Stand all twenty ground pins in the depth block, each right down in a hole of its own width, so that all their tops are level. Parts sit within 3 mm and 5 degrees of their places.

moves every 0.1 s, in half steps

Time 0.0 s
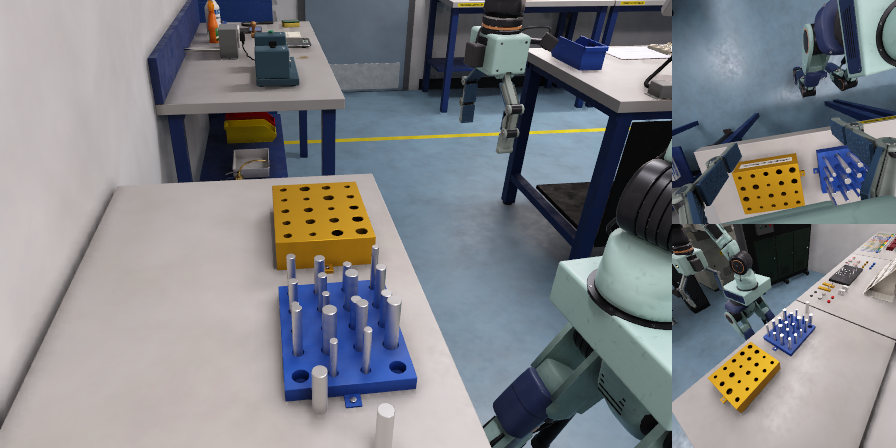C531 R567592477502600500520500402138e643508435

hold
B500499500
B500495500
B500491500
B500486500
B500482500
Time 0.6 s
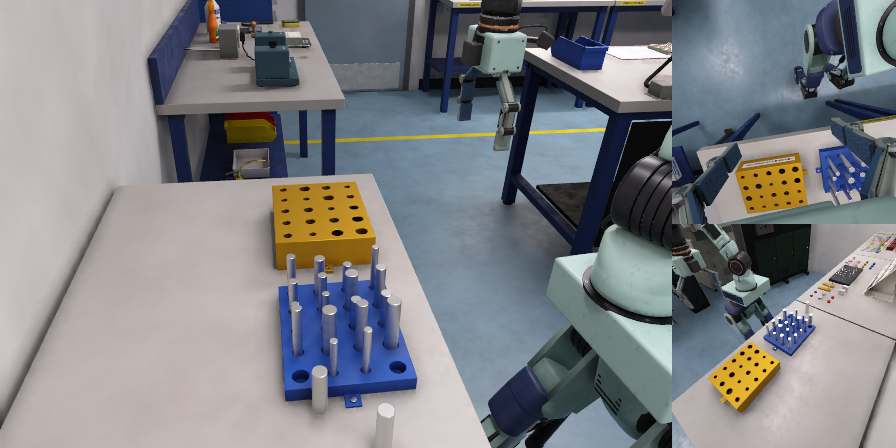C531 R567592480502600500520500402138e643508438

B500478500
B500474500
B500471500
B500468500
B500466500
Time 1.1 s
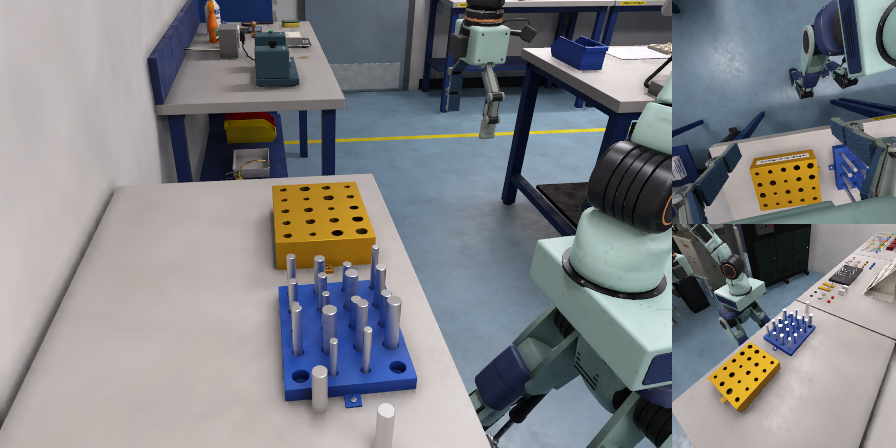C531 R563592494502600500520500402138e639508453

B500464500
B500463500
B500463500
B500464500
B500464500
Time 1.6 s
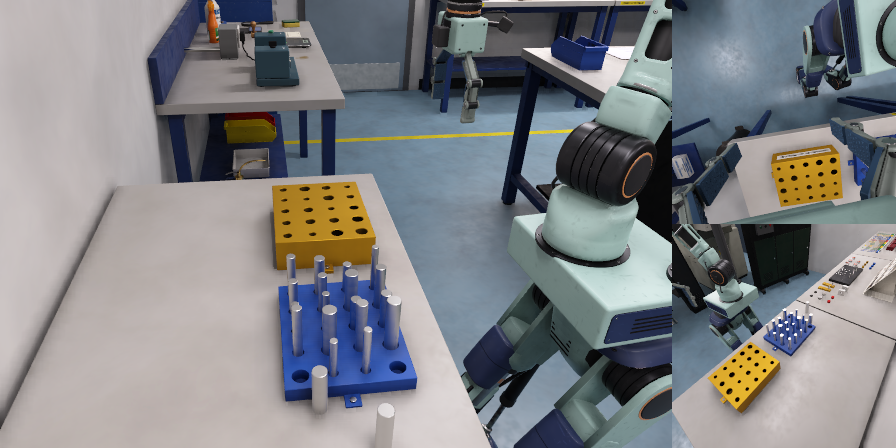C531 R559592514502600500520500402138e635508472

B500465500
B500467500
B500469500
B500472500
B500475500
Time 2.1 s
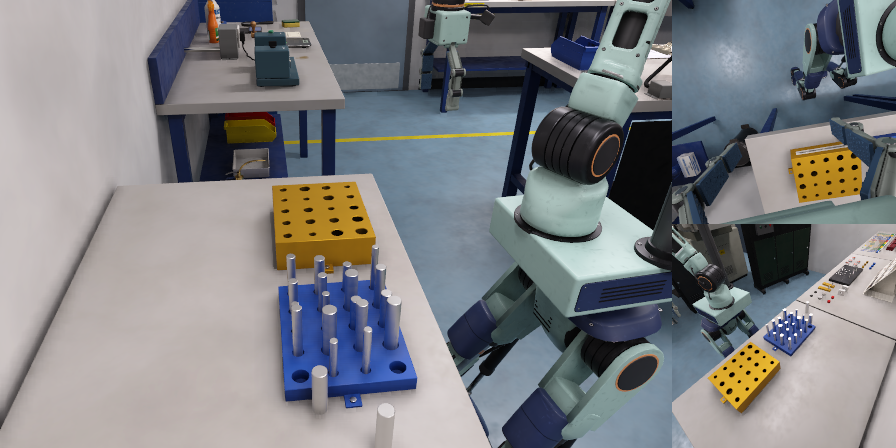C531 R555592532502600500520500402138e631508490

B500479500
B500483500
B500487500
B500492500
hold
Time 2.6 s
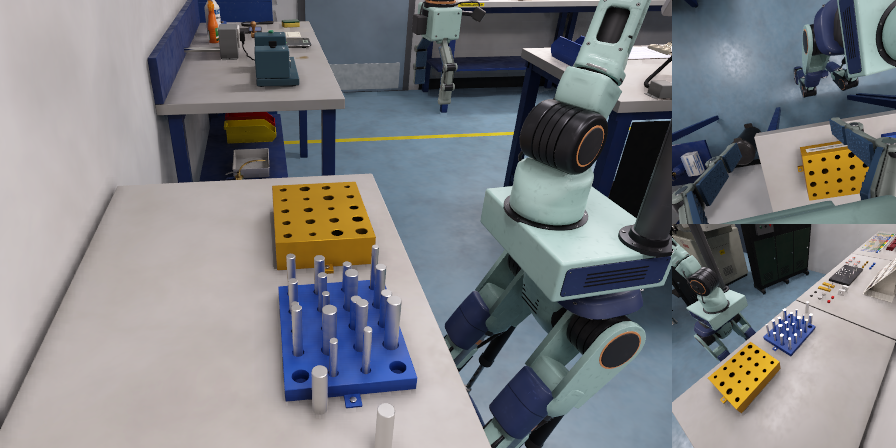C531 R553593540502600500520500402138e629508498

hold
E501500
E514507
E540519
E569532
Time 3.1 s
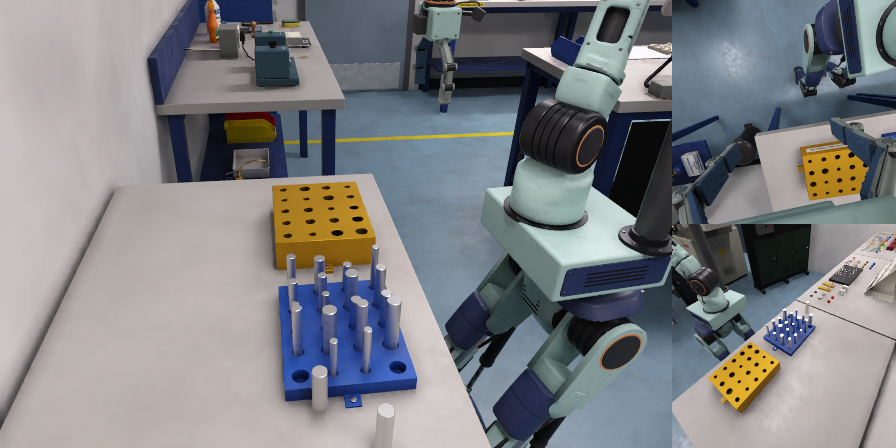C531 R553592540502600500520500402138e629508498

E584539
E578536
E552524
hold
hold
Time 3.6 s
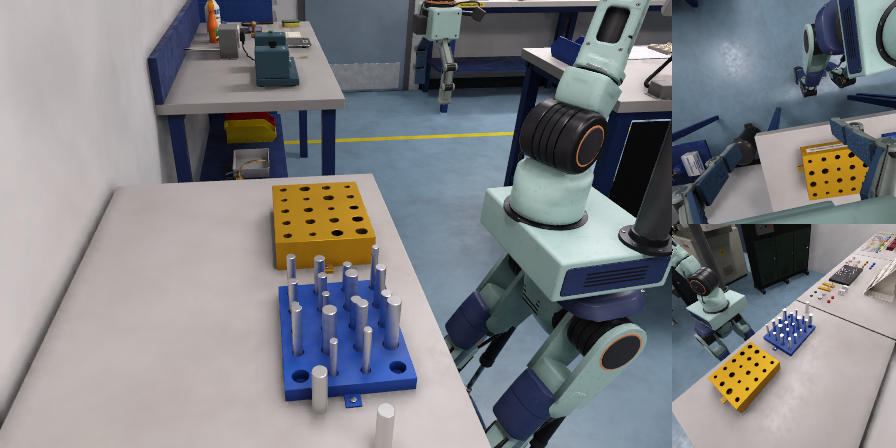C531 R553592540502600500520500402138e629508498

hold
hold
hold
hold
R496508496
R490518490
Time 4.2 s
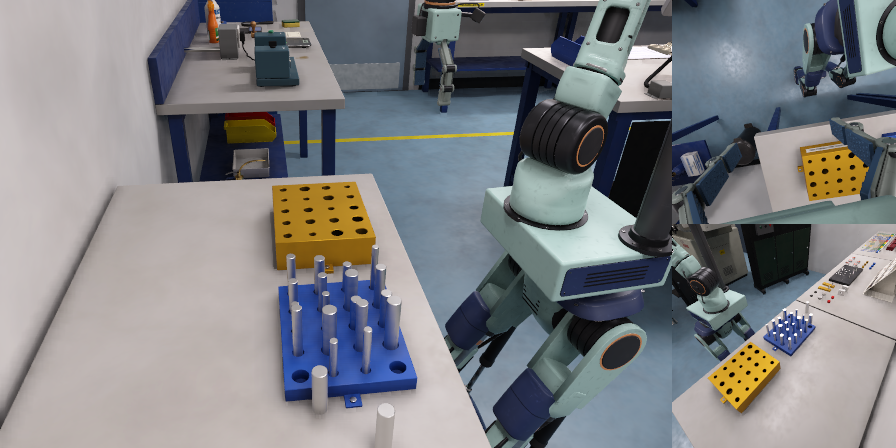C531 R553594539502600500520500402138e629508498

R483534483
R475546475
R467558468
R462568464
R460574462e451492514
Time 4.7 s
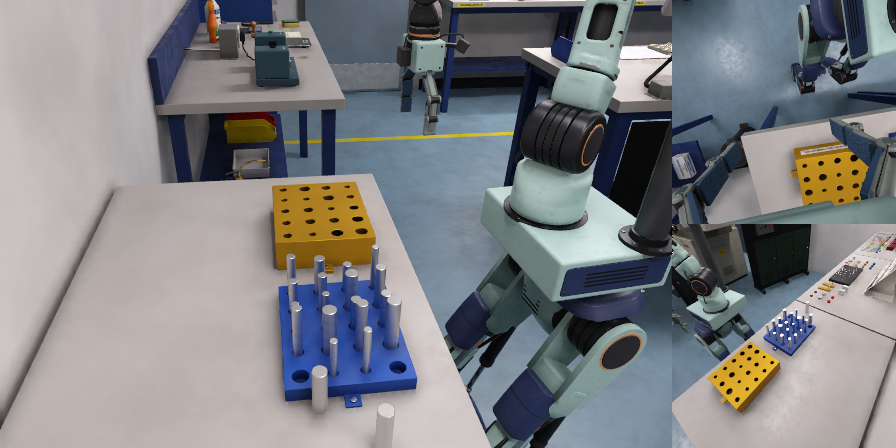C531 R544609531502600500520500402138e620505499

R460576460
R462574460
R462574460
R460574460
R460574460
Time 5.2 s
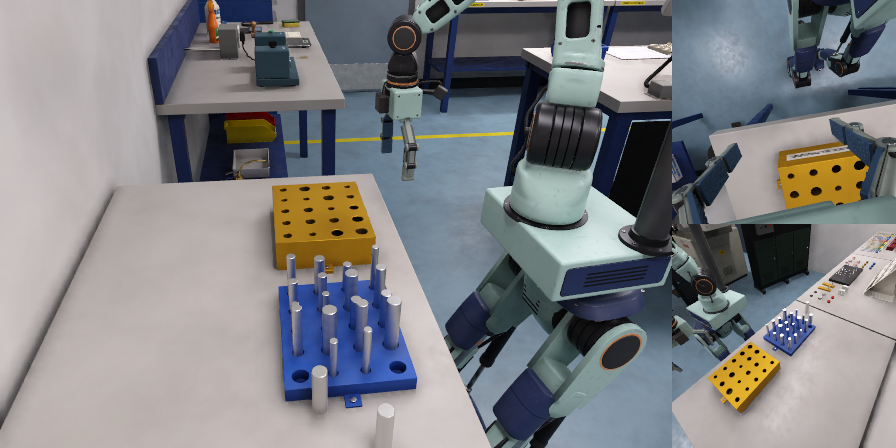C531 R534630520503600500520500402138e604505506

R460572462
R460570462
R467558468
R473546475
R483530483
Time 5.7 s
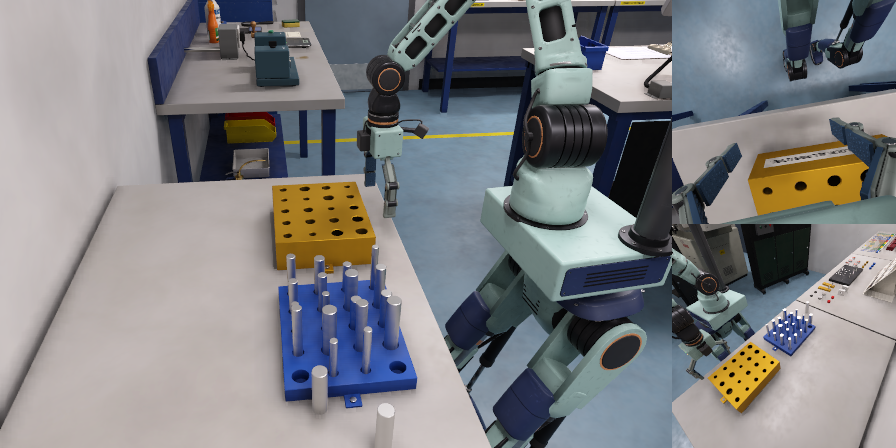C531 R525646512502600500520500402138e587512516

R490518490
R496508494
hold
hold
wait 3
R500500502
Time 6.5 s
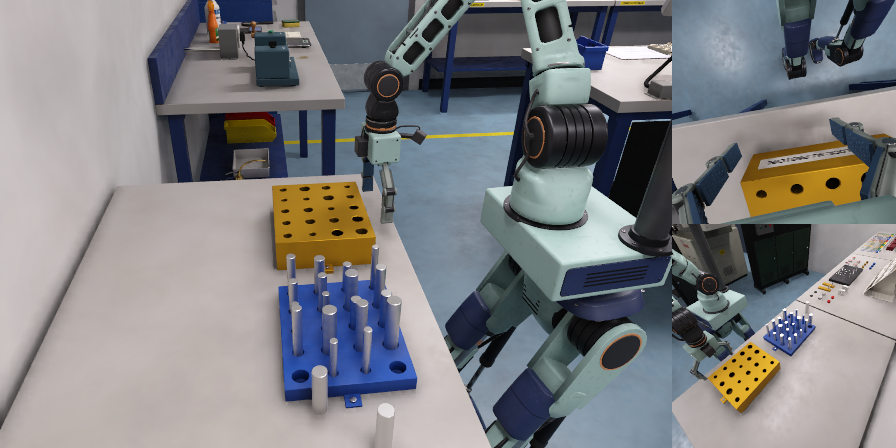C531 R524648511502600500520500402138e584513517

hold
hold
hold
R498490500
R496478500
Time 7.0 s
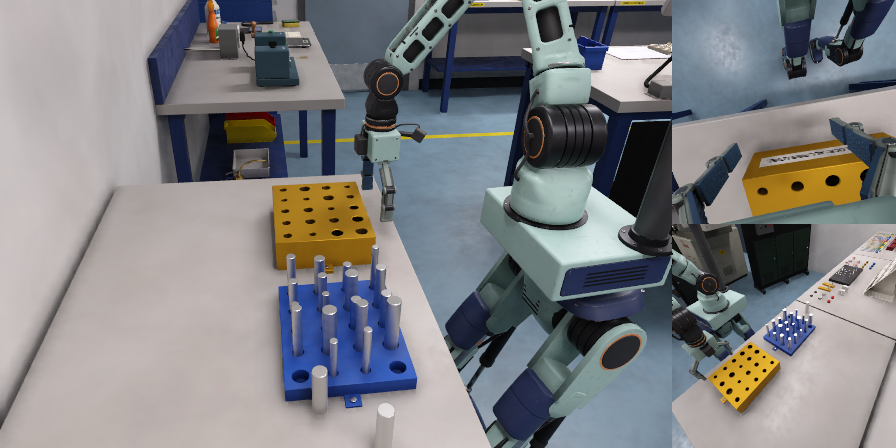C531 R524646511502600500520500402138e585513516

R494464498
R488454497
R470452495
R448458491
R431478487
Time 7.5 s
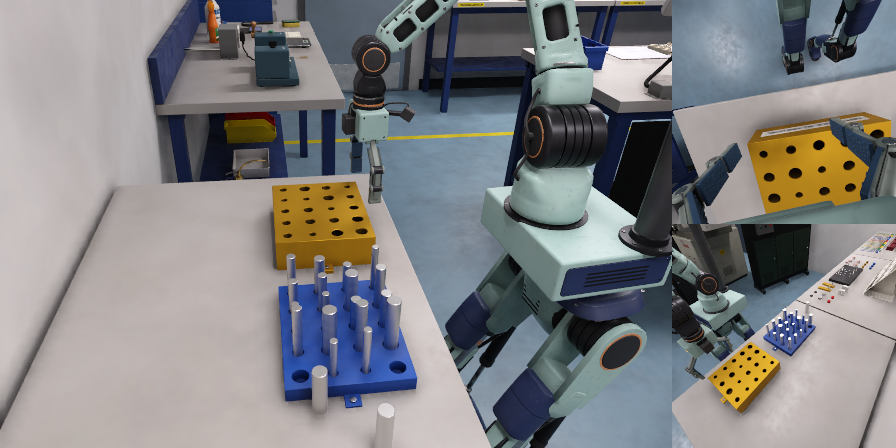C531 R515635509501600500520500402138e586510513

R425498486
R421506486
R421506486
R419508486
R419508486
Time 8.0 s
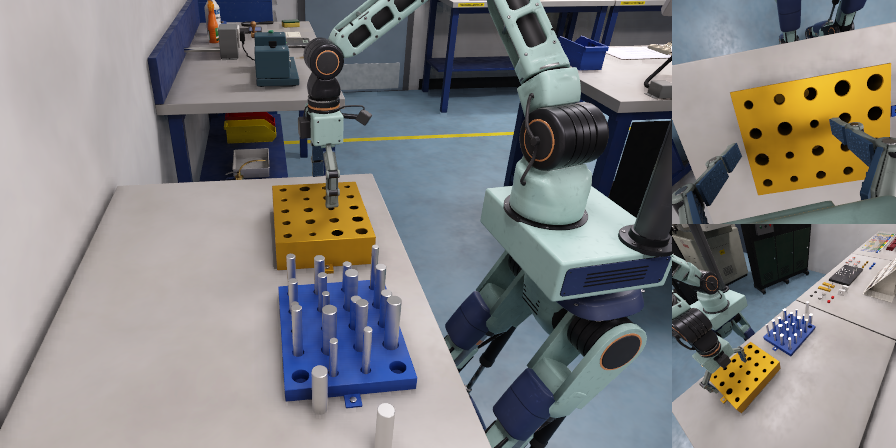C531 R493636506502600500520499402138e568519519

R421506484
R423504486e440530493
R436504489
R448504489
R466502494
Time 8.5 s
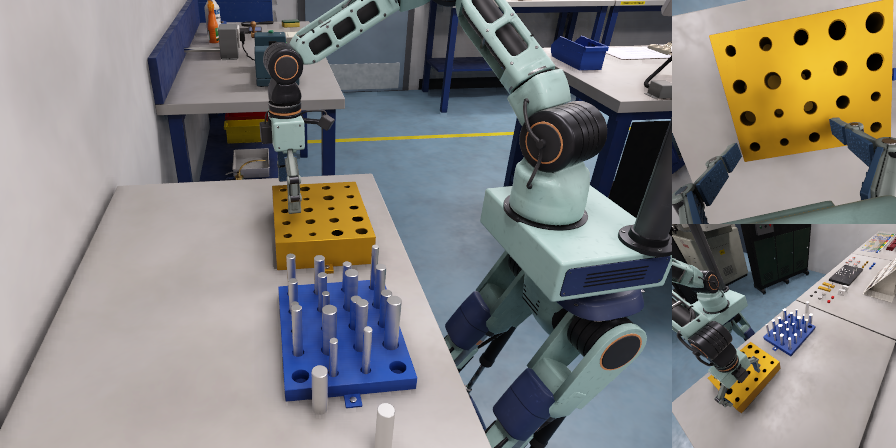C531 R475637502502600500520500402138e553528519

R478500497
R488502499
hold
hold
hold
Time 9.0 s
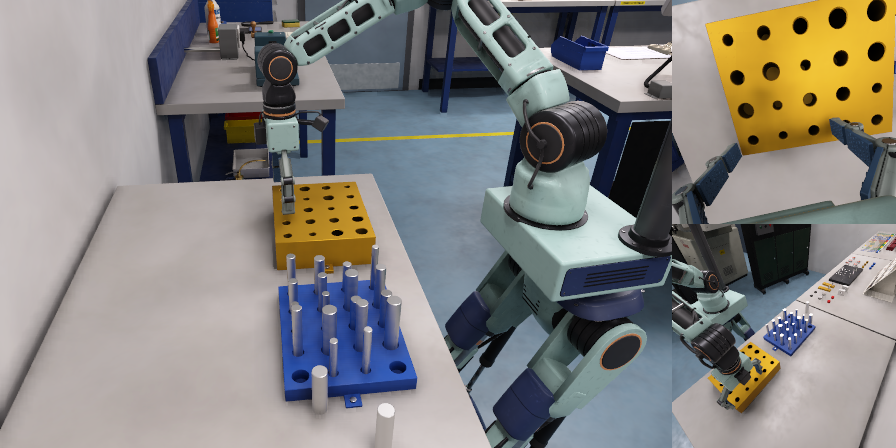C531 R473638502502600500520500402138e551530518

R492498504
R480498509
R465498516
R455498522
R451498524
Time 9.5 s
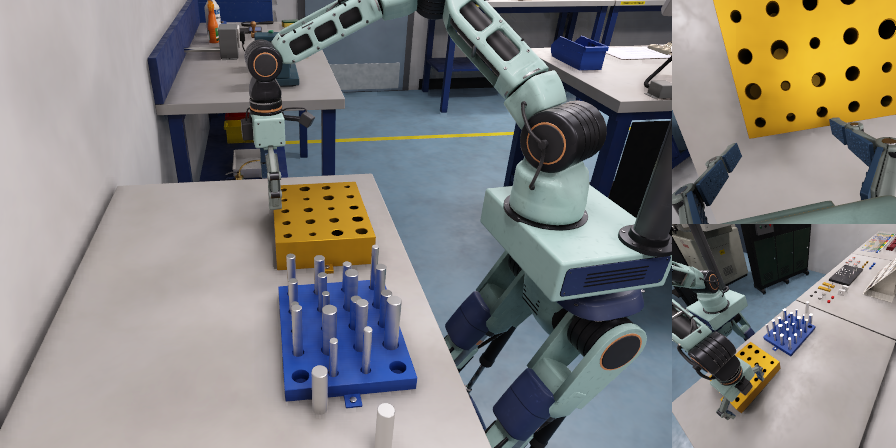C531 R465637506502600500520500402138e547534519

R455498522
R467496514
R480496509
R490498506
hold
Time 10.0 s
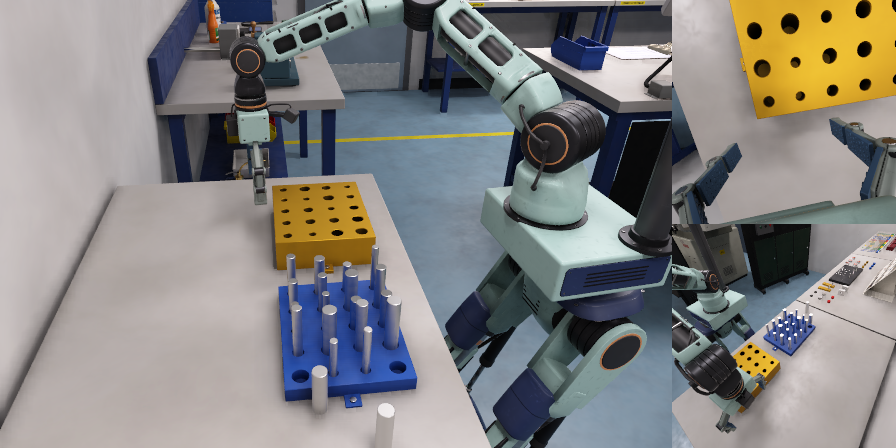C531 R458636509502600500520500402138e541539518

R500500500
hold
hold
R510500502
R522500505
R538500510
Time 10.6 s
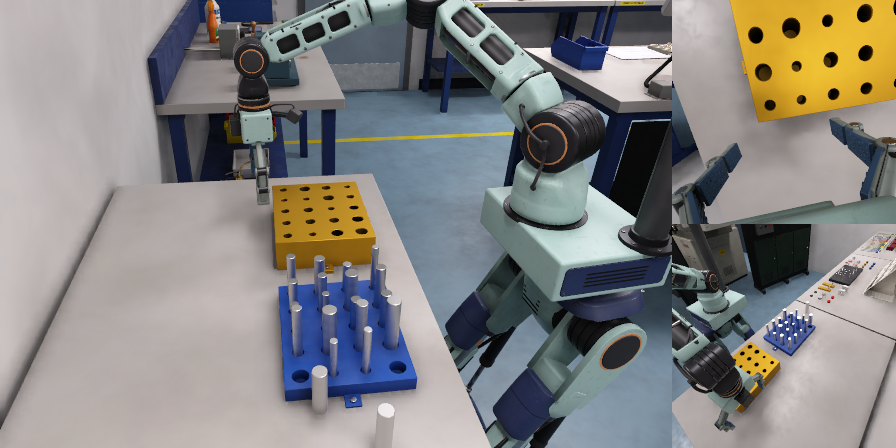C531 R461636510502600500520500402138e543538519

R553500513
R569500515e555460513
R579500518
R571500515
R557500515
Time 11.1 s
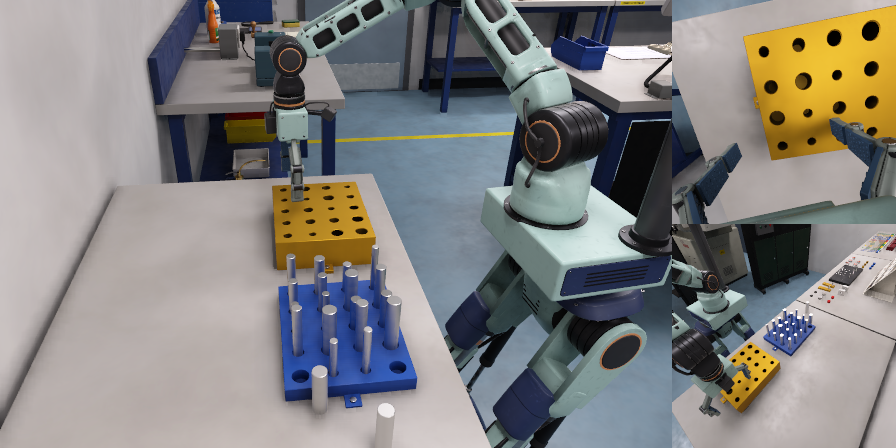C531 R479637514501600501520500402138e558528522

R538500508
R524500505
hold
R504500500
hold
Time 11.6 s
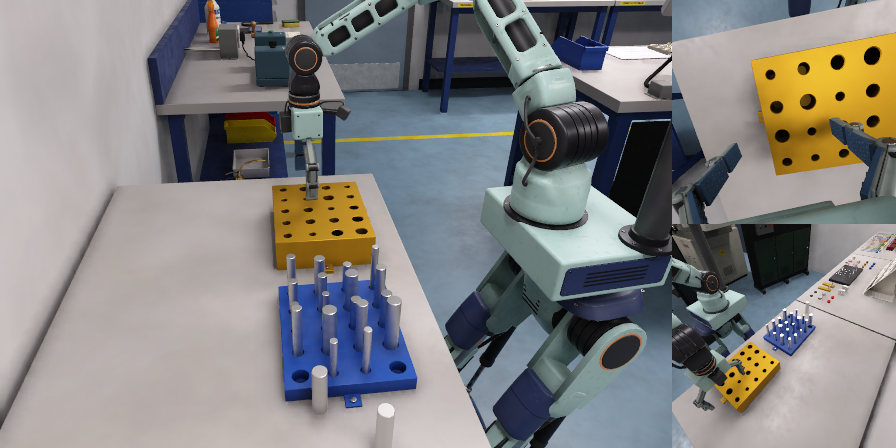C531 R485637515501600500520500402138e562526523

hold
R498500492
R499500480
R500498464
R500498452
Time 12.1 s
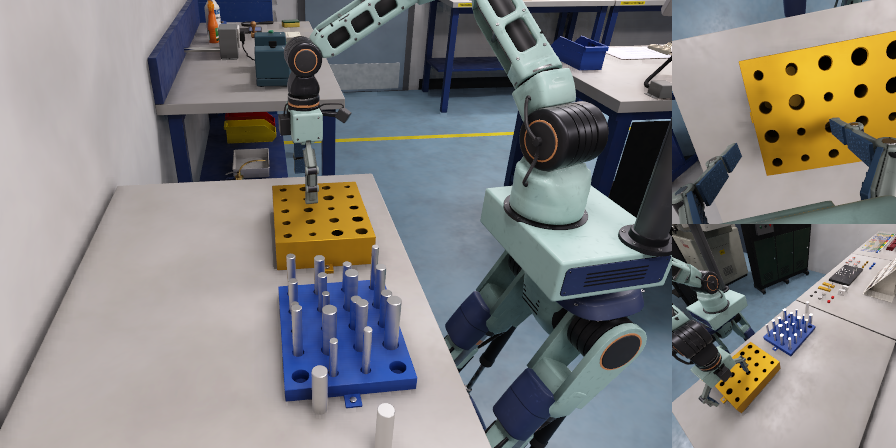C531 R485636510502600500520500402138e562525522

R499500436
R500500426e483486469
R501500434
R503498448
R502500464
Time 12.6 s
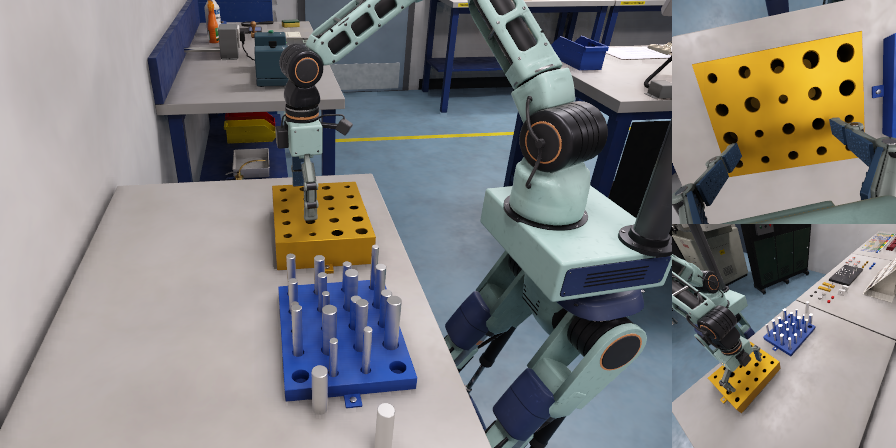C531 R485636493502600501520500402138e558522515

R499500478
hold
R500500498
hold
hold
R492500498
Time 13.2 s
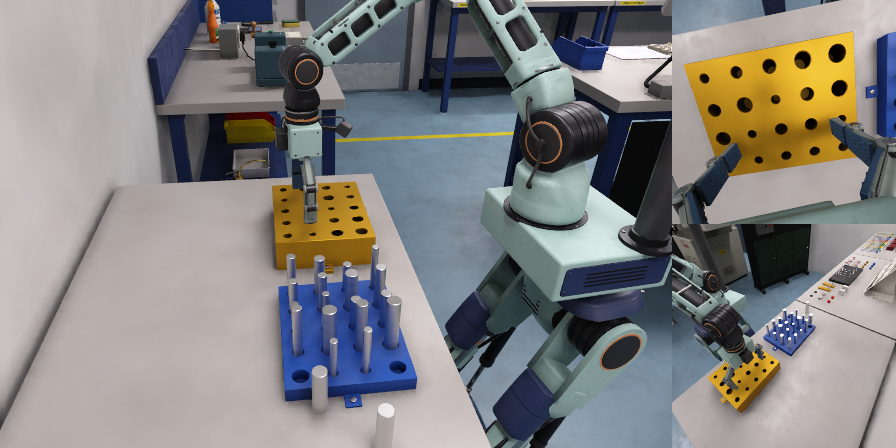C531 R485636491502600500520500402138e557522514

R480500495
R466502492
R454502490
R441500485
R433500483
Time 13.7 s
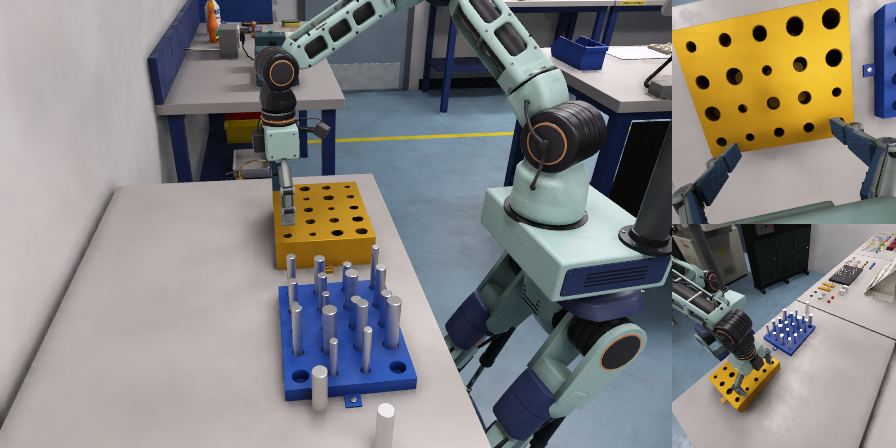C531 R472636488502600500520500402138e549527513

R441500485
R453500488
R468500492
R480500495
R490498498
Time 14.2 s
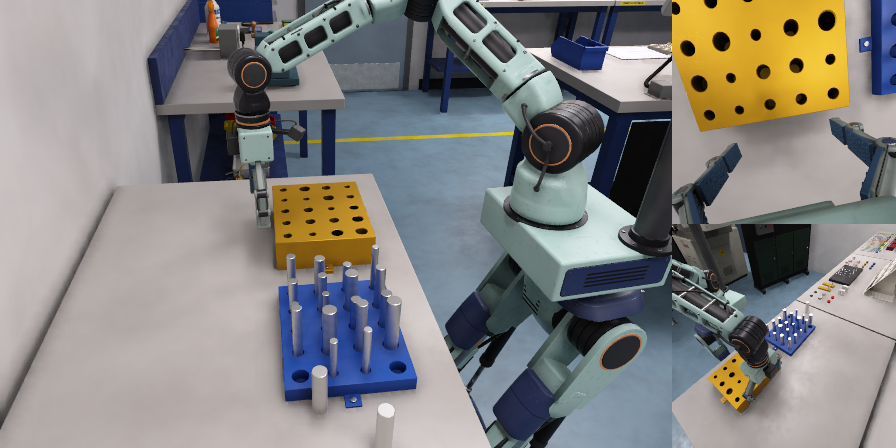C531 R463636486502600500520500402138e540534511

hold
hold
hold
R500502492e498494492
R505502482
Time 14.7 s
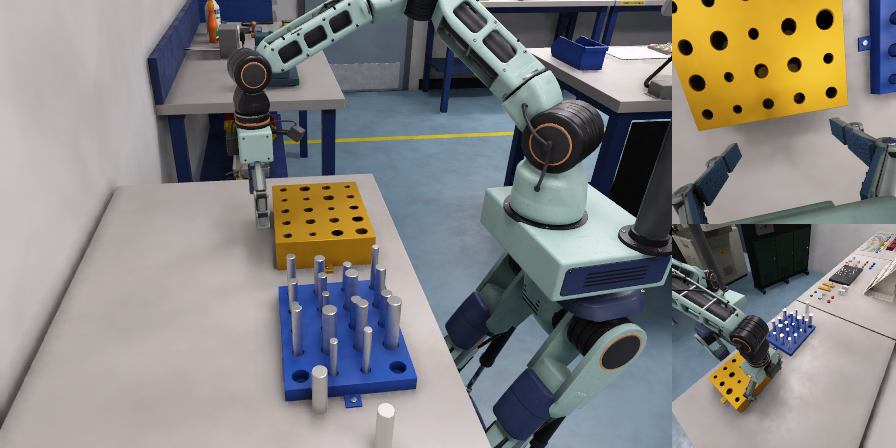C531 R463636484502600500520500402138e540533510

R510500466
R512500457
R512500455
R512500459
R508500468
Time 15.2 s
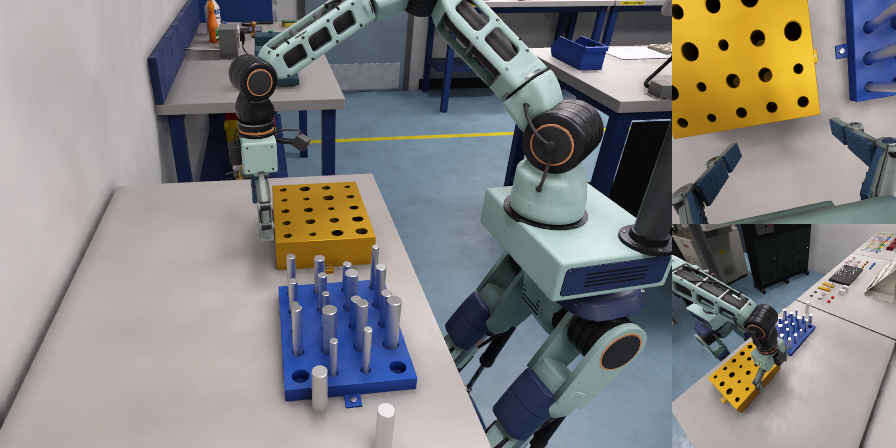C531 R466636474501600500520500402138e539531506

R505500478
R502500490
hold
R500500500
hold
R500498500
R504492498
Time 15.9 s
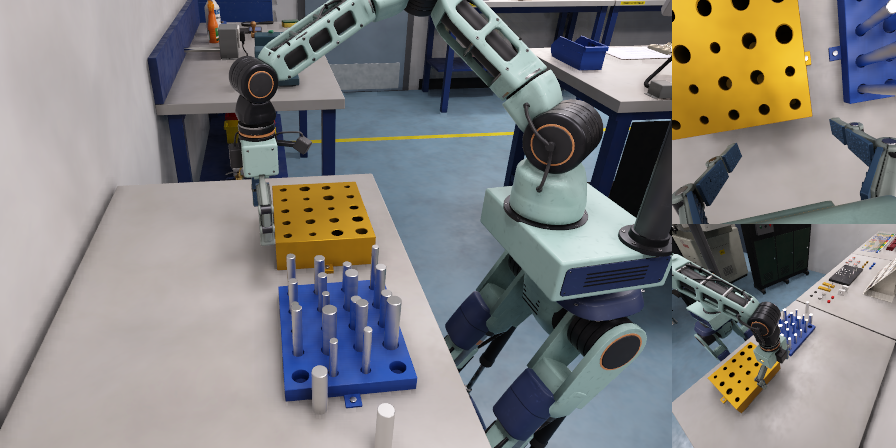C531 R466636471502600500520500402138e539530505

R508480494
R515466489
R521452485
R531440479
R538434470e539456480
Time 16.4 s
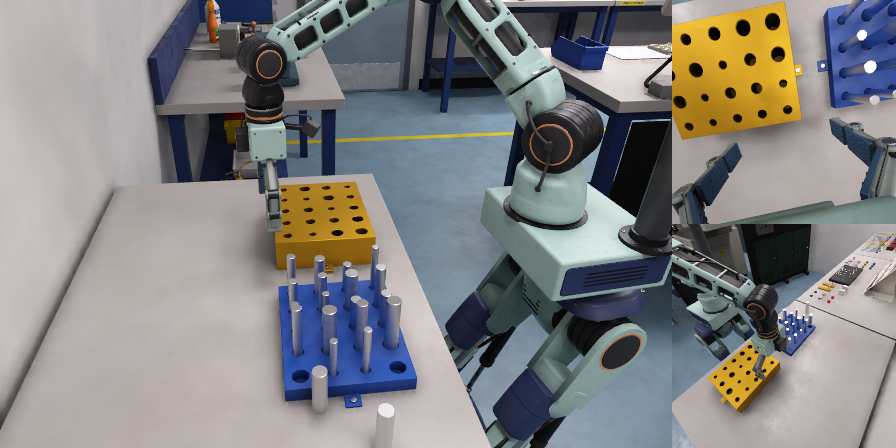C531 R471626468501600500520500402138e545524504

R542452452
R545472434
R548486426
R548492424
R548494424e512480465
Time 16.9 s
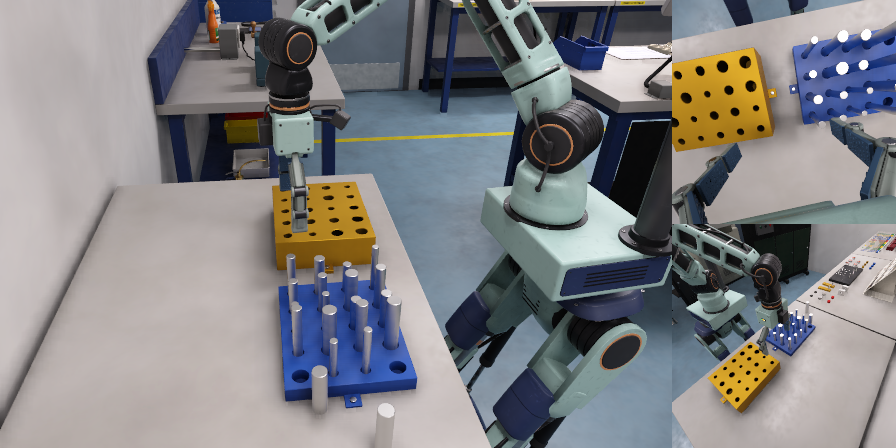C531 R484618451501600501520500402138e552515496

R543494430
R539494438
R530496451
R522498469
R513498481
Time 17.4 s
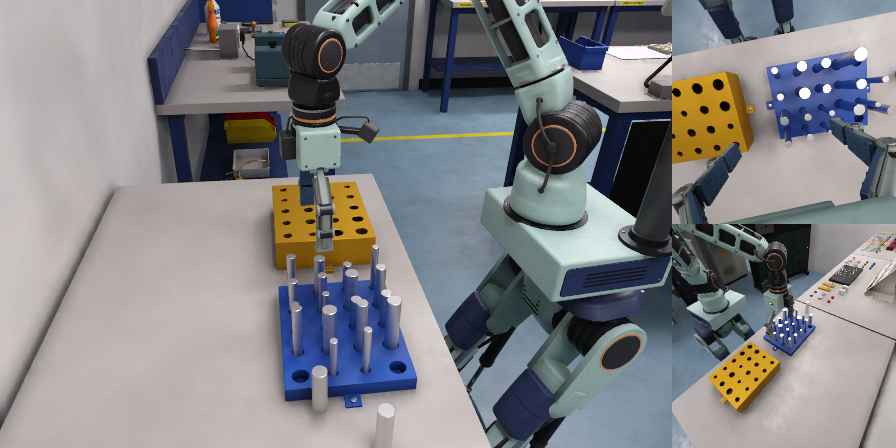C531 R493616436501600501520500402138e554511489

R506500490
hold
hold
hold
R500500492
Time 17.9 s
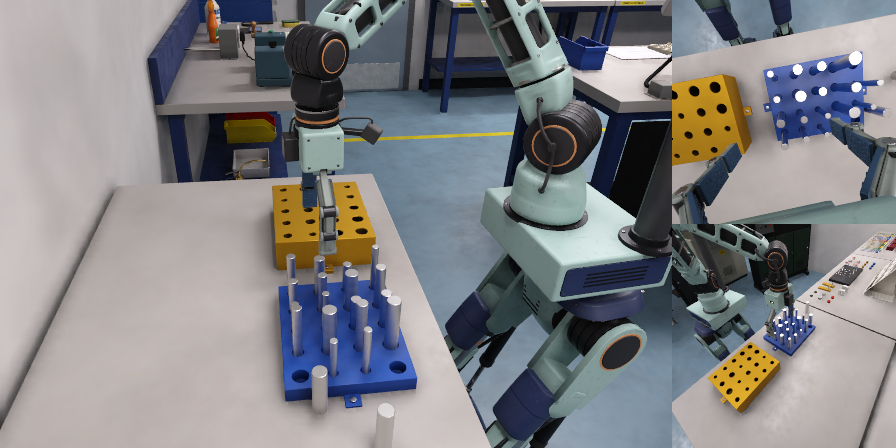C531 R494616435502600500520500402138e554511489

R503500480
R508500464
R510500450
R511500434
R512500424
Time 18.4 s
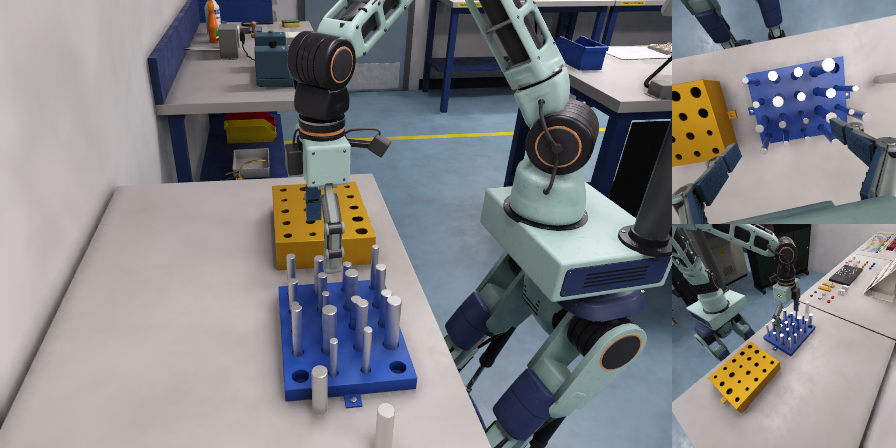C531 R496616422502600500520500402138e550512484

R511500432e480504463
R509500448
R506498464
R503500478
hold
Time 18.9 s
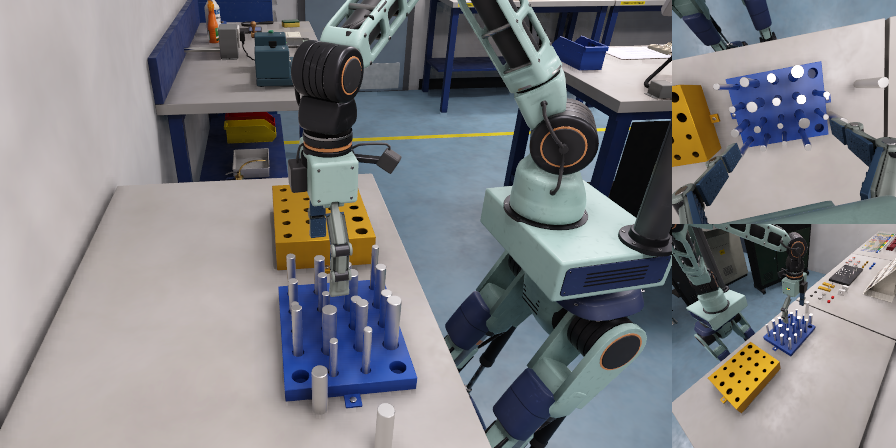C531 R498616411502600501520500402138e546514476

R500500498
hold
hold
R502500490
R503500478
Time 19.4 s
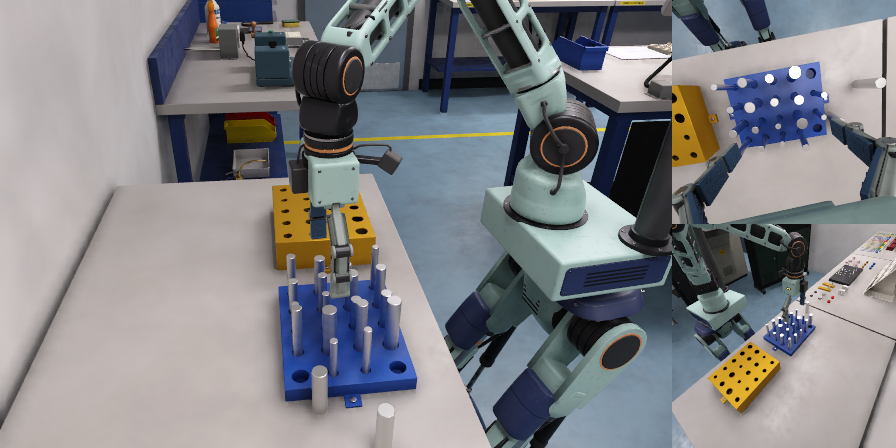C531 R498616409502600500520500402138e546514476

R506500460
R509502448
R513500431e469524468
R516498423
R513500431e468528466
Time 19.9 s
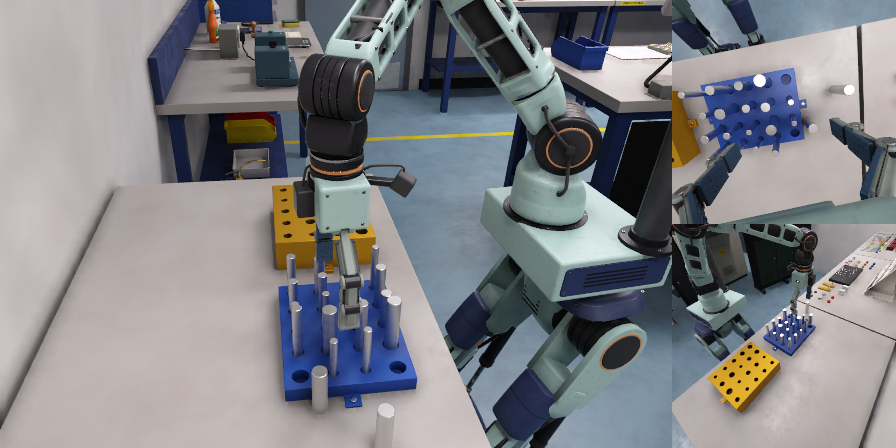C531 R502616392502600501520500402138e539518468

R511500442e467528474
R506500462
R503500478
R502498490
R500500496
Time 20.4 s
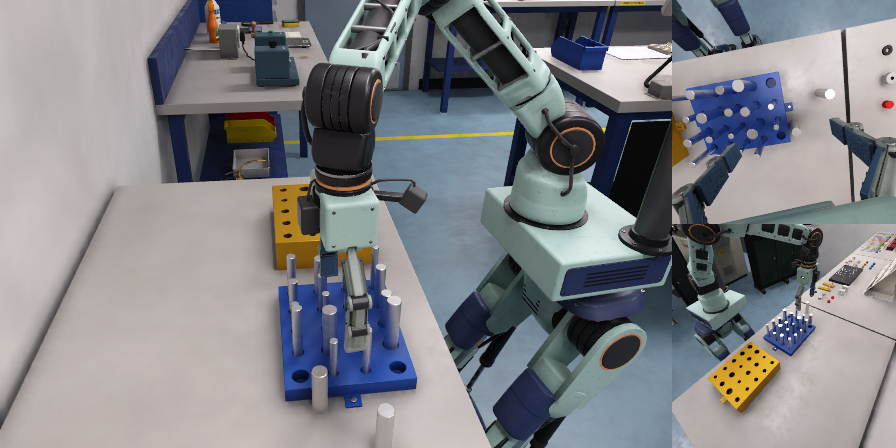C531 R503616385502600500520500402138e535523463

R500500500
hold
R502500500500498500495
R502502496500496500500
R504504490500492500484e490512500
R509506482500486500500e478524501
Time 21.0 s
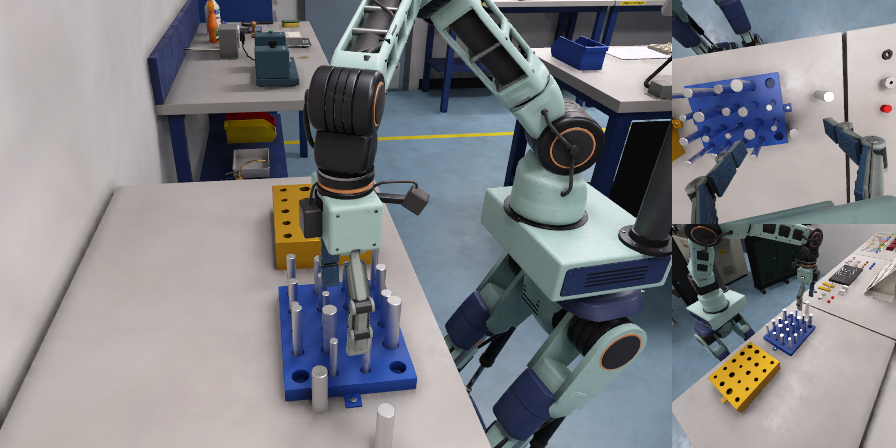C531 R504617383502600500524500403121e534524462

R515510477500480500480e466538502
R520512469500474500500e446564501
R522514467500472500474e424604502
R513510477500480500500e428616503
R504504490e456578502
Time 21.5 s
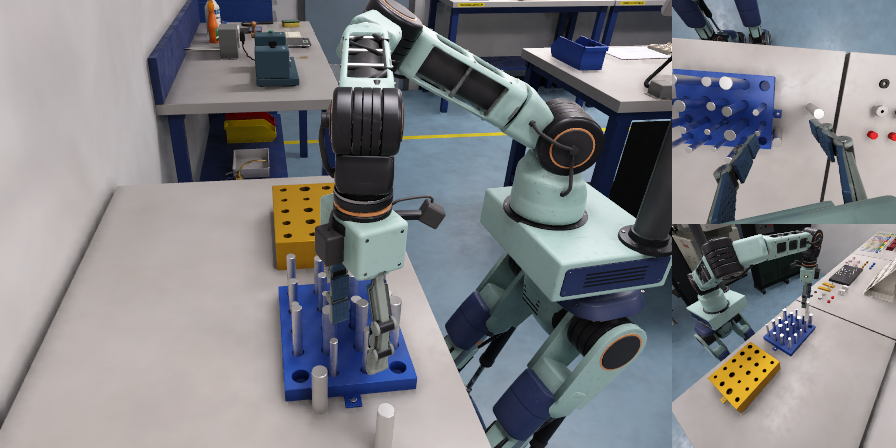C531 R508619376501600501544500410087e519544463

hold
hold
hold
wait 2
R498500500 B500499501
R496500502 B500499502
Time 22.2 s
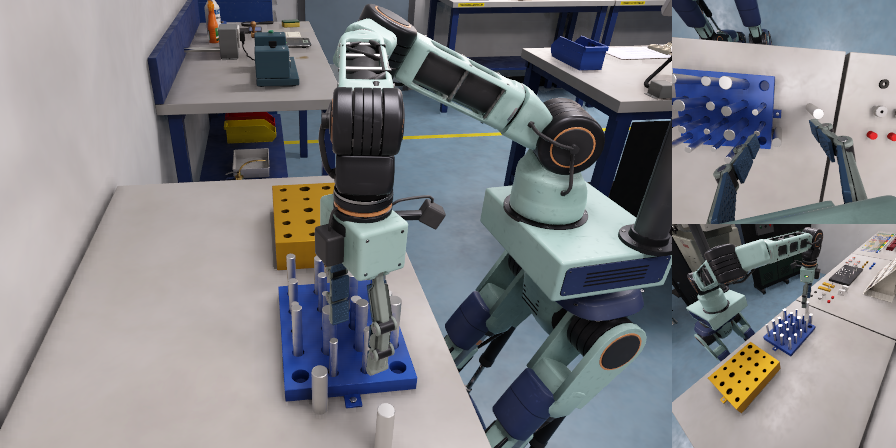C531 R508619377501600501544500410087e517548463

R494500506498502500500 B500500504
R491500510 B500500506
R491500512500504500500 B500500508
R489500511 B500500509
R487500513500504500500 B500500510
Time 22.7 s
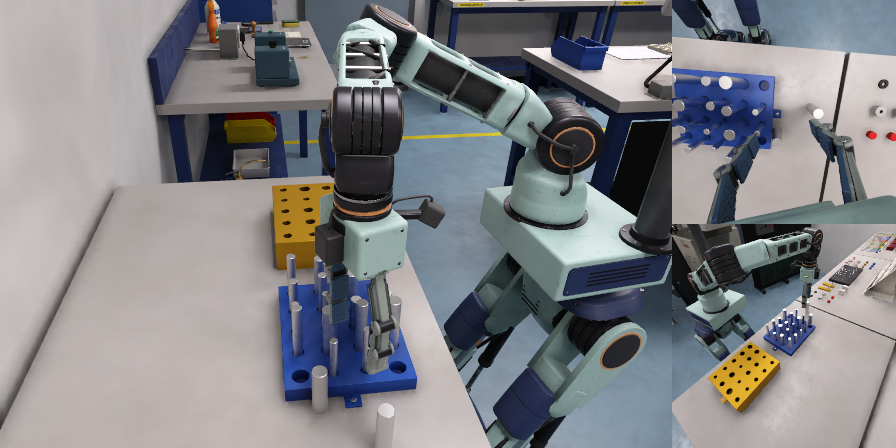C531 R508619377501600500544500410087e517548463

R485500517500506500500 B500500512
R482500519500506500500 B500500513
R480500520500506500500 B500500515
R480500522500506500500 B500500516
R479500524500506500500 B500500518
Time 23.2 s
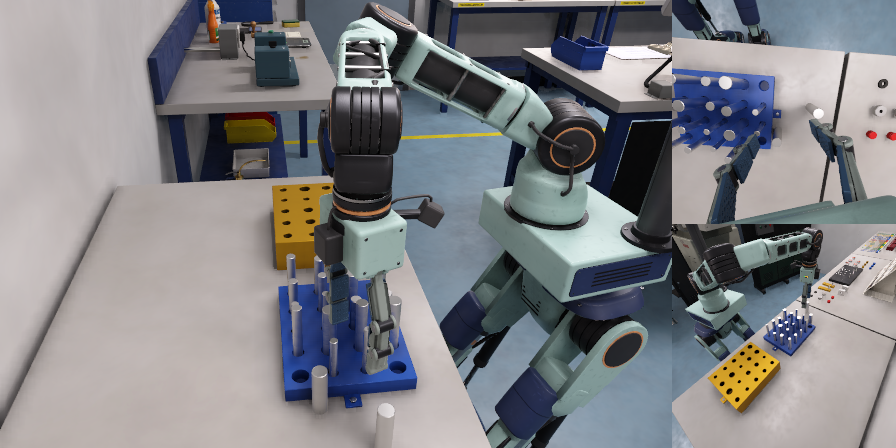C531 R508619377502600500543499410087e517547463

R477500525500506500500 B500500519
R476500527500508500500 B500500519
R475500529502508500500e499504522 B500500520
R475500528502508500500 B500500521
R472500529500510500500 B500500522
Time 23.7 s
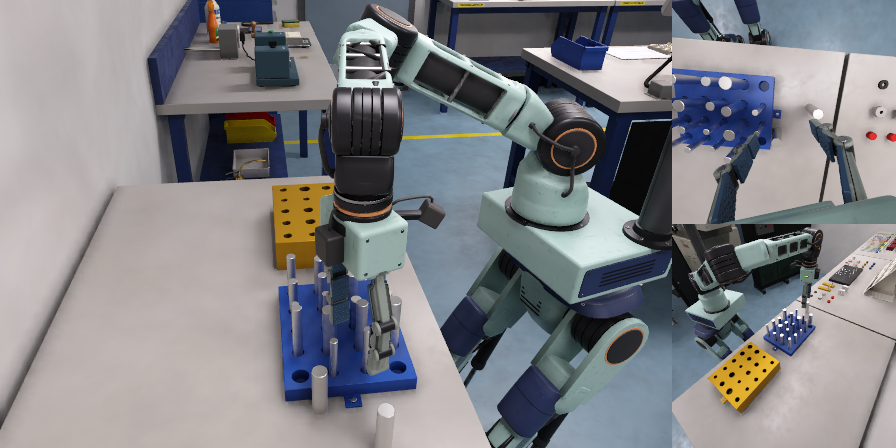C531 R508619376502600501544500410087e517548463

R471500531500510500500 B500500523
R470500532500508500500 B500500523
R470500532500508500500 B500500524
R471500534500510500500 B500500524
R470500533500510500500e498504529 B500500524
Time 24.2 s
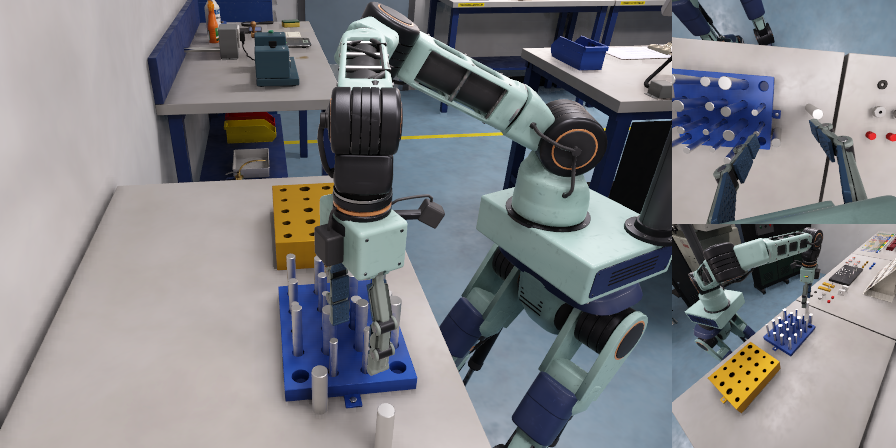C531 R508619376502600500544499410087e518547463

R471500533502510501500 B500500524
R469500532502510501500 B500500524
R470500532499508502500 B500500524
R471500532499508502500 B500500523
R473500532500510500500 B500500523
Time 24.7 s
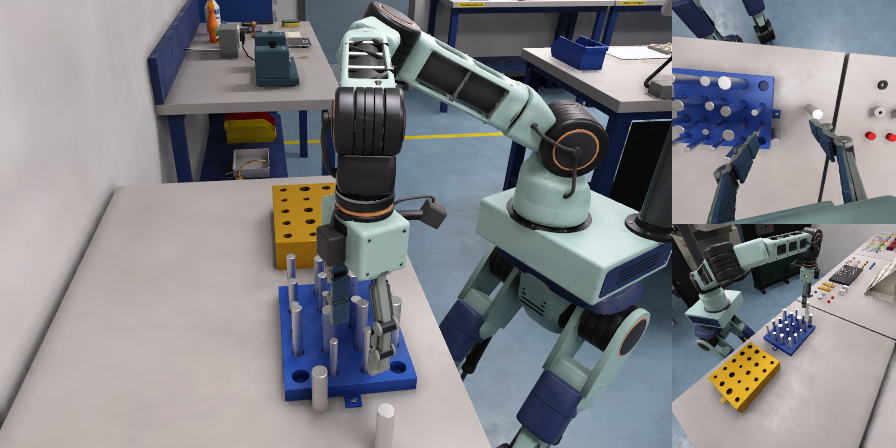C531 R508619376501600500544500410087e518547463

R473500530500510500500e497506524 B500500523
R471500531500508500500 B500500523
R472500529500508500500 B500500521
R474500528500508500500 B500500520
R475500528502508501500 B500500520
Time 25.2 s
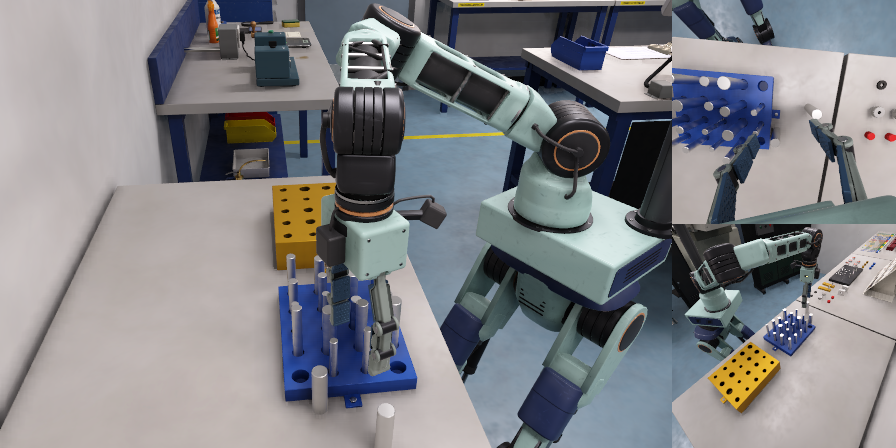C531 R508619376501600500544499410087e518548463

R478500525502508501500 B500500519
R479500523500508500500 B500500518
R480500521500506500500 B500500516
R479500520500504500500 B500500515
R483500518500504500500 B500500513
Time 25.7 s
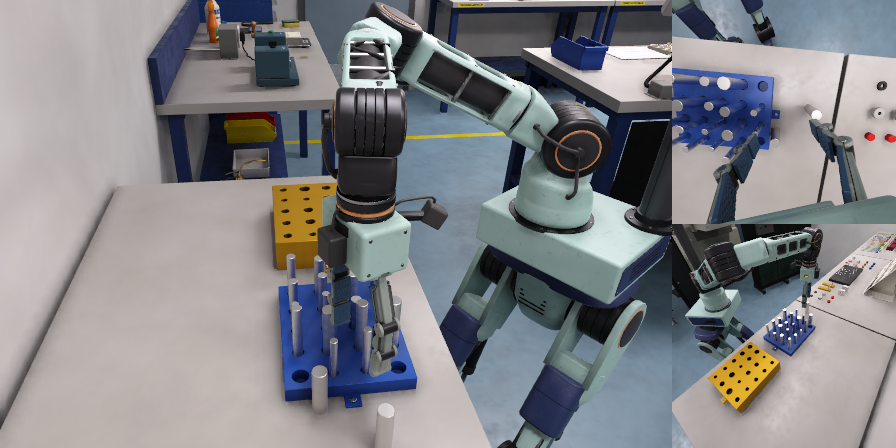C531 R508619376501600500545500411087e519547462

R486500515500506500500 B500500512
R487500513 B500500511
R488500512500504500500e496506510 B500500509
R491500511 B500500507
R492500509500502500500 B500500506
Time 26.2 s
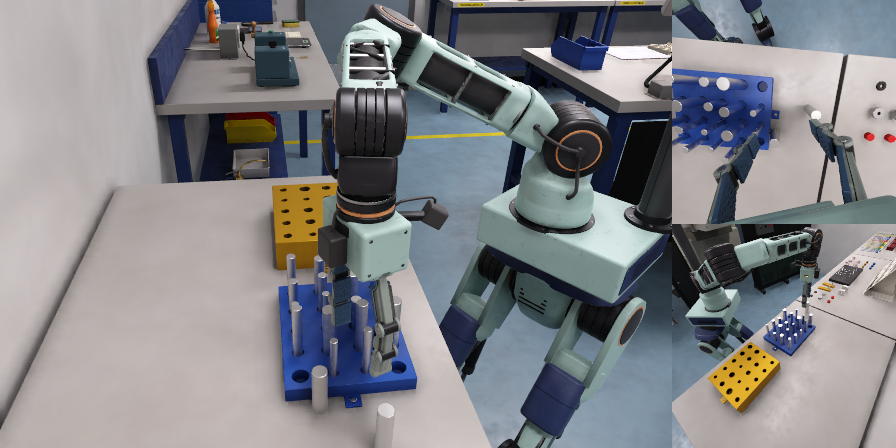C531 R509619376502600500545499410087e518548462

R494500506 B500500504
B500500503
R499500502
hold
hold
hold
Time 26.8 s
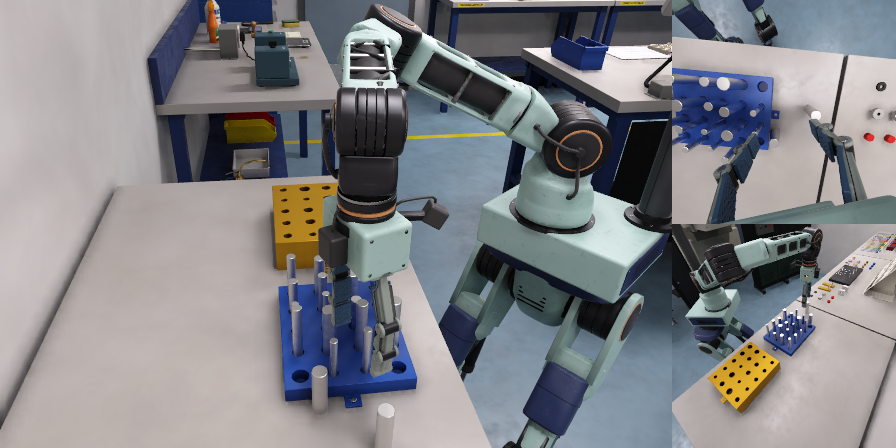C531 R509619376502600500545500411087e519548462

R502502497500496500497
R506504492500492500488
R508508484500488500500
R513510477500482500487
R517514471500476500500
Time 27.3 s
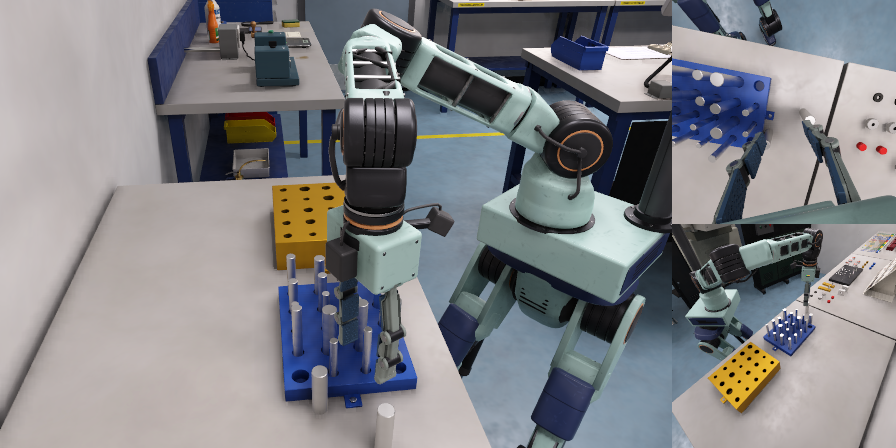C531 R511621372502600501555500417061e518549459

R519516467500472500484
R519514467500472500500
R519514467500472500490
R516514472500476500500
R513512477500480500500
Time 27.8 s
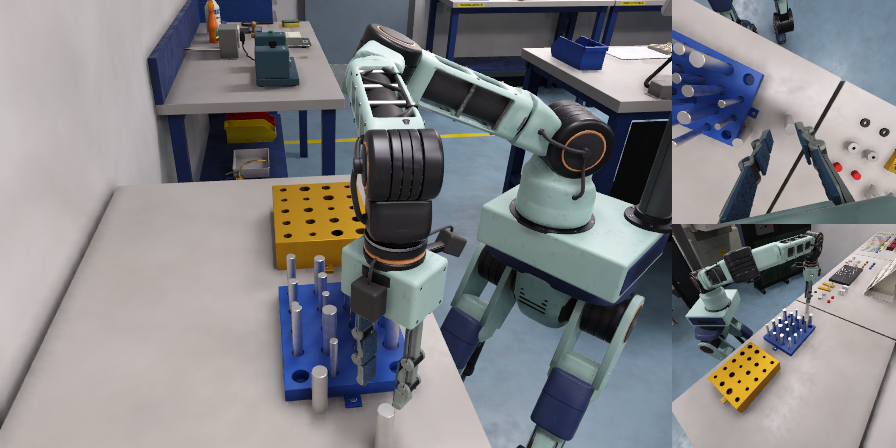C531 R516625363502600502574500433042e517552450

R507506486499488502497
R506502492499492502500
R502500497
hold
hold
hold
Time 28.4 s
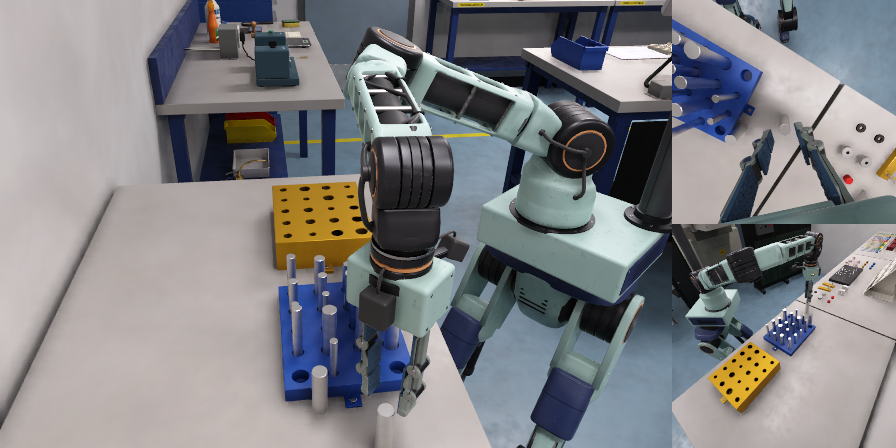C531 R516626361501600501578500437038e518553448

R500510500e494512501
R500520500498500499503
R500532500
R502540501500500500496e499504497
R503534499e503494495
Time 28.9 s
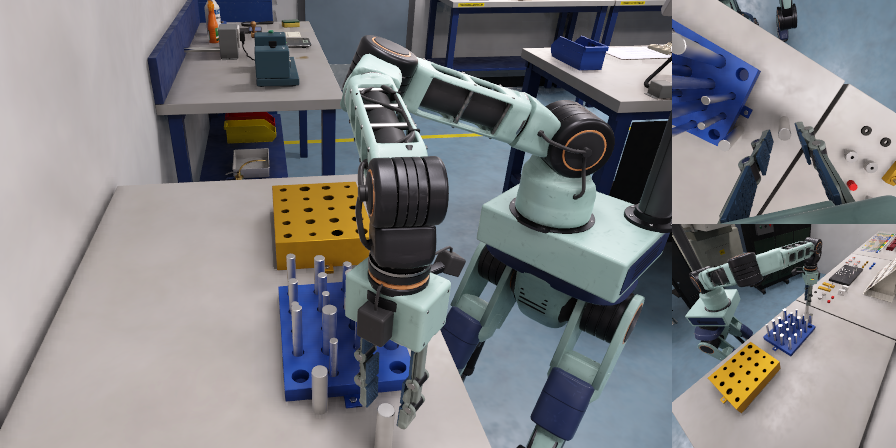C531 R517632361501600501578500437038e516556448

R500520500
R499508502e503492499
hold
hold
R500500500500500500463
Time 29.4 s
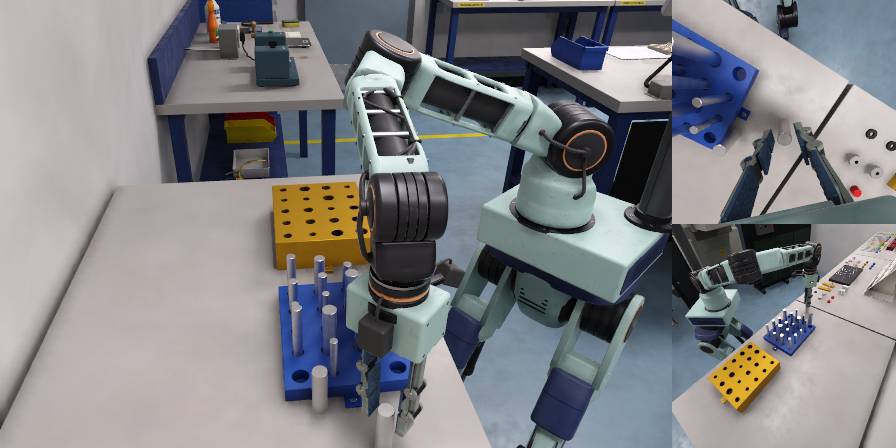C531 R517635361501600501578500437037e517554448

hold
hold
hold
hold
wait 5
R501500498
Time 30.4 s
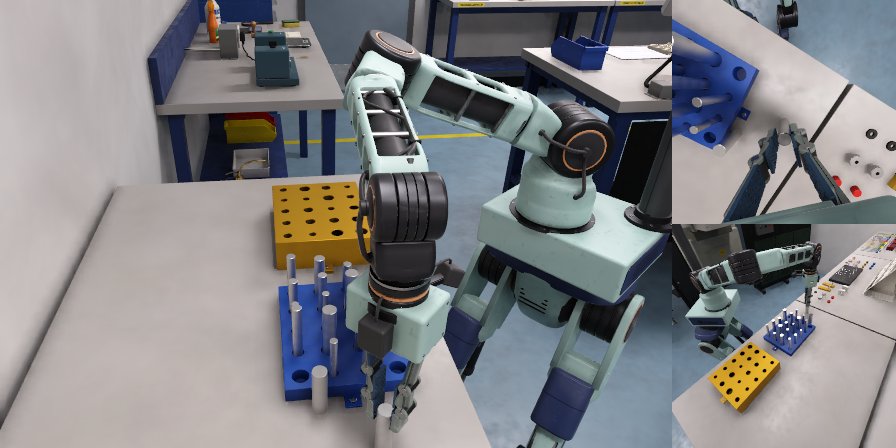C531 R517635361501600501578500437021e517554448

hold
hold
R501490498
R501478498
R500460500
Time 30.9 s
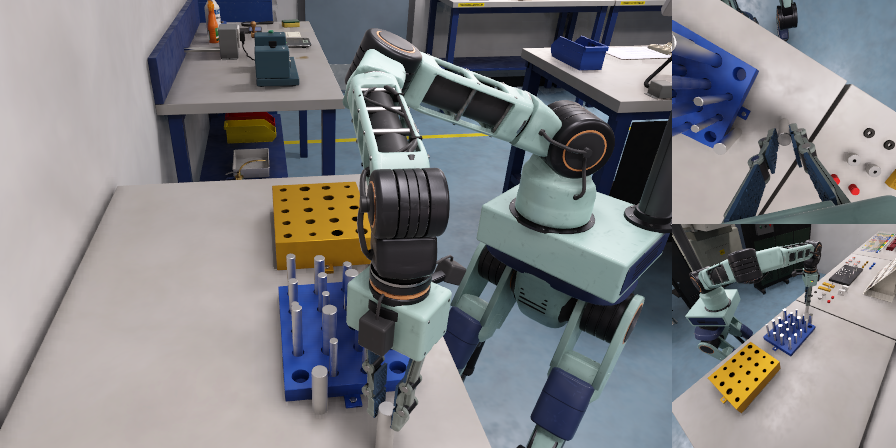C531 R517633361501600501578500437021e517553448

R500442500
R500424500
R501412503
R501404510e517466507
R496404524
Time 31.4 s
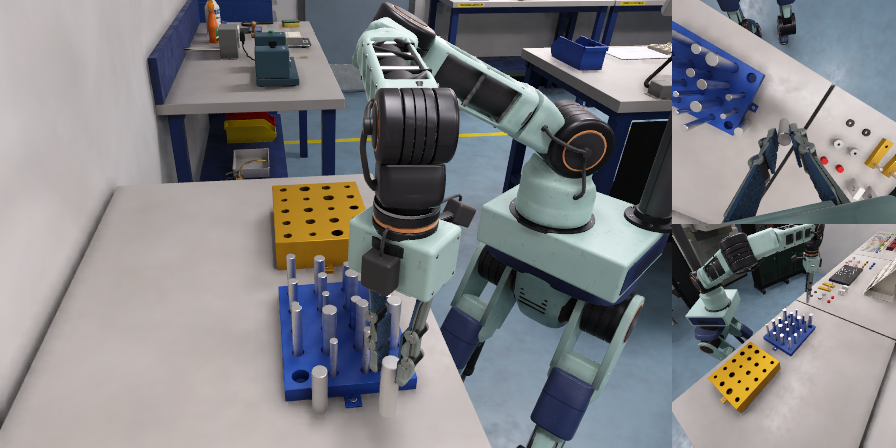C531 R517612362501600501578500437021e522544449

R491432554
R489458582
R488482598
R487494599e503496593
R488500602
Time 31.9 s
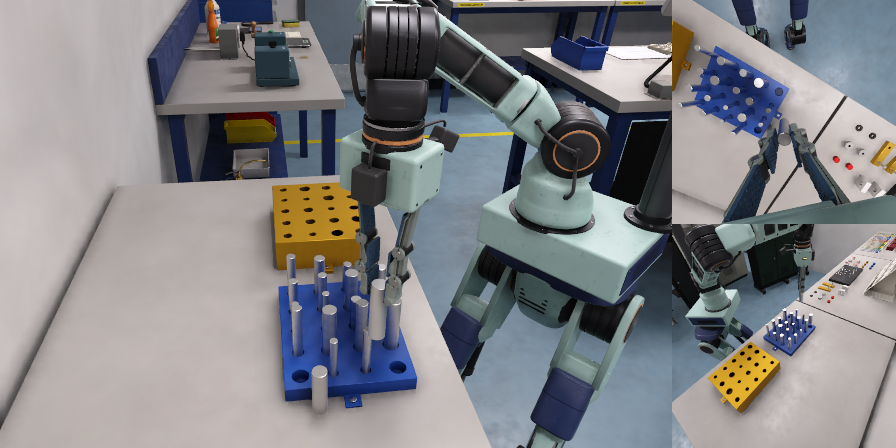C531 R514602383500600500578500437021e524538470

R486502601
R486500601e517508590
R485500603
R485500603
R488498602e530516585
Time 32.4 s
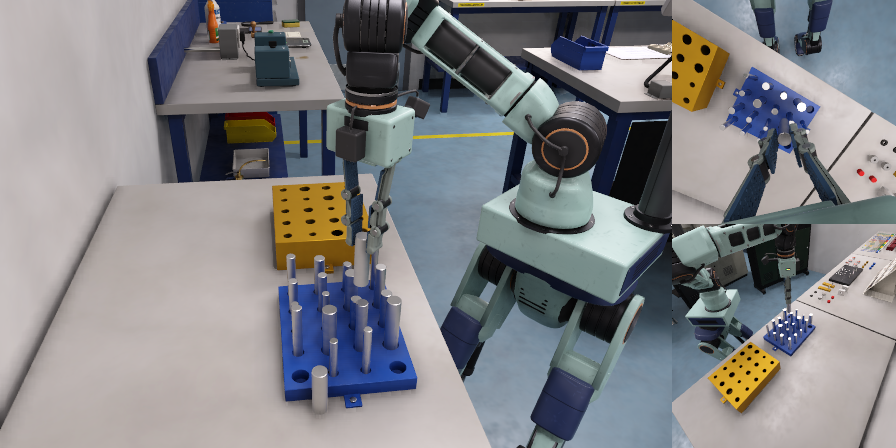C531 R510602411501600500578500437021e530540496

R488498602
R487500604
R488498605
R488496602e559498567
R488498602
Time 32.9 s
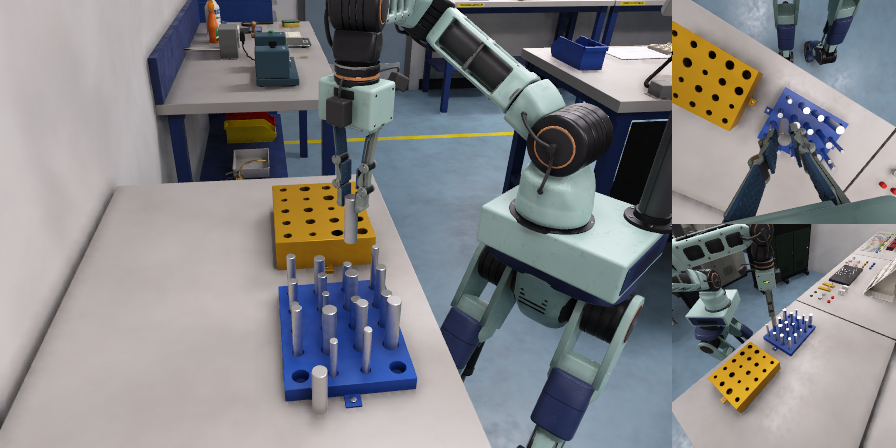C531 R507602439501600500578499437021e543543518

R487498599
R487500599e566492548
R488500602
R489500603
R488502605e565494533
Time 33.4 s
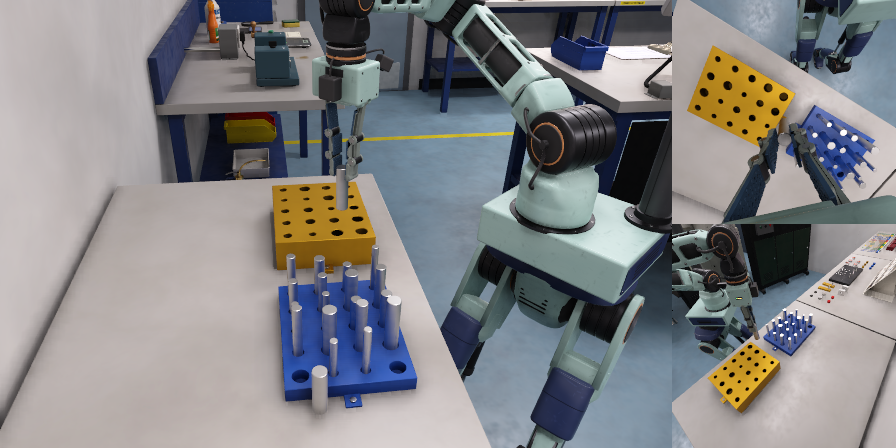C531 R503602467501600500578499437021e560545533

R488500602
R488498602
R484508600e549494516
R481518598
R482528589
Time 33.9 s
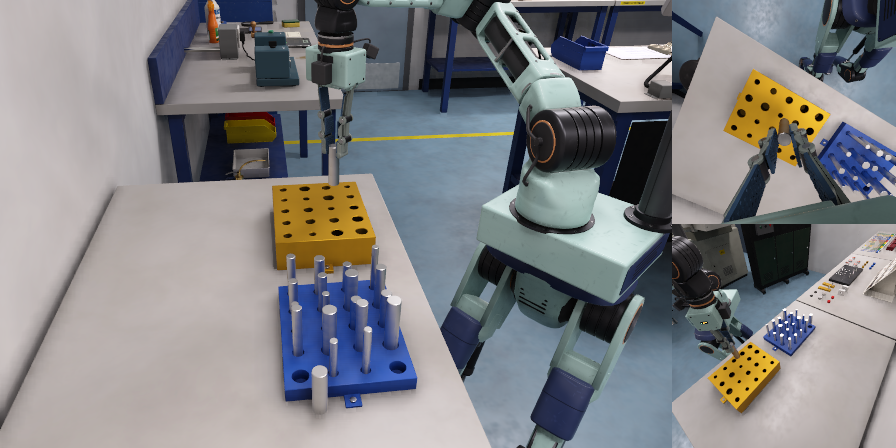C531 R499604495501600500578499437021e574544539

R484538571
R490546544
R496546517
R499534502
R498522499
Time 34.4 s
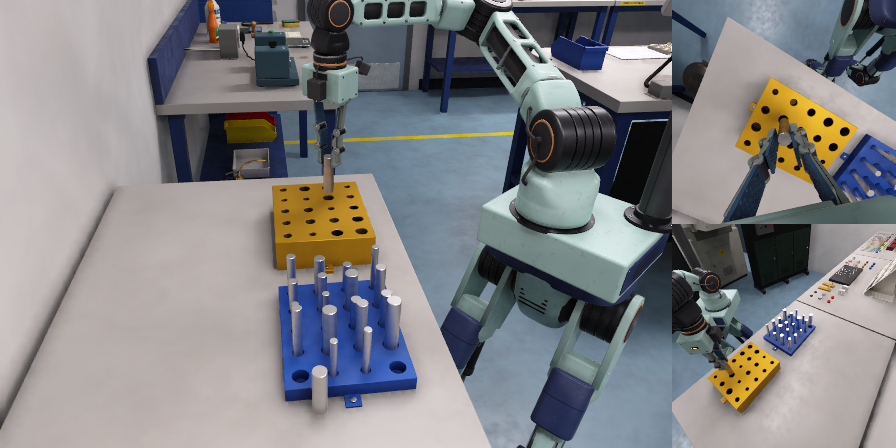C531 R497615506501600501578500437021e576550543

hold
R501502498
hold
R500498500
hold
R501500503
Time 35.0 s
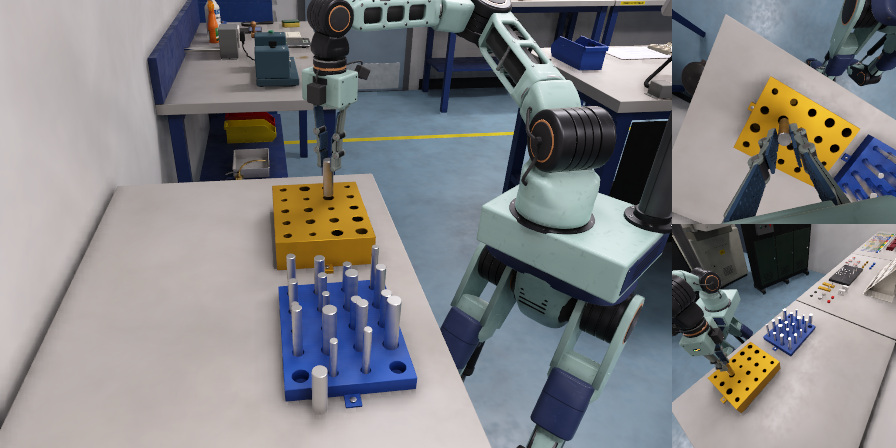C531 R497617506501600501578500437021e576551543

R499504504
R499508504
R499508502e502492497
R500508500e503482492
R501508498
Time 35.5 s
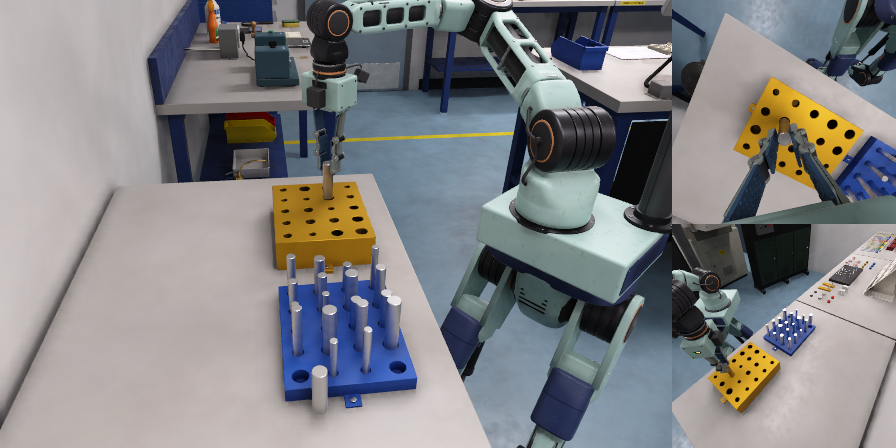C531 R497619506501600501578500437021e577549542

R501508498
R500508500
R500508500
R502508501
R500508500
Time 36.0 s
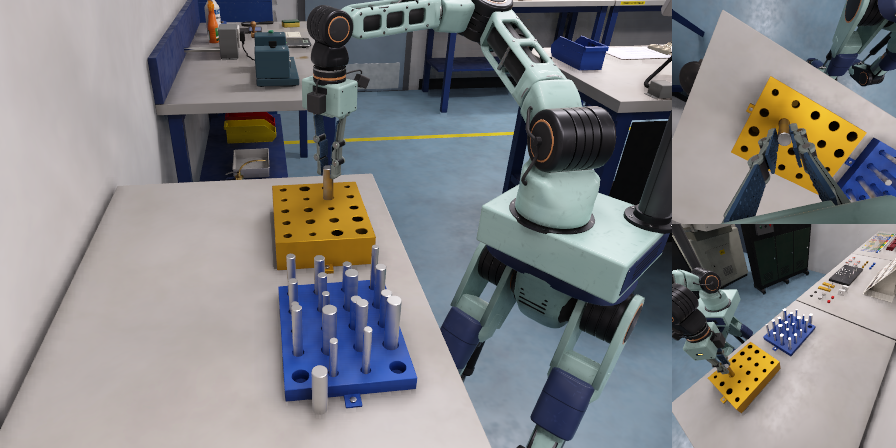C531 R497622506501600501578500437021e577550543

R500508500
hold
hold
hold
R500504500
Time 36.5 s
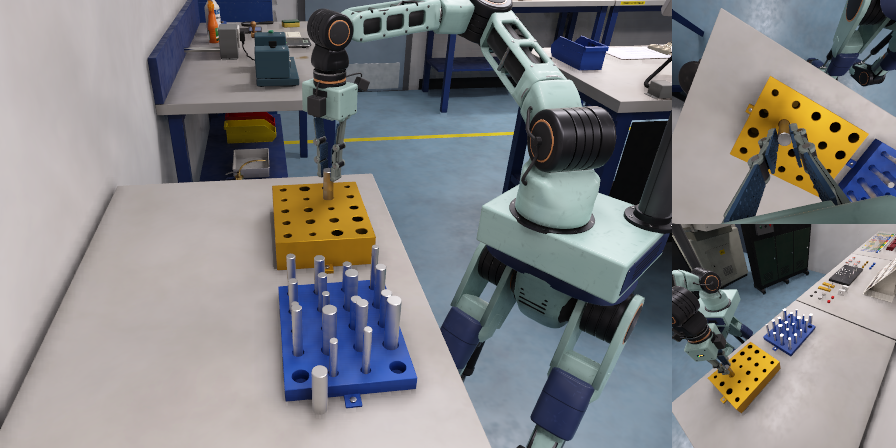C531 R497623506501600501578500437021e577550543

R500510500
R501514498
R501512498
R500510500
R500508500
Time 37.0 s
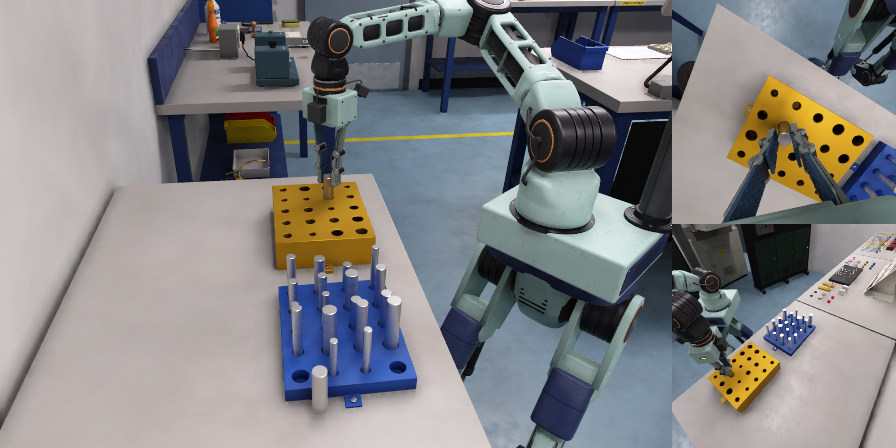C531 R497627506501600501578500437021e576551543

R500506500
R500508500
R500510500
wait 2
R500512500501500498515
hold
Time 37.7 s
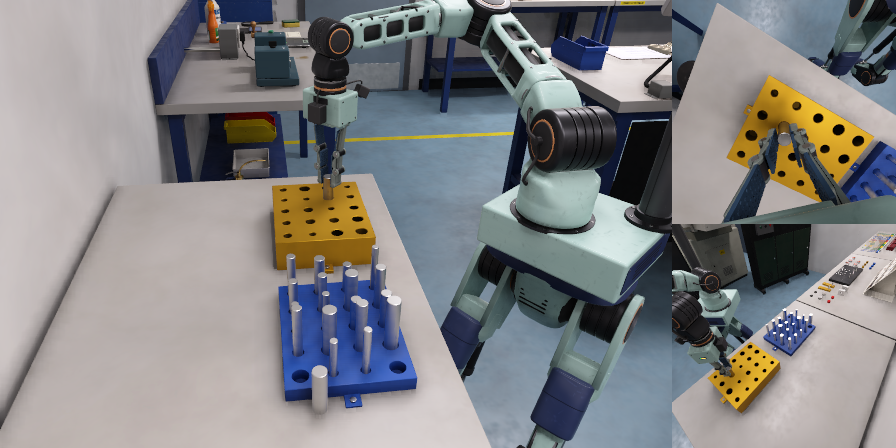C531 R497627506501600501578500437022e576552543

hold
hold
hold
hold
R500490500
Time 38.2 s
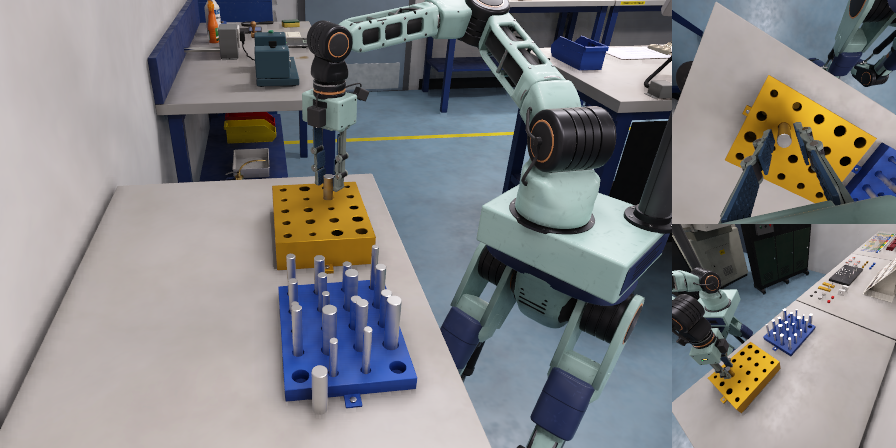C531 R497628506501600501578500437037e576552543

R501476498
R500460500
R501448496
R500444474
R499450447
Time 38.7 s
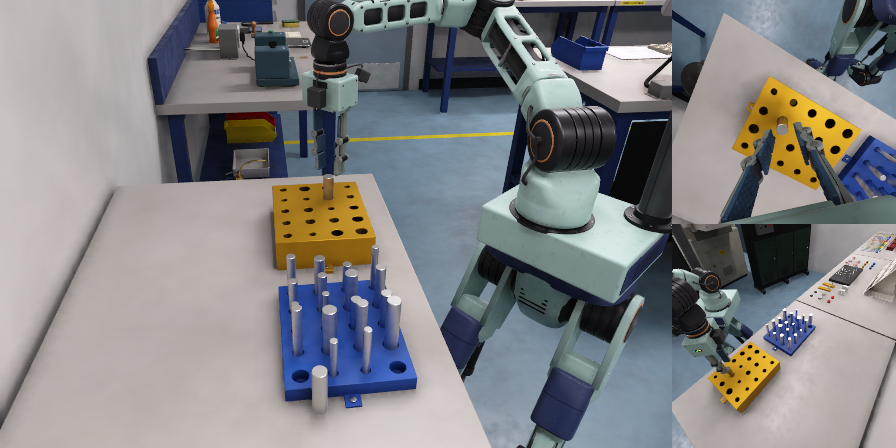C531 R497617504501600501578500437037e576546541

R498472422
R498492405e459484475
R499500396
R500502395
R501502397
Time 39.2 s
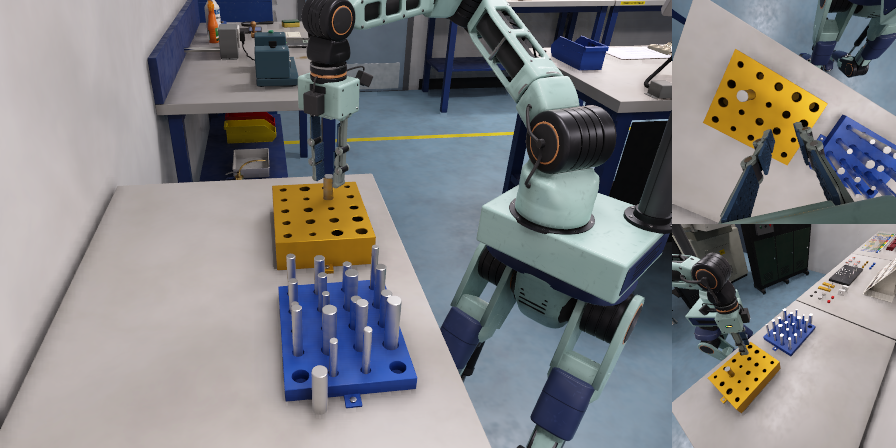C531 R497613478501600502578500437037e565540532

R499502399e448488463
R498500398497500501500
R496500397
R496500397
R497502395e443492441
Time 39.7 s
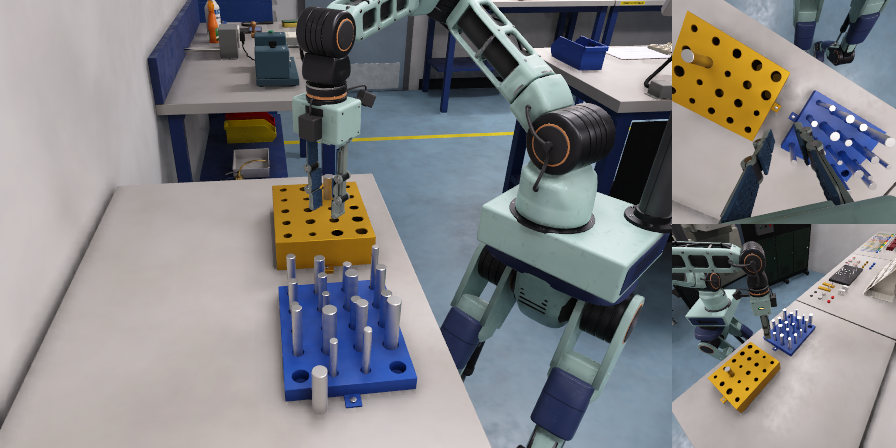C531 R496614450501600502578500437037e550535518

R499502396
R499500396499500502504
R501500397e451498429
R501502397
R499502396
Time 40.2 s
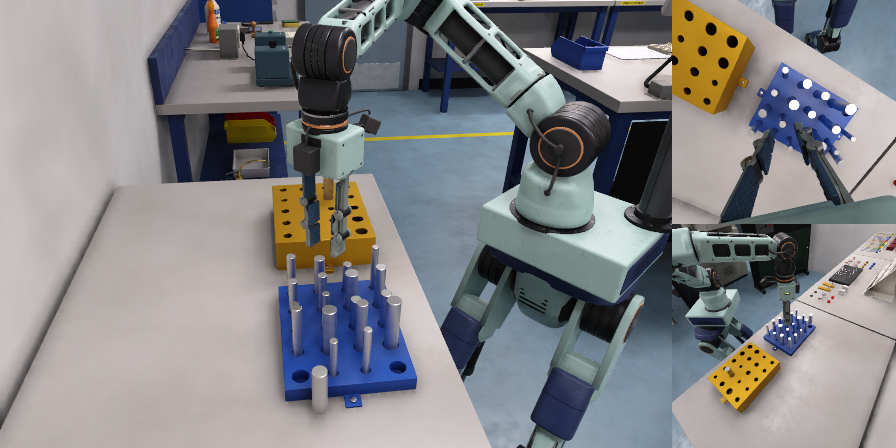C531 R496614422501600502578500437037e536534499

R499502396498500499504
R500502395
R499502399499500502497
R500500402
R499502399e474520416
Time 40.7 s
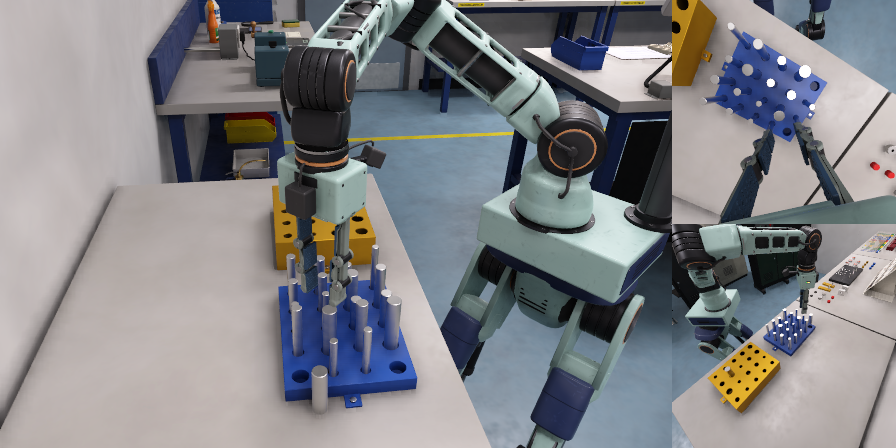C531 R496614394502600502578500437037e526536474

R498520412
R500542428
R499564458
R499578487
R499574502
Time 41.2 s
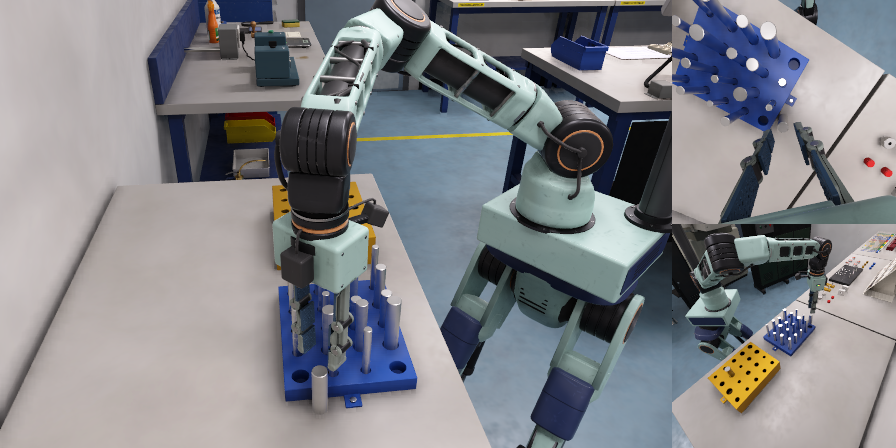C531 R496627378501600502578500437037e520544460

R499558502
R500540500
R502524501
R502510501
hold
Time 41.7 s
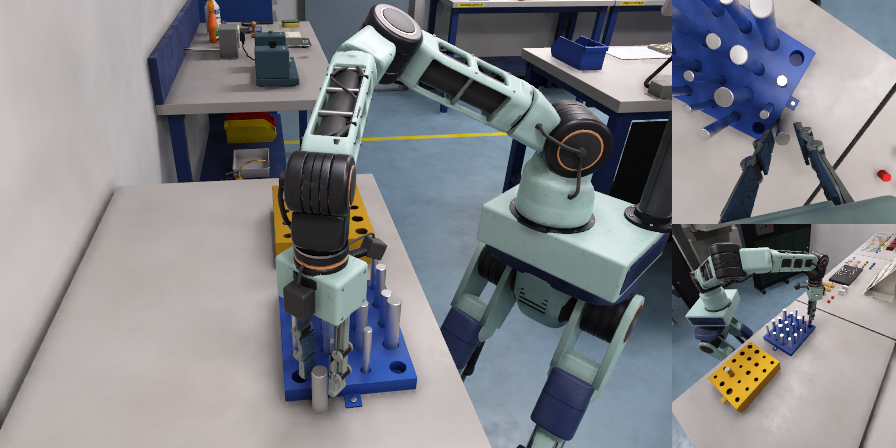C531 R496637378501600502578500437037e518548460

hold
R500500500500500500463
hold
hold
R500500500
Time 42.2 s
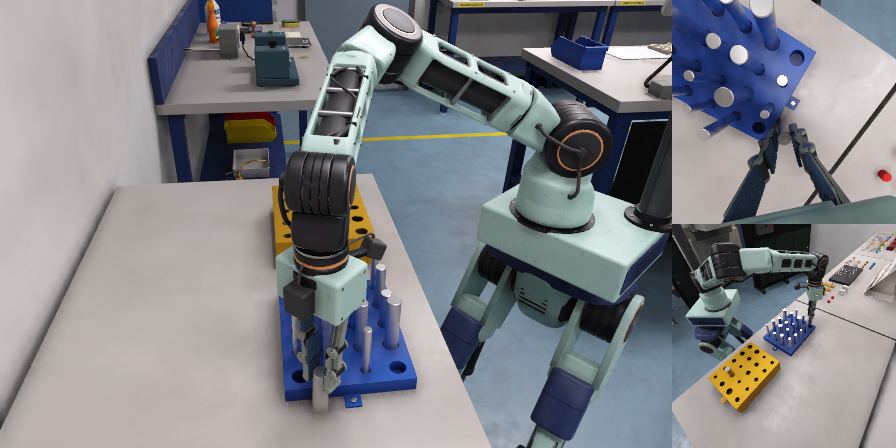C531 R496637378501600502578500437022e518548460

hold
hold
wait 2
R500490500
R500476500
R500456500
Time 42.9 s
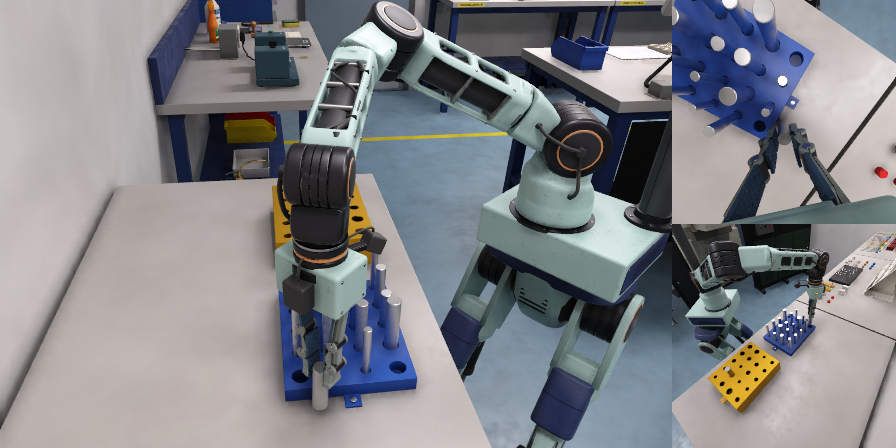C531 R496634378501600501578500437021e519547460

R500440500
R502422501
R502408501
R501400510
R500406526e522468522
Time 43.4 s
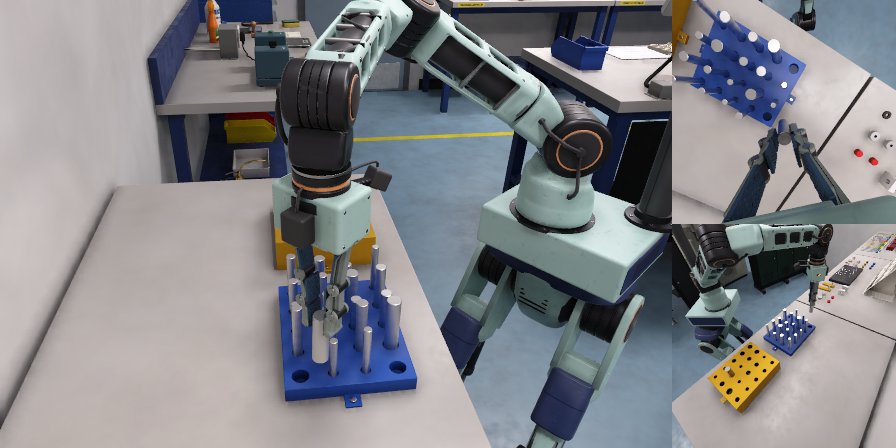C531 R496611380501600501578500437021e524538461

R496434560
R492470588
R488488605
R489496608
R490498606501500498500
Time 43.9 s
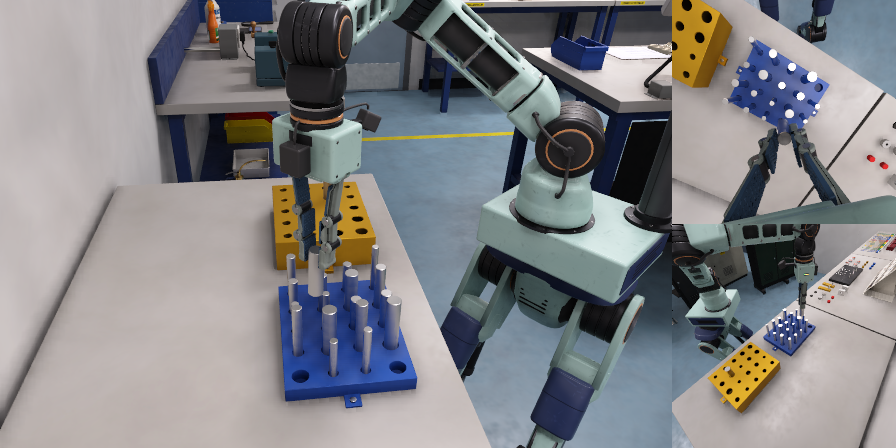C531 R494604405501600501578500437021e530532481

R491500609e529500586
R492500607
R490500606
R490498606
R491498609e539510571
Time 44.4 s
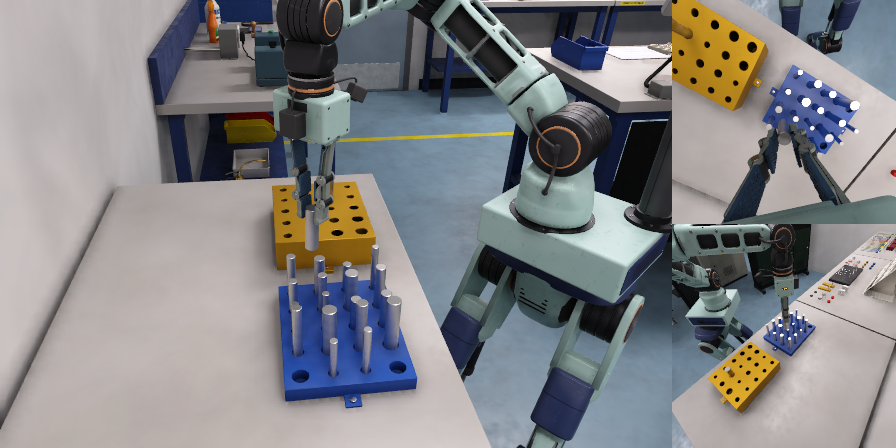C531 R491604434501600501578500437021e540532504

R491500609
R489500608
R488498605
R490498606e541516551
R490498606
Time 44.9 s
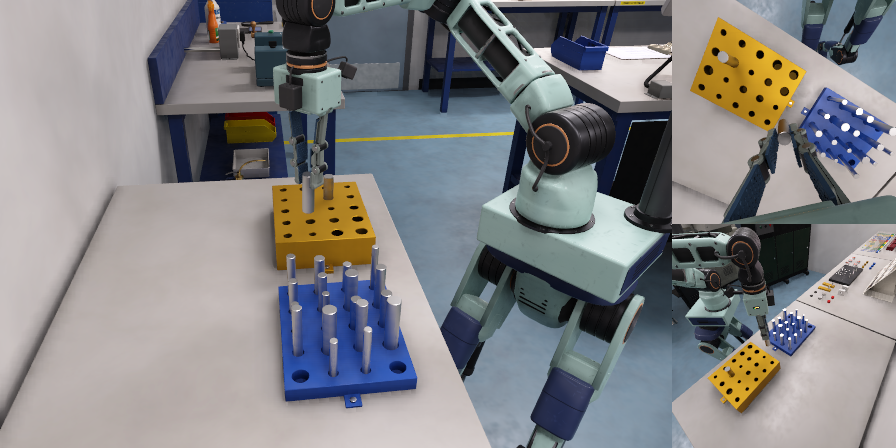C531 R488604464501600501578500437021e552536521

R489498608
R492498607
R490500606e535520538
R489500608
R488500605
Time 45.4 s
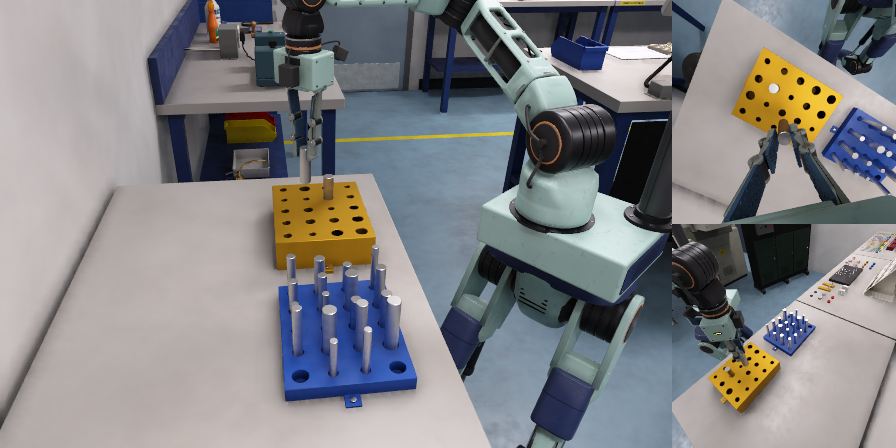C531 R485604494501600501578499437021e562541532

R490500606
R491502604e521522523
R494524589
R497546563
R499554531
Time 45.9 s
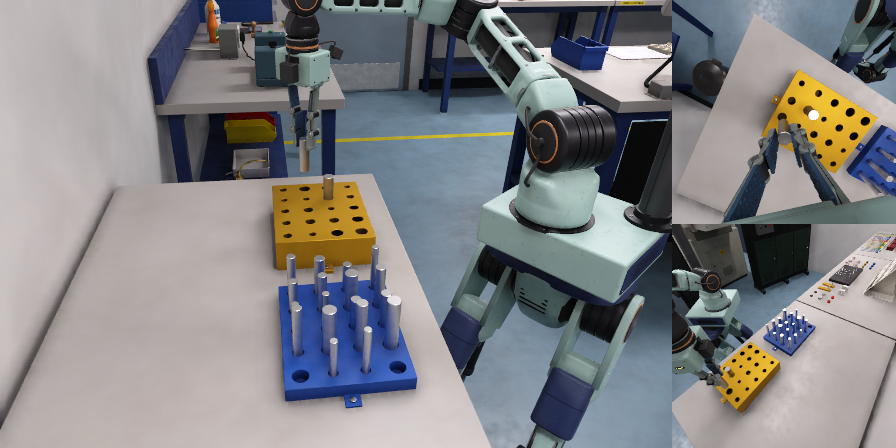C531 R484611516501600501578499437021e568547538

R499552509
R498538499
R498522499
R501510498
hold
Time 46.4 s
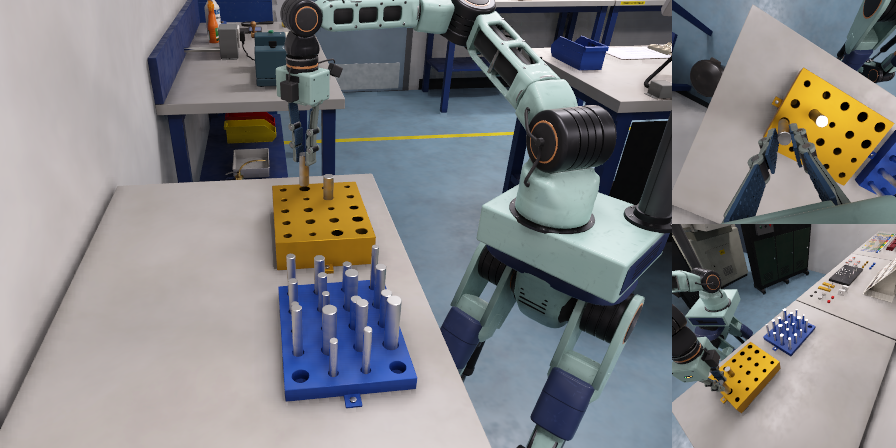C531 R483619517501600501578500437021e568551540

hold
hold
R499500497
R499504497
R499508497
R500508500
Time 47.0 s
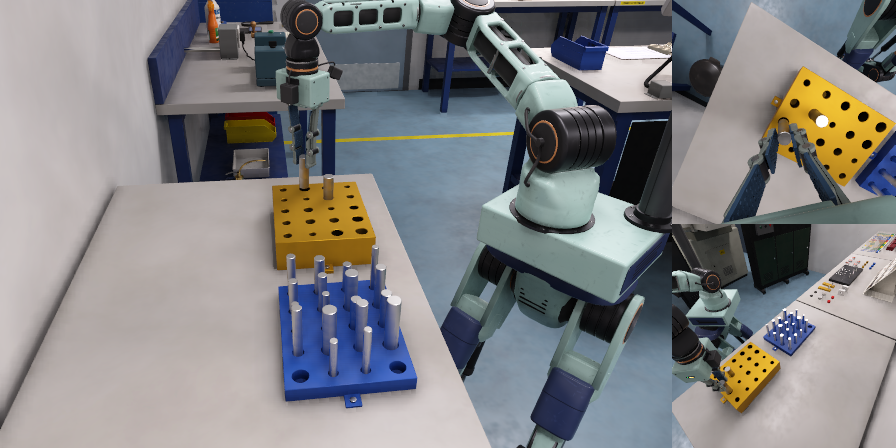C531 R483620516501600501578500437021e568551540

R500506500
R500506500
R500506500
R500506500
R500508500
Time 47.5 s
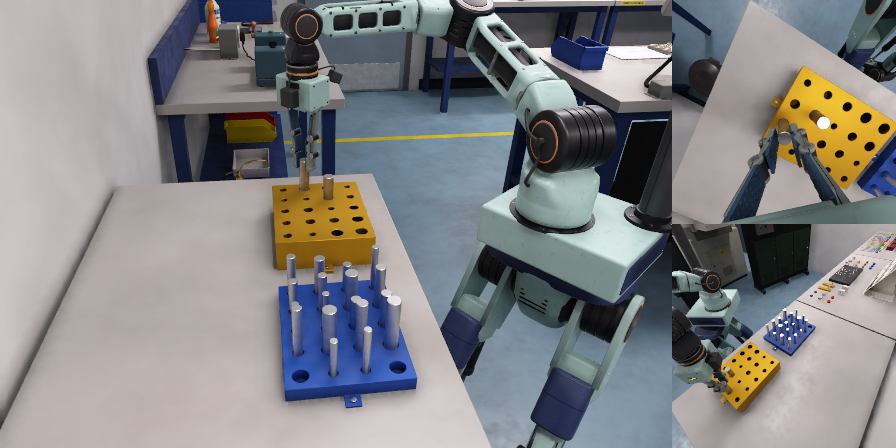C531 R483622516502600501578500437021e567552540

R500508500
hold
hold
hold
R500506500
R500514500
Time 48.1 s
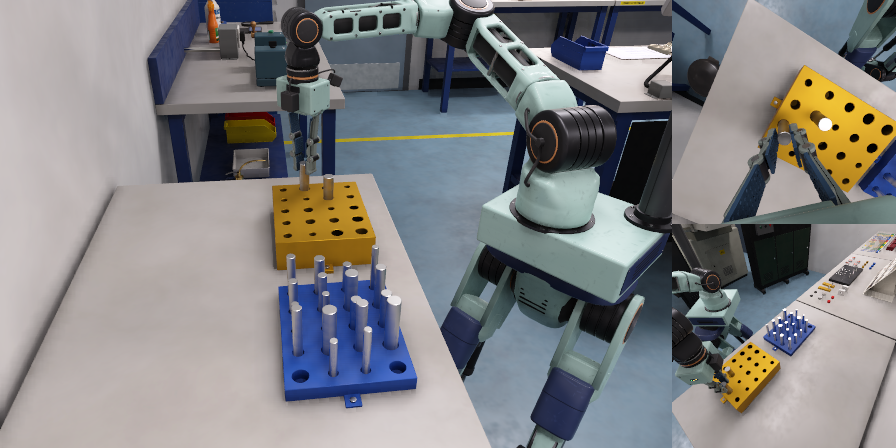C531 R483624516501600501578500437021e567553541

R500514500
R501510498
R501506498
R500504500
R500504500
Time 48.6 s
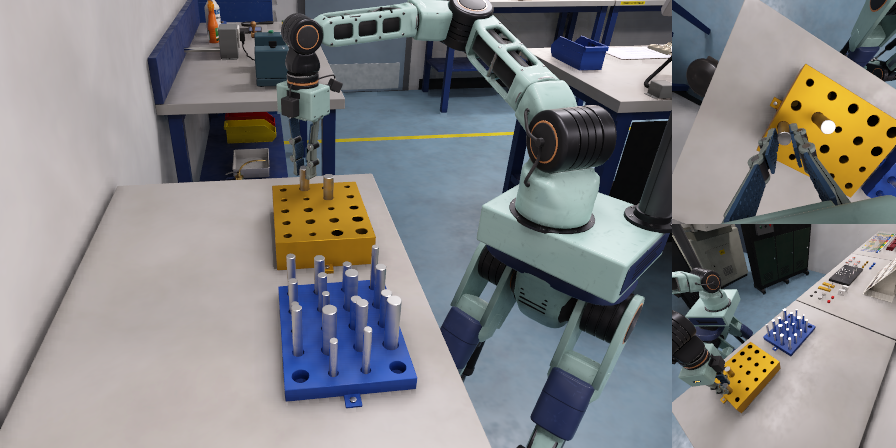C531 R483627516501600502578500437021e567554541

hold
hold
R500504500500500500515
Re499510504
hold
hold
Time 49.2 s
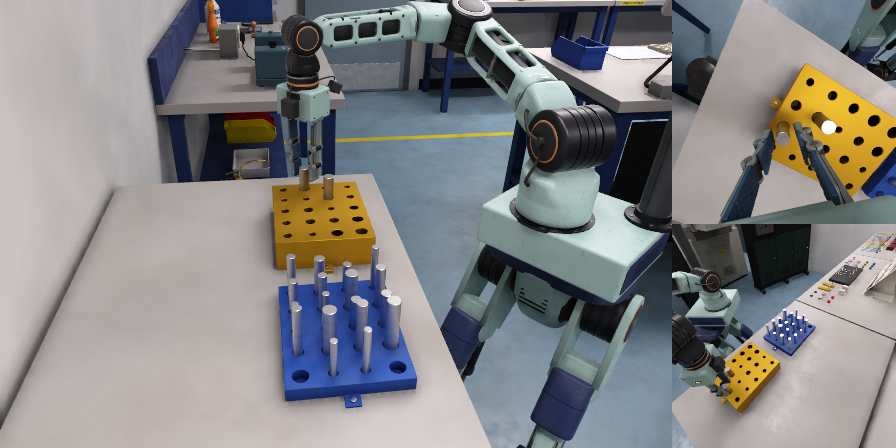C531 R483627516501600501578500437037e567555542

hold
hold
R500488500
R501476498
R499460497
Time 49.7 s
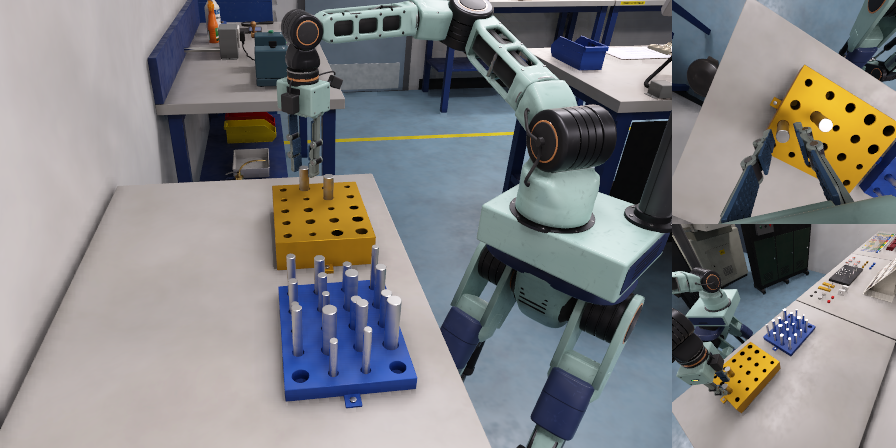C531 R484624516501600502578500437037e567554541

R498448496500498500500
R504450483498492499500
R510458466500484500500
R515476448500474500500
R517492434500466500500e493500496
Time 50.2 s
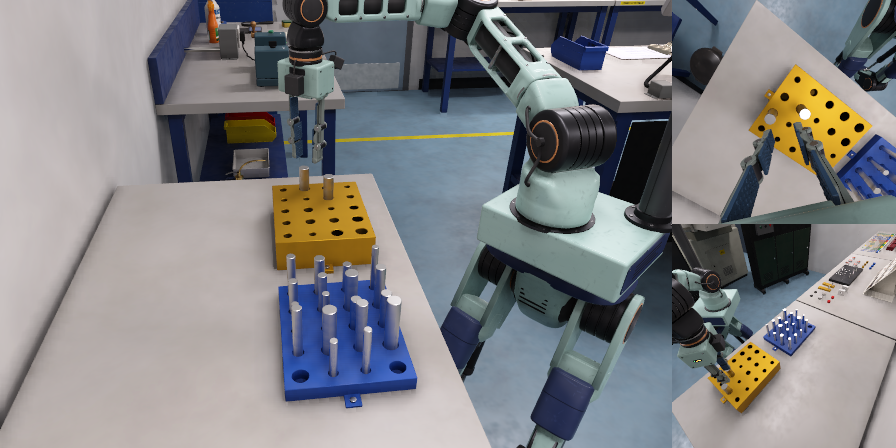C531 R486613507501600502586500450037e568548539

R517500430500464500500
R517502430498466499500
R519500431498466499500
R519500431498464499500e480504494
R518500433500466500500
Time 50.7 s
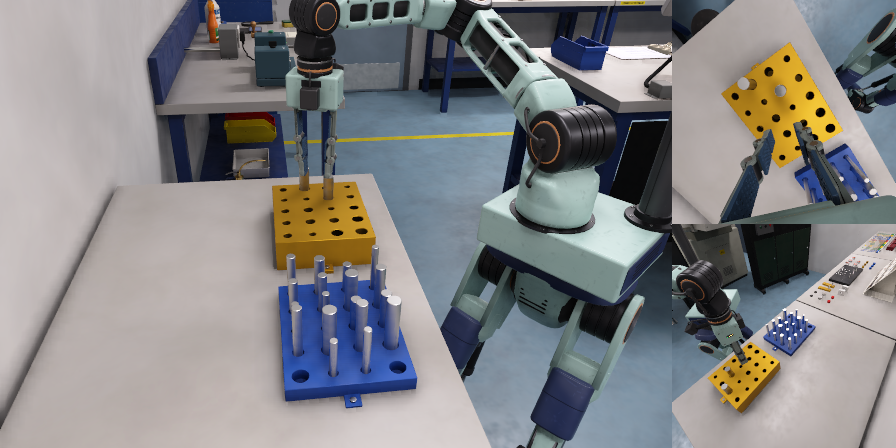C531 R491613488500600502598500481037e564548537

R517502430500466500500
R517502430498464499500
R519502431498464499500e471508486
R519500431498466499500
R520500429500466500500
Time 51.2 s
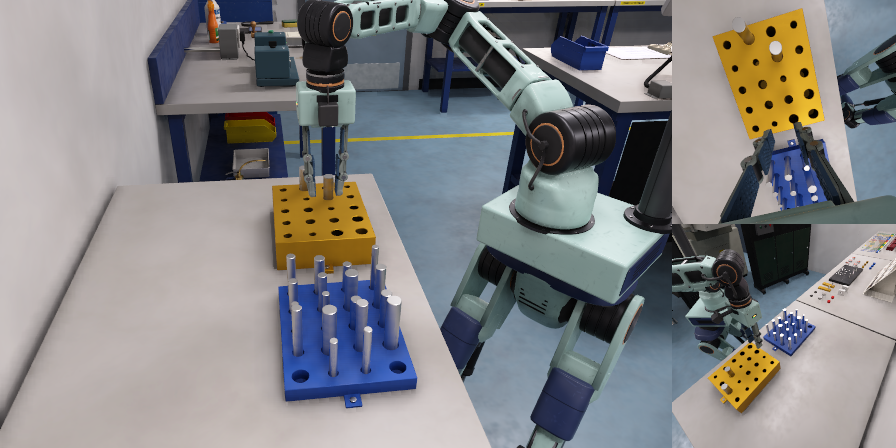C531 R495614469500600502599500514037e557549533

R519500431500466500500
R518502433498464499504e462508477
R518502433498464499500
R517502430498466499497
R518500428500466500500e459504468
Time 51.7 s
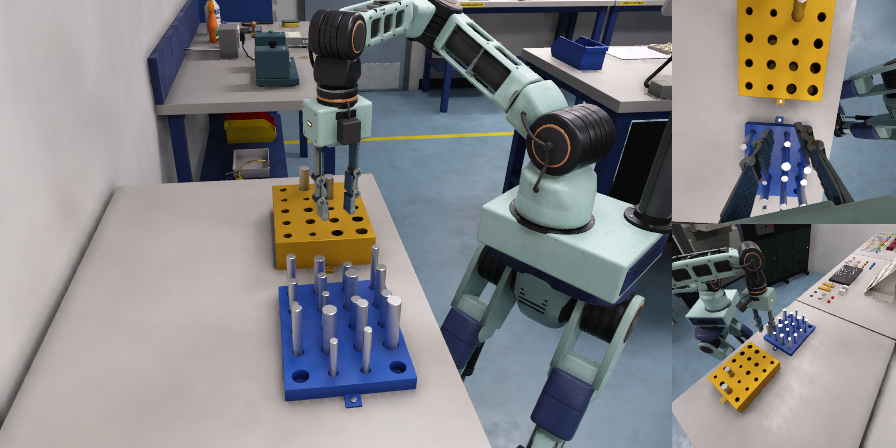C531 R500614449500600502589500546037e547548525

R520500429500464500500
R520502429498464499500
R519502431498466499500
R517504434500466500500e462506460
R516512439499468502500
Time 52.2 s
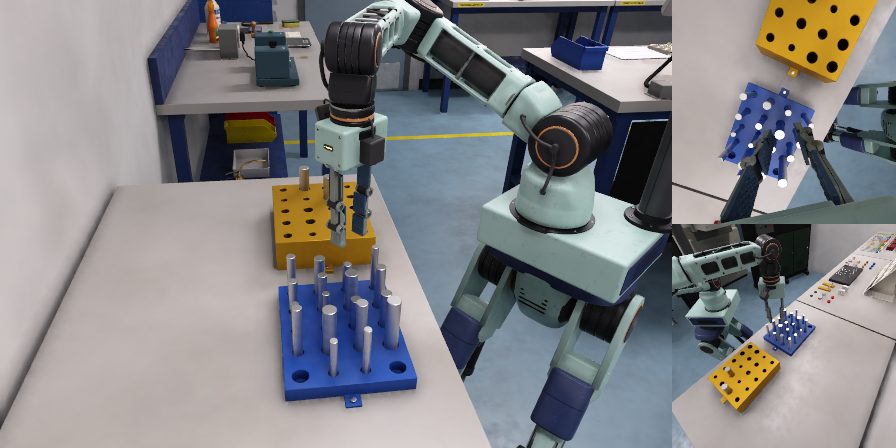C531 R505615430499600502569499573037e535549514

R513538456497478501500e483494472
R507560476498490499500
R501562491498496499500
R501554498
R502540501
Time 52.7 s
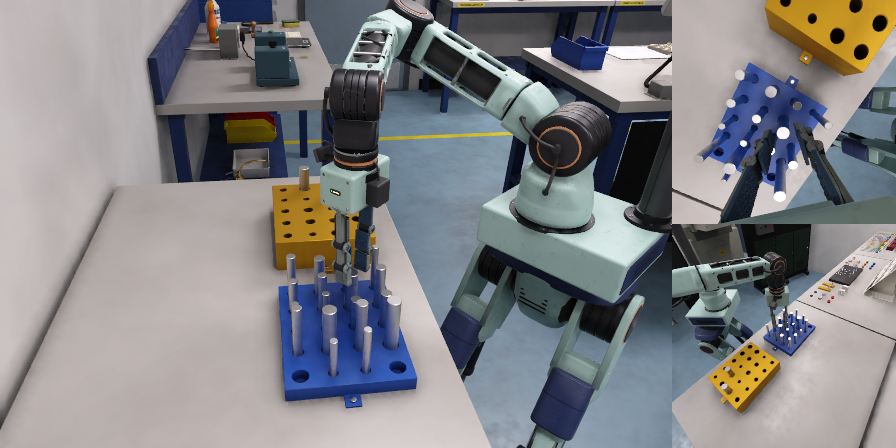C531 R507629425499600501563499578037e531551510

R500524500
R499510502
R500504500
R500500500
R500500500500500500463
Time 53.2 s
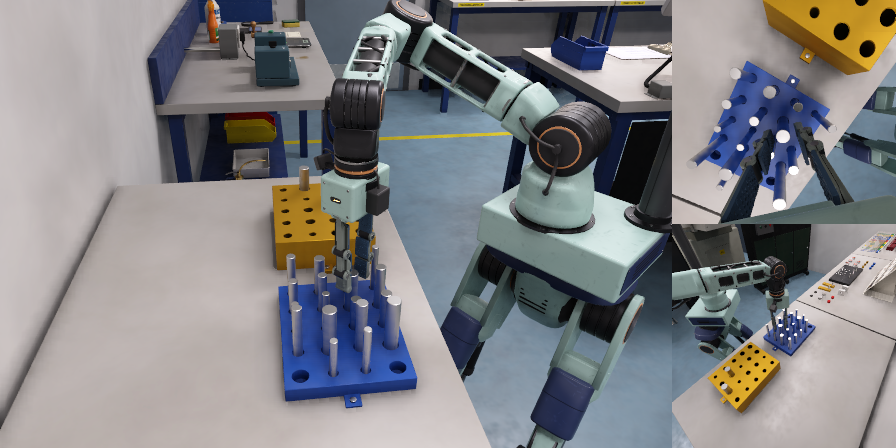C531 R507632425499600501563500578037e531552510

hold
hold
hold
hold
hold
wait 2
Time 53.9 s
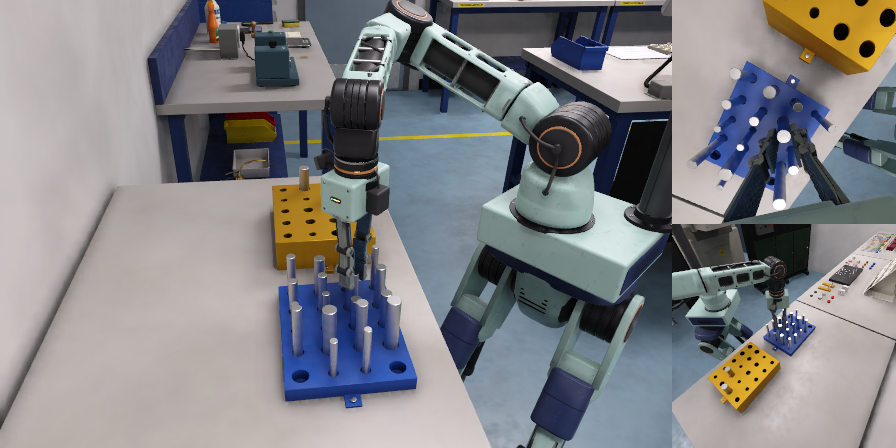C531 R507631425499600501563500578021e531552510

R500488500
R500476500
R498458499
R498442499
R500424500
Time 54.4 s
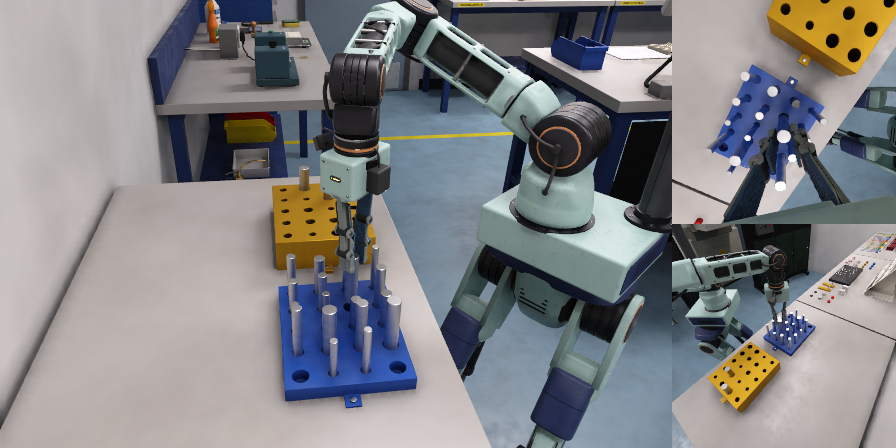C531 R507621425499600501563500578021e532548510

R499412504e518468498
R495418526
R488430552
R480462578e536504548
R476486594
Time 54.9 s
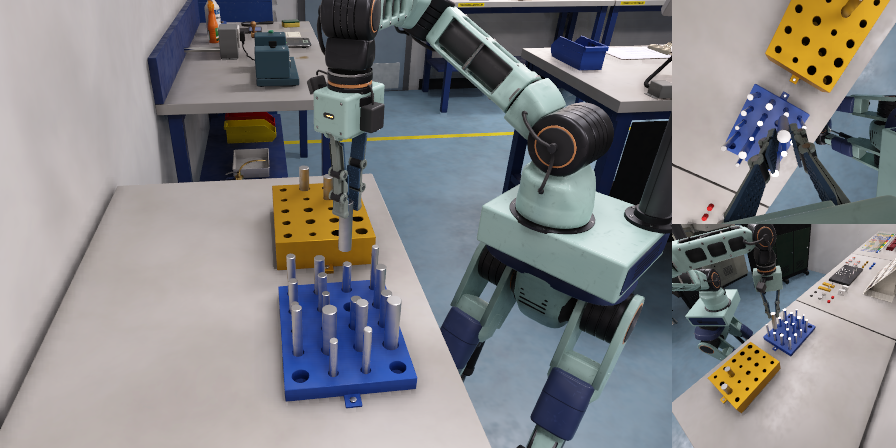C531 R503604438499600500563500578021e540543516

R474498601e552506556
R473500599e557492547
R473500599
R473500599
R472498601e552494530
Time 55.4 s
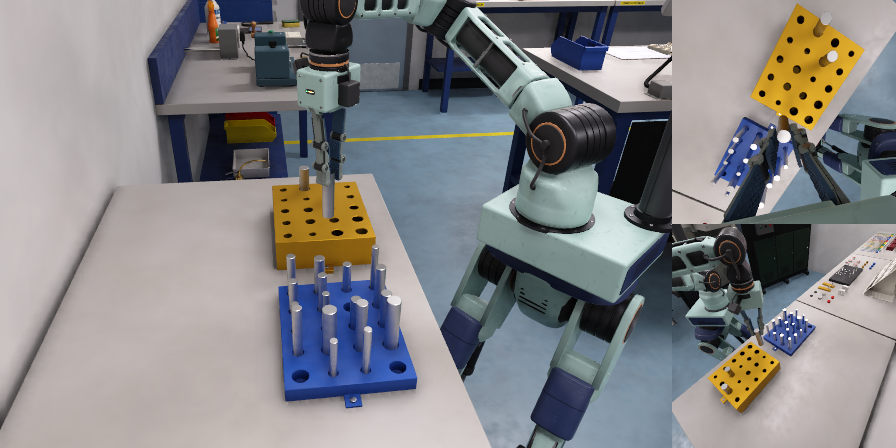C531 R496604466500600500563500578021e554546530

R474498601
R474496598
R470498600e534496518
R471498603e534486510
R473498599
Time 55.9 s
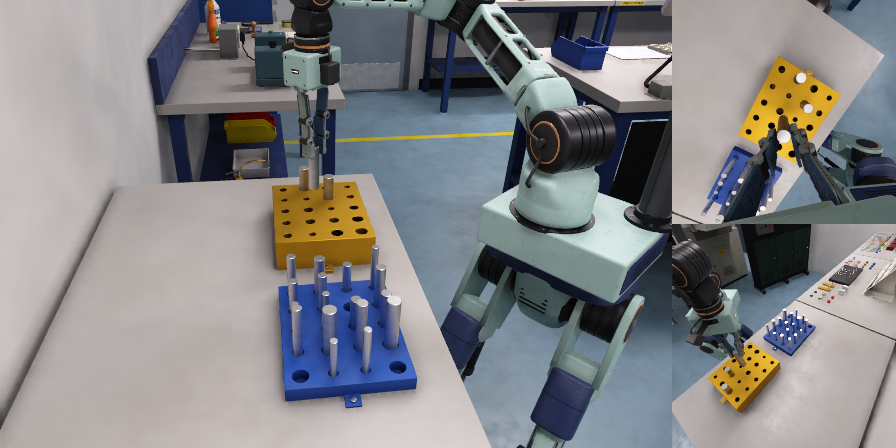C531 R488604494500600500563500578021e565544535

R473500599
R472504597
R477524578
R486546553e508504506
R493556529
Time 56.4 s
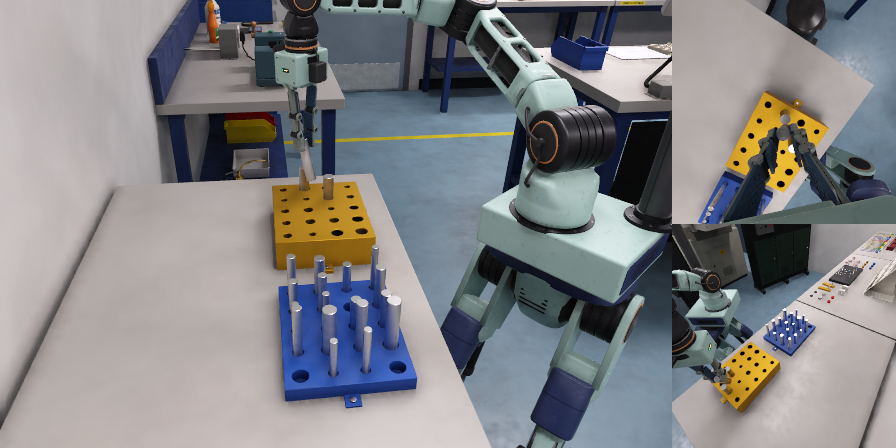C531 R482611514500600500563500578022e567548538

R496550509
R497540501503500502500
R500526500
R502516501
hold
hold
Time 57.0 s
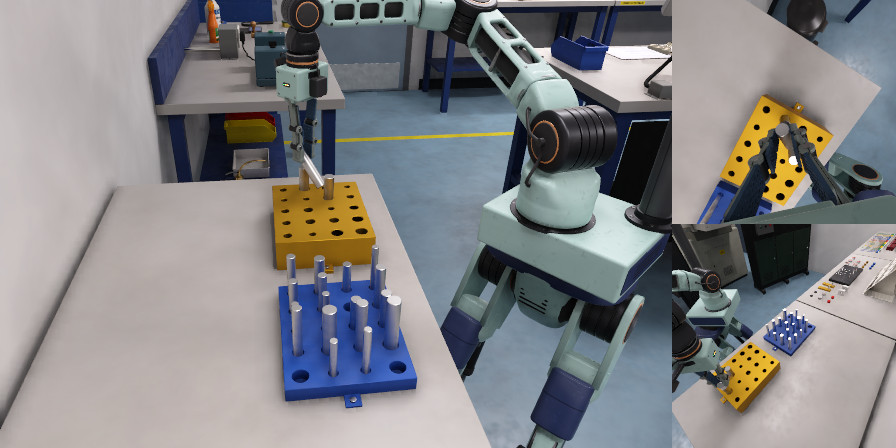C531 R482617514498600501563500578021e568550539

R502510501
R503506499
R502500501
R501494503
R498486503
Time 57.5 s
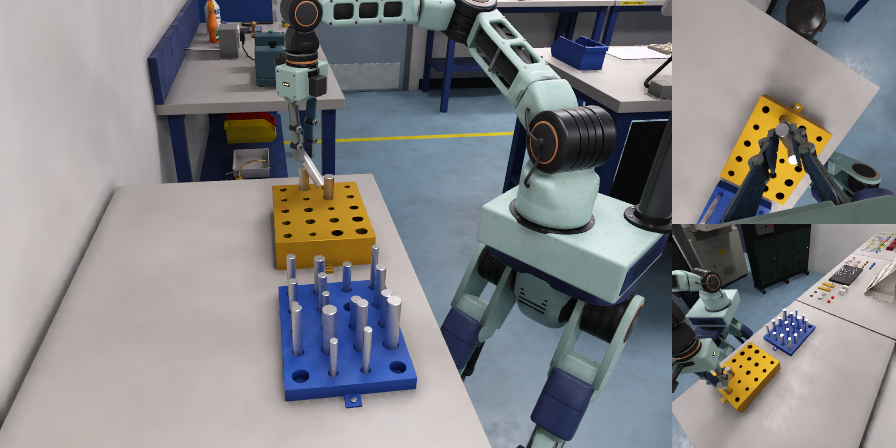C531 R482616515499600501563500578021e568549539

R495480504
R493474503
R492468504
R492466504
R492466504
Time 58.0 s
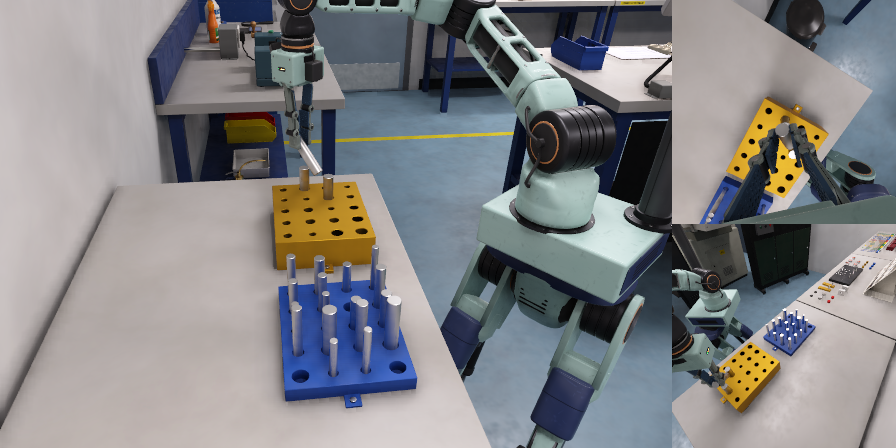C531 R480609516499600501563500578021e566547537

R495468504
R496472502
R498478503
R499486502
R498492499
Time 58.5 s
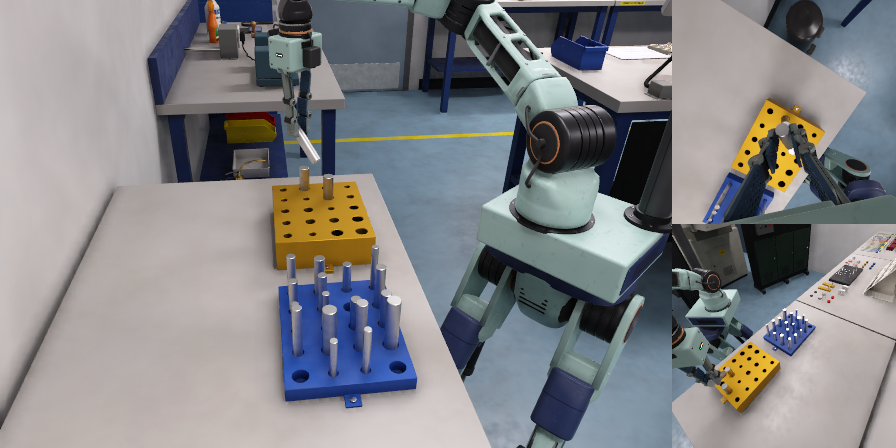C531 R479603517499600501563500578021e565544535

R498496499
R500498500
hold
hold
R504498493502502501500
R509498487503504502500
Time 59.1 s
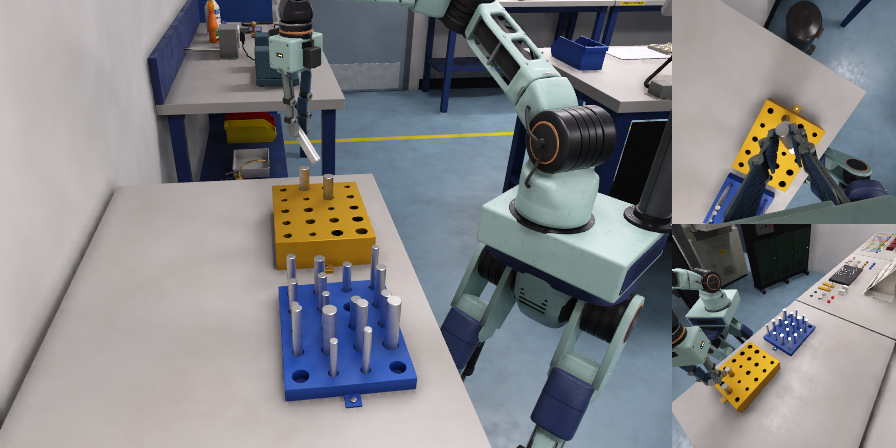C531 R480603516498600503564499577021e566544535

R516496479508508506500
R523496469512512508500
R529494459515516510500
R535494451518518512500
R534494448520518513500
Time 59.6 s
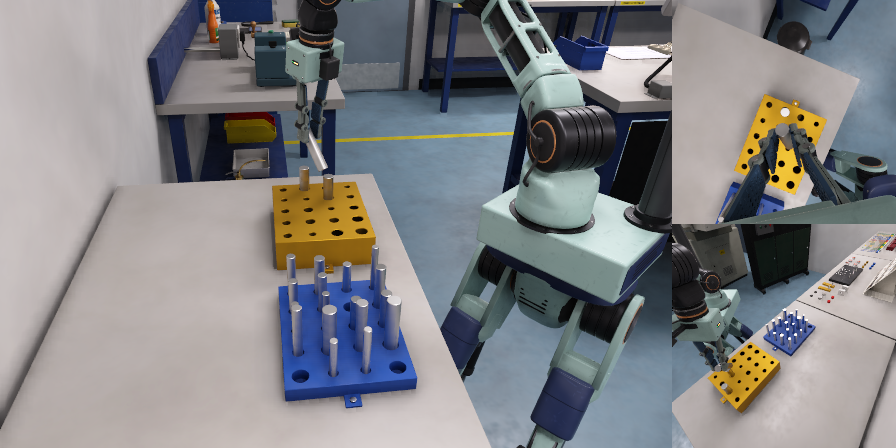C531 R487602506489598518574496567021e573535532

R536494449518518512500e520456473
R536494449518518512500
R535496451518518512500
R534494448520518513500
R536494449520520513500e497454446
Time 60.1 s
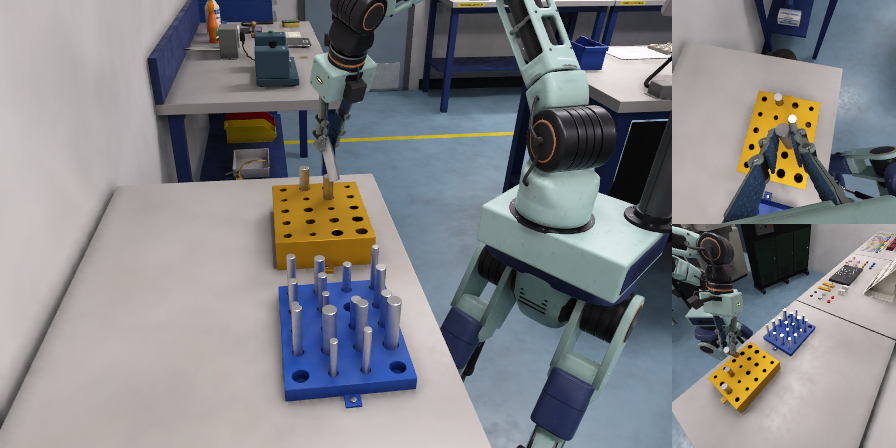C531 R496601493481590539585495553021e577521522

R537494448517520514500
R534494448517518514500
R536494449520518513500
R536496449521520512500e480460417
R535500451518520512500
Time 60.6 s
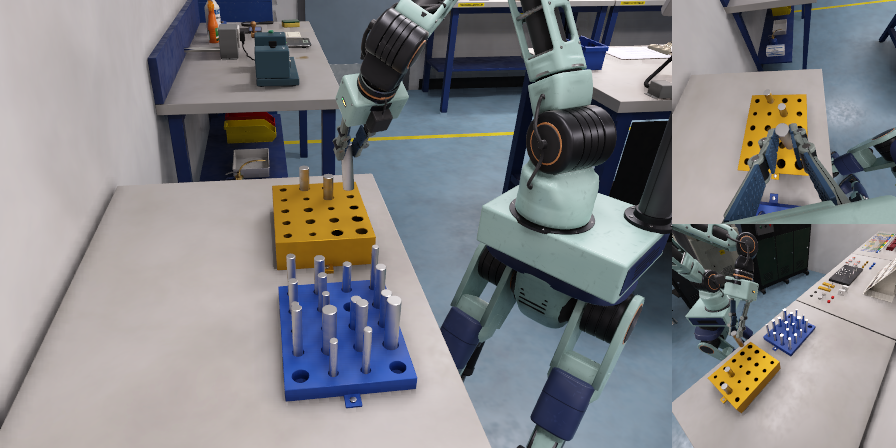C531 R506599479479578559594498535021e575509502

R531506453518518512500
R526530460512512508500
R520554466505506503500e450504460
R514560478502502501500
R509550487
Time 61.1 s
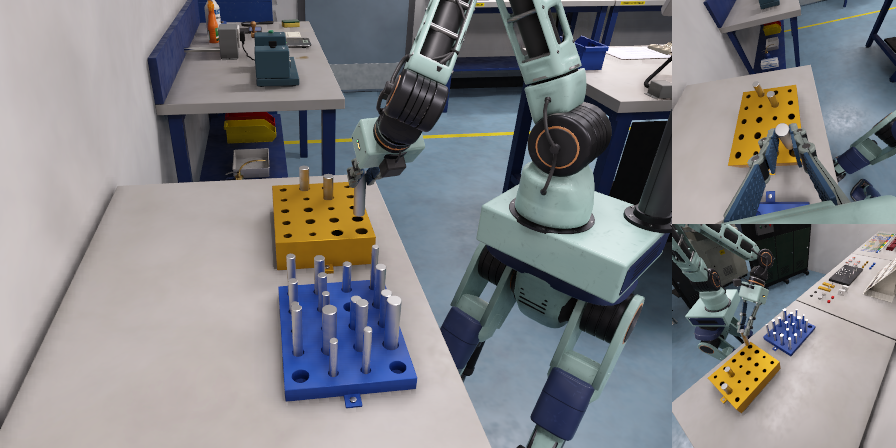C531 R512610471480571567596501528021e563507485

R506534492
R503522495
R502510497
hold
hold
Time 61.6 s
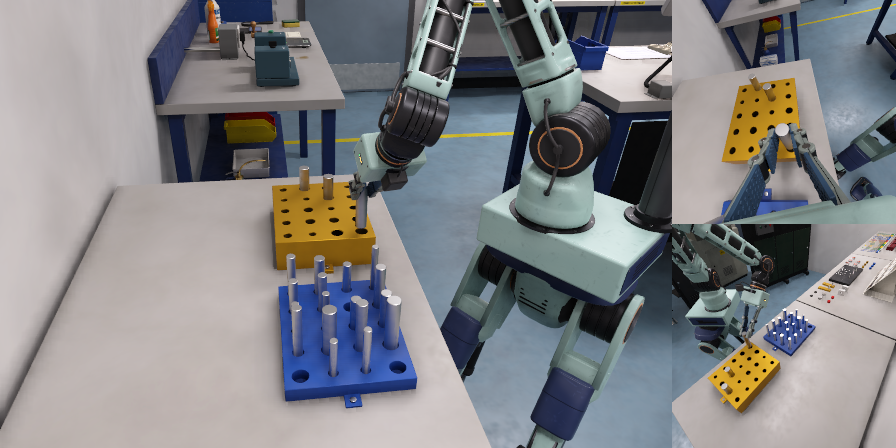C531 R513615470480572567596501528021e559509485

hold
R499502497502500501500
R502508494503500502500
R502510497
R501510498
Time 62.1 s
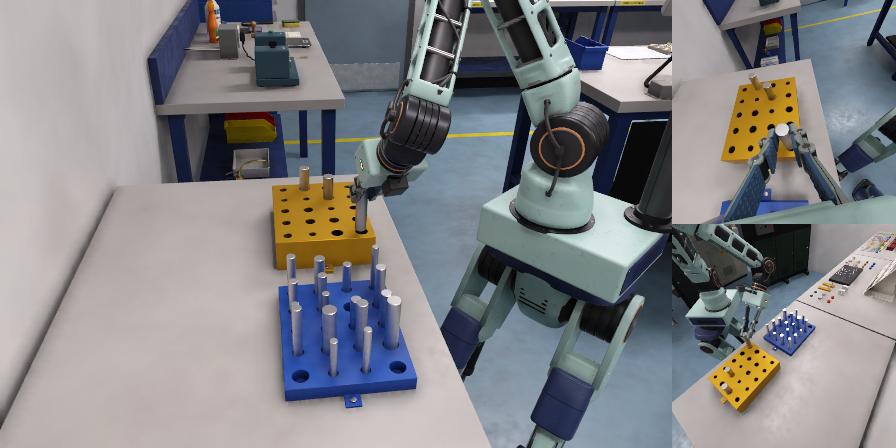C531 R513617469479571568596502528021e556510484

R500510500500500500500
R500508500
R501506498
R501510498
R500512500
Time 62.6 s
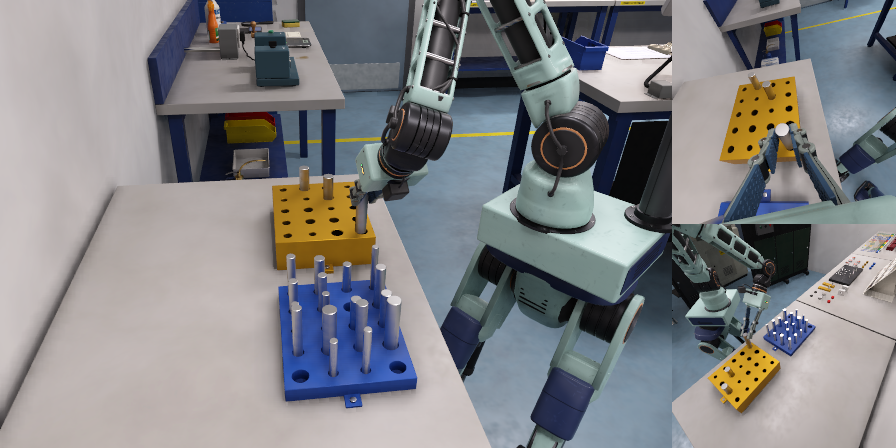C531 R513618469478569569596502528021e554511483

R500516500
R499518502
R499520502
hold
hold
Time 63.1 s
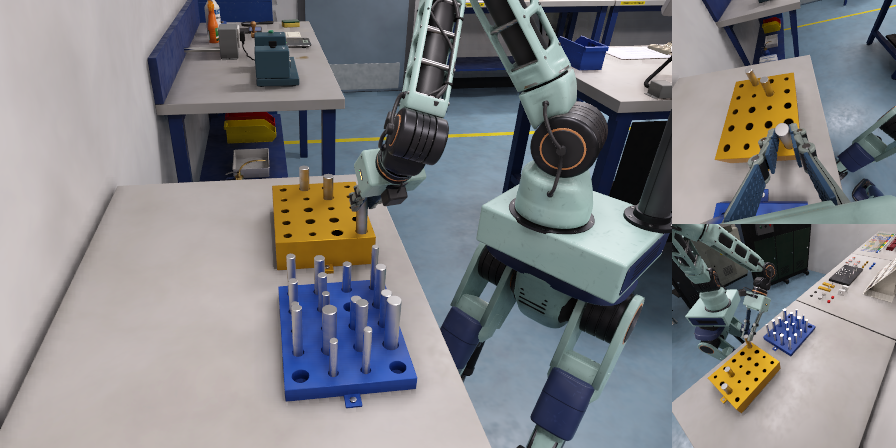C531 R513621469480571568596501528021e552513484

hold
hold
R500506500
R500514500
R500518500
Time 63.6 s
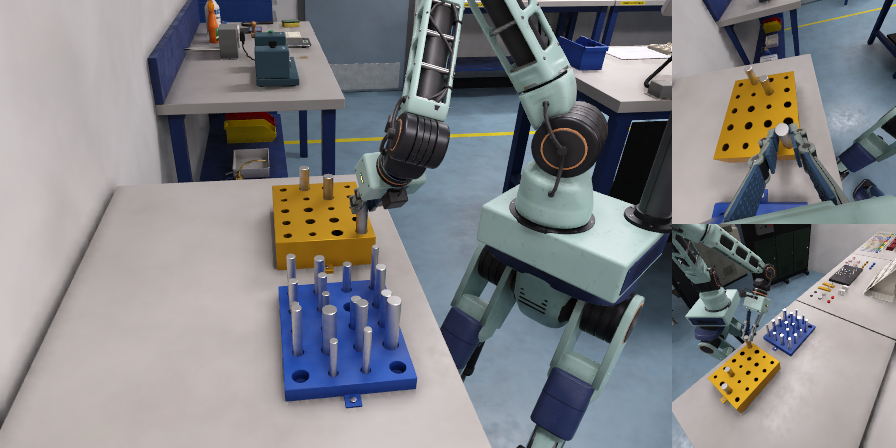C531 R513623469479570568596501528021e551513484

R500518500
R498518499
R498516499
R498512499
R500508500
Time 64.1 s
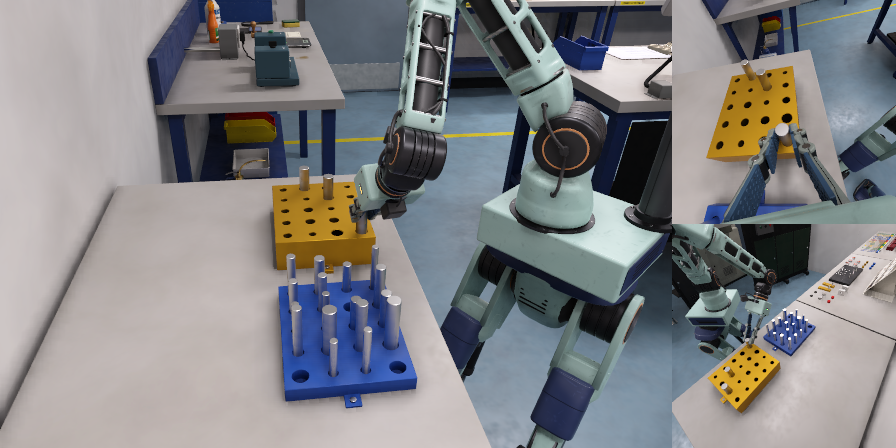C531 R513627469479571568596501528021e547517483

R500506500
R500506500
hold
hold
R499506502498500499516
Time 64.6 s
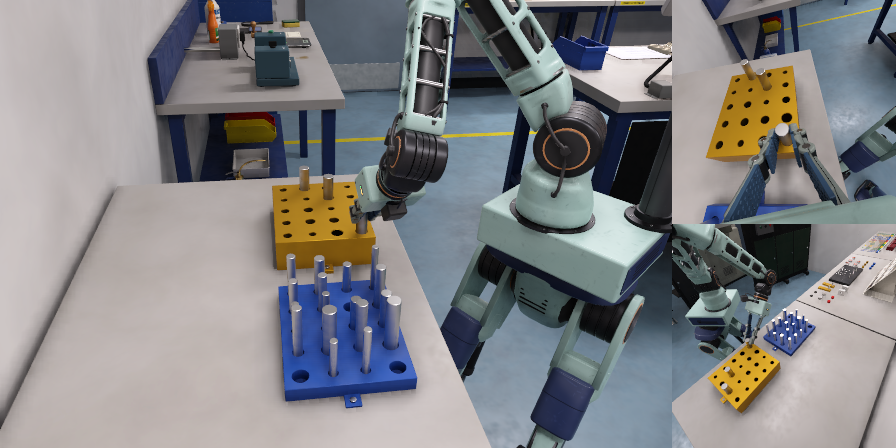C531 R513627469479570568596501528021e546517483

hold
R499506502500500500500
hold
hold
hold
R500490500
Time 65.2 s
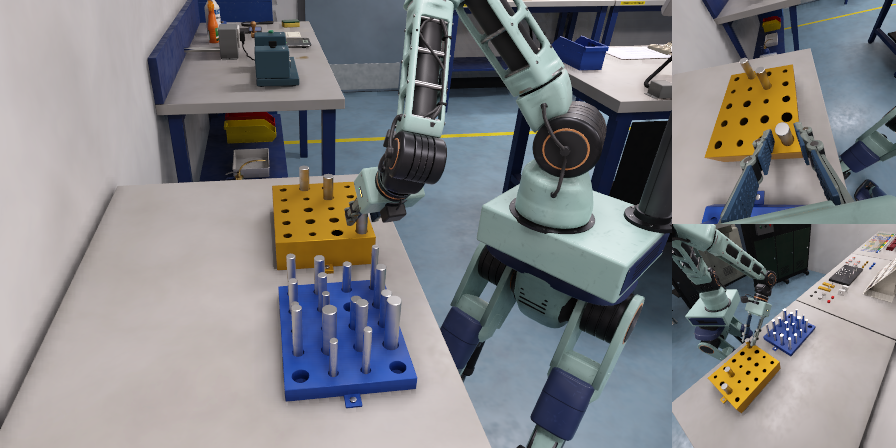C531 R513628469479570568596501528037e545517483

R500476500
R500460500
R501448498
R498440489497498498500
R495438475493494496500
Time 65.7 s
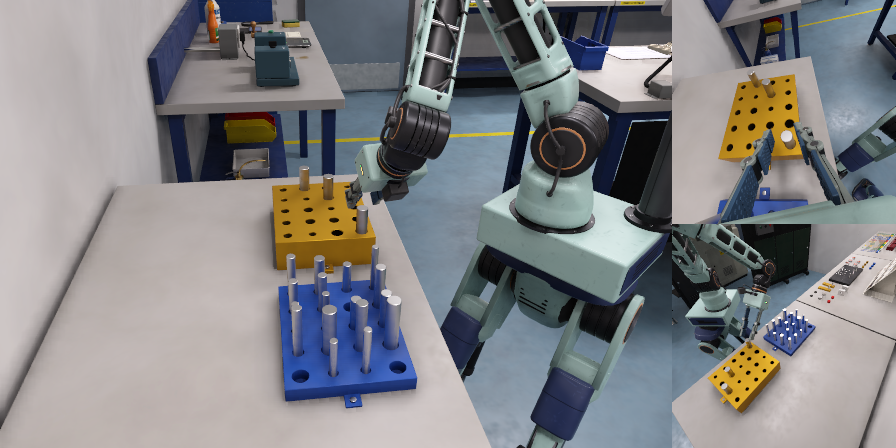C531 R513617468479571567596501529037e556510484

R490462453488488492500
R483488431483484486500
R480504422479480484500
R479504419477480485500
R480502417477480485500
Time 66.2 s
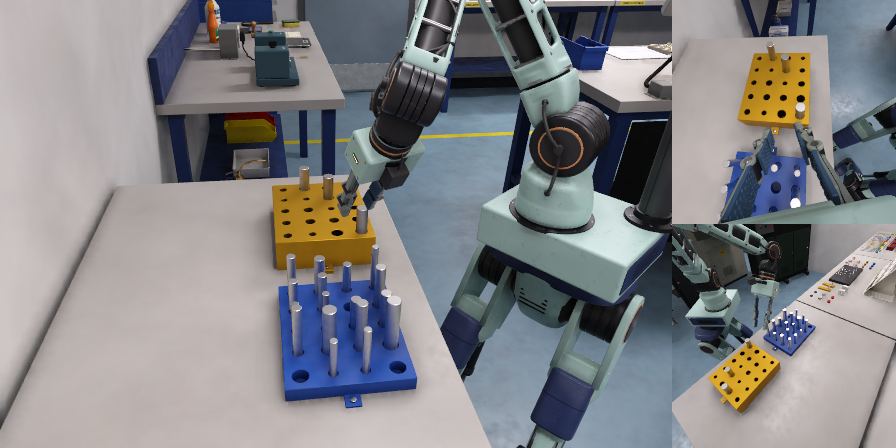C531 R508612450479584551590496543037e555512486

R480504417477480485500
R480504417477480485500
R483502420478480486500
R482502419477480485500
R482502419477480485500
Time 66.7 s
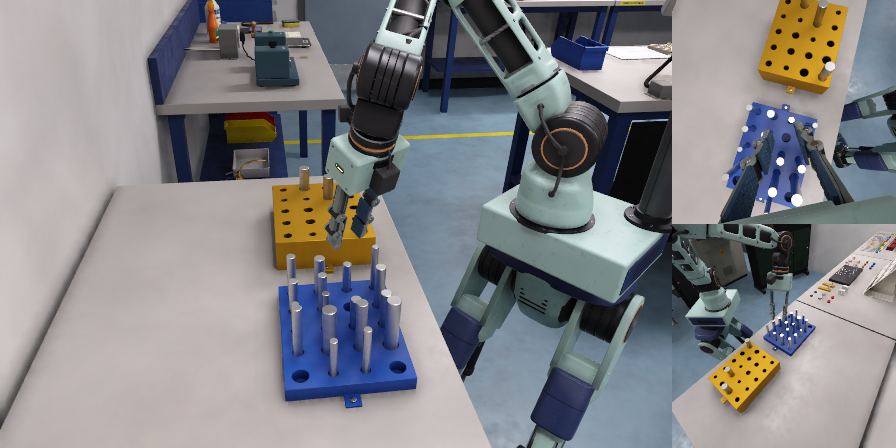C531 R503613427485595528579494560037e544520486

R482502419477480485500
R482502421476480486500
R481504423476480486500
R484510427478480486500
R488532446485486490500
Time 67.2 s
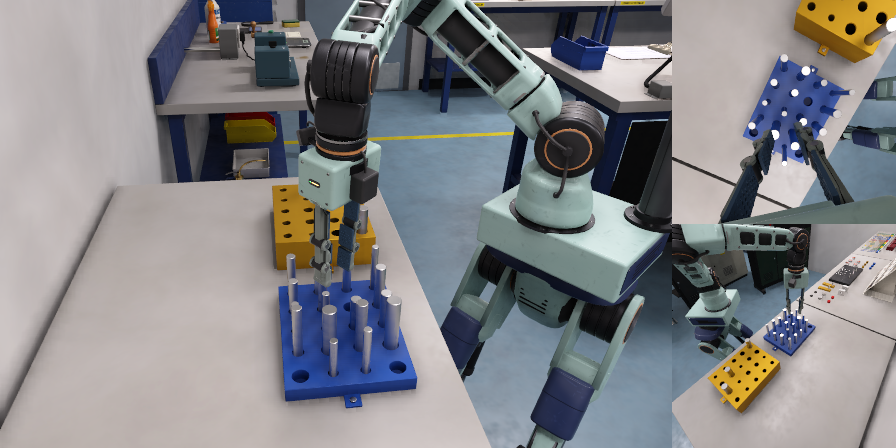C531 R499614405497600506566498575037e531532483

R493554467491492496500
R497560486e476534501
R501554496497500501500
R500538500
R502522501
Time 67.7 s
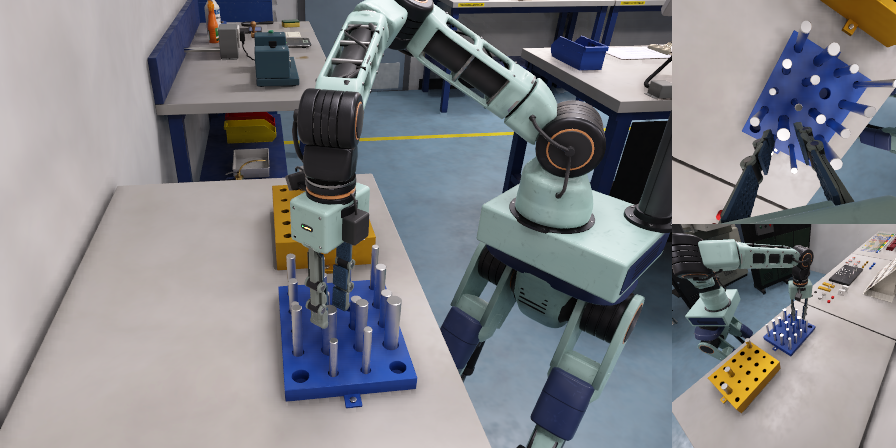C531 R498628400499600501563500578037e525540482

R500510500
hold
R499500502
R500500500500500500463
R500500500
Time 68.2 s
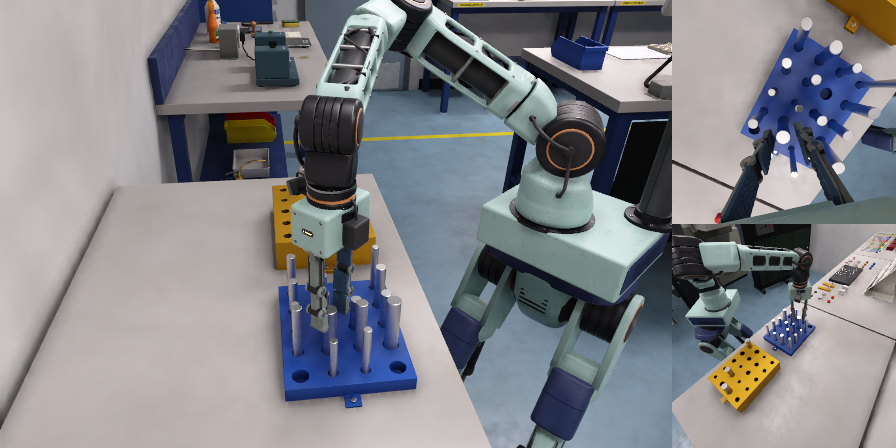C531 R498629400499600501563500578036e525540482

hold
hold
hold
hold
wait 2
R500490500
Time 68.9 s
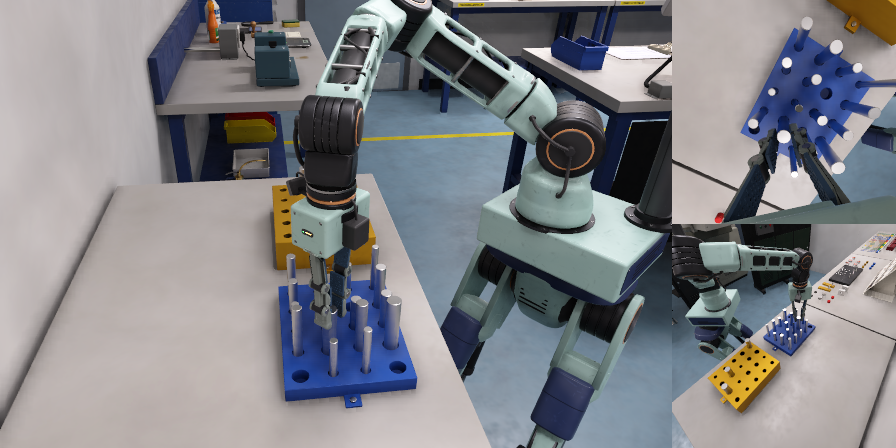C531 R498629400499600501563500578021e525540482

R499478502
R498460499
R500444500
R500428500
R500414500
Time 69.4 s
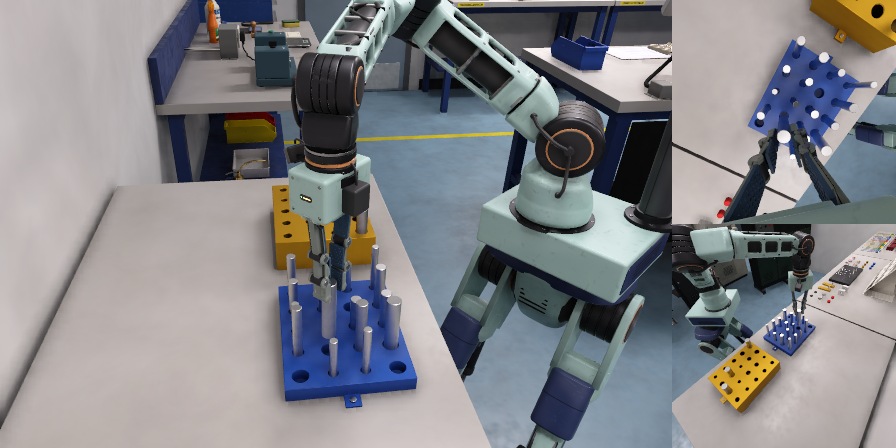C531 R497615400499600501563500578021e528536483

R503408507
R506410520
R509436552
R514466581
R515488596
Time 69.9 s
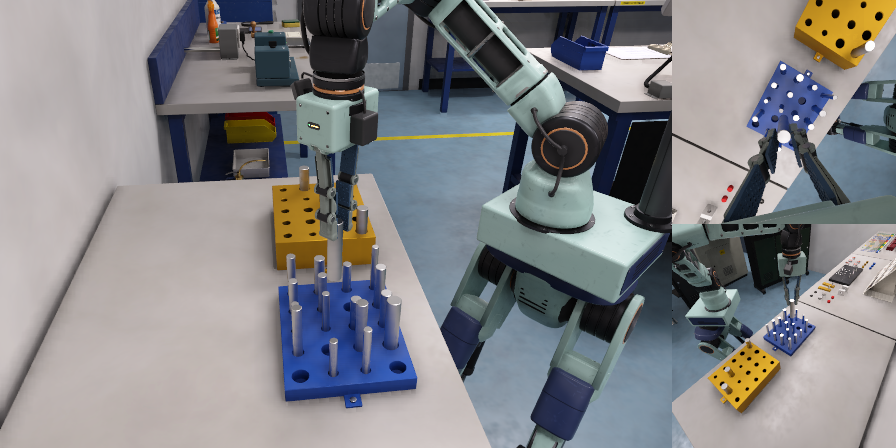C531 R500598413498600501563501578021e537528491

R516496599e541504582
R515498596
R516500599
R516500599
R515500601
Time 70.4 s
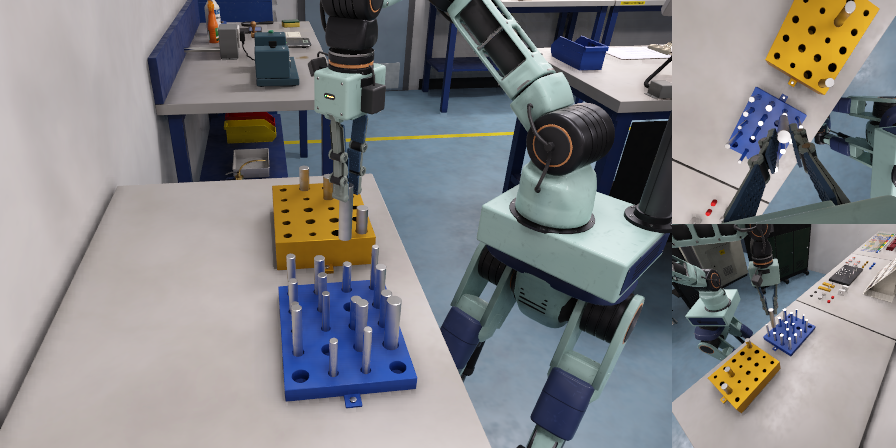C531 R504598441498600501563501578021e551529513

R514500598e551524565
R514500598
R514500598
R513498600
R514498598
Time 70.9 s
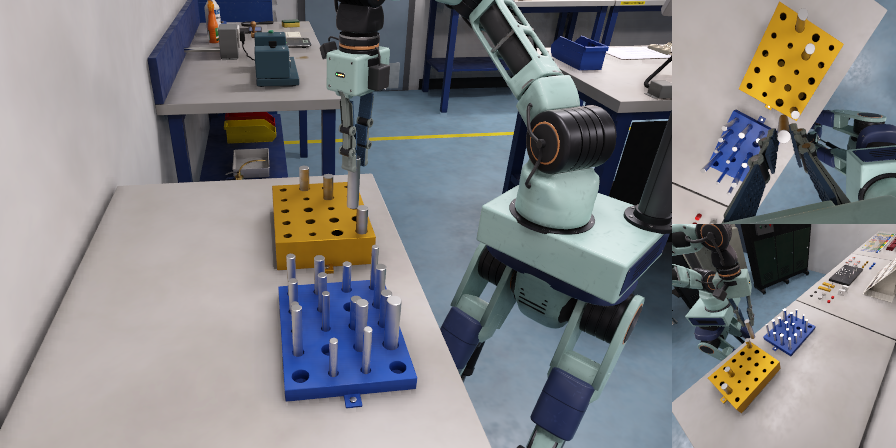C531 R508598468498600501563501578021e567536531

R515504594e554532545
R513526575
R507550550
R503556524
R503550507
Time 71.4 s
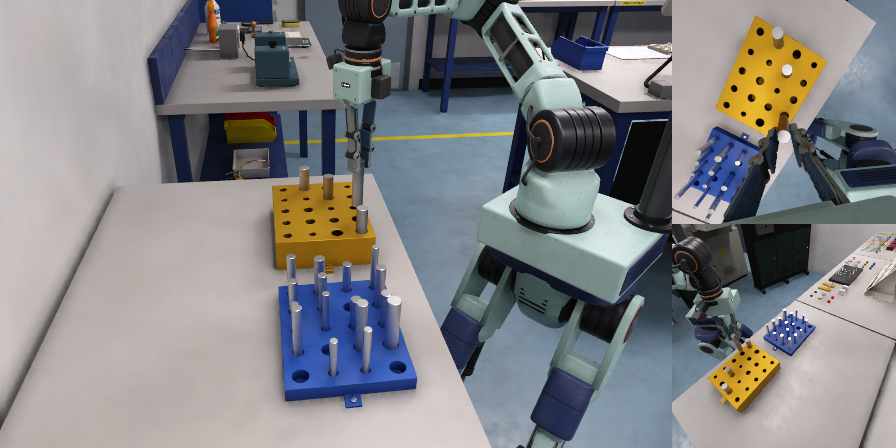C531 R511608483499600501563500578021e578544540

R503536499
R501522498
R500508500
hold
hold
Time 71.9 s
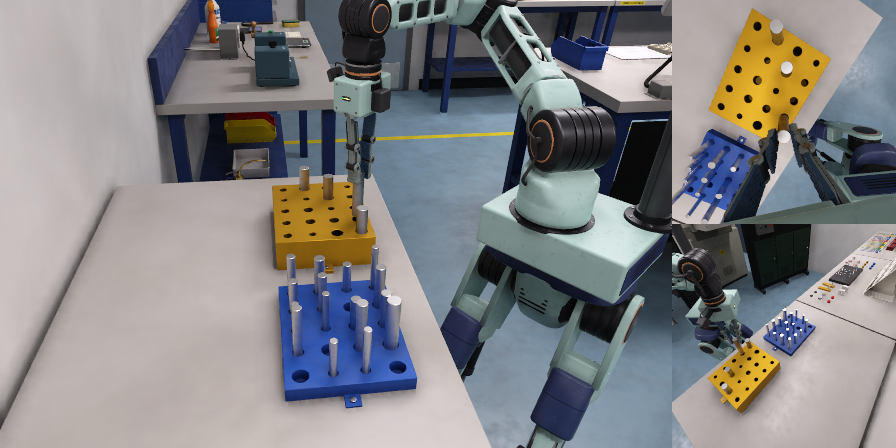C531 R511613482499600501563500578021e577546541

R501502498e495508504
R501506498
R500508500
R500508500
R501508498
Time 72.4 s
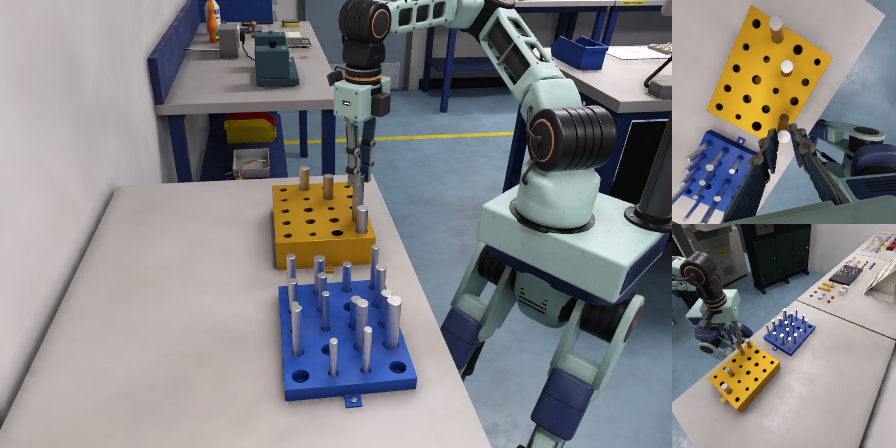C531 R511615482499600501563500578021e577548542

R501506498
R500506500
R500506500
R500506500
R500506500
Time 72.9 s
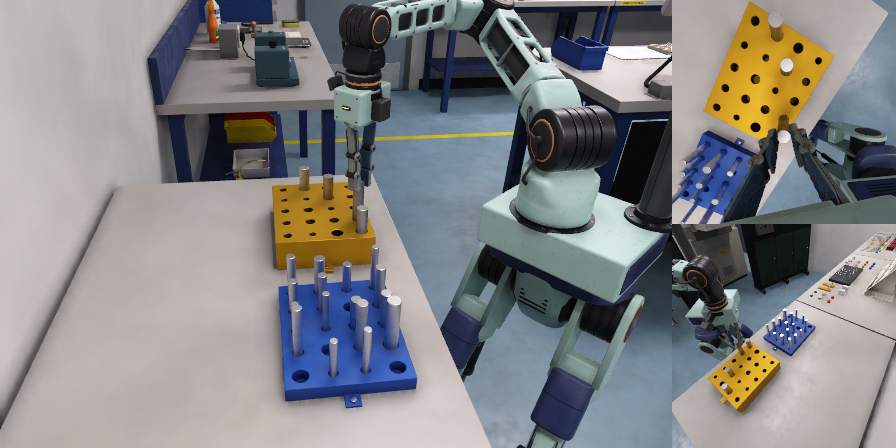C531 R511617482499600501563500578021e576548542

R500504500
hold
hold
R500506500
R500516500
R500520500
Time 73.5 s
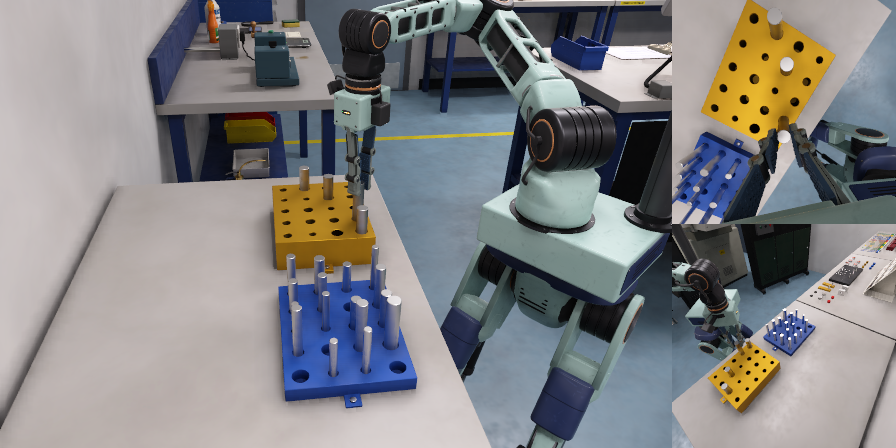C531 R511620482499600501563500578021e576549542

R500522500
R501522498
R501522498
R500518500
R500512500e502494497
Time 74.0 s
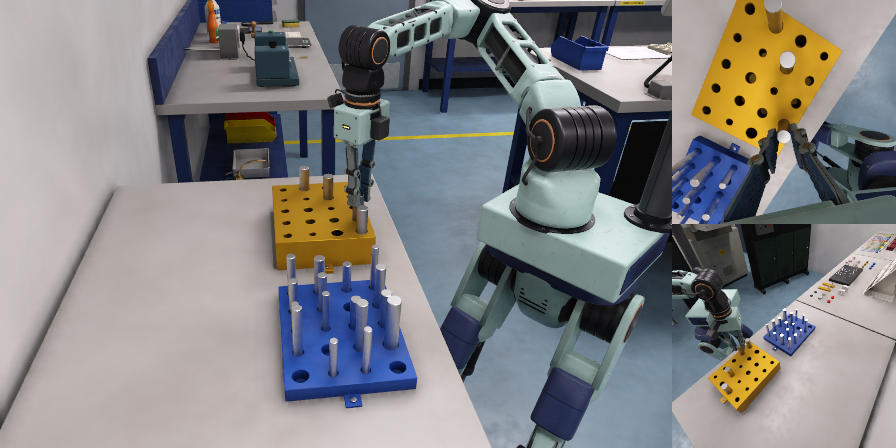C531 R511626482499600501563500578021e575551543

R500506500e507482493
R500504500e506480492
R500506500
R500508500
hold
hold
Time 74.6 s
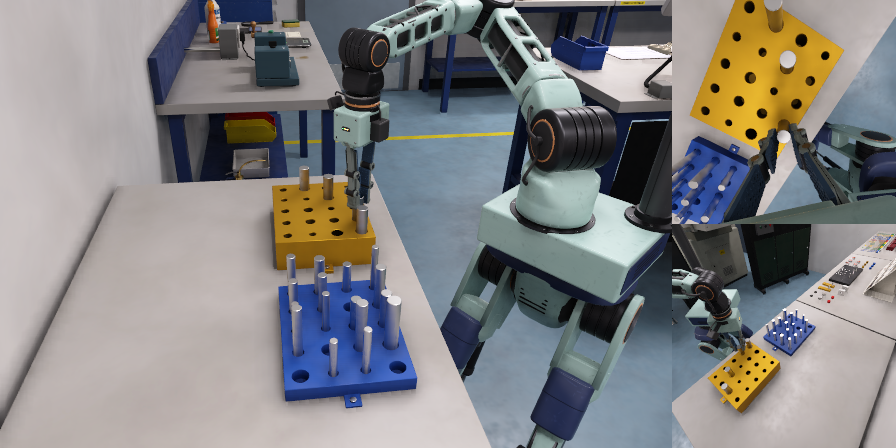C531 R511627482499600501563500578021e576548541

R500510500500500500515
hold
hold
hold
hold
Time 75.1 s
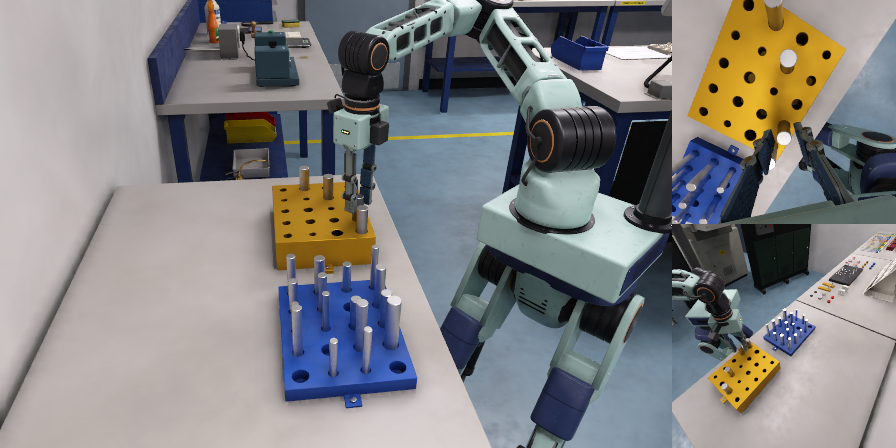C531 R511628482499600501563500578037e576548542

hold
R500490500
R500476500
R500460500
R499450497
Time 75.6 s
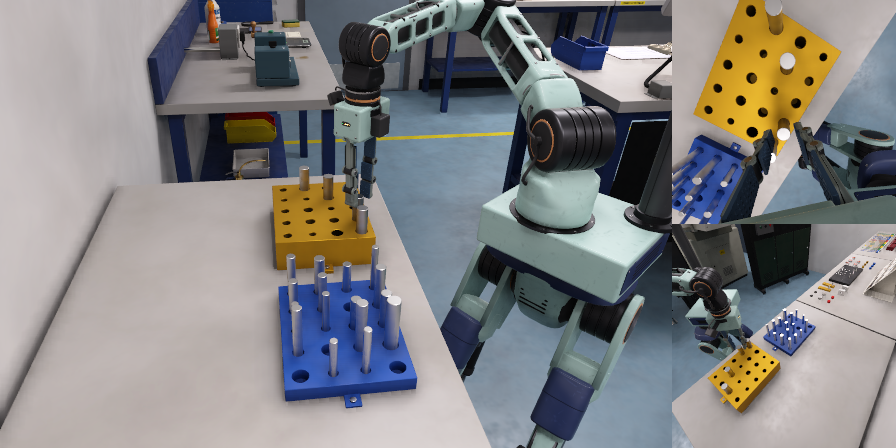C531 R511623482499600501563500578037e577546541

R504444476
R509450451
R509472425
R510494408e449476464
R513504401
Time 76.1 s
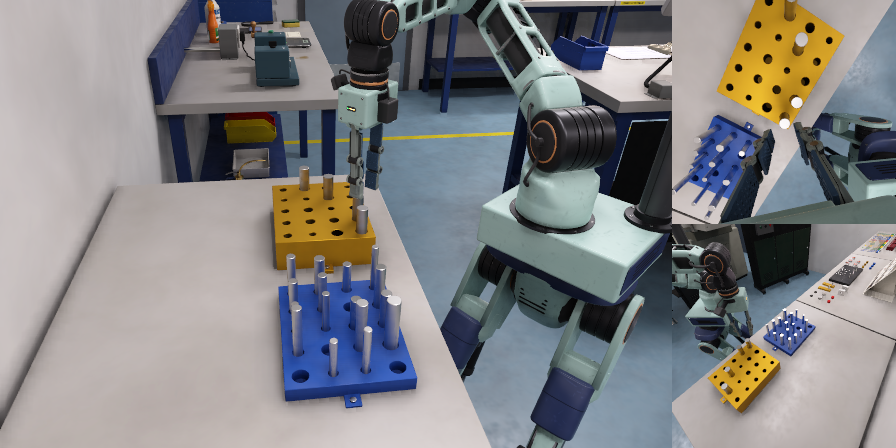C531 R513613467499600502563500578037e571538533

R513504401
R514502399
R514502399e441476444
R514502399
R514500399497500501504
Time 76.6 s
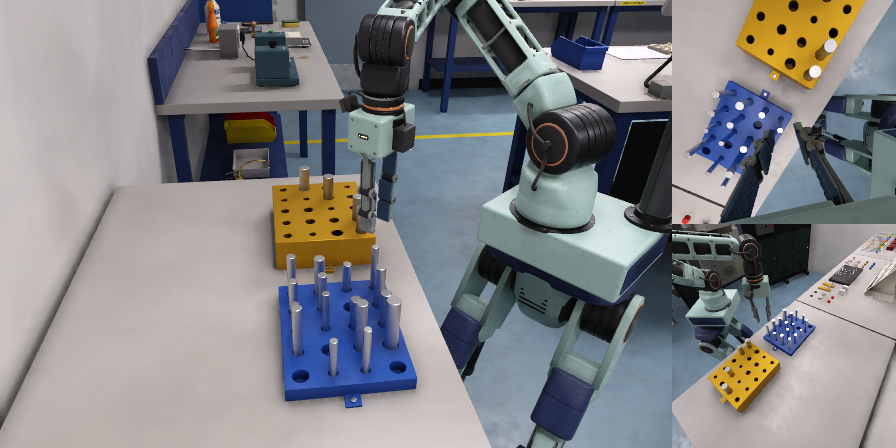C531 R517614439499600502563499578037e555529517

R515500397
R513500401e451486425
R510500401498500499497
R510504401
R511522418
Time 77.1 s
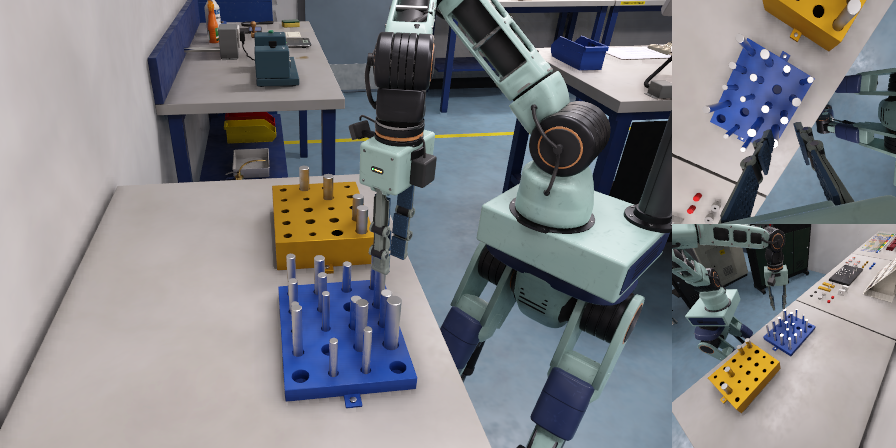C531 R520614411499600502563499577037e542525494

R508540441
R504548469
R502550489
R502538501
R499524502
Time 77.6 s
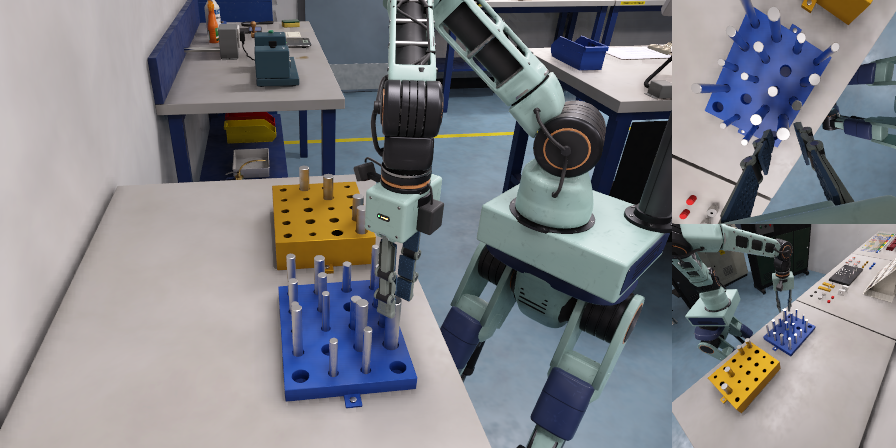C531 R522626403499600502563499578037e536527485

R497512501
R499504502
hold
R502500501500500500463
R500500500
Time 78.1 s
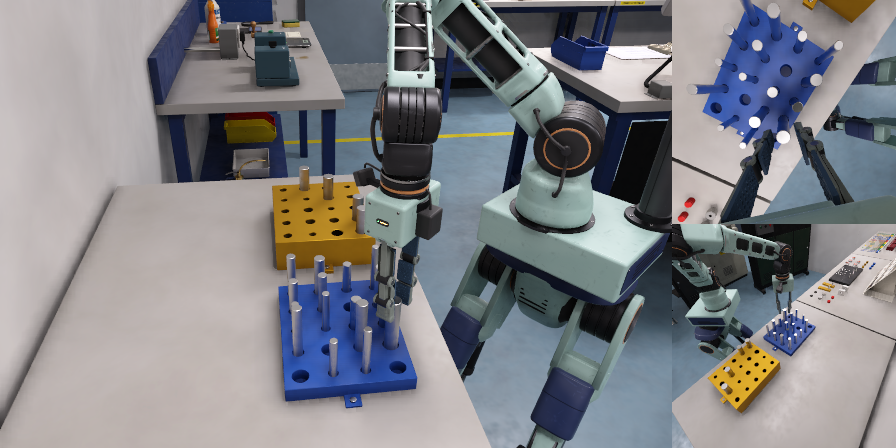C531 R522627403499600501563500578036e535527485

hold
hold
hold
hold
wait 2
R500488500
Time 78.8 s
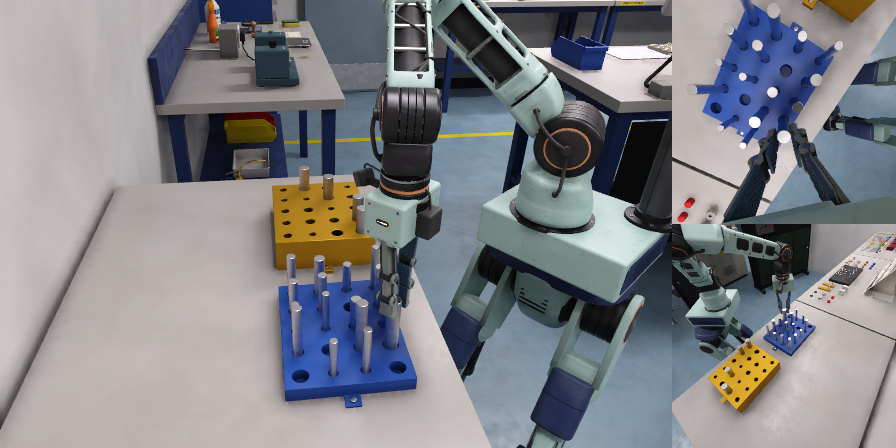C531 R521627403499600501563499578021e535527485

R500476500
R500458500
R500440500e517488511
R500422500
R499408502
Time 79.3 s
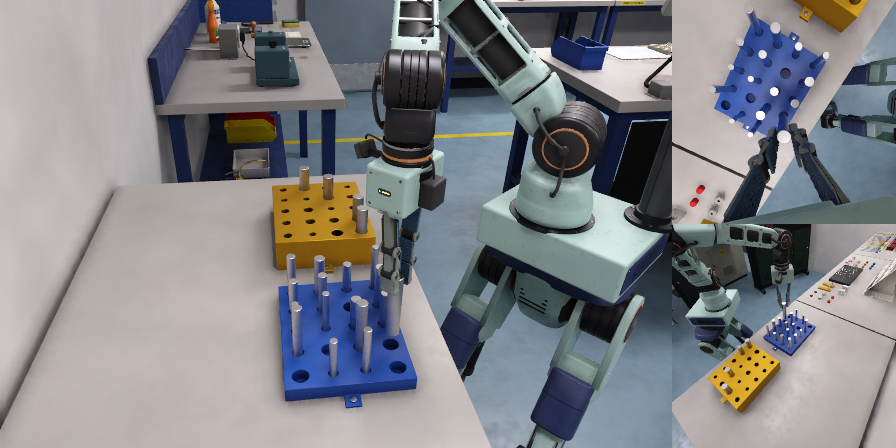C531 R521614403499600501563500578021e539524488

R497406515
R491410532
R481442562e527502554
R472476587500500500500
R466494602
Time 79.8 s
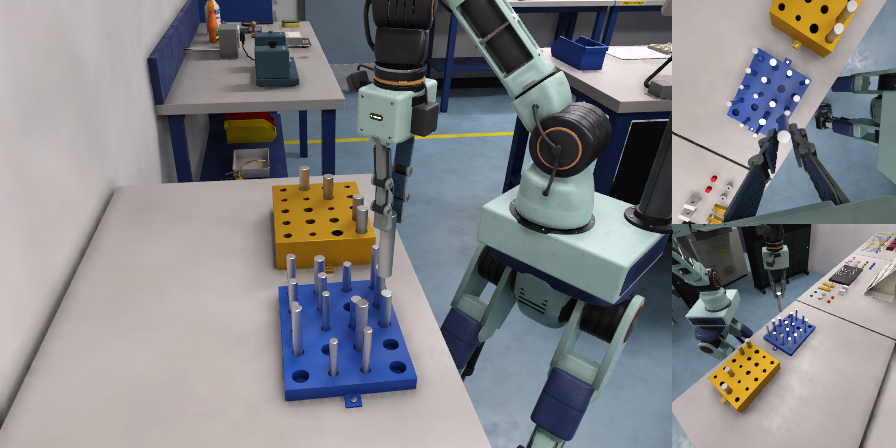C531 R517596416499600501563500578021e548522499

R467498605
R467500601e526528570
R468500599
R467500601
R469500602
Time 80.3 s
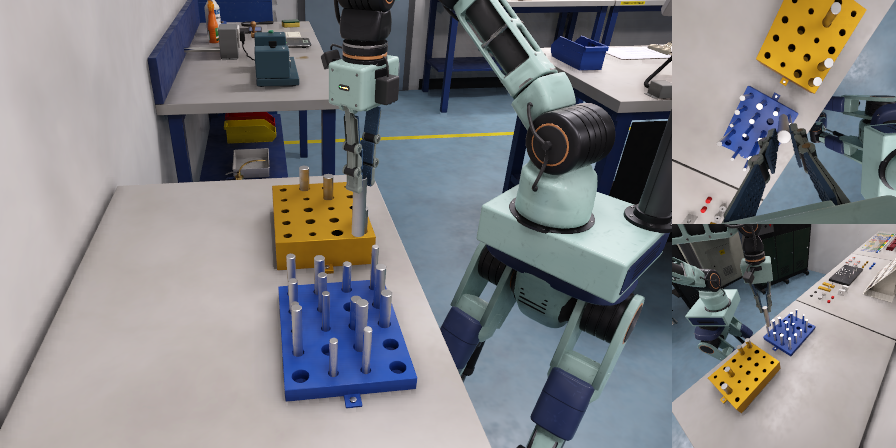C531 R508596444499600500563500578021e556530519

R469502602e531532551
R469504602
R475524582
R483546558
R490554529
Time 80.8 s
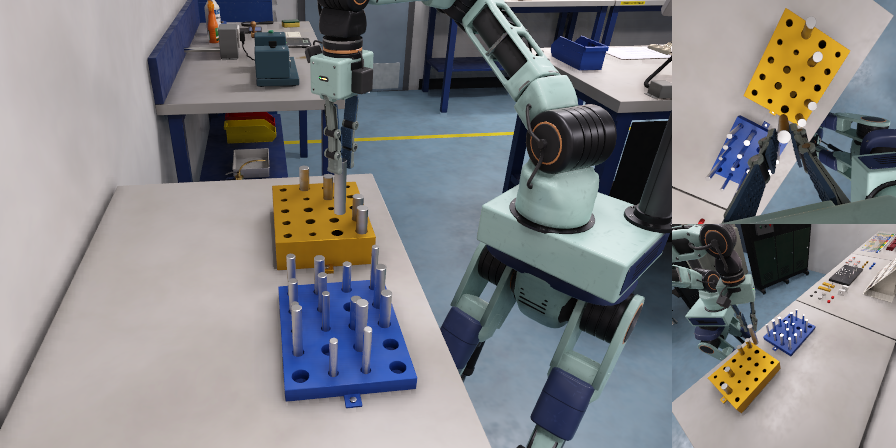C531 R501602468499600501563500578021e563538530

R496552509e496524514
R500536500
R501522498
R501508498
R500502500
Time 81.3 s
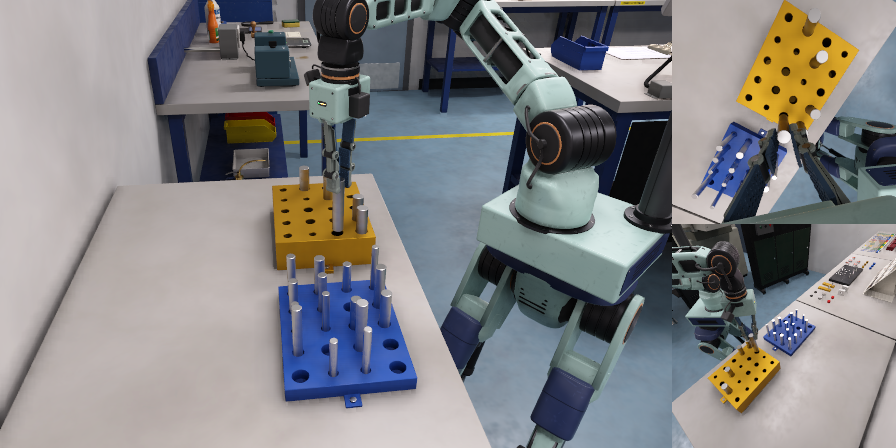C531 R501611469499600501563500578021e562542532

hold
hold
R500502500
R499506502
R499508502
R500506500
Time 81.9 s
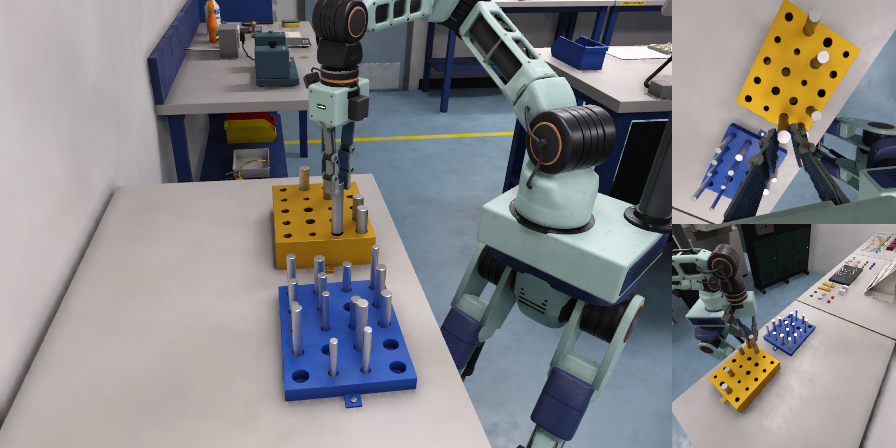C531 R500612469499600501563500578021e562543533

R500506500
R500506500
R500506500
R500506500
R500506500
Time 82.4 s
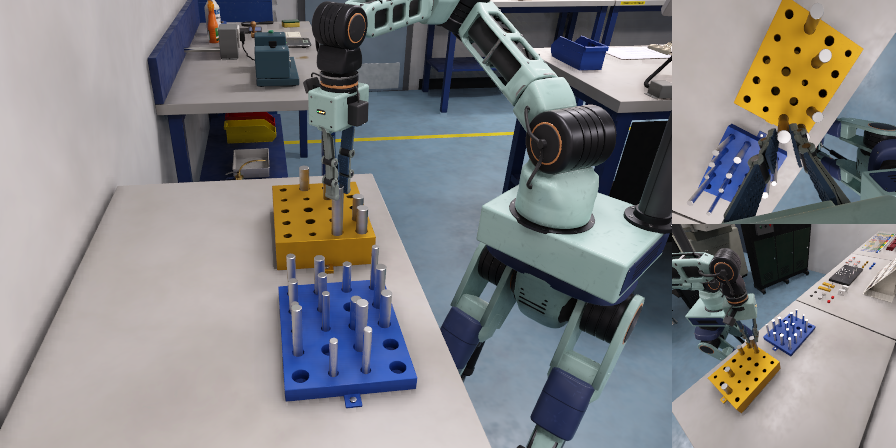C531 R501614469499600501563500578021e562543533

R500506500
R500504500
hold
hold
hold
R500506500
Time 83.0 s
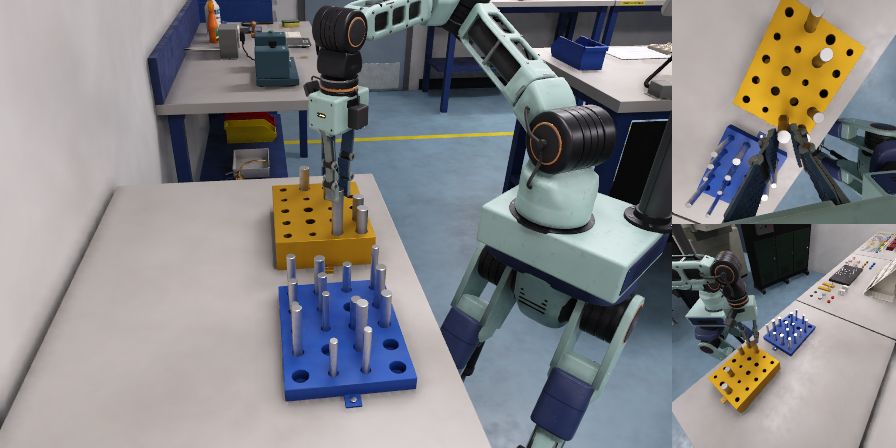C531 R501616469499600501563500578021e562544533

R500514500
R501520498
R503522499
R503524499
R500524500
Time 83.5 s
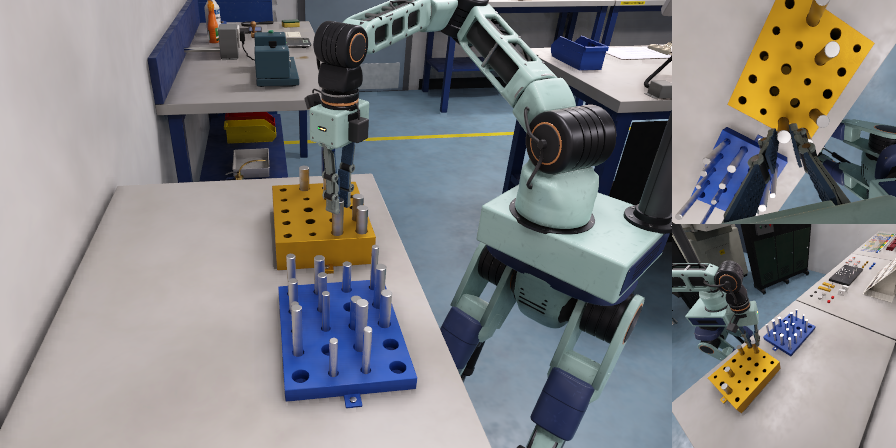C531 R501622469499600501563500578021e561545534

R500522500e492516504
R500518500
R500514500
R500510500
R500506500
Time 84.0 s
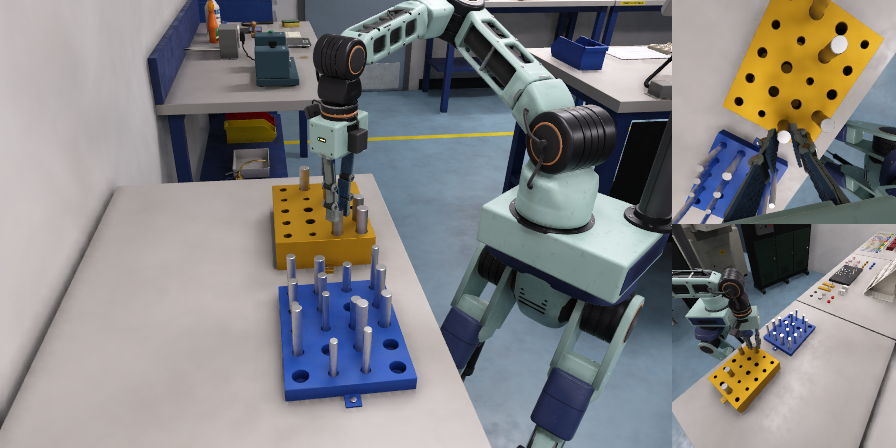C531 R501626469499600501563500578021e560548535

R500506500
R500508500
hold
hold
R502510501500500500515
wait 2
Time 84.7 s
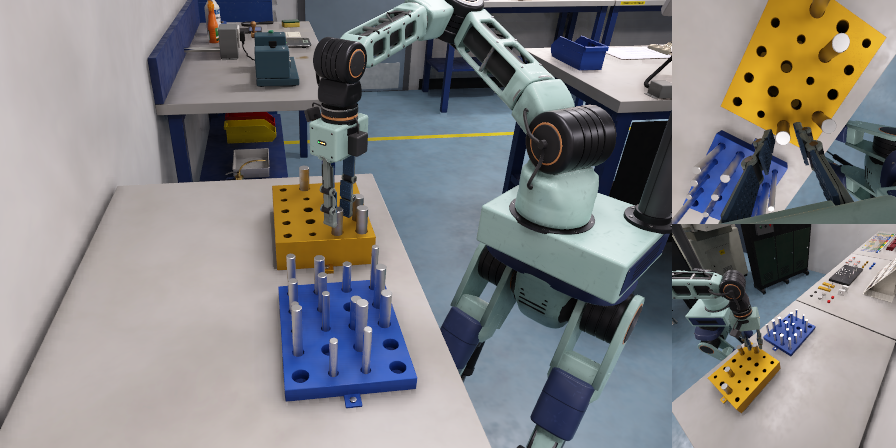C531 R501628469499600501563500578037e560548535

hold
hold
hold
R499490502
R500478500
R500464500
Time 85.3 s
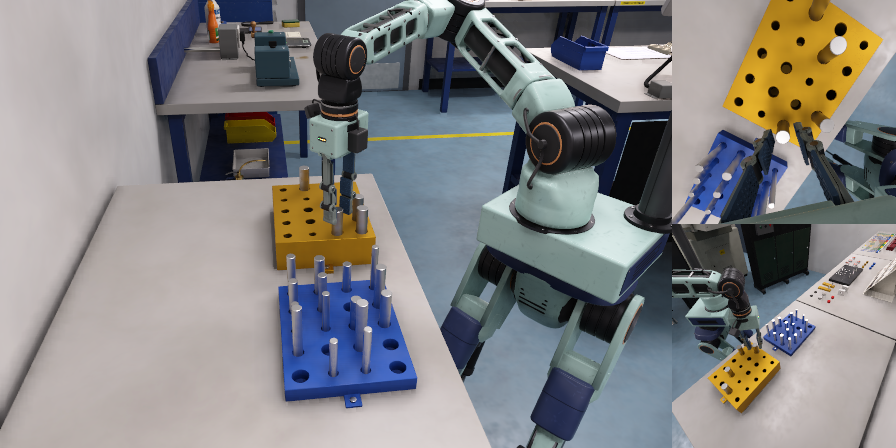C531 R501625469499600501563500578037e560547534

R501452496
R503446478
R505450456
R509472432e465480465
R512492412
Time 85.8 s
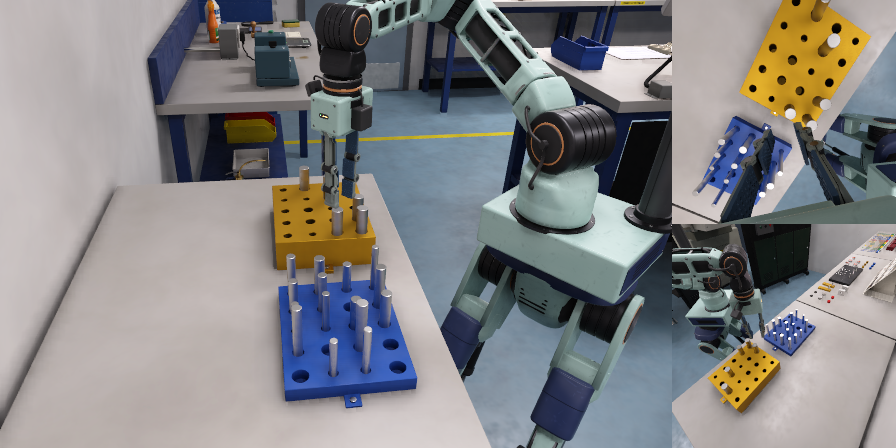C531 R502613460499600501563500578037e558541529

R512502405
R514502406500500500503
R515502405498500499503e451486444
R513502403498500499496
R512502402
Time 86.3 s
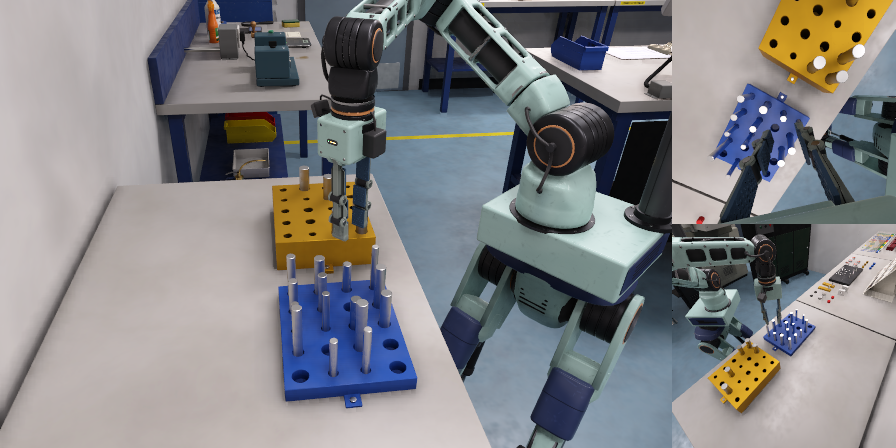C531 R506614434499600502563499578040e544535512

R511504404499500502494
R510520416e457502438
R509540429
R506560458
R501572484
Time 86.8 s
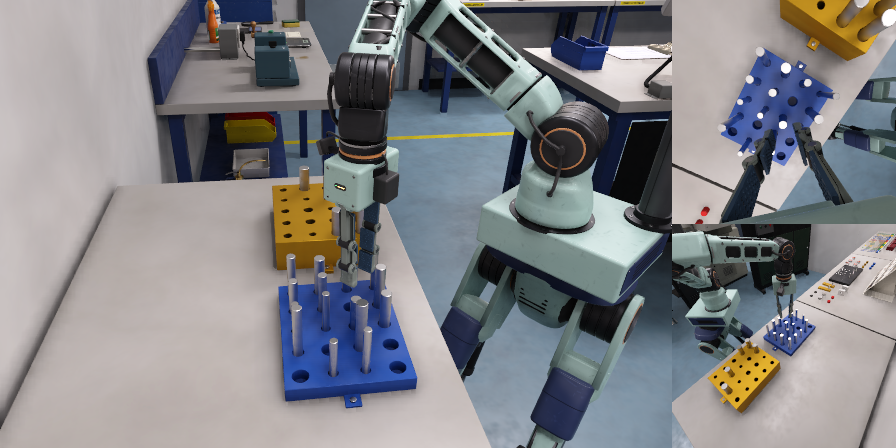C531 R508622413499600502563499578034e533536496

R498568499
R499554502
R501536503
R502520501
R500508500
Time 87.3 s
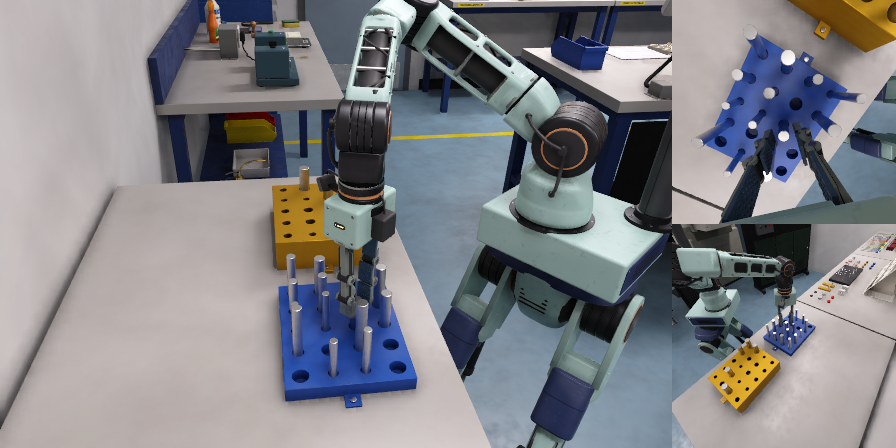C531 R508635413499600502563500578034e529540495

R500502500
hold
R500500500500500500467
hold
hold
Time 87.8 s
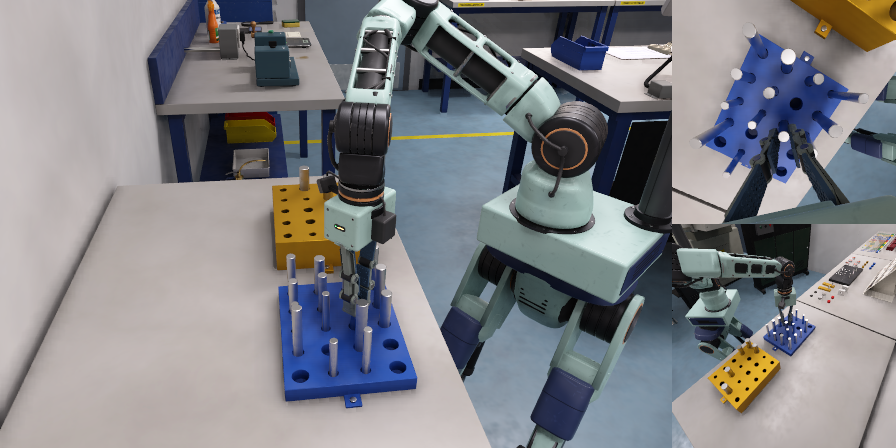C531 R508635413499600502563500578018e529540495

hold
hold
hold
R500488500
R500476500
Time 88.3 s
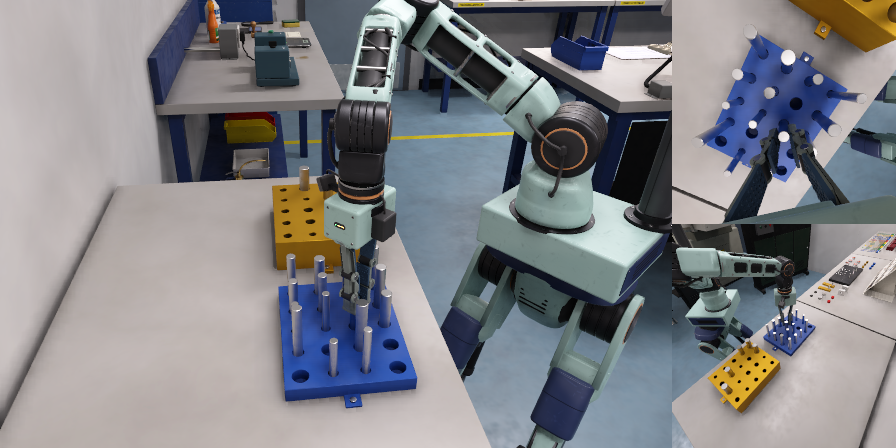C531 R508634413499600501563500578017e530540496

R499458502
R499444502e513486509
R499424502
R498408503
R497406515
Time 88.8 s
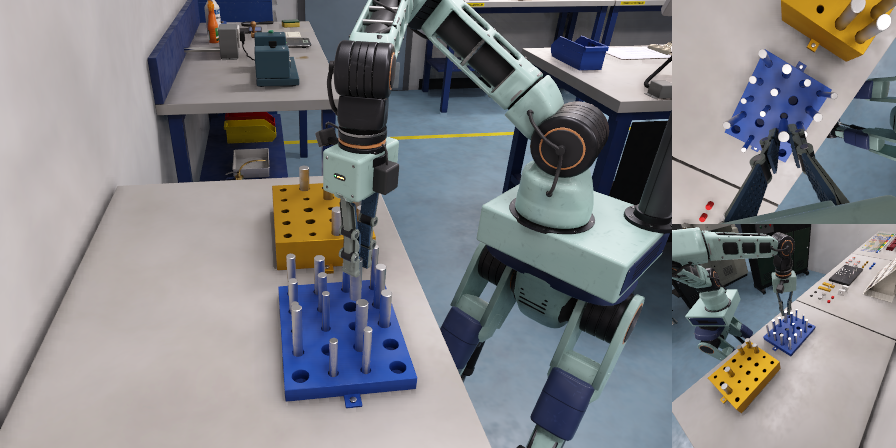C531 R508614414498600501563500578017e535534497

R492414533
R483442566e533496548
R475478589
R471496603
R471500603
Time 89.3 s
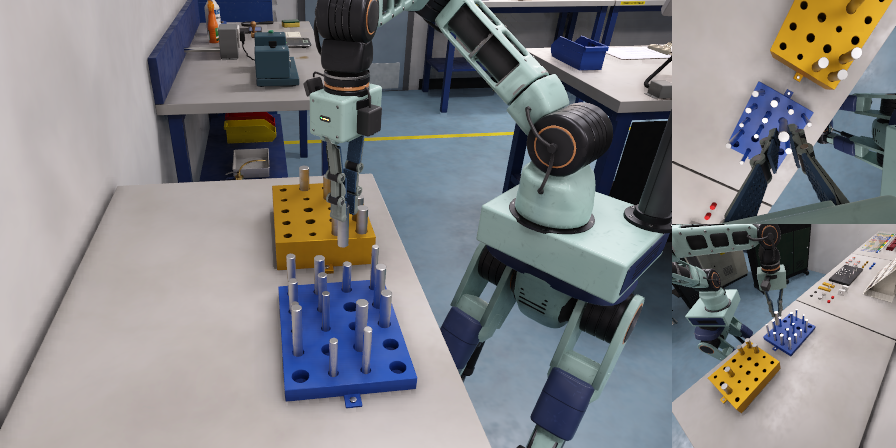C531 R502604435499600501563500578017e544533510

R469500604
R468502603e534526558
R469502604
R471500603
R471500603
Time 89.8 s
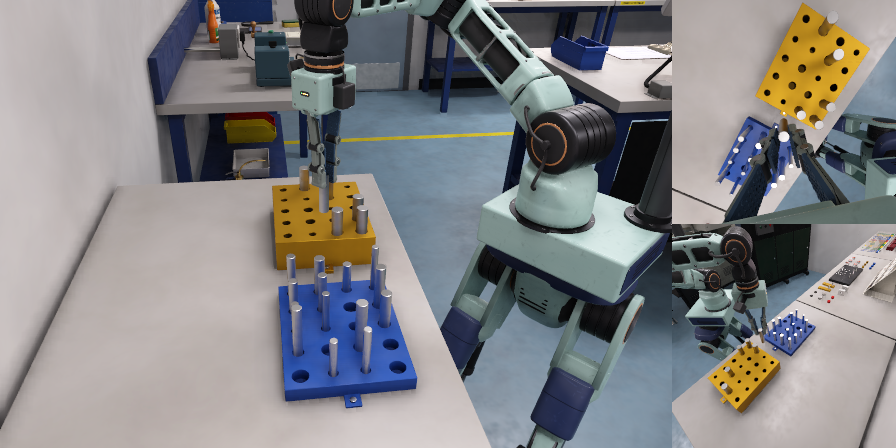C531 R493604464499600501563500578017e554540526

R471500603e529524536
R470500600
R472504597
R477524583
R484548561
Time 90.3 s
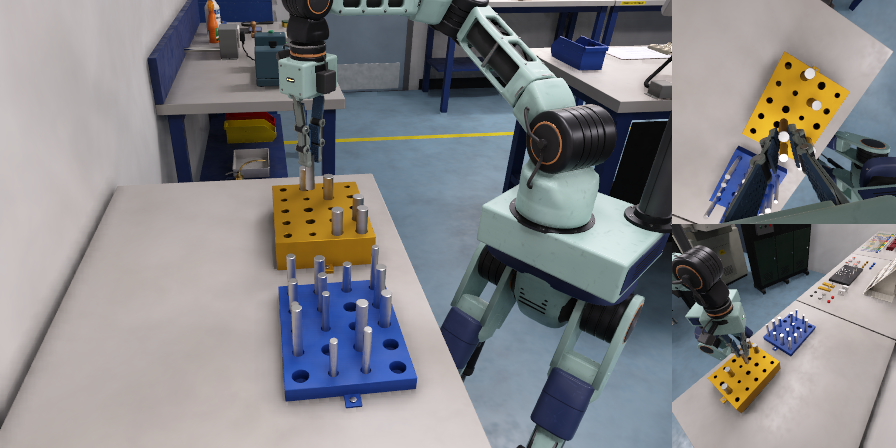C531 R486608489499600501563500578017e561546534

R491556532
R497552508e497530515
R499538497
R498524499
R500510500
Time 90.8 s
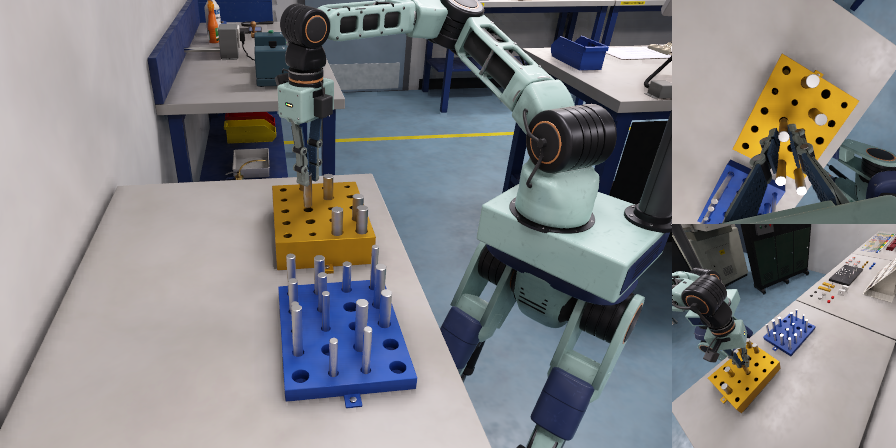C531 R485619491499600502563500578017e561552537

hold
hold
R501502498e502494497
R499506497e503486495
R499508497e504482493
R501508498e504484493
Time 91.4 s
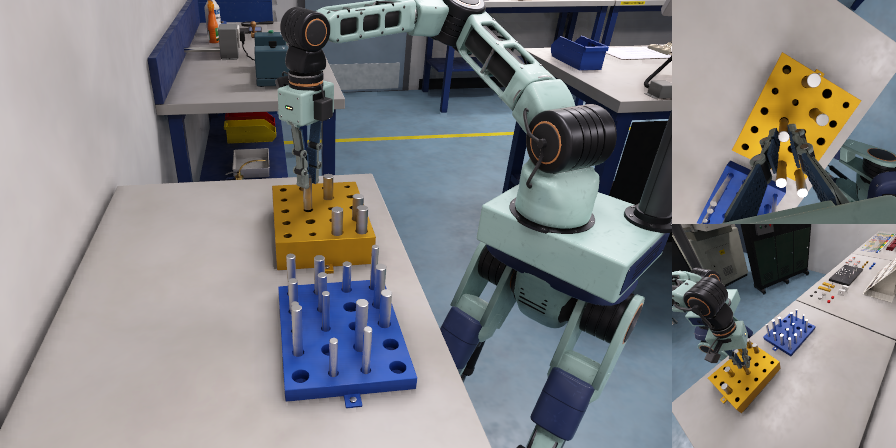C531 R485620491499600502563500578017e561550536

R501508498
R500504500
R500506500
R500508500
R500508500
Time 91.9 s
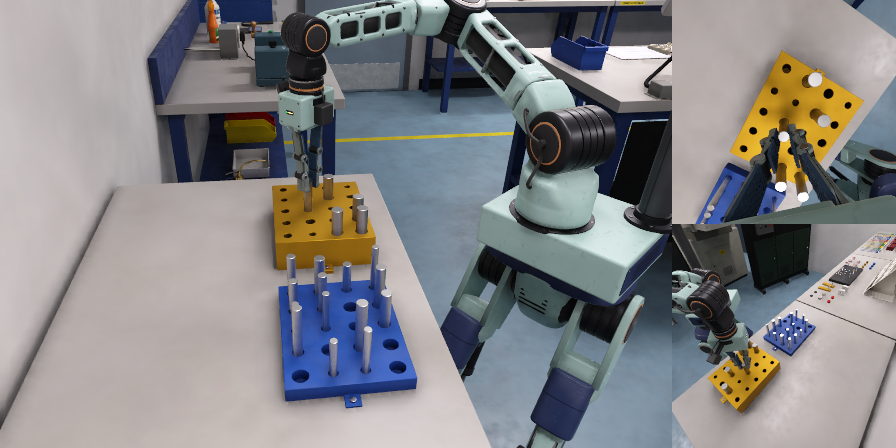C531 R486622491499600502563499578017e562550536

R501508498
hold
hold
hold
R500506500
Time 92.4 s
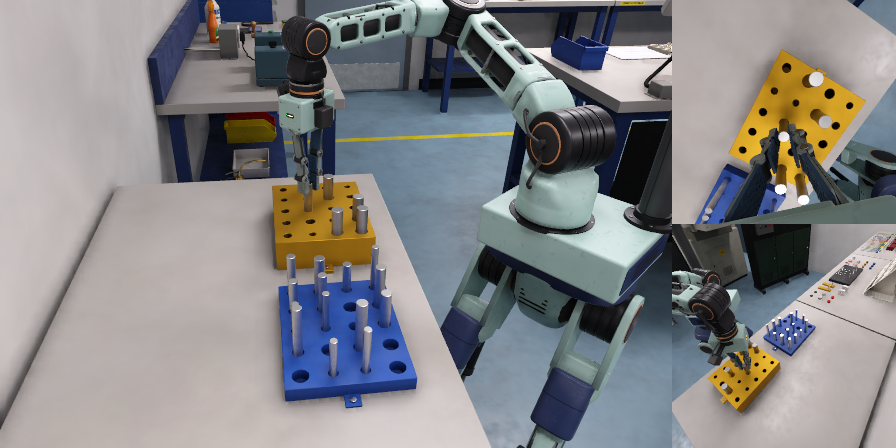C531 R486624491499600502563499578017e562550536

R500514500
R500516500498500499500
R500510500
R500506500
R500504500
R500506500
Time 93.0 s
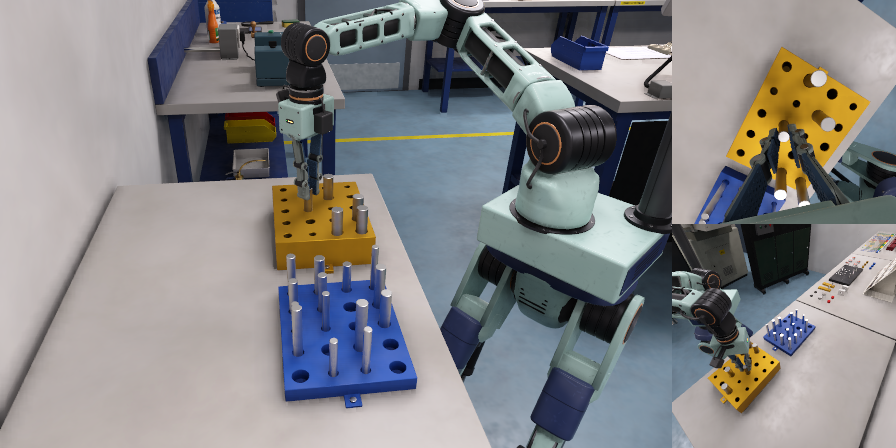C531 R486626491499600501563500578017e561551537

hold
R500508500
hold
hold
R500508500500500500516
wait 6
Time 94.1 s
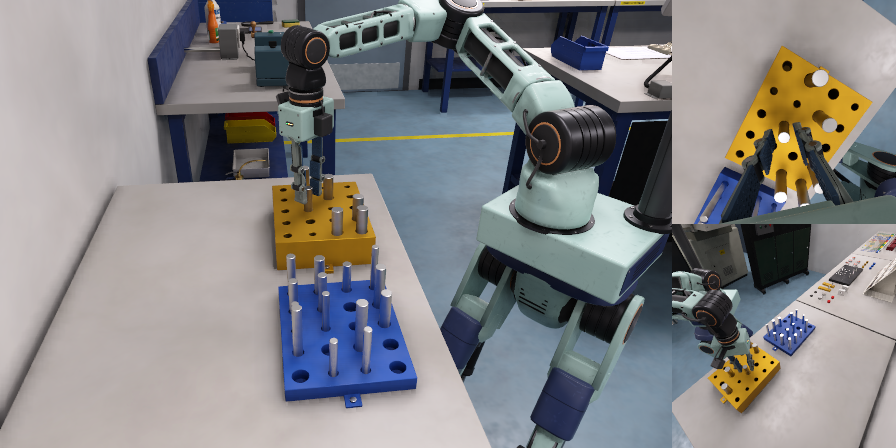C531 R486628491499600501563500578033e561552537

hold
hold
R500500500
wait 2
R500490500
R500476500
R500460500
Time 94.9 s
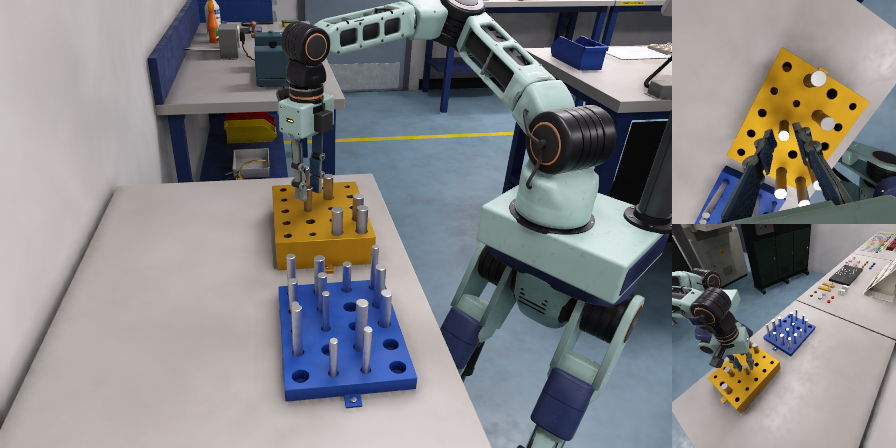C531 R486625491499600501563500578033e561551537

R502450494
R504448472
R507454445
R510474420
R512496405e464486471
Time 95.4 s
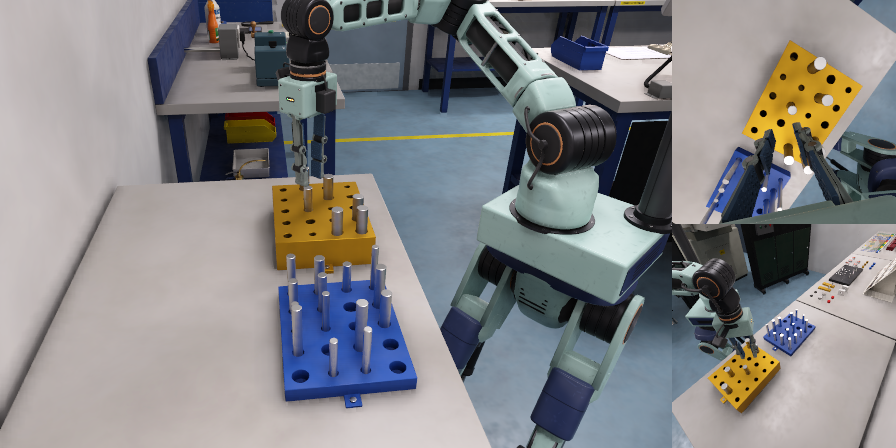C531 R487613480499600501563500578033e559543531

R514502399
R513502396
R514502395
R514504395
R515506397e455494449
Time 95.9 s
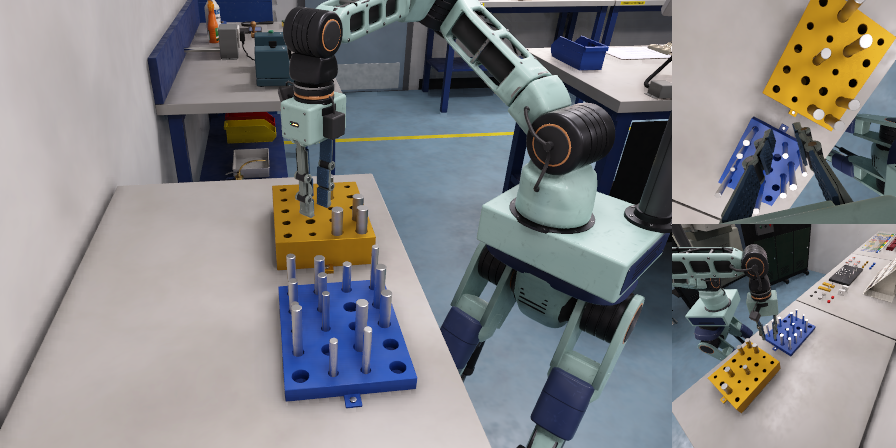C531 R491614451499600502563499578033e547539519

R514510402
R510536430
R505562463
R499566487
R499556497
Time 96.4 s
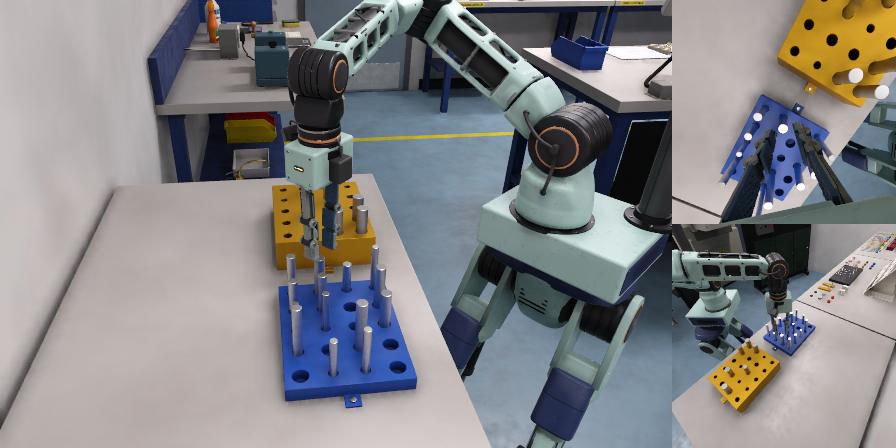C531 R493625435499600502563499578033e538541510

R500540500
R499524502
R499510502
hold
hold
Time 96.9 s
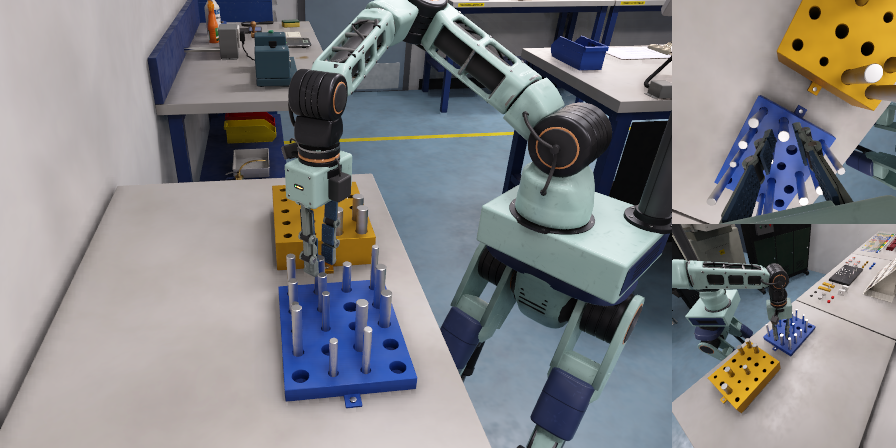C531 R493631435499600501563500578033e536543511

R500500500500500500467
hold
hold
hold
hold
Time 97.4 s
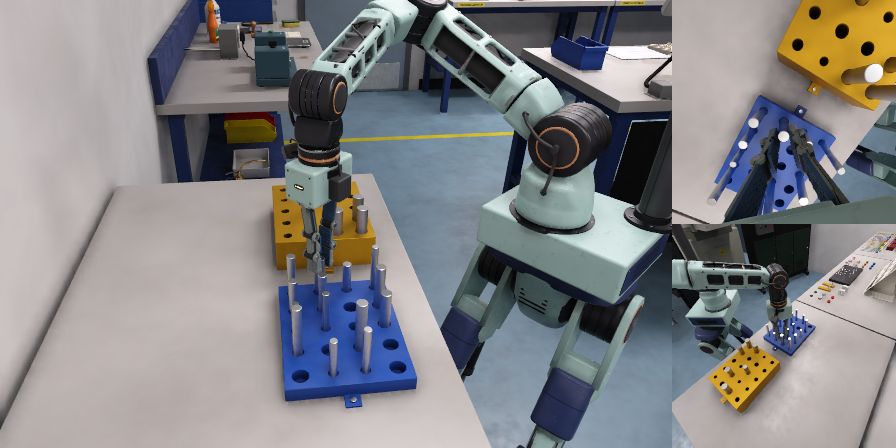C531 R493632435499600501563500578017e536543511

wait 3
R500490500
R500476500e504496505
R500458500
R500444500
R500424500
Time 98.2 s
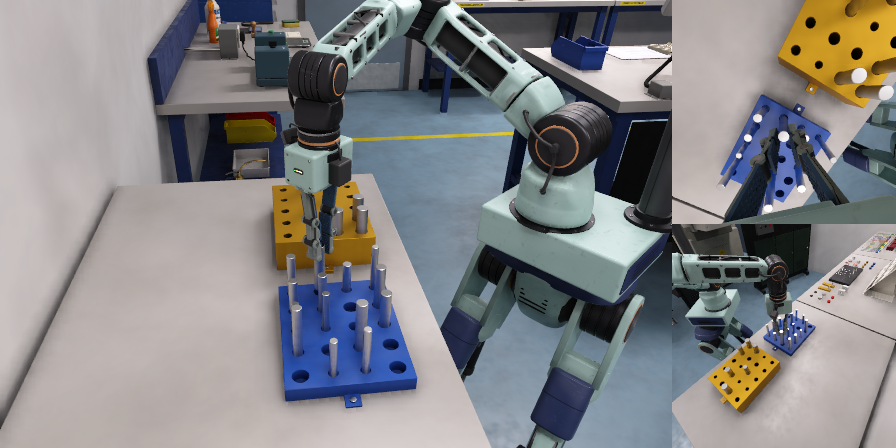C531 R493623435499600501563500578017e538541511

R501412503
R499406516
R496410531e529478510
R493438562
R488474590
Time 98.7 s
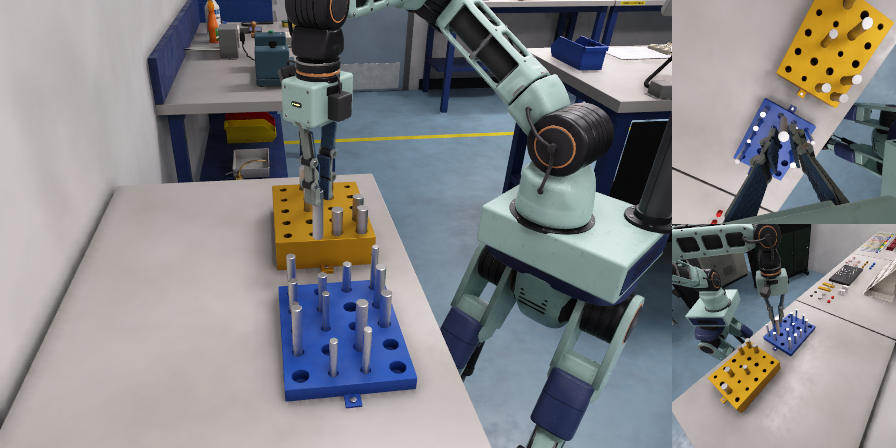C531 R492601443499600501563500578017e546534513

R486492605
R486500605
R486502601e536522548
R488504598
R489524582
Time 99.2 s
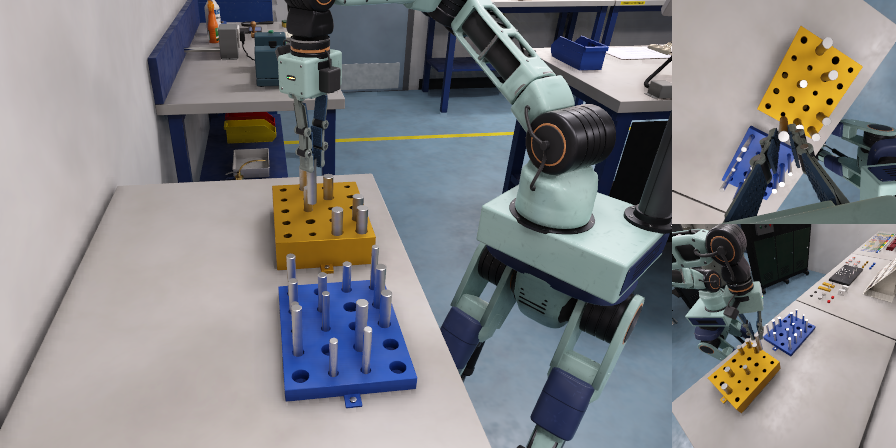C531 R488601471499600501563500578017e557539527

R490546558
R495558530
R499554509
R501538498
R501522498
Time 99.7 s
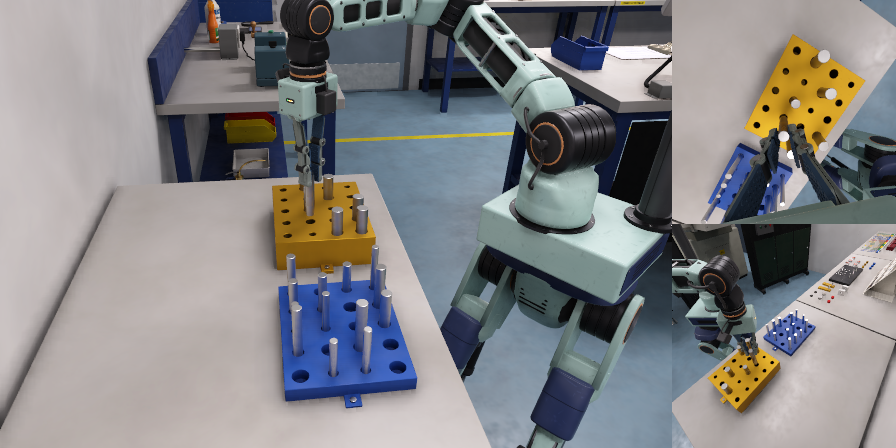C531 R487614479499600501563500578017e558545532

R502510501
hold
hold
hold
R498502499
R498506496
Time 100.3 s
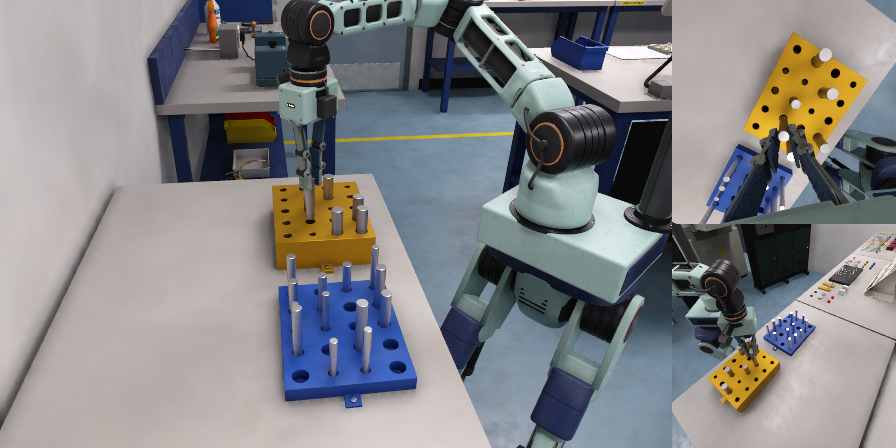C531 R487615479499600501563500578017e558545532

R499506497
R500506500
R500506500
R500506500
R500506500e498510506
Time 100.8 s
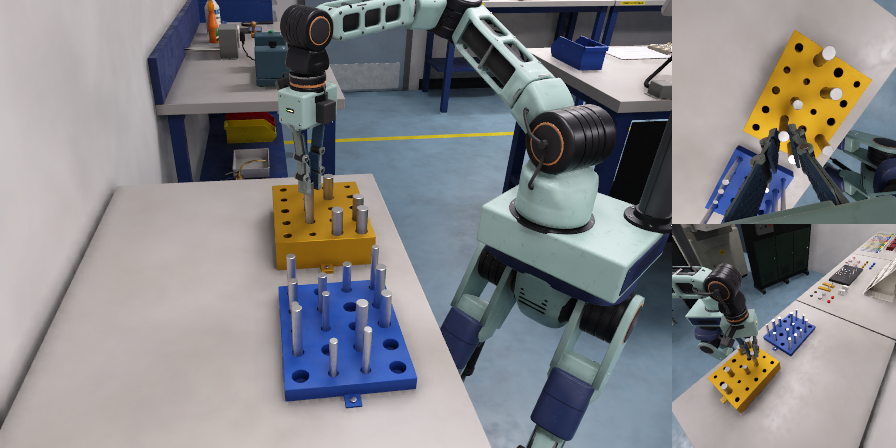C531 R487617479499600501563500578017e558546532

R500506500
R500508500
R501508498
hold
hold
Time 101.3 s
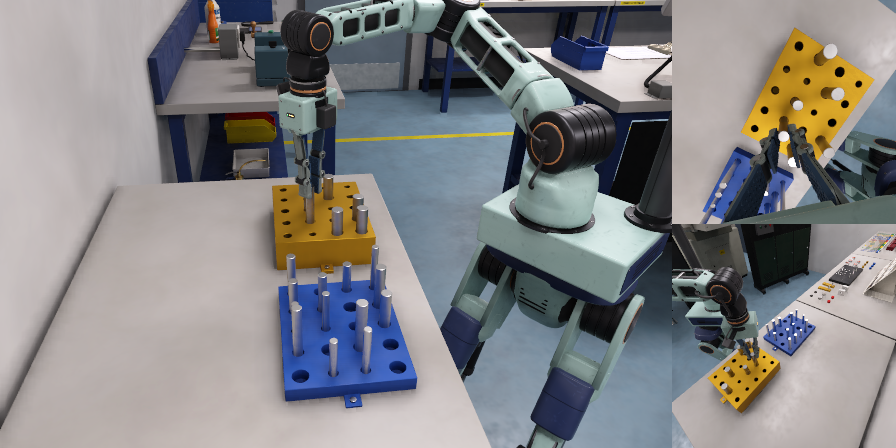C531 R487619479499600502563499578017e557547533

hold
R500508500
R500516500
R500520500
R500520500
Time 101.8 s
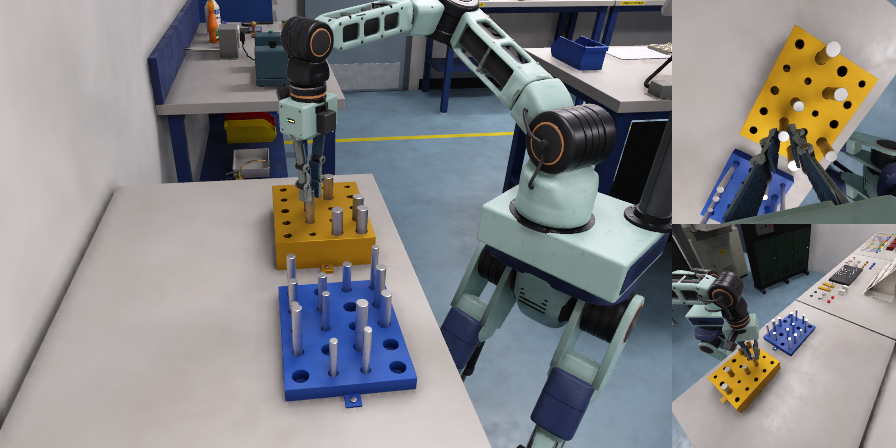C531 R487622479499600501563499578017e557549533

R498518499
R500516500
R500512500
R500508500
R498504499
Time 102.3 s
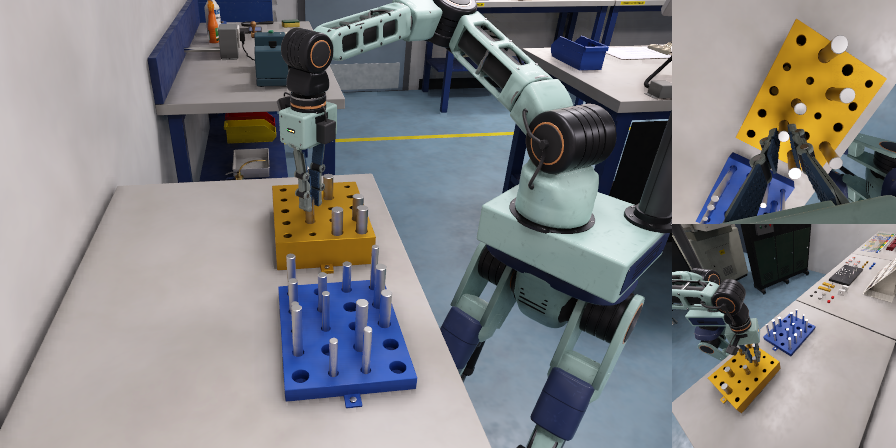C531 R487626479499600501563499578017e556550534

R498504499
hold
hold
R500504500499500502516
hold
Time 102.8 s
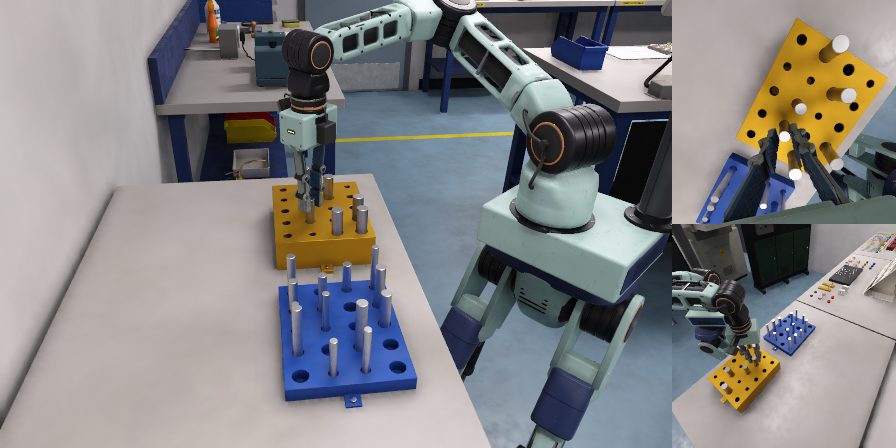C531 R487627479499600501563500578029e556550534

hold
R500500500
hold
hold
R500490500
R500478500
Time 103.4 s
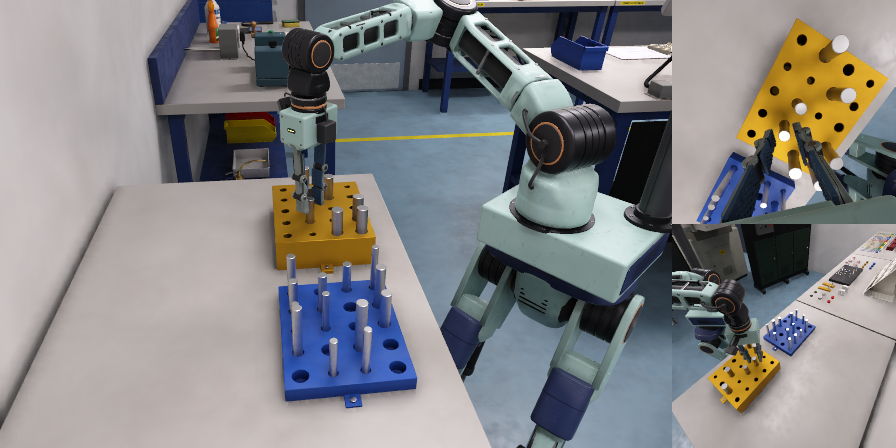C531 R487626479499600501563500578033e557550534

R500462500
R502452497
R513448477
R524454456e497476483
R535472432
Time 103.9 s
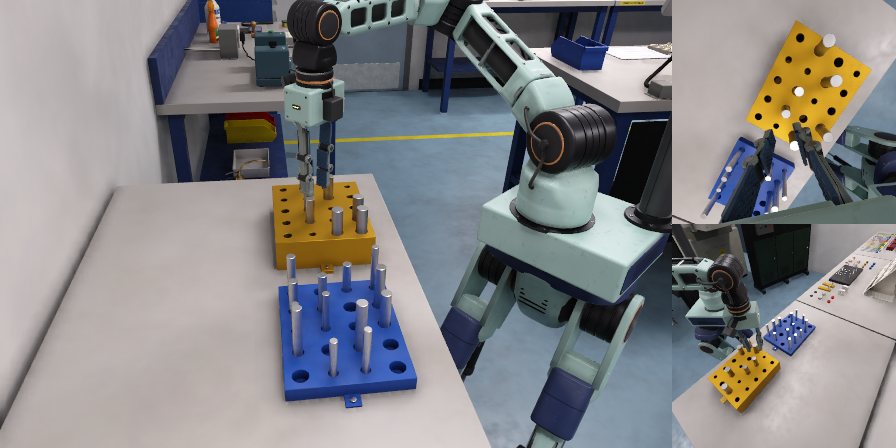C531 R491613472498600501563500578034e558544531

R542494418
R544502412
R544502412e473484468
R544502412
R543502413
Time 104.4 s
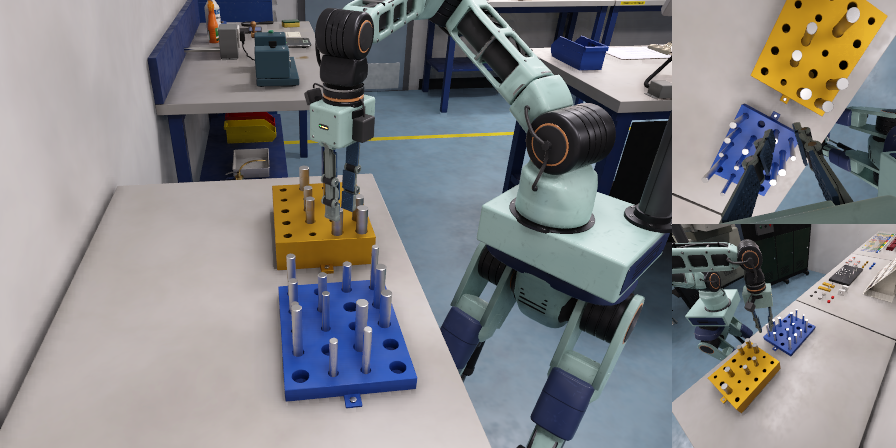C531 R503614448498600502563500577034e552538523

R545500410
R544502412e467484452
R546504413
R544506414
R543512416
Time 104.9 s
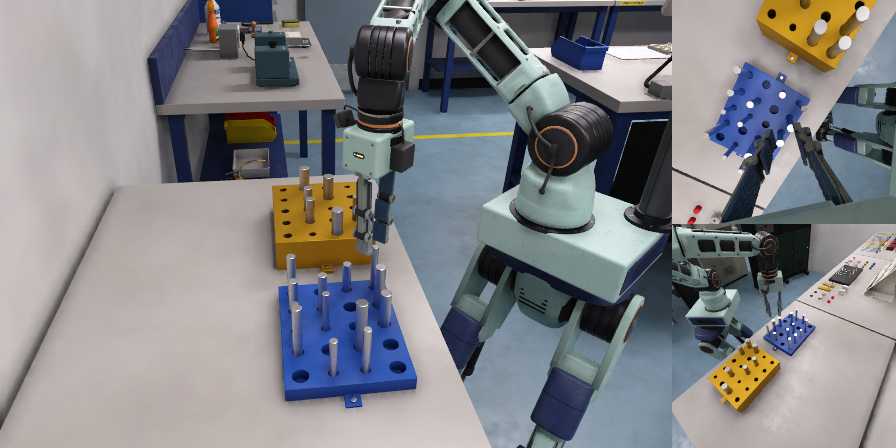C531 R515615424498600502563500577034e544531508

R541524424e465494444
R525548452
R507570483
R499566497
R500552500
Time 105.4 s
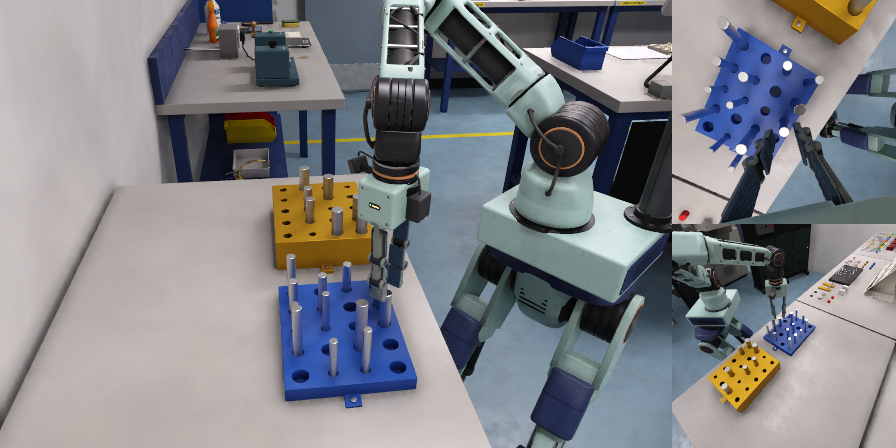C531 R520629415499600501563500578034e536533498

R500536500
R499522502
R499510502
hold
hold
R500500500500500500467
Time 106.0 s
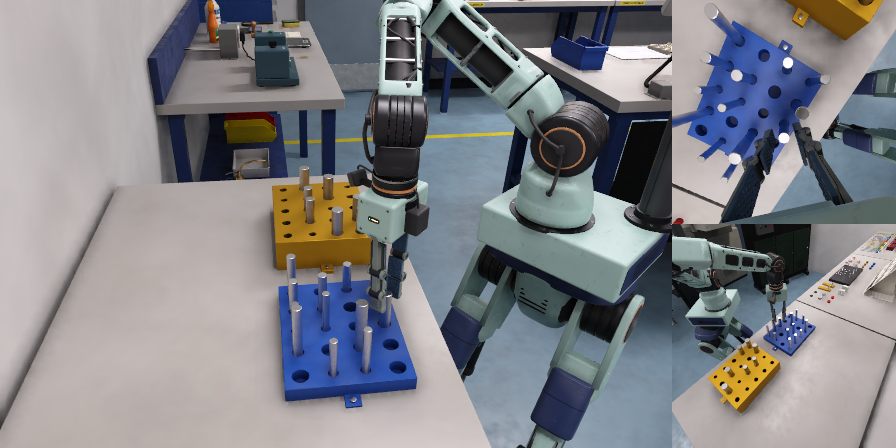C531 R519634415499600501563500578034e535534498

hold
hold
hold
hold
hold
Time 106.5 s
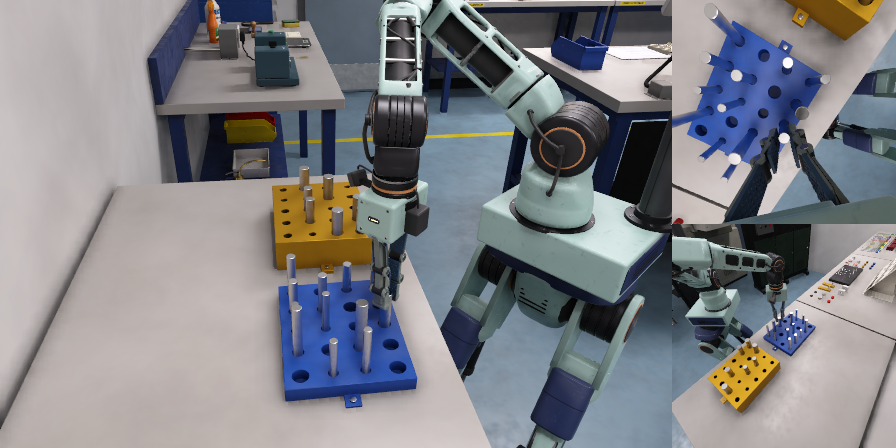C531 R520634415499600501563500578017e535535498

R500488500
R500476500
R500458500
R500442500e516488508
R500422500
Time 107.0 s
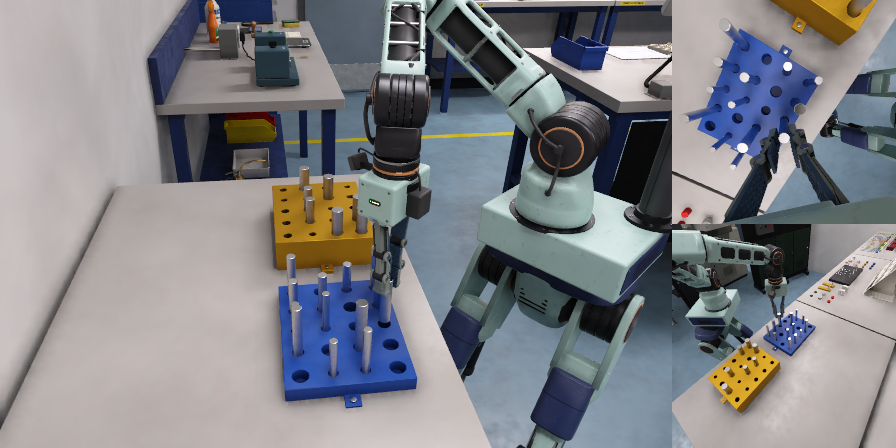C531 R519625415498600501563500578017e538532499

R499410504
R497404515
R491410532e530488527
R481442562
R471478588
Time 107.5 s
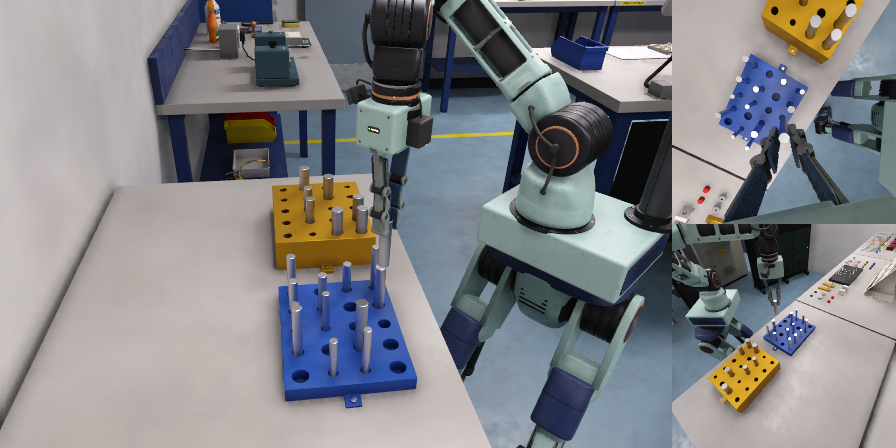C531 R517602422498600501563501578017e546528506

R466496602
R468500603e534532568
R468500603
R467500601
R468500599
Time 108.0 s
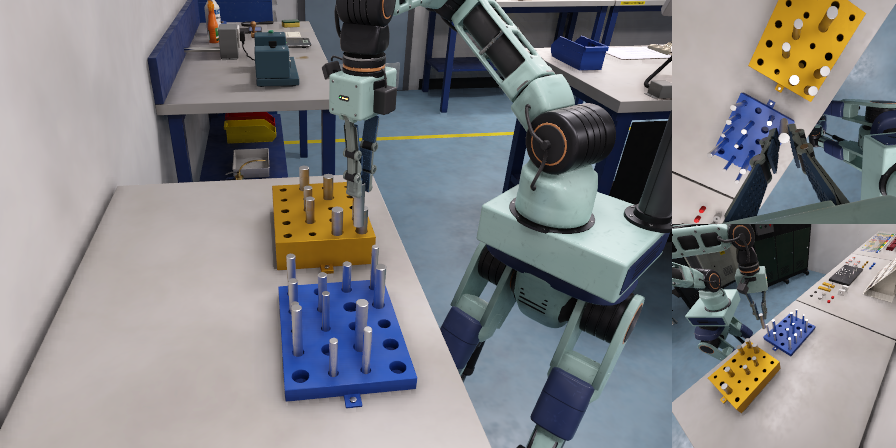C531 R508602451499600500563501578017e557536525

R469502602e534530544
R467502605
R469504597
R476524580
R480544559e511534524
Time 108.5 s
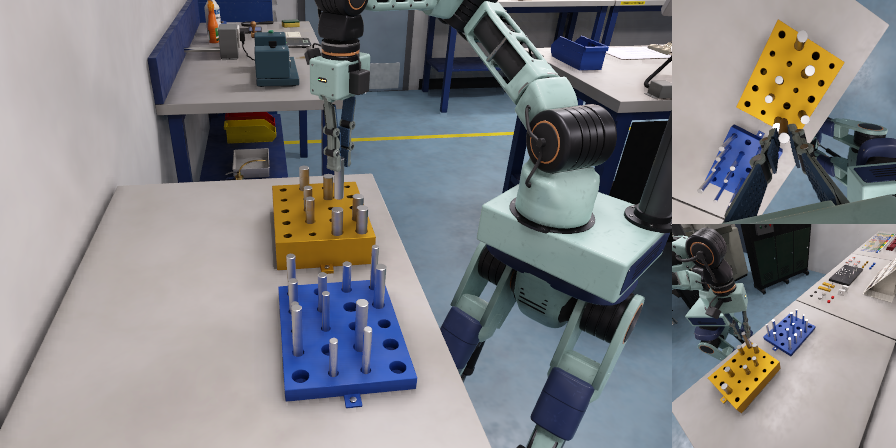C531 R500604477499600500563500577017e566544536

R489554528
R496552507
R500540500
R500524500
R500510500
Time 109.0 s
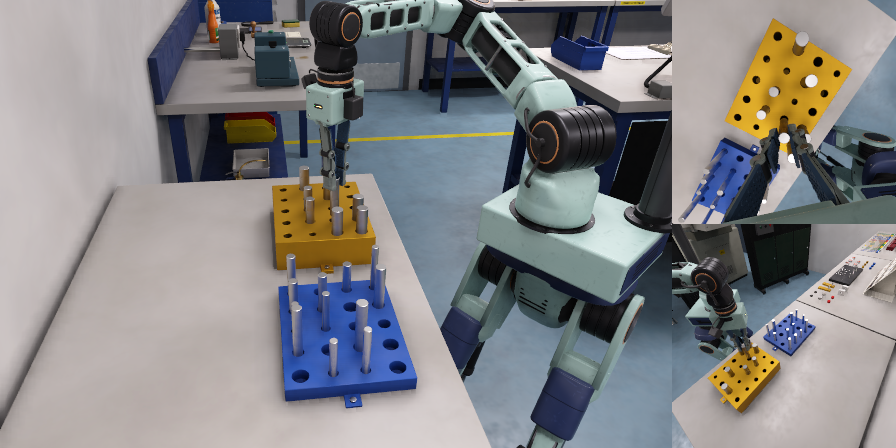C531 R499616481499600501563500578017e566550539

hold
hold
R500502500
R500508500
R500510500
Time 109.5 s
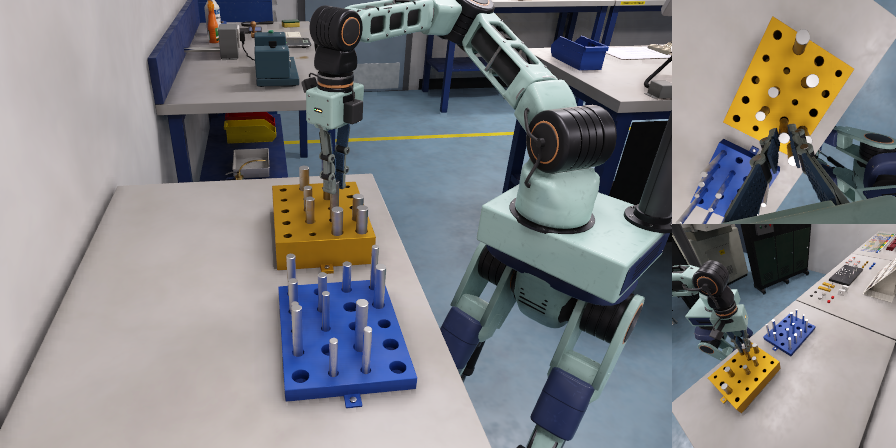C531 R499618481499600501563500578017e566550539

R500508500e502492497
R500508500e504482493
R500508500e506482494
R500508500
R500506500
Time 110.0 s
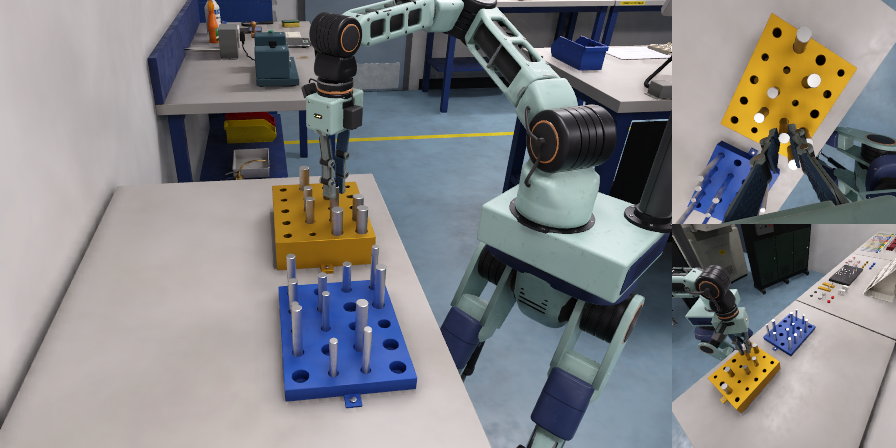C531 R499620481499600501563500578017e567548538

R500506500
R500508500
hold
hold
hold
R500506500
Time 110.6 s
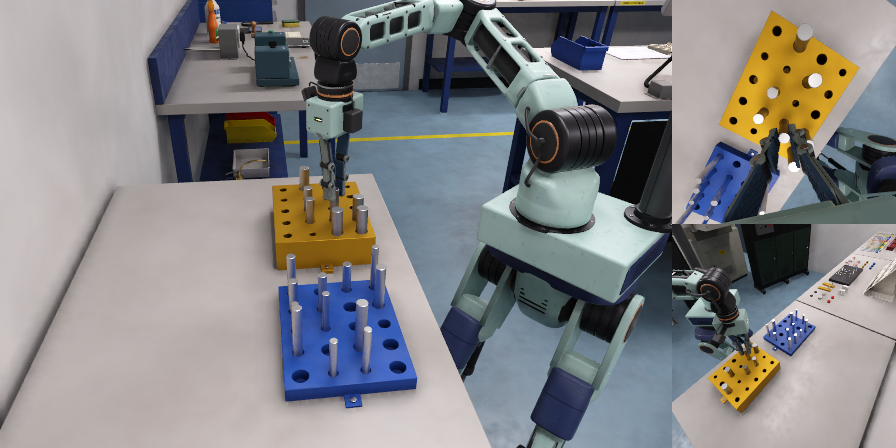C531 R499622481499600501563500578017e567548538

R501514498
R501518498
R500516500
R500514500
R500510500
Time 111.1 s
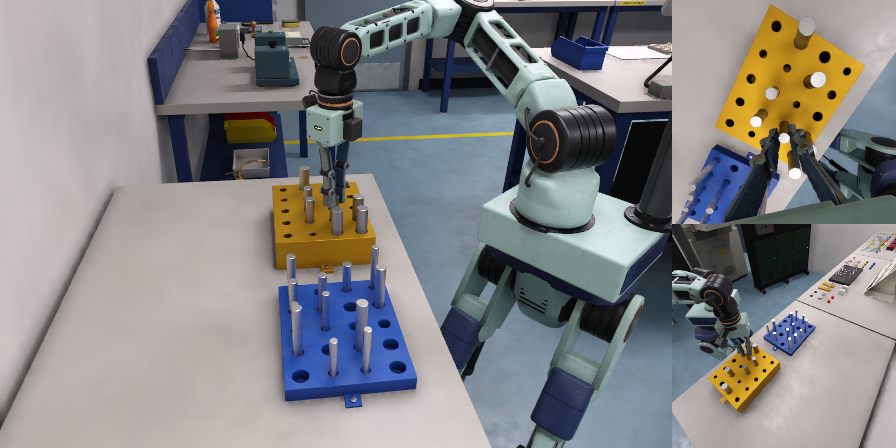C531 R499626481499600501563500578017e566550539

R500506500
R500504500
hold
R500506500
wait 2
R500506500500500500516
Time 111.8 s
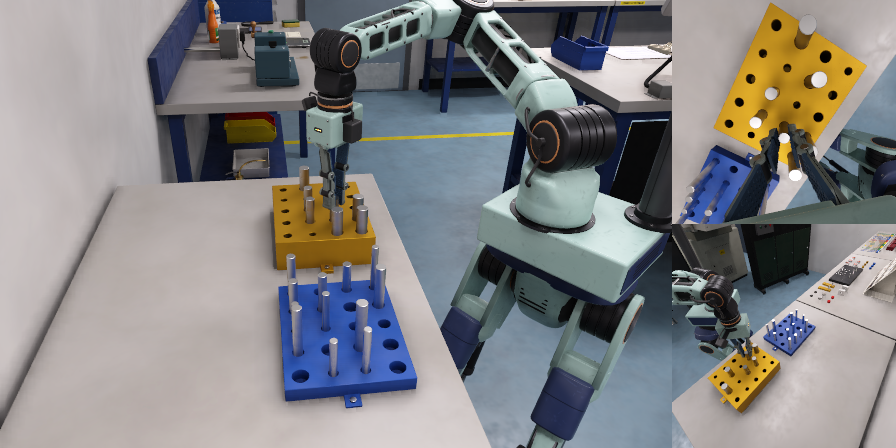C531 R499627481499600501563500578017e566550539

hold
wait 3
R500500500
hold
hold
R500490500
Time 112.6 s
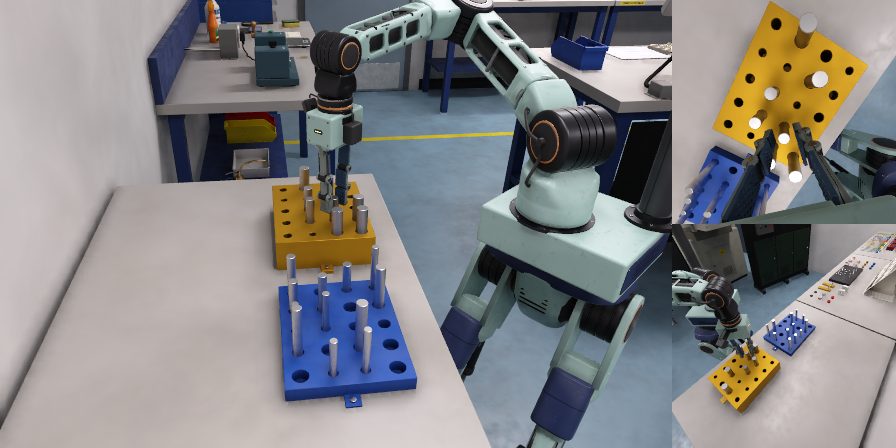C531 R499627481499600501563500578033e566550539

R500478500
R500460500
R503448495
R510448473
R519458450e487478480
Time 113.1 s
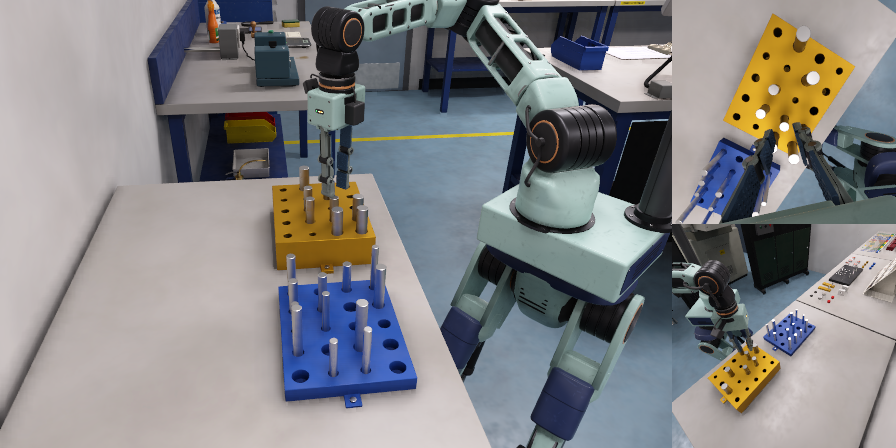C531 R500617479498600501563500578033e567545536

R526474424
R531492410
R535502403
R535502403e459478461
R535502403
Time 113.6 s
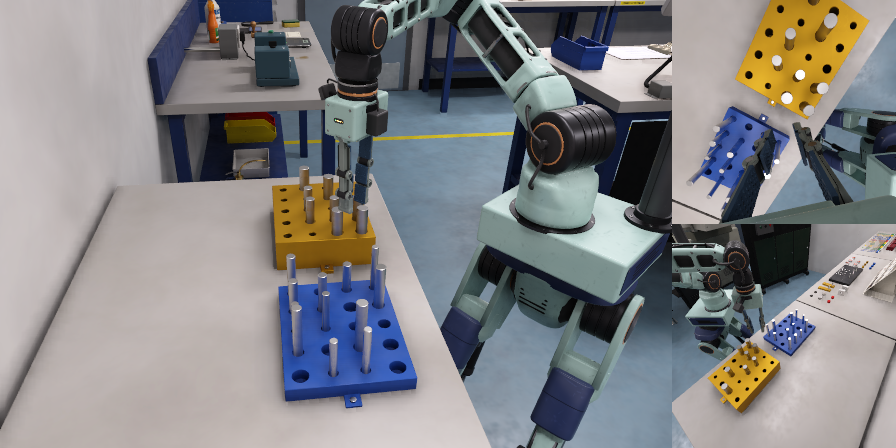C531 R508614455498600502563500578033e559537527

R534502405
R536504402
R532508404e455484441
R524530427
R515552452
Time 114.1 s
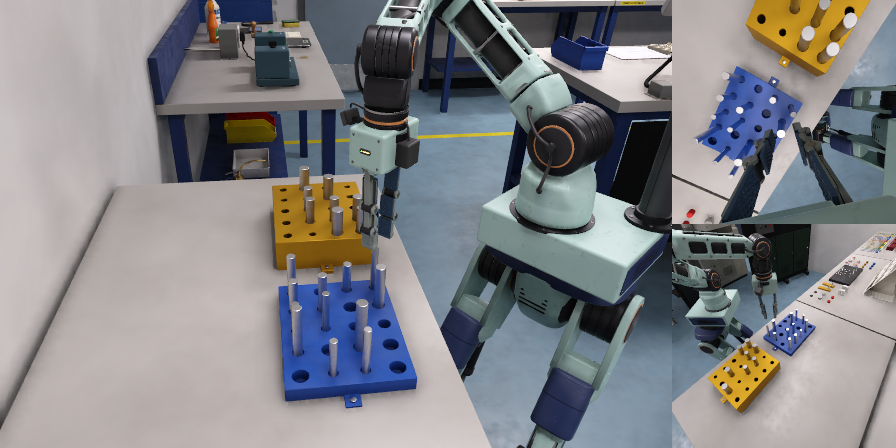C531 R517617430498600502563499578033e547532511

R507560478
R502554494
R502538501
R502522501
R500510500
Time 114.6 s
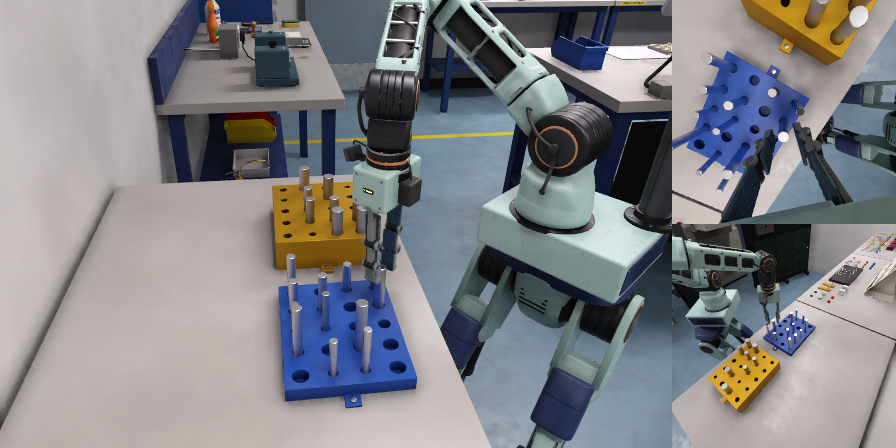C531 R518629427499600501563500578033e542534508

hold
hold
R500500500500500500467
hold
hold
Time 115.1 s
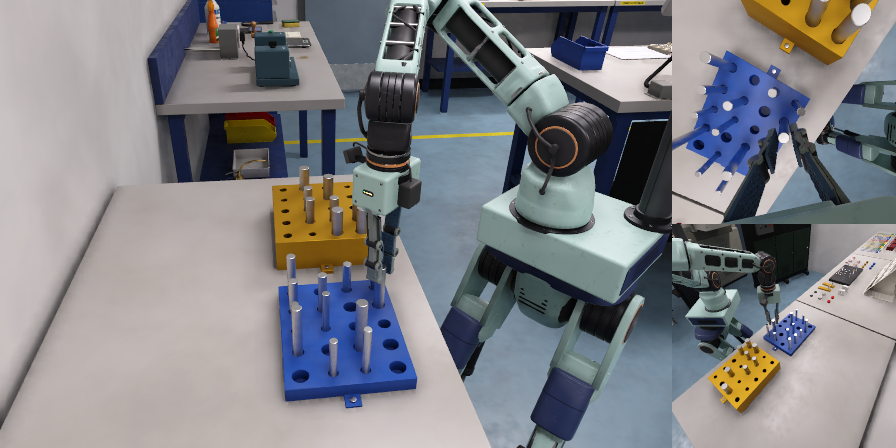C531 R518629427499600501563500578018e542534509

hold
hold
hold
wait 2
R500488500
R500476500
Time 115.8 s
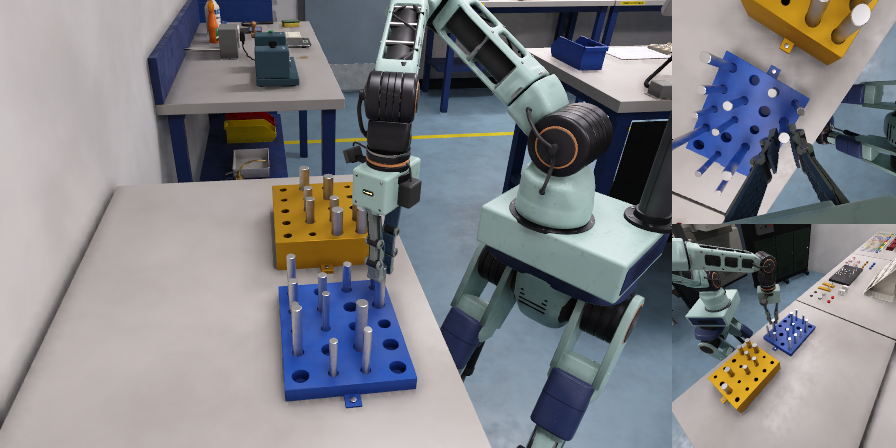C531 R518629427499600501563500578017e543534509

R501458498e510494507
R501442498
R500422500
R502410504
R497406515e528482511
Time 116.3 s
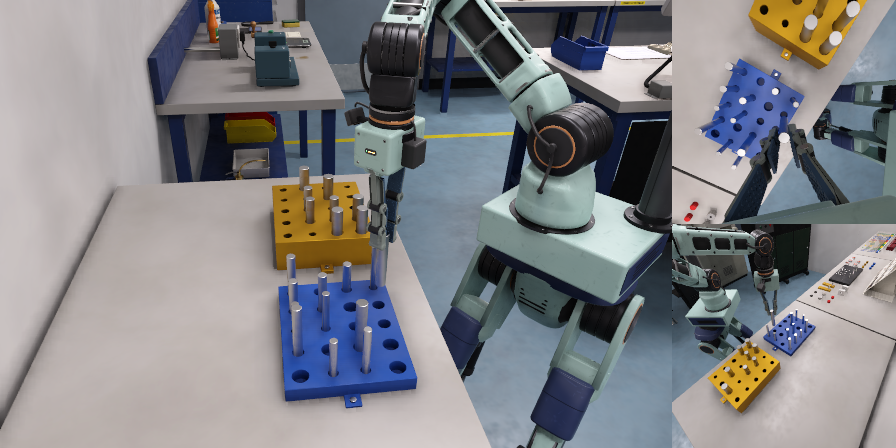C531 R518611427499600501563500578017e548529510

R491410532
R483444563
R477476590e536524558
R472494604
R471498606
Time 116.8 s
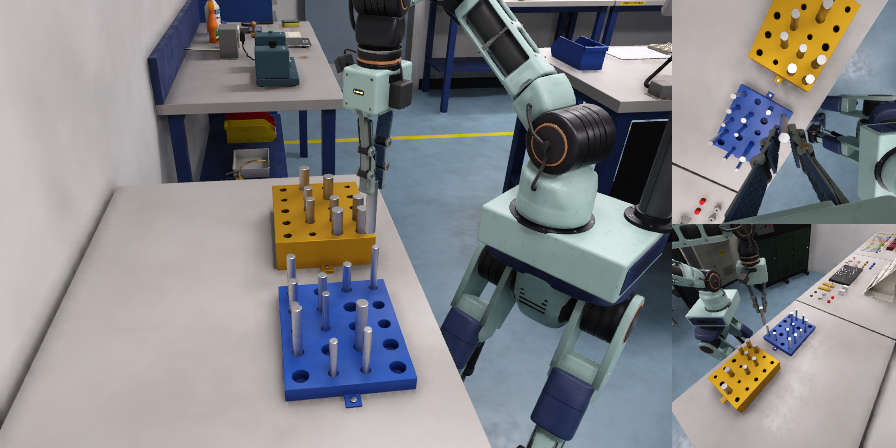C531 R513598446499600500563501578017e558533523

R471498603
R469500602e532534545
R469502602
R471502603
R473500602e541510525
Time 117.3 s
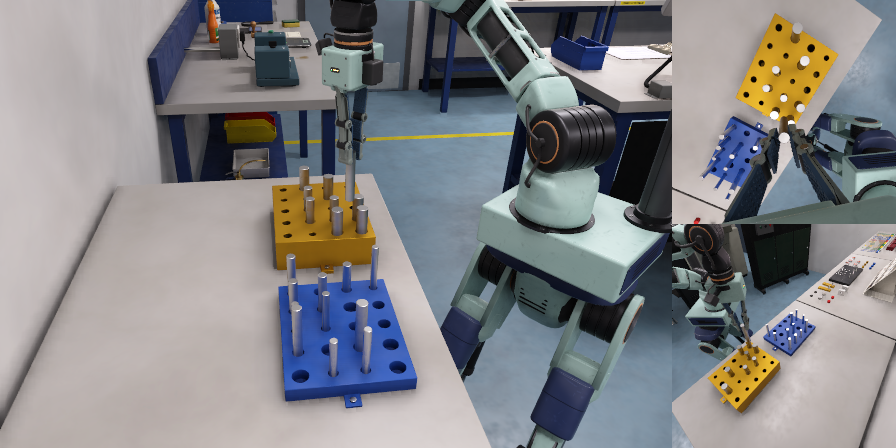C531 R505598474499600500563500578017e568541535

R473500602e542498516
R472500604
R471500603
R472500604e525494502
R473504602
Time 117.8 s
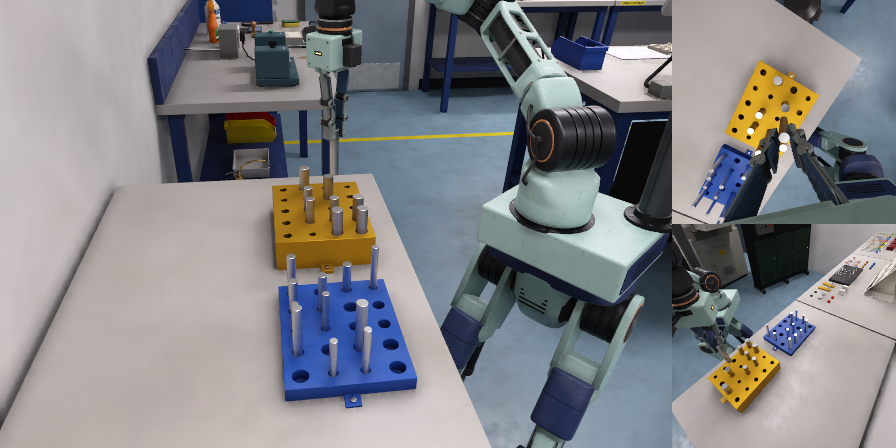C531 R498598503499600500563500578017e577543539

R478522584
R484546561
R491556532
R497552508
R499538497
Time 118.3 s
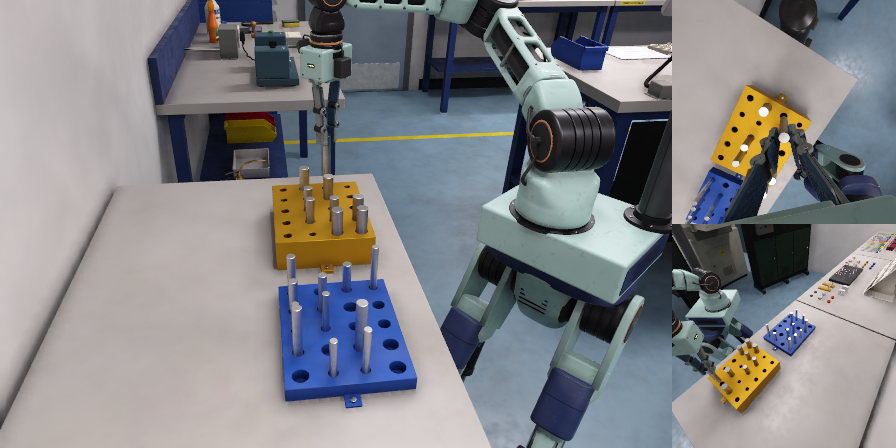C531 R494609517499600501563500578017e579548542

R499524497
R500510500
hold
hold
hold
R500502500
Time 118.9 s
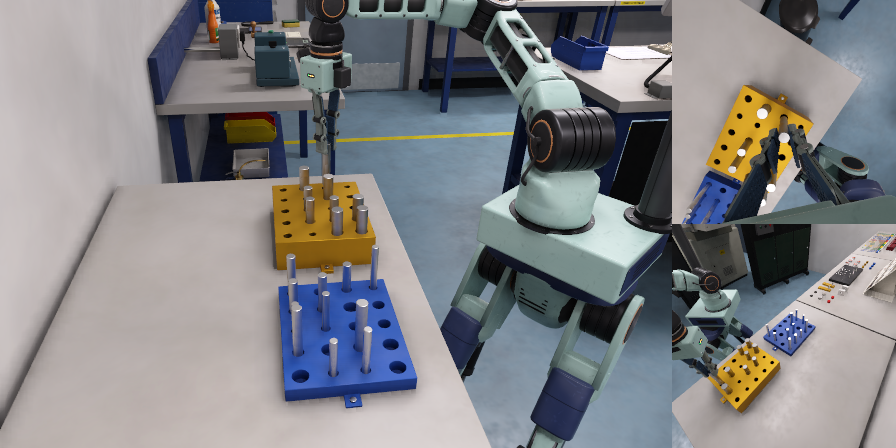C531 R494613516499600501563500578017e579549543

R500506500
R500508500
R498508499
R498508499
R500508500
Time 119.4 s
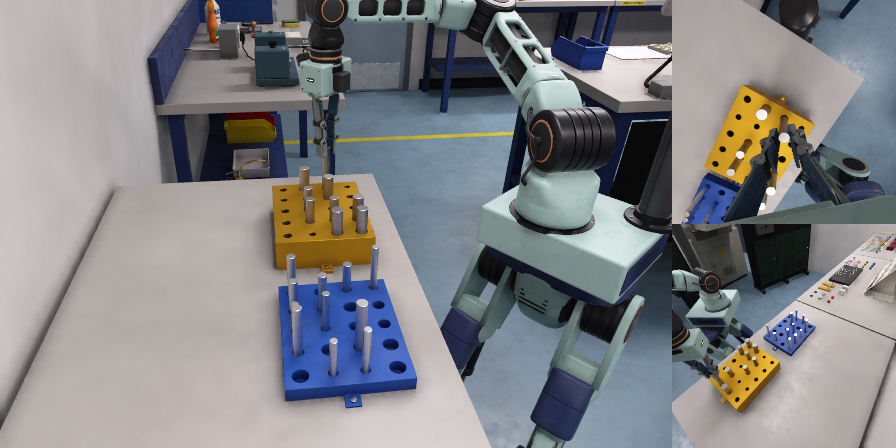C531 R494615516499600501563500578017e579550543

R500506500
R500508500
R500508500
R500508500
hold
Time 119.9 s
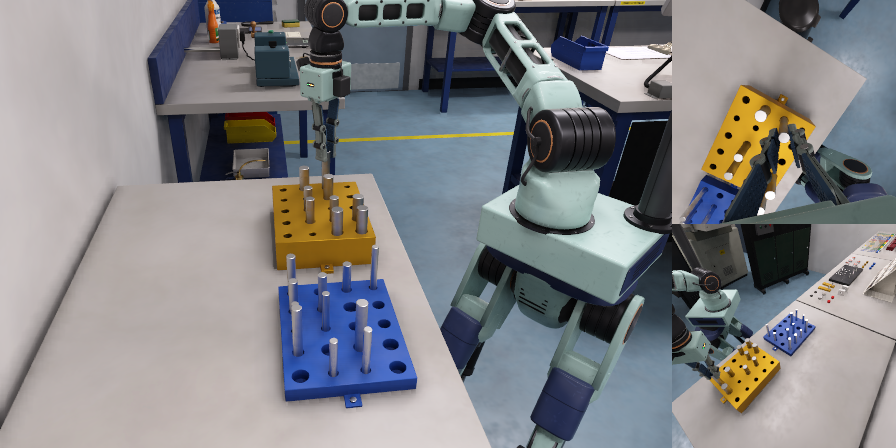C531 R494617517499600501563500578017e579551544

hold
hold
R500506500
R500514500
R500522500
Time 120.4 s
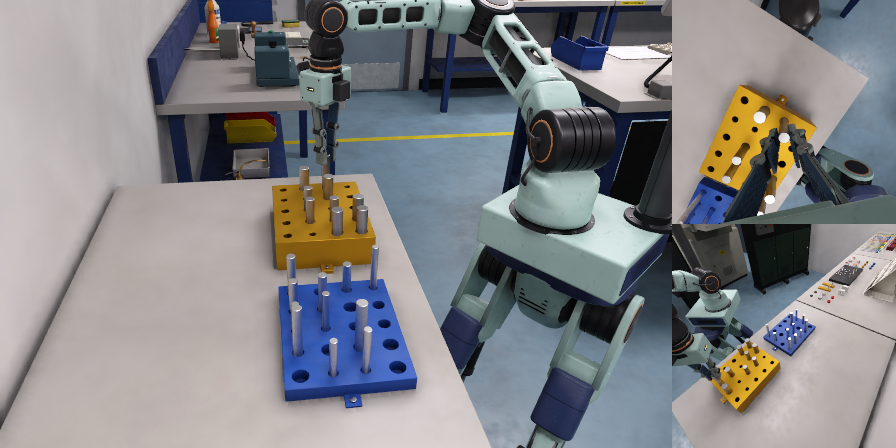C531 R494620517499600501563500578017e578552544

R500522500e501496498
R500524500e502488497
R500522500
R500518500e500496500
R500512500
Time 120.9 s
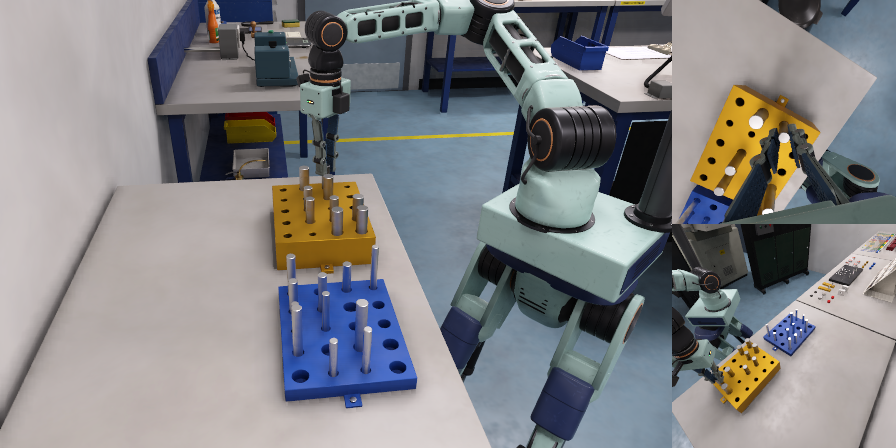C531 R494626517499600501563500578017e579551544

R500506500
R500506500
R500504500
R500506500
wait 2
R500508500500500500516
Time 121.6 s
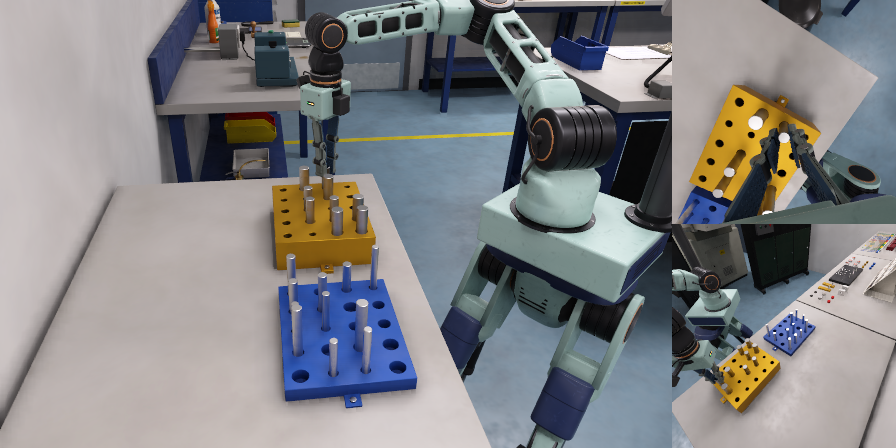C531 R494627517499600501563500578018e578551544

hold
hold
hold
hold
hold
R500488500
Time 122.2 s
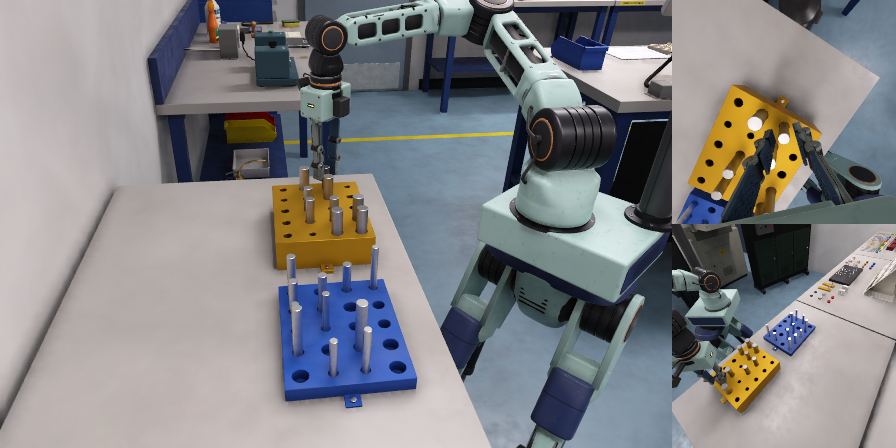C531 R494628517499600501563500578034e578551544

R501476498
R501462498
R499450494
R502446472
R506456444
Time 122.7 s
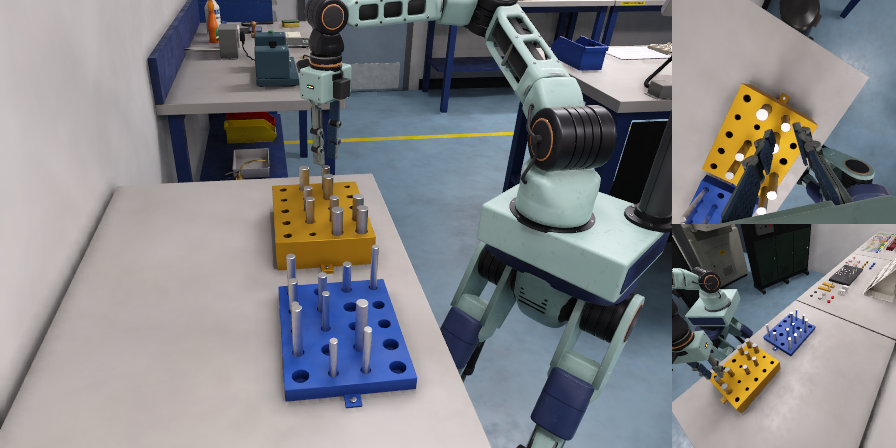C531 R494617514498600501563500577034e579546541

R511474421
R514492406
R514502399e473486482
R513502401
R515502397
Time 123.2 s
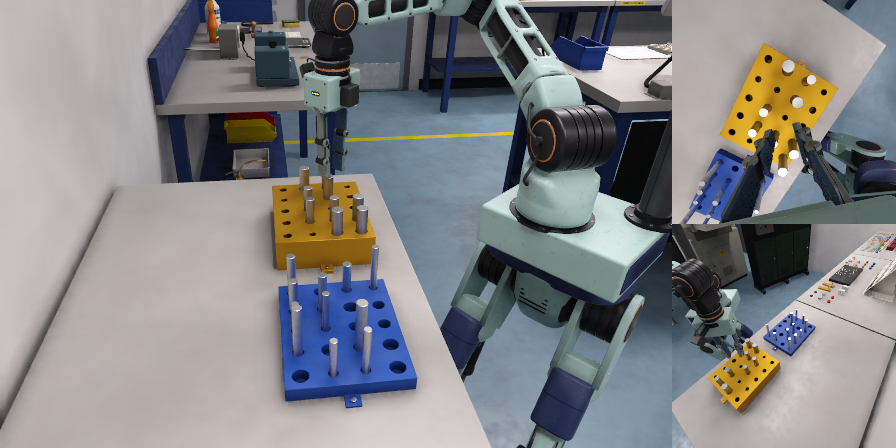C531 R497614489498600502563499578034e573539536

R513500396
R512500398
R514500402
R514500402e455488463
R513500401
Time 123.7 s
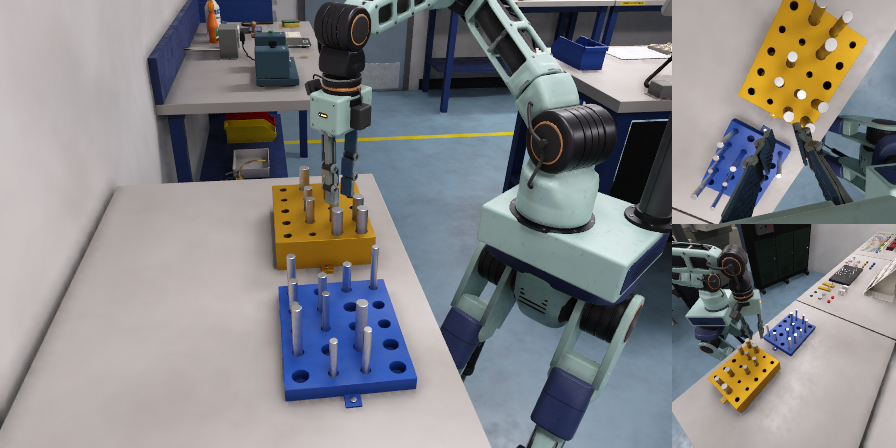C531 R502614461499600502563499577034e561533525

R512502398
R515502397
R513502396
R513502396
R513502396
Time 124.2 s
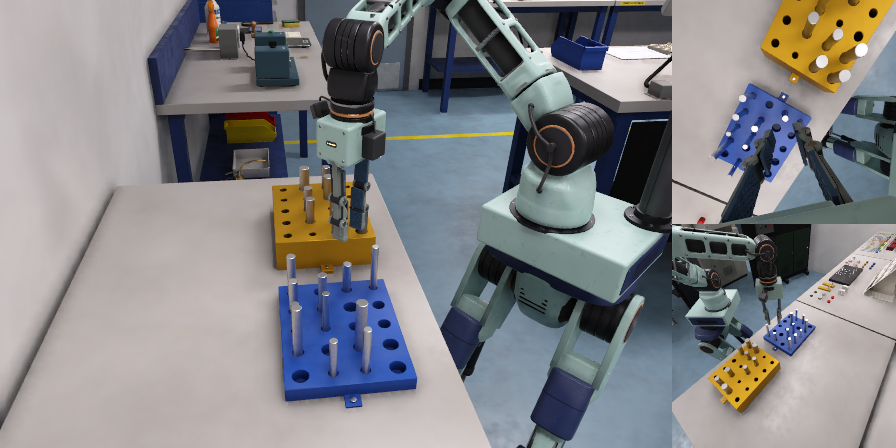C531 R505614432499600502563499578034e548528508

R514500399e453498433
R514500399
R513504401
R510520416
R507538438
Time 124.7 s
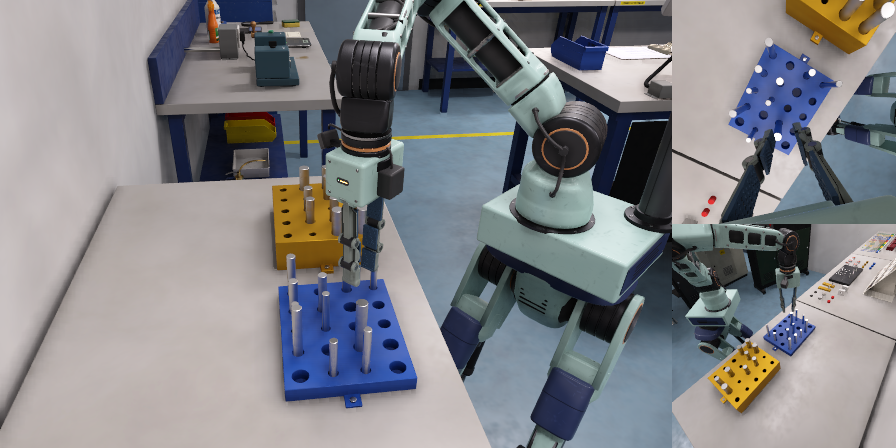C531 R509616406499600502563499578034e536527488

R503550466
R500550488
R500538500
R499522502
R499510502
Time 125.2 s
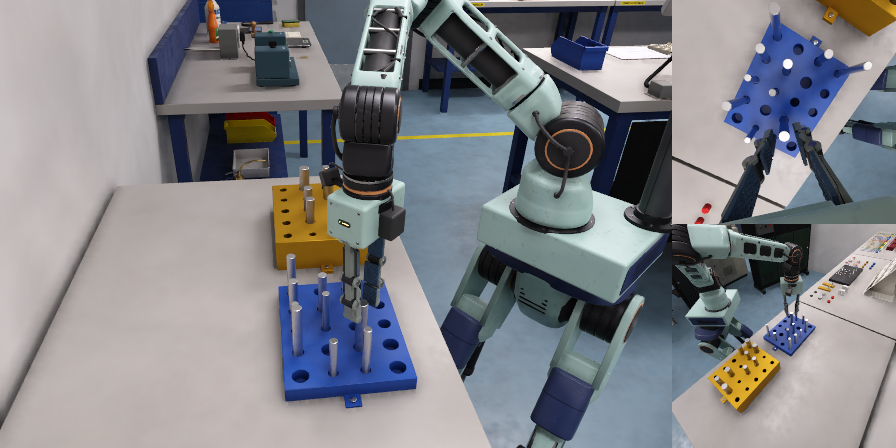C531 R509627401499600502563500578034e531531483

R500504500
hold
R500500500500500500467
hold
hold
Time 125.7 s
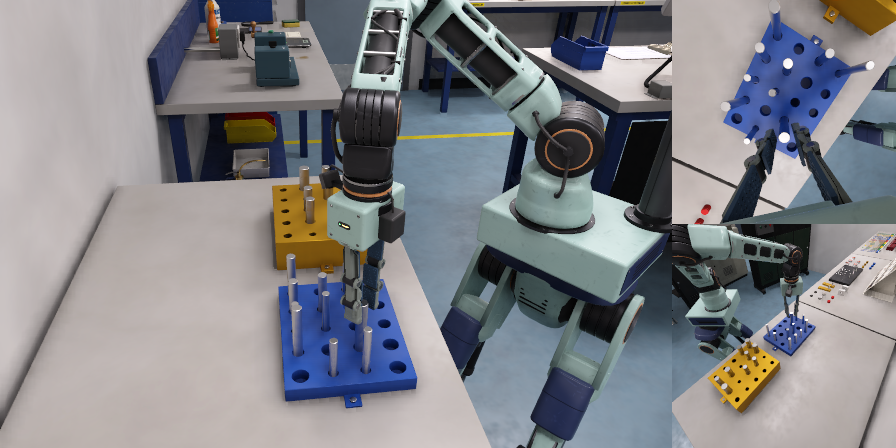C531 R509627401499600501563500578022e531531483

hold
hold
hold
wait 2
R500488500
R500476500
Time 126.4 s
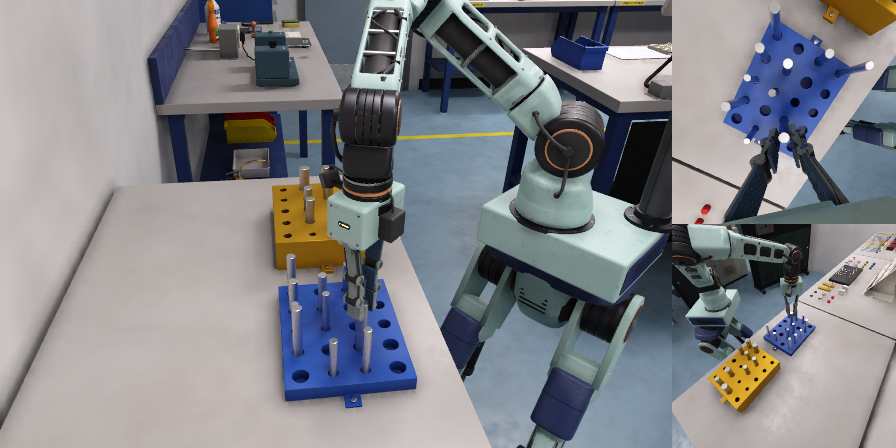C531 R509627401499600501563500578017e532531483

R500458500
R502440501
R502422501
R502410504
R501404517
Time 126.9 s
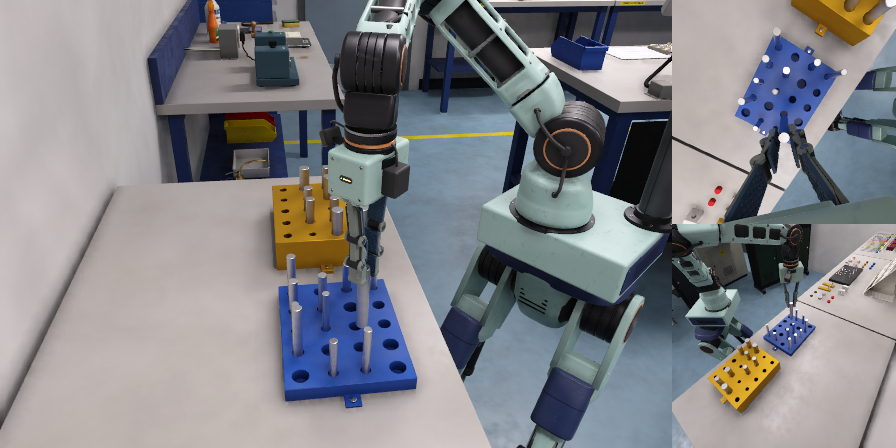C531 R509609402499600501563500578017e537525485

R499410535
R500444565e534492554
R502480592
R501496608
R499498610
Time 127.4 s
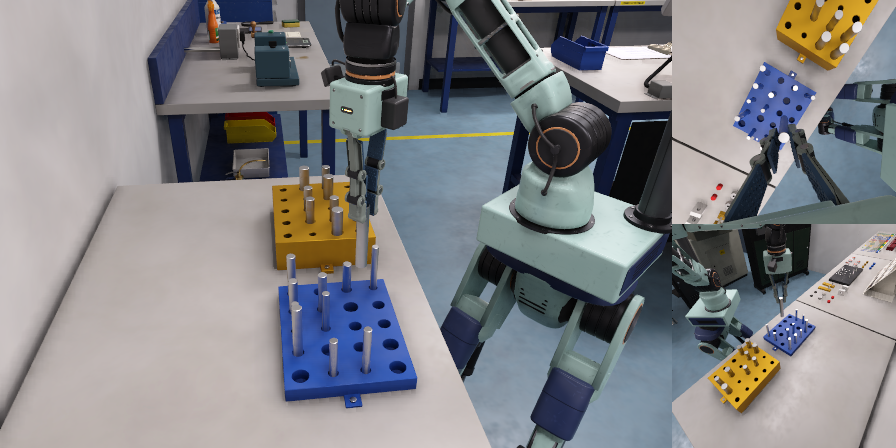C531 R509596421498600501563501578017e549523501

R501500608
R500502605
R499500607e545528573
R499500607
R499502607
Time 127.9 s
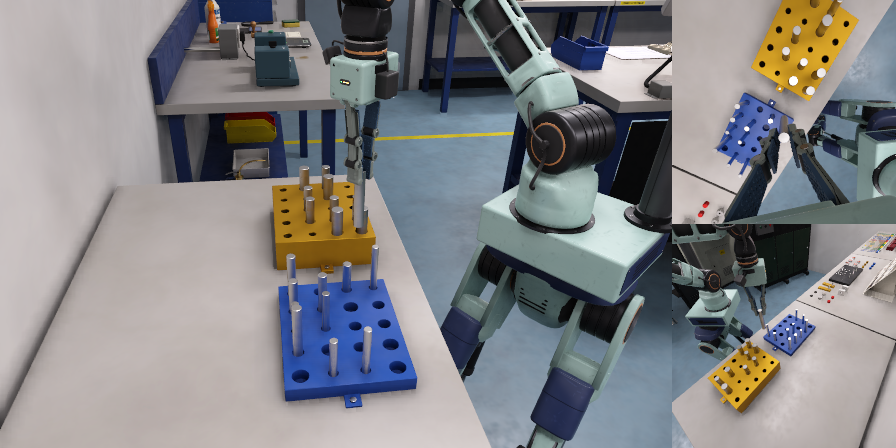C531 R509596451498600501563500578017e562529522

R500502605
R500500605
R497498606e547534545
R496498608
R497502606
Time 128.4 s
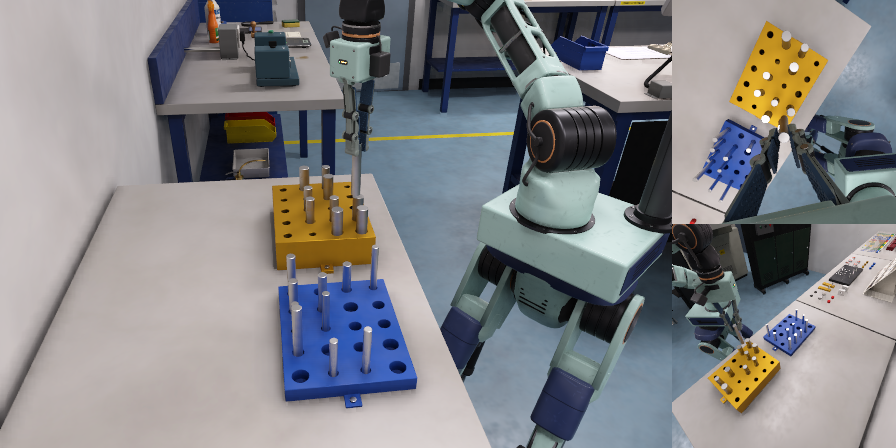C531 R509596480499600501563500578017e577538536

R499522585
R501546560
R501556532
R500552507e500528514
R498538499500500500500
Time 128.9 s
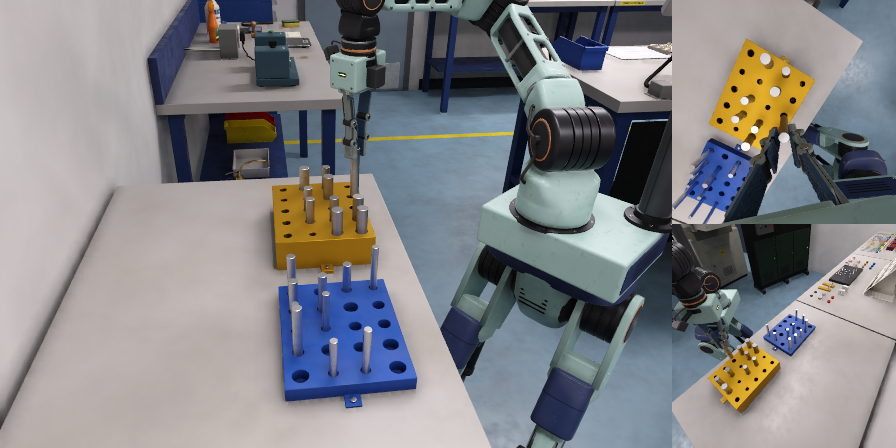C531 R509607495499600501563500578017e583546542

R498526499
R500510500
hold
hold
R503502499
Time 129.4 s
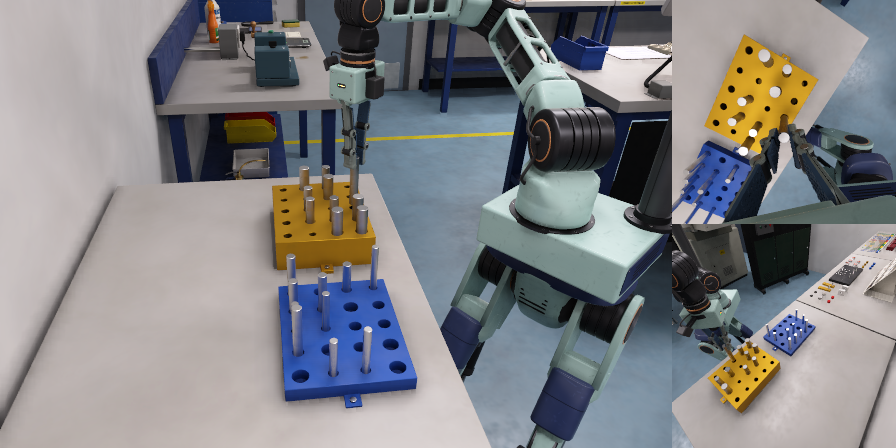C531 R509611494499600501563500578017e583548543

R504506498
R501508498
R500508500
R500506500
R500506500
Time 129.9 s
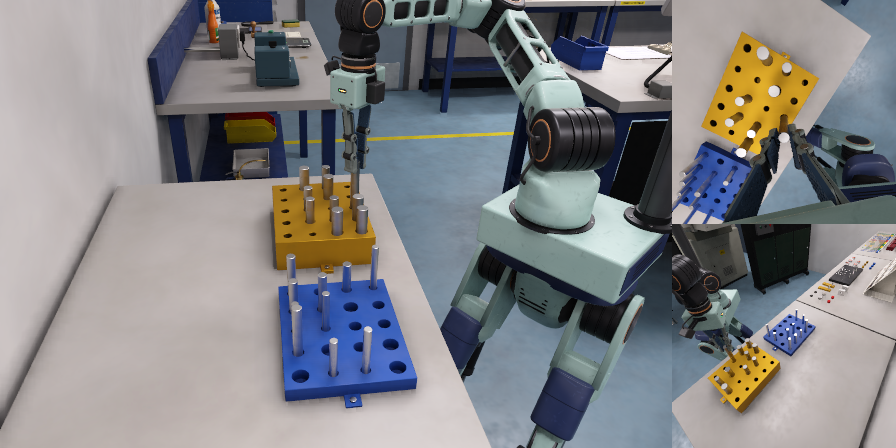C531 R509613494499600501563500578017e583549543

R500506500
R500506500
R500506500
R500506500
R500504500
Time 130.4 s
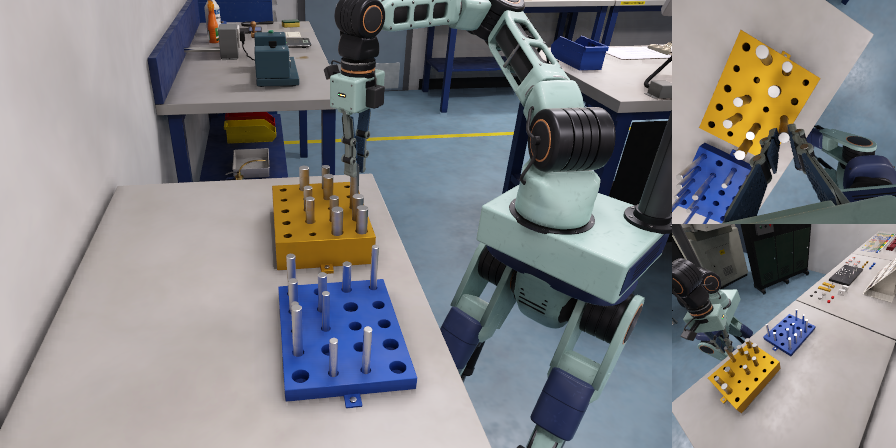C531 R509615494499600501563500578017e583549544

hold
hold
R502506501
R503514499
R501520498
R500522500e501494498
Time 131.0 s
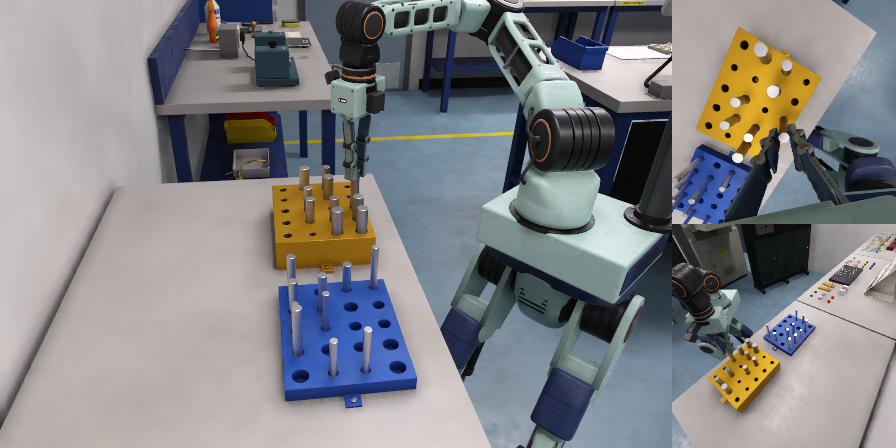C531 R509618494499600501563500578017e583551544

R500524500e503486495
R500526500e503488495
R500524500
R500518500
R500514500
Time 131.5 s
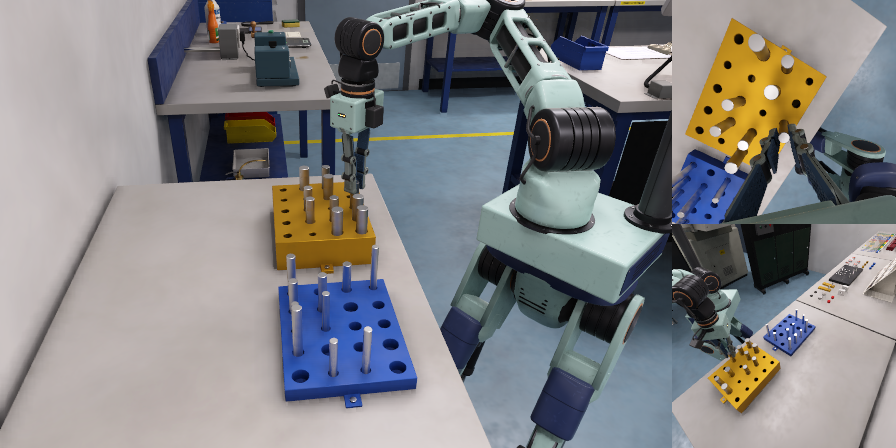C531 R509625494499600501563500578017e583549544

R500510500
R500506500
R500504500
R500504500
R500506500
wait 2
R500508500500500500516
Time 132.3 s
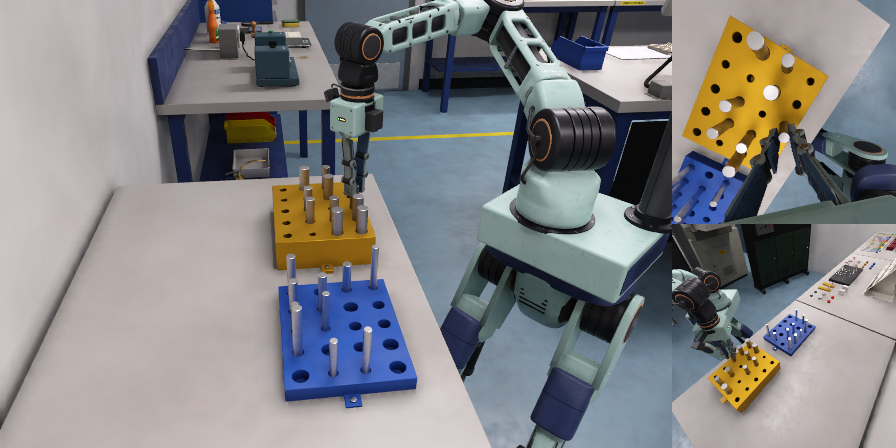C531 R509626494499600501563500578017e582550544

hold
hold
hold
hold
hold
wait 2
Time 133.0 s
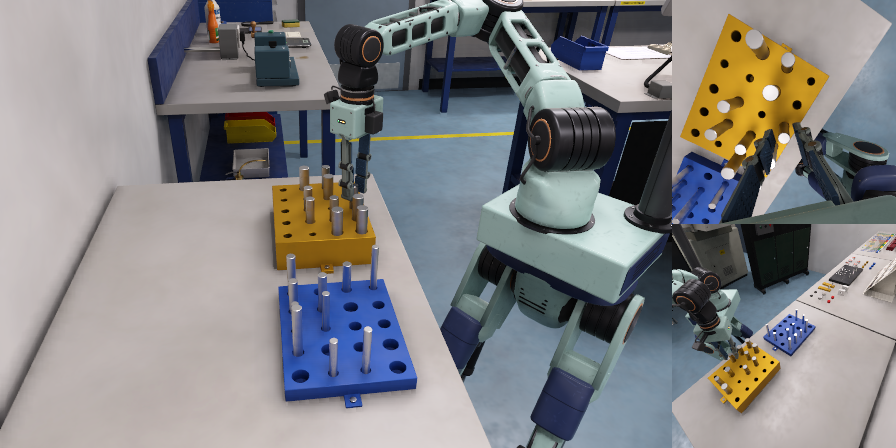C531 R509628494499600501563500578034e582550544

R500490500
R500478500
R502464501
R501452496
R498448477
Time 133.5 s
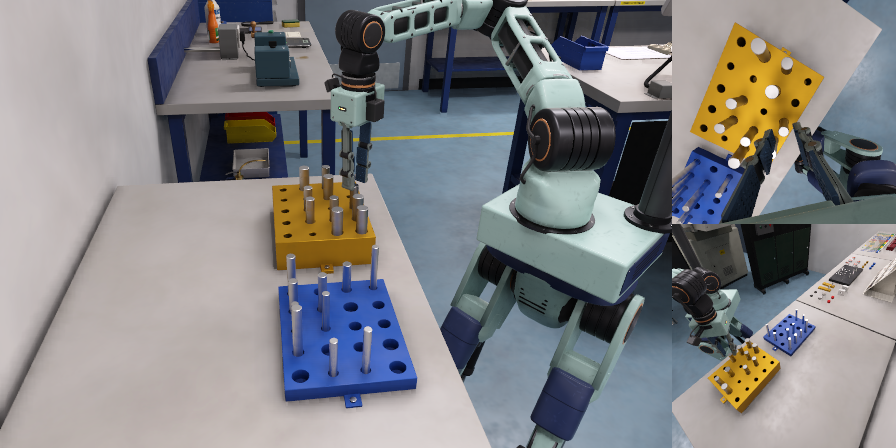C531 R509620494498600501563500578034e584546543

R496452452
R494472426e456476476
R491490408500500500503
R492502404
R495504403
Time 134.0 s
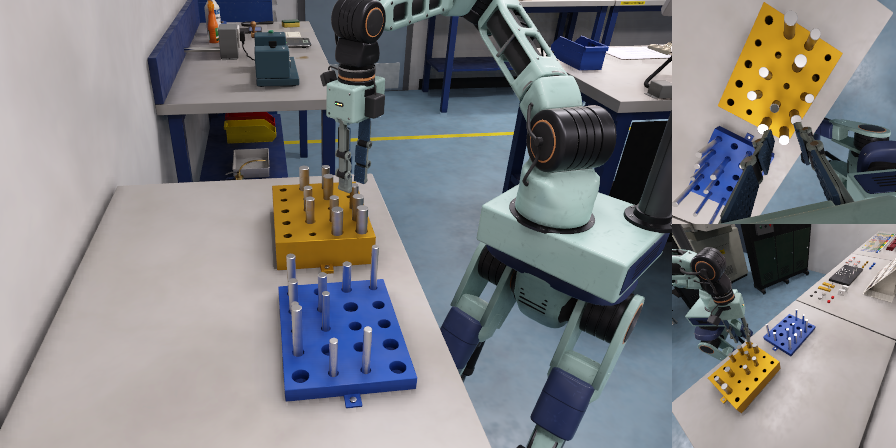C531 R507613474499600502563500578036e572539535

R492502404498500499496
R491500405498500499495e435486453
R490502402
R492506406
R494520415
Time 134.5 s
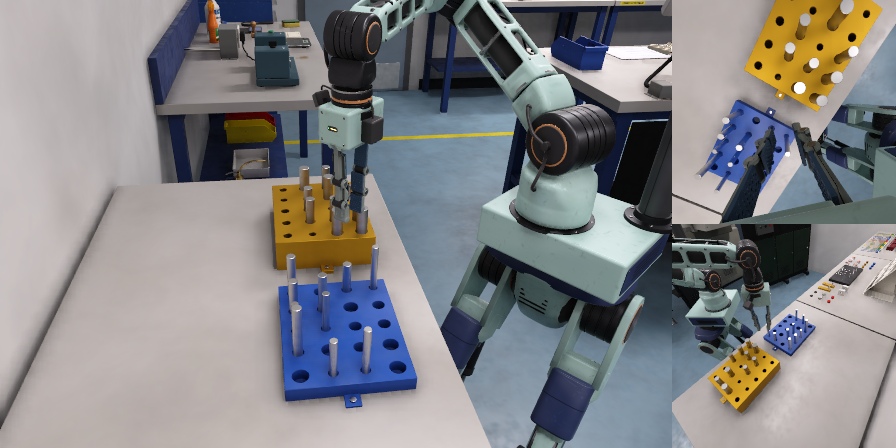C531 R505614448500600502563499577032e554533520

R495538427
R498558460e460518481
R499572487
R500570500
R500554500
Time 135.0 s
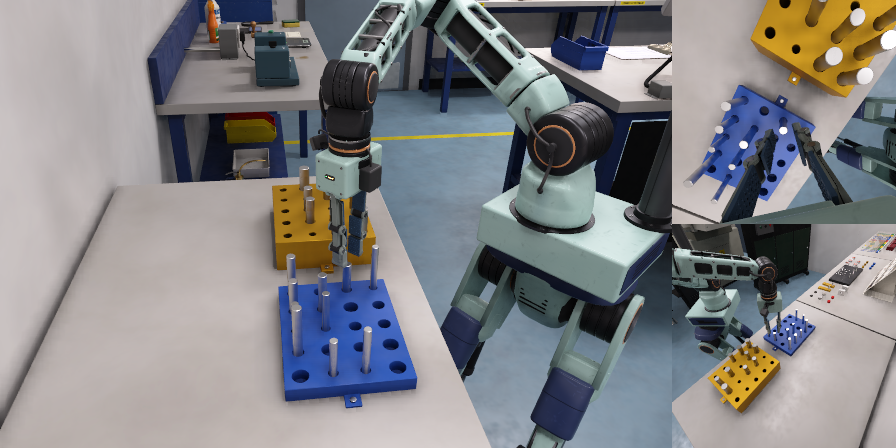C531 R505630437500600502563499577032e543537513

R500536500
R500522500
hold
R500502500
hold
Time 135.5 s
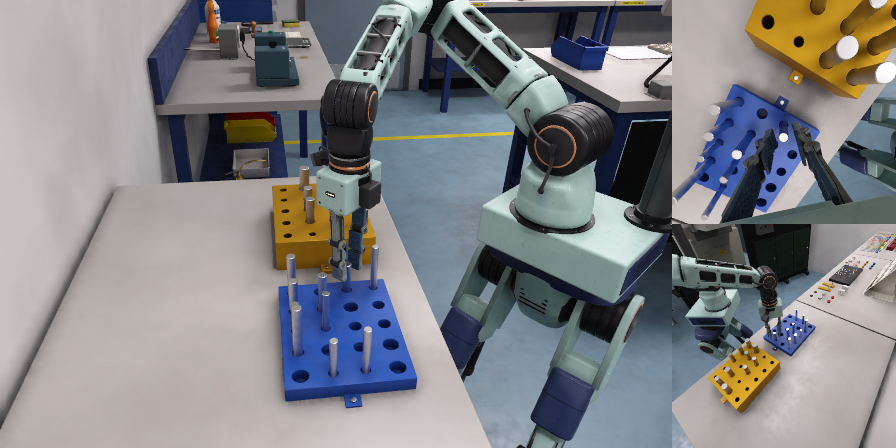C531 R505636437499600501563500578032e542539514

R500500500500500500469
hold
hold
hold
hold
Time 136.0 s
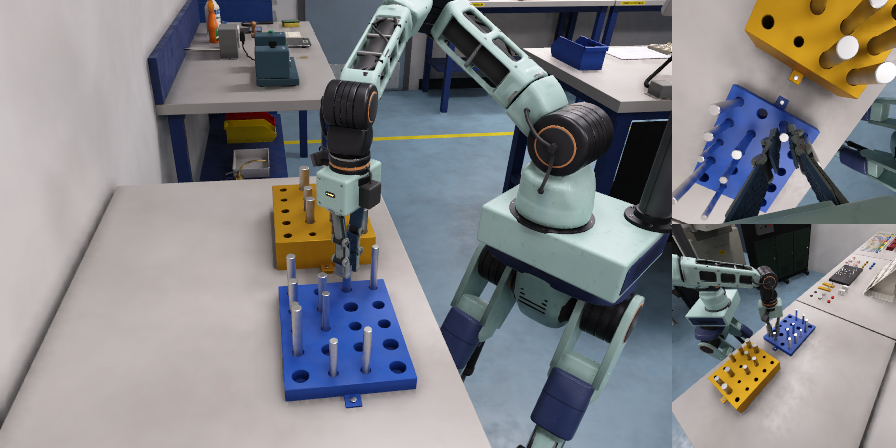C531 R505636437499600501563500578014e542539514

hold
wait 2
R500490500
R500476500
R500458500
R499442502
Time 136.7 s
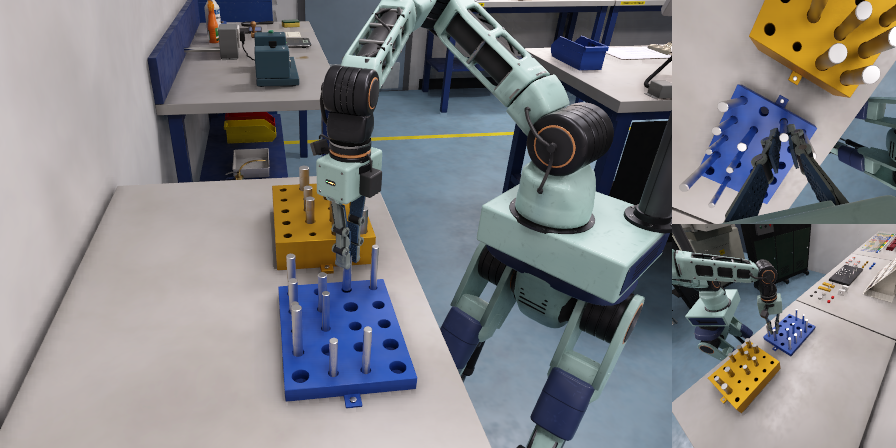C531 R505629437499600501563500578014e544537514

R499424502e522478503
R501412503
R502406516
R502410533e539482516
R503444564
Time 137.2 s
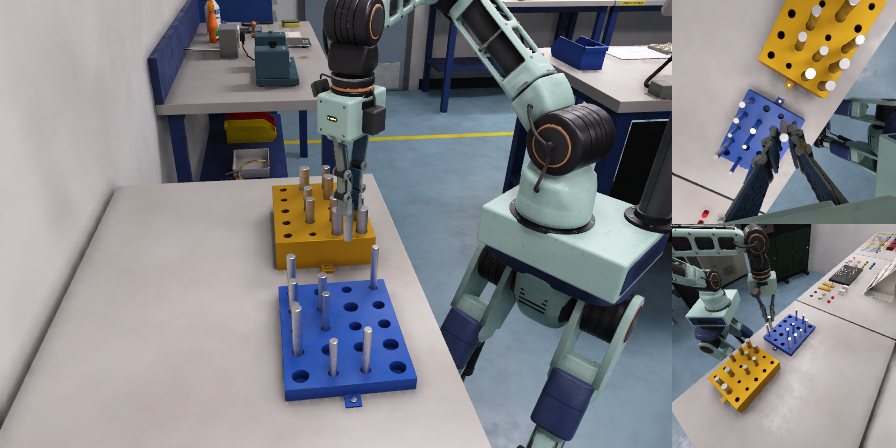C531 R505605443498600501563500578014e552531516

R503478593
R505496609
R506500611
R505502609e559530556
R505502609
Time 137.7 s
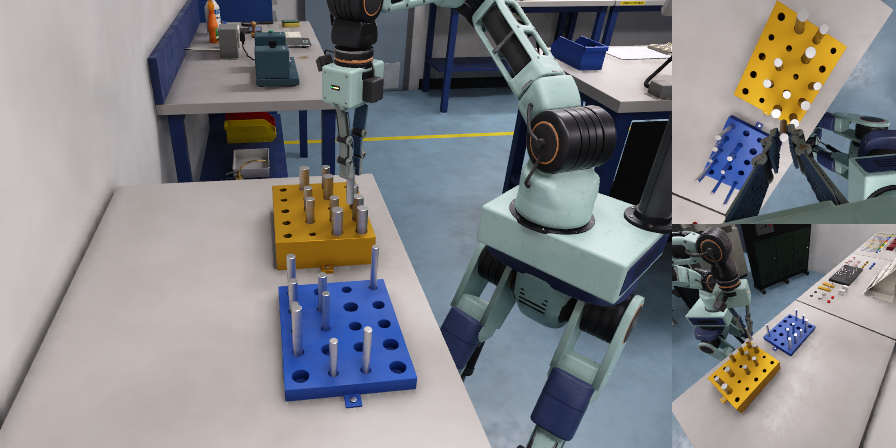C531 R506604471499600500563500578014e569536532

R504502610
R503502608
R503502608e550530533
R504504603
R503524586
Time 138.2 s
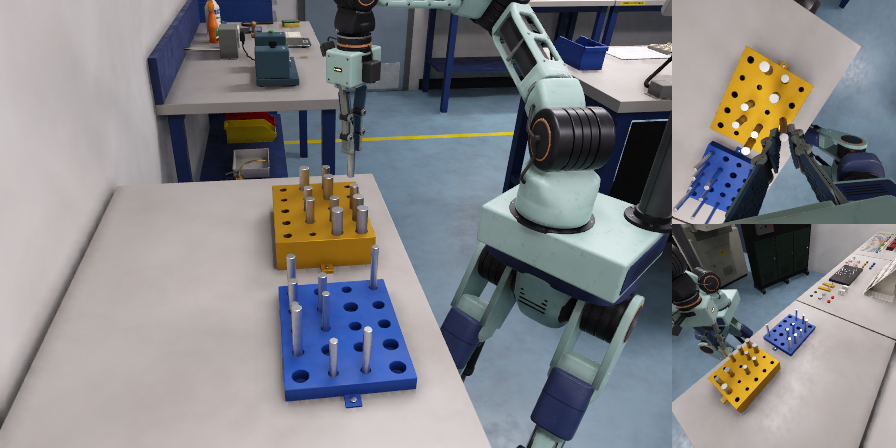C531 R507606501499600500563500578014e584545542

R501546560
R499554531
R499550509e507508504
R500538500e507494497
R501522498e505488496
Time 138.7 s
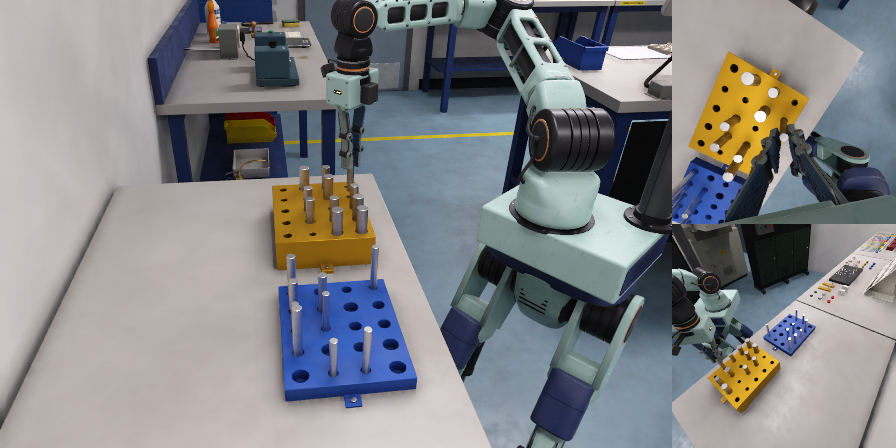C531 R507618506499600501563499578014e587549544

R500510500
R500504500
hold
hold
R501502498
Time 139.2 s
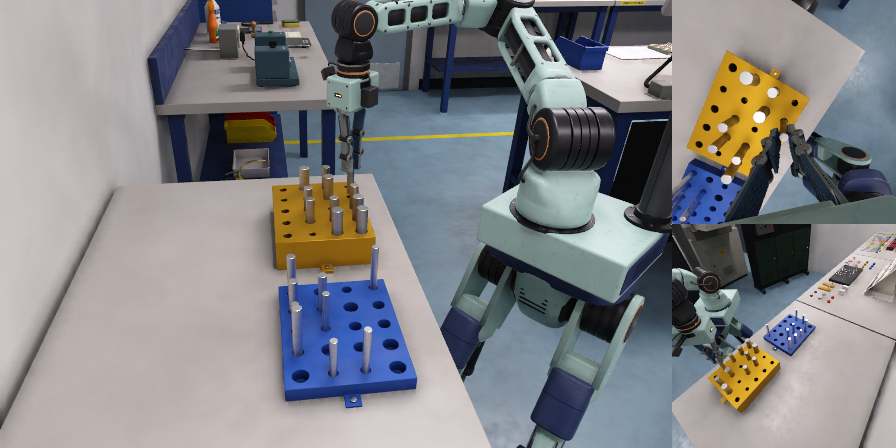C531 R507619506499600501563500578014e588548544

R503506495
R502508497
R500508500
R500506500
R498506499
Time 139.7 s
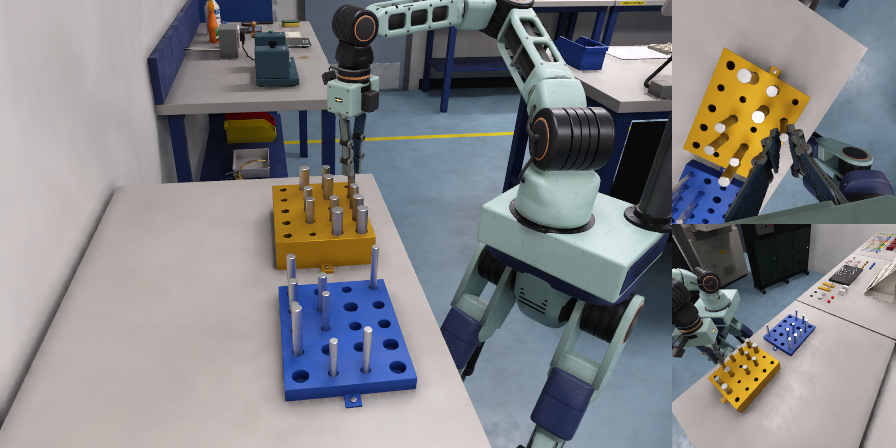C531 R508621506499600501563500577014e588548544

R498506499
R500508500
R501510498
R501508498
R501504498
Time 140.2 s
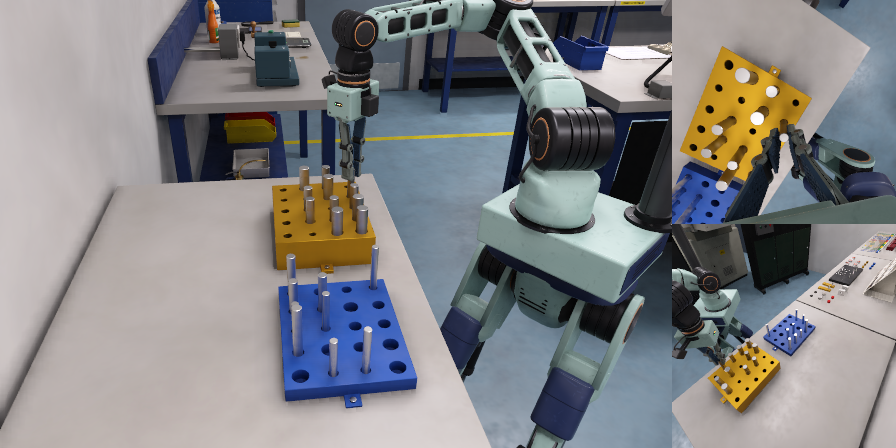C531 R508623506499600501563499578014e587549545

hold
R500500500
hold
R500500500
R500508500
R500514500
R500514500
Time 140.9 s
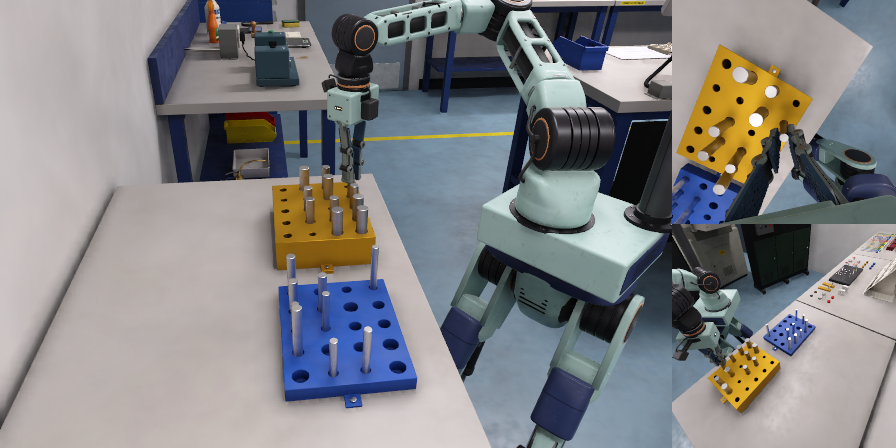C531 R508625506499600501563499578014e587550545

R500510500
R500506500
R500504500
R500504500
R500506500
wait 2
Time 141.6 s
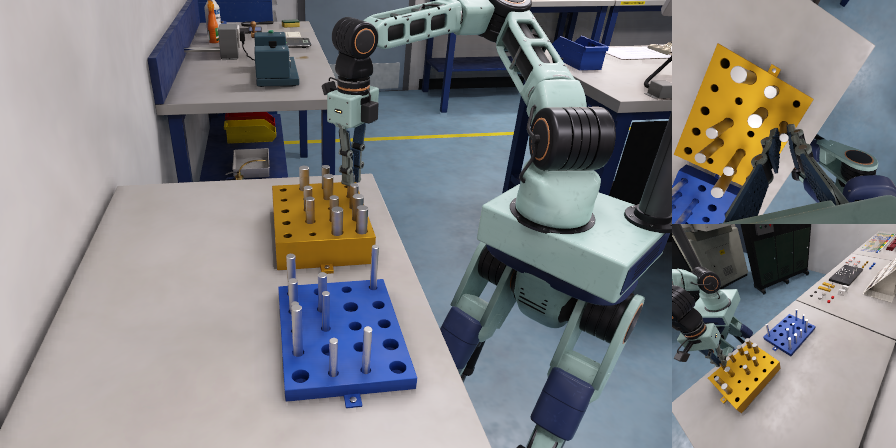C531 R508627506499600501563500578014e587550545

R500506500500500500516
hold
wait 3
R500500500
hold
hold
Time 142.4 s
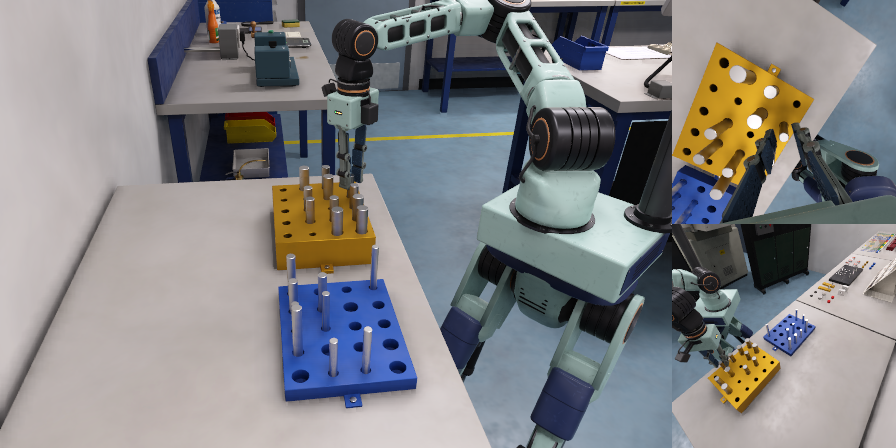C531 R508627506499600501563500578030e587551545

R500490500
R500478500
R500462500
R499448494
R492446473
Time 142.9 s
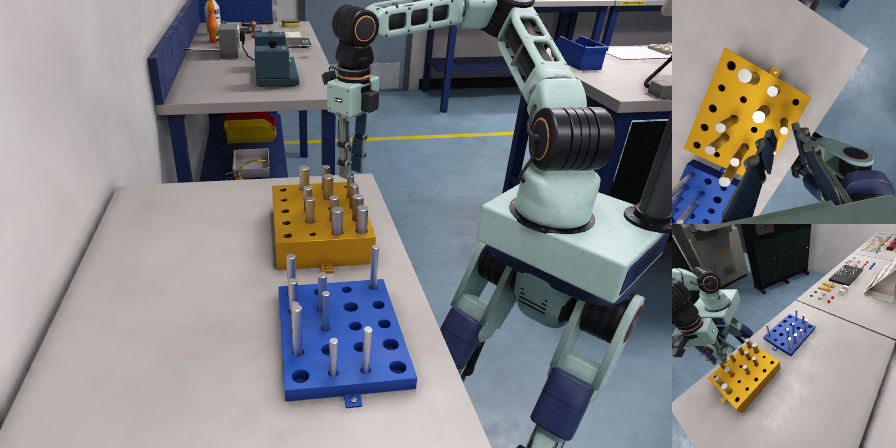C531 R508619505499600501563500577030e588547544

R482454447
R476476424e446480476
R472496408
R471502399
R471502402
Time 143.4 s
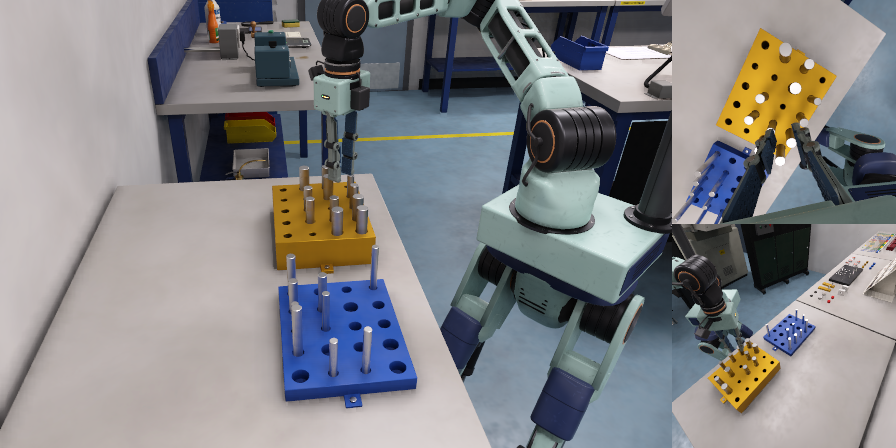C531 R501614484499600502563499578030e573540536

R470500404e427488462
R468500403
R468502400
R470502401
R471502402
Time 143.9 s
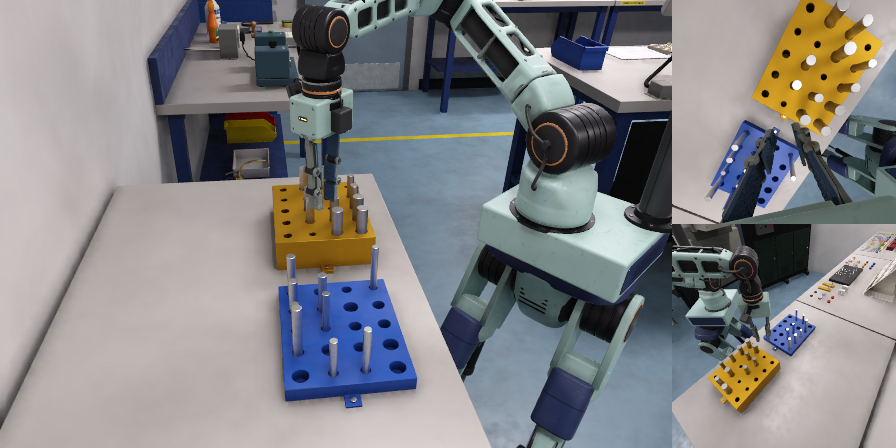C531 R493614457500600502563499578030e553536522

R470502401e434502437
R470502401
R470502401
R470506401
R472518412
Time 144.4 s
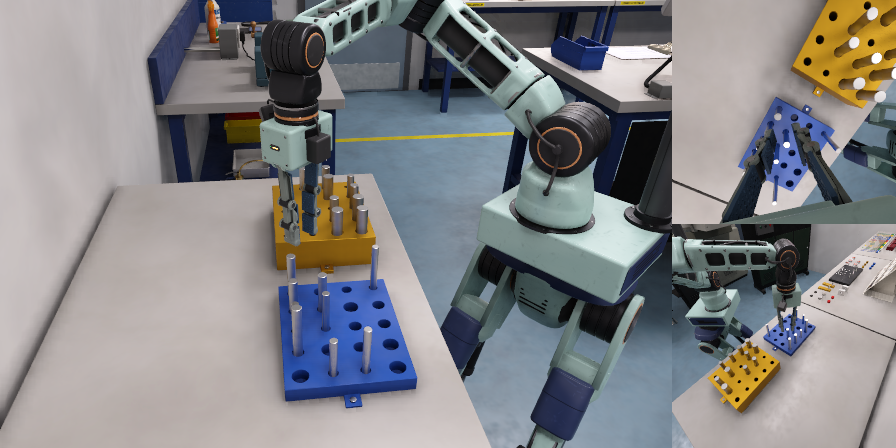C531 R485615430500600502563499577030e535537502

R481546445
R491570477
R498572496
R503556499
R502540501
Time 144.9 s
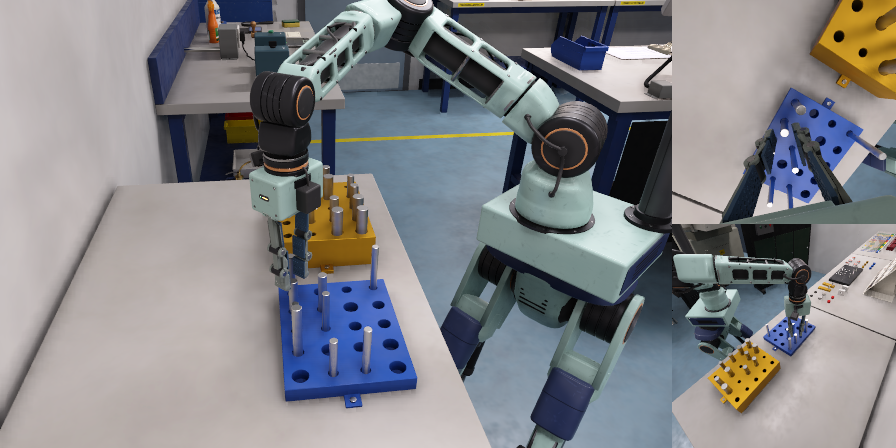C531 R482630422499600502563499577030e528544496

R502524501
R501512503
hold
R500500500
R500498500500500500470
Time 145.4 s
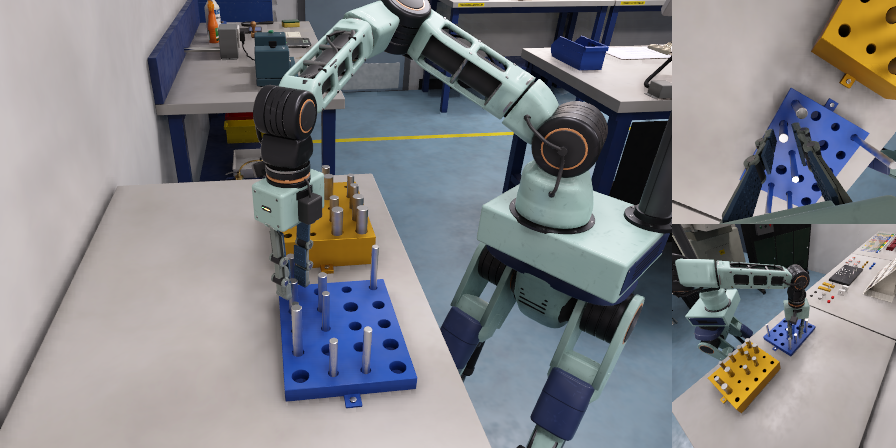C531 R482634422499600501563500578030e527545497

hold
R500500500
hold
hold
hold
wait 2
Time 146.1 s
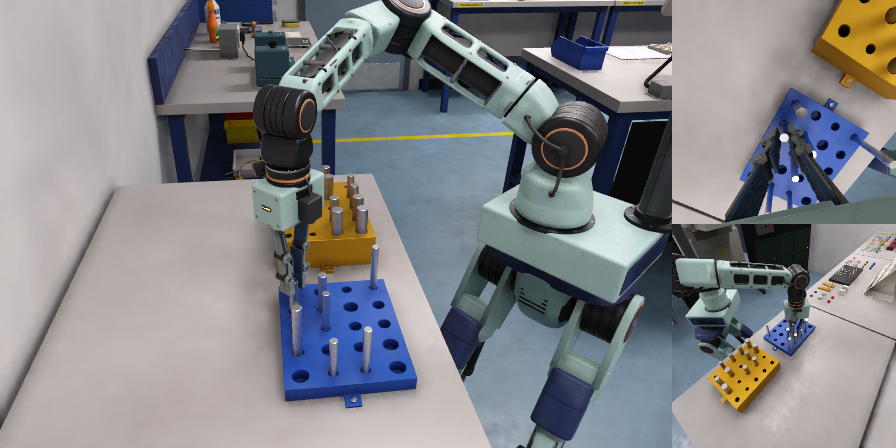C531 R482633422499600501563499578014e527545497

R500490500
R500478500
R500458500e508490503
R500442500
R500424500
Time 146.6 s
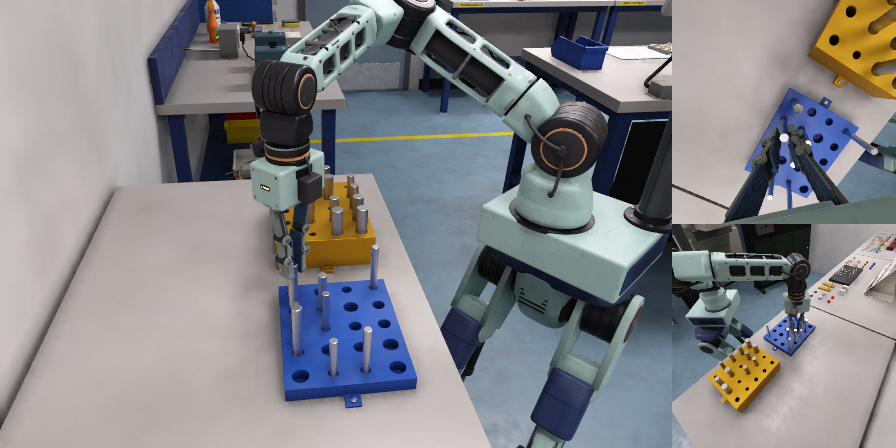C531 R482623422499600501563500577014e529542497

R499410502
R497408515
R495416533
R491444564
R488478590
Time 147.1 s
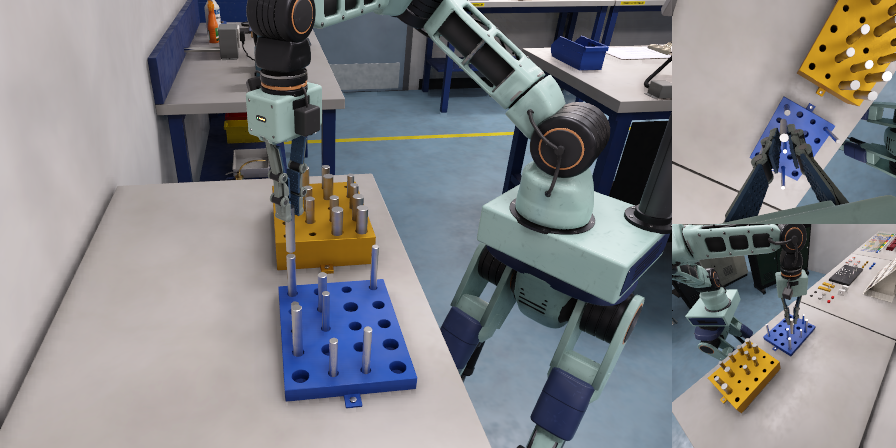C531 R481603433499600501563500578014e536534500

R487494604
R487498607
R487500604
R486500605e531516554
R486500605
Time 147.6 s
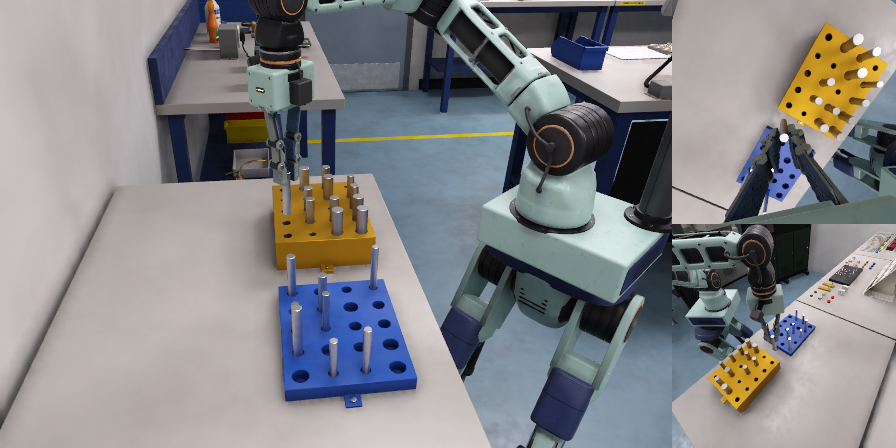C531 R477602462499600501563500578014e546537515

R487500604
R487500604
R488504602
R488526583
R492546559
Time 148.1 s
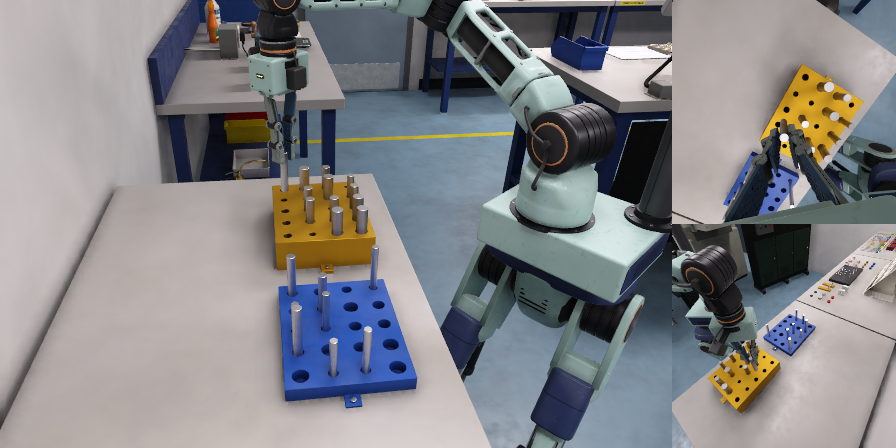C531 R474606487499600501563500577014e553541526

R494556532
R497550508
R501538498
R501524498
hold
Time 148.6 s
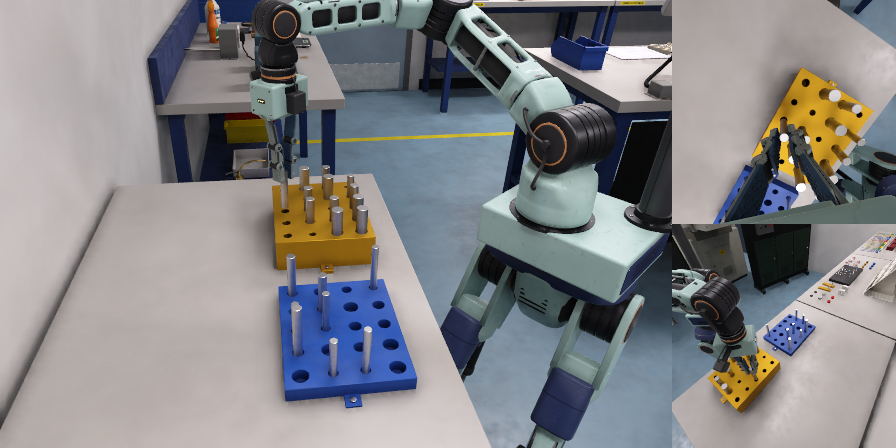C531 R473617490499600501563499578014e553546529

R500502500
hold
hold
R500502500
R501504498
R501508498
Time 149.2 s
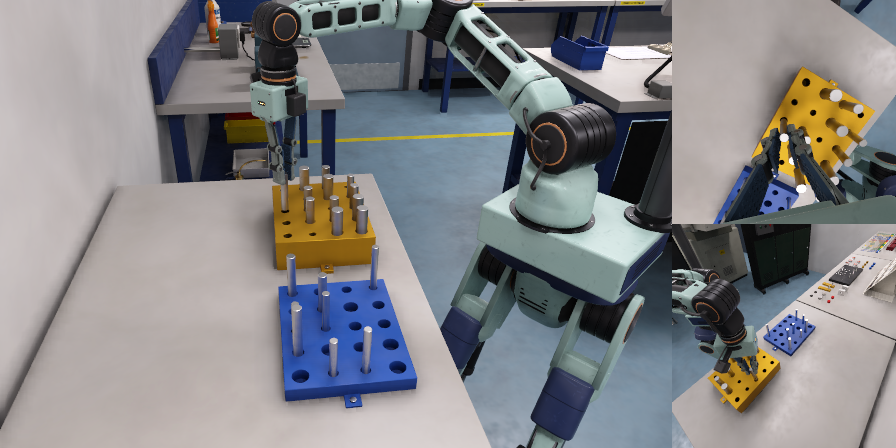C531 R473618489499600501563500578014e553546529

R500508500
R499506502
R500506500
R500506500
R500506500
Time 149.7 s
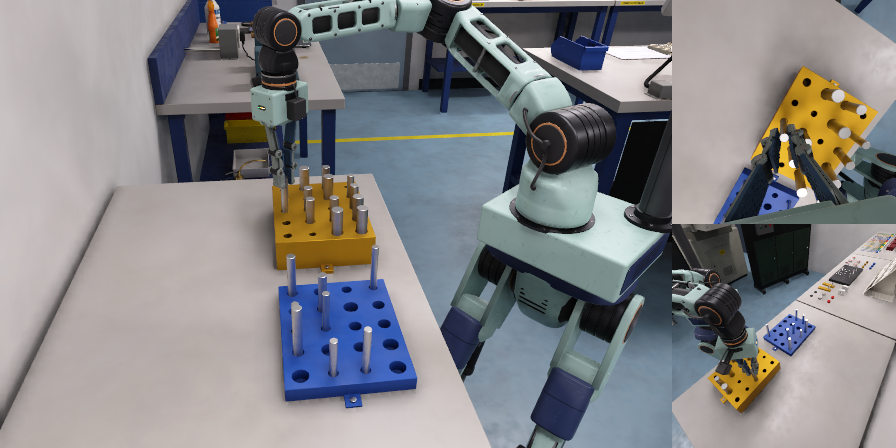C531 R473620490499600502563499577014e553547529

R500508500
R500508500
hold
hold
hold
R500508500
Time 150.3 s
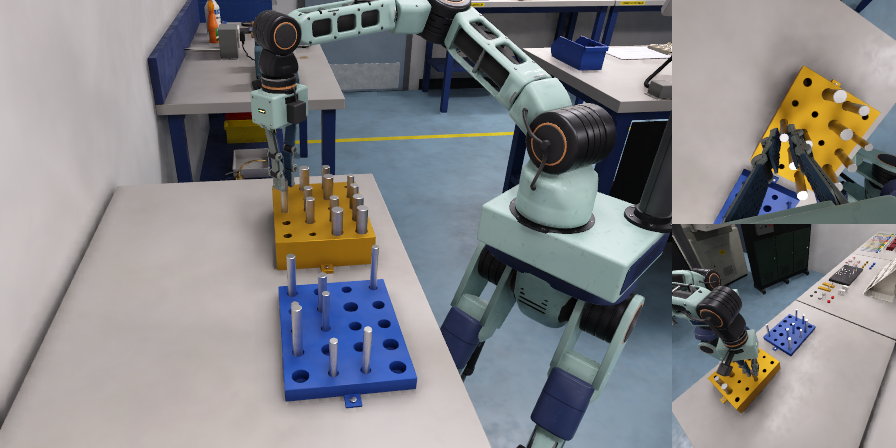C531 R473621490499600501563500578014e552548530

R502516501
R502520501
R500518500e500516507
R500514500
R500510500
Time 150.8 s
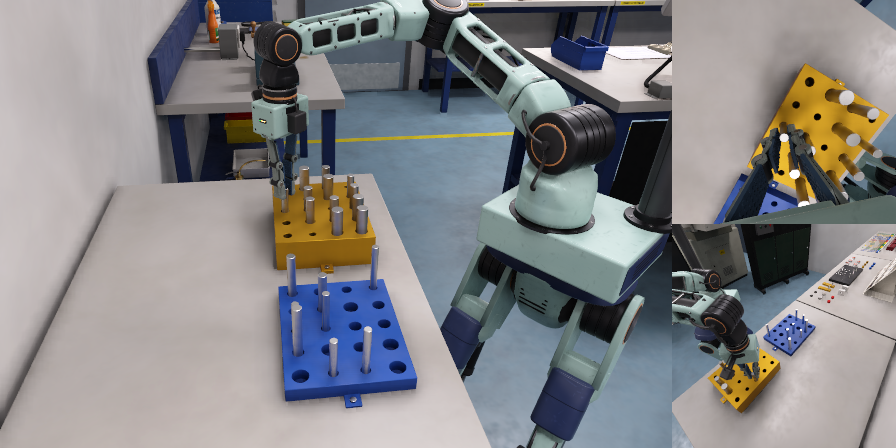C531 R473626490499600501563500578014e552551531

R500506500
R500504500
R500506500
hold
R500508500
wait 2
R500508500500500500516
hold
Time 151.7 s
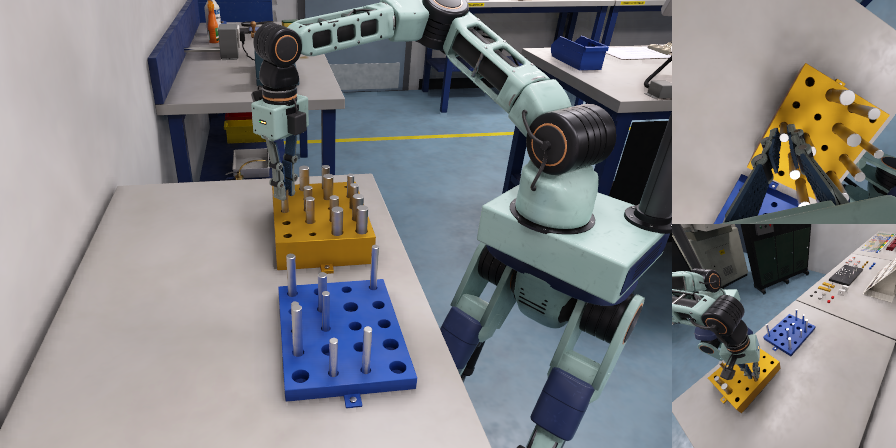C531 R473626490499600502563500578015e552551531

hold
hold
hold
hold
R500490500
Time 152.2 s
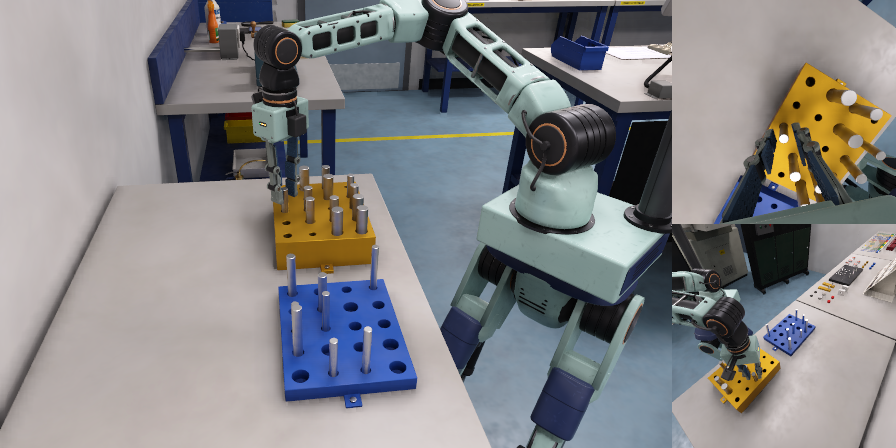C531 R473627490499600501563500578030e552551531

R500478500
R500460500
R501448496
R503446473
R506454447
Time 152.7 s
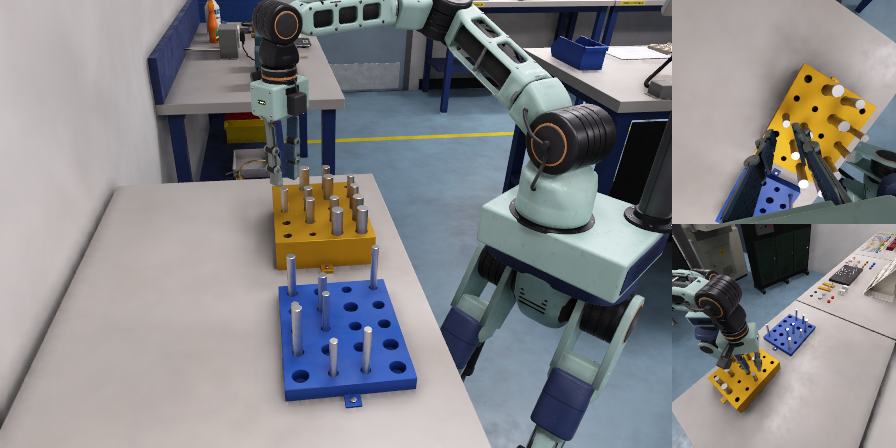C531 R474615486499600501563500578030e552546528

R511474421
R512492405
R512502398
R515504397
R514504399e463496461
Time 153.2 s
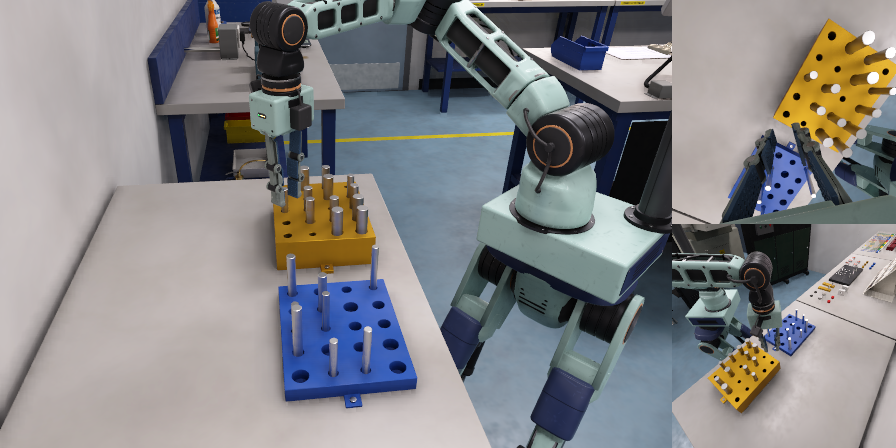C531 R478614460499600502563499577030e545541519

R512504398
R512504398
R512508405
R510530427
R505554453
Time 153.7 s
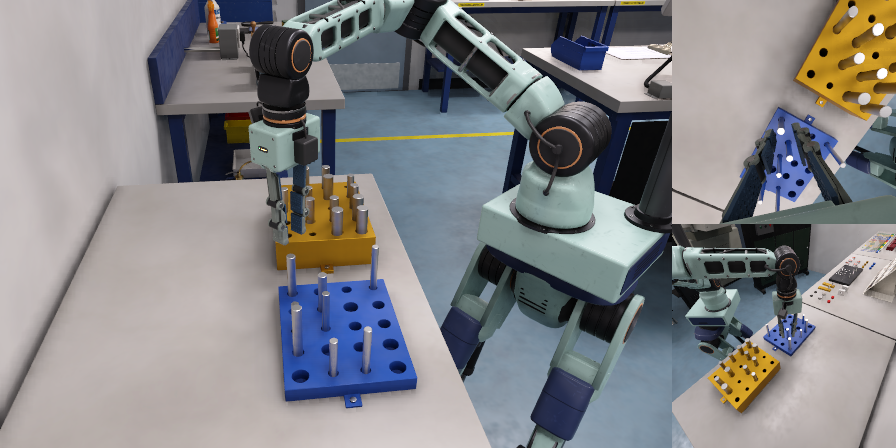C531 R481619436499600502563499577030e535540506

R502560479
R502554494
R502538501
R500522500
R500512500
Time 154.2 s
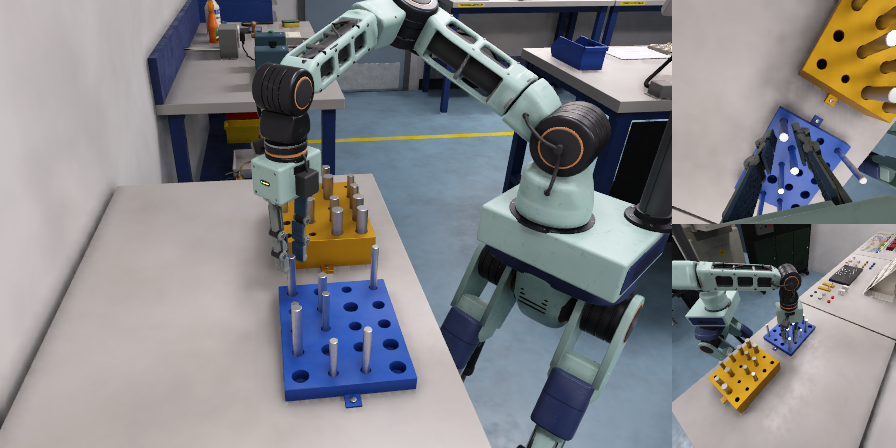C531 R481630434499600502563499578030e532545505

hold
hold
R500498500500500500470
R500500500
hold
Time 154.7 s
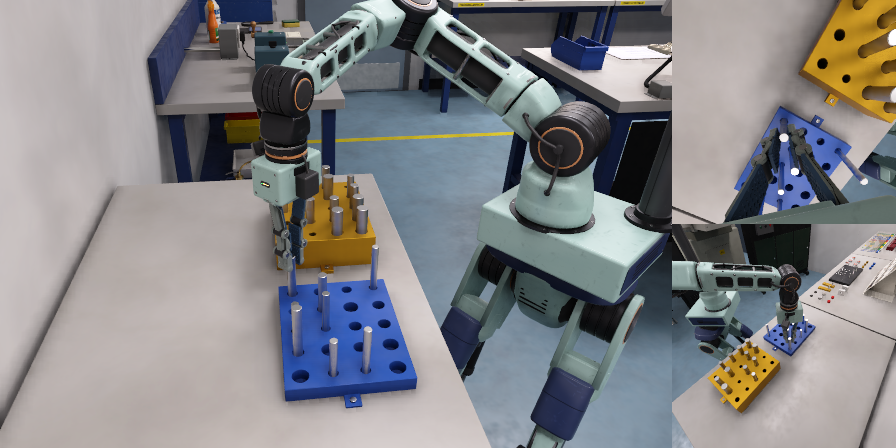C531 R481630434499600502563499578015e531545505

hold
hold
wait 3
R500490500
R499476502
R499458502
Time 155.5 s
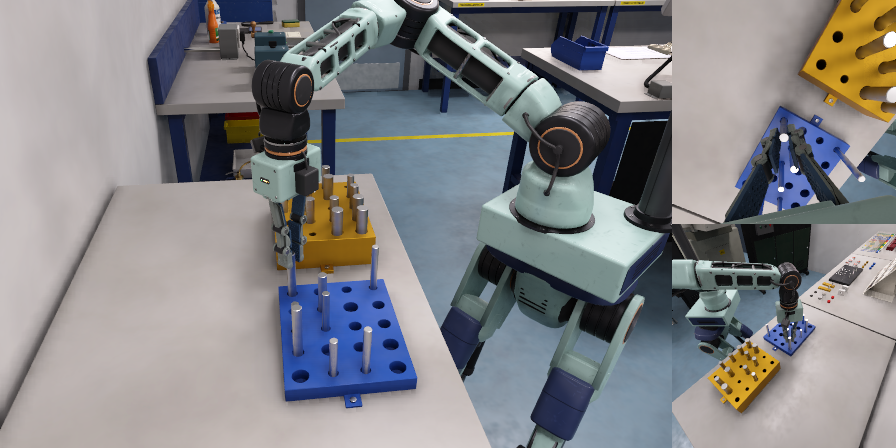C531 R481627434499600502563499577014e532544505

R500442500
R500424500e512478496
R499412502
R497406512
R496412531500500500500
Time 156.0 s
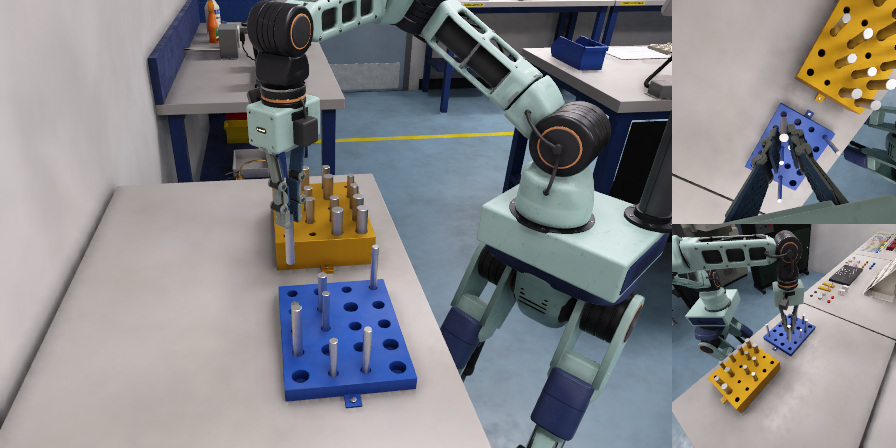C531 R480607435499600501563500578014e536537504

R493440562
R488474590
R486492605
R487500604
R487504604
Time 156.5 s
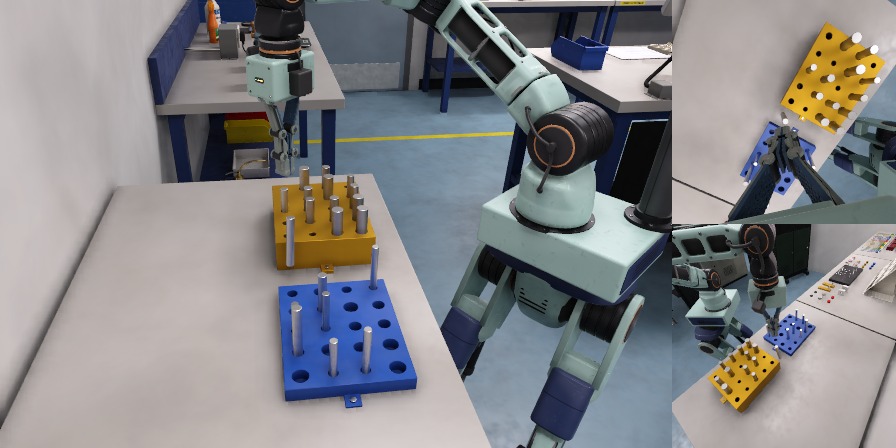C531 R477598459499600501563500578000e546536515

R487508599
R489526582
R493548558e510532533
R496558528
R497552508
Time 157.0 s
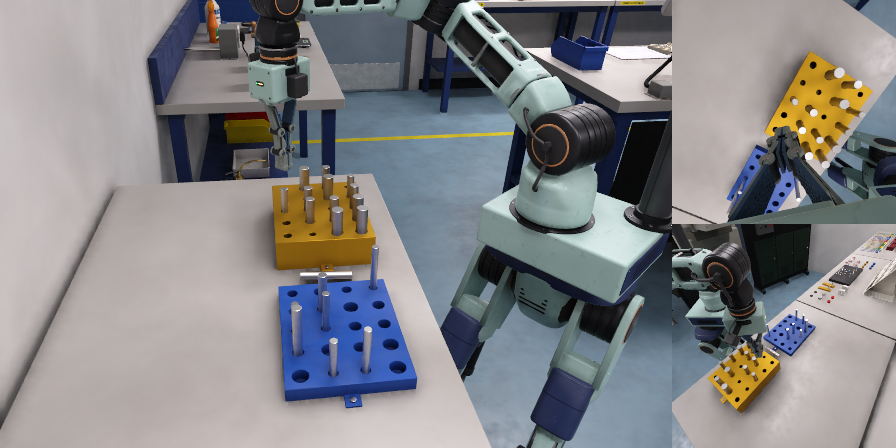C531 R475607478499600501563500578000e550543524

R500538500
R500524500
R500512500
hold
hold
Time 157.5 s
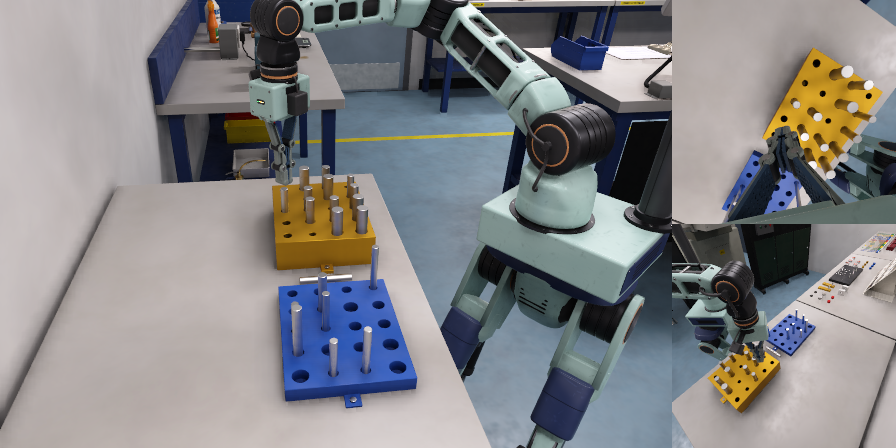C531 R475613478499600501563500578000e550545525

hold
R507500493
R517500485500500500514
R528500475500500500507
R538500465500500500508
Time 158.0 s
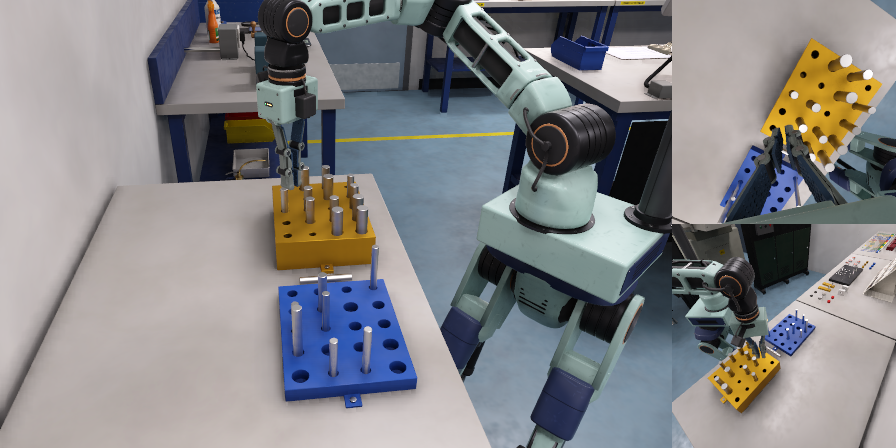C531 R479613474499600501563500578003e551543526

R551500452
R563502444498500499506
R570502438e513484499
R572502435498500499505
R570502434
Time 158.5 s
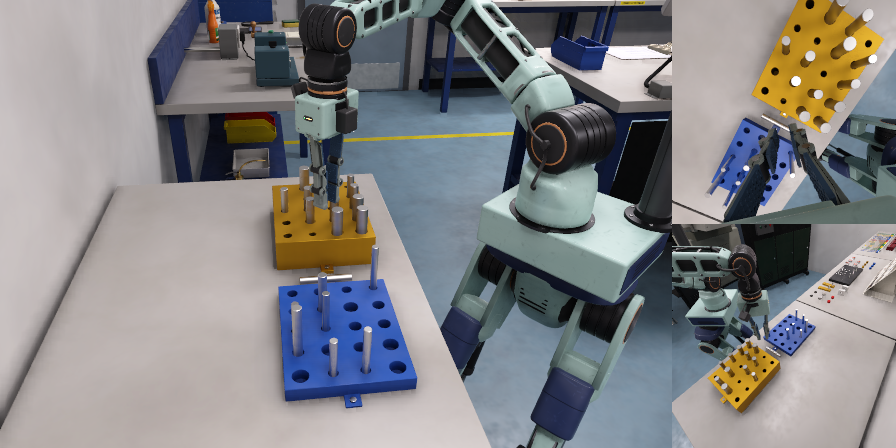C531 R497614457498600501563500577019e555538525

R571502432501500498505
R571504432e496482481
R570506434
R557524446
R540542462
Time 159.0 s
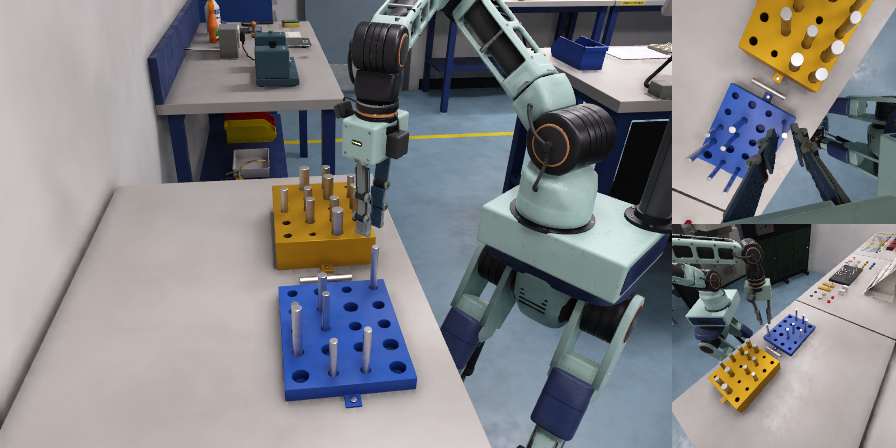C531 R515618441498600502563499577026e555532519

R522552478
R507548493498500499505
R500534500
R500522500
R500510500
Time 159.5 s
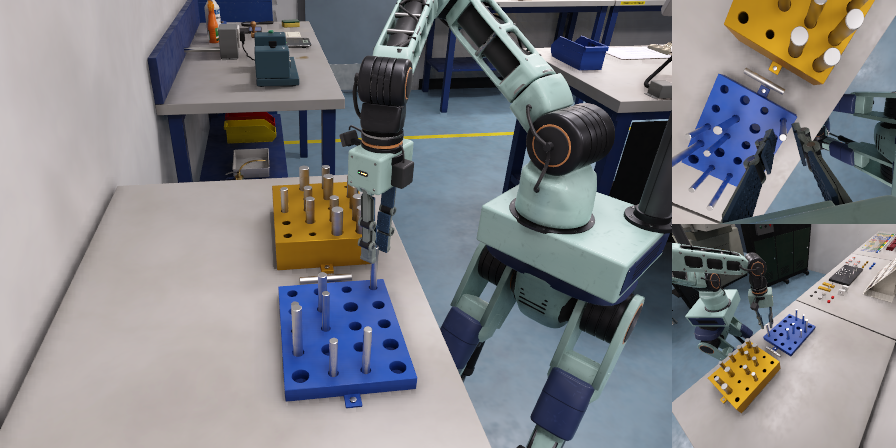C531 R517628439499600502563499577031e551533517

hold
hold
R500500500500498500469
hold
hold
hold
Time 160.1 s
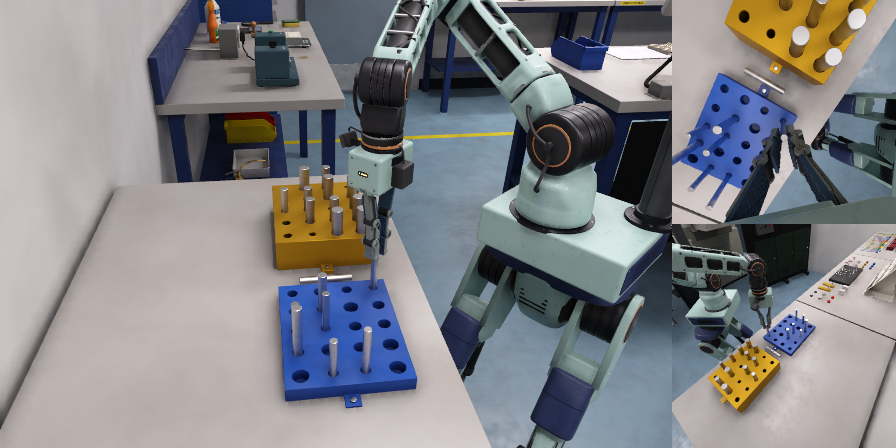C531 R517628439499600502563499578012e551533517

hold
hold
hold
hold
R500490500e501504506
R500480500
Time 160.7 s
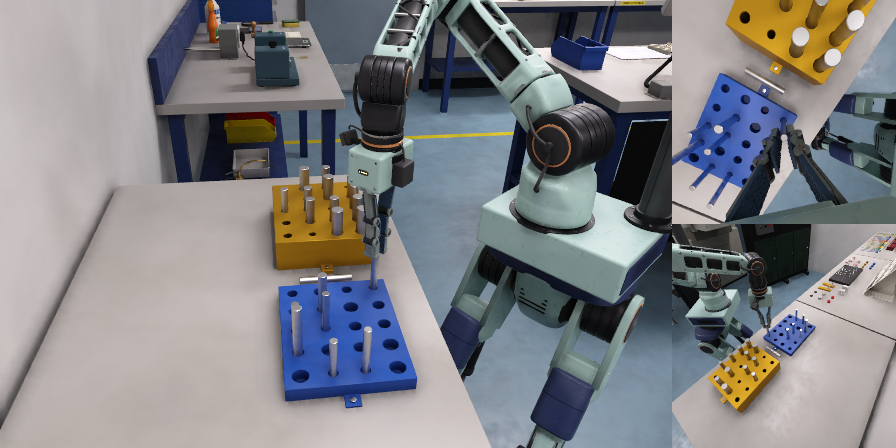C531 R517626439499600501563500578011e551534518

R500466500
R500454500
R500440500
R500428500
R499420502e519486500
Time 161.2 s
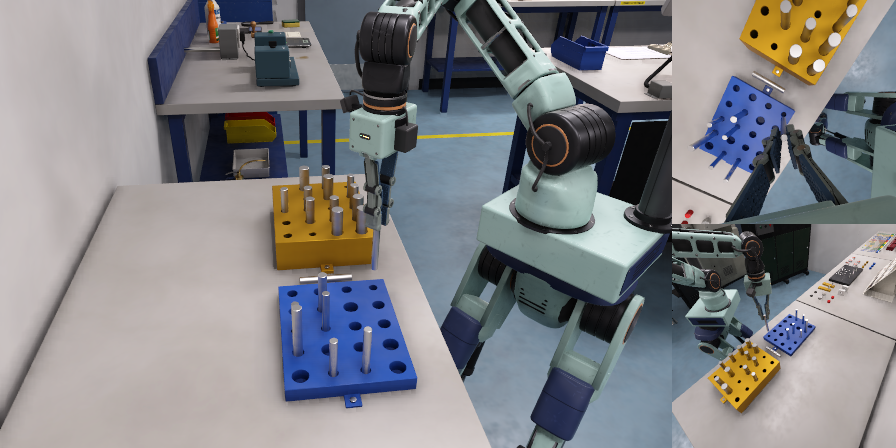C531 R517610439499600501563500578011e555530518

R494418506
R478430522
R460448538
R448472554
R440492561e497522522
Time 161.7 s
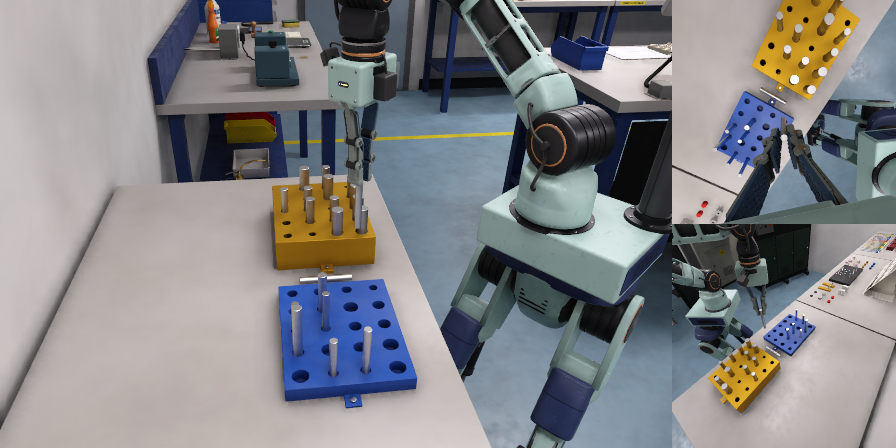C531 R508596448499600501563500578011e559529519

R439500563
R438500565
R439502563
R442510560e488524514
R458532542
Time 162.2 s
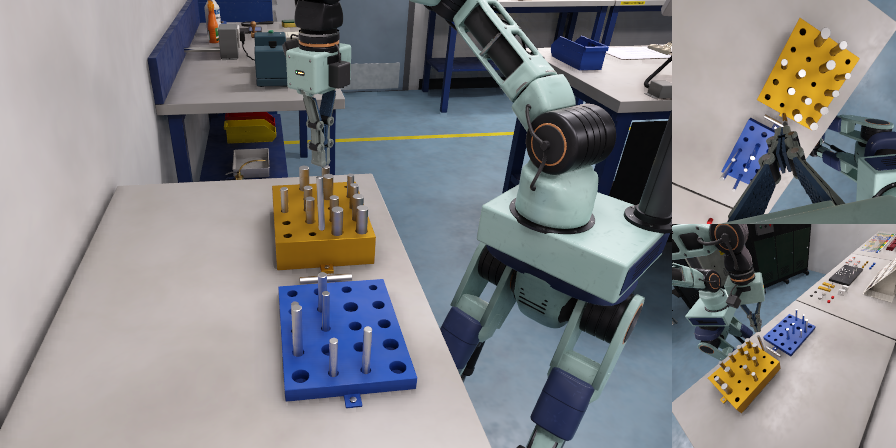C531 R491598465500600501563499578000e557536524

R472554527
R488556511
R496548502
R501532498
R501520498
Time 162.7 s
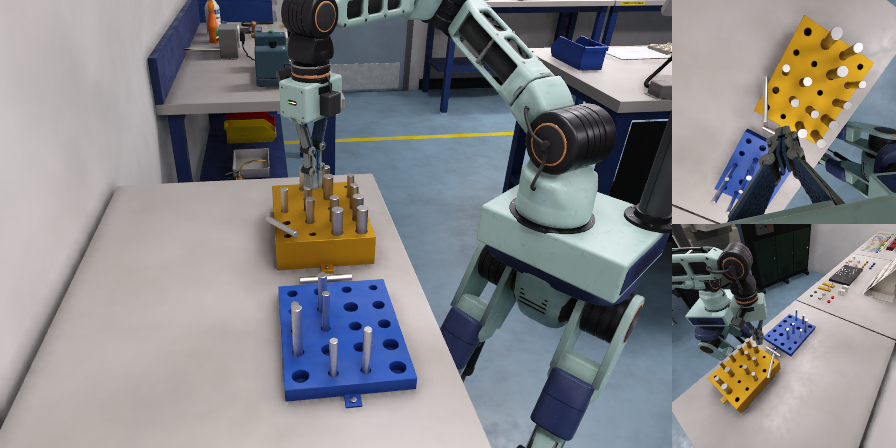C531 R489610467499600502563499578000e554541527

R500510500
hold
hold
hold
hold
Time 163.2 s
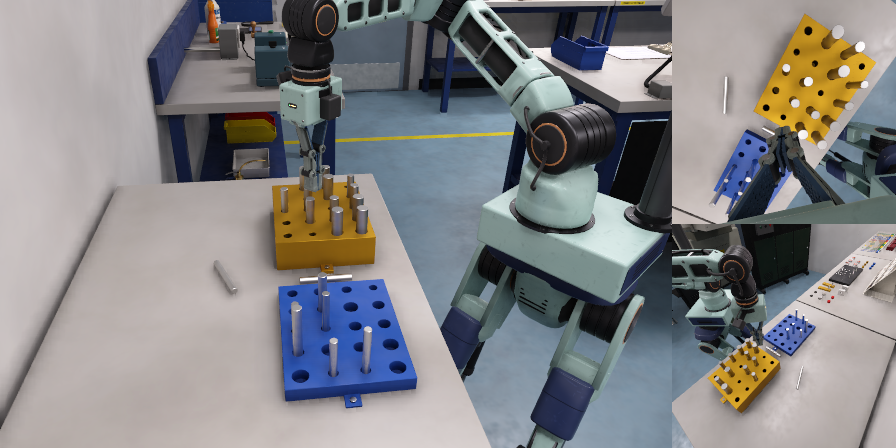C531 R489611467499600502563499578000e554541527

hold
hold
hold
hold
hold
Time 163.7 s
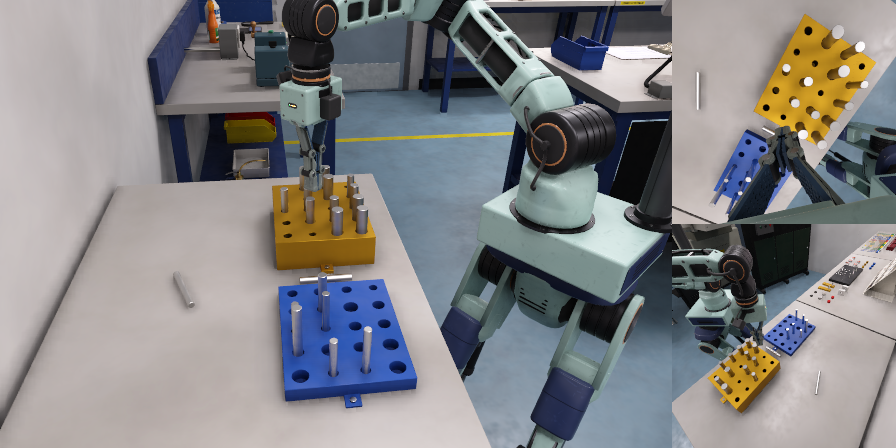C531 R489611467499600502563499578000e554541527

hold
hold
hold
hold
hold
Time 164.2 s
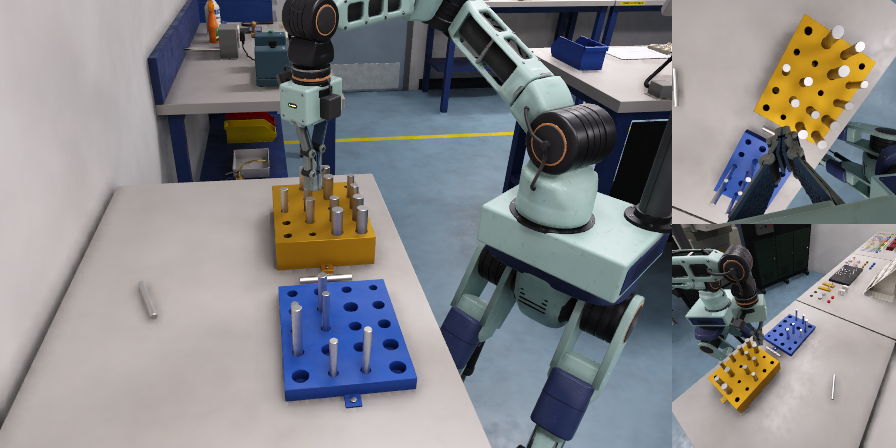C531 R489611467499600502563499578000e554541527

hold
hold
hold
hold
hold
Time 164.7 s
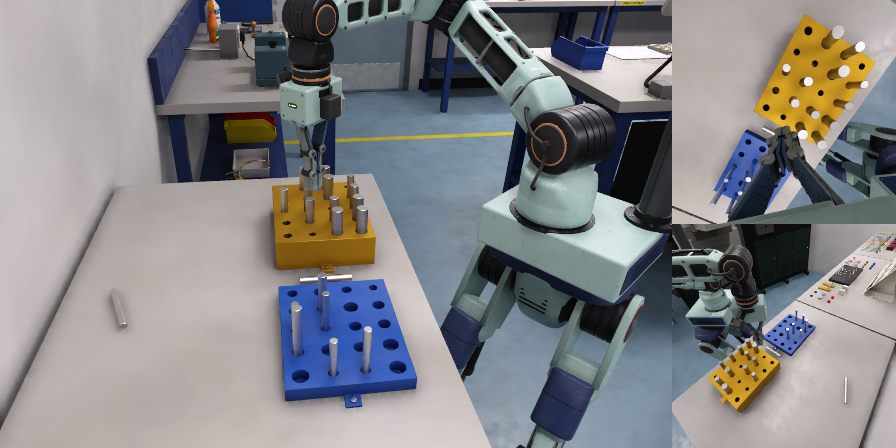C531 R489611467499600502563499578000e554541527

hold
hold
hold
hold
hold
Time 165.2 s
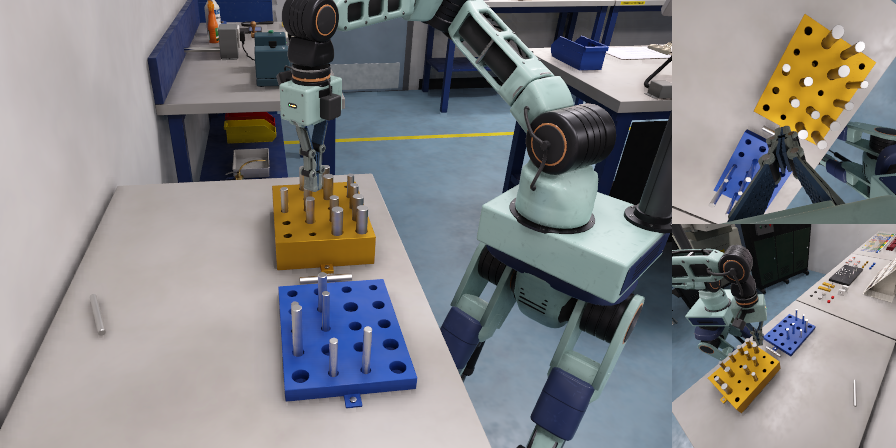C531 R489611467499600502563499578000e554541527

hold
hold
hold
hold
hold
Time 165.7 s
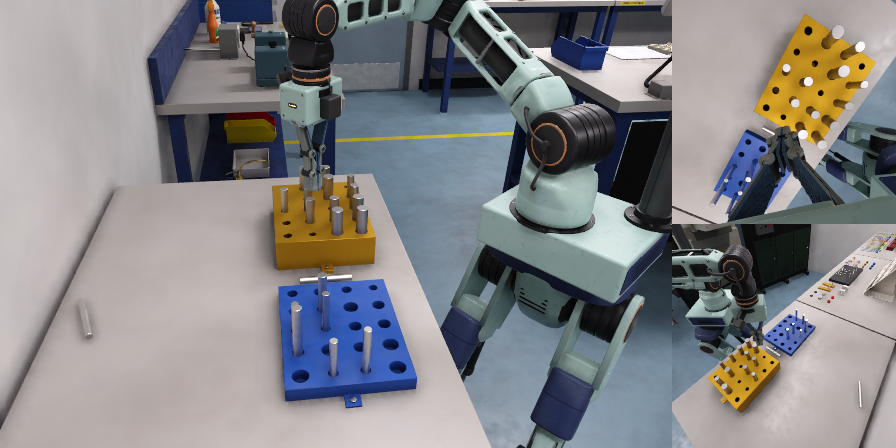C531 R489611467499600502563499578000e554541527

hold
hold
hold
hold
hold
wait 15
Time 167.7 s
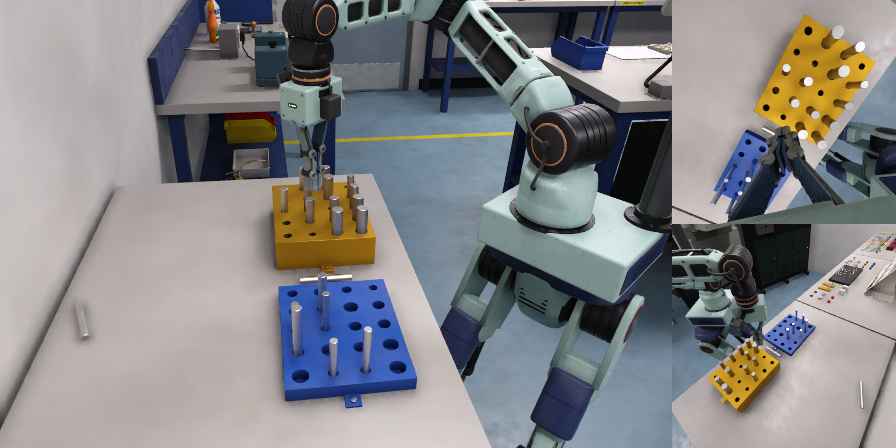C531 R489611467499600502563499578000e554541527

R502500489
R503502478500500500514
R503502459500500500507
R506502444500500500509
R509504425e466496468
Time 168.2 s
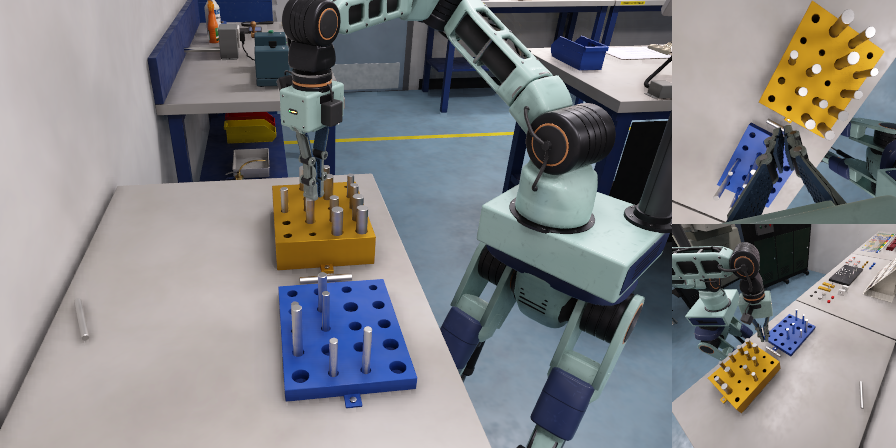C531 R490611459499600502563499578005e551540523

R511504414500500500511
R512506405
R513506396497500501505
R513506396
R514506395498502499505
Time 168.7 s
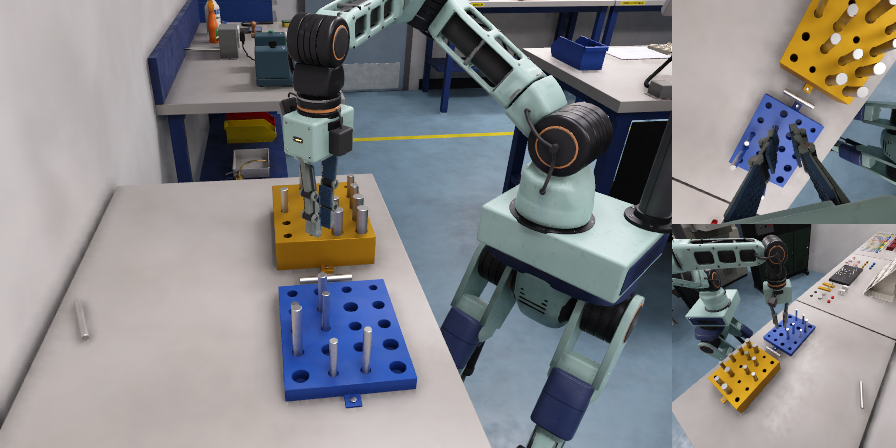C531 R493613432499600501563500578022e539537508

R513510396500500500500e455500430
R511520407
R507548438
R504572472
R500574493
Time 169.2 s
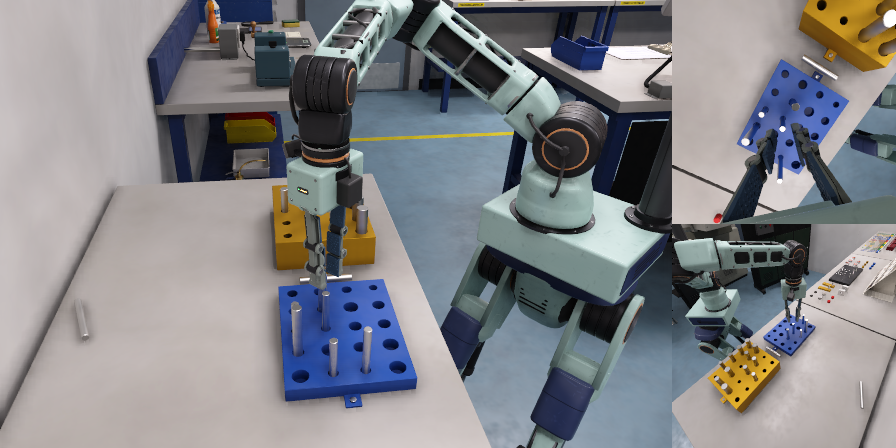C531 R496623412499600502563499578028e529540493

R498558499
R500540500
R500524500
hold
R500502500
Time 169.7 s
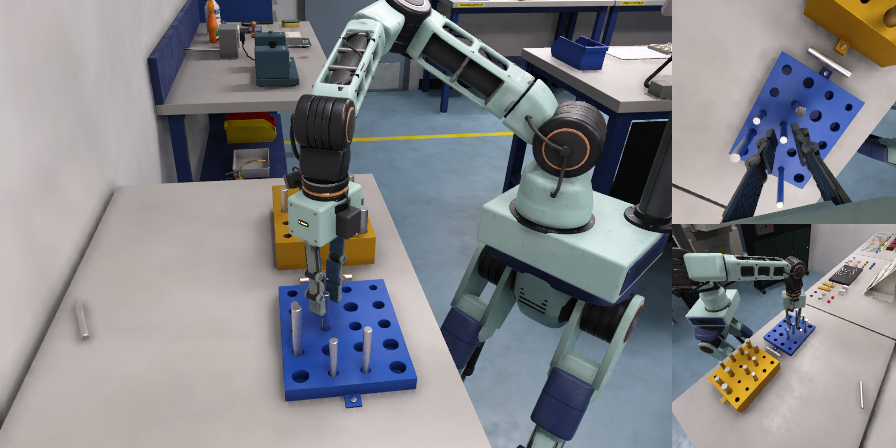C531 R496633412499600501563500578028e526544493

R500500500
R500500500500500500472
hold
hold
hold
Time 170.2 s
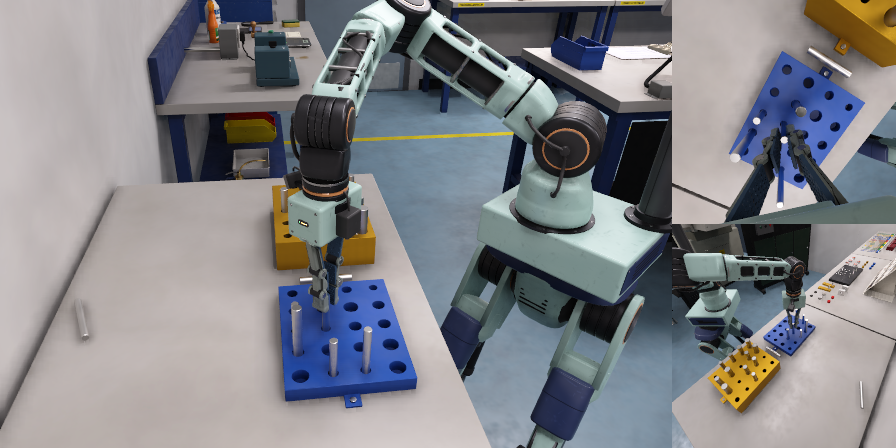C531 R496633412499600501563500578011e526544493

hold
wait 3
R500494500
R500488500
R500480500
R500472500
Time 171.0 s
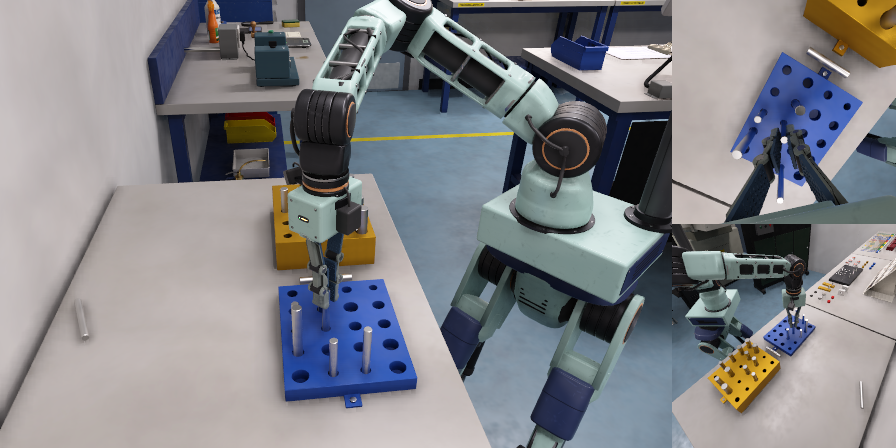C531 R496631412499600501563500578011e527542493

R500468500
R500468500
R500474500e503496502
R500482500
hold
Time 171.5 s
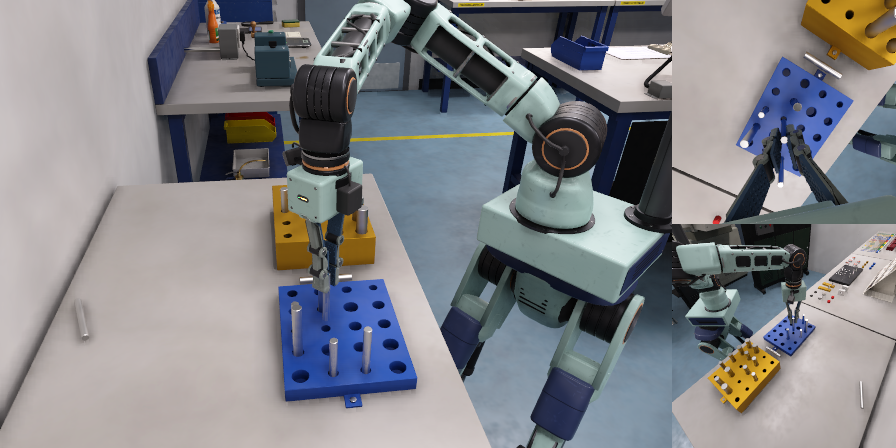C531 R496623412499600501563500578011e528540493

hold
R500500500
hold
R500498500
R500494500
R500488500
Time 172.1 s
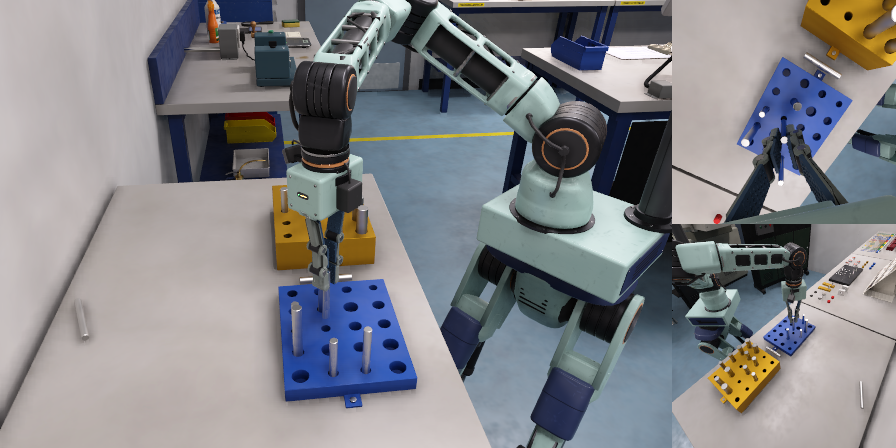C531 R496622412499600501563500578011e529540493

R500478500
R500470500
R502460501
R502454501
R502450501
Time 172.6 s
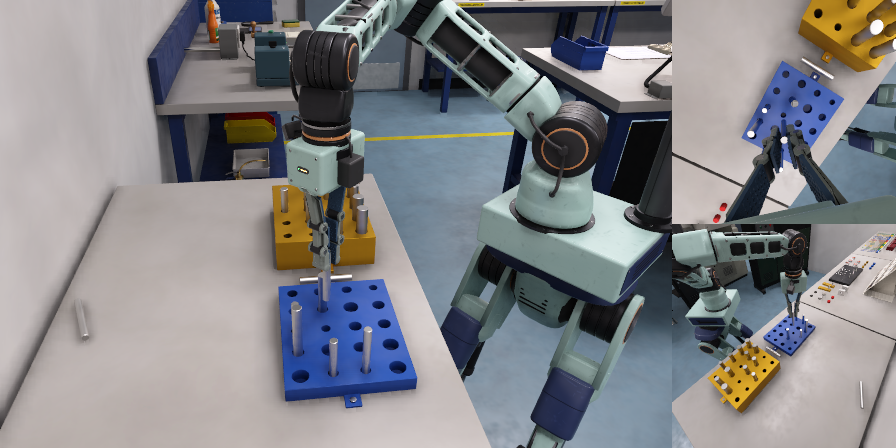C531 R496612412499600501563500578011e531536493

R499450504
R501454517
R501462532
R502476544
R500492550
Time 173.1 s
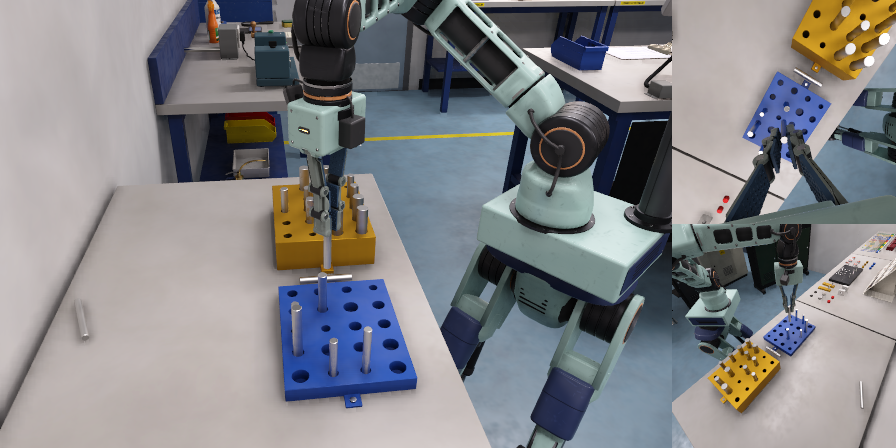C531 R496603420499600501563500578011e536532497

R500498555e519508544
R501500553
R501500553
R501500553
R501500553
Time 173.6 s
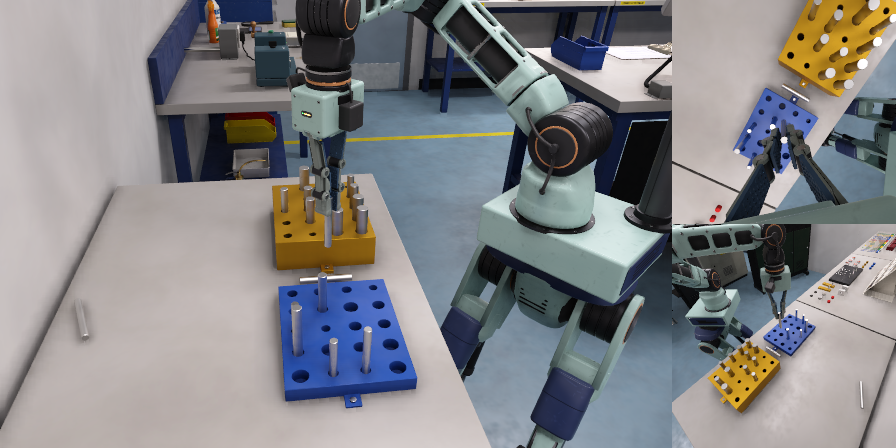C531 R496603435499600501563500578011e542534509

R501500553
R501500556
R501500556
R501498553
R501500553
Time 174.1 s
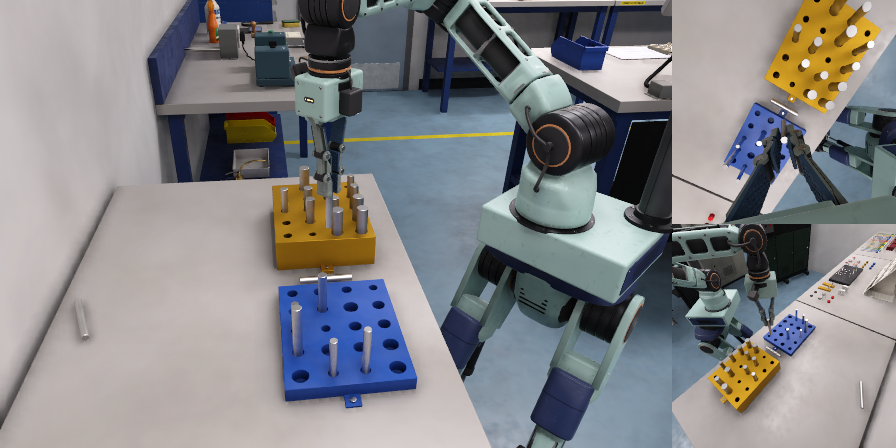C531 R497603449499600501563500578011e550535519

R500500555e524514533
R498500554
R499498552
R501498553
R501500553
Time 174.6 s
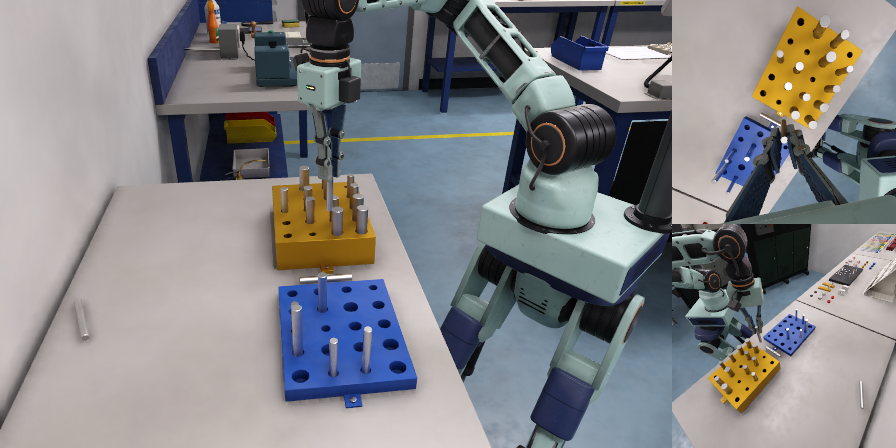C531 R497602464499600501563500578011e557538527

R501500553
R501500553
R500500555
R500500555e525516524
R503500554
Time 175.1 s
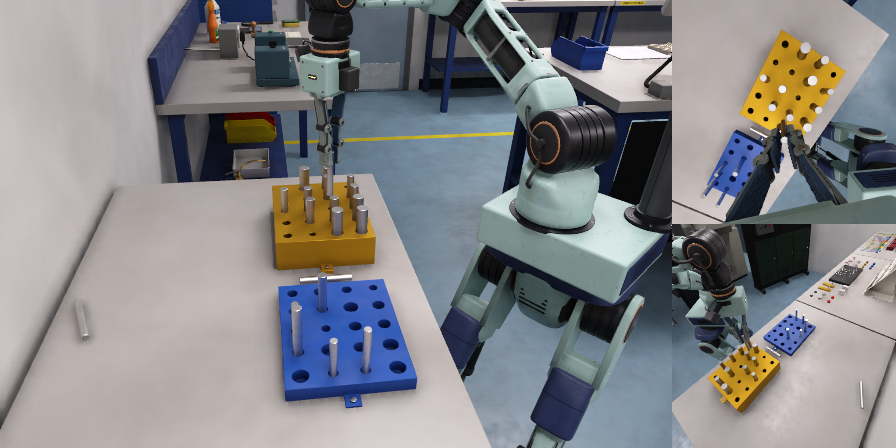C531 R497603479499600501563500578011e565542533

R503500554
R501502553
R500512550
R501524542
R500536526
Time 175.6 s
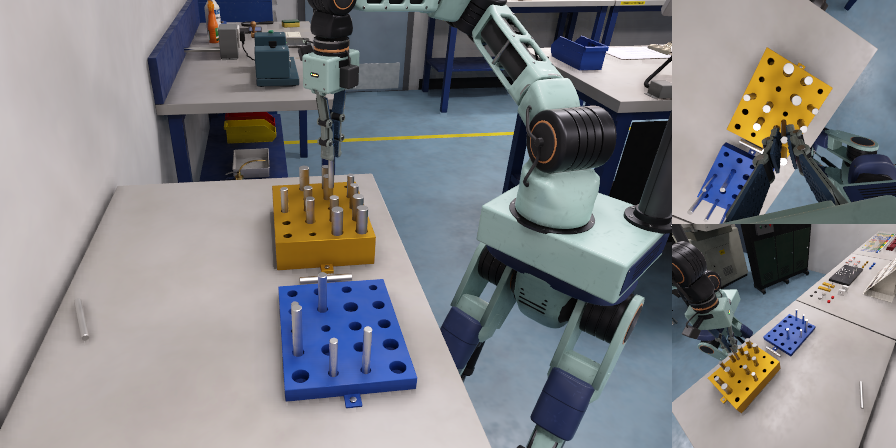C531 R497606492499600501563500578011e571545538

R500544512
R501540503e500522512
R502534501
R503524499
R501516498
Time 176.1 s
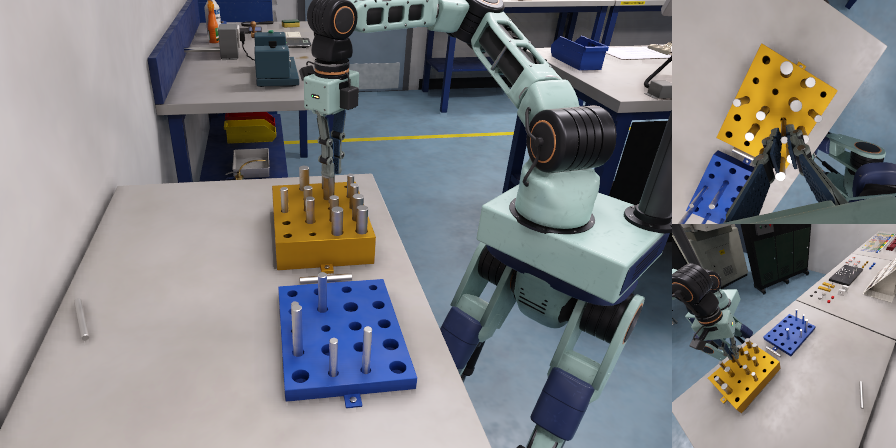C531 R497616493499600501563500578011e572550541

hold
hold
hold
R500504500
R498508499
R498510499
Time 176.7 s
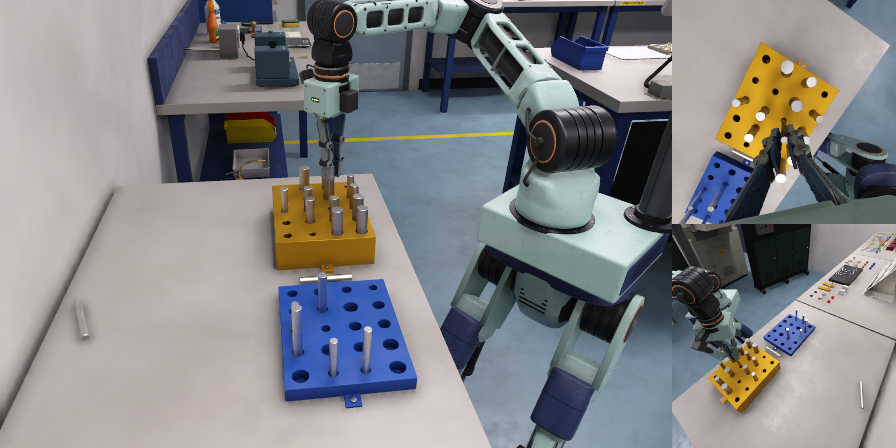C531 R497617493499600501563500578011e571551541

R500510500
R500510500
R500508500e505488496
R500508500e507480493
R501506498e506482494
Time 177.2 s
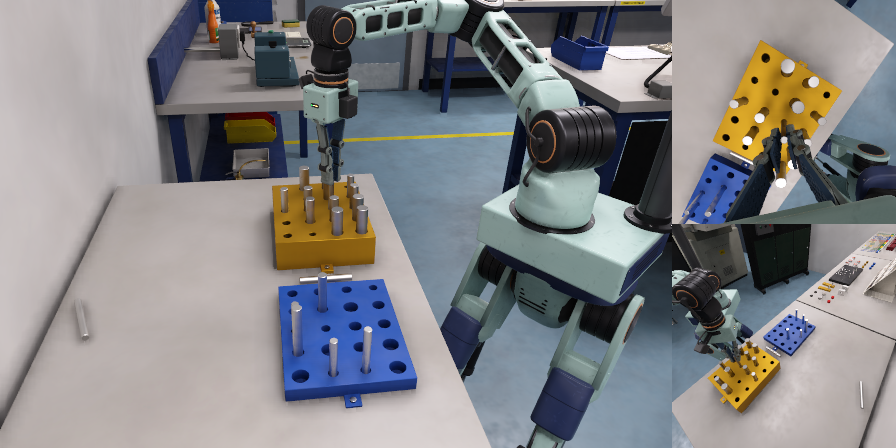C531 R497620493499600501563499578011e572549540

R500508500
R500506500
R500504500
hold
hold
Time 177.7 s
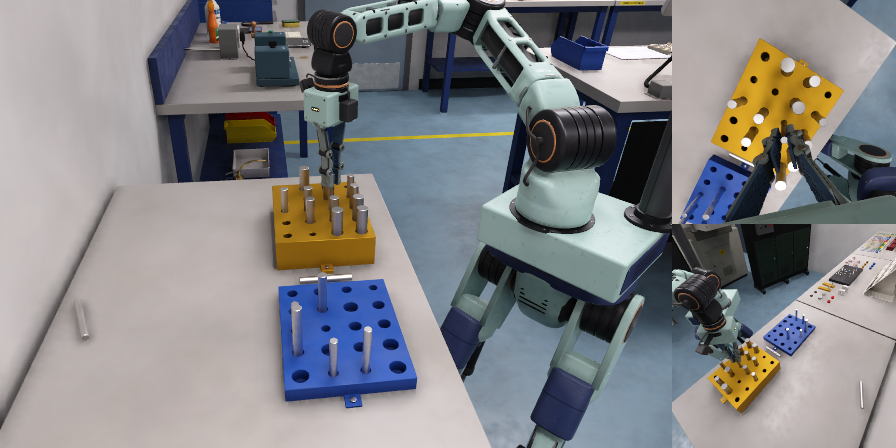C531 R497621493499600501563500578011e572548540

R498508499
R498516499
R500520500
R501522498
R501520498
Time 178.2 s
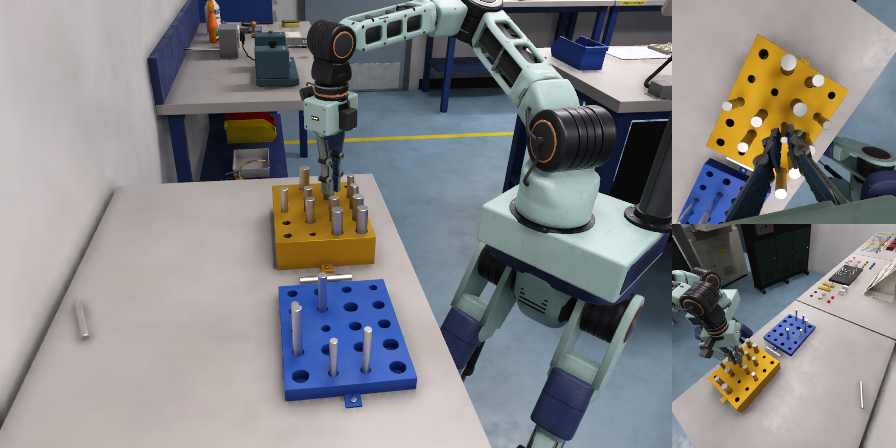C531 R497626493499600502563499578011e571550541

R500516500
R500512500
R500508500
R500506500
R500506500
R500508500
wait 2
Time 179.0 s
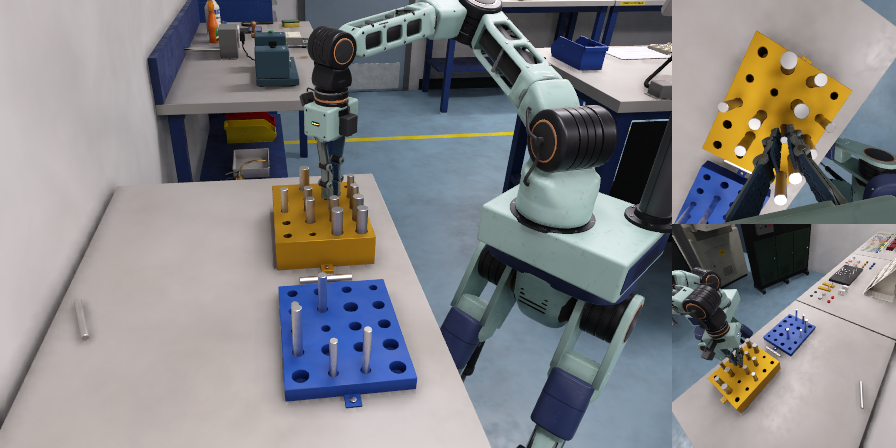C531 R497628493499600501563500578011e571551541

R500508500500500500516
hold
hold
hold
hold
hold
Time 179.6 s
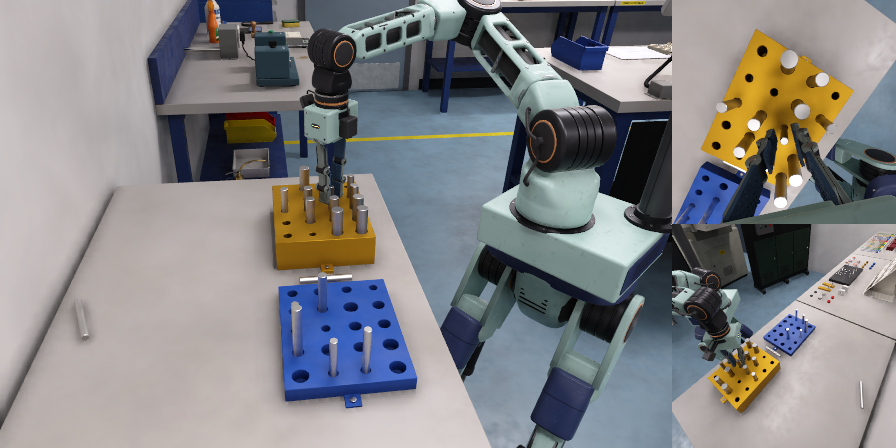C531 R497629493499600501563500578027e571551541

R500488500
R500476500
R500458500
R501448498
R503442478
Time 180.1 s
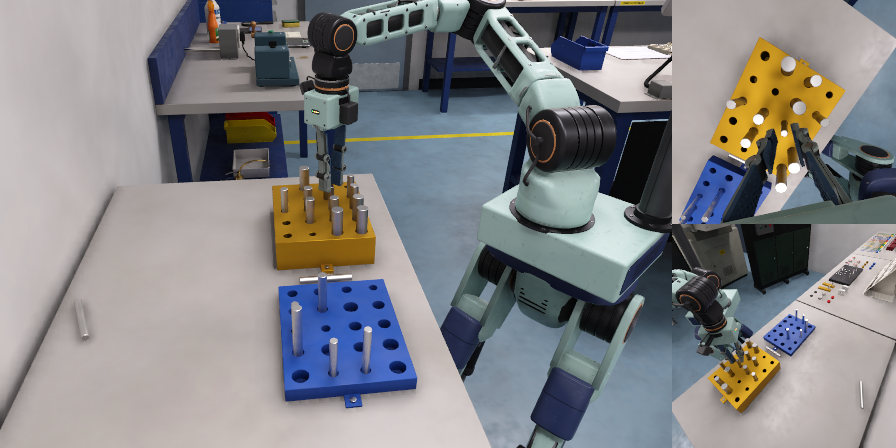C531 R497621493498600501563500578027e572547540

R506446451
R510466420e472476474
R514490402
R515500397
R517502391
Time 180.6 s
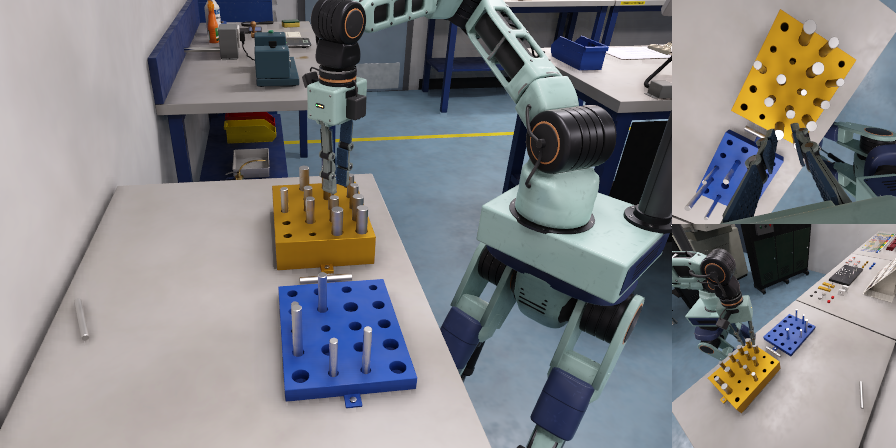C531 R500613471499600502563499578027e564540532

R516502393e449482457
R513502393
R512502398
R513502396
R514502395e447488439
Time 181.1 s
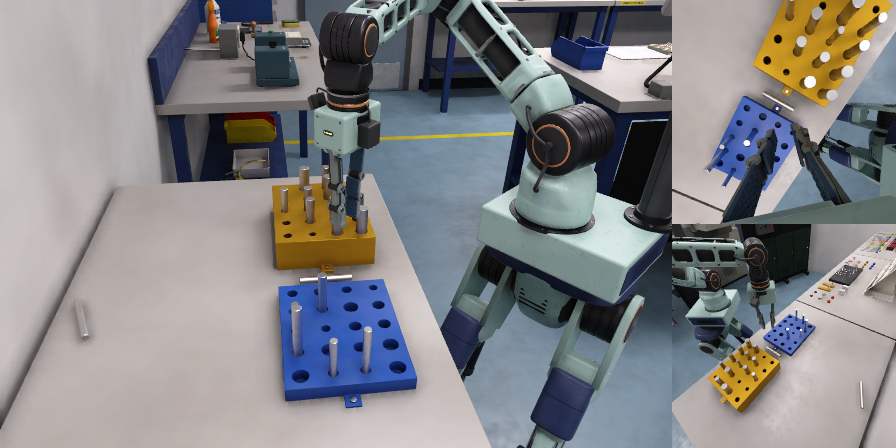C531 R504614442499600502563499578027e550534517

R513502393
R512502395
R513500396
R514500395
R513502393497500501500
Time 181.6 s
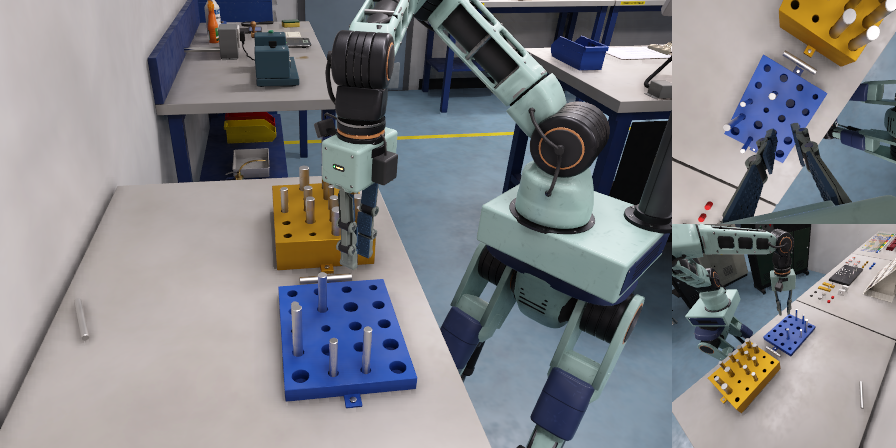C531 R508614413499600502563499578027e537530495

R513502393e461506417
R513506401
R509534429
R506560458
R501566484
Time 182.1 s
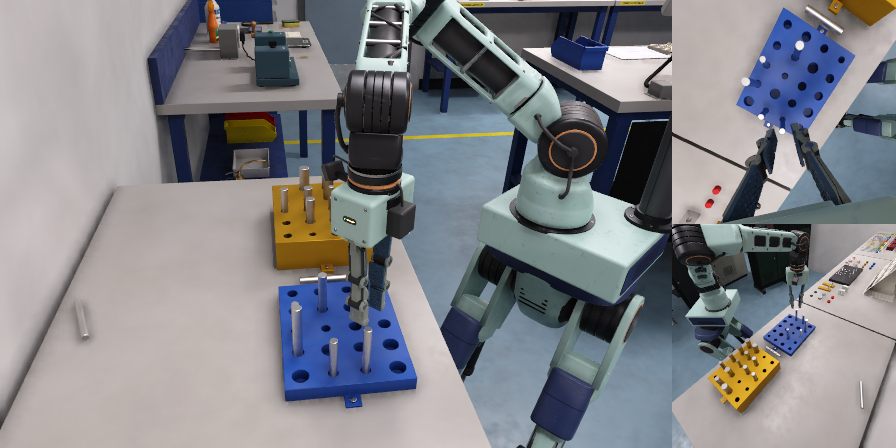C531 R511621391499600502563499578027e528534475

R501556496
R502540501
R500526500
R500512500
hold
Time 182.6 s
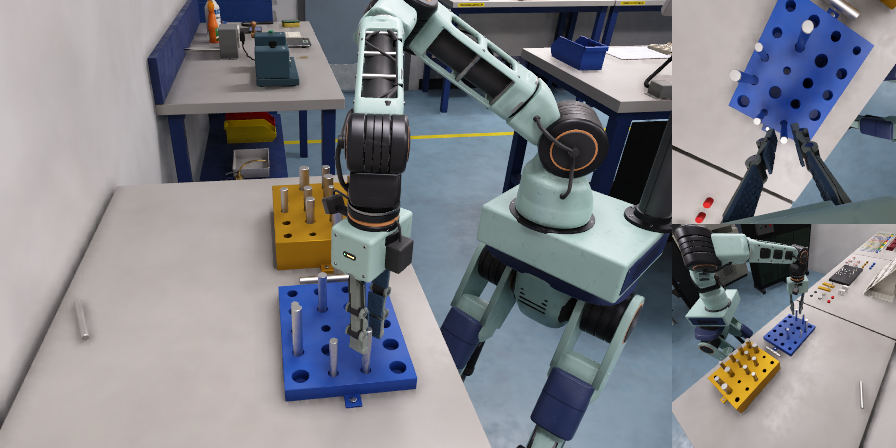C531 R511631390499600501563500578027e525537474

R500500500
R500500500500500500473
hold
hold
hold
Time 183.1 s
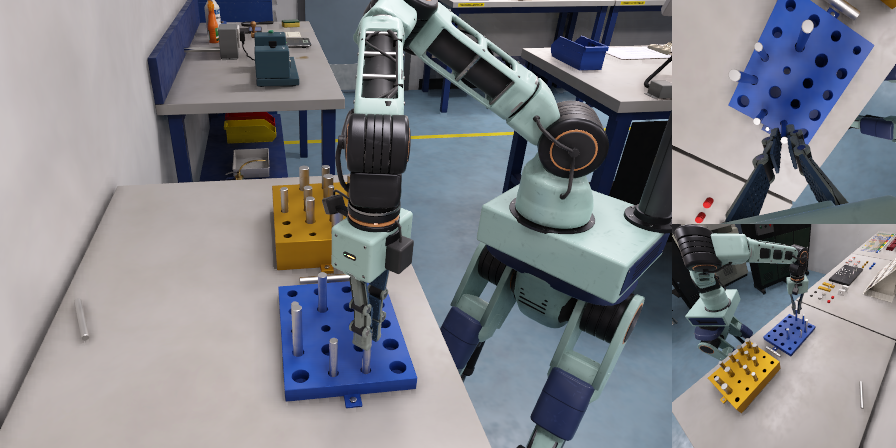C531 R511631390499600501563500578011e525537474

hold
hold
R500494500
R500488500
R501478498
R501470498
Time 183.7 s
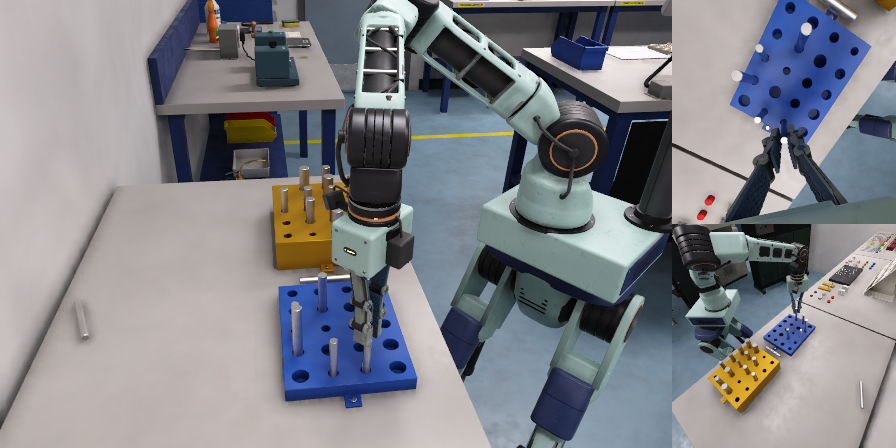C531 R511629390499600501563500578011e526536474

R500460500
R500454500
R500450500
R500448500
R500448500
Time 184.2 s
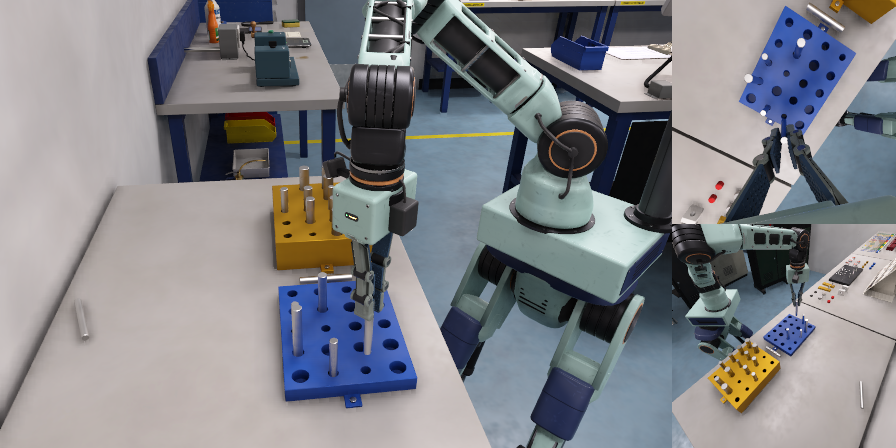C531 R511616390499600501563500578011e529531475

R500448500
R501448503
R501450510
R499458523
R499470538
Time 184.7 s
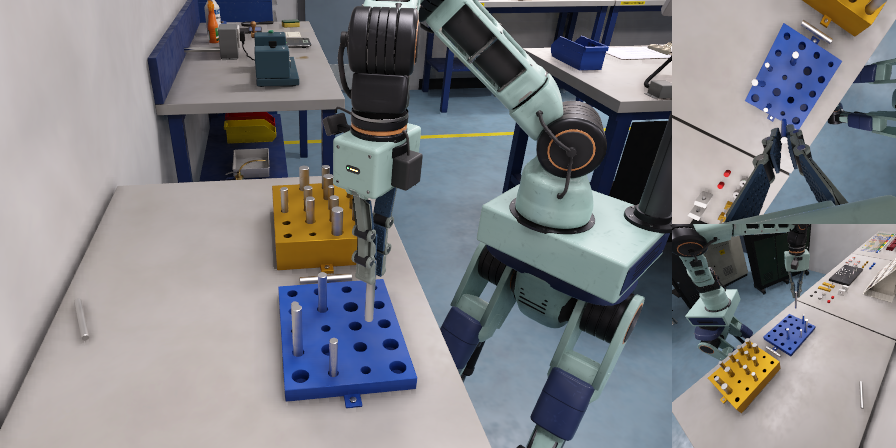C531 R511603392499600501563500578011e534527478

R497484548e512498544
R498494554
R498500554
R498500554
R499500552
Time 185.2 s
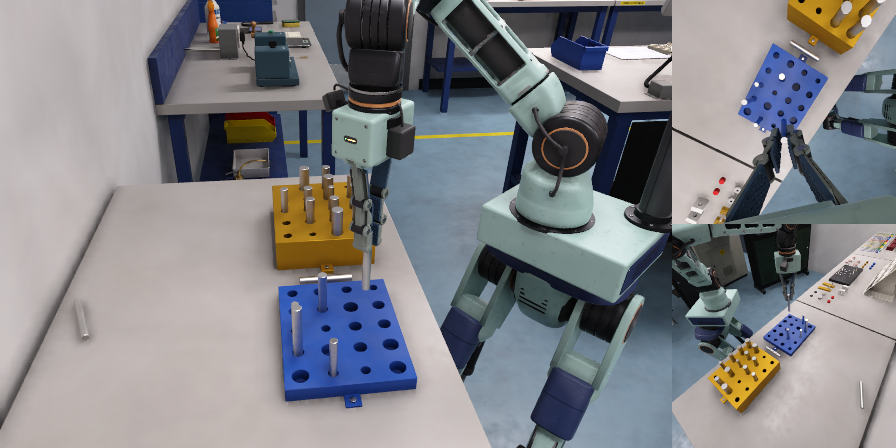C531 R510600406498600501563500578011e538526491

R498500554
R498500554
R498500554
R497500551
R497500551
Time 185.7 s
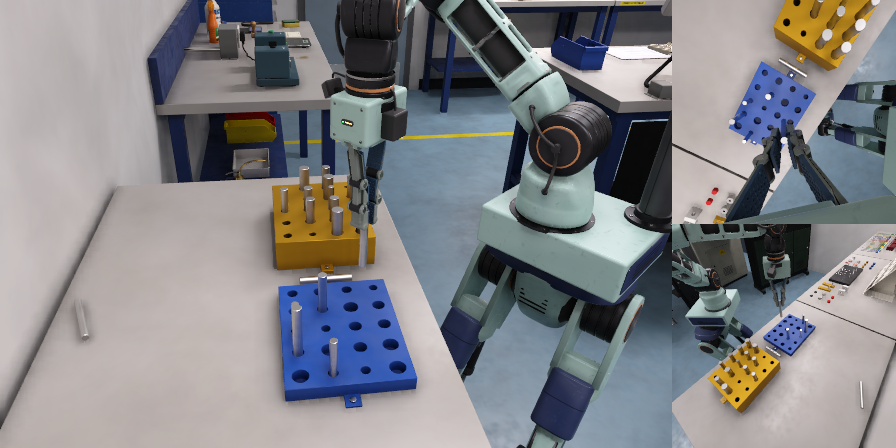C531 R510601421499600501563500578011e544527503

R497500551e519512541
R497500551
R498500554
R498500554
R497500555
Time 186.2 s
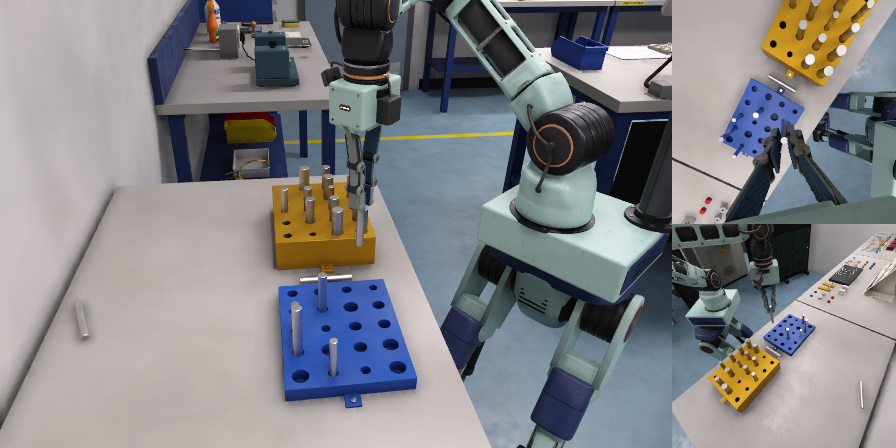C531 R509601436499600501563500578011e551530514

R498500554
R498500554
R498500554e523518534
R498500554
R498498554
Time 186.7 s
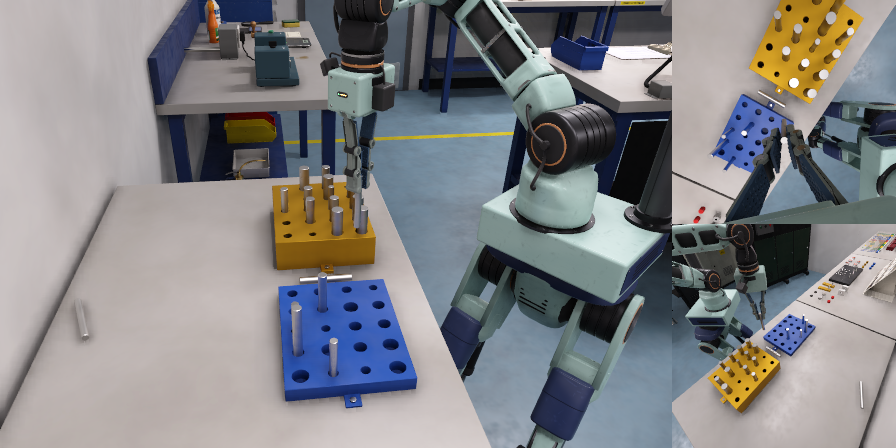C531 R508601451499600501563500578011e558534524

R499498552
R497500551
R499500552
R499500552
R498500554e524518525
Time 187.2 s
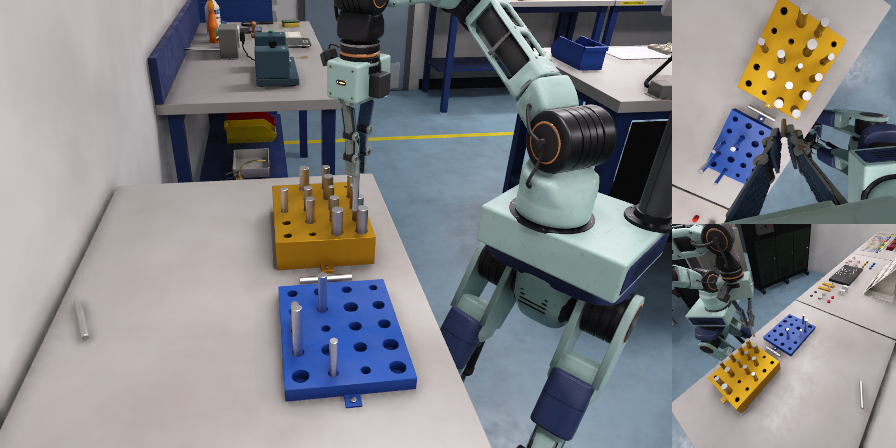C531 R508601465499600501563500578011e566538532

R496500553
R498500554
R498498554
R498498554
R499500552
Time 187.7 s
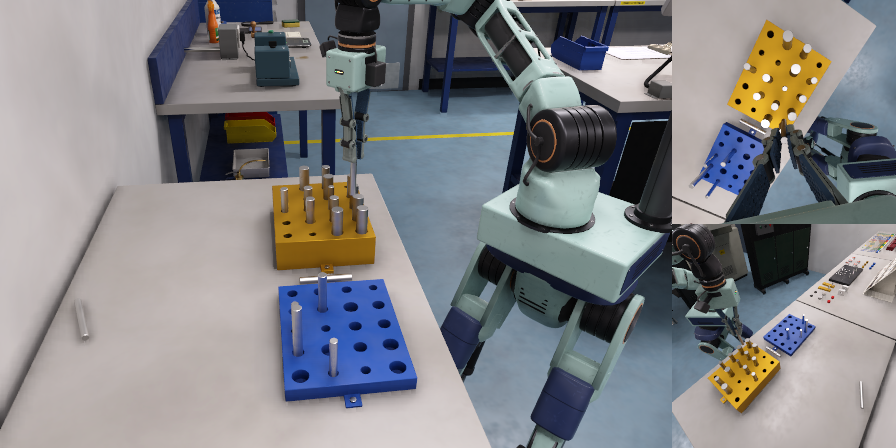C531 R507601480499600501563500578011e574542538

R499500552e531502511
R498500554e537488503
R498500554
R499500552
R498500554
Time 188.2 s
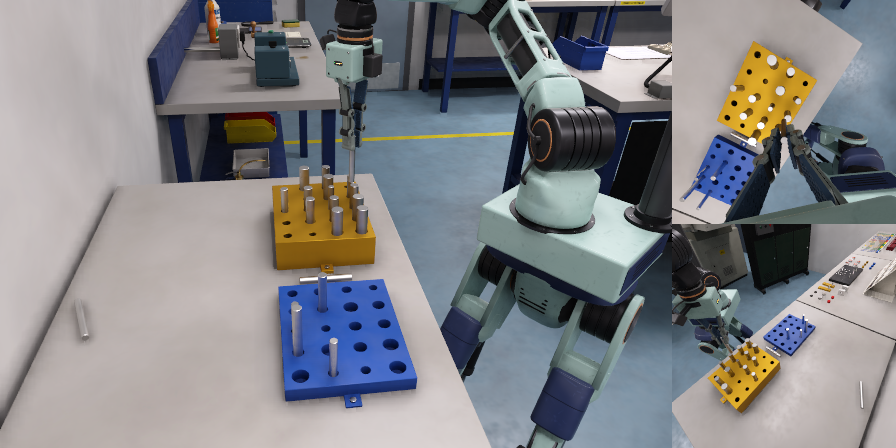C531 R507601494499600501563500578011e582543540

R497500555
R498500554e525494502
R499500552e528482494
R499498552
R496502553
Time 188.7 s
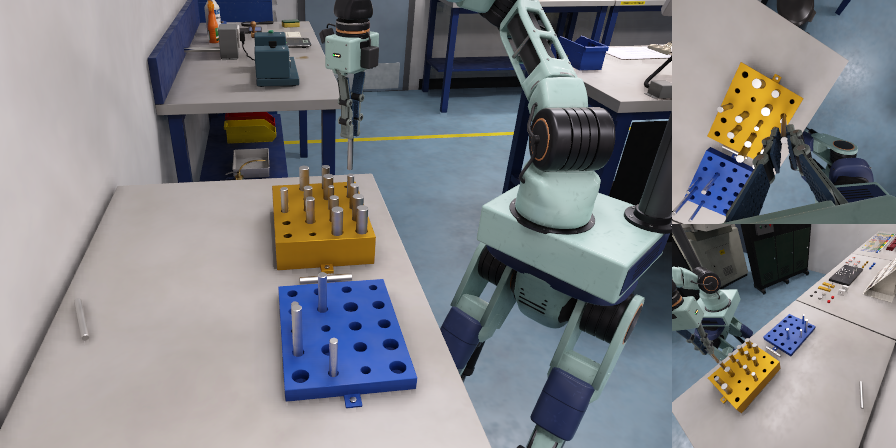C531 R507601509499600501563500578011e588542541

R496512550
R497524541
R500536526
R500542512
R501540503
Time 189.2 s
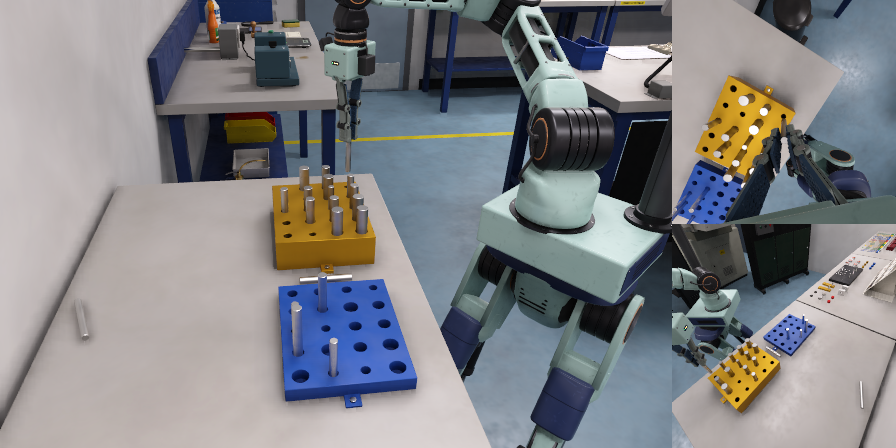C531 R506608519499600501563500578011e591547544

R500534500
R501524498
R501514498
R500506500
hold
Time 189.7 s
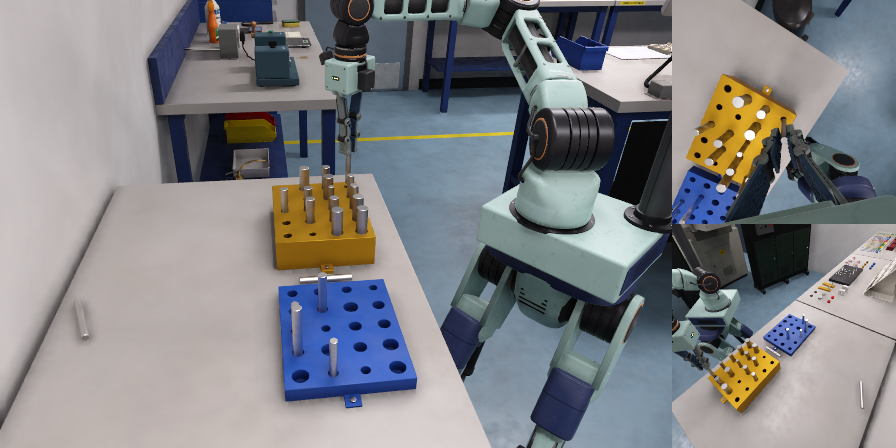C531 R506614518499600501563500578011e591549545

hold
hold
R498502499
R498506499
R498508499
R500508500
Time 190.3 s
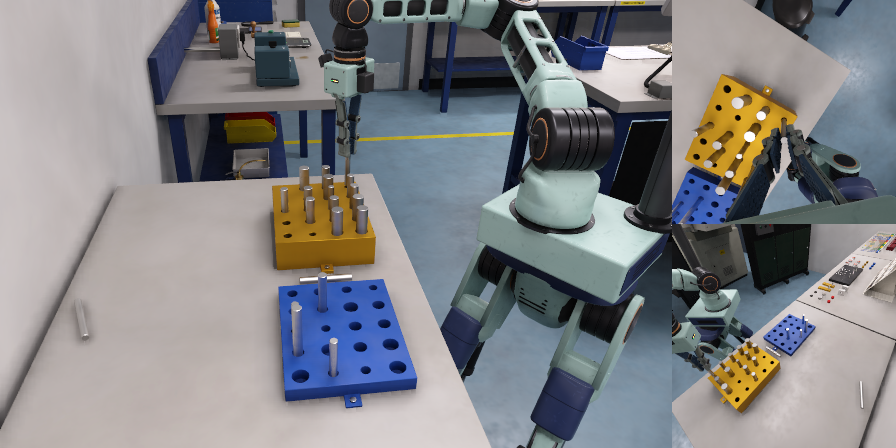C531 R506616518499600501563500578011e590549545

R500508500
R500508500
R501506498
R501506498
R500508500
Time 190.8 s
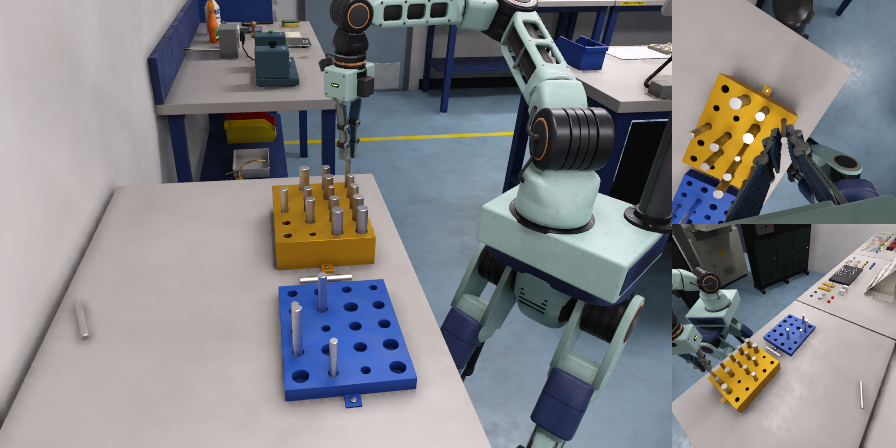C531 R506618518499600501563500578011e590550545

R500508500
R498504499
hold
R500500500
hold
hold
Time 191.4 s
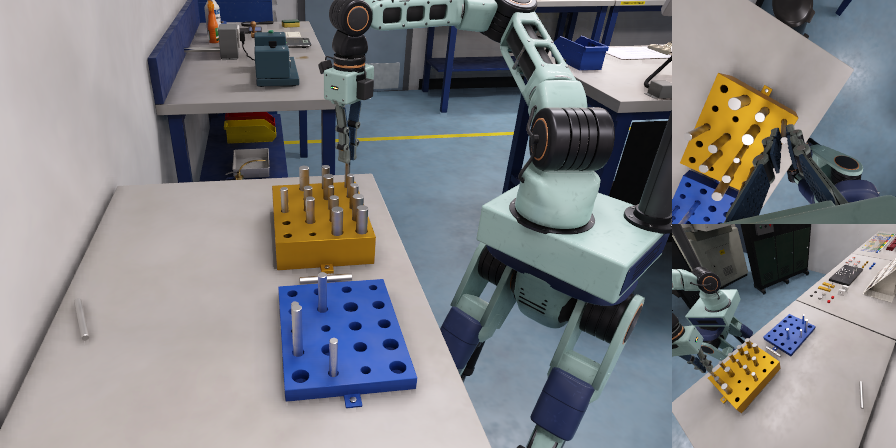C531 R506619518499600501563500578011e590551546

R500508500
R500516500
R500520500
R500522500e500498500
R500524500e502490497
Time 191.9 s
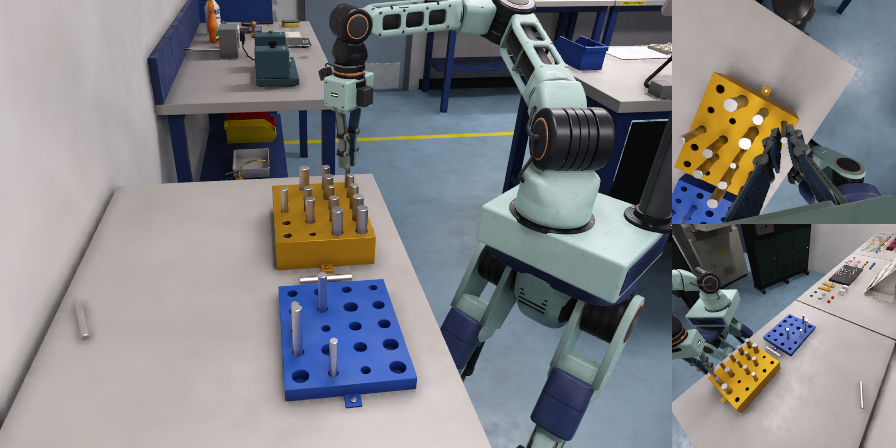C531 R506623518499600501563500578011e590551546

R500524500
R500520500e501496498
R500514500
R500508500
R500506500
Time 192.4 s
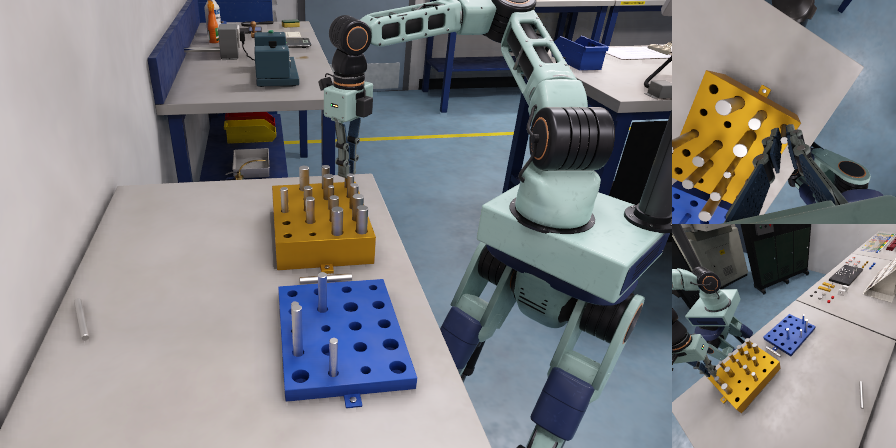C531 R506628518499600501563500578011e590551546

R500504500
R500506500
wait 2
R500508500500500500516
hold
R500504500
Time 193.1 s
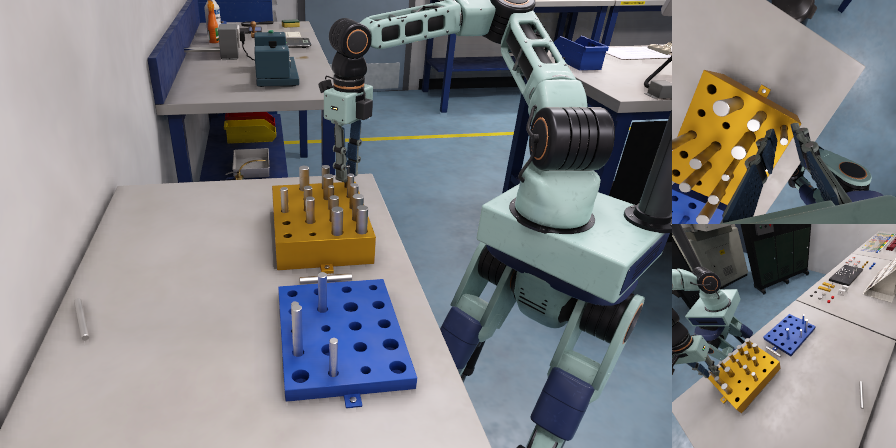C531 R506629518499600501563500578027e590551546

hold
hold
hold
R500488500
R500476500
R500460500
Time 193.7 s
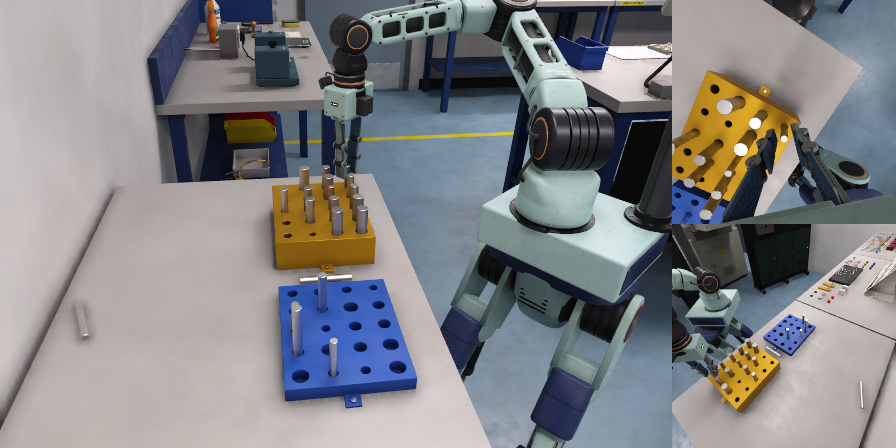C531 R506626518499600501563500578027e590550545

R499448497
R495442475
R490446450
R484468422e462478482
R480490403
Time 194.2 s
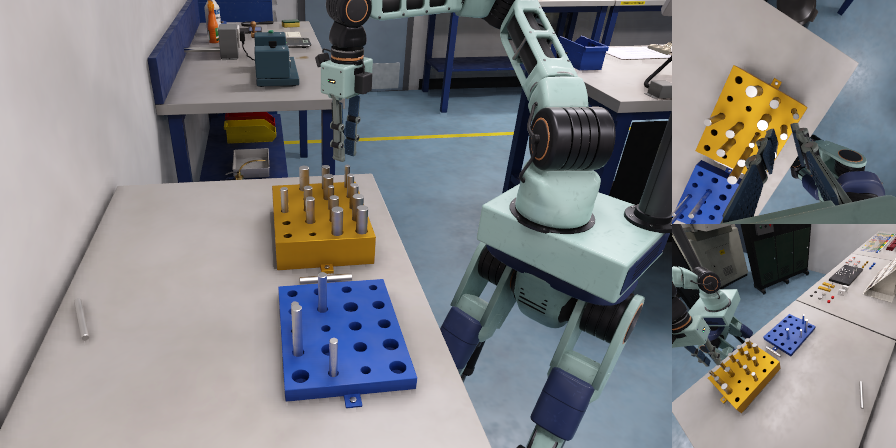C531 R504613508498600501563500578027e586542541

R477502396
R478502395
R478502395
R479502397e434488466
R478502395
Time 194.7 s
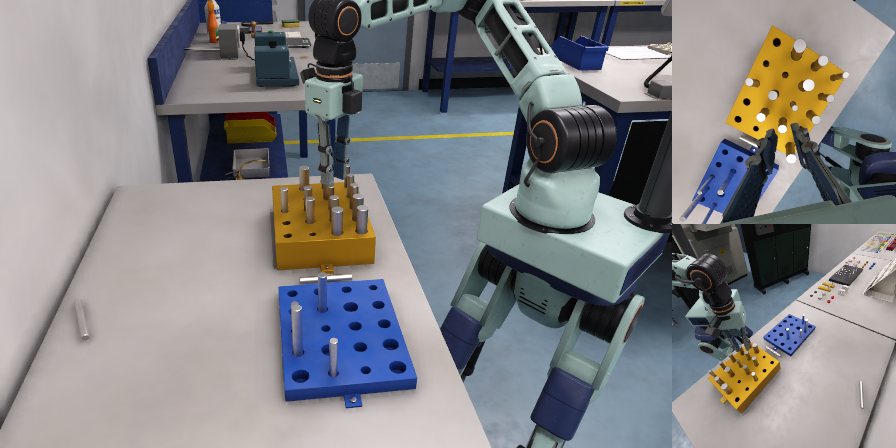C531 R498614479499600502563499578027e569537532

R478500395
R479500397
R479502397
R479502397
R478500395e435502438
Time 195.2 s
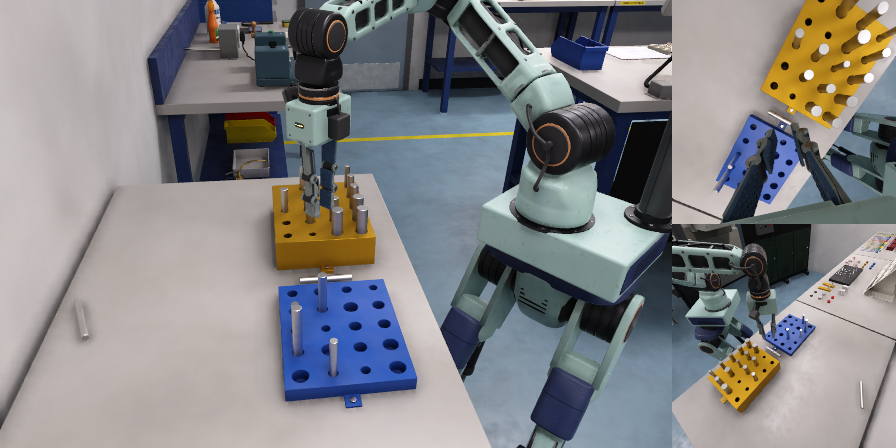C531 R492614451499600502563499578027e550533516

R479500397
R479502397
R478502395
R478504395
R479518405
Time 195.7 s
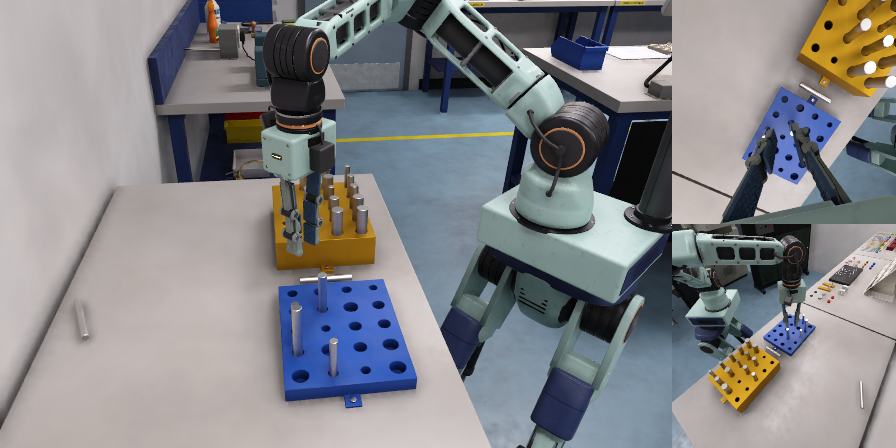C531 R486615422499600502563499578027e533535496

R483536420
R490562453
R497578486
R501574503
R501558503
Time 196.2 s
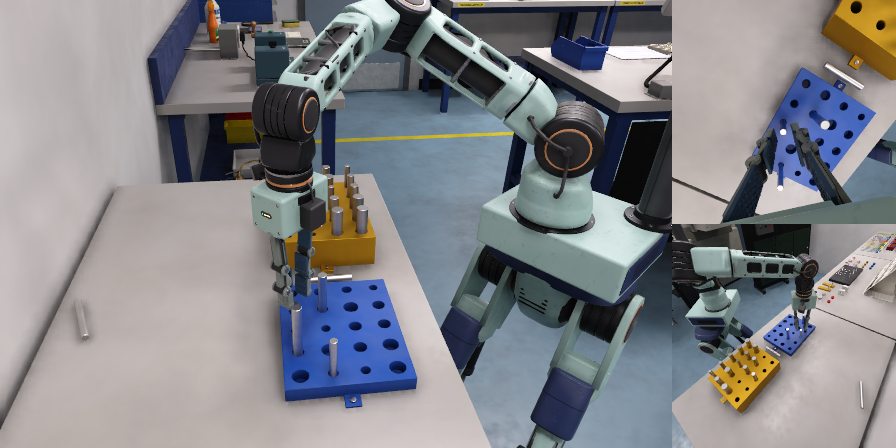C531 R484631411499600502563499578027e525542487

R502540501
R500524500
R500510500
R500504500
hold
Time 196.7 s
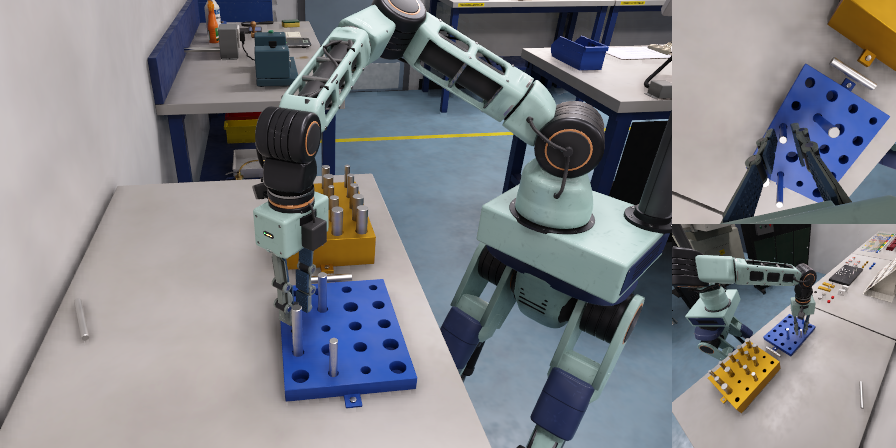C531 R484637411499600501563500578027e524545487

R500500500500500500473
hold
hold
hold
hold
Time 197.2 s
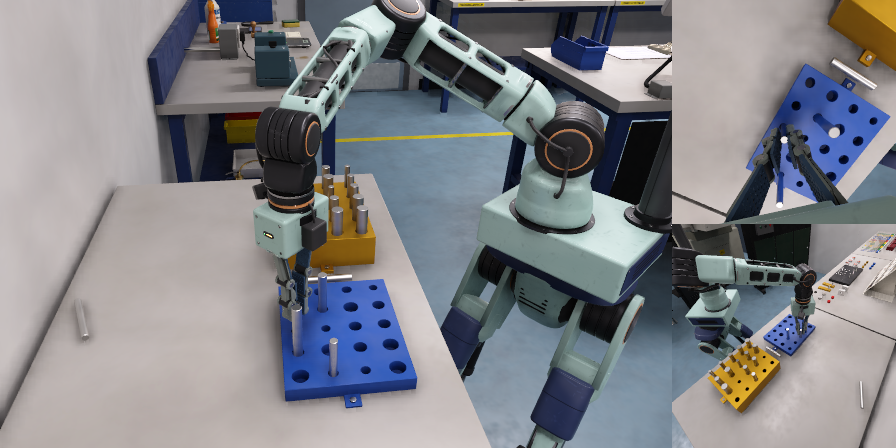C531 R484637411499600501563500578011e524545487

hold
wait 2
R500494500
R500488500
R500480500
R500472500
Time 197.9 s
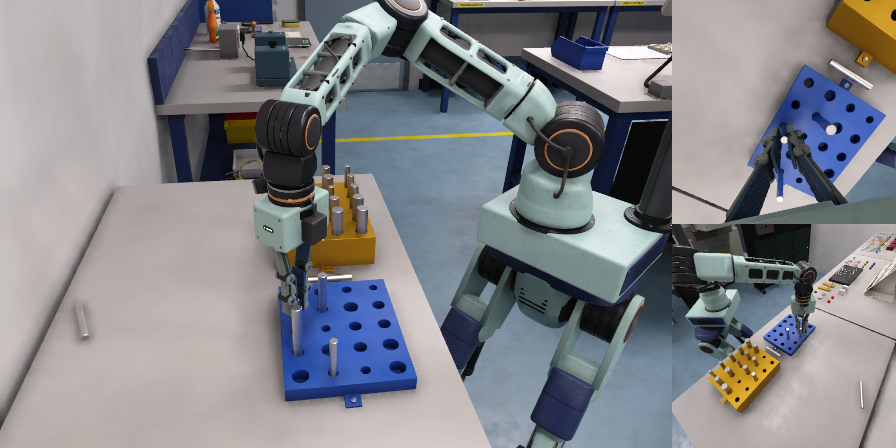C531 R484634411499600501563500578011e524544487

R500462500
R500454500
R500450500
R502448501
R500446500
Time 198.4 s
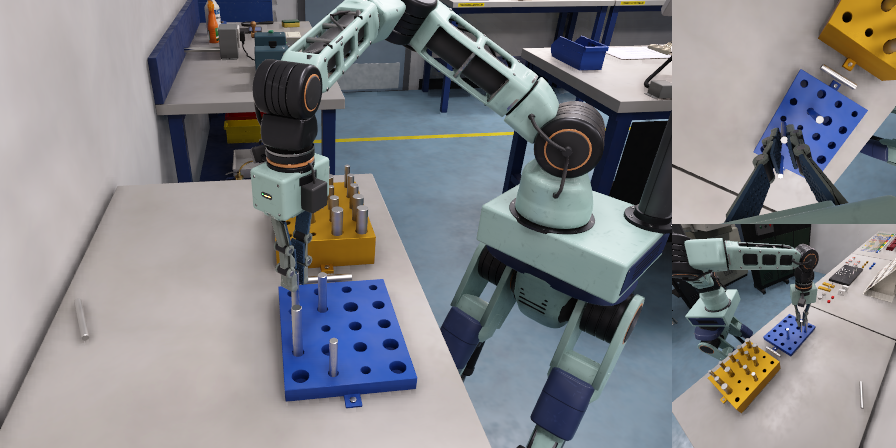C531 R484621411499600501563500578011e527539487

R501448503
R499448504
R499450509
R500460522
R500472536
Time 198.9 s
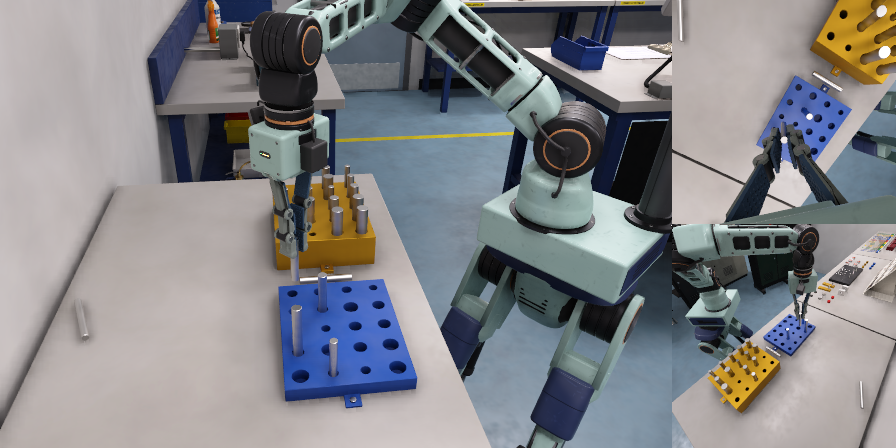C531 R484608414499600501563500578011e531534488

R499484549
R499494552
R499500552
R501500553e517504540
R501500553
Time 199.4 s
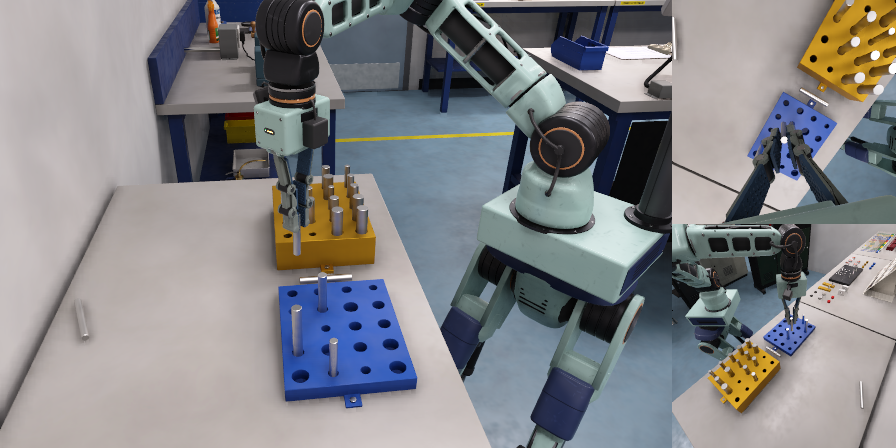C531 R484607429498600501563500578011e537533499

R499500552
R499500552
R500500555
R498498554
R499498552
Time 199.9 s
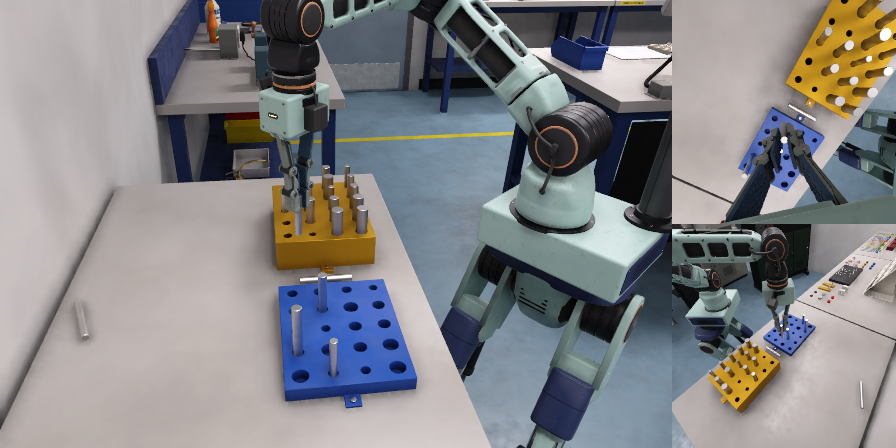C531 R484606443498600501563500578011e543533508

R500500550
R501500553
R500500555
R499500552
R499500552
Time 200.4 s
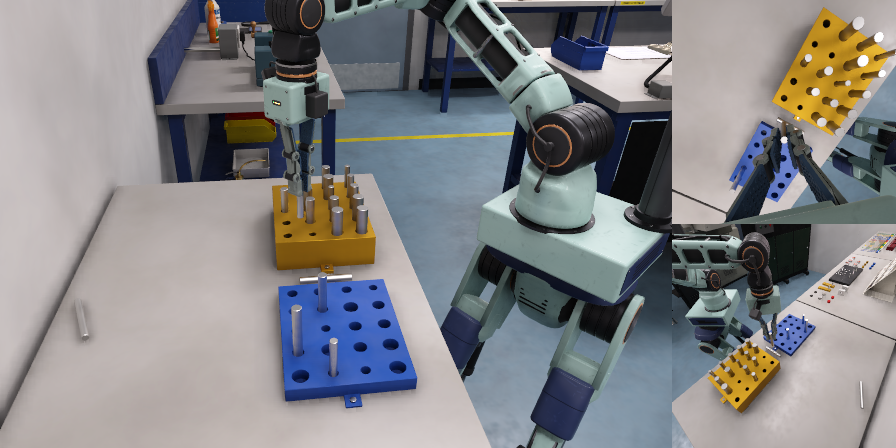C531 R484607458499600501563500578011e549534516

R501500553
R501500553
R501500553
R499502552
R501502553
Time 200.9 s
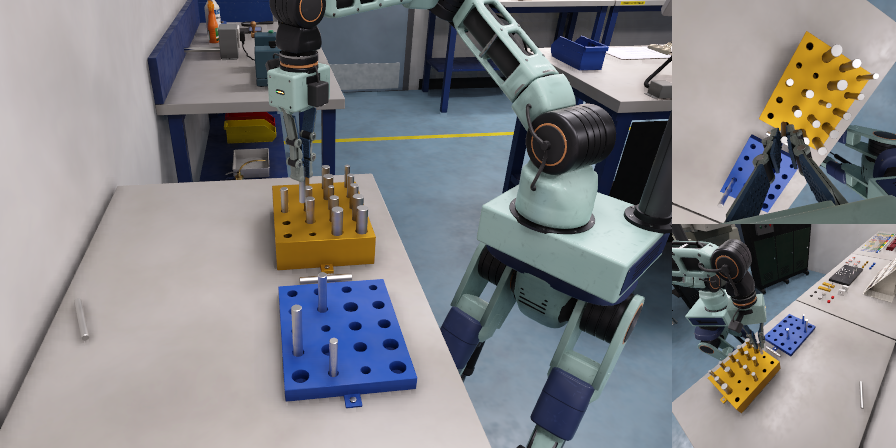C531 R484607473499600501563500578011e556535523

R501500553
R501498553e519514522
R500500555
R500500555
R499500552
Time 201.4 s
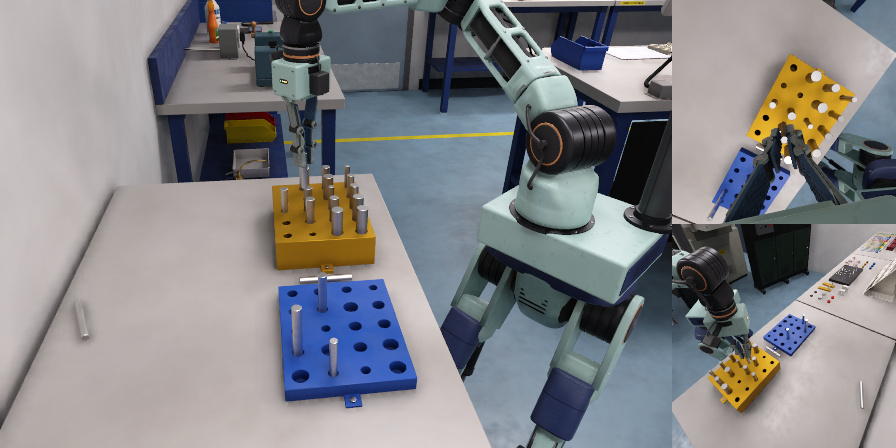C531 R484607487499600501563500578011e562538529

R499500552
R499500552
R499502552
R501512546
R500524540
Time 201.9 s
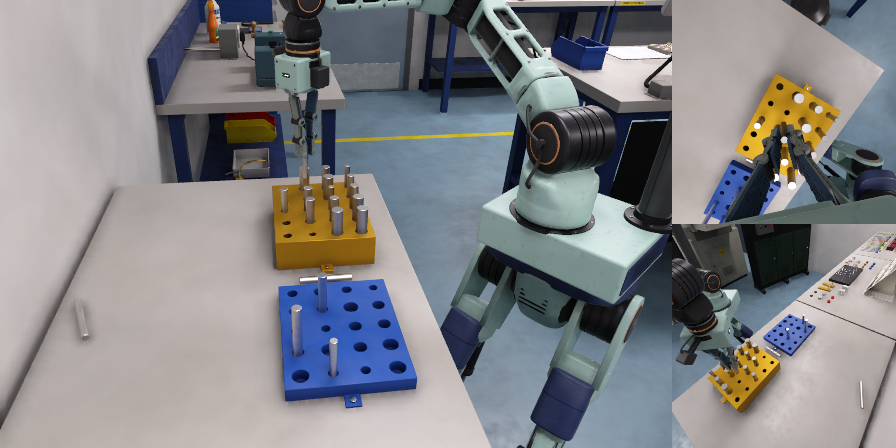C531 R484609501499600501563500578011e566541533

R500536526
R500542512
R501540503
R501534498
R500526500
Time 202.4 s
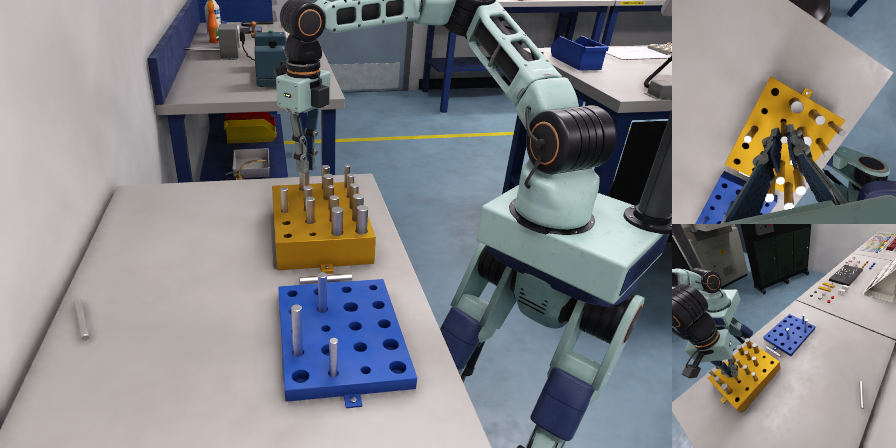C531 R484619503499600501563500578011e566545536

R500516500
hold
R500502500
hold
R500500500
hold
R501502498
R499506497
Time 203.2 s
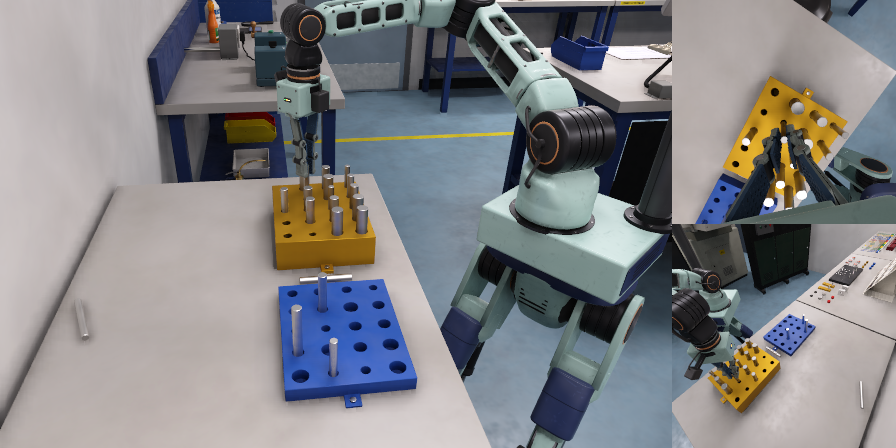C531 R484621503499600501563500578011e566546536

R499510497
R501510498
R500508500
R500506500
R500506500
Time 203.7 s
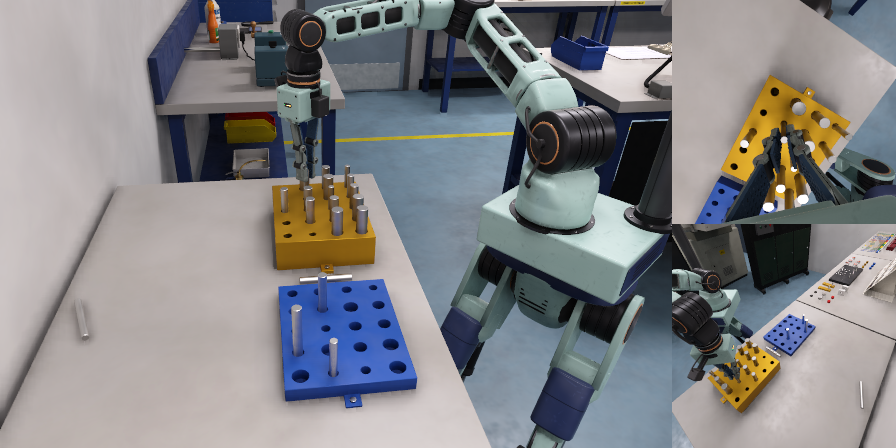C531 R484623503499600502563500578011e566547537

R500508500
R500508500
R500506500
R500504500
hold
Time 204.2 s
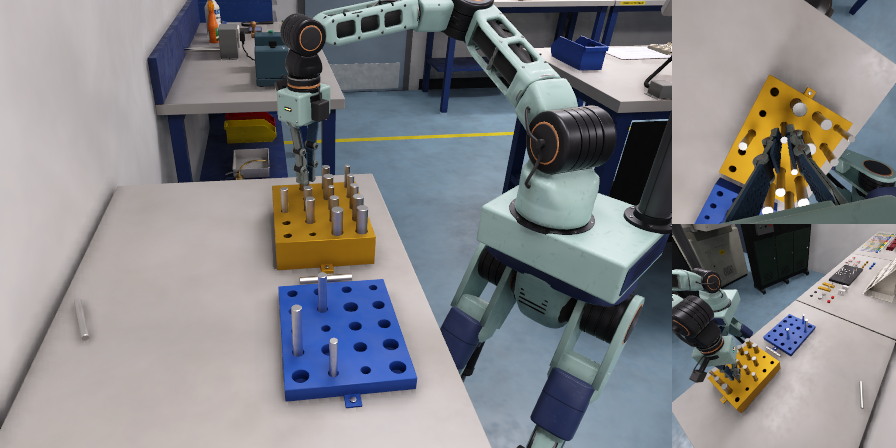C531 R484625503499600501563500578011e566547537

hold
hold
R500508500
R500514500
R500514500
R501510498
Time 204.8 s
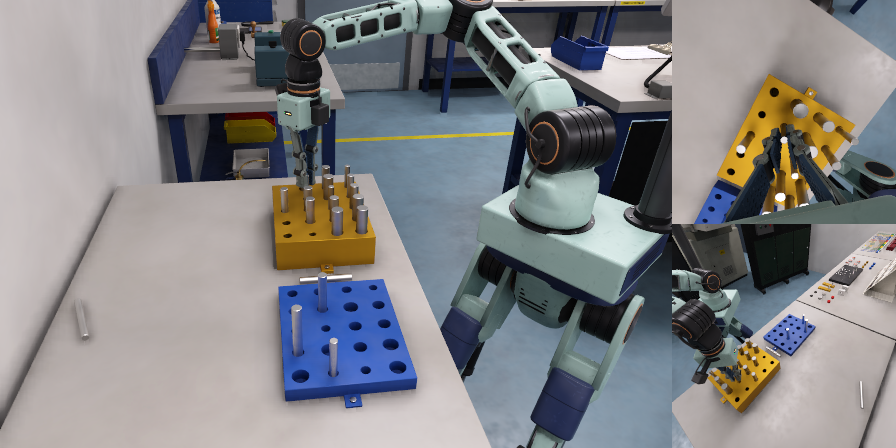C531 R484627503499600501563500578011e565548537

R501508498
R500506500
R500506500
hold
R500508500
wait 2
R500508500498500499516
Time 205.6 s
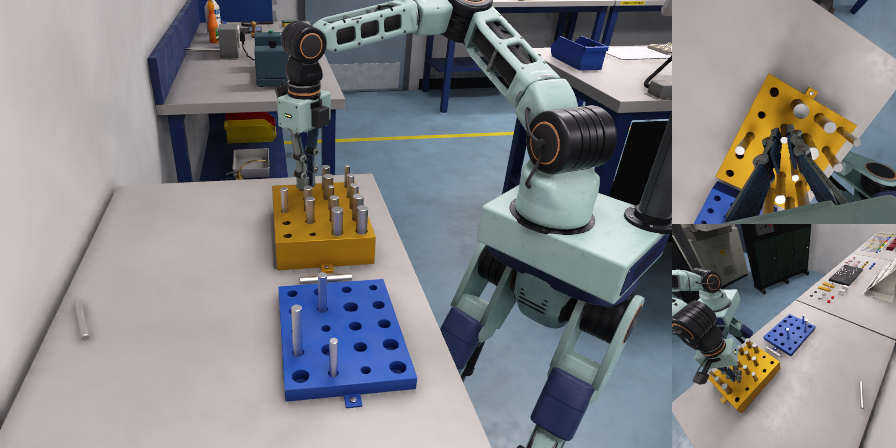C531 R484628503499600501563500578011e565549537

hold
hold
hold
hold
hold
R500488500
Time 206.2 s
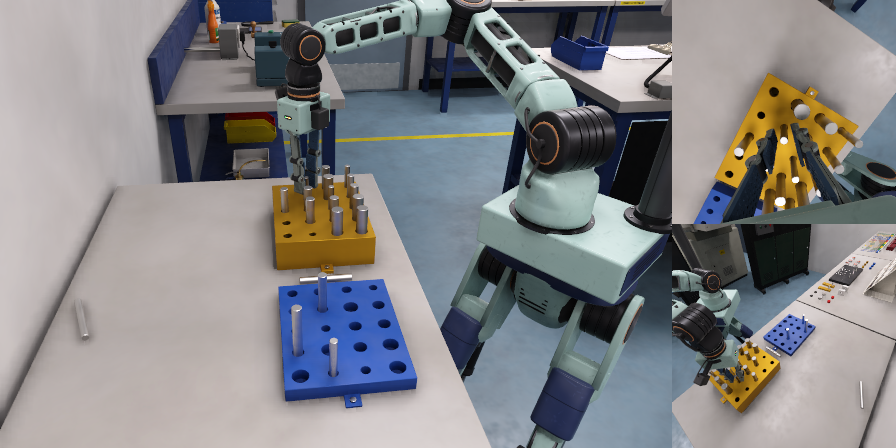C531 R484629503499600501563500578027e565549538

R500476500
R500458500e502488497
R499446497500502500500
R502440482500508500500
R505446463500514500500
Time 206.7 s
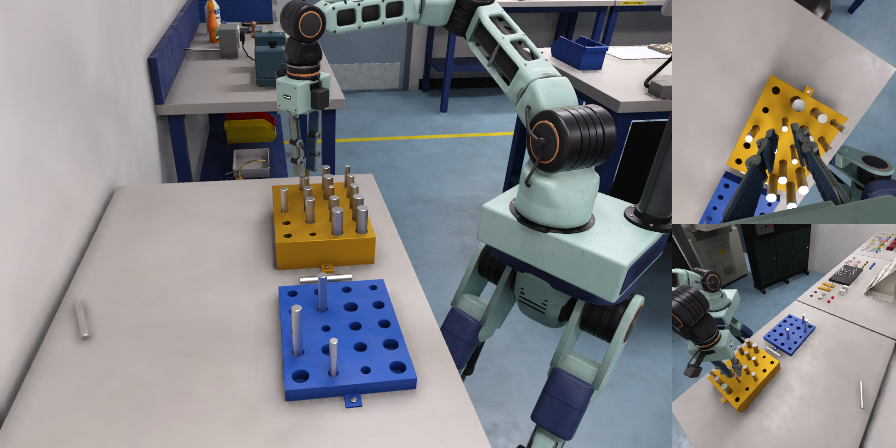C531 R484617501499600501565500576027e566544536

R509468436501524498500
R510490416501532498500
R511502407500536500500
R513502411500536500500
R513500411500536500500
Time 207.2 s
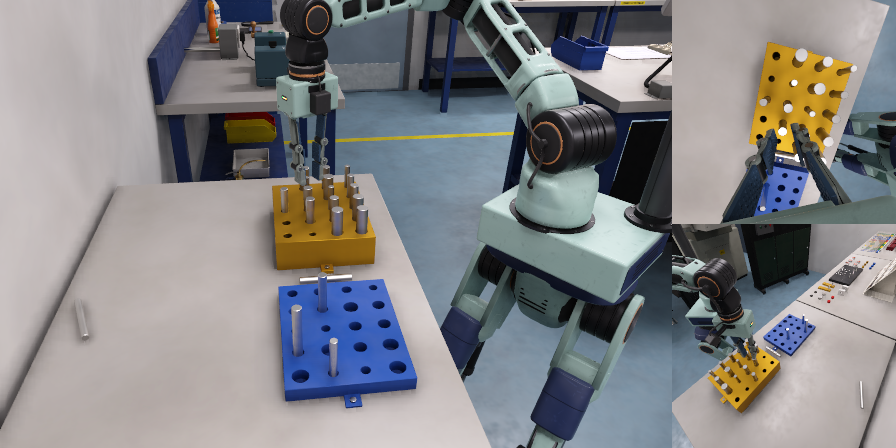C531 R487613480499600502584499554027e561535527

R512500410497536501500
R513500408497536501500e473480461
R513500408498536499500
R512500410500536500500
R512500410500536500500
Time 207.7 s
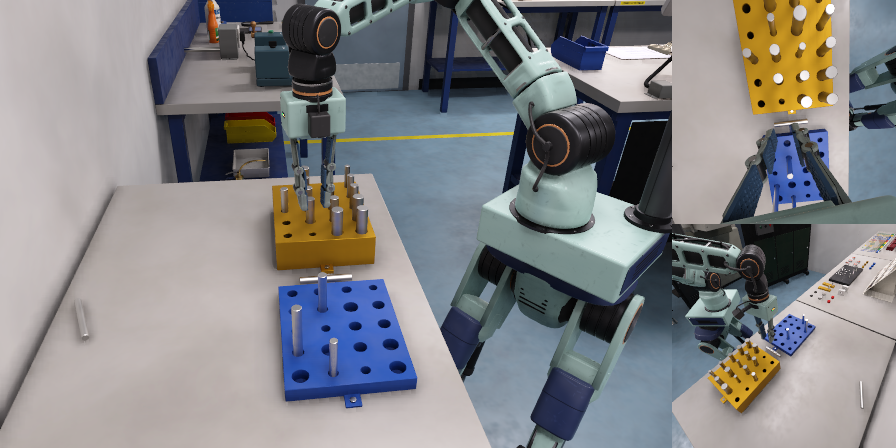C531 R490614455500600502597500522027e554527514

R513500408497536501500
R513500408497536501500
R513502411500536500500
R512502410500536500500
R509500410497536501500
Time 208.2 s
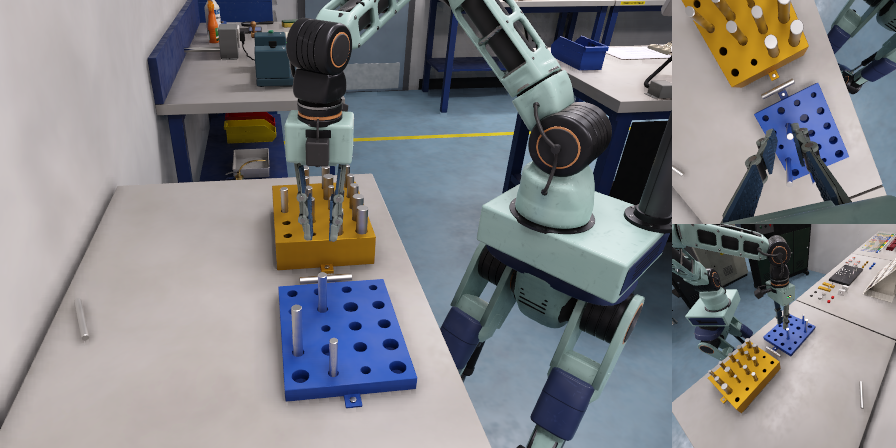C531 R494614430501600503599500488027e547521496

R510498408497536501500
R512500410500536500500
R511500407500536500500
R510500408499536502500
R512502410499536502500
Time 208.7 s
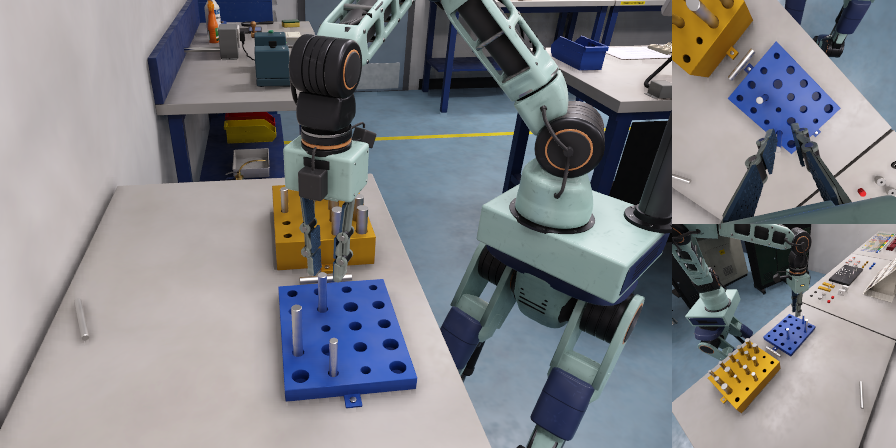C531 R497614405501600502589500455027e540520477

R513510418497532501500
R511524428497530501500
R505552456499518502500
R500576481499506502500
R501576496
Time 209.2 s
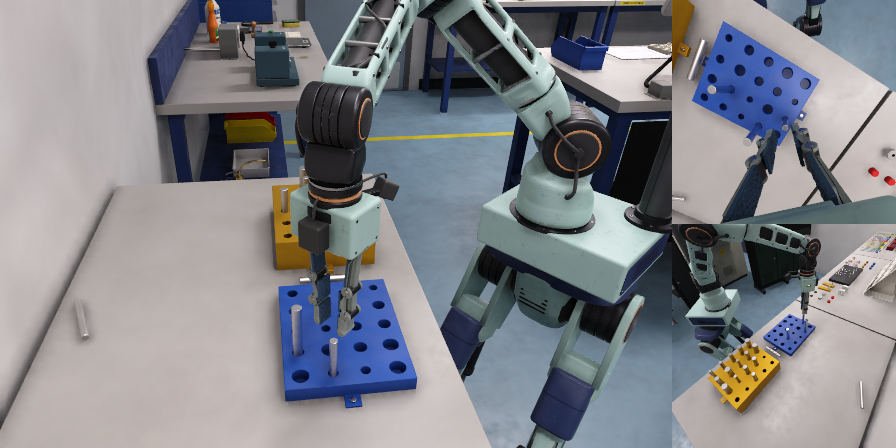C531 R500625390501600502577500437027e534525464

R500560500
R500540500
R500526500
hold
hold
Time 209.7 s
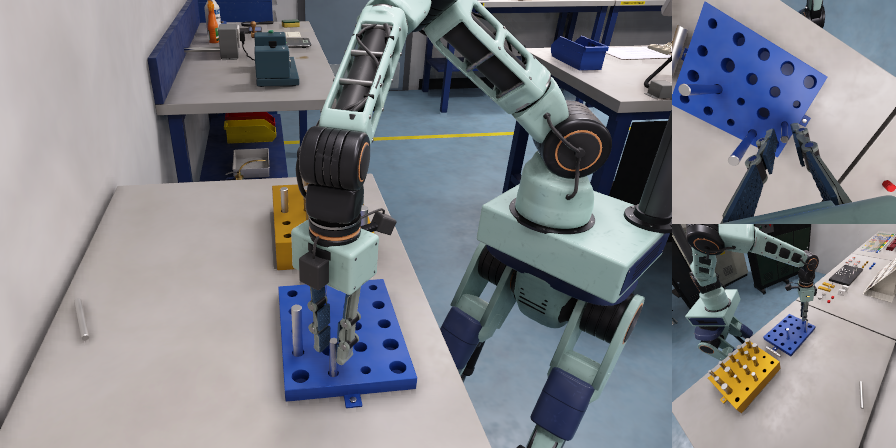C531 R500635389501600501578500437027e531529463

R499500502
R499500502500500500473
hold
hold
hold
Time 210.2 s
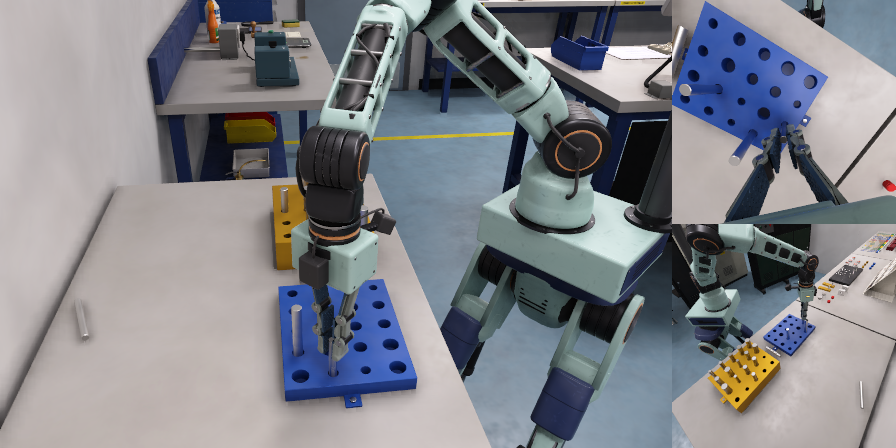C531 R500635390501600501578500437012e531529463

hold
hold
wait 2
R500494500
R500488500
R500480500
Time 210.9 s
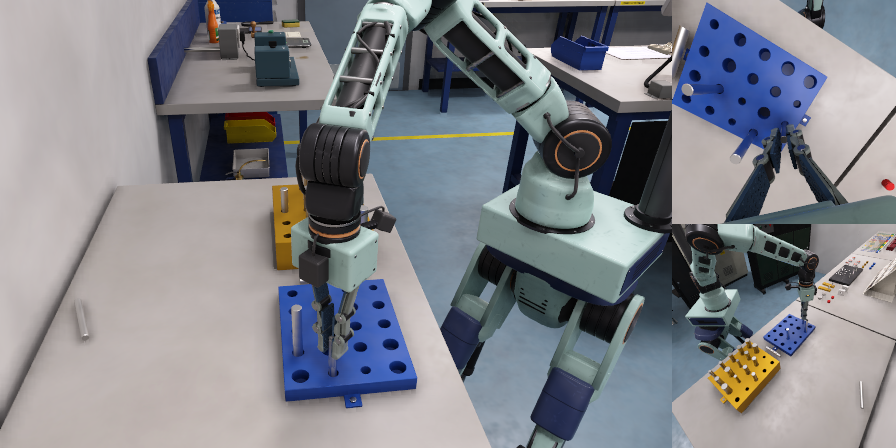C531 R500634390501600501578500437011e531528463

R500472500
R503462499
R503454499
R500450500
R500446500
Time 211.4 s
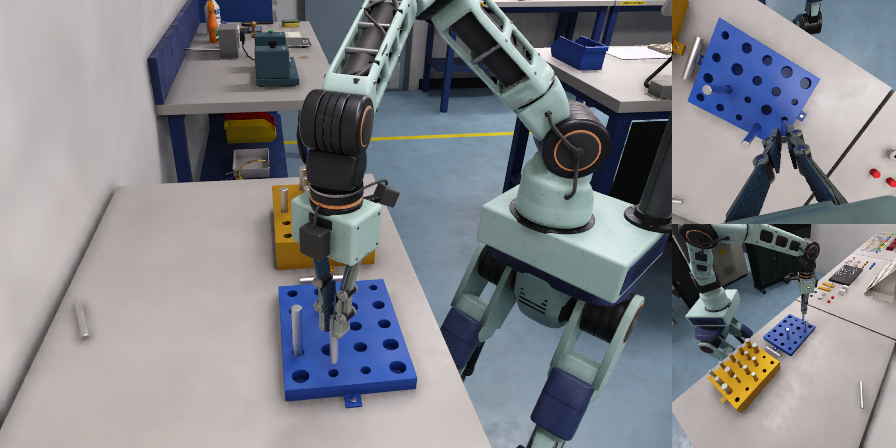C531 R500623390501600501578500437011e535524465

R500446500
R498446499
R496446502
R497452508
R495460523
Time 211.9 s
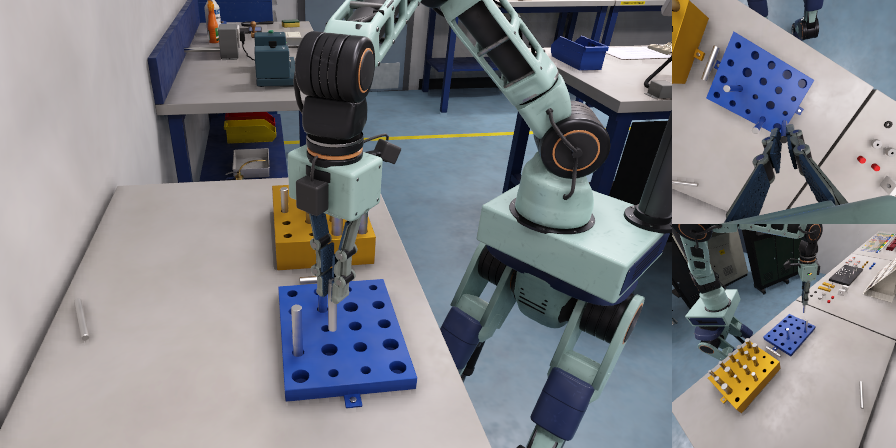C531 R499608390501600501578500437011e539520466

R491472535
R489484546
R488496552e518488531
R489500553
R489500553501500498500
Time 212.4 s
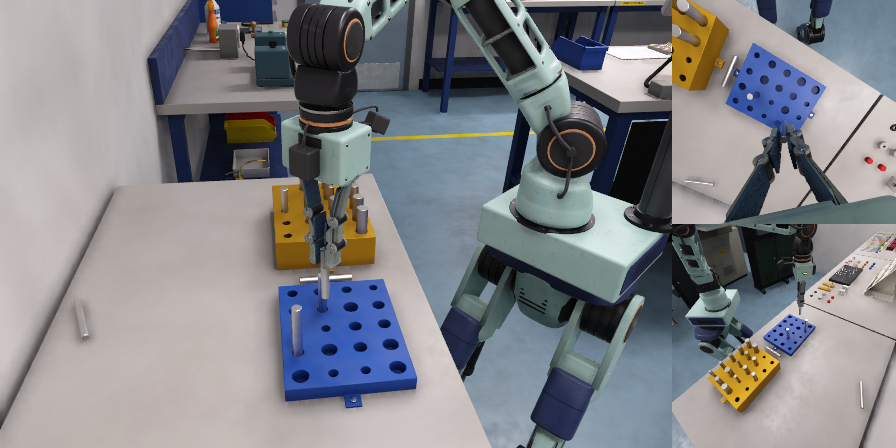C531 R497604402501600501578500437011e544517474

R488502552
R486500553
R488500552
R488500552
R485500552
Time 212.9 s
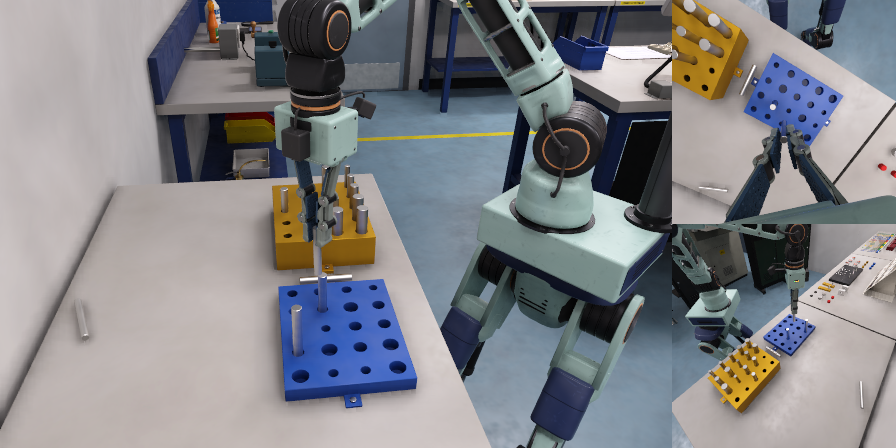C531 R493605417501600501578500437011e547516483

R488498552
R489500553
R488500552
R488500552
R488500552
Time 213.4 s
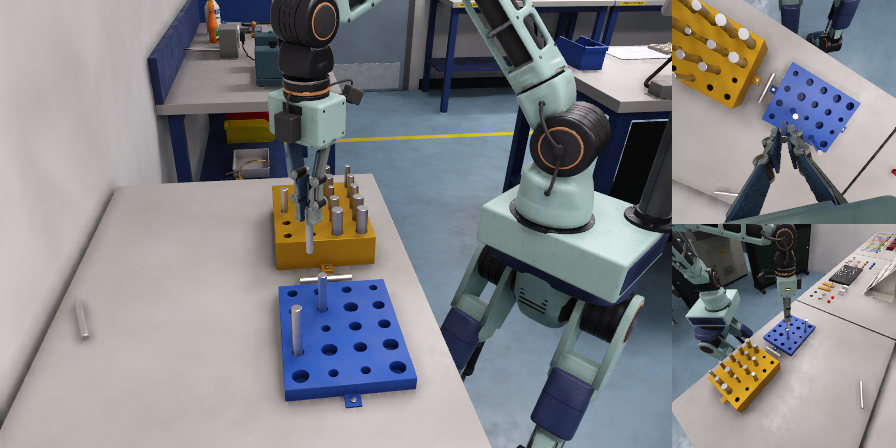C531 R490605431501600501578500437011e551516491

R488500552
R488500552
R489498550
R489498550
R488500552
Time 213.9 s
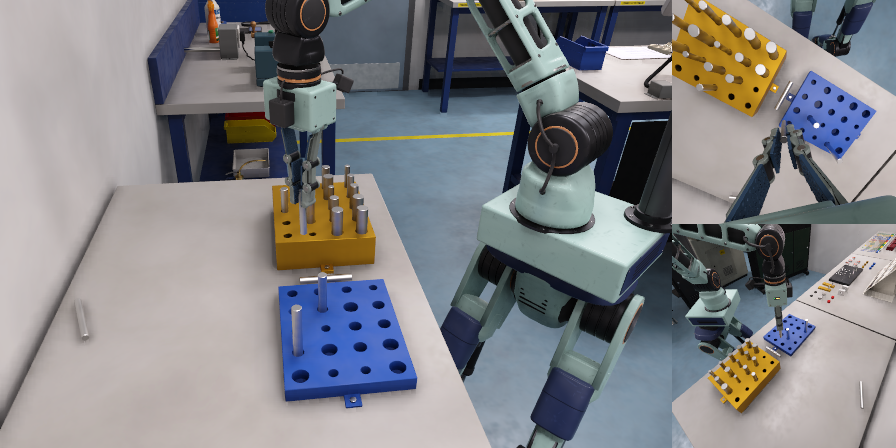C531 R486604445501600501578500437011e554517498

R489500553
R489500553
R486500553
R486500553
R488500552
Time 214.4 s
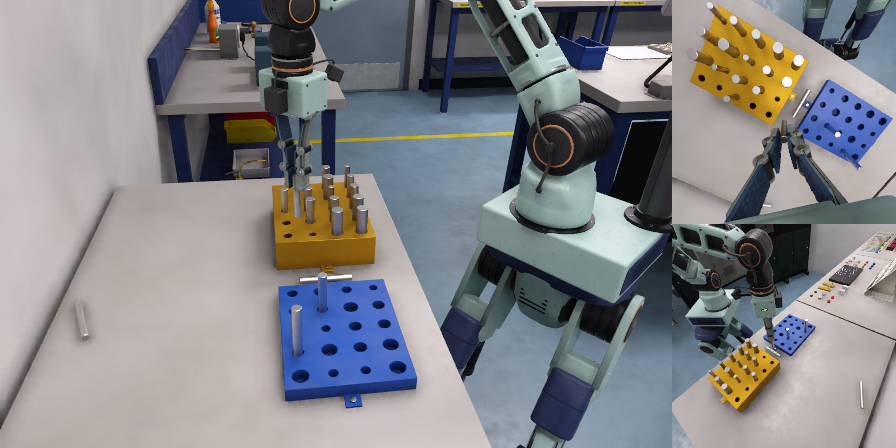C531 R483605460502600501578500437011e557518504

R489500550
R488500552
R486500553
R486500553
R489500553e508504513
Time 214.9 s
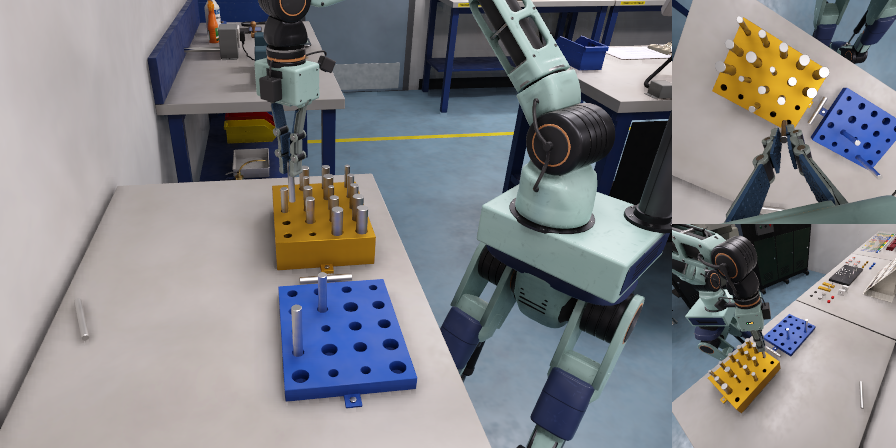C531 R479605474502600501578500437011e558521509

R489500553
R489498550
R488500552
R488500552
R488500552
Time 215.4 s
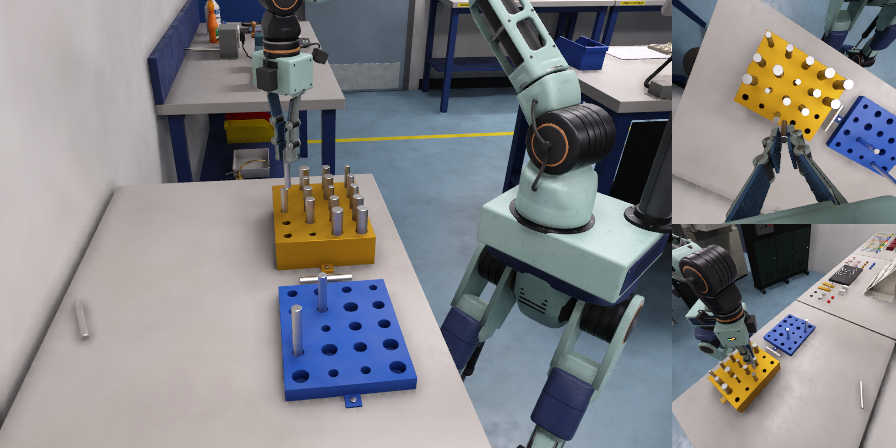C531 R476605488502600501578499437011e559523513

R488500552
R488502552
R489514546
R489526538
R492536523
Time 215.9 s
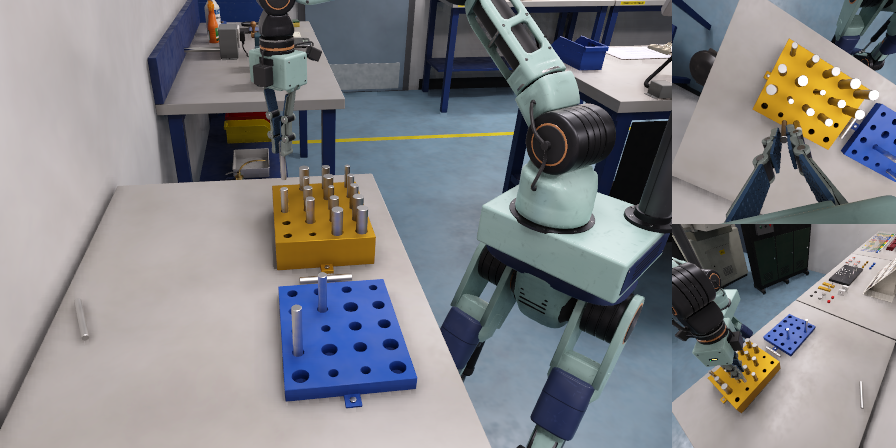C531 R473608501502600501578499437011e558528518

R497542508
R499540502
R500534500
R502524501
R502514501
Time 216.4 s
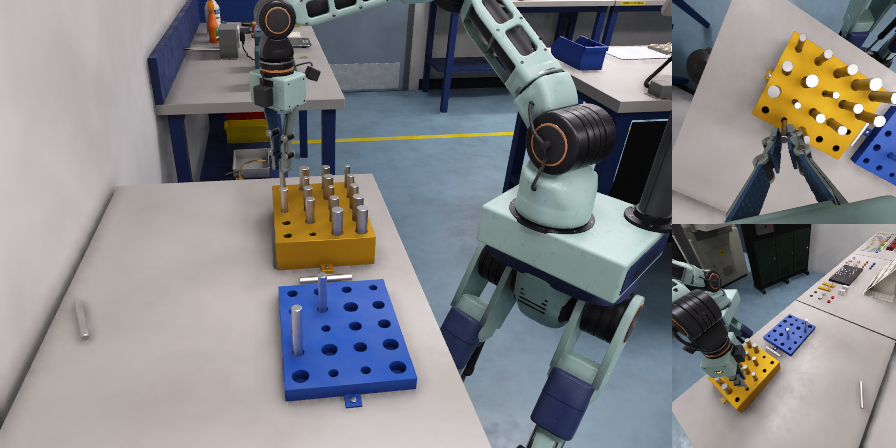C531 R472617503502600501578500437011e557531520

R500506500
hold
hold
hold
R500502500
R500506500
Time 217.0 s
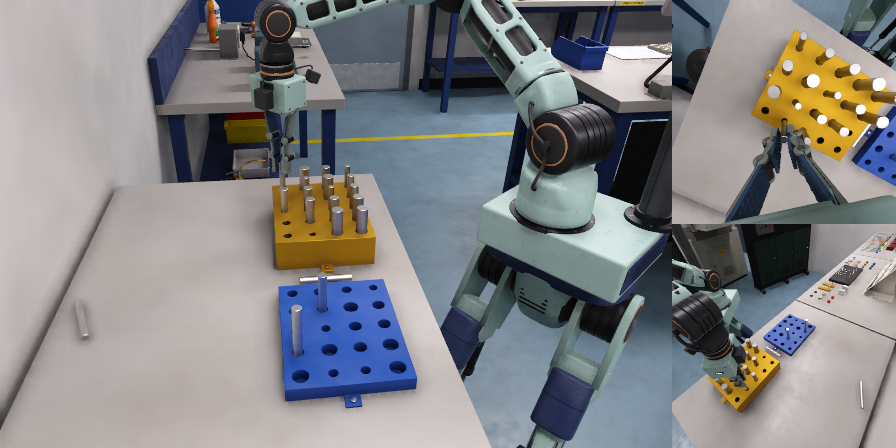C531 R472619503501600501578500437011e557531520

R500510500
R498510499
R500508500
R500508500
R502508501
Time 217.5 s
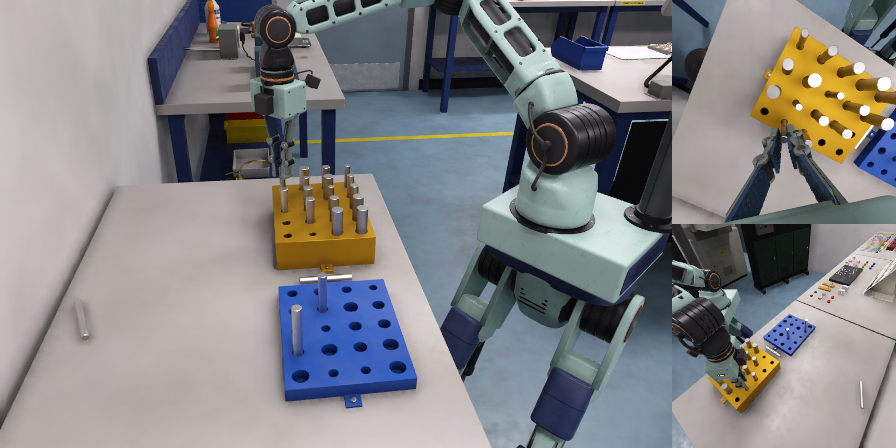C531 R472621503502600501578500437011e556532521

R500508500
R500508500
R500508500
hold
hold
hold
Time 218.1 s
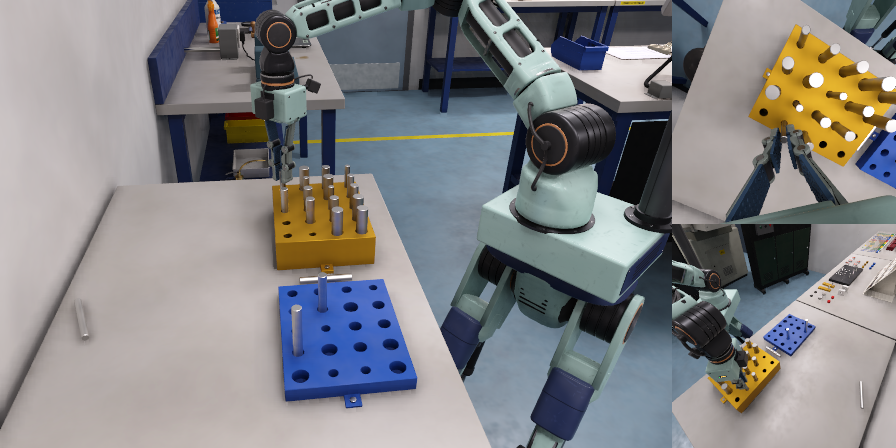C531 R472623503502600501578500437011e556533521

R498506499
R498514499
R498518499
R498518499499500502500
R500516500
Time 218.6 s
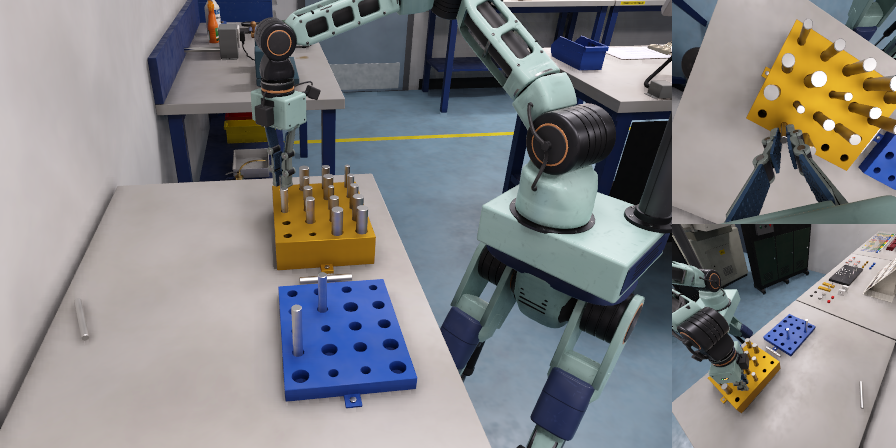C531 R472627503501600501578500437011e555534522

R500512500
R498510499
hold
R497506501
hold
R498508499
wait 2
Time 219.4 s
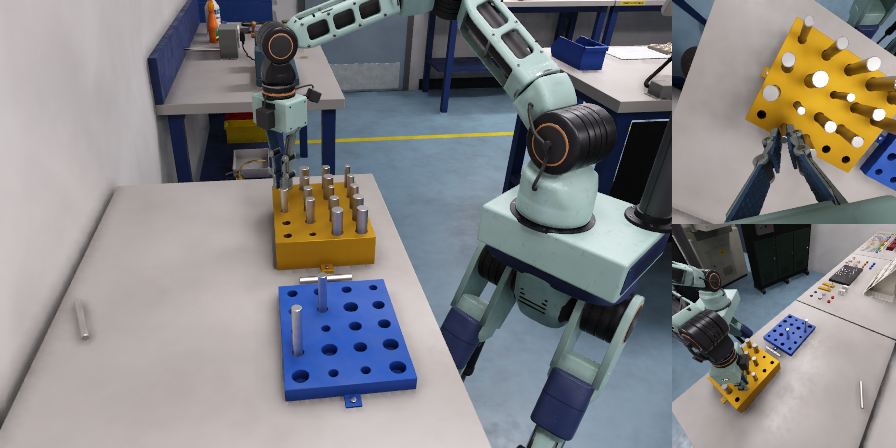C531 R473628503501600501578500437011e555535522

R498508499500500500516
hold
hold
hold
hold
hold
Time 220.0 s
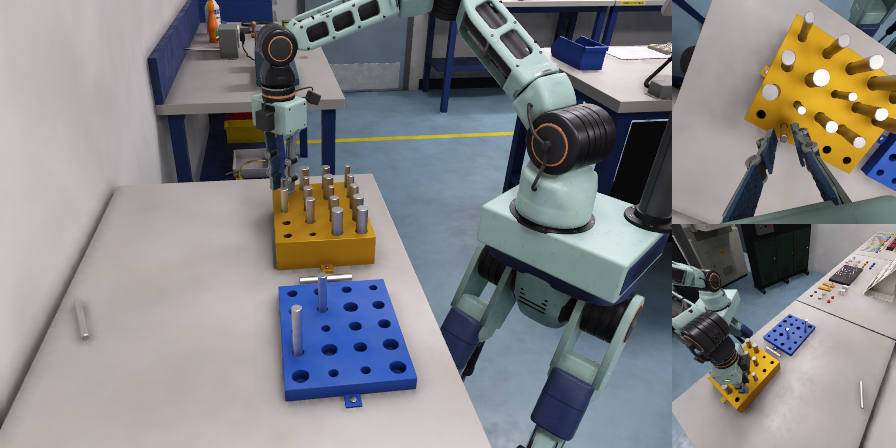C531 R472629502501600501578500437027e555535522

R500490500
R500478500
R500462500
R501450498
R507442483
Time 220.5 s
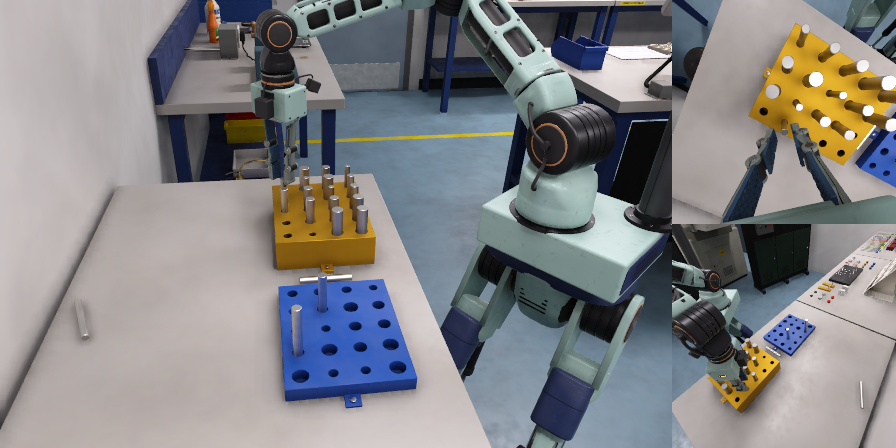C531 R472621502501600501578500437027e557532521

R510442463
R517464434
R523490414
R526502407
R527502408498500499505e496474466
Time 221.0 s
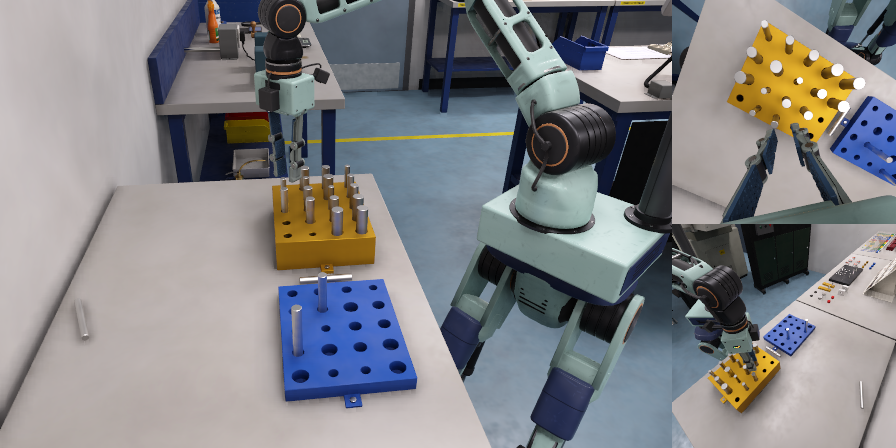C531 R477614484501600502578500437027e558525514

R528500406
R529500404
R529502404500500500497
R528502406
R527502405
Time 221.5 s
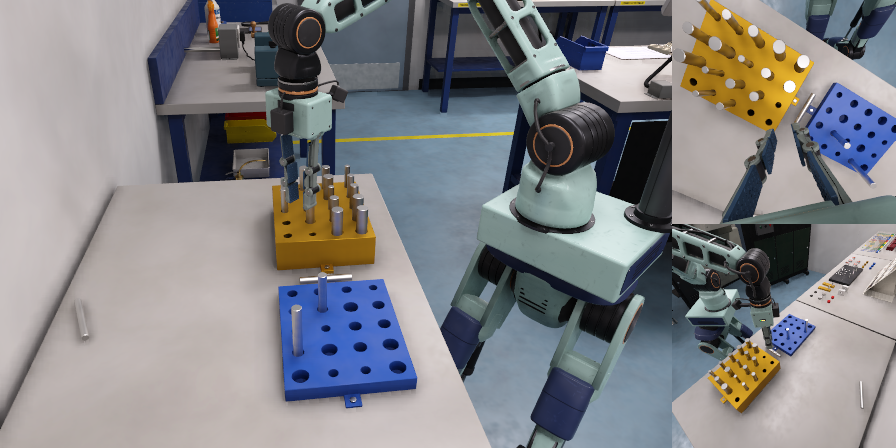C531 R485614458501600502577501437029e556519504

R527502405
R527502405
R526502407
R524510408498500499505
R523522417
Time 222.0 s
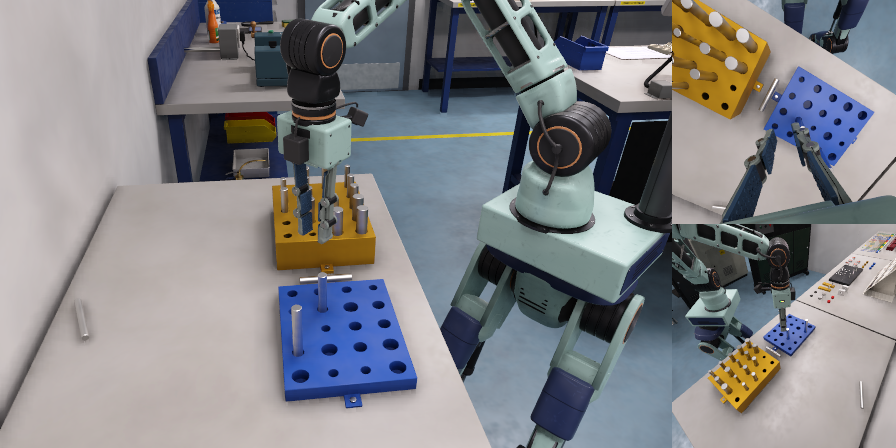C531 R493615432501600502577500437029e550517492

R515548448
R508568481497498501497
R502568497
R499554502500500500500
R499536502
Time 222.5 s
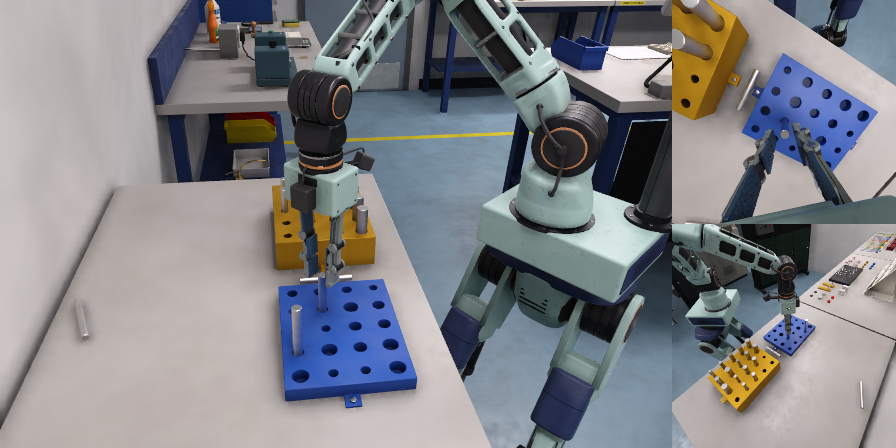C531 R495630425502600502578500437031e542522488

R500522500
R502510501
hold
hold
R499500502499500502469
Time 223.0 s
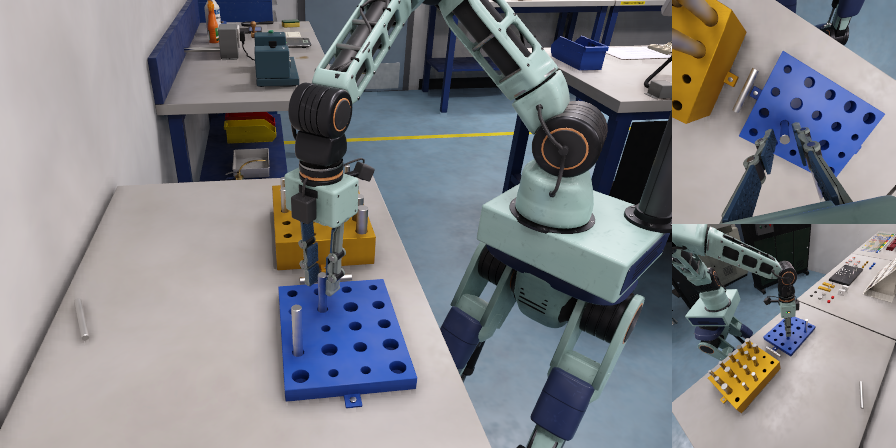C531 R495633425501600502578500437031e541523488

hold
hold
hold
hold
hold
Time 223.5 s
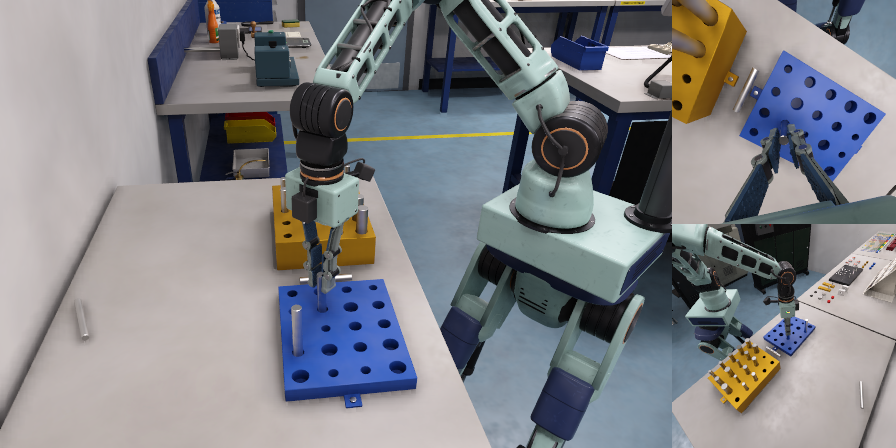C531 R495633425501600501578500437014e541523488

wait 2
R498494499
R498488499
R500478500
R500470500500500500500
R500462500
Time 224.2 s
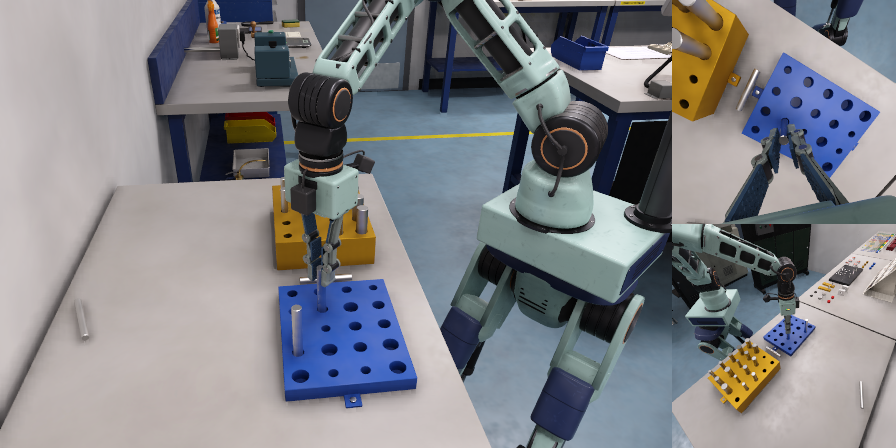C531 R495629425501600501578500437014e543521489

R500454500
R500448500
R500446500
R500446500
R502448501
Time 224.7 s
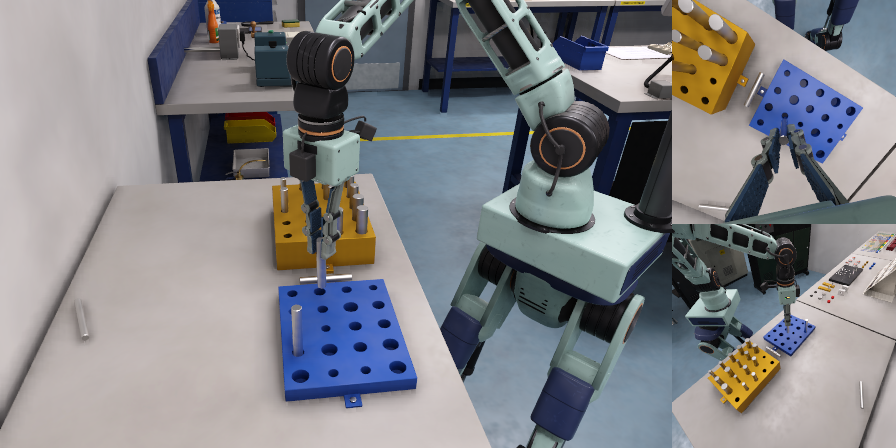C531 R495615425501600501578500437014e548517489

R501448503
R497450508
R493458522
R491470535
R488484547
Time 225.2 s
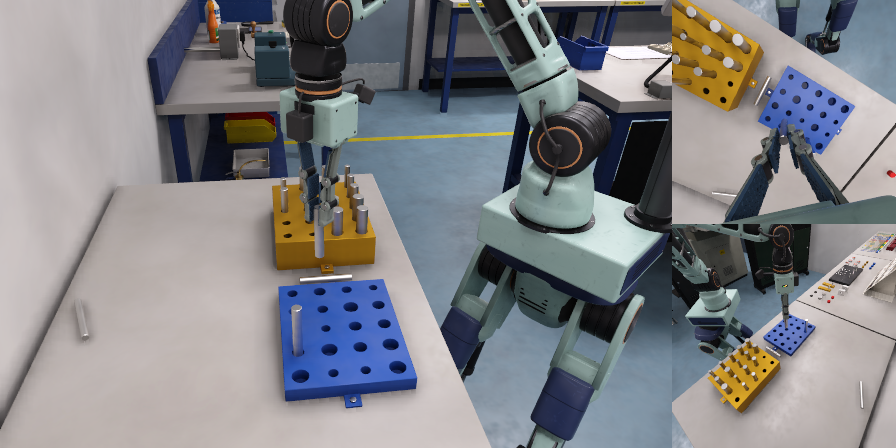C531 R494603430501600501578500437014e554514491

R486494551
R486500551
R486502551
R488500552
R486500553
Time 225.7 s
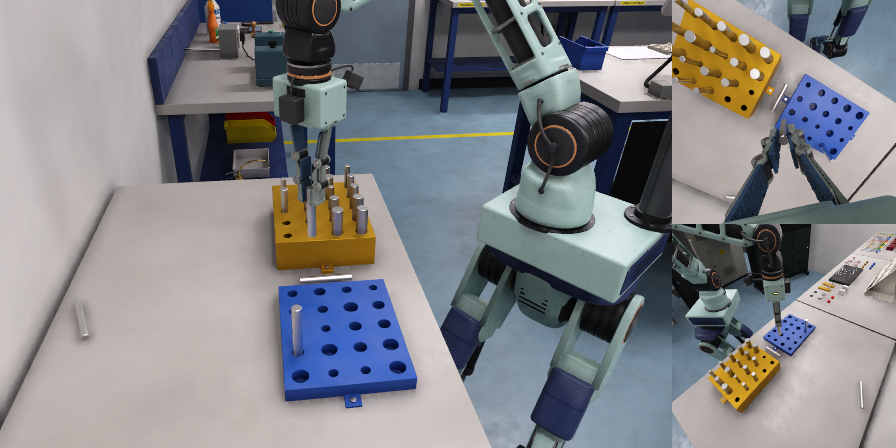C531 R490603444501600501578500437014e557515498

R486500551
R488500552
R488500552
R488500552
R486498551
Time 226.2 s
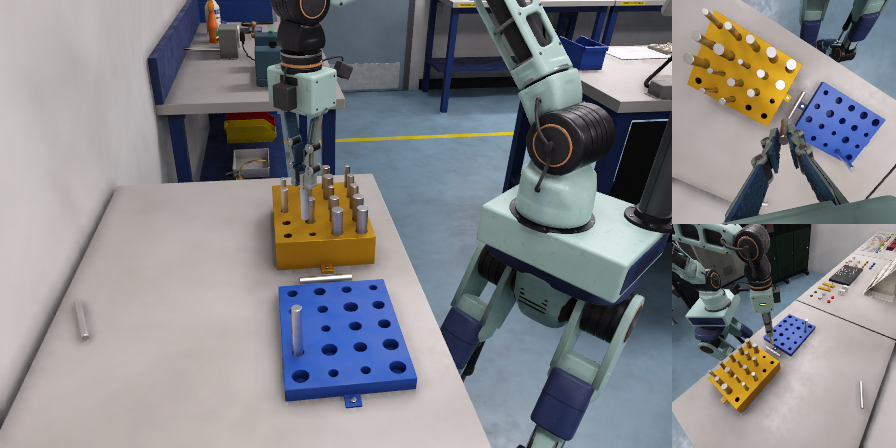C531 R486603458501600501578500437014e559517504

R486498551
R486498551
R486500553
R486500553
R486500553
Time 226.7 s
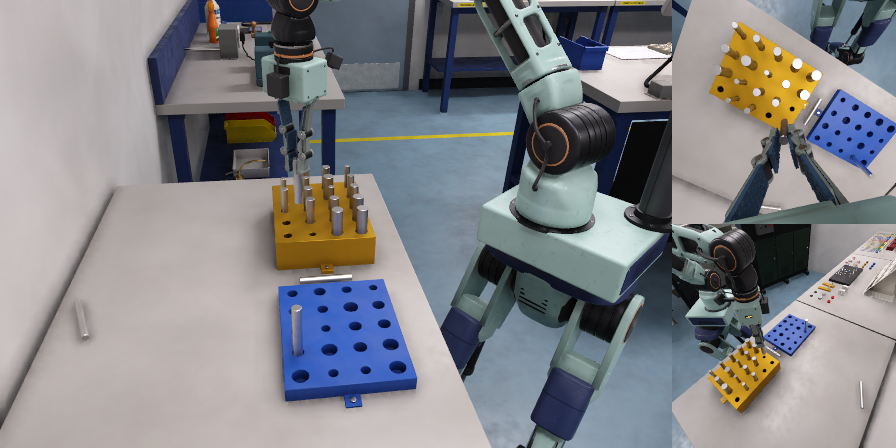C531 R482603472501600501578500437014e561519509

R488500552
R488500552
R488500552
R486498551
R486498553
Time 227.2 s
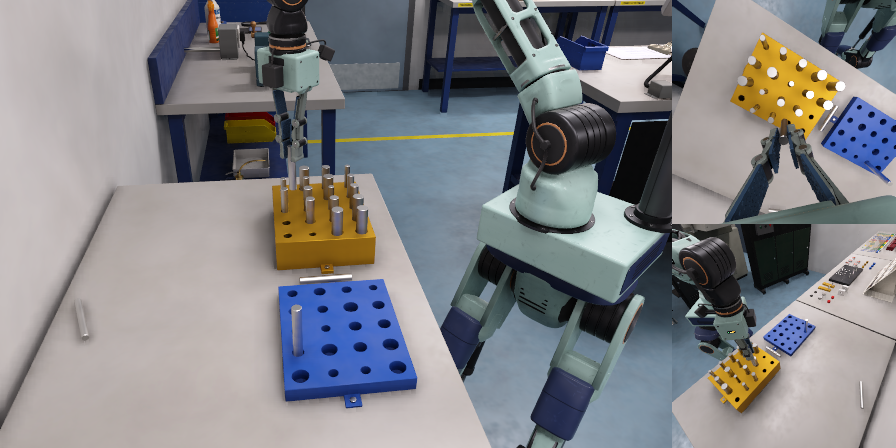C531 R479603486501600501578500437014e562522514

R486498553
R488498552
R487500549
R486500551
R486500551
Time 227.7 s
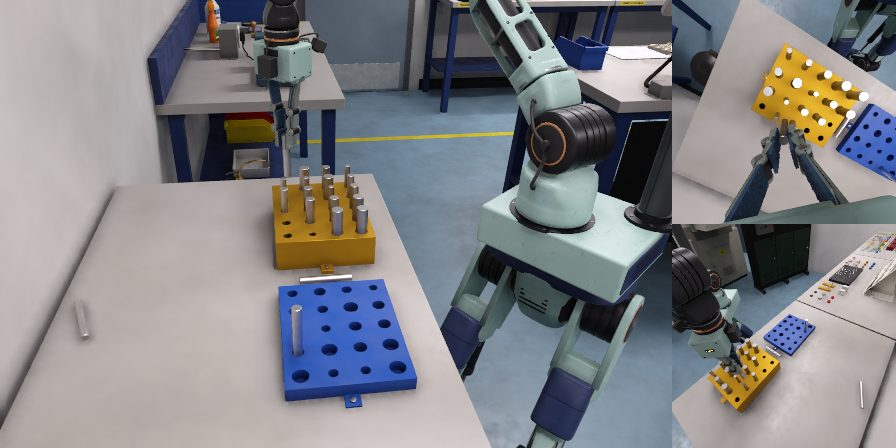C531 R475603501501600501578500437014e561526518

R487500549
R487502549
R488512547
R490526541
R493536524
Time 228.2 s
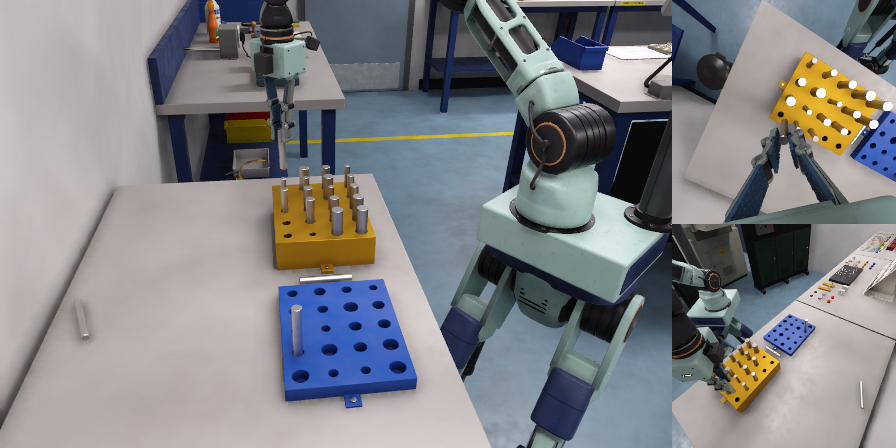C531 R472606514501600501578499437014e559531522

R498542511
R499540502
R500534500
R501524498
R500514500
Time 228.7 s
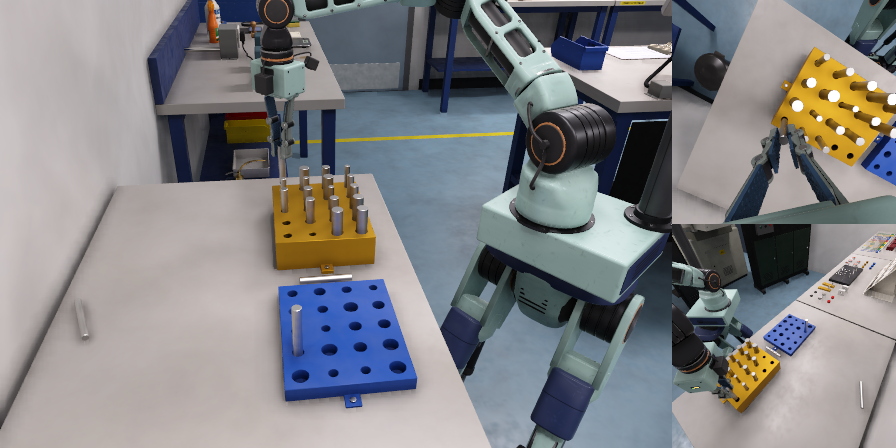C531 R471615515501600501578500437014e558534524

R500506500
hold
hold
R498502499
R497506498
R497510498
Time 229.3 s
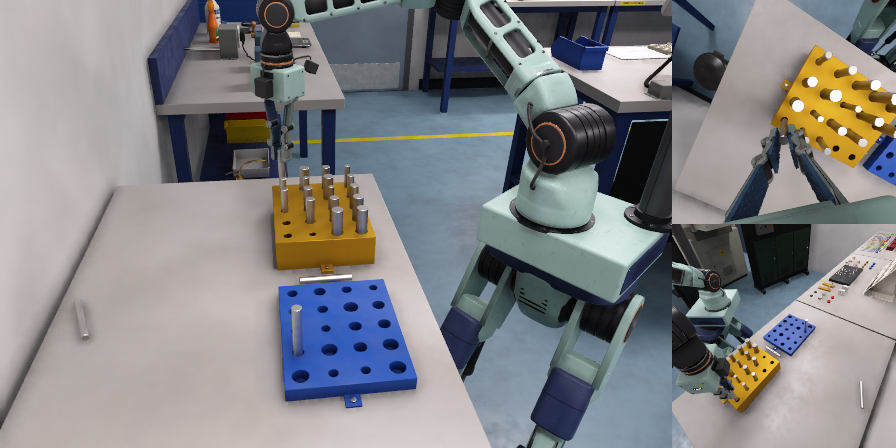C531 R471617515501600501578500437014e558535524

R498510499
R500508500
R500508500
R500508500
R500508500
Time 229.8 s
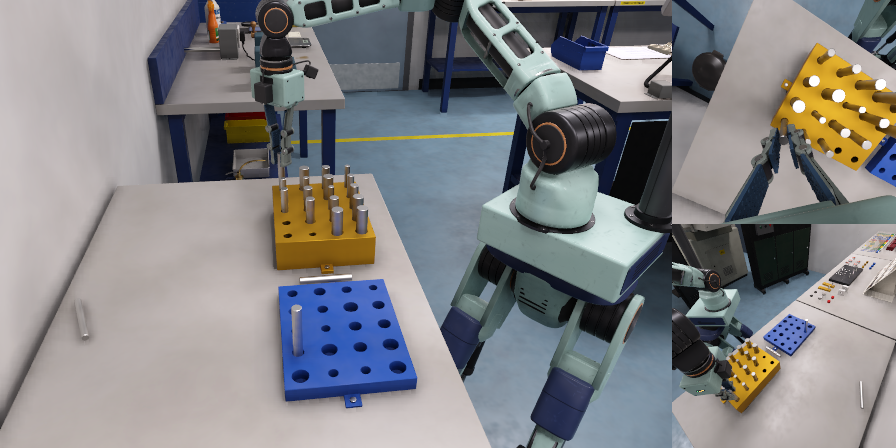C531 R471619515501600501578500437014e557536525

R498508499
R500506500e499498497
R500504500
hold
hold
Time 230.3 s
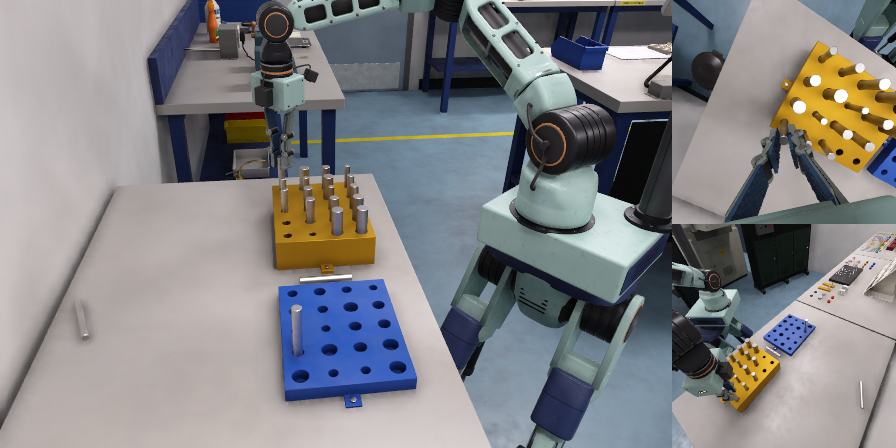C531 R471621515501600501578500437014e557536525

R500508500
R500516500
R500522500
R500522500
R500518500
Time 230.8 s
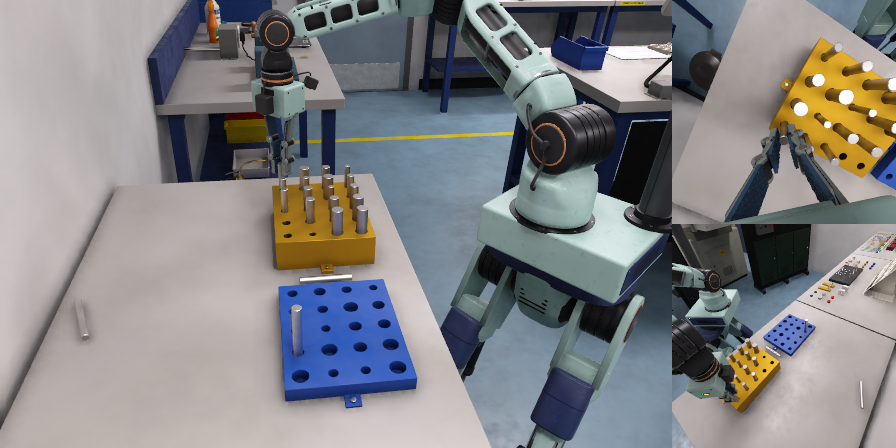C531 R471626515501600501578500437014e557538526

R500514500
R500512500
R498510499
R498506499
R498506499
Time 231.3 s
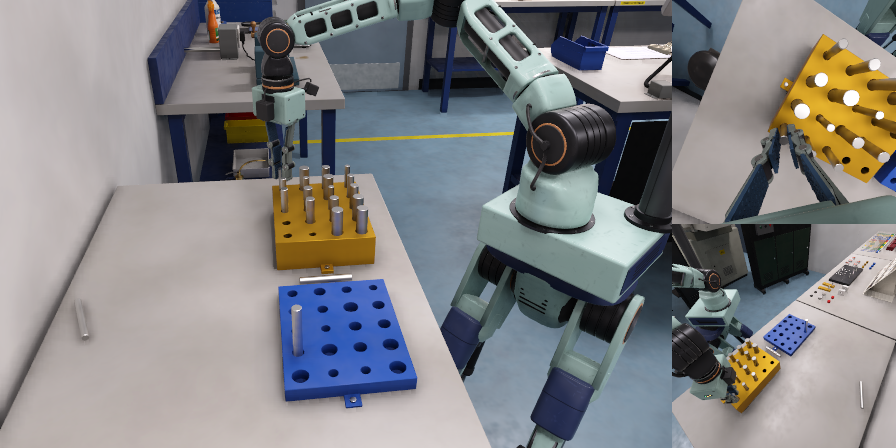C531 R471628515501600501578500437014e556539526

hold
hold
R498506499500500500516
hold
hold
hold
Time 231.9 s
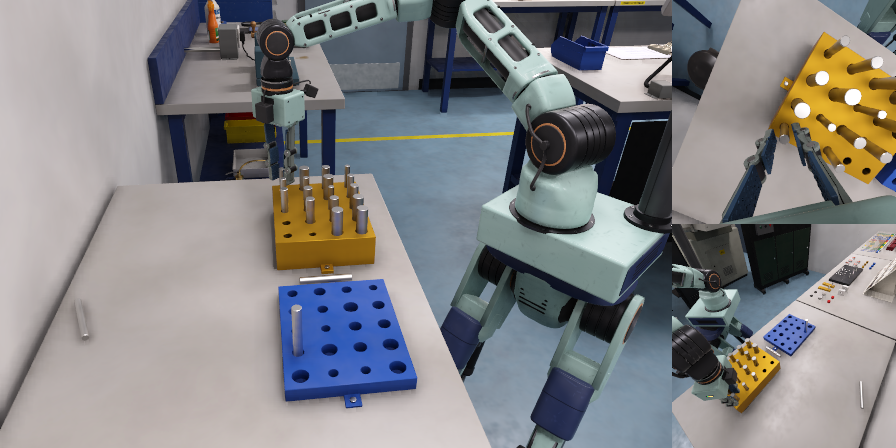C531 R471629514501600501578500437030e556539526

hold
hold
R500488500
R500476500
R500460500
R501448498
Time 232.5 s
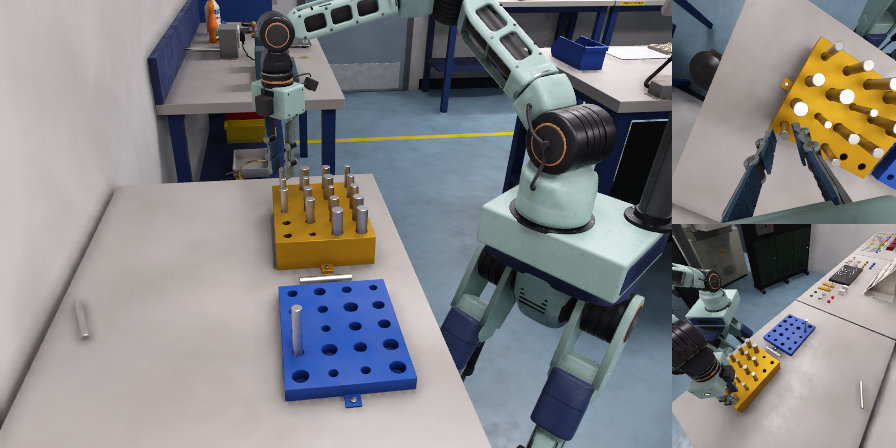C531 R471624515501600501578500437030e557537525

R501442491500494500500
R502448482500486500500
R503466471500476500500
R504486464498468499503
R505496460499466497500
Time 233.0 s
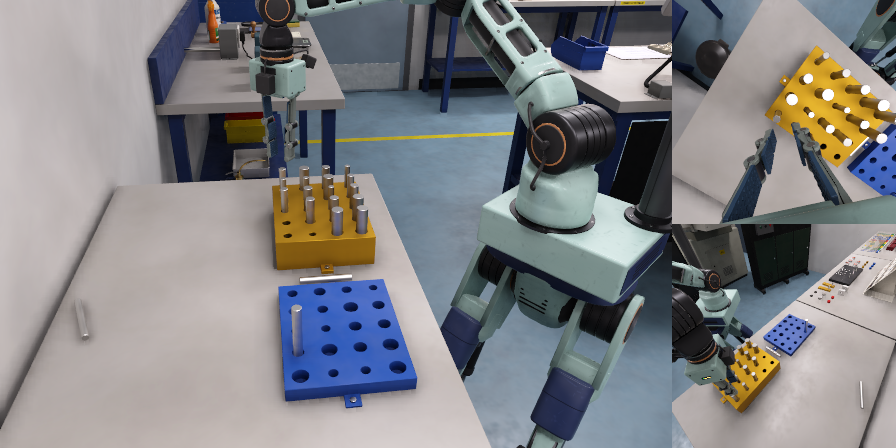C531 R471613509501600501587500451031e558533523

R504500457500464500500
R505500456500464500496
R506500458500466500500
R504500457500466500500
R504498457500466500500
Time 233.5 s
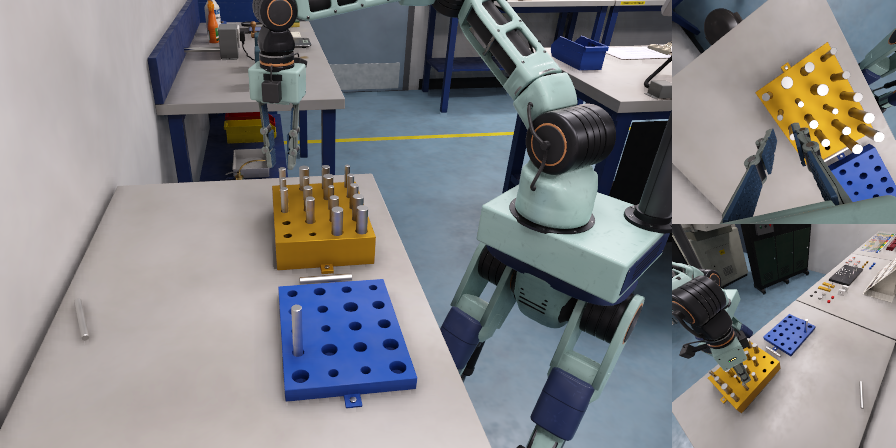C531 R472613497500600502598500482029e557533522

R504498454498464499500
R503500456498466499500
R504500457500466500500
R506500458500464500500
R505498460500466500500
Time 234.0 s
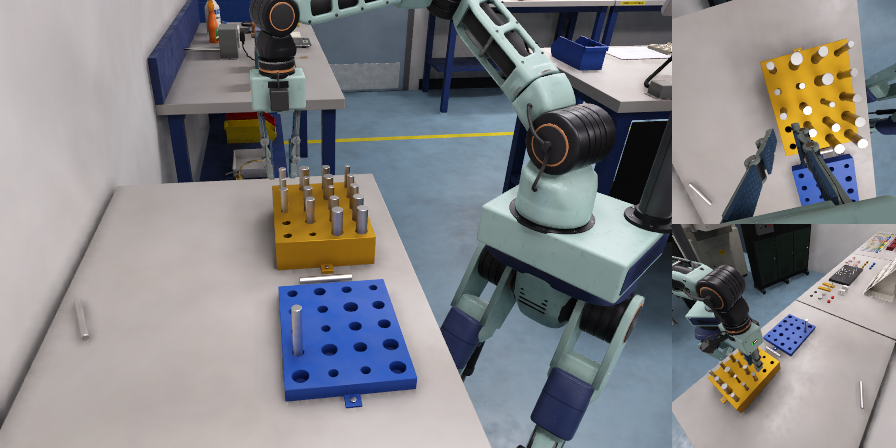C531 R473613485500600502599500516029e554534521

R504498457500466500503
R504500457500464500500
R506500458498466499500
R504500457498464499496
R504498457500466500495
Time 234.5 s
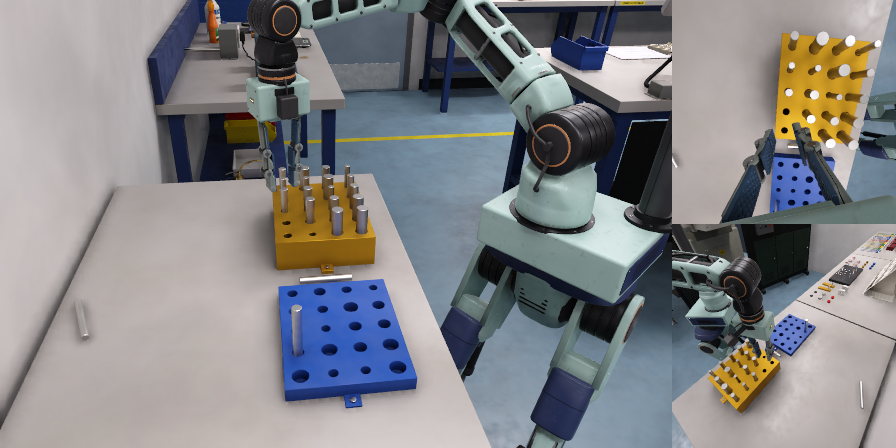C531 R474612473500600502588500548029e550536519

R505498456500466500500
R505498456500464500500
R504500457500464500500
R505500456500466500500
R505500460500468500500
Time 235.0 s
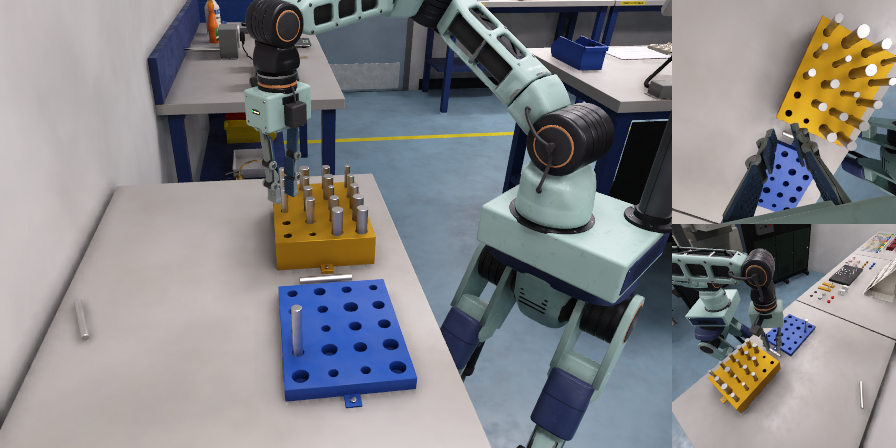C531 R476612460499600502567499574027e545537515

R504500464498470499500
R503498471497474501500
R502498475499480502500
R504500483500488500500
R502500489500492500500
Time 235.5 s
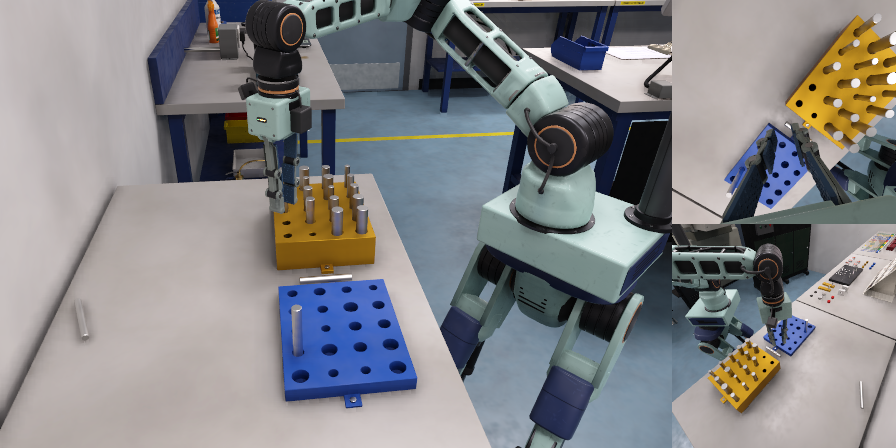C531 R477612452498600501550500587027e542538513

hold
hold
hold
B496502500
B485509500
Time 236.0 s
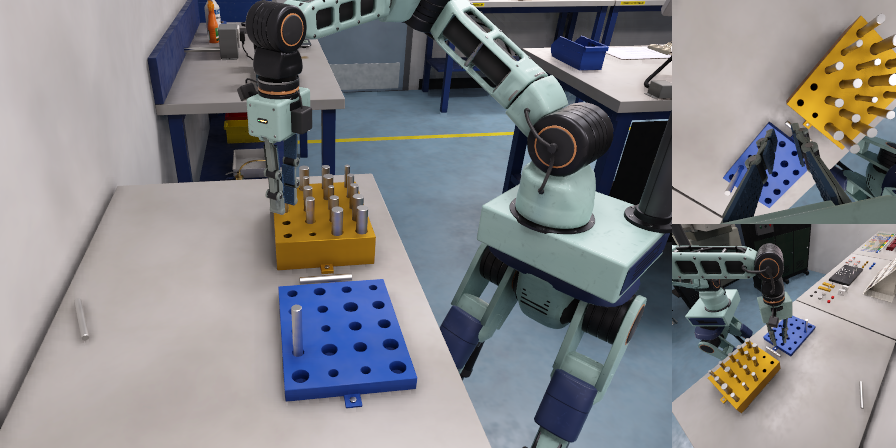C531 R477612452498600501548500587027e542539513

B472517500
R504498501500500500500 B464521500
B465521500
B473516500
B488508500
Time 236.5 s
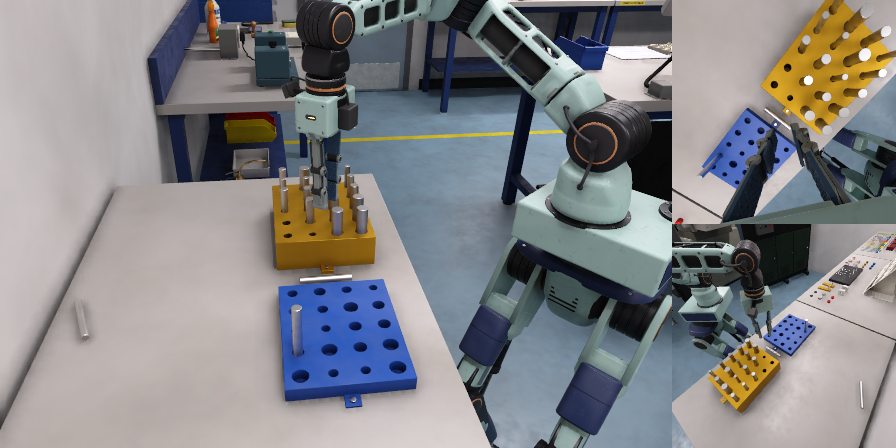C531 R497612456498600501549500587027e561539517

hold
hold
hold
hold
hold
hold
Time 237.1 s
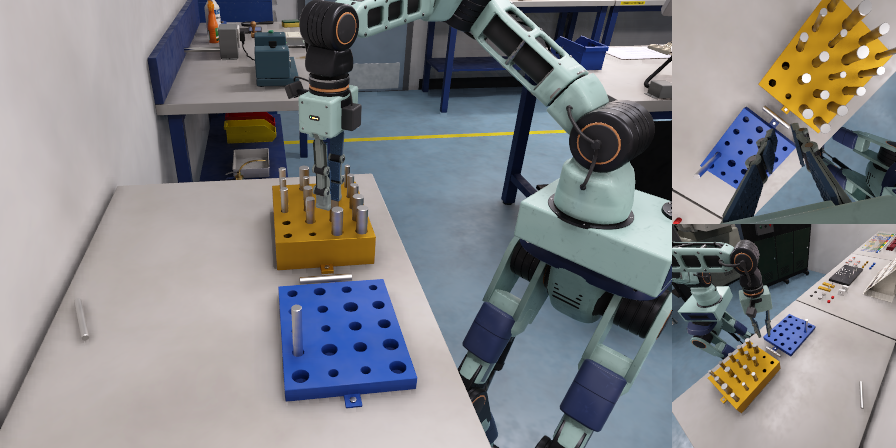C531 R496612456499600501549500587027e561539517

hold
R500502500e499494502
Re496488502
Re495486504
Re495484504
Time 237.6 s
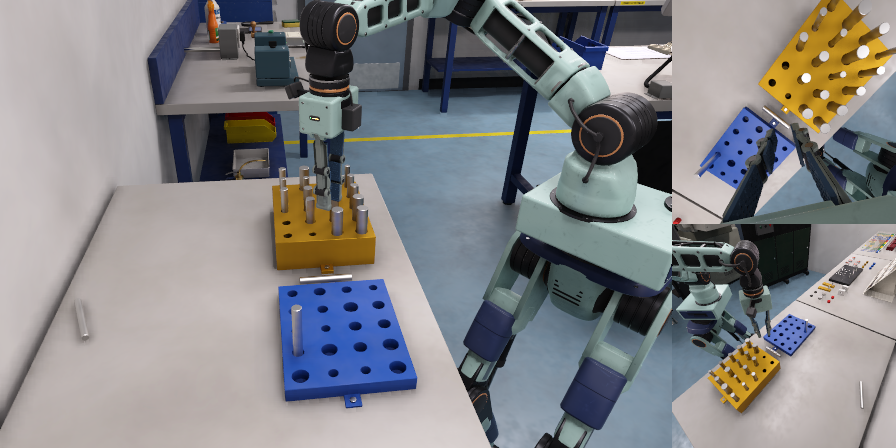C531 R497612456499600501548500587027e561537517

Re494480506
Re494476506
Re494476506
Re492478504
Re492476504
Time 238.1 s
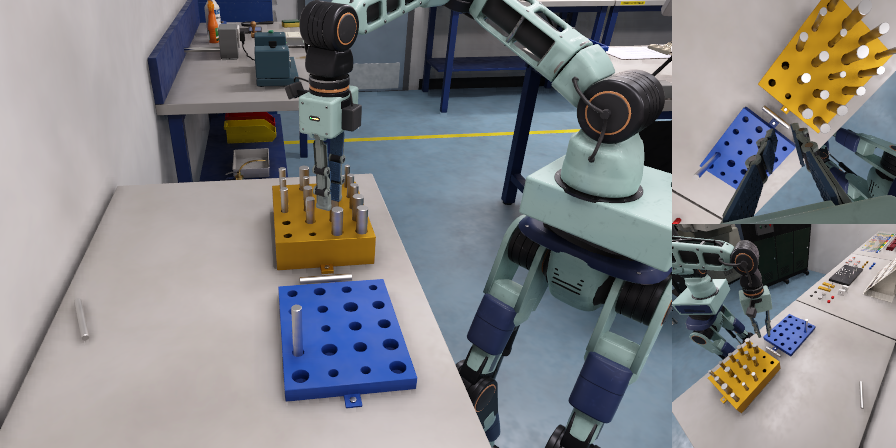C531 R497612456499600501548500587027e559531519

Re492476504
Re492476504
Re493480503
R500498500e496484502
Re496488502
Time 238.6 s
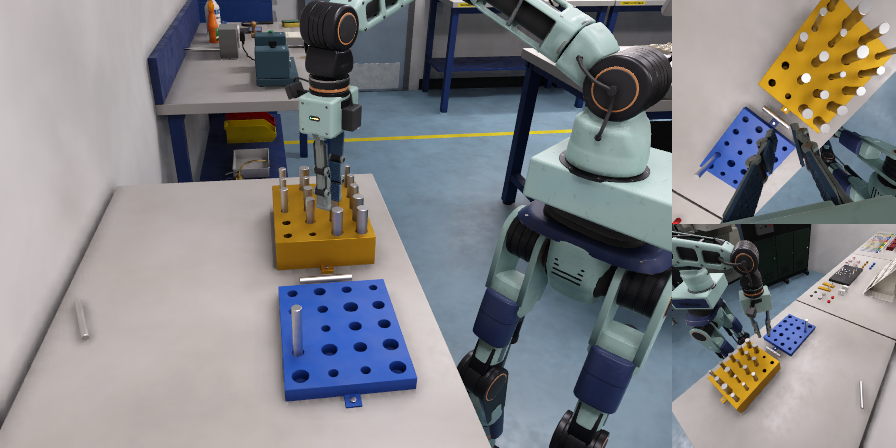C531 R497612456499600501549500587027e557525519

hold
hold
hold
hold
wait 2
R500500500501498503500
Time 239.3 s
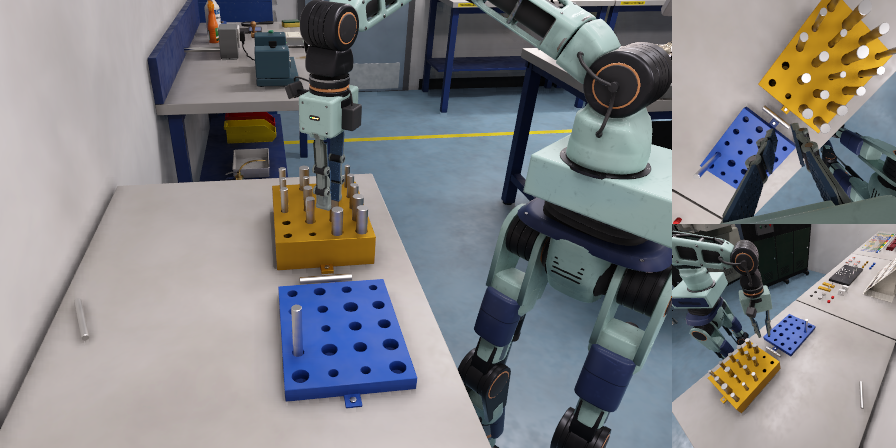C531 R496612456499600501548500588027e556524520

R498502499501496506500
R498502496501492510500
R496504495503490514500
R493506496504486519500
R493510493503484524500
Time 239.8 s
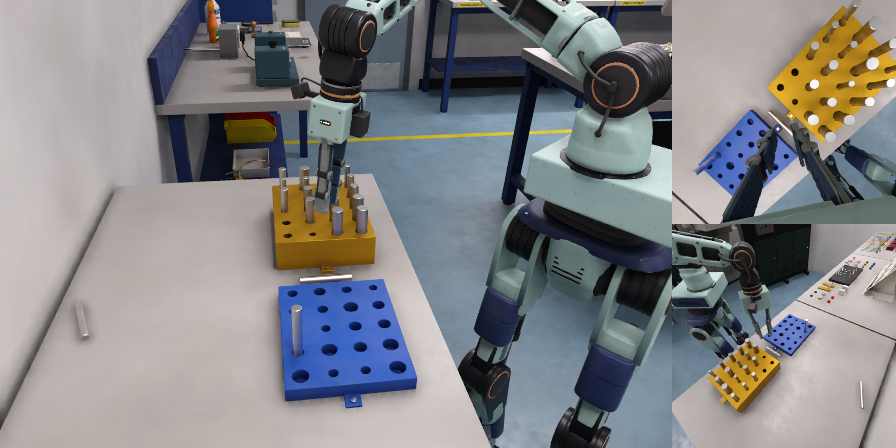C531 R495613455485599503539503592027e559522521

R491510492503482524500
R493508493505480525500
R493510493504480527500
R493510493504480527500
R491510492504480527500
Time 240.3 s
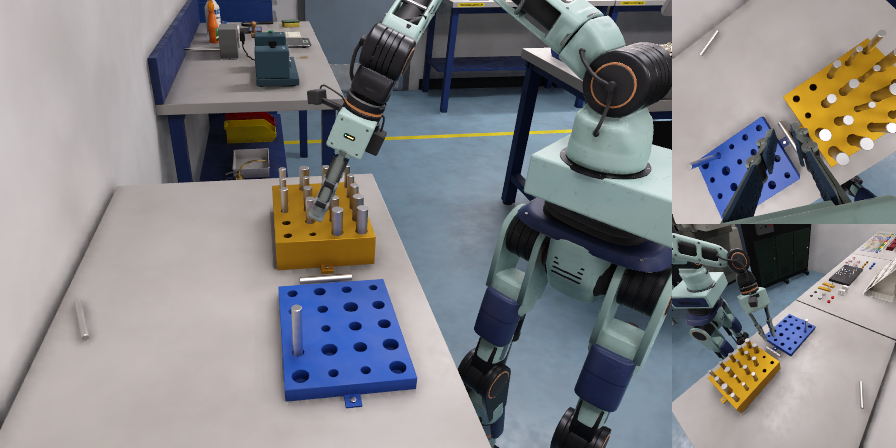C531 R493616453461592502520507598027e563519523

R491508492504480527500
R493508493504480527500
R494510494504480527500
R496510492504480527500
R496510492504480527500
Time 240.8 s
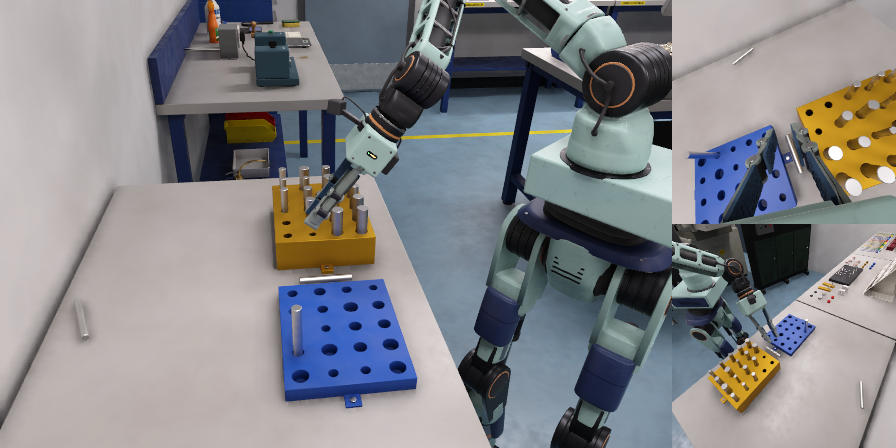C531 R491618450439579496500505600027e565519525

R497510493504480527500
R501514496503482524500
R512534496502488516500
R523556498e481564518
R533562500e479556510
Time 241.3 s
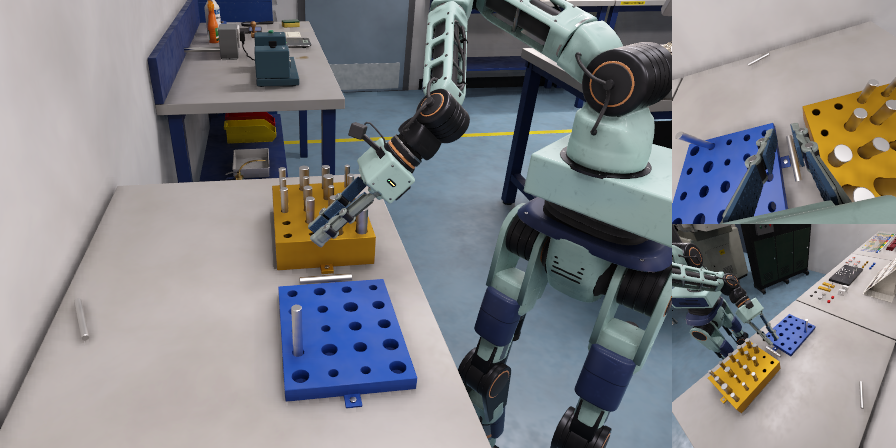C531 R494627449429570490488502599027e563531531

R537558503502500501500e479528496
R533548505
R527540503
R517530504
R511520502
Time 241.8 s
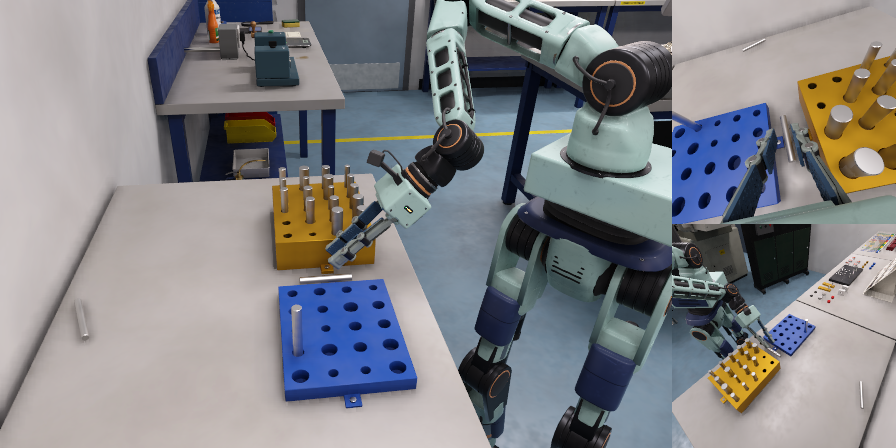C531 R501638450428569490488501599027e559540531

hold
hold
R502500501
hold
R500502500
R500504500
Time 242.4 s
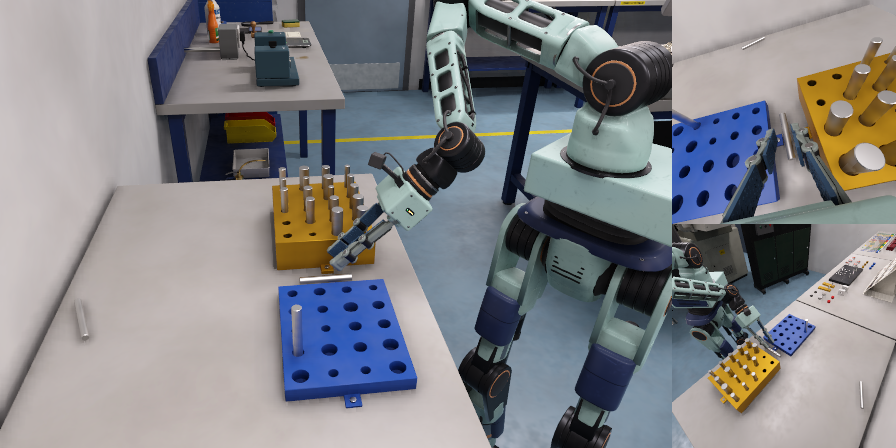C531 R501639450429569490488501599027e559541531

R502506501
R504510501e496498495
R504514501e491494489
R507518500e489498488
R509522501498500499503e489504491
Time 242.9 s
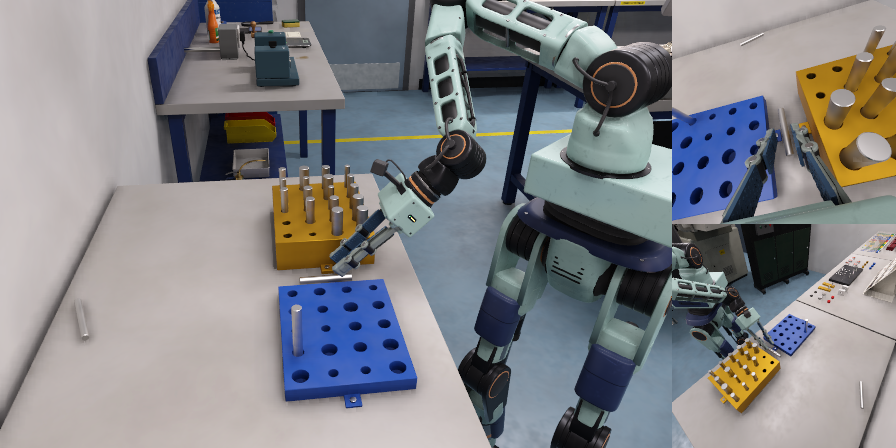C531 R503643450429569490488501599027e557541530

R509522501498500499503
R509522501500500500495
R509520501e508552520
R507514500e525574538
R503508502e524560533
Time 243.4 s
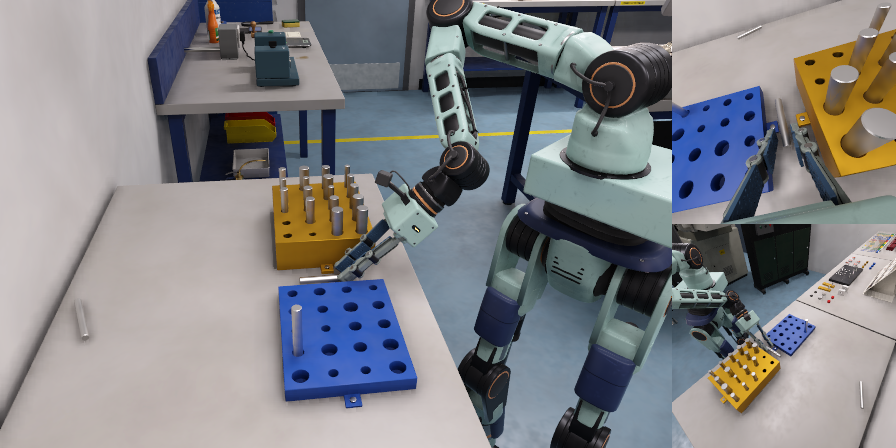C531 R505648451429570490488502599025e559552533

R502504501e515536517
hold
hold
hold
R500502500
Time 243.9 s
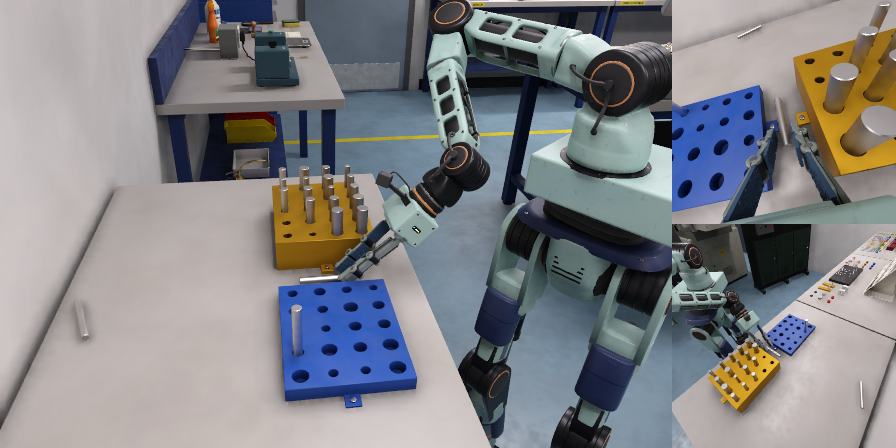C531 R505648451429570490488502599025e561556536

R500502500500500500475
hold
hold
hold
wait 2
R500498500
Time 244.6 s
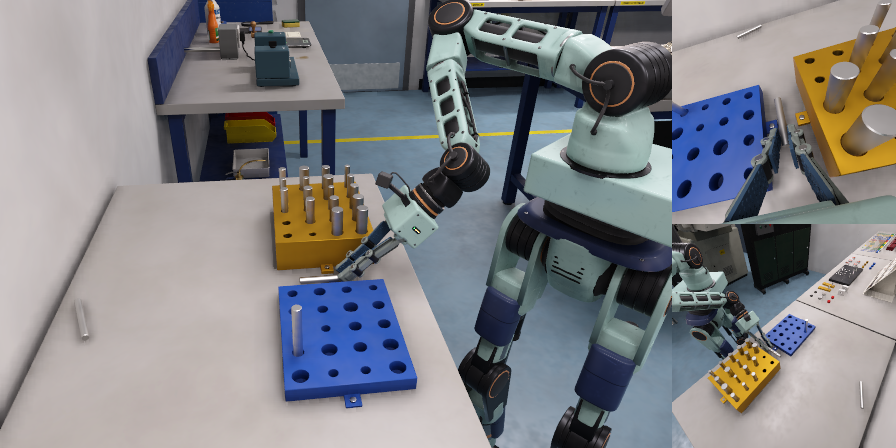C531 R505648451429569490488502599014e561557536

R500494500e494482494
R498490499e491470489
R496488499e490468486
R492484497e492466487
R488482497e491462485
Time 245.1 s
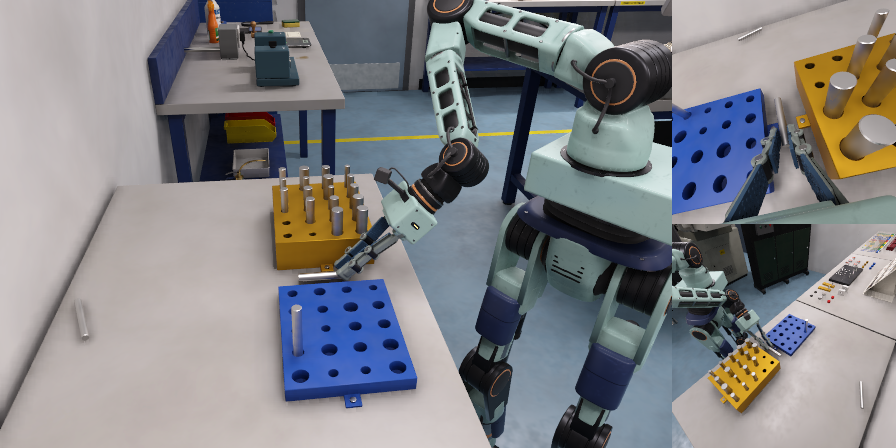C531 R504646450429570490488502599014e558549533

R487482498e494462484
R487480498e494460484
R488480497
R489484498
R491488499
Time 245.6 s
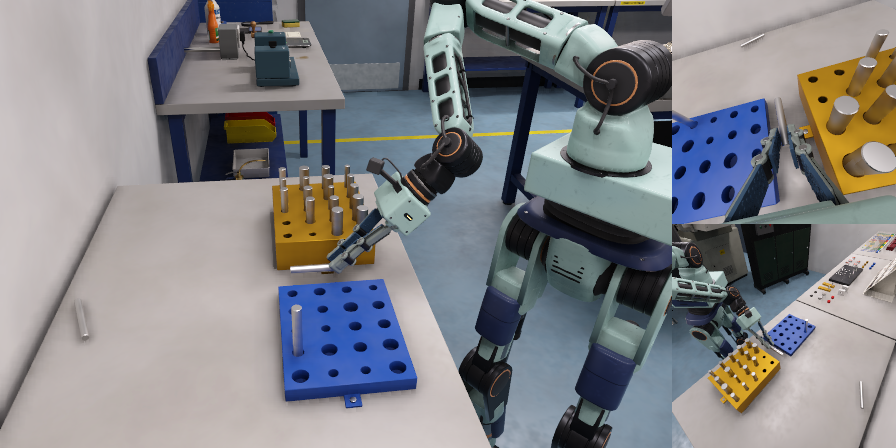C531 R501641450429570490488501599014e557541530

R493490500
hold
hold
R500498500
hold
hold
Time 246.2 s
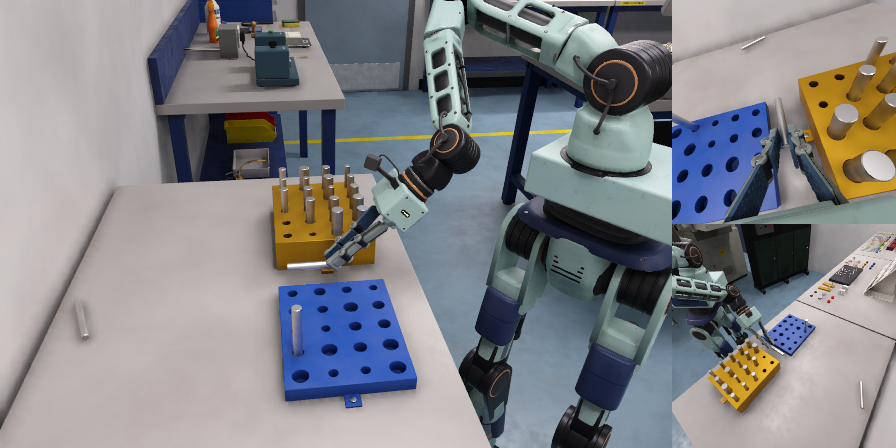C531 R500640450429570490488502599014e558539529

R498494499
R496488499
R493480500
R489474498
R487464498
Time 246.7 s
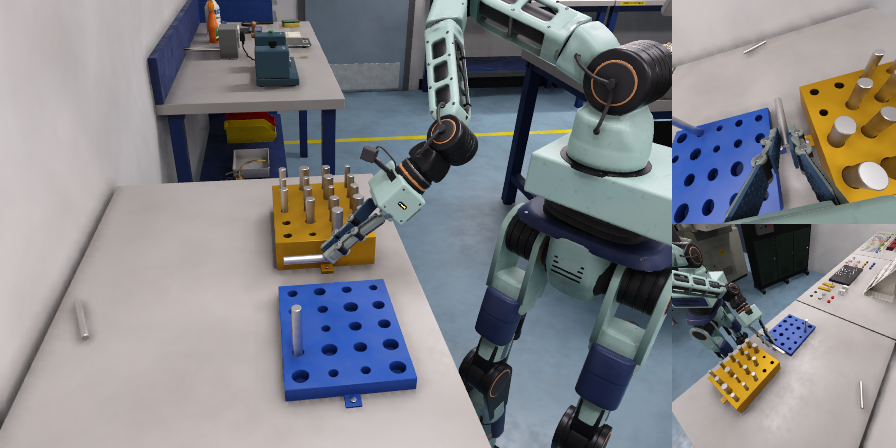C531 R498635449429570490488502599014e558535529

R482456498
R481450497
R479446496
R481448497
R479446498
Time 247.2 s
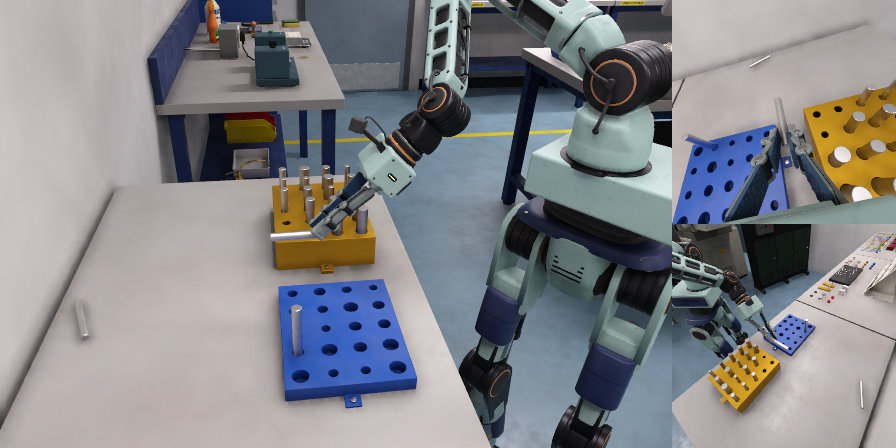C531 R492621449429570490488501599014e563522526

R479448503497502501500
R478450507497504498500
R479456510492510490500
R482464512488514485500
R486468514487516484500
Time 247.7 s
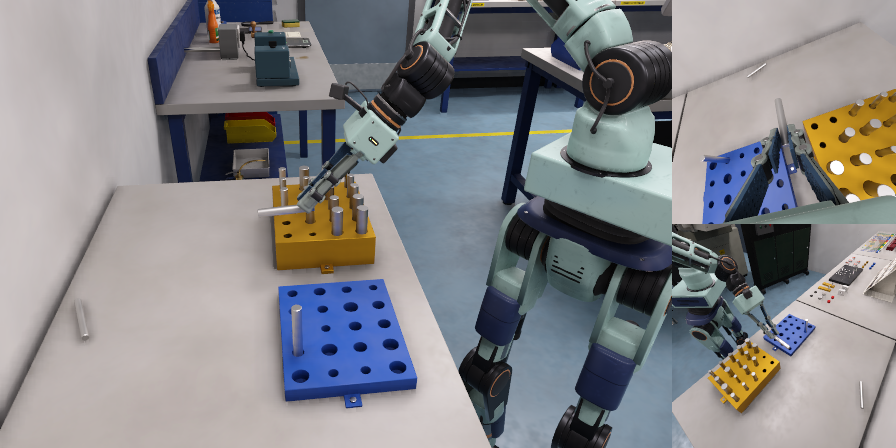C531 R487610451435575491497509600014e571508522

R483468518486518481500
R483468518486518481500
R483468518485516483500
R484470521485516483500
R484472521483518482500
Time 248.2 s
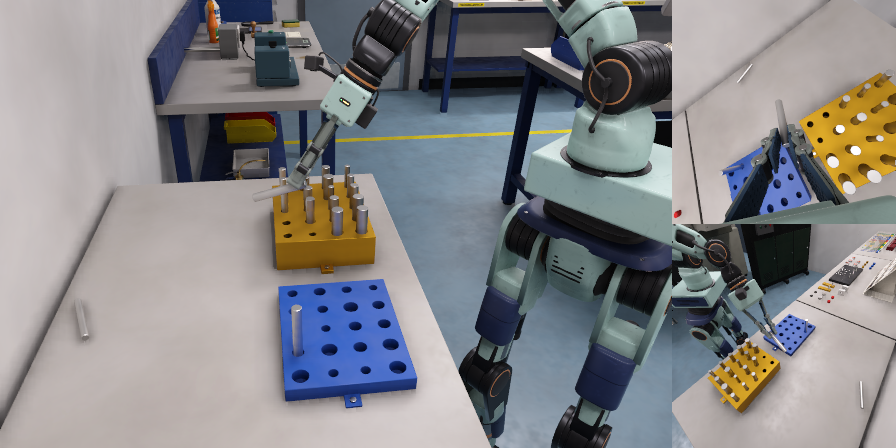C531 R483601456448584489516522596014e576502520

R487478520484518480500
R491486518486516481500
R492492516486518481500
R494496513485518483500
R495496511485516483500
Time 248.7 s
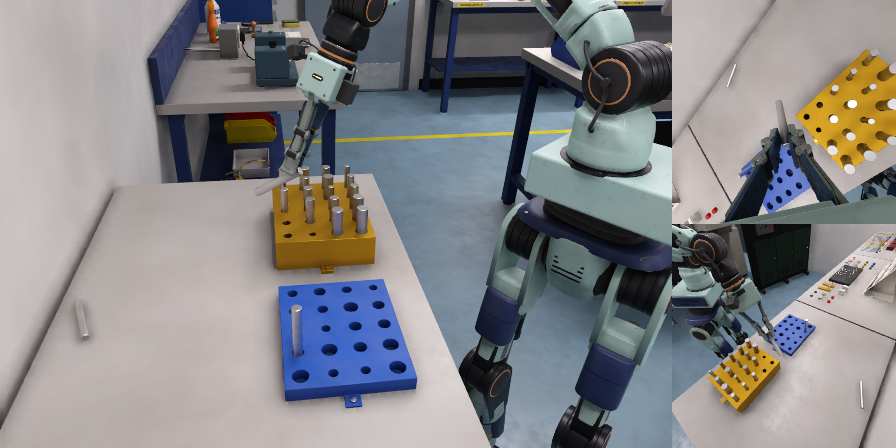C531 R481599461462591484536531588014e574509525

R496498514486516481500
R496498514486518481500
R496500514488518482500
R496500514486516481500
R495498516485516483500
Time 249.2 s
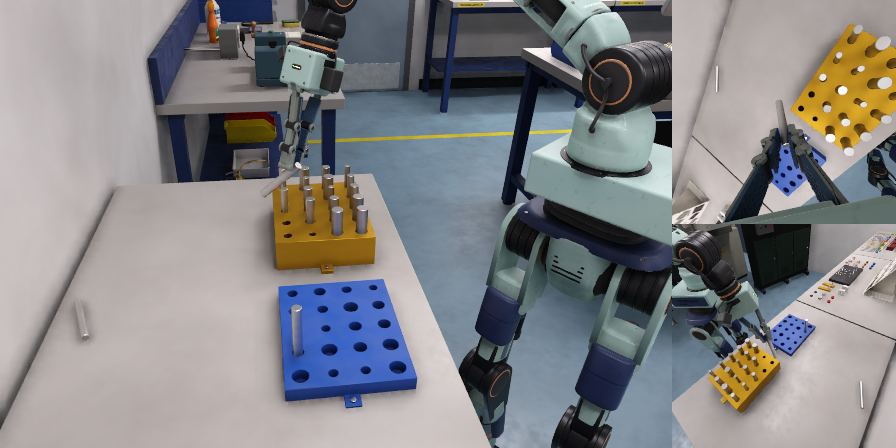C531 R480599465476594476555533577014e571515528

R495498516485518483500
R495500516486518481500
R496500514486516481500
R495500516486516481500
R495500516486518481500
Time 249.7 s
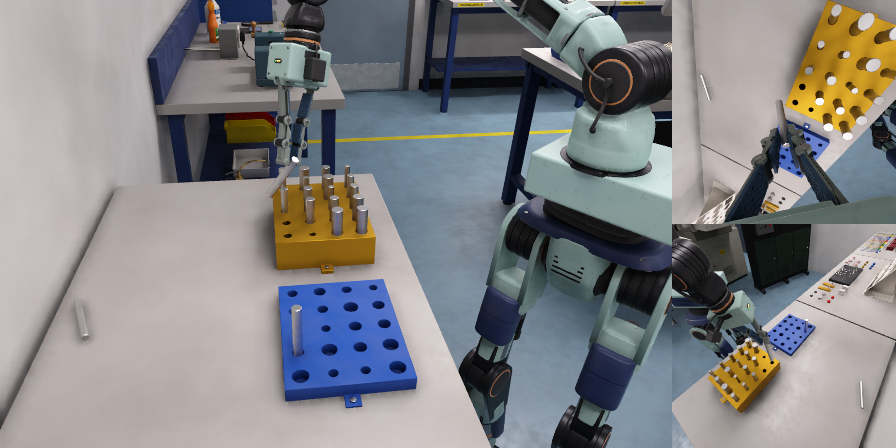C531 R478599469488593466572531561014e567522530

R496500514486518481500
R496498514485518483500
R496498514486518481500
R495500516486516481500
R495502516486516481500
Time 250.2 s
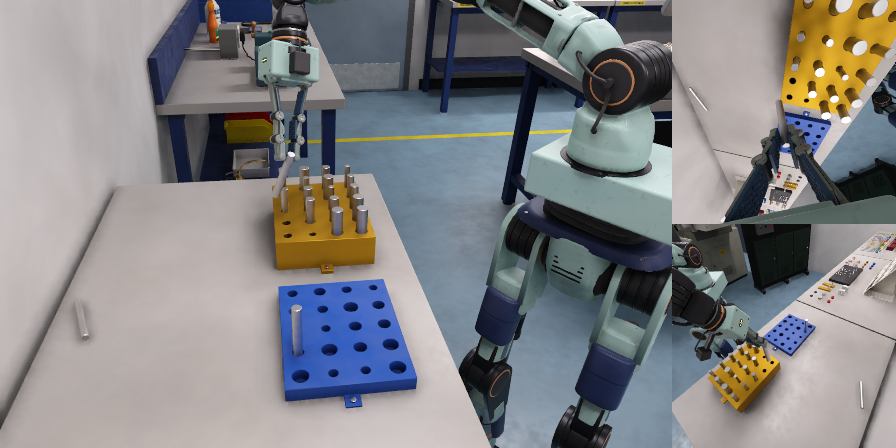C531 R477599473499589455586524545014e563529530

R496500517486518481500
R497498515486518481500
R496498514486516481500
R494500513486516481500
R494502513486516481500
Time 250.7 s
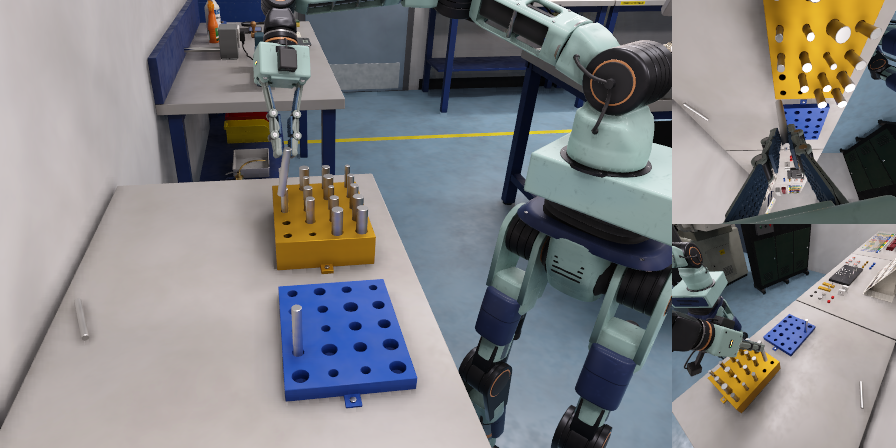C531 R476599477506582442596512527014e560536530

R497504512486518481500e491518496
R498504511485518483500e492510494
R496506509487516484500
R494516513490512486500
R494528513492508490500e488520497
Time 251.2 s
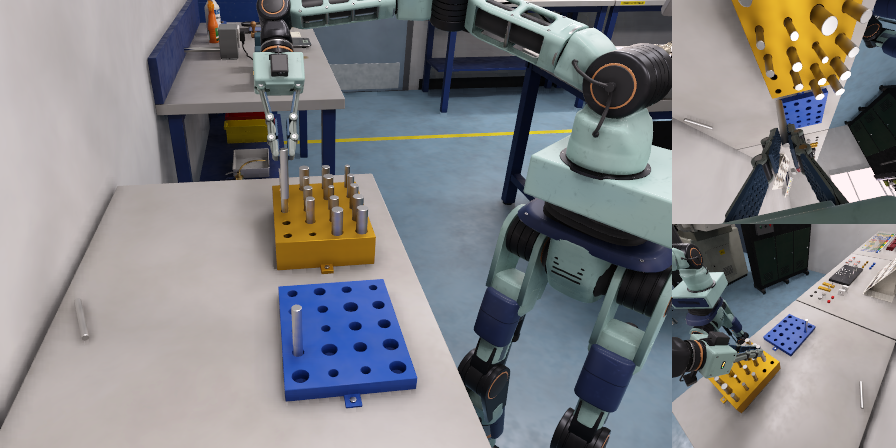C531 R475602480509573432599499513014e557541529

R498540511e491510496
R499546504
R500542500500502500500
R500534500e497508498
R500522500
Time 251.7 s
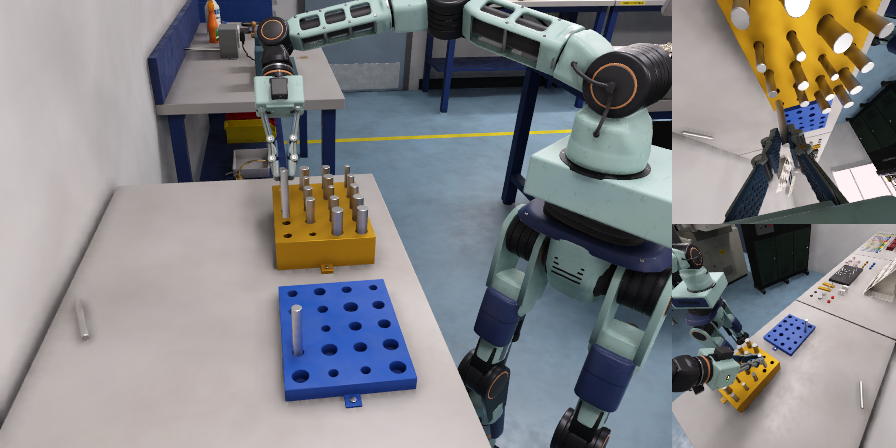C531 R475613481509572431599498511014e556545529

R500514500e494496494
R500508500
hold
hold
hold
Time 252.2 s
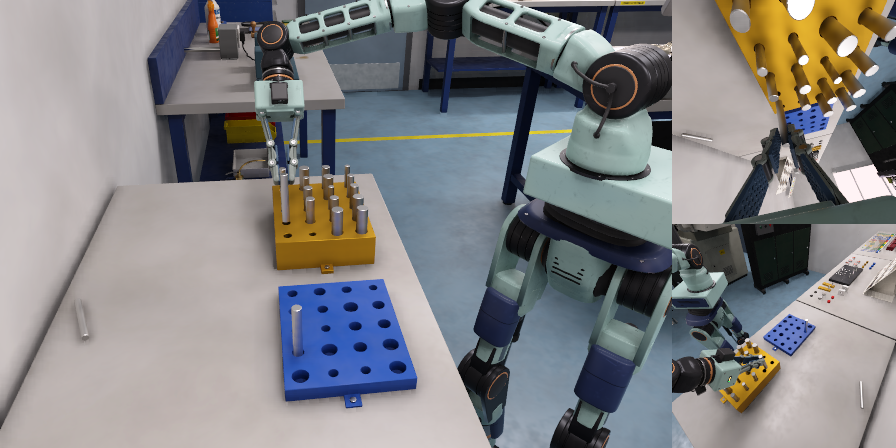C531 R475614481509572431599498511014e555545528

R501498503503500499500
R501500503504500501500
R500500500507500500500
R501502503509500501500
R500502500509500501500
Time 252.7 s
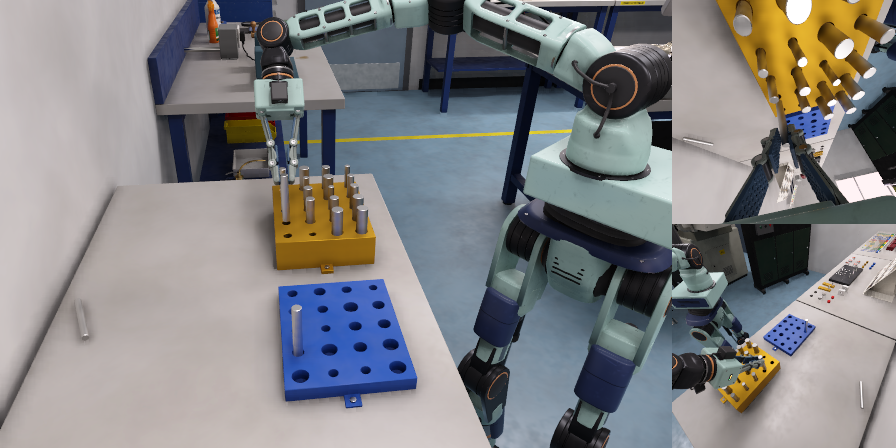C531 R475615481508576436599498511014e555542528

R502504501506500502500
R500504500504500501500
R500504500
R500502500502500501500
hold
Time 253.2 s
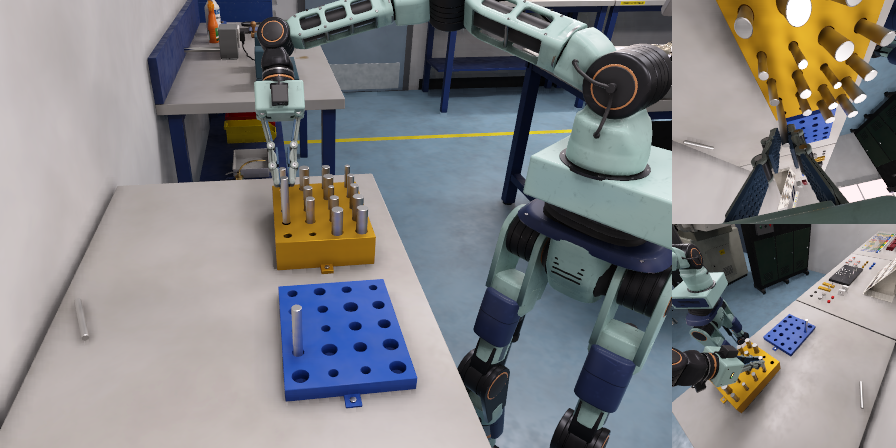C531 R475616481508578438599498511014e556541527

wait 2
R500500500
R500502500
R500504500
R500506500
R500506500
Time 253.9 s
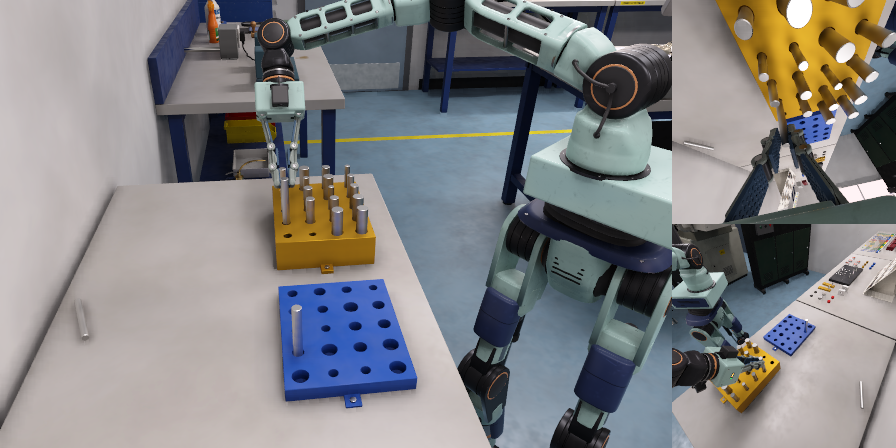C531 R475617481508578438599499511014e556541528

R500504500
R500504500
R500504500
R500504500
R500504500
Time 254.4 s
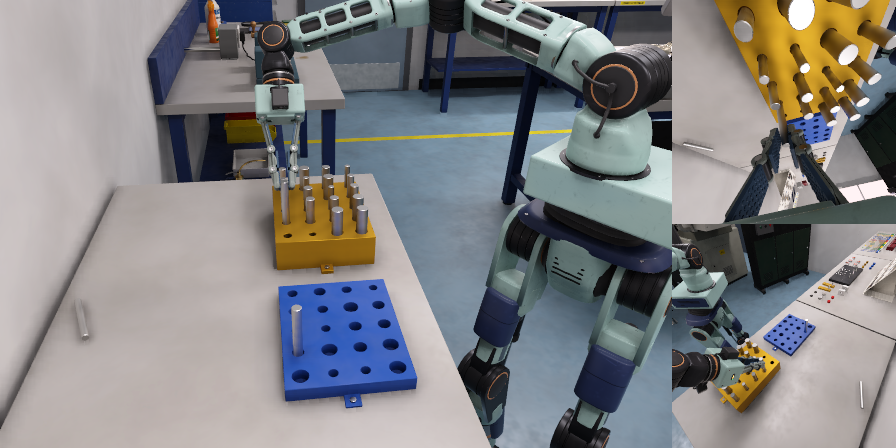C531 R475618481508578438599498511014e555542528

hold
hold
hold
R502502501
R502504501
R500504500
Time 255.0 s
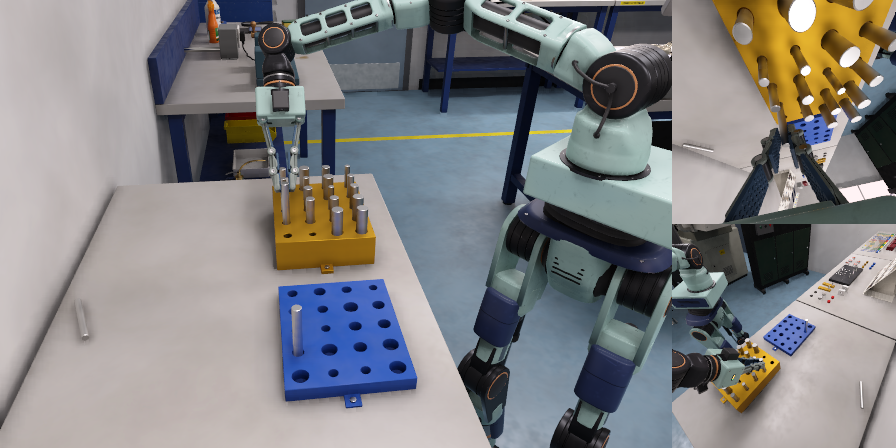C531 R475619482508578438599499510014e556542528

R500504500
R500504500
R500504500
hold
hold
hold
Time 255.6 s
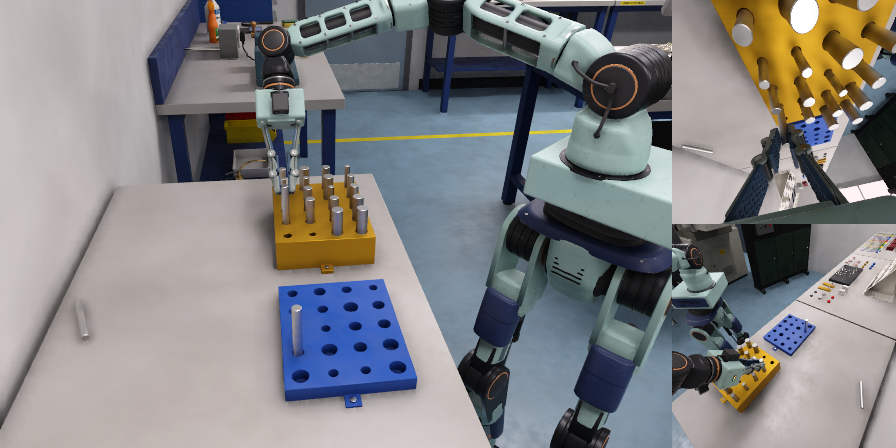C531 R475620481508578438599498511014e555543528

R500504500
R500510500
R500516500
R500516500
R501518498
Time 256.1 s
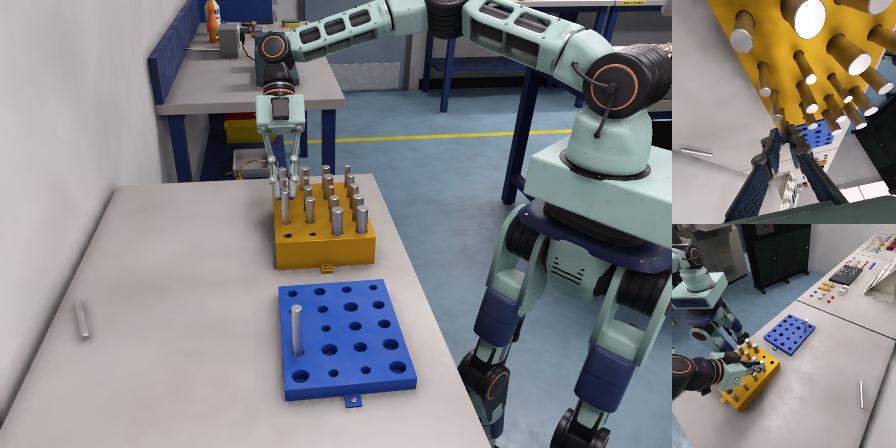C531 R475624481508578438599498511014e555545528

R501518498
R500516500
R502516501
R502512501
R500508500
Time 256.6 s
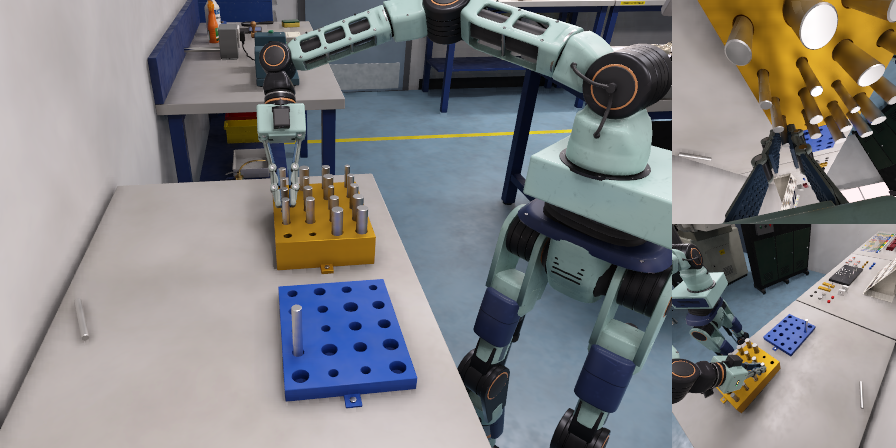C531 R475628481507578438599499510014e555547528

R500508500
R500506500
hold
hold
R501504498501500498514
R501502498501500498512
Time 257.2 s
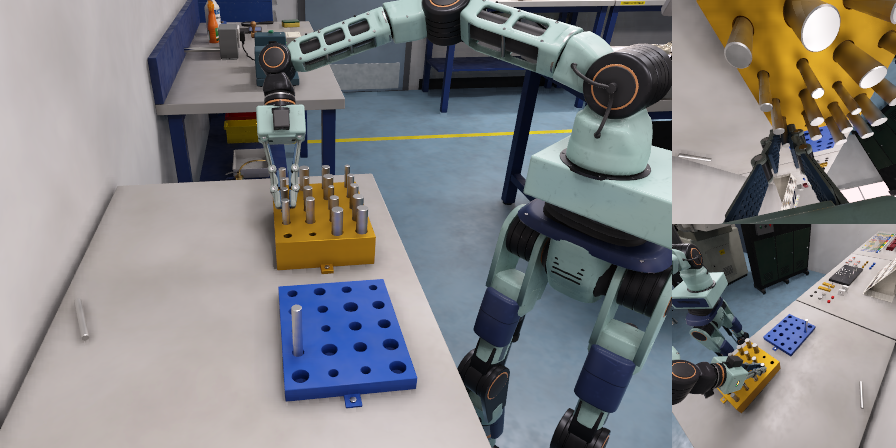C531 R475629481508578438599498511020e554548528

R499498497
R500494500
hold
hold
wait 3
R500490500
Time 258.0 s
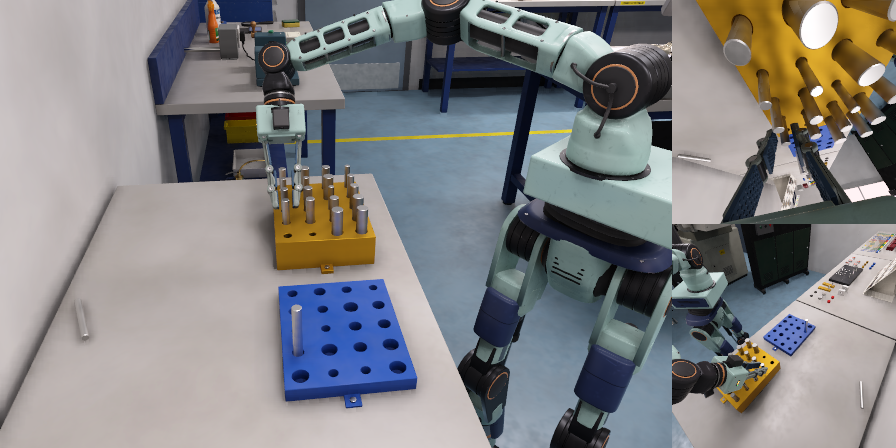C531 R475628481508578438599498511026e554548528

R500476500
R500458500
R500446500e506466494
R502434489502496501500
R503432471505492503500
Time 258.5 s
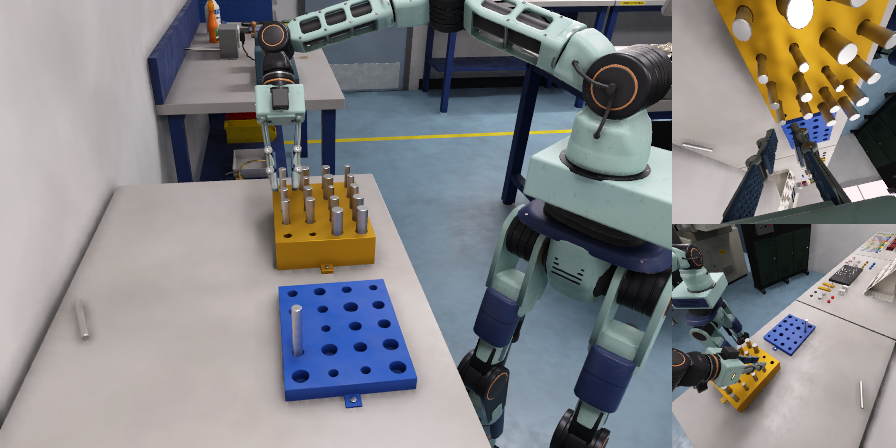C531 R475616481508579439599498511026e556540527

R508456441512484508500
R513486415518478509504
R513502401521474512500
R513504401523474513500e480454444
R514504399521474512497
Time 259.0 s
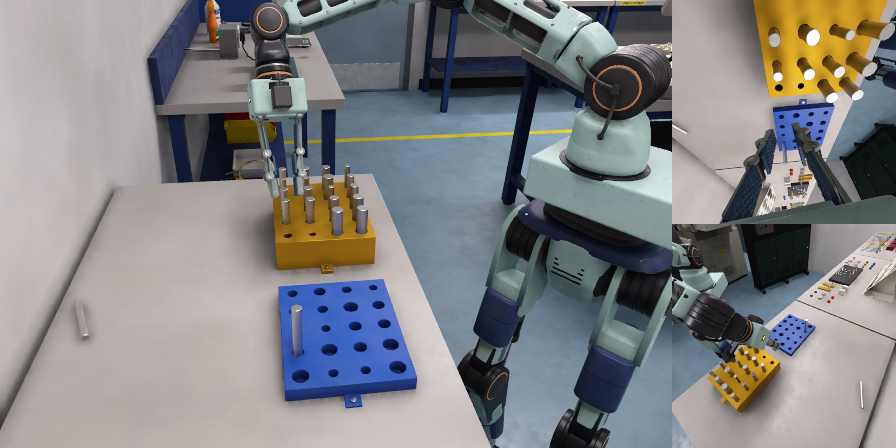C531 R478611458511588455595504532030e553527516

R512504398521474512500
R512504395520474513500
R512504395520474513500
R514504399520474513500e478472414
R513502401523474513500
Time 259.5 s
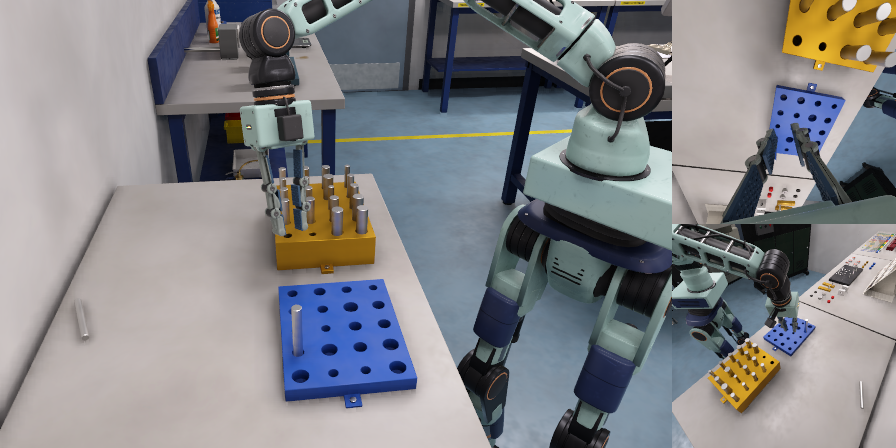C531 R481612431509597476583506555027e546520496

R513502401523474513505
R512504402520474513504
R509504403520474513500
R508508407520476513500
R507532431515482510500
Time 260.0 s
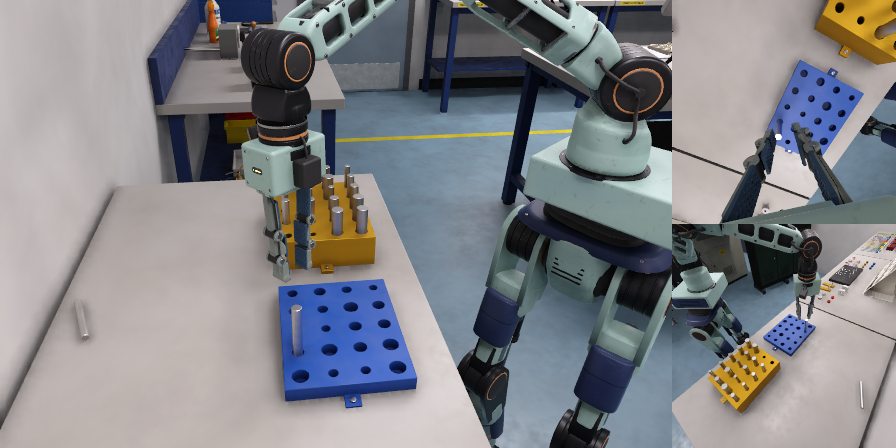C531 R484613404501600498567501574031e541519469

R506556461508490506500e480536465
R501564484
R501556496
R503540499
R500522500
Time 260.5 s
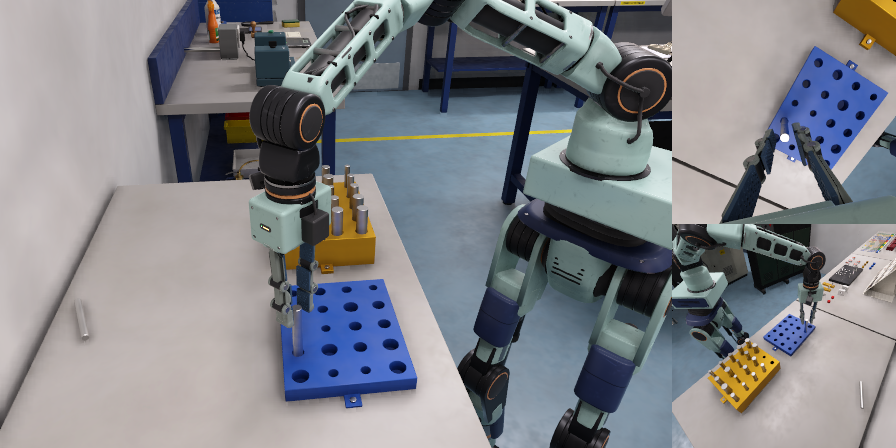C531 R485627399499600502563500577031e537527464

R500510500
hold
hold
R500500500500498500469
hold
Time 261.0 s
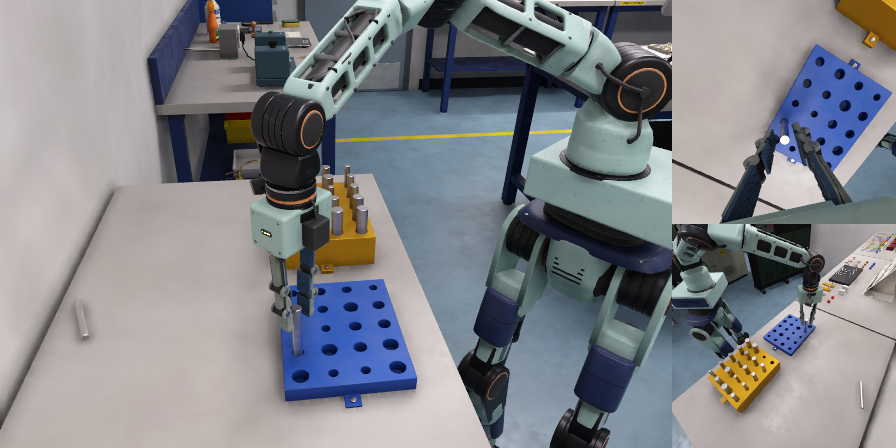C531 R485629399499600501563500578029e537527464

hold
hold
hold
hold
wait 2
R500494500
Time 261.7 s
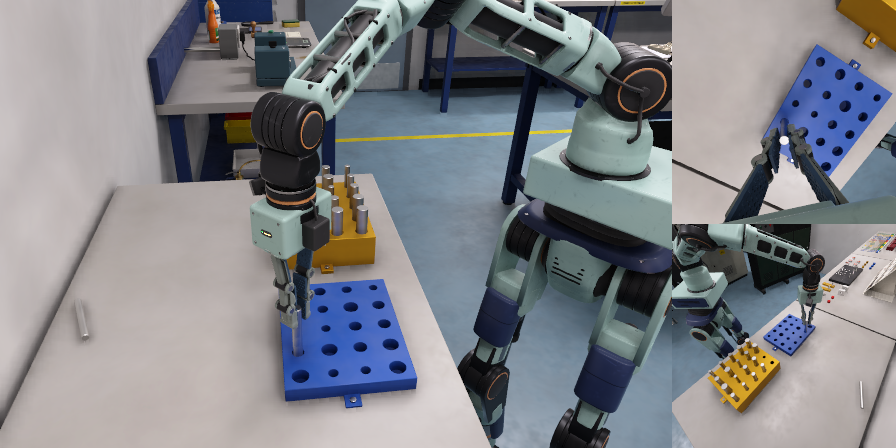C531 R485629399499600501563500578014e537528464

R500488500
R500478500
R500472500
R502462501
R502454501
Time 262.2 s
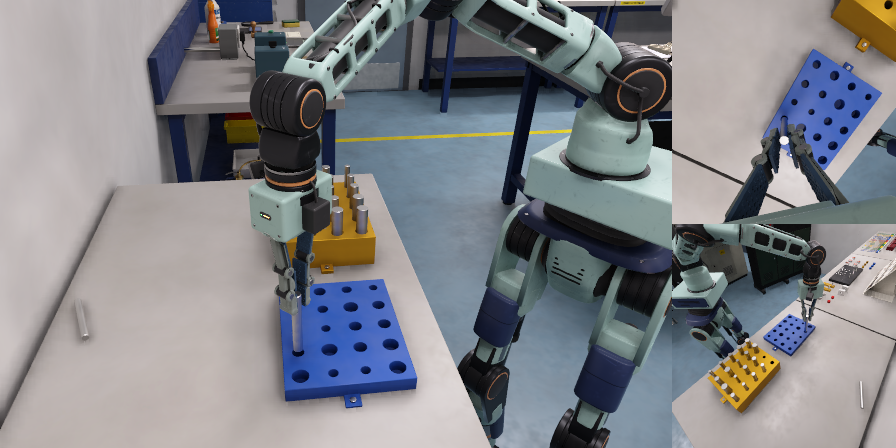C531 R485621399499600501563500578014e538525465

R502448501
R501448503
R498452513
R496458524
R495474537
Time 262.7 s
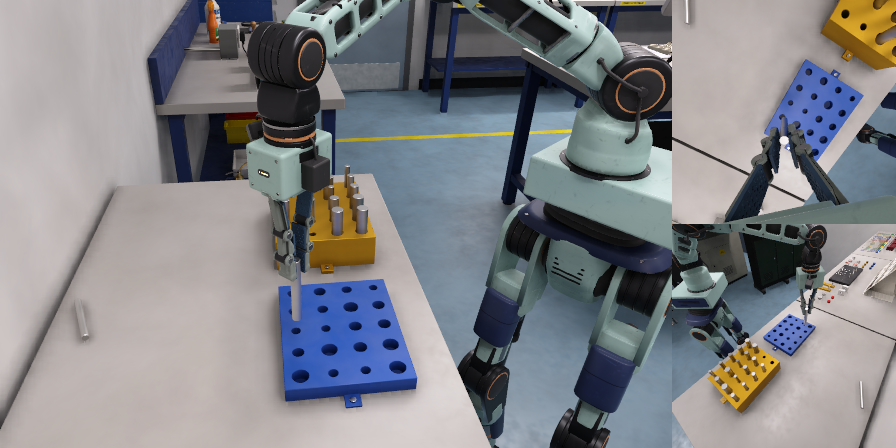C531 R485609402498600501563500578014e541519468

R494488546
R495498552e510486533
R495500552
R495498552
R495498552
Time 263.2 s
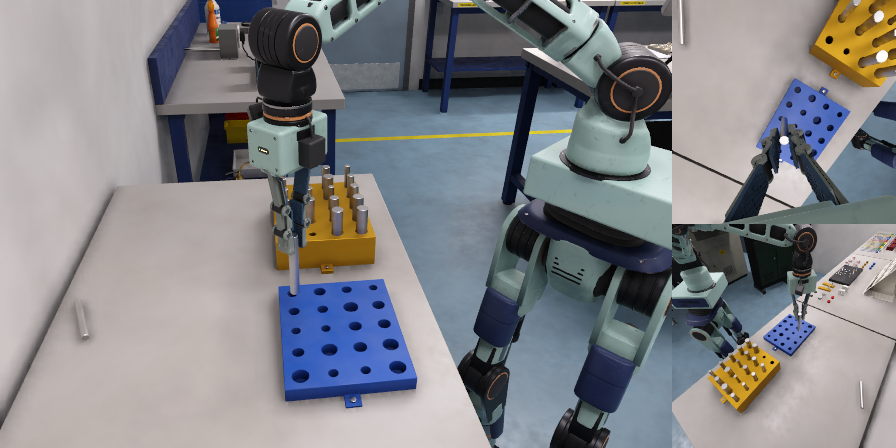C531 R483608416498600501563500578014e543516477

R494500553
R494500553
R492500552
R493498551
R494498553
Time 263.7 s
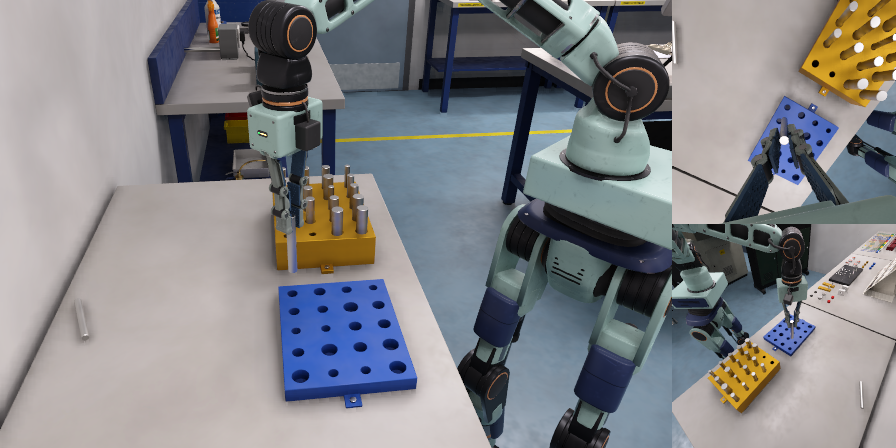C531 R481608431499600501563500578014e546514486

R495498552
R493500551e511494524
R493500551
R493500551
R493500555
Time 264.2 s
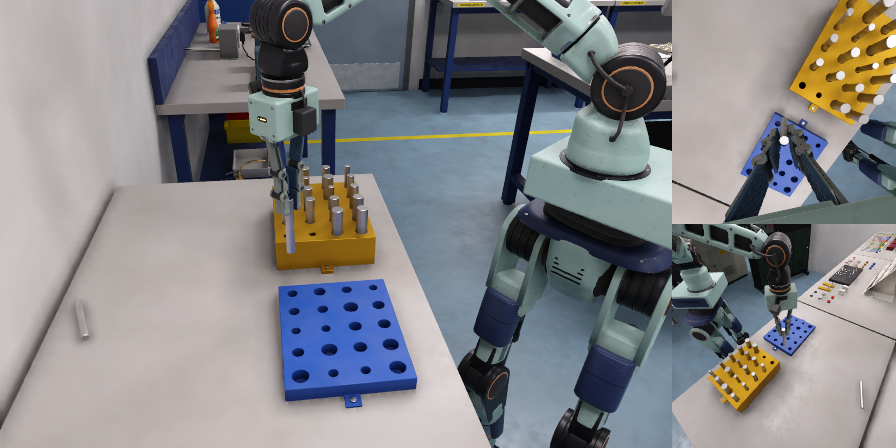C531 R479608445499600501563500578014e549513494

R494498553
R495498552
R493498551
R492498552
R493500551
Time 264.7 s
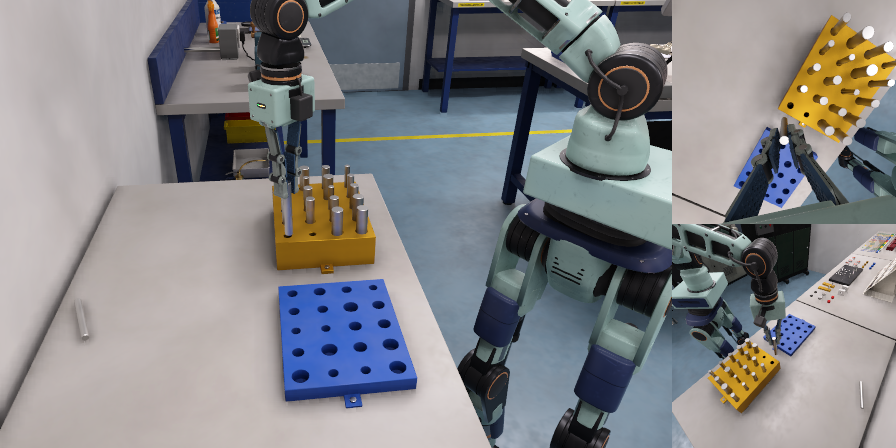C531 R477608459499600501563500578014e552514501

R494502549
R496508536
R498514521e501502506
R499516509
R499514502
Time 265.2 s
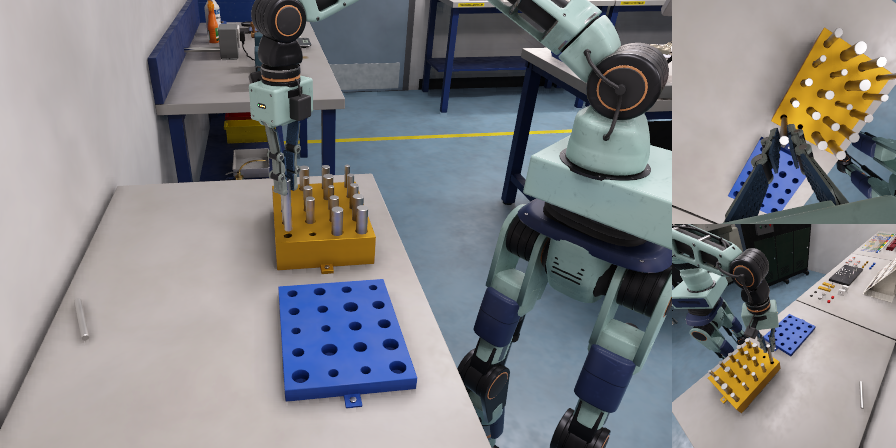C531 R477611466499600501563500578014e553515505

R500508500
hold
hold
R500502500
R497508501
R497510501
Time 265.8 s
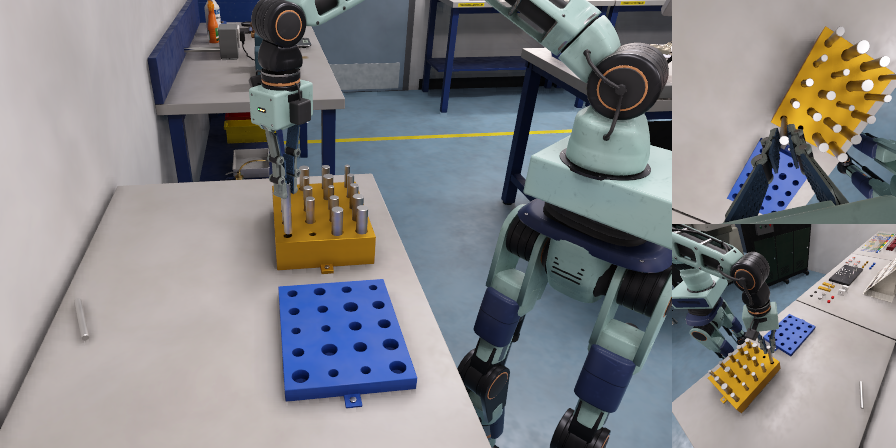C531 R476613466499600501563500578014e552516505

R498508499
R500508500
R500508500
R500508500
R500508500
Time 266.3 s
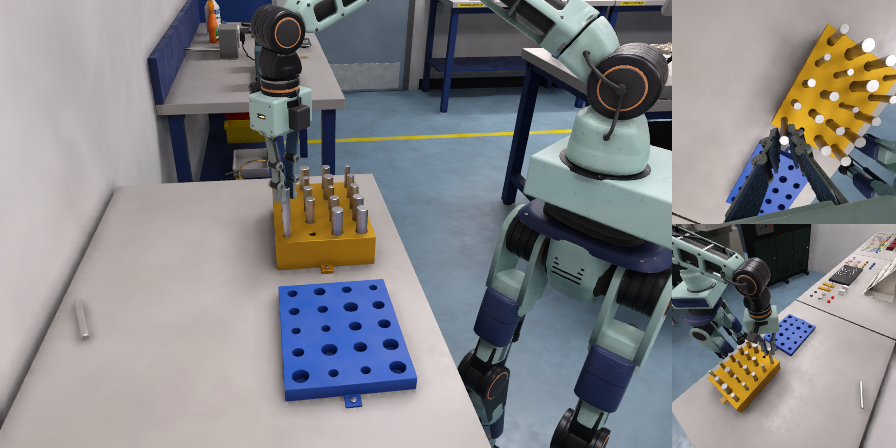C531 R476616466499600501563500578014e551517505

R500508500
R500506500
R500504500
hold
hold
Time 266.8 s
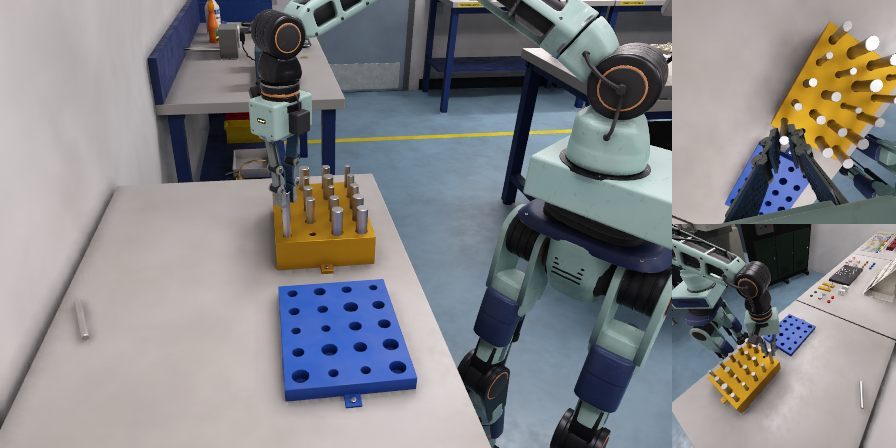C531 R476617466499600501563500578014e551518505

hold
R500506500
R500514500
R500522500
R502524501
R502524501
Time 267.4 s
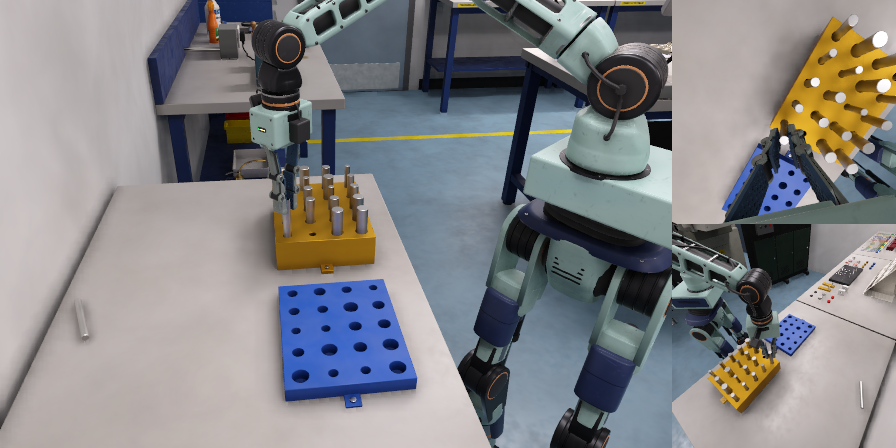C531 R476622466499600501563500578014e550520506

R500524500
R500522500
R500520500
R500514500
R500510500
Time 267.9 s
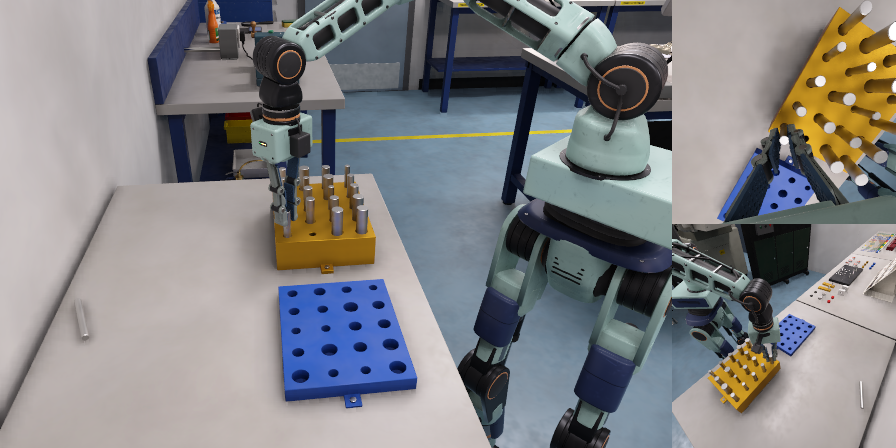C531 R476627466499600501563500578014e548523506

R500506500
R500504500
R500506500
hold
hold
R500508500500500500516
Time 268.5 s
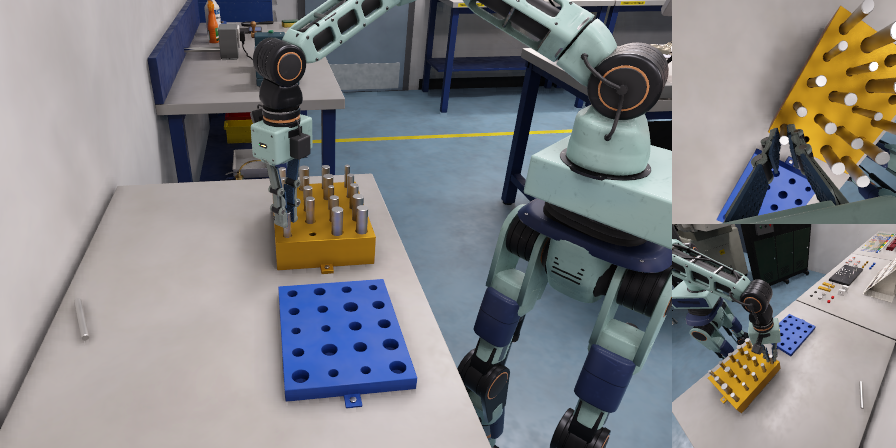C531 R476628466499600501563500578014e548523506

hold
hold
hold
hold
hold
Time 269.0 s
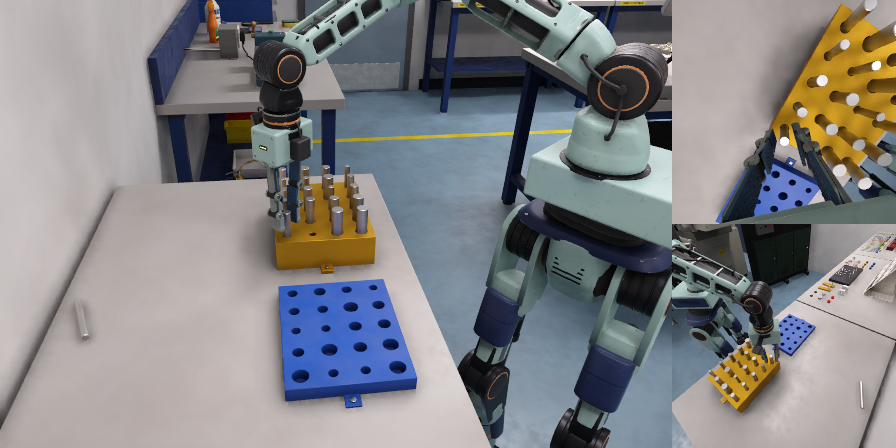C531 R476629466499600501563500578030e548524506

R500490500
R500480500e506486494
R500466500
R498452499500502500503
R494440494500504500503
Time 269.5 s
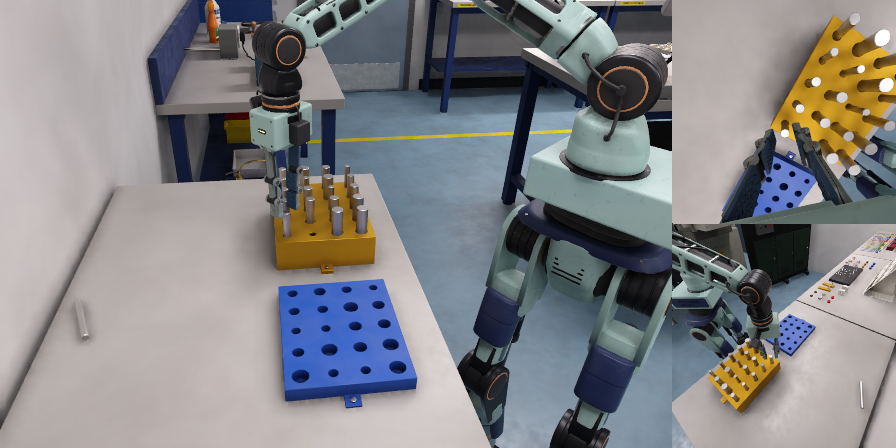C531 R476620466498600501563500577034e550520505

R491440485500506500494
R483452472500508500500
R480474468501510498493
R482486473499508497500
R489492483500506500500
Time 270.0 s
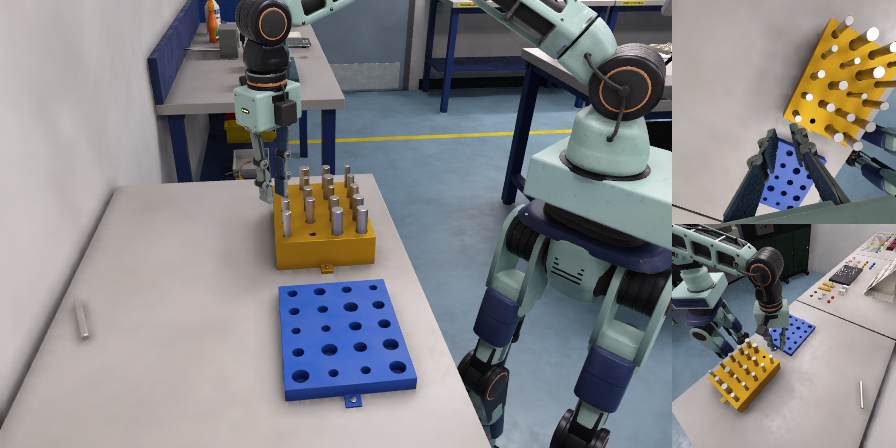C531 R472611459499600501569499572024e548518500

hold
R499498497
hold
hold
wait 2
Re502502497
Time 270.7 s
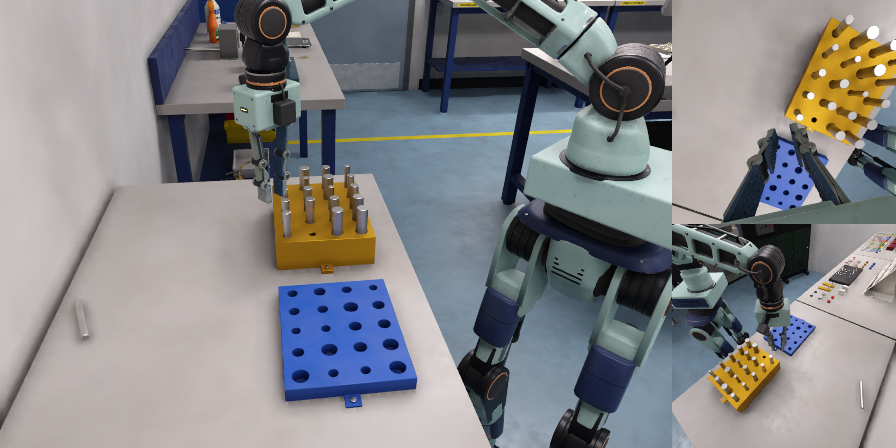C531 R471610459499600502570500572024e548518499

R499498502e505508496
Re507514497
R500498500e507520497
Re507524497
Re508526496
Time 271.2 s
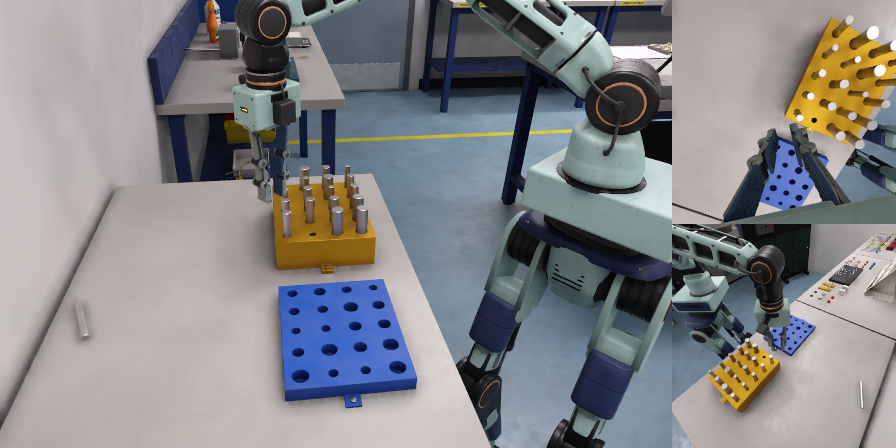C531 R471610459499600501570500572024e549522498

Re509526494
Re507526493
Re506528494
Re506528494
Re504526493
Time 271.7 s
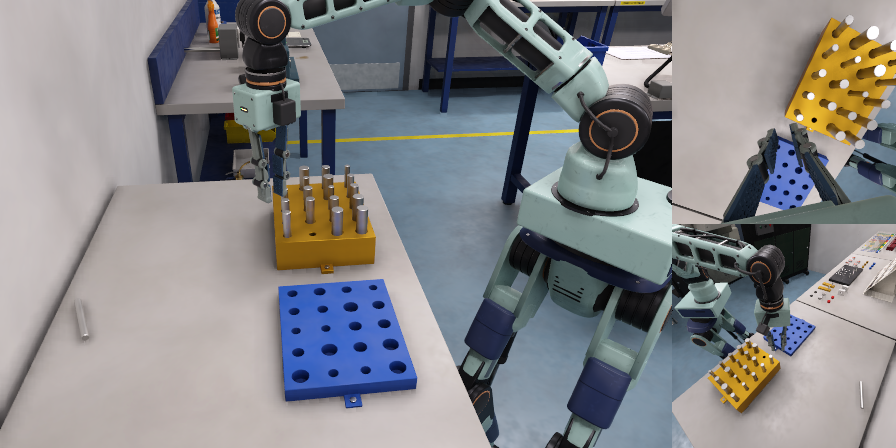C531 R471610459499600502570500572024e551529496

Re503522495
R500502500e502518497
hold
Re501508498
hold
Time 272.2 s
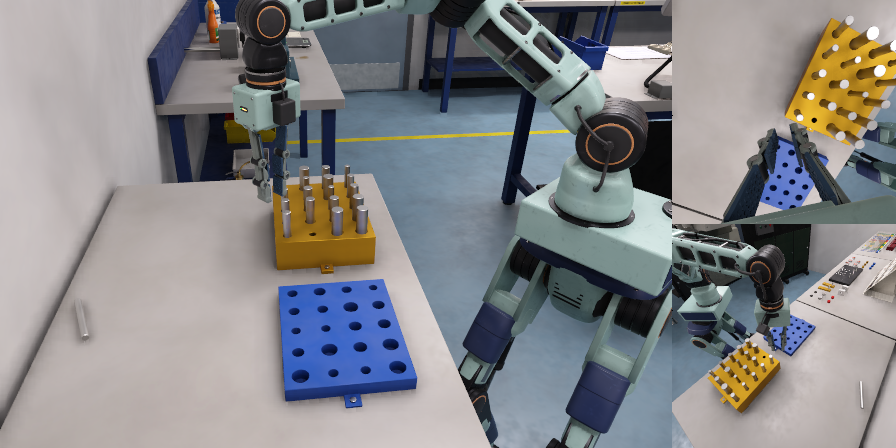C531 R471610459499600501570500572024e552533496

hold
R500500500
hold
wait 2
R503500499 B501500499
R506500499 B503499499
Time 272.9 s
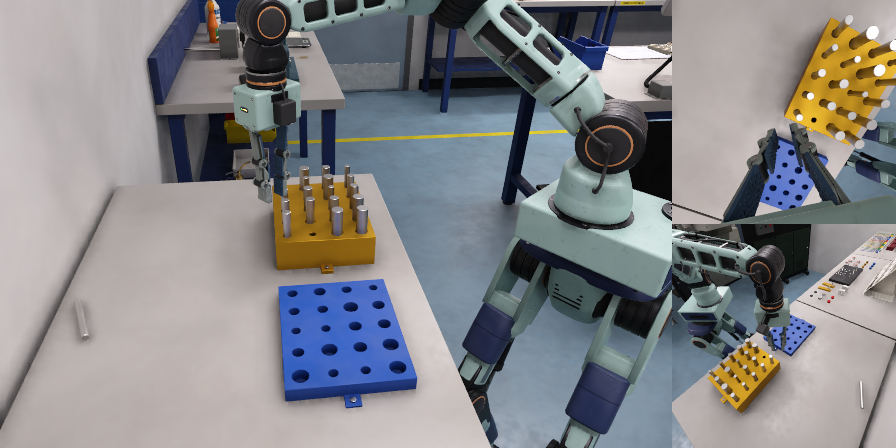C531 R472610459499600502570500572024e552534496

R506500499 B504499498
R507502500500498500500 B504499497
R513500499 B505499497
R516500498500498500500 B507498496
R514502497 B509498495
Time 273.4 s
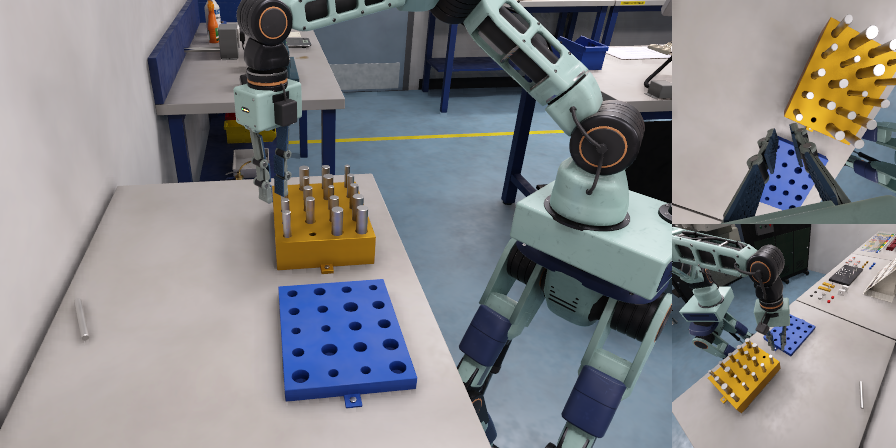C531 R472610459498600502570500572024e552532496

R516500498498498499500 B510498494
R518498497 B510498494
R522500499500496500500 B511497494
R523502498 B512497493
R524500496500496500500 B513497492
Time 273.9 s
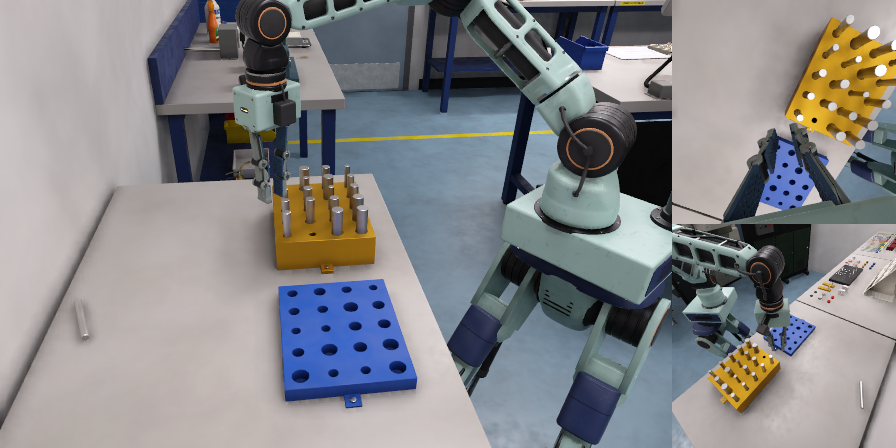C531 R471610459498600501570500572024e551529497

R525498497 B514497492
R527500498501498498500 B514497492
R529502498501496498500 B515496491
R528500496498496499500 B515496491
R530500496498496499500 B515496491
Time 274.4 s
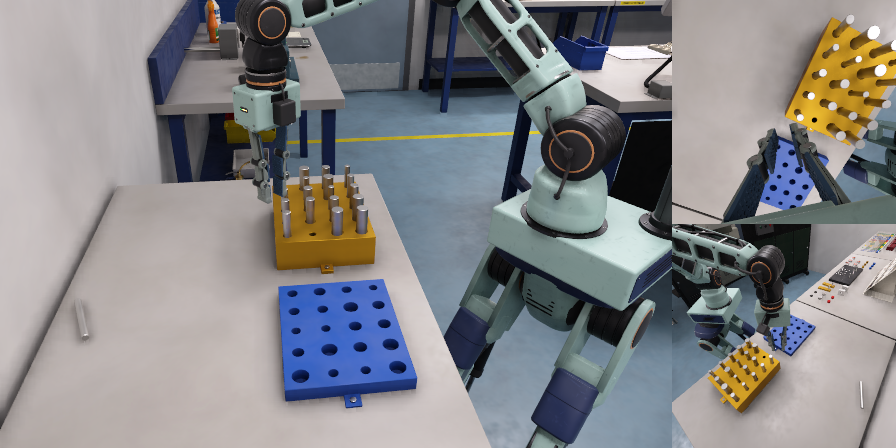C531 R471610459499600501570500572024e550525498

R531500497500496500500 B516496491
R531500497500496500500e525480500 B516496491
R530500496 B516496490
R530500498501496498500 B516496490
R530500498 B517497490
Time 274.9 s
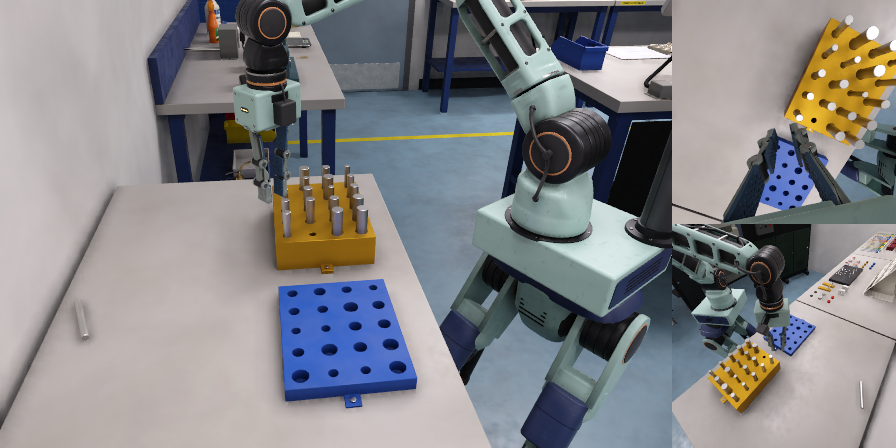C531 R471610459499600502569500572024e550520497

R529500497498496499500 B516497491
R530500495498496499500 B516496491
R530500497500496500500 B515496491
R528500498500496500500 B515496491
R528500498 B515497492
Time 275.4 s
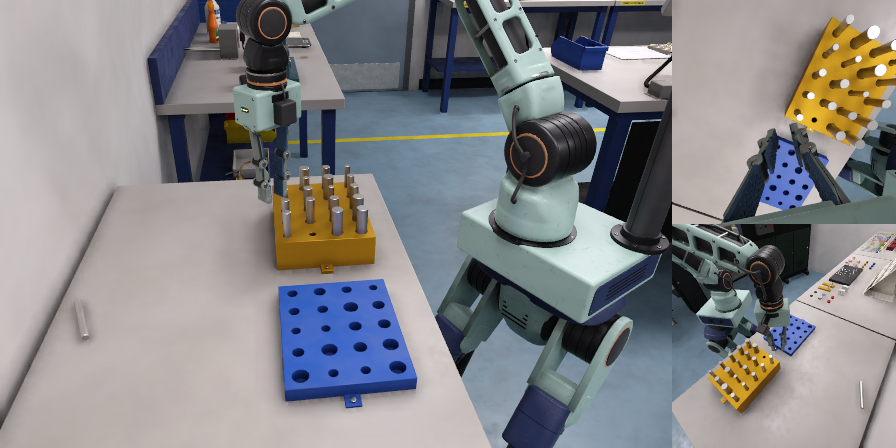C531 R471610459498600501569500572024e550517495

R525500499500498500500 B514497492
R524500496501496498500 B513497492
R524498496 B512497492
R521500498498498499500 B511497493
R521500498500498500500 B510497494
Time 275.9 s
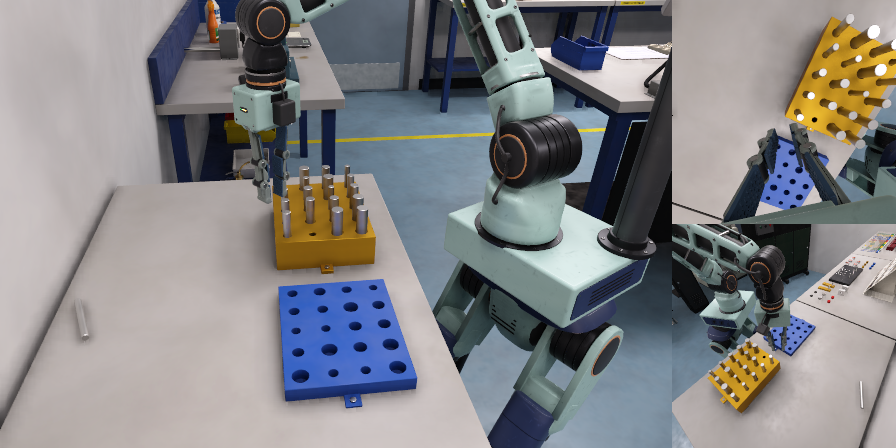C531 R471610459499600501570500572024e549514494

R518500499500498500500 B510498495
R516500498 B509498495
R513500499500498500500 B507498496
R511500500 B506499496
R510500498501498498500 B505499497
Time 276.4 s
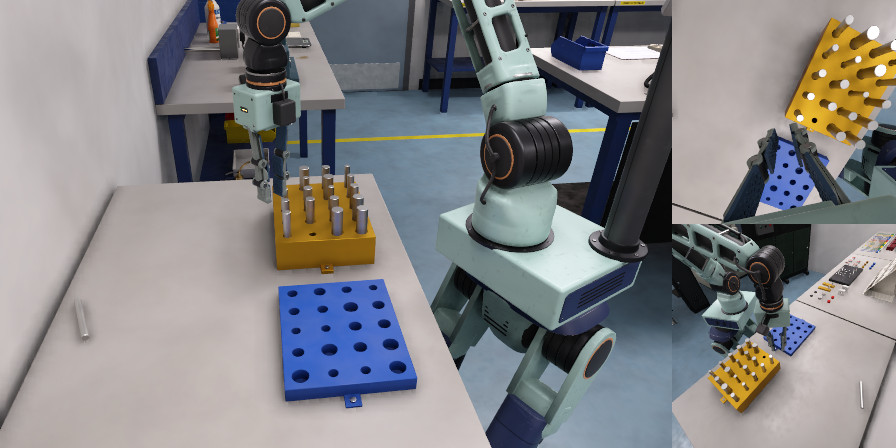C531 R471610459498600501570500572024e549513493

R508500497e505494493 B504499498
R504500500
B501500499
hold
R500500500
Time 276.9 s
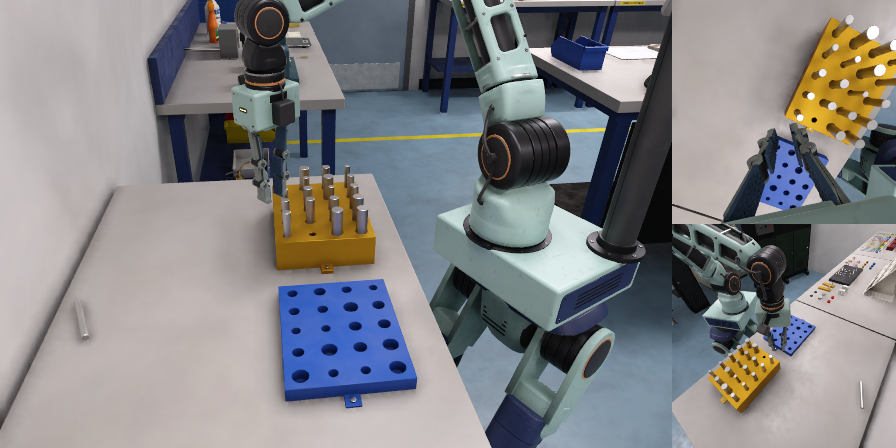C531 R471610459499600502570499572024e549512492

hold
hold
hold
R493502495502500501500
R487502490505502504500
R476504484507504505500
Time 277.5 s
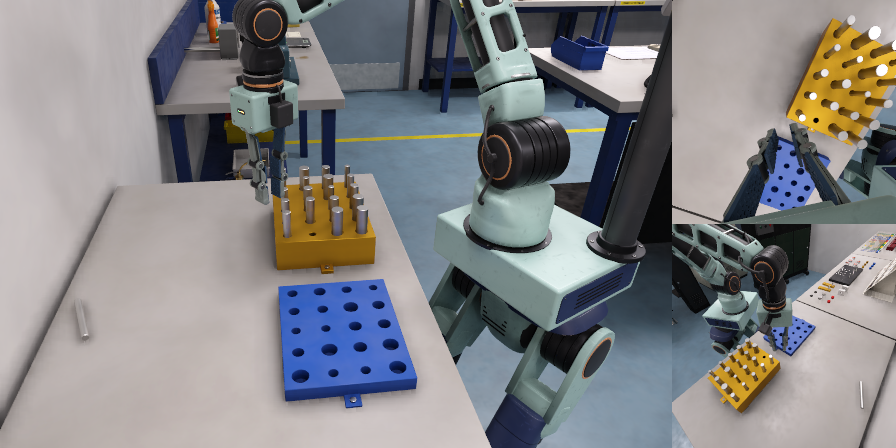C531 R470611458498600503570499571024e548512490

R467504476510506508500
R455506468513506512500
R449506462516508513504
R438508455520510515500
R430508450521510517500
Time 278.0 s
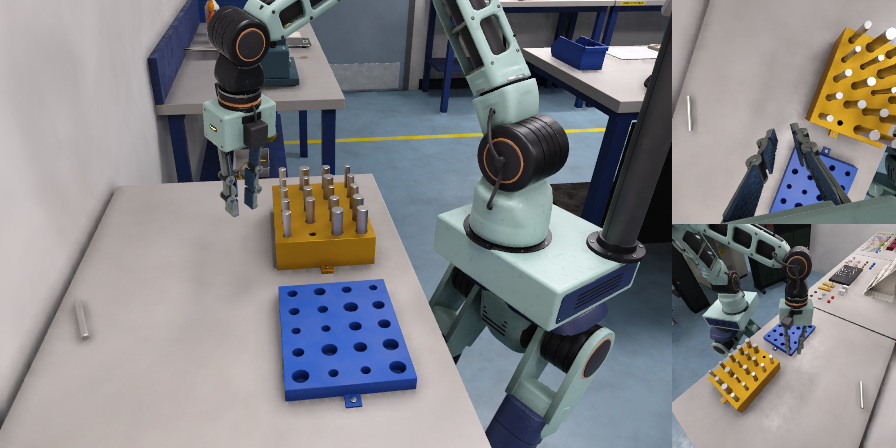C531 R457612449489598517575497566028e536512480

R428510449523510518497
R430510450523510518500
R427510446522510520500e432528429
R427510446522512520500
R426510448522512520500e423558440
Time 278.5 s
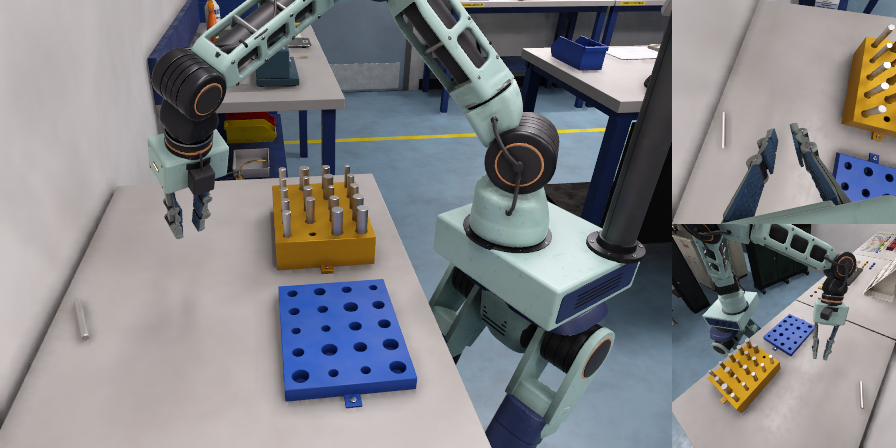C531 R437615435477589539582497557025e516520462

R429512451523510518500e420576454
R427514451523510518500e420588448
R426514448522510520500e429592432
R427520452522510520500e444592421
R428528460521510517500
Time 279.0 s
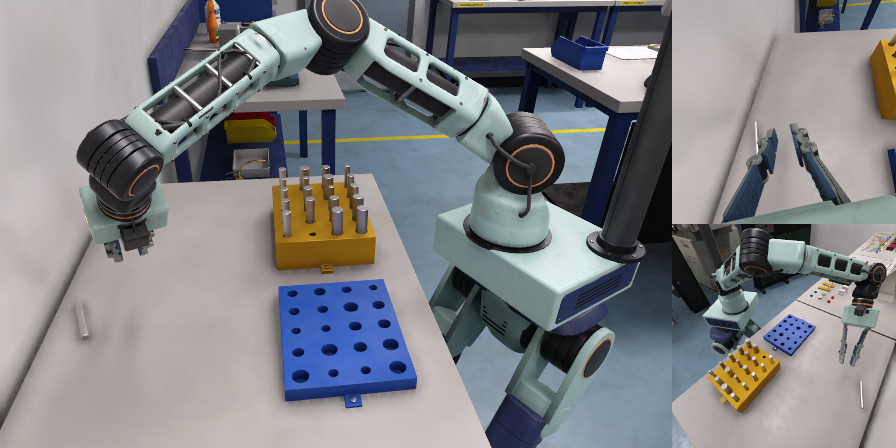C531 R417618422469575559588500547025e496544445

R432544472513504512500e465590434
R438556483504500506500
R447560498
R455556499
R463546500
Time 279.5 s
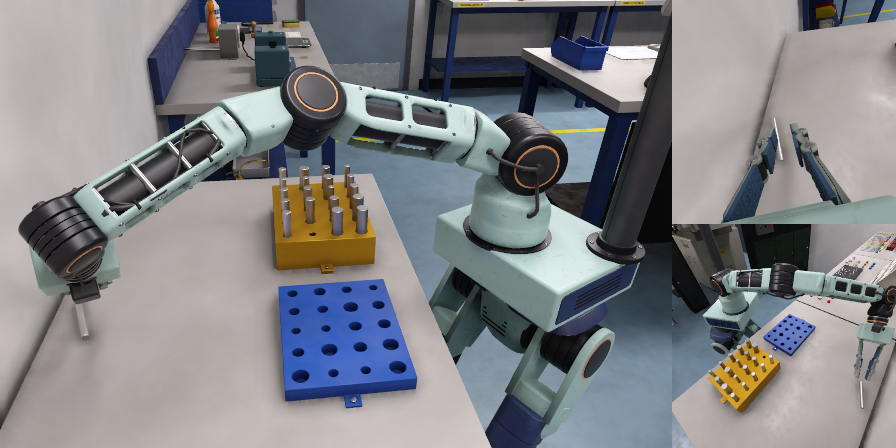C531 R402631417467570564590501545025e490565430

R471538501
R480528501
R487518501
hold
hold
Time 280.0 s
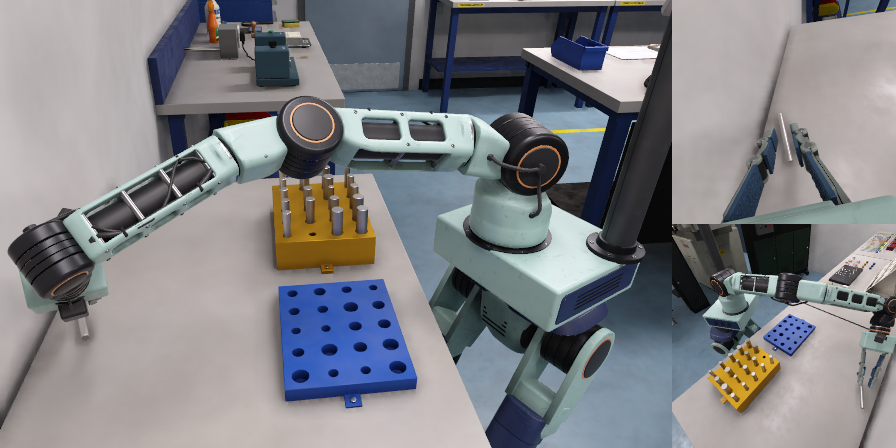C531 R397638417467570564589502545025e489572426

hold
R498504499
R499508497
R500514496
R500516496500500500503
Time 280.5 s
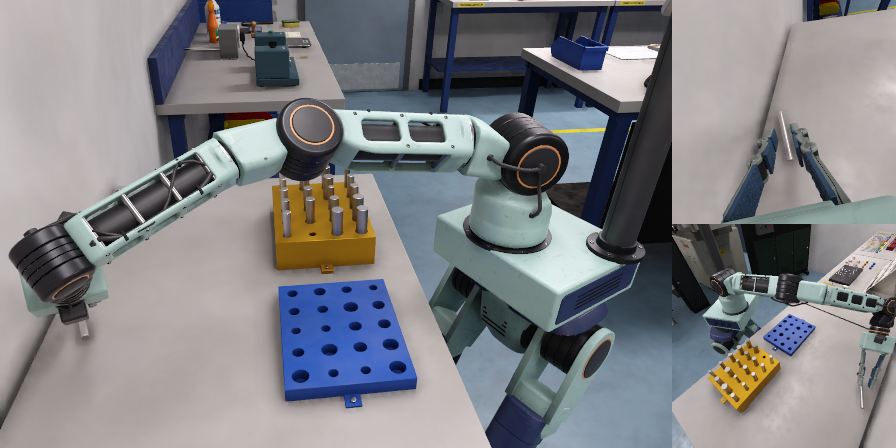C531 R397639416466570563589502545025e489573425

R498520495
R498522495500500500497
R500526496
R498524499
R498520499
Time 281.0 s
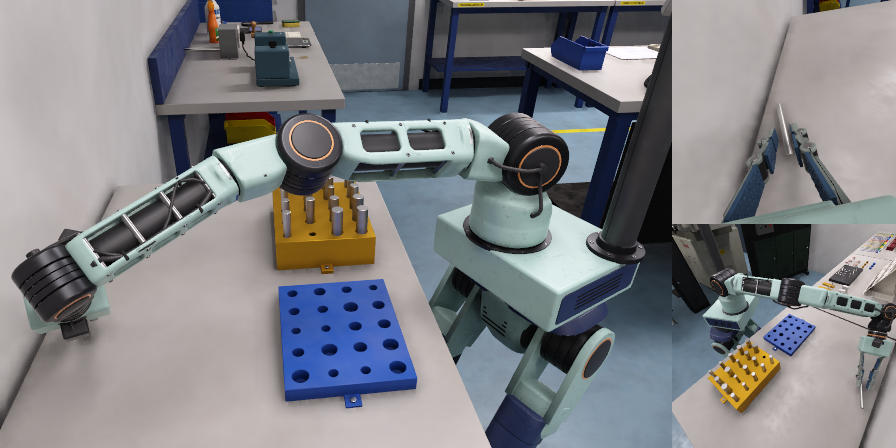C531 R396646415467570564589502545024e489578423

R500516500
R500512500
R500508500
hold
hold
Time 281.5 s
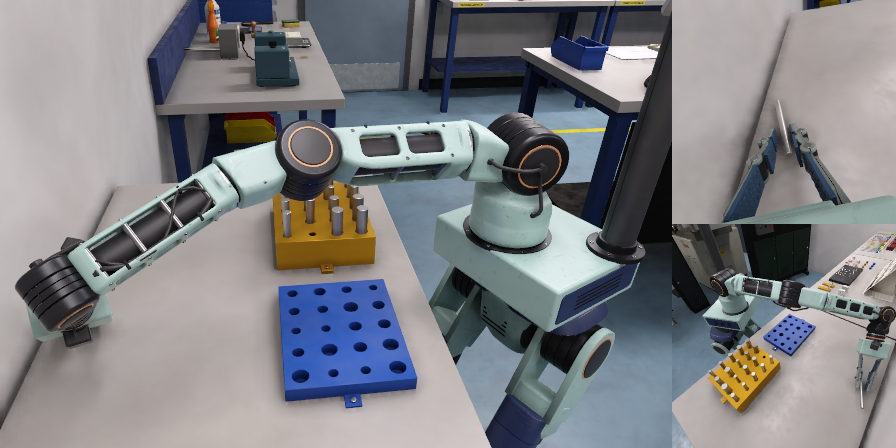C531 R396648415467570564589502545024e489580423

hold
R500500500500500500503
hold
R500500500500500500472
hold
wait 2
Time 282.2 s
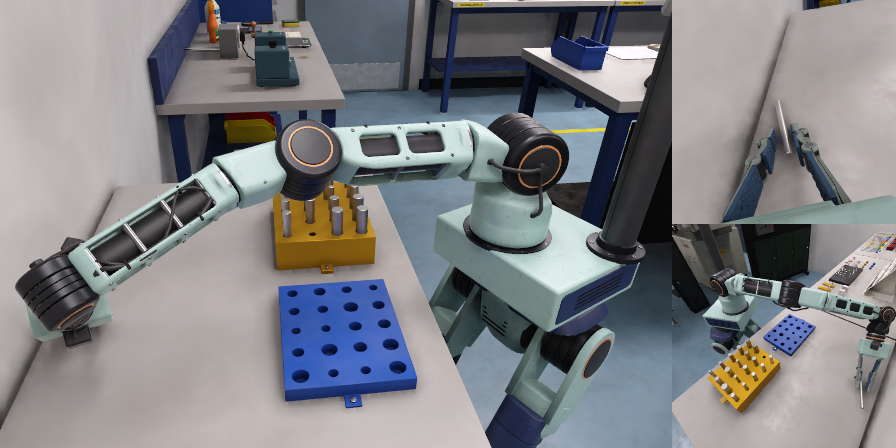C531 R396648415467570563589502545027e489580423

hold
hold
hold
hold
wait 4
R500498500
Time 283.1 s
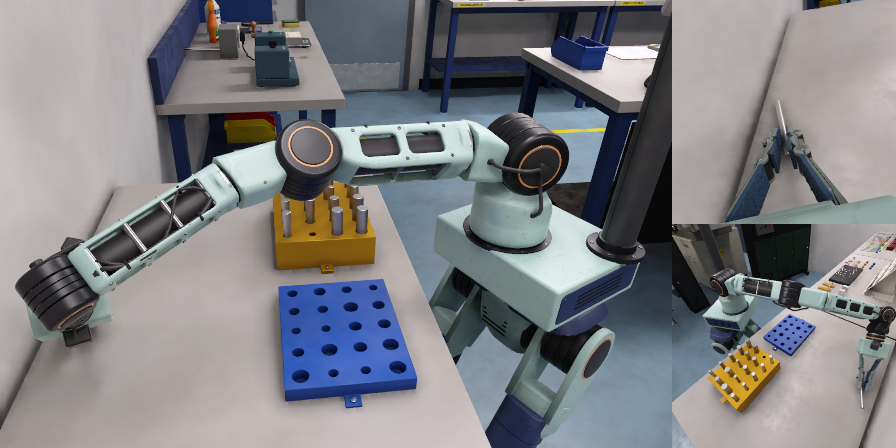C531 R396648415467570564589502545011e489580423

R500494500
R502490501
R504486502
R507484503
R513484505
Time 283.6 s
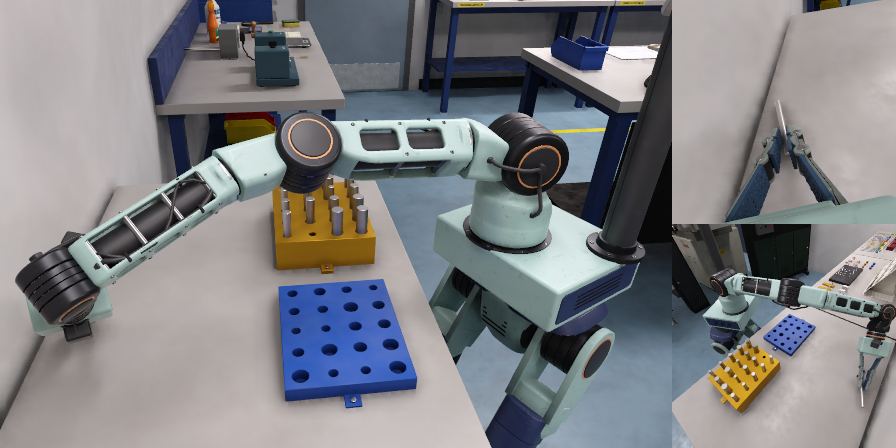C531 R397646416466570563589502545011e489577424

R521486511
R528490511
R528490511
R528490511
R528490511
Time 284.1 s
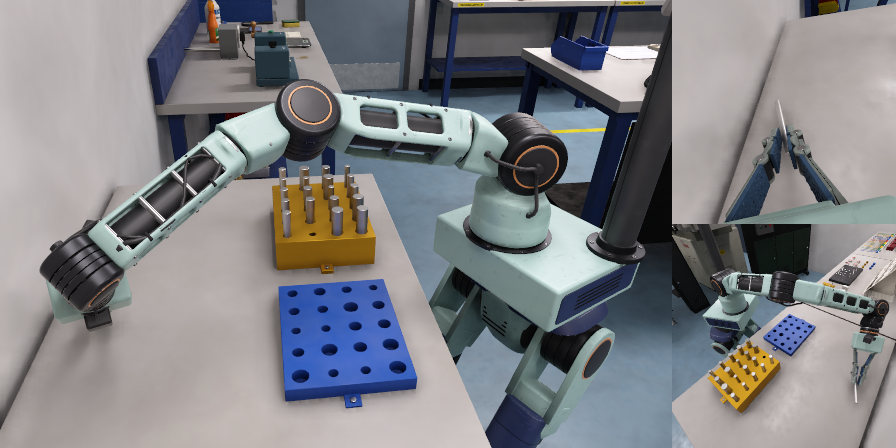C531 R404643418466569563589502546011e488568433

R526492511
R522494509
R518492508
R515494506
R511496505
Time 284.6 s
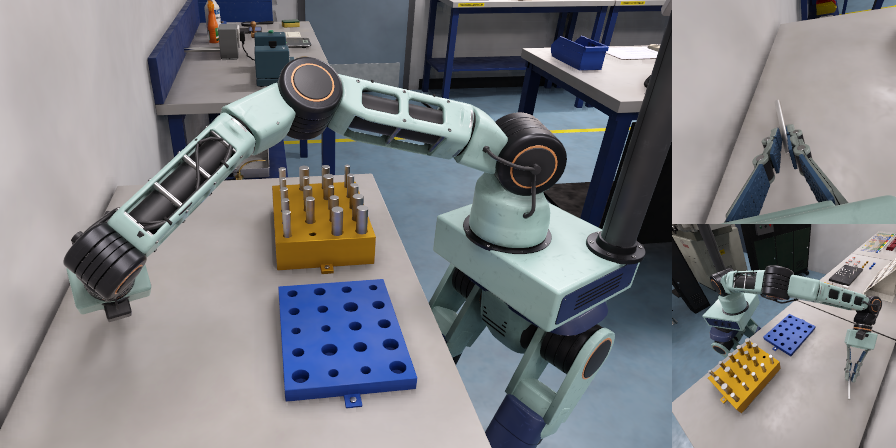C531 R410641421466570563589502545011e489562439

R506498502
hold
hold
hold
R502496501499502502500
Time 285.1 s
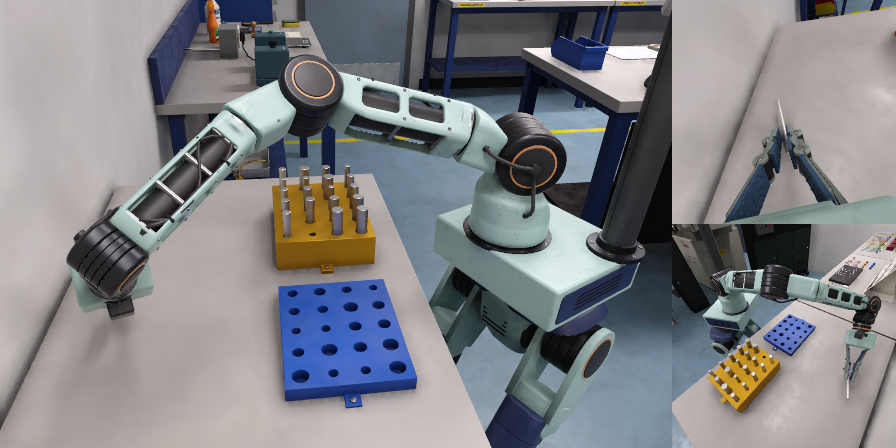C531 R410641421467570563589502545011e489562439

R506494502498506504500
R511490505497510507500
R515488506495514511500
R518482508494518515500
R520480508493522517500
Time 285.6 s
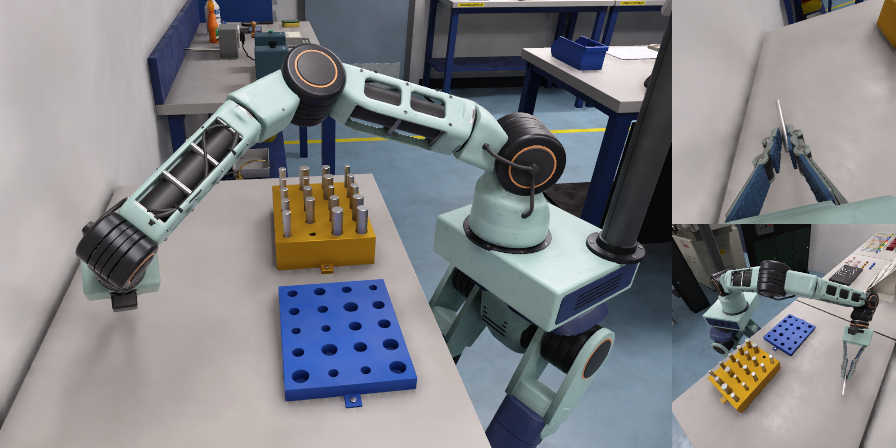C531 R414637423467569565593513533011e490559442

R524478510491524516500
R524478510491524518500
R525476513492526520500
R525478513492526520500
R524478510492526518500
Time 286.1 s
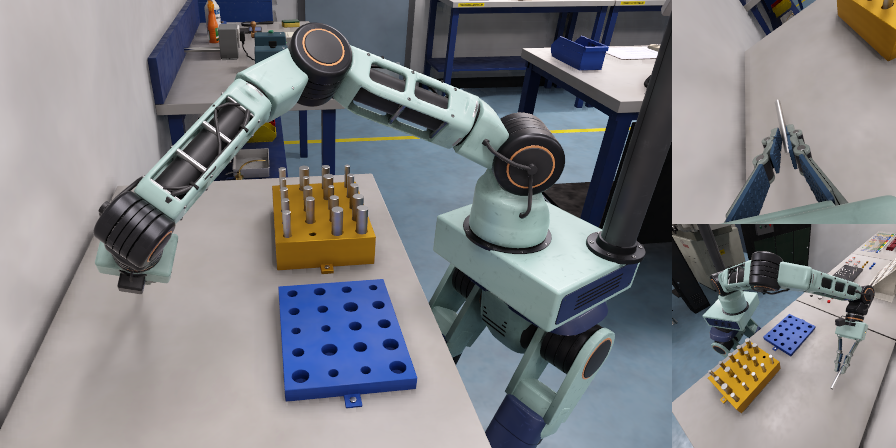C531 R421631426470569566594533509011e492552446

R524476510491526518500
R525476508491524518500
R527476509492526520500
R526478511492526520500
R526480511492526518500
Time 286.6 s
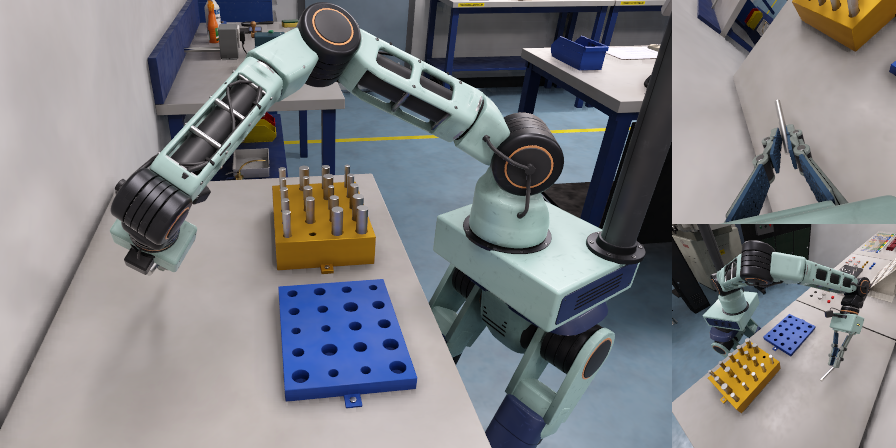C531 R428625429473570566585549483011e495546450

R526480511492526518500
R524484510492526520500
R524484510492526520500
R525484508494526519500
R523484507494526519500
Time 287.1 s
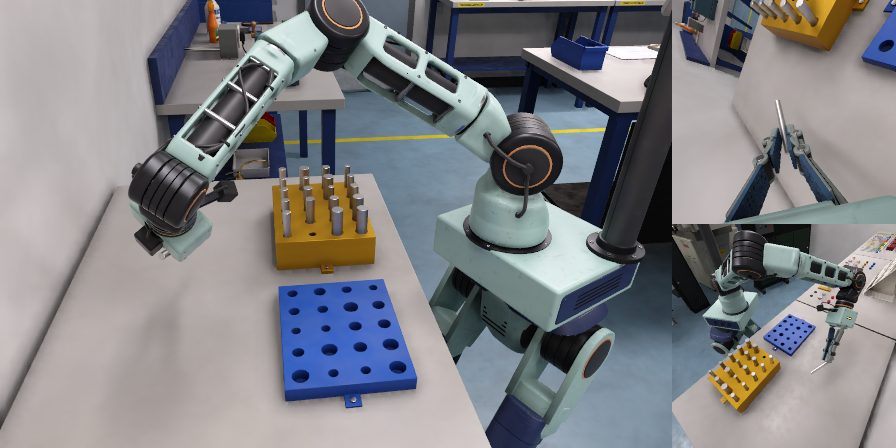C531 R436620432476570568567562460011e498541453

R525484508493524521500
R525486508492524520500
R525486508492526518500
R524486510494526519500
R525488508493526521500
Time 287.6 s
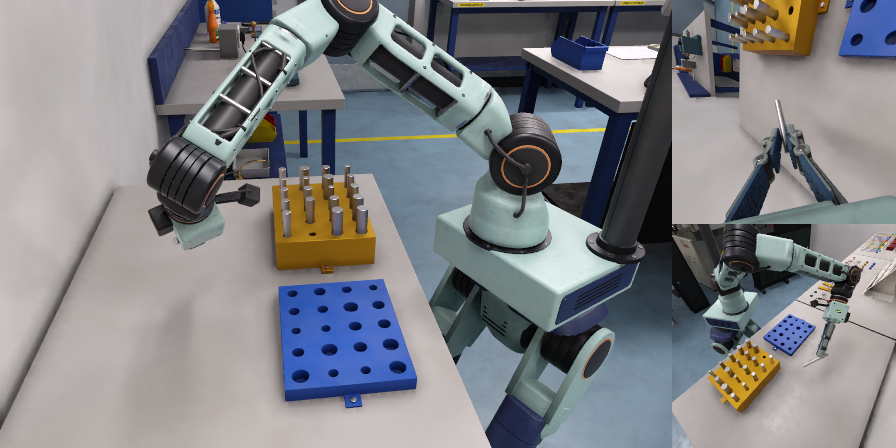C531 R443617434478570568543570442011e501536455

R525486508493526521500
R525486508492526518500
R525484508492526520500
R525484508493526521500
R525488508494524519500
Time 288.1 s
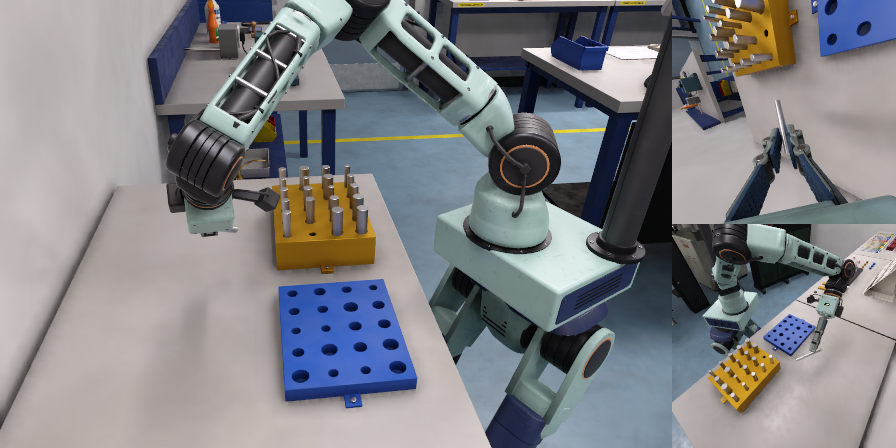C531 R450613436480571568513571430011e505531457

R525490508494524519500
R525490508493526521500
R525490508493526521500
R526490506496526520500
R526492506496526520500
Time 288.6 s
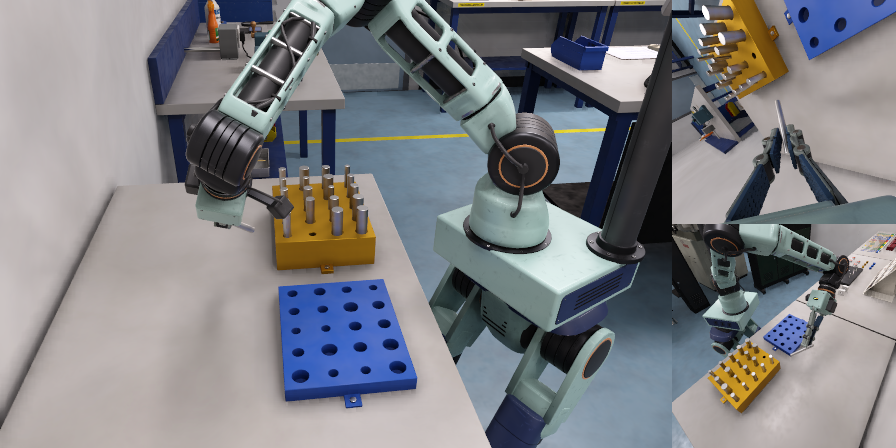C531 R457610438483571569482566427011e509526459

R524494505496526520500
R525494508495524522500
R525492508495524522500
R526492506494526519500
R524492505494526519500
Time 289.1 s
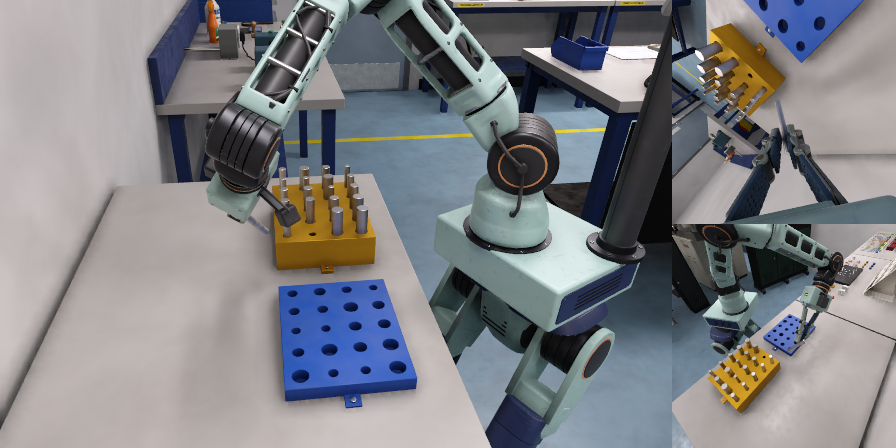C531 R464609440485571569452556432011e514522459

R526494506496526520500
R526492506495526522500
R525492508495526522500
R525494508495526522500
R525496508496524520500
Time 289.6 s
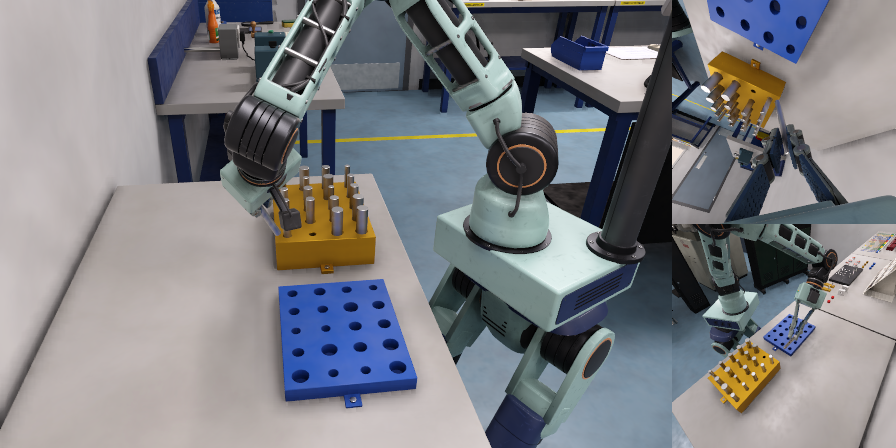C531 R471608441487571569427540445011e519518459

R525496508496524520500
R527496509494526519500
R531498513495526522500
R536498517495526522500
R536500517498526521500
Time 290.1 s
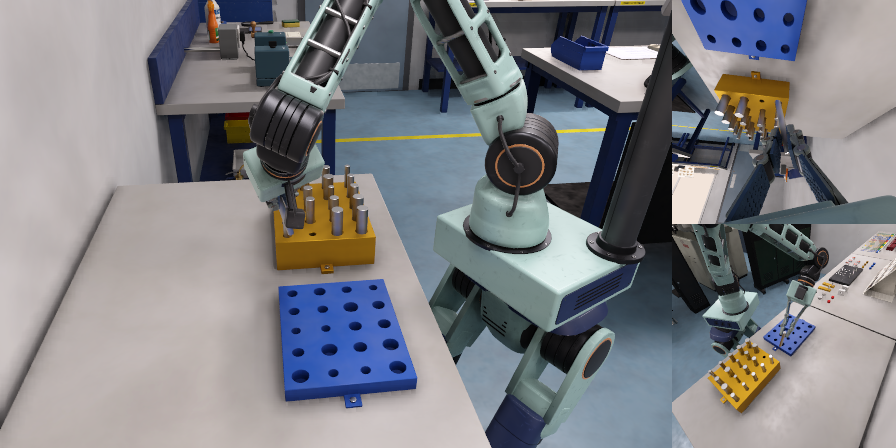C531 R479607445489572569409521463011e526512459

R536502517498526521500
R536504517496526520500
R537504520496524520500
R533504524496524520500
R527506529498522516500
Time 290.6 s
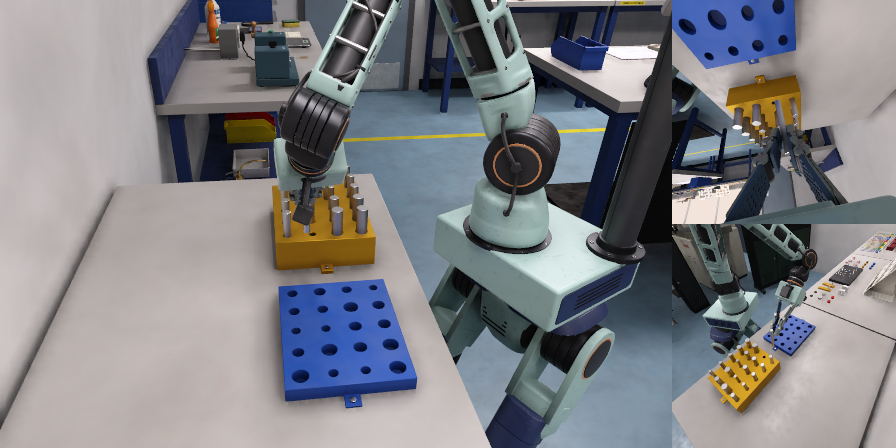C531 R489609450491572569401501485011e535507459

R519508538498512510500
R510510545
R505510550
R500510548
R500514532
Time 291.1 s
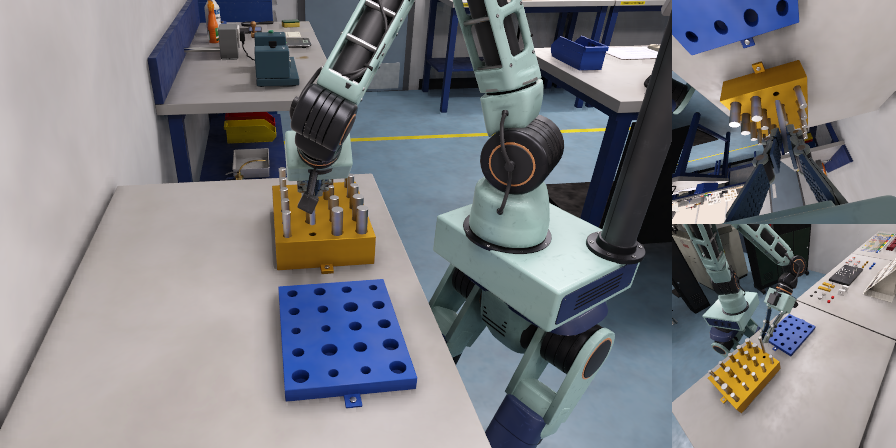C531 R491612463491572569401499488011e543504461

R501520518
R500518506502500501500
R499514502
hold
R500502500
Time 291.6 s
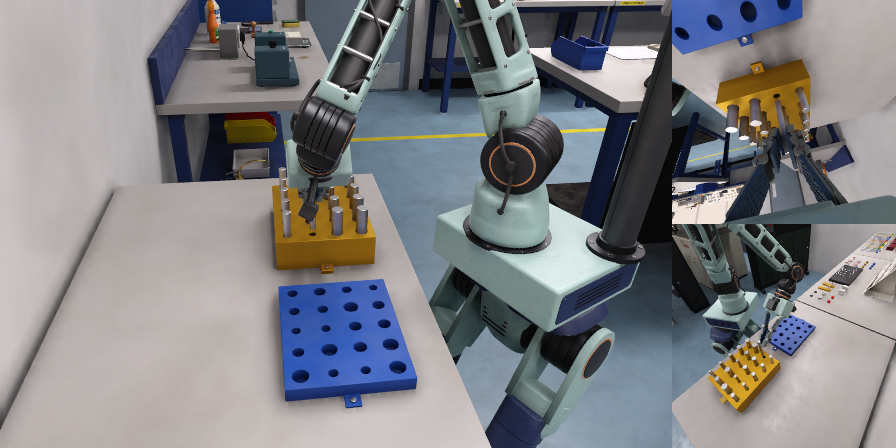C531 R491615464491572569401498488011e540505463

hold
hold
R501504498
R501508498
R501510498
R501510498
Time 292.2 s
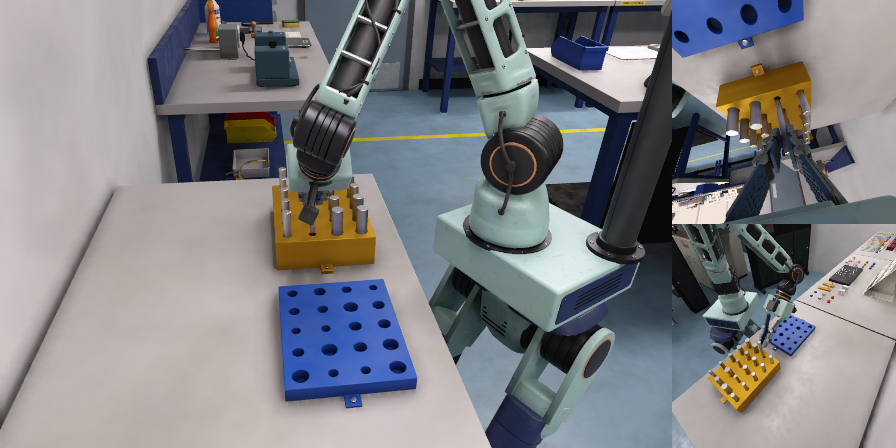C531 R491617464491572569401498489011e538506463

R500508500
R500504500
hold
hold
R499500497
hold
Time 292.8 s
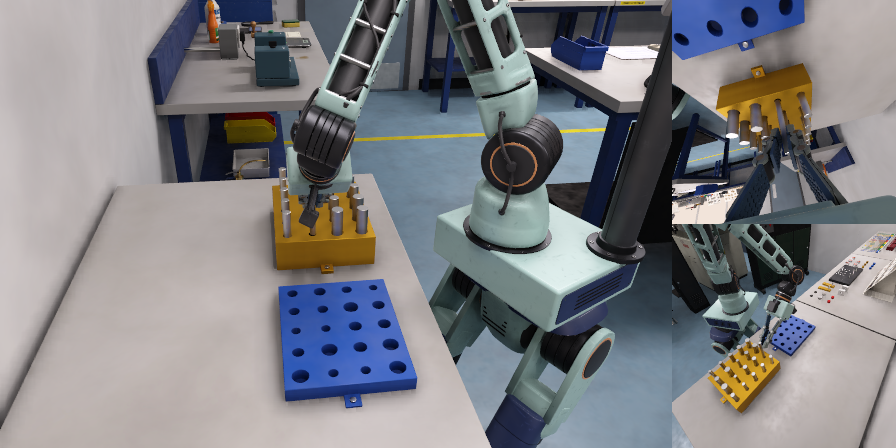C531 R491618463491572569401498488011e537507464

hold
hold
R499500497
R500500496
hold
R500498500
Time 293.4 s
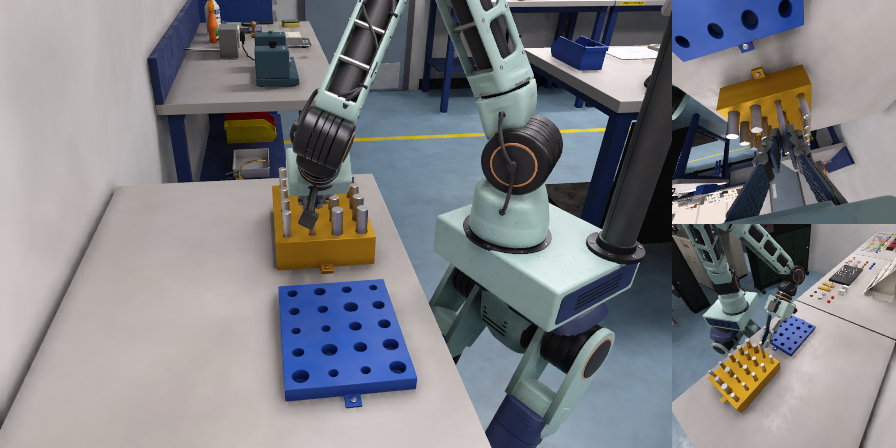C531 R491618463491572569401498489011e536507463

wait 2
R500500500
R499500502
hold
R501500503
hold
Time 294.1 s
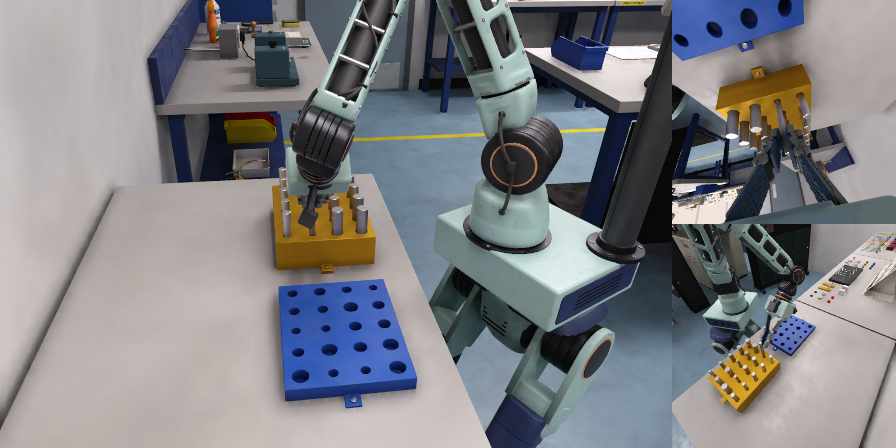C531 R490618463491572569401498489011e536507464

R500500500
hold
hold
R502502501
R502504501
R500504500
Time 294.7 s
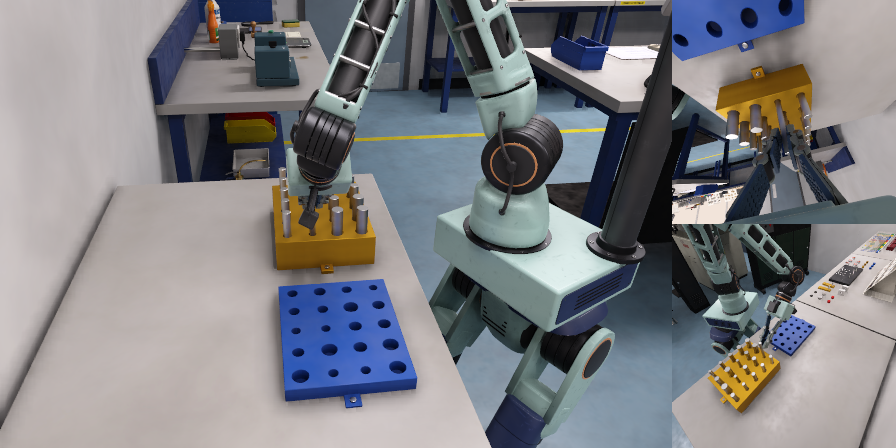C531 R491619463491572569401498488011e536507464

R500504500
R500504500
hold
hold
hold
R500502500
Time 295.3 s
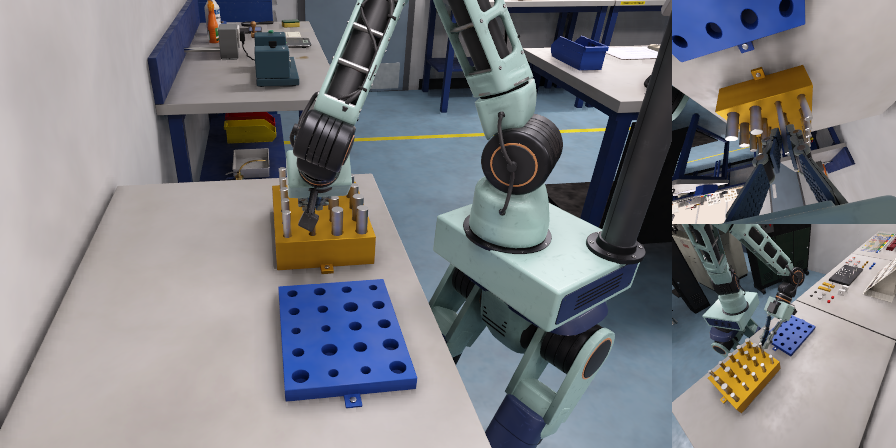C531 R491620463491572569401498488011e535508464

R500506500
R500508500
R500508500
R500508500
R500508500
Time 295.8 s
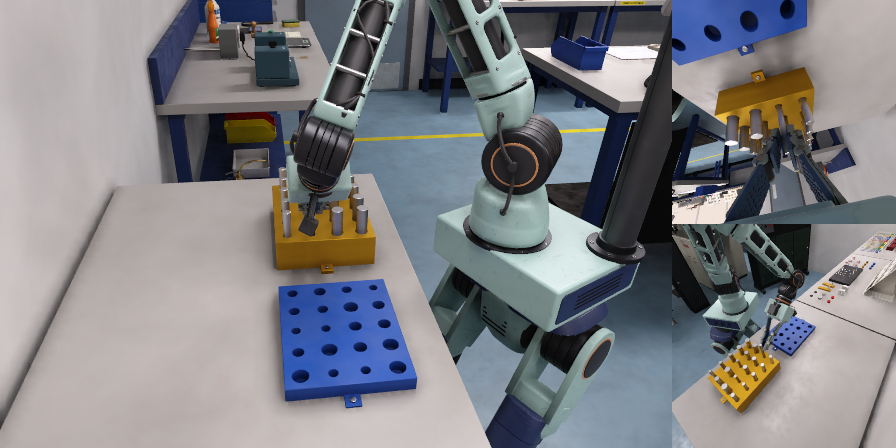C531 R491622463491572569401498489011e533509464

hold
hold
hold
R500506500
R500514500
R500518500
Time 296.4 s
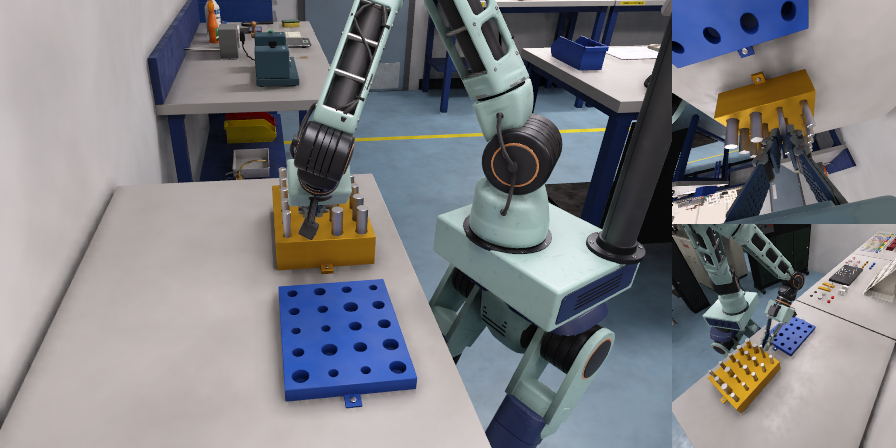C531 R491624463491572569401498489011e531510465

R500518500
R500520500
R500520500
R500516500
R500512500
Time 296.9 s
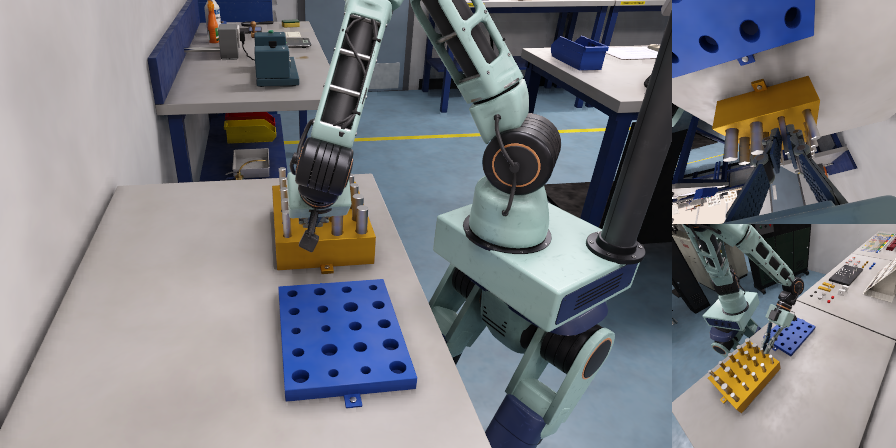C531 R491629463491572569401498489011e526513465

R500508500
R500506500
R500504500
R500504500
hold
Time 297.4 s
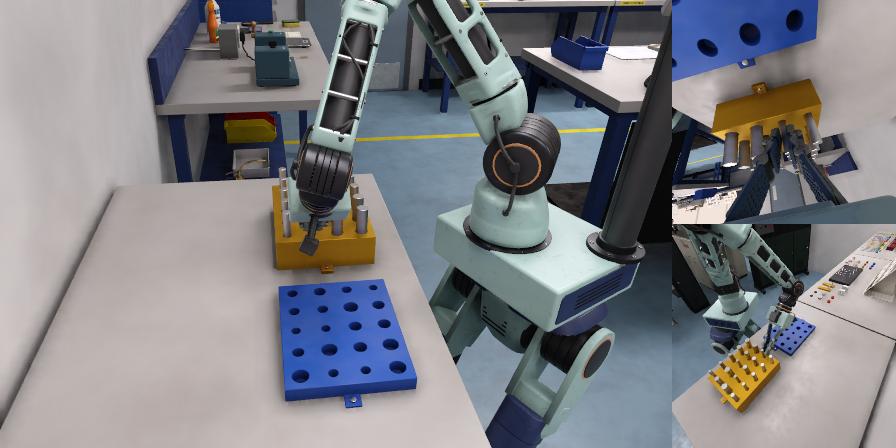C531 R491631463491572569401498488011e524515466

hold
hold
R500502500
R500504500
R500506500
hold
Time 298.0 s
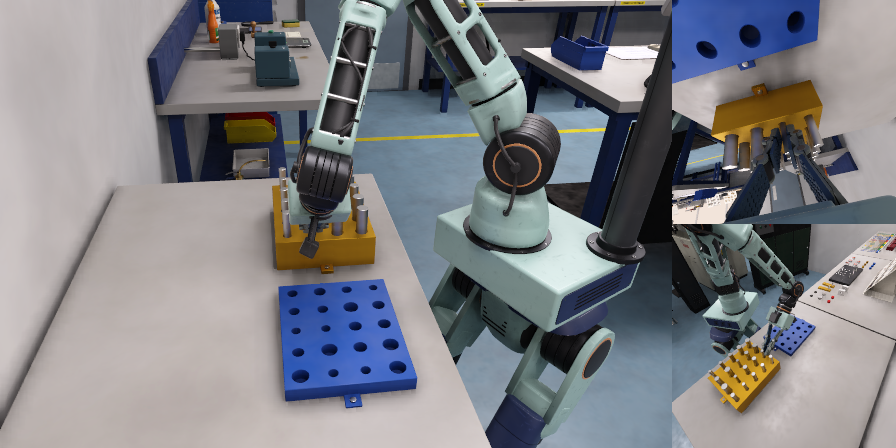C531 R491632463491572569401498489011e524515466

R500504500
hold
hold
R500502500498500499514
R500500500498500499511
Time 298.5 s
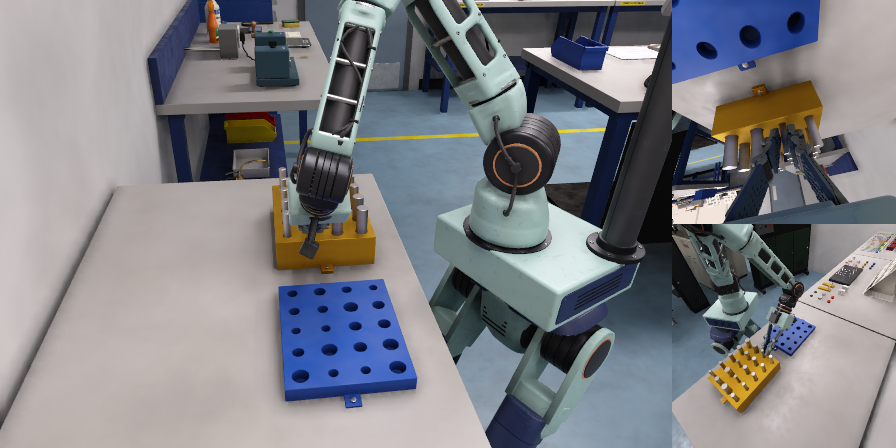C531 R491632463491572569401498489021e523515466

hold
R500498500
hold
hold
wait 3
R500492494
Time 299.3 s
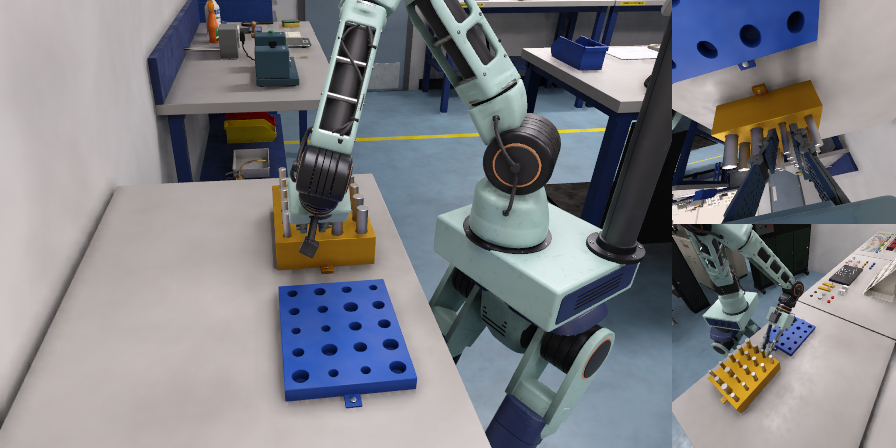C531 R491631463491572569401499489022e524515466

R501484487
R503470477
R504458469500500500503
R505444461
R505434457500500500523
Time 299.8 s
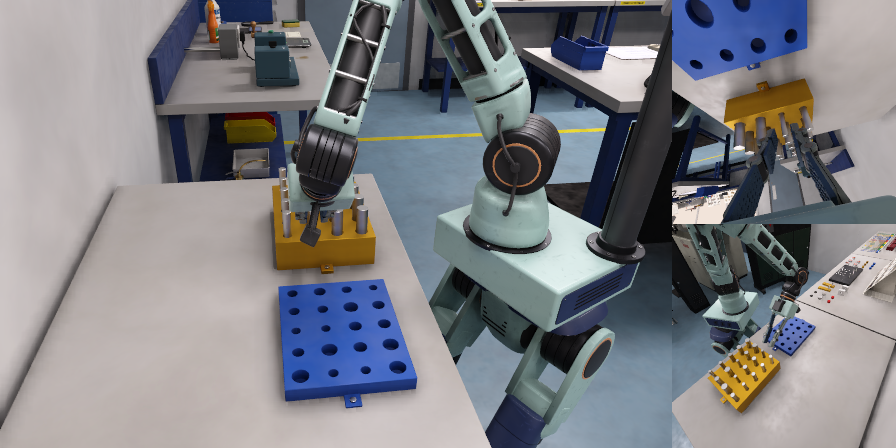C531 R491620455490572569401498488029e529511463

R506436459492502499500
R508440464482502497540
R510444470474500496531
R511450472471500497540e608458480
R509458478474502496539e604464456
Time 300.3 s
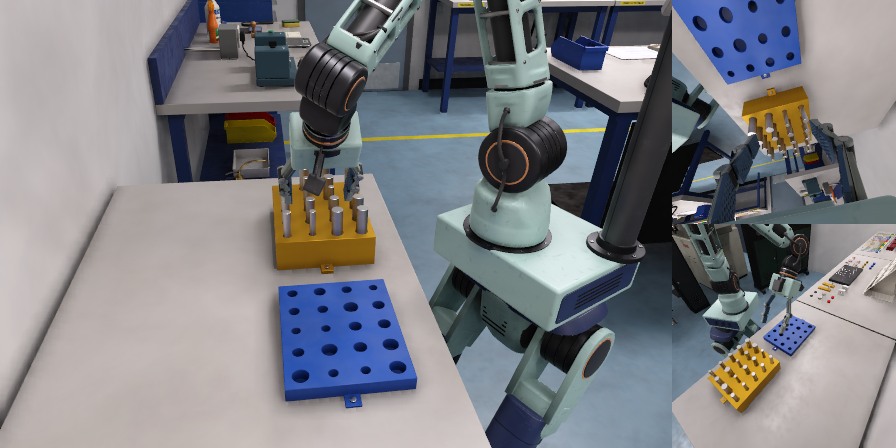C531 R494605446493585553401498489095e552500459

R506470481478500495500e576478462
R505476483482500497529e532496517
R507472488482500497500
R507468488481500499516
R507474488484502498500e495514565
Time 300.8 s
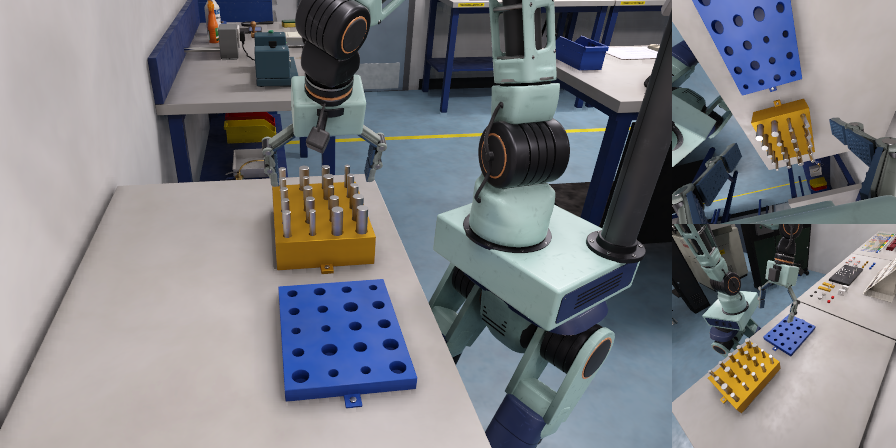C531 R496597441494593536401498489138e562499466

R504484491490502498500
R500492496496500498500
R501496498498500499500
hold
hold
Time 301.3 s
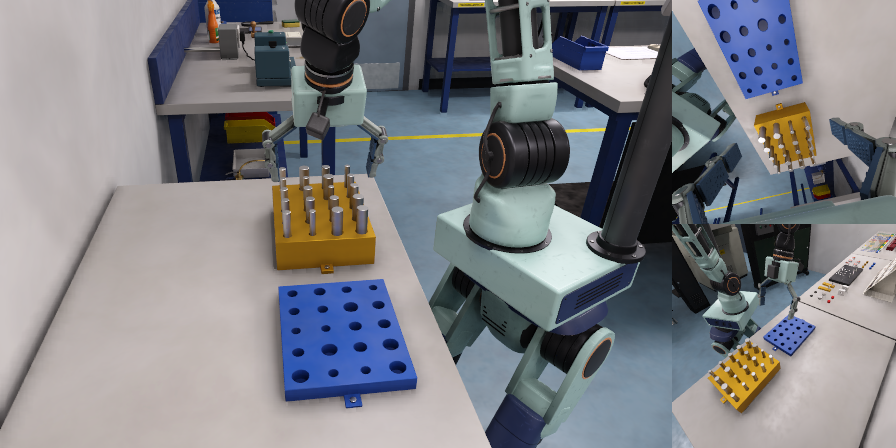C531 R496595440495594532401499489138e561501472

hold
hold
hold
hold
hold
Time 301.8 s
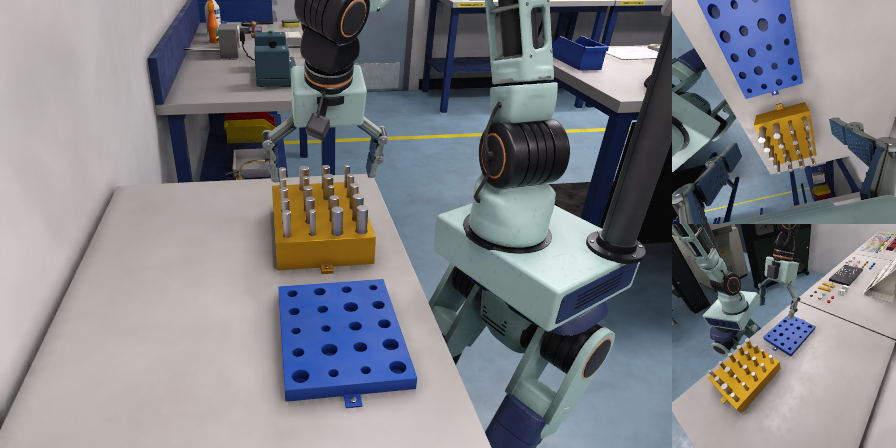C531 R496595440496594533401499489138e561501472

hold
hold
hold
hold
hold
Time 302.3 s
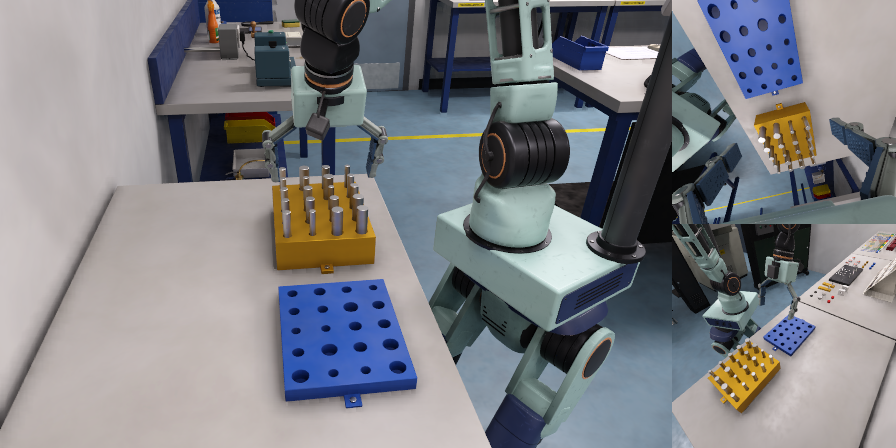C531 R496595440496594533401499489138e561501471

done
